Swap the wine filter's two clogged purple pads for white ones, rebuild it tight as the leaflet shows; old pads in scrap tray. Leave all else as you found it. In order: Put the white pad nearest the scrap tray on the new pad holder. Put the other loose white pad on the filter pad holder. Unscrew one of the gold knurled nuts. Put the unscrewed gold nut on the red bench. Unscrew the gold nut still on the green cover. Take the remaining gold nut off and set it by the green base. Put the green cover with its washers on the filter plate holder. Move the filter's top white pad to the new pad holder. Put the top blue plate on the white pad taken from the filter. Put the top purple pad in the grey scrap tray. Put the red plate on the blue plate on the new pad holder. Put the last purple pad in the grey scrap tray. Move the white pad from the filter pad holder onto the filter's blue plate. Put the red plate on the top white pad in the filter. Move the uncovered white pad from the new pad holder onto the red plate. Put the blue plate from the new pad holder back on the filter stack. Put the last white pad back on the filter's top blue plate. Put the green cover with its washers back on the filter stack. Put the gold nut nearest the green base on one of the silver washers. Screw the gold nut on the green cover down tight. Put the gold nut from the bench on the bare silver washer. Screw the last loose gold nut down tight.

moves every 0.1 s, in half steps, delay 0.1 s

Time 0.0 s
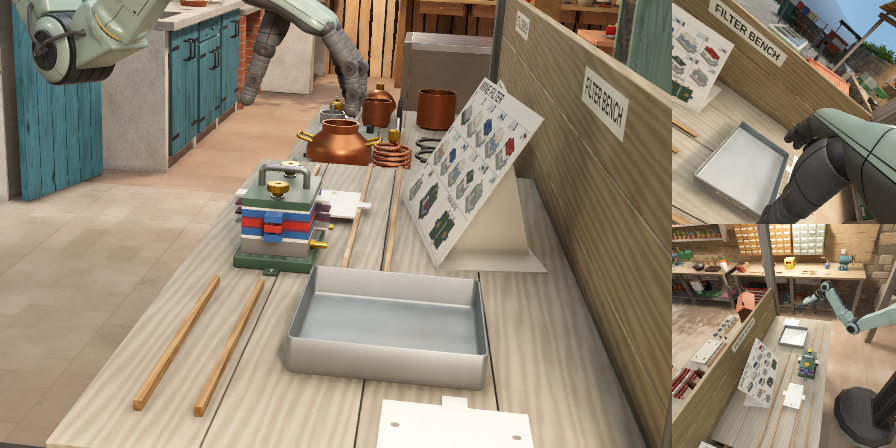C518 R494553534499600500599501486115t519487648i527625649m505626650r484626645e411547579

hold
B501500497
B504500489
B508500478
R500502497 B511500468
R501502496 B514499459
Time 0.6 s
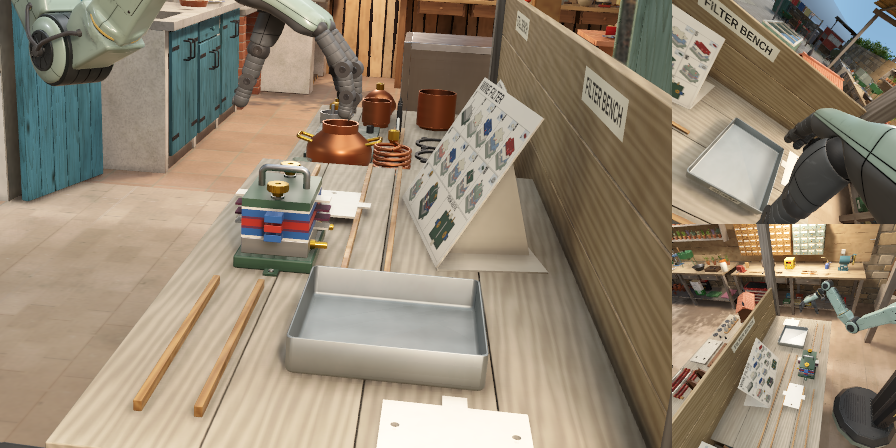C518 R492553526499600499598501482115t519487648i527625649m505626650r484626645e411547577

B517499451
B519499446
R498500499 B520499442
B521499440
B521499439
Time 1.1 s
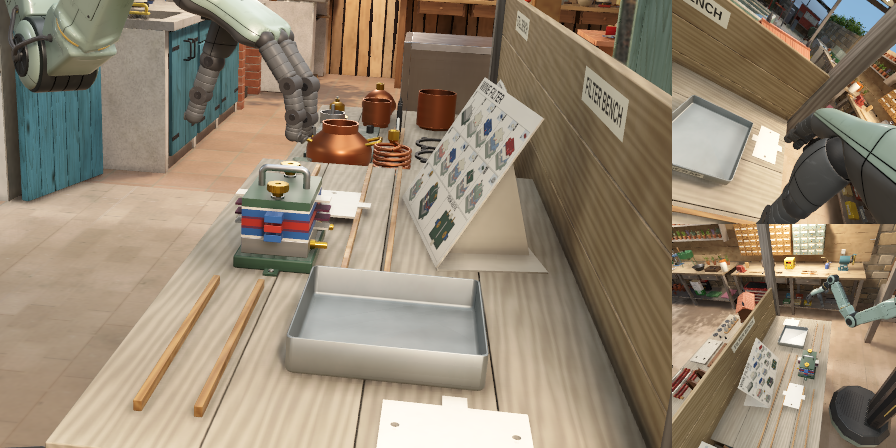C518 R478553495499600500592501462115t519487648i527625649m505626650r484626645e409547562

B520499441
B519499444
B517499450
B515499458
B512499468
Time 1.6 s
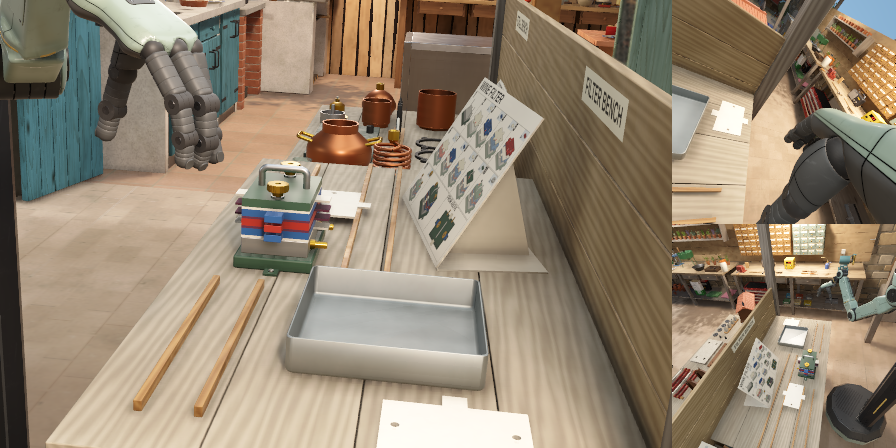C518 R457553465499600500582501443115t519487648i527625649m505626650r484626645e404547545

R503500503 B508500477
B504500487
R502498504
hold
hold
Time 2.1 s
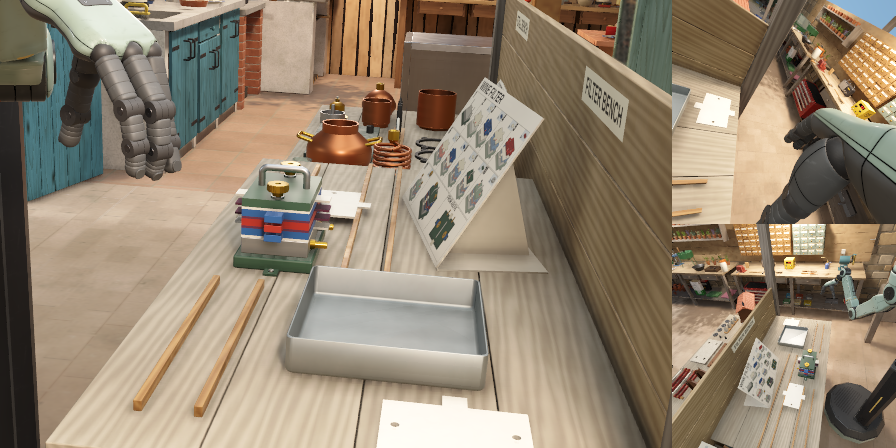C518 R451553458499600500579501438115t519487648i527625649m505626650r484626645e402547540

hold
hold
Rm500499500
Ri498500500m500486501r500492501
Ri495500500m500449484r500462497
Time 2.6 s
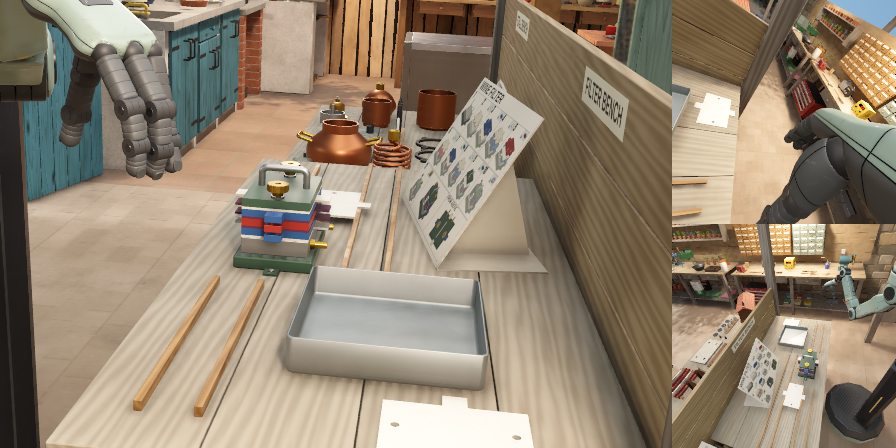C518 R451553459499600500579501438115t519487648i527625649m505625650r484626645e402547540

Ri493500499m502433456r502429468
Rm503450448r502438444
Rm502480463r504469443
Rr501494467
Rm500499493
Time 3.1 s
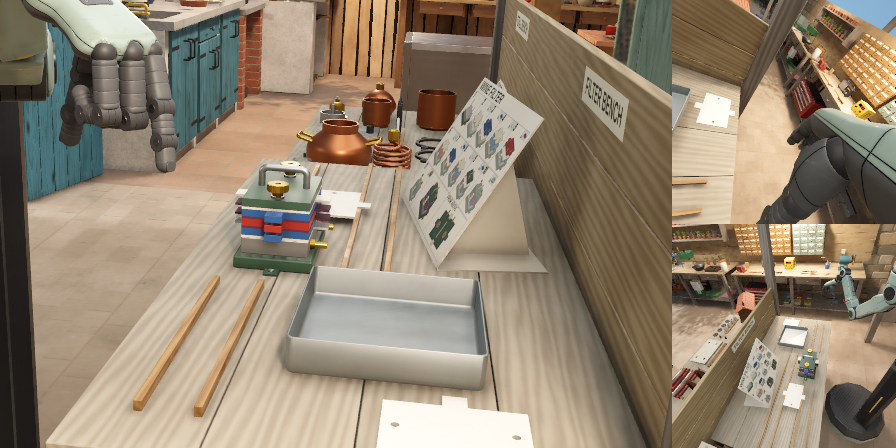C518 R451553459499600500579501438083t520487647i520625648m508552596r486549586e402547540

Rm500500495
hold
hold
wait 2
R513502503500498500500t500502501i500492502
R529504509500494500500t500505501i500488502
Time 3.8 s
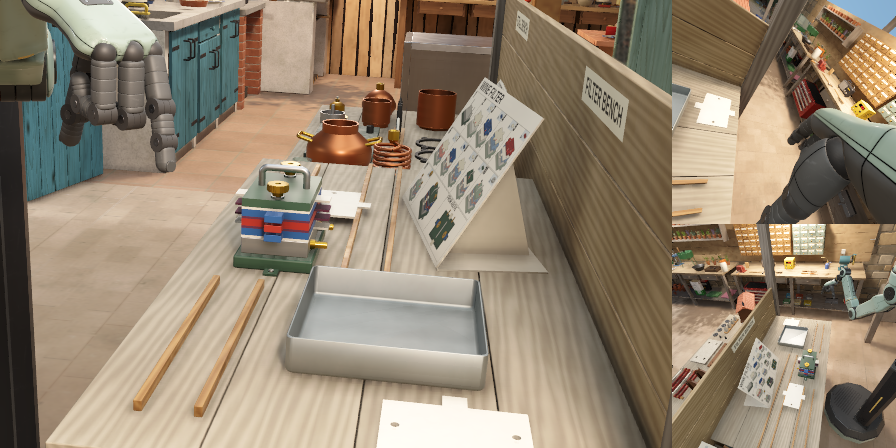C518 R451553459499600500579501438083t520487647i520625648m508552590r486549580e402547540

R555506518500490500500t500508501i500487501
R576508525500488500500t500511501i500489500
R590512526500486500500t500510501i500490500
R597512524500484500500t500507499i500490496
R599510525498484499500t500505499i500489490
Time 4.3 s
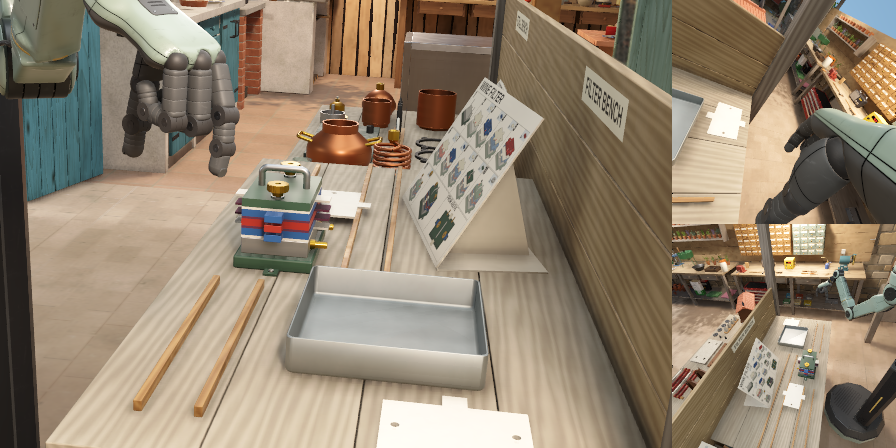C518 R468555463498600501584502446060t520500650i520606650m508552590r486549580e409545541

R597508527498484499500t500507499i501490485
R598510530500482497500t500508499i502491485
R599512534500482497500t500509494i501497492
R598512533498484499500t501510487i501497497
R595512530498484499500t502511481i501497499
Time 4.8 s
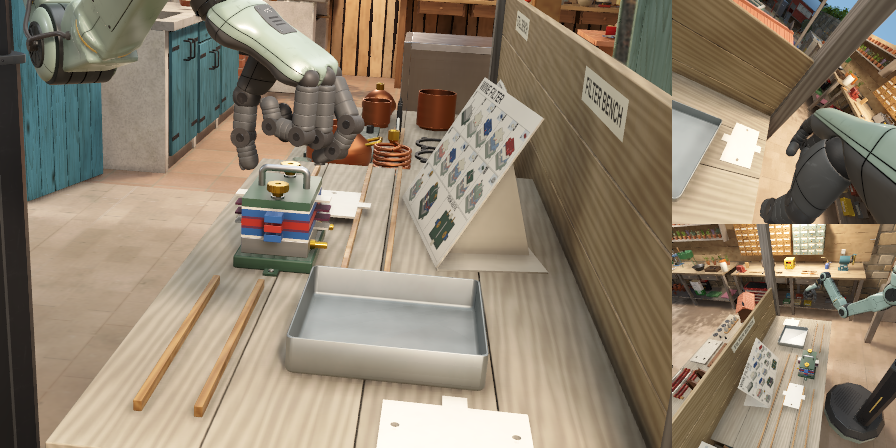C518 R496559471498600500592502461040t520511647i522589631m508552590r486549580e422540543

R594512524500484497500t502510486
R600512521500484497500t499503499i500496498m500500499r500500499
R601512522498484499500t500511500i502488496m500500497r500500497
R598512523498484499500t500500498i500501500m501500500r501500500
R587510521500486497500t501500496m500500501r500500501
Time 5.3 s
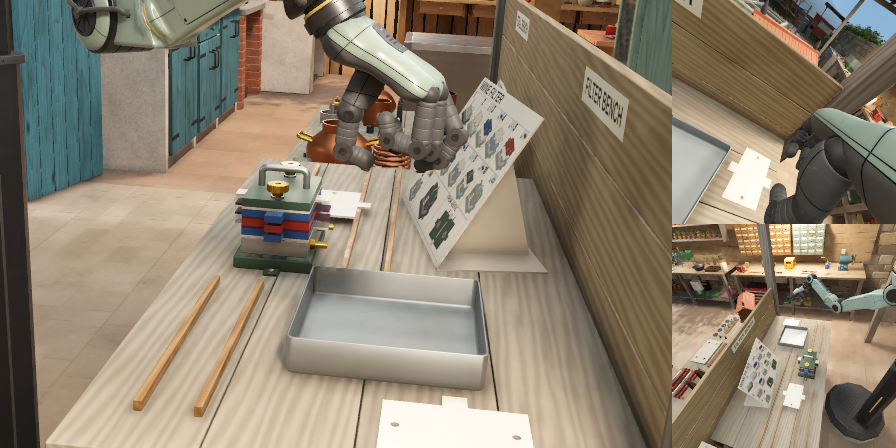C518 R524562479498600500597502476023t521526633i523582629m508552588r486549579e437528543

R575508519498488496500
R560508516498490496500
R545506512498494499500
R528502508498496499500
hold
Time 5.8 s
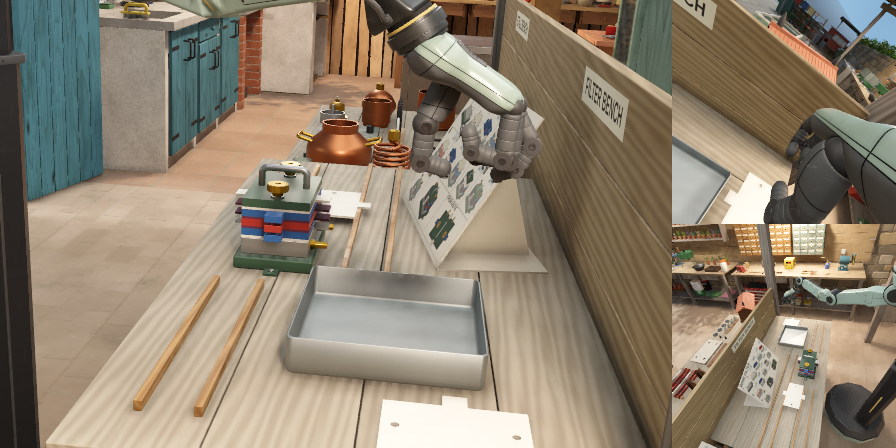C518 R543565484498600500599502487025t522526629i523587630m508552589r486549580e449512542

R503500500
hold
hold
hold
hold
R500504500
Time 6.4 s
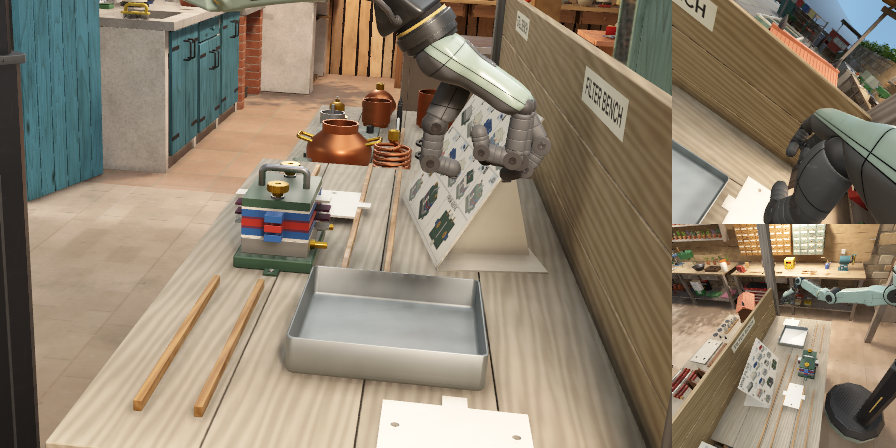C518 R545565484499600499599501488025t522526629i523587630m508552589r486549580e450510542

R498512499e500514500
R498522499e499528502
R500530500e499536502
R502538501e500540500
R500546500e500544500
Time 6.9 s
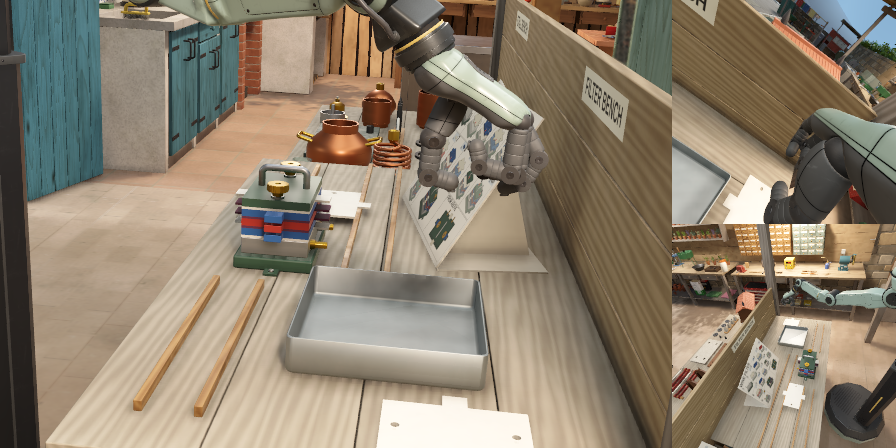C518 R545570484499600499599501488025t522526629i523587630m508552589r486549580e450515542

R500552500e500544500
R500552500e500544500
R500550500e499544502
R500544500e499544502
R500540500e499544502
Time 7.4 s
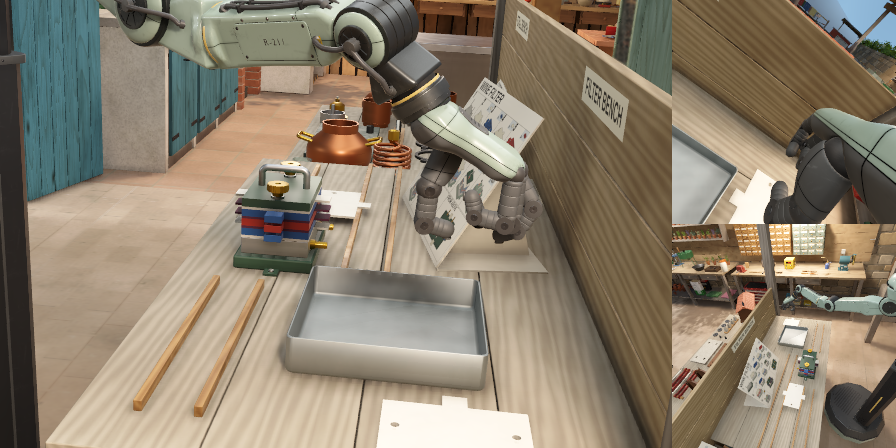C518 R545584484499600500599501488025t522526629i523587630m508552589r486549580e450528542

R500540500e500544500
R500542500e500544500
R500544500e500544500
R500544500e500544500
R500542500e500544500
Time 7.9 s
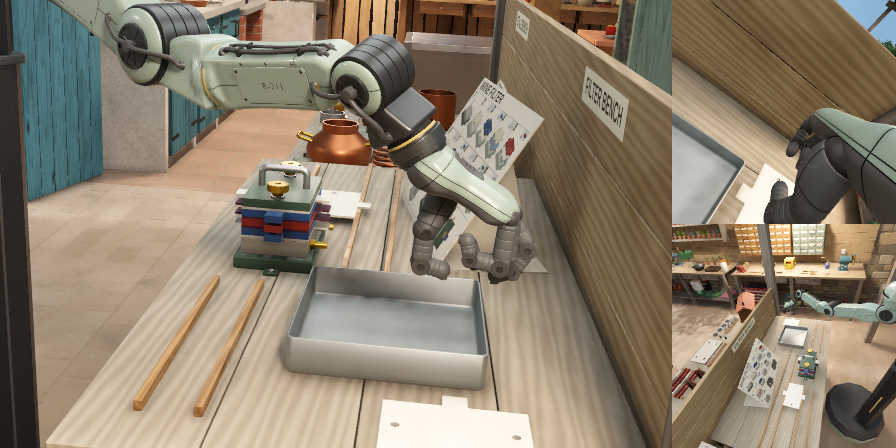C518 R545596484499600499599501488025t522526629i523587630m508552589r486549580e450540542

R500544500e500544500
R500544500e499544502
R500542500e499544502
R500542500e500544500
R500542500e500544500
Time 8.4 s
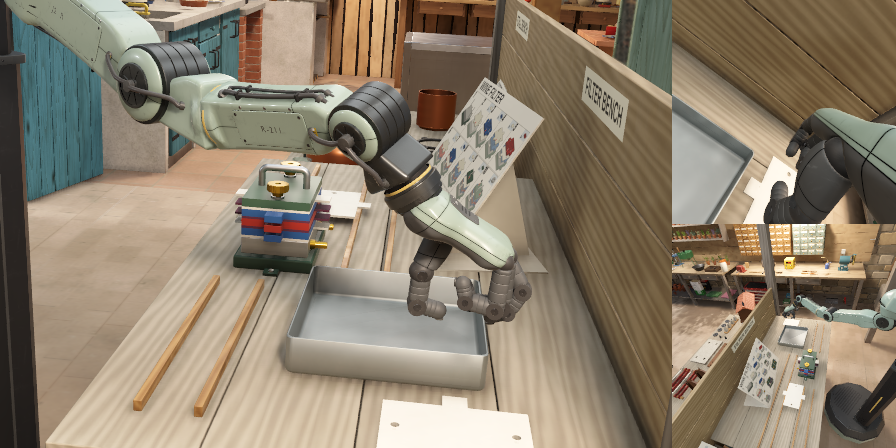C518 R545608484499600499599501488025t522526629i523587630m508552589r486549580e450552542

R500544500e499544502
R500544500e499544502
R500544500e499544502
R500540500e500544500
R500532500e500544500
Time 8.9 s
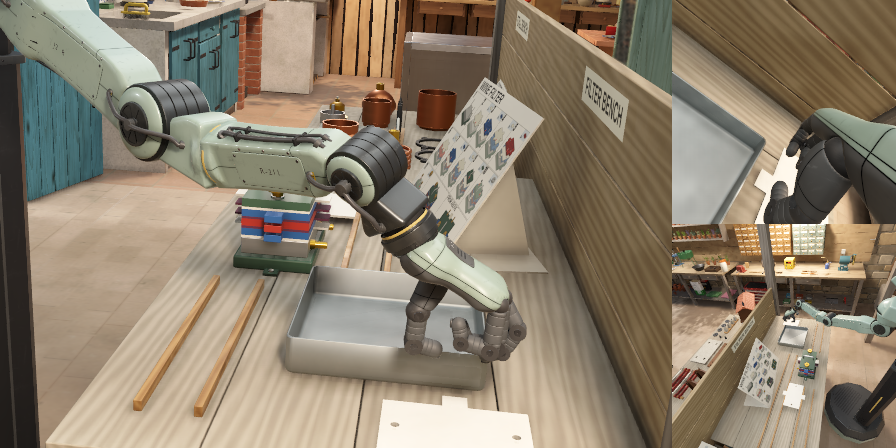C518 R545621484499600499599501488025t522526629i523587630m508552589r486549580e450565542

R500522500e500534500
R499514502e500518500
hold
hold
hold
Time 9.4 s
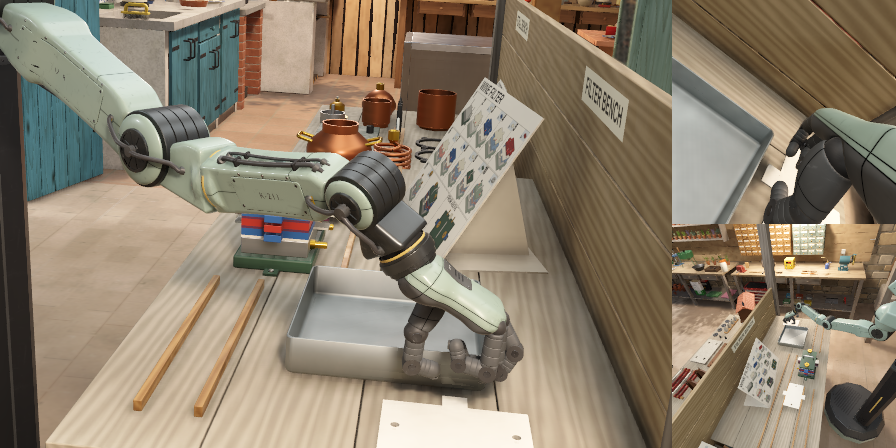C518 R545626484499600499599501488025t522526629i523587630m508552589r486549580e450572542

R500504500
R500510500
R500518500500502500500
R502528501
R502536501
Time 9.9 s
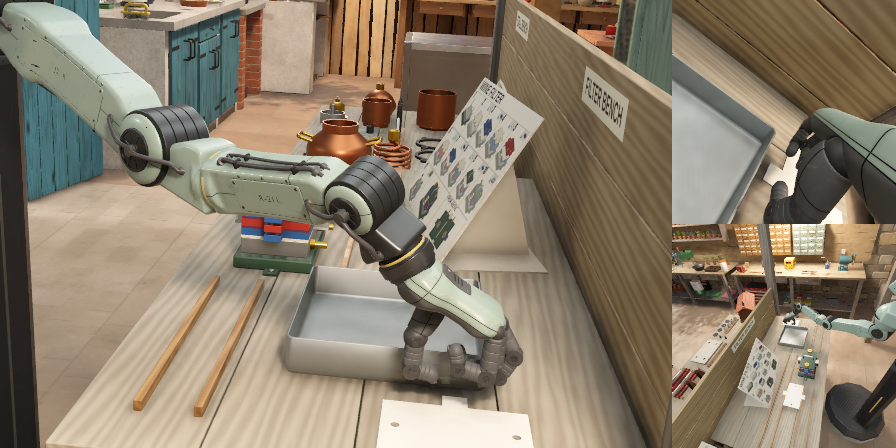C518 R545628484499600500599501487025t522526629i523587630m508552589r486549580e450572542

R500530500
R498522499
hold
R500504500
hold
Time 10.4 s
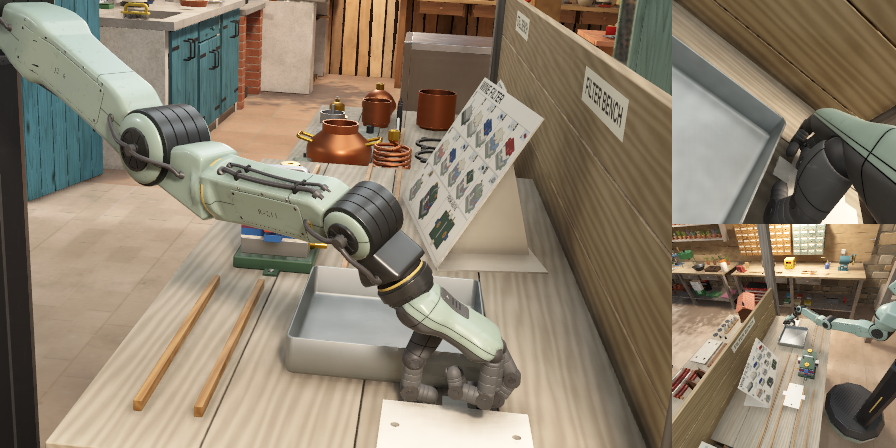C518 R545635484499600500599501487025t522526629i523587630m508552589r486549580e450572542

Ri499500501
Rt500502500i499499501
Rt500505500i500496501
R497504500
Rt500504500i500496500
Ri500496500
Ri500496501
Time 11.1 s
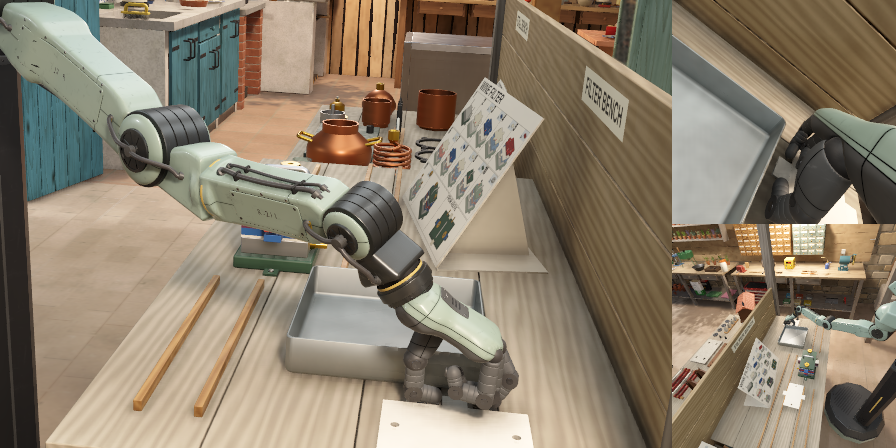C518 R545635484499600499599501487018t522531629i523582630m508552589r486549580e450572542

Rt500502500i500496501
Rt500503500i500496501
Rt500503500i501495500
Ri501495500
Rt501509496i502490496m500500498r500500498
Rt502521490i504480489m500500496r500500496
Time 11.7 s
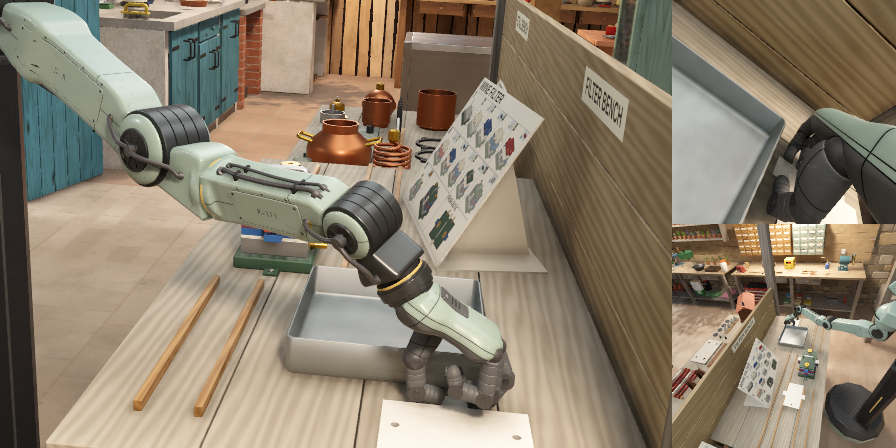C518 R545634484499600499599501487012t522533629i524577631m508552589r486549580e450572542

Rt504530483i506472482
Rm500500496r500500497
Rt503532482i504471481m500500496r500500497
Rr500500497
R500504500i506470481m501500496r500501497
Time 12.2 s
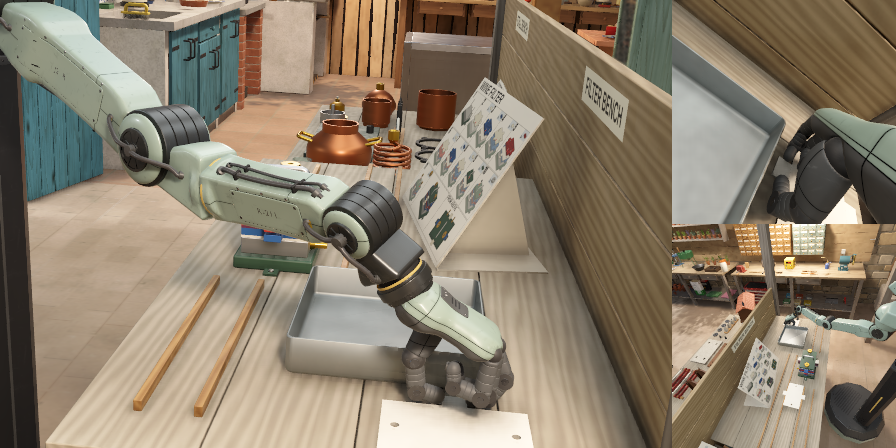C518 R545634484499600499599501487012t522534629i524577631m508552583r486549574e450572542

R500498500r500501497
R499488502t504531482m500500496r500501497
R499470502
R499456502m500501497r500501497
R499460502
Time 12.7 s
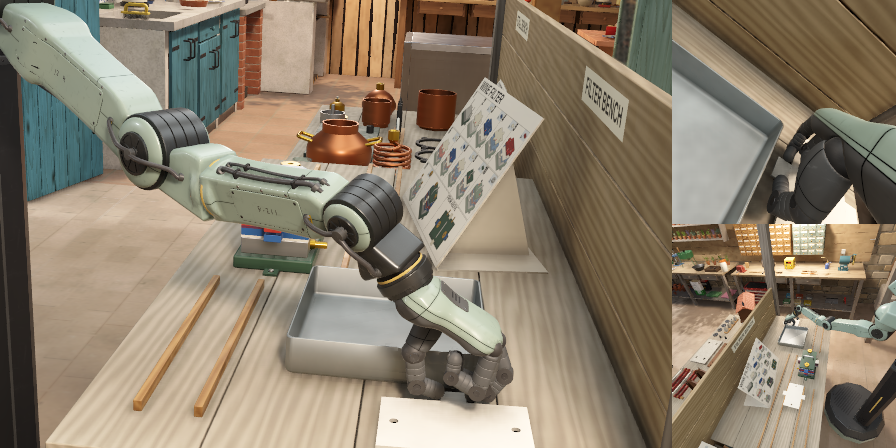C518 R545631485499600500599501487012t523534630i524577631m508552578r486550570e449573542

R500474500
R500488500
Rt503532480m500501500r500501500
hold
hold
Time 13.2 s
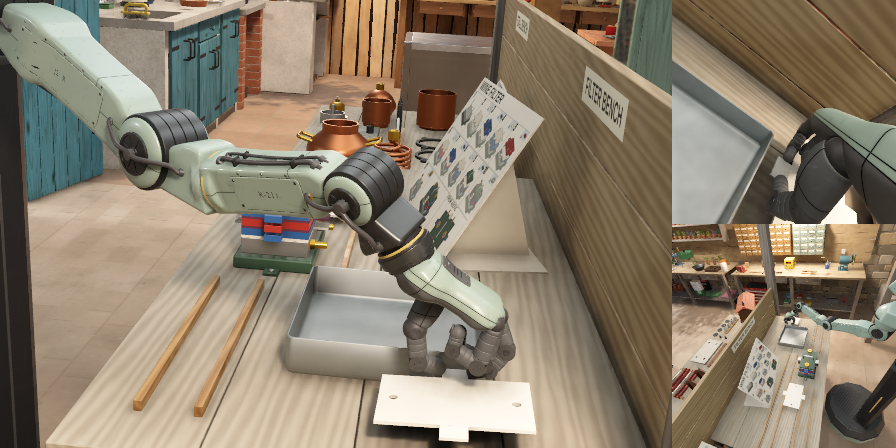C518 R544625485499600500599501487012t523534631i524576631m508554576r486551568e449573542

hold
R501494498
R500486500e500486500
R500476500e500476500
R500468500e500468500
R500460500e500464500
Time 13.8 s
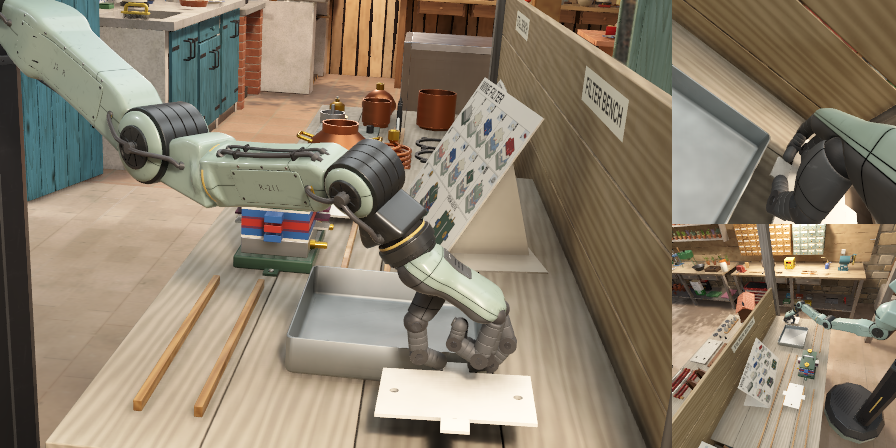C518 R545622485499600500599501487013t523534631i524576631m508554576r486552568e449570542

R500452500e500462500
R499458502e500464500
R499460502e500462500
R500462500e500460500
R501460498e500460500
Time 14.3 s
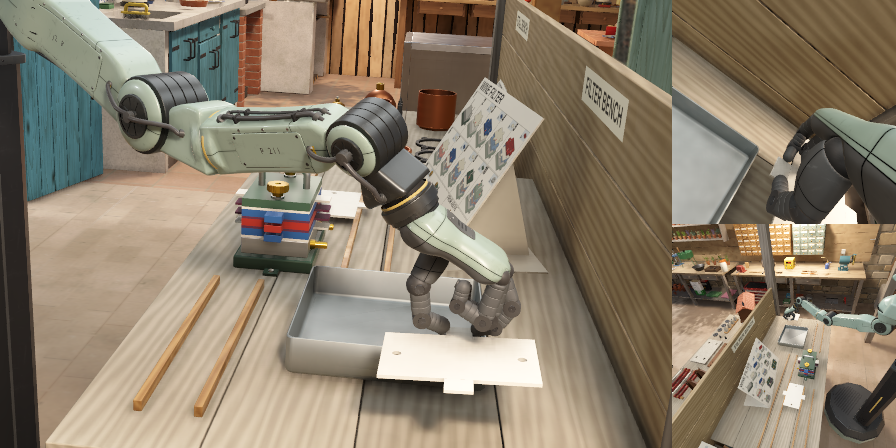C518 R544610485499600500599501487013t523534631i524576631m508554576r486552568e449560542

R500464500e500464500
R500464500e498464499
R500466500e498464499
R500464500e498464499
R500464500e500464500
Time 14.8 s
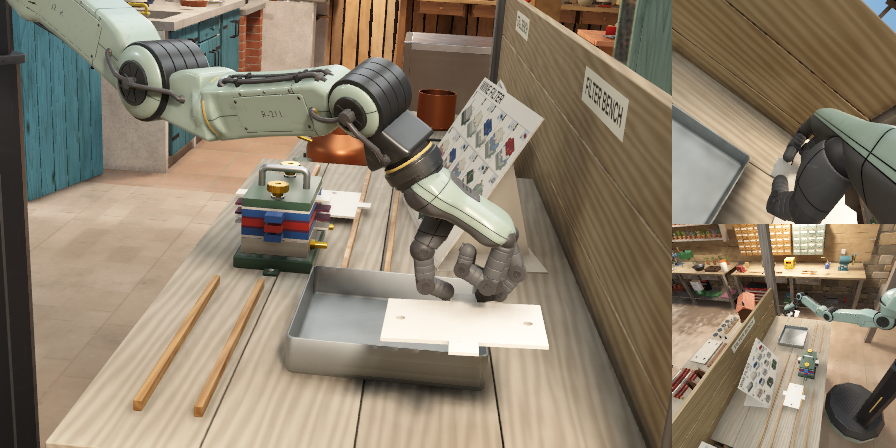C518 R545600485499600500599501487013t523534631i524576631m508554576r486552568e449549542

R500464500e500464500
R499464502e500466500
R499462502e497464500
R500460500e500460500
R500462500e500460500
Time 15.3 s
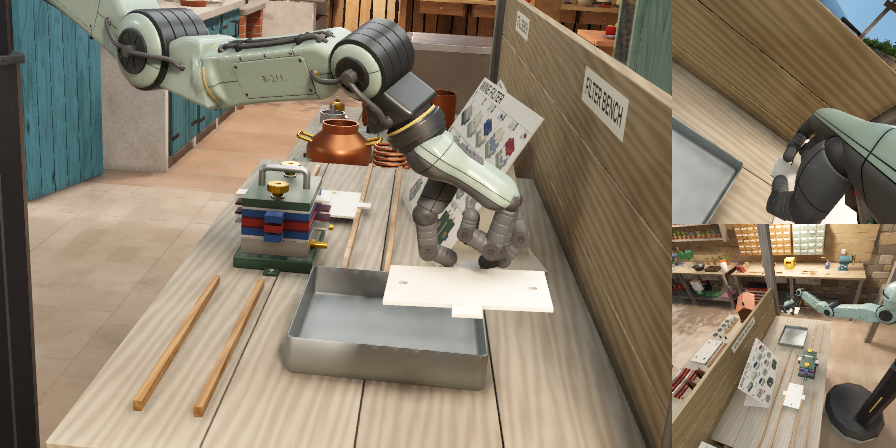C518 R545590485499600500599501487013t523534631i524576631m508554576r486552568e449539542

R500462500e500460500
R500462500e500460500
R500460500e500460500
R500460500e498460499
R500460500e500462500
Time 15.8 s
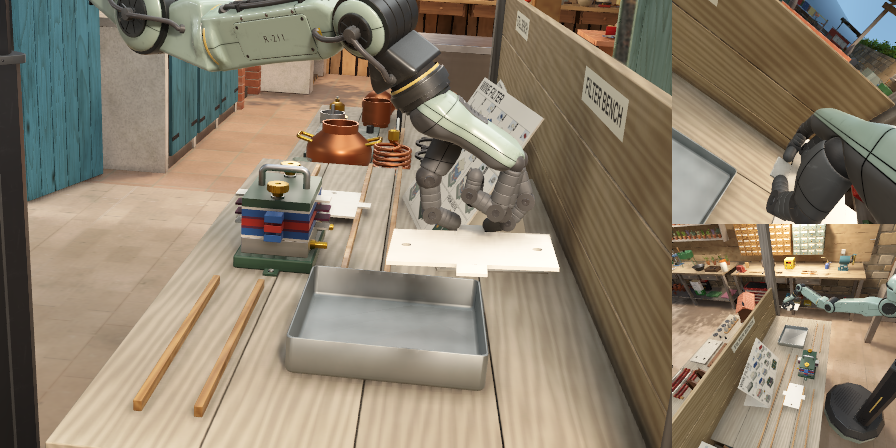C518 R545579485499600500599501487013t523534631i524576631m508554576r486552568e449528542

R500462500t503532479i506472482e500462500
R500462500e500462500
R500462500e498462499
R500466500e498464499
R500474500e497466500
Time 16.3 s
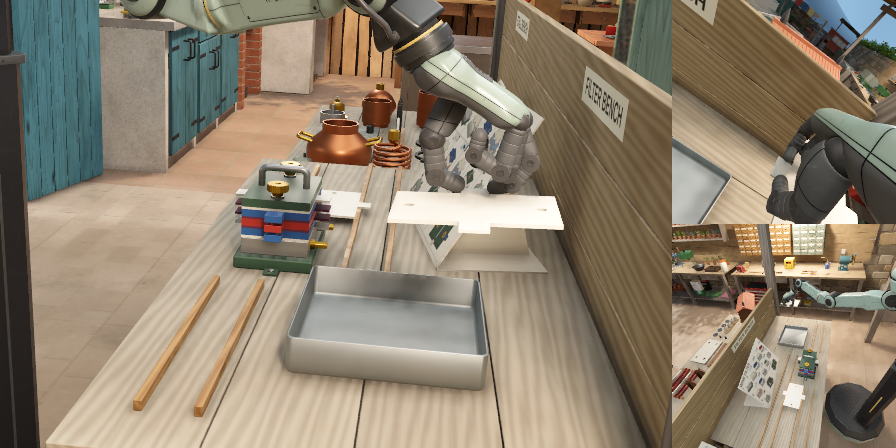C518 R545568485499600500599501487012t523534631i523576631m508554576r486552568e449517542

R500484500e497476500
R500492500e497490500
hold
R500498500
hold
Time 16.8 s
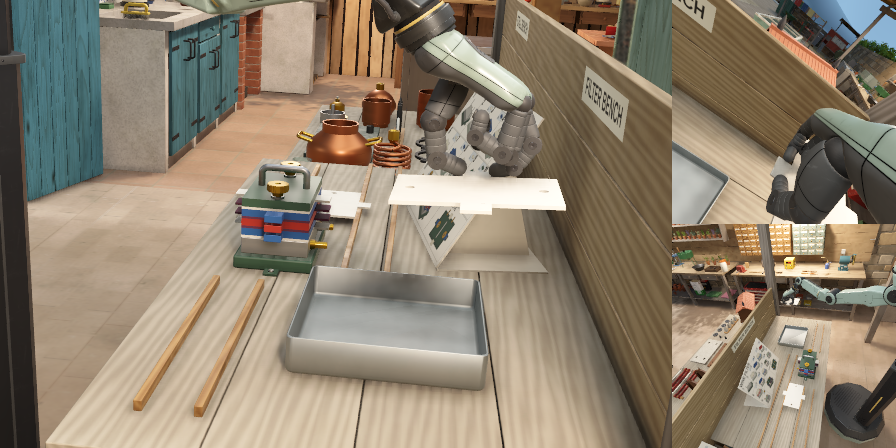C518 R545564485499600500599501487012t523534631i523576631m508554576r486552568e449512542

hold
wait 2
R500498500e500508500
Re501516498
R500498500e501520498
Re501520498
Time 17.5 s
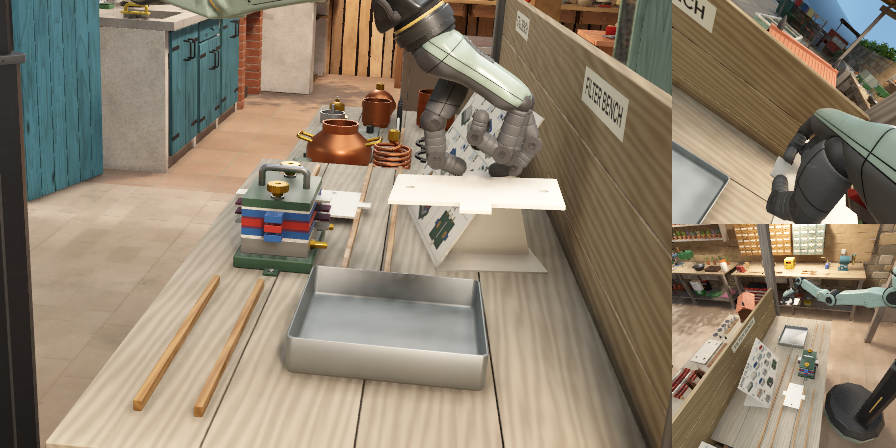C518 R545564485499600499599501487012t523534631i523576631m508554576r486552568e449514542

Re503522497
Re503526497
Re503526497
Re504526495
Re504526495
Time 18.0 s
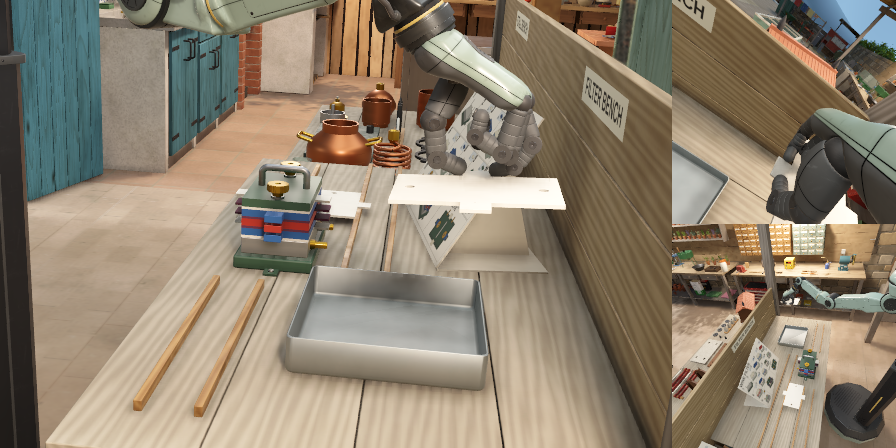C518 R545564485499600499599501487012t523534631i523576631m508554576r486552568e450521542

Re504526495
Rt502532478e504524495
Re504522495
Re504520495
Re504518495
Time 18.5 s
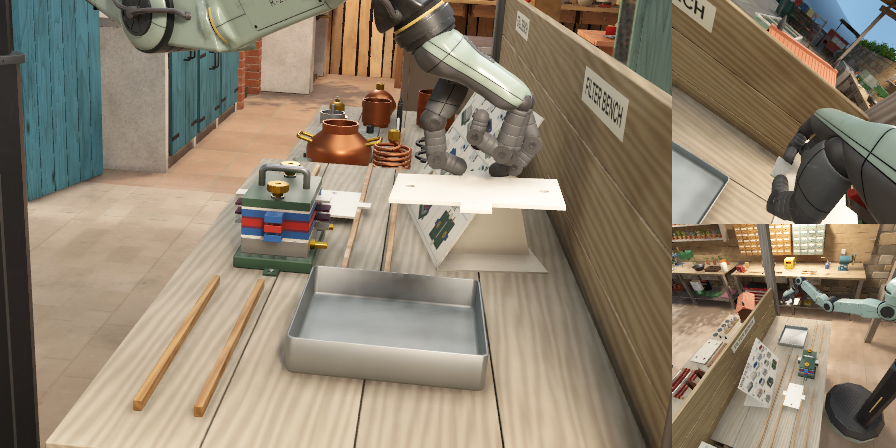C518 R545564485499600499599501487012t523534631i523577631m508554576r486552568e451528541

Re504518495
Re503514497
R500500500e503512497
Re501508498
hold
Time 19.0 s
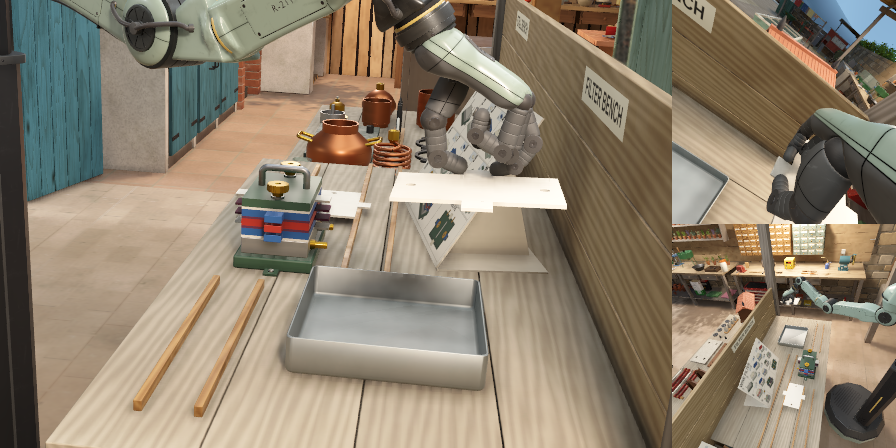C518 R545564485499600499599501487012t523534631i523577631m508554576r486552568e452533540

R500500500e500504500
hold
hold
R500498500
hold
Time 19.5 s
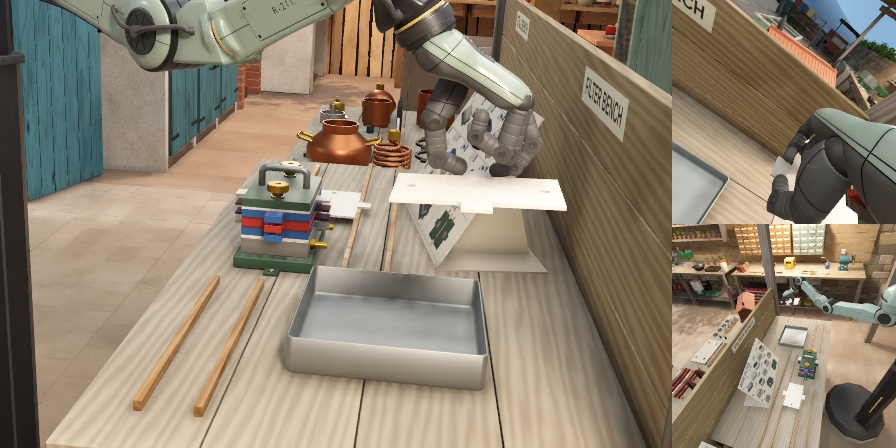C518 R545564485499600500599501487012t523534631i523577631m508554576r486552568e453534539

hold
R497516500
R496536499
R496562499
R496582502
R495596503
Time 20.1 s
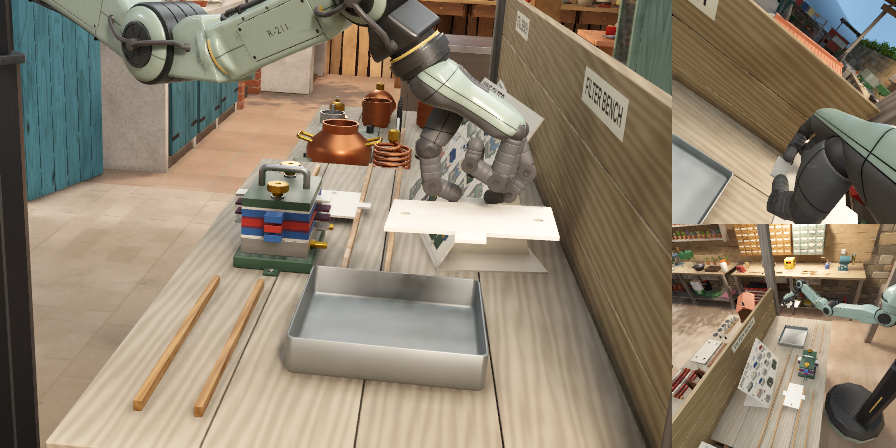C518 R544574485498600500599502487012t523534631i523577631m508554576r486552568e451538540

R495602503
R493606502
R493606502
R494604500
R496602499
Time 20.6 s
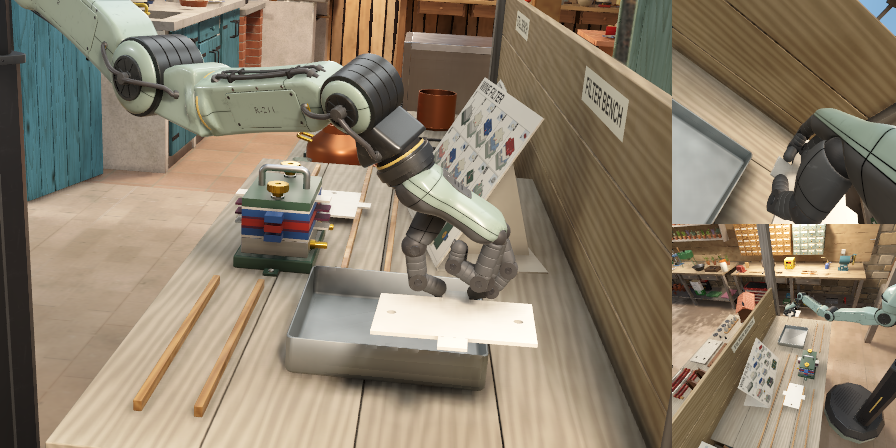C518 R542603485498600500599502487012t523534630i523577631m508554576r486552568e448549543

R494588500
R490566499
R479534500
R467506501
R455494501
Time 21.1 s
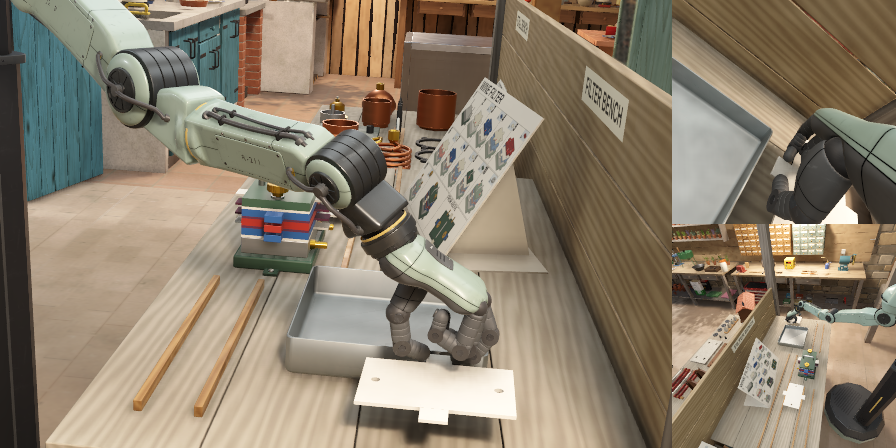C518 R538621485498600500599502487012t523535630i523577632m508554576r486552568e445553544

R442494501
R435496500
R426496501502504501500
R416494500502506501500
R419496500502514501500
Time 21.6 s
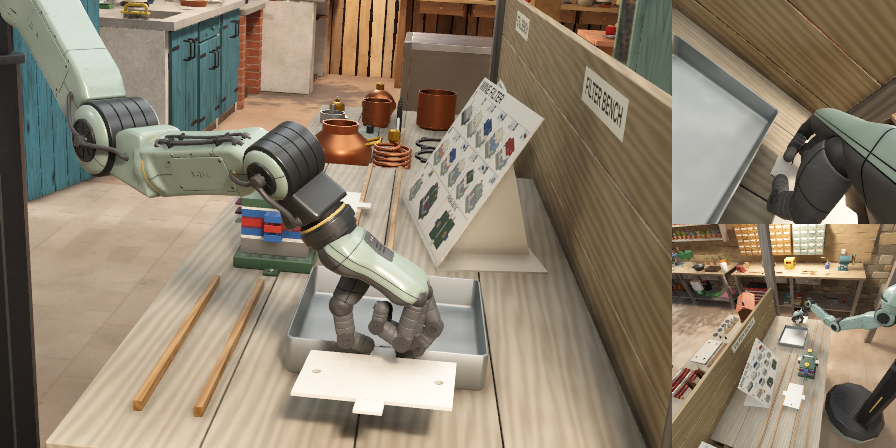C518 R520619486499600499599501485012t523535630i523577632m508554576r486552568e432571549

R430498499502524501500
R446500499503532503500
R462500499503536503500
R472500500503536503500
R474500499502536501500
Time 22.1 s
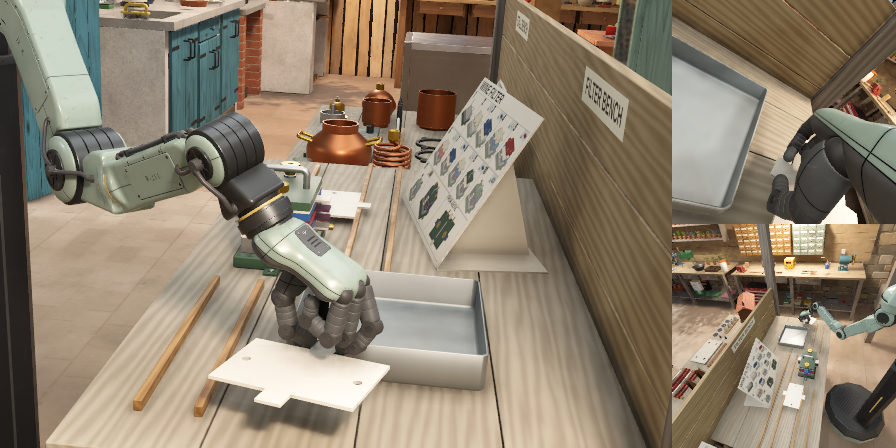C518 R504619485499600501591501459012t523535630i523577632m508554576r486552568e420584556

R474500499500536503500
R472500500500536503500
R471498497502536501500
R472500500502536501500
R473498501500536503500t501531478i506470481
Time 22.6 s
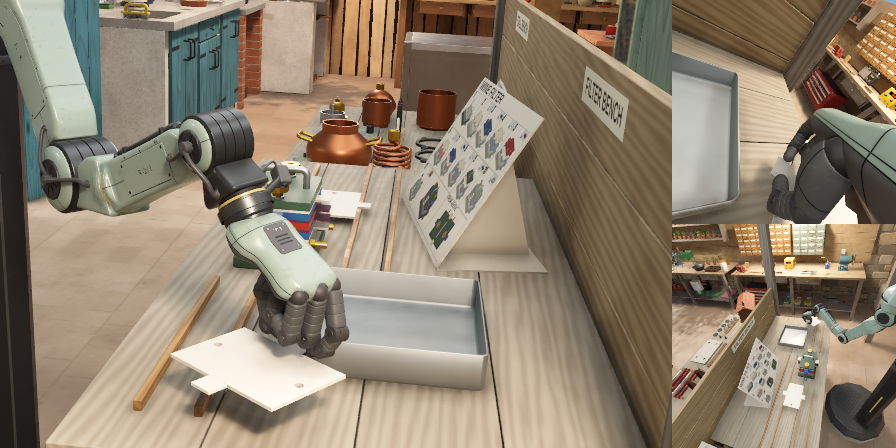C518 R495619486499600503571502430012t523535630i523577632m508554576r486552568e417589563

R475500502500536503500
R475498502502536501500
R475500502502536501500
R473500501500536503500t504528481i505468478
R472498500500536503500t504527483i505467476
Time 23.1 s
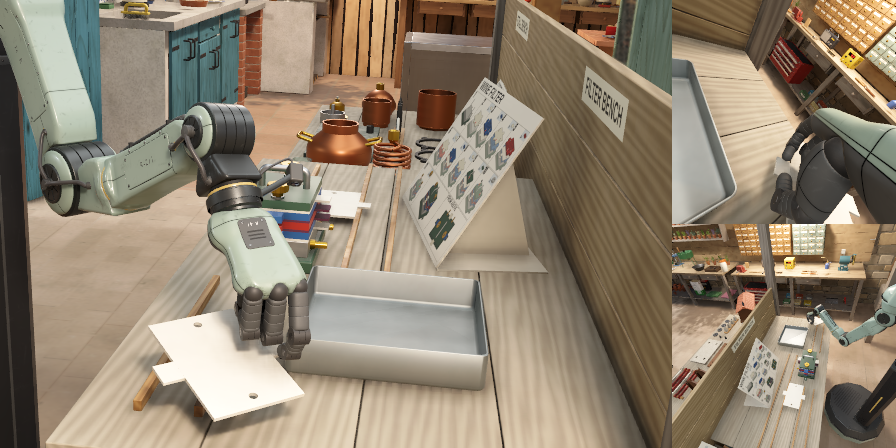C518 R487619487500600504542504410010t520538627i525580635m508554576r486552568e415592567

R473498498502536501500
R473502498502536501500t505525486i506465474
R473502498502536501500
R473500501502536501500
R477500502500530503500
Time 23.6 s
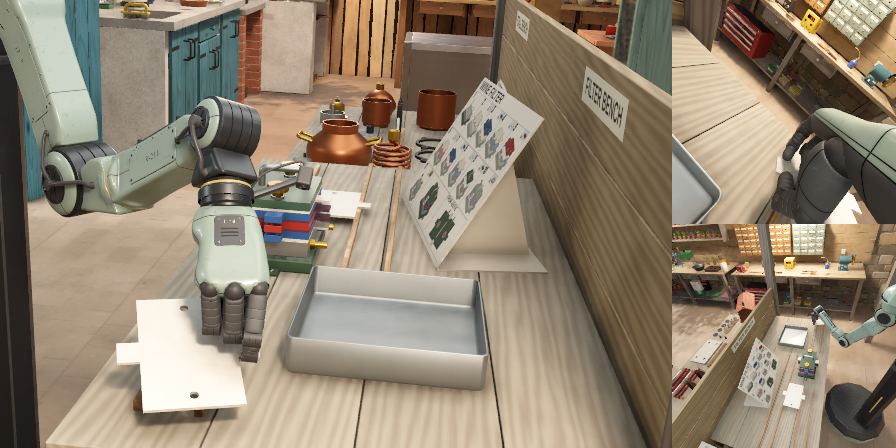C518 R479619487501600505508505400009t520539626i524580635m508554576r486552568e415593569

R482506503500524503500t505524487i507465473
R487526503502516501500
R492550501502508501500
R494554500
R497540500
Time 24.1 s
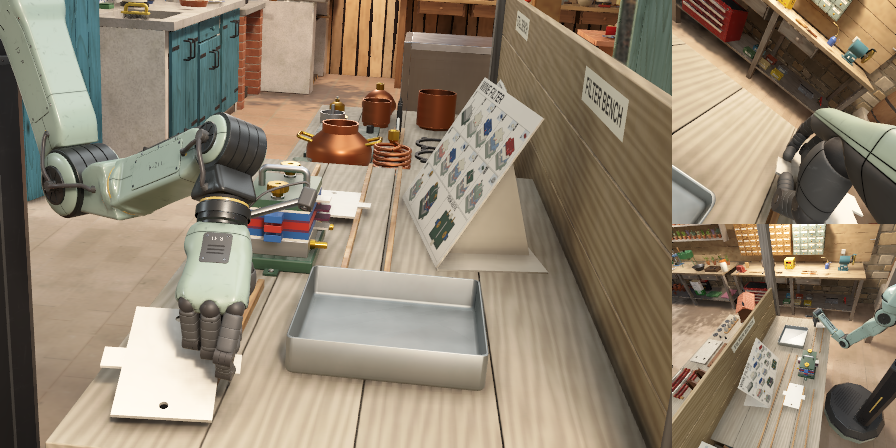C518 R475626489501600506491506401010t519539626i523580635m508554576r486552568e415594571

R500522500
R500510500t506528484i507468476
hold
Rt505531481i506470479
hold
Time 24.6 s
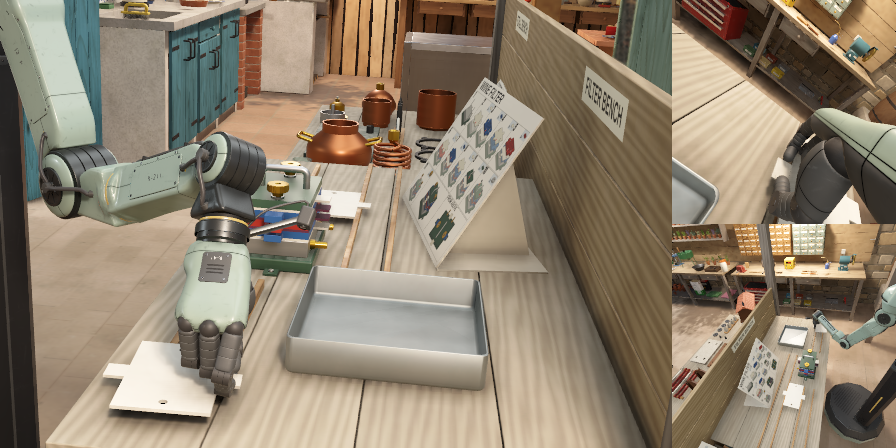C518 R475630488501600506491506401012t521534631i524577631m508554576r486552568e413594572

hold
Rt503522489i503479489
R500498500t500505498i500495498
R500496500t500499500i500501500
R500494500
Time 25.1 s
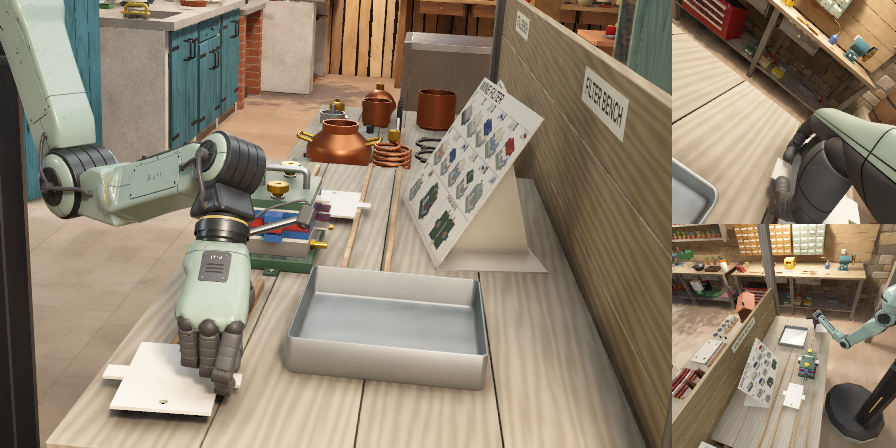C518 R475630488501600506491506401013t521534631i524576631m508554576r486552568e413594572

R500492500t500499500i500502500
R502488501t500498500i499503500m500499503r500499502
R502486501t501496499i499505500m500499507r500498506
R500488500t501493499i498508499m500500507r500499506
R500492500t501491499i499509499m500500507r500499507
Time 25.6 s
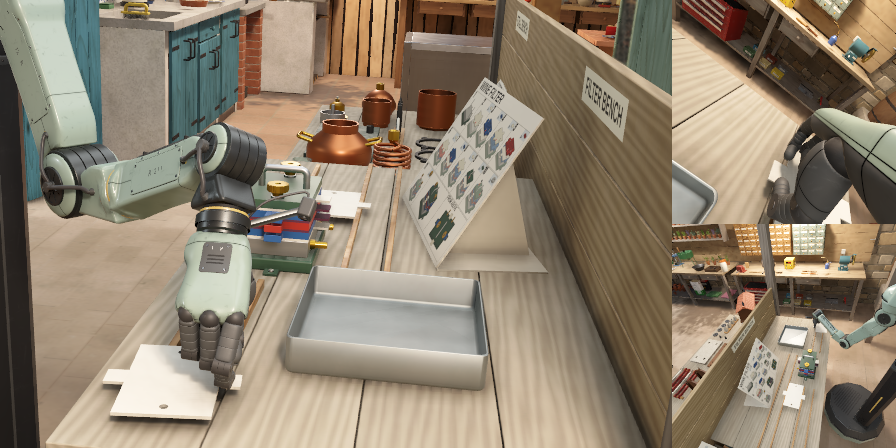C518 R475627489501600506491506401018t521531630i523581631m508553581r486550572e414594572

Rt500492501i499508501m500499506r500499506
Ri499505502m500499505
Rr500499503
hold
R500492500e501490498
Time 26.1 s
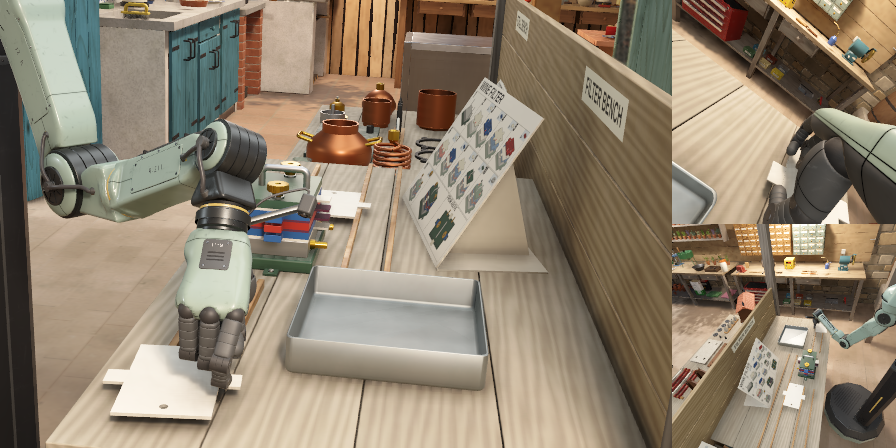C518 R475626489501600506491506401031t522522631i522591632m508552589r486548579e414594571

R500480500e501478498
R500466500e501466498
R500456500e501460498
R500448500e503456497
R500450500e503456497
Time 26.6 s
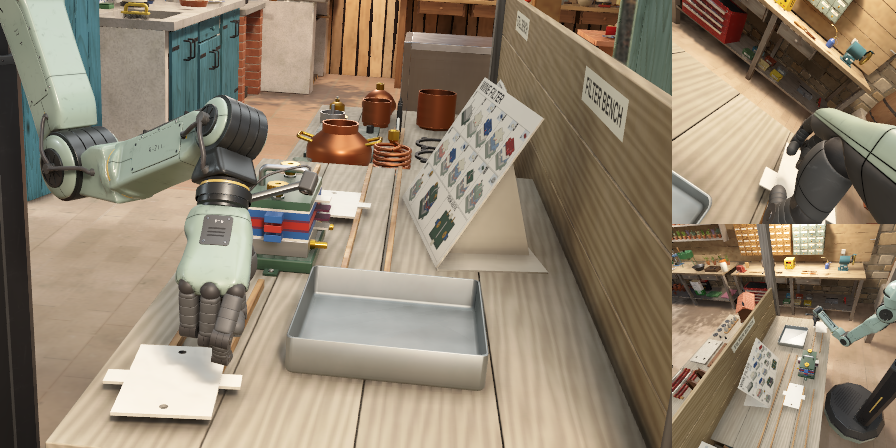C518 R475618488501600506491506401031t522521631i521591632m508552589r486548580e414587571

R500458500e501458498
R500462500e501460498
R500462500e501460498
R500462500e500460500
R500460500e500460500
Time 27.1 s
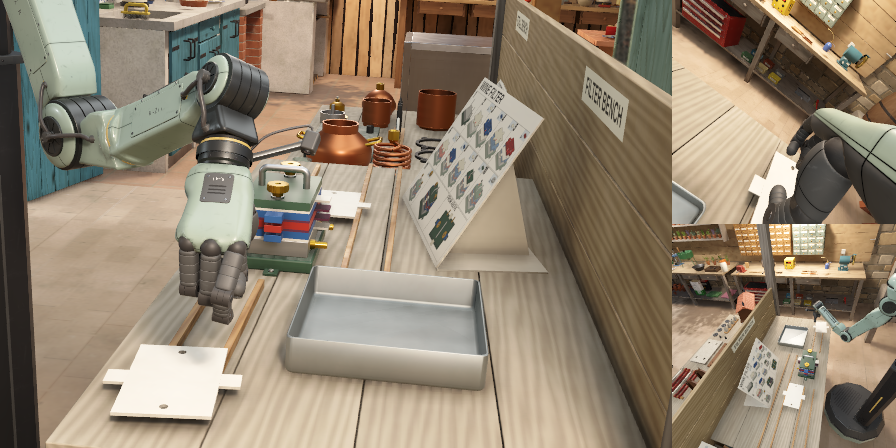C518 R475606488501600506491506401031t522521631i521591632m508552589r486548580e415576571

R500460500e501460498
R500460500e501460498
R500462500e500460500
R500468500e499460502
R500480500e499466502
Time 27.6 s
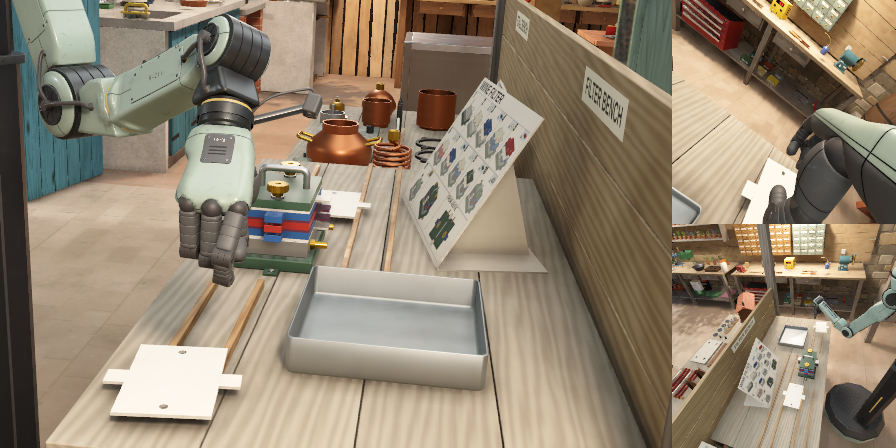C518 R475595488501600506491506401031t522521631i521591632m508552589r486548580e415564571

R500492500
hold
hold
hold
R499498502
R502506510500496500500
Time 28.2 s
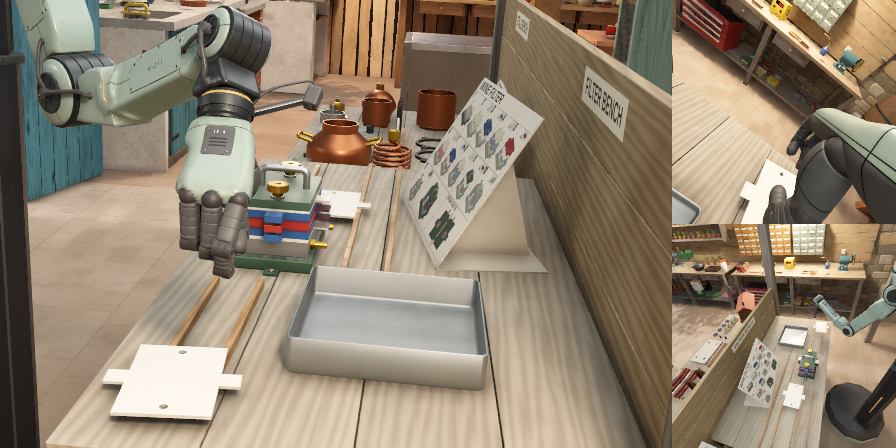C518 R475593488501600506491506401031t522521631i521591632m508552589r486548580e414560571

R508516522500490500500
R516530543500480500500
R523544563500472500500
R524552575500466500500
R524552577501464498500
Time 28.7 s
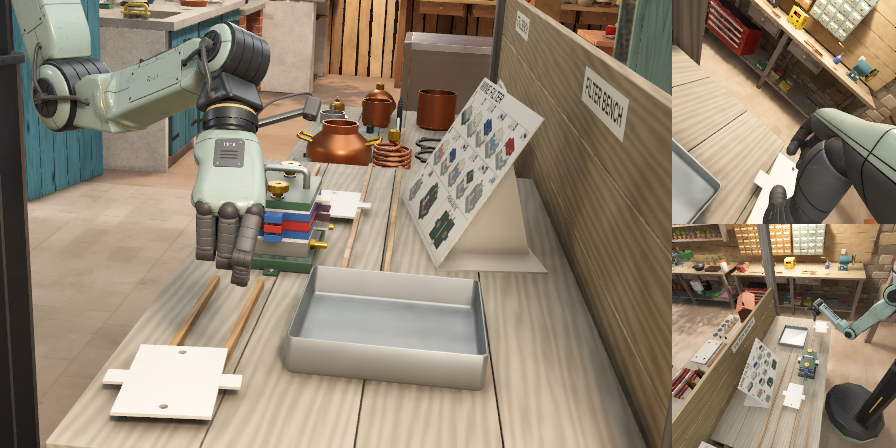C518 R478600497500600506506506400031t522521631i521591632m508552589r486548580e410564577

R524542575500464497500
R522526573500464497500
R525508576501464498500
R527496580501464498500
R528486578501464498500
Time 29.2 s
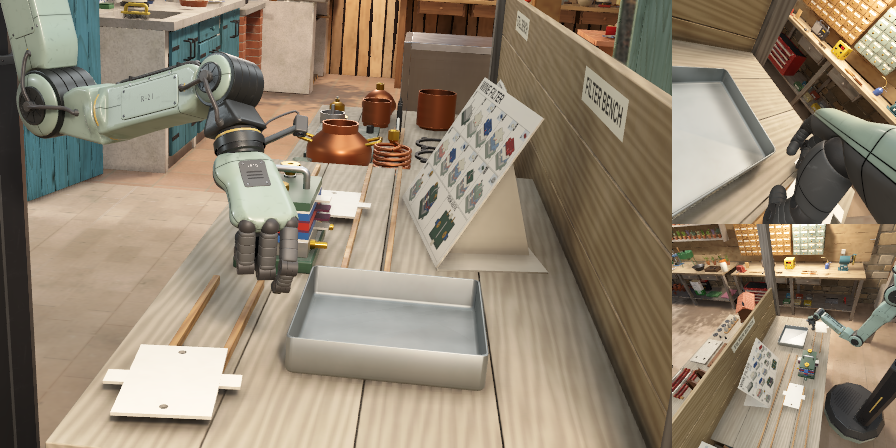C518 R485609517498600505540505408031t522521631i521591632m508552589r486548580e401568588

R528482576501464498500
R528480573501464498500
R526480574501464498500
R526478574503464500500
R528478576503464500500
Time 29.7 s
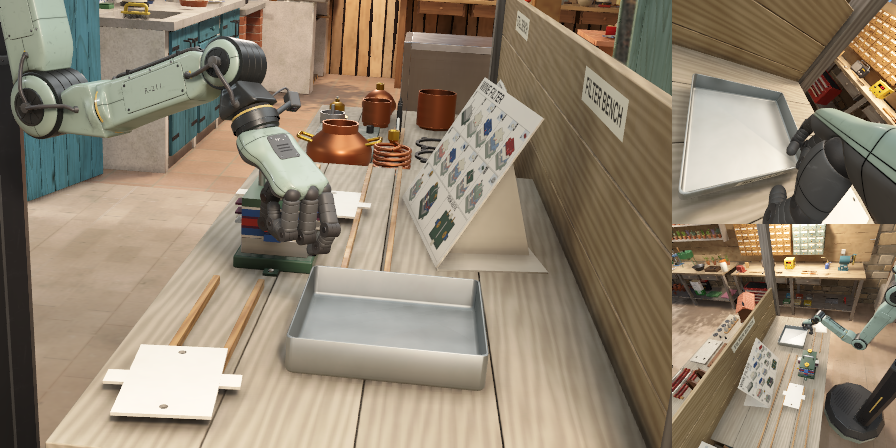C518 R493604538498600504569504428031t522521631i521591632m508552589r486548580e398570594

R527480577501464498500
R524480577501464498500
R522478576501464498500
R524476577501466498500
R524476577503466500500
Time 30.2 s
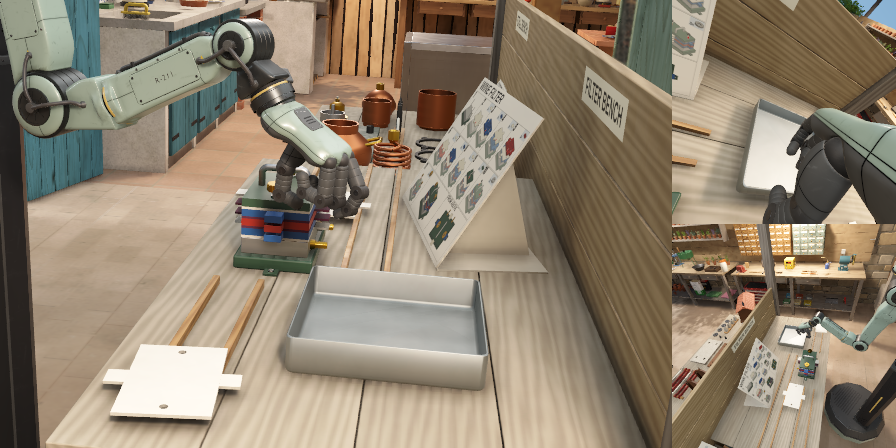C518 R501598559497600503590504456031t522521631i521591632m508552589r486548580e398570597

R522476576503464500500
R519478576501462498500
R512480578501464498500
R504478576503464500500
R499478575503464500500
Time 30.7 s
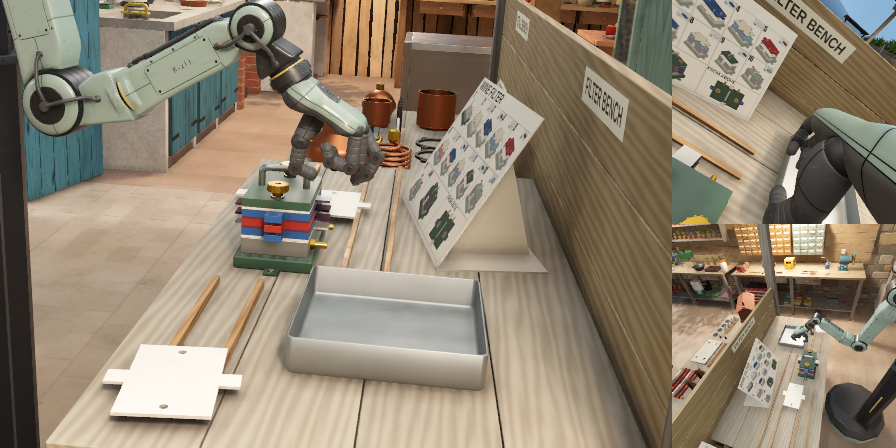C518 R507593581497600501599503489031t522521631i521591632m508552589r486548580e401570598

R495478577501464498500
R493476577500464500500
R488476576502464501500
R485480577503464500500
R488488576503464500500
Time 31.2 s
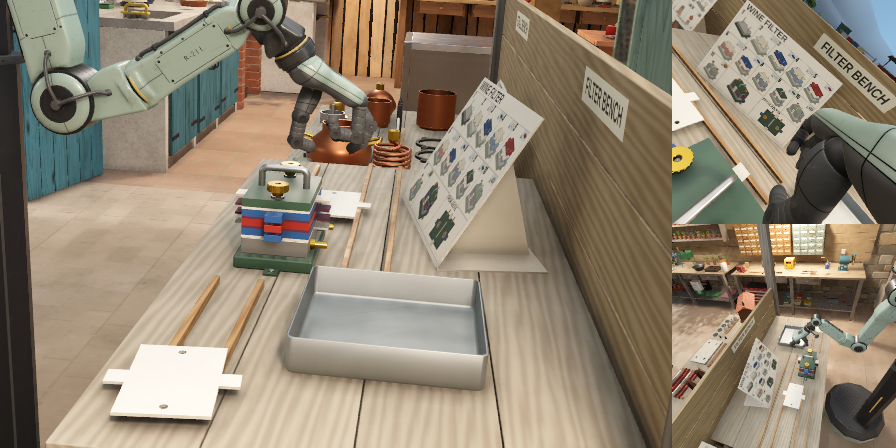C518 R506586603497600500597503524031t522521631i521591632m508552589r486548580e403569601

R491494576502464501500
R489498575500464500500
R487504578501464498500
R484510578503466500500
R484514578502466501500
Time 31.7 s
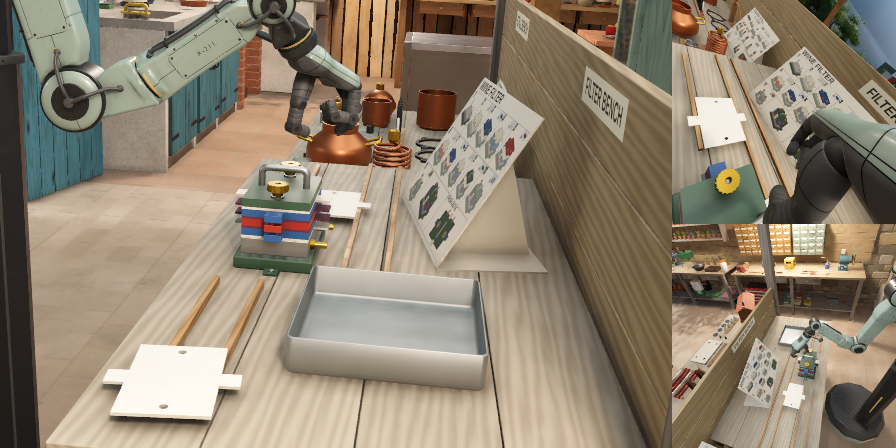C518 R503585625498600499583502556031t522521631i521591632m508552589r486548580e405569604

R484522578500464500500
R484530578501464498500
R483538580503464500500
R484546581503464500500
R487556575501466498500
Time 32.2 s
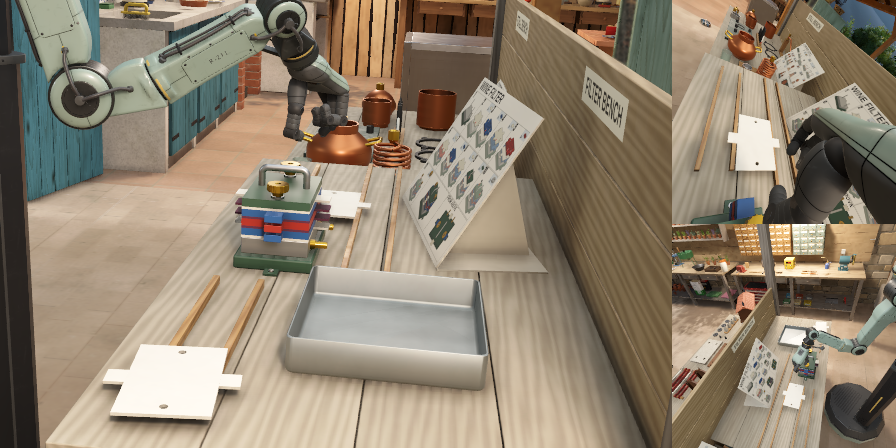C518 R499592648499600498559502581031t522521631i521591632m508552589r486548580e406568608

R488566571501466498500
R489572572501466498500
R490574578501466498500
R490570578501468498500
R490566568501472498500
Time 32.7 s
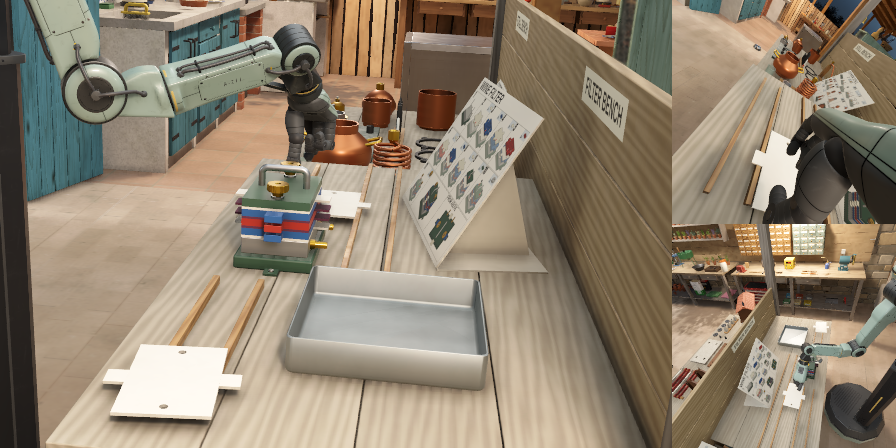C518 R496610670500600498529502596031t522521631i521591632m508552589r486548580e409567614

R493548546501480498500
R494528526503488500500
R497512510503494500500
hold
hold
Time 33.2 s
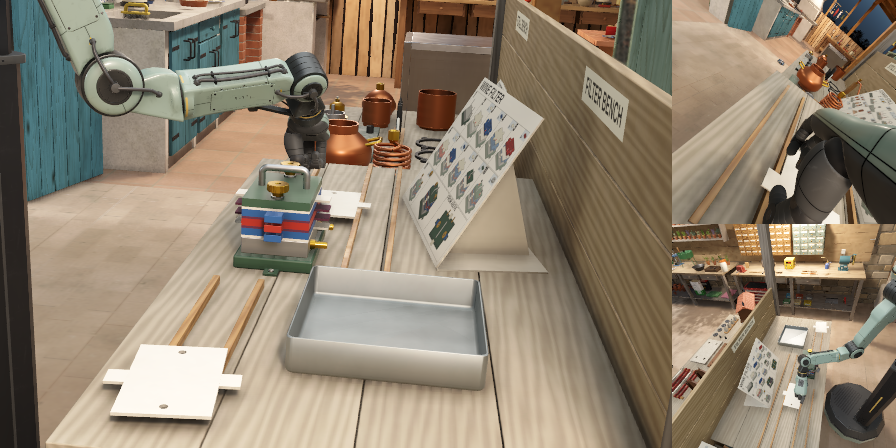C518 R494622682500600498511502599031t522521631i521591632m508552589r486548580e414565618

hold
hold
R500510497t501504498i501497498
R500520494t500504499i500497499
R501532493t501513497i502487497m500500498r500500497
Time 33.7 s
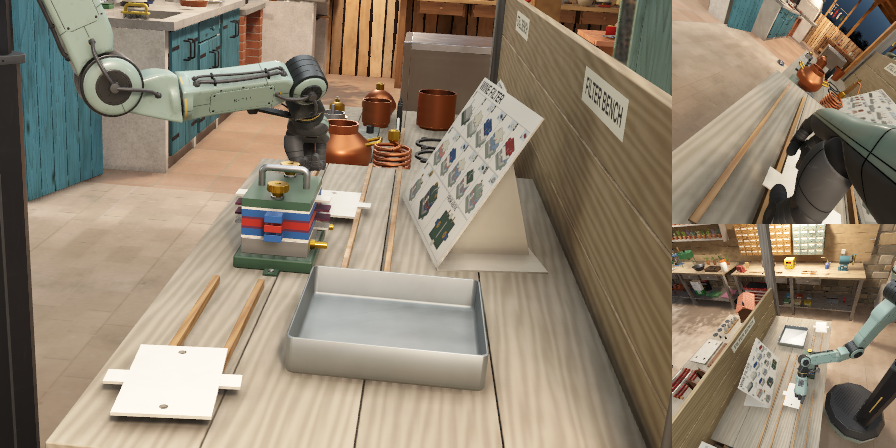C518 R494623681501600499512501599029t522523630i522589631m508552589r486548580e413565618

R501540493t500501499i500499499m500500501r501500500
R501536496t500502498i501495498m499500500r500500499
R500524497t500496501i500504501m500500501r500500501
R498512499t500498501i500503501
Rr500500501
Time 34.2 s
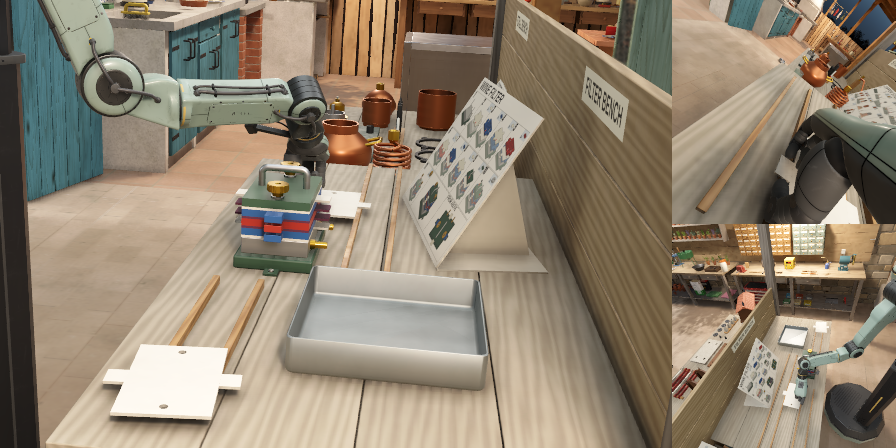C518 R494631680500600499512501599021t522528628i523584630m508552589r487548579e414565617

R500502500498498499500i499503501
Rt500498501
R500502500500500500500t500501500i500499501
Rt500504500i500496501
Rt500505500
Ri501495500
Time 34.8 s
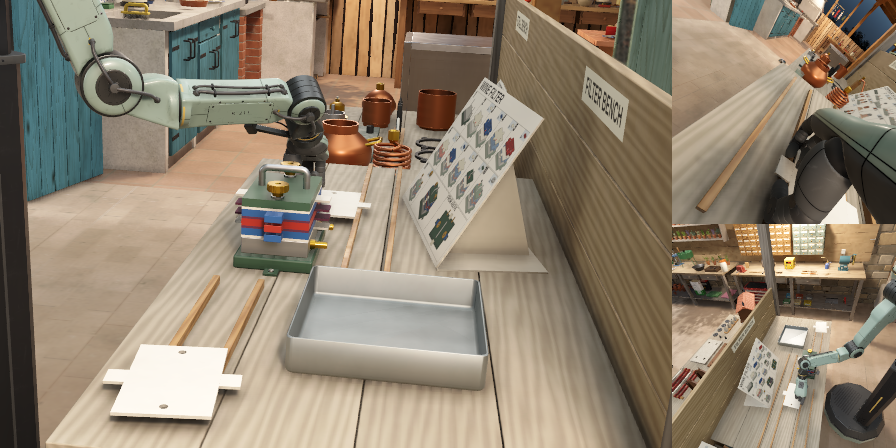C518 R494631680501600499511501599021t522528629i523584630m508552589r487548580e414565617

Rt500502500i501495500
Rt500502500i501495500
Ri500496500
R500494500t500503500i500496500
R502484501t500502499i500497499
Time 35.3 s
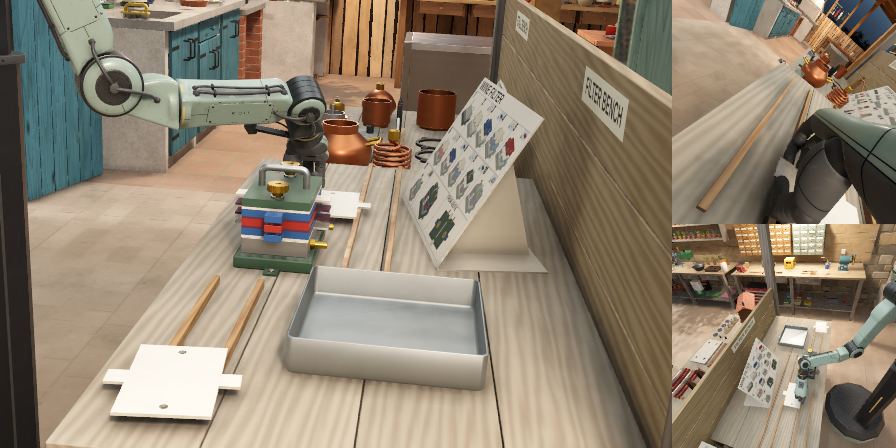C518 R494631680501600499511501599013t522533629i524577630m508552589r487548580e414565617

R502470501m500500499r500500498
R500458500t500505498i501495498m500500497
R498462499t500505498i501494498r500501497
R498474499t500506498i501493498m500500497
R498488499i501492497r500501498
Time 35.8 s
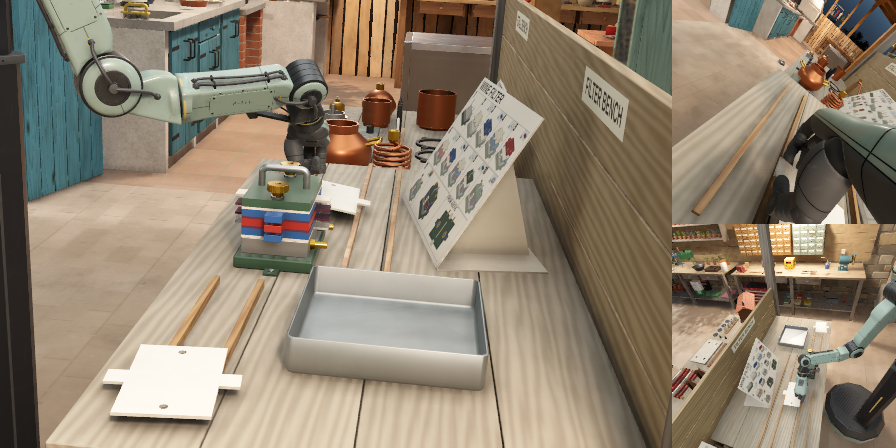C518 R494623680501600499511501599012t523534629i523577631m508552587r487549577e413565617

Rt500507497m500500497r500500497
Ri501491496m500500497r500500497
Rt501508497i502491496m500500497r500500497
R500496500t501509496m500500498
R490488502i502490495m500500498r500501498
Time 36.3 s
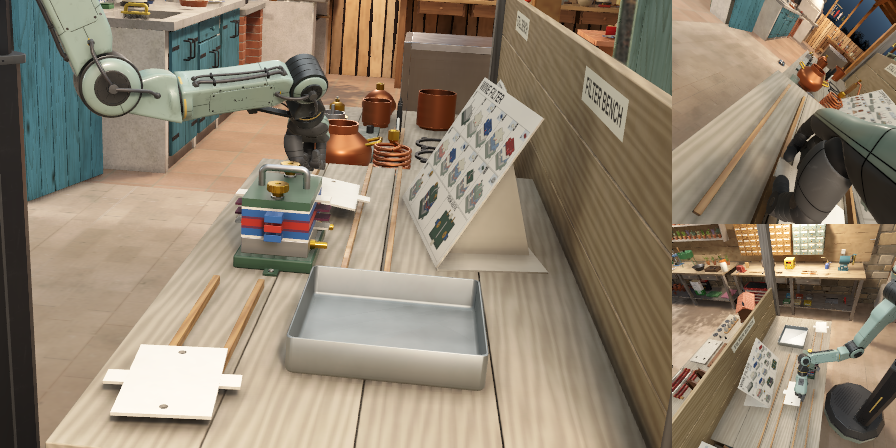C518 R494622680501600499511501599012t523533629i523577631m508553582r487549573e413565617

R473478504498500496500
R444472508498502490500t500511495i502489494m500501498
R420474511500502487500i502488494r500500499
R412494515499502486500t500512495
R417518514497502487500i502487494
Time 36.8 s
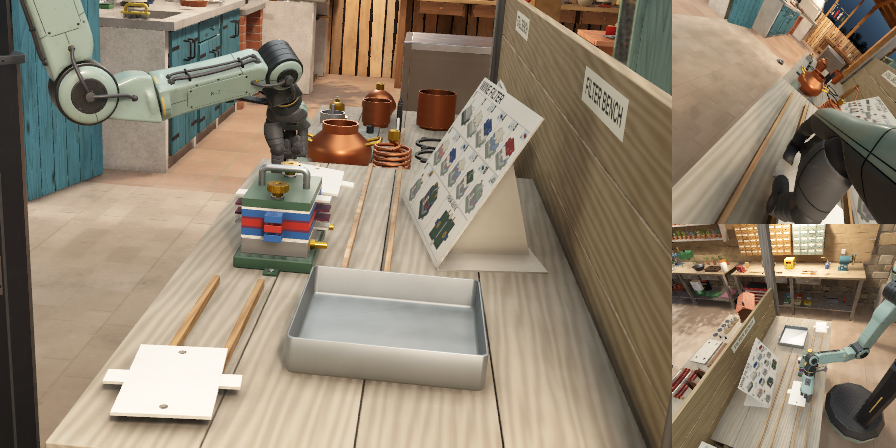C518 R483616682507600498512501599013t523533629i524577631m508553580r487550571e401569614

R448544509499502492500t500513494m500499501r500500501
R479562503i502486493
R493556499t501514493
R497538500t501515493i503485493m500500501
R499518502i503485492
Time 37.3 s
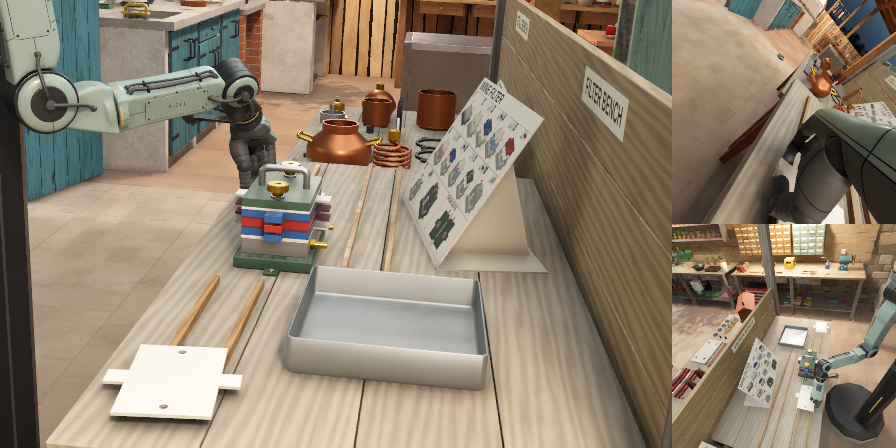C518 R471627683514599497514502599012t523533629i523577631m508553580r487550571e388572609

Rt501516493i503484492
hold
Rt501517492i503483491
R501500498t501513494i503487494
Rt500505498i501495498
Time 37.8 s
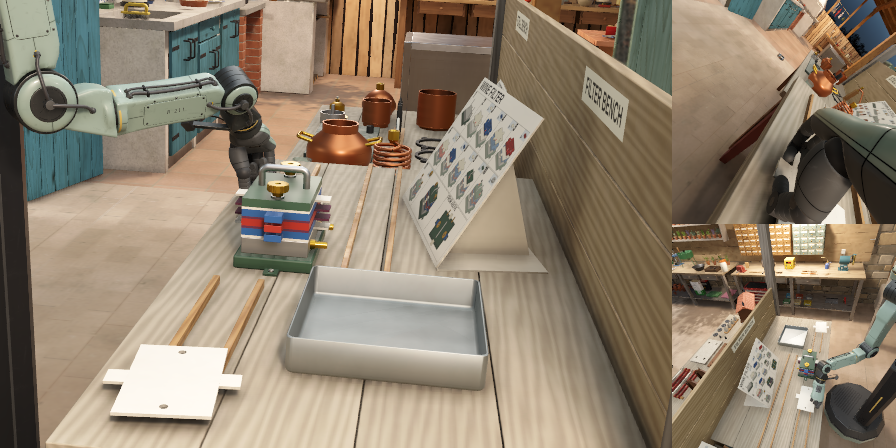C518 R471629684514599497514501599012t523533630i523576631m508553581r487550571e388572609

R500498497t500499500i499500500
Ri499501500
R498496499t500499500i500502500
R498486499t500498500i500503500m500500501r500500501
R498474499t500495500i499506500m500500504r500499504
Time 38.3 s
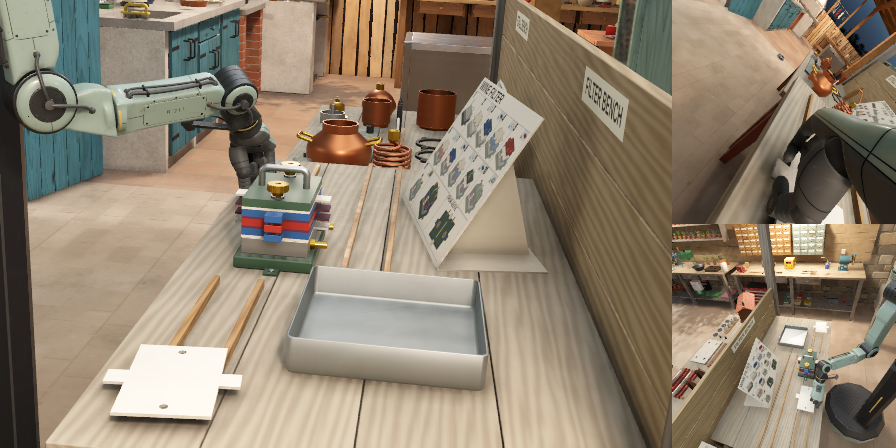C518 R471629683514599497514501599014t523532630i523577631m508553581r487550571e388572609

R500468500t500493499i499508499m500500506r500499506
R500468500t499491501i499510499m500500506r500499506
R500480500t499493502i499508501
Rt499497501m499500502
hold
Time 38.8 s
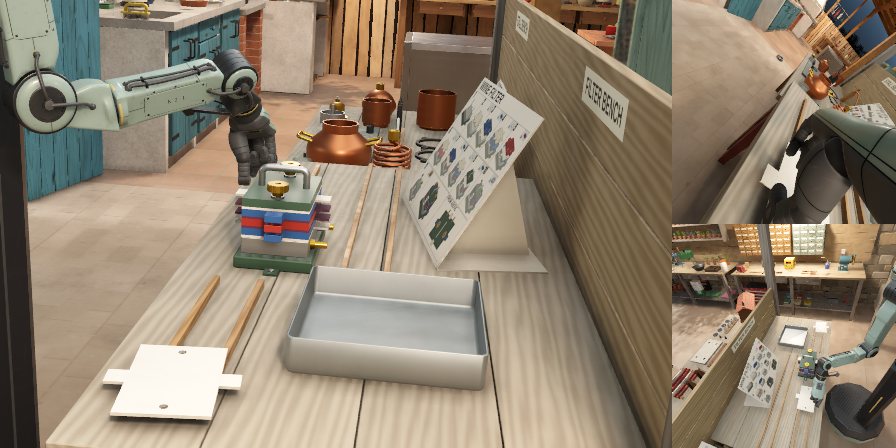C518 R471622683514599497514501599030t522522630i522589631m508553588r487549579e388572609

Rm500500501r500500501
hold
Rt501498504i499504506
Rt501489514i498514515
Rt500477517i498526516
Rt498471511i499523509
Rt499479504i500516501
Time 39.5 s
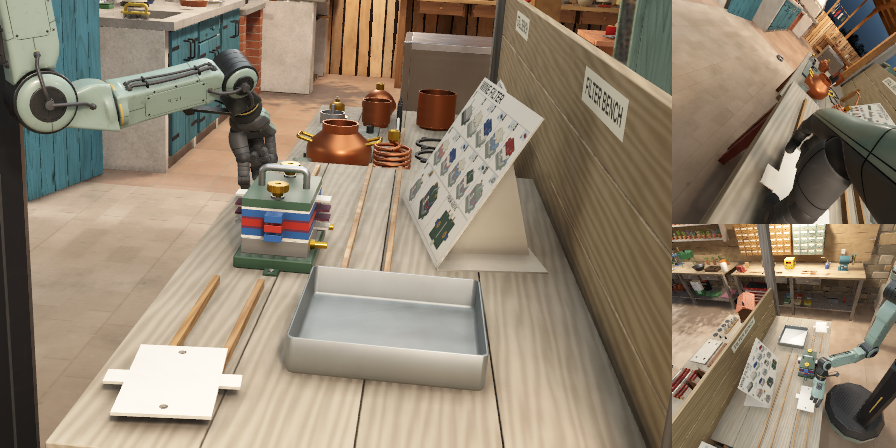C518 R471622683514599497514501599052t522509645i519609647m508553589r487549580e388572609

Rt499490500
Rt499496499
hold
Rt499502500i500499500
R502496494500504500500t499506501i500496501
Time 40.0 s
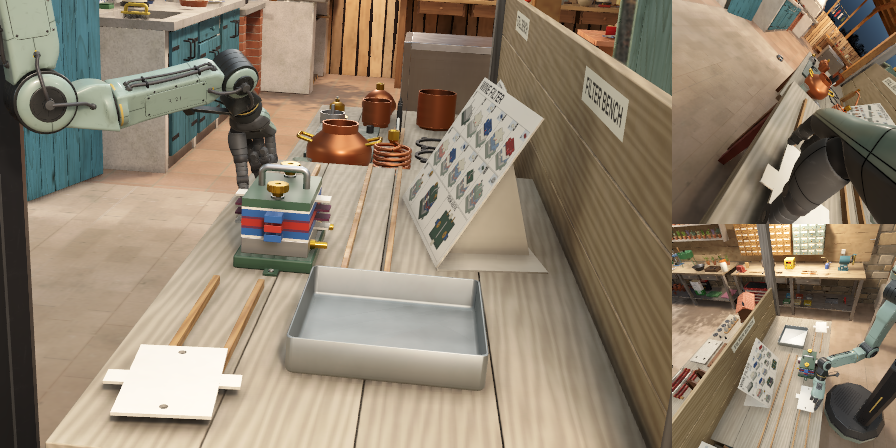C518 R471622683514599497514501599083t520487647i519625648m508553589r487549580e388572609

R505490488502510501500t500509501i500493501
R510482479502520501500t500510501i500491501
R513478469502528501500t500508501i500490501
R514474462502532501500t500506500i500490500
R516470456502534501500t500503498i500490500
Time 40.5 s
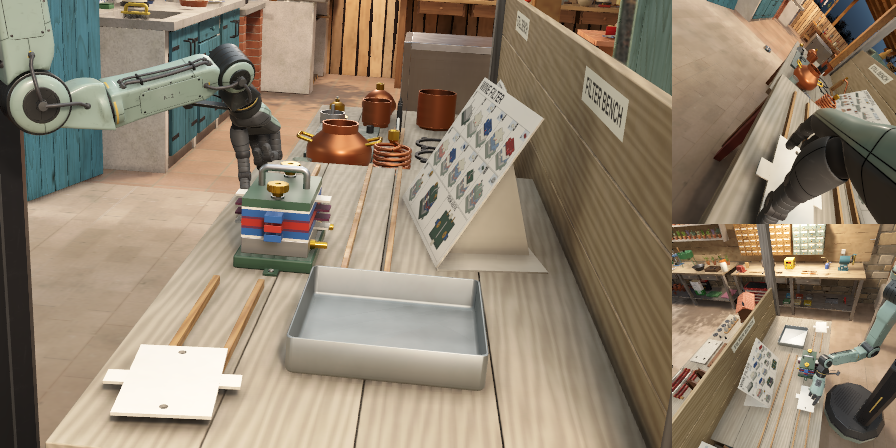C518 R472618678512599496528500596065t519499650i519613650m508553589r487549580e386572607

R515470458503534503500t500503498i500490500
R513470459503536503500t500506500i500490500
R514472462502536501500t500508500i500489500
R515472463502534501500t500510500i500495500
R517472462502534501500t500511500i500496500
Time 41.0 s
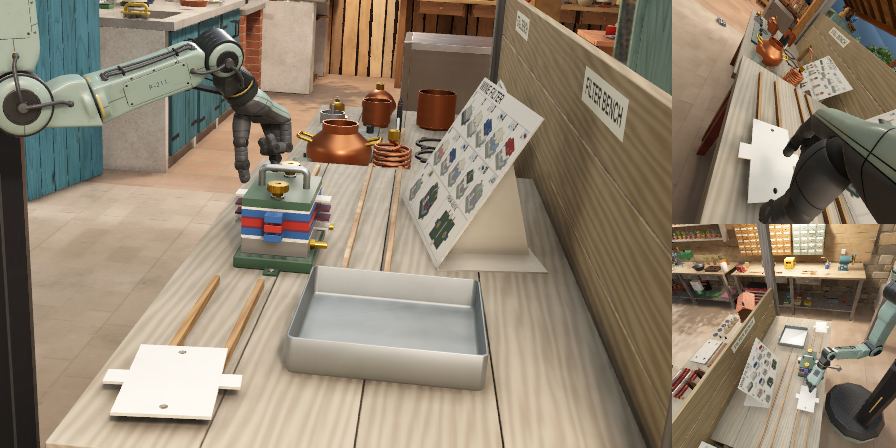C518 R476610666509600496558498581048t520508649i519596650m508553589r487549580e380572604

R517474462502534501500t500511500i500497500
R517474462502534501500t501510499i502486498m500500499r500500499
R517470462500534503500t500499500i500499500m500500501r500499500
R517472462500536503500t500499500i500502500
R517474462502536501500t500500501i499505501m500500501
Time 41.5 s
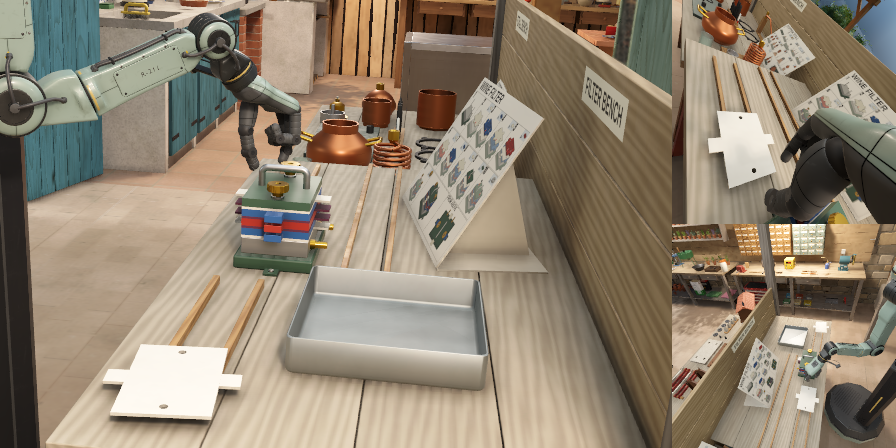C518 R480602654505600496582498557028t520522648i520585649m508552589r487549579e379572603

R517472462502534501500t500502500
R518470460502534501500
R519470459500534503500
R519472459500534503500
R519472459502534501500
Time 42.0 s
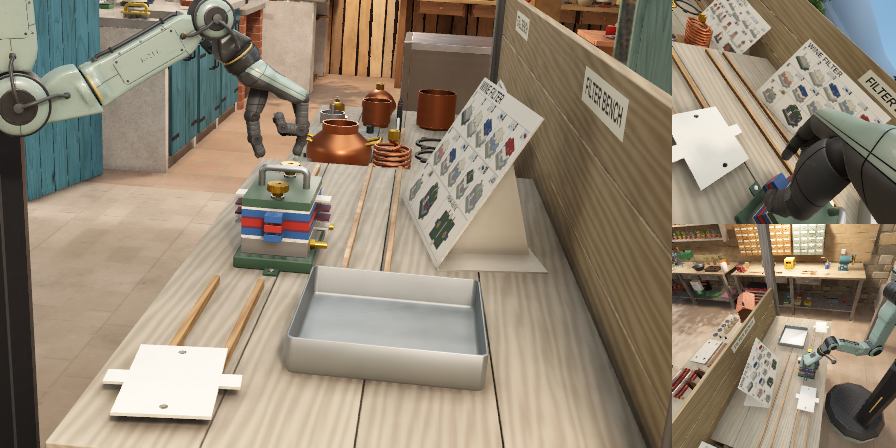C518 R484594642502600497596499526031t520522649i520591650m508552590r487548580e381572604

R516476459502534501500
R515488460500532503500
R514502465500528503500
R511508475502522501500
R507508485500514500500
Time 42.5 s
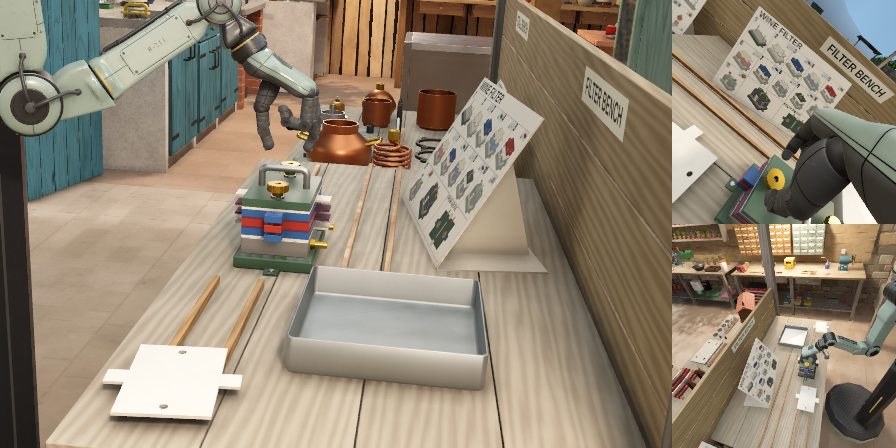C518 R488590631499600499600501495031t520522649i520591650m508552590r487548580e385572605

R502506494
hold
R500500500
R500500500500500500500
R503504500
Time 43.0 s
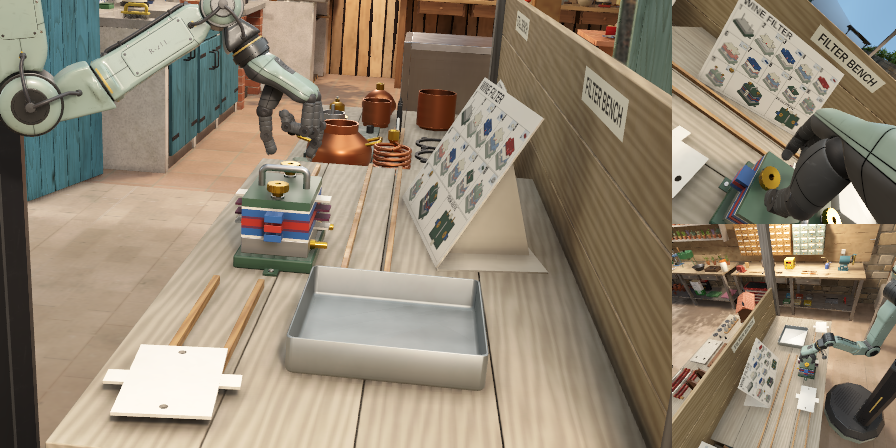C518 R488591629499600500599501489031t520522649i520591650m508552590r487548580e385572605

R512526495
R522544490
R516540493
R508526496500502500500
R513514490
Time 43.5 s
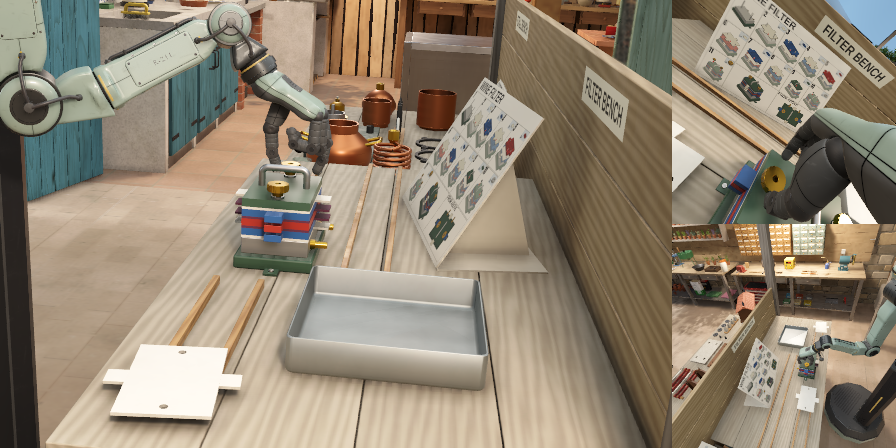C518 R492599628498600500599502489034t519519649i520591650m508552590r487548580e385572605

R524504484t500504500
R533500483
R540500489t500511500
R543498505t503513500
R536496522t507513500
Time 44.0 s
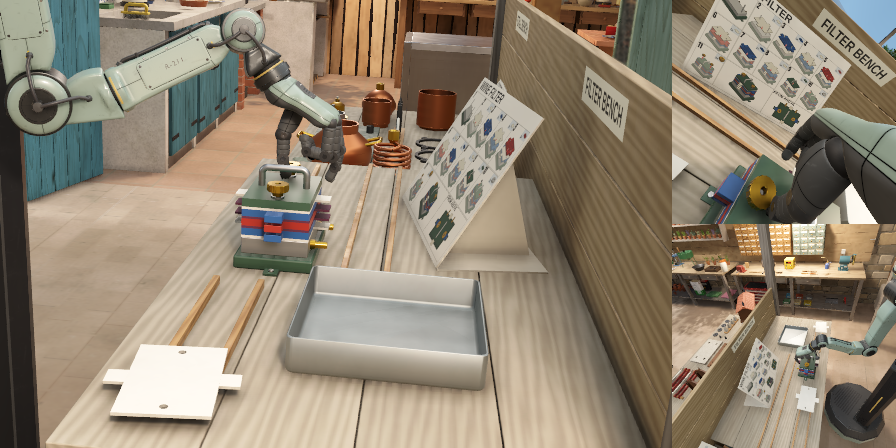C518 R498600624498600500599502488036t513516649i520591650m508552590r487548580e389572606

R522496536t510510500
R505498544t510504500
R483500538t508498500
R471498525t504496500
R464498509t501494500
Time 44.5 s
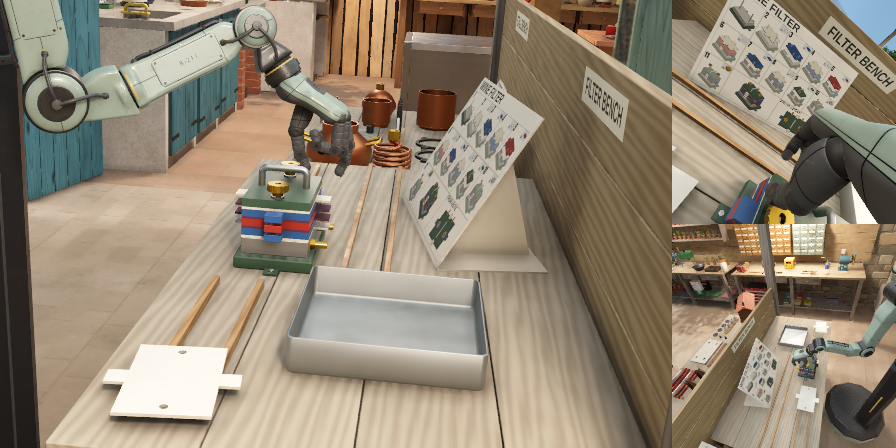C518 R501600633499600499599501488023t524530648i520591650m508552590r487548580e394571608

R462500492t499493501
R472502477t496493501
R484502466t493493501
R501502459t489495500
R518500457t488500499
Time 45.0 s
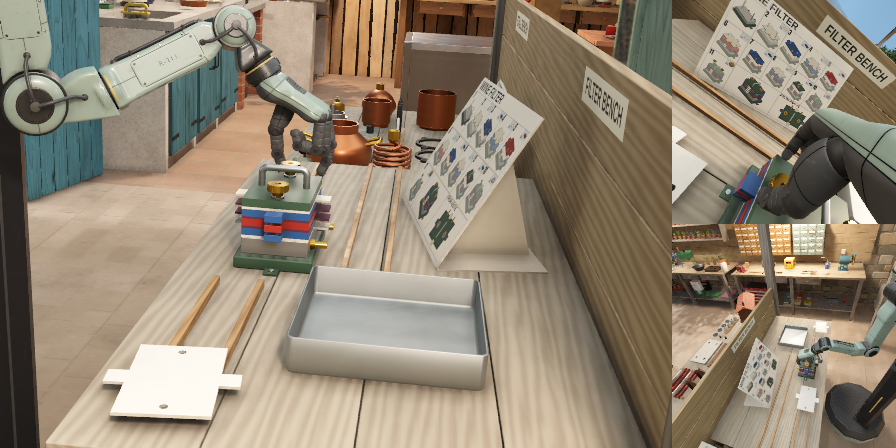C518 R493600630498600500599501488037t529516649i520591650m508552590r487548580e387572606

R533500470t487507499
R543498489t492512499
R539496512t498513499
R528494526t503511500
R510496532t505506500
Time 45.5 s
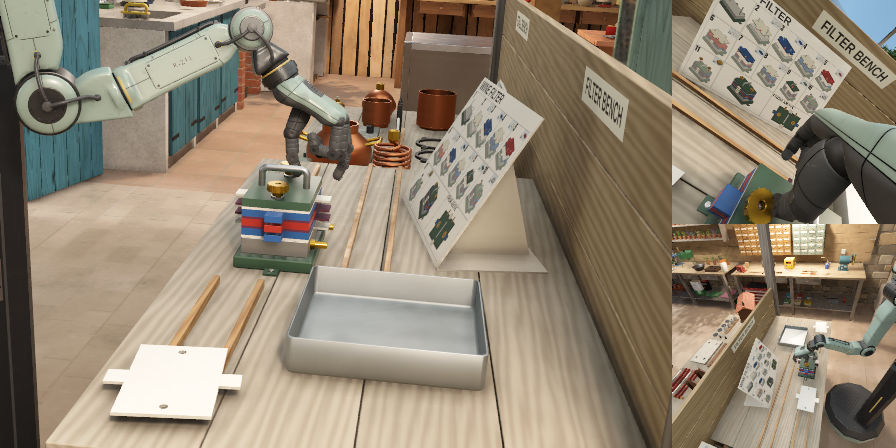C518 R501599626498600500599502488030t511523647i520591650m508552590r487548580e392571607

R496500536t508502501
R480504533500500500500t509497501
R467506524t509492502
R460504508t506487502
R461502488t501483502
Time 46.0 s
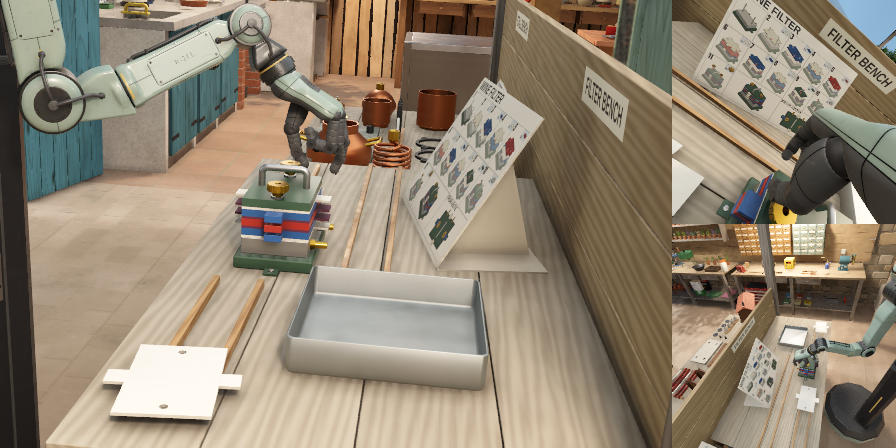C518 R498599634498600499599502489019t524534647i520591650m508552590r487548580e392571608

R472500471t496485502
R488498461t493489501
R508498460t491495500
R524500468t491502499
R537500484t495506499
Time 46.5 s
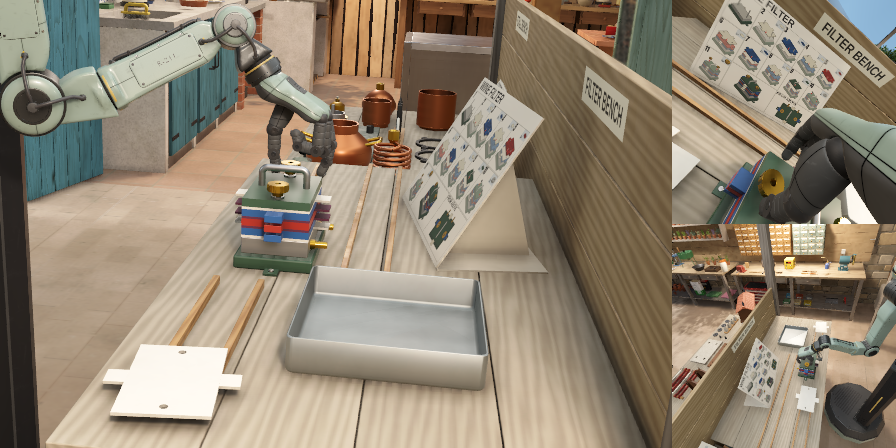C518 R494599626498600500599502488043t521510649i520591650m508552590r487548580e387572606

R541498501t498510500
R537496518t503512500
R530496533t508514500
R512500542t512511500
R490502543t514505501
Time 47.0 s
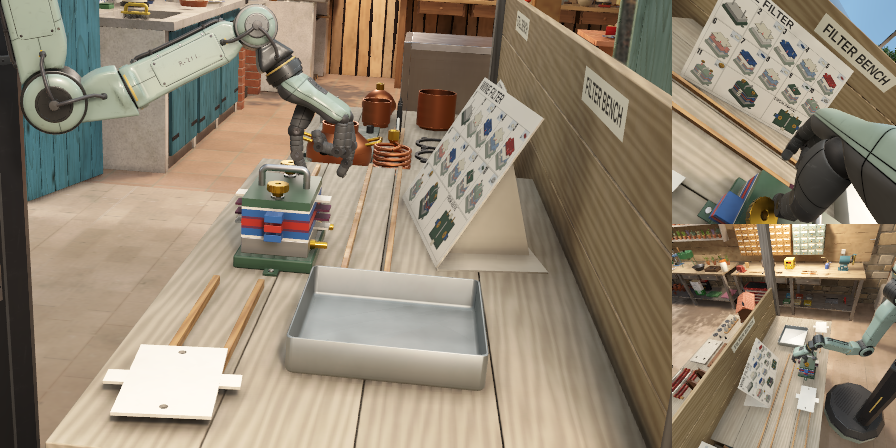C518 R503599628498600499599502489027t511525647i520591650m508552590r487548580e394571608

R470502532t511498501
R460502516t507493502
R461500496t502493501
R471500481t498494501
R486502470t495495500
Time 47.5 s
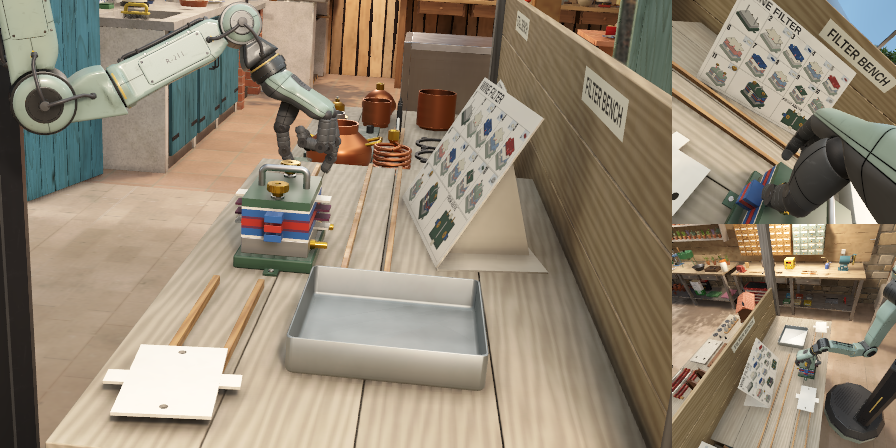C518 R494599633499600499599501489028t527525649i520591650m508552590r487548580e390572607

R498502462t492497500
R512500461t490501499
R527498468t489506499
R541496485t492511499
R547496506t497514499
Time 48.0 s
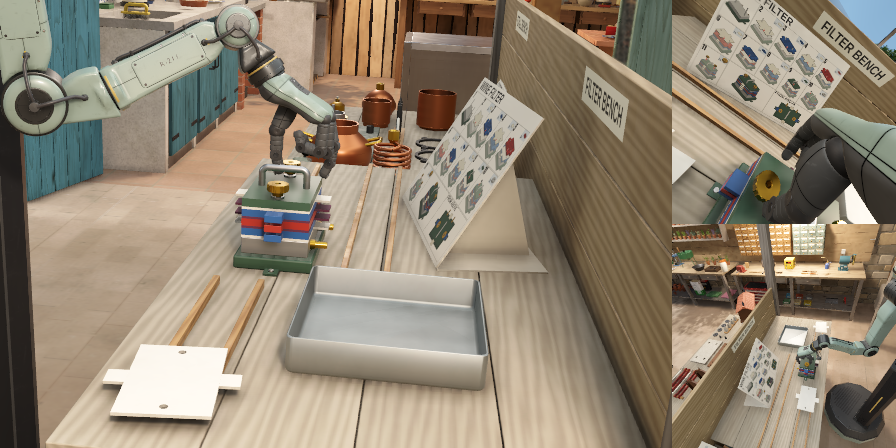C518 R496599625498600500599502488040t515512648i520591650m508552590r487548580e388572606

R538498527t503514500
R520498538t508511500
R501496540t511505501
R485498534t511498501
R472500524t509493502
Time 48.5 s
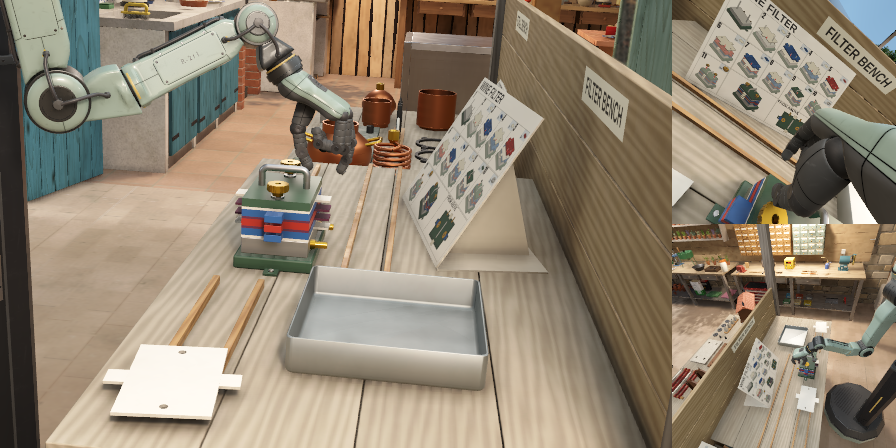C518 R502598632498600499599502489020t516533647i520591650m508552590r487548580e395571608

R464504509t505490502
R464504490t501489501
R472500477t498490501
R487500466t494491500
R502500457t491494500
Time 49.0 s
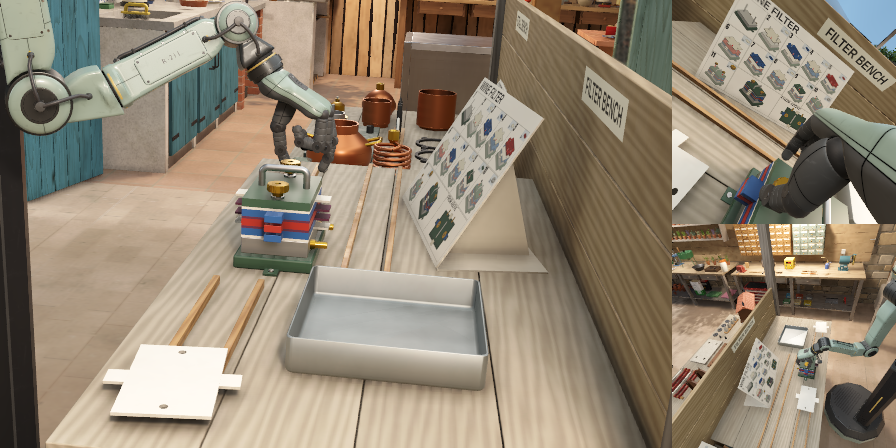C518 R494598631499600500599501488032t529520649i520591650m508552590r487548580e388572607

R519502461t489500499
R535500474t490507499
R542498494t494512499
R544498513t499515500
R531498531t505515500
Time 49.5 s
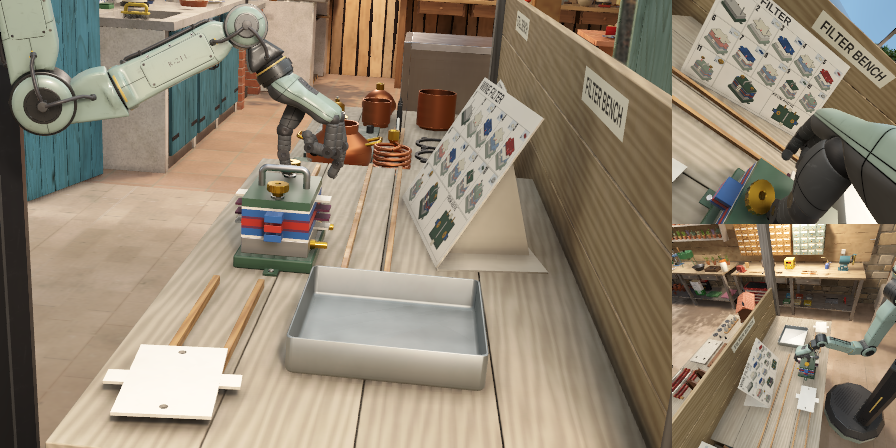C518 R499599625498600499599502489039t510514648i520591650m508552590r487548580e391571606

R515500541t509511501
R495500546t511504501
R477500546t510498501
R459500531t508494501
R448498509t502494501
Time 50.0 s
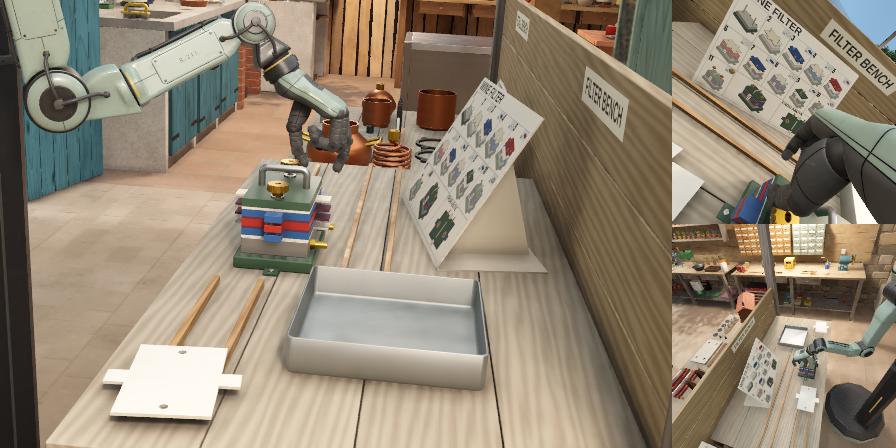C518 R499598635498600499599502489024t521528648i520591650m508552590r487548580e394571609

R449498480t498494501
R457496464t497496500
R476498472
hold
hold
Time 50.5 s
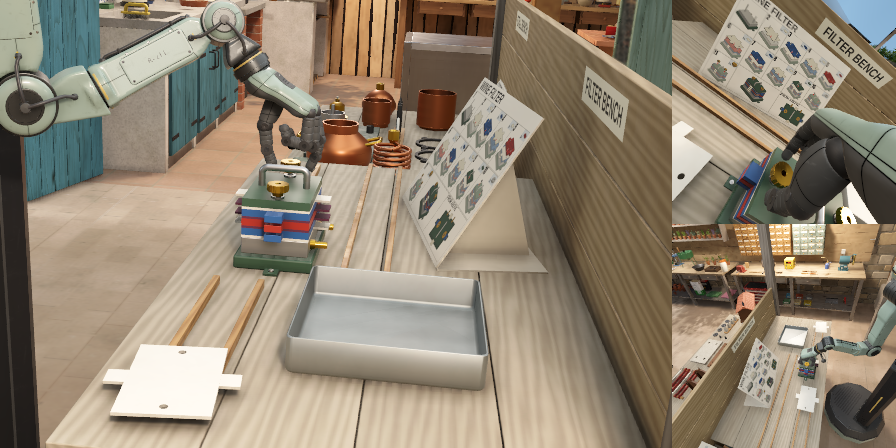C518 R488598630499600500599501488031t520522649i520591650m508552590r487548580e383572605

R502500501
Rt500502500i500497500
Rt500505500i500494500
Ri500494500
Rt499504500i500494500
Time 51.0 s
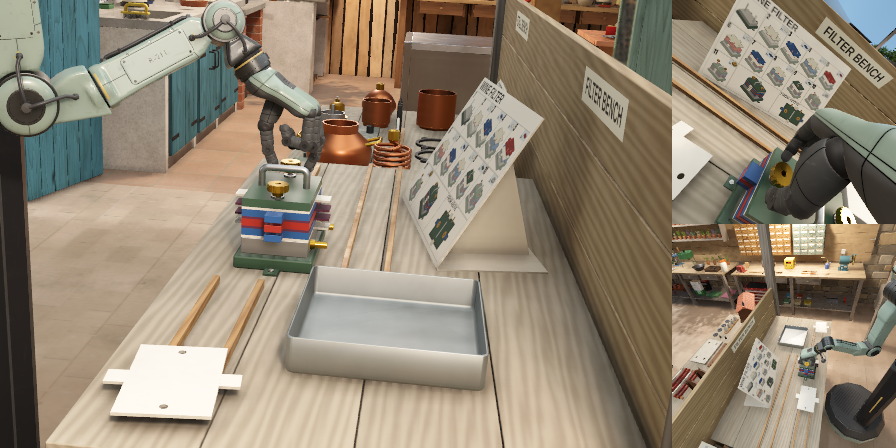C518 R489598630498600499599502488026t520525649i520587650m508552590r487548580e383572605

Rt500504500i501494500
Ri501494500
Rt500504500i501494500
Rt500504500i500494500
Rt499500500i500498499
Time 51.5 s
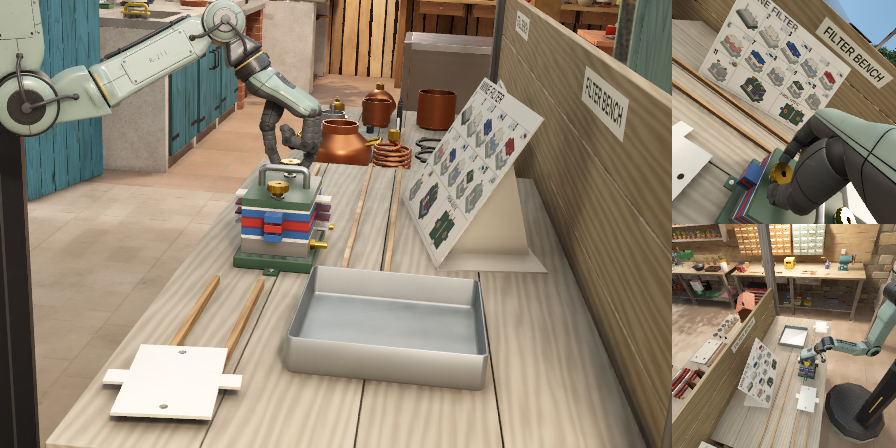C518 R489598630498600499599502488017t520530649i521579651m508552590r487548580e383572605

Rt500505499i501492498m500500498r500501499
Rt501511497i502487496m500499496r500500497
Rt501515496i502483495r500500496
R498496499m500500496
R498484499t501515497m500500496r500500496
R498470496m500500496
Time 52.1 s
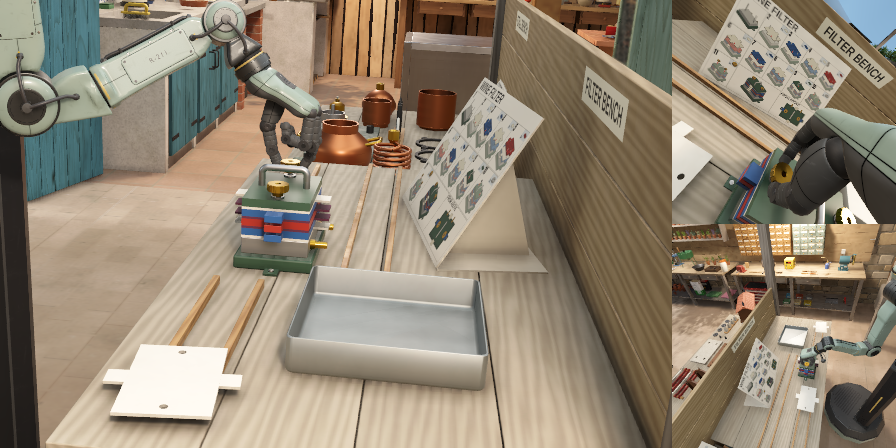C518 R489598631498600499599502489015t520531648i520578650m508552585r487548576e383572605

R505456488m500500496r500500497
R513452475500498500500m500500496r500501497
R530466449500494500500t500506498i501494499m500500496r500501497
R547480425500492500500t500503499m500500497r500501497
R490508521500502500500t499492503i498511504m499500511r500499509
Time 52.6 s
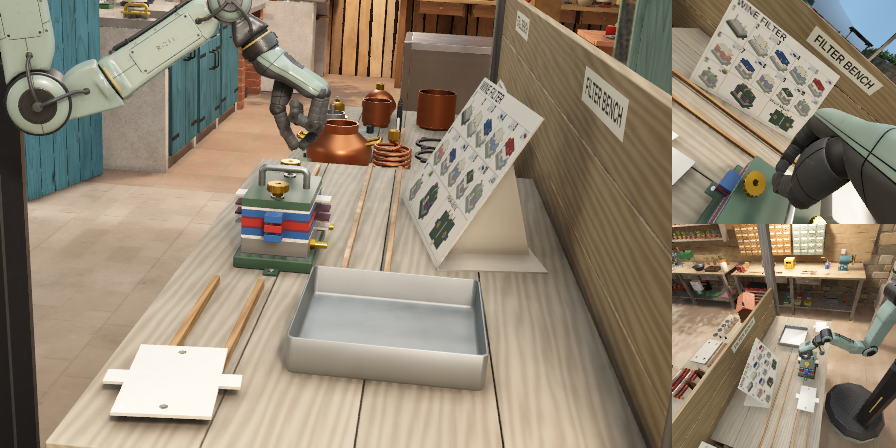C518 R494588622499600500600501492000t521545645i523562646m508552578r487549570e389572606

R467514558500506500500t499496503i499508504
Rt499498503i499504503
Rt500504501i500498501m500501502
Rt500506500i500495500
Rt500506500i501494500
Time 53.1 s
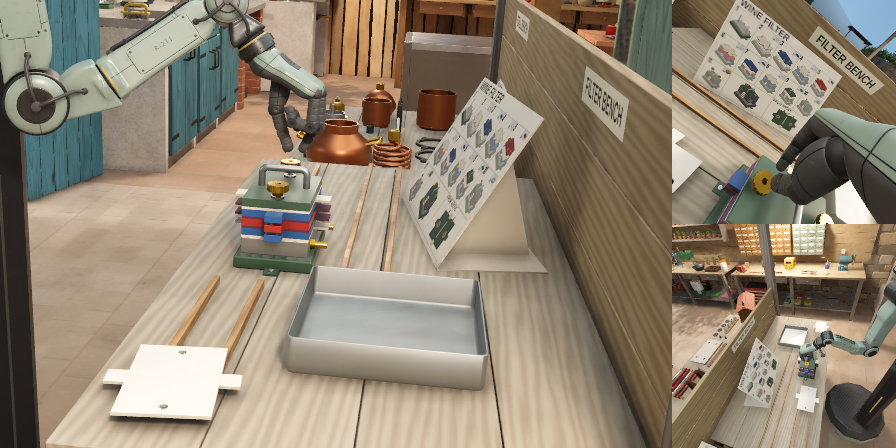C518 R491589627499600499599501490000t520543649i522568651m508552590r487548580e388572606

R500502500t500498500i500503500
R492504506t500492500i499508499
R487506510t500489500i498512499
R487508510500502500500t500489500i498512500
R491508508t500489500i499512500
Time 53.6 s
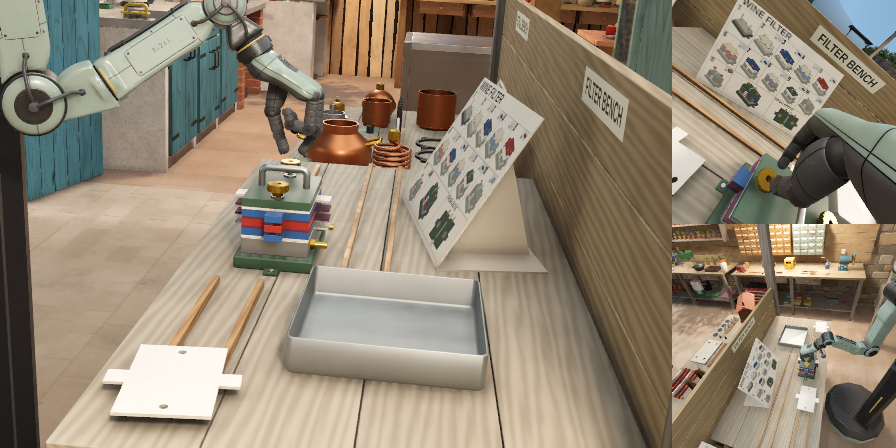C518 R489591628499600500599501490007t520537649i521575650m508552590r487548580e387572606

Rt500489500i499511500
Rt500489500i499510500
Ri499507500
hold
hold
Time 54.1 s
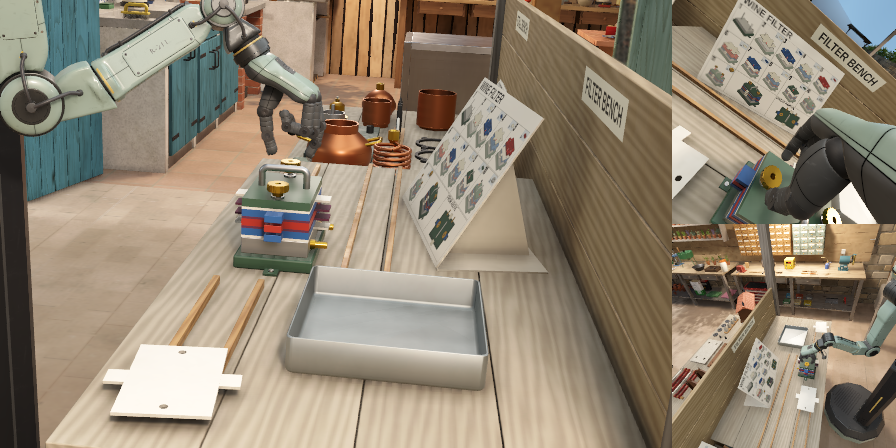C518 R488591629498600500599502489030t519522649i520590650m508552590r487548580e385572606

R514522493
R525540489
R516536493
R507524495
R511512491t500503500
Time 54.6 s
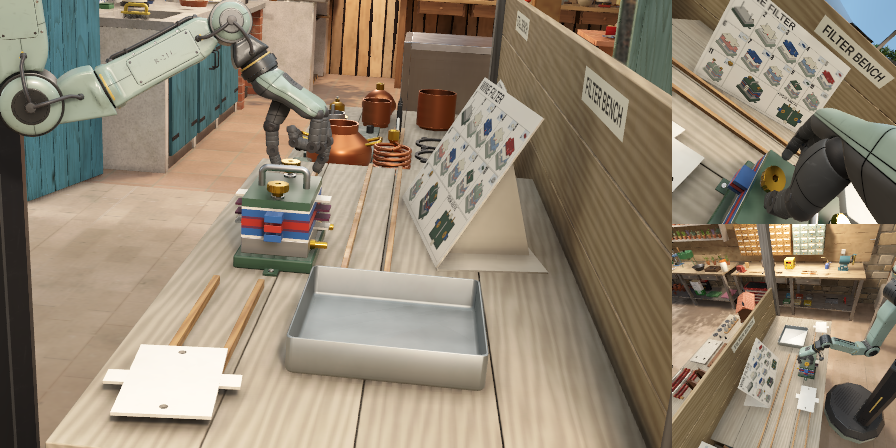C518 R492598628498600500599502489034t519519649i519591650m508552590r487548580e386572605

R520504485t501504500
R531500485
R537498490t501508499
R540498502t503511499
R538498517t506511499
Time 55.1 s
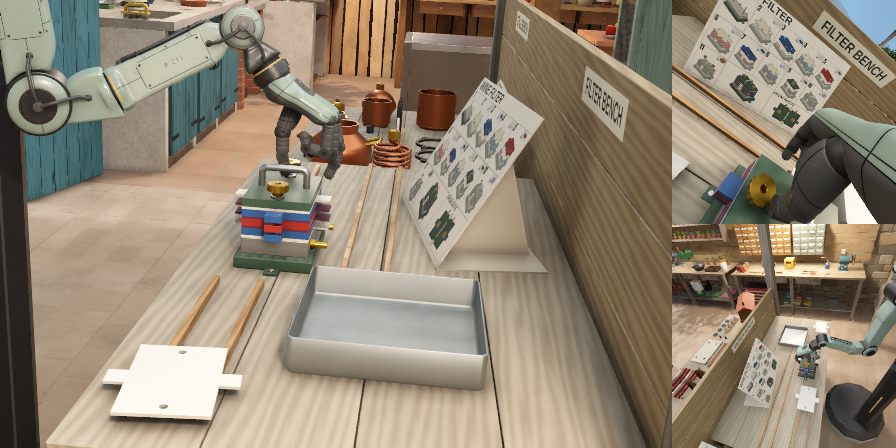C518 R498599624498600500599502489036t514517649i519591650m508552590r487548580e389572606

R525498532500502497500t509509500
R508498540t509505500
R486500538t509499501
R471500528t505495501
R463502510t502492501
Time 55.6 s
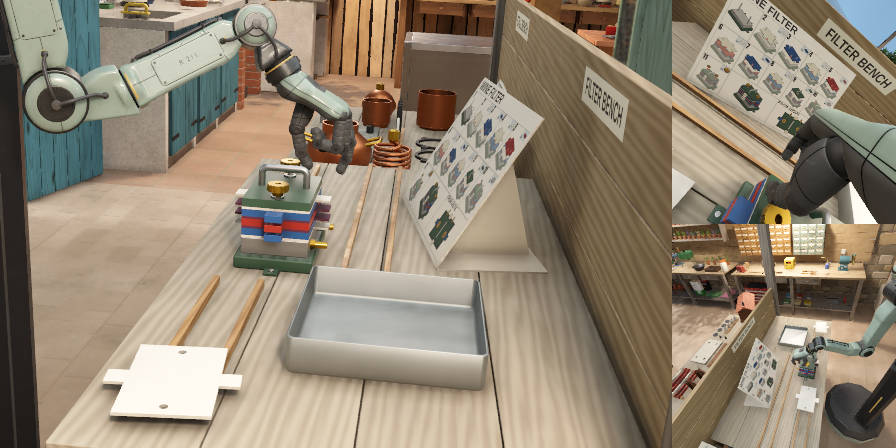C518 R501599632499600499599501489022t524531648i519591650m508552590r487548580e394571608

R460502498t498491501
R466502482t495491501
R476502469t493493500
R495502462t491498500
R512502463t492503500
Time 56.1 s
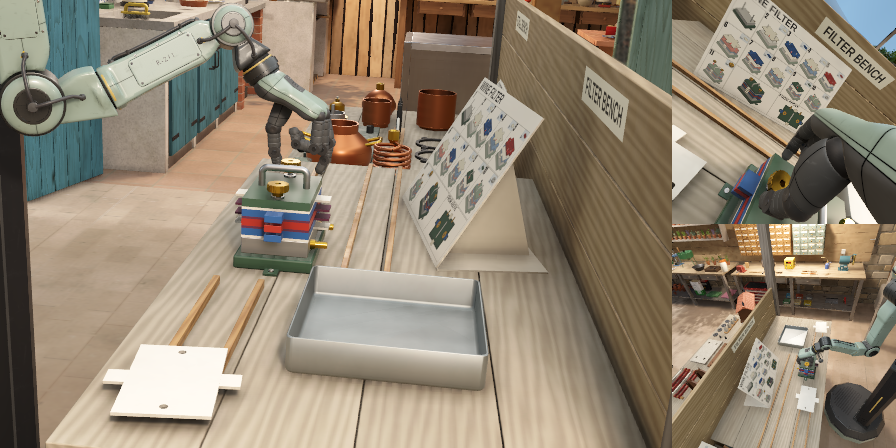C518 R493599629499600500599501489037t523515649i519591650m508552590r487548580e386572606

R528502473t495507500
R534500487t498508499
R534498503t501507499
R530498517t503505500
R521498531t504503500
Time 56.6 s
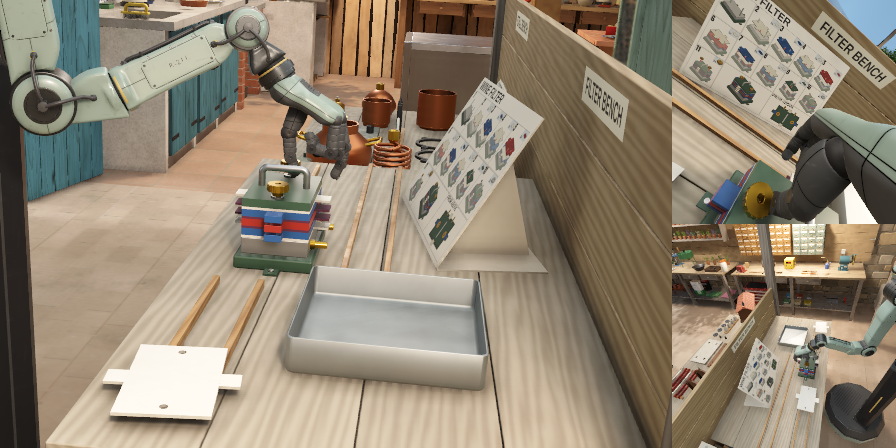C518 R500599625499600500599501489030t514522648i519591650m508552590r487548580e391571606

R509500539t506501501
R493502546t507497501
R474504543t505494501
R457502526t502494501
R447498507t500496500
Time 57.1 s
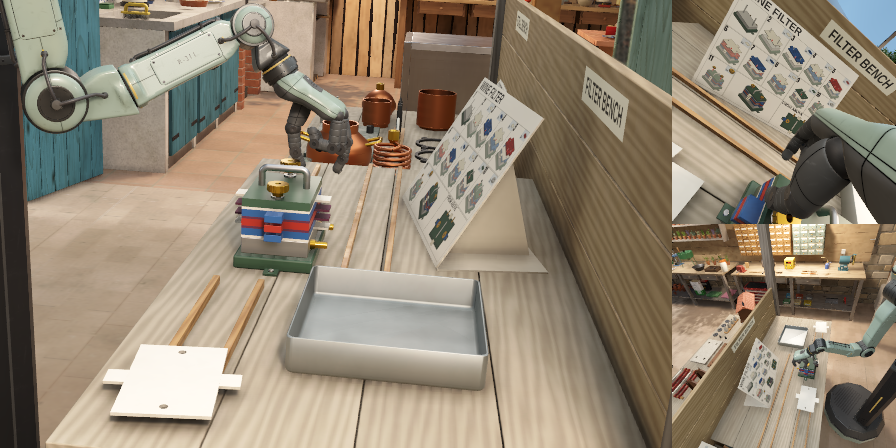C518 R499599635499600499599501489029t521524649i519591650m508552590r487548580e394571609

R449496480t499498500
R457496461t498500500
R475498471
hold
R500500500
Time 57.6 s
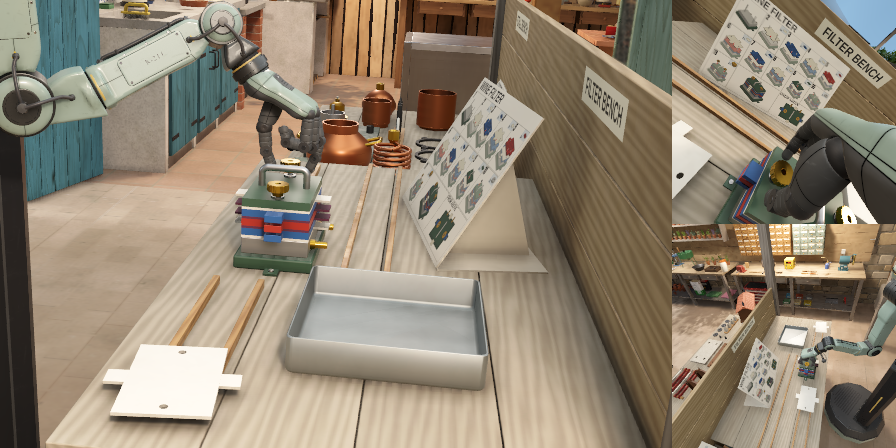C518 R488598630500600500599500489031t520522649i519591650m508552590r487548580e382572605

hold
Rt500502500i500498500
Rt500505500i500495500
Rt500505500
Rt500505500i500495500
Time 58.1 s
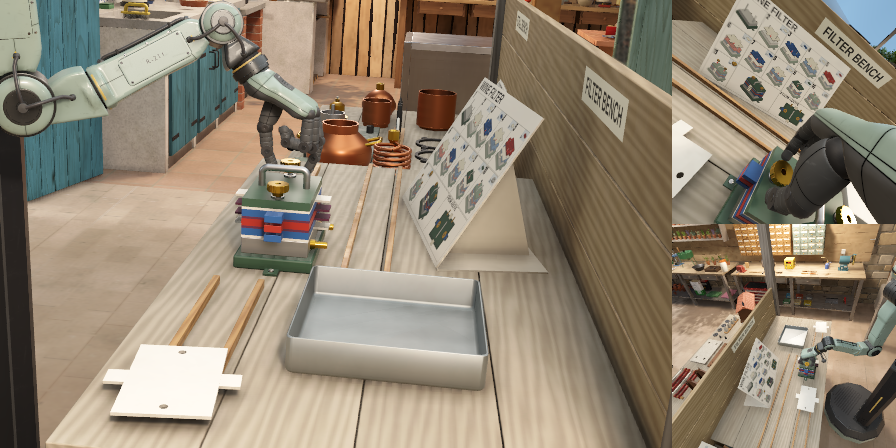C518 R488598630499600500599501489026t520525649i520588650m508552589r487548580e382572605

Rt500505500i500495500
Rt500504500i501495500
Rt500505500i501495500
Rt499505500i500495500
Rt500505500i500495500
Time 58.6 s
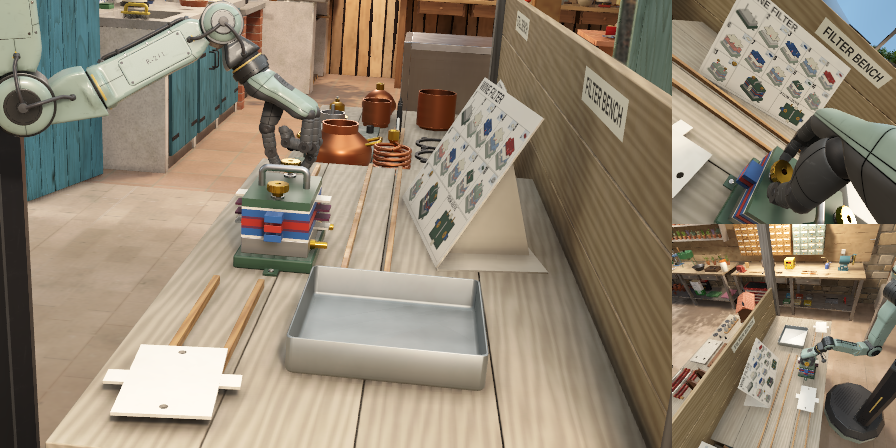C518 R488598630499600500599501489017t520531649i521581650m508552589r487548580e382572605

Rt500503499i500497499
Rt501509497i501491497m500500497r500501497
Rt501515496i502486496m500500496r500500496
Rt501516496i502486496
Rm500500496r500500497
Rm500500496r500500497
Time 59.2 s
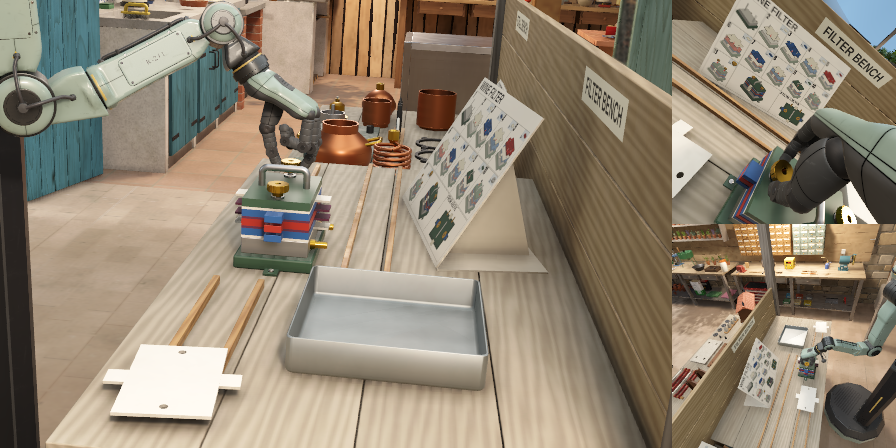C518 R488598630499600500599501489014t520533649i521579650m508552586r487548576e382572605

Rm500500496r500500497
R500498500m500500496r500501497
R500486500m500500496r500501497
R500470497
R506460490500498500500m500501497r500501497
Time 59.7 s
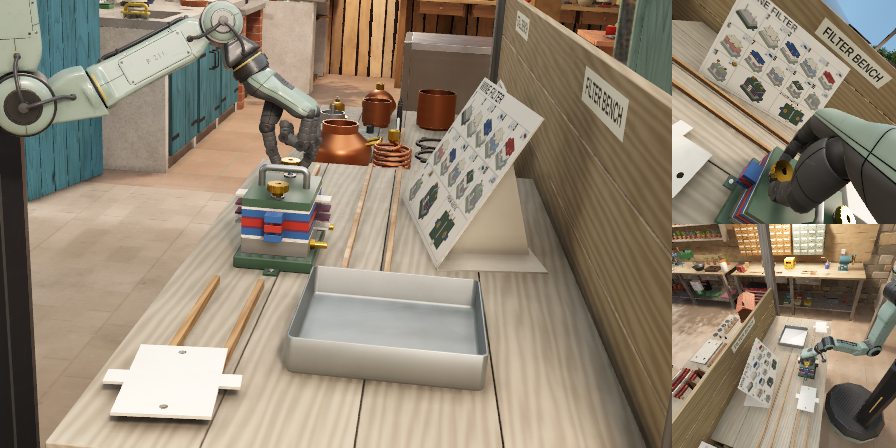C518 R488597630499600500599501489014t519533649i521579650m508552579r487549571e383572605

R516456477
R533466452499496502500
R546478426499492502500t502515496m500501499r500502499
R555488413500492500500
R557498410500492500500
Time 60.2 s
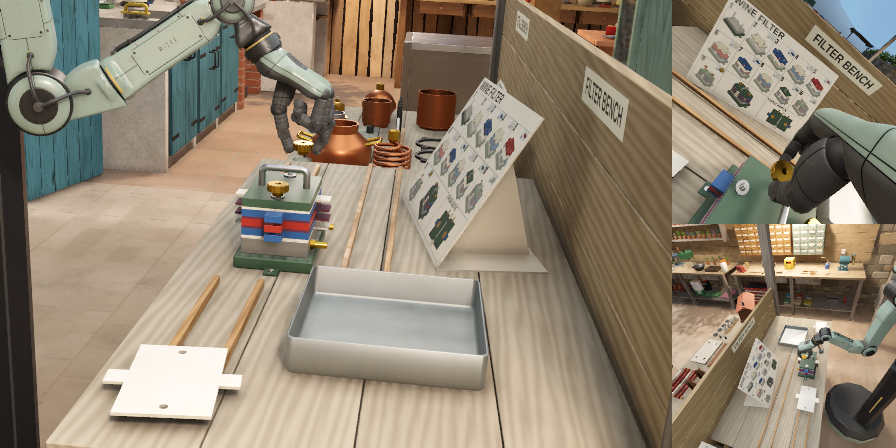C518 R495588620499600499600501493015t519533649i520579650m508554576r487551568e391571606

R555520413500492500500
R553540419498494499500
R547558425498494499500
R544568429498494499500
R540578434500494497500
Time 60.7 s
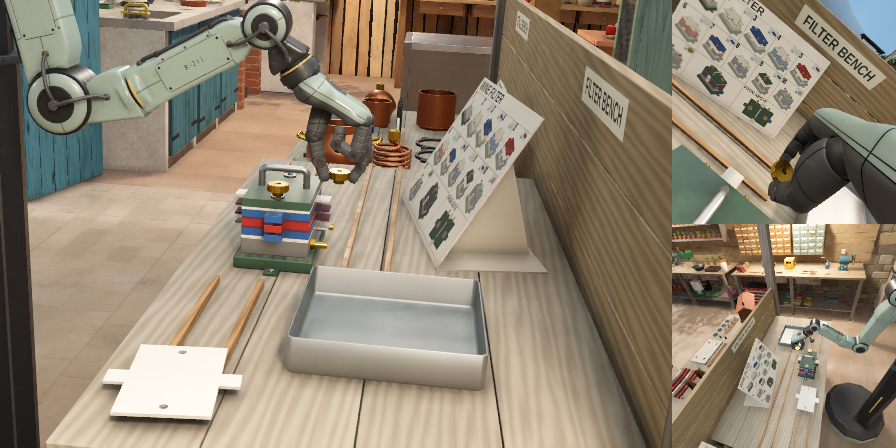C518 R511596596498600500600502500015t520533648i520580650m508554576r487552568e401570601

R539582438500496497500
R536580442498496499500
R532576449498496499500
R524570462498496499500
R514564478
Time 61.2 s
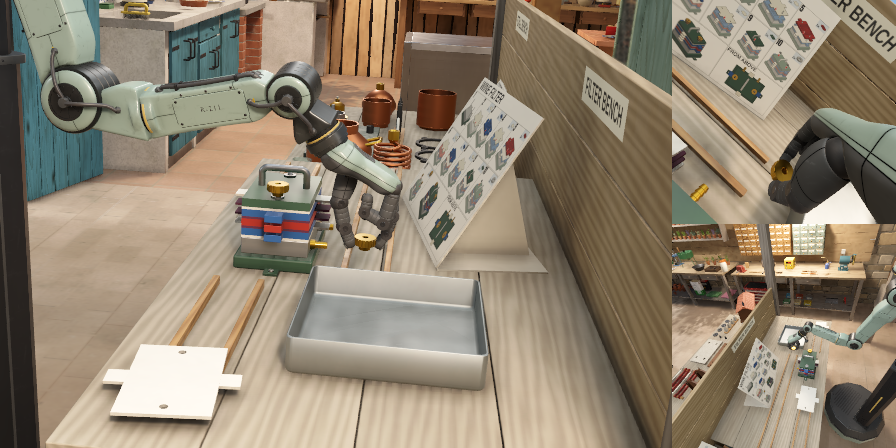C518 R522617579497600500600503505015t520533648i520580650m508554576r487552568e409567596

R505550491
R500534500
R499518504
hold
hold
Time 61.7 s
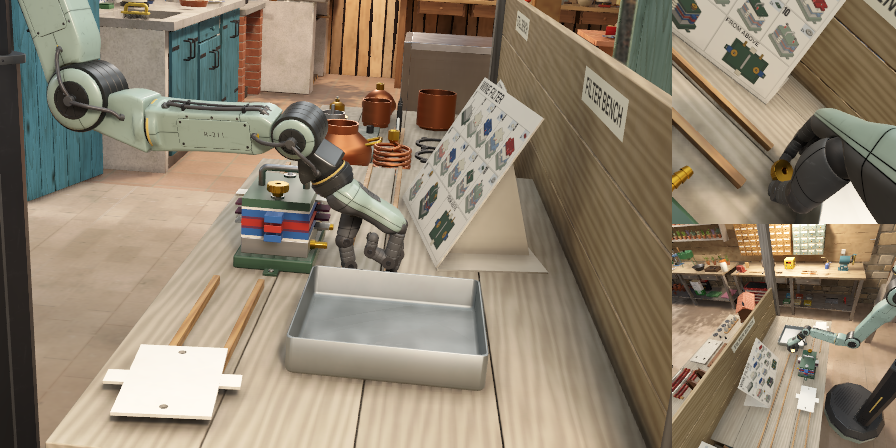C518 R523629576498600499600502506015t520533648i520580650m508554576r487552568e411566594

hold
R498498499t501507498i501493498
Rt500501500i500499500
R500496500t500499500i500501500
R500494500
R498482499t500499500i500501500
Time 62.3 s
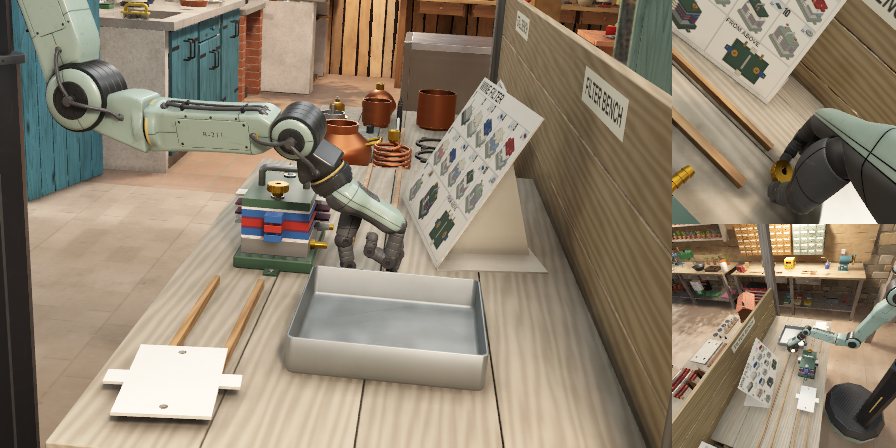C518 R523629576498600499600502506017t520532649i520582650m508554576r487552568e411567594

R494466500
R486444504t500495500i499505500m500500501r500500501
R475426511500504500500t500491500i499509500m500499506r500498505
R459418521500506500500m500500507r500499506
R447418532500506500500t500495500i500504500m500500507r500499506
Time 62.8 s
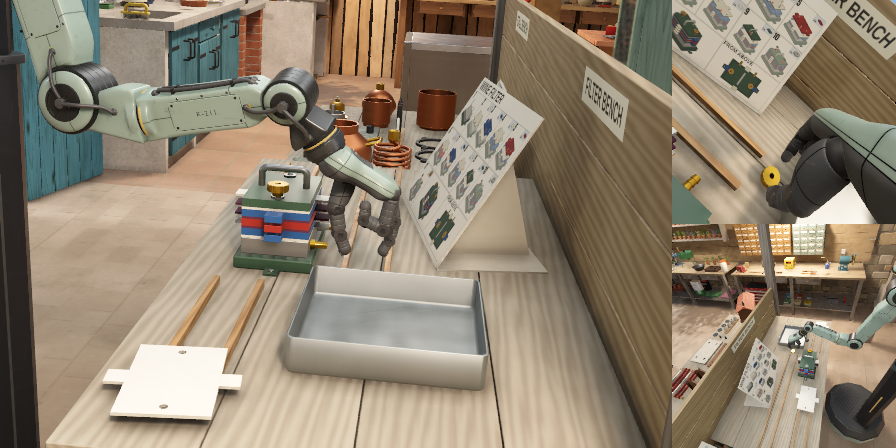C518 R519614577499600499600501504027t520525649i519589650m508553580r487551571e408568595

R441420536502508501500m500500507r500499506
R437422538502508501500m500499506r500498505
R432430540500508503500m500499504r500498504
R426440542500510503500
R418464541502510504500m500500501
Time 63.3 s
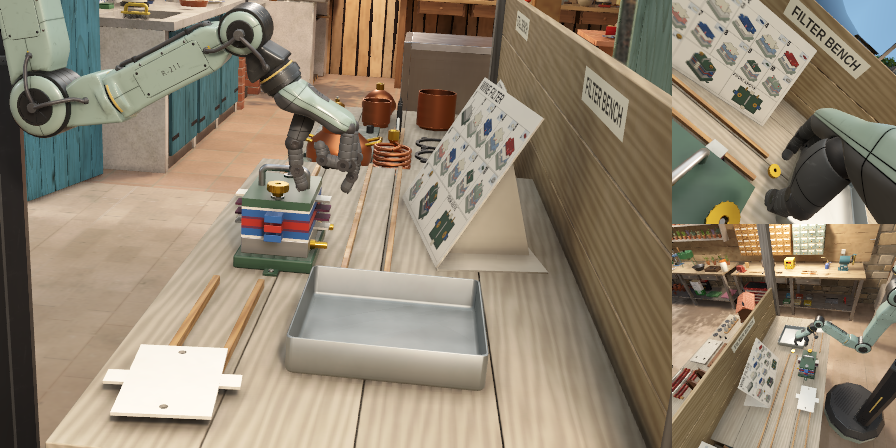C518 R501593587500600499600500496031t519522649i519591650m508553589r487548579e395571600

R418490541502510504500
R437508531502508501500
R463514519502504501500
R485510508
hold
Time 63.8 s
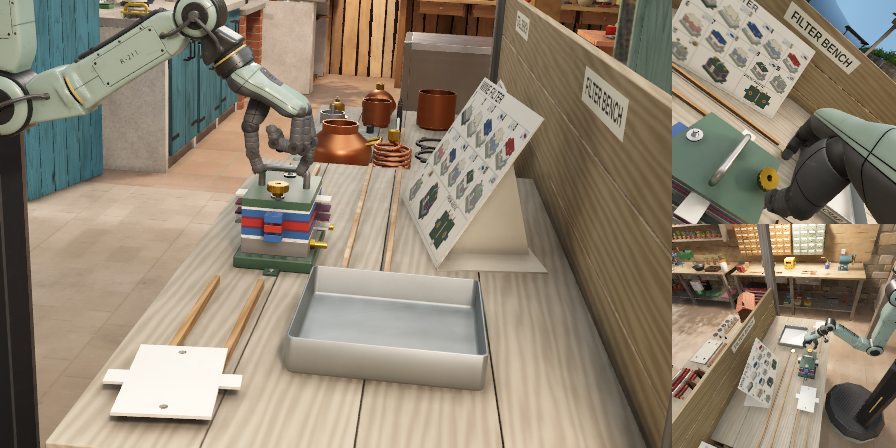C518 R485591595500600499599500489031t519522649i519591650m508553589r487548580e378572603

hold
hold
R513522497500502500500
R525542495499502502500
R521538494
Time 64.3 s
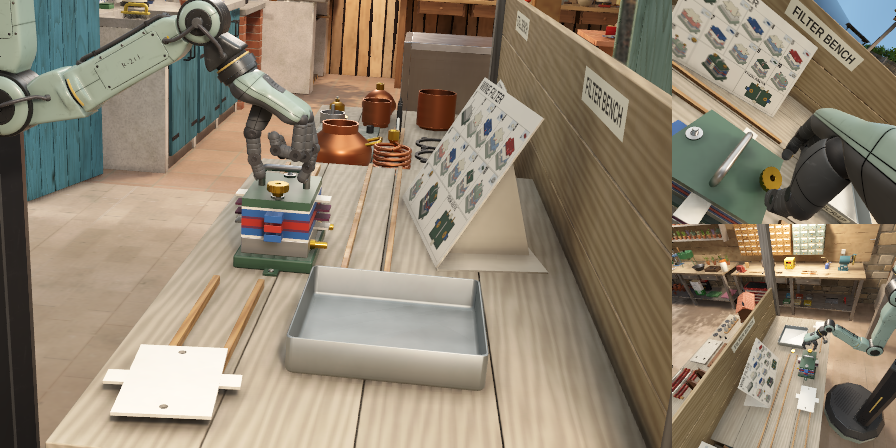C518 R487595595499600499599501488031t519522649i519591650m508553589r487548580e378572603

R509524495
R511512491
R519504484t501505500
R530500483t501507499
R539500488t500511499
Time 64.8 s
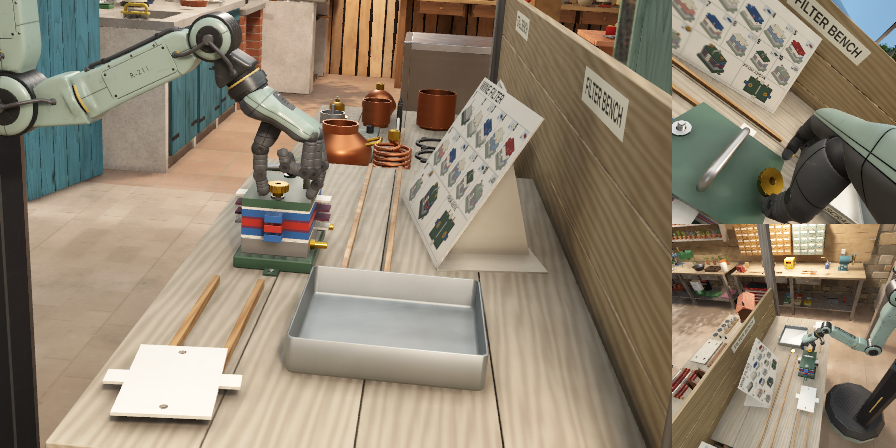C518 R490600592498600499599502489040t519513649i519591650m508553589r487548580e381572603

R541500503t502515499
R537500521t506516499
R523498535t511513500
R505498544t510506500
R483500538t508499501
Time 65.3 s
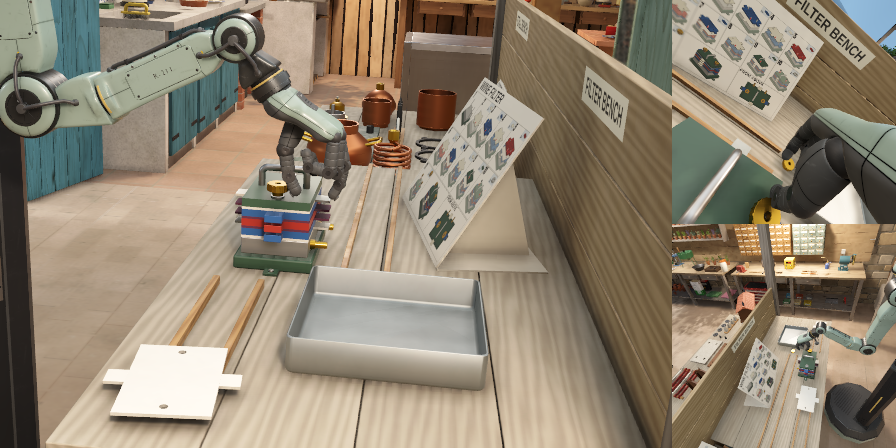C518 R499599595498600499599502489022t519531647i519591650m508553589r487548580e388572603

R468500525t504496501
R465500507t499492501
R465502492t497492501
R475502477t495492501
R484500466t493492501
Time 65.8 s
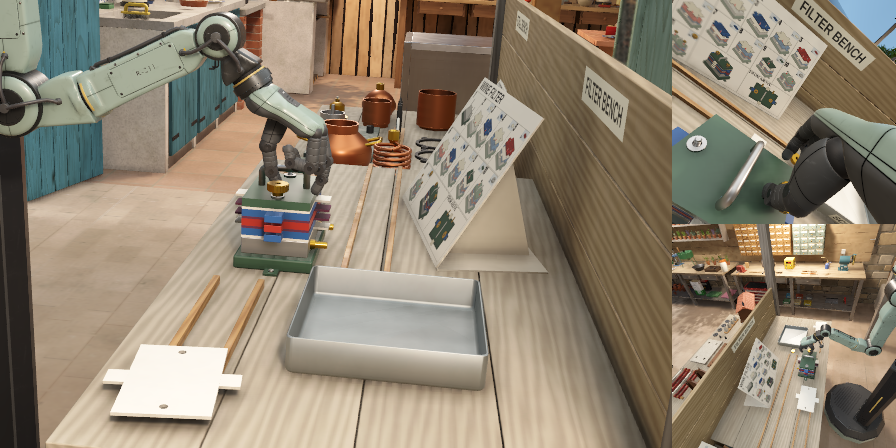C518 R491600599498600499599501488028t527525649i519591650m508553589r487548580e381572603

R501500459t490495500
R518500460t489501499
R533500473t491507499
R543498492t495510499
R541498511t500512499
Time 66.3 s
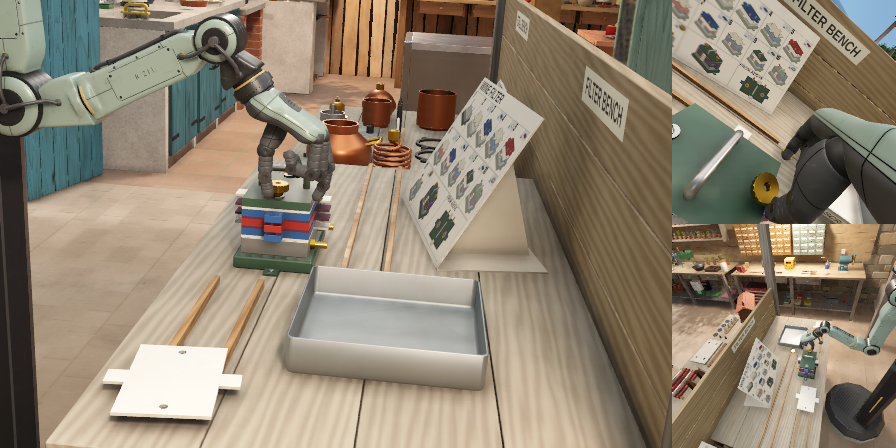C518 R493600591498600499599502488040t513513648i519591650m508553589r487548580e383572603

R532498524t505511500
R517498535t510509500
R501498540t512504501
R480502533t512498501
R465504523t509493502
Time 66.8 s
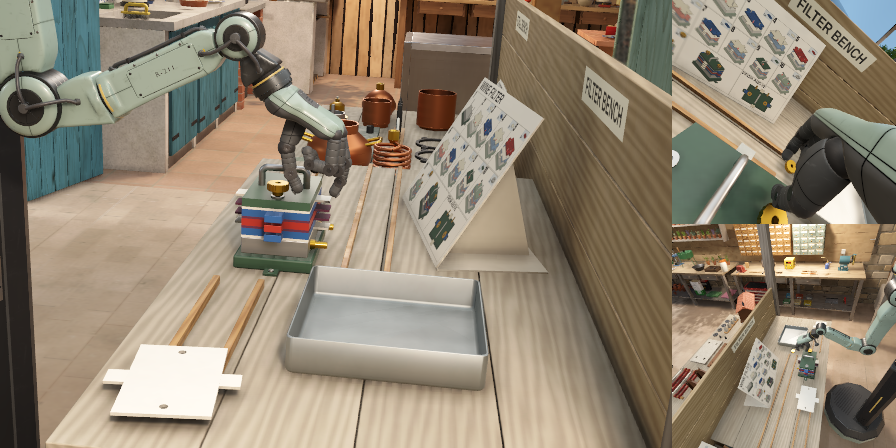C518 R499599598498600499599502489021t517531647i519591650m508553589r487548580e389572603

R459504505t506490502
R463502488t501488502
R475502471t497489501
R487500463t493492500
R505500463t490496500
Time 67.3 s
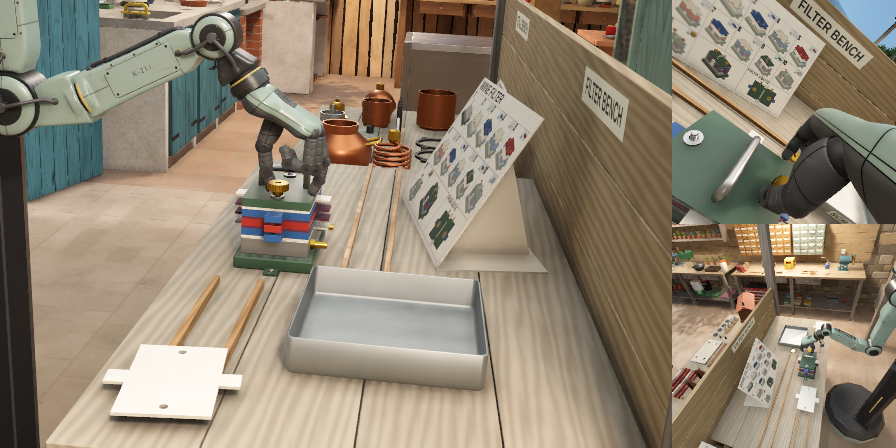C518 R490600597498600499599502488035t530518649i519591650m508553589r487548580e380572603

R521500466t489502500
R536500478t490509500
R545500493t494513499
R541498513t500516499
R527496530t505515500
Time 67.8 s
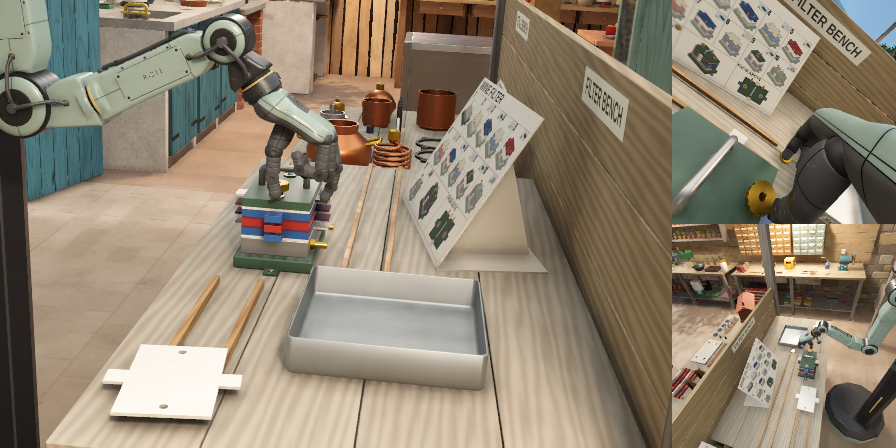C518 R496600591498600499599502489038t510515648i519591650m508553589r487548580e386572602

R506496539t509510500
R487498541t511503501
R470500532t511496501
R460502519t508490502
R460502498t504487502
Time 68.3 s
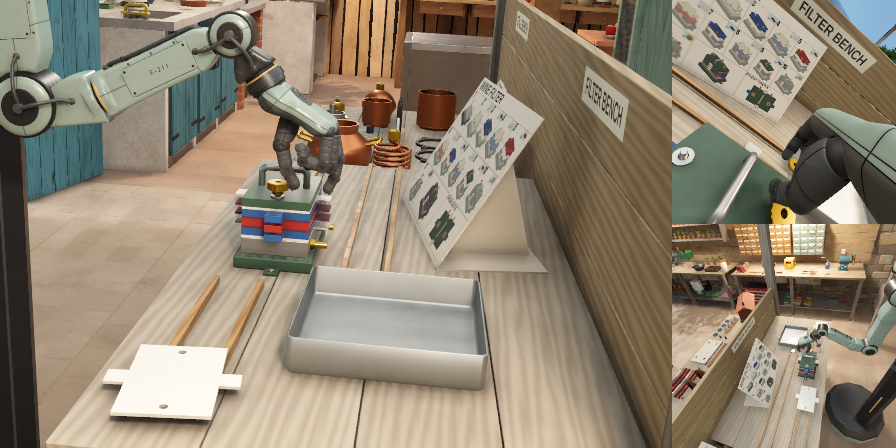C518 R495599600498600499599502489018t523535647i519591650m508553589r487548580e386572603

R466502482t499486502
R480500468t496489501
R497498461t493493500
R512500463t491498500
R526500469t491503499
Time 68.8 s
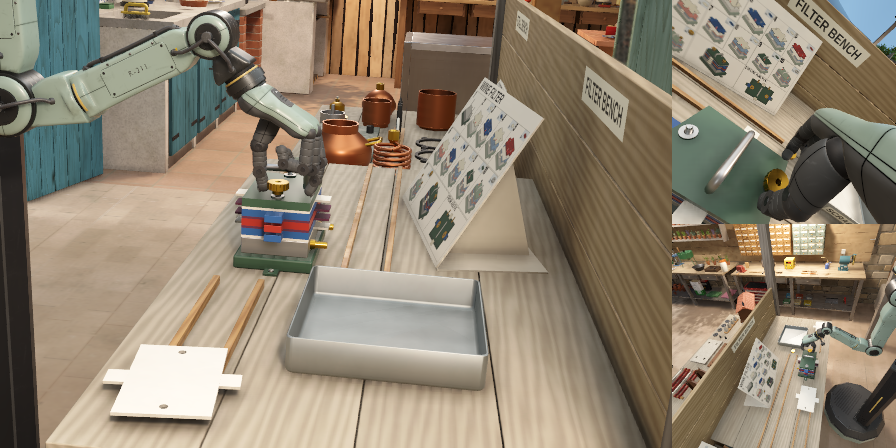C518 R489599594498600499599502488040t525513649i519591650m508553589r487548580e380572603

R537498487t493507499
R543498505t497511499
R536498522t502513500
R524498536t508513500
R506498542t512509501
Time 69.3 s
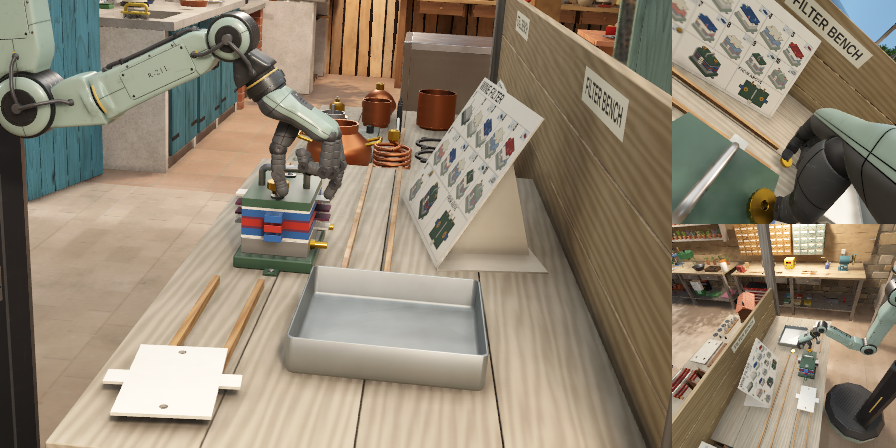C518 R498599593498600499599502489032t508521647i519591650m508553589r487548580e387572602

R488500542t514503501
R470502527t511496502
R461500509t507492502
R465498489t502491501
R472498474t499492501
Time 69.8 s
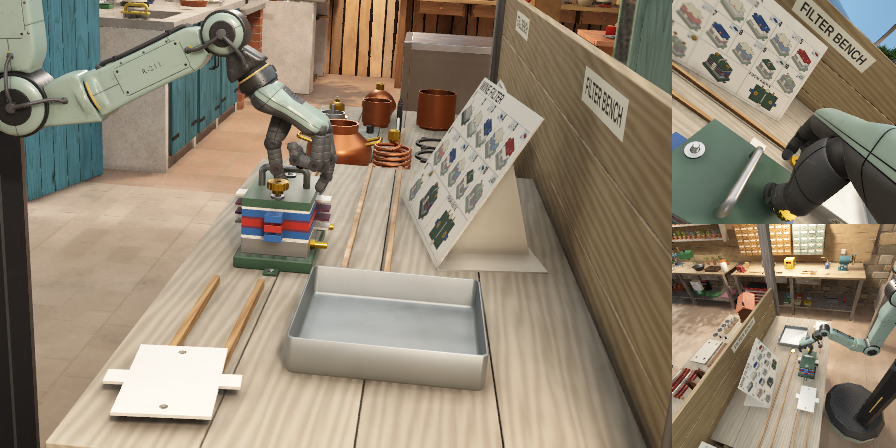C518 R492598600498600499599502489026t526526649i519591650m508553589r487548580e383572603

R486500464t495494500
R502498460t491496500
R520500464t490501499
R535500474t490506499
R543500492t493511499
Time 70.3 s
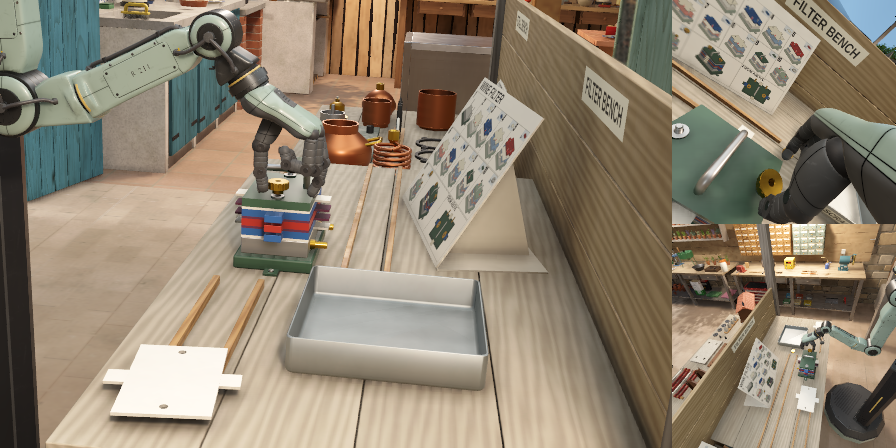C518 R491598592498600499599502488043t520510649i519591650m508553589r487548580e381572603

R543498510t499514499
R531498529t504514500
R515500541t509511500
R495502546t512505501
R478502544t512497502
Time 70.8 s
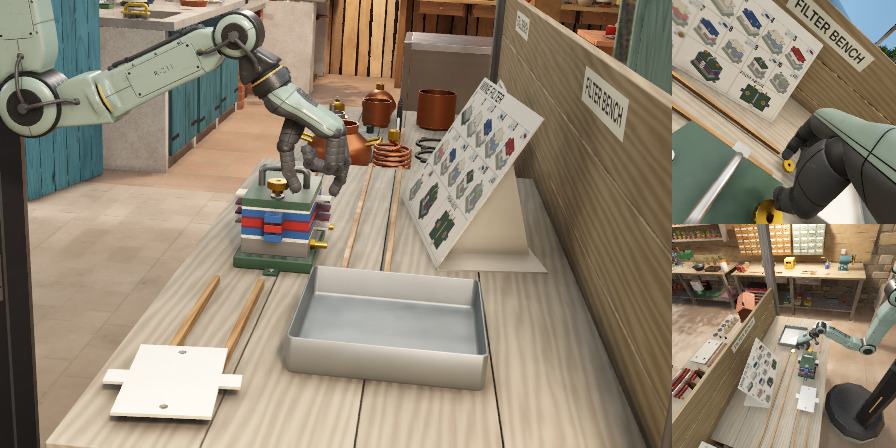C518 R499598596498600499599502489021t513532647i519591650m508553589r487548580e389572603

R459504531t508492502
R447502507t503491501
R447496482t498494500
R456494466t497496500
R475498474t497498500
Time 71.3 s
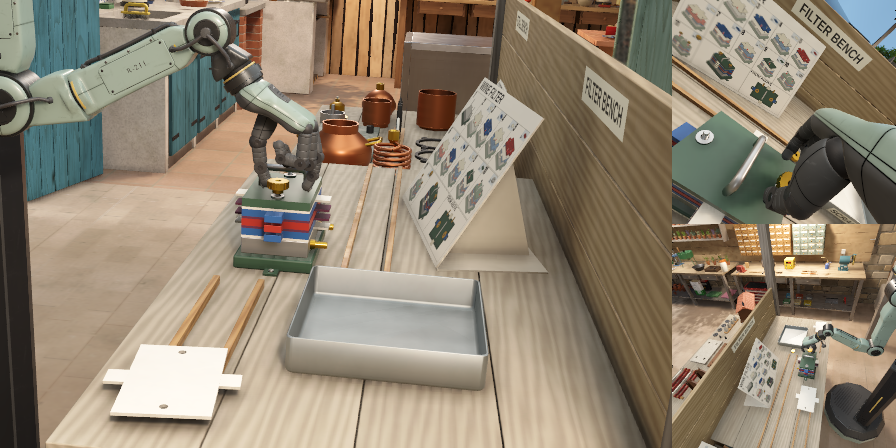C518 R487598599499600499599501489030t522523648i519591650m508553589r487548580e378572603

R492500491
hold
hold
Rt500504500i500497500
Rt500505500i500495500
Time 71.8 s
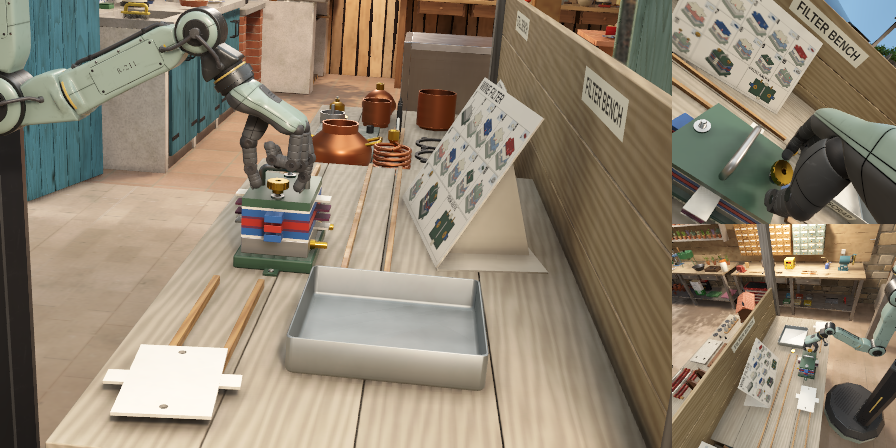C518 R485598596498600499599502489031t520522649i519591650m508553589r487548580e375572604

hold
Rt500504500i500495500
Rt499503500i500495500
Rt499503500i500495500
Rt500504500i501495500
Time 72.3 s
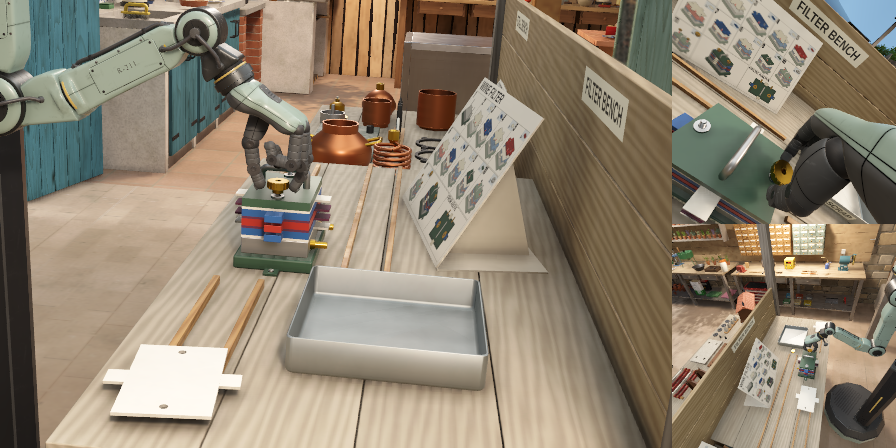C518 R485598596498600499599502488021t519528649i520583650m508553589r487548580e375572604

Rt500504500i500495500
Rt500504500i500500499
Rt500504500i500501500
Rt500501500i500496500
R500500500t500506498i501489498m500500498r500500498
Rt501511497i502484496m500499496r500500496
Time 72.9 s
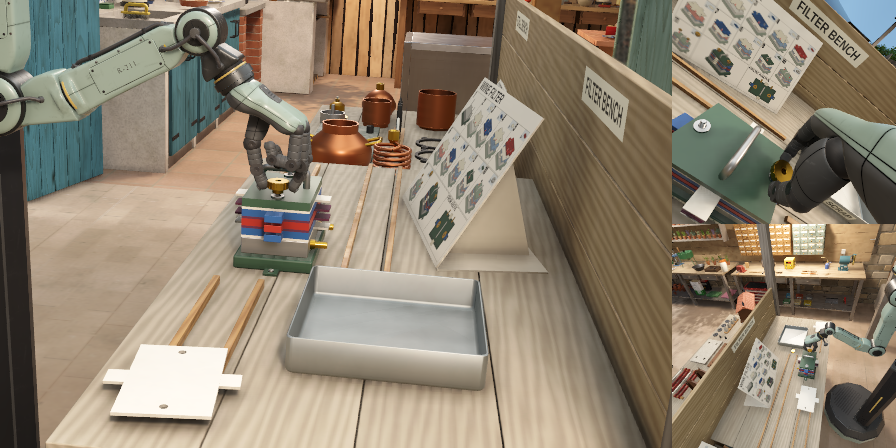C518 R484598596498600499599502488016t519533649i520582650m508553589r487548580e375572604

Rt502514496i503483495
Rm500500496r500500496
Rm500500496r500500497
Rm500500496r500500497
Rm500500496r500501497
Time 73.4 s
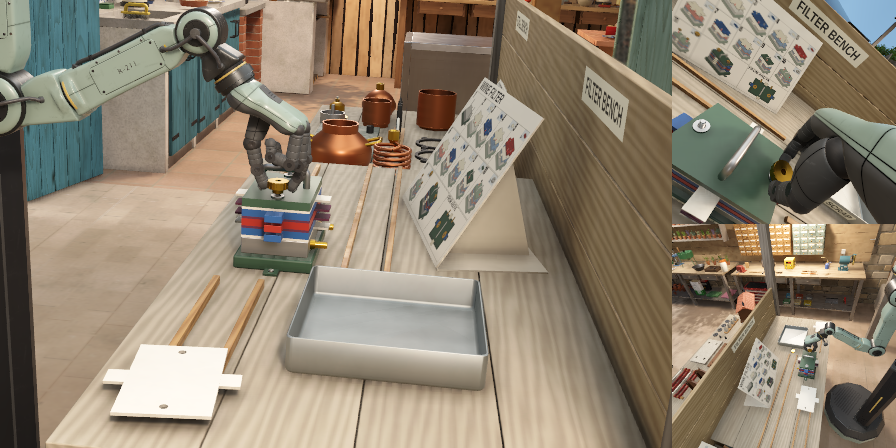C518 R485598596498600499599502488014t520533648i521580650m508552584r487548574e375572604

R499494502
R500482503m500500496r500501497
R503470500
R504460495501498498500m500501497r500501497
R514472480501494498500
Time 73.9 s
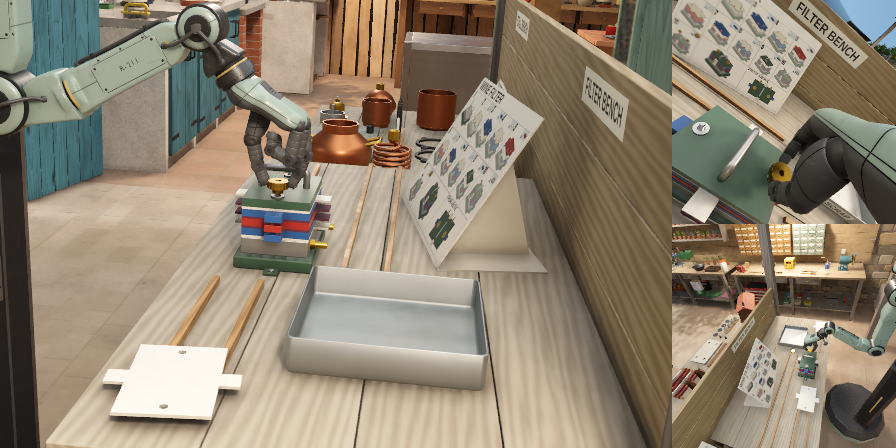C518 R485595596498600499599502488013t520533648i521579650m508552578r487550570e376572604

R529500459500488500500t500505499i500496500m500501499r500502499
R539524444499486502500
R493496512500504500500t498490504i498511504m500499514r500498512
Rt498493504i498507504r500497512
R483490520t499498503i499503503
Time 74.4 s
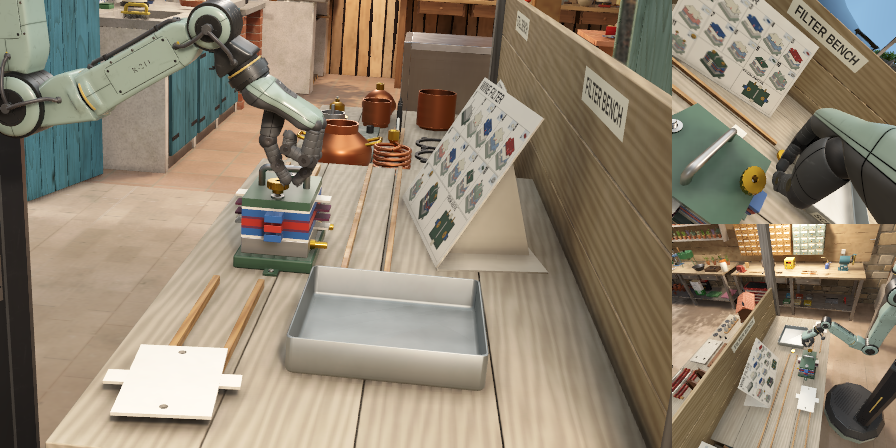C518 R489593591498600500600502493000t521545646i522567648m508552579r487550571e382572603

Rt500505500i501496500
Rt500507500i501493500
Rt500506500i501494500
Ri501494500
Rt500497500i500503500
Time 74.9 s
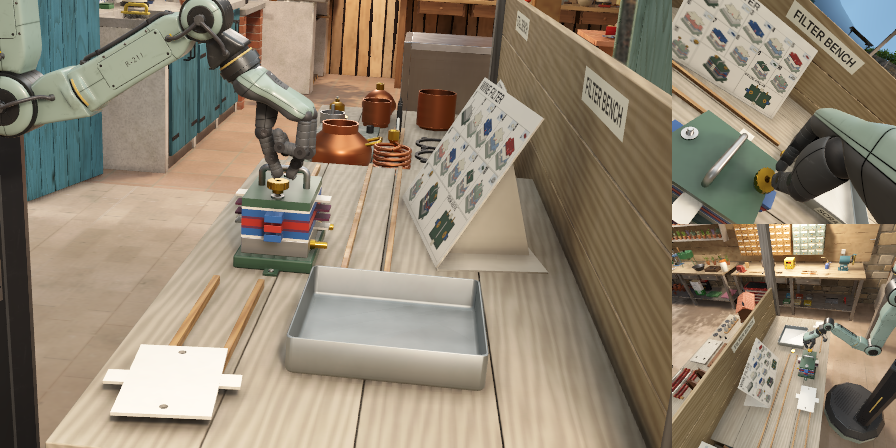C518 R487592593499600499600501492000t520546649i522566651m508552590r487548580e380572603

R494500508500502500500t500492500i499508499
R492500509500504500500t500490500i498511499
R492500509500504500500t500489500i498512500
R492500506500504500500t500489500i498511500
Rt500489500i499511500
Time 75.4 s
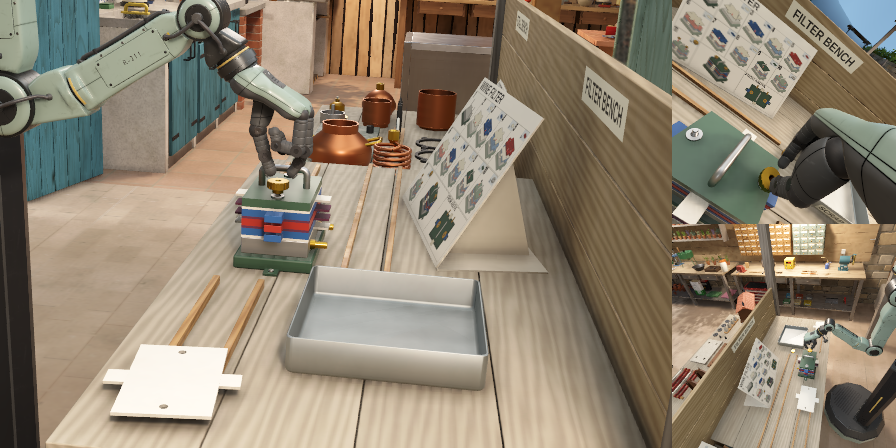C518 R486592595499600499599501490008t520537649i521576650m508552590r487548580e379572603

Rt500489500i499511500
R500500500t500492500
Rt500495500
Ri500502500
hold
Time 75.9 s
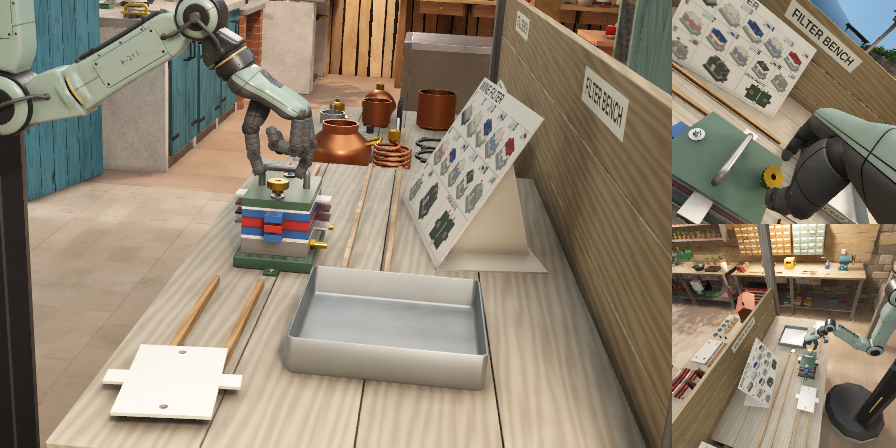C518 R485592596499600499599501489030t519523649i519590650m508552590r487548580e378572603

R503504500
R514522496
R521534491
R514530493
R508520494
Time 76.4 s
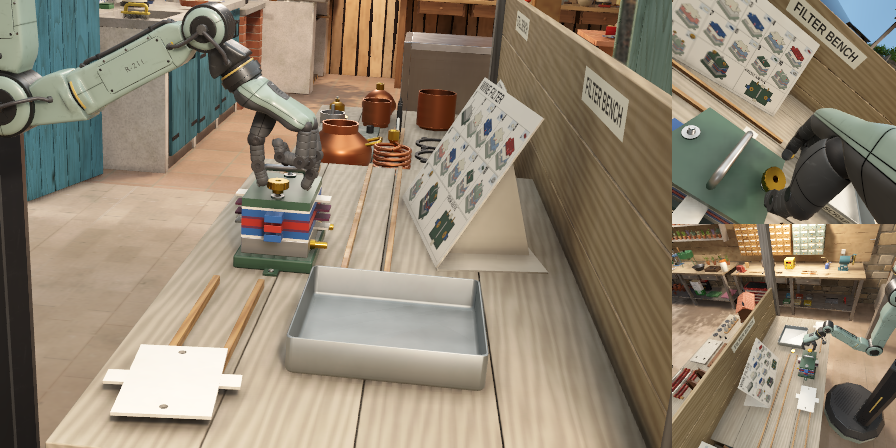C518 R488597594498600500599502489034t519519649i519591650m508552590r487548580e379572603

R512508486501500498500
R521502481t500505500
R531502485t501506499
R539500491t501509499
R540500505t504511499
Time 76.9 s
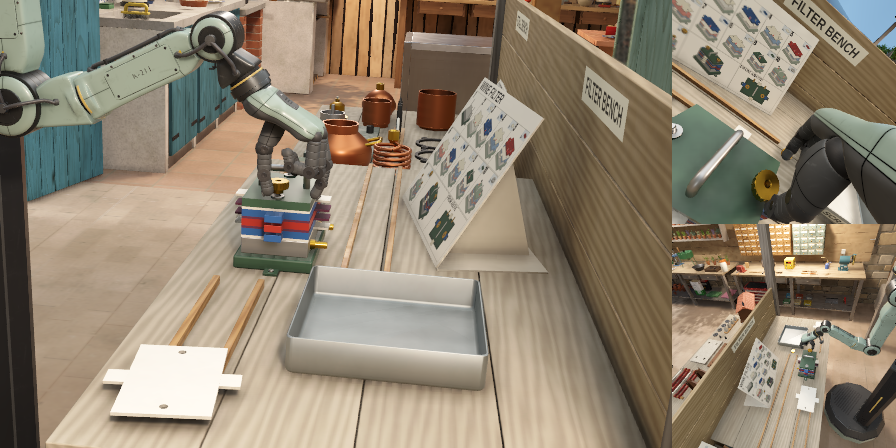C518 R492599591498600500599502489038t515515649i519591650m508552590r487548580e382572603

R536498520t507511499
R519500534t508507500
R502500538t508501501
R483502536t507496501
R471502525t503493501
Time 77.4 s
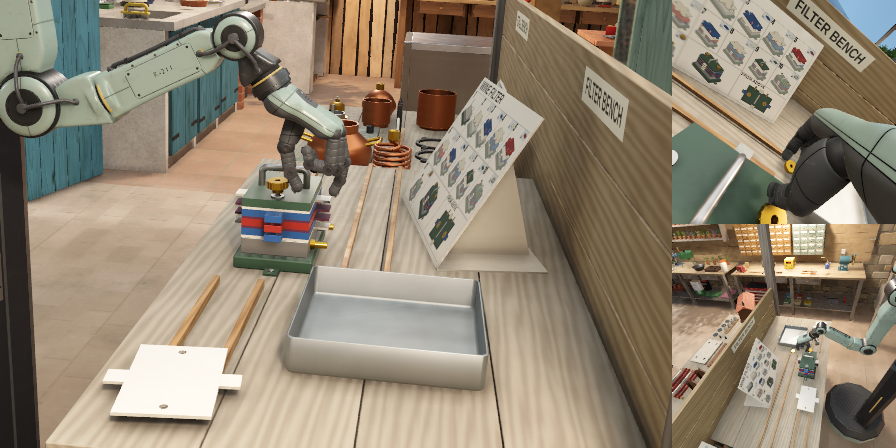C518 R498599597499600500599501489022t522530648i519591650m508552590r487548580e388572603

R463502510t500492501
R464500496t497491501
R471498481t495493501
R482498469t494496500
R498498465t493500500
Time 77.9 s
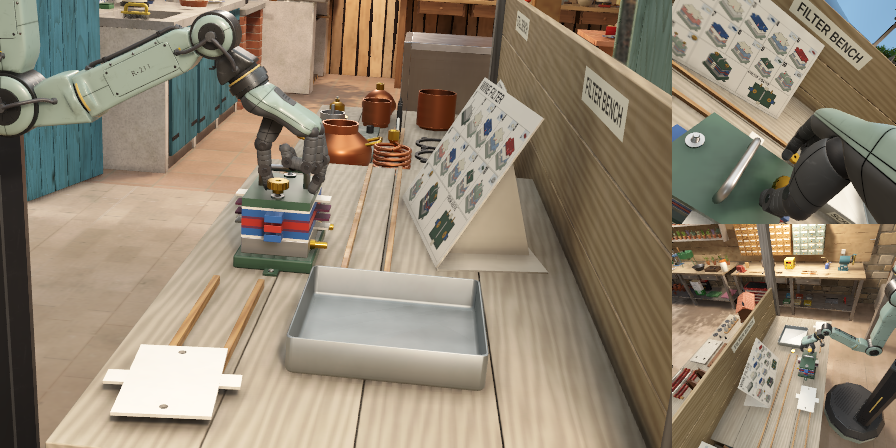C518 R490599597499600500599501489036t525517649i519591650m508552590r487548580e380572603

R515500466t494505499
R531502476t496508499
R539500488t499510499
R537498505t504510500
R532498521t506508500
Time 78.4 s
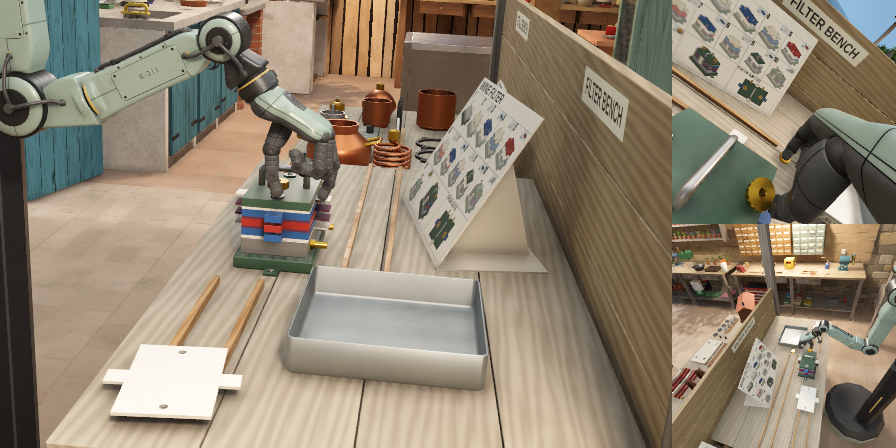C518 R496599591499600500599501489033t513520648i519591650m508552590r487548580e385572603

R520498535t507505501
R505500544t508500501
R487500544t506496501
R472498537t503495500
R456500521t500496500
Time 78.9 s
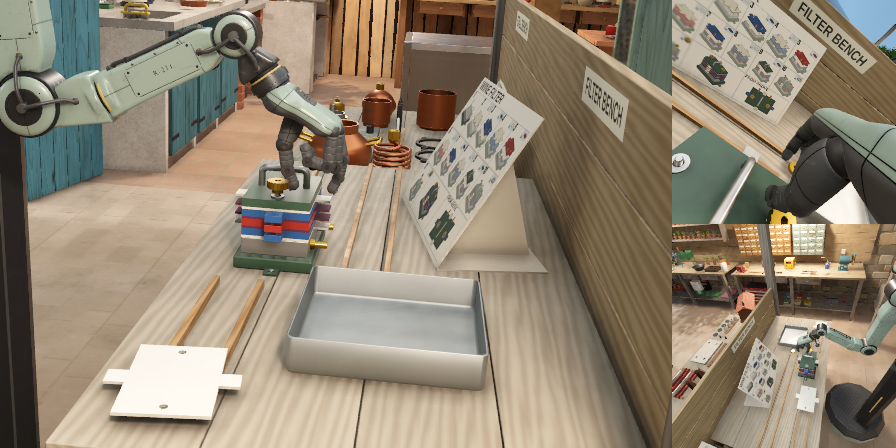C518 R497599600499600500599501489027t522525649i519591650m508552590r487548580e388572603

R446500499t498497500
R447500473
R460498461t498499500
R479500475
hold
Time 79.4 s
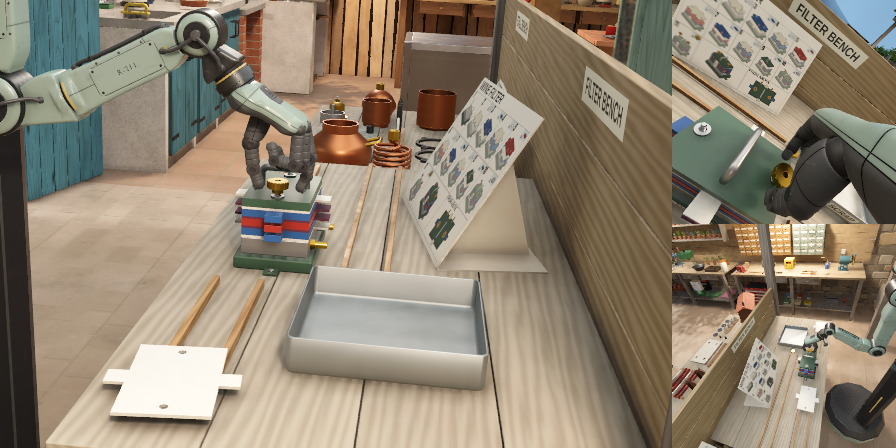C518 R485598596500600500599500489031t520522649i519591650m508552590r487548580e375572604

R500500500
hold
Rt500502500i500497500
Rt500505500i500494500
Ri500494500
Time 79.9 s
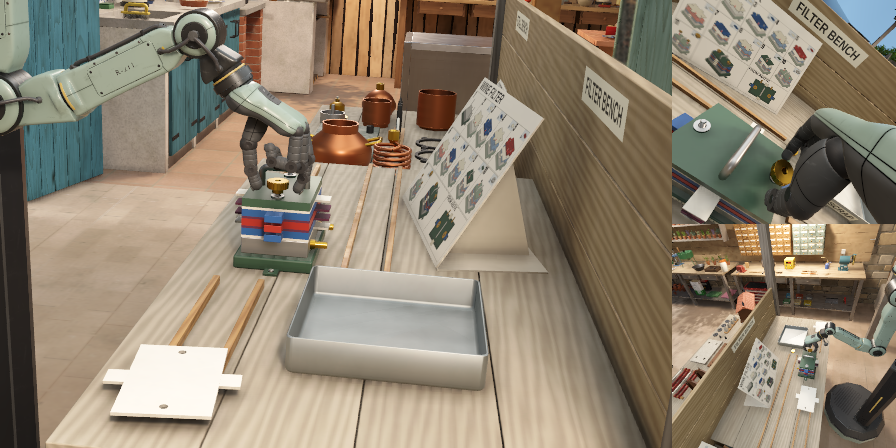C518 R485598596499600500599501489029t520523649i520589650m508552590r487548580e374572604

Rt500504500i501494500
Rt500504500i501494500
Rt500504500i501494500
Rt499504500i500494500
R500500500t500504500i500499500
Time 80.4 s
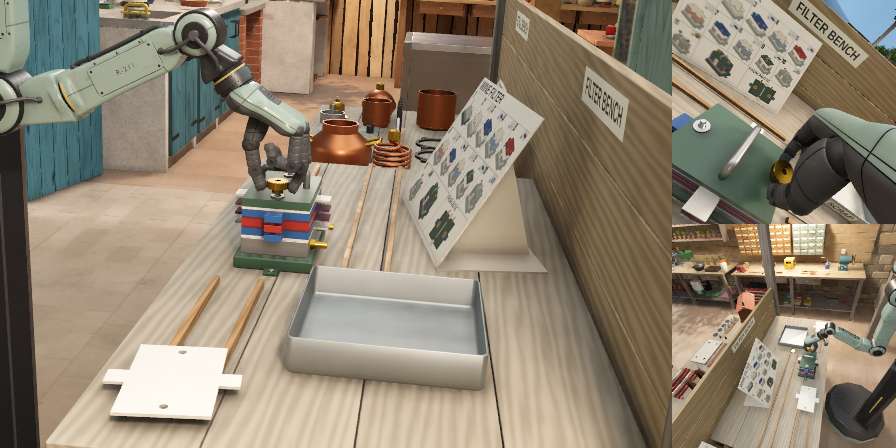C518 R485598596499600500599501489018t520530649i521581651m508552590r487548580e374572604

Rt500504500
Rt500503499i501493498m499500499
Rt501508498i502486497m500500497r500500497
Rt501514496i502481495m500499496r500500496
Rm500500496
Rt501515496m500500496r500500497
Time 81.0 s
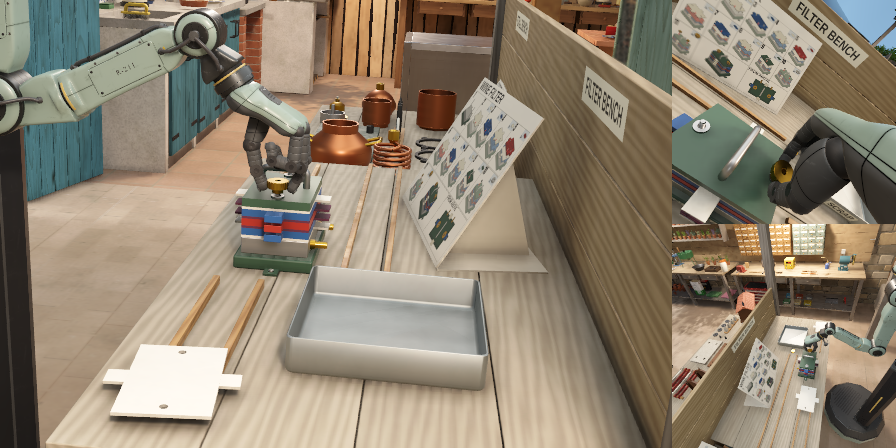C518 R485598596499600500599501489015t520532648i521579650m508552587r487549577e374572604

Rm500500496r500500497
Rt501514497m500500496r500500497
R500496500m500500496r500501497
R499486502m500500496r500501497
R500474500i503484496m500500496r500501497
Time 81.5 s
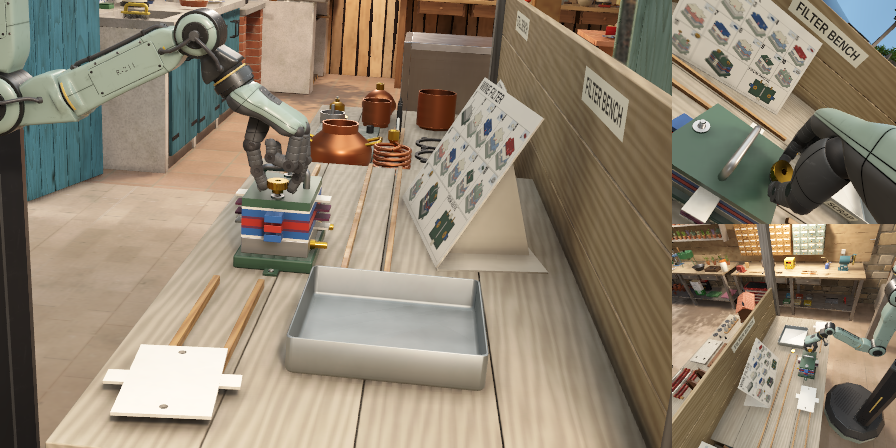C518 R485598596499600500599501489015t520532648i520579650m508552581r487549572e375572604

R504468495t501509498i502489497r500501497
R510474485500496500500t500506498i501492498m500501498
R521490466500490500500r500502499
R531512448499486502500t500509498i501491498
R534532437499484502500t501511498i502490498m500501500r500501499
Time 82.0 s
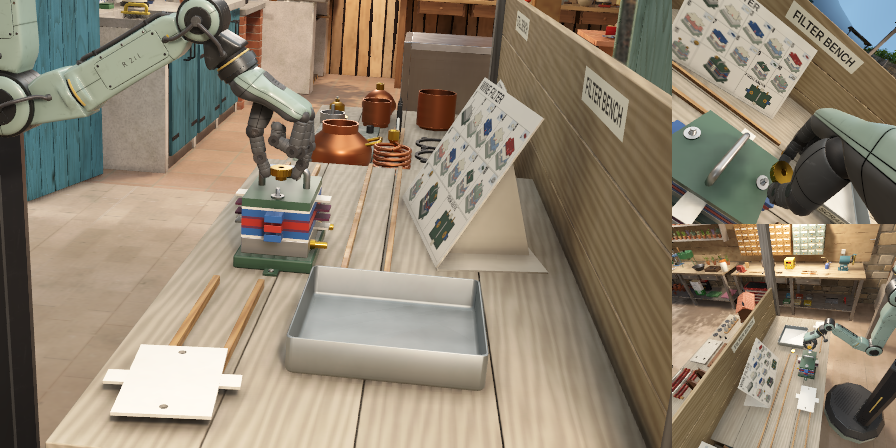C518 R487592593499600500600501492016t520530648i520578650m508553576r487551568e380572603

R532544440500486500500t501513498i502488497
R523556460500490500500t501514497i502486496
R515568476498492499500t501515496i502484495
R510580482
R507588488498498499500
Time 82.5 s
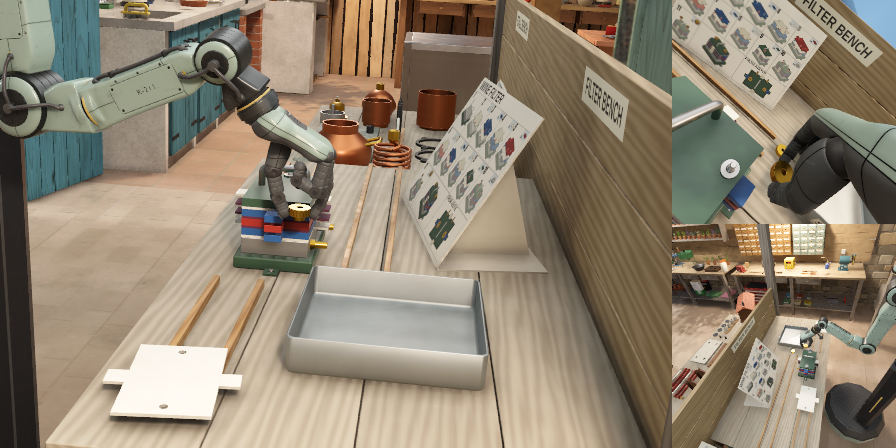C518 R495606579498600500600502505016t520531648i521578650m508554576r487552567e387572601

R505584494
R504572498
R502548501
R500528503
R500512503
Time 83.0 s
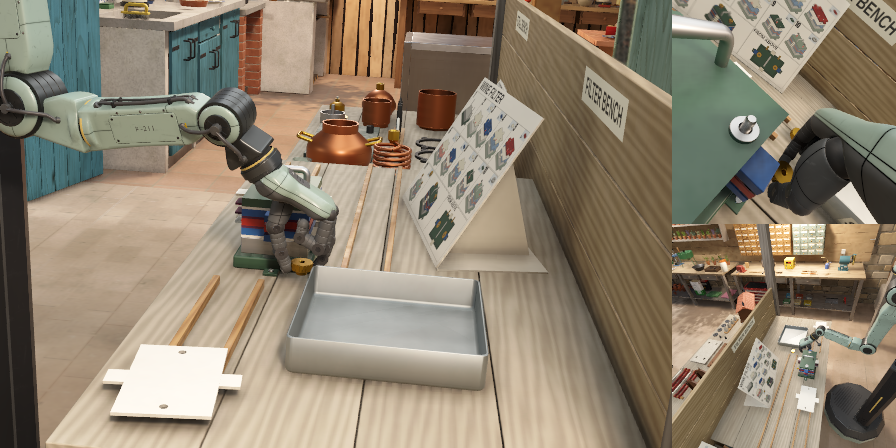C518 R497626578498600499600502506016t520531648i521578650m508554576r487552567e386572601

R499504502
hold
hold
Rt501510498i502490498
R502498501t500502500i500498500
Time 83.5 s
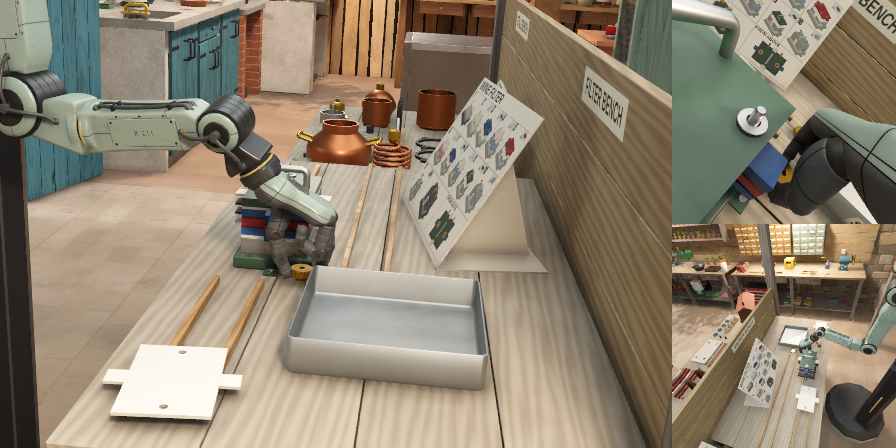C518 R497628578499600499600502506016t520531648i521578650m508554576r487552567e385572601

Rt500499500i500501500
R500496500
R499484502t500499500
R497468503i500501500
R496446502t500496500i499504500
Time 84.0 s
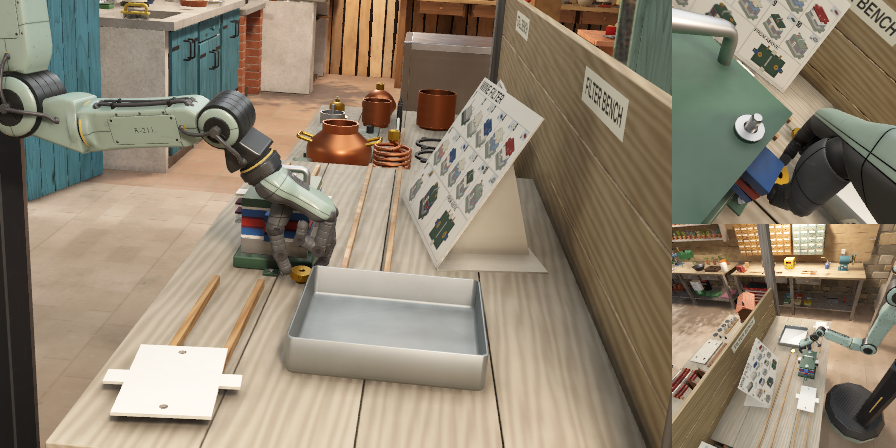C518 R497625578499600499600501506019t519529649i521579650m508554576r487552567e385572601

R496424502t500493500i499509500m500499505r500498505
R498410509t500490500i499511500m500498509r500497508
R496404520502502501500t500490500i500511500m500498509r500497508
R493408536502504501500t500489500i500511500m500500507r500499506
R489416551502508501500t500489500i500511500m500500504r500500504
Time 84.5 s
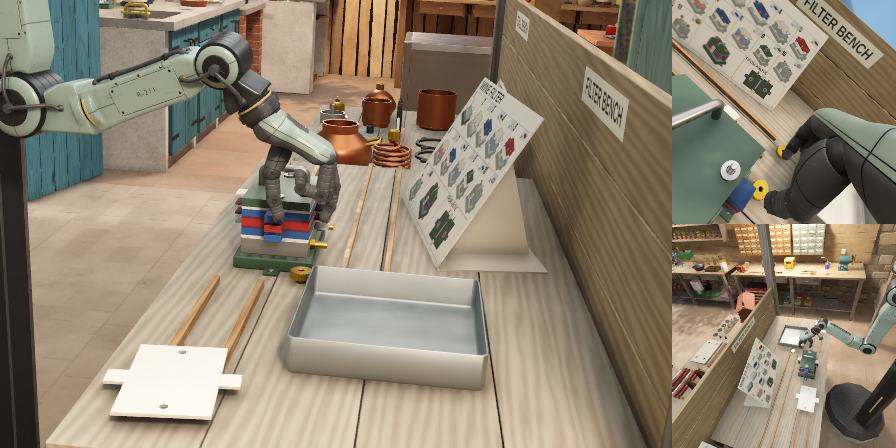C518 R496603581499600499600501504036t519518649i520593650m508552586r487548576e387572601

R481432570500510500500t500489500i500511500m500500503r500500503
R475446586499510502500t500489500i500511500
R474456593500512503500t500489500i500510500
R477466590502512501500t500489500i500510500
R481484573502510501500t500493500
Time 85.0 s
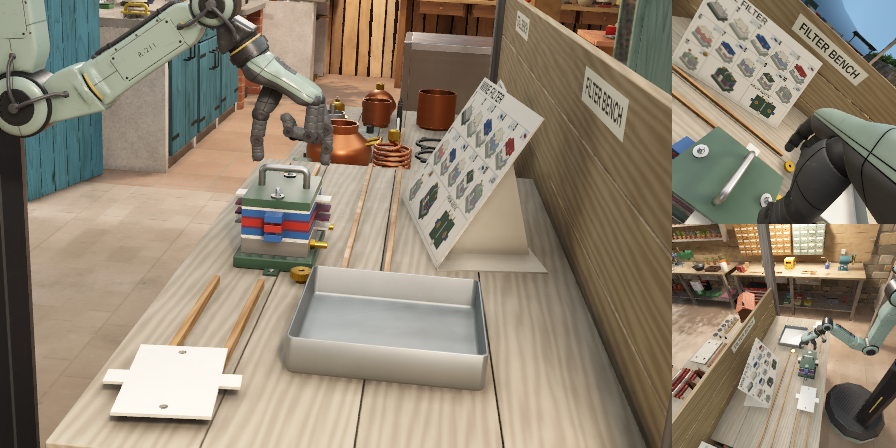C518 R489586603499600499600501494063t519500649i519611650m508552589r487548579e385572603

R486504551502508501500t500498500
R491520529
R497526513
R499518504
hold
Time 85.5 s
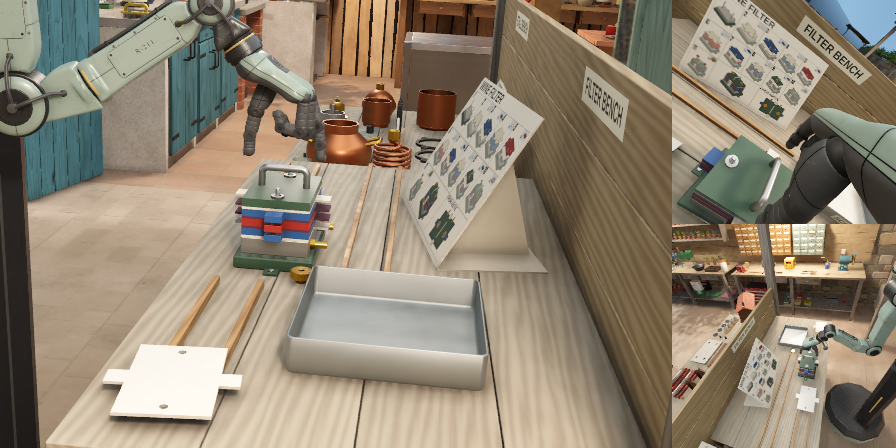C518 R486589613499600499599501489070t519496649i519616650m508552589r487548579e381572604

hold
hold
R501508498
R503520500
R503532500
R500538500
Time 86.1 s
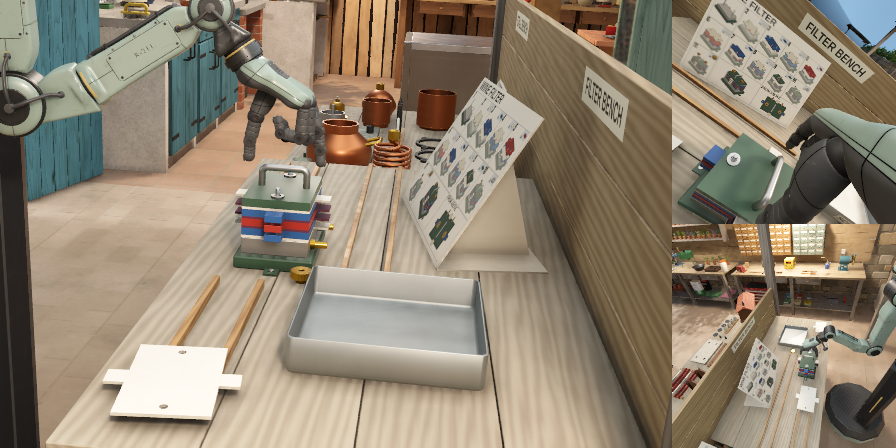C518 R487592613499600500599501489070t519496649i519616650m508552589r487548579e380572604

R500534500
R500524500
R500512500
hold
hold
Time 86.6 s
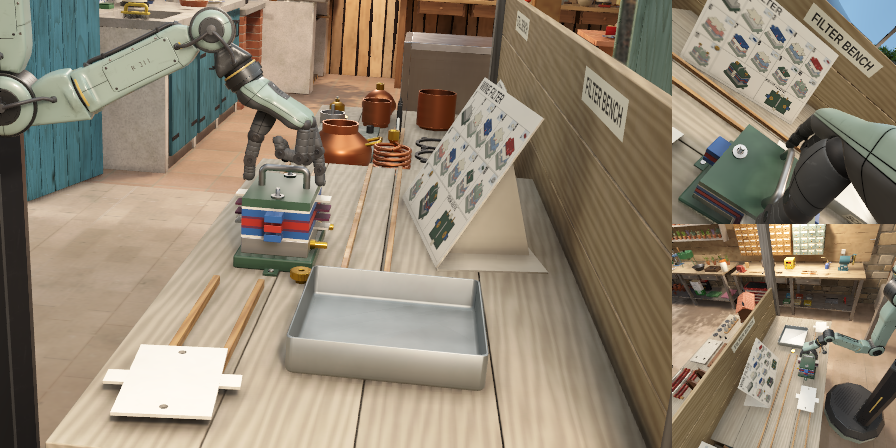C518 R487599613498600500599501489070t519496649i519616650m508552589r487548579e377572603

Rt500501500
Rt500505500i500497500
hold
Rt500504500i500497500
Rt500504500i500497500
Rt500504500
Rt500504500i500498500
Rt500499500i500498500
hold
Ri500498500
Ri500498500
Ri500498500
Ri500498500
Ri500498500
Rt500510500i500492500m500500499r500500499
Rt501523500i501480500m500500496r500500497
Rt501532498i502470498r500500496
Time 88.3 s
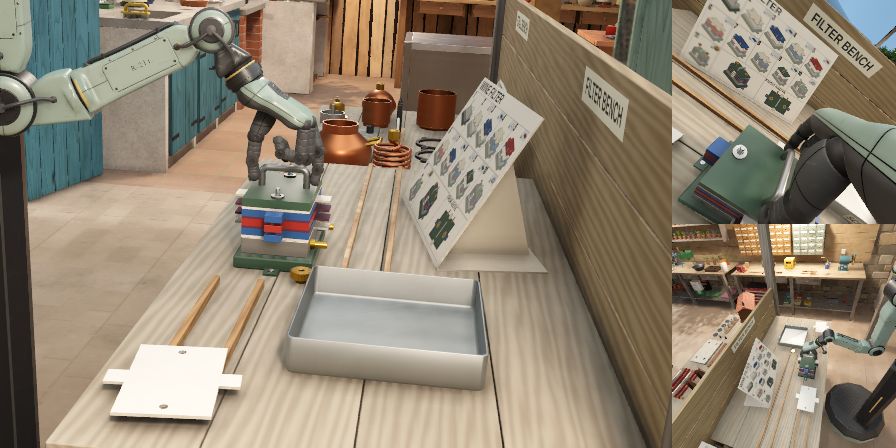C518 R487599613499600500599501489056t519504649i520606650m508552589r487548579e377572603

Rm500500496r500500496
Rt502532497i503469497m500500496r500500497
Rm500500496r500500497
R500498500m500500496r500500497
R500490500m500500496r500501497
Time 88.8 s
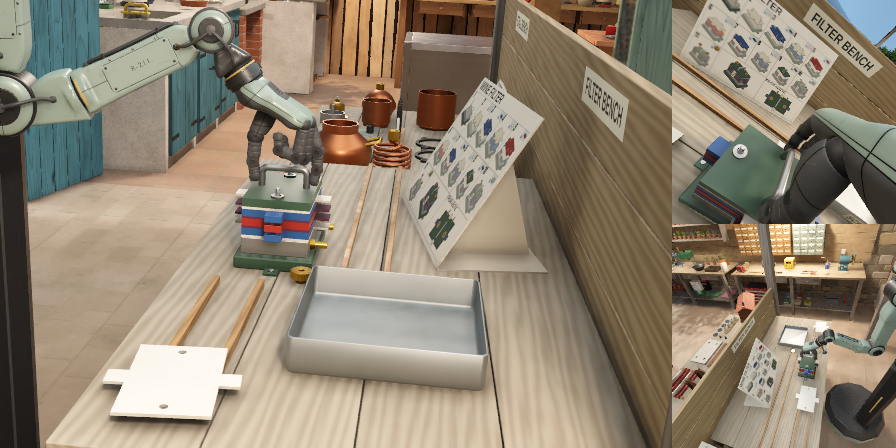C518 R487599613499600500599501489054t519506649i520605650m508552582r487548573e377572603

R500478500m500500496r500501497
R502460501
R502448501i502468497m500501498r500501498
R502450501
R500464500
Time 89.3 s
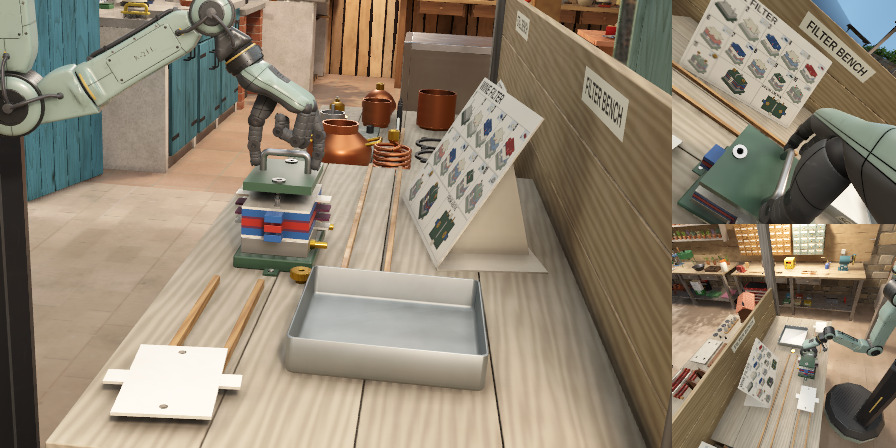C518 R487591613499600500599501489054t520506649i520605650m508553577r487550569e380572604

R500482500m500501499r499502499
hold
hold
R505488507
R516482519
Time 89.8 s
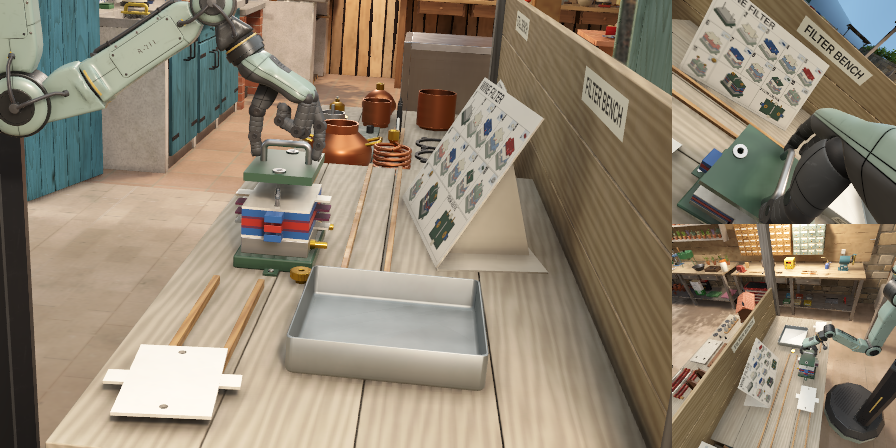C518 R487588613499600500599501489055t520506649i519605650m508554576r486552568e382572604

R537482539
R554486561
R560492571
R559498576
R559502576
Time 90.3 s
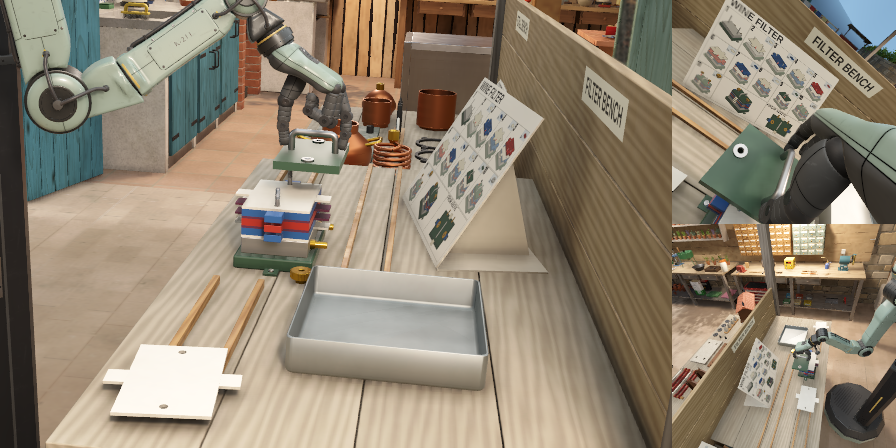C518 R500586628498600499599502489055t520506649i519605650m508554576r486552568e396571608

R560508574
R563520571
R563534568498500499500
R557548563
R548558558
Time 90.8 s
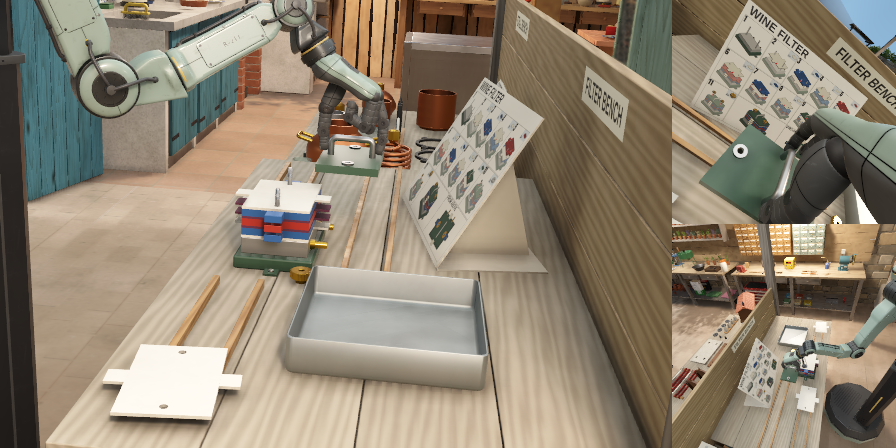C518 R517594648497600498599502489055t520506649i519605650m508554576r486552568e412566617

R535568548
R529572534t500531497
R520574522
R512568513
R505550504
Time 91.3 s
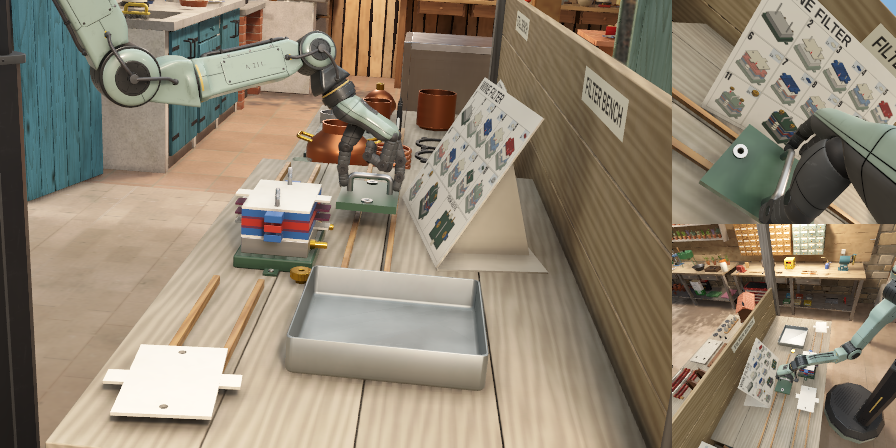C518 R526615659497600498599503489055t519506649i519605650m508554576r486552568e419562623

R500528497
R497510495
R497498497
hold
hold
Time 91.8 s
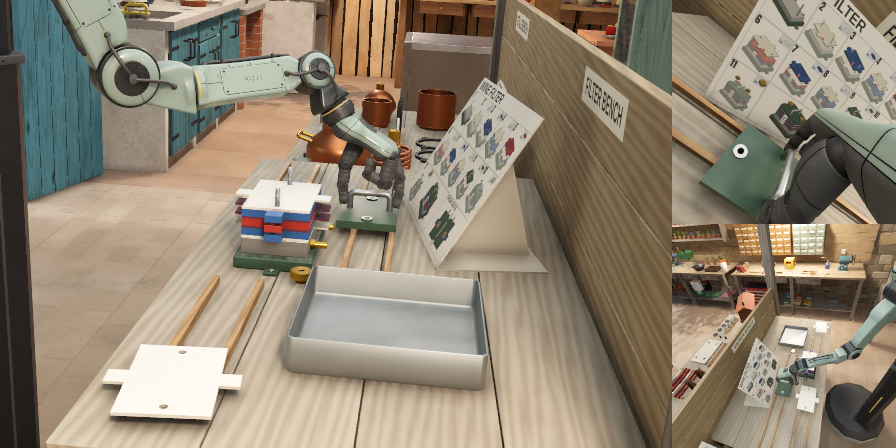C518 R526621659498600498599501489055t519506649i519605650m508554576r486552568e419562623

R500498500t500524499i502476499
Rt500508500i501492500
Rt501500500i500501500
R498496499t500499500
R496486499
R496478499t500499500i500501500
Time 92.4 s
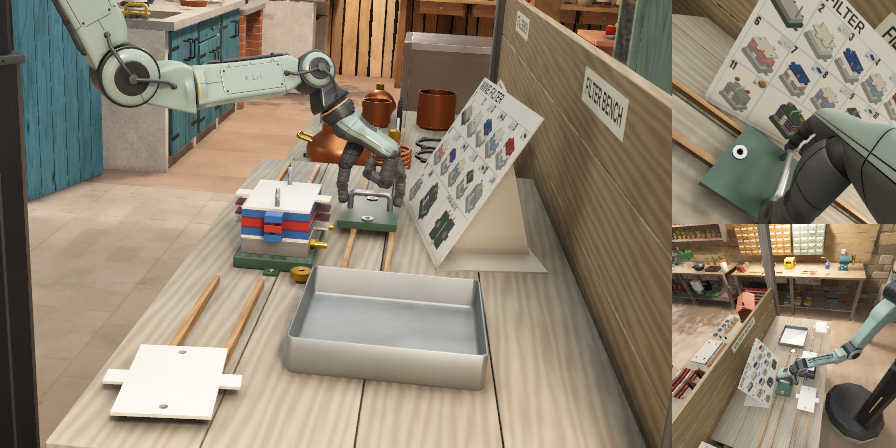C518 R526620659499600498599501489058t519504649i519608650m508554576r486552568e419562623

R497462500t500498500i500502500
R499452502t500493500i500507500m500499504r500498503
R500458503t500493500i500508500m500499507r501497507
R500472500i500505500m500500507r501497508
R500486500m500500507r500499507
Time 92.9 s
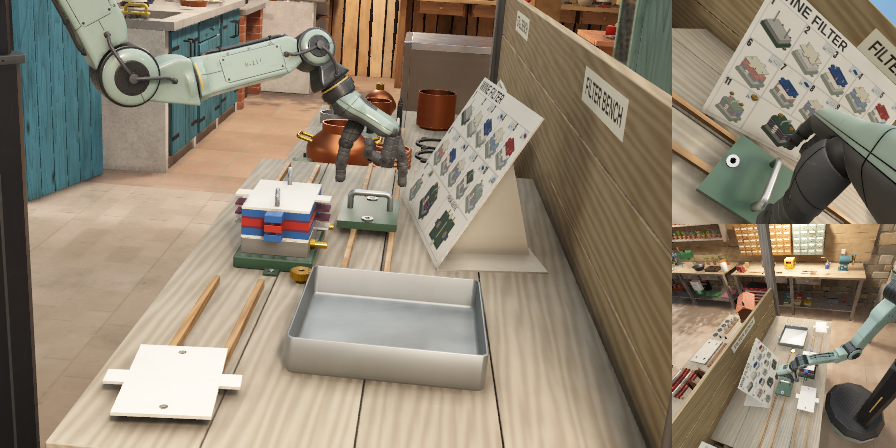C518 R526610660499600498599501489069t519497649i519616650m508553581r486549573e419562623

Rm500500506r500500505
Rm500499505r500500503
hold
Ri500501500
Rt500495499i501507497m499502506r500500502
Rt499482495i503520491m498516528r499501515
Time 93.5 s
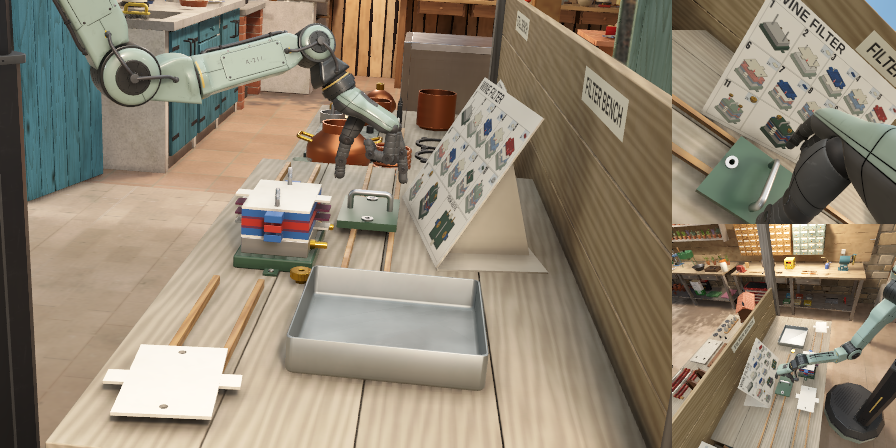C518 R526609660498600498599501489070t519496649i519617650m508552589r487549579e419562623

Rt499470487i506530483m497556545r497529547
Rt501468480i506525484m498585533r496582549
Rt500479483i505519485m499583506r498600522
Rt500491490r501567497
Rt500497496m500520492r502525491
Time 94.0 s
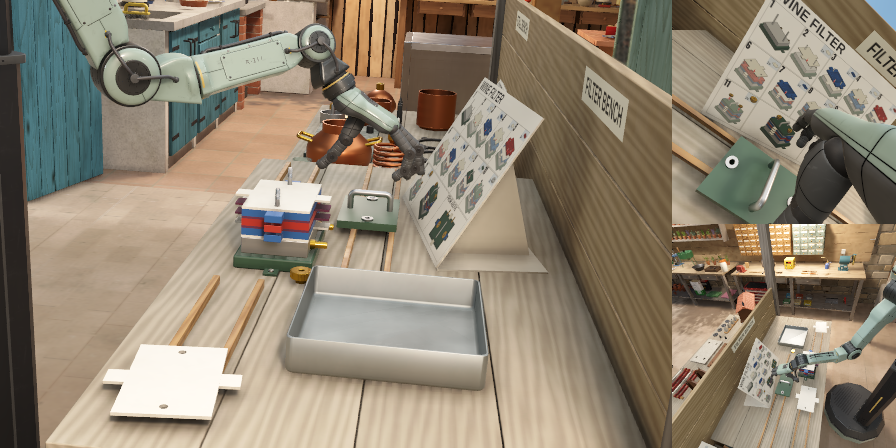C518 R526609660498600498599501489115t519459630i526650631m505636635r483624635e419562623

Rr500512494
R498500499t501501500i500498502m500499502r500505499
R492498491t501500500i500499500m500499500
R481496479500502500500t500505504i500497502m500498501
R464494462500504500500t500502501i500499502m500498502
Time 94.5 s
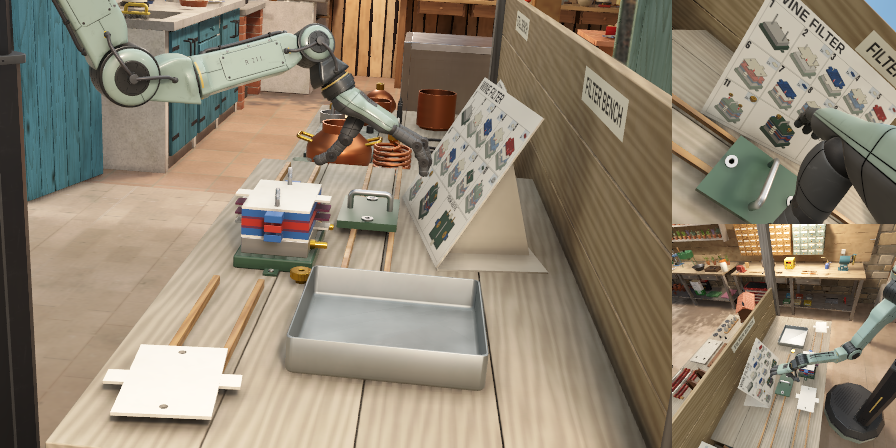C518 R525609659499600498599501489115t520457626i527654627m505654629r484653625e418562623

R447494445500508500500t500502501i500500501m500499500
R436492433500508500500t500509506i500495503m500496502
R433492428502508501500t500502501i500498501m500499500
R433492428502510501500t500507505i500494504m500497502
R433494428499510502500t500496498i500502500m500501501
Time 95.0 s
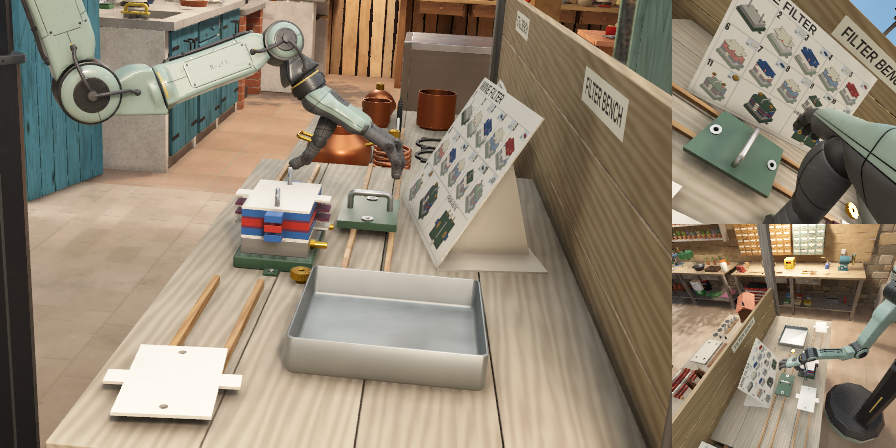C518 R511606643499600499598501483115t520464632i527650630m505651630r484652626e403569614

R434494426499510502500t500497498i500502499
R435494428499510502500
R440494434499508502500t500498498
R450494442500508503500
R464496456500506503500
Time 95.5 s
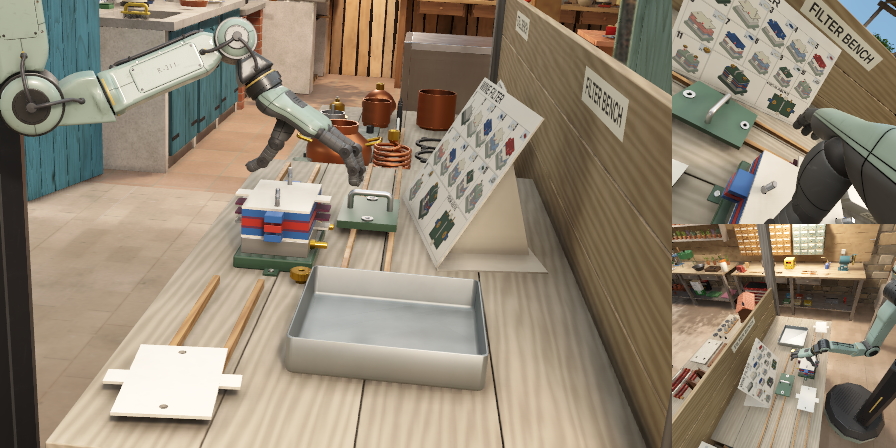C518 R493604624499600500597500474115t520461629i527651630m505652631r484652626e384572605

R478498471499504502500
R490498487
hold
hold
R502508501
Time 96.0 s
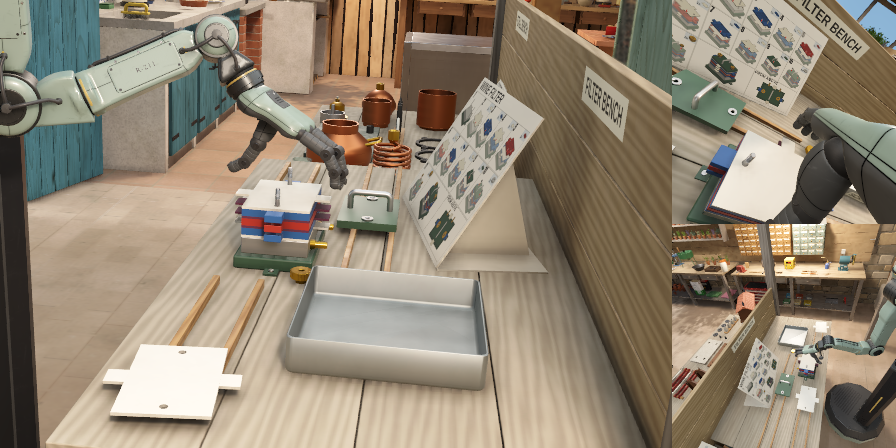C518 R487603617499600500596501471115t520461629i527651630m505652631r484652626e378572603

R503516503
R503526503500498500500
R502530504
R499528502
R500518500
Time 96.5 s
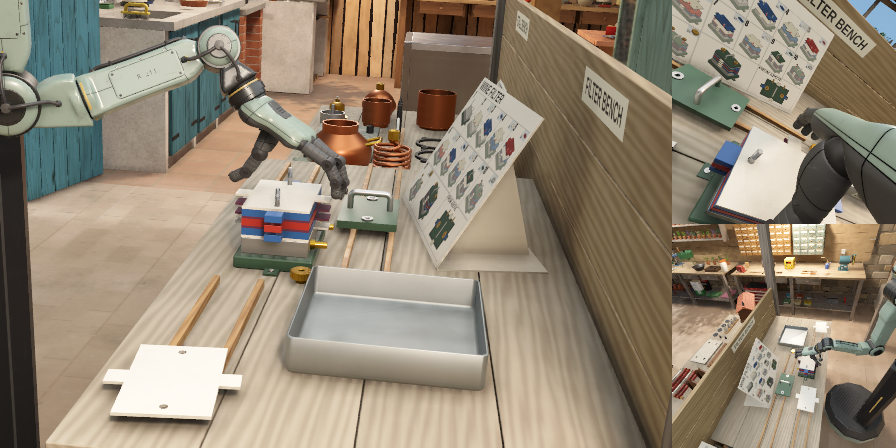C518 R487609617498600500596502471115t520461629i527651630m505652631r484652626e377572603

R500510500
hold
hold
hold
Rt500503504i500497503m500496503r500497503
Rt500507507i500494506m500493506r500494506
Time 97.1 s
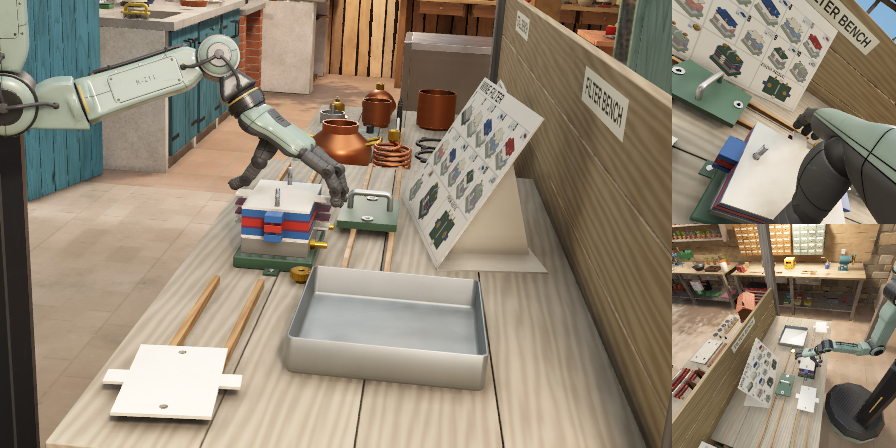C518 R487611618498600500596501471115t520461629i527651630m505652631r484652626e377572603

Rt500510508i500491508m500490508r500491508
Rt500511508i500489509m500489509r500490509
Rt500508505i500489508m500489508r500489508
Rt500505503i500491506m500501499r500489508
Rt500503501i500501498r500489507
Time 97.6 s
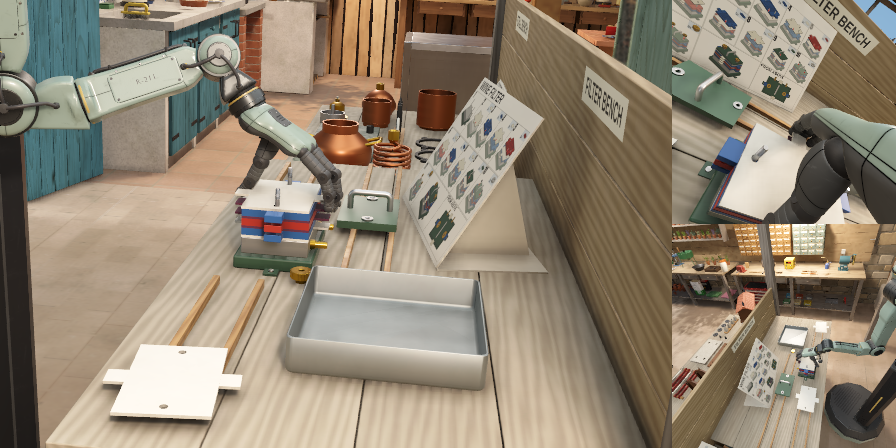C518 R488611617499600500596501471115t520475640i527639641m505640642r484638639e377572603

R496502499t500502501i500501498r500489505
Rt500504502r500489503
Rt500507504r499489501
Rt500508505r499490500
Rt500507504r500501500
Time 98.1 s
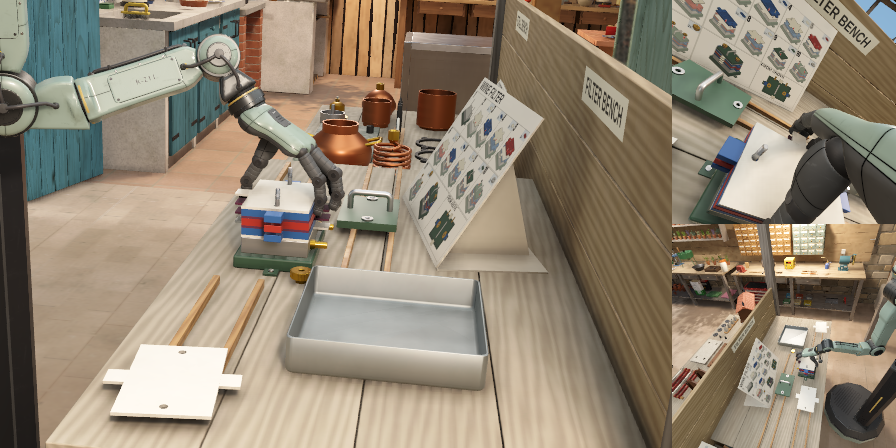C518 R487611617498600500596501471115t520482644i528641639m505644638r484621645e377572603

Rt500506503
Rt500503500i500498501m500498501r500516495
Rt500506501i500494503m500496502
Rt500508501i499492503
hold
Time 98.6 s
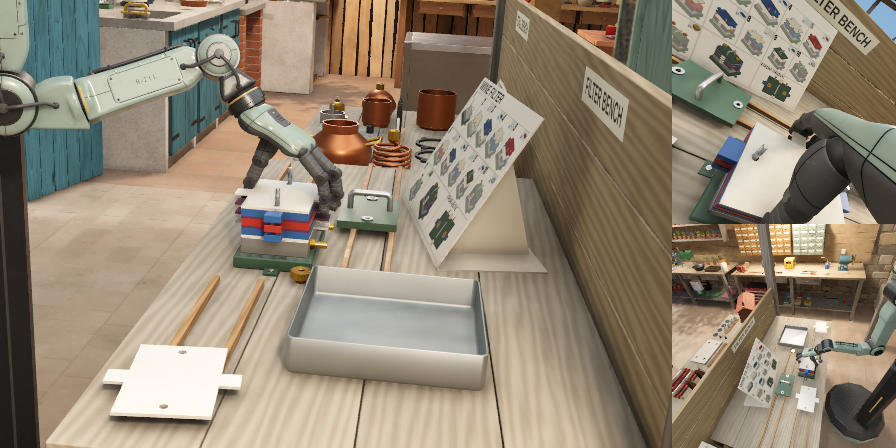C518 R487611617498600500596502472115t519486646i528640640m505642639r484635641e377572603

Rt501507502m500498500
Rm500498500
Rr500499500
R500494500
R503484500
R504470501
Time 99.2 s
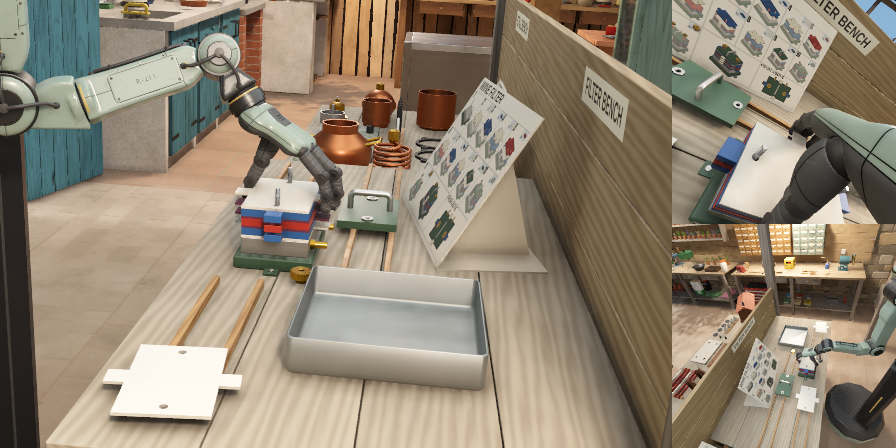C518 R488610617498600500596502472115t519486646i527639640m505642639r484635640e377572603

R502456504
R502454504
R502464501
R502478501
hold
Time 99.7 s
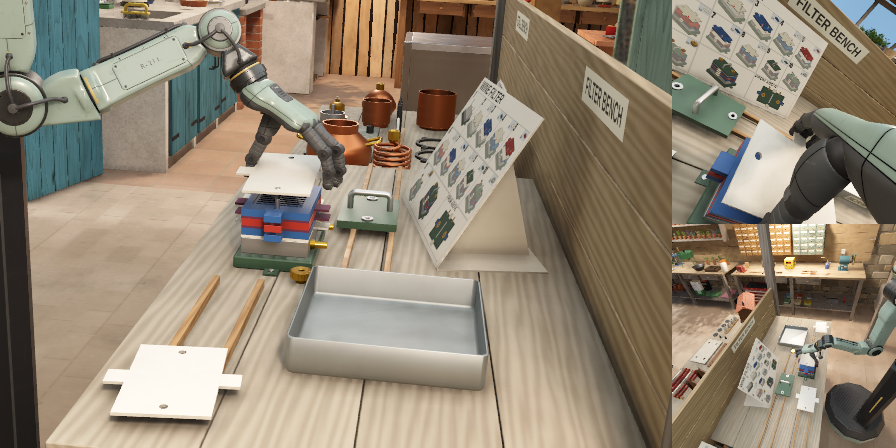C518 R488600618499600500596501471115t519486646i526639640m505642639r484635640e380572604

hold
hold
R500492503
R500484503
R503480503i502495503
R503480503
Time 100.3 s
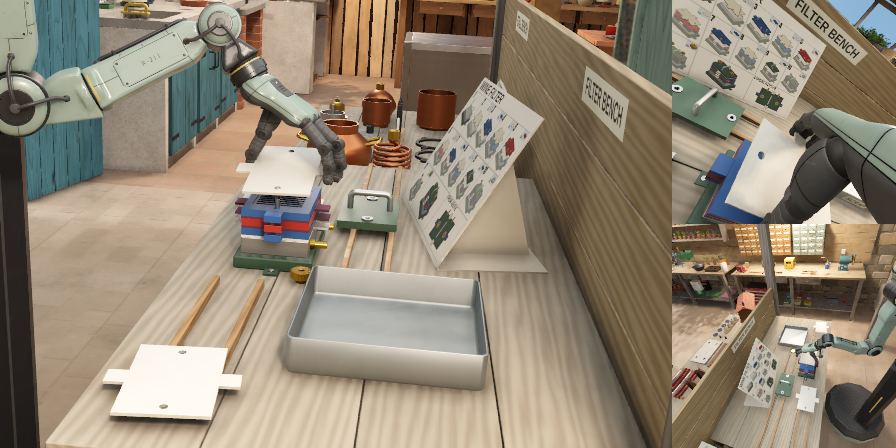C518 R488598617498600500596501471115t518486646i526639639m505642639r484635640e381572604

R500488503
Rt503504501i499499500m500495501r501499500
Rt503503501
hold
R500498503r501500500
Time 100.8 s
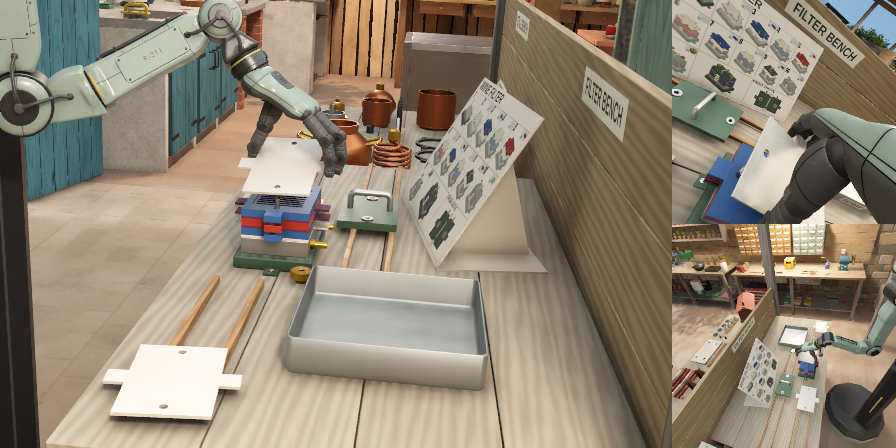C518 R488596618499600500596501472115t519489647i528635642m504643638r483635640e382572604

R499492502
R499486502
R500484503
R500484503
Rt499503501
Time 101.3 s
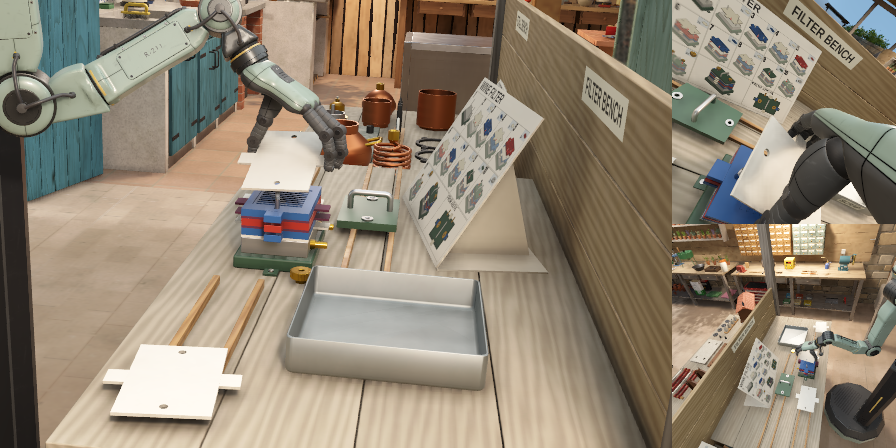C518 R488593618499600500596501471115t521488647i528635642m504643638r483635640e383572605

R500498500t498503501
R500500500
hold
R500498500
R498486496
R495476488i500499501
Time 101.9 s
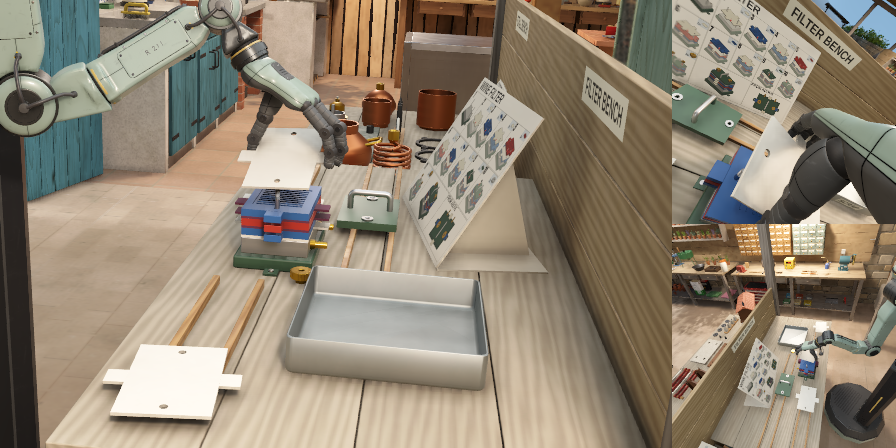C518 R488592618498600500596501471115t520488647i528635642m504643638r483635640e384572605

R489484467t499504501
R481498442500498500500
R476516420
R472532406499498502500
R472538403499498502500t499503501
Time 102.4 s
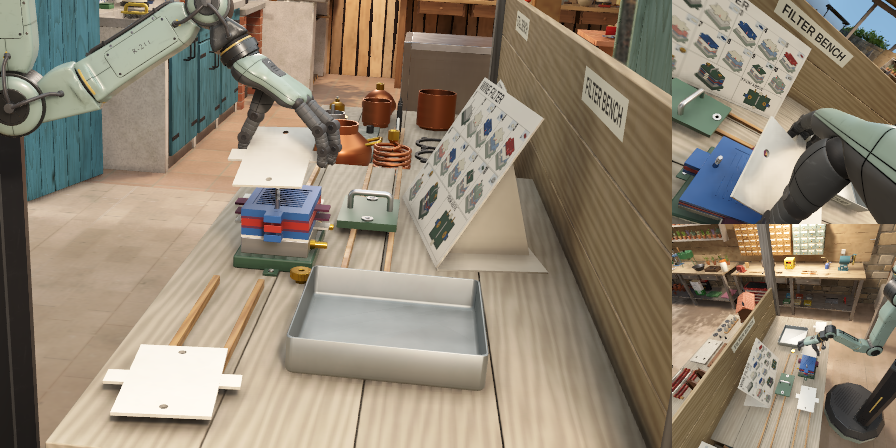C518 R484590606499600500596501473115t520488647i528634643m505643638r483635640e379572603

R472540403499498502500
R473542404499498502500
R472544406499498502500
R473542407499498502500i500501500
R476540407499498502500
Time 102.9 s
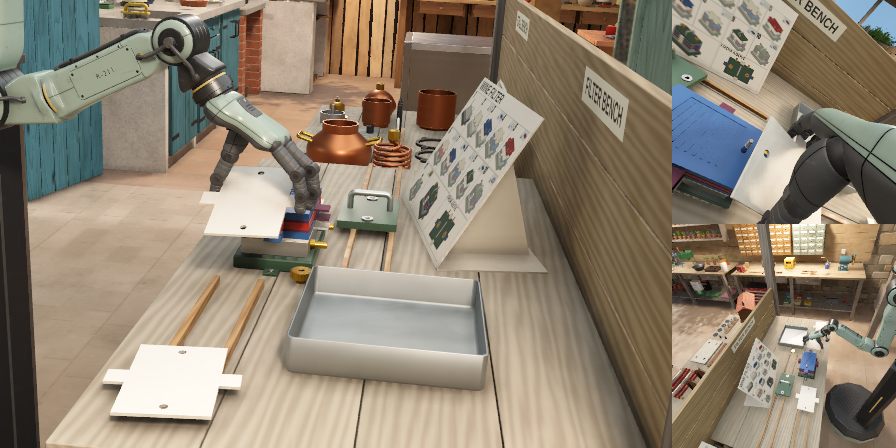C518 R477602579497600501597503475115t519487647i528634643m505643638r483635640e370572606

R479540407
R481542408497498500500i499499500
R481550414
R482558428499498502500m501496502
R485570459
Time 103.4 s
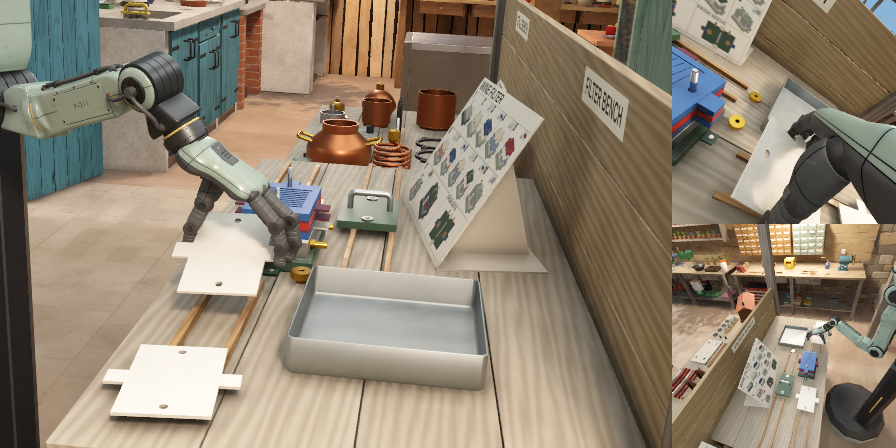C518 R471614553497600501597504478115t519487647i528634643m505643638r483635640e374572607

R490574484
R494560498
R499538502r501499501
R502518501i499501499m500496501
R500506500
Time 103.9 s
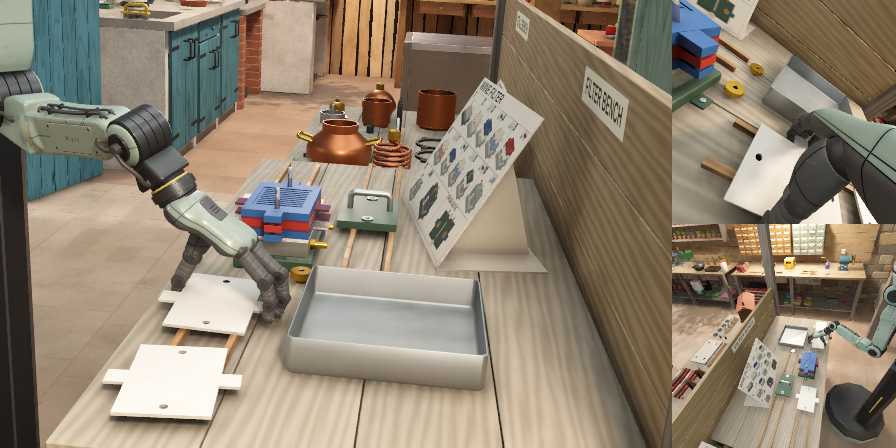C518 R468631547496600501598504478115t519487647i528634643m505642639r483635640e375572607

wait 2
R500500500t499503501m500497501
R500498500t500501500i499500500m500499500r501500500
R500496500t500499500i500501500m500501500r500501500
R500494500i500501499m500501499r500501499
R501484498t500499499i500502499m500501499r500501499
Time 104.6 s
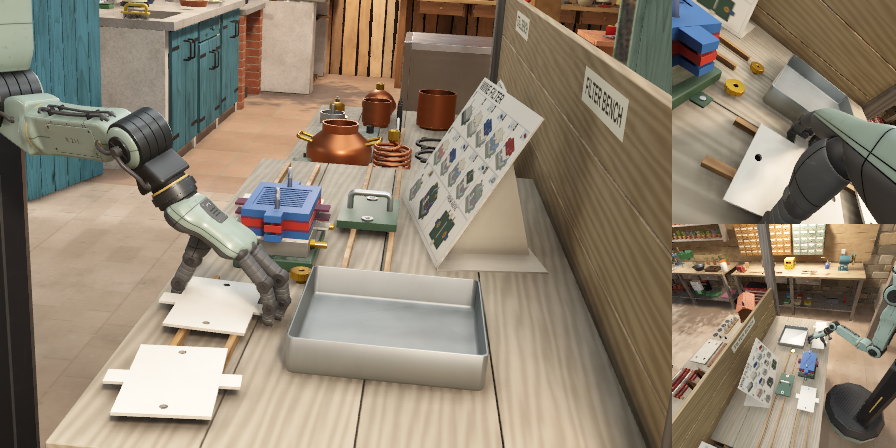C518 R468631547496600500598504478115t519486647i528634642m505643639r483635640e375572607

R500468500t500499499i500502499m500501499r500502499
R502448507t500496498i500504497m500503497r500504497
R505438519500498500500t500491495i499510492m500506494r501506495
R512444544501496498500t500484491i499513490m500506494r501510492
R521456568504494498500t500485492i499508494m500503497r501507495
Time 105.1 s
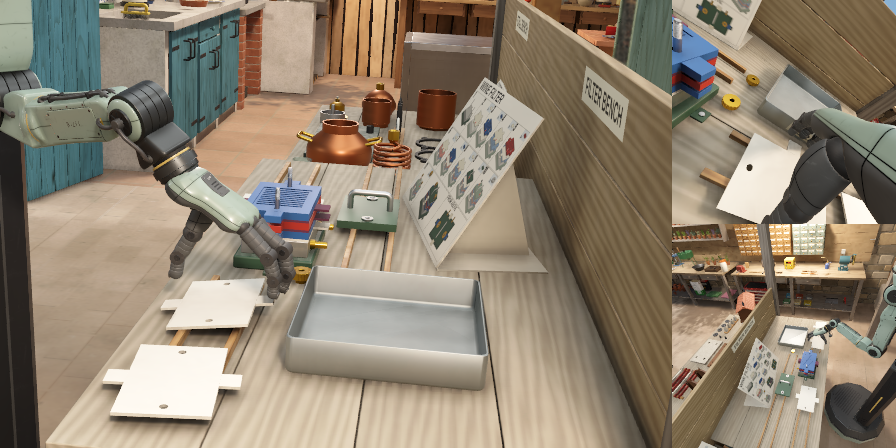C518 R469620549496600500598504479115t519482644i528640638m505647635r483639637e374572607

R524464580505492497500t497491495i500502500m500500501
R526466587505492497500t500496497m500498502
R528464591505492497500i500498503m500498503
R529462593504492495500i500498502m500497502
R531466597505492494500m500497502
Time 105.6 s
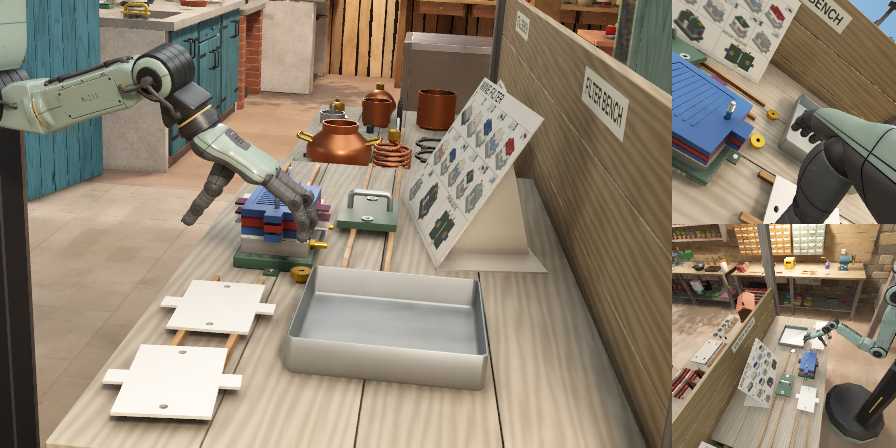C518 R476609571499600503599502485115t519466635i528647634m505649634r484646632e370572607

R530472598507492495500m500498502
R531482594507492495500
R530490585505492497500
R521496562505494497500
R512498536
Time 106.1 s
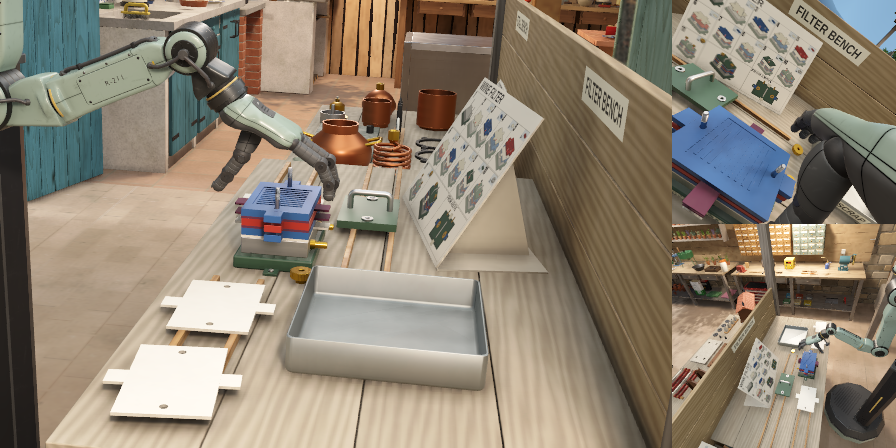C518 R484602597502600506600498492115t519466635i528645635m505646636r484646632e371572604

R504500517
R500500506501498498500
hold
hold
R500508500i500498502m500497502r500498502
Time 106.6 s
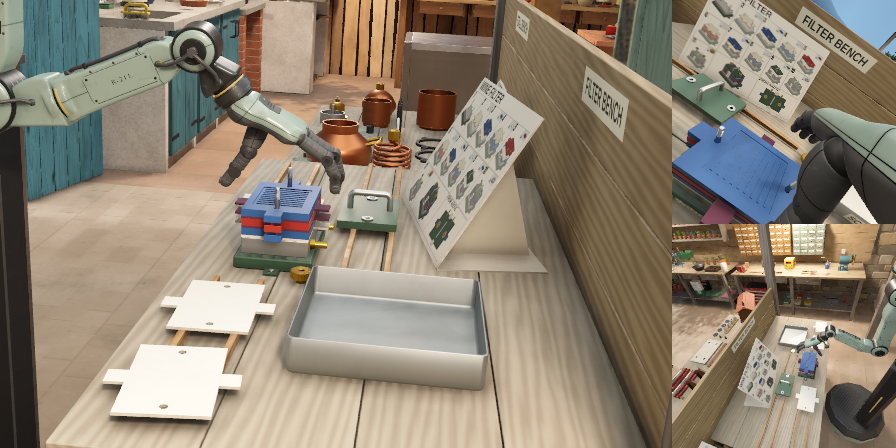C518 R486602603503600507600497494115t519466635i528645635m505646636r484646632e371572604

R502516501502500501500t500504502i500494504m500494504r500495504
R500526503t500508505i500491507m500491507r500492506
R500532503t500510506i500490507m500490507r500490507
R500528503i500489507m500490507r500489507
R500518503t500505502i500494503m500495503r500495503
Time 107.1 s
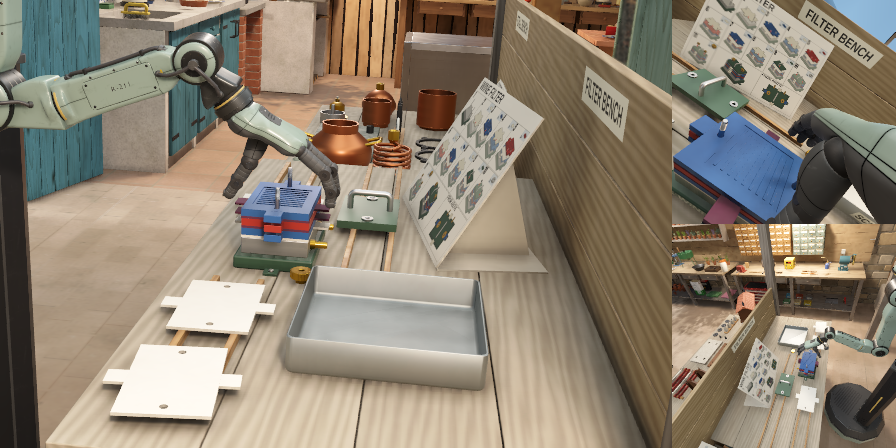C518 R486608603503600508600498494115t519474640i528637642m505637644r484638638e370572604

R500510503t500504502i500496502m500496502r500496502
Rt500504503i500501500m500499500
Rt500499499i500498501m500498501
Rt500498499i500499501r499500500
Rt500502501i500497502m500498502r499498502
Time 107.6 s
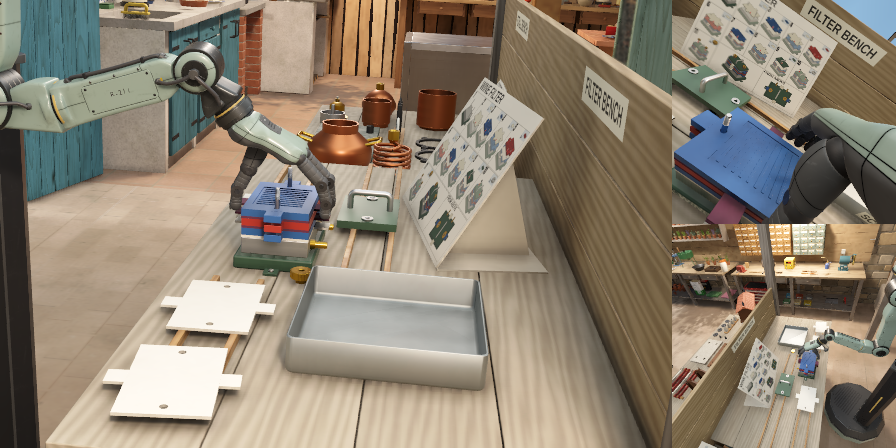C518 R486610604503600508600498494115t519480644i527630646m505630647r484631643e370572604

Rt500506504i500495503m500495502r500495503
Rt500509505i500492503m500492502r500491502
Rt500511504i500489502m500490501r500490501
Rt500512502i500490500m500489500r500489500
Rt500504501i500504499m500489500r500490500
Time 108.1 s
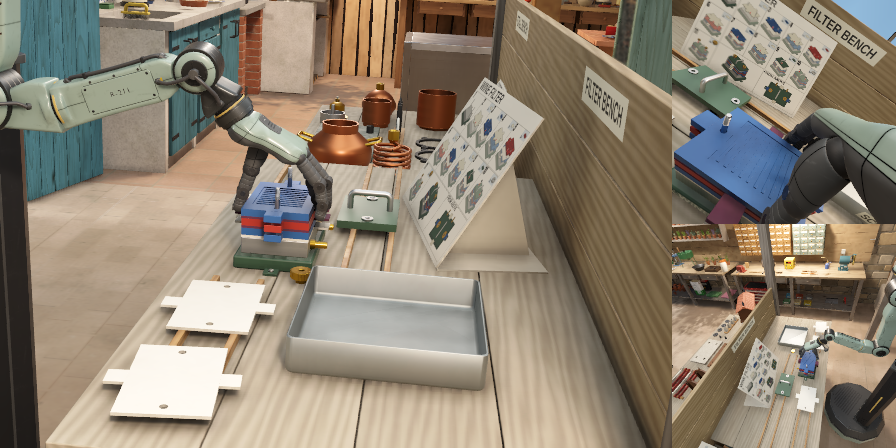C518 R486610604503600508600498494114t519487647i527619651m505621650r484621645e370572604

Rt501499500i500504499m500501500r500498500
Rt500509502i500497501m500500501
Rt500522504i500488503m500497500r500502500
Rt500529504i499485503m500492500r500497500
R501498498t501528504i499484502m500489500r500495501
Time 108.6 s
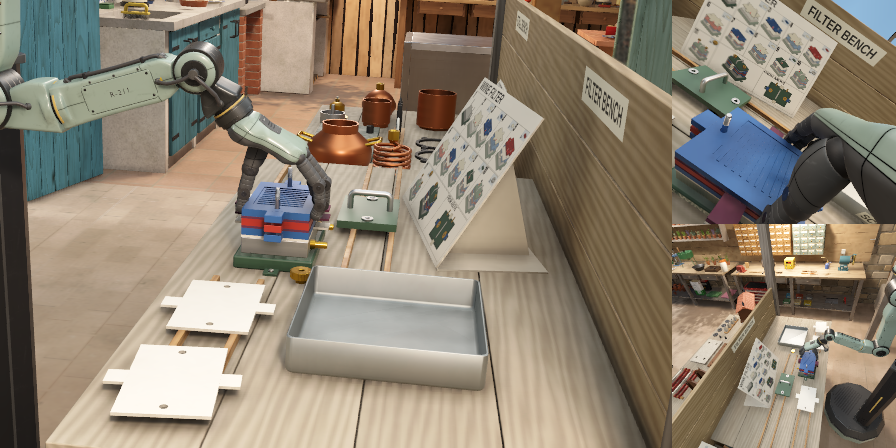C518 R486610604503600508600498494105t519494649i527618651m505617650r484616645e370572604

R502490501t500526503m500490500
R502474501i500485501r500496501
R502452501i500486501r500497500
R500436500
R500444500
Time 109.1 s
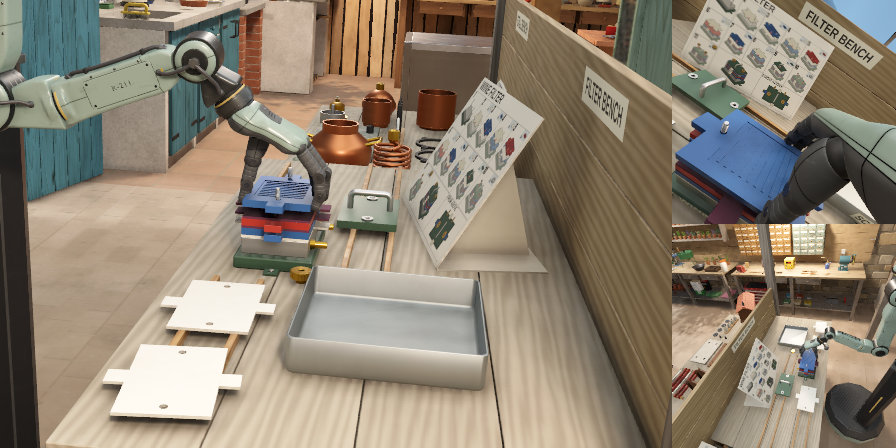C518 R486604604503600508600498494102t520495650i527616651m505615650r483616646e371572604

R500462500
R500480500
hold
hold
hold
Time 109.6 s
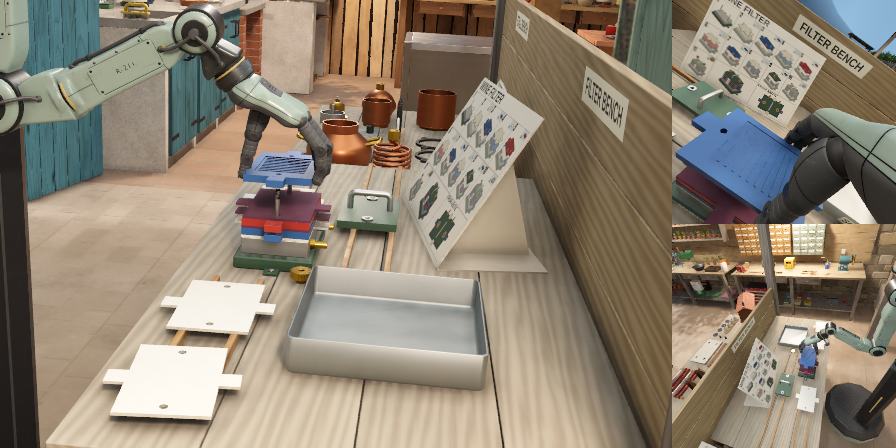C518 R486596604503600508600498494105t520493649i527618650m505617650r483616645e374572604

R496494489
R492488475t498529503
R484484447
R479482420
R478486405503498500500
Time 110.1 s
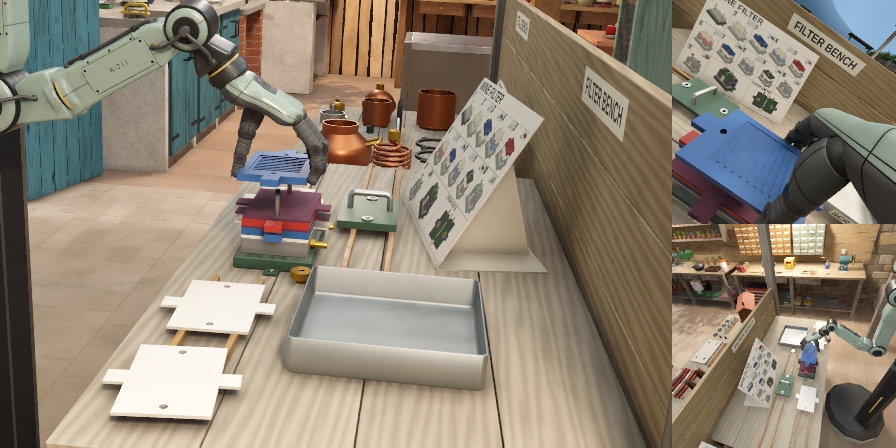C518 R484593595503600508600497494106t520492649i527618650m505617650r483616645e374572604

R479492401
R480498400
R478504398499498502500
R476514401
R475524406
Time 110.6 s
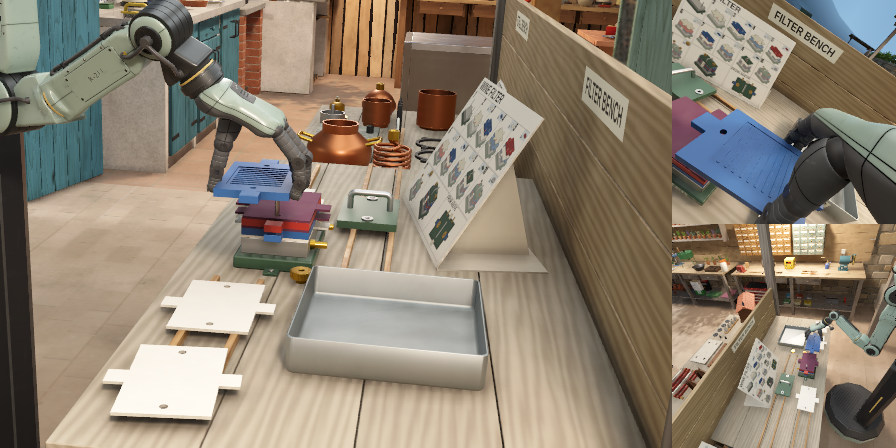C518 R478593567503599510600497496106t519492649i527618650m505617650r483616645e379572603

R475540411500498503500
R477552418
R482560425
R484562429
R482562435500498500500
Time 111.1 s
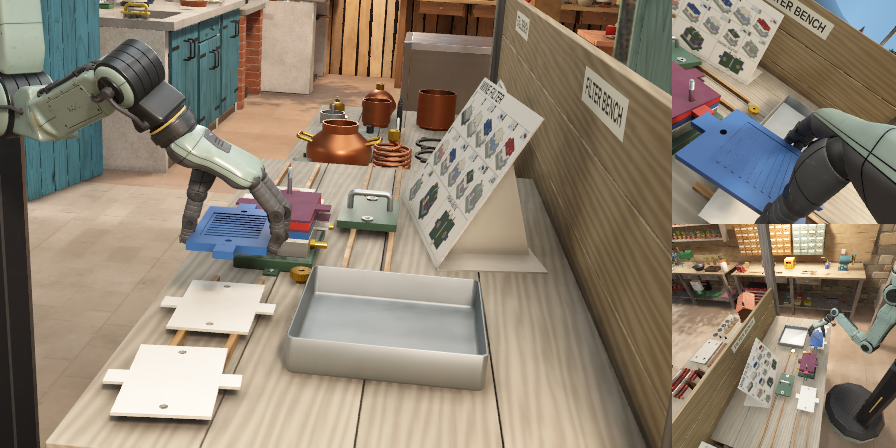C518 R472606544502599511600498498106t519492649i527618650m505617650r483616645e384572598

R482560443
R487560463
R493556481
R496546492
R498532499
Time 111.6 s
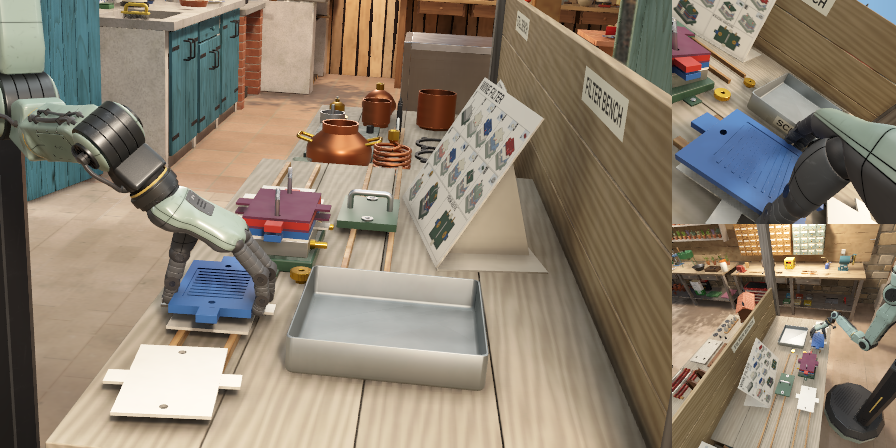C518 R468623533502599511600498499106t519492649i527618650m505617650r483616645e386571594

R499516502
hold
hold
hold
R500498500t499522503i501488502m500492500r500497500
R498496499t500507502i500496501m500497500r500499500
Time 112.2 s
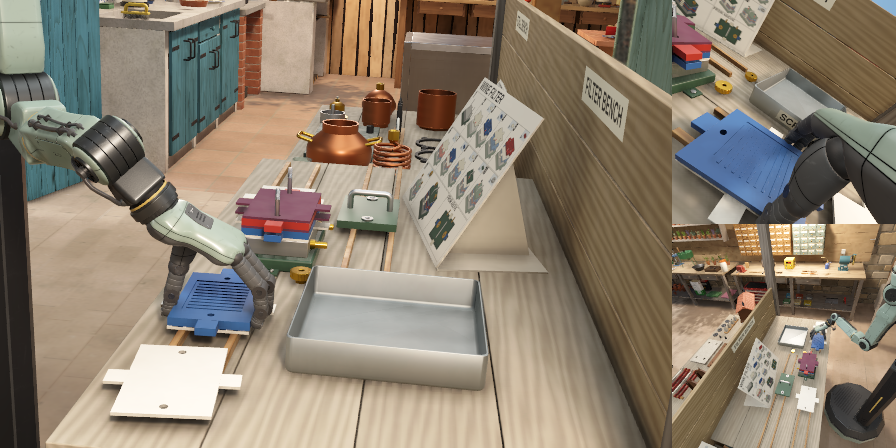C518 R468626533502599510600498499106t519492649i527618650m505617650r483616645e386571594

Rt500499500i500501500m500501500r500501500
R500494500
R500484500i500501500m500501500r500501500
R502472501t500501500i500501500m500501500r500501500
R503460513500502500500t500497499i500503500m500504500r500504500
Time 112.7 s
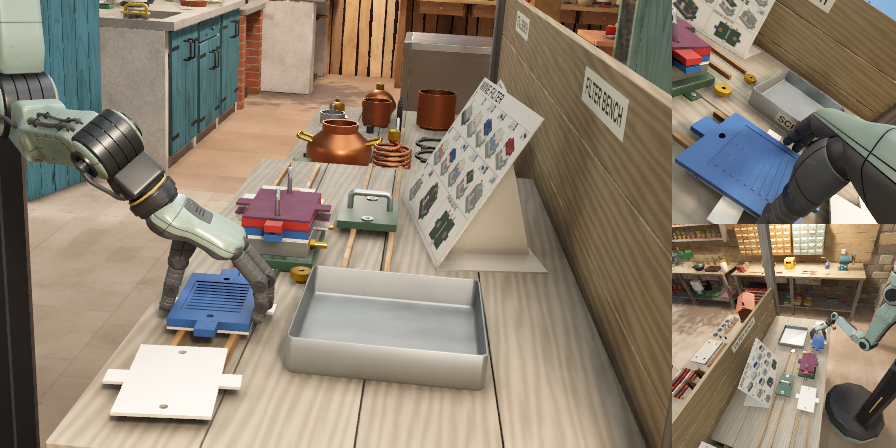C518 R468624532502599510600498499109t519491649i527619650m505618650r483617645e386571594

R504452529499502502500t500493497i500507498m500509499r500509500
R511456559497504500500t500490495i500509496m500512497r500513497
R517466585497508500500t500488494i500510494m500512495r500513495
R521470596499510502500t500488493i500517491m500511493r500512493
R522472595499508502500t497489494i500514491m500511493r501511493
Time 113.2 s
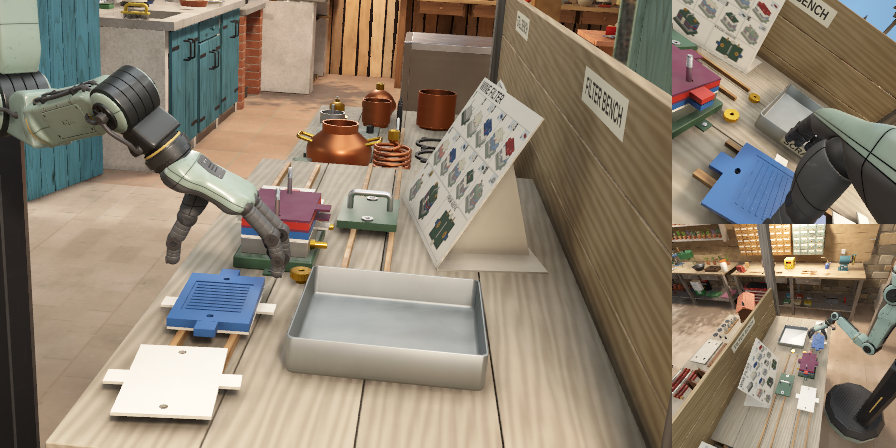C518 R471612547502600508600499493115t520478643i527630647m505633646r483633641e381572601

R524476593499508502500t496489494i500512491m501511492r501510492
R527480593497508500500t501489491i500509492m501511492r500510492
R526482590497508500500t503490491i500510491m500510491r500510492
R522480589499508502500t502495494r500508494
R519480586500508500500
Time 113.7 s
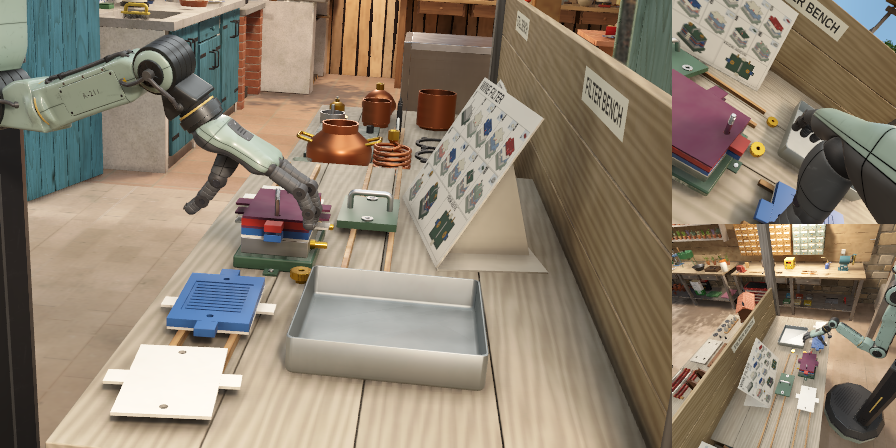C518 R477606573500600504599500485115t519461631i527649632m505650632r484650629e371572607

R519484584500506500500t500500499
R519490584499506502500
R521492583497508500500
R522496586497508500500
R522500589499508502500
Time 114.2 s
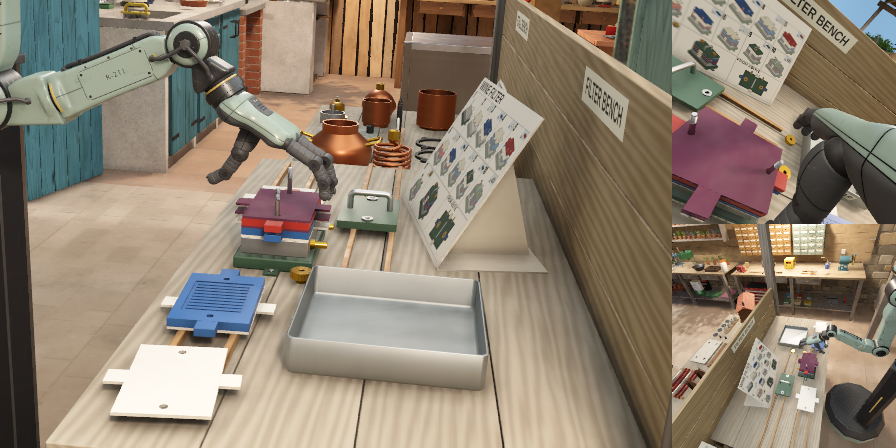C518 R482602597500600501597500477115t519460629i527652630m505652631r484653627e370572604

R522502589500506500500
R516504574500506500500
R513506553
R508516531502502501500
R504524511
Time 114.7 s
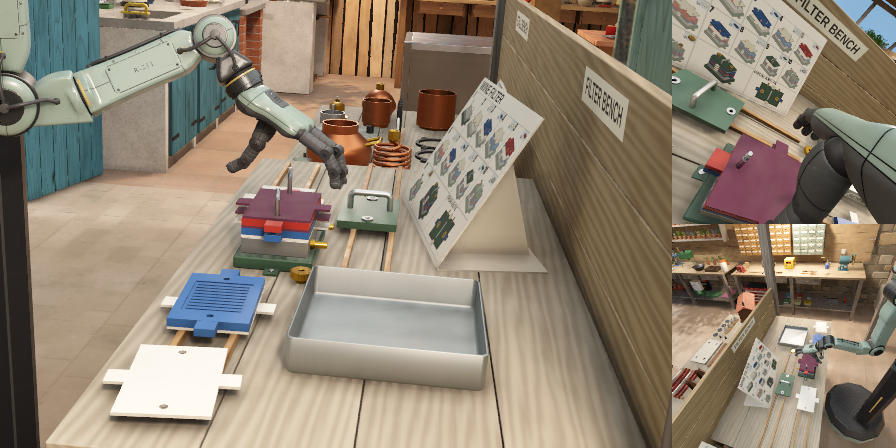C518 R487604616499600499596501471115t519460629i527652630m505652631r484653627e377572603

R500518503
hold
R500500500
hold
hold
R503508500
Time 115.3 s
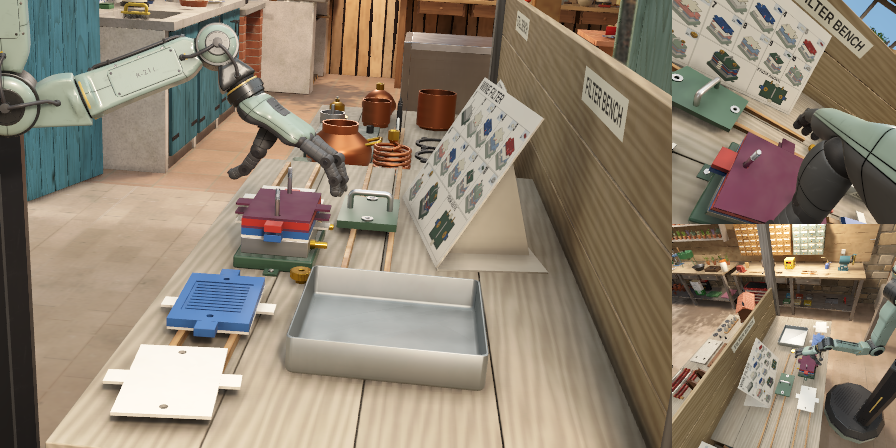C518 R487607617499600500596501471115t519460629i527652630m505652631r484653627e377572603

R503518500
R502528501500498500500
R502534501
R502530501
R498522499500500500500
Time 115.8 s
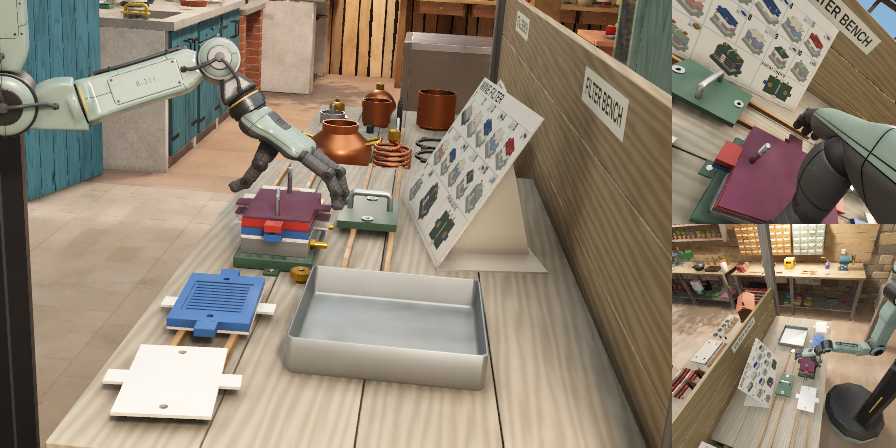C518 R488613617499600500596501472115t519460629i527652630m505652631r484653627e376572603

hold
R500502500
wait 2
Rt500503502i500497502m500499501r500497502
Rt500506507i500494506m500495505r500494505
Rt500509508i500491508m500492508r500491508
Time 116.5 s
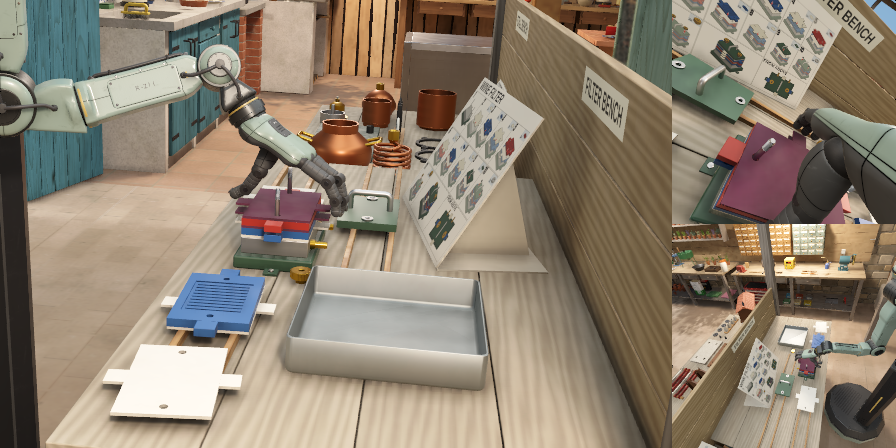C518 R488615617499600500596501472115t519461629i527651630m505651631r484652627e376572603

Rt500511508i500489509m500490509r500490509
Rt500509506i500489508m500489508r500489508
Ri500489507m500489507r500489507
Rt500503502i500499500m500499500r500489507
Rt500502501r500489506
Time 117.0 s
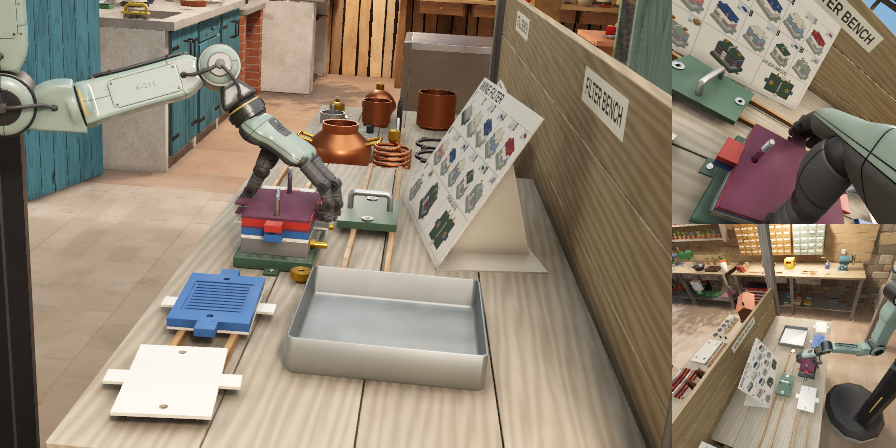C518 R488615617499600500596501472115t519475641i527638642m505639643r484636640e376572603

R494504500t500503502r500489503
Rt500506503r500489501
Rt500508504r500490500
Rt500510504r500499500
Rt500510504
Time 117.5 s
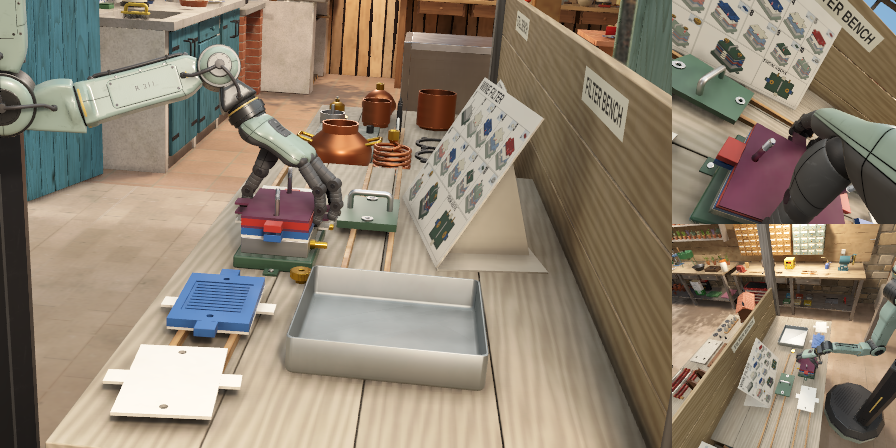C518 R488615617499600500596501472115t519482645i527640640m505641641r484619645e376572603

Rt500499499i500498501m500498500r500515496
Rt501502500i500495502m500496501
Rt501506501i500492503m500495501
Rt500508502i500494503m500496502r500501500
hold
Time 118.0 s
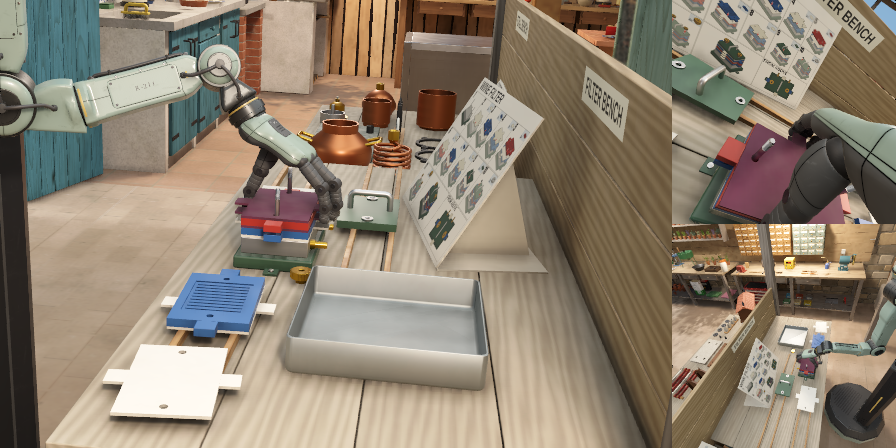C518 R488615617499600500596501472115t519485646i527638641m505640640r484633641e376572603

hold
Rt501507502
R500498500
R500486500
R501470498
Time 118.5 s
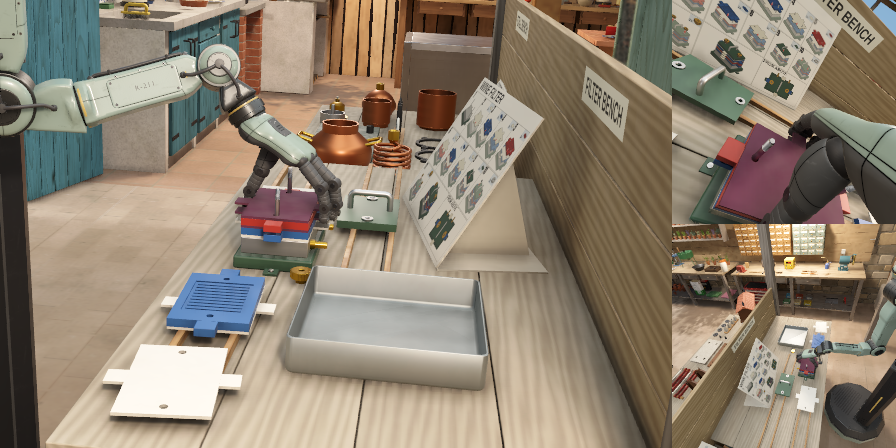C518 R488615617499600500596501472115t519486646i528639641m505640641r484632642e376572603

R501448498
R498436499
R500442497
R501460498
R500480500
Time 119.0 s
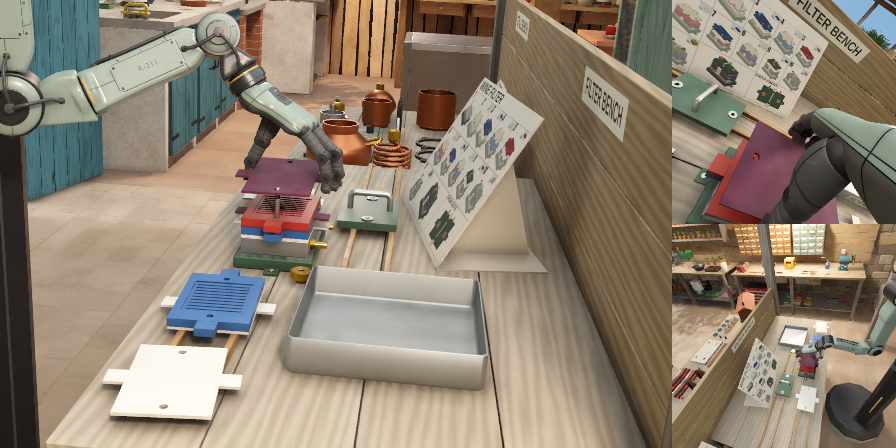C518 R488601617499600500596501472115t520486646i527639641m505640642r484632642e379572603

R500494500
hold
hold
R507492488
R516484474500502500500
R528478451500504500500
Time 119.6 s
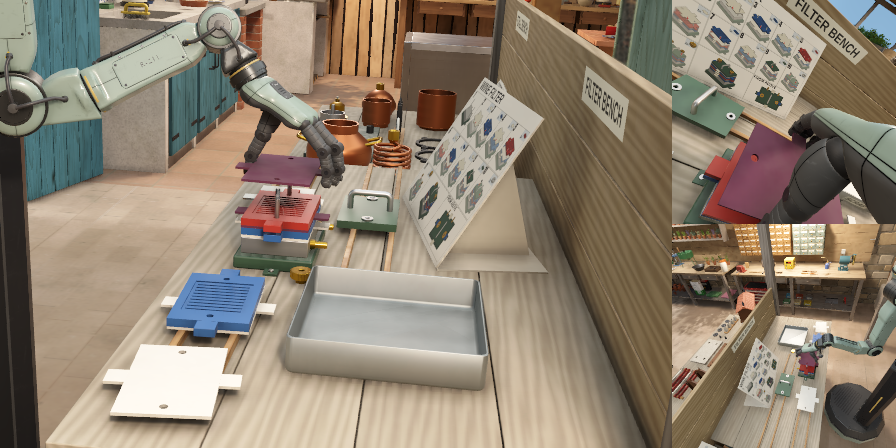C518 R488599616499600500596501472115t520485646i527639641m505639642r484632642e381572604

R538476427500506500500
R545476412500508500500t499508502m500498500r500501500
R549480411497508500500
R546488414497506500500
R544498417498506499500
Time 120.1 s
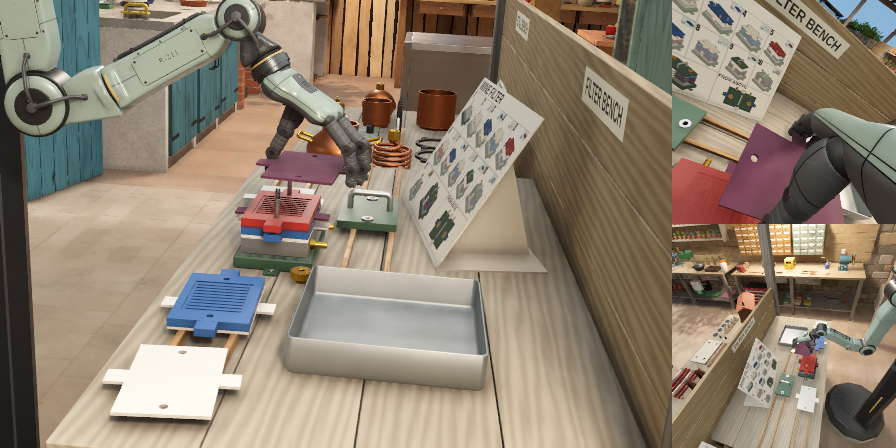C518 R499593596498600500594502466115t519486646i527639641m505640641r484633642e392571604

R545516415498506499500
R546532414498506499500
R542544415498508499500
R540550418498508499500
R541552417498506499500
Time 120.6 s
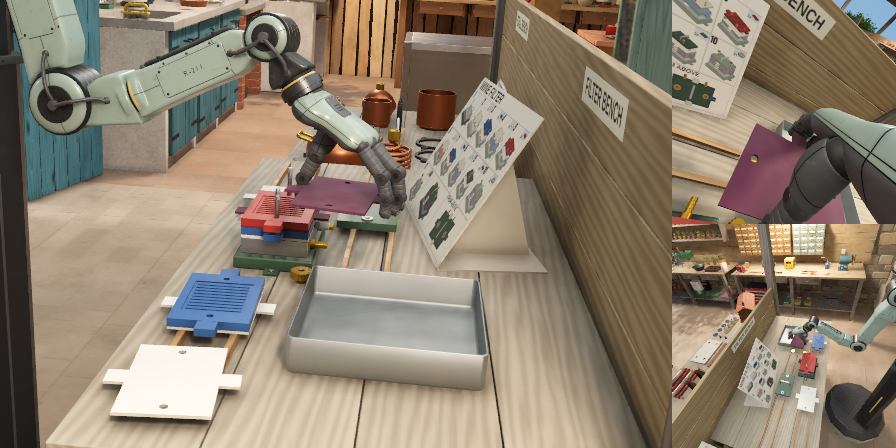C518 R512599572498600501592502461115t519486646i527639641m505640641r484633642e404569598

R546552414497506497500
R546550414497506497500
R542548415498506499500
R537546419498508499500
R534544429
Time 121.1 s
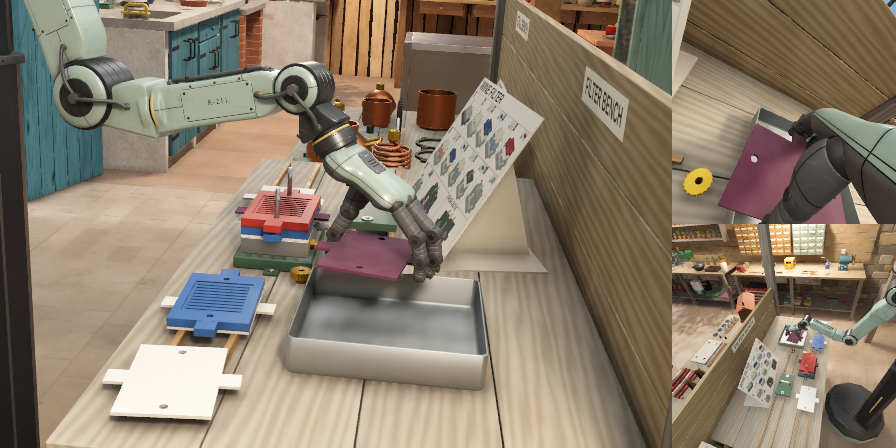C518 R524613548497600501590503456115t519486646i527639641m505640641r484633642e416564589

R526546451497504497500
R518550473
R511546491
R503536500
R500520503
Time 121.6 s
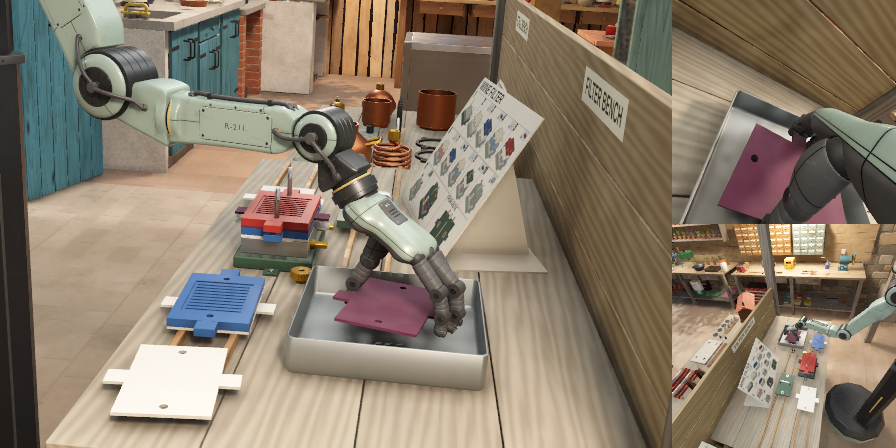C518 R530626536497600500588503453115t519486646i527639641m505640641r484633642e425559583

hold
hold
hold
Rt501508502i499494502m501498500
Rt501506502i499495502m500499500
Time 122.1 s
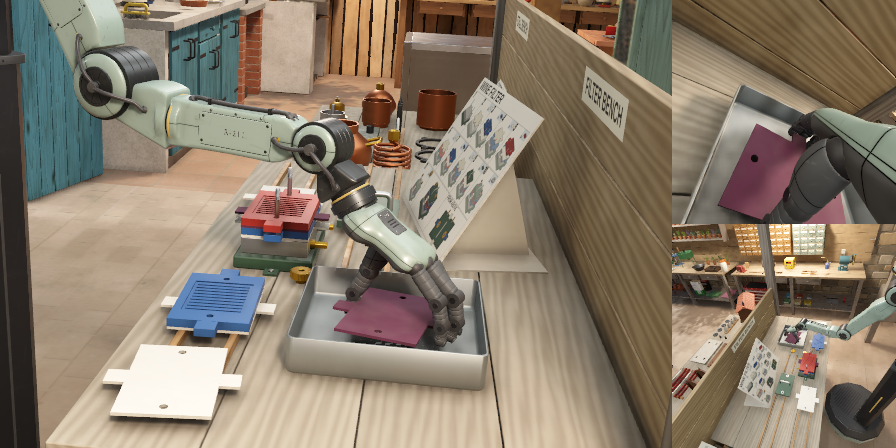C518 R530629536498600500588502453115t519486646i527639641m505640641r484633642e425559583

Rt500502501i500499501
R501498498t499500500i500501500m500501500
Rt499500499r500501499
R500494500t500500499i500500499m500501499r500502499
R497484500t500499499i500501498m500501498r500502499
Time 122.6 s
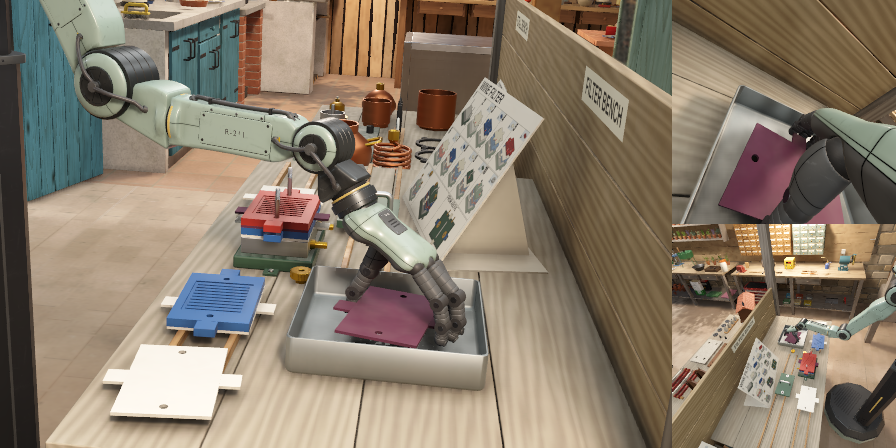C518 R530628536498600500588502453115t519484645i527640641m505641641r484633641e425559583

R496472502t500497498i500503497m500503497r500504498
R492460509501498498500t500489494i500506495m500507494r500508494
R484454523503496500500t502486494m500506496r500509493
R467456545503492500500t499489495i500502499m500502499r500507494
R453460568501488498500t499494497i500499501m500499501
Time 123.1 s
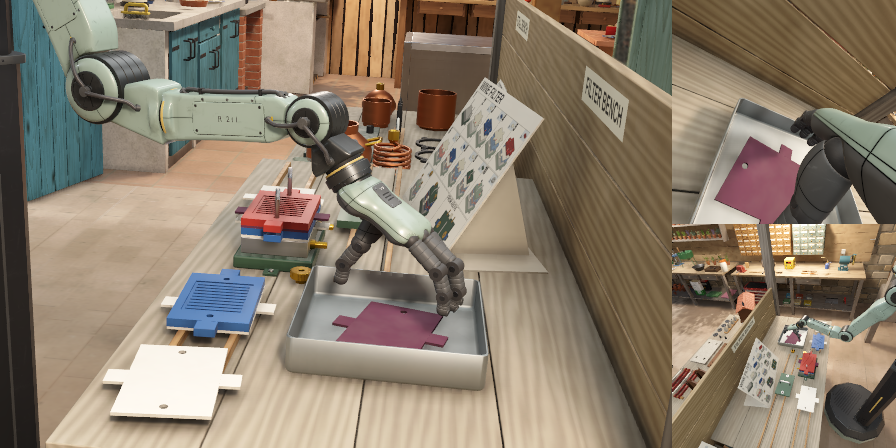C518 R528618540499600500589501455115t520472639i527646635m505647635r484643635e421561585

R447464581503486500500t499497498m500497502
R447468581503484500500
R446472580503484500500m500499501
R446476577506484500500
R449478580506484500500
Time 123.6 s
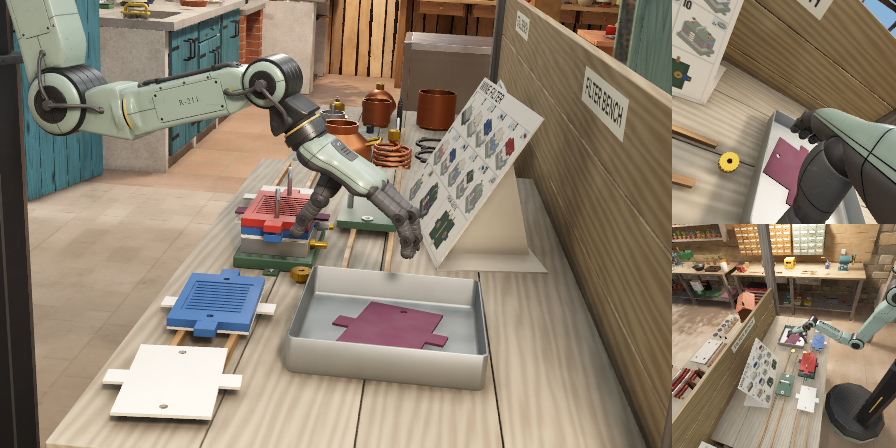C518 R513609561501600502595499467115t519468636i527644636m505645637r484645633e404569594

R452480582504484501500
R449484588504484501500
R447490588506484500500
R442496587504484498500
R442500582504484498500
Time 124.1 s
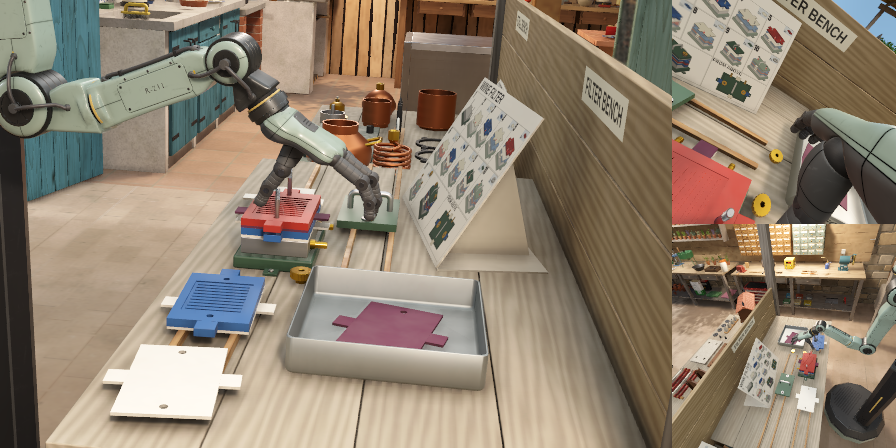C518 R499604585502600505598498482115t519467636i527644636m505645637r484645633e388572601

R446504577506486500500
R454508571504486501500
R469508552503490500500
R484506531503494500500
R493504515
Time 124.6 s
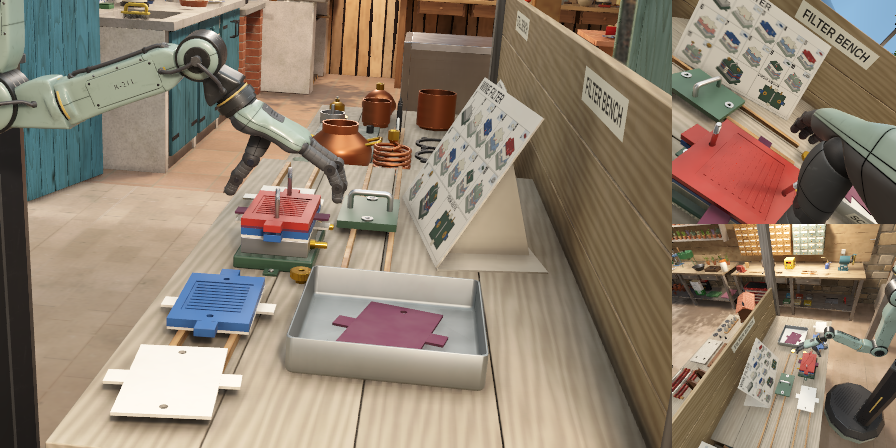C518 R487606603503600507600497493115t519467636i527644636m505645637r484645633e372572604

hold
R500500500
hold
Rt500502501i500498502m500498502r500498501
R498508499t500505503i500494504m500495504r500495504
R497518497t500509505i500491506m500491506r500492506
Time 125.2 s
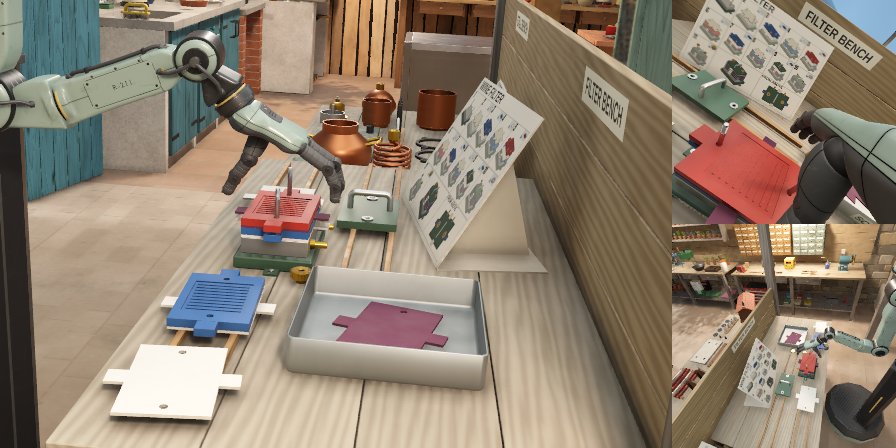C518 R486606604503600508600498494115t519468637i527644637m505645638r484645633e371572604

R497528497t500510506i500490507m500490507r500490507
R497534497500498500500i500491506r500490507
R497530497t501504502i500496503m500495503r500496503
R498520499t501504502i500497502m500496502r500497502
R500512500t500499499i500498501
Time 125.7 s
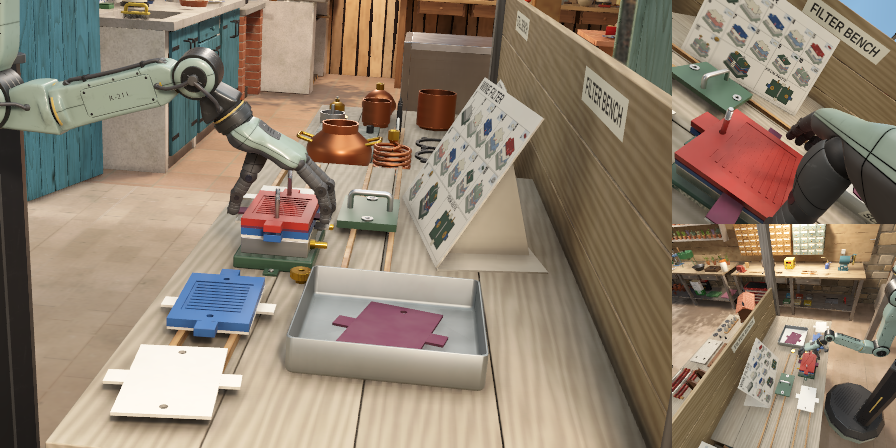C518 R486613603503600508600498495115t519480644i527631646m505633646r484632642e369572604

Rt500501501
Rt500500499
Rt500505501i500497501m500499500
Rt500502501i500499501m500498501r500498501
Rt500504503i500496502m500495502r500494502
Rt500506503i500493502m500492502r500491502
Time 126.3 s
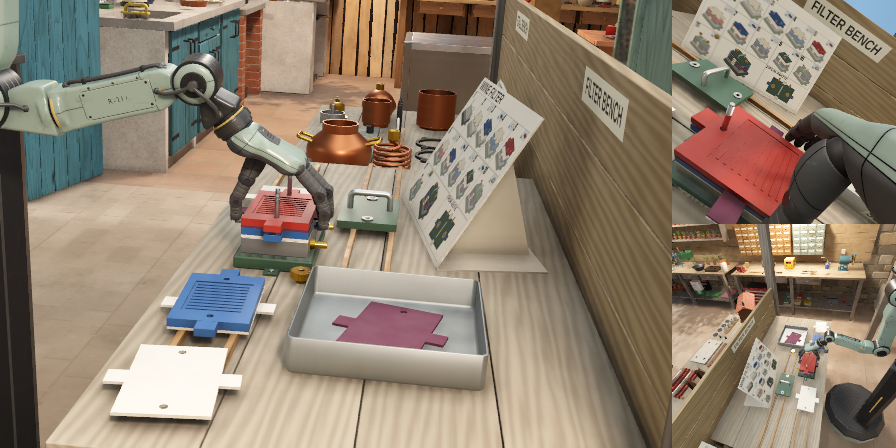C518 R486615603503600508600498495115t520484645i527628648m505629648r484630643e369572604

Rt500510503i500490502m500490501r500490501
Rt500509502i500491501m500490501r500490501
Rt500506501i500492500m500490500r499490500
Rt500493498i500501500m500499500r499495500
Rt500509503i500489501m500493500r500499500
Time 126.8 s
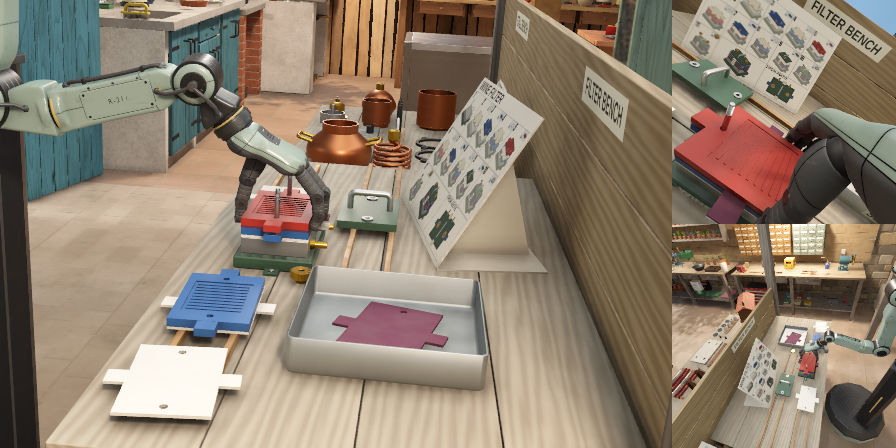C518 R486615603503600508600498495107t520491648i527618649m505617650r484615645e369572604

Rt500523505i500483501m500491500r500498500
Rt500533505i500477501m500487500r500495501
R498498499i500479501
R498490499
R497478497t500531504
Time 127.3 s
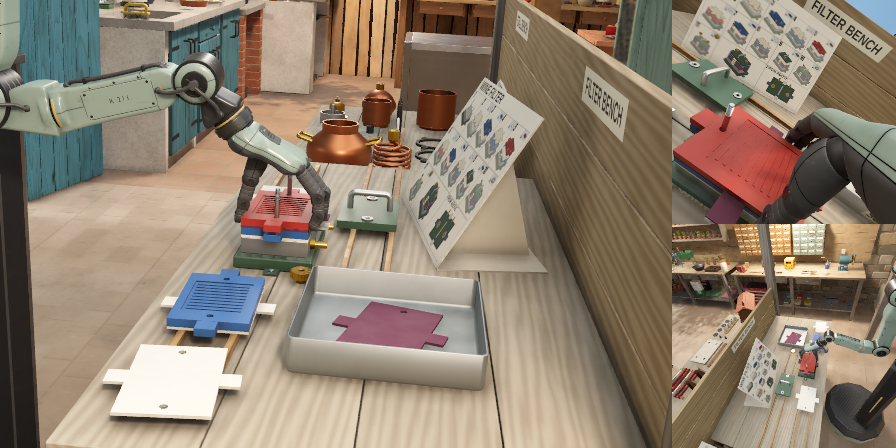C518 R486614603502600508600498495106t520490648i527616649m505615650r484614646e369572604

R498460499
R499446502
R499440502
R502444501
R500454500
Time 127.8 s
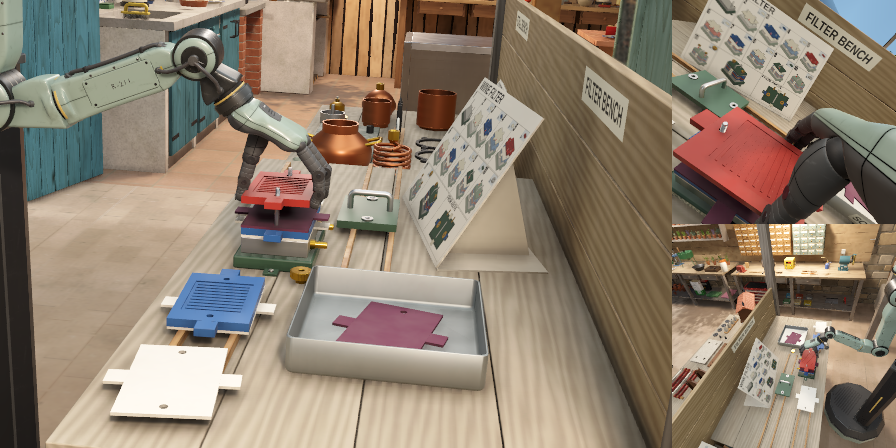C518 R486604603503600508600498495106t520490648i527616649m505615650r484614646e371572604

R498466499
R500482500
hold
R500498500
hold
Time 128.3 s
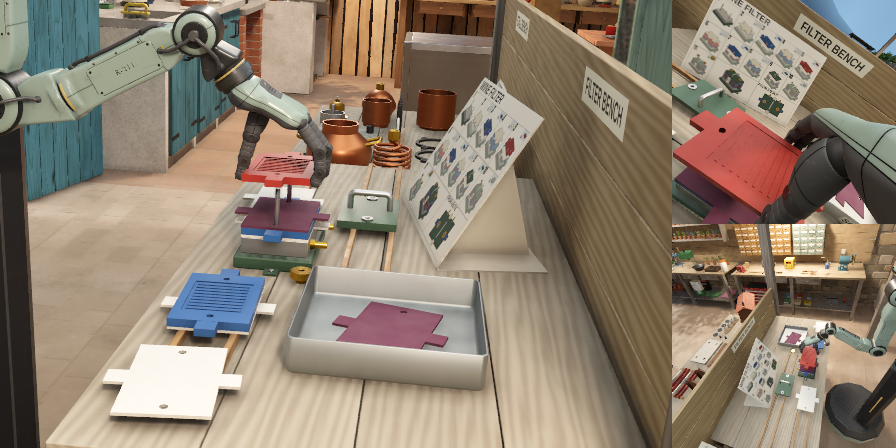C518 R486596603503600508600498495106t520490648i527615649m505615650r484614646e374572604

R500496497
R497486487
R495478478503500500500
R493480465
R489484451
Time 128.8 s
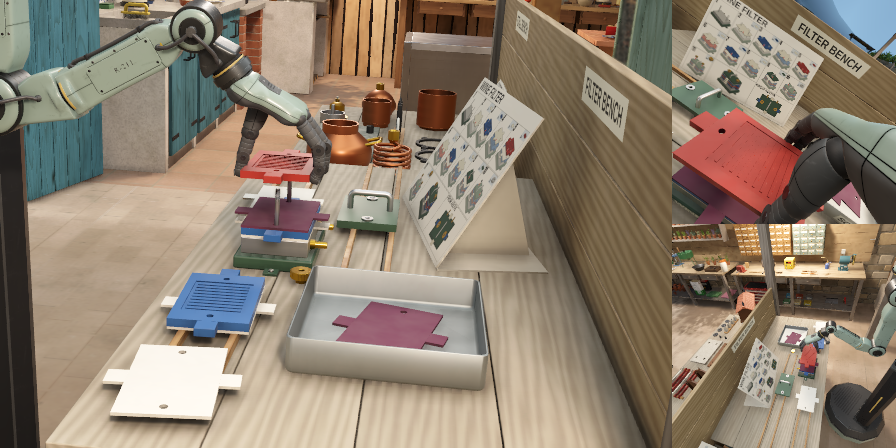C518 R485594601503600508600498495106t520490648i527615649m505615650r484614646e374572604

R483488431
R478492411502498501500
R475496403
R476500401
R474506400500498500500
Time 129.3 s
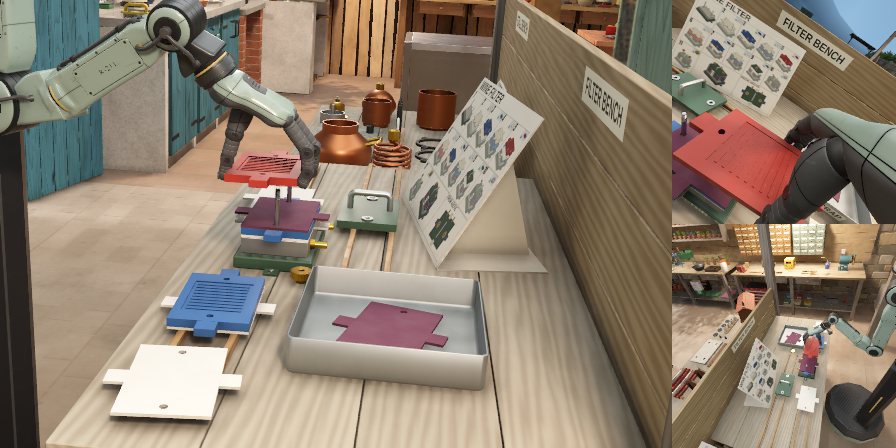C518 R481591580503599510600498496106t520490648i527615649m505615650r484614646e377572604

R473514399
R473528402500498503500
R473542407t499530504i499479501r501496500
R477556415
R481562424499500502500
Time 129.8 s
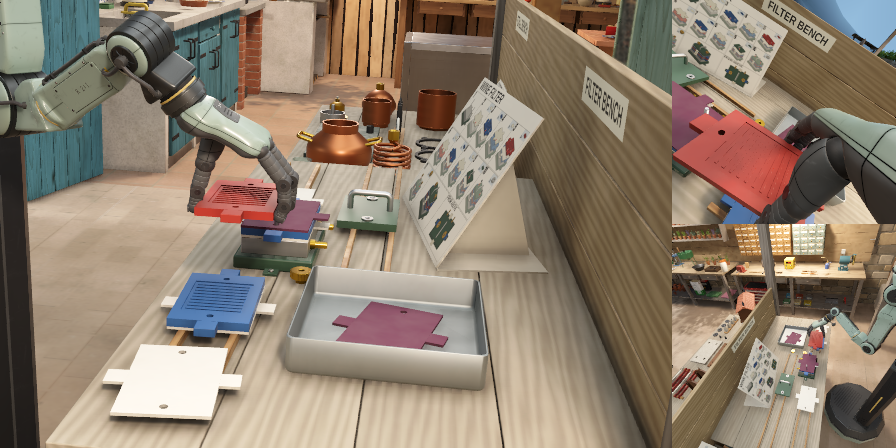C518 R473598553502599511600498498106t520490648i527615649m505615650r484614646e383572600

R481564426502498501500
R484562432
R487560450
R492556469
R496546489
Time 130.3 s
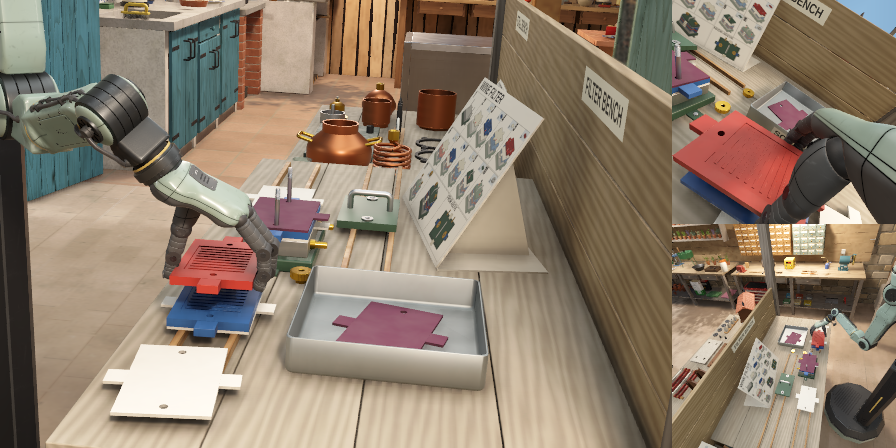C518 R469615533502599512600498499106t520490648i527615649m505615650r484614645e386571593

R498536499
R499520502
hold
hold
R500498500t499524504i500483502m501490500r500496500
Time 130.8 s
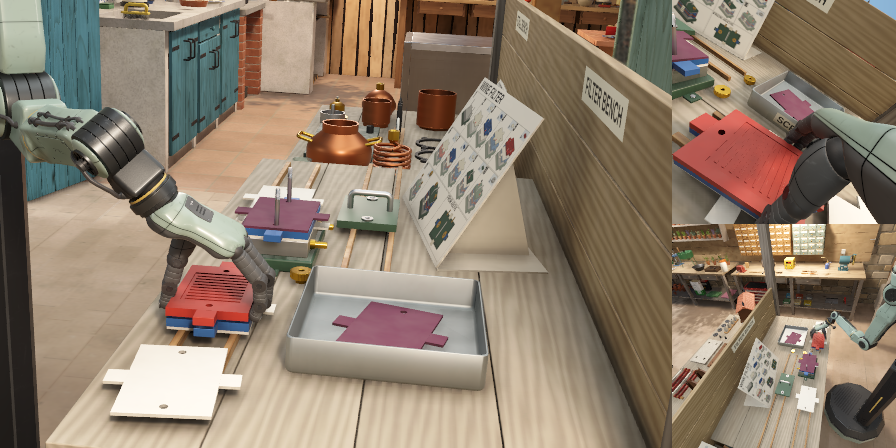C518 R468624532502599512600498499106t520490648i527615649m505615650r484614645e386571593

Rt500509502i500494501m500496500r500499500
Rt500500499i500501500m500501500r500501500
R500496500t500500499
R499484502t500500499i500501500m500501500r500501500
R499470504t500499500i500501500m500501500r500501500
R503458513499500502500t500497499i500503500m500503500r500503500
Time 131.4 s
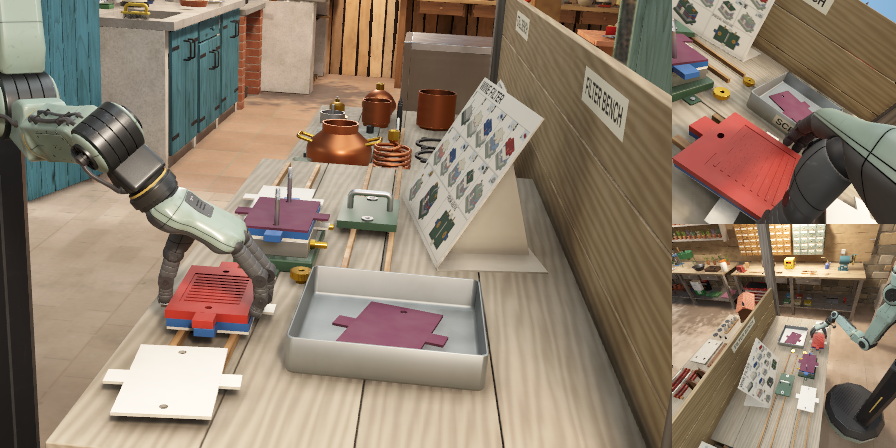C518 R468621532502599511600498499109t520488647i527617649m505616650r484615645e386571593

R508452528499502502500t500493496i500507500m500509500r500509500
R515462557497506500500t500489494i500512497m500515497r500515498
R520478582497508500500t501487493i500513494m500515495r500517495
R523486597497508500500t497487493i500513492m500513492r500513493
R522488602497508500500t496488493i500512492m500511492r500512492
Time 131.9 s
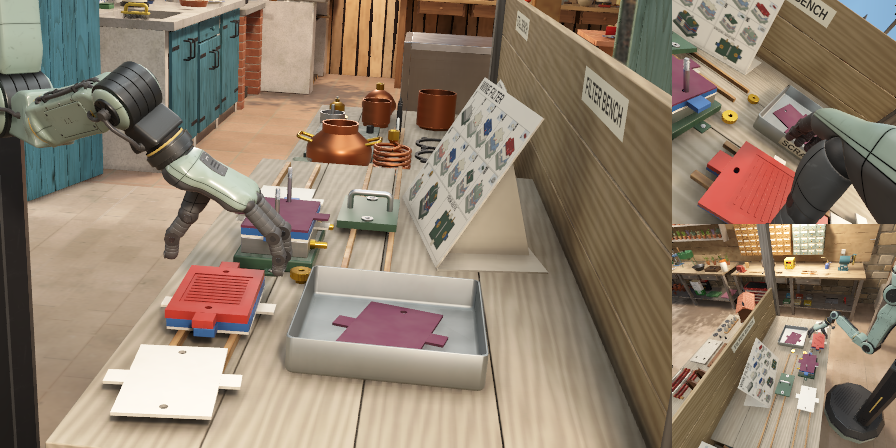C518 R472612546501600509600499494115t521474640i527632645m505633646r484633642e382572600

R521492599499508502500t500489491i500511492m500511492r500511491
R521492593499510502500t502489491i500511492m500511492r500512491
R519494592497510500500t502493492i500510491m500510491r500510492
R519494589497508500500t500496495r500507494
R519494586498506499500m500503497
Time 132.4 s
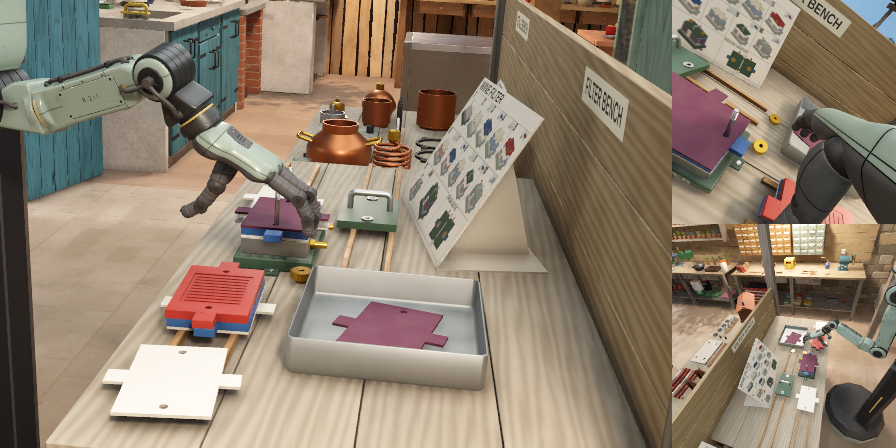C518 R477609573500600505599501485115t520458627i527649632m505650632r484651628e371572608

R517494585498506499500
R517494582499508502500t500501500
R518492581499508502500t500502501
R520492582499508502500t500502502
R523492587499508502500t501502502
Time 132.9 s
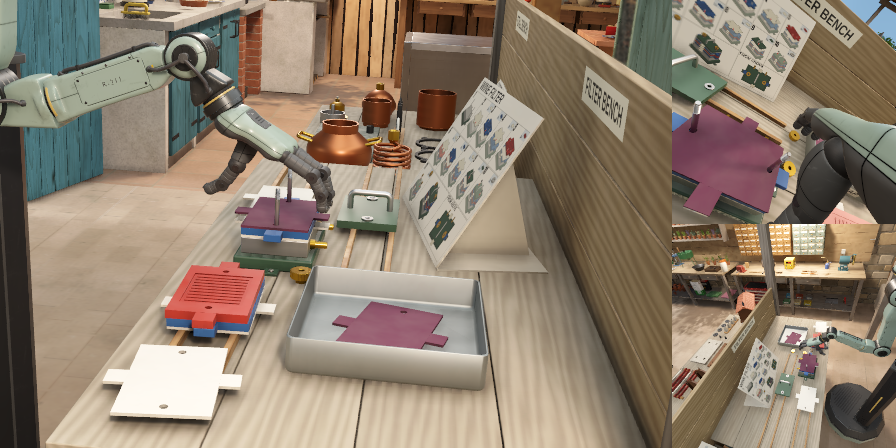C518 R482607597499600502597501477115t519459627i527651630m505652631r484653626e368572604

R523494587499506502500
R522500573500506500500
R517508554500504500500
R510518529500502500500
R502524510
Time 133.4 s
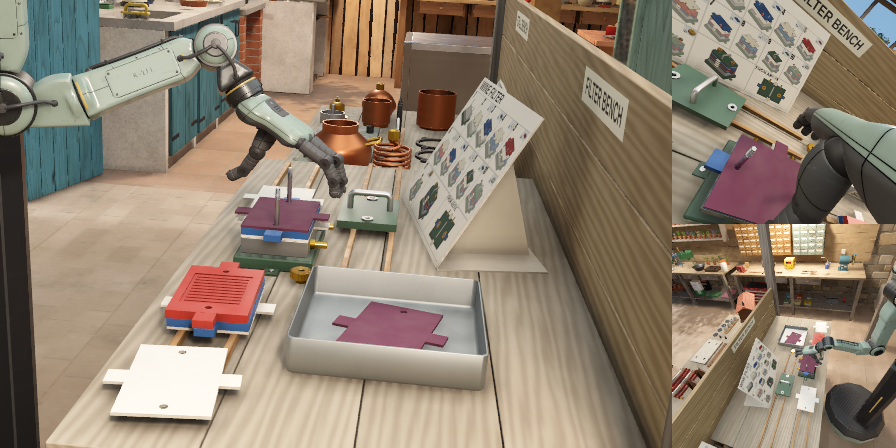C518 R487607616499600500596501471115t520460629i527651630m505652631r484653626e376572603

R500518503
hold
R500500500
hold
hold
R500508500
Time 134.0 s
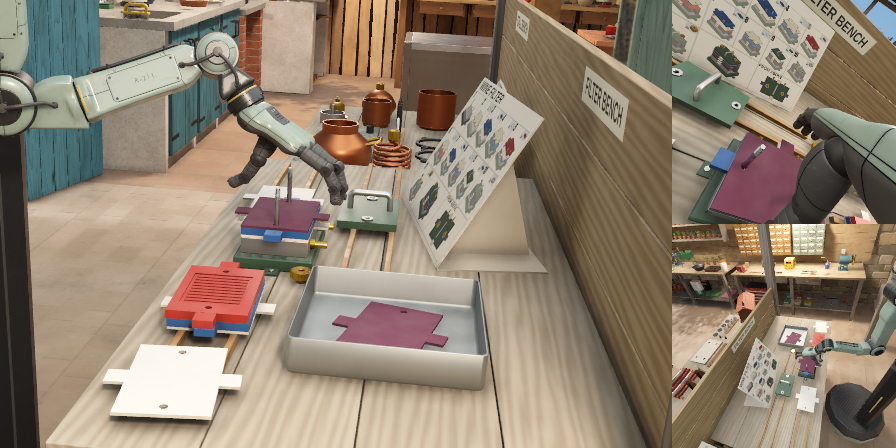C518 R487610617499600500596501471115t520460629i527651630m505652631r484653626e376572603

R499520502
R499532502
R499536502
R497532500499500502500
R499522502
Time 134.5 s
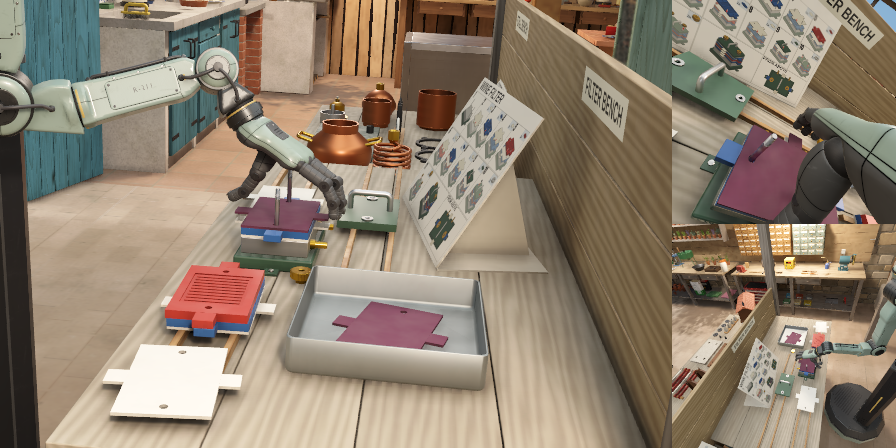C518 R487618617498600500596501471115t520460629i527651630m505652631r484653626e375572602

hold
R500502500
hold
hold
Rt500503501i500499501m500499501r500498502
Rt500505506i500496504m500495505r500494505
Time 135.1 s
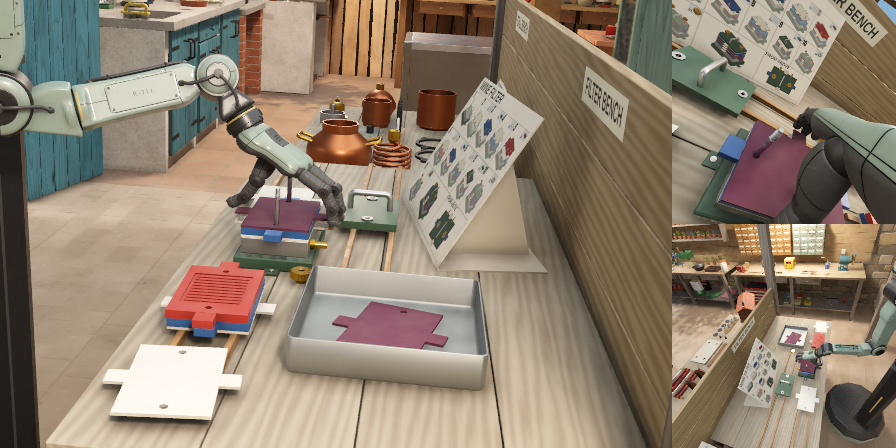C518 R487620617498600500596502471115t520460629i527651630m505652631r484653626e375572602

Rt500509508i500493507m500492507r500491508
Rt500510509i500490509m500490509r500490508
Rt500510506i500489509m500495504r500490508
Ri500491506m500502498r500489507
Rt500504502i500500499m500503496r500489507
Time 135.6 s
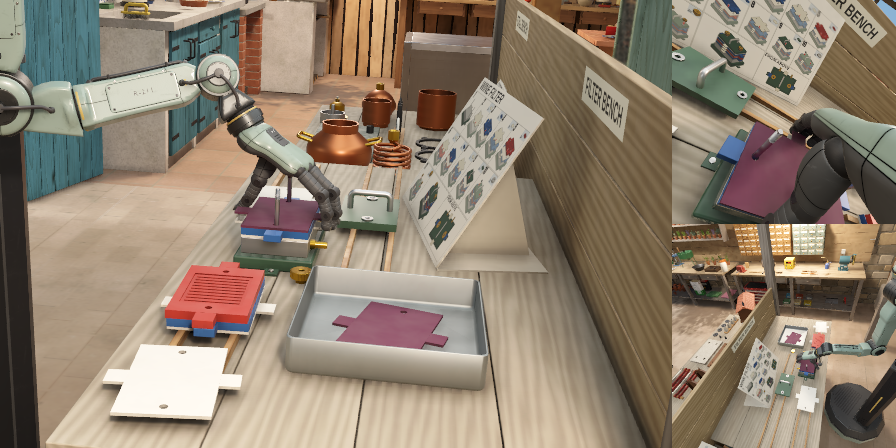C518 R487619617499600500596501471115t520474640i527642640m505644639r484639638e375572602

Rt500502502r500489506
Rt500503502r500489504
Rt500505503r500489502
Rt500507504r500494501
Rt500507504r500499501
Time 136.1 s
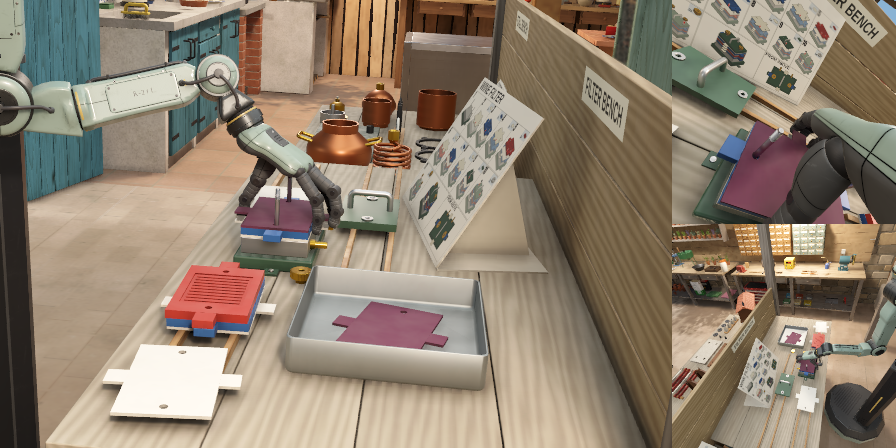C518 R487620617498600500596502471115t520480644i527643638m505647635r484624645e375572602

Rt500507503r500500501
Rt500502501r500503499
Rt500505502i500496502m500499501r500514492
Rt500508502i500494503m500497501r500513493
Rt500512503i500493503
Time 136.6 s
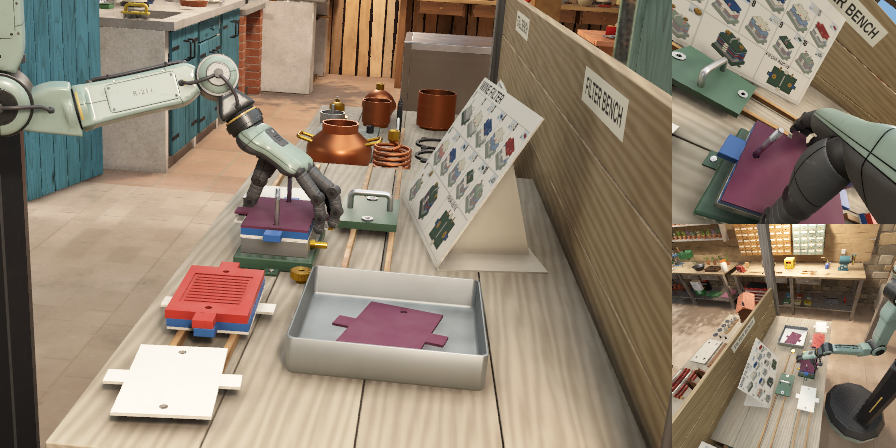C518 R487620617498600500596502471115t519486647i527643638m505647635r484633641e375572602

Rm500497501
Rr500499500
Rr500499500
R500498500
R503488500t500509503
R506476500
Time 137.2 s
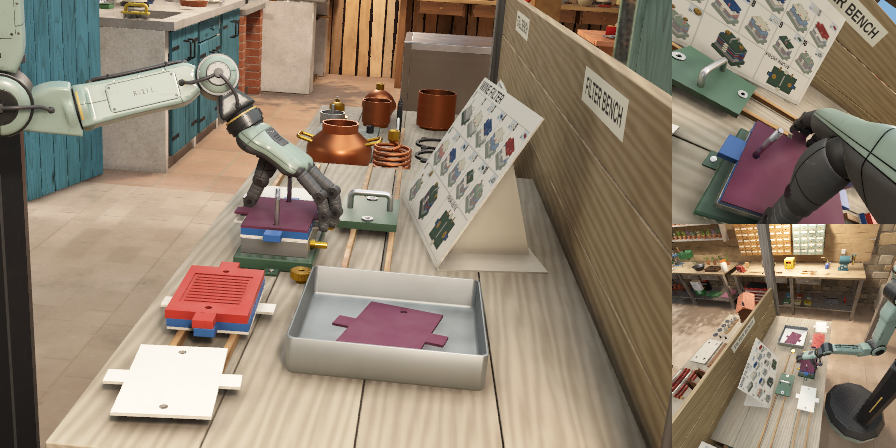C518 R487619617498600500596502471115t519487647i528643638m505646636r484637638e375572602

R506458500
R503444500
R500440500t502508502i499495503m500498501r500501500
R498442499t500506501i500496503m500497502
R497454500t500504501i500496502m500497502
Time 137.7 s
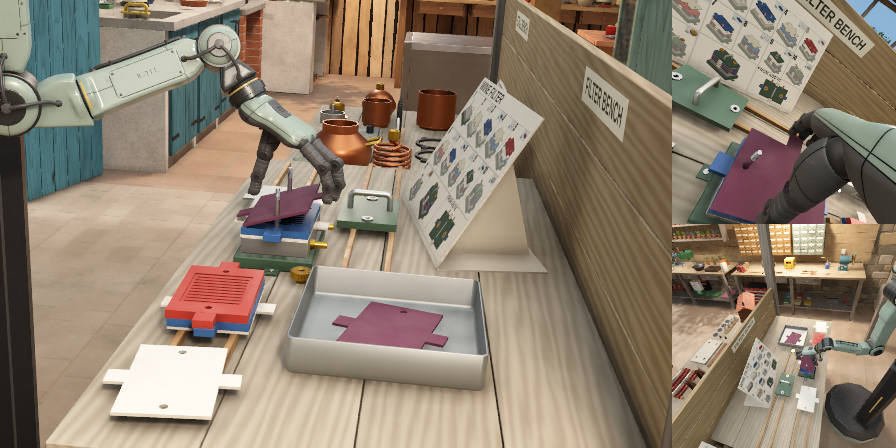C518 R487606617499600500596501471115t520497650i527637641m505643637r484638638e378572603

R500516500500500500500i500497502m500498502r500499500
hold
Rt500502500i500499501m500499501
R500498500i500498501m500498501r500501500
hold
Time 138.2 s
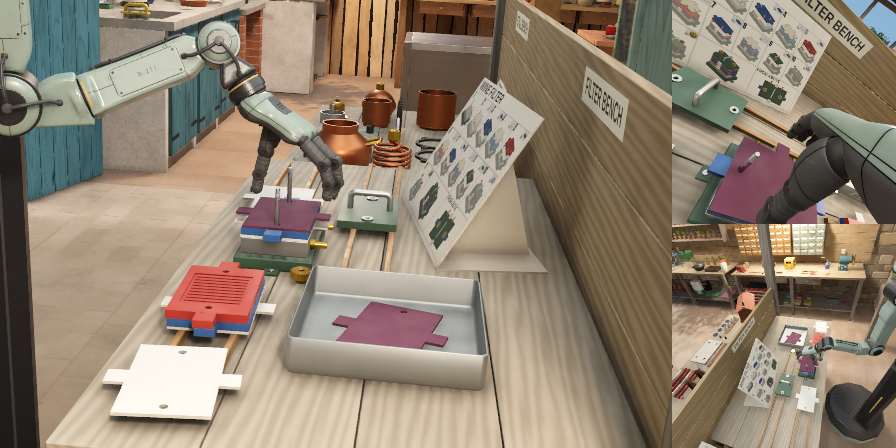C518 R487606617499600500596501471115t520501651i527633644m505640639r484637638e378572603

Rt500501500m500498501
Rt500484496i500505498m500502500
Rt500487497i500501500m500499502r500496503
Rt500494498i500497503m500495504r500493505
Rt500505501i500491506m500491507r500490506
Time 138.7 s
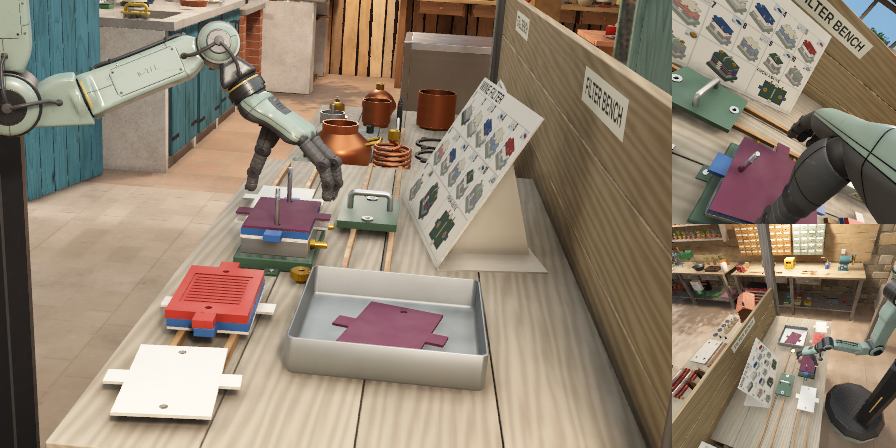C518 R487606617499600500596501471115t519490648i527634644m505639641r484636640e378572603

Rt500506501i500490506m500490507r500489505
Rt500502500i500489503m500489505r500489503
Rt500495499i500489502m500489503r500489501
Rt500487496i500491500m500489501r500490500
Ri500491500m500489500r500490500
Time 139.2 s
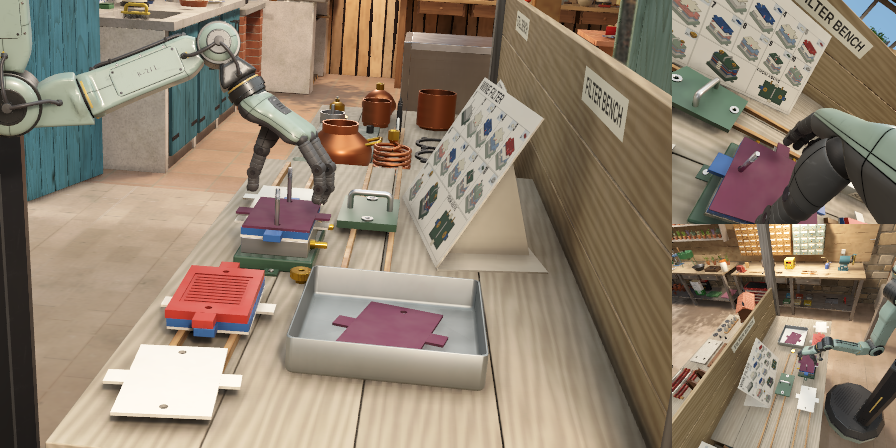C518 R487606617498600500596501471109t519492648i527617650m505622650r484618646e378572603

Ri500491500m500490500r500490500
Ri500496500m500490500r500495500
Ri500496500m500495500r500496500
Ri500501500m500501500
Rt500504502i500498500m500501500
Rt500500501i500499500m500499500
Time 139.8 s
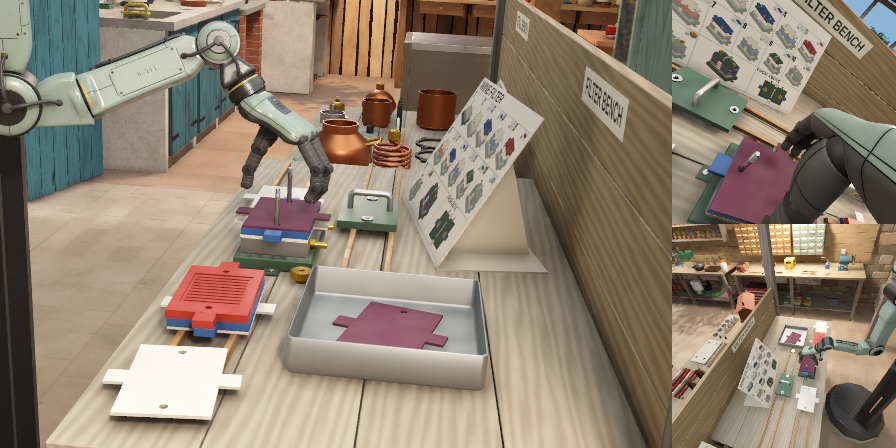C518 R487606617498600500596501471106t520483645i527607650m505609650r484607646e378572603

Rt500503502m500496500
Rt500506502
Rt500509502
Rt500511501
Rt500510501
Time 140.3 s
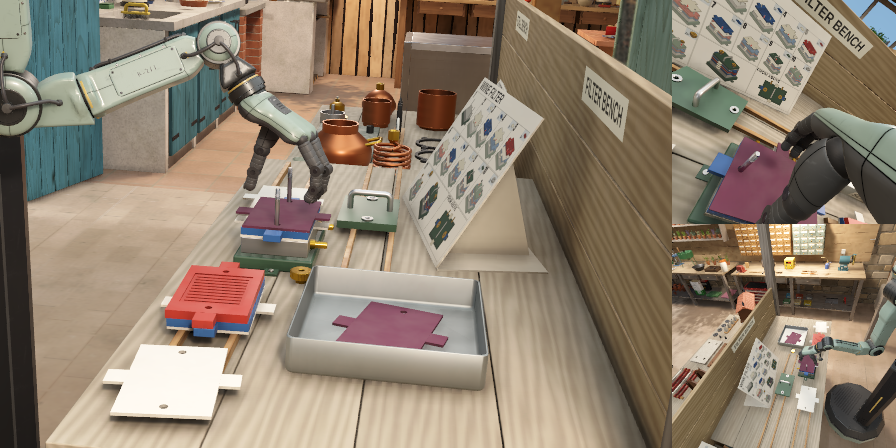C518 R487606617498600500596501471097t520490648i527606650m505606650r484606646e378572603

Rt500510500
Rt500505500
Rt500504500
Rt500501500i500501500
R500502500r500501500
R499510502t500487499i500514497m500514497r500514497
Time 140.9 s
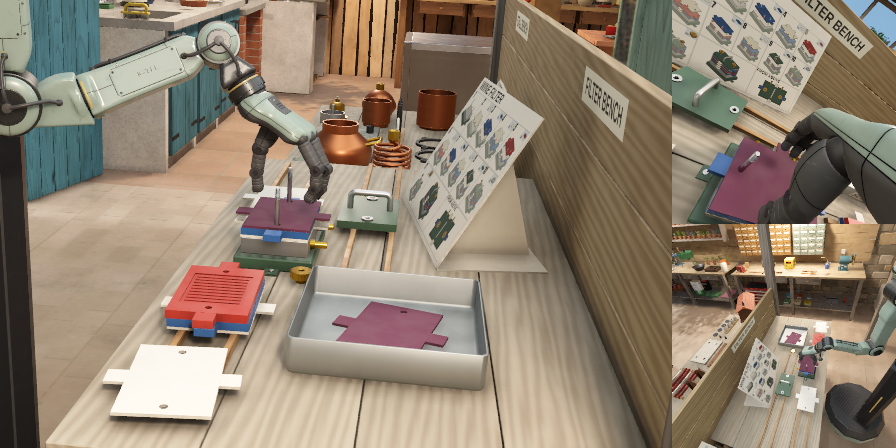C518 R487606617499600500596501471084t520503649i527606650m505606650r484606646e378572603

R499518502t498469491i500531489m500532490r500532489
R499520502t499462483i500539482m500540483r500536486
R497516500t499473484i500529484r500530485
R498510499t500487488i500515490m500515490r500516490
Rt501497495
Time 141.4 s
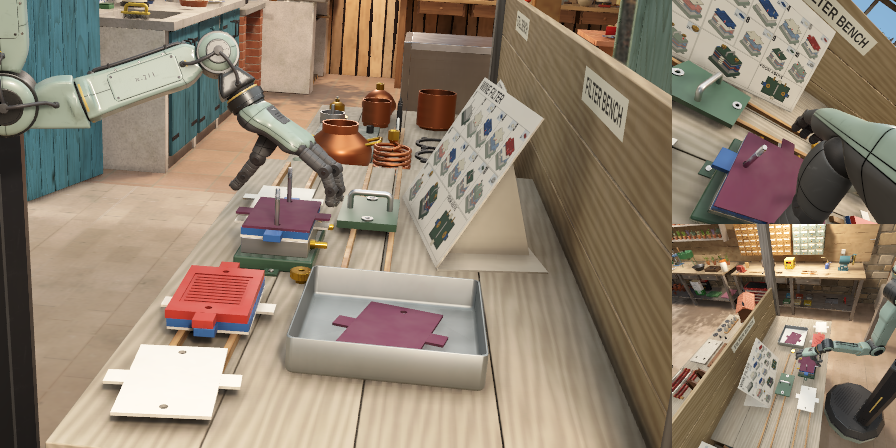C518 R487610617498600500596501471115t518463633i527649632m505648633r484649629e377572603

Rt501499498
Rm500501500
R500502500
R500508500
R500516500500498500500
R502528501
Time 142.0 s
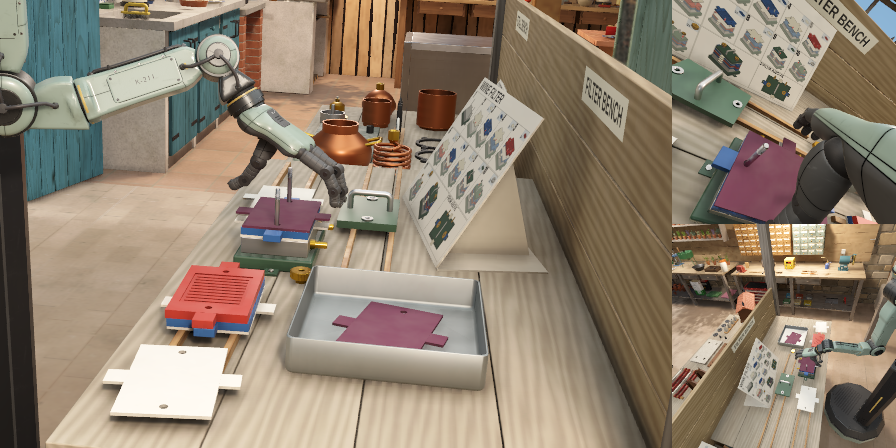C518 R487612617498600500596501471115t519461629i527651630m505652631r484652626e376572603

R502534501
R500530503
R500522503500500497500
hold
R498502499
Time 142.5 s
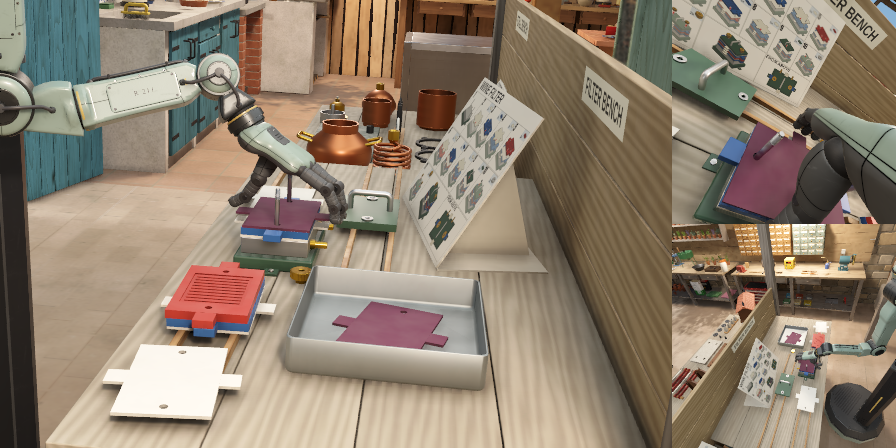C518 R487619618499600499596501472115t519461629i527651630m505652631r484652626e375572602

hold
hold
Rt500503504i500498502m500497502r500498502
Rt500507507i500494505m500494505r500495505
Rt500510508i500491508m500491508r500491508
Rt500511507i500490508m500490508r500490508
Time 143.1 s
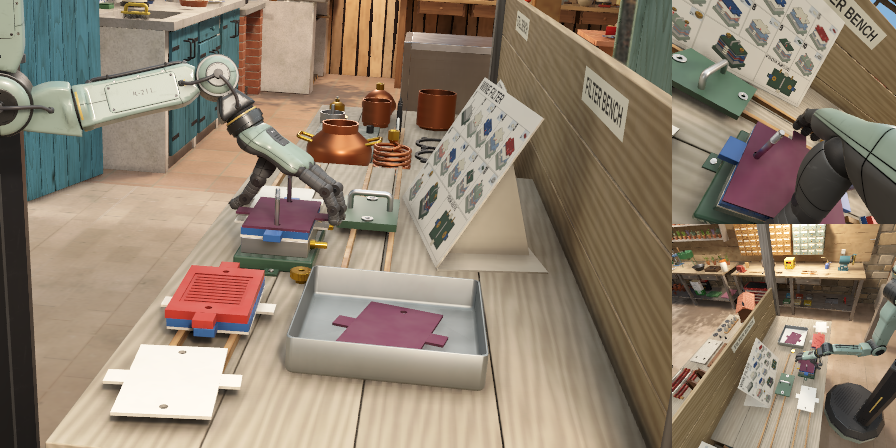C518 R487619618499600500596500471115t519464633i527649632m505649633r484650629e375572602

Rt500508505i500489508m500495504r500489508
Rt500505503i500489508m500503498r500489508
Ri500501499m500504496r500489507
Rt500502501m500503497r500489506
Rt500503502r500489504
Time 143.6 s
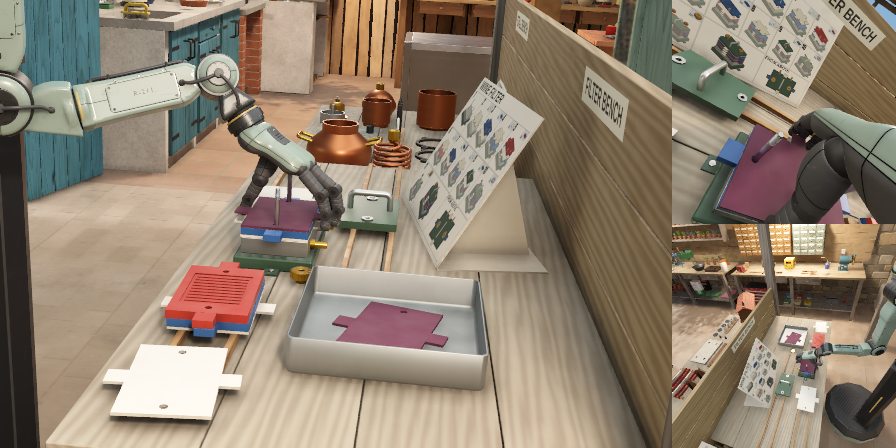C518 R488619618500600500596500471115t519476641i527640641m505645637r484633642e375572602

Rt500506504r500490502
Rt500508504r500490500
Rt500508504r500501500
Rt500508503r500502500
Rt500502500i500498501m500499500r500517493
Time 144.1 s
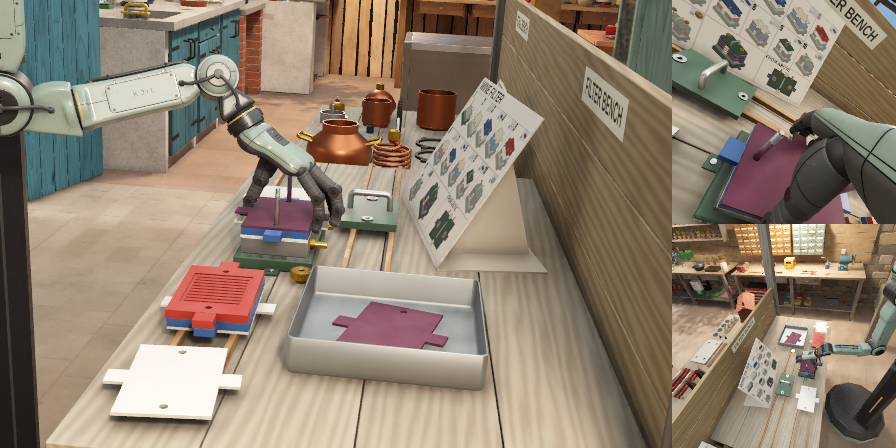C518 R487619618499600500596500472115t519484646i527642638m505646636r484621645e375572602

Rt501505500i500495502m500498500
Rt501507501i500493503m500497501
hold
Rt500506502r500499500
hold
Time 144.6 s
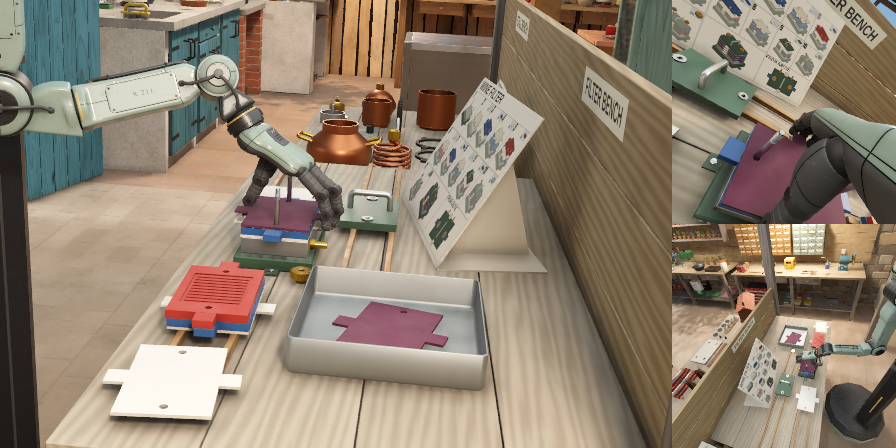C518 R487619618499600500596500472115t519487646i527640639m505644636r484638638e375572602

Rr500499500
R502498501
R503488500
R504476498
R503458500
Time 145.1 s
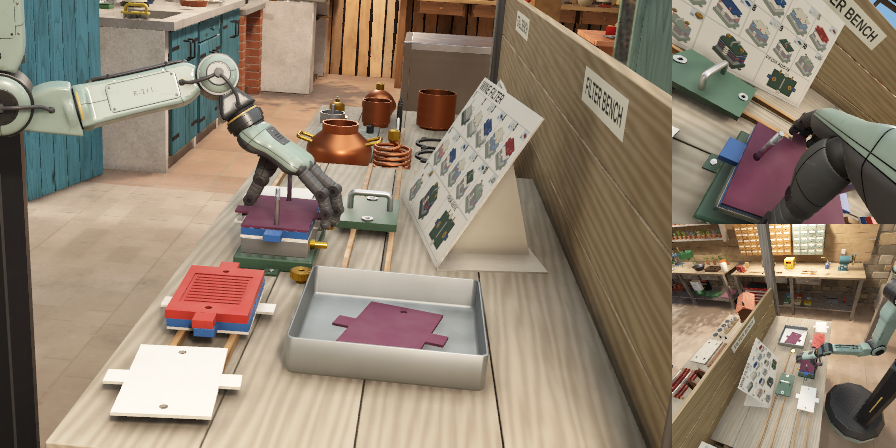C518 R488618618499600500596500472115t519487646i527640639m505644637r484637638e375572602

R499442502
R497438500
R498442499
R501456498
R503470500
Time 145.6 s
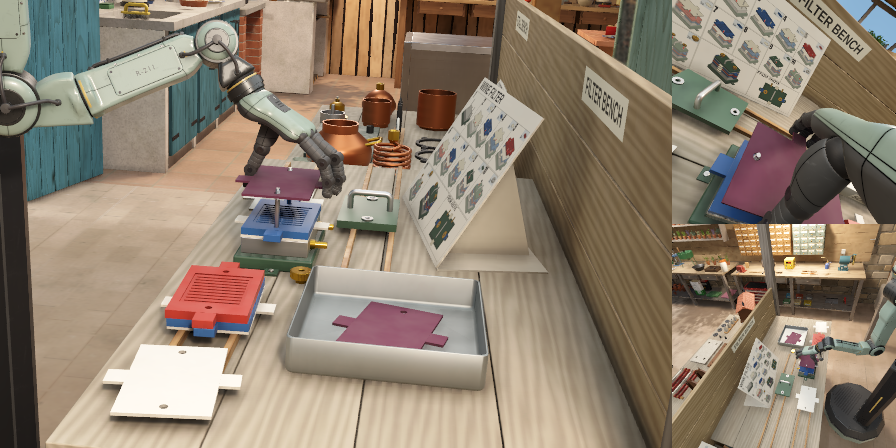C518 R487604618500600500596500471115t519487646i527640639m505644637r484637638e378572603

R500486500
hold
hold
R501498498
R506492487
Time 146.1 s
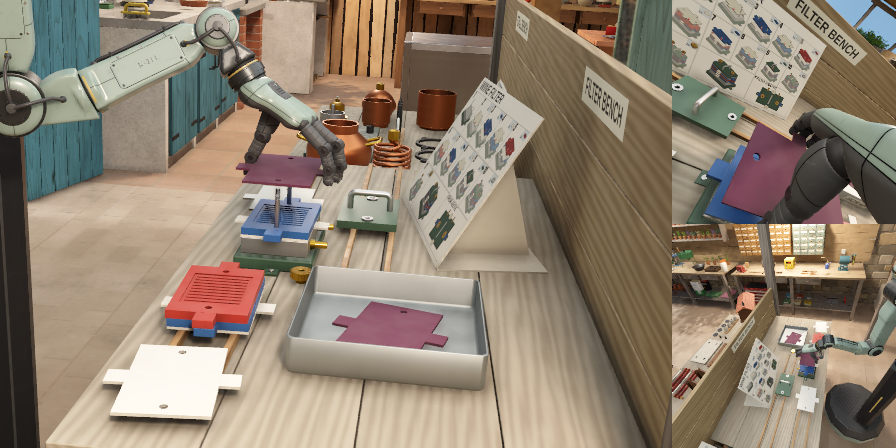C518 R488600618500600500596500471115t519487646i527640639m505644637r484637638e379572604

R513484472500502500500
R528478448502504501500
R542474428500506500500
R546476414500506500500
R547480406499506502500
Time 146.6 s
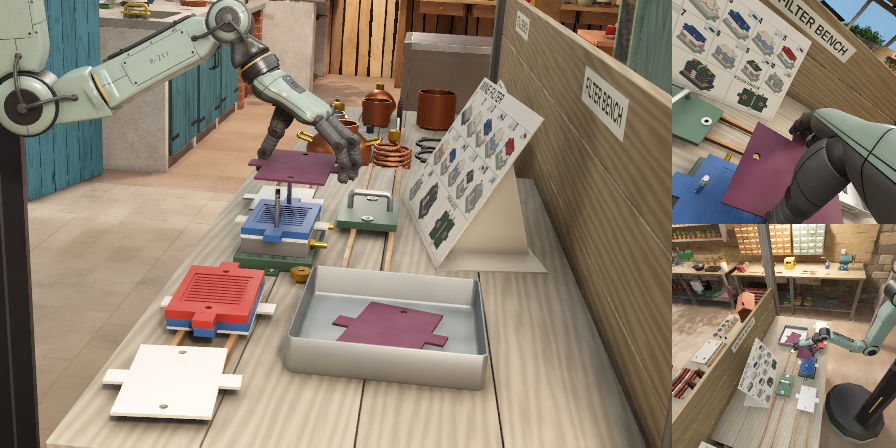C518 R495595604499600500595501468115t519487646i527640639m505644637r484637638e385572604

R547486404497508500500
R546498405498508499500
R546518408498508499500
R545536412498508499500
R541546417498508499500
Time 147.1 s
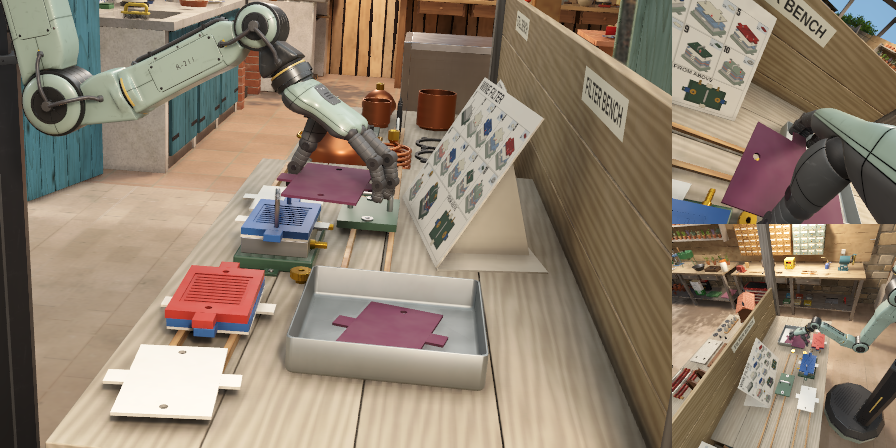C518 R508596578498600501593502462115t519487646i527640639m505644637r484637638e400570600

R541548420498506499500
R546548421498506499500
R547548419497508497500
R547550419497508497500
R546550421498506499500
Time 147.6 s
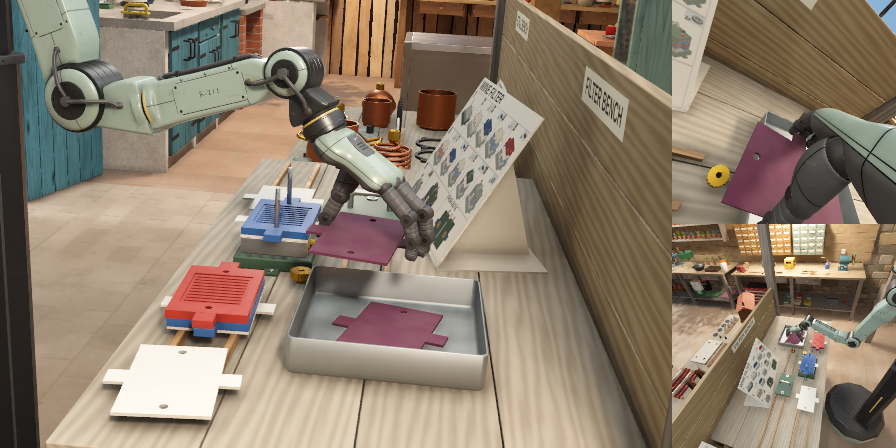C518 R520609555498600501590502456115t519487646i527640639m505644637r484637638e411566593

R540548424498506499500
R535546430497506497500
R526546451
R515544476
R506542492
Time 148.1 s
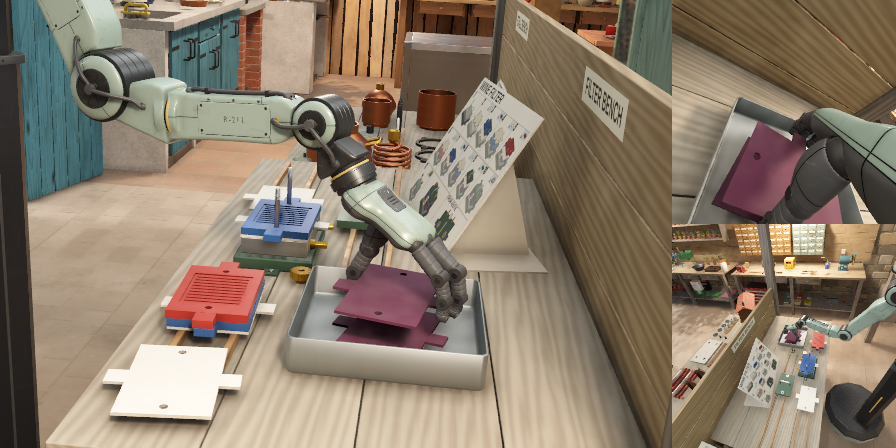C518 R530622537497600501588503453115t519487646i527640639m505644637r484637638e423560584

R501536498498502499500
R502520501
hold
hold
R499500502
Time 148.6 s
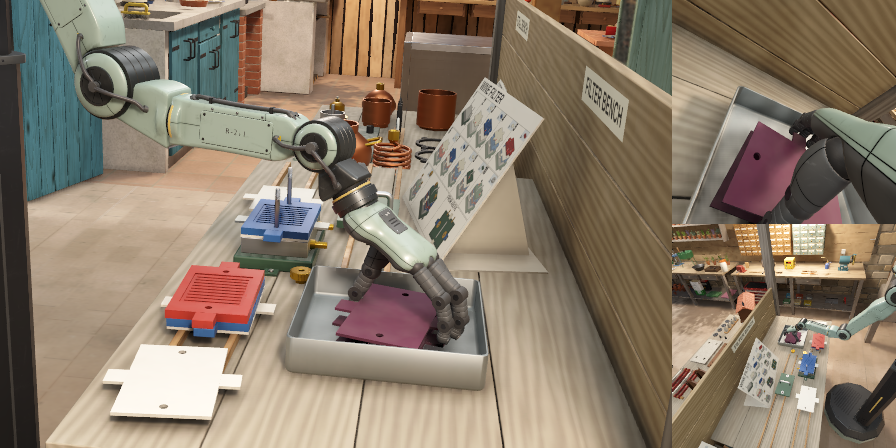C518 R530628536498600500588502452115t519487646i527640639m505644637r484637638e425559583

Rt501504501i499496501r500501500
Rt500501500i500499500m500499500
R498496499t500499500i500501500m500501500
Rt499499500i500501500m500501499r500500499
R500494500t500499499i500501499m500502498r500501499
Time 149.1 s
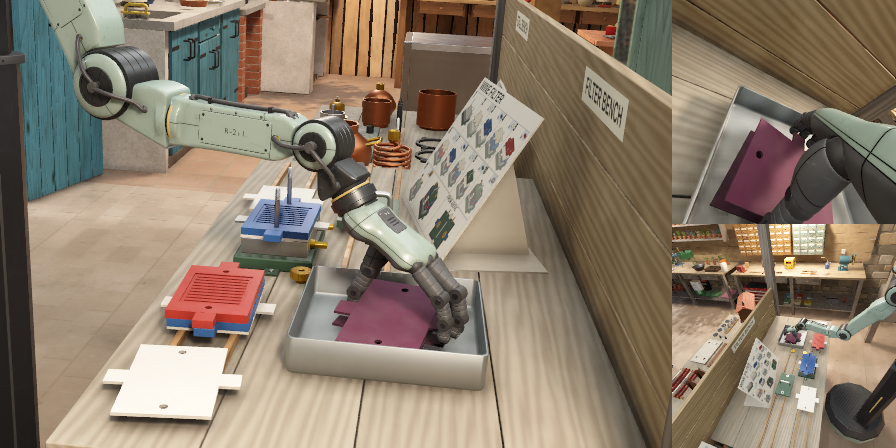C518 R530628536498600500588502452115t519486646i527642638m505645637r484638638e425559583

R501484498t500499499i500501499r500502498
R500470500t500497498i500503497m500503497r500504497
R493462515t497489494i500505496m500505496r500505496
R485458537500498500500t497485493i500503498m500503498r500505497
R477460567500496500500t499487494m500501500
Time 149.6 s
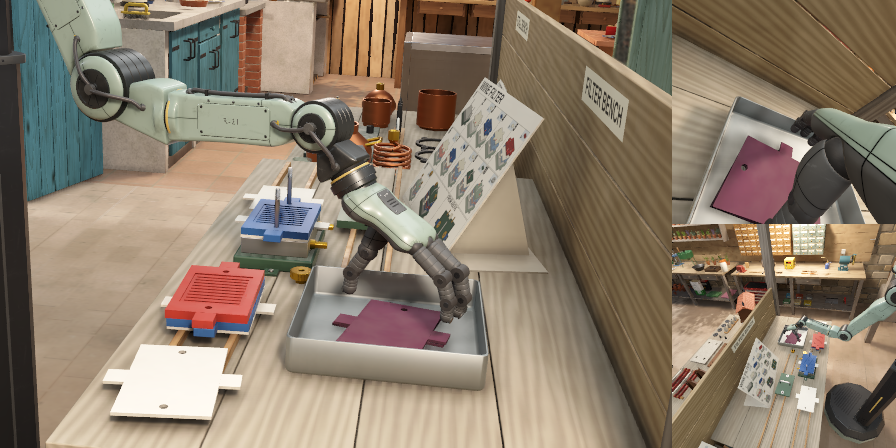C518 R529621538498600500588501452115t518478642i527646635m505650632r484643634e423560584

R475464592500496500500t501493496i500499501m500499502
R472466599500496500500t502497498i500498502m500498503
R471464596502496501500m500497502
R470466595502496501500m500497502
R470468598502496501500m500497502
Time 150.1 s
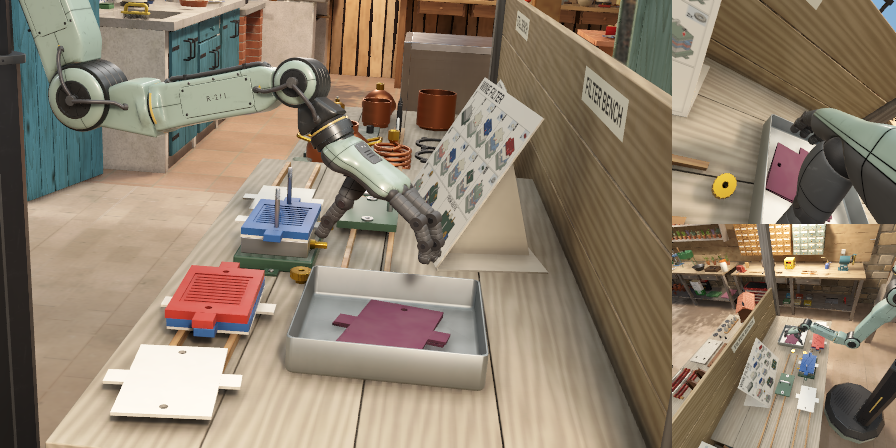C518 R522610563500600499589500455115t519468636i527644636m505647635r484645633e412566595

R472470599502496501500m500498502
R473470600502496501500
R472468602502494501500
R472466602
R472470602502496501500
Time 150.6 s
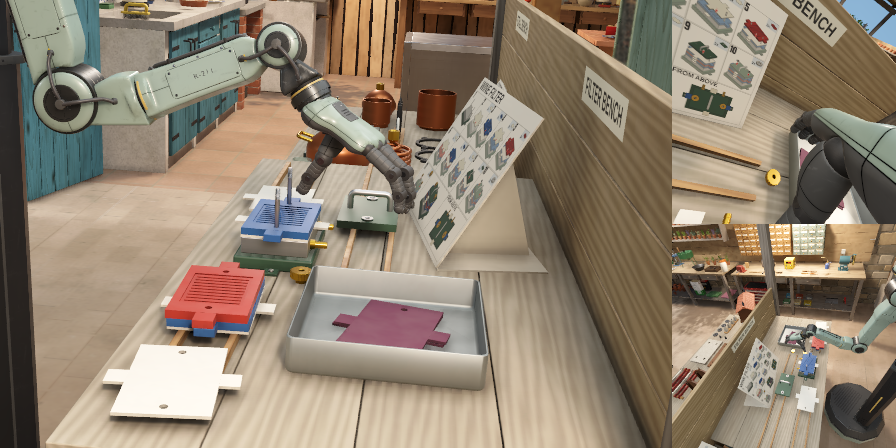C518 R514601591500600499591499459115t519468637i527644637m505645637r484645633e403569602

R472472602502494501500
R468474601
R466476599502496501500
R470490598502496501500
R474506596500496503500
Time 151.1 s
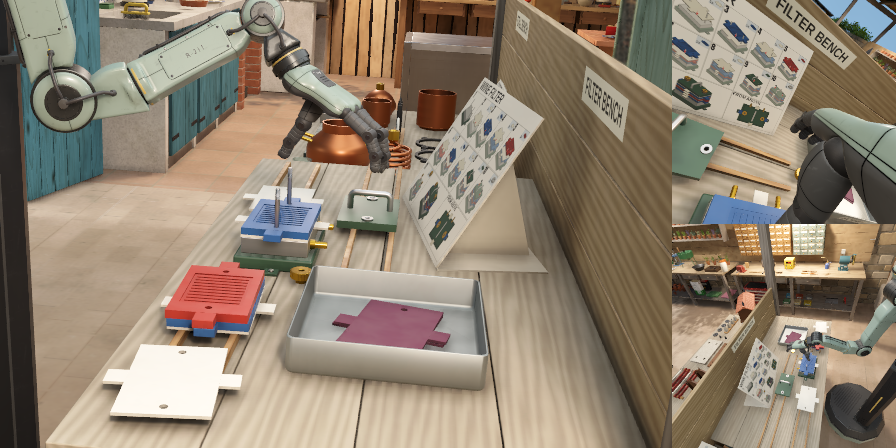C518 R505593618501600499592499462115t519468637i527644637m505645637r484645633e398570608

R474520596500494503500
R474530596
R471538596503496500500
R471540596501496498500
R471538596500494500500
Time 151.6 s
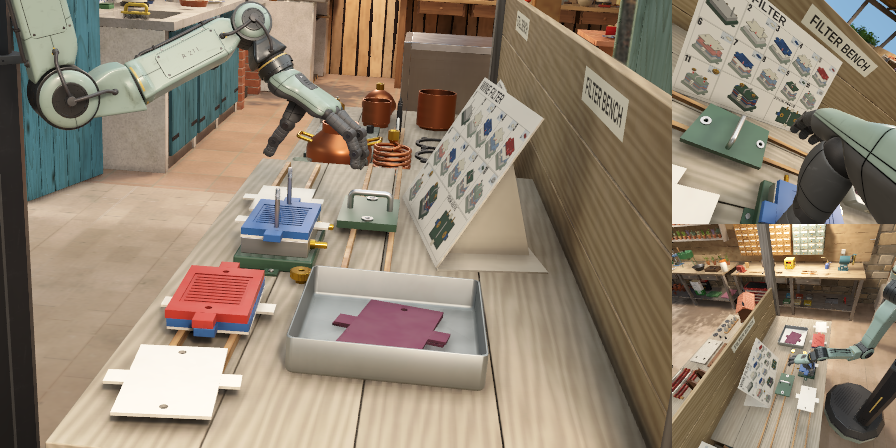C518 R497601645501600499594499465115t519468637i527644637m505645637r484645633e396570613

R470538598
R470542595503496500500
R474548590503496500500
R475556583502496501500
R478558573502496501500
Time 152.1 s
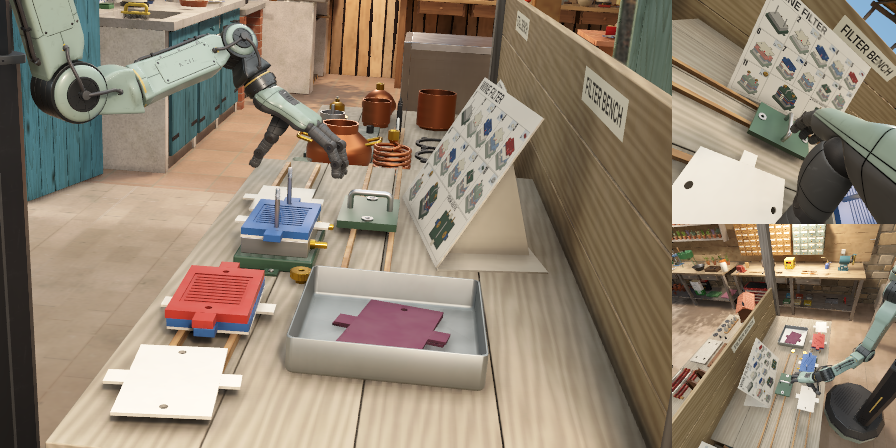C518 R489613671501600499595499469115t519468637i527644637m505645637r484645633e397569620

R485546552
R491528532
R494514513501498498500
hold
hold
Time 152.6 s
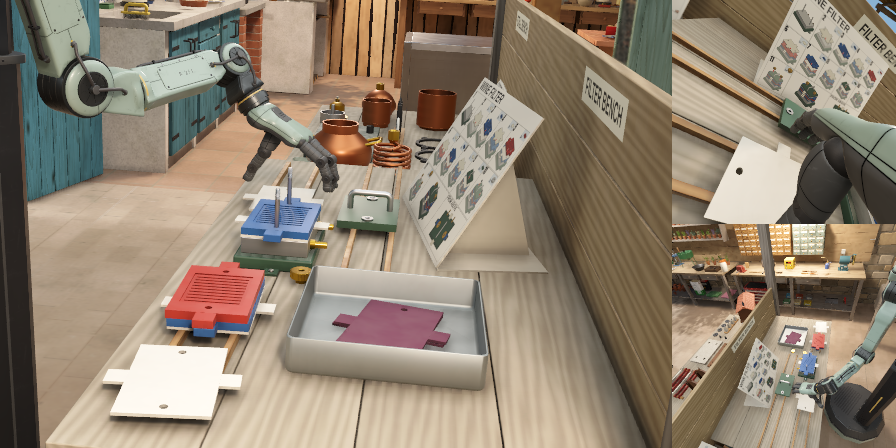C518 R486623682501600498596498471115t519468637i527644637m505645637r484645633e398568625

hold
R504514501
R507528504502498501500
R503532503
R502528501
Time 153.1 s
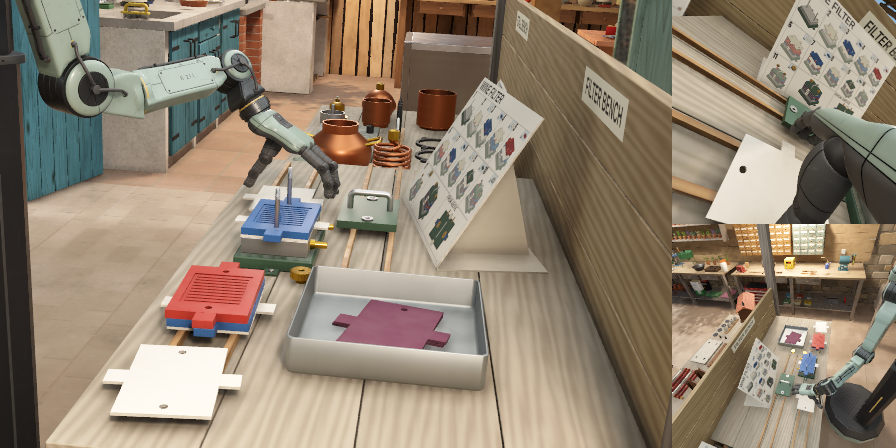C518 R487627682501600499596499472115t519468637i527644637m505645637r484645633e398568625

R500518500
hold
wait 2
Rt501503501i500496503m500497503r500497503
Rt501506504i500492506m500493506r500493505
Rt500509505i500490507m500490507r500490507
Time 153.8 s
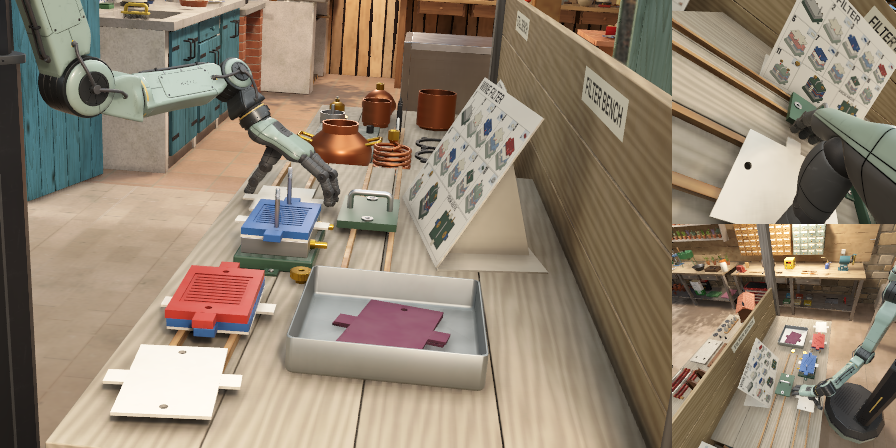C518 R487630682501600500596499471115t519469637i527643637m505644638r484644634e398568625

Rt500510506i500489507m500489507r500490507
Ri500489507m500489507r500490507
Rt500501501i500489505m500499500r500489505
Rt500494495i500498500m500498499r500494503
Rt500499497m500498499r500498501
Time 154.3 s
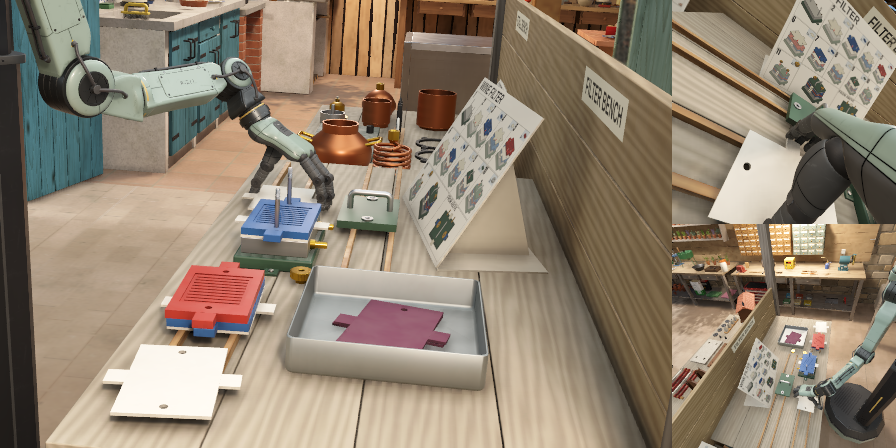C518 R487629682501600500596499471115t520476642i527630647m505633647r484628645e398568625

Rt500506501i500499500m500497501
Rt500506502i500496501m500497501
R500492500i500494502m500496502
R501478498m500495502r500499500
R502460494t499503501i500494502
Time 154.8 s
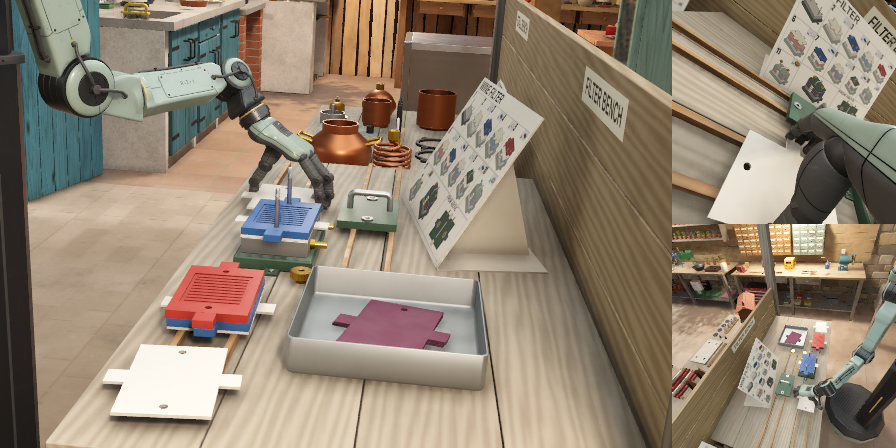C518 R487629682501600500596499471115t520477641i527628647m505632646r484626646e398568625

R504442483t499505501i500494502m500495501r500498500
R502432463
R503426440
R504424427
R499428426
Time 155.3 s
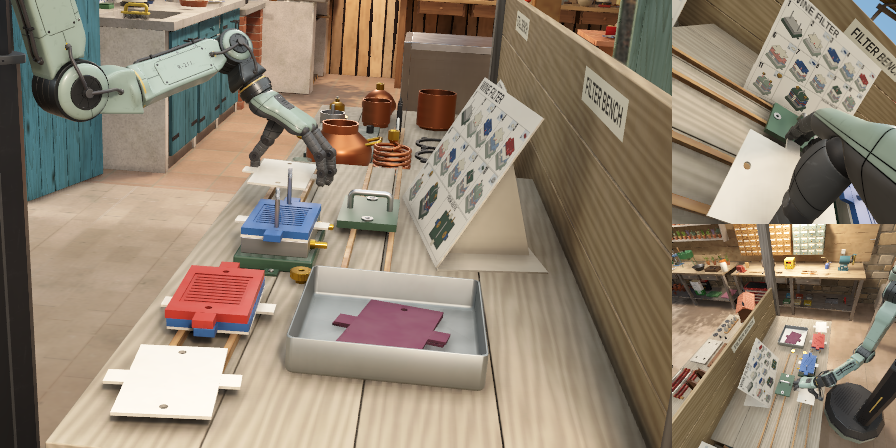C518 R488613674501600500596499472115t520478641i527628647m505631647r484624646e396569621

R501440425
R503454416
R503468409499502502500
R503480406
R503486403t498503501i500493503
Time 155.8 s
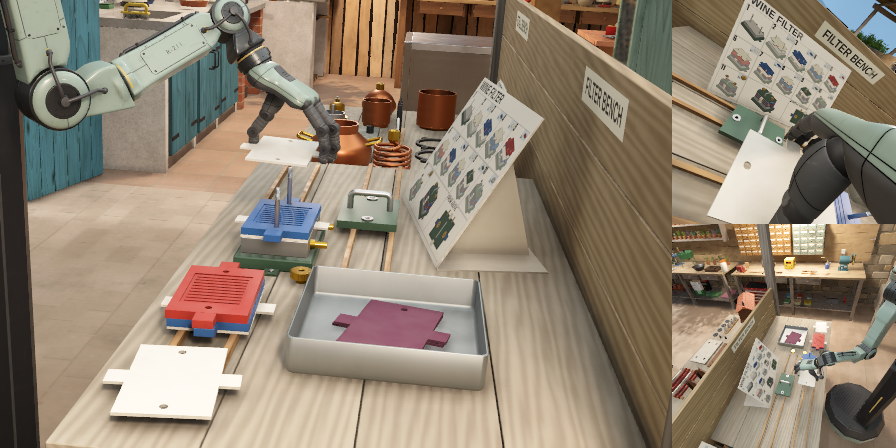C518 R488598651501600500596499471115t520478641i527628647m505631647r484624646e391571612

R503488400
R506494400498502499500
R507500404
R507502423
R501506449
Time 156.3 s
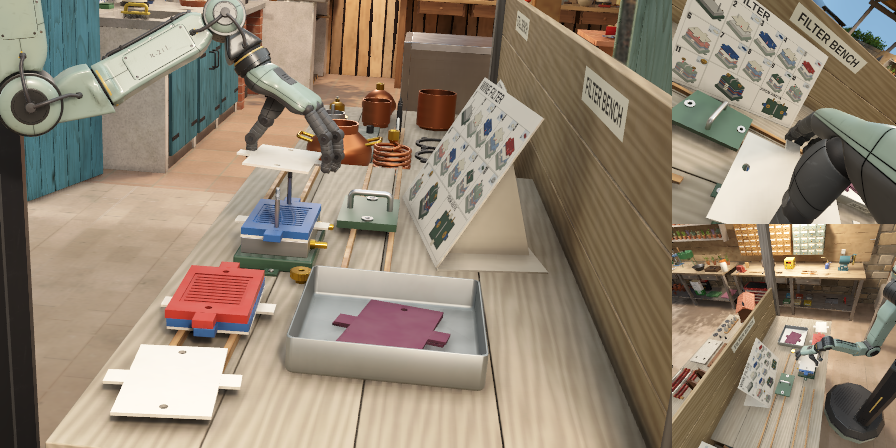C518 R490595624501600501596500471115t520477641i528628648m505631647r484624646e384572605

R499504473
hold
R500500500
hold
hold
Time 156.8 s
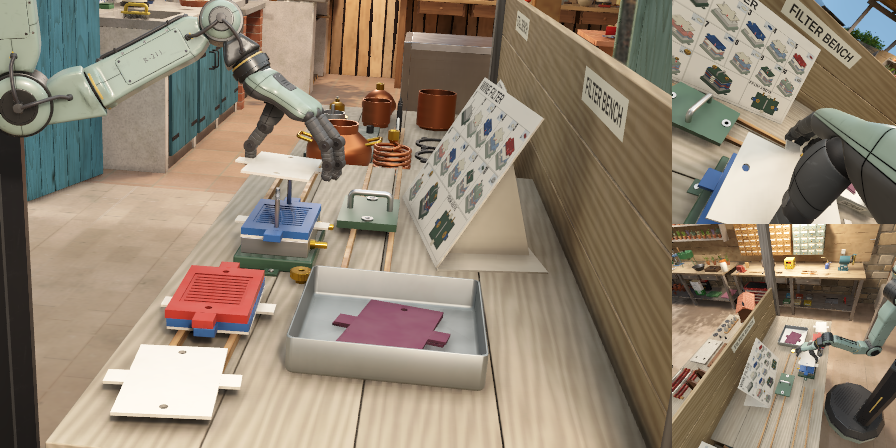C518 R490596617501600500596499470115t520477641i528628648m505631647r484624646e382572604

R500502500
R500506500500500497500
R498510499502498494500
R500510497504498495500
R500510497504498495500
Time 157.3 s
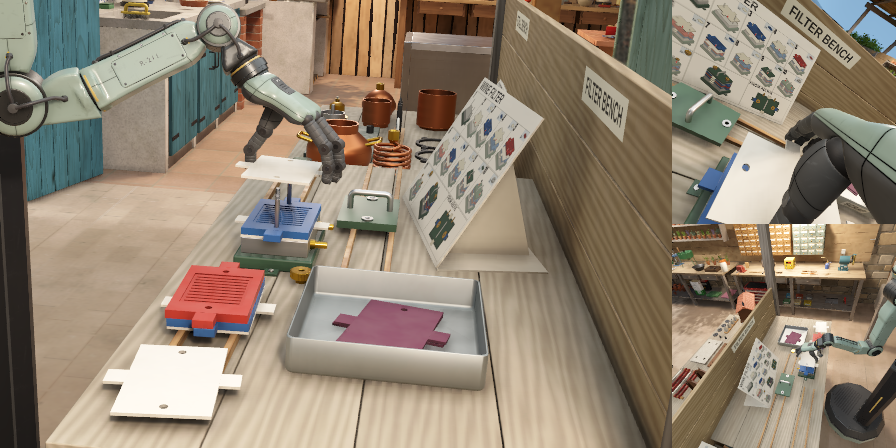C518 R490598616503600501596497471115t520477641i528628648m505631647r484624646e380572604

R503510497504498495500
R501512498504500495500
R503512500
R500512500
R500510500
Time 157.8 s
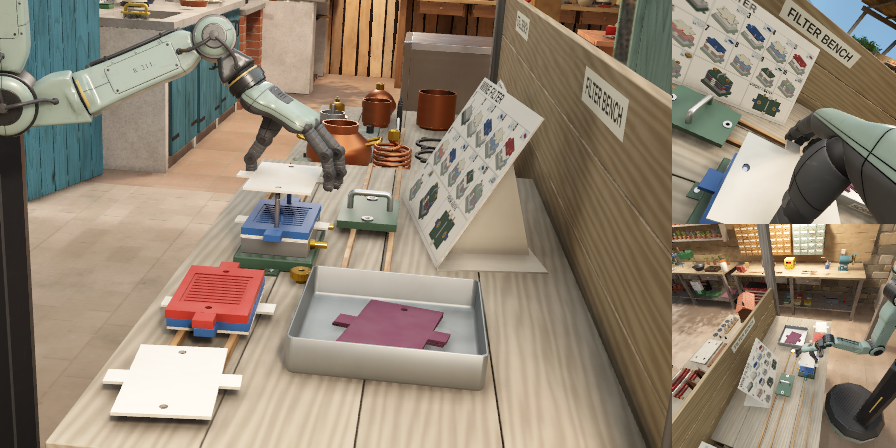C518 R491601616506600504596495472115t519477641i528628648m505631647r484624646e377572603

R500512500
R500512500
R500508500
hold
hold
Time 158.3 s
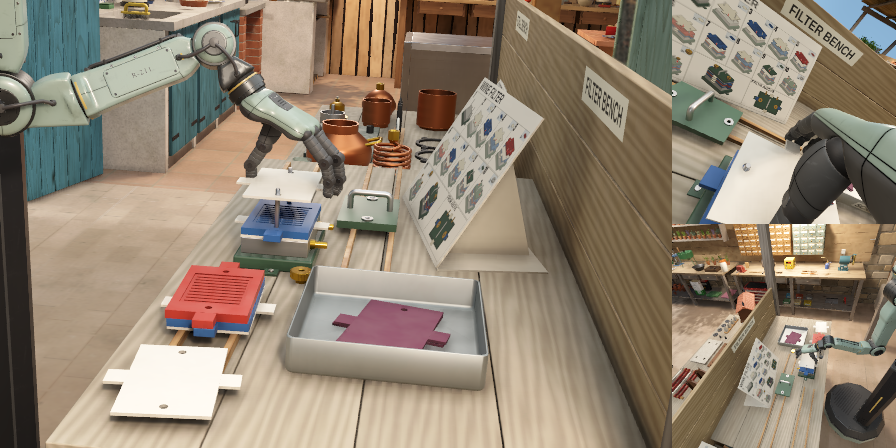C518 R491604616507600504596495472115t519477641i528628648m505631647r484624646e376572603

R500500500498498499500
R499502502497498500500
R499504502
R500506500
R500508500
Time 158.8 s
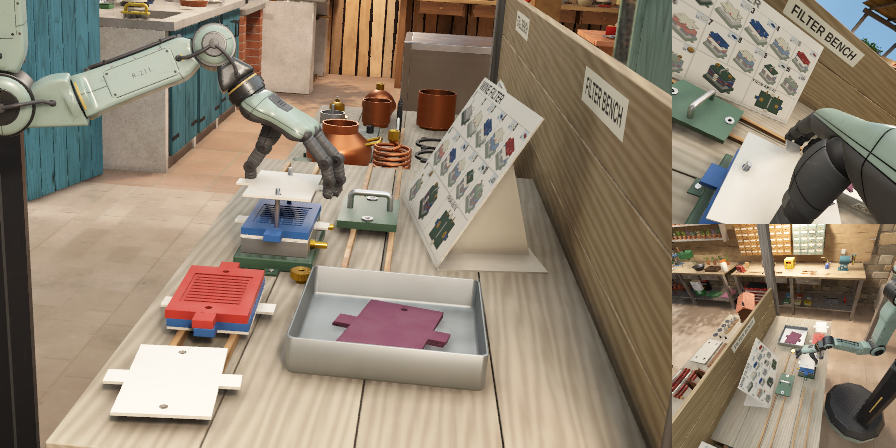C518 R491604616506600502596495473115t519477641i528628648m505631647r484624646e376572603

R500508500t500504501i499494502
hold
hold
hold
R498510499
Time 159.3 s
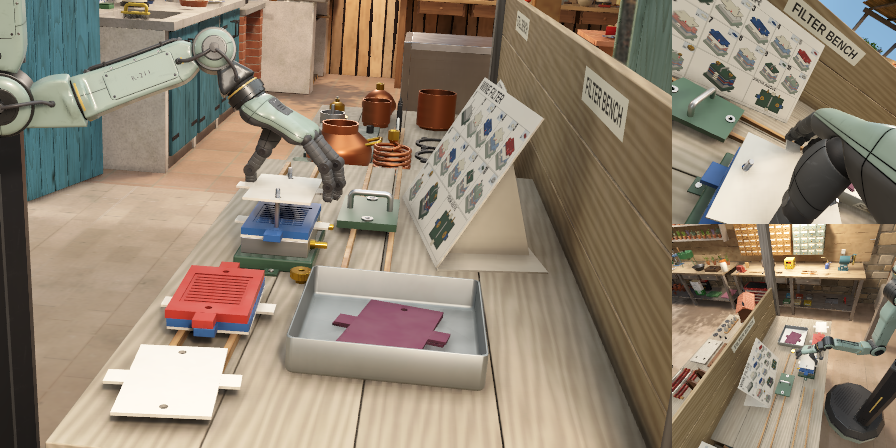C518 R491606616506600503596495473115t520477641i527628648m505631647r484624646e375572603

R497522500501500498500
R497534500
R499542502504500498500
R500538503
R500526503
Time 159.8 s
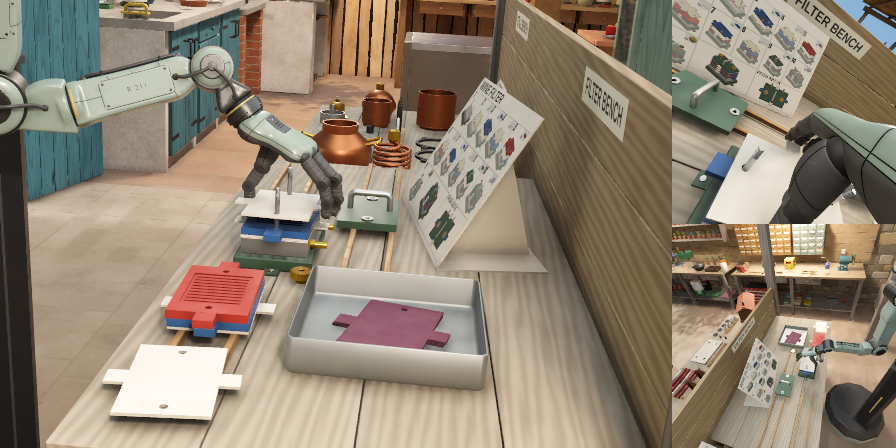C518 R490614616507600504596494473115t520477641i527628648m505631647r484624646e373572602

R500512500
R500504500
hold
hold
Rt503502502i500495502m501496501
R500498500t499501500i500498500m500499500
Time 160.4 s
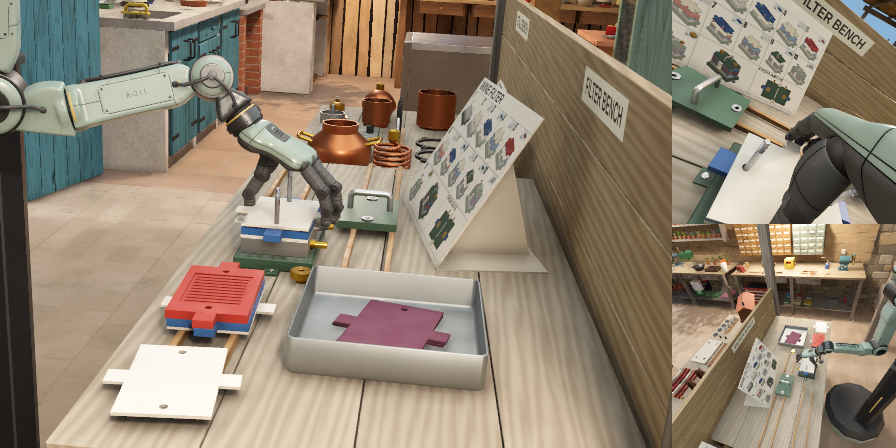C518 R490617617507600505596494473115t520477641i527628648m505631647r484624646e372572602

Rt500500499i500500499m500501500
R498496499i500501499m500501499r500501500
R500484497t500499499i500502499m500501499r500502500
R498470496t501498499i500503498m500501499r500502500
R496460486500498500500t499496499i500509496m500504498r500503499
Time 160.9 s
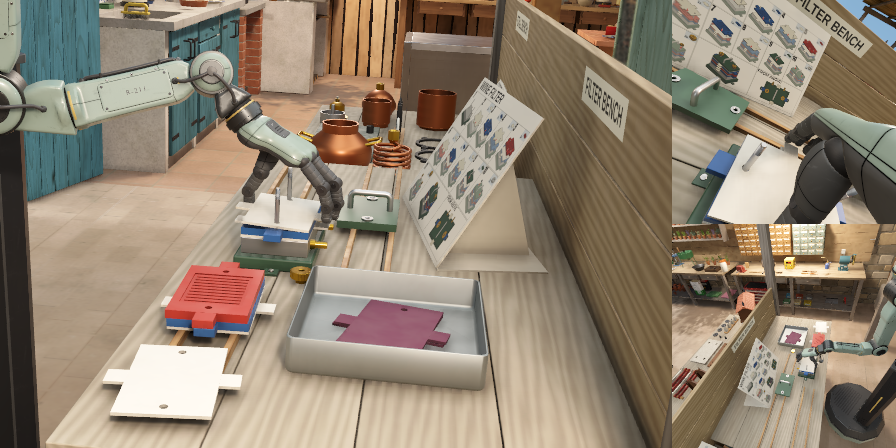C518 R490614616507600505596494473115t520476640i527625649m505632646r484625646e372572602

R491458467t499493497i500512492m500508494r500510494
R483476439502496501500t499492496i500517489m500510493r500516490
R477496415502492501500t500495497r500512492
R476502407500492500500t500499500r500508494
R476504407499492502500t501502501
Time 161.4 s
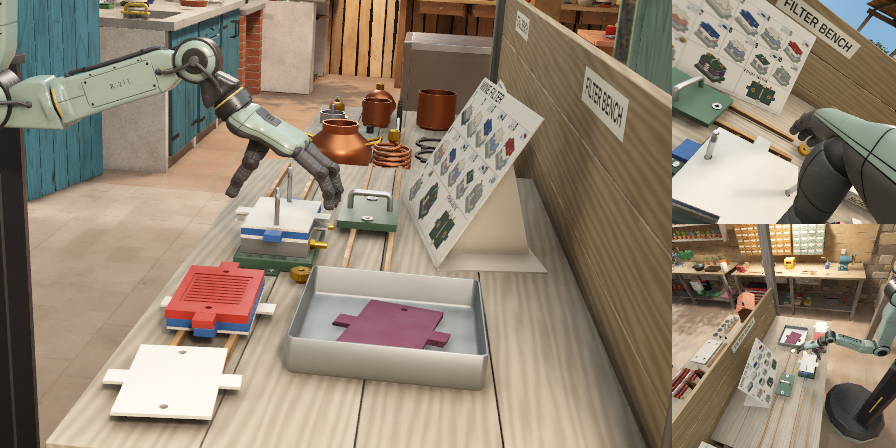C518 R486607601507600506597495477115t519467636i527642638m505643639r484641636e369572603

R477506410499492502500
R474508410499492502500
R472510412499492502500
R474512410499494502500
R475512408499494502500
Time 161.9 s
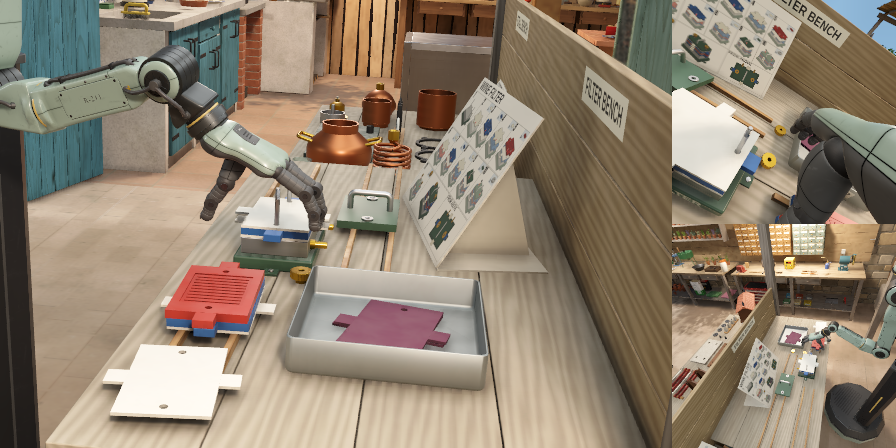C518 R479610576506600507599495486115t520469637i527643638m505644639r484643634e368571608

R476512407499492502500
R476512404500492503500
R473514402500492503500
R470514402499492502500
R470512405499492502500
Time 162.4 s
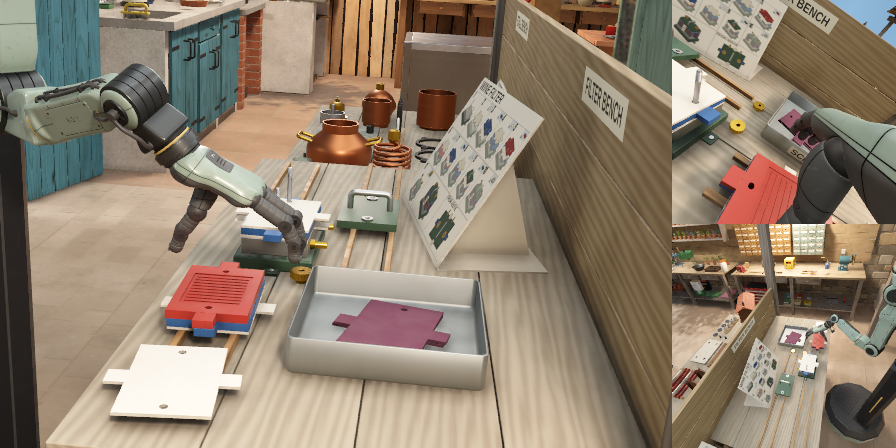C518 R472613549505600508600496494115t520469637i527643638m505644639r484643634e378572604

R477510418499492504500
R485508443
R493504468499498502500
R497502487
R500500497
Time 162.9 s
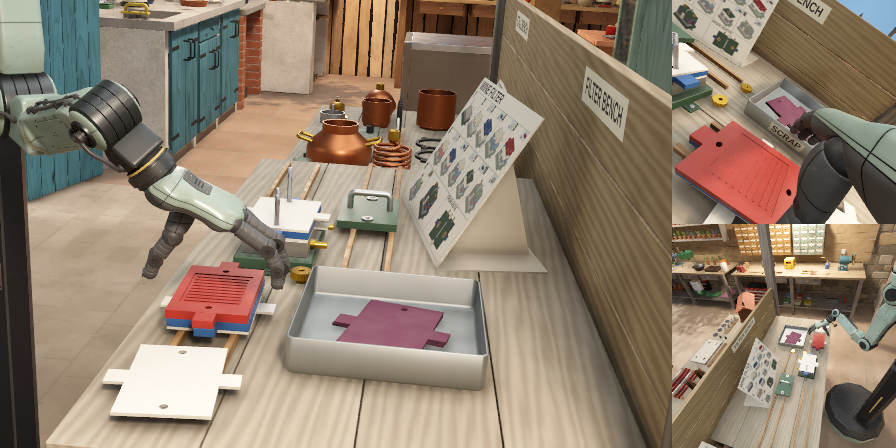C518 R468615532503600509600497499115t520469637i527643638m505644639r484643634e385572594

hold
hold
R500508500t500503501i501496503m500496502r500498502
R500518500t500507504i501492505m500493505r500495505
R500530500t500509506i500490507m500490507r500491506
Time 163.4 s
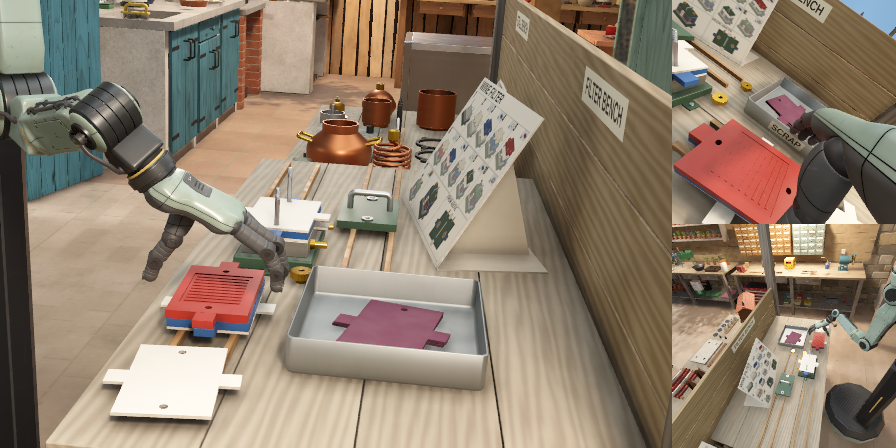C518 R468617532503600508600497499115t520471638i527641639m505641640r484642635e386571594

R500536500499500502500t500511507i500494504m500490507r500490507
R500530500t500507504i500495503m500495503r500494504
R500518500i500495503m500496502r500496503
R500508500t500498499
Rt500501500i500498501
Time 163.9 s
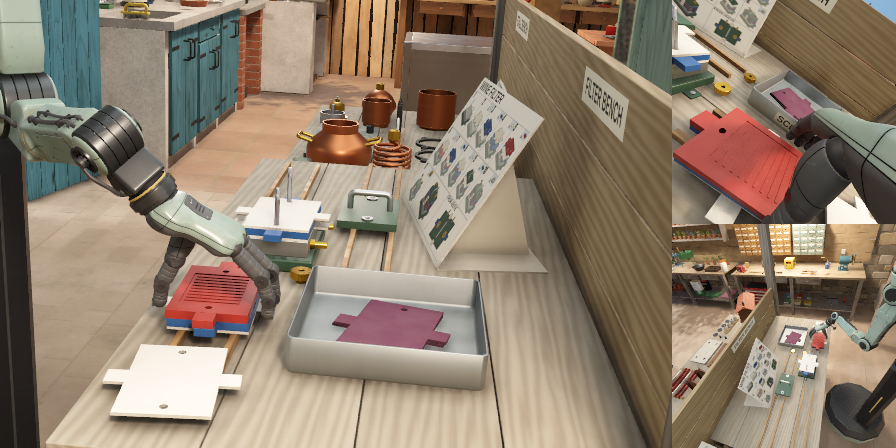C518 R468624532502600508600498499115t520482645i527631646m505630647r484632643e385572594

Rt500503500i500498500m500499500
Rt500501500i500500499m500501500
Rt500501500i500498501m500499500r500497501
Rt500498500i500501500m500499501
Rt500501502i500498502m500495502r500494502
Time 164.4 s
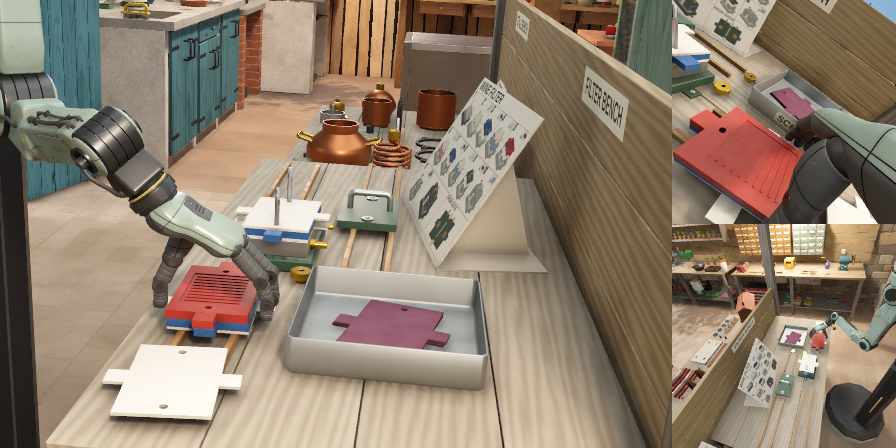C518 R468624532502600508600498499115t520483645i527628647m505629648r484629644e385572594

Rt500505504i500495503m500492502r500492501
Rt500509504i500491503m500490501r500490501
Rt500511502i500489501m500490500r500490500
Rt500505501i500490500m500490500r500490500
Rt500503501i500500501m500499500r500497500
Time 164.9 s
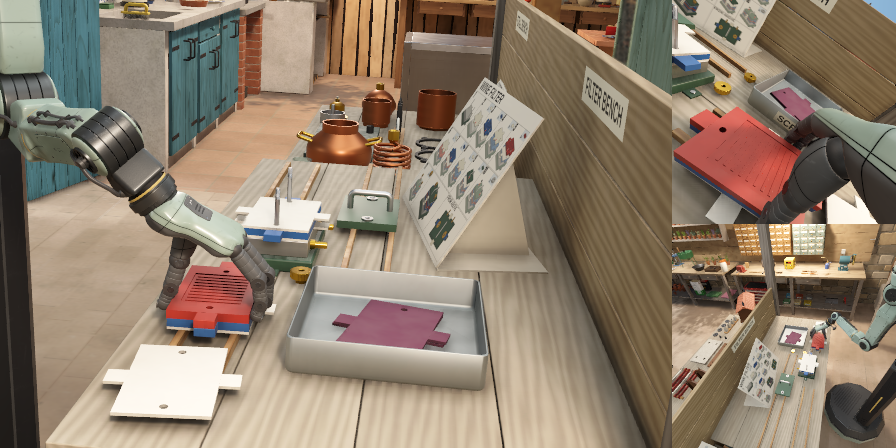C518 R468624532502600508600498499111t519488647i527619650m505618650r484616645e385572594

Rt500516505i500497502m500498501
Rt500527505i500489502m500496500r500498500
Rt500531504i500482502m500492500r500496500
Rm500492500
Rr500495501
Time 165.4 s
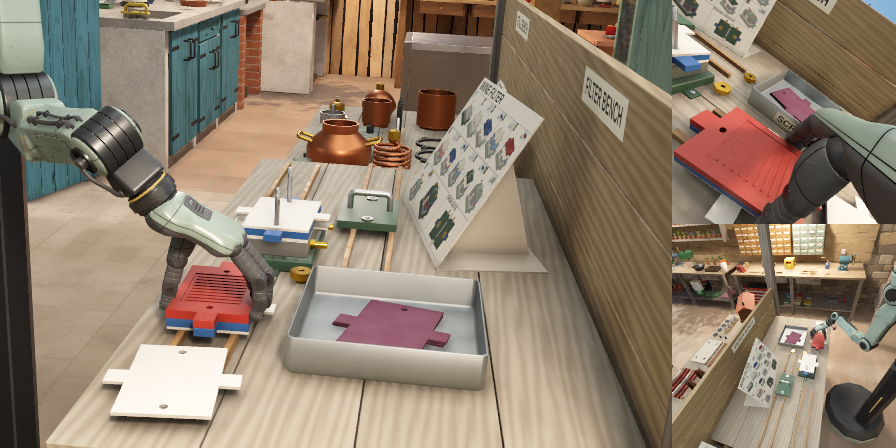C518 R468624532502600508600498499107t520492649i527619651m505617650r484616645e385572595

Rm500492500r500494501
R500498500t499528503
R500484500
R503466503
R506448515
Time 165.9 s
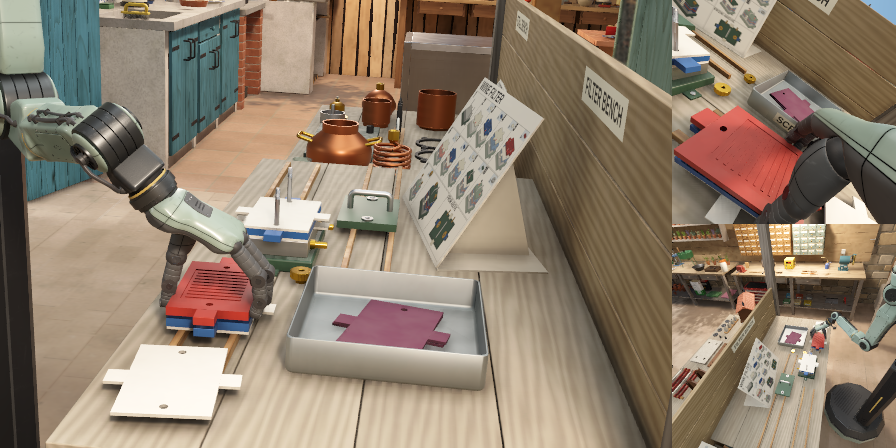C518 R468622532502600507600498499106t520492649i527618650m505617650r484615645e385572595

R507436532
R515434554
R522438571503502500500
R522442579
R521446583
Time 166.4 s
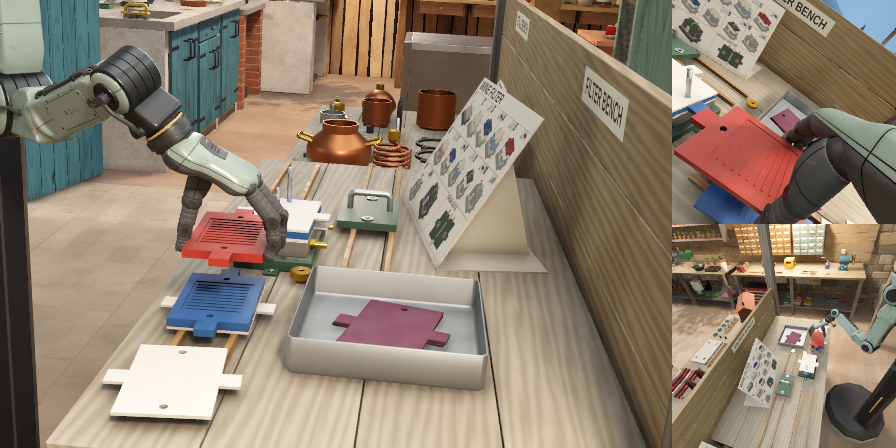C518 R472605545502600507600498498106t520492649i527618650m505617650r484615645e383572599

R523454590501502498500t498527504
R525466597
R524478602
R526488603503502500500
R527492601
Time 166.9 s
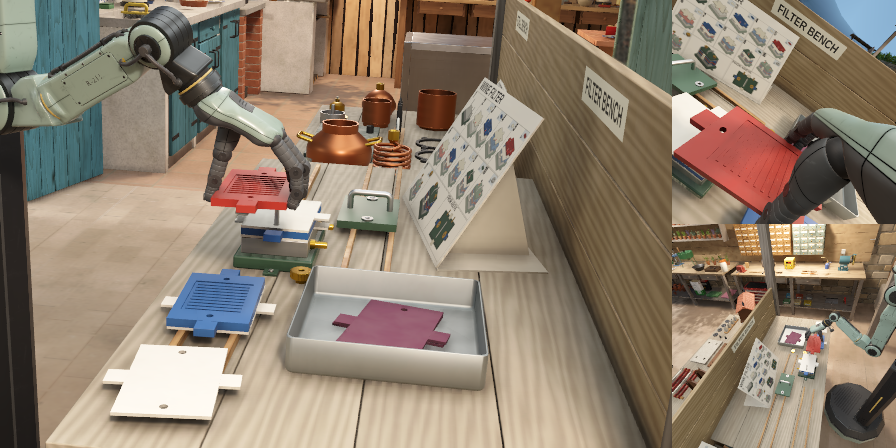C518 R478595572502600507600498496107t519491649i527617650m505617650r484615645e377572604

R529494600
R527500598501500498500
R522506595501502498500
R515508573
R510504545
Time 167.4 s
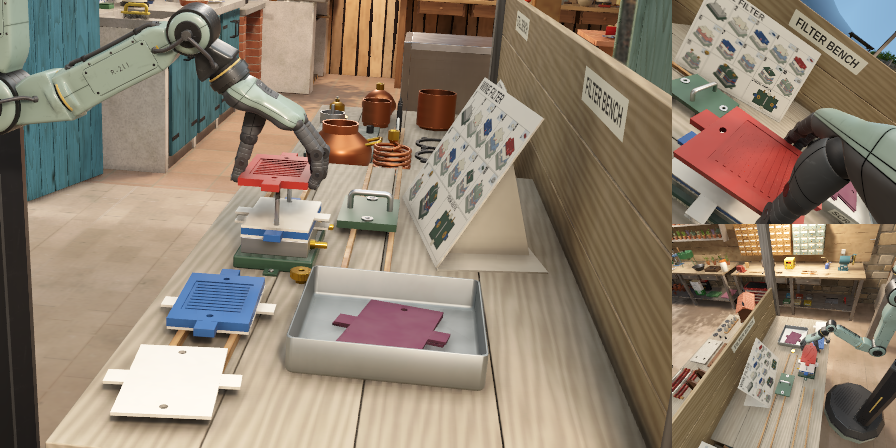C518 R485596599502600507600498494107t519491649i527617650m505617650r484615645e374572604

R505502519
R502500504
hold
hold
R500500500
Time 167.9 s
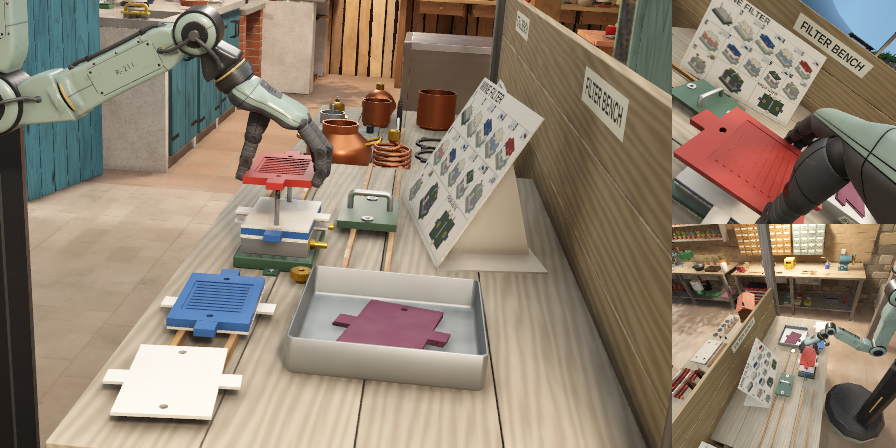C518 R486596603503600507600498494107t519491649i527617650m505617650r484615645e374572604

R500504500502500501500
R500508500502502501500
R500508500502502501500
R500510500
R500510500t500528504i499486502
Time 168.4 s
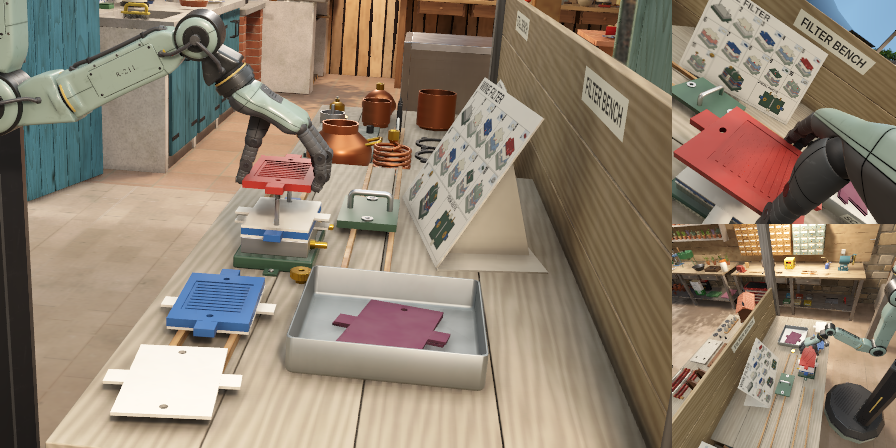C518 R486598603502600508600499493107t519491649i527617650m505617650r484615645e374572604

R498510499
R498506499
hold
hold
R500502503
R502506504499498502500
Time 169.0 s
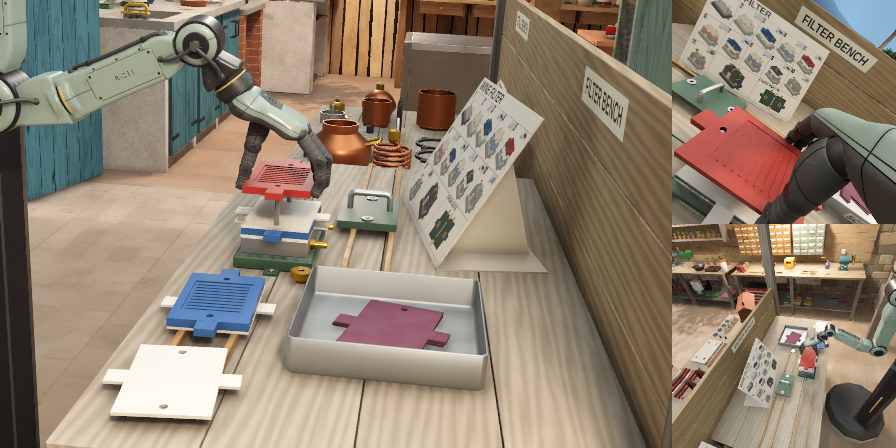C518 R486600603502600508600499494107t519491649i527618650m505617650r484615645e373572604

R500506503
R500506500500500500500
R500508500
R500510500
hold
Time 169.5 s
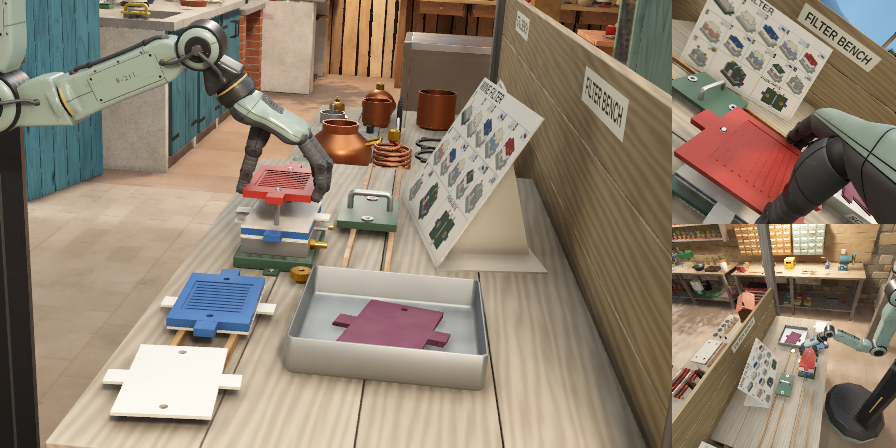C518 R486603604501600507600499494107t519491649i526618650m505617650r484615645e373572604

hold
hold
R497496500
R497492500
R500492500
hold
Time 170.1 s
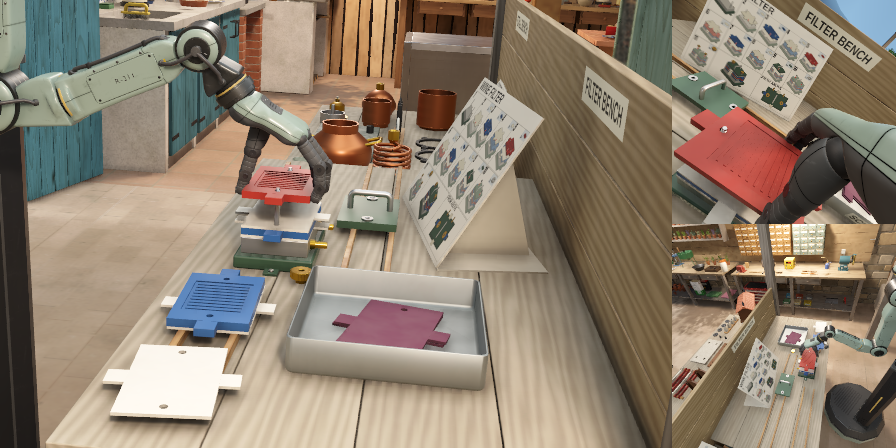C518 R486602604501600507600499494107t519491649i526618650m505617650r484615645e372572604

hold
hold
R498496499
R498496499501500498500t499526504r501494501
R498500499
R501504498
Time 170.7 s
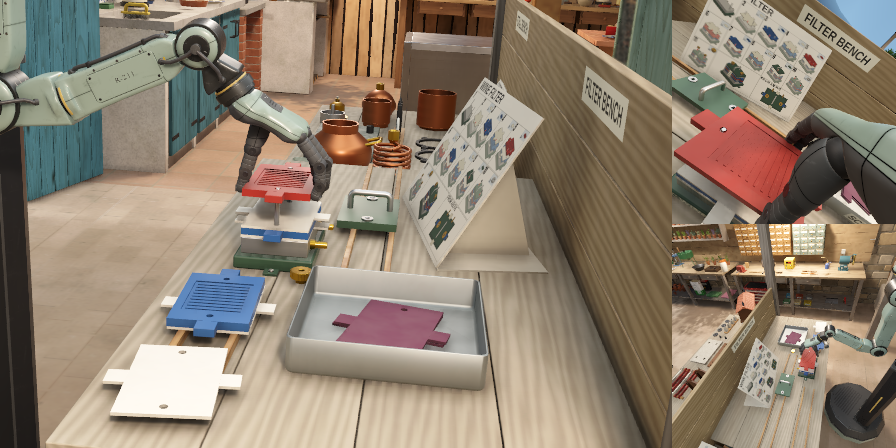C518 R486602603502600507600499494107t519491649i526618650m505617650r484615645e372572604

R501504498
R500504500
hold
R500500500
hold
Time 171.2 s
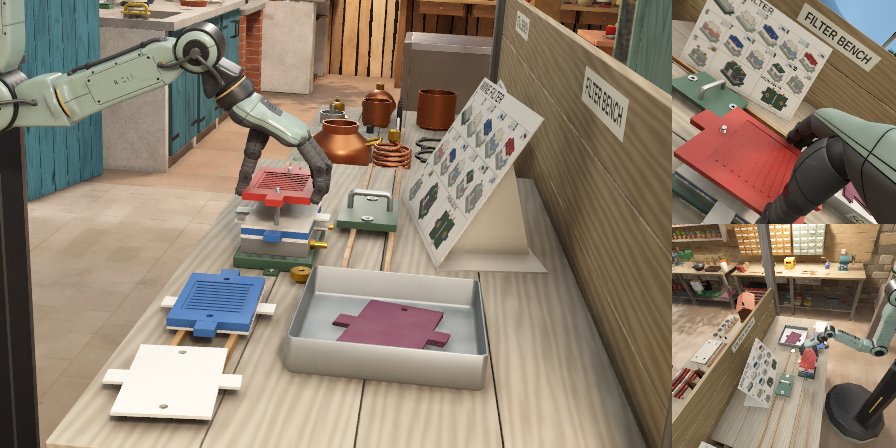C518 R486603603502600507600499494107t519491649i526617650m505616650r484615645e372572604

hold
R500492500
R500486500
hold
hold
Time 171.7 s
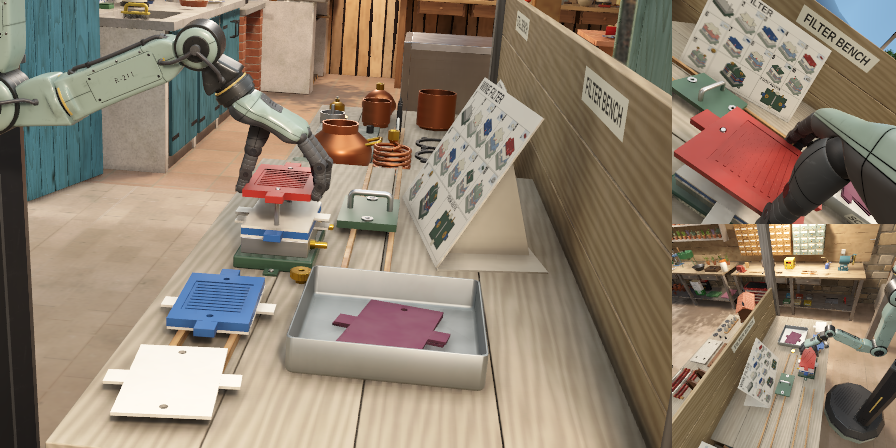C518 R486601603502600507600499494107t519491649i526617650m505616650r484615645e372572604

hold
R499500502
R499502502
R499504502
R500506500
R500508500
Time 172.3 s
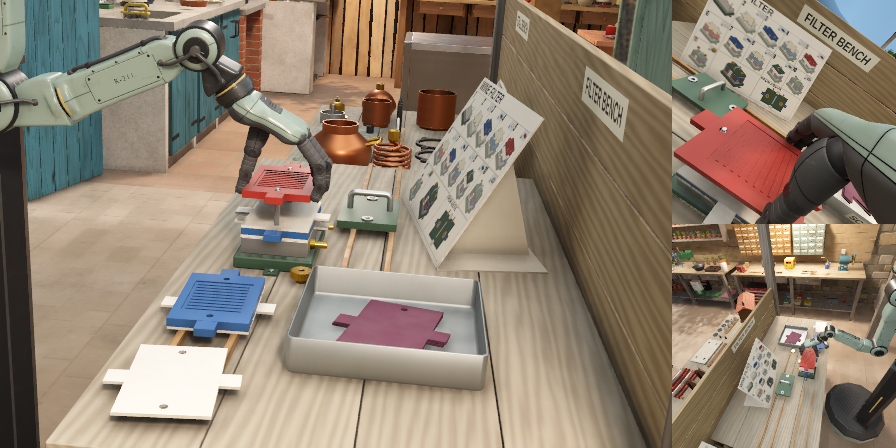C518 R486602604502600507600499494107t519491649i526617650m505616650r484615645e372572604

R500508500
hold
hold
hold
R498506499499500502500
R498518499
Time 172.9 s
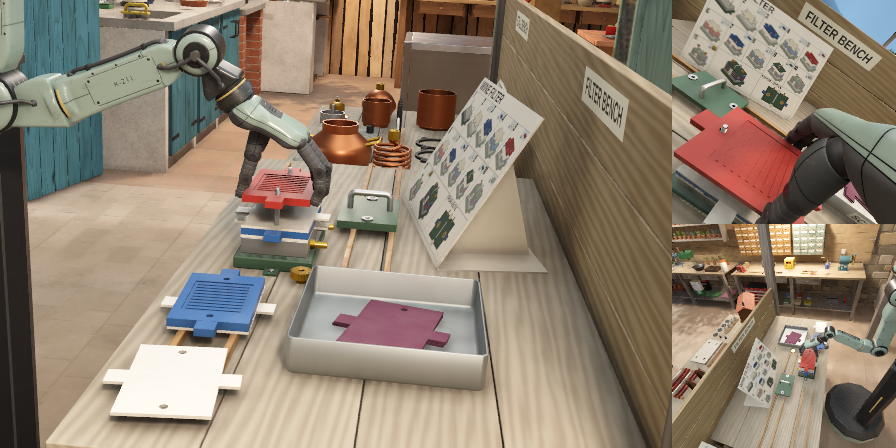C518 R486604604502600507600499494107t519491649i526617650m505616650r484615645e372572604

R501530498
R503536500
R502530501
R499522502
hold
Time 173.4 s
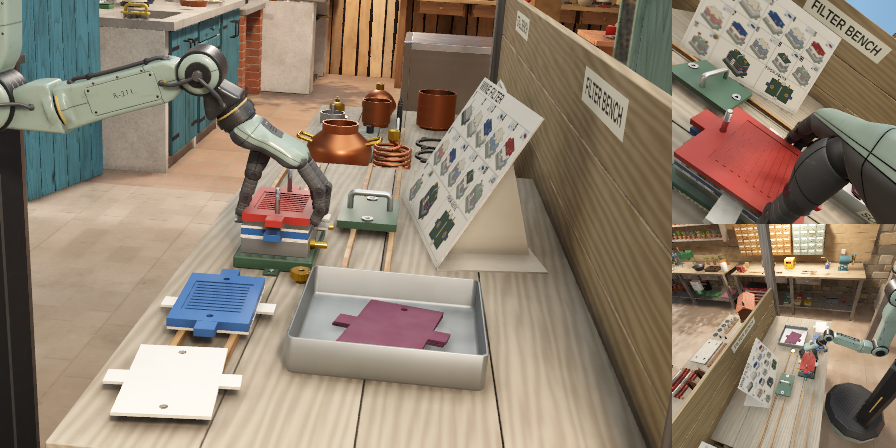C518 R486612603501600507600500494107t519491649i526617650m505616650r484615645e370572604

R500502500
hold
R500498500
R500498500t499519504i500490502m500494501r500496501
Rt499506502i500497501m500498501r500499500
R498498499t500499500i500501500m500501500r500501500
R497496500
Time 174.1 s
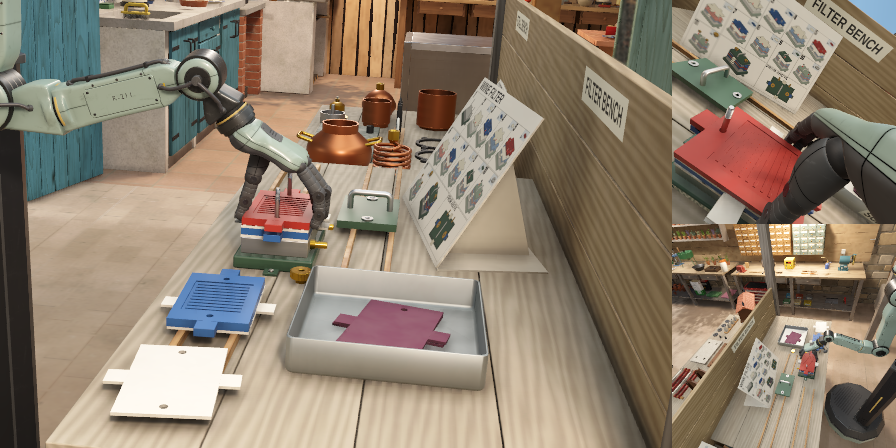C518 R486613603501600507600499494109t519489648i527619650m505617650r484616646e370572604

R497494500r500501500
R497484500t500499500i500501500m500502500r500502500
R497472497t500496498i500504499m500504500r500504500
R496462489499502502500t500492496i500508497m500510499r500509500
R496460473t500489494i500511495m500513496r500515496
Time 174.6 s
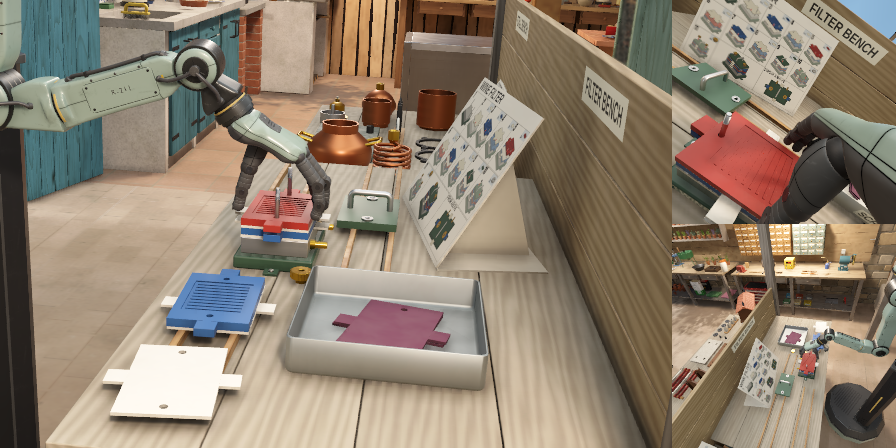C518 R485609603501600507600499494115t519487647i527622650m505621650r484620646e370572604

R492474444500504500500t500488493i500512494m500513494r500515494
R490492419499506502500t498489494i501512493m500512493r500511493
R485502409499506502500t499488493i501511492m500511492r500509493
R482508406497506500500t500492496r500508494
R480512405497506500500t501497498i500504497
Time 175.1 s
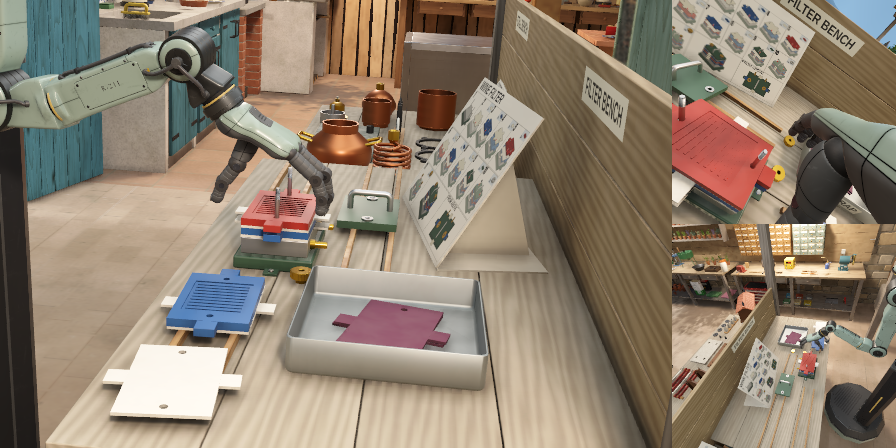C518 R482604584501600506599500489115t518468637i527640639m505641640r484640637e372572605

R480512405496506502500t501502500
R480512402496506502500
R480512402497506500500
R482514404496506502500
R482514406496506502500
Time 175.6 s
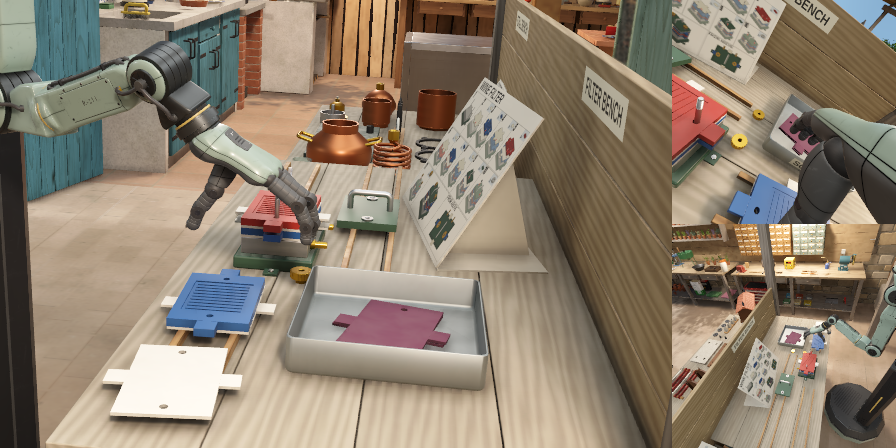C518 R477608557501600505599499484115t518470637i527643638m505643638r484644634e377572605

R480514405496508502500
R479518404496508502500
R482516404497506500500
R483512405497506500500
R482512404496506502500
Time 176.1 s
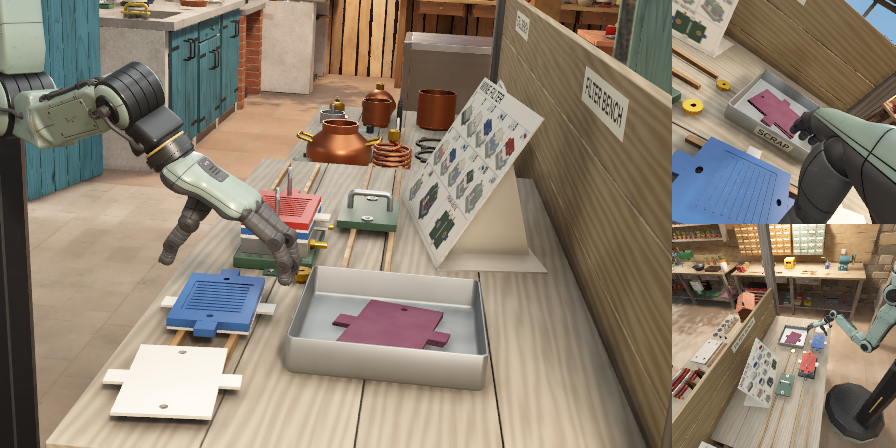C518 R471612529501600503598500478115t517470637i527643638m505643638r484644634e384572597

R482514404496506502500
R483516405497508500500
R485520406496508499500
R482524409494506500500
R482526419496504502500
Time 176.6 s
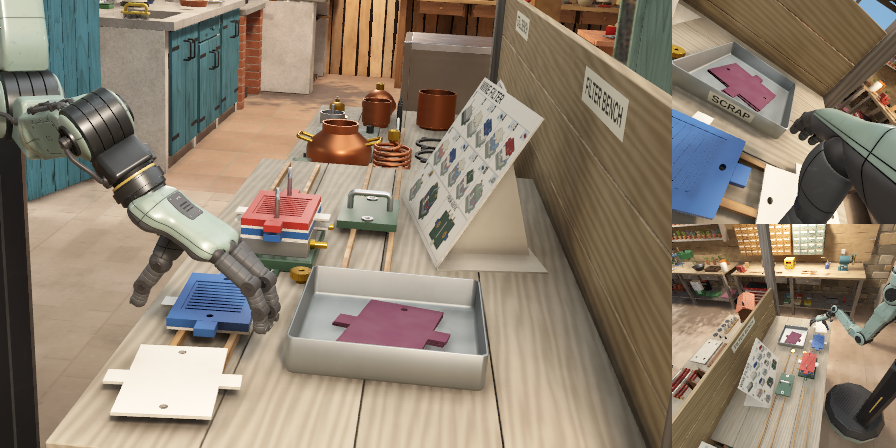C518 R466617503501600501596499472115t517470637i527643638m505643638r484644634e391569583

R488522443497504500500
R494518466
R497510485
hold
hold
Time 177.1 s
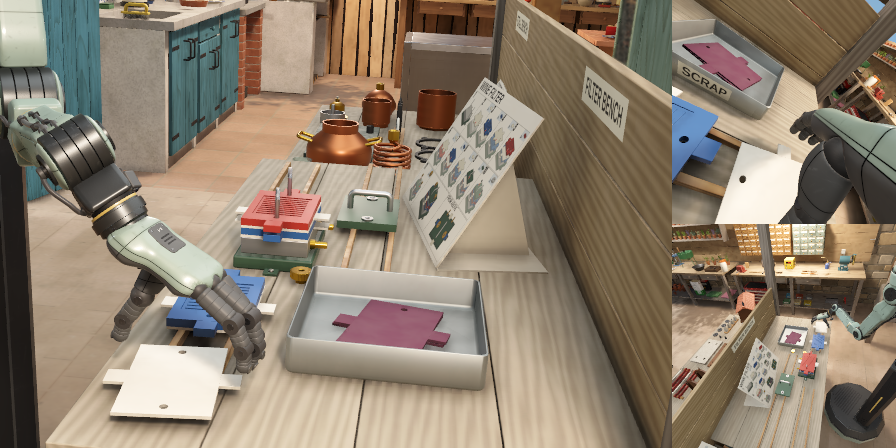C518 R464622491501600499595499470115t517470637i527643638m505643638r484644634e394567574

hold
R501506498500496500500
R502512494500490500500
R503518490500486500500
R503526490500486500500
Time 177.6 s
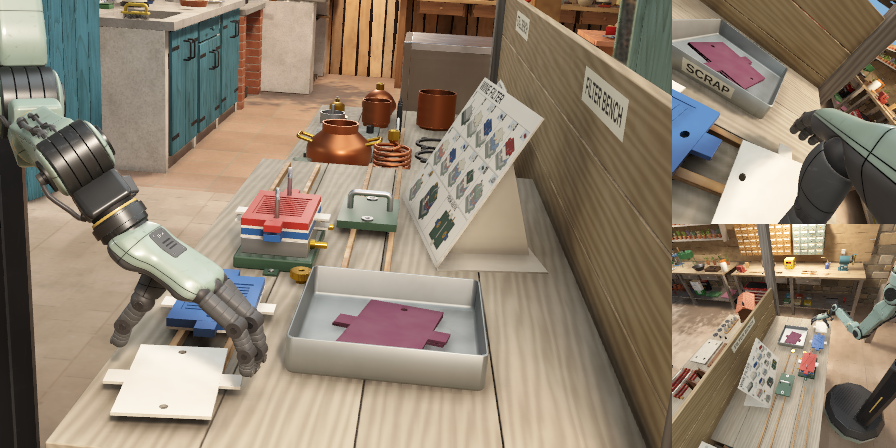C518 R465624490501600499597499475115t517470637i527643638m505643638r484644634e394566573

R502532494500490500500
R500530497
R497518500
R499504502
hold
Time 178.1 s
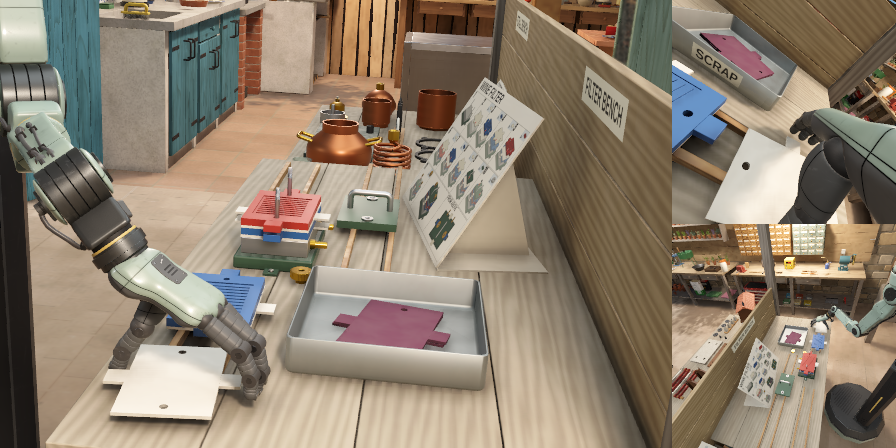C518 R465630489501600499598499481115t517470637i527643638m505643638r484644634e396565569

hold
Rt502501501i500499501m501499501r500498501
Rt502505503i500495504m501495504r500495504
Rt501508505i500492506m500492506r500492506
Rt500511507i500490507m500490507r500490507
Ri500489507m500489507r500489507
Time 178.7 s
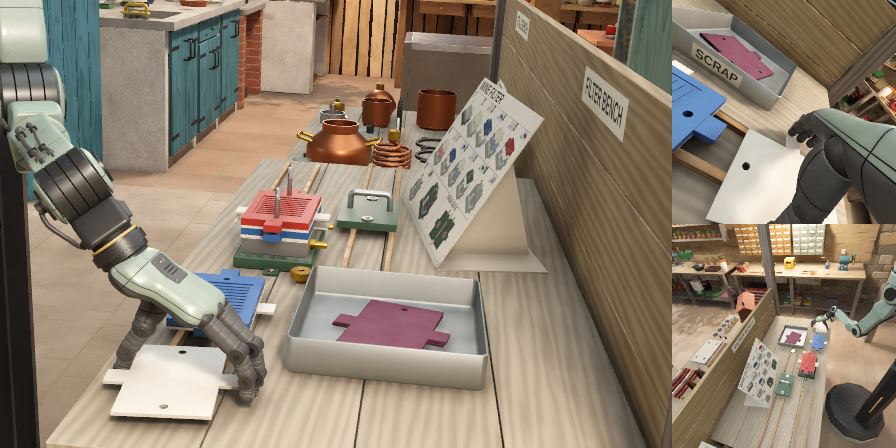C518 R465630489501600499598499481115t519476641i527637642m505637643r484637639e396565569

Rt501502502i500489506m500496503r500489505
Rt501493495i500498501m500498500r500495503
Rt500498496i500497500m500498499
Rt499505500i500497500m500497500
Rt499510503i500499499
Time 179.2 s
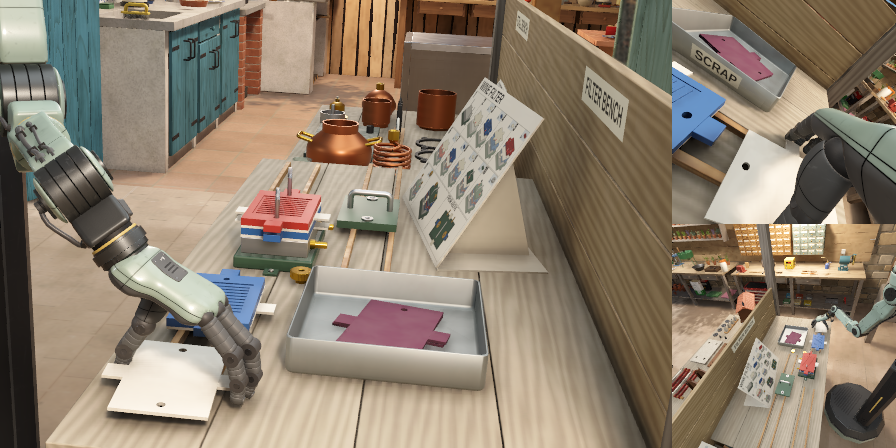C518 R465630489501600499598499481115t520473639i527628648m505632646r484627645e396565569

R500502500i500500499
R501490498t500508503i500497501m500496502r500497500
R503474500i500496501
R505458509m500494501
R507452526
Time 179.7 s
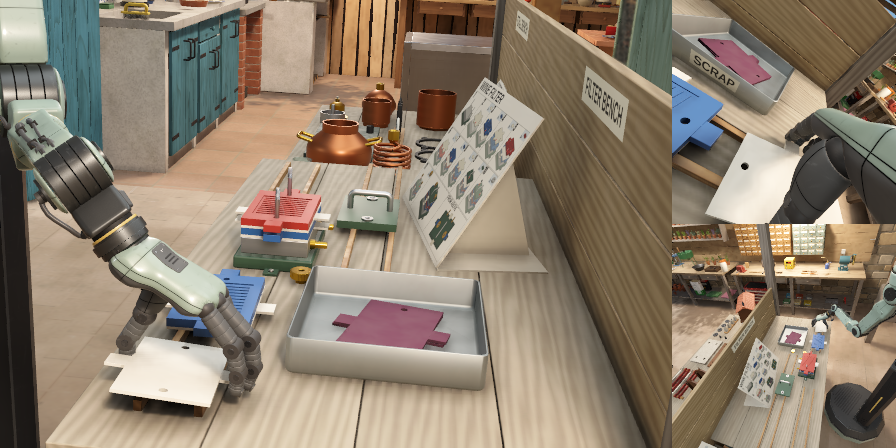C518 R466626489501600499598499481115t520479642i528628648m505632647r484624645e396565569

R511454556500502500500
R516460581
R521468593500502500500t498506501i500498500
R524472596500502500500
R521472599502502501500
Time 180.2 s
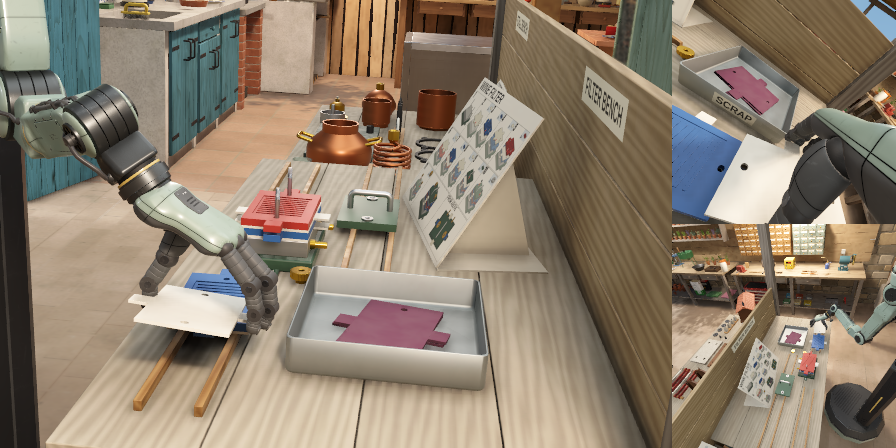C518 R469614508501600498598498479115t520479642i528628648m505632647r484624645e392569582

R520472600502502501500
R517472601
R516474599501502498500
R517476598
R518476596503502500500
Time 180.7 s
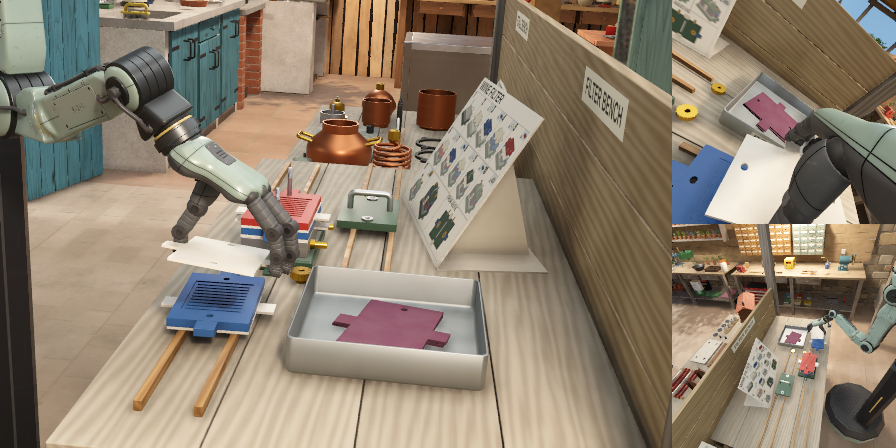C518 R474606536501600498597499477115t520479642i528628648m505632647r484624645e384572598

R518474596
R517472598503502500500
R519472599
R519474599500502500500
R520478600
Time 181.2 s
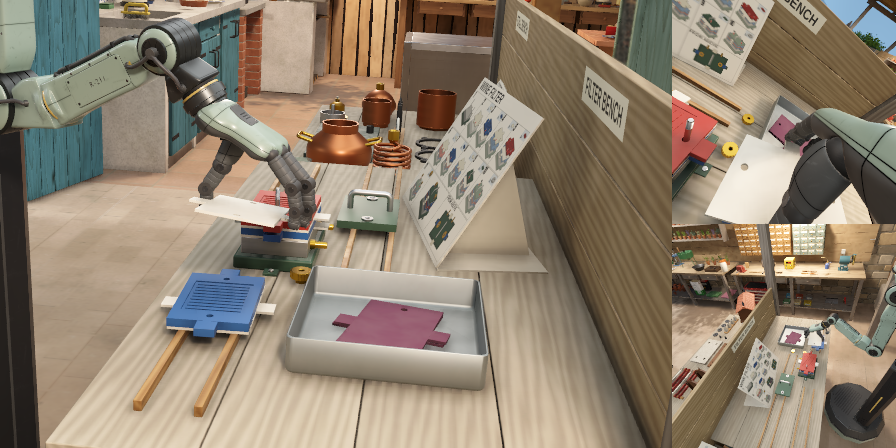C518 R479599564501600498597499474115t520479642i528628648m505632647r484624645e376572605

R521482599503502500500
R523488597
R523492597t499506502m501494501
R521496599501502498500
R520500598
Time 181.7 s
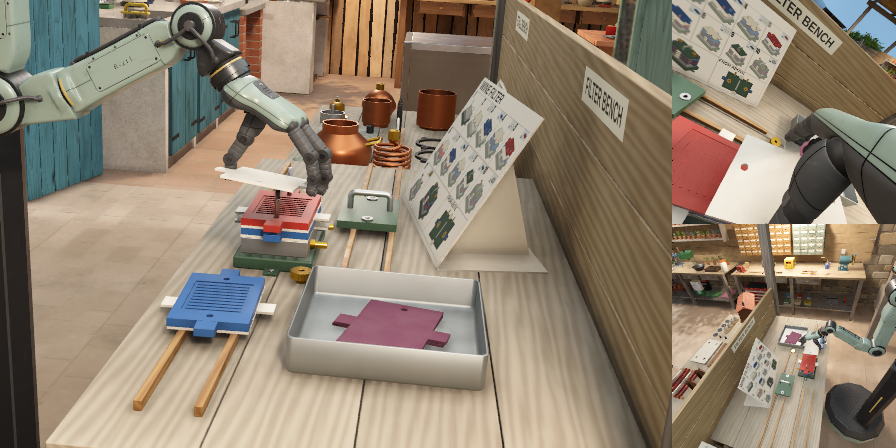C518 R485595591501600498596499472115t520479642i528628648m505632647r484624645e375572604

R518504596
R518506591503502500500
R514508567
R509510542
R505506519
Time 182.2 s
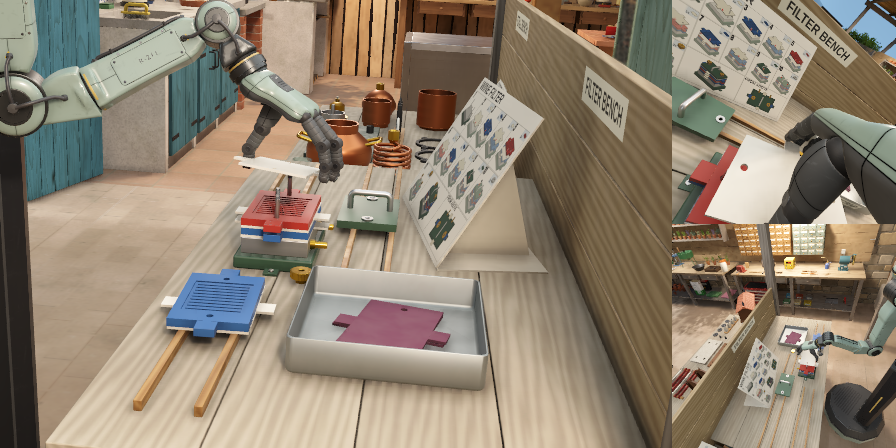C518 R489597614501600498595498470115t520479642i528628648m506632647r484624645e380572604

hold
hold
hold
hold
hold
R500500500503500500500
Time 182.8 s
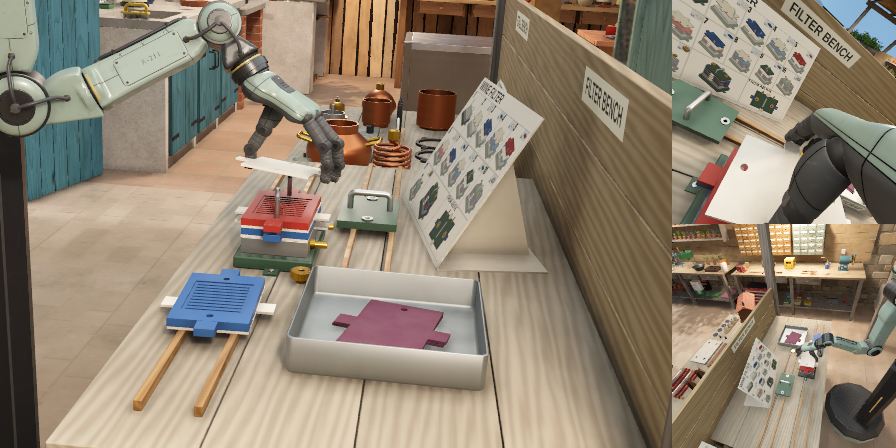C518 R490597616501600499595499470115t520479642i528628648m506632647r484624645e381572604

R501502498505498497500
R501504498505498494500
R501504498505500494500
R501502498505500497500
R501502498505498497500
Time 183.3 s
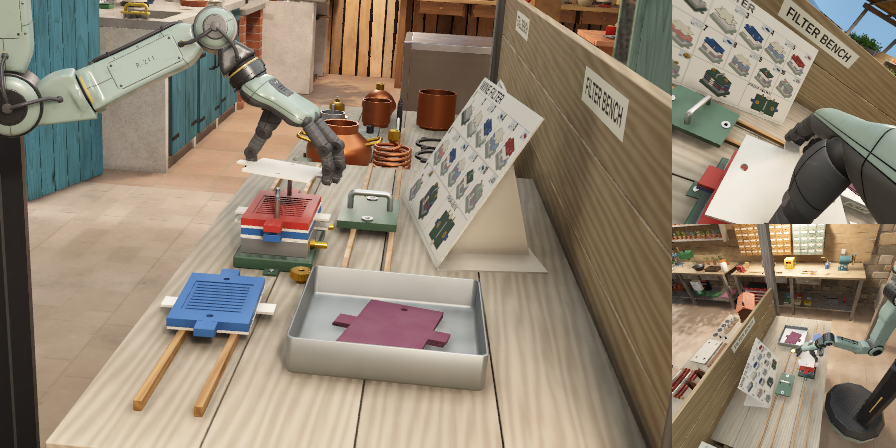C518 R490598616505600503596496471115t520479642i528628648m506632647r484624645e379572603

R500504500505498494500
R500504500505498494500
R500502500507498495500
R500502497507500495500
R501502498505500494500
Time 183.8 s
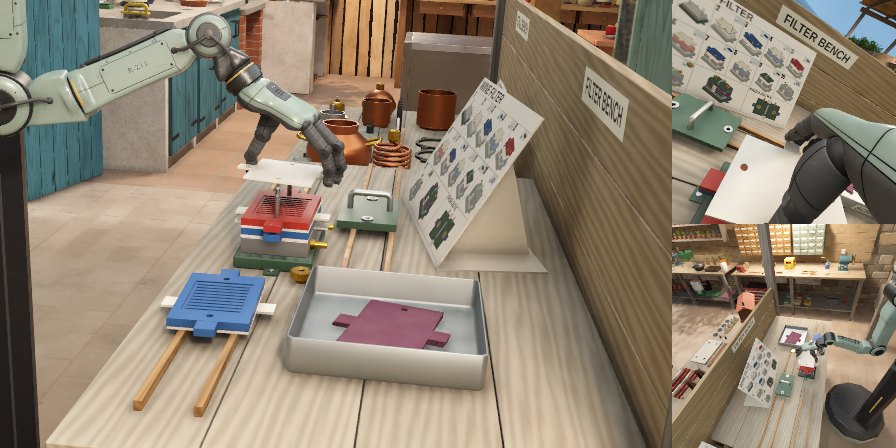C518 R491599616509599509596494472115t520479642i528628648m506632647r484624645e375572603

R501504498504500495500
R500504500505498497500
R497504500505498497500
R497508500504500495500m501493502
R497512500503500497500
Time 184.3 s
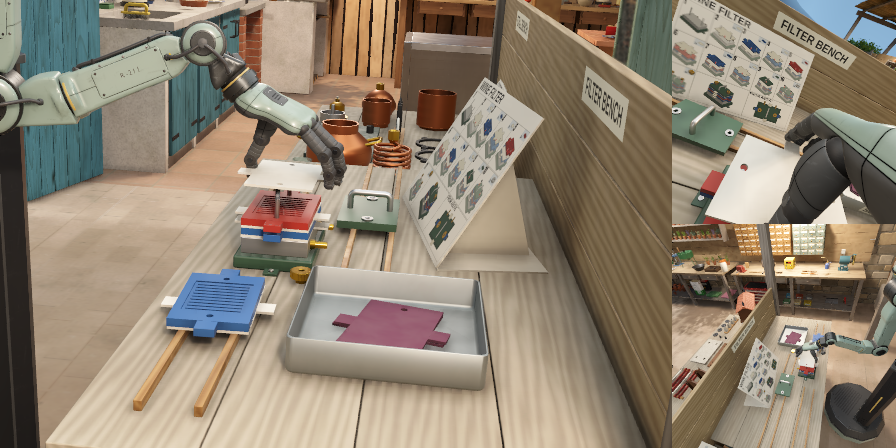C518 R491600616513598514596491473115t520479642i528628648m506632647r484624645e372572602

R500512500
R502498501
R503490500i499497500m500497500
Rt501502500m499500499
Rm499501500
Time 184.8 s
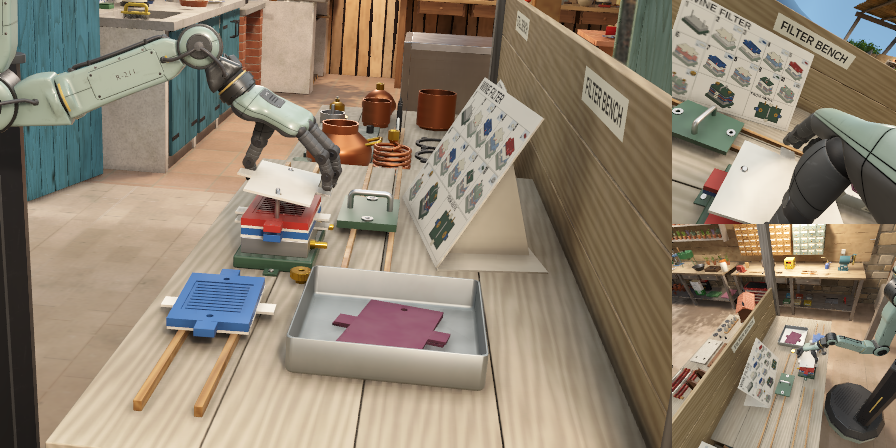C518 R490601616514598515596491473115t519481643i527619651m506626648r484624645e370572602

Rt500503501i501500500m499496502r500499500
Rt500506503r500496500
Rt500507503i500501500
Rt500508503i500501500m500498501r500496500
hold
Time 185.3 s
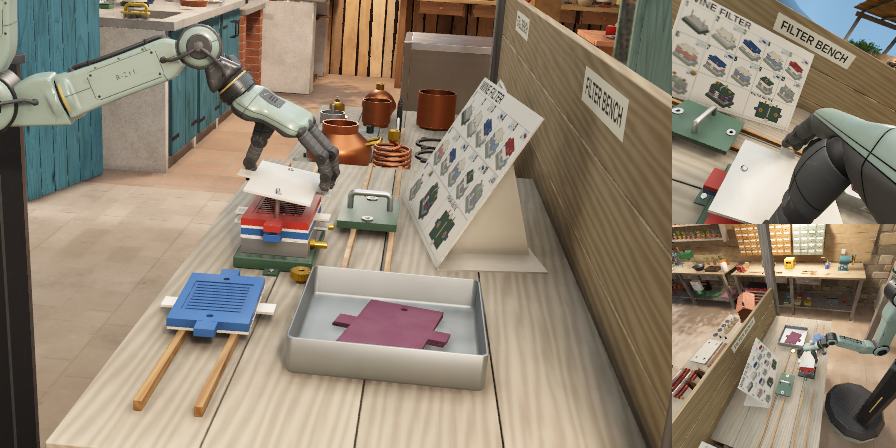C518 R490601616513598515596491473115t519482644i527615652m505622650r484620645e370572602

Rm500499500
hold
hold
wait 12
R510494498
R508488499
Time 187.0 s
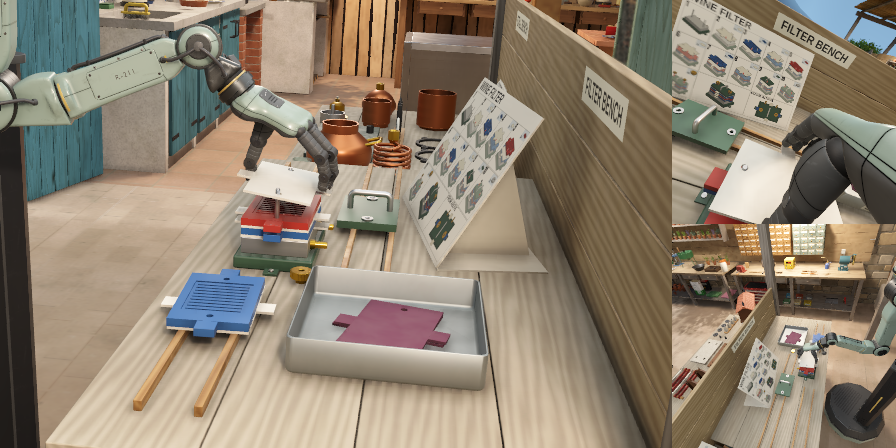C518 R490601616513598515596491473115t519482644i527616652m505621650r484619645e370572602

R508484499
R508484499
R508490499
hold
hold
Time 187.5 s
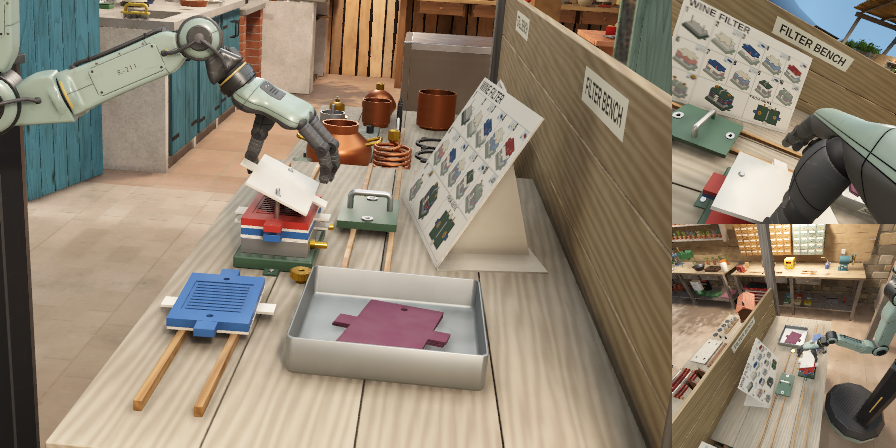C518 R490598616513598515596491473115t519484645i527616652m505621650r484619645e371572602

hold
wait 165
R503500500500500500500
hold
Rt501506502i500499500m500498500r500499500
R503500500r500498500
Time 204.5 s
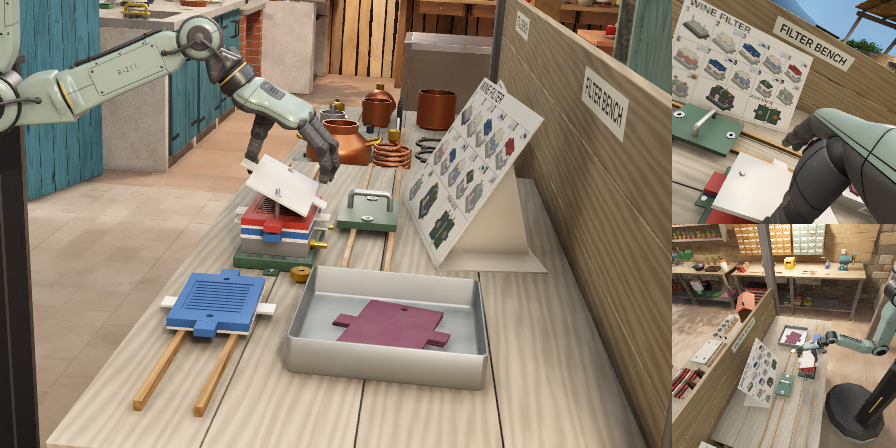C518 R490598616513598515596491473115t519485645i527616652m505621650r484619645e371572602

Rt501505502m500499500r500499500
R507500498t500497500i500510496m500508497r500509497
R510500498t502485493i500520490m500521489r500518493
R510500498t504480489i500528485m500524486r500529485
Rt501483488i500522487
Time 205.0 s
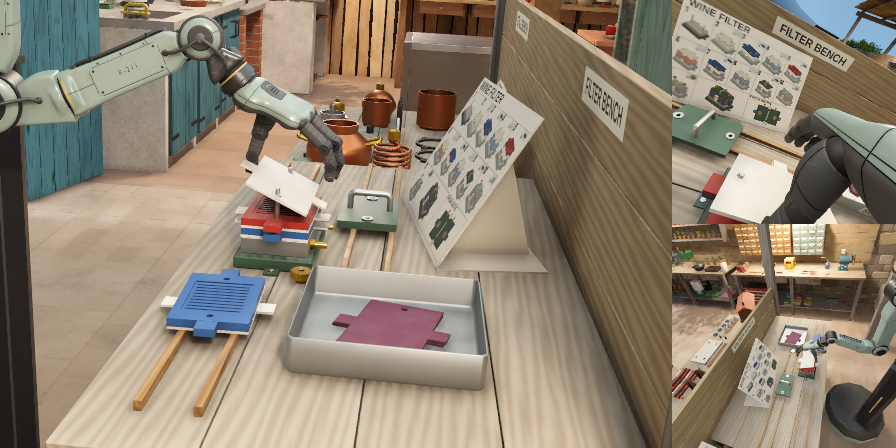C518 R491598616513598515596491473115t520476642i527629645m505634643r484631640e372572602

Rt497492493i500514491m500510494
Rt498498497
Ri500502498
hold
hold
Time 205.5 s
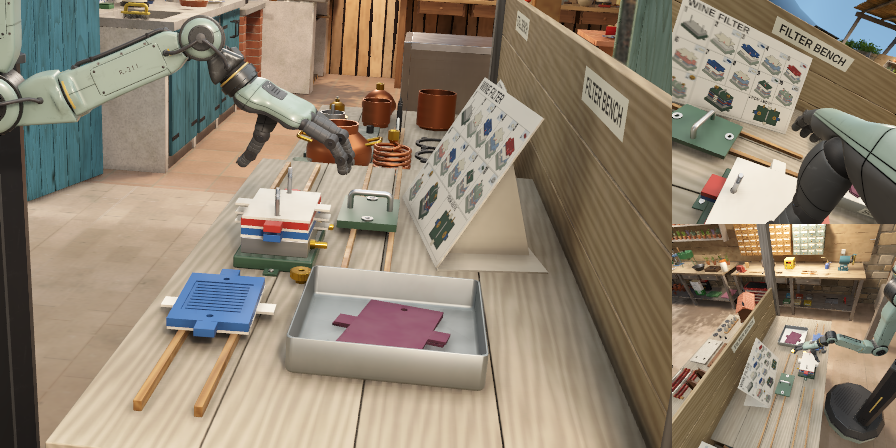C518 R491598616513598515596491473115t520463633i527648633m505648634r484649630e372572602

hold
R499500502
R500500503
hold
hold
R500500497m500499500
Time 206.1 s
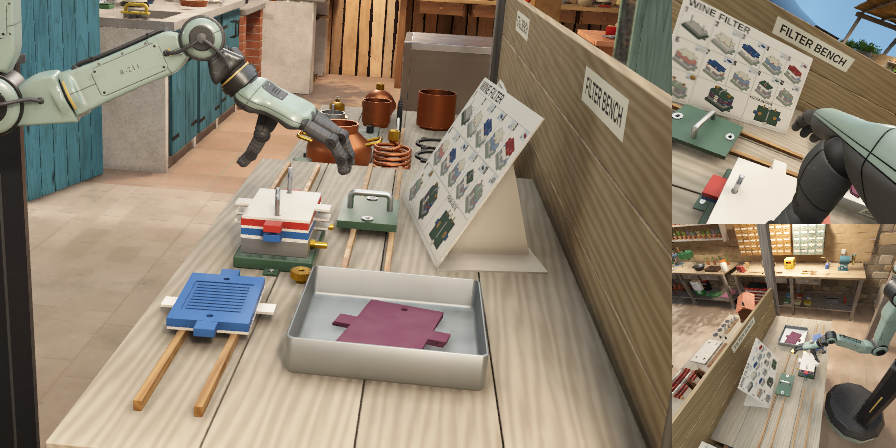C518 R491598616513598515596491473115t520463633i527648633m505648634r484649630e372572602

R496504486t500504503i500496503m500495503r500496503
R492506469498498499500t500508505i500493506m500492506r500493506
R485508443497494500500t500511507i500490508m500490508r500490508
R479512420497492503500t500509506i500489508m500490508r500490508
R475516408497492503500i500489507m500489507r500489507
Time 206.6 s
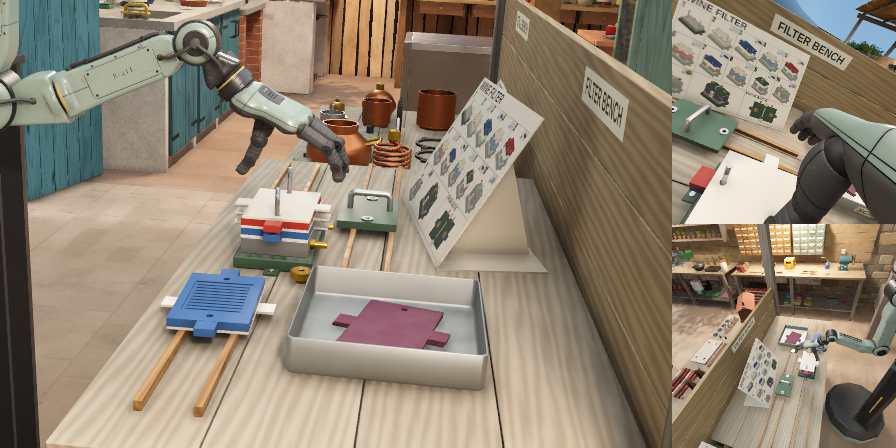C518 R489599609513598514597491476115t520471638i527641639m505641640r484642636e369572603

R473518407496494502500t500503502i500494504m500495504r500495503
R475520408496494502500t500503501i500495502m500496502r500496503
R475524408497492503500t500505502i500498501m500498501
R475524408497492503500t500501501r500498501
R475524406495492503500t500503502
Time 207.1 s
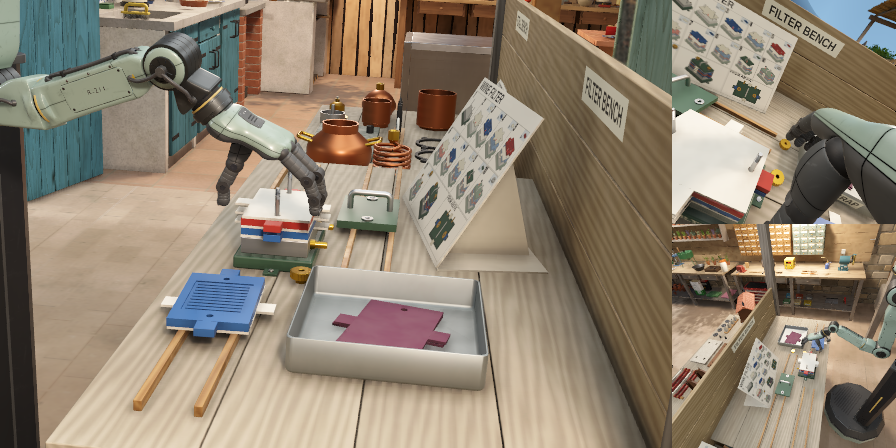C518 R482604583510599513598493484115t520480643i527630646m505630647r484632643e368571608

R473526402495492503500t500501500m500499500
R473528399495492503500t500506501i500497501m500498500
R473528399495492503500t500501500i500501500m500501500
R471528400496492505500t500502501i500499500m500500501
R473526402496492505500t500505502i500497501m500499501
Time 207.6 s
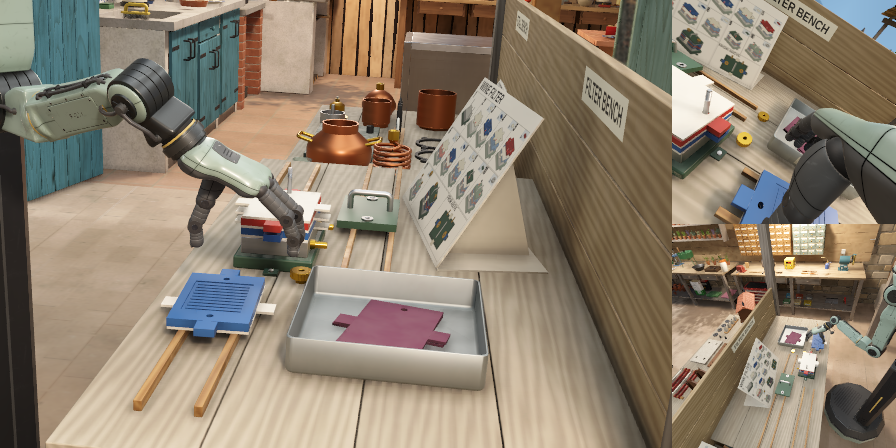C518 R475612556507599511600494492115t520484645i527629647m505629648r484630643e377572605

R476526407496494505500t500508502i500495501m500497500
R479522425496494505500t500507502i500496501
R486516452t500494499i500503499m500502499
R492510475
R496504492497500500500
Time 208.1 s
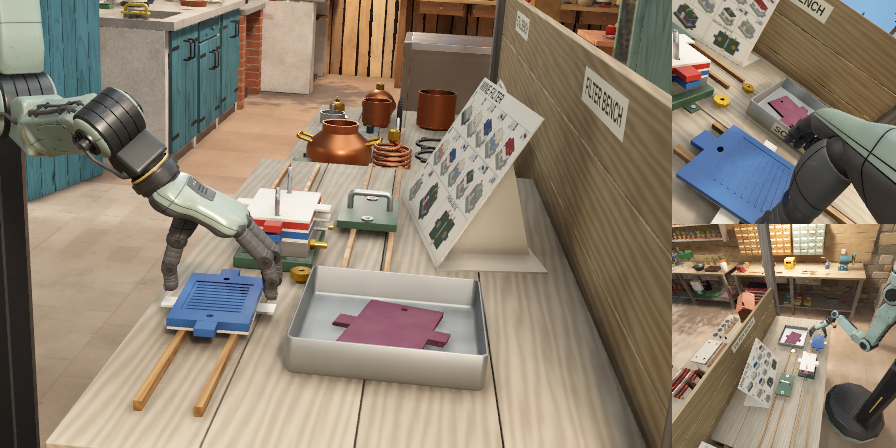C518 R469618533504599509600496499115t520490647i527625648m505627648r484630643e385572595

Rm500501500
hold
hold
R500508500
R500518503499498502500
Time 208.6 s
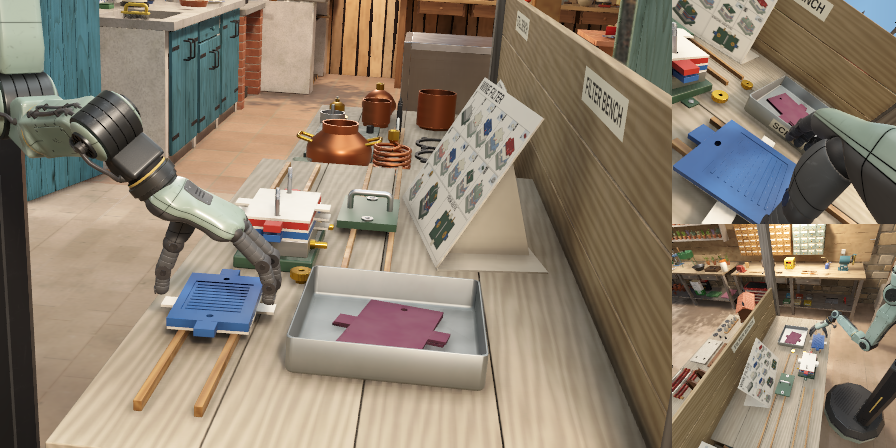C518 R468619532504600508600497499115t520483645i527629647m505630647r484630643e385572594

R497528503
R497532503500500503500
R499528502
R500520497
R498510499
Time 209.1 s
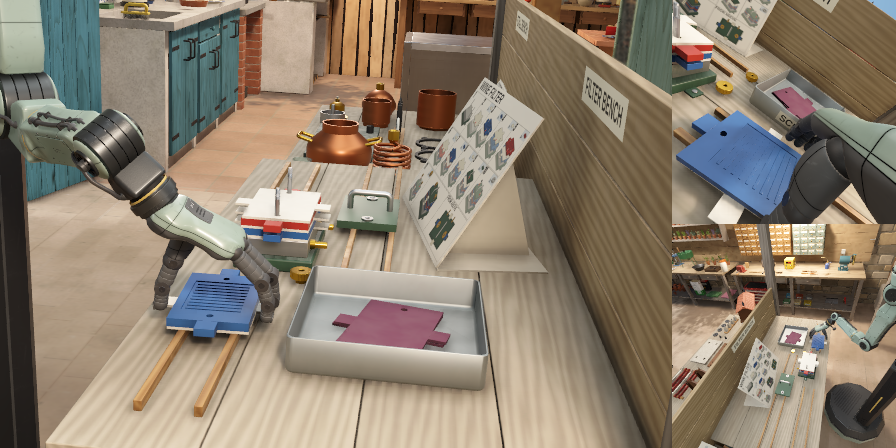C518 R468626532502600508600498499115t520483645i527629647m505630647r484630643e385572595

hold
hold
hold
Rt500502501m500499501r500498501
Rt500506502i500497502m500495502r500495502
Rt500508503i500494503m500492502r500492502
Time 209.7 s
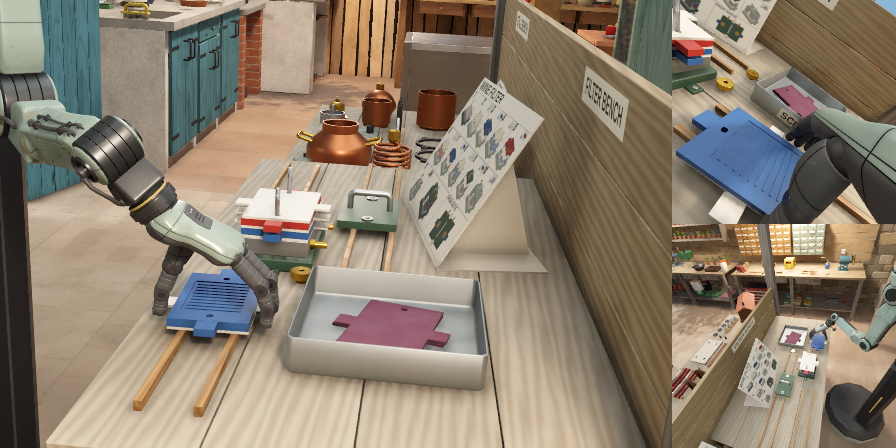C518 R468627532502600508600498499115t520483645i527629647m505630648r484630643e385572595

Rt500510502i500491503m500490501r500490501
Ri500490502m500490501r500490501
Rt500505500i500491500m500490500r500490500
Rt500493498i500499500m499500500r500496500
Rt500506501i500497501m500499500r500499500
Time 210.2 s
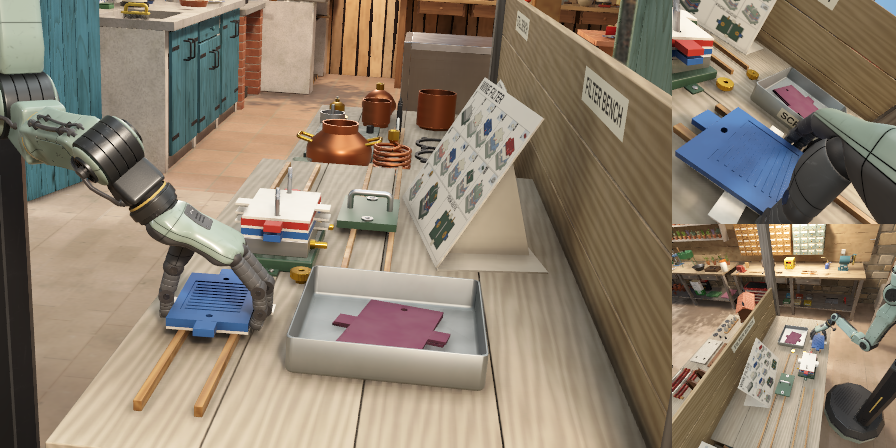C518 R468627532502600508600498499107t520491648i527618650m505617650r484616645e385572595

Rt500520504i500492503m500498501r500499500
Rt500528504i500483502m500491500r500495501
R501498498t500525504
R500488500t500528504i500478500m500486499
R500474503t500530505i500480501m500488500
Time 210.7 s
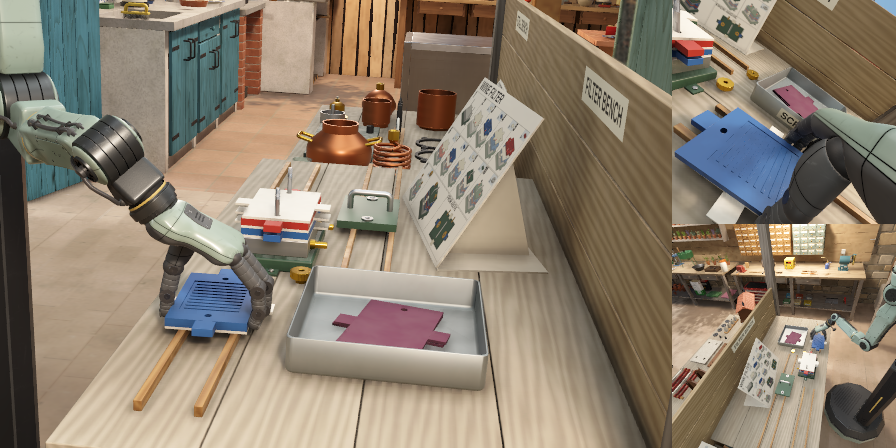C518 R468627532502600508600498499105t520492648i527616650m505615650r484614646e385572595

R501456511i500482501
R502440523m500491500r500497500
R510430545
R517430564
R520434572501502498500
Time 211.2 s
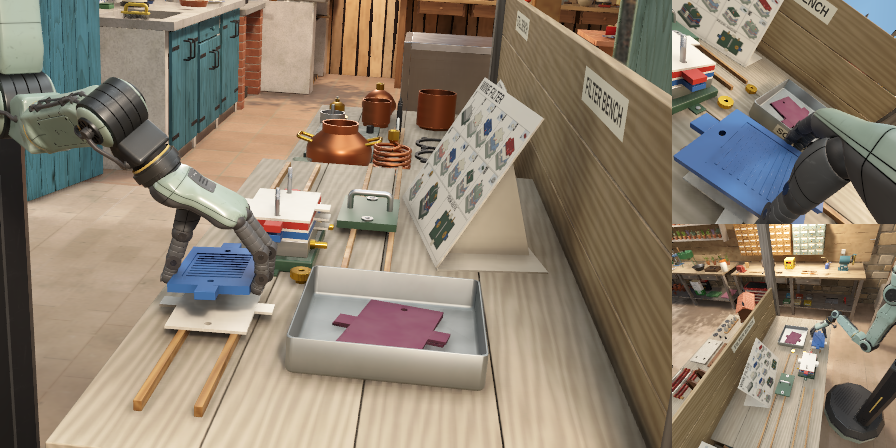C518 R469614538502600507600498499106t520489648i527615650m505614650r484613646e384572597

R518438572
R519444576
R524452580
R527466586502502501500
R529478590
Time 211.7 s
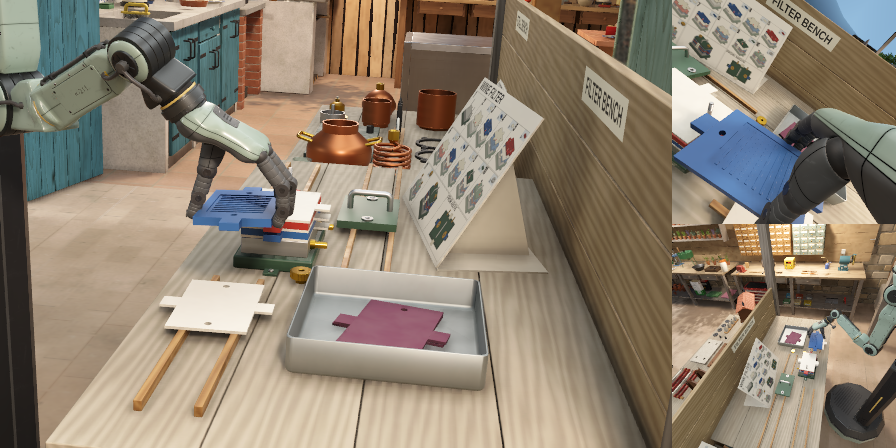C518 R474597559502600507600498498106t520489648i527615650m505614650r484613646e379572603

R525486592501502498500t500531504
R522490589
R521494590
R523496590504502498500
R525500589
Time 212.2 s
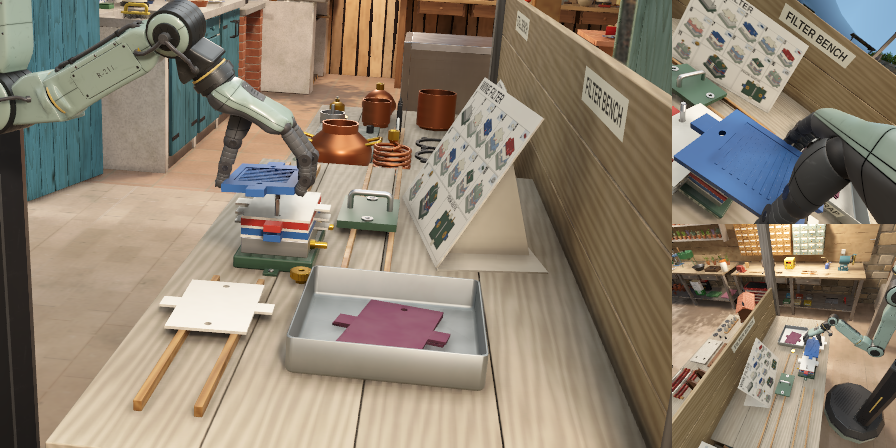C518 R481594584502600506600498496106t520490648i527615650m505614650r484613646e374572605

R523504582
R516506558
R509506533501500498500
R504504514
R500500503
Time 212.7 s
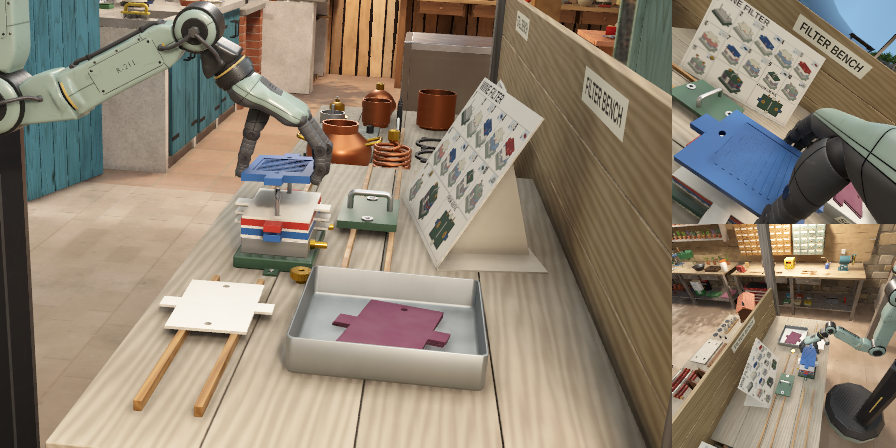C518 R486595603503600507600498495106t520490648i527615650m505614650r484613646e374572604

hold
hold
R500500500
R498502499504500501500
R498504499506500502500
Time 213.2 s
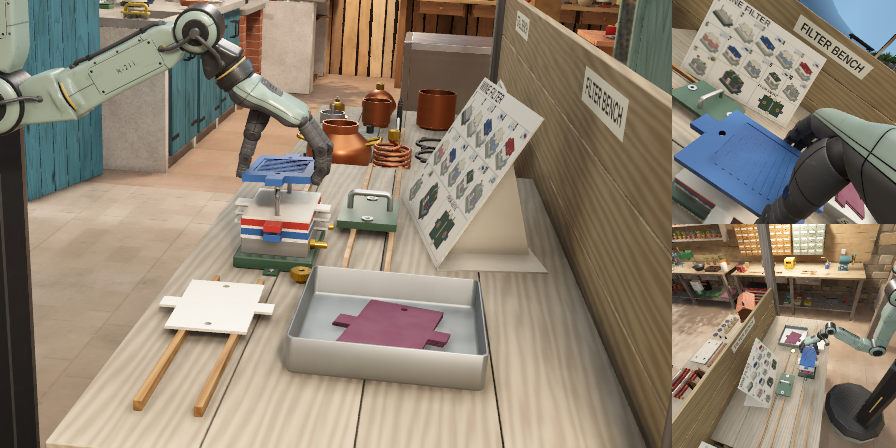C518 R486596604503600508600498495106t520490648i527615650m505614650r484613646e374572604

R501504498506500502500
R501504498506500502500
R498506499505500504500
R498508499505500504500
R498510499
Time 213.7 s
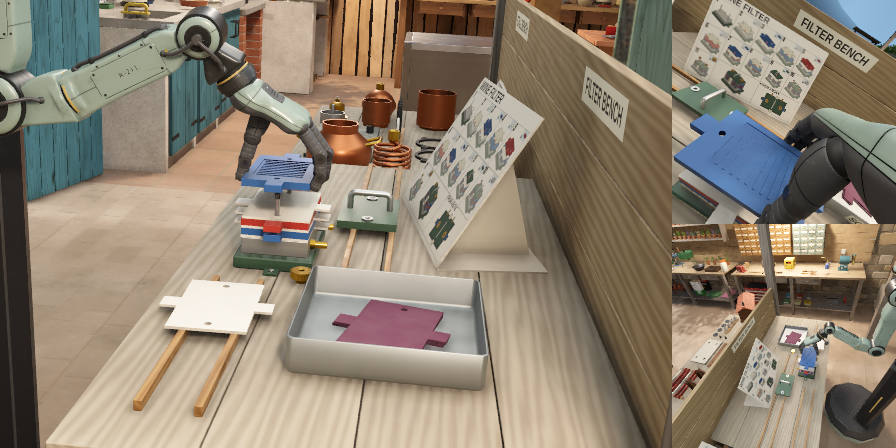C518 R486598604500599512600501495106t520490648i527615650m505614650r484613646e375572604

R498512499
R498512499
R497510500
hold
hold
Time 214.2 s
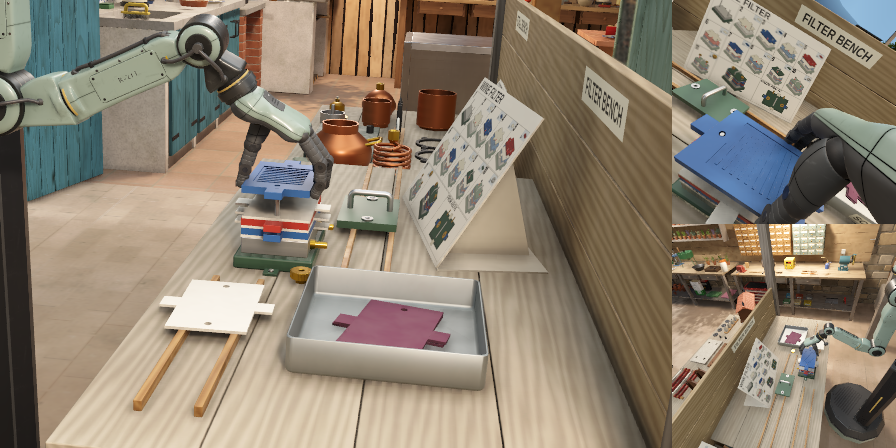C518 R486600603499599513600501495106t520491649i527615650m505615650r484614646e375572604

R500502500t500529504i499481501m501489500r500496500
R502506501503500500500
R500508503
R499508502
R500508500
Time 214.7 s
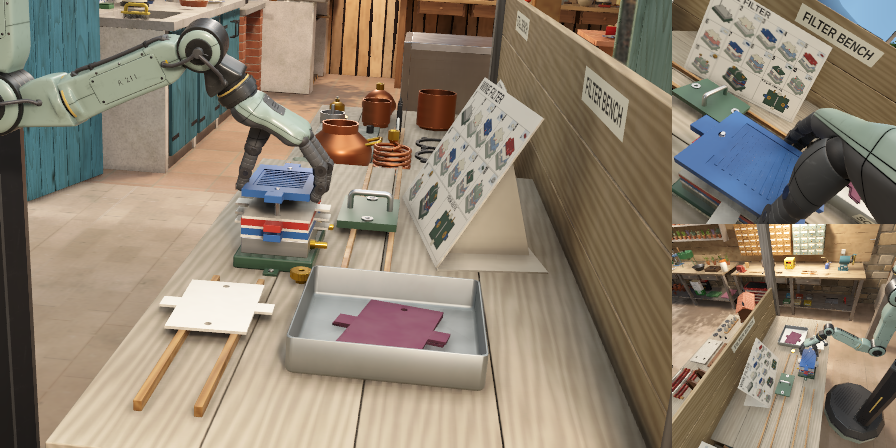C518 R486602604499599514600501495106t520490648i527615650m505614650r484613645e374572604

R502506501r500495500
R500504500
hold
Rt499529504
hold
R500502500
R499496502
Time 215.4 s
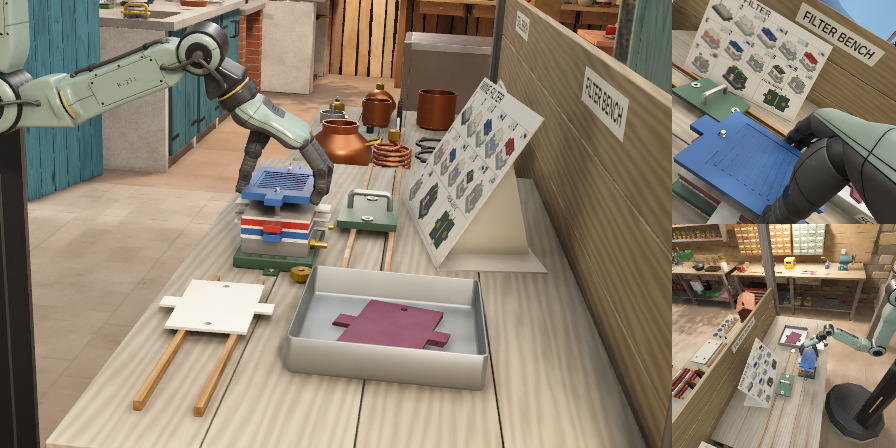C518 R486603604500599514600501495106t520489648i527614650m505614650r484613645e374572604

R499492502
R499492502
hold
R499496502
hold
hold
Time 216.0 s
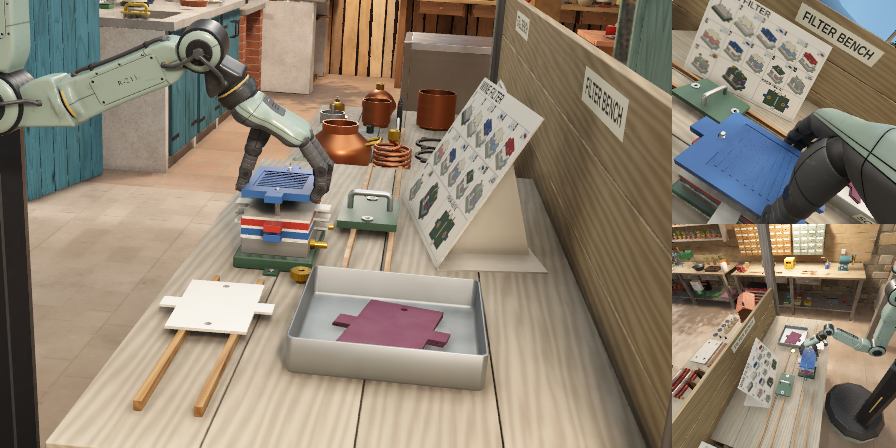C518 R486602604499599514600501495106t520489648i526614650m505614650r484613645e374572604

R500496500503500500500
R500496497504500498500
R500500497
R500504500
R500506503
R500506503
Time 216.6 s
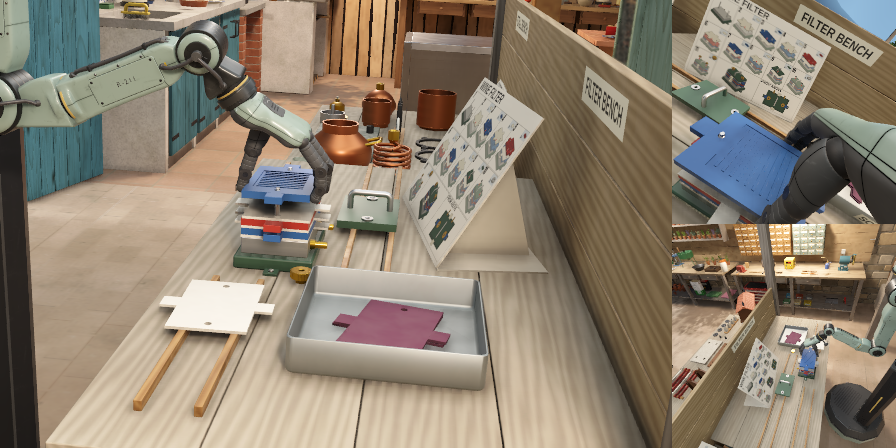C518 R486602604500599516600501495106t520489648i527614650m505614650r484613645e374572604

R500504500
Rt500528504r501495501
hold
hold
R499510502503500500500
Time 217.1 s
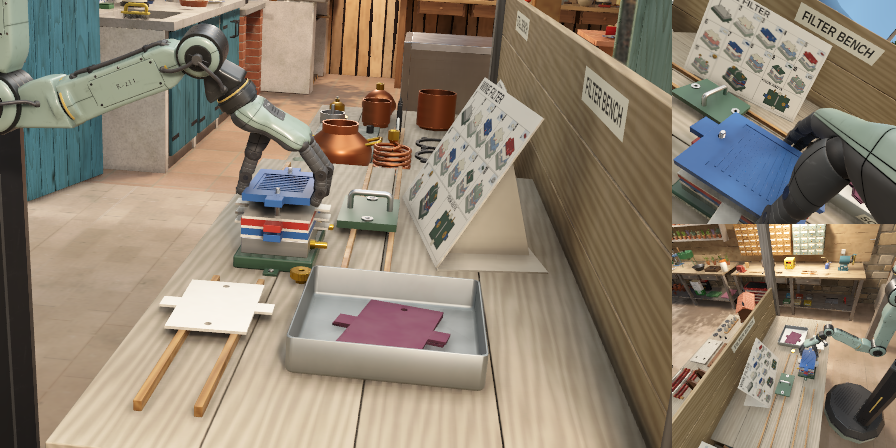C518 R487604604500599516600501495106t520489648i527614650m505614650r484613645e374572604

R499520502
R498524499502500501500
R497524497502500501500
R498514499
hold
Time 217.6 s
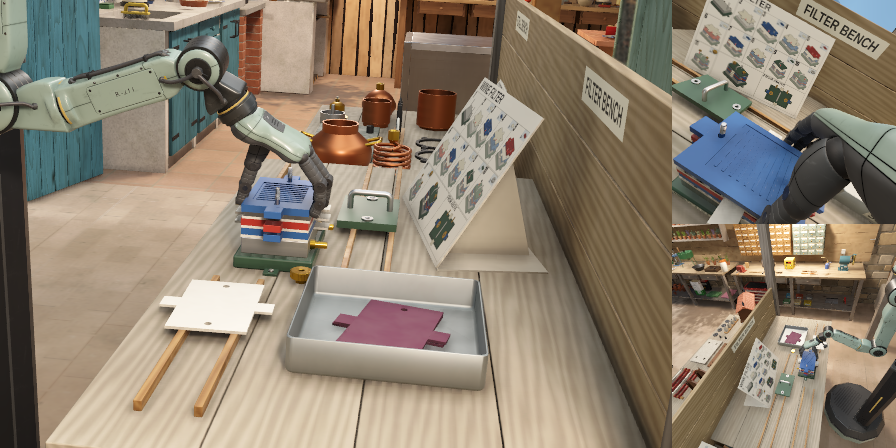C518 R487609604500599517600501494106t520489648i527614650m505614650r484613645e373572604

hold
hold
R497500500t499520503i500488501m500494500r500497500
Rt500507502i500496501m500498500r500499500
R497498500t500501500i500499500m500499500r500499500
R498494499t500501500i500499500m500499500r500500501
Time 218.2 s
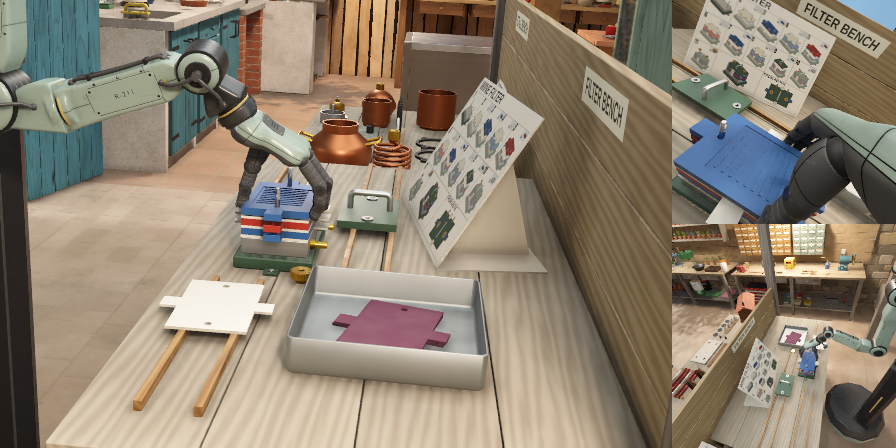C518 R487609604500599517600501494106t520489648i526615650m505614650r484613645e372572604

R500484500t500498499i500502500m500502500r500502500
R500472500t500498499i500502500m500502500r500503500
R498458490t500496499i500504500m500504500r500505500
R492454475497502500500t500494498i500506500m500510500r500510500
R484470447494506500500t500492496i501512497m500513498r500513498
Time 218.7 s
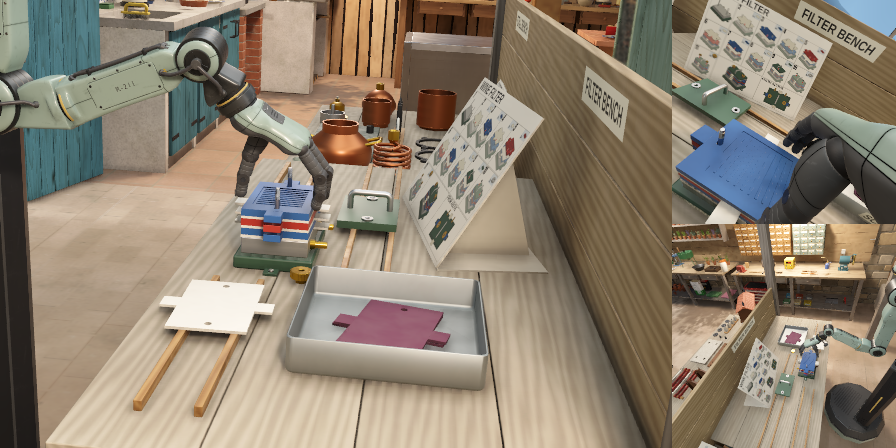C518 R486603603500599517600501494110t520488647i526617650m505616650r484616646e374572604

R478492424494508500500t499488494i501512495m500513496r500513496
R477510415494508500500t498489494i500512494m500511495r500512494
R477522415492508501500t499490493i500511493m500511493r500511493
R477530413490510502500t498490494i500511493m500511493r500510493
R477534410490510502500i500508494m500508494r500508494
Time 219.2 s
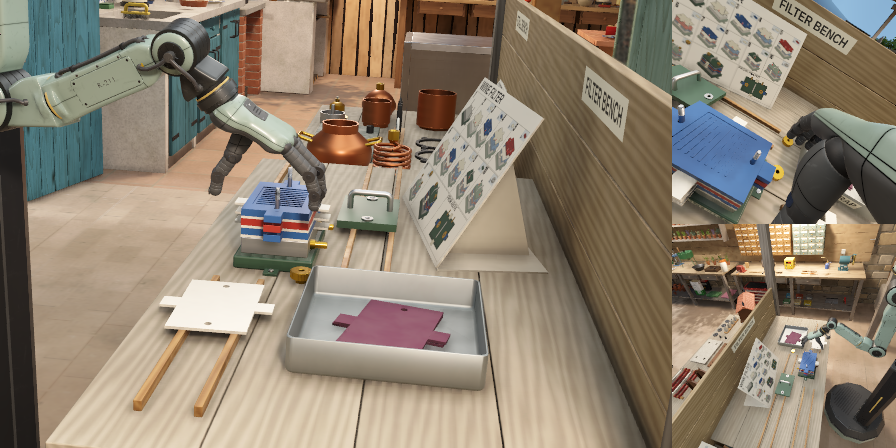C518 R481601583501599512599500488115t519473640i527635643m505636644r484636640e373572606

R475534408492510501500t501497498m500504497
R472534409490510499500t502501500
R474538410489508501500t502503501
R477540413489508501500
R485540427492508501500
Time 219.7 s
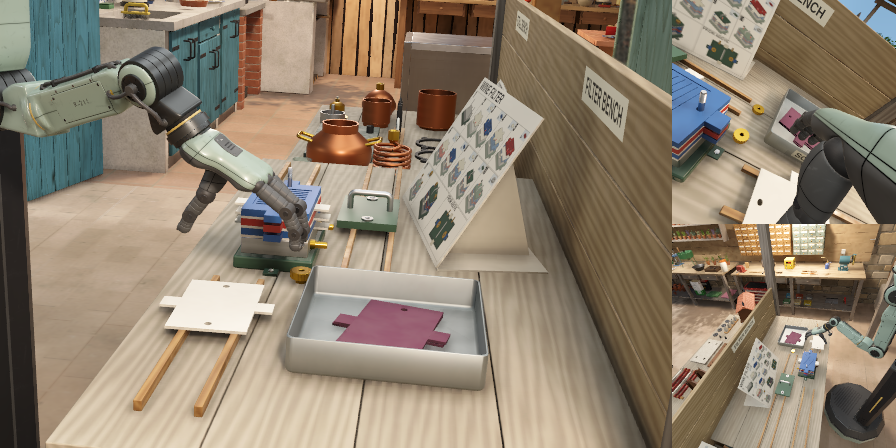C518 R473611557501600504598499479115t520468636i527643637m505643638r484644634e373572607

R490542447494506500500
R494538469494504500500
R499532489
R500518500
hold
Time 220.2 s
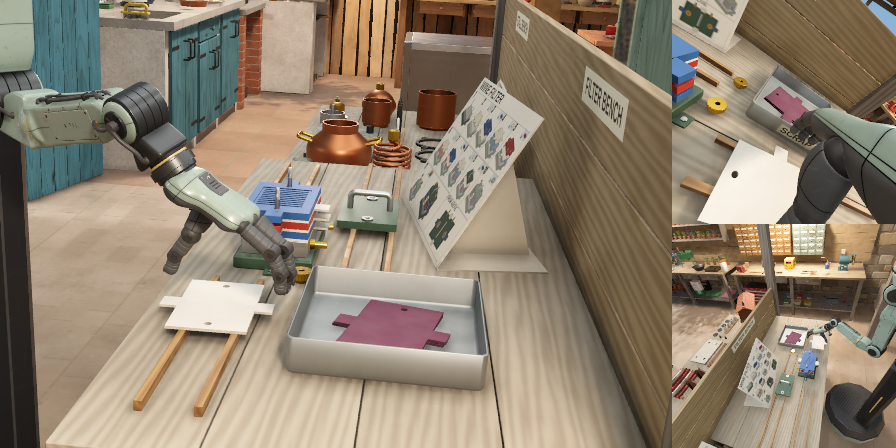C518 R471621544501600500597499474115t520469637i527643637m505643638r484644634e375572607

hold
R500500500
R500502500
R500506503
R499514504
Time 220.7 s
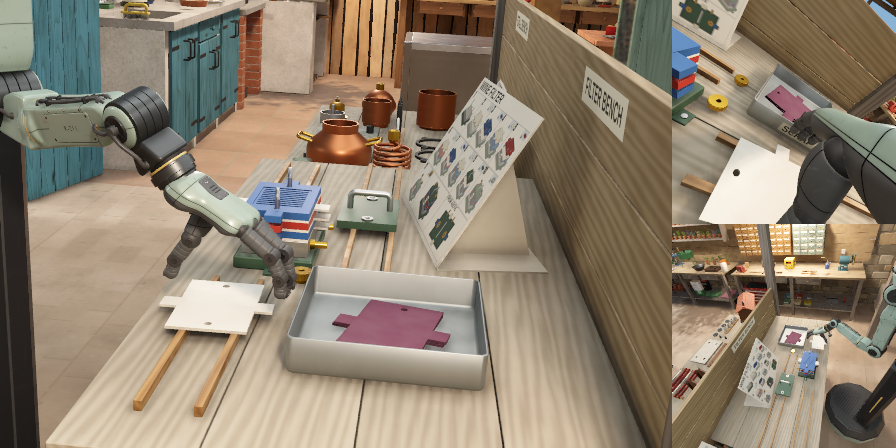C518 R471622544501600499597499474115t520469637i527643637m505643638r484644634e375572607

R499526504500502500500
R499532504
R500528503
R499520502
hold
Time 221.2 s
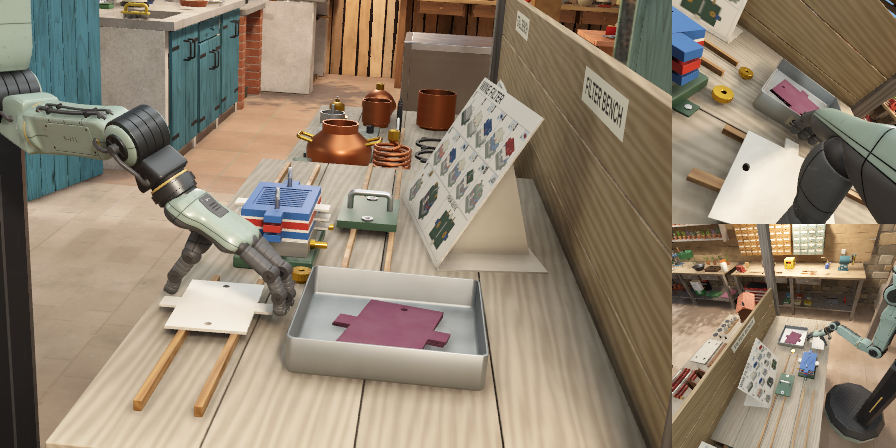C518 R471629545501600499596499474115t520469637i527643637m505643638r484644634e374572607

hold
R500500500
hold
Rt500502501i500500501m500498502r500498501
Rt500506503i500496503m500495504r500495504
Rt500509505i500492506m500491506r500492506
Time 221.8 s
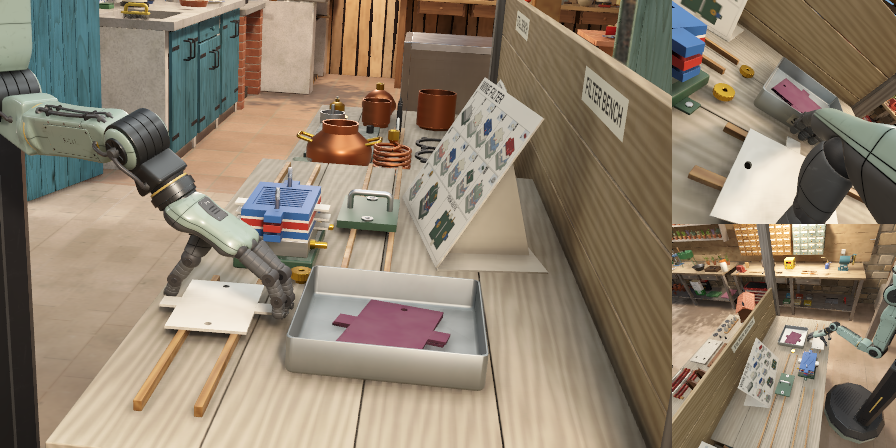C518 R470630545501600499596499473115t520470637i527643638m505642640r484643634e374572608

Rt500510507i500490507m500490507r500490507
Rt500507505i500489507m500489507r500489507
Rt500501501i500489506m500500499r500489506
Rt500491494i500489505m500501498r500489503
Rt500503501i500499500m500495501r500497501
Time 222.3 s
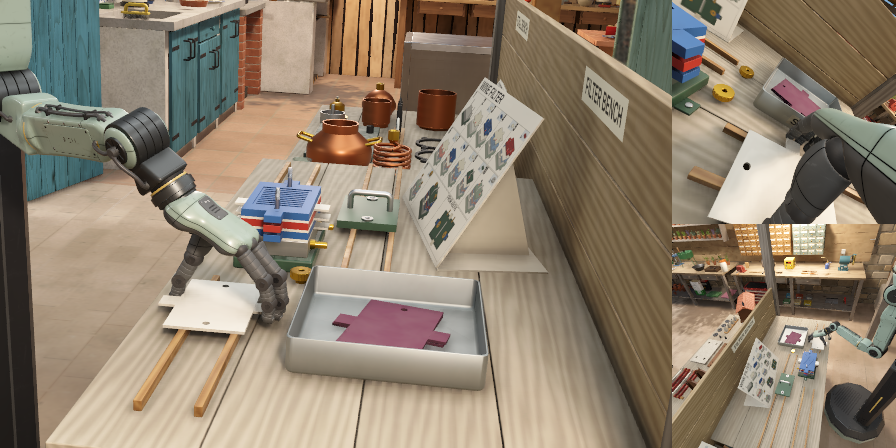C518 R470629545502600499596498474115t520476643i527630647m505634645r484627645e374572608

Rt500517506i500500499m500493503
Rt500524509i500501499m500493503
R500498500t500518506i500497501
R502488501t500514504i500495502m500492502
R502474501i500493502
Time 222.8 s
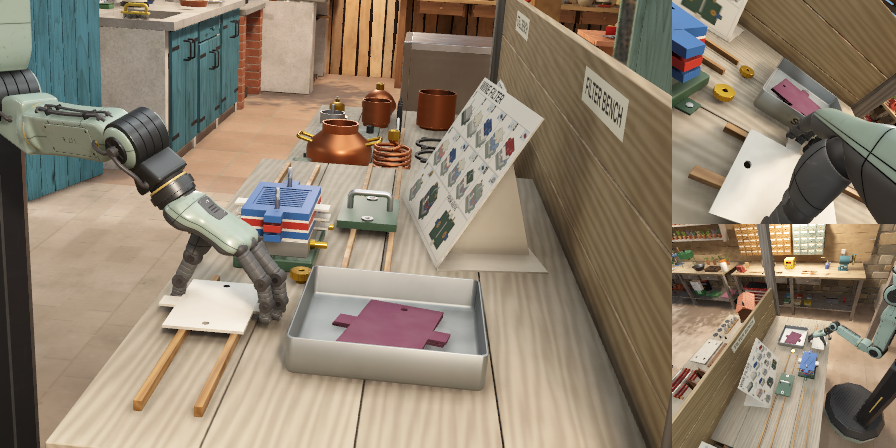C518 R470629546501600499596499473115t520480645i527632646m505634647r484625645e374572608

R499452504t499512503
R500436513
R507432535
R516436558
R522438571
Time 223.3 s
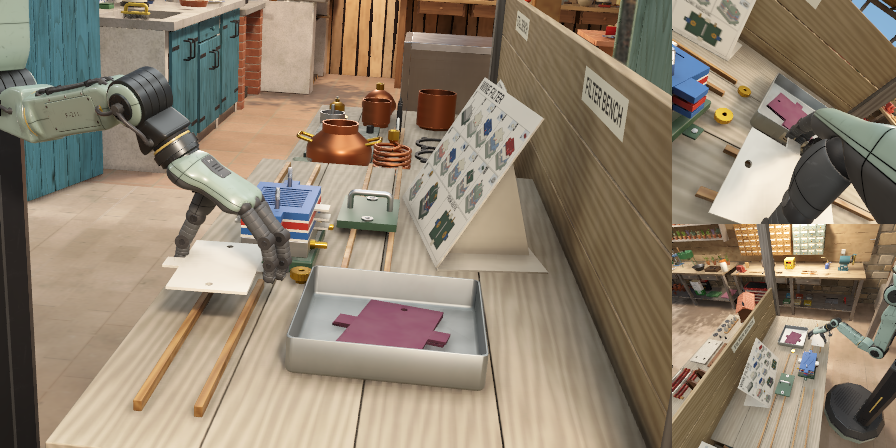C518 R471614551502600499596498473115t520480644i527631646m505634647r484626645e373572608

R522440573
R524444577502502501500
R527450583
R529462587
R529476593501500498500
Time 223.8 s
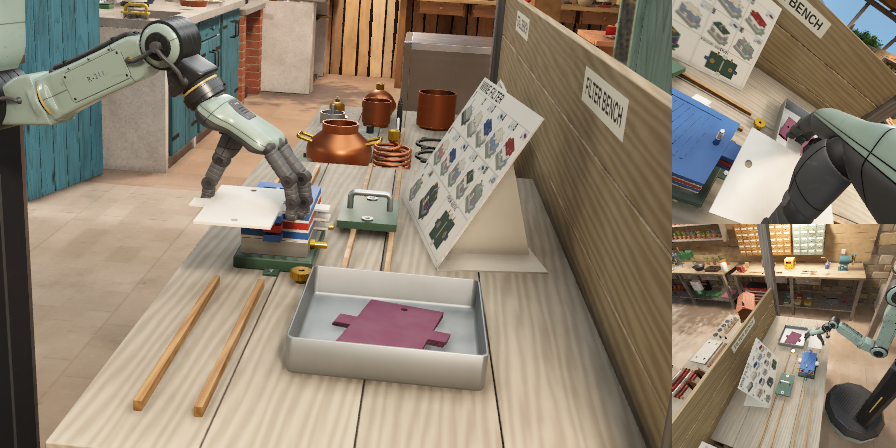C518 R478599573501600499596499472115t520480644i527631646m505634647r484626645e371572607

R527488596
R524494599503500500500
R524500596t498512503m501492501
R525502594
R525502589503502500500
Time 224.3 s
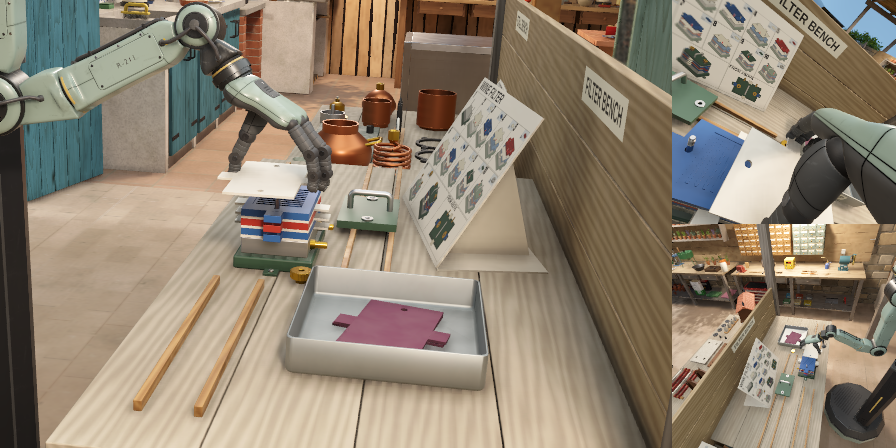C518 R485596600501600499596499471115t520480644i527631646m505634647r484626645e374572603

R521502580
R515504560500500500500
R510506537
R506504518
hold
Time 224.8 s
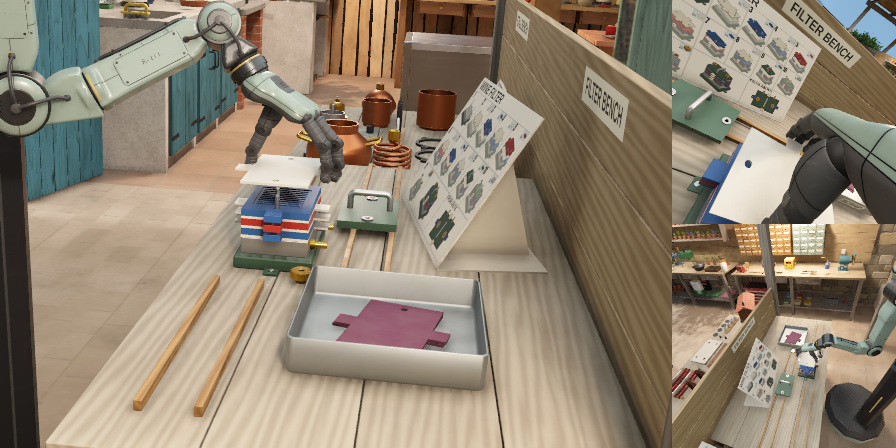C518 R489597617501600498595498470115t519481644i527631646m506634647r484626645e381572604

hold
hold
R500504497500498500500
R500508494499496502500
R500510494497496503500
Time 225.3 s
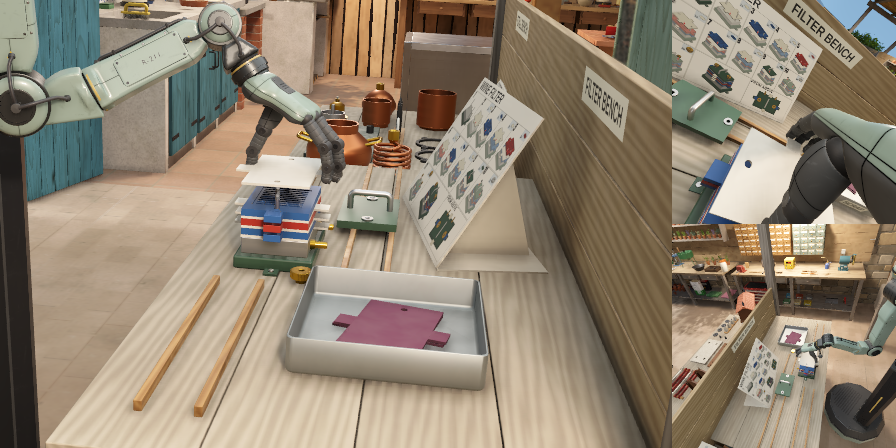C518 R489598617501600499596499471115t519481644i527631646m506634647r484626645e381572604

R503510497
R503510500497500500500
R500510500
R498508499
R498508499500498500500
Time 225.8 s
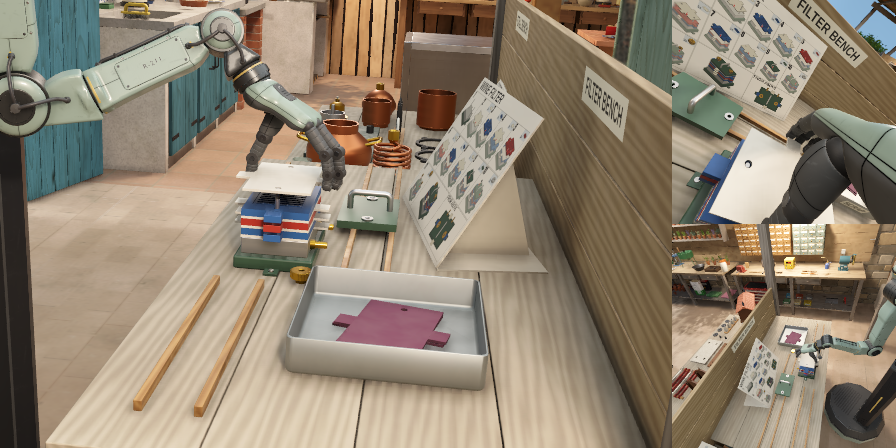C518 R490601616500600497596499472115t519481644i527631646m506634647r484626645e381572604

R498510499
hold
hold
Rt499511503i500492503m500491502
hold
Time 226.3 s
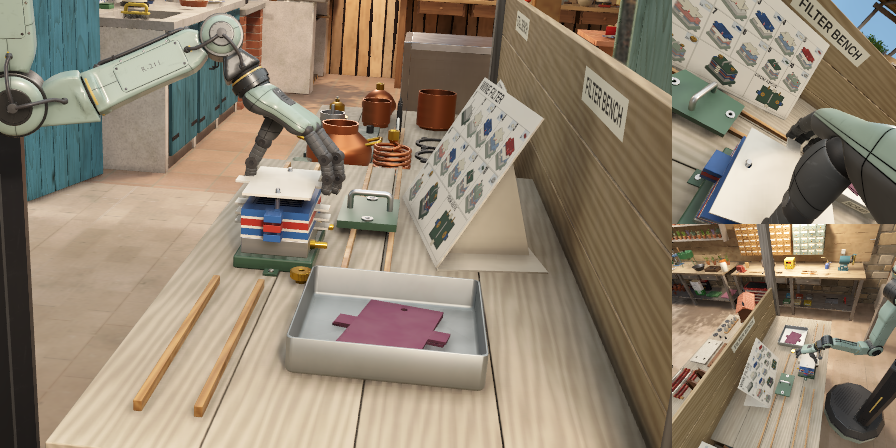C518 R489602616500600497596499473115t519481644i527631646m506634647r484626645e380572604

R500500500
R502504501
R503508503497502500500
R502510501
R500510500500500500500
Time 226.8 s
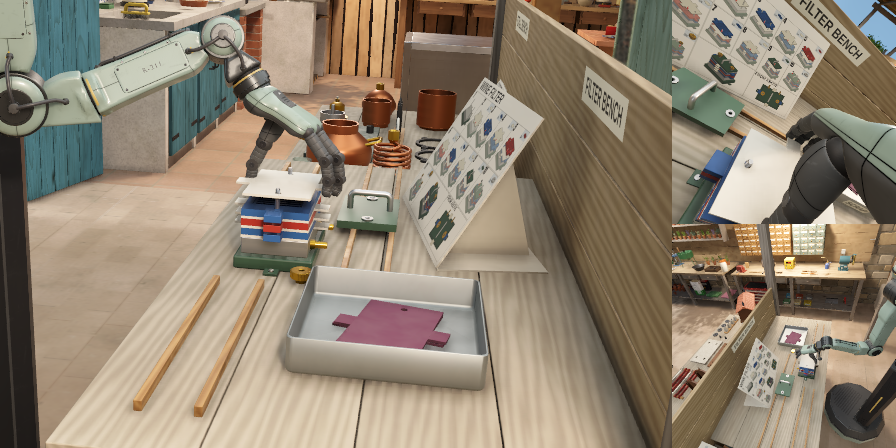C518 R490604616500600496596499472115t519480644i527631646m506634647r484626645e380572604

R498510499
R498510499
hold
R500502500
hold
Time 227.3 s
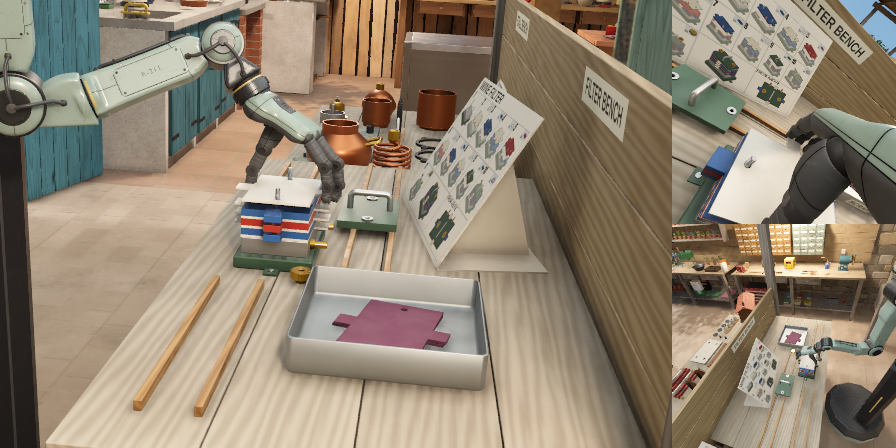C518 R490606616500600496596499473115t519480644i527631646m506634647r484626645e379572604

hold
R500502500503500500500
R498506499504500498500
R498510499
R498510499
R500506500
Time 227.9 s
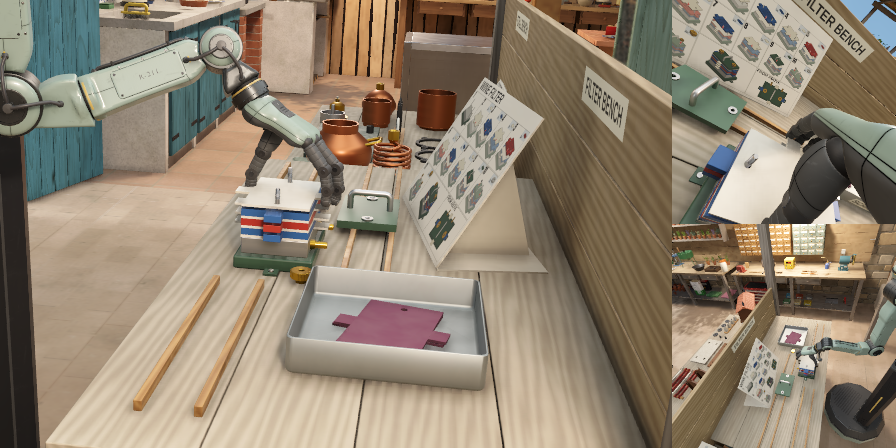C518 R490608616500600498596499473115t519480644i527631646m506634647r484626645e378572603

R500502500501500498500
Rt500509502i500495501m499494501
Rt501509503i500496501
Rt501506502i500498501m499496501
R502500501500500500500t501500500i500499500m500499500
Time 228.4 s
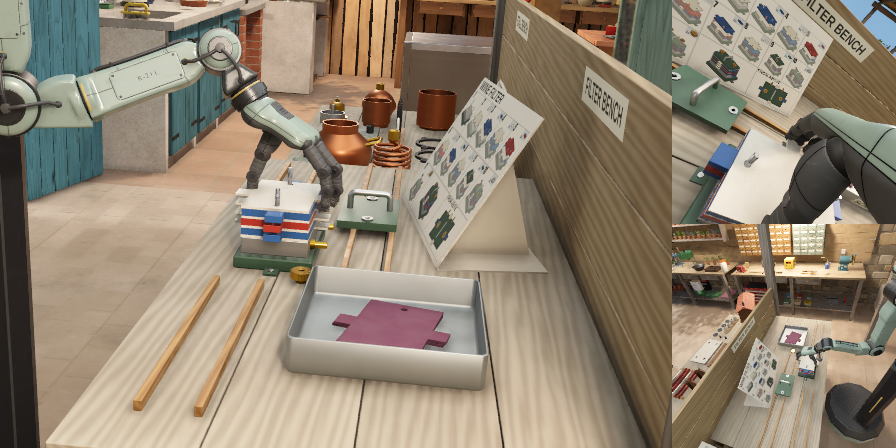C518 R490608616501600498596499473115t519484645i528629647m505632647r484626645e378572603

Rt500498499i499500500m500501500r500501500
R503498500t500498499i500501500m501501500r500502500
R503494500t500498499i500501500m500501499
R500484500t500499499i500501499r500502499
R503470503t500497498i500502498m500503497r500503498
R515454513502498501500t500494496i500507495m500506495r500508495
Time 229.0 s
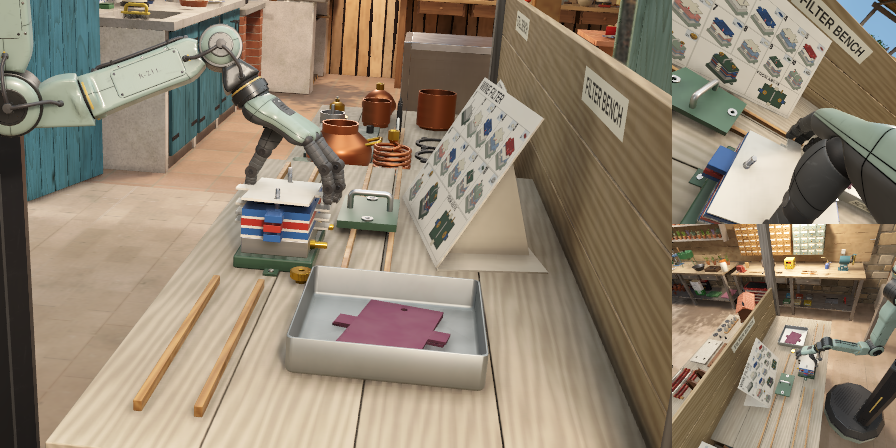C518 R490605616501600498596499473115t519479643i528631646m505634646r484628645e378572603

R529444527502496501500t502490493i500510493m500509493r500509493
R544448547503494500500t499491494i500509494r500510493
R555460562506494500500t499495497r500509494
R554480561506494500500t500497498
R549500557506494500500t501499500
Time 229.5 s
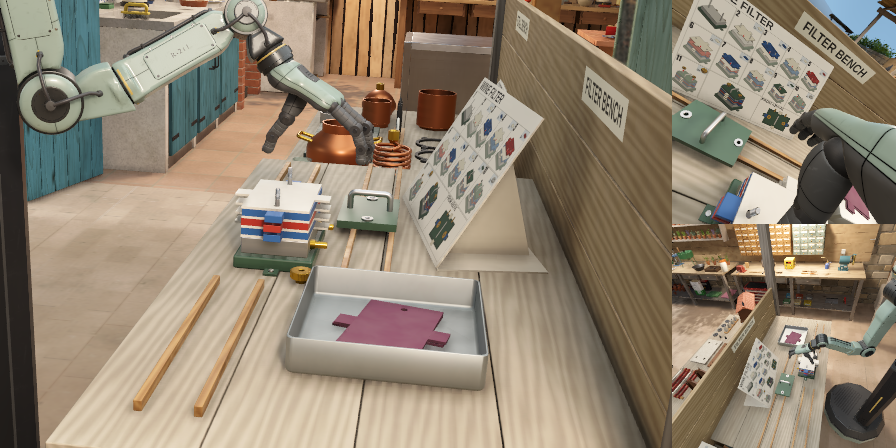C518 R501593628501600501597499477115t518469637i528642638m505644639r484642635e393571608

R549524560506492500500
R554540563506492500500
R557550566507492498500
R558556567507492498500m500499500
R559560563505492497500
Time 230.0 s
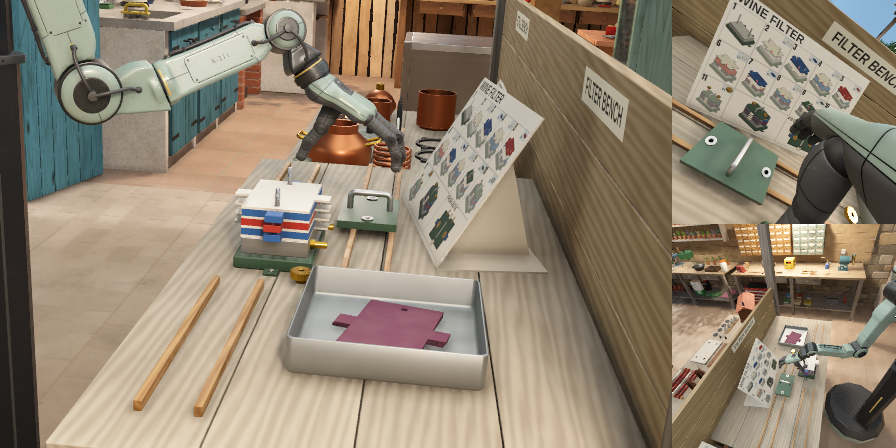C518 R516602646500600506599501485115t519469637i528643638m505644638r484644634e406568614

R556560555507494495500
R539548538505496497500
R520532522
R508516509503498497500
hold
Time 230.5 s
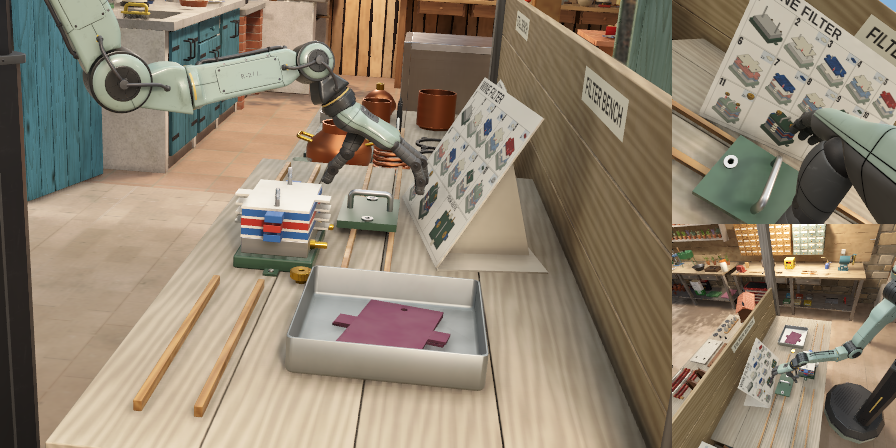C518 R527615658501600509599500489115t519469637i528643638m505643638r484644634e417564619

hold
hold
hold
hold
R500500500t500504502i500496503m500497503r500496503
Rt500508504i500493505m500493505r500493505
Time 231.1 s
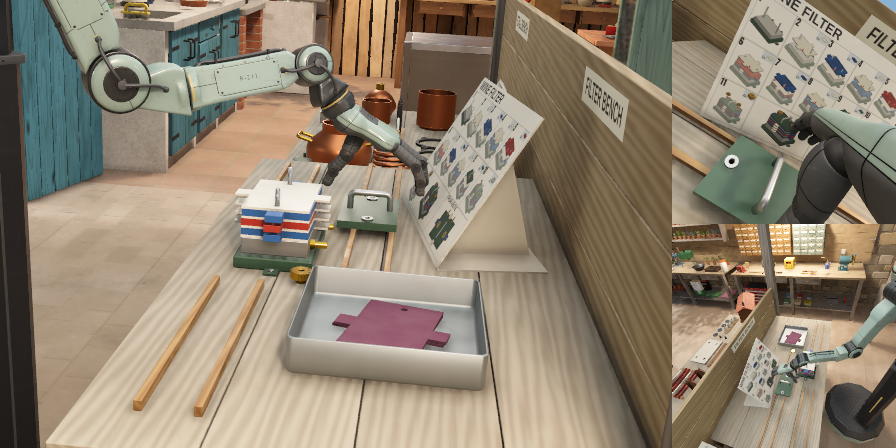C518 R527615658501599510599500490115t519469637i528642638m505643639r484643634e416564619

Rt500510506i500490507m500490507r500490507
Rt500509505i500495504m500494504r500495504
Rt500504503i500497502m500498501r500496503
Rt500498498i500498501m500499500
Rt500494496m500498501
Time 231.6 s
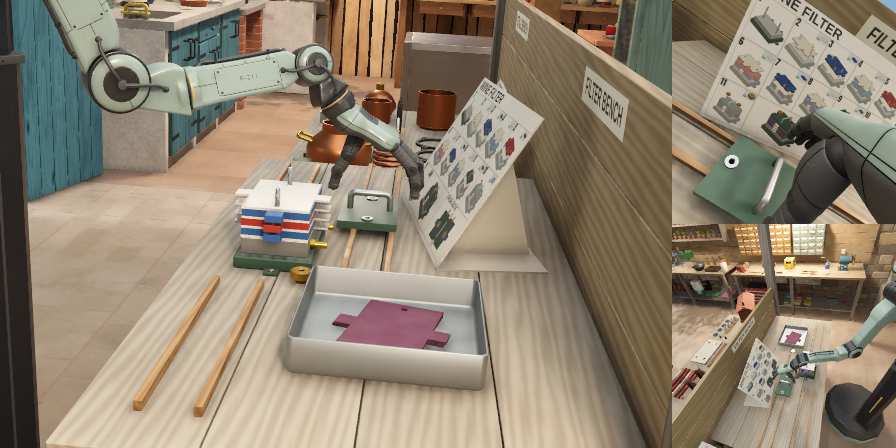C518 R527615658501599510599500490115t519480644i528633645m505634645r484634642e416564619

Rt500499499i500498501
R500506500t500502502m500501500
R498516499500502500500t500504502i500498501m500500499
R497530497t500500499i499500500m500499501
R496544499500502500500t500502501i500501500
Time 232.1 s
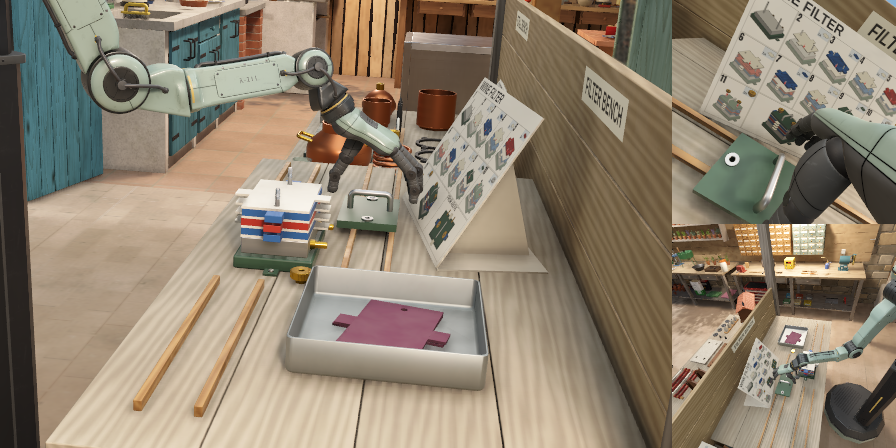C518 R527618657501599510599500489115t519480643i527631646m505633645r484633642e416564619

R496548499t500504501i500499500m499500500
R497536500t501500500i501500500m499500500
R498520499t500500501
R498508499i500501499
Rt500501501m501500500
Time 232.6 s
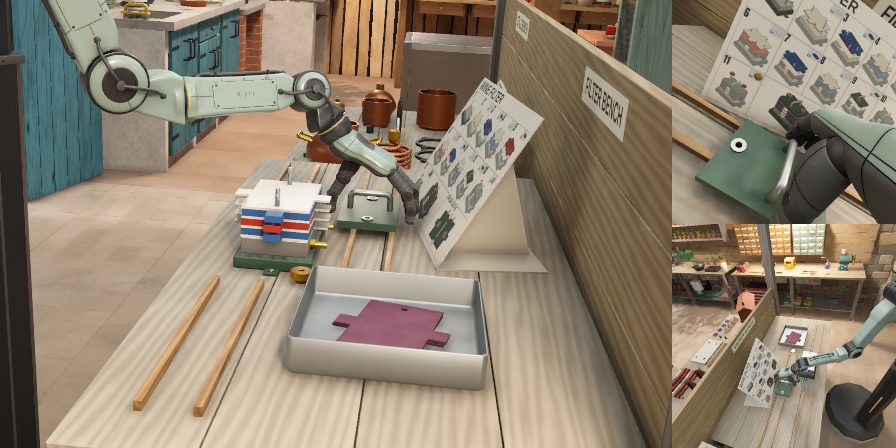C518 R526627657501600510599500488115t519480644i528631646m505632646r484633642e416564619

hold
hold
Rt500504502i500498501m500496502r500495502
Rt500507503i500495503m500493503r500492503
Rt500510504i500492505m500490503r500490503
Rt500510503i500490504m500490502r500489501
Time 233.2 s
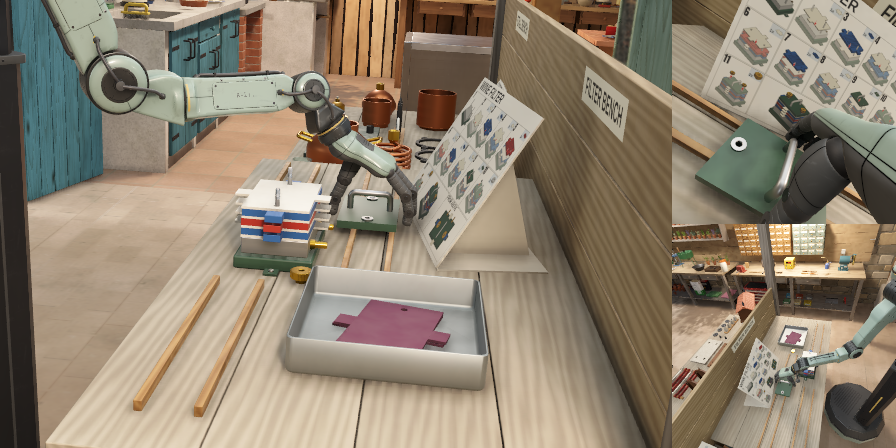C518 R526627657501600510599500488115t519486647i527628647m505627649r484627645e415564619

Rt500509501i500490502m500490501r500490500
Rt500496499i500491501m500490500r500490500
Ri500501500m500501500r500499500
Rt500509502i500497501m499500500r500498501
Rt500526504i500490502m500499500
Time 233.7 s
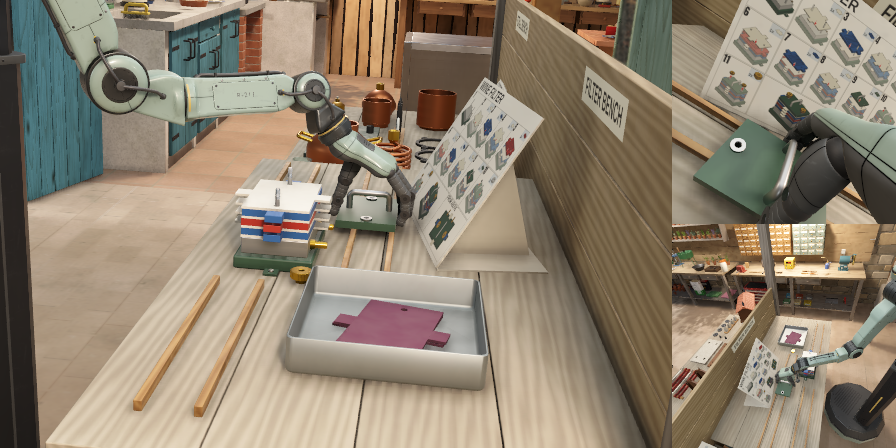C518 R526627657501599510599500488113t520487647i527619650m505617650r484616645e415564619

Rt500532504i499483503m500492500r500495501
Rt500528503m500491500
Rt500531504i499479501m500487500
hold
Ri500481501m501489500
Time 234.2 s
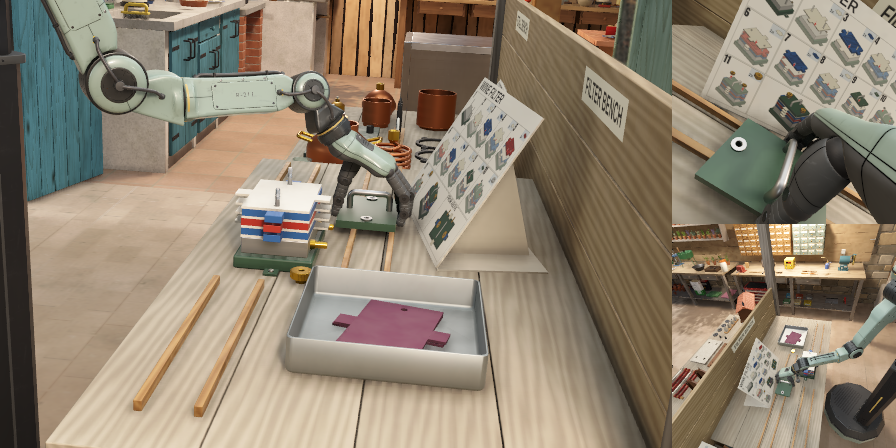C518 R526627657502599510599500488106t520491649i527615651m505616650r484616646e415564619

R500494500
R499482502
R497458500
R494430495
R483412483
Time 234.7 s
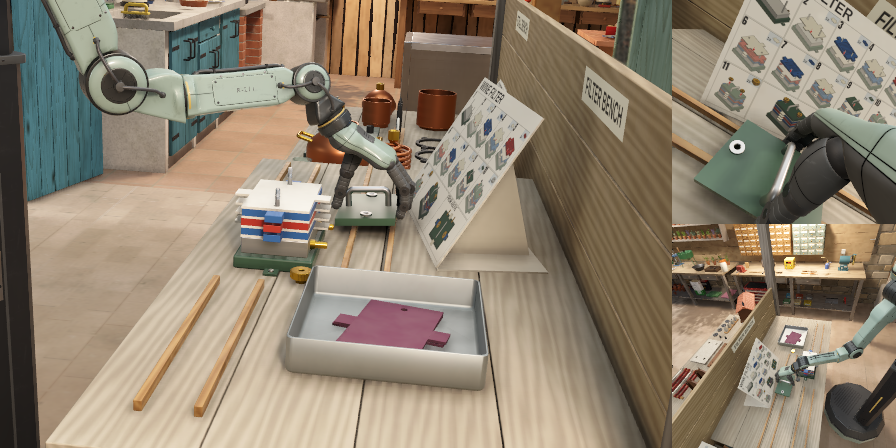C518 R526621657502600510599500488085t518506652i527608651m506610650r484613646e415564619

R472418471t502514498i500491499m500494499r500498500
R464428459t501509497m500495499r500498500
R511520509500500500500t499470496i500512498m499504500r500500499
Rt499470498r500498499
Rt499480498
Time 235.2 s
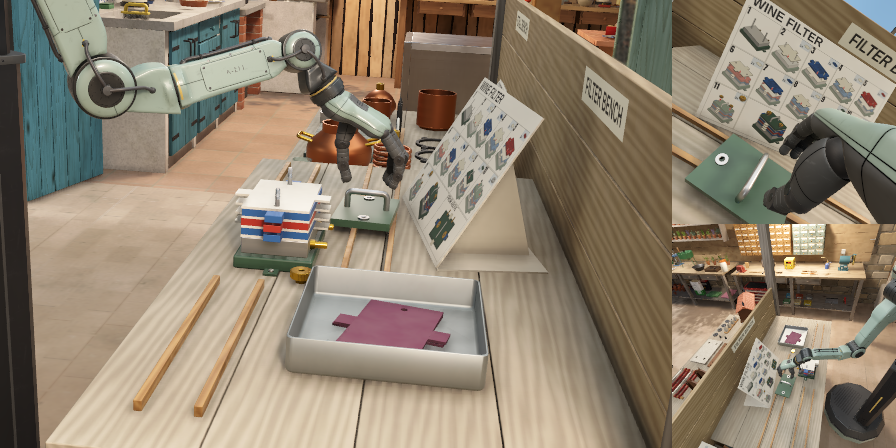C518 R523611654502599510599499488073t520512651i527602651m505605650r484610646e411566617

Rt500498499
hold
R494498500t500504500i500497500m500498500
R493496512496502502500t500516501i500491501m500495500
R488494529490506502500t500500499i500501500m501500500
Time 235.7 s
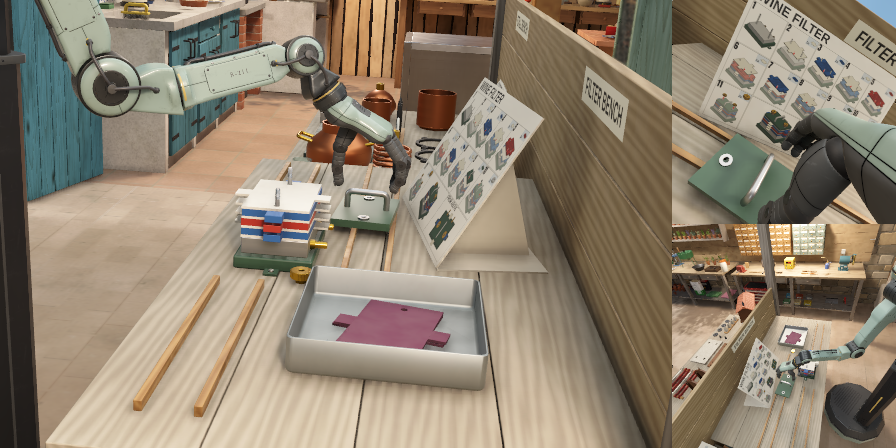C518 R523611655502600510599499488083t520504649i527606650m505607650r484609645e413565618

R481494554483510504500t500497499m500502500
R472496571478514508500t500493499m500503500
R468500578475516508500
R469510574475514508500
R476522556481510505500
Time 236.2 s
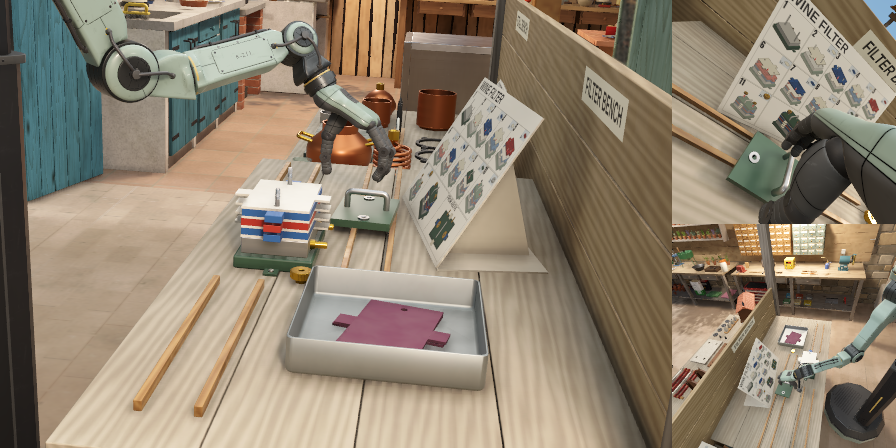C518 R516610671497600491597501476085t519505649i527608650m505608650r484609645e417561629

R485532537487506503500
R491536516495502503500
R496534505
R499528502
R499522502
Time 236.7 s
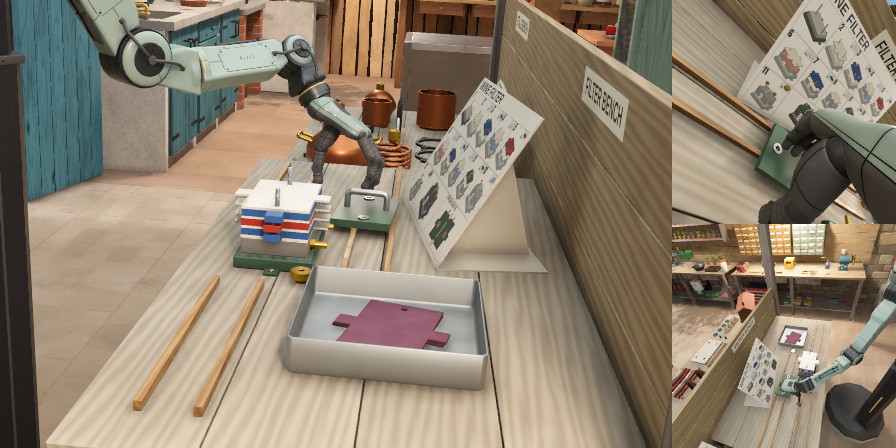C518 R513619678494598483596501472085t519504649i527608650m505608650r484609645e420556639

hold
R500502500
hold
hold
R502500501
R503500503
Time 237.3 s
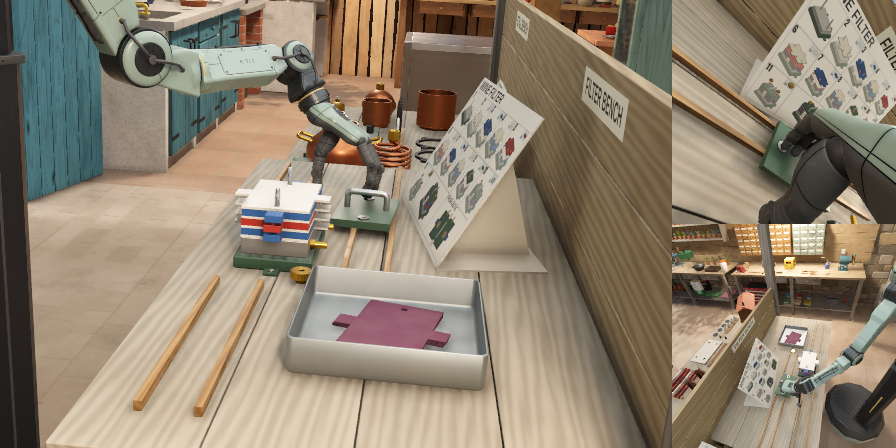C518 R513621678494598483596501472085t519504649i527608650m505608650r484609645e420556639

hold
R501502498
R500504500
R502502501
R503502503
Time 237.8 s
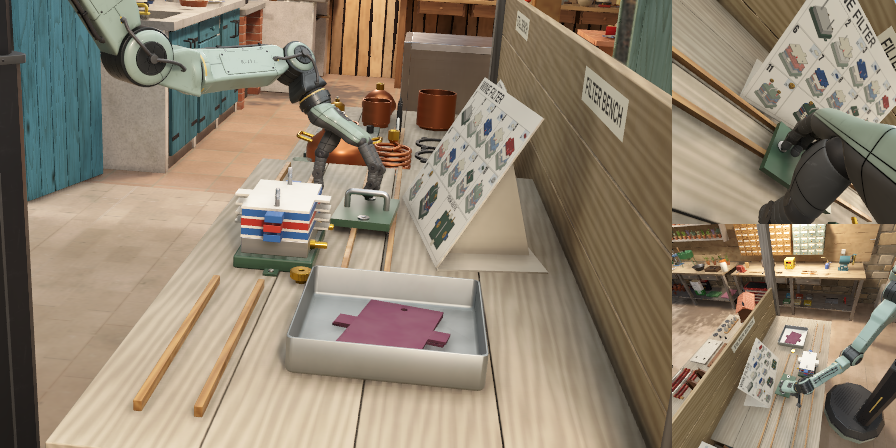C518 R513621679494598483596501472085t519504649i527608650m505608650r484609645e421556639

R505500504i501500500
R506500505
R507500504
hold
hold
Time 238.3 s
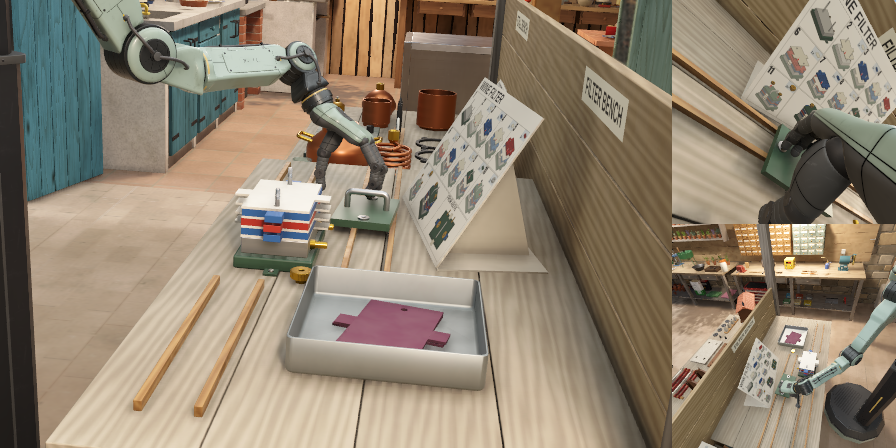C518 R515621680494598483596501472085t519504648i527608650m505608650r484609645e422555640

Ri500500501
hold
hold
R497502497
R495502496
Ri500500499
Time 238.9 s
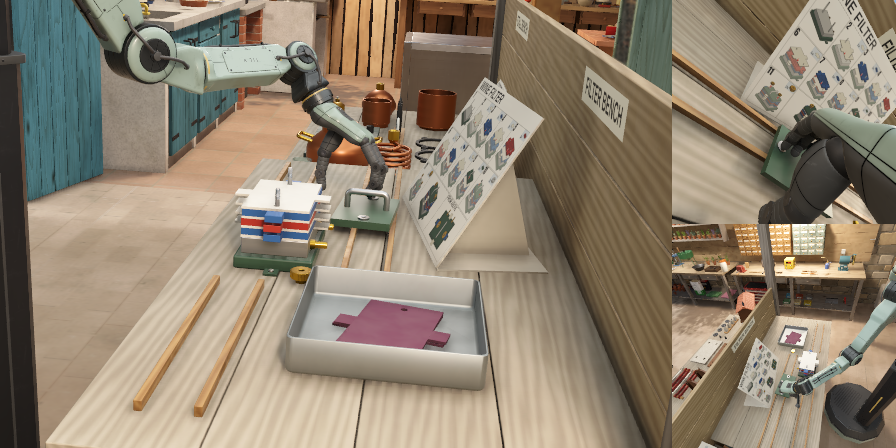C518 R515621679495598483596501472085t519504648i527608651m505608650r484609645e422555640

R497502497
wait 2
R500500500
hold
R500498500i500499500
R499488502
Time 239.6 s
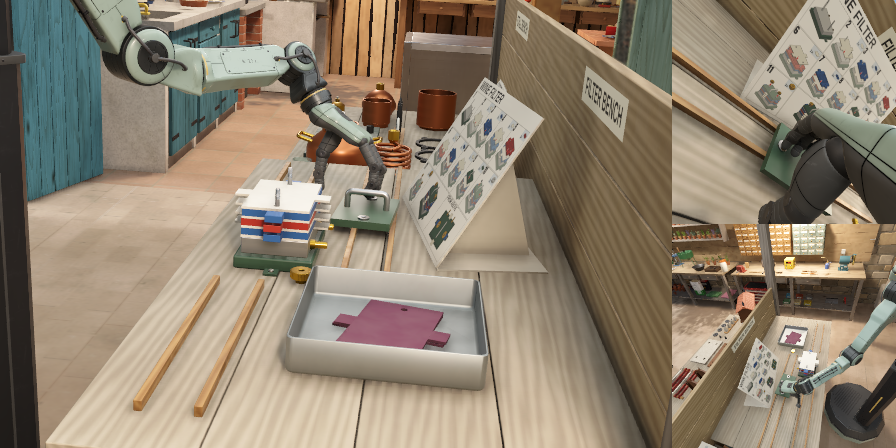C518 R514621679494598483596501472085t519504648i527609650m505608650r484609645e421556640

R499474502
R498458493
R495448481500502500500
R490460455
R488482433
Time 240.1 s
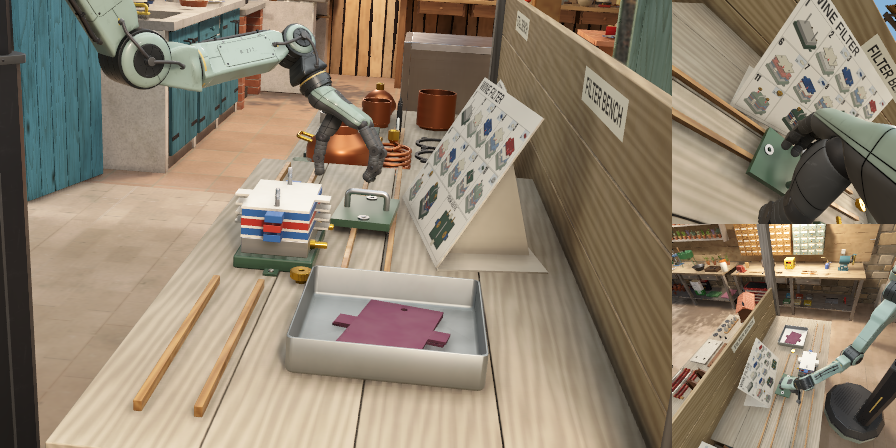C518 R513611676495599484596501472085t519504648i527608650m505608650r484609645e420557638

R487496413499500502500
R487504403
R486516408
R487526419
R491532443
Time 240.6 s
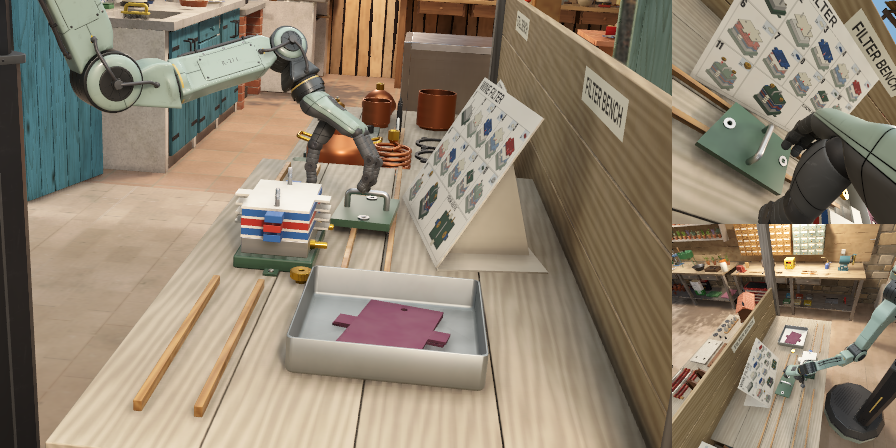C518 R510612652494598484596501472085t519504648i527608650m505608650r484609645e411565624

R496534465
R497532485
R498526496
R500518500
R502510501
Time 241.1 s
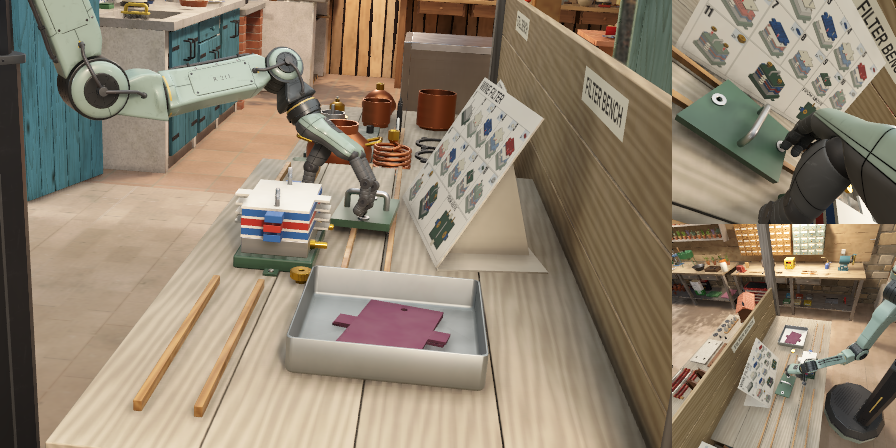C518 R509621645494598483596501472085t519504648i527608650m505608650r484609645e407567619

R500504500
hold
R499504502
Ri500500501
R497502500
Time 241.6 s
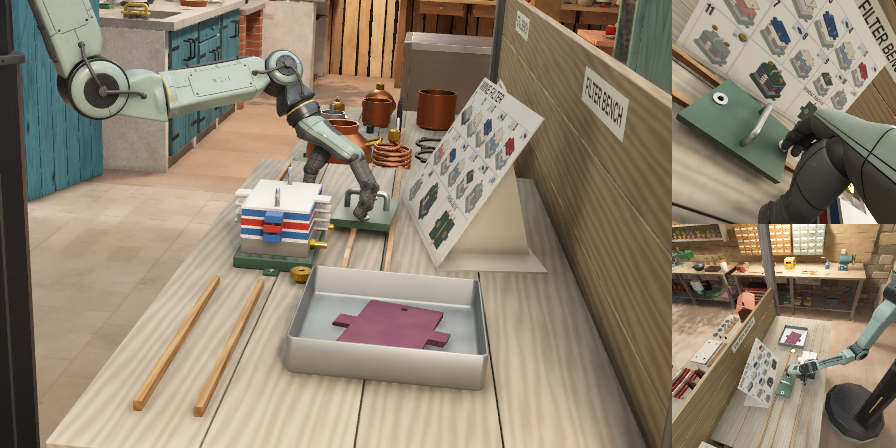C518 R509621646494598483596501471085t519504648i527608649m505608650r484609645e407567619

R496502499
hold
hold
R496502499
R493502499
R493502499i500498500
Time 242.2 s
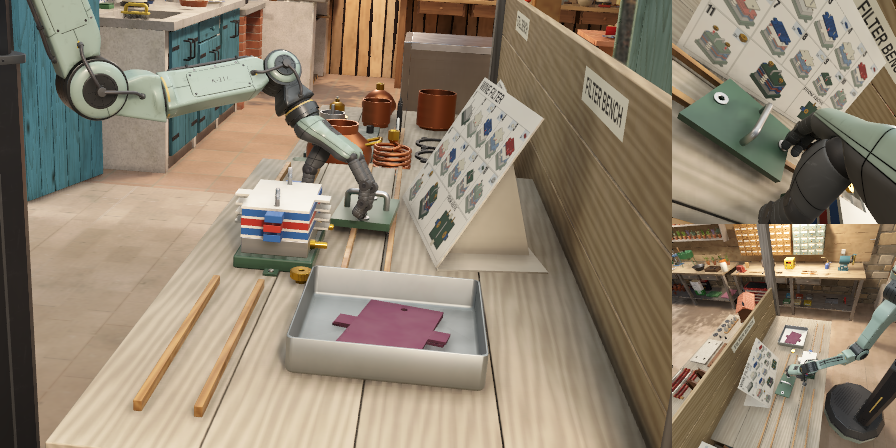C518 R508621646495598483596500472086t519504648i527609650m505608650r484609645e406567619

R494502500
hold
hold
Ri500498499
hold
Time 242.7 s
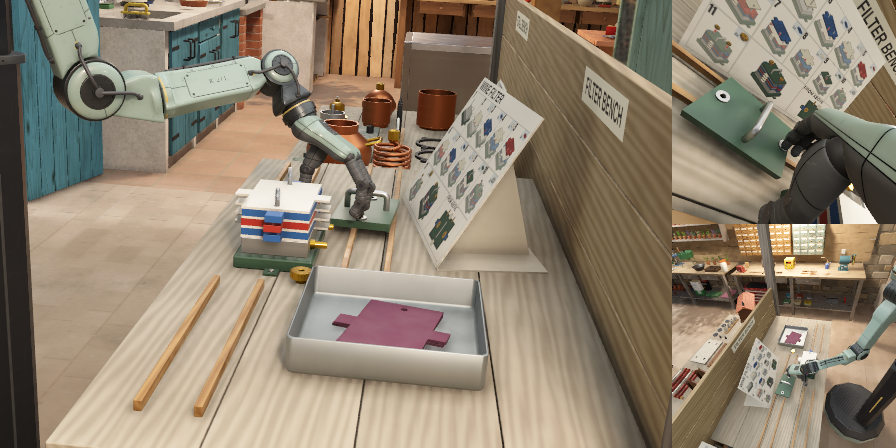C518 R507621646494598483596501471085t519504648i527609650m505608650r484609645e405567619

Ri500498500
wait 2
R502500501
R503500503
R503502503
R503502500i501500500
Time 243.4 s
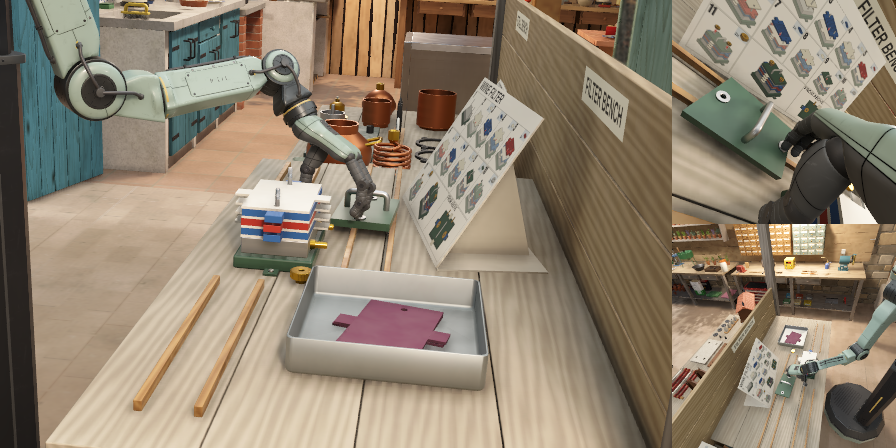C518 R507621646494598483596501471084t519504648i527607650m505608650r484609645e406567619

hold
Ri501501500
Ri501502500
hold
hold
hold
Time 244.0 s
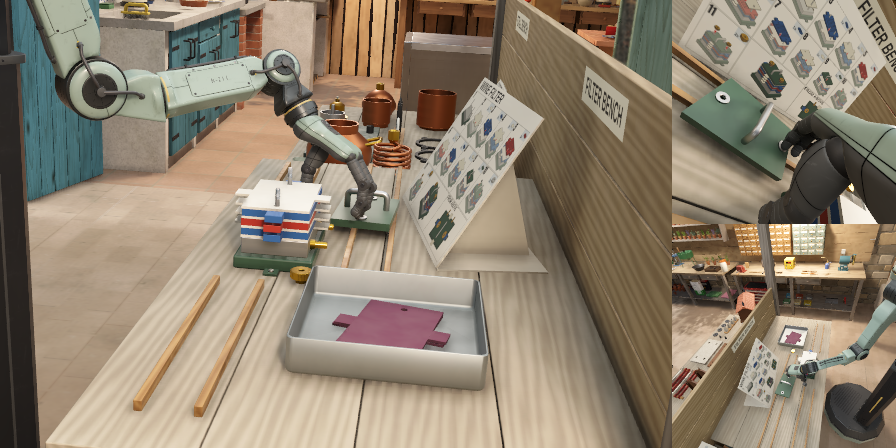C518 R508621646494598483596501471085t519504648i528607650m505608650r484609645e406567619

R503502500i500502500
hold
R503502500
hold
hold
Ri500501501
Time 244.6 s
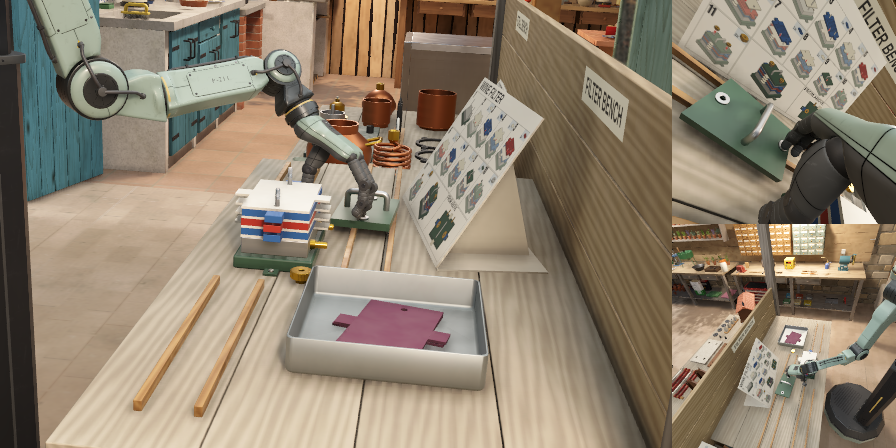C518 R508621646494598483596501471085t519504648i527609650m505608650r484609645e406567619

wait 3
Ri500499499
hold
R498502499
R497500500
hold
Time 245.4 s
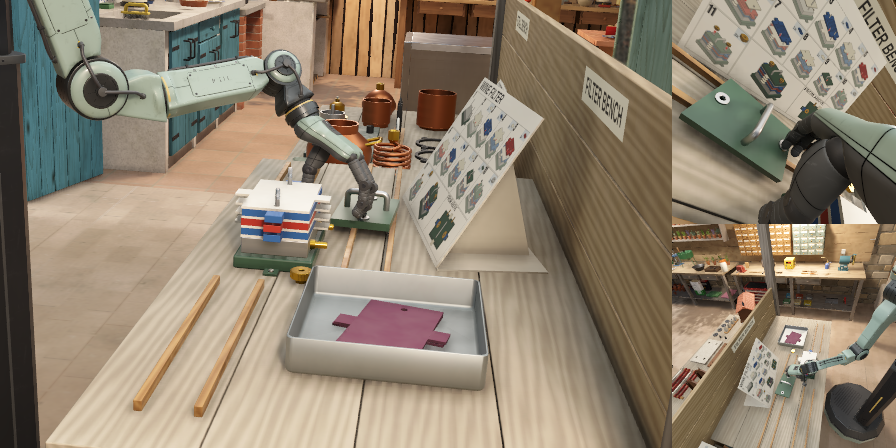C518 R508621646494598483596501471086t519504648i527609650m505608650r484609645e406567619

hold
Ri500499500
hold
Ri500498501
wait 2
R497502500
Ri500499500
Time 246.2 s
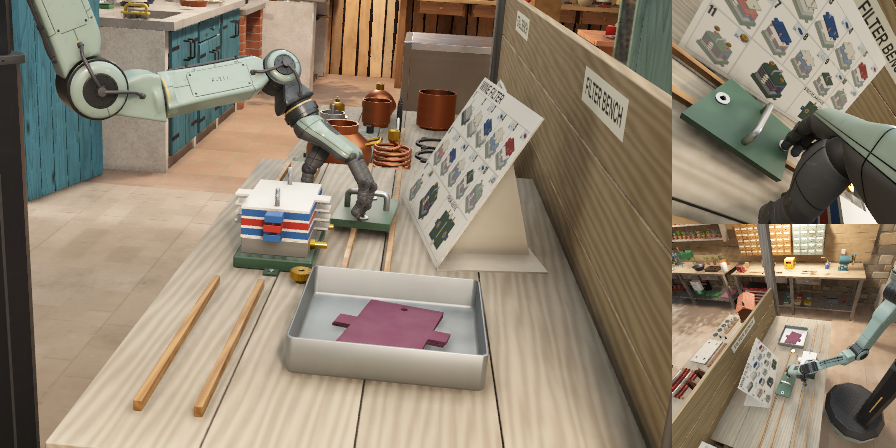C518 R508621646494598483596501471085t519504648i527608650m505608650r484609645e406567619

hold
R497502500
hold
hold
hold
R500490500i500498499
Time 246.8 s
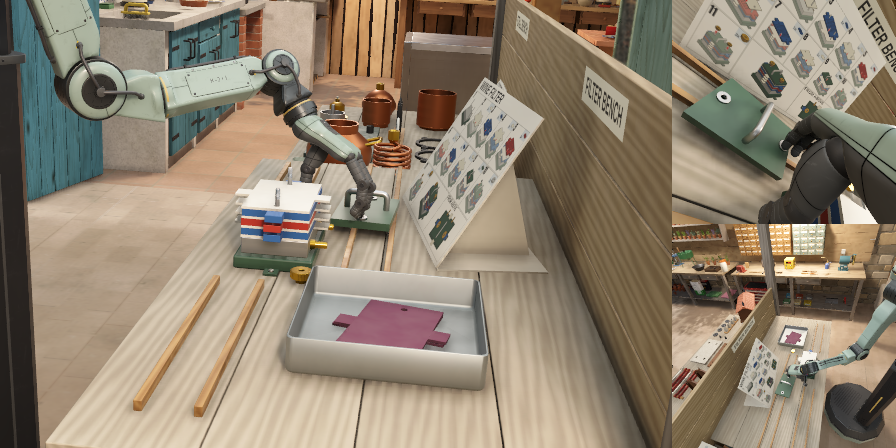C518 R507621646494598483596501471085t519504648i527608650m505608650r484609645e406567619

R499478502
R503468503i500501500
R509462505503500500500
R528462516513496497500
R549470528519492495500
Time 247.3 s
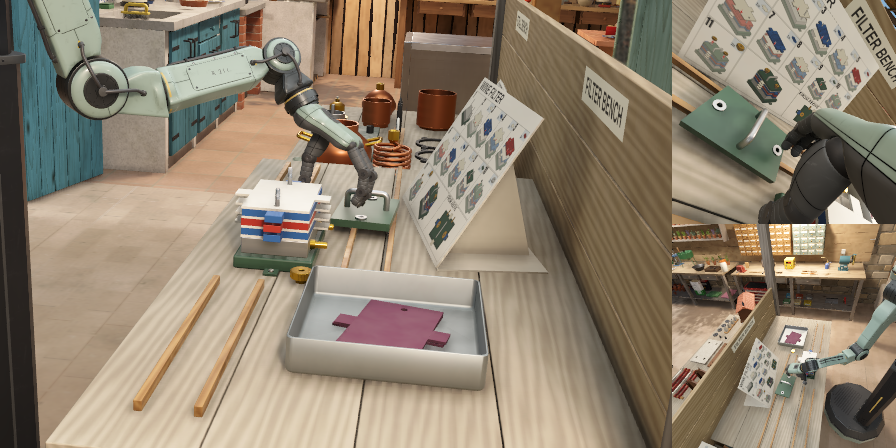C518 R508615647494599484596501471085t519504648i527608650m505608650r484609645e407567620

R561476533525490492500
R561484533525490492500
R551494530522492492500
R536504522518494494500
R519516511
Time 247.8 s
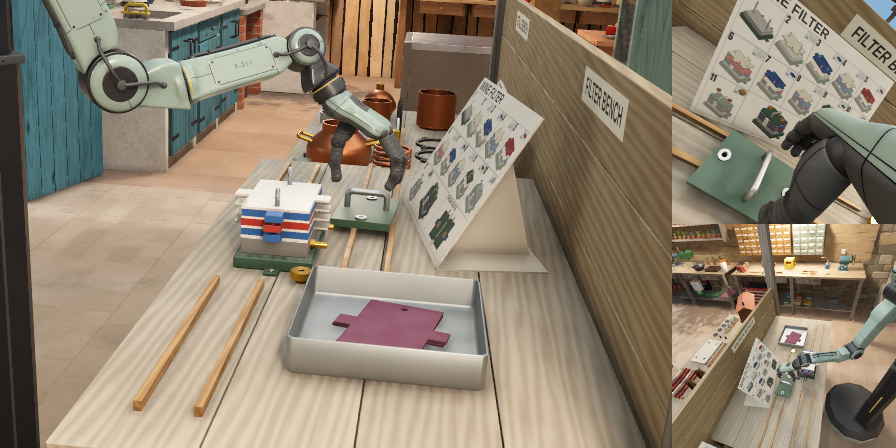C518 R523610656500600505598501480085t519504648i527608650m505608650r484609645e415564621

R507524504504500498500
R502518501
hold
hold
hold
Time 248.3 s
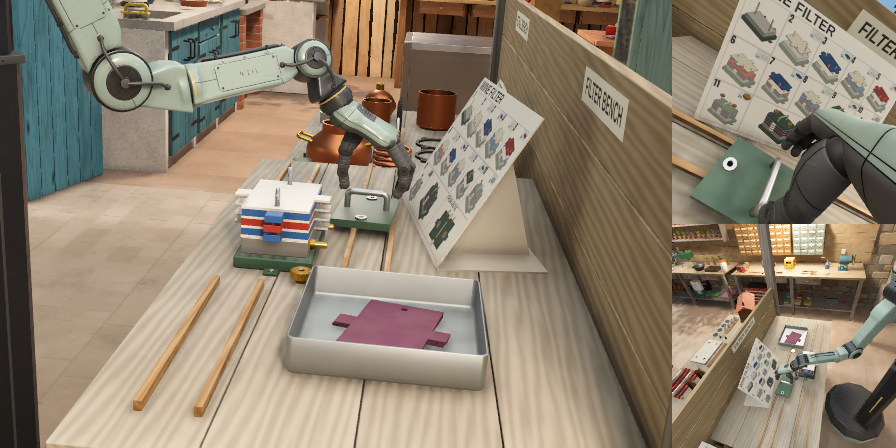C518 R526614658501600509598501481085t519504648i527608650m505608650r484609645e416563621

Rt500497500i500503500m500503500r500503500
Rt500493500i500507500m500507500r500507500
Rt500491500i500509500m500510500r500510500
Rt500490500i500510500m500510500r500510500
Rt500490499i500507500m500510500r500509500
Rt500490497i500509497m500510498r500510498
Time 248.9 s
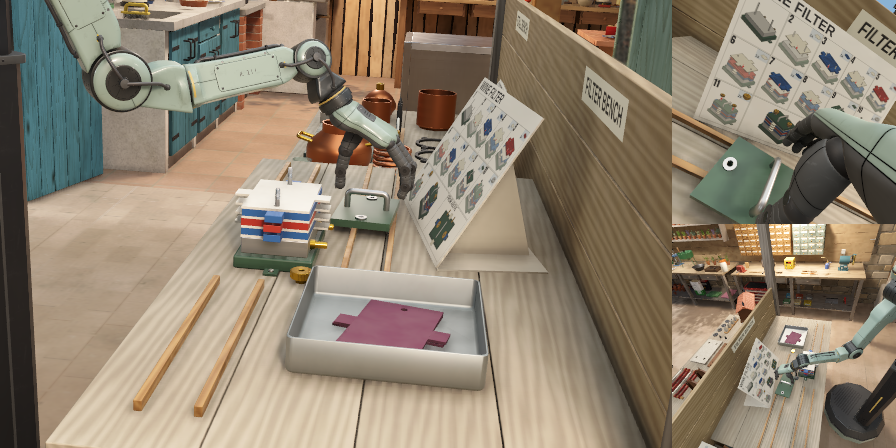C518 R526614658501600509598500481106t519494649i527619650m505618650r484619645e416563621

Rt500490496i500509496m500510497r500510497
Rt500493497i500507496m500507497
Ri500508496
hold
hold
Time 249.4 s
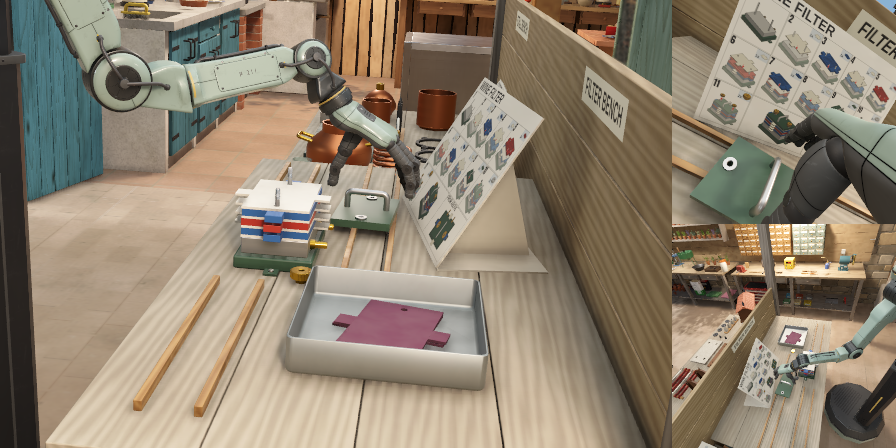C518 R526614658501600509598500481115t519481645i527627648m505632647r484632643e416563621

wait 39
R499506502
R499520502
R499536502500500497500
R497550500
R496550499
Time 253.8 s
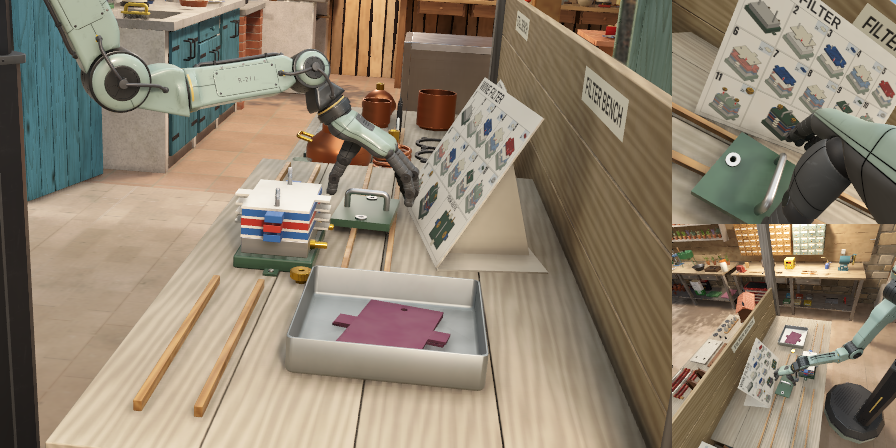C518 R526620659502600509598500481115t519481644i527627648m505632647r484632642e416564621

R498538499
R500524500
R500510500
hold
hold
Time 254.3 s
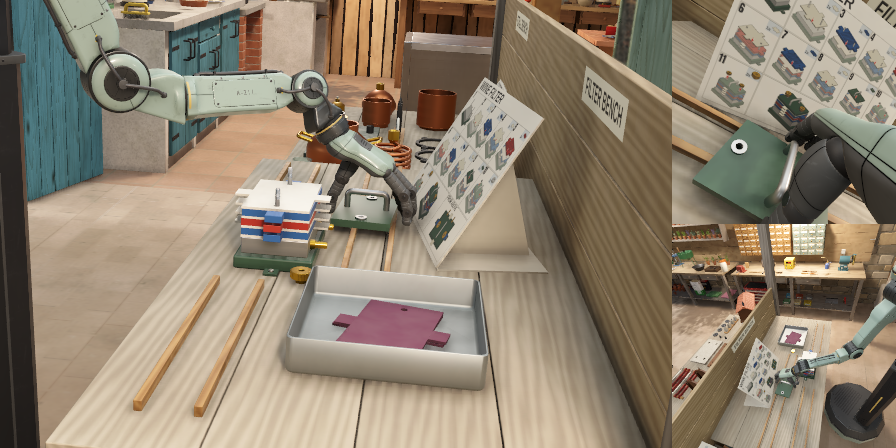C518 R526628659502600509598499481115t519481644i527627648m505632647r484632642e416564621

Rt500505503i500495502m500496502r500496502
Rt500508504i500491502m500493504r500493503
Rt500511504i501489501m500490503r500490502
Rt500503501i501491500m500490501r500489501
Rt500501500i500494498m500489500r500489500
Ri500507499m500490500r500490500
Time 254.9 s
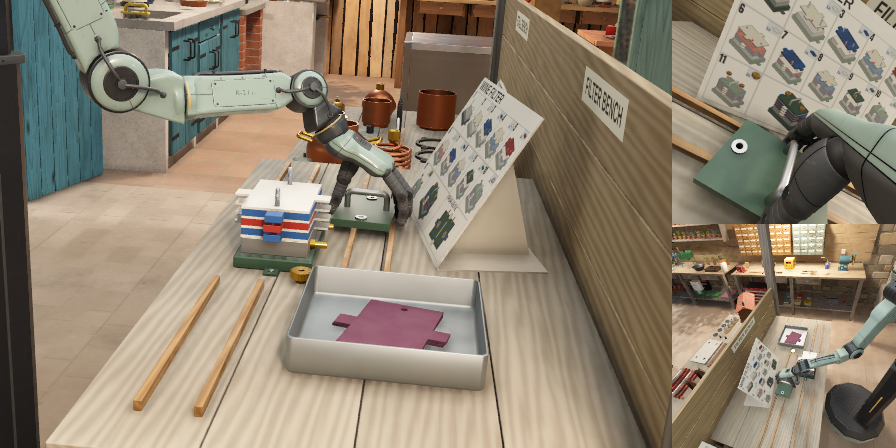C518 R525627659502600509598499481113t519486647i527615651m505621650r484621645e415564620

Ri500505500m500501500r500494500
Rt500509503i500495501m500501500
Rt500510503r500499500
Rt500511503i500491500m500496500r500498501
Rt500512503i500493500
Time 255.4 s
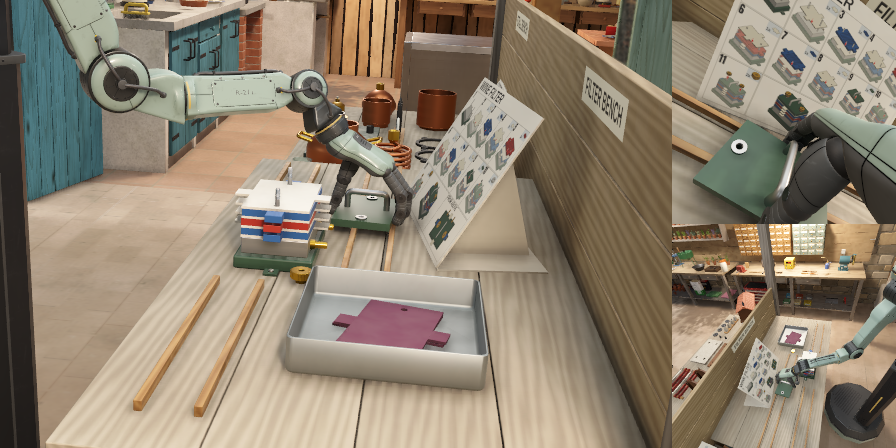C518 R525627659503600509598499481110t519486647i527614651m505618650r484614645e415564620

Rt500512503m500495500
R500498500t500513503i500493500
R500492500t500515504i500492501
R500486500
R500482500501500498500t500516503i500490501
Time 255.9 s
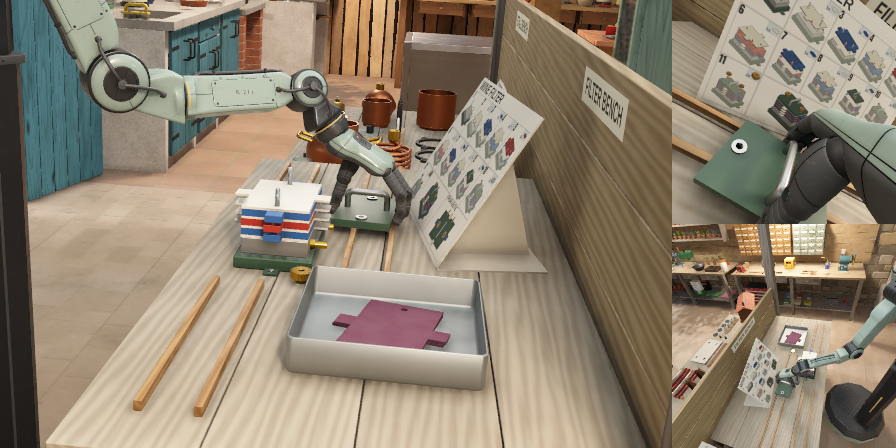C518 R525627659502600509598499481108t519488648i527614650m505615650r484614646e415564620

R500484500
Rt500516503i500489501m500497500
Rt500515503i500487501m500494500r500497500
Rt501512502i499486500m500493500r500496500
Rt502513502i499485500r500496500
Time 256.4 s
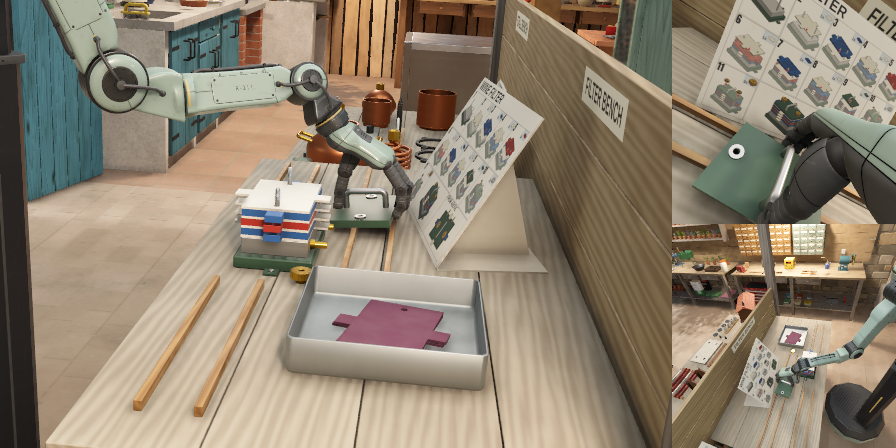C518 R526624658503599510598499481097t518496650i528611650m505612650r484612646e415564620

R497504500499500502500t502515502r500495500
R497504500499500504500t502516503
R499506502500500506500t503517502i500484500m500495500r500495500
R502506501500500506500t502518501i500487500m500496500
R502508501499502507500t503517500i500487500r500497500
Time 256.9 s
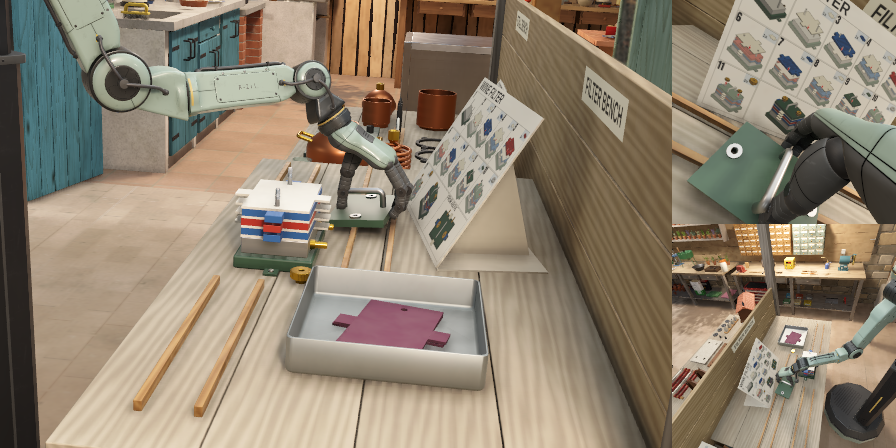C518 R526624658500599510598502482084t517504651i527606650m505606650r484606646e417563620

R500508503501502508500t503516499i500486499m500496499r500497500
R500510503499500507500t503515499i500485500m500496500r500497500
R499510502499500504500t503514498i500484499m500494499r500497500
Rt503516497i500482498m500493499r500496500
Rt503511497i499482498m500491499
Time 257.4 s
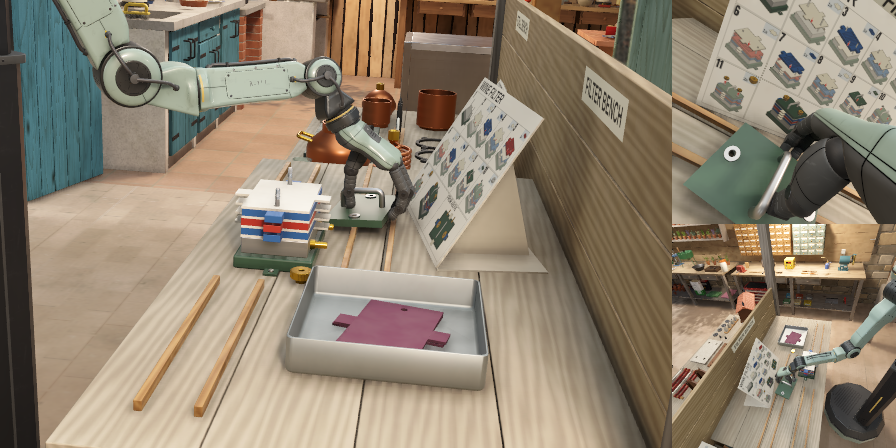C518 R527623658493599511598508482063t517518650i527600650m505600649r484601646e421561621

Rt503506498i499482499m500490500
R495512503499500502500t502500500i500486500r500498500
Rt501496501i500490500m500497501
R494510500t501495501i500493499
R493506499t501494501i500497500m500503501r500501500
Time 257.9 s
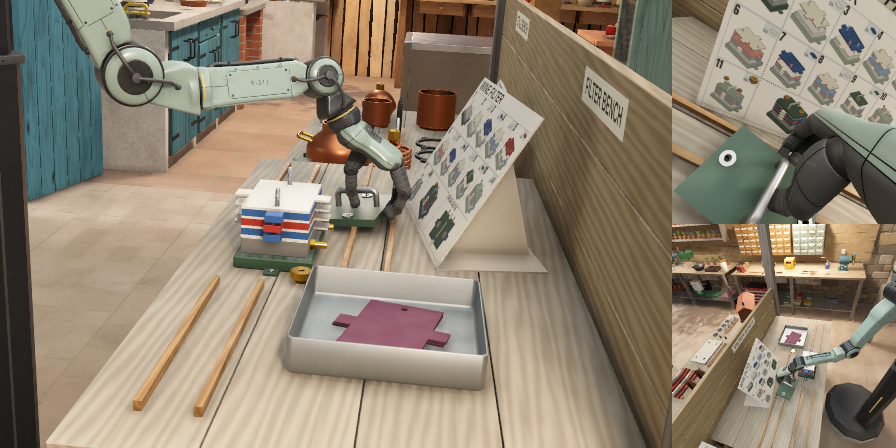C518 R527624659493599511598509482046t518524648i527589651m505589649r484597646e421561622

R493496496t501487501i500510501m500512501r500509500
R494482495500500497500t501479500i500523500m500522500r500516500
R497466495500500494500t500480500i500525499m500522500r500516500
R497456495499500492500
R497452497499500489500i500506499
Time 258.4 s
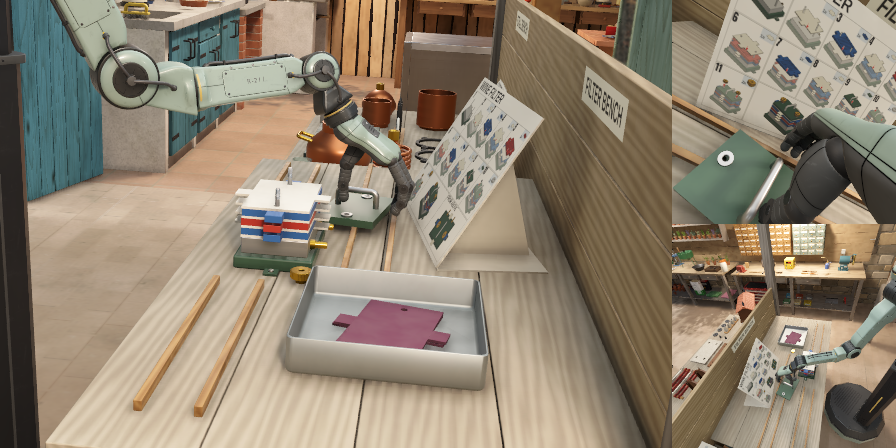C518 R526620658495599510598507482089t519502649i527610651m505610650r484612646e419562621

R499458502498500490500
R499468504498500493500
R500482503
hold
R500498500
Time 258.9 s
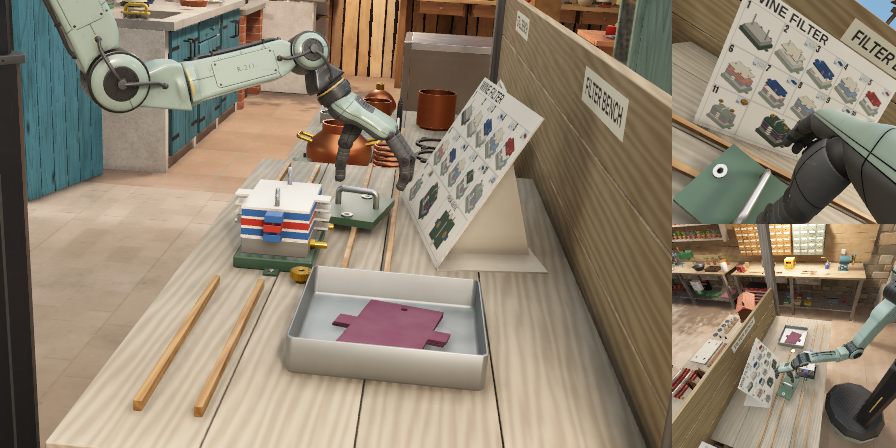C518 R526610658503600509598499481100t519497649i527616650m505615650r484616646e416564620

hold
hold
Rm500499500
Rt501497500i498503500m500484497r500492500
Rt500494500i495506500m501452478r500463491
Rt500492499i493508499m502445457r501440465
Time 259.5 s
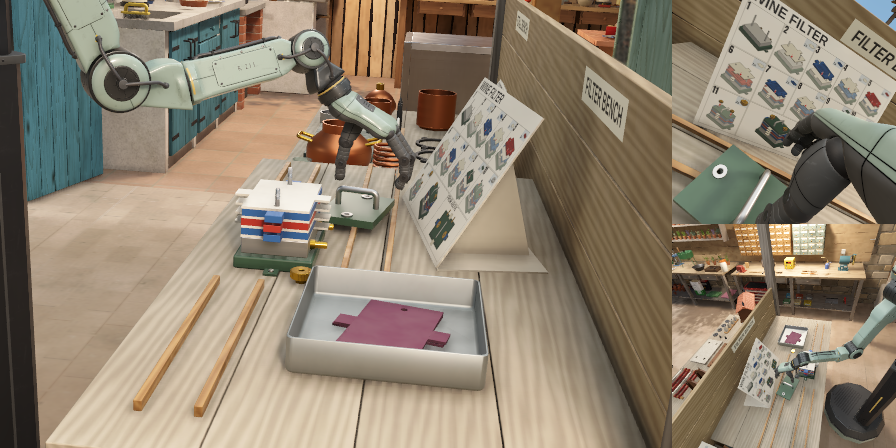C518 R526610658502600509598499481097t519495649i526618650m505603648r484609646e416564620

Rt500494499m503461447r502449444
Rm502485464r502474448
Rt500499500
Rm500499496r501499489
hold
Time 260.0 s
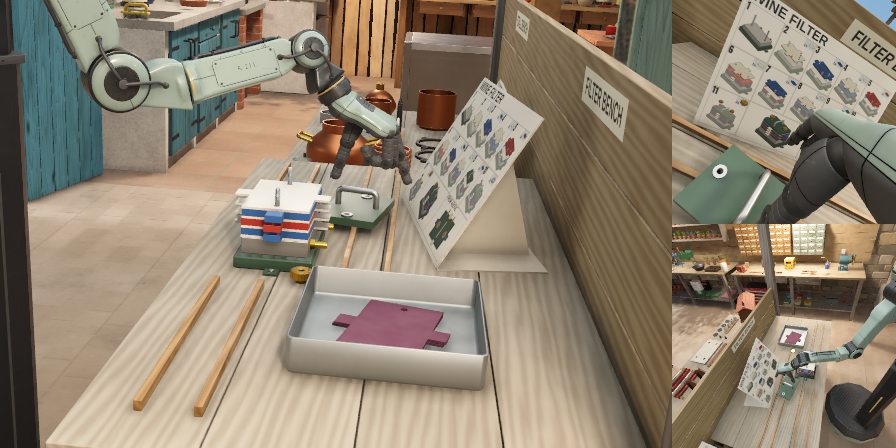C518 R526609658502600509598499481082t519487648i520624649m508553591r486548582e416564620

R496502507t500504501i499496501m500500499
R490504521497502500500t500506501i499495501
R477508543496506502500i500495501
R462514570493510502500
R453518584492510504500
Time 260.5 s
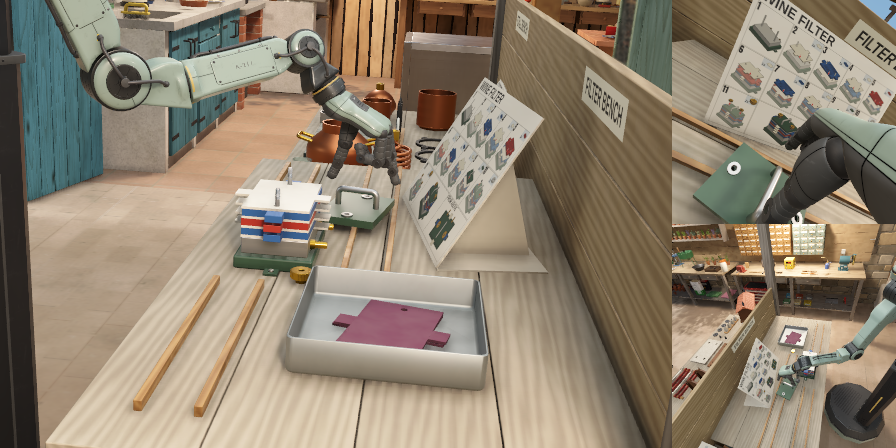C518 R522611665502600507598500478072t519492648i520613652m508552590r487548580e415563623

R449518585491510505500i500504498
R458522569492510504500t500499500i500505499
R472528542495506503500t500513503i500491501m500500497r500500498
R486532520t500502500i499506498m500500501r499500500
R495532506t500502500i500504499m500500501r500500501
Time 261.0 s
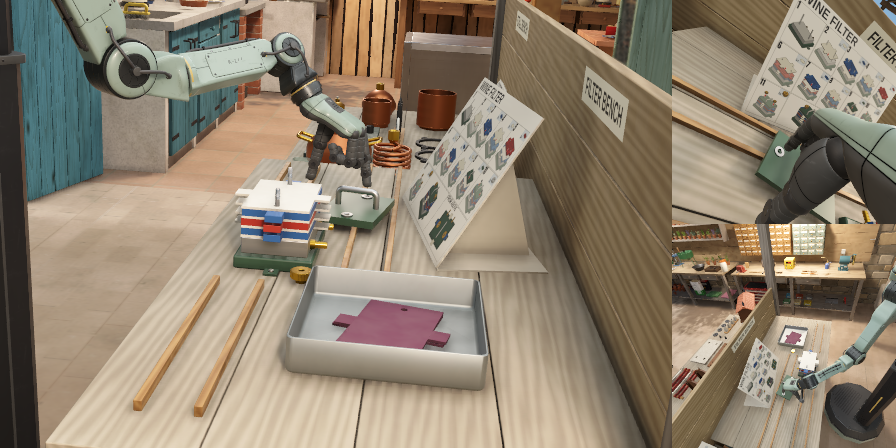C518 R511618682499600500596501470062t519499651i520608653m508553588r487548579e415561634

R502524501t501515501i501489502m500500498r500500498
R500514500t500496499i500502499m500501500r501500500
Rt500501500i500498500m500499500
R497506500t500513501i501484501m500500498r500501498
Rt501535499i502464499m500500496r500500496
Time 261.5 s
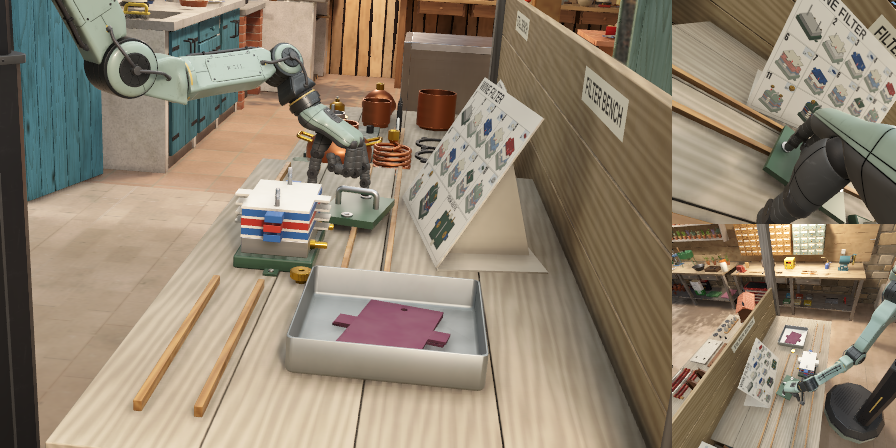C518 R510622683499600500596501471061t519502651i520611652m508552589r487548579e415560634

Rt501530498i502468499m500500496
Rt501515498i502482498m500500496r500500497
Rt499484498i498518497m500499504r500500504
Rt499477499i498527498m500500506
Rt499478499i497532497
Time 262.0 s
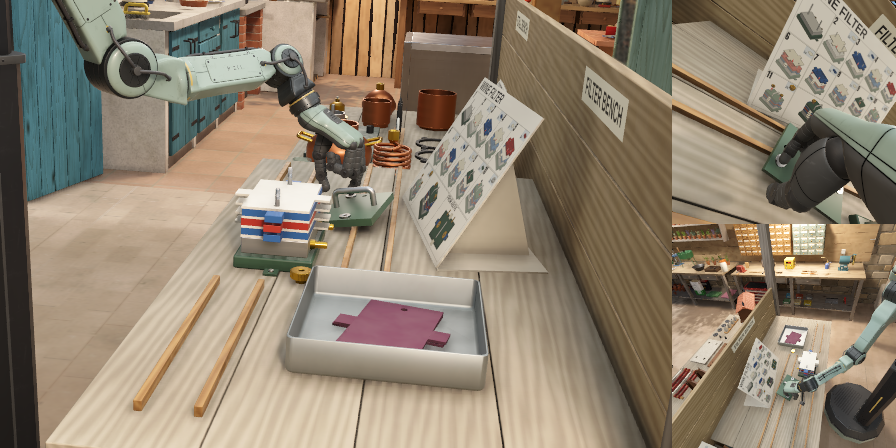C518 R510622683499600500596501471026t520524649i521587650m508552586r487548577e415561634

Rt500485500i499529497
Rt500488500i500524496
Rt500489500i501512499
Rt500491500i500499503
Ri500492504
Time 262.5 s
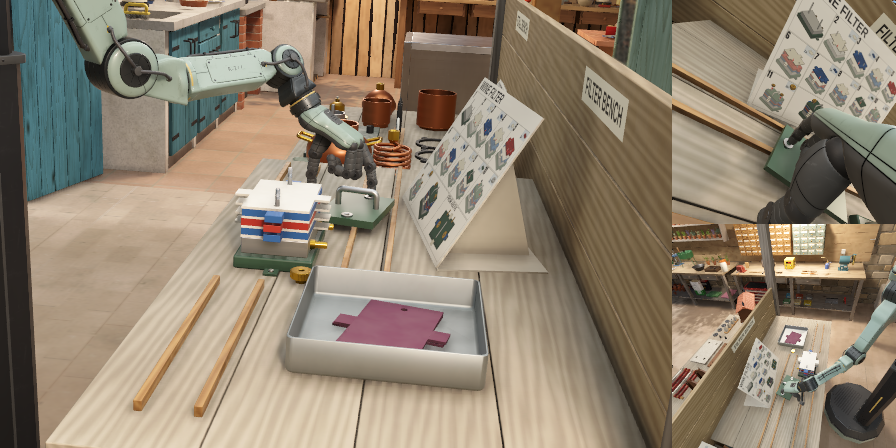C518 R510623683499600500596501471071t519499649i519625646m508552590r487548579e415560634

hold
Ri500495501
Ri500496501
Ri501497501
Ri501497501
hold
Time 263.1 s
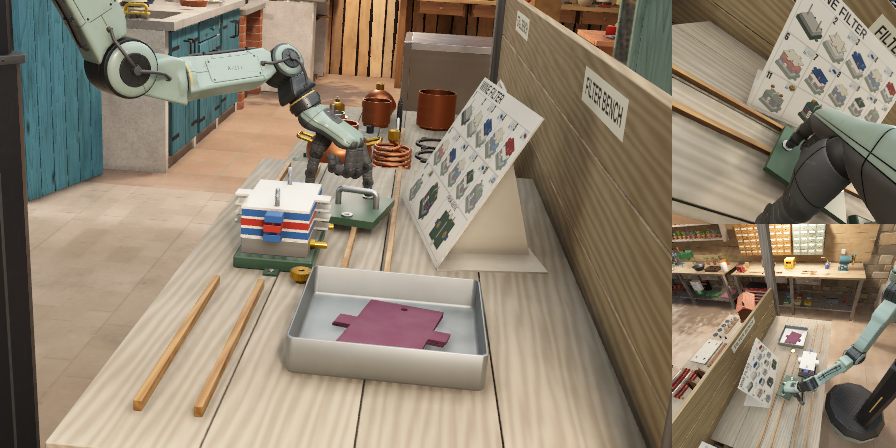C518 R510622683499600500596501471071t519495649i519617650m508552590r487548579e415560634

hold
Ri500497500
hold
hold
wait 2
R500492500
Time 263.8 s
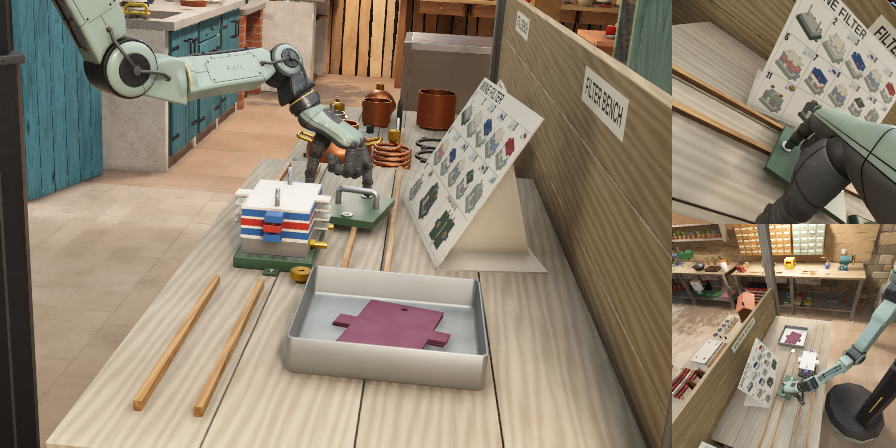C518 R510622683500600500596500471070t519495649i519616650m508552590r487548579e415561634

R501482498
R503468497i500501500
R505462488500502500500i500502500
R514464465
R525468440
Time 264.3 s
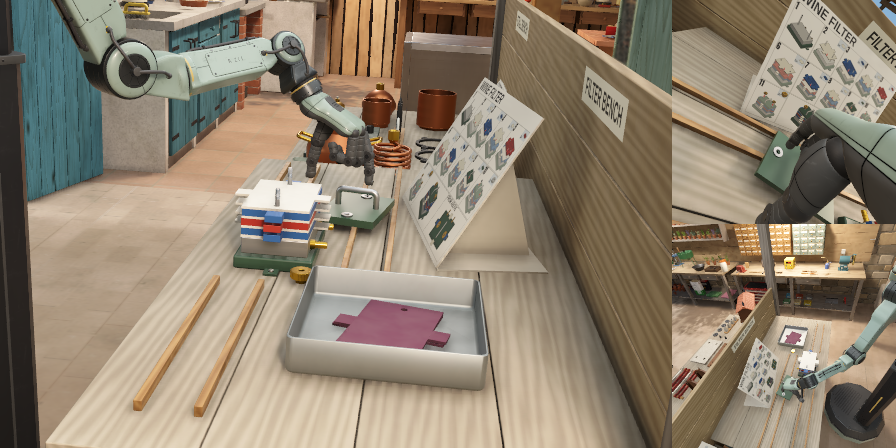C518 R511615681499600500595501470070t519495649i519616650m508552590r487548579e415561634

R534476429499502502500
R534484432
R526492451
R514498470
R506500487
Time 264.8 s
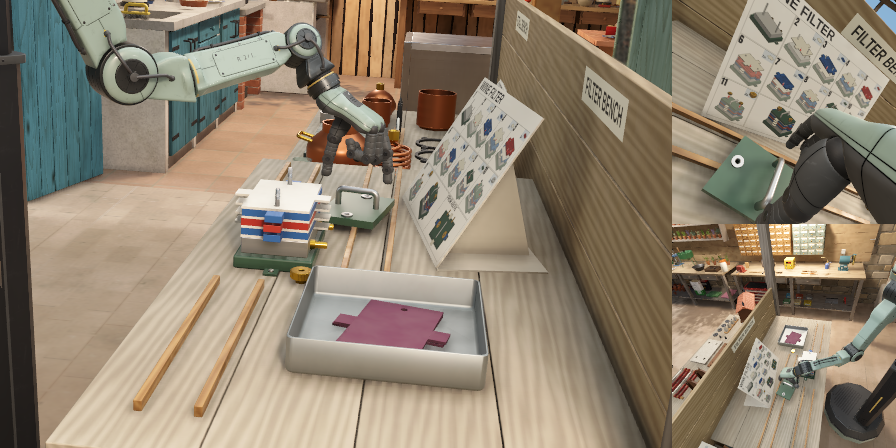C518 R519610665498600500595501469070t519495649i519616650m508552590r487548579e417562627

hold
hold
R500510500
R501522498
R500536497
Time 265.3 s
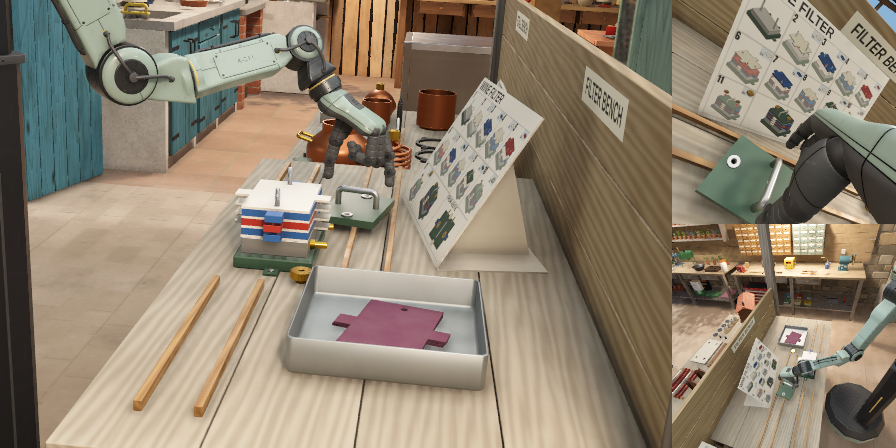C518 R520612663499600500595501469070t519495649i519616650m508552590r487548579e417562627

R498542496
R497538497
R497528500
R497514500
hold
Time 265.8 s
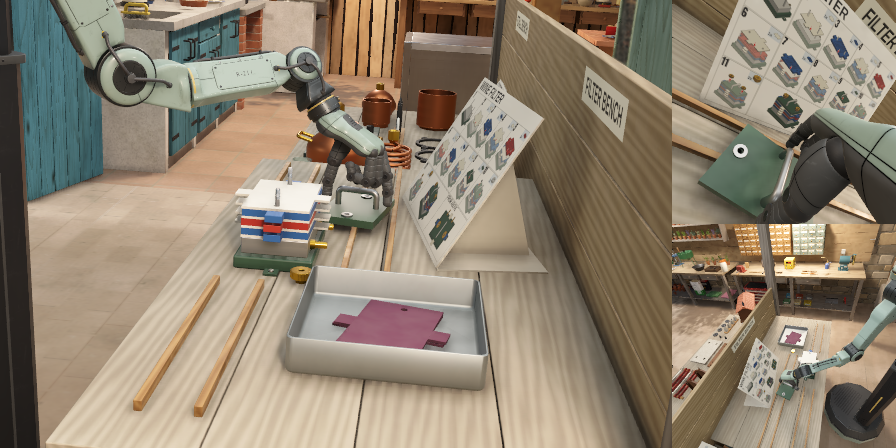C518 R519621663499600499595501469070t519495649i519616650m508552590r487548579e416562626

hold
Rt500502500i500497500
Rt500504500i500496500
Ri500496500
Rt500503500i500496500
Rt500503500i500496500
Rt500503500i500496500
Rt500503500i500496500
Rt500503500i500501500
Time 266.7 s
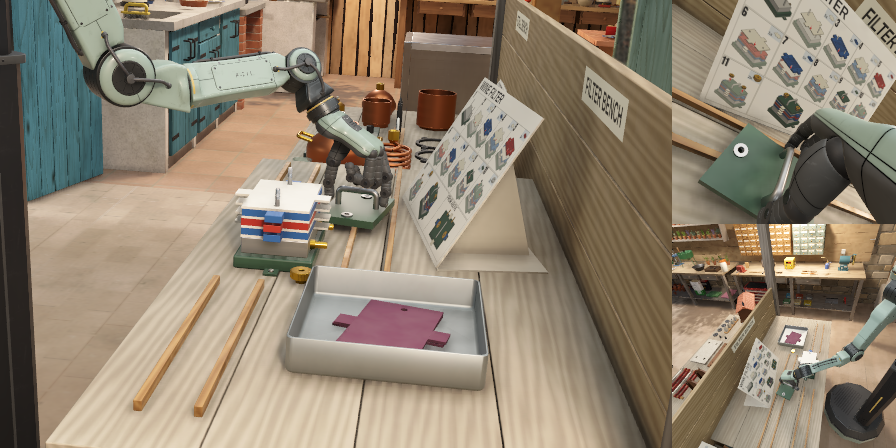C518 R519621663499600500595501469060t519502649i519609650m508552590r487548579e416562626

Rt500503500
Rt500503500
hold
Rt500503500i500495500
R500500500t501515500i501483501m500500497r500500497
Rt501527498i502471499m500499496r500500496
R500496500t502530497i503469498
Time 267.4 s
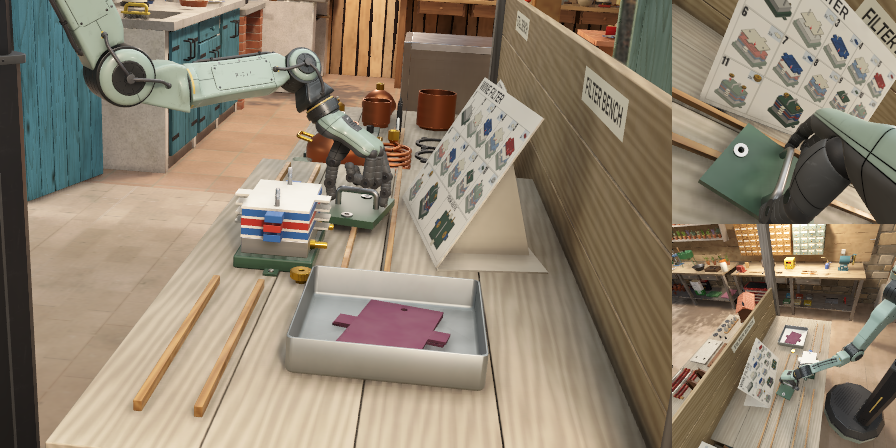C518 R519621663499600500595501469055t520506649i519608650m508552589r487548579e416562626

R499492502t502532497i503468497m500500496r500500497
R502484501m500500496r500500497
R502478501m500500496r500500497
R500478500m500500496r500501497
R498482499m500500496r500501497
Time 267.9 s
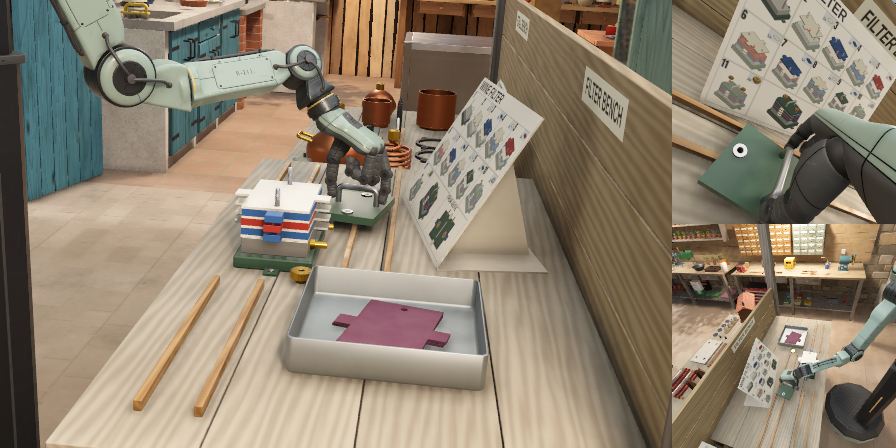C518 R519619663499600499595501469053t520507649i520606650m508552582r487548573e416562626

hold
Rm500501497r499501497
R500496500
R500490500
R498482499m500501499r500502499
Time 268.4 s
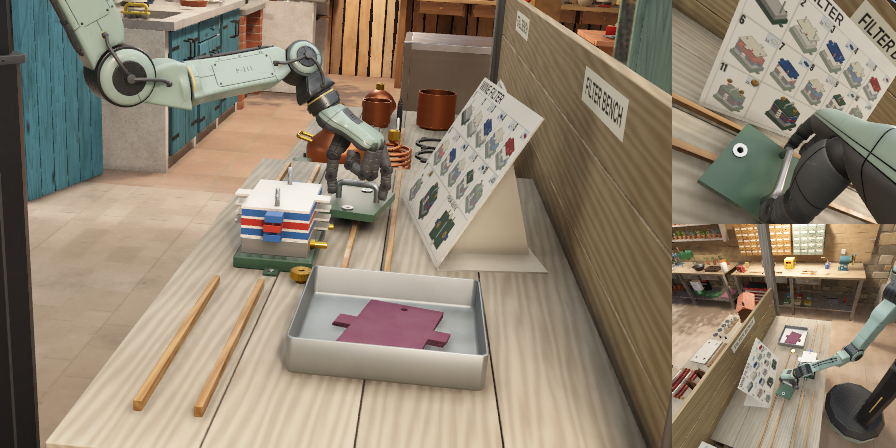C518 R519618663499600500595501469054t520507649i520606650m508553577r486550568e416562626

R497468495
R493452489500498500500
R488434480
R482422469500496500500
R477418462
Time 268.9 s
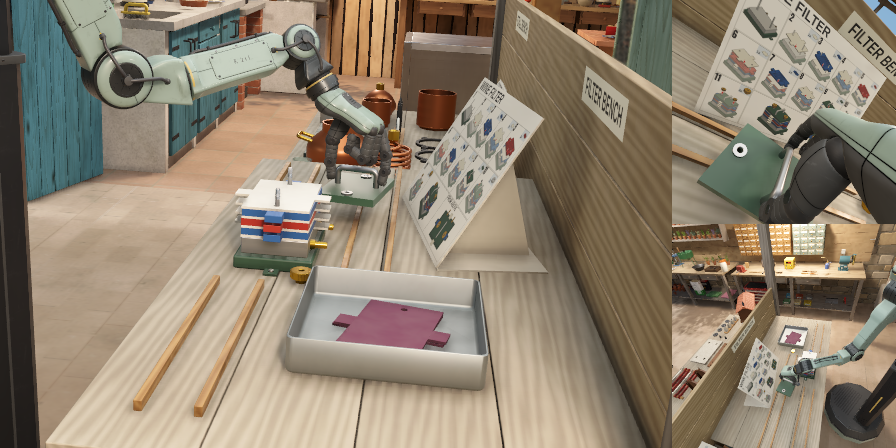C518 R518608661499600499595501470054t520507649i520606650m508554576r486552567e415563625

R475420458500496500500
R472432456500494500500
R468448455500494503500
R460466445500494503500
R450478432500492500500
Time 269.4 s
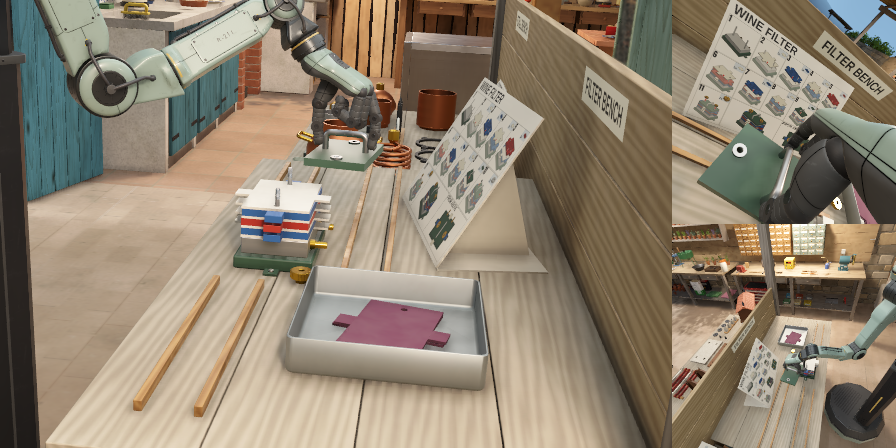C518 R511590649499600500597501475054t520507649i520606650m508554576r486552567e410566619

R443488421500492500500
R441492414499492502500
R443494413499490502500
R442496417500490500500
R445500428500492500500
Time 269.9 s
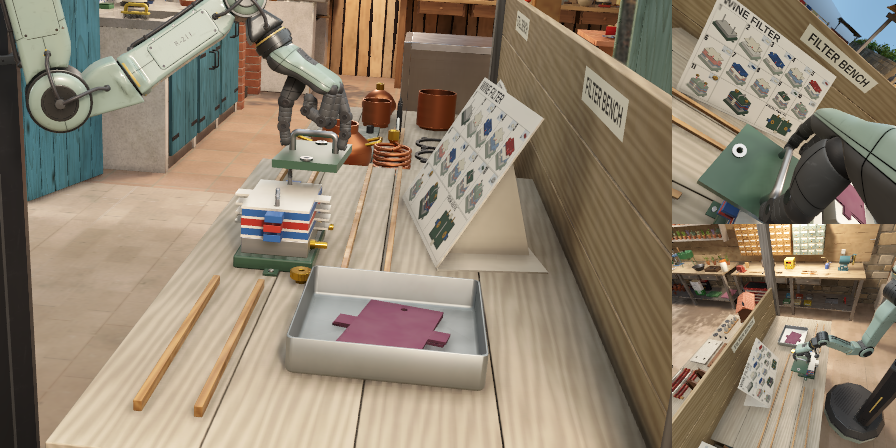C518 R496587627499600500599501483054t520507649i520606650m508554576r486552567e394571608

R457502443499494502500
R474504460499496502500
R487506476
R493506489
hold
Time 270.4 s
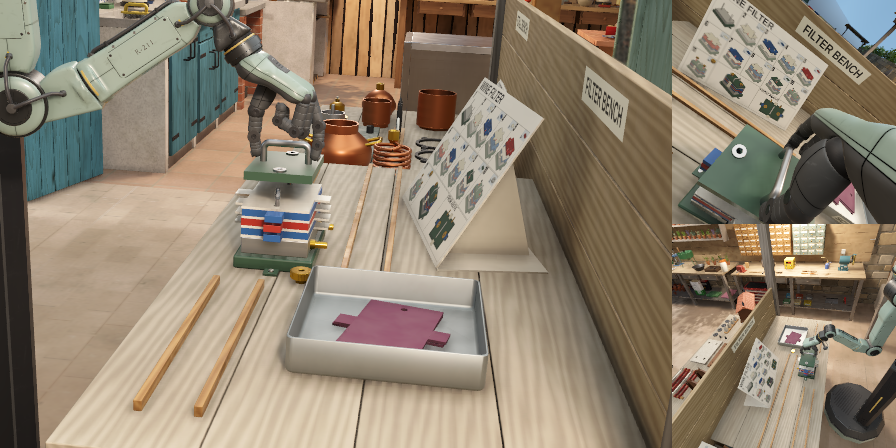C518 R486589613499600500599501488054t520507649i520606650m508554576r486552567e381572604

hold
hold
R498500499503500500500
R500504500
R500508500
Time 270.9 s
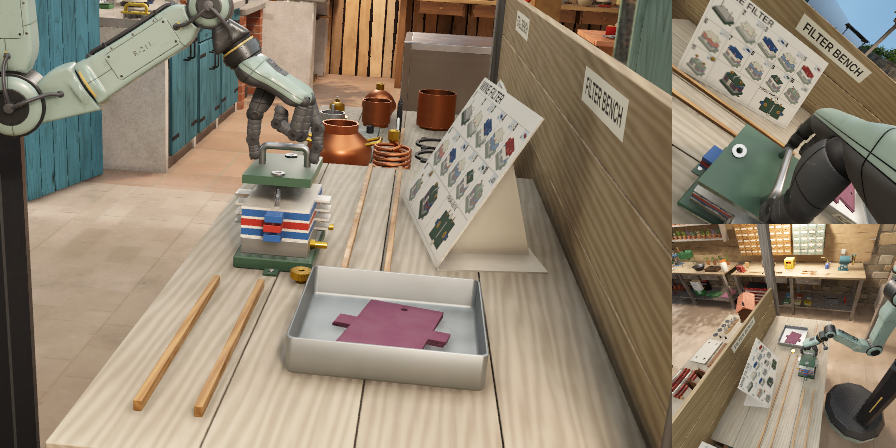C518 R486590612499600501599501488054t520507649i520606650m508554576r486552567e380572604

R500510500
R498510499501500498500
R498510499
hold
hold
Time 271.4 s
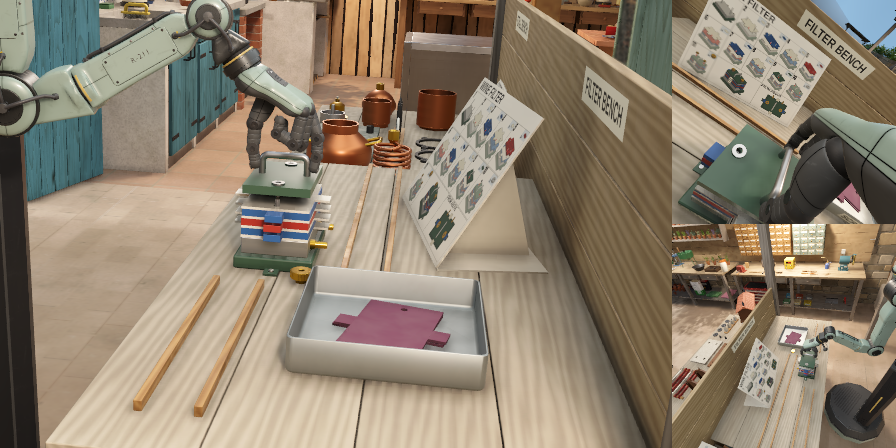C518 R486594612499600502599501488054t520507649i520606650m508554576r486552567e378572603

hold
hold
R497498500
R497498500502500501500
R497500500
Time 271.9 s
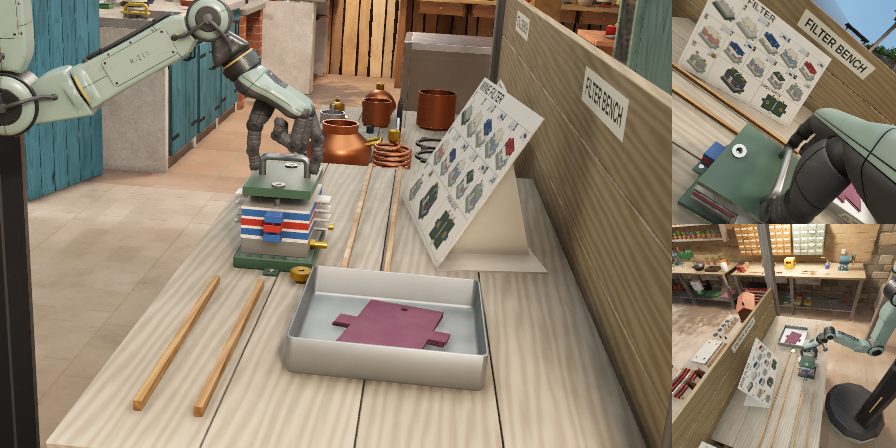C518 R486595612499600502599501488054t520507649i520606650m508554576r486552567e377572603

R500500500
R500502500
R500502500
R498502499
hold
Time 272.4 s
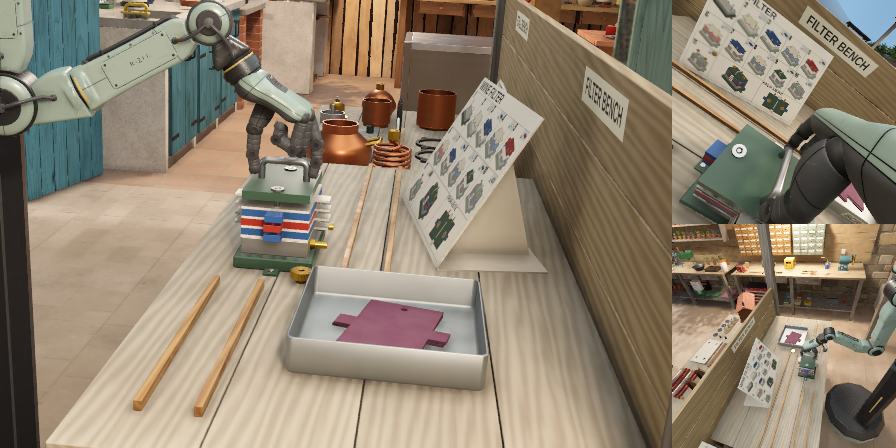C518 R486596612499600502599501488054t520507649i520606650m508554576r486552567e377572603

R500502500
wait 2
R500498500
R500494500
R501492498
R500492497
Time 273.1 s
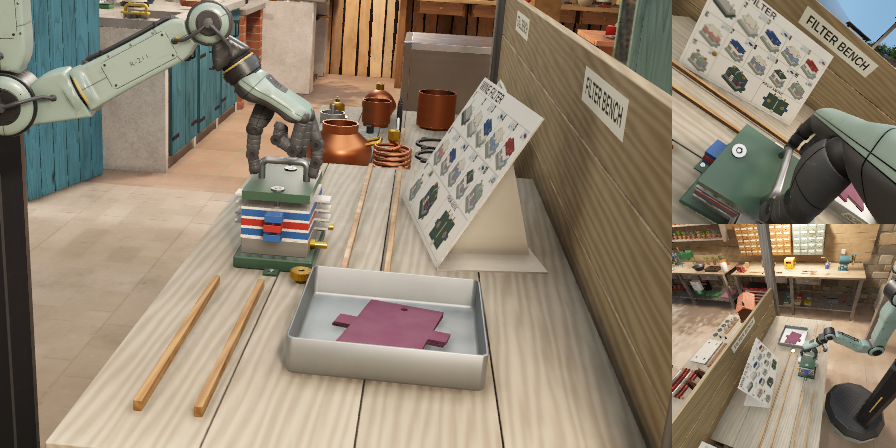C518 R486596612499600502599502488054t520507649i520606650m508554576r486552567e377572603

hold
R497496500
R499500502
R500502503
Rt505527493i504475493
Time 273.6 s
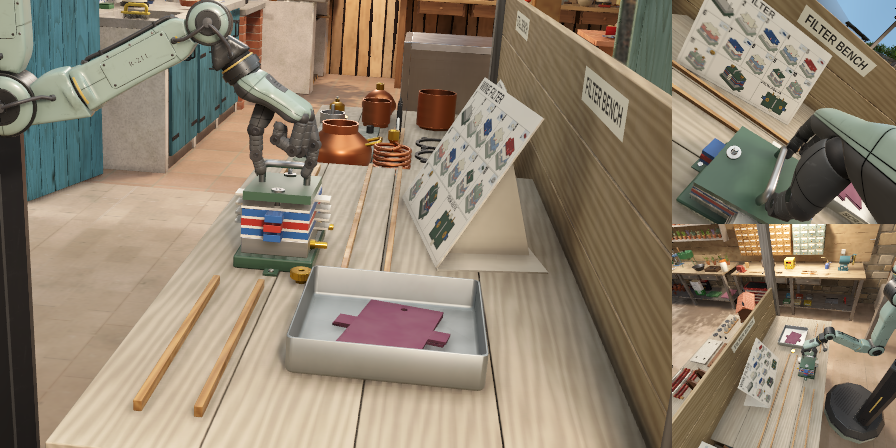C518 R486596611499600502599501488022t517528648i520584649m508554576r486552567e377572603

R501504511t504521494i503479494
Rt503517495i503480494
Rt502510497i502486496
R497508513t502509497
R496506505t502499501i501495499m500500502r500498503
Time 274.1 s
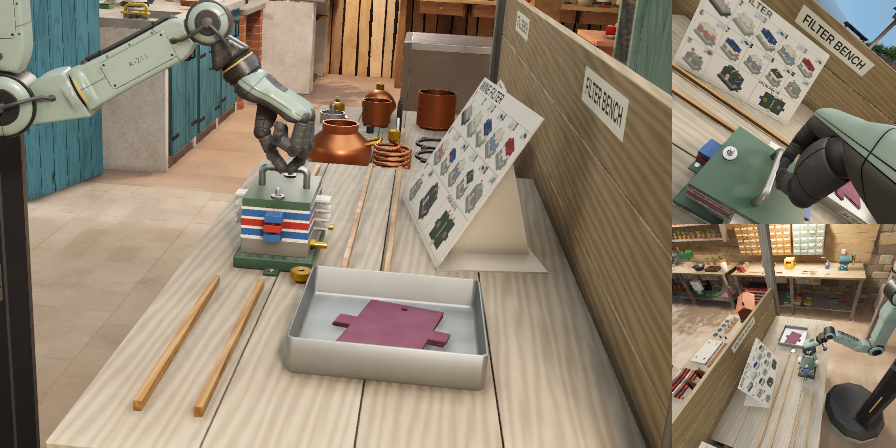C518 R487596610499600502599501487000t519552643i522566646m508554576r486552567e377572603

R495500493t501481505i499513503m500499509r500499506
R493492486t500469506i497525504m500499508r500497510
R494482479t500469504i497527503m500500510r500497508
R495474472t499483501r500499506
R497468469t500494500i500505500m500500504r500500503
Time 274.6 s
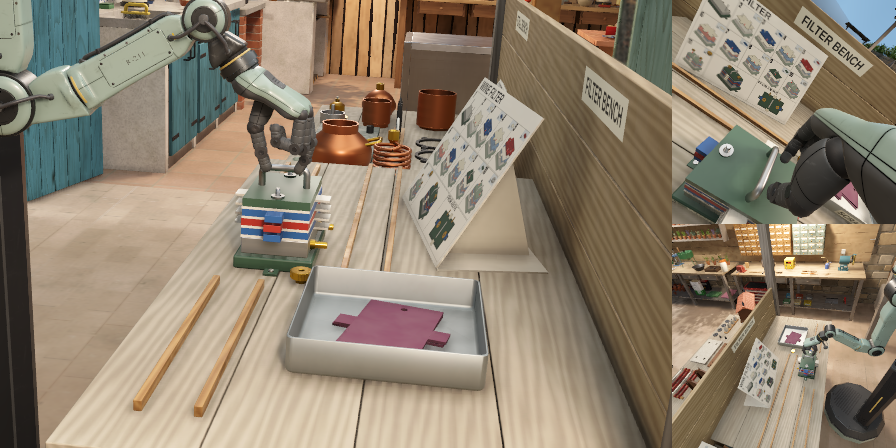C518 R486593608499600502599501488027t520524649i520589650m508552585r486548577e377572603

R499472476
R500478484t500501500i500499500
R500488494t500501500
hold
hold
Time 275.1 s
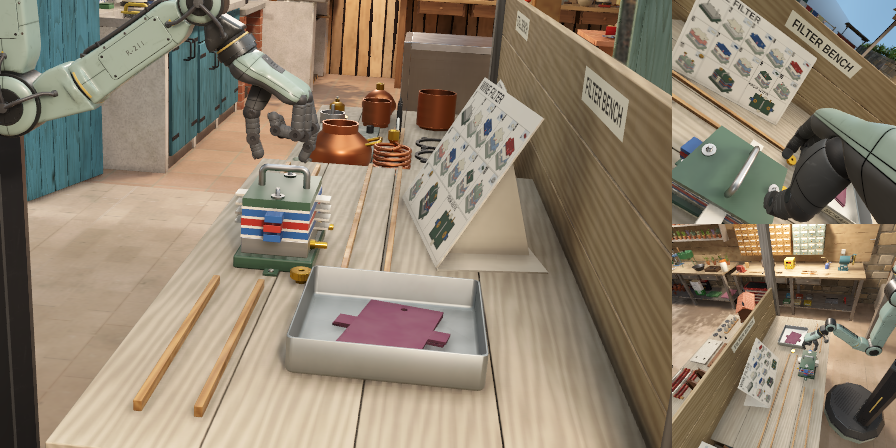C518 R485587602499600502599501488035t520519649i520593650m508552589r486548580e380572603

R506504490500498500500
R514510478500494500500
R522522458498490499500
R528534442497488500500
R526548438497488500500
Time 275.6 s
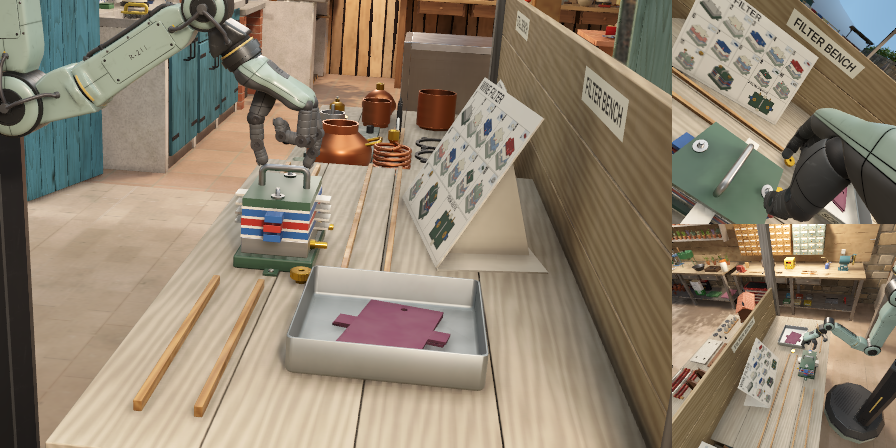C518 R488589597499600502600501493035t520519649i520593650m508552589r486548580e382572603

R524558444498488499500
R521574453498490499500
R521584460498492499500
R513584469498494499500
R506576477497496497500
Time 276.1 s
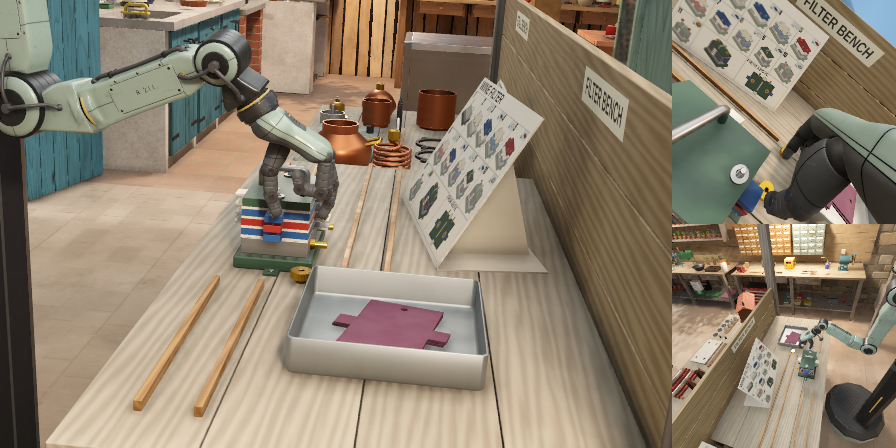C518 R495607582498600501600502504035t520519649i520593650m508552589r486548580e386572601

R504556485
R504532493498498499500
R503514497
hold
hold
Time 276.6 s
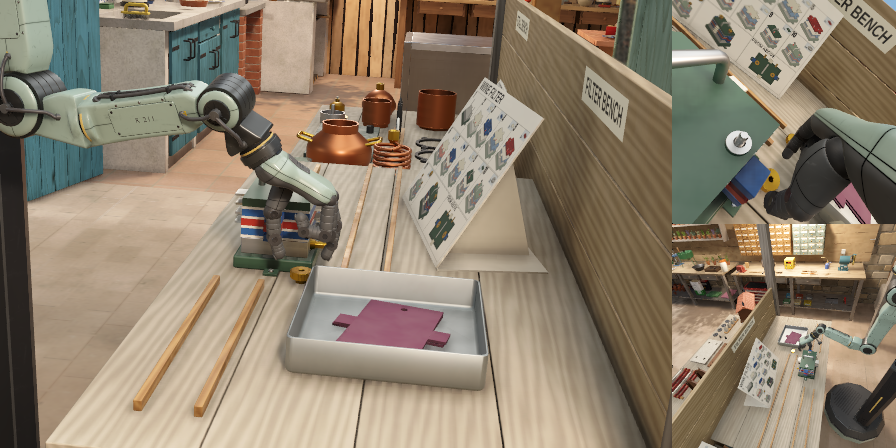C518 R497620578499600500600501506035t519519649i520593650m508552589r486548580e386572601

hold
R497508500
R497518500
R499528502
R500532500
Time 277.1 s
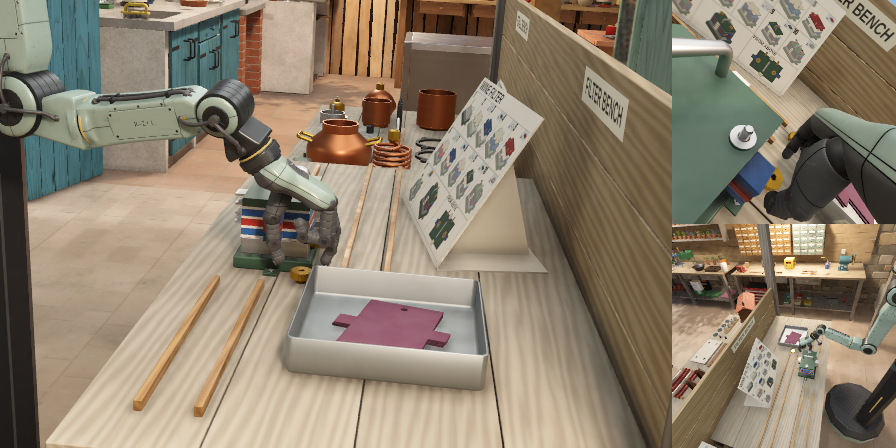C518 R497623578499600500600501506035t519519649i520593650m508552589r486548580e386572601

R500528500
R500520500498500499500
hold
hold
R500500500
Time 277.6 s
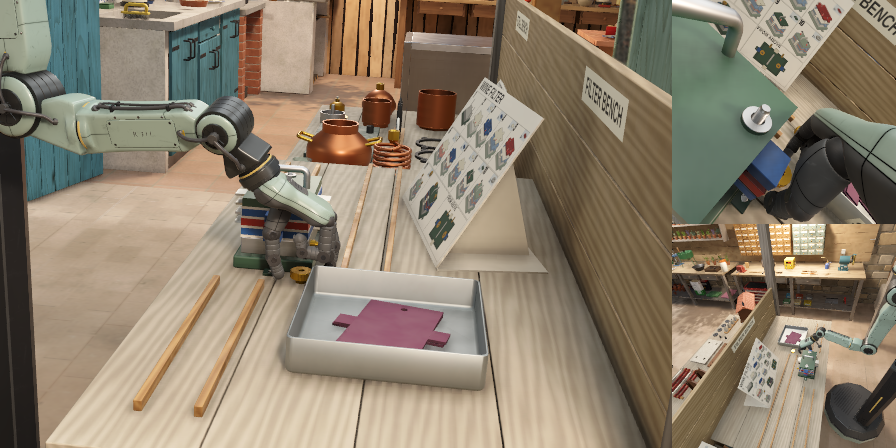C518 R497629578499600499600501506035t519519649i520593650m508552589r486548580e385572601

hold
Rt500501500i500498500
Rt500505500i500495500
Ri500495500
Rt500504500i500495500
Rt500504500i500495500
Rt500504500i500495500
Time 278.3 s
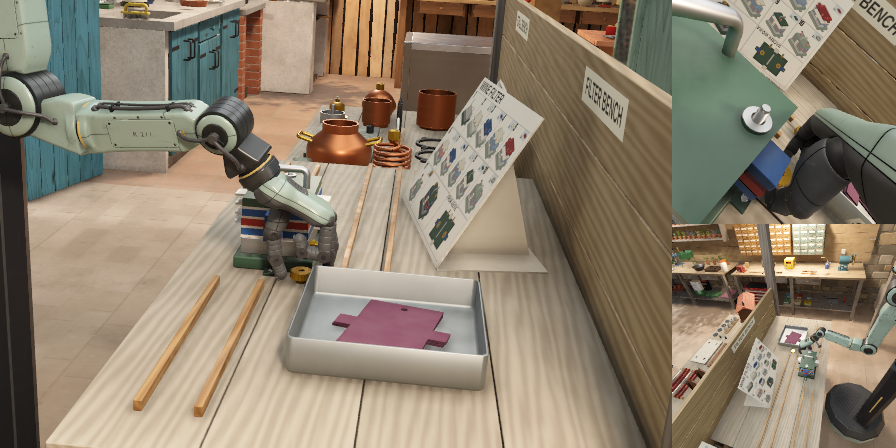C518 R497629578499600499600501506028t520524649i520588650m508552589r486548580e385572601

Rt500504500i500495500
Rt500504500i501495500
Rt500504500i501495500
Rt500504500i501495500
Rt500505500i500495500
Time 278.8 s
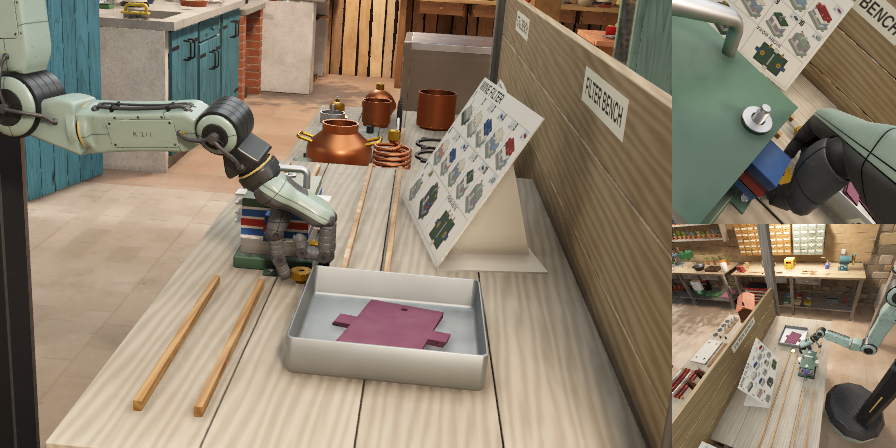C518 R497629578499600499600501506018t520529649i521580650m508552589r486548580e385572601

Rt500503499i500496499r500500499
Rt500509497i501491497m500500497r500500497
Rt501515496i502486495m500500496r500500496
Ri502486496r500500496
Rt501515497m500500496r500500497
Rm500500496r500500497
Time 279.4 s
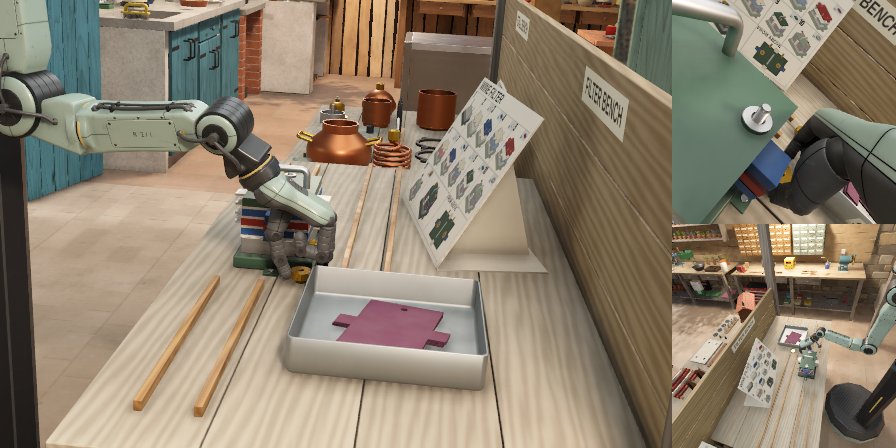C518 R497629578499600499600501506015t520531648i521578649m508553586r486549576e385572601

Rm500500496r500501497
R500498500i502486496m500500496r500501497
R500484500m500500496r500501497
R500466500
R498440506500498500500m500501497r500501497
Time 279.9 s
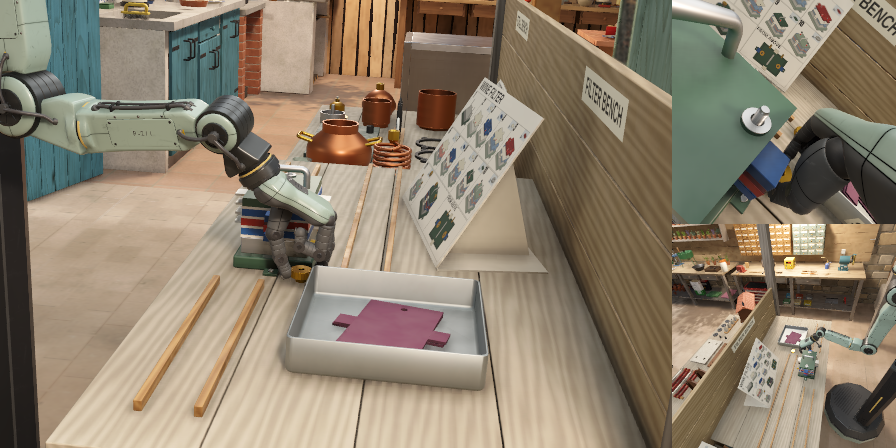C518 R497627578499600499600501506015t520532649i521578650m508553579r486550571e385572601

R495416512500494500500
R493404515500486500500
R489404517502480501500r500501499
R486420520502474501500
R485442524500470503500
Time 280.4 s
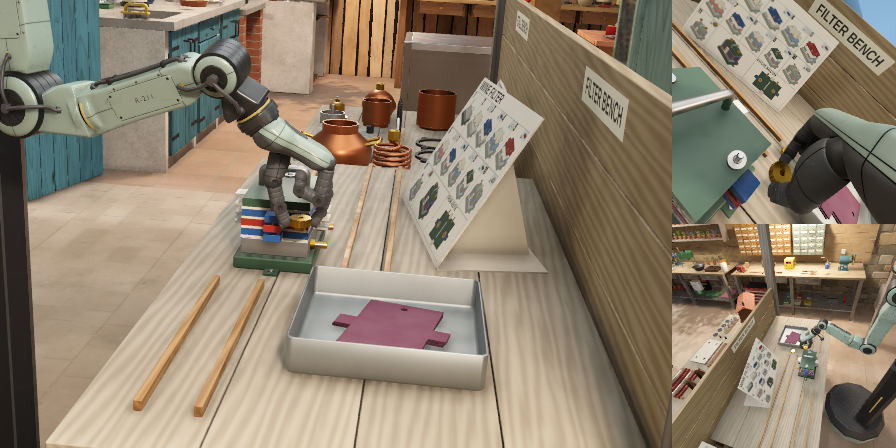C518 R495605581500600499599500516015t520532649i521578650m508554576r486551568e387572601

R481462529500466503500
R479474532502462501500
R479482534502462501500
R479488534502462501500
R481494531502464501500
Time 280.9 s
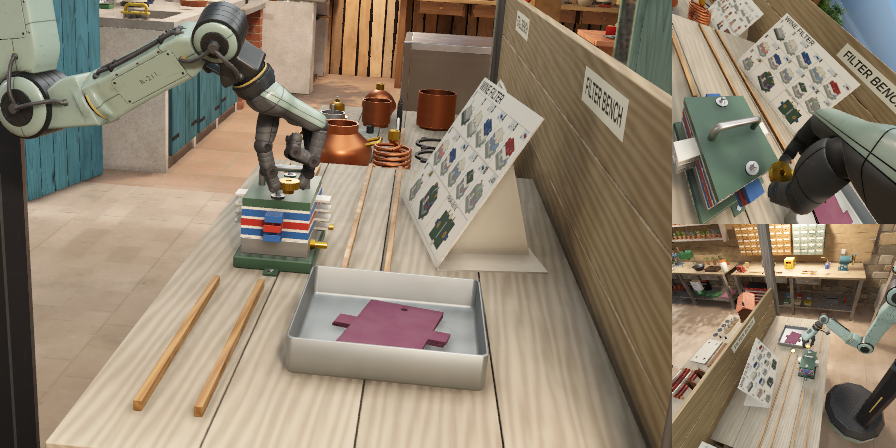C518 R491595590500600498589501546015t520532649i521578650m508554576r486552568e390571600

R482498527502466501500
R488500521502474501500
R493500515502486501500
R496500507502494501500
hold
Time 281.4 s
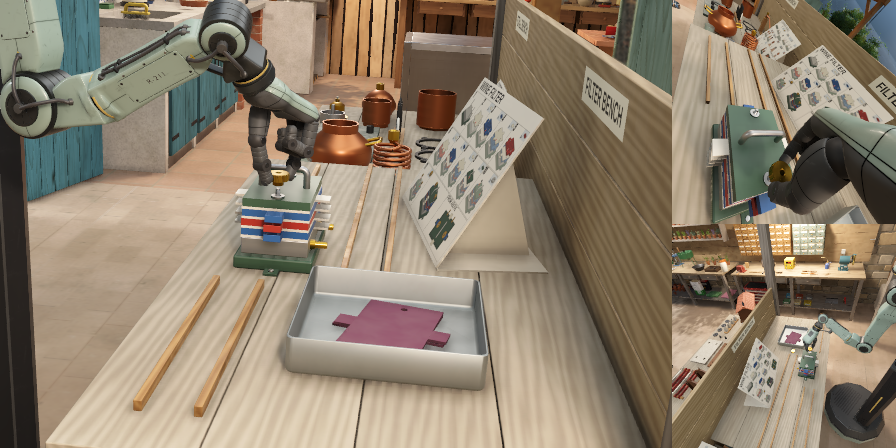C518 R487594597500600499573501568015t520532649i521578650m508554576r486552568e392571599

hold
R501508498500500500500
R501516498
R501518498
R500514500500502500500
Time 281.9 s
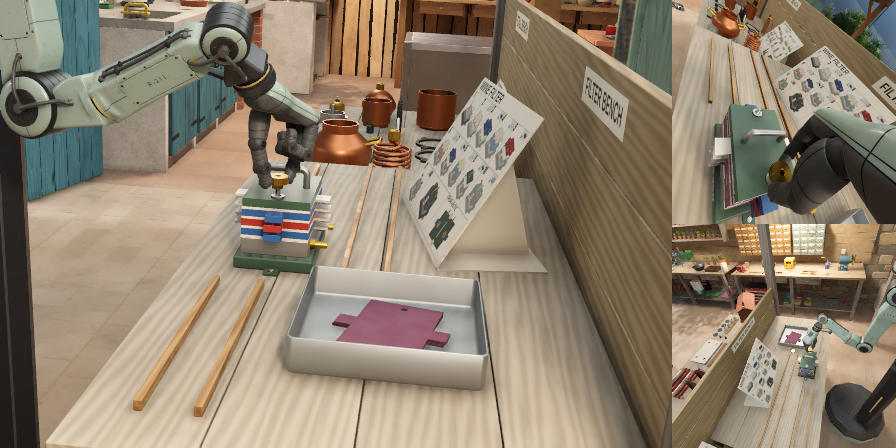C518 R487596597500600499573501569015t520532649i521578650m508554576r486552568e391571599

R500508500500514500500
R500502500500528500500
R500502500498534499500
R500502500498534499500
R500502500500534500500
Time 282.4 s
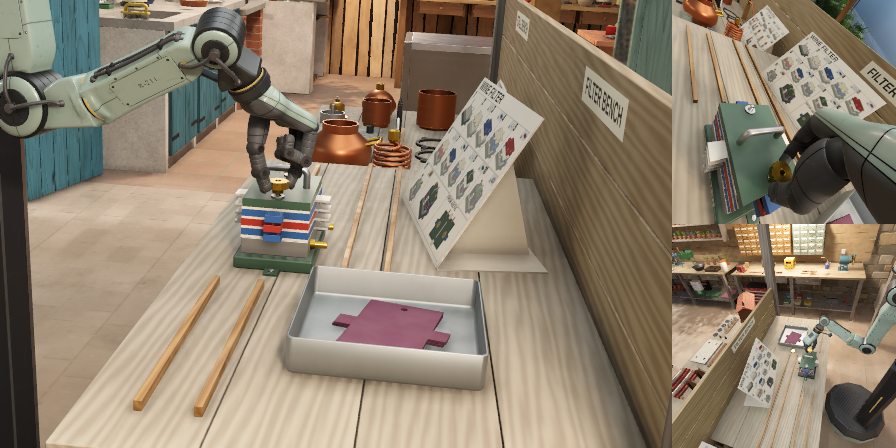C518 R487598597500600499584501555015t519532649i521578650m508554576r486552568e387572601

R500502500500534500500
R500502500500534500500
R499502502500532500500
R499502502498520499500
Rt504515496
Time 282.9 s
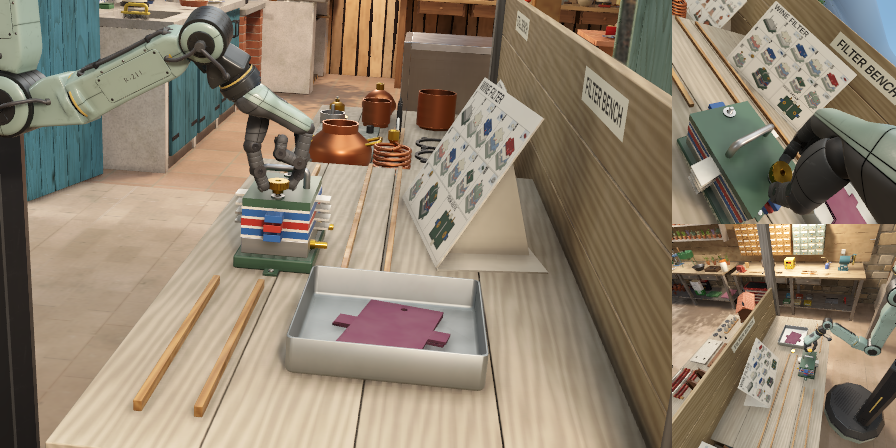C518 R486598596499600499597501526015t518532648i521578650m508554576r486552568e380572603

hold
hold
Rt501507499i501493499
Rt499500500i500499500
Rt499499500i500501500
hold
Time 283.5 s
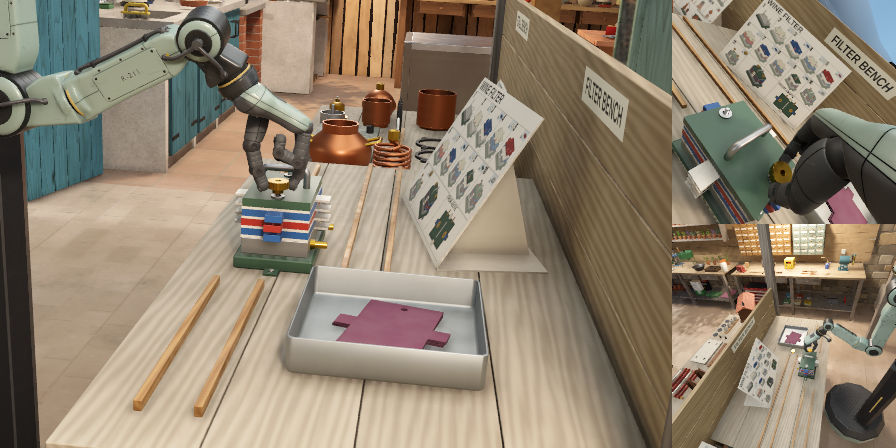C518 R486598596500600499597501523017t518531649i520579650m508554576r486552568e379572603

Rt500499500i500501500
hold
Rt500495500i499505500m500500501r500500501
Rt501492500i499509500m500499506r500498505
Ri499509500m500500507r500499506
Rm500500507r500499506
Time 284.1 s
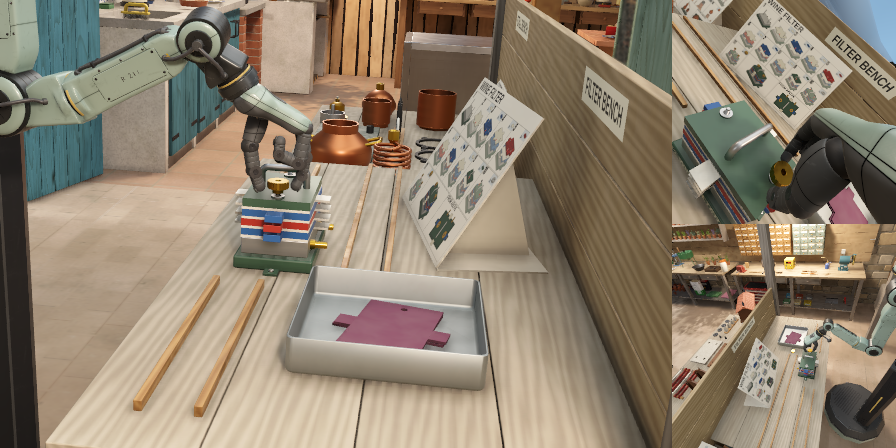C518 R486598596499600499597501523027t519524649i519587650m508553580r486550571e379572603

Rm499500507r500499506
Rm499499506r500499505
R506502505r500499504
R518504515
R523504522
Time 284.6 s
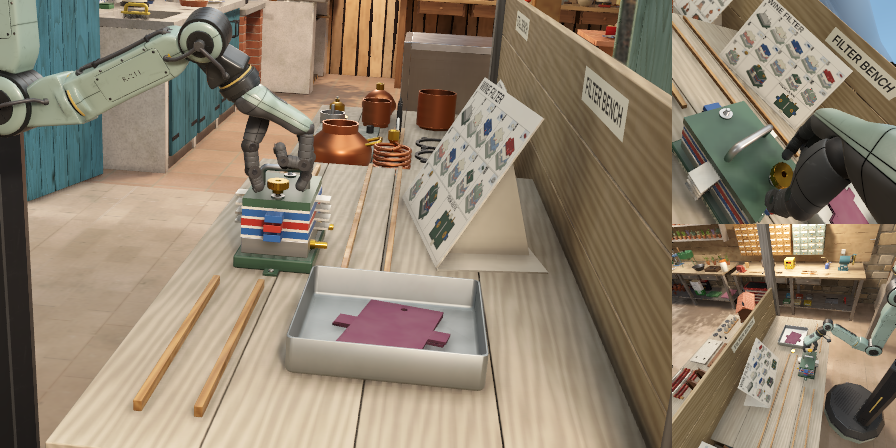C518 R487598597499600499597501523031t519522649i519591650m508552589r486549579e379572603

R522500524
R526498522
R533498520t501506500
R539498509t499510500
R542498491t497511499
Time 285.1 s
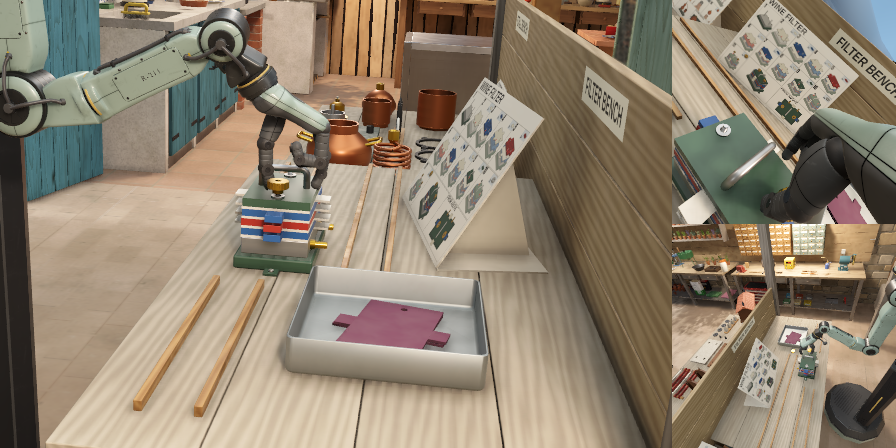C518 R494599603499600499597501523037t523516649i519591650m508552589r486548580e384572603

R533498473t495509499
R518498463t495504499
R499498460t495499500
R481502466t495495500
R468504479t496492501
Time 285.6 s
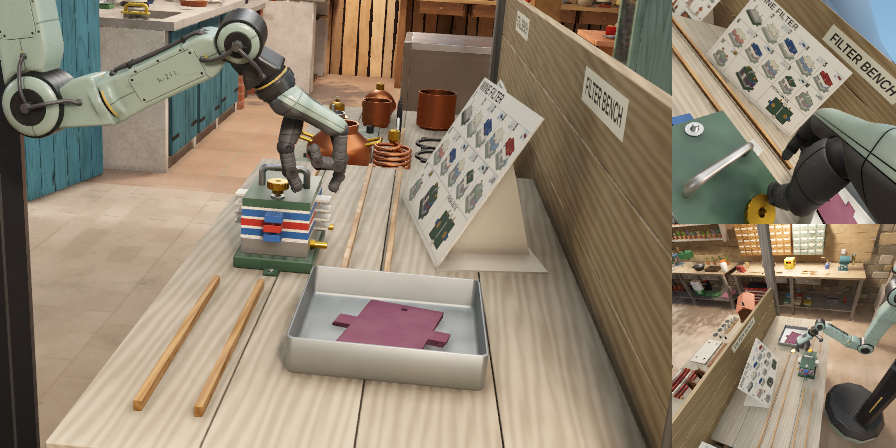C518 R499598596499600499597501523022t519531647i519591650m508552589r486548580e391571601

R458502494t498489501
R458502509t502486502
R465504526t506487502
R482502537t510492502
R502500541t512499501
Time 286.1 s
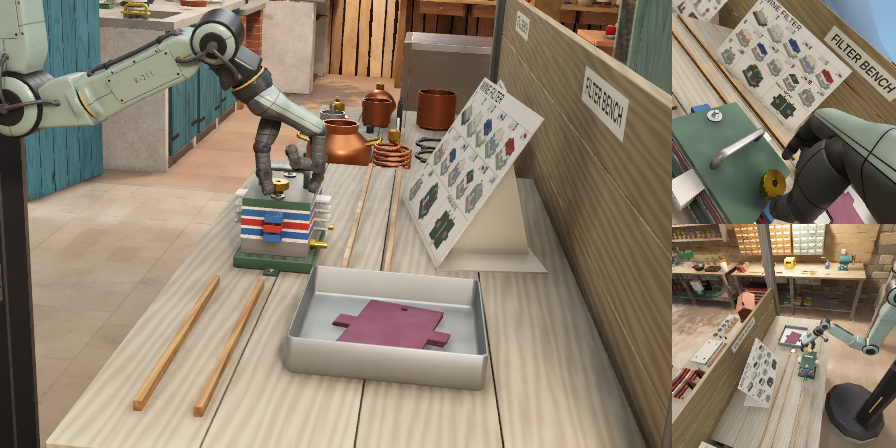C518 R491599597499600498597501523038t512515649i519591650m508552589r486548580e383572602

R519498534t510504500
R533498520t506508500
R540498502t502509500
R536500486t498509499
R524500471t495509499
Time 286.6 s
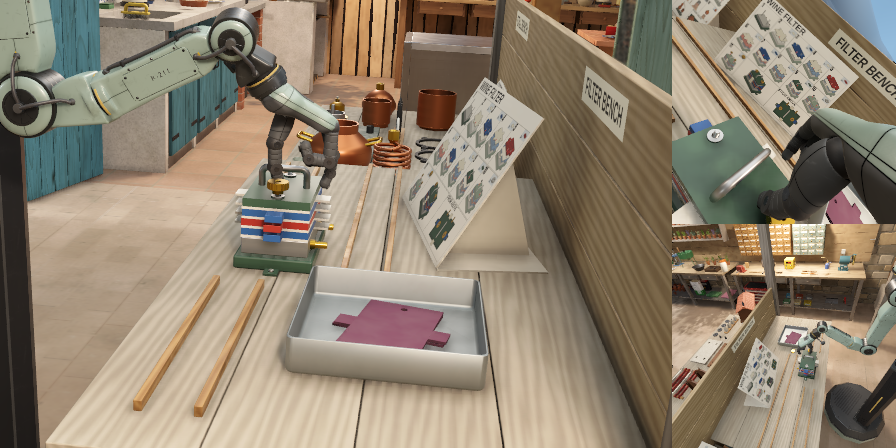C518 R497598603499600499597501523035t528517649i519591650m508552589r486548580e388572602

R509500461t492506499
R492502460t490500500
R473506464t490495500
R460506479t492490501
R456506500t496486502
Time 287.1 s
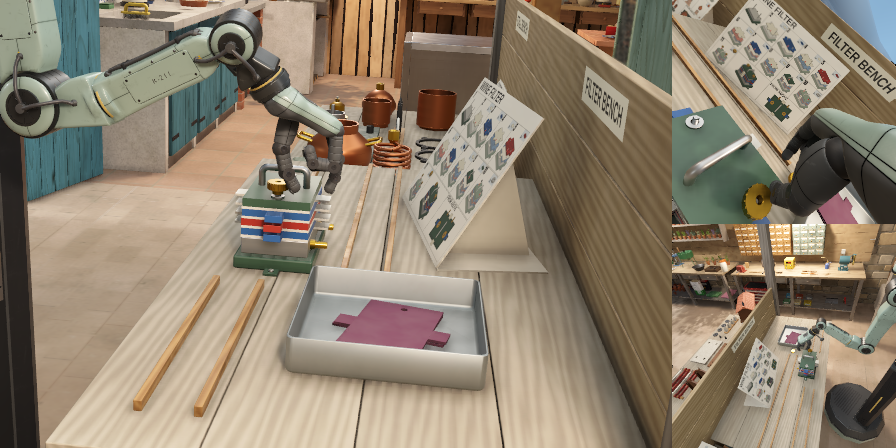C518 R497598594499600499597501523020t517533647i519591650m508552589r486548580e390572601

R460506516t500486502
R473506532t505489502
R492504538t508495501
R510502537t510501501
R525500529t509506500
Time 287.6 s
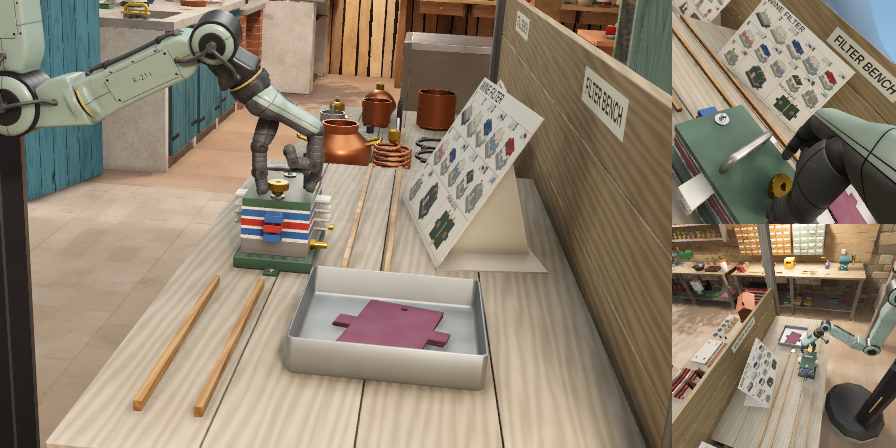C518 R491599600499600498597501523042t515511649i519591650m508552589r486548580e382572603

R537500515t506510500
R540500499t502513499
R532500480t498514499
R517500467t495509499
R502500460t492504500
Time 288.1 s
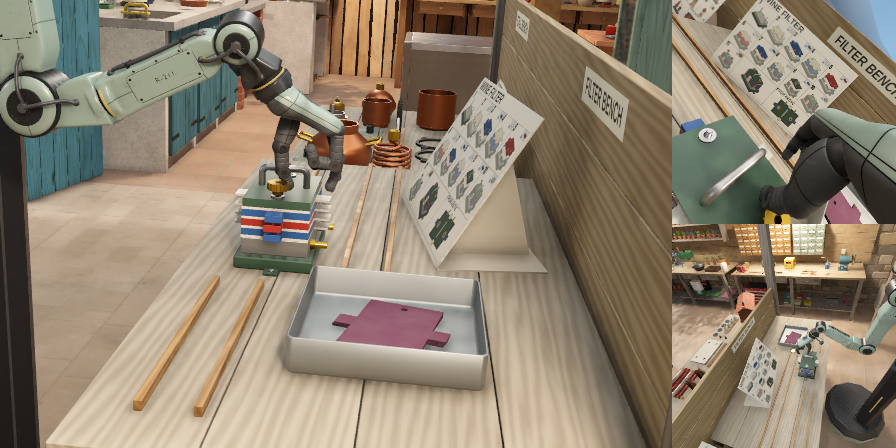C518 R499599601499600499597501523028t528525648i519591650m508552589r486548580e389572602

R485500462t490498500
R468502470t491493501
R458504488t494487501
R455504507t498484502
R462504523t503484502
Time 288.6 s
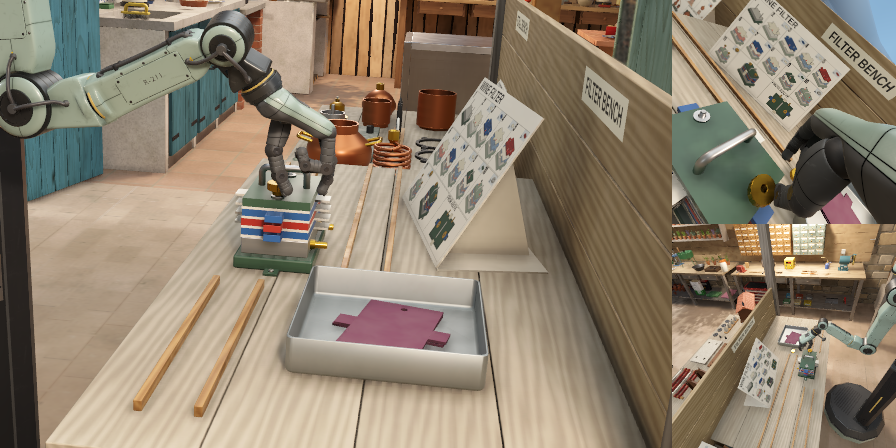C518 R494599594500600499597501523023t511529647i519591650m508552589r486548580e387572602

R478504536t508489502
R498504540t510496501
R517502535t508502501
R530500520t506505500
R537498502t503507500
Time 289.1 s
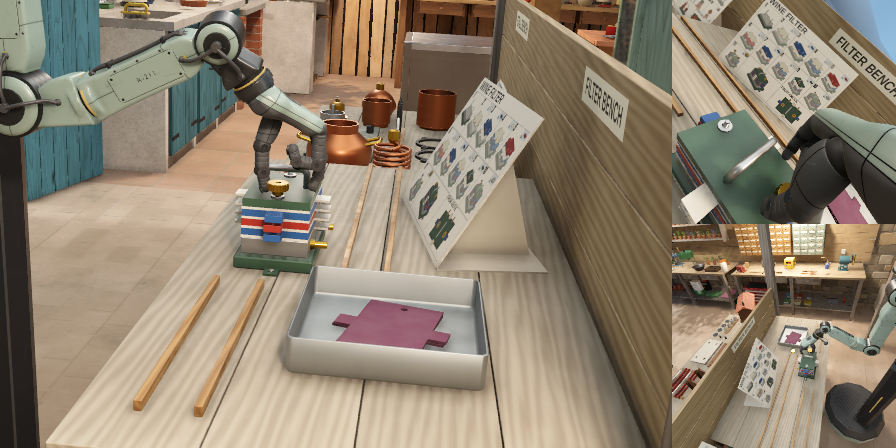C518 R492599603499600498597501523040t522512649i519591650m508552589r486548580e382572603

R536498488t499509500
R529498475t495510499
R515500466t493508499
R498502459t489503499
R480502462t489498500
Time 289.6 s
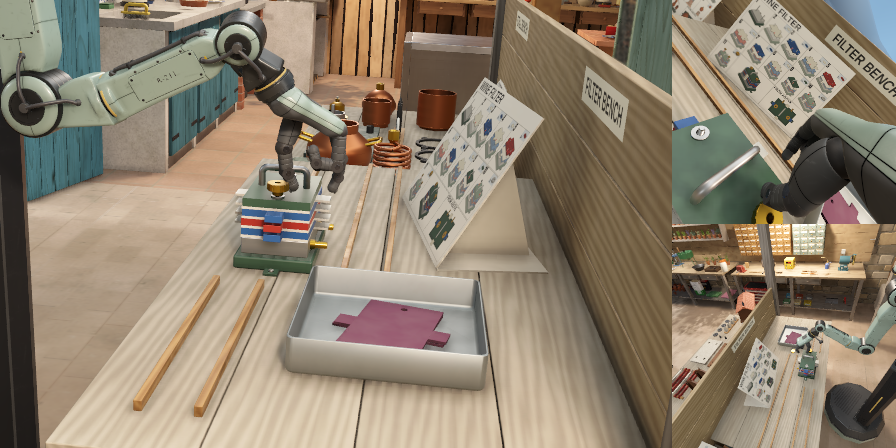C518 R500599599499600499597501522024t526529648i519591650m508552589r486548580e390571602

R464504475t491492501
R458506494t495488501
R459506515t500487502
R470504530500496500500t505489501
R486500538502490501500t509494501
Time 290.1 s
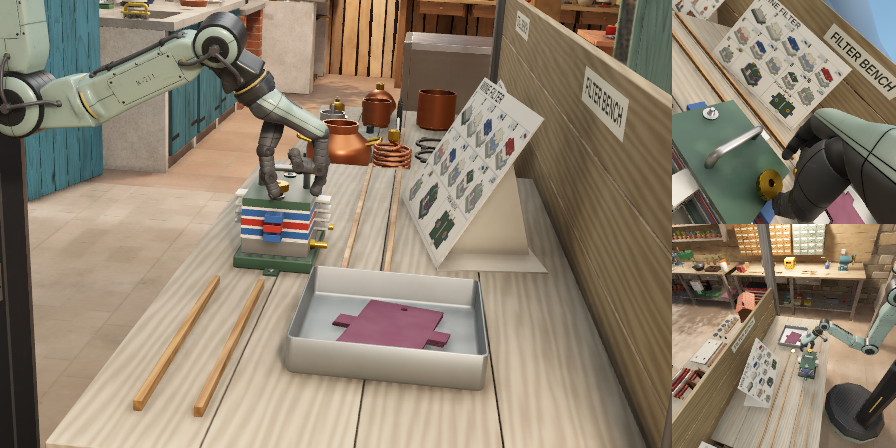C518 R491600596500600499597501523033t509520648i519591650m508552589r486548580e384572602

R505500541502486501500t511500501
R520500535500484500500t511505501
R529500524500484500500t508511501
R532500511501484498500t503514500
R531502494501484498500t498514499
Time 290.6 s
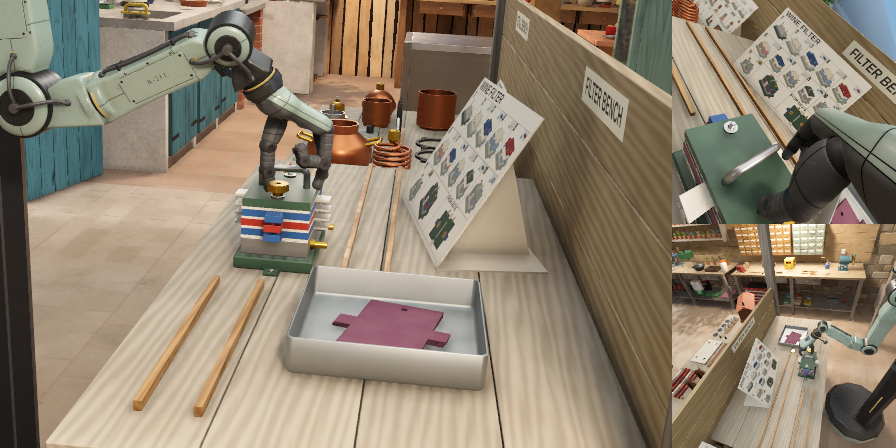C518 R495600605499600499593501537039t526513649i519591650m508552589r486548580e387572602

R525502479500482500500t495511499
R515502466500482500500t492506499
R503502456500482500500t490499500
R483504455500482500500t490494500
R461504462502482501500t493491501
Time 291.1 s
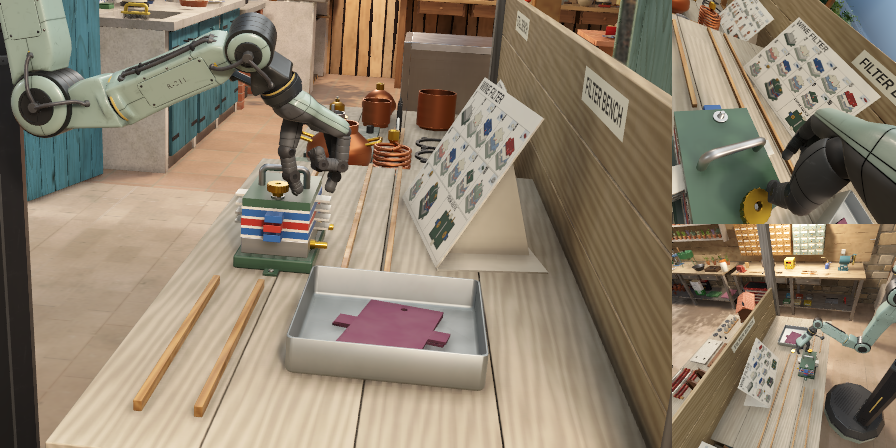C518 R500600598500600498586501551022t520530648i519591650m508552589r486548580e395571600

R446498483500482500500t497492501
R438494508500484500500t501496501
R451494518500488500500t503498500
R478498510
hold
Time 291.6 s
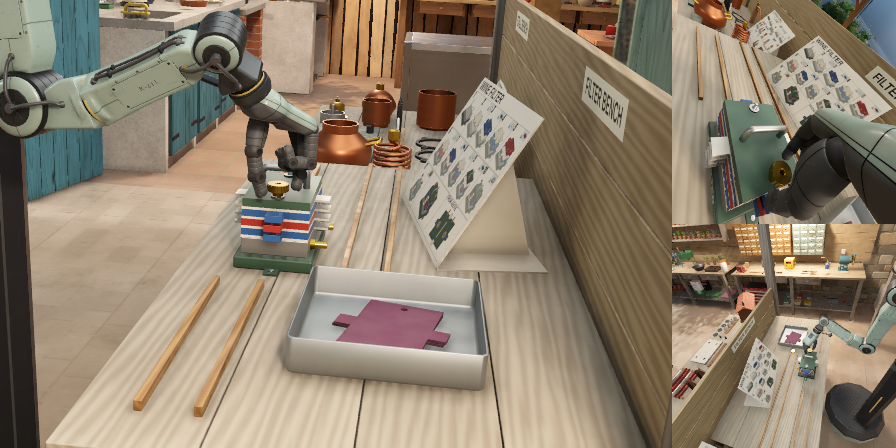C518 R487599597501600498578501562031t518522649i519591650m508552589r486548580e388572600

hold
hold
Rt500503500i500496500
Rt500505500i500495500
Ri500495500
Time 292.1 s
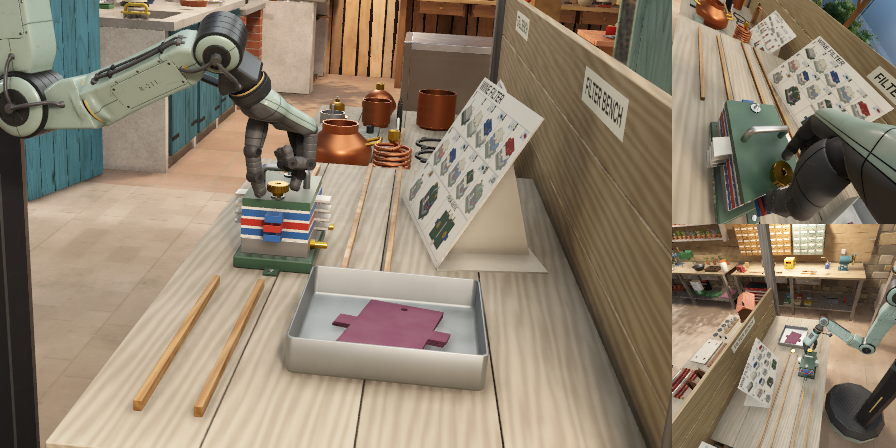C518 R487599597500600498578501562029t519523648i519589650m508552589r486548580e388572601

Rt500504500i500495500
Rt500503500i500494500
Rt500503500i500494500
Rt500503500i500494500
Rt500503500i501494500
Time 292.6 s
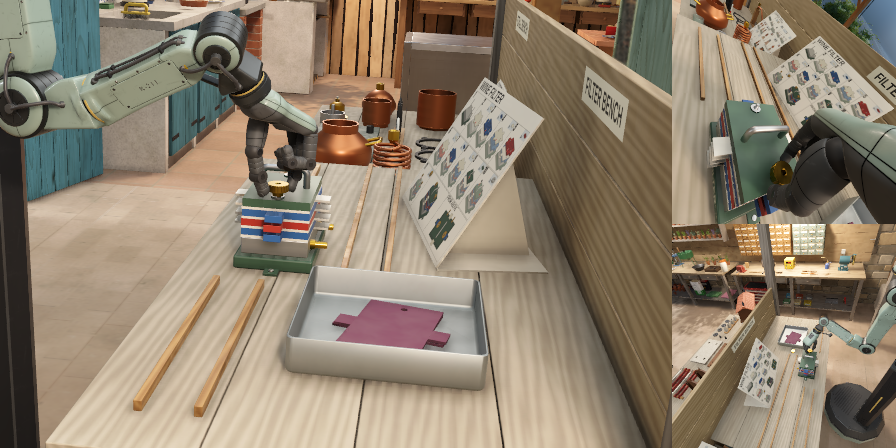C518 R487599597500600499578501562019t519529648i520582650m508552589r486548580e388572601

Rt500503500i501494500
Rt500504500i500499499
Rt501509498i502488497
Rt503529491i505469489m500500497r500500497
R498500499500510500500t505545480i509453476m501500496r500500496
R498500499500530500500t506550476i510449472m501500496
R498500499500546500500i511449471m500500496r500500497
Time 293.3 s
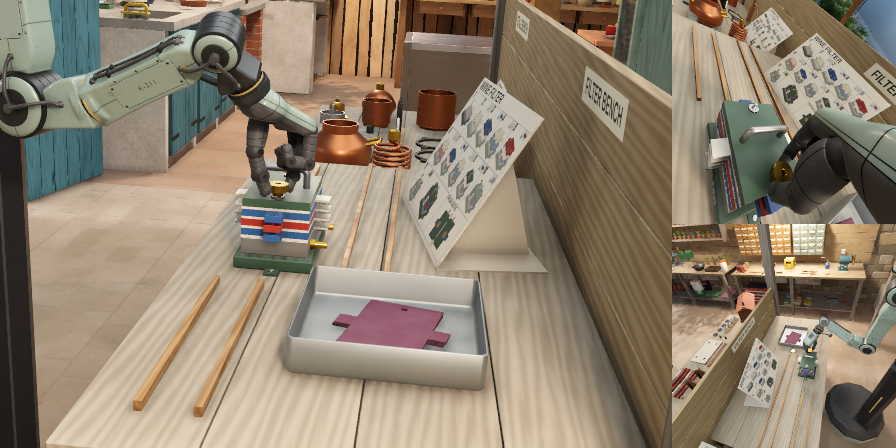C518 R487599597500600499582501557013t519533648i521578650m508552586r486549576e387572601

R498500499500550500500m500500496r500500497
R501500498500550500500t509548476m500500496r500500497
R503498500500550500500m500500496r500501497
R501498498498548499500m500500496r500501497
R501498498498548499500
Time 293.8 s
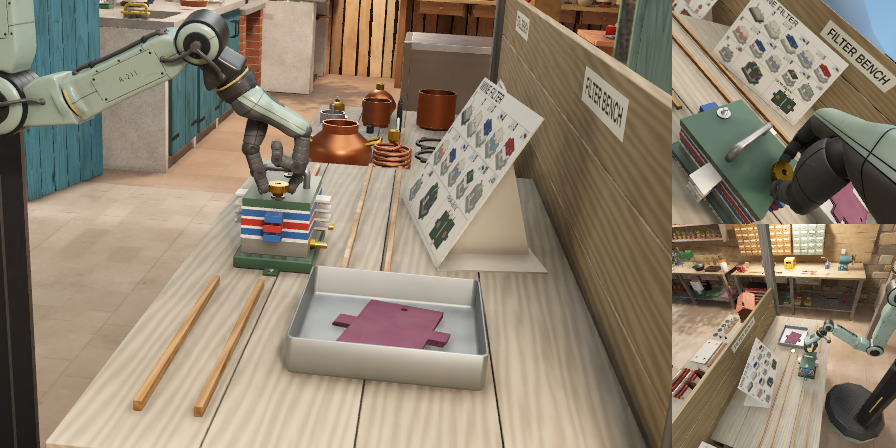C518 R485599596499600500599501513012t518534648i521579650m508553580r486549572e377572604

R501498498500550500500m500501497r500501497
R501498498499550502500
R501498498499550502500
R501496498500548500500r500501499
R501496498500548500500
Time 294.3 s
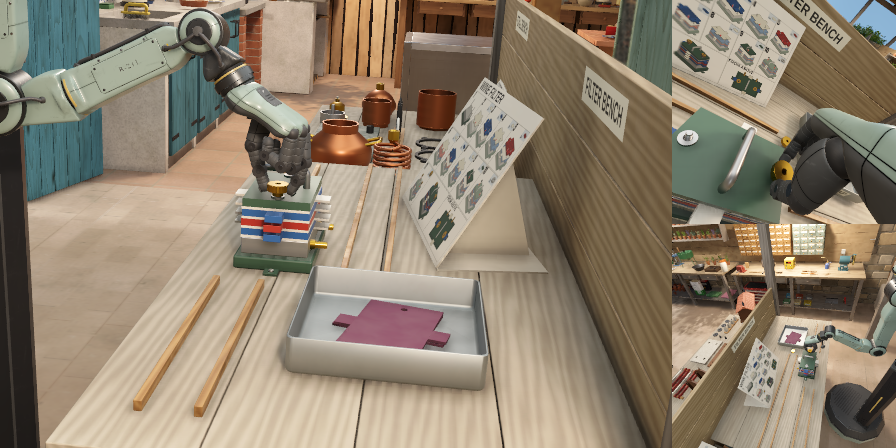C518 R484599597499600500594501466013t518535648i521579650m508554576r486550568e374572603

R501496498499550502500
R501496498499550502500
R501498498500550500500
R498498499500550500500t511548476
R500498497500550503500
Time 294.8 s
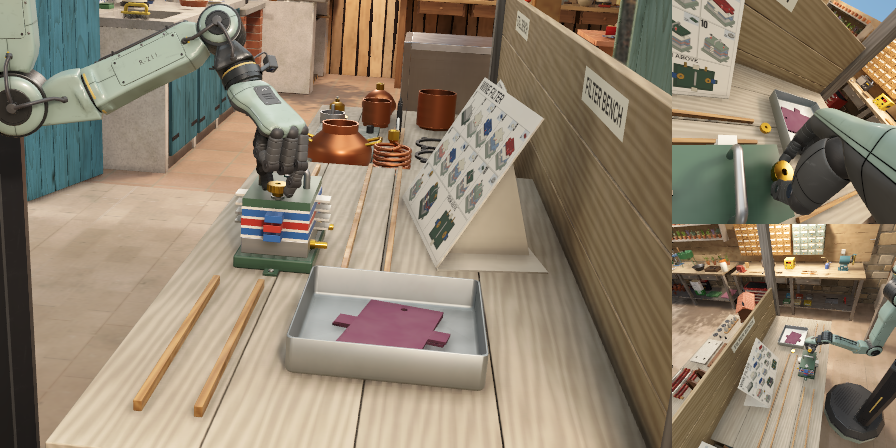C518 R483599597500600500568500426012t516535648i521579650m508554576r486551568e381572604

R500498497500550503500
R498498499500550503500
R498498499500538503500
R498498499502518501500
hold
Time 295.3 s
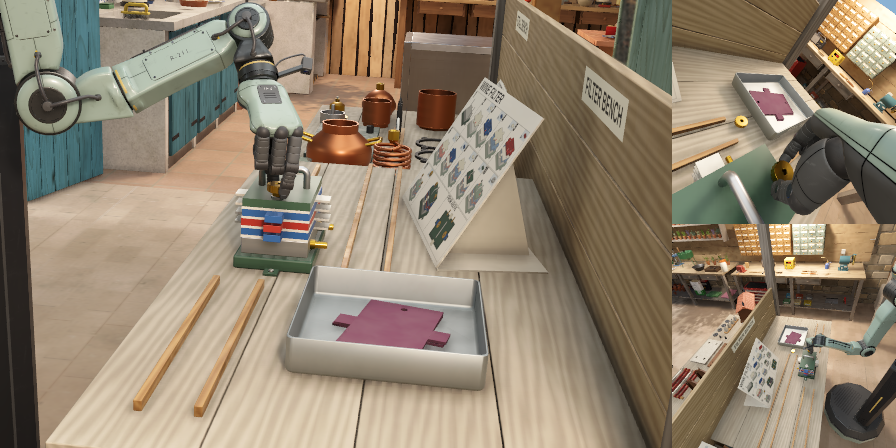C518 R483599598499600501533501406013t516535648i521579650m508554576r486551568e392571607

hold
Rt510537485i508458481
Rt503514497i502485496
R497496497t499500500i500501500
R497496500499496502500t500500499
R497496500499470502500t500501499i499501500
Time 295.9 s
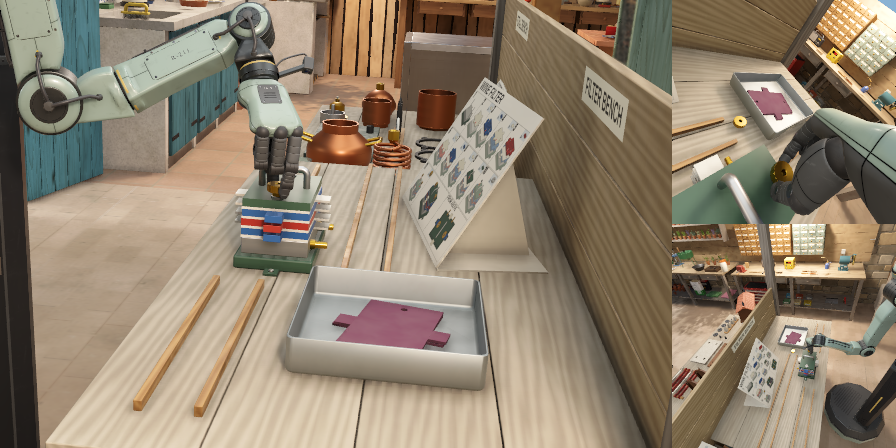C518 R483599598499600501532501405015t516532648i521579650m508554576r486551568e393571607

R497498500500442500500t500501500i499501500
R498500499501430498500t500498500i500502500
R498502499501428498500t501493500i500506500m500499504r500499503
R499502502500430500500t503490500i500510499m500499508r500498507
R499500502500432500500t503491501m500498509r500497508
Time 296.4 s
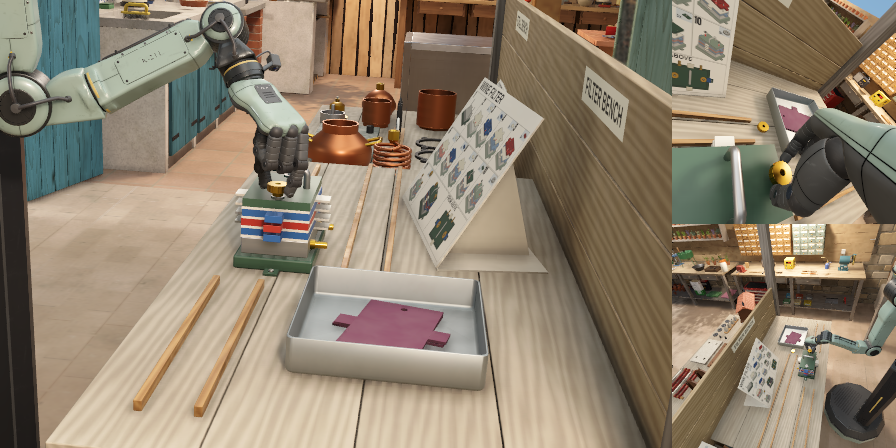C518 R483599597498600500574501432021t516529648i520584650m508553577r486551568e381572604

R499500502501434498500t502496501i499504500m500500507r500499507
R499500502501436498500i499500500m500501505r500500505
R497500500501438498500r500500503
R498500499501438498500i500499500m500500502
R501500498501438498500
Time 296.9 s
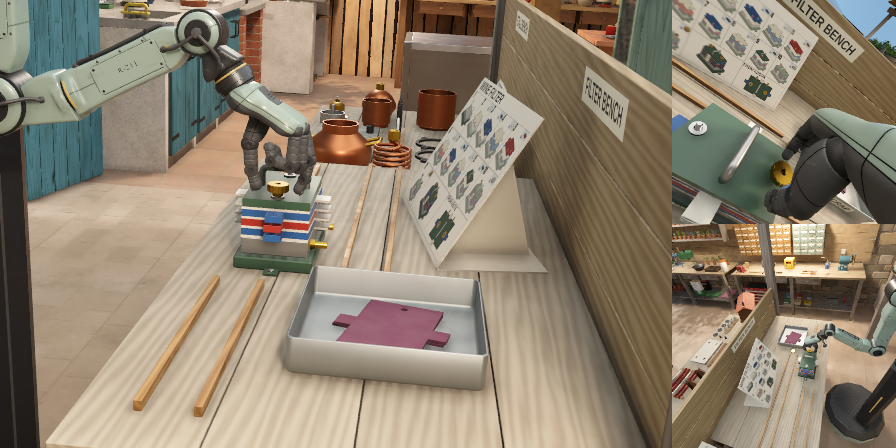C518 R485599596498600499599502489032t519521649i519591650m508553588r486549579e375572604

R501498498503438500500
R500498500502440501500
R501498498500450500500
R501498498500460500500
R500500500502464501500
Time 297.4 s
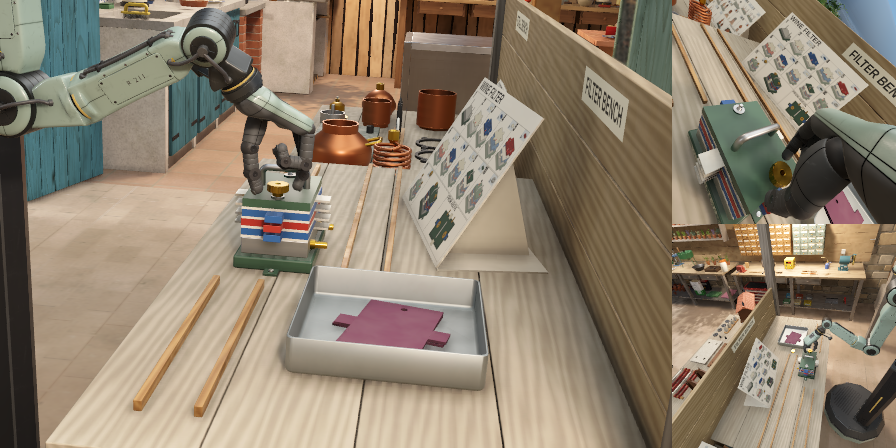C518 R486598597500600498590501544032t519521649i519591650m508552589r486548579e383572602

R500500500502468501500
R501502498502482501500
R501504498
hold
hold
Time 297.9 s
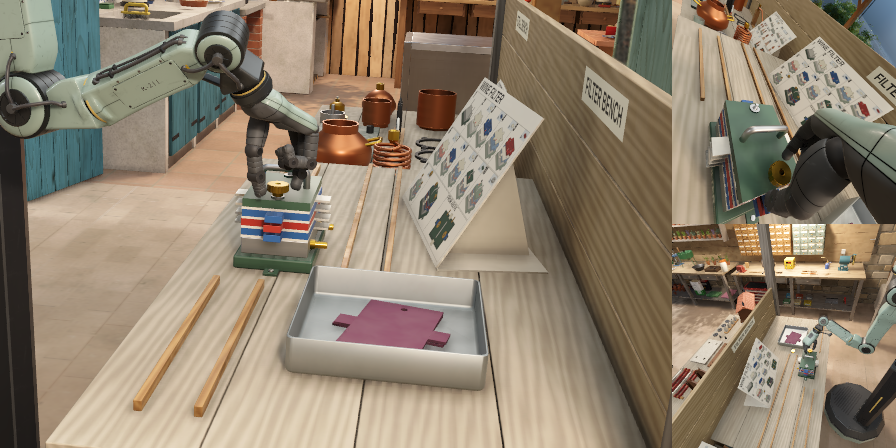C518 R487599597500600499578501563032t519521649i519591650m508552589r486548579e388572600

hold
hold
Rt500503500i500498500
Rt500506500i500495500
hold
Rt500505500i500495500
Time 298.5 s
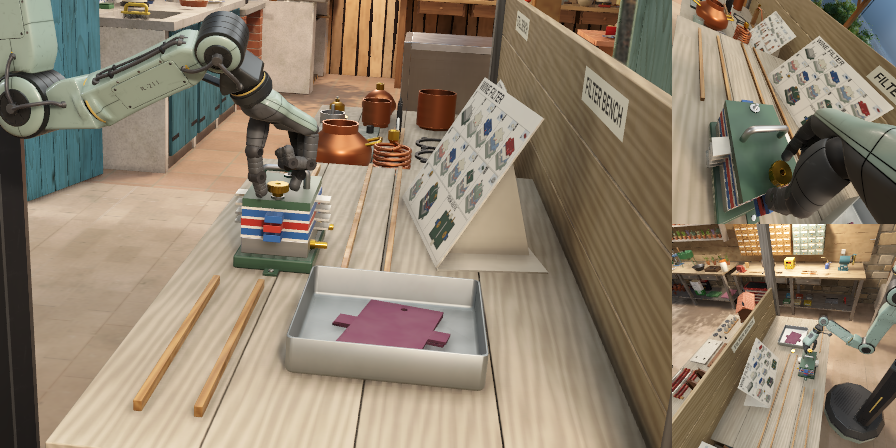C518 R487599597500600499578501562026t519525649i519588650m508552589r486548579e388572600

Rt500505500i500495500
Rt500505500
Rt500505500i500495500
Rt500502499i501495500
Rt500500499i501495500
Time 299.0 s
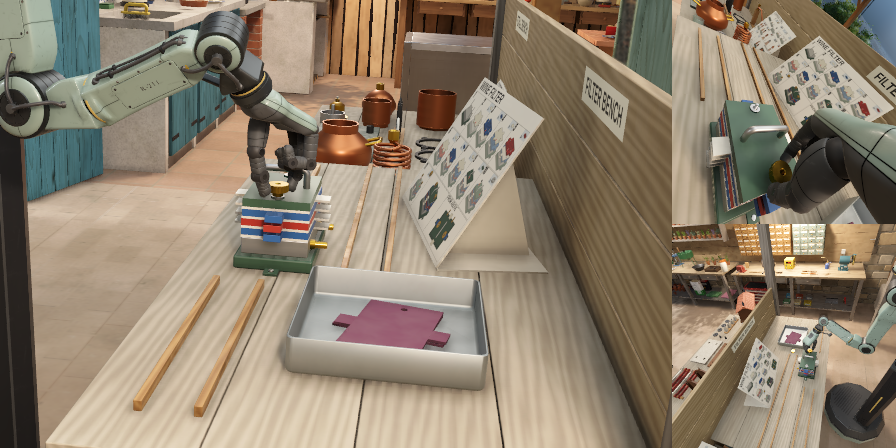C518 R487599597500600499578501562017t519531649i520581650m508552589r486548579e388572600

Rt501513497i502489497
Rt503534489i505470489m500500497r500500497
Rt506550477i509455477m500500496
Rt507552474i510453474m500500496r500500496
Rt506552474i510452474m500500496r500500497
R500500503500504500500t506551475m500500496r500500497
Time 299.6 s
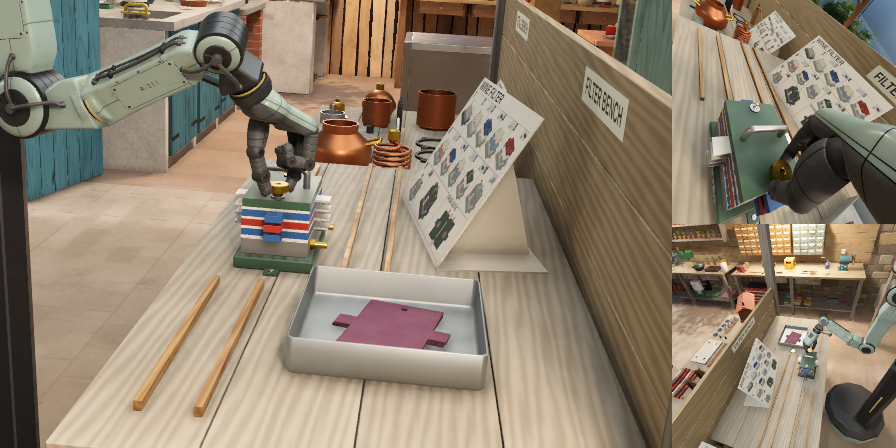C518 R487599596500600499578501562013t520534648i520579649m508552585r486548575e388572600

R502500501500522500500m500500496r500501497
R502500501500540500500m500500496r500501497
R502500501498548499500
R503498500498550499500t510550475m500500497r500501497
R504498498500550500500
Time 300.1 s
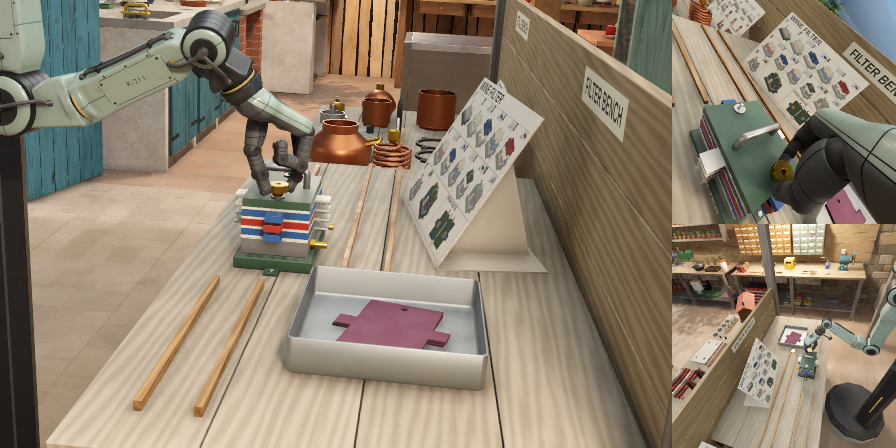C518 R486599597499600499593501536012t513535648i522579649m509552579r486549571e382572603

R503498497500550500500t516550475m500501498r500501497
R503498497498550499500
R503498497498548499500t521550475i508453475m500501499r500501499
R501496496498536499500
R501496496498524499500
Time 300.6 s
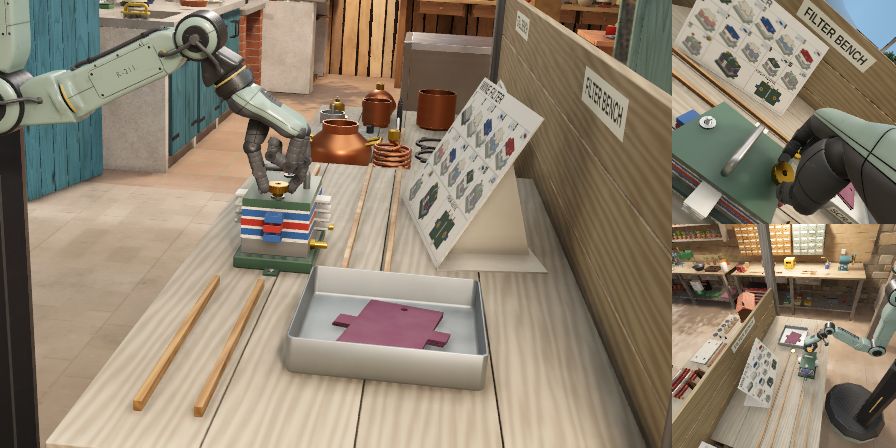C518 R485599597499600500600501492011t509536647i523578649m509554576r486551568e375572604

R501498496497518500500t523550475
R501498496499518502500
R498500499500500500500t523551474i508454476
hold
Rt523551474
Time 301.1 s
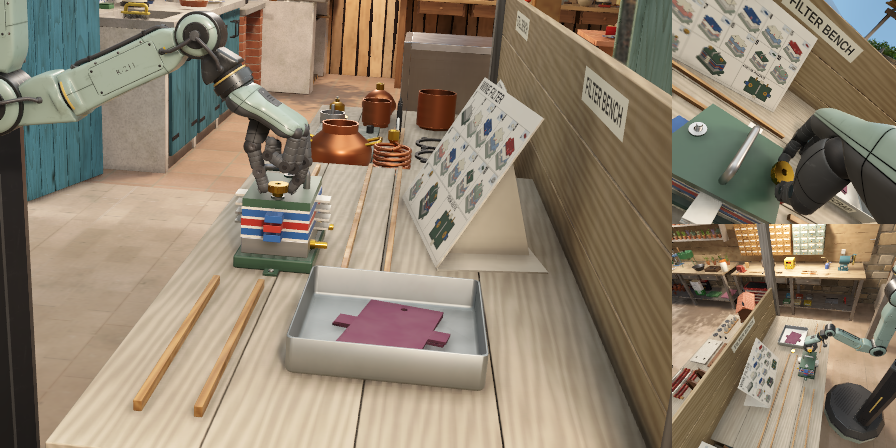C518 R485599597499600500599501484012t511535647i522578649m509554576r486551568e374572604

R500500500
Rt523551473
Rt522548478i507457479
Rt511523494i502479494
R500498500t499500500i500499500
Rt499500500i500501500
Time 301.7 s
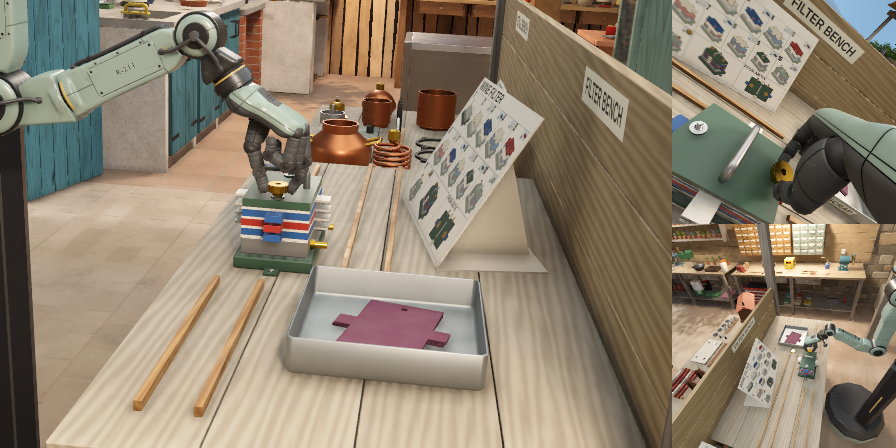C518 R485599596499600500599501484013t513534648i522578649m509554576r486551568e374572604

R498498499t500500499
R497490497t501500499i500500499
R498478499t501499499i500501499
R504466498500498500500t501494500i499504500m500499502r500499502
R512458495t504490501i498510500m500499507r500498506
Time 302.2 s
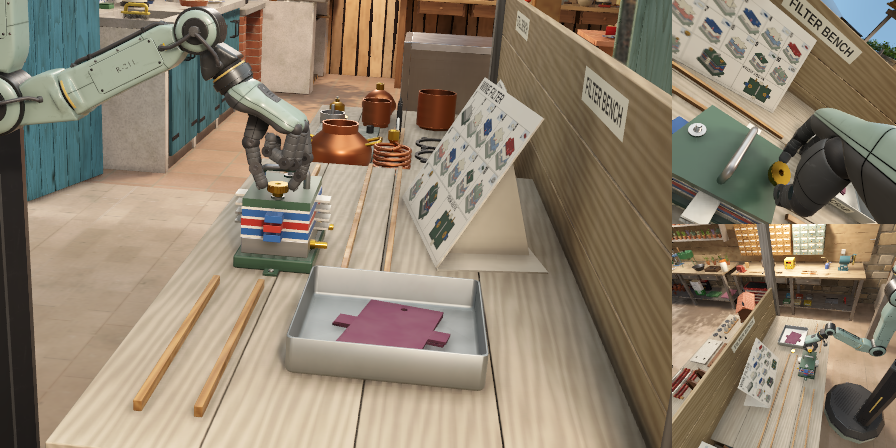C518 R484597596499600500599501483016t512532647i522582649m509554576r486551568e375572604

R534466481500494500500t505489501i498513501r500499506
R560482466500490500500t506491501i499510500m499500507r500499507
R574506458502488501500t504495501m499500507r500499506
R577526455500488500500i499500500r500499505
R570546457500488500500t501500500m500500503
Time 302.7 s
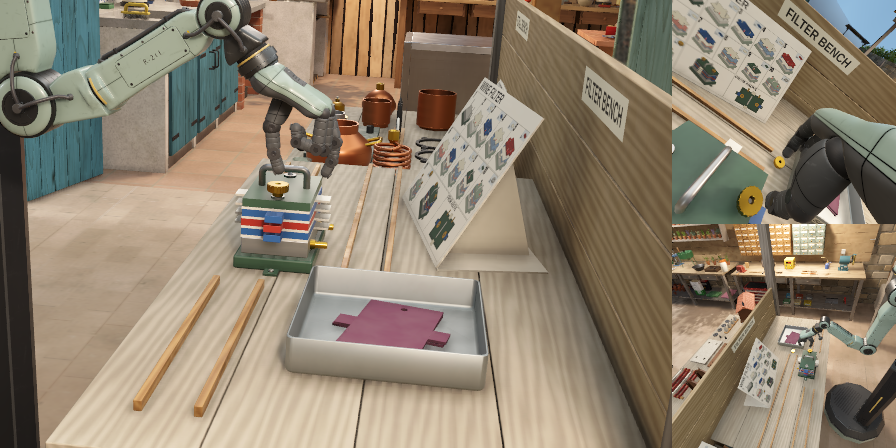C518 R497591590499600500600501491036t518519648i520596649m508552586r486549577e390572602

R561564462498490499500i500498501
R554572467498490499500i500498500m500500501
R551574470500490497500
R552570473500492497500
R549568476498494499500
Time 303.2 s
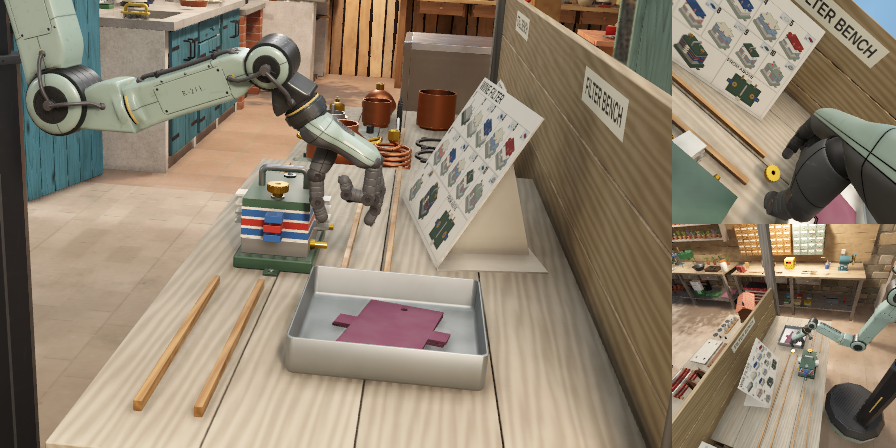C518 R514608580498600500600502501035t519519649i519593650m508552589r486549579e403569597

R537554481500496497500
R522536490500496497500
R509520495
hold
hold
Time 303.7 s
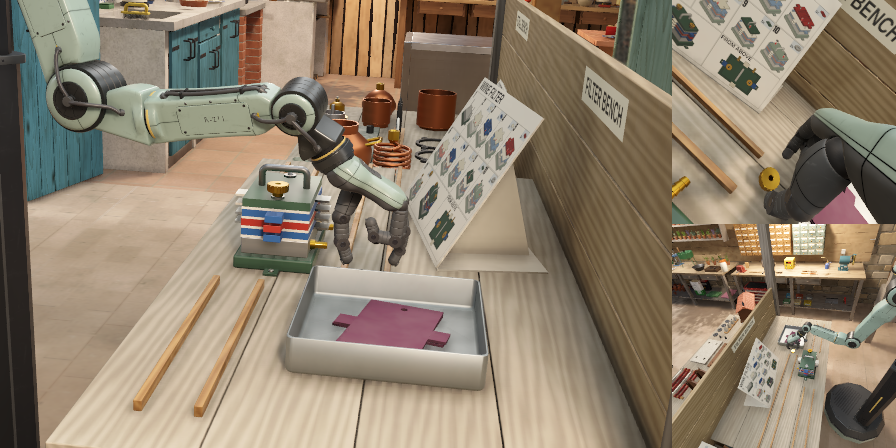C518 R523620575498600500600502506035t519519649i519593650m508552590r486549579e411567594

R500508503
R500518503
R500526503
R500530503498500499500
R499528502
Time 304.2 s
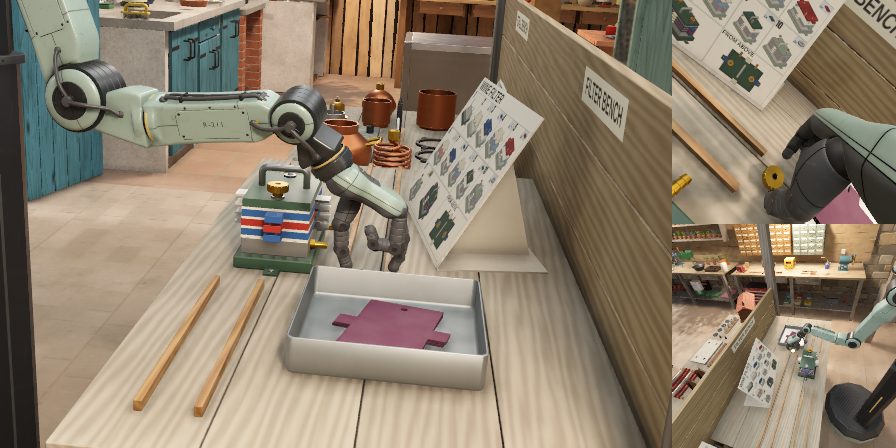C518 R523624576499600500600501506035t519519649i519593650m508552590r486549579e411567594

R497520500
R497510500
hold
hold
Rt500501500i500499500
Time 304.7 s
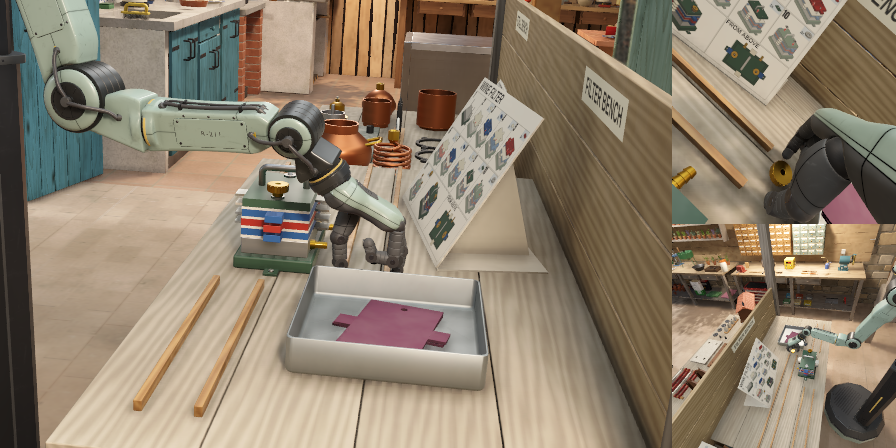C518 R523628576499600499600501506035t519519649i519593650m508552590r486549579e410567595

Rt500504500i500495500
hold
Rt500504500i500495500
Rt500504500i500496500
Ri500496500
Rt500504500i500496500
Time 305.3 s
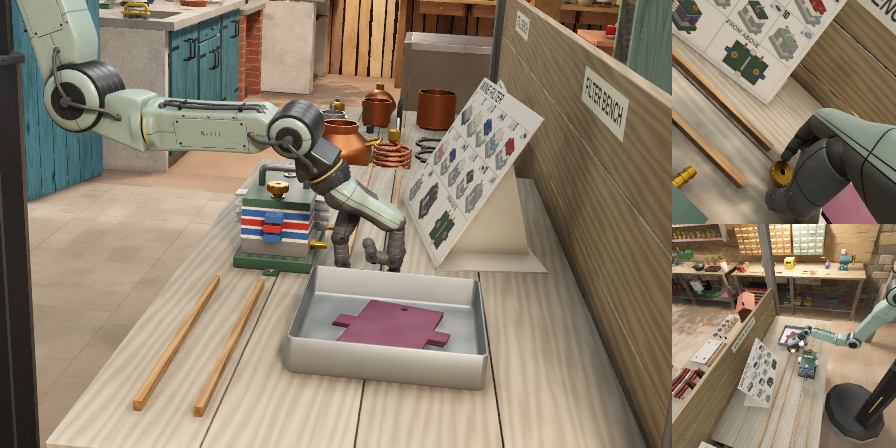C518 R523628576499600499600501506026t520525649i520587650m508552590r486549579e410567595

Rt500504500i500496500
Rt500504500i500496500
Rt500504500i500496500
Rt500504500i501495500
Rt500504500i499500500
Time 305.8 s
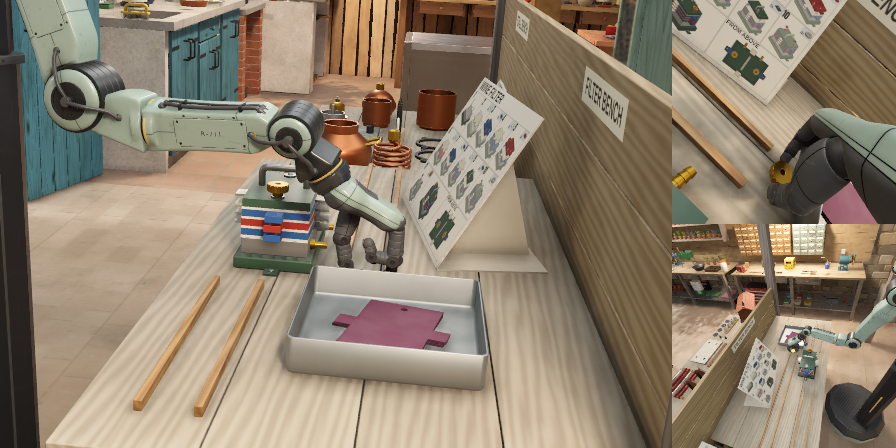C518 R523628576499600499600501506018t520530649i520582650m508552590r486549579e410567595

Rt500504500i500501500
Rt500504499i500494499m500500499
Rt500508498i502487497m500500496r500500497
Rt501513496i503483495r500500496
Ri502485496m500500496
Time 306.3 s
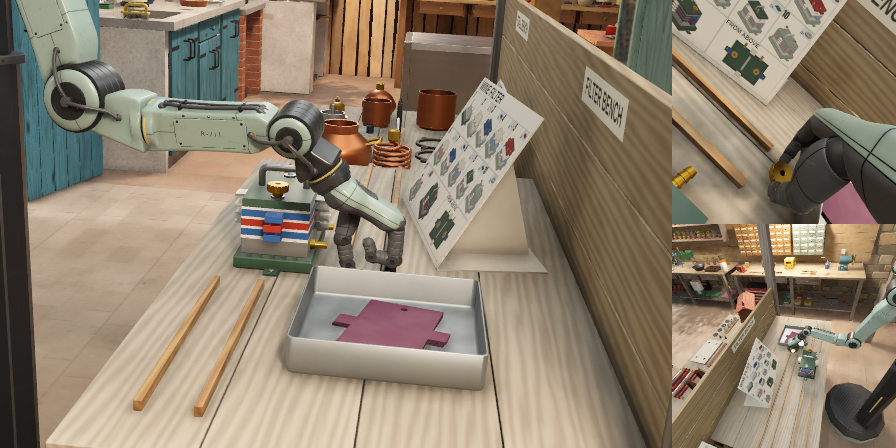C518 R523628576499600499600501506015t520532649i520579650m508553587r486549578e410567595

Rt501515496m500500496r500500497
Rm500500496r500500497
Rm500500496r500500497
R500496500m500500496r500501497
R500484500
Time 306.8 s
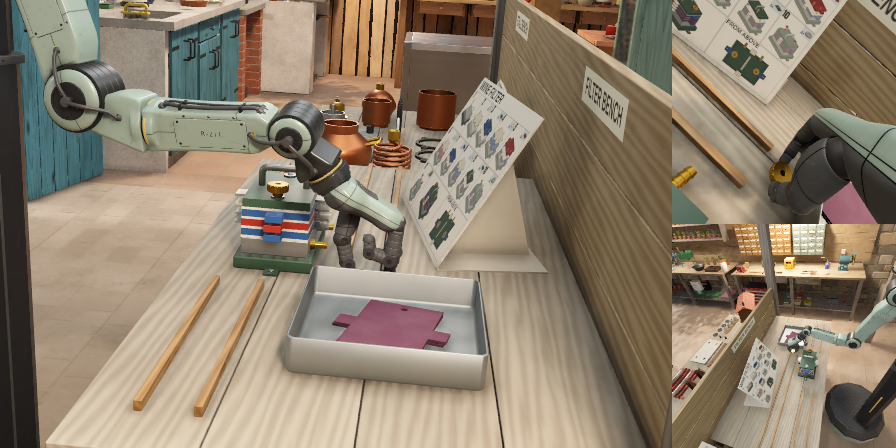C518 R523628576499600499600501506014t520533648i520579650m508553581r486549573e410567595

R497468503m500500497r500501497
R491446514500496500500
R483428530500490500500m500501498r500501497
R475420545500484500500
R471420556502480501500
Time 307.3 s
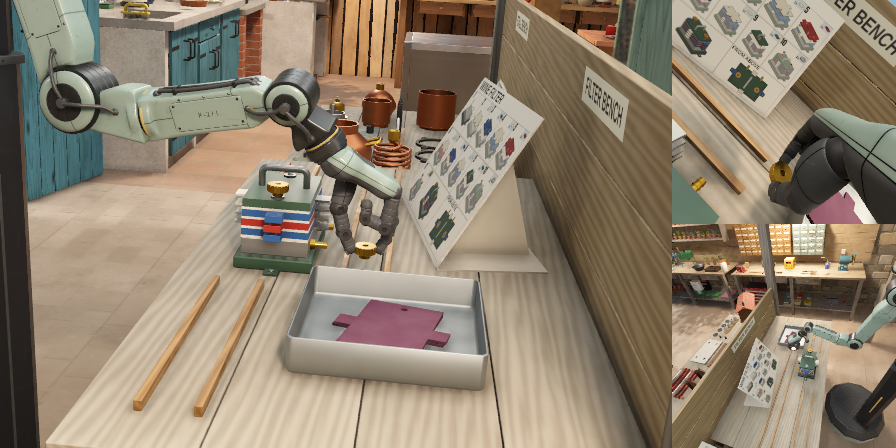C518 R520615580500600498599500511015t519533648i520579650m508553577r486550568e408568596

R466422563502478501500
R460424566502476501500
R459430567502474501500
R455436569500472503500
R447446576502470504500
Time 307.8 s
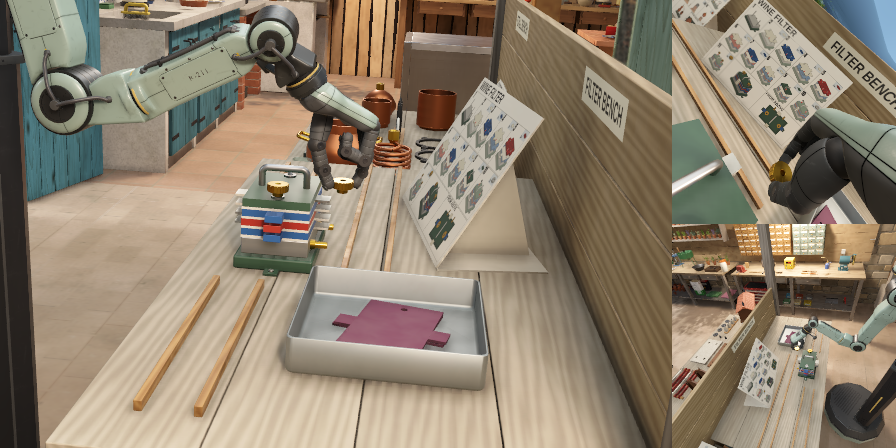C518 R511594598501600498595500533015t519533648i520579650m508554576r486551568e403569599

R443460580503468503500
R443476583502468501500
R443494583500468503500
R447514581500468503500
R453530575502472501500
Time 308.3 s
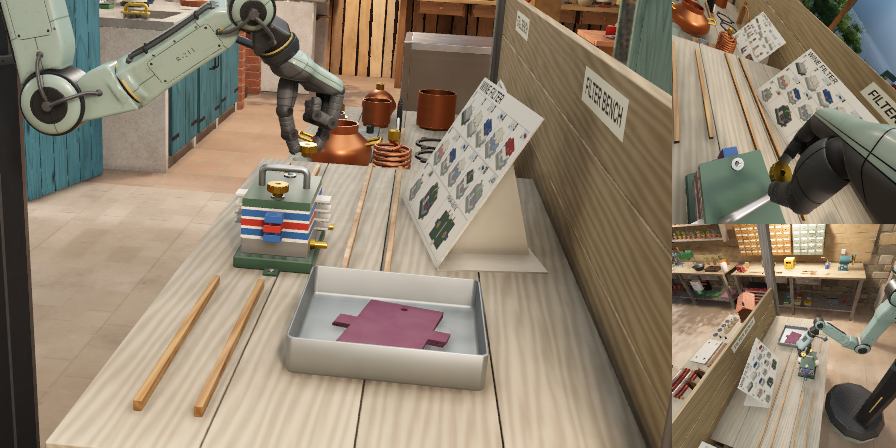C518 R496587620500600498581501559015t519533648i520579650m508554576r486551568e398570603

R469530552504480501500
R484524528503488503500
R493514512
R497506503
hold
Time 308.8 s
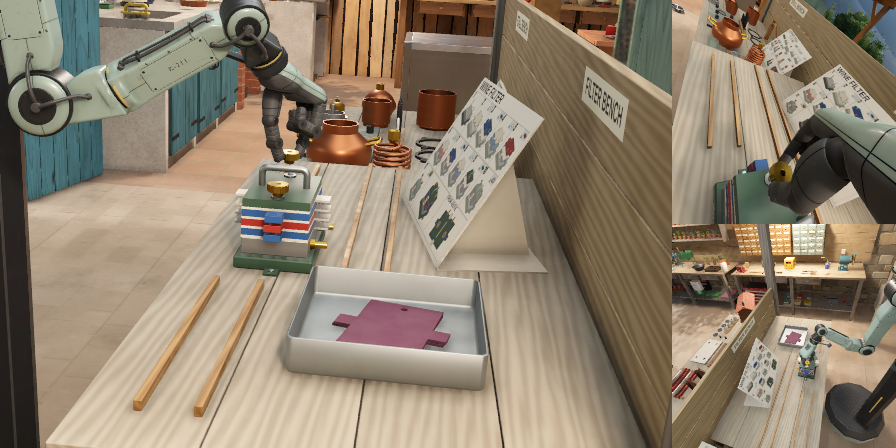C518 R490593631500600499572501569015t519533648i520579650m508554576r486551568e392571604

hold
R502506501
R504514501
R503516500
R500516500
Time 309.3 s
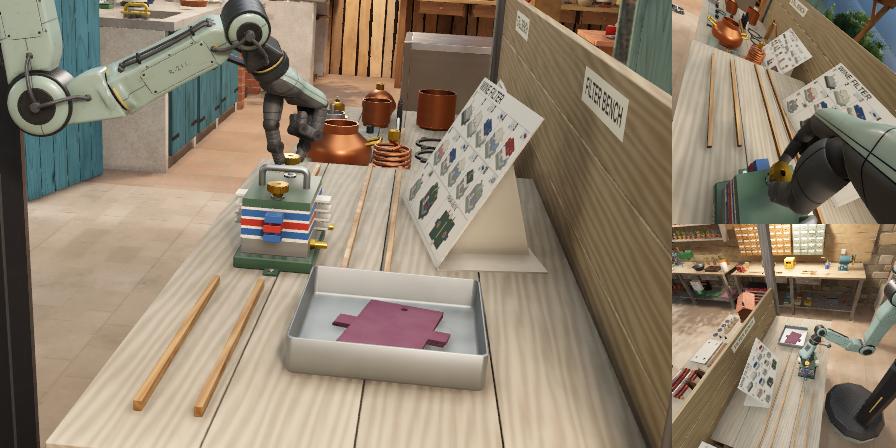C518 R490595631499600499572501569015t519533648i520579650m508554576r486551568e391571604

R500514500
R500510500500502497500
R500506500500514497500
R502504501500528500500
R502504501499534502500
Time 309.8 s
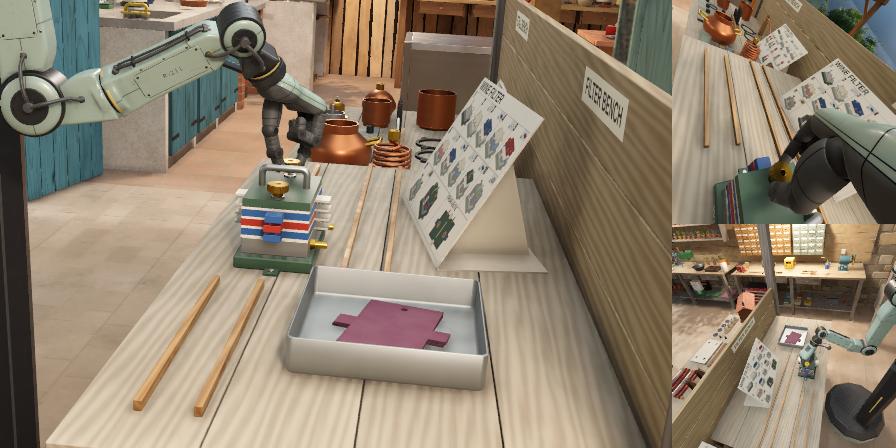C518 R490597631500600499578500563015t519533648i520579650m508554576r486551568e389572604

R503504500500534500500
R503504500500534500500t503515497r500501500
R500504500500534500500
R502504501500534500500
R502504501500532500500
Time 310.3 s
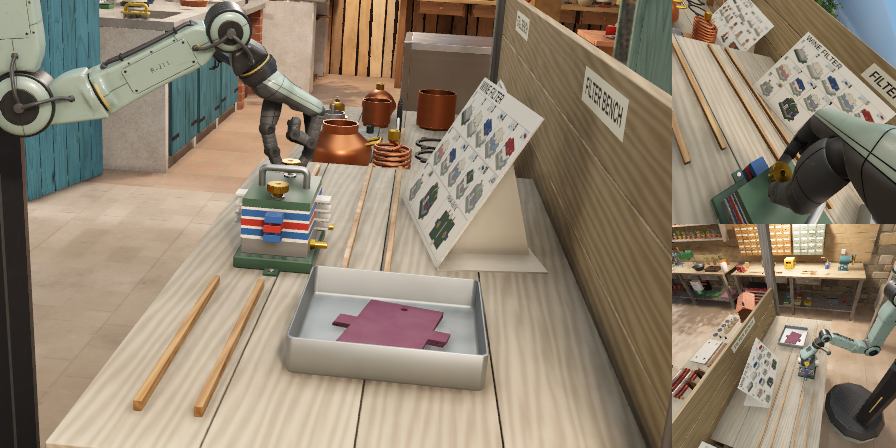C518 R490597630500600500594501535015t519532648i520578650m508554576r486551568e384572604

R502504501498520499500
hold
hold
R502500501
hold
hold
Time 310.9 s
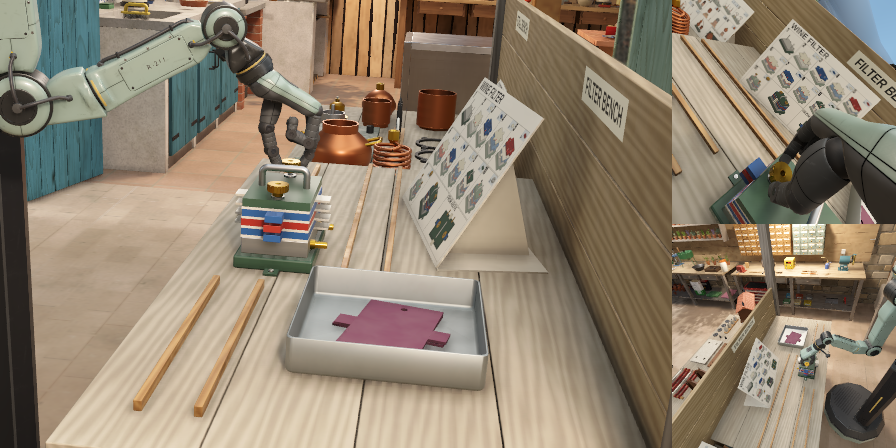C518 R489597630500600499597501524015t519532648i520578650m508554576r486552568e382572604

hold
R500500500
hold
hold
hold
R500500500
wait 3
Rt504516496
Rt502509498i501493498
Rt500501500i500499500
Rt500499500i500501500
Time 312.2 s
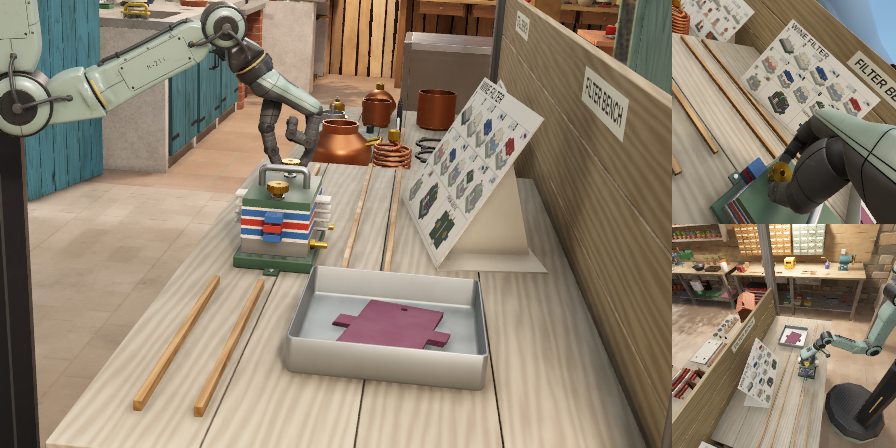C518 R489597630500600499597500524015t520532649i520579650m508554576r486552568e382572604

Rt500499500
Rt500499500
Rt500499500i500501500
Rt500496500i499504500
Rt500491500i499509500m500499506r500498505
Ri499509500m500498509r500499506
Rt500496500m500499509r500499506
Ri500502500m500500507r500499506
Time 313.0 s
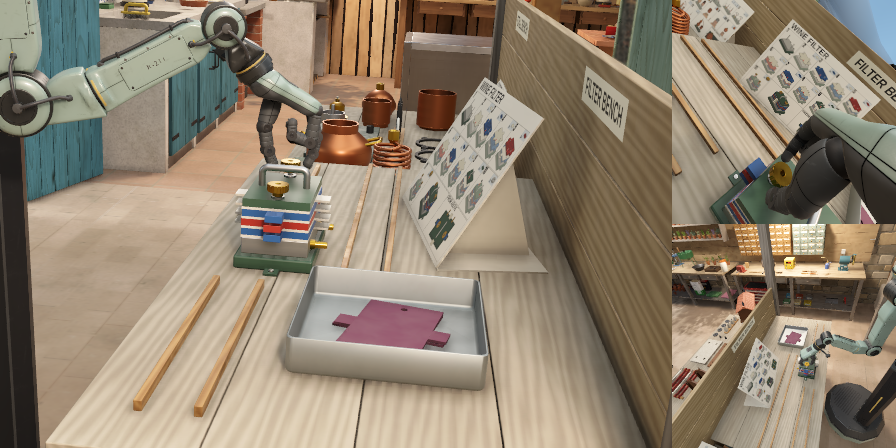C518 R489597630500600499597500523029t519522649i519588650m508552582r486550572e382572604

Rr500499505
R506502502r500499504
R518508510
R526510519m500500501
R523504525
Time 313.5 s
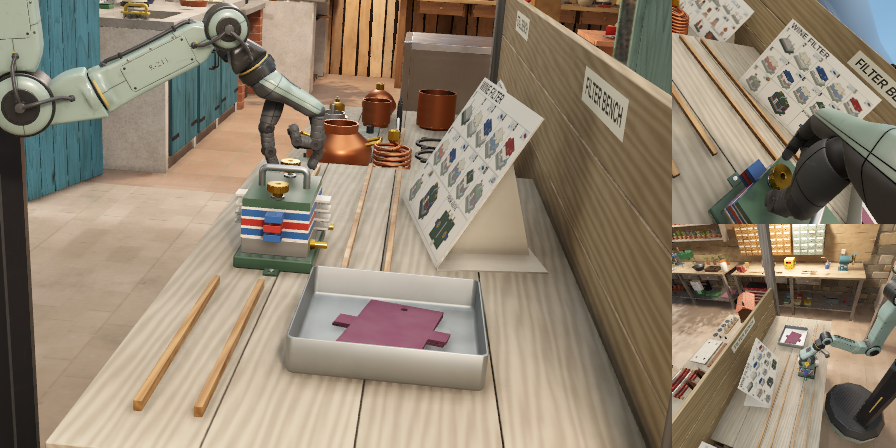C518 R491598631500600499597500523031t519522649i519591650m508552589r486549579e384572604

R525500526
R533498523t501508499
R539498512t500511499
R539500494500500500500t497513499
R531500476t496509499
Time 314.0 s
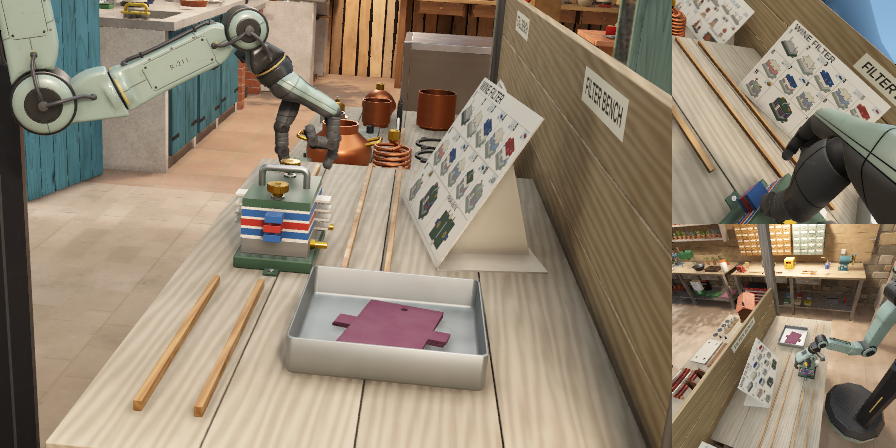C518 R498599637499600499597501523034t523518649i519591650m508552589r486549579e392571607

R518500463t495503499
R501500459t494499500
R484502463t494495501
R469504474t495491501
R461504491t497488501
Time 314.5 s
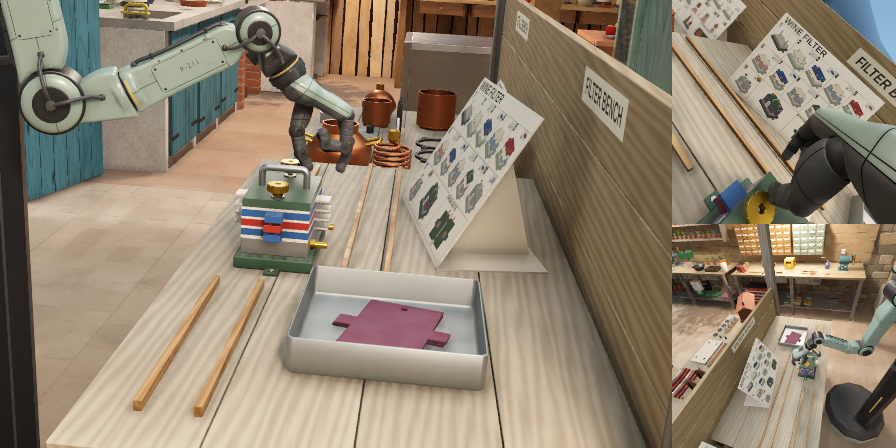C518 R502598629499600499597501523020t519532647i519591650m508552589r486549579e394571606

R462502508t501487502
R468500525t505488502
R479500537t509492501
R497502541t512499501
R514502536t511505501
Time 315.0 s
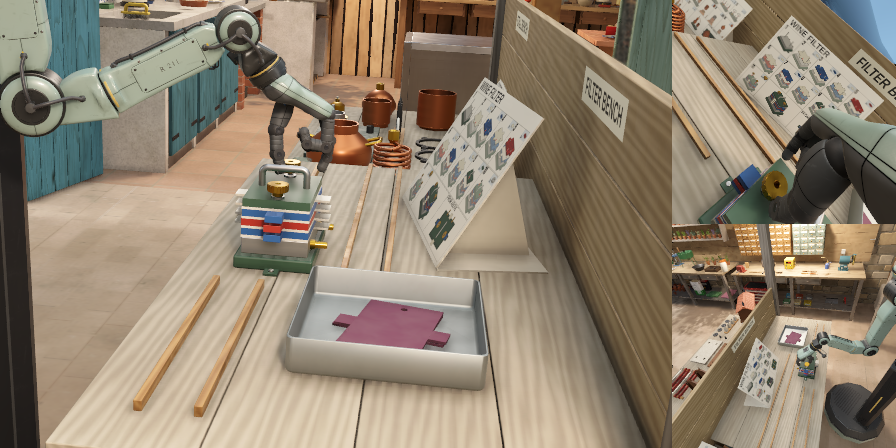C518 R494599631499600499597501524040t512512648i519591650m508552589r486549579e387572605

R530500523t508510500
R538500508t504512500
R537500490t499511499
R528498476t496509499
R513498466t494505499
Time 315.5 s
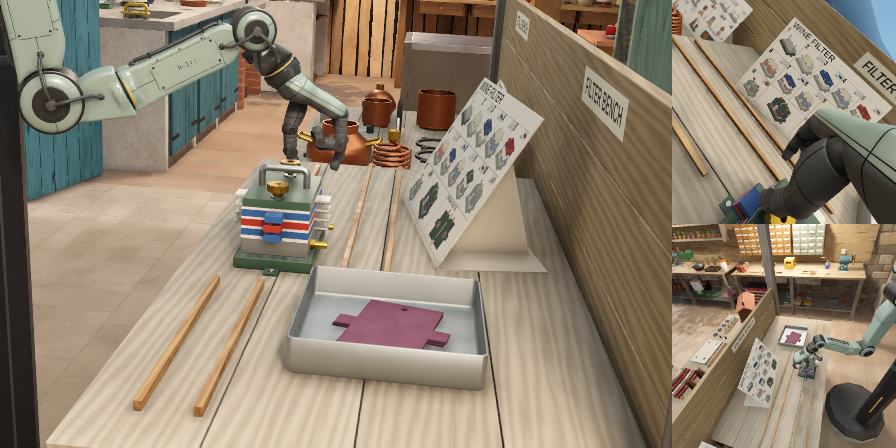C518 R501599636499600499597501523032t527520649i519591650m508552589r486549579e394571607

R495502462t492501500
R479502466t491496500
R464504478t492491501
R457506492t496487502
R460506511t501483502
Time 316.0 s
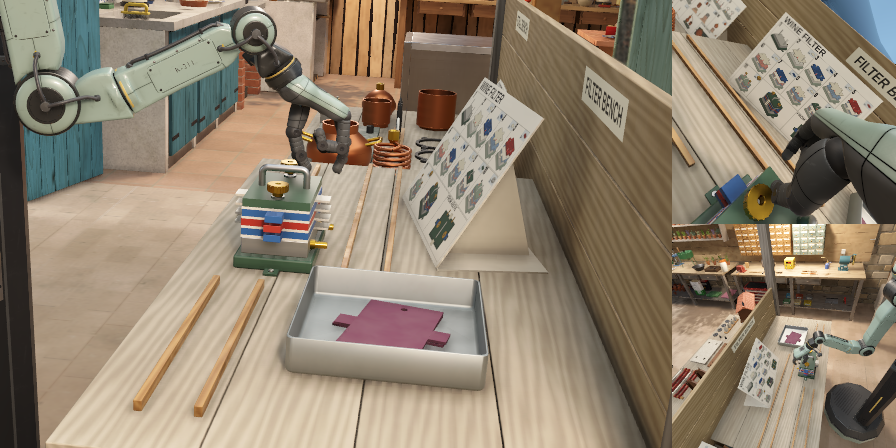C518 R501599628500600499597501523018t516534646i519591650m508552589r486549579e392571606

R470504530t505485502
R485502540t510491501
R505502541t512499501
R524500533t511505501
R537498518t507510500
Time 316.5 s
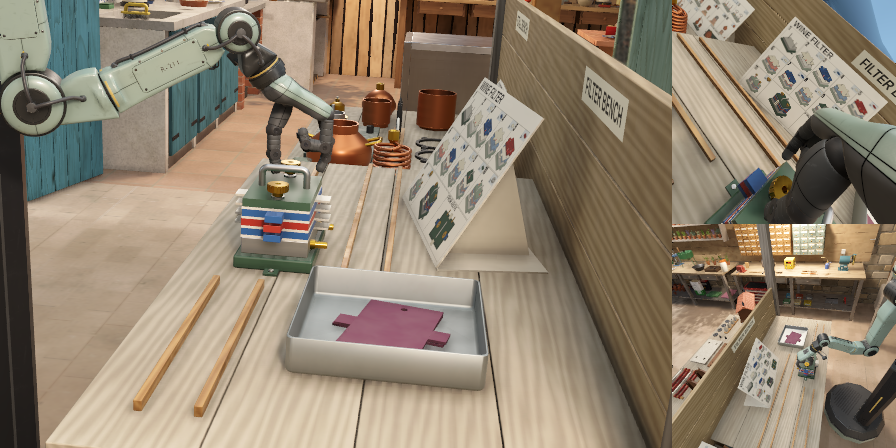C518 R495600634499600498597501524044t517509649i519591650m508552589r486549579e388572606

R540498499t503513500
R534498481t499513500
R523498470t495511500
R505502463t492506499
R487504463t489501499
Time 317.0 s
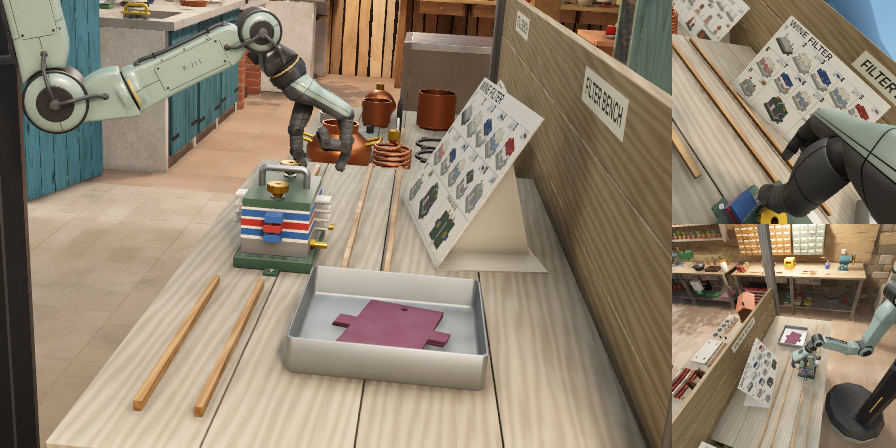C518 R503599634499600499597501523027t529525649i519591650m508552589r486549579e395571607

R470504470t489495500
R460506485t491489501
R456506502t496485502
R459506521t501483502
R475506536t507486502
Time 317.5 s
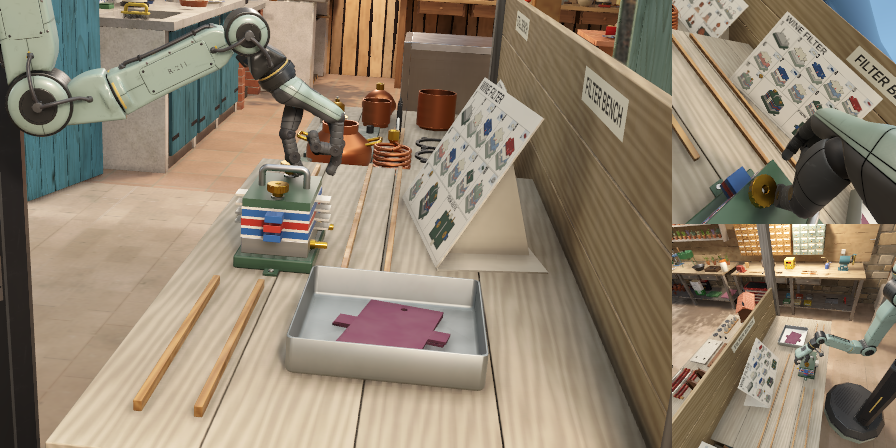C518 R498599628499600499597501523023t510529647i519591650m508552589r486549579e389572605

R495504543t512493502
R516502540t514501501
R529498527t511507501
R536498510t506511500
R536498491t501511500
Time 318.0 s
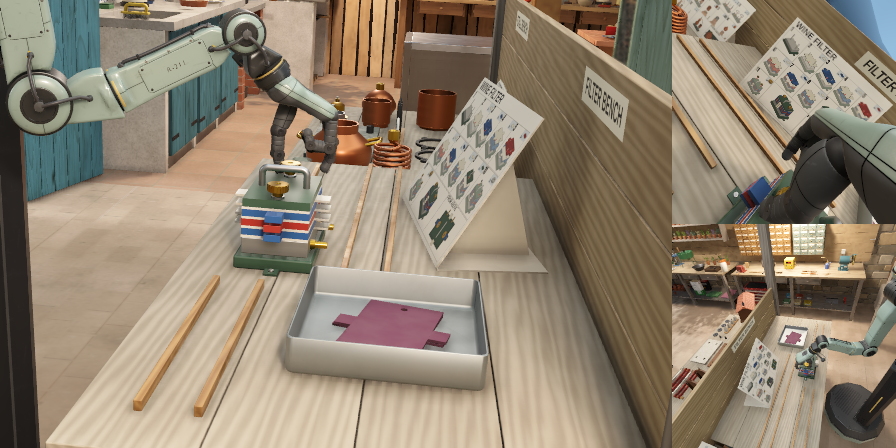C518 R497600637499600499597501524041t523512649i519591650m508552589r486549579e390571607

R526498475t497509499
R513498466t495506499
R497500461t492502500
R478502464t491497500
R462502473t491492501
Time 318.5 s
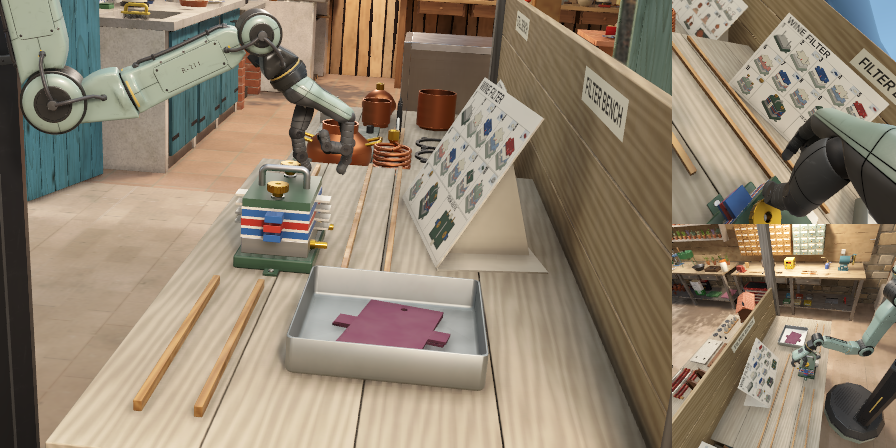C518 R503600632500600499597501523022t525531648i519591650m508552589r486549579e394571606

R455504491t494486501
R456504512t500483502
R467504530500496500500t505485502
R484502541500492500500t509492501
R502500544500488500500t510498501
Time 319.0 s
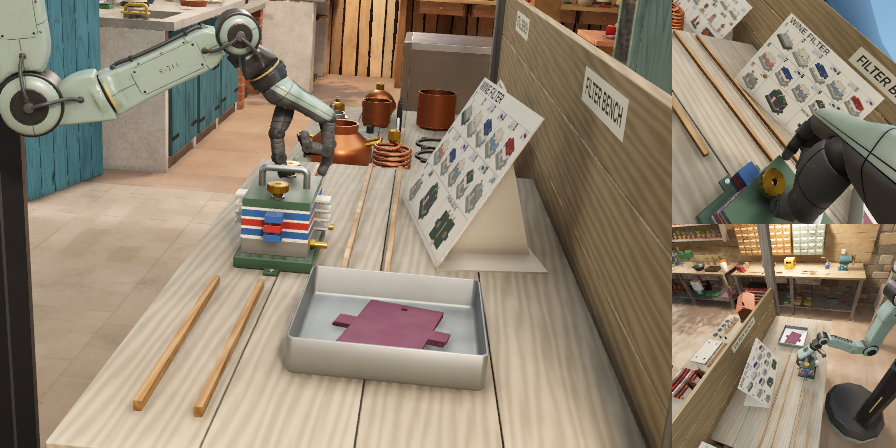C518 R494600630499600499597501525036t511516648i519591650m508552589r486549579e386572605

R519500537502484501500t509504500
R529498524503484500500t505508500
R532500509501484498500t501510500
R534500494500484500500t498511500
R528500482500482500500t494510500
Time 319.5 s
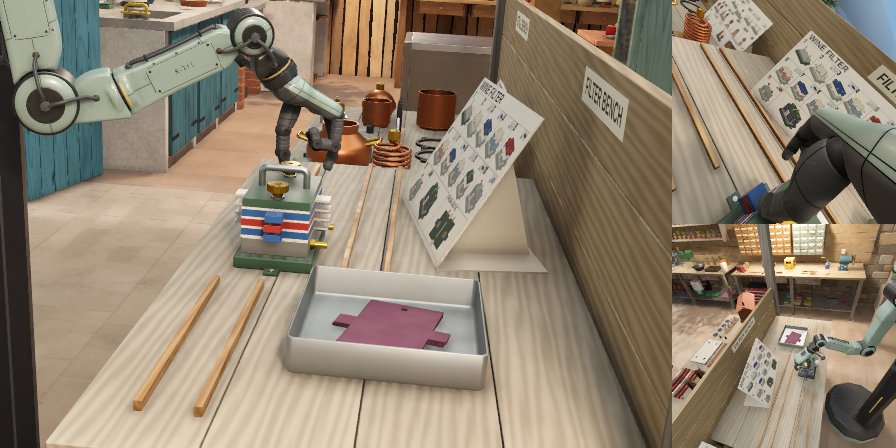C518 R499600639499600499593501538038t527515649i519591650m508552589r486549579e393571607

R519500469501482498500t490507499
R508500460501482498500t488501499
R486502457500482500500t490495500
R464500462500482500500t494493500
R449498480500484500500t500495501
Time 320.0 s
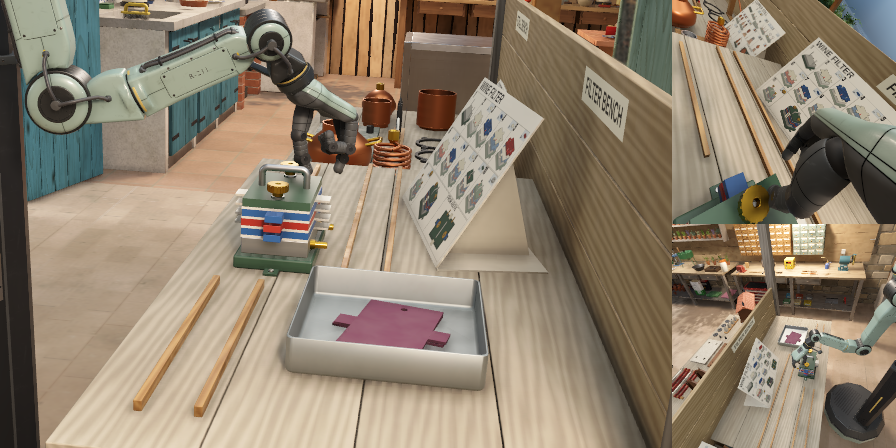C518 R503600631500600499585501552026t518526648i519591650m508552589r486549579e397571605

R438498505500484500500t503497501
R449498517500486500500
R475500511
hold
R501500498
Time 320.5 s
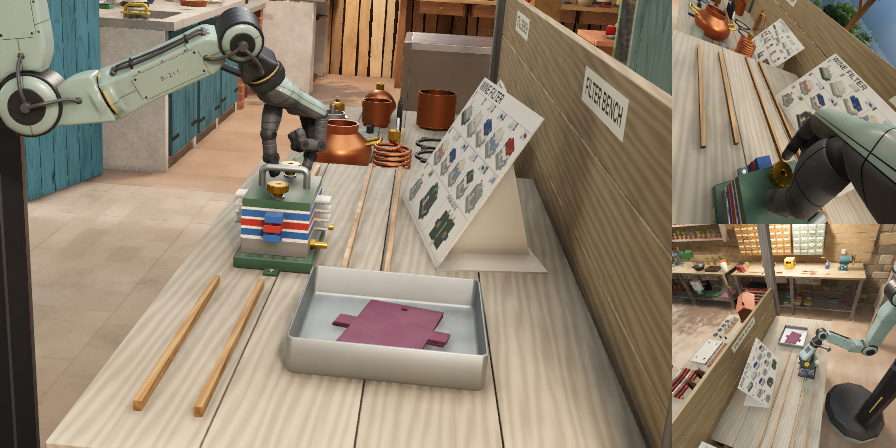C518 R491599631501600499578500562031t519522649i519591650m508552589r486549579e387572604

hold
Rt500504500i500497500
Rt500506500i500495500
Rt500506500
Rt500505500i500495500
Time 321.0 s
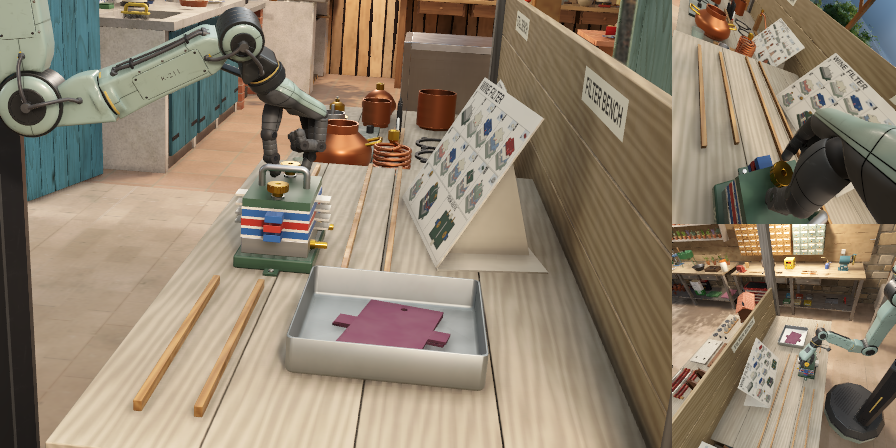C518 R491599631500600499578500562026t519525649i519588650m508552589r486549579e388572604

Rt500505500i500495500
Rt500505500i501495500
Rt500500499i501495500
Ri500495500
Ri500495500
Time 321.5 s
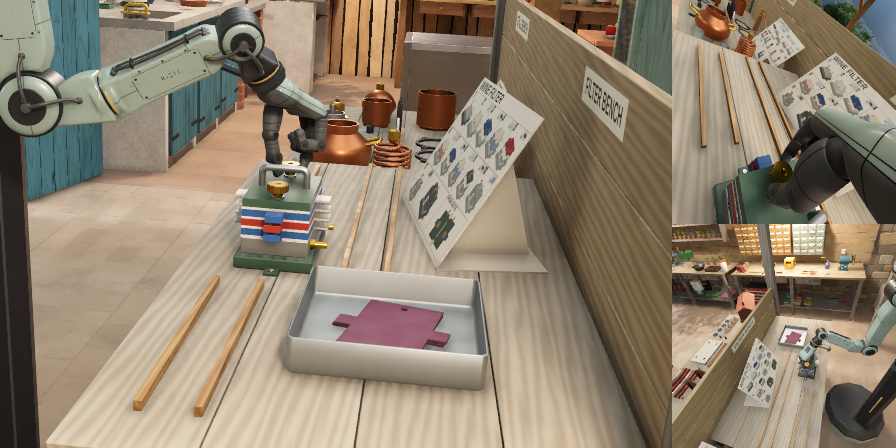C518 R491599631500600499578500562018t519530649i520581650m508552589r486549579e388572604

Ri500499500
Rt502518496i503484495m500500499r500500499
Rt504538487i506466485m500500496r500500496
Rt507552476i510453473
Ri508453474m500500496r500500496
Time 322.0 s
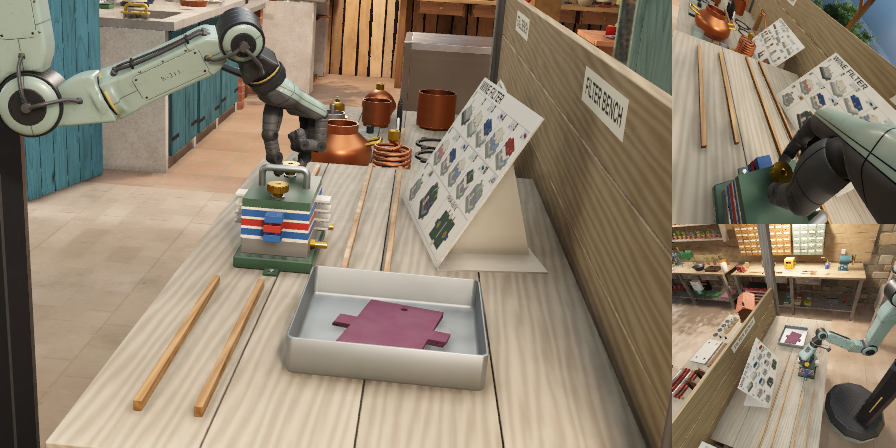C518 R491600631500600499578500562014t520531648i523577650m508552588r486549578e388572604

Ri507453474m500500496r500500497
Rm500500496r500500497
R502498501500510500500m500500496r500501497
R502500501500532500500
R502500501500548500500m500500496r500501497
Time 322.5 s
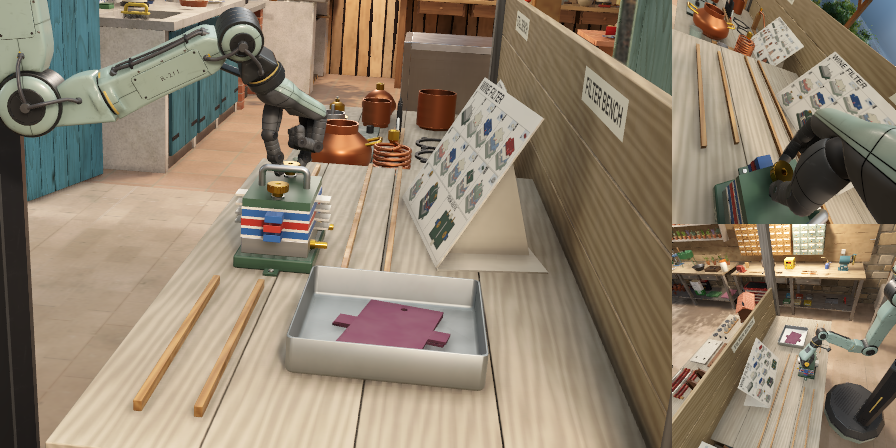C518 R490600631500600499580501560013t518533648i521577649m508552581r486549572e387572604

R502498501500552500500
R502498501500554500500m500501497r500501497
R502500501498554499500
R500498500498554499500
R500498500500554500500
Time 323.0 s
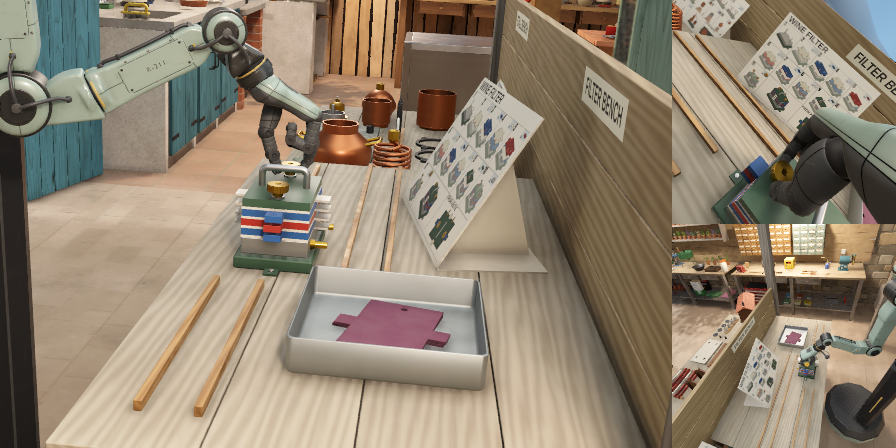C518 R489600630499600499599501515013t518533648i521577649m508553576r486551568e381572604

R500498500500554500500
R500498500498554499500
R500498500500554500500
R500498500500554500500
R500498500499554502500t510548477m500501499r500501500
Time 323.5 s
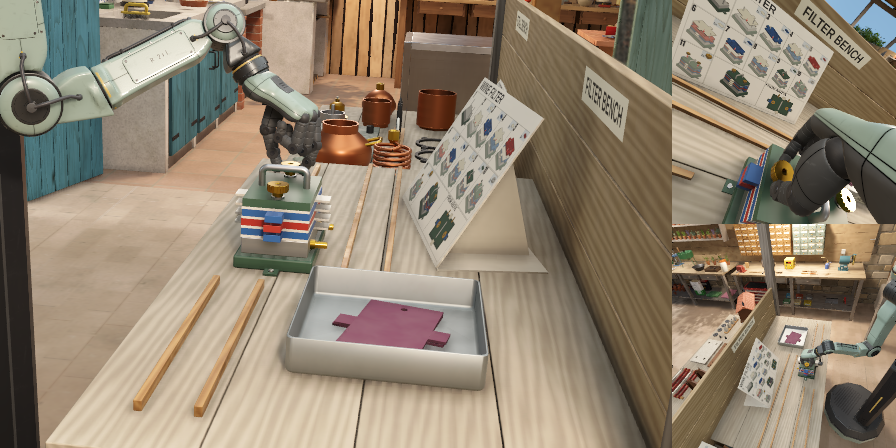C518 R488600630499600500593501464013t517533648i521578649m508553576r486551568e385572606

R500498500499552502500
R500498500499552502500
R500498500499554502500
R500498500499544502500
R499498502499522502500
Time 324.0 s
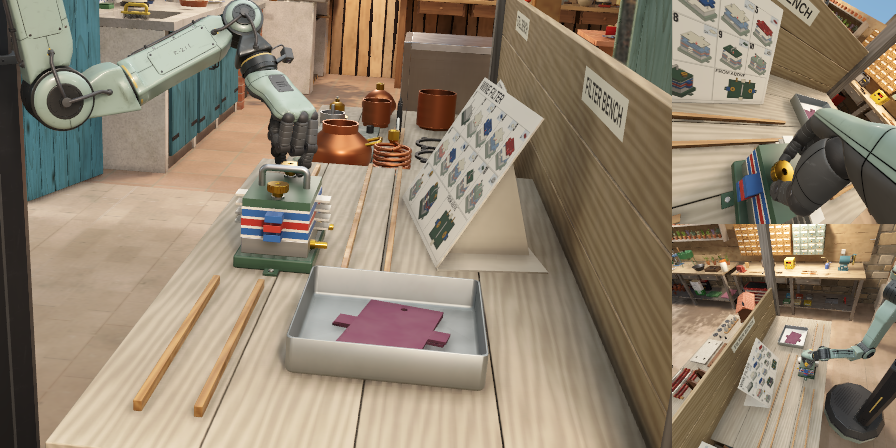C518 R487600631500600500563500422014t517534648i521578649m508554575r486552568e395570613

Rt512548477
R498498499502500501500
hold
hold
R499496502t505529490i504471489
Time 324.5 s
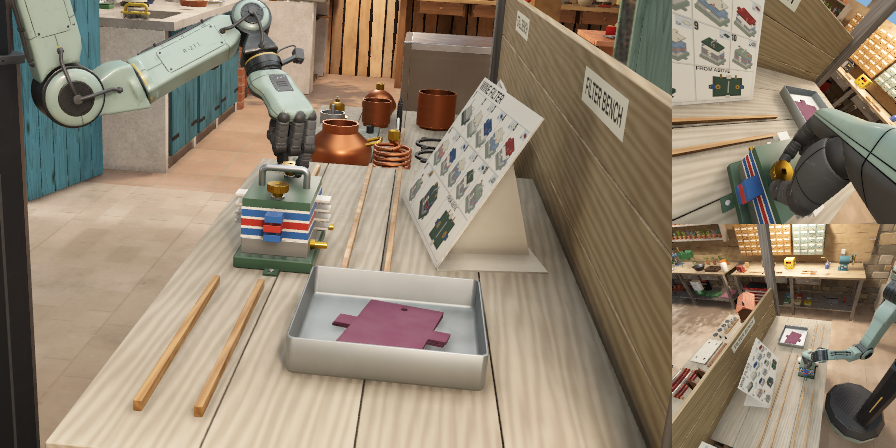C518 R486600631499600500555501417014t519534648i521578649m508554575r486552568e398570615

Rt500503499i500497499
R500496500t499500500i501500500
R502494501500496500500t500499500i501500500
R500496500500470500500i501500500
R498500499500442500500t501500500
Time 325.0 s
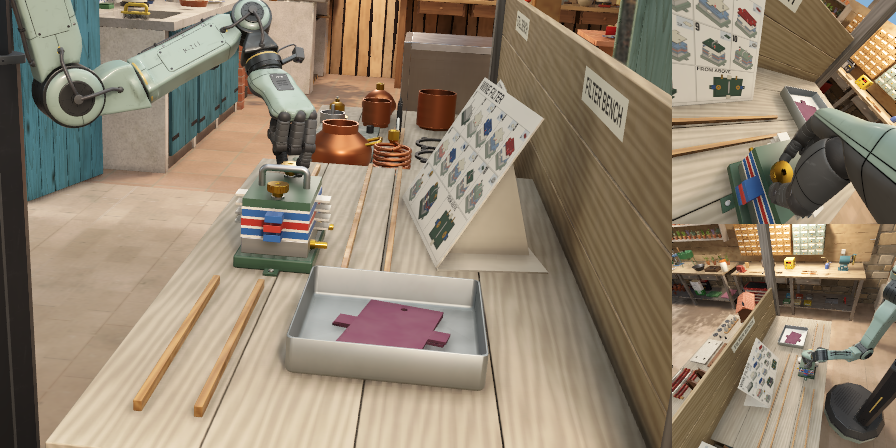C518 R487599631499600500556501417017t518531648i521580650m508554575r486552568e398570615

R498500499500430500500t500496499i499503499
R498500499501428498500t500491500i498509500m500499506r500498505
R500500500501430498500t500489500i498512500m500498509r500499506
R500500500501432498500t500494501i499507501m500499510r500499506
R500500500501434498500i500502500m500500507r500499506
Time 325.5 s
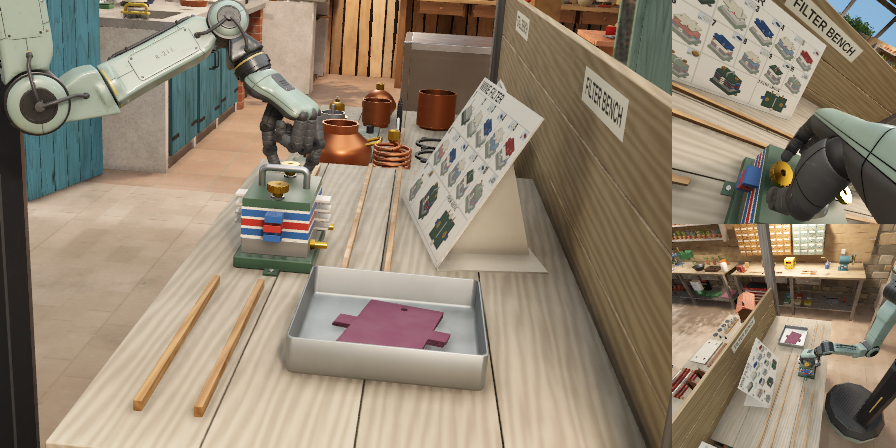C518 R488599630498600499594501466029t519523648i519589650m508553581r486550572e386572606

R500502497501436498500i500499500m500500505r500499505
R498500496501438498500r500499504
R497500497500438500500t501501500
R499500502500442500500
R502500501502454501500r500500501
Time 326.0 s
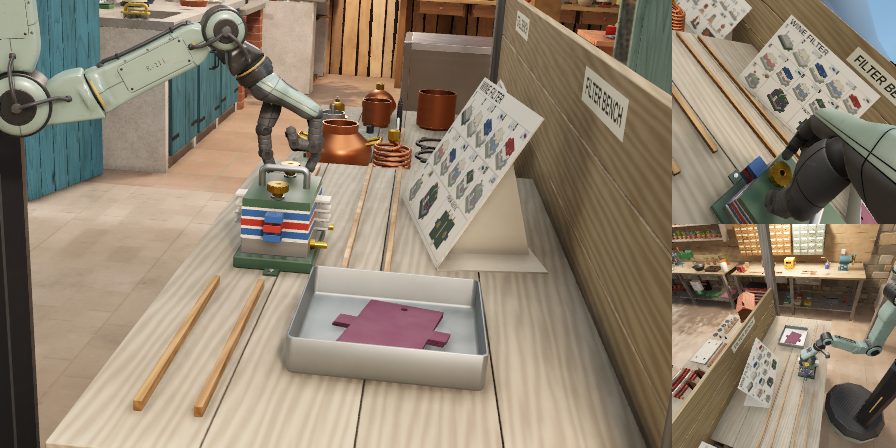C518 R490599630500600498596501527032t519521649i519591650m508552589r486549579e382572604

R501500498502462501500
R498500499500464500500
R498500499500472500500
R498502499502486501500
R500504500
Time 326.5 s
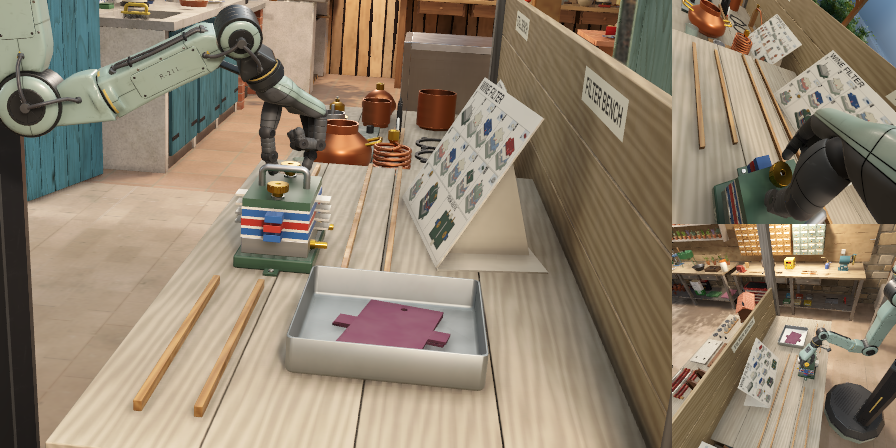C518 R490599631500600498579501561031t520521649i519591650m508552589r486549580e387572604

hold
hold
Ri500499500
Rt500504500i500496500
Ri500495500
Rt500504500i500495500
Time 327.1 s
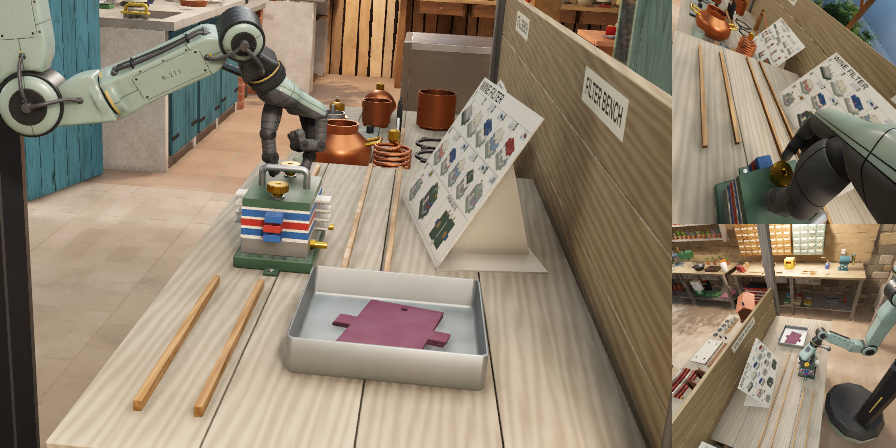C518 R490599631500600499578501562028t520523649i519589650m508552589r486549580e388572604

Rt500504500i501495500
Ri501495500
Rt500504500i501495500
Rt500504500i500496500
Rt500504500i500496500
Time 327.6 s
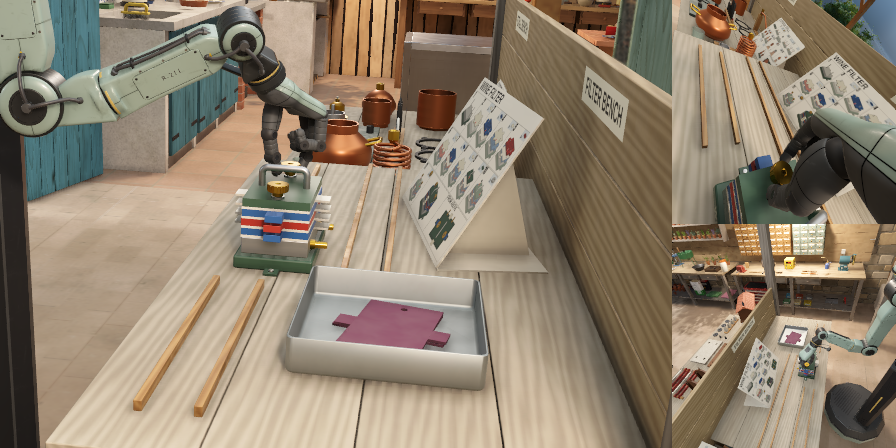C518 R490599631500600499578501562019t520529649i521581650m508552589r486549580e388572604

Rt500504500i500496500
Rt500504499i500495499
Rt502525493i504476492m500500498r500500497
Rt505543483i508459481m500500496r500500496
Rt506550476i510452474
Rm500500496r500500497
Rt506551475i510451473m500500496r500500497
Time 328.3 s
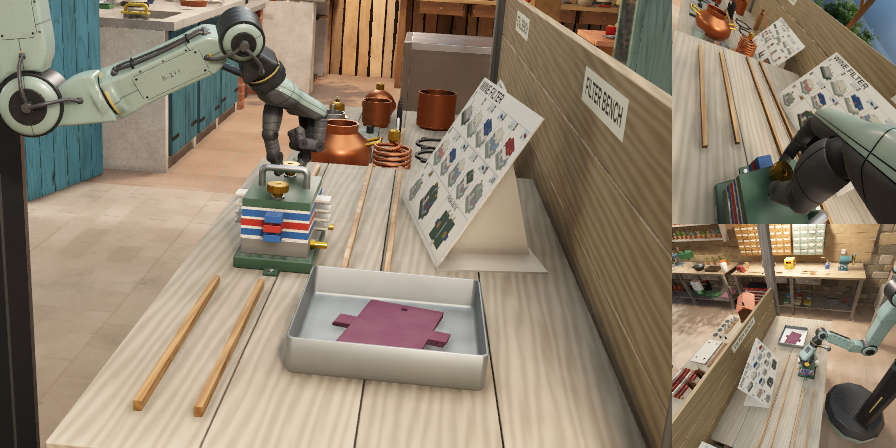C518 R490599631500600499578501562013t520533648i521578650m508552585r486549576e388572604

Rm500500496r500500497
R502498501500518500500m500500496r500501497
R502498501500540500500m500500496r500501497
R503498500498552499500
R503498500498554499500t511549476m500501497r500501497
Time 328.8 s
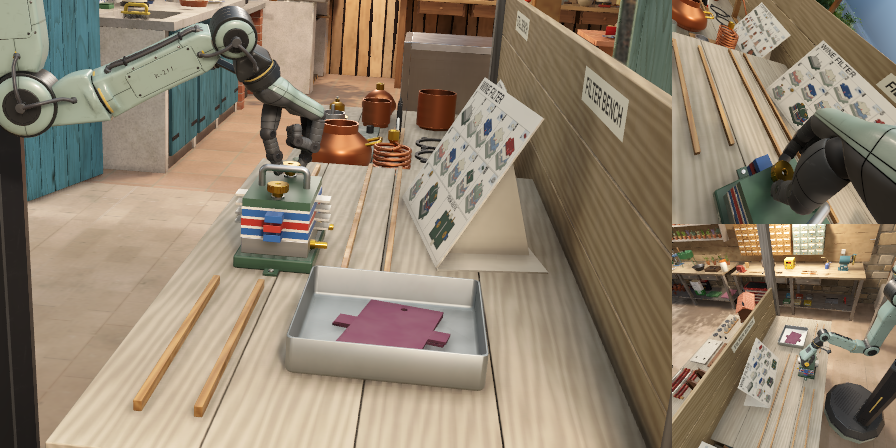C518 R490599631499600499589501546012t515534648i522578650m508552579r486550571e385572604

R504498498500554500500
R503500497500554500500t515549476m500501498r500501498
R503500497498556499500
R501498498498556499500
R501498498499554502500t516550475r500501499
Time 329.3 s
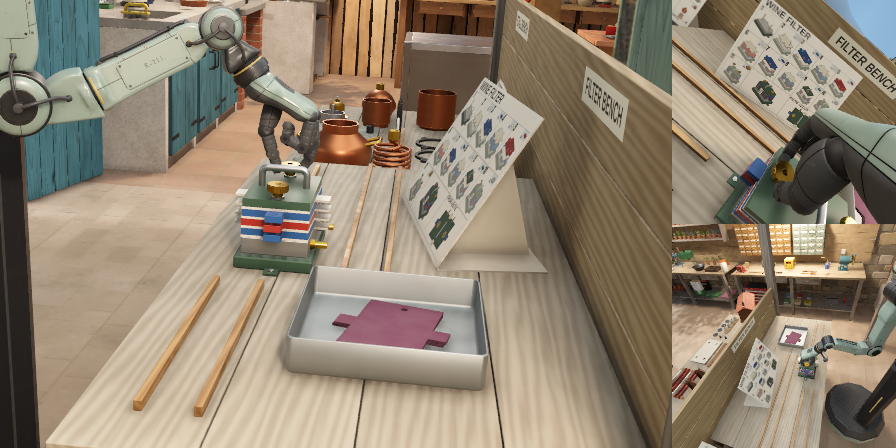C518 R488599631499600500600501495012t513535648i522578650m508554576r486551568e381572604

R501498496499554502500
R501498496500542500500
R500498497499528502500t518550475
R498498496499522502500
R500500497500498500500t520550475i509451473
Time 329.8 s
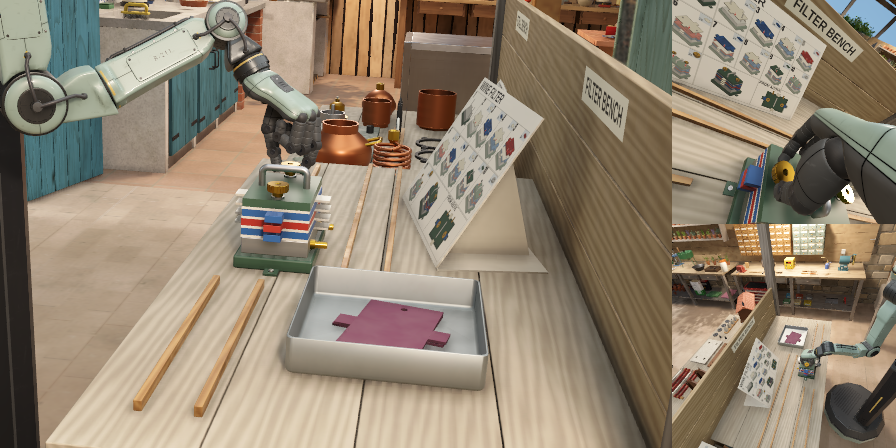C518 R488599631499600500591501459012t512535648i523578650m508554576r486552567e386572607

hold
hold
hold
Rt519551474i510452474
Rt517543482i507460482
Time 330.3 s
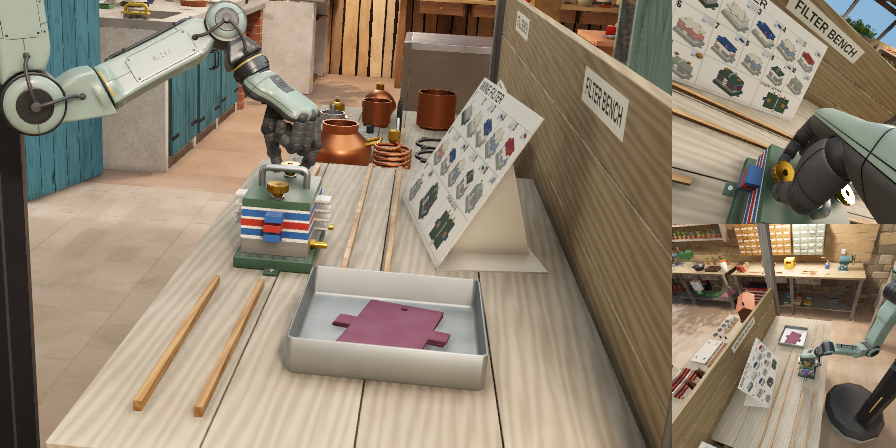C518 R488599631499600500592501462013t514534648i521578650m508554576r486552567e385572606

R498498499t507517496i502483495
R498496499t499500500i500501500
hold
R498494499t500500499
R500484500i500500499
R500472503t501498500i500501500
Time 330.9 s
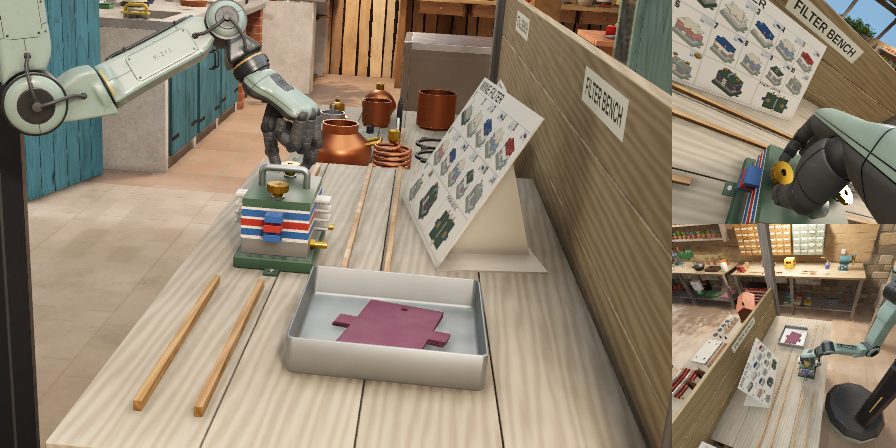C518 R488598631499600500592501461017t513532648i521581650m508554576r486552567e385572606

R493454515t502493500i499505500m500499503r500499503
R481442529t504490500i498510500m500499508r500499506
R470442548t504490501i498512500m500498509r500499506
R464446564t503491501i499512500m499500507r500499506
R462450570t502491500i500511500m499500506r500499505
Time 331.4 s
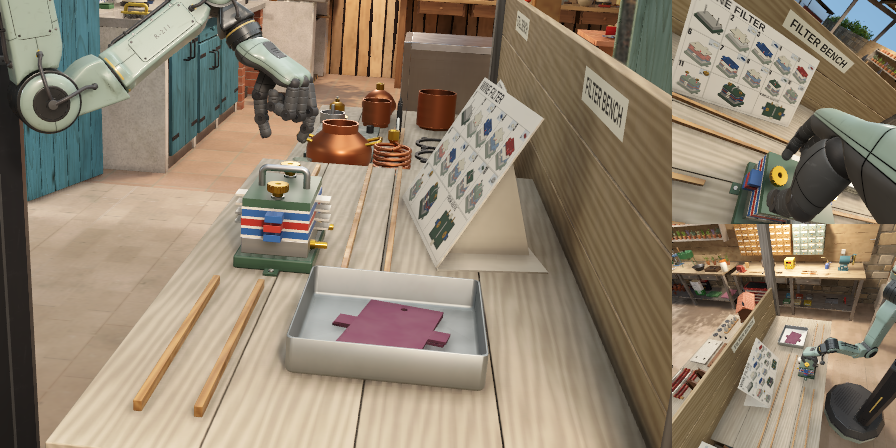C518 R483585639500600500592500461032t518521648i519593650m508552584r486551573e390571609

R462454567t501492500i500508500r500498505
R470464551i500504500
R480476533i500501500r500499502
R490488515i500499500
R498496506m500501501
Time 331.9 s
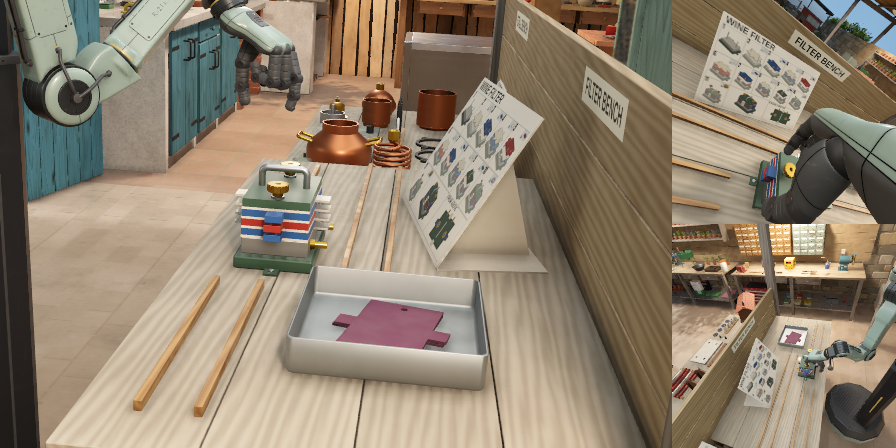C518 R475575652500600500592500461046t519512649i519602650m508552589r486548579e394570617

hold
R500500500
hold
hold
hold
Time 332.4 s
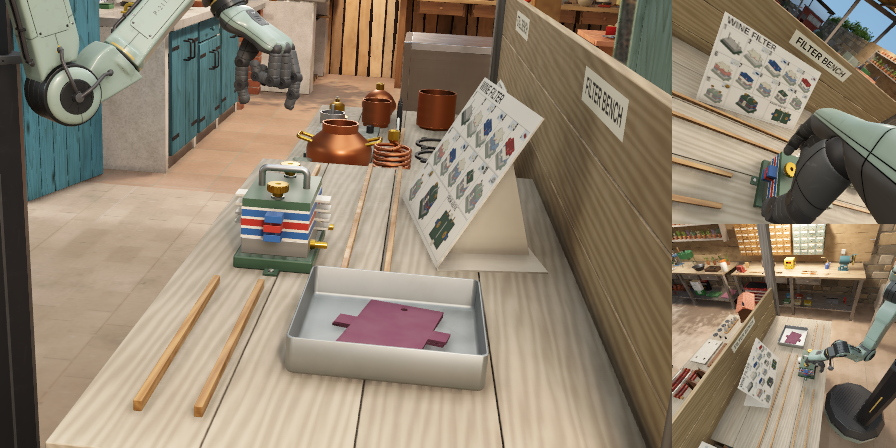C518 R475575652499600500592501461047t519511649i519601650m507553590r486548580e395570617

hold
hold
hold
hold
hold
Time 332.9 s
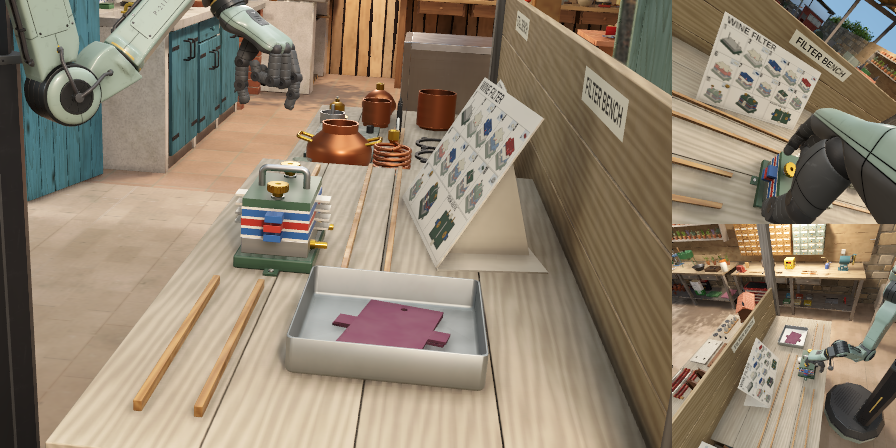C518 R475575652499600500592501461047t519511649i519601650m507553590r486548580e395570617

done
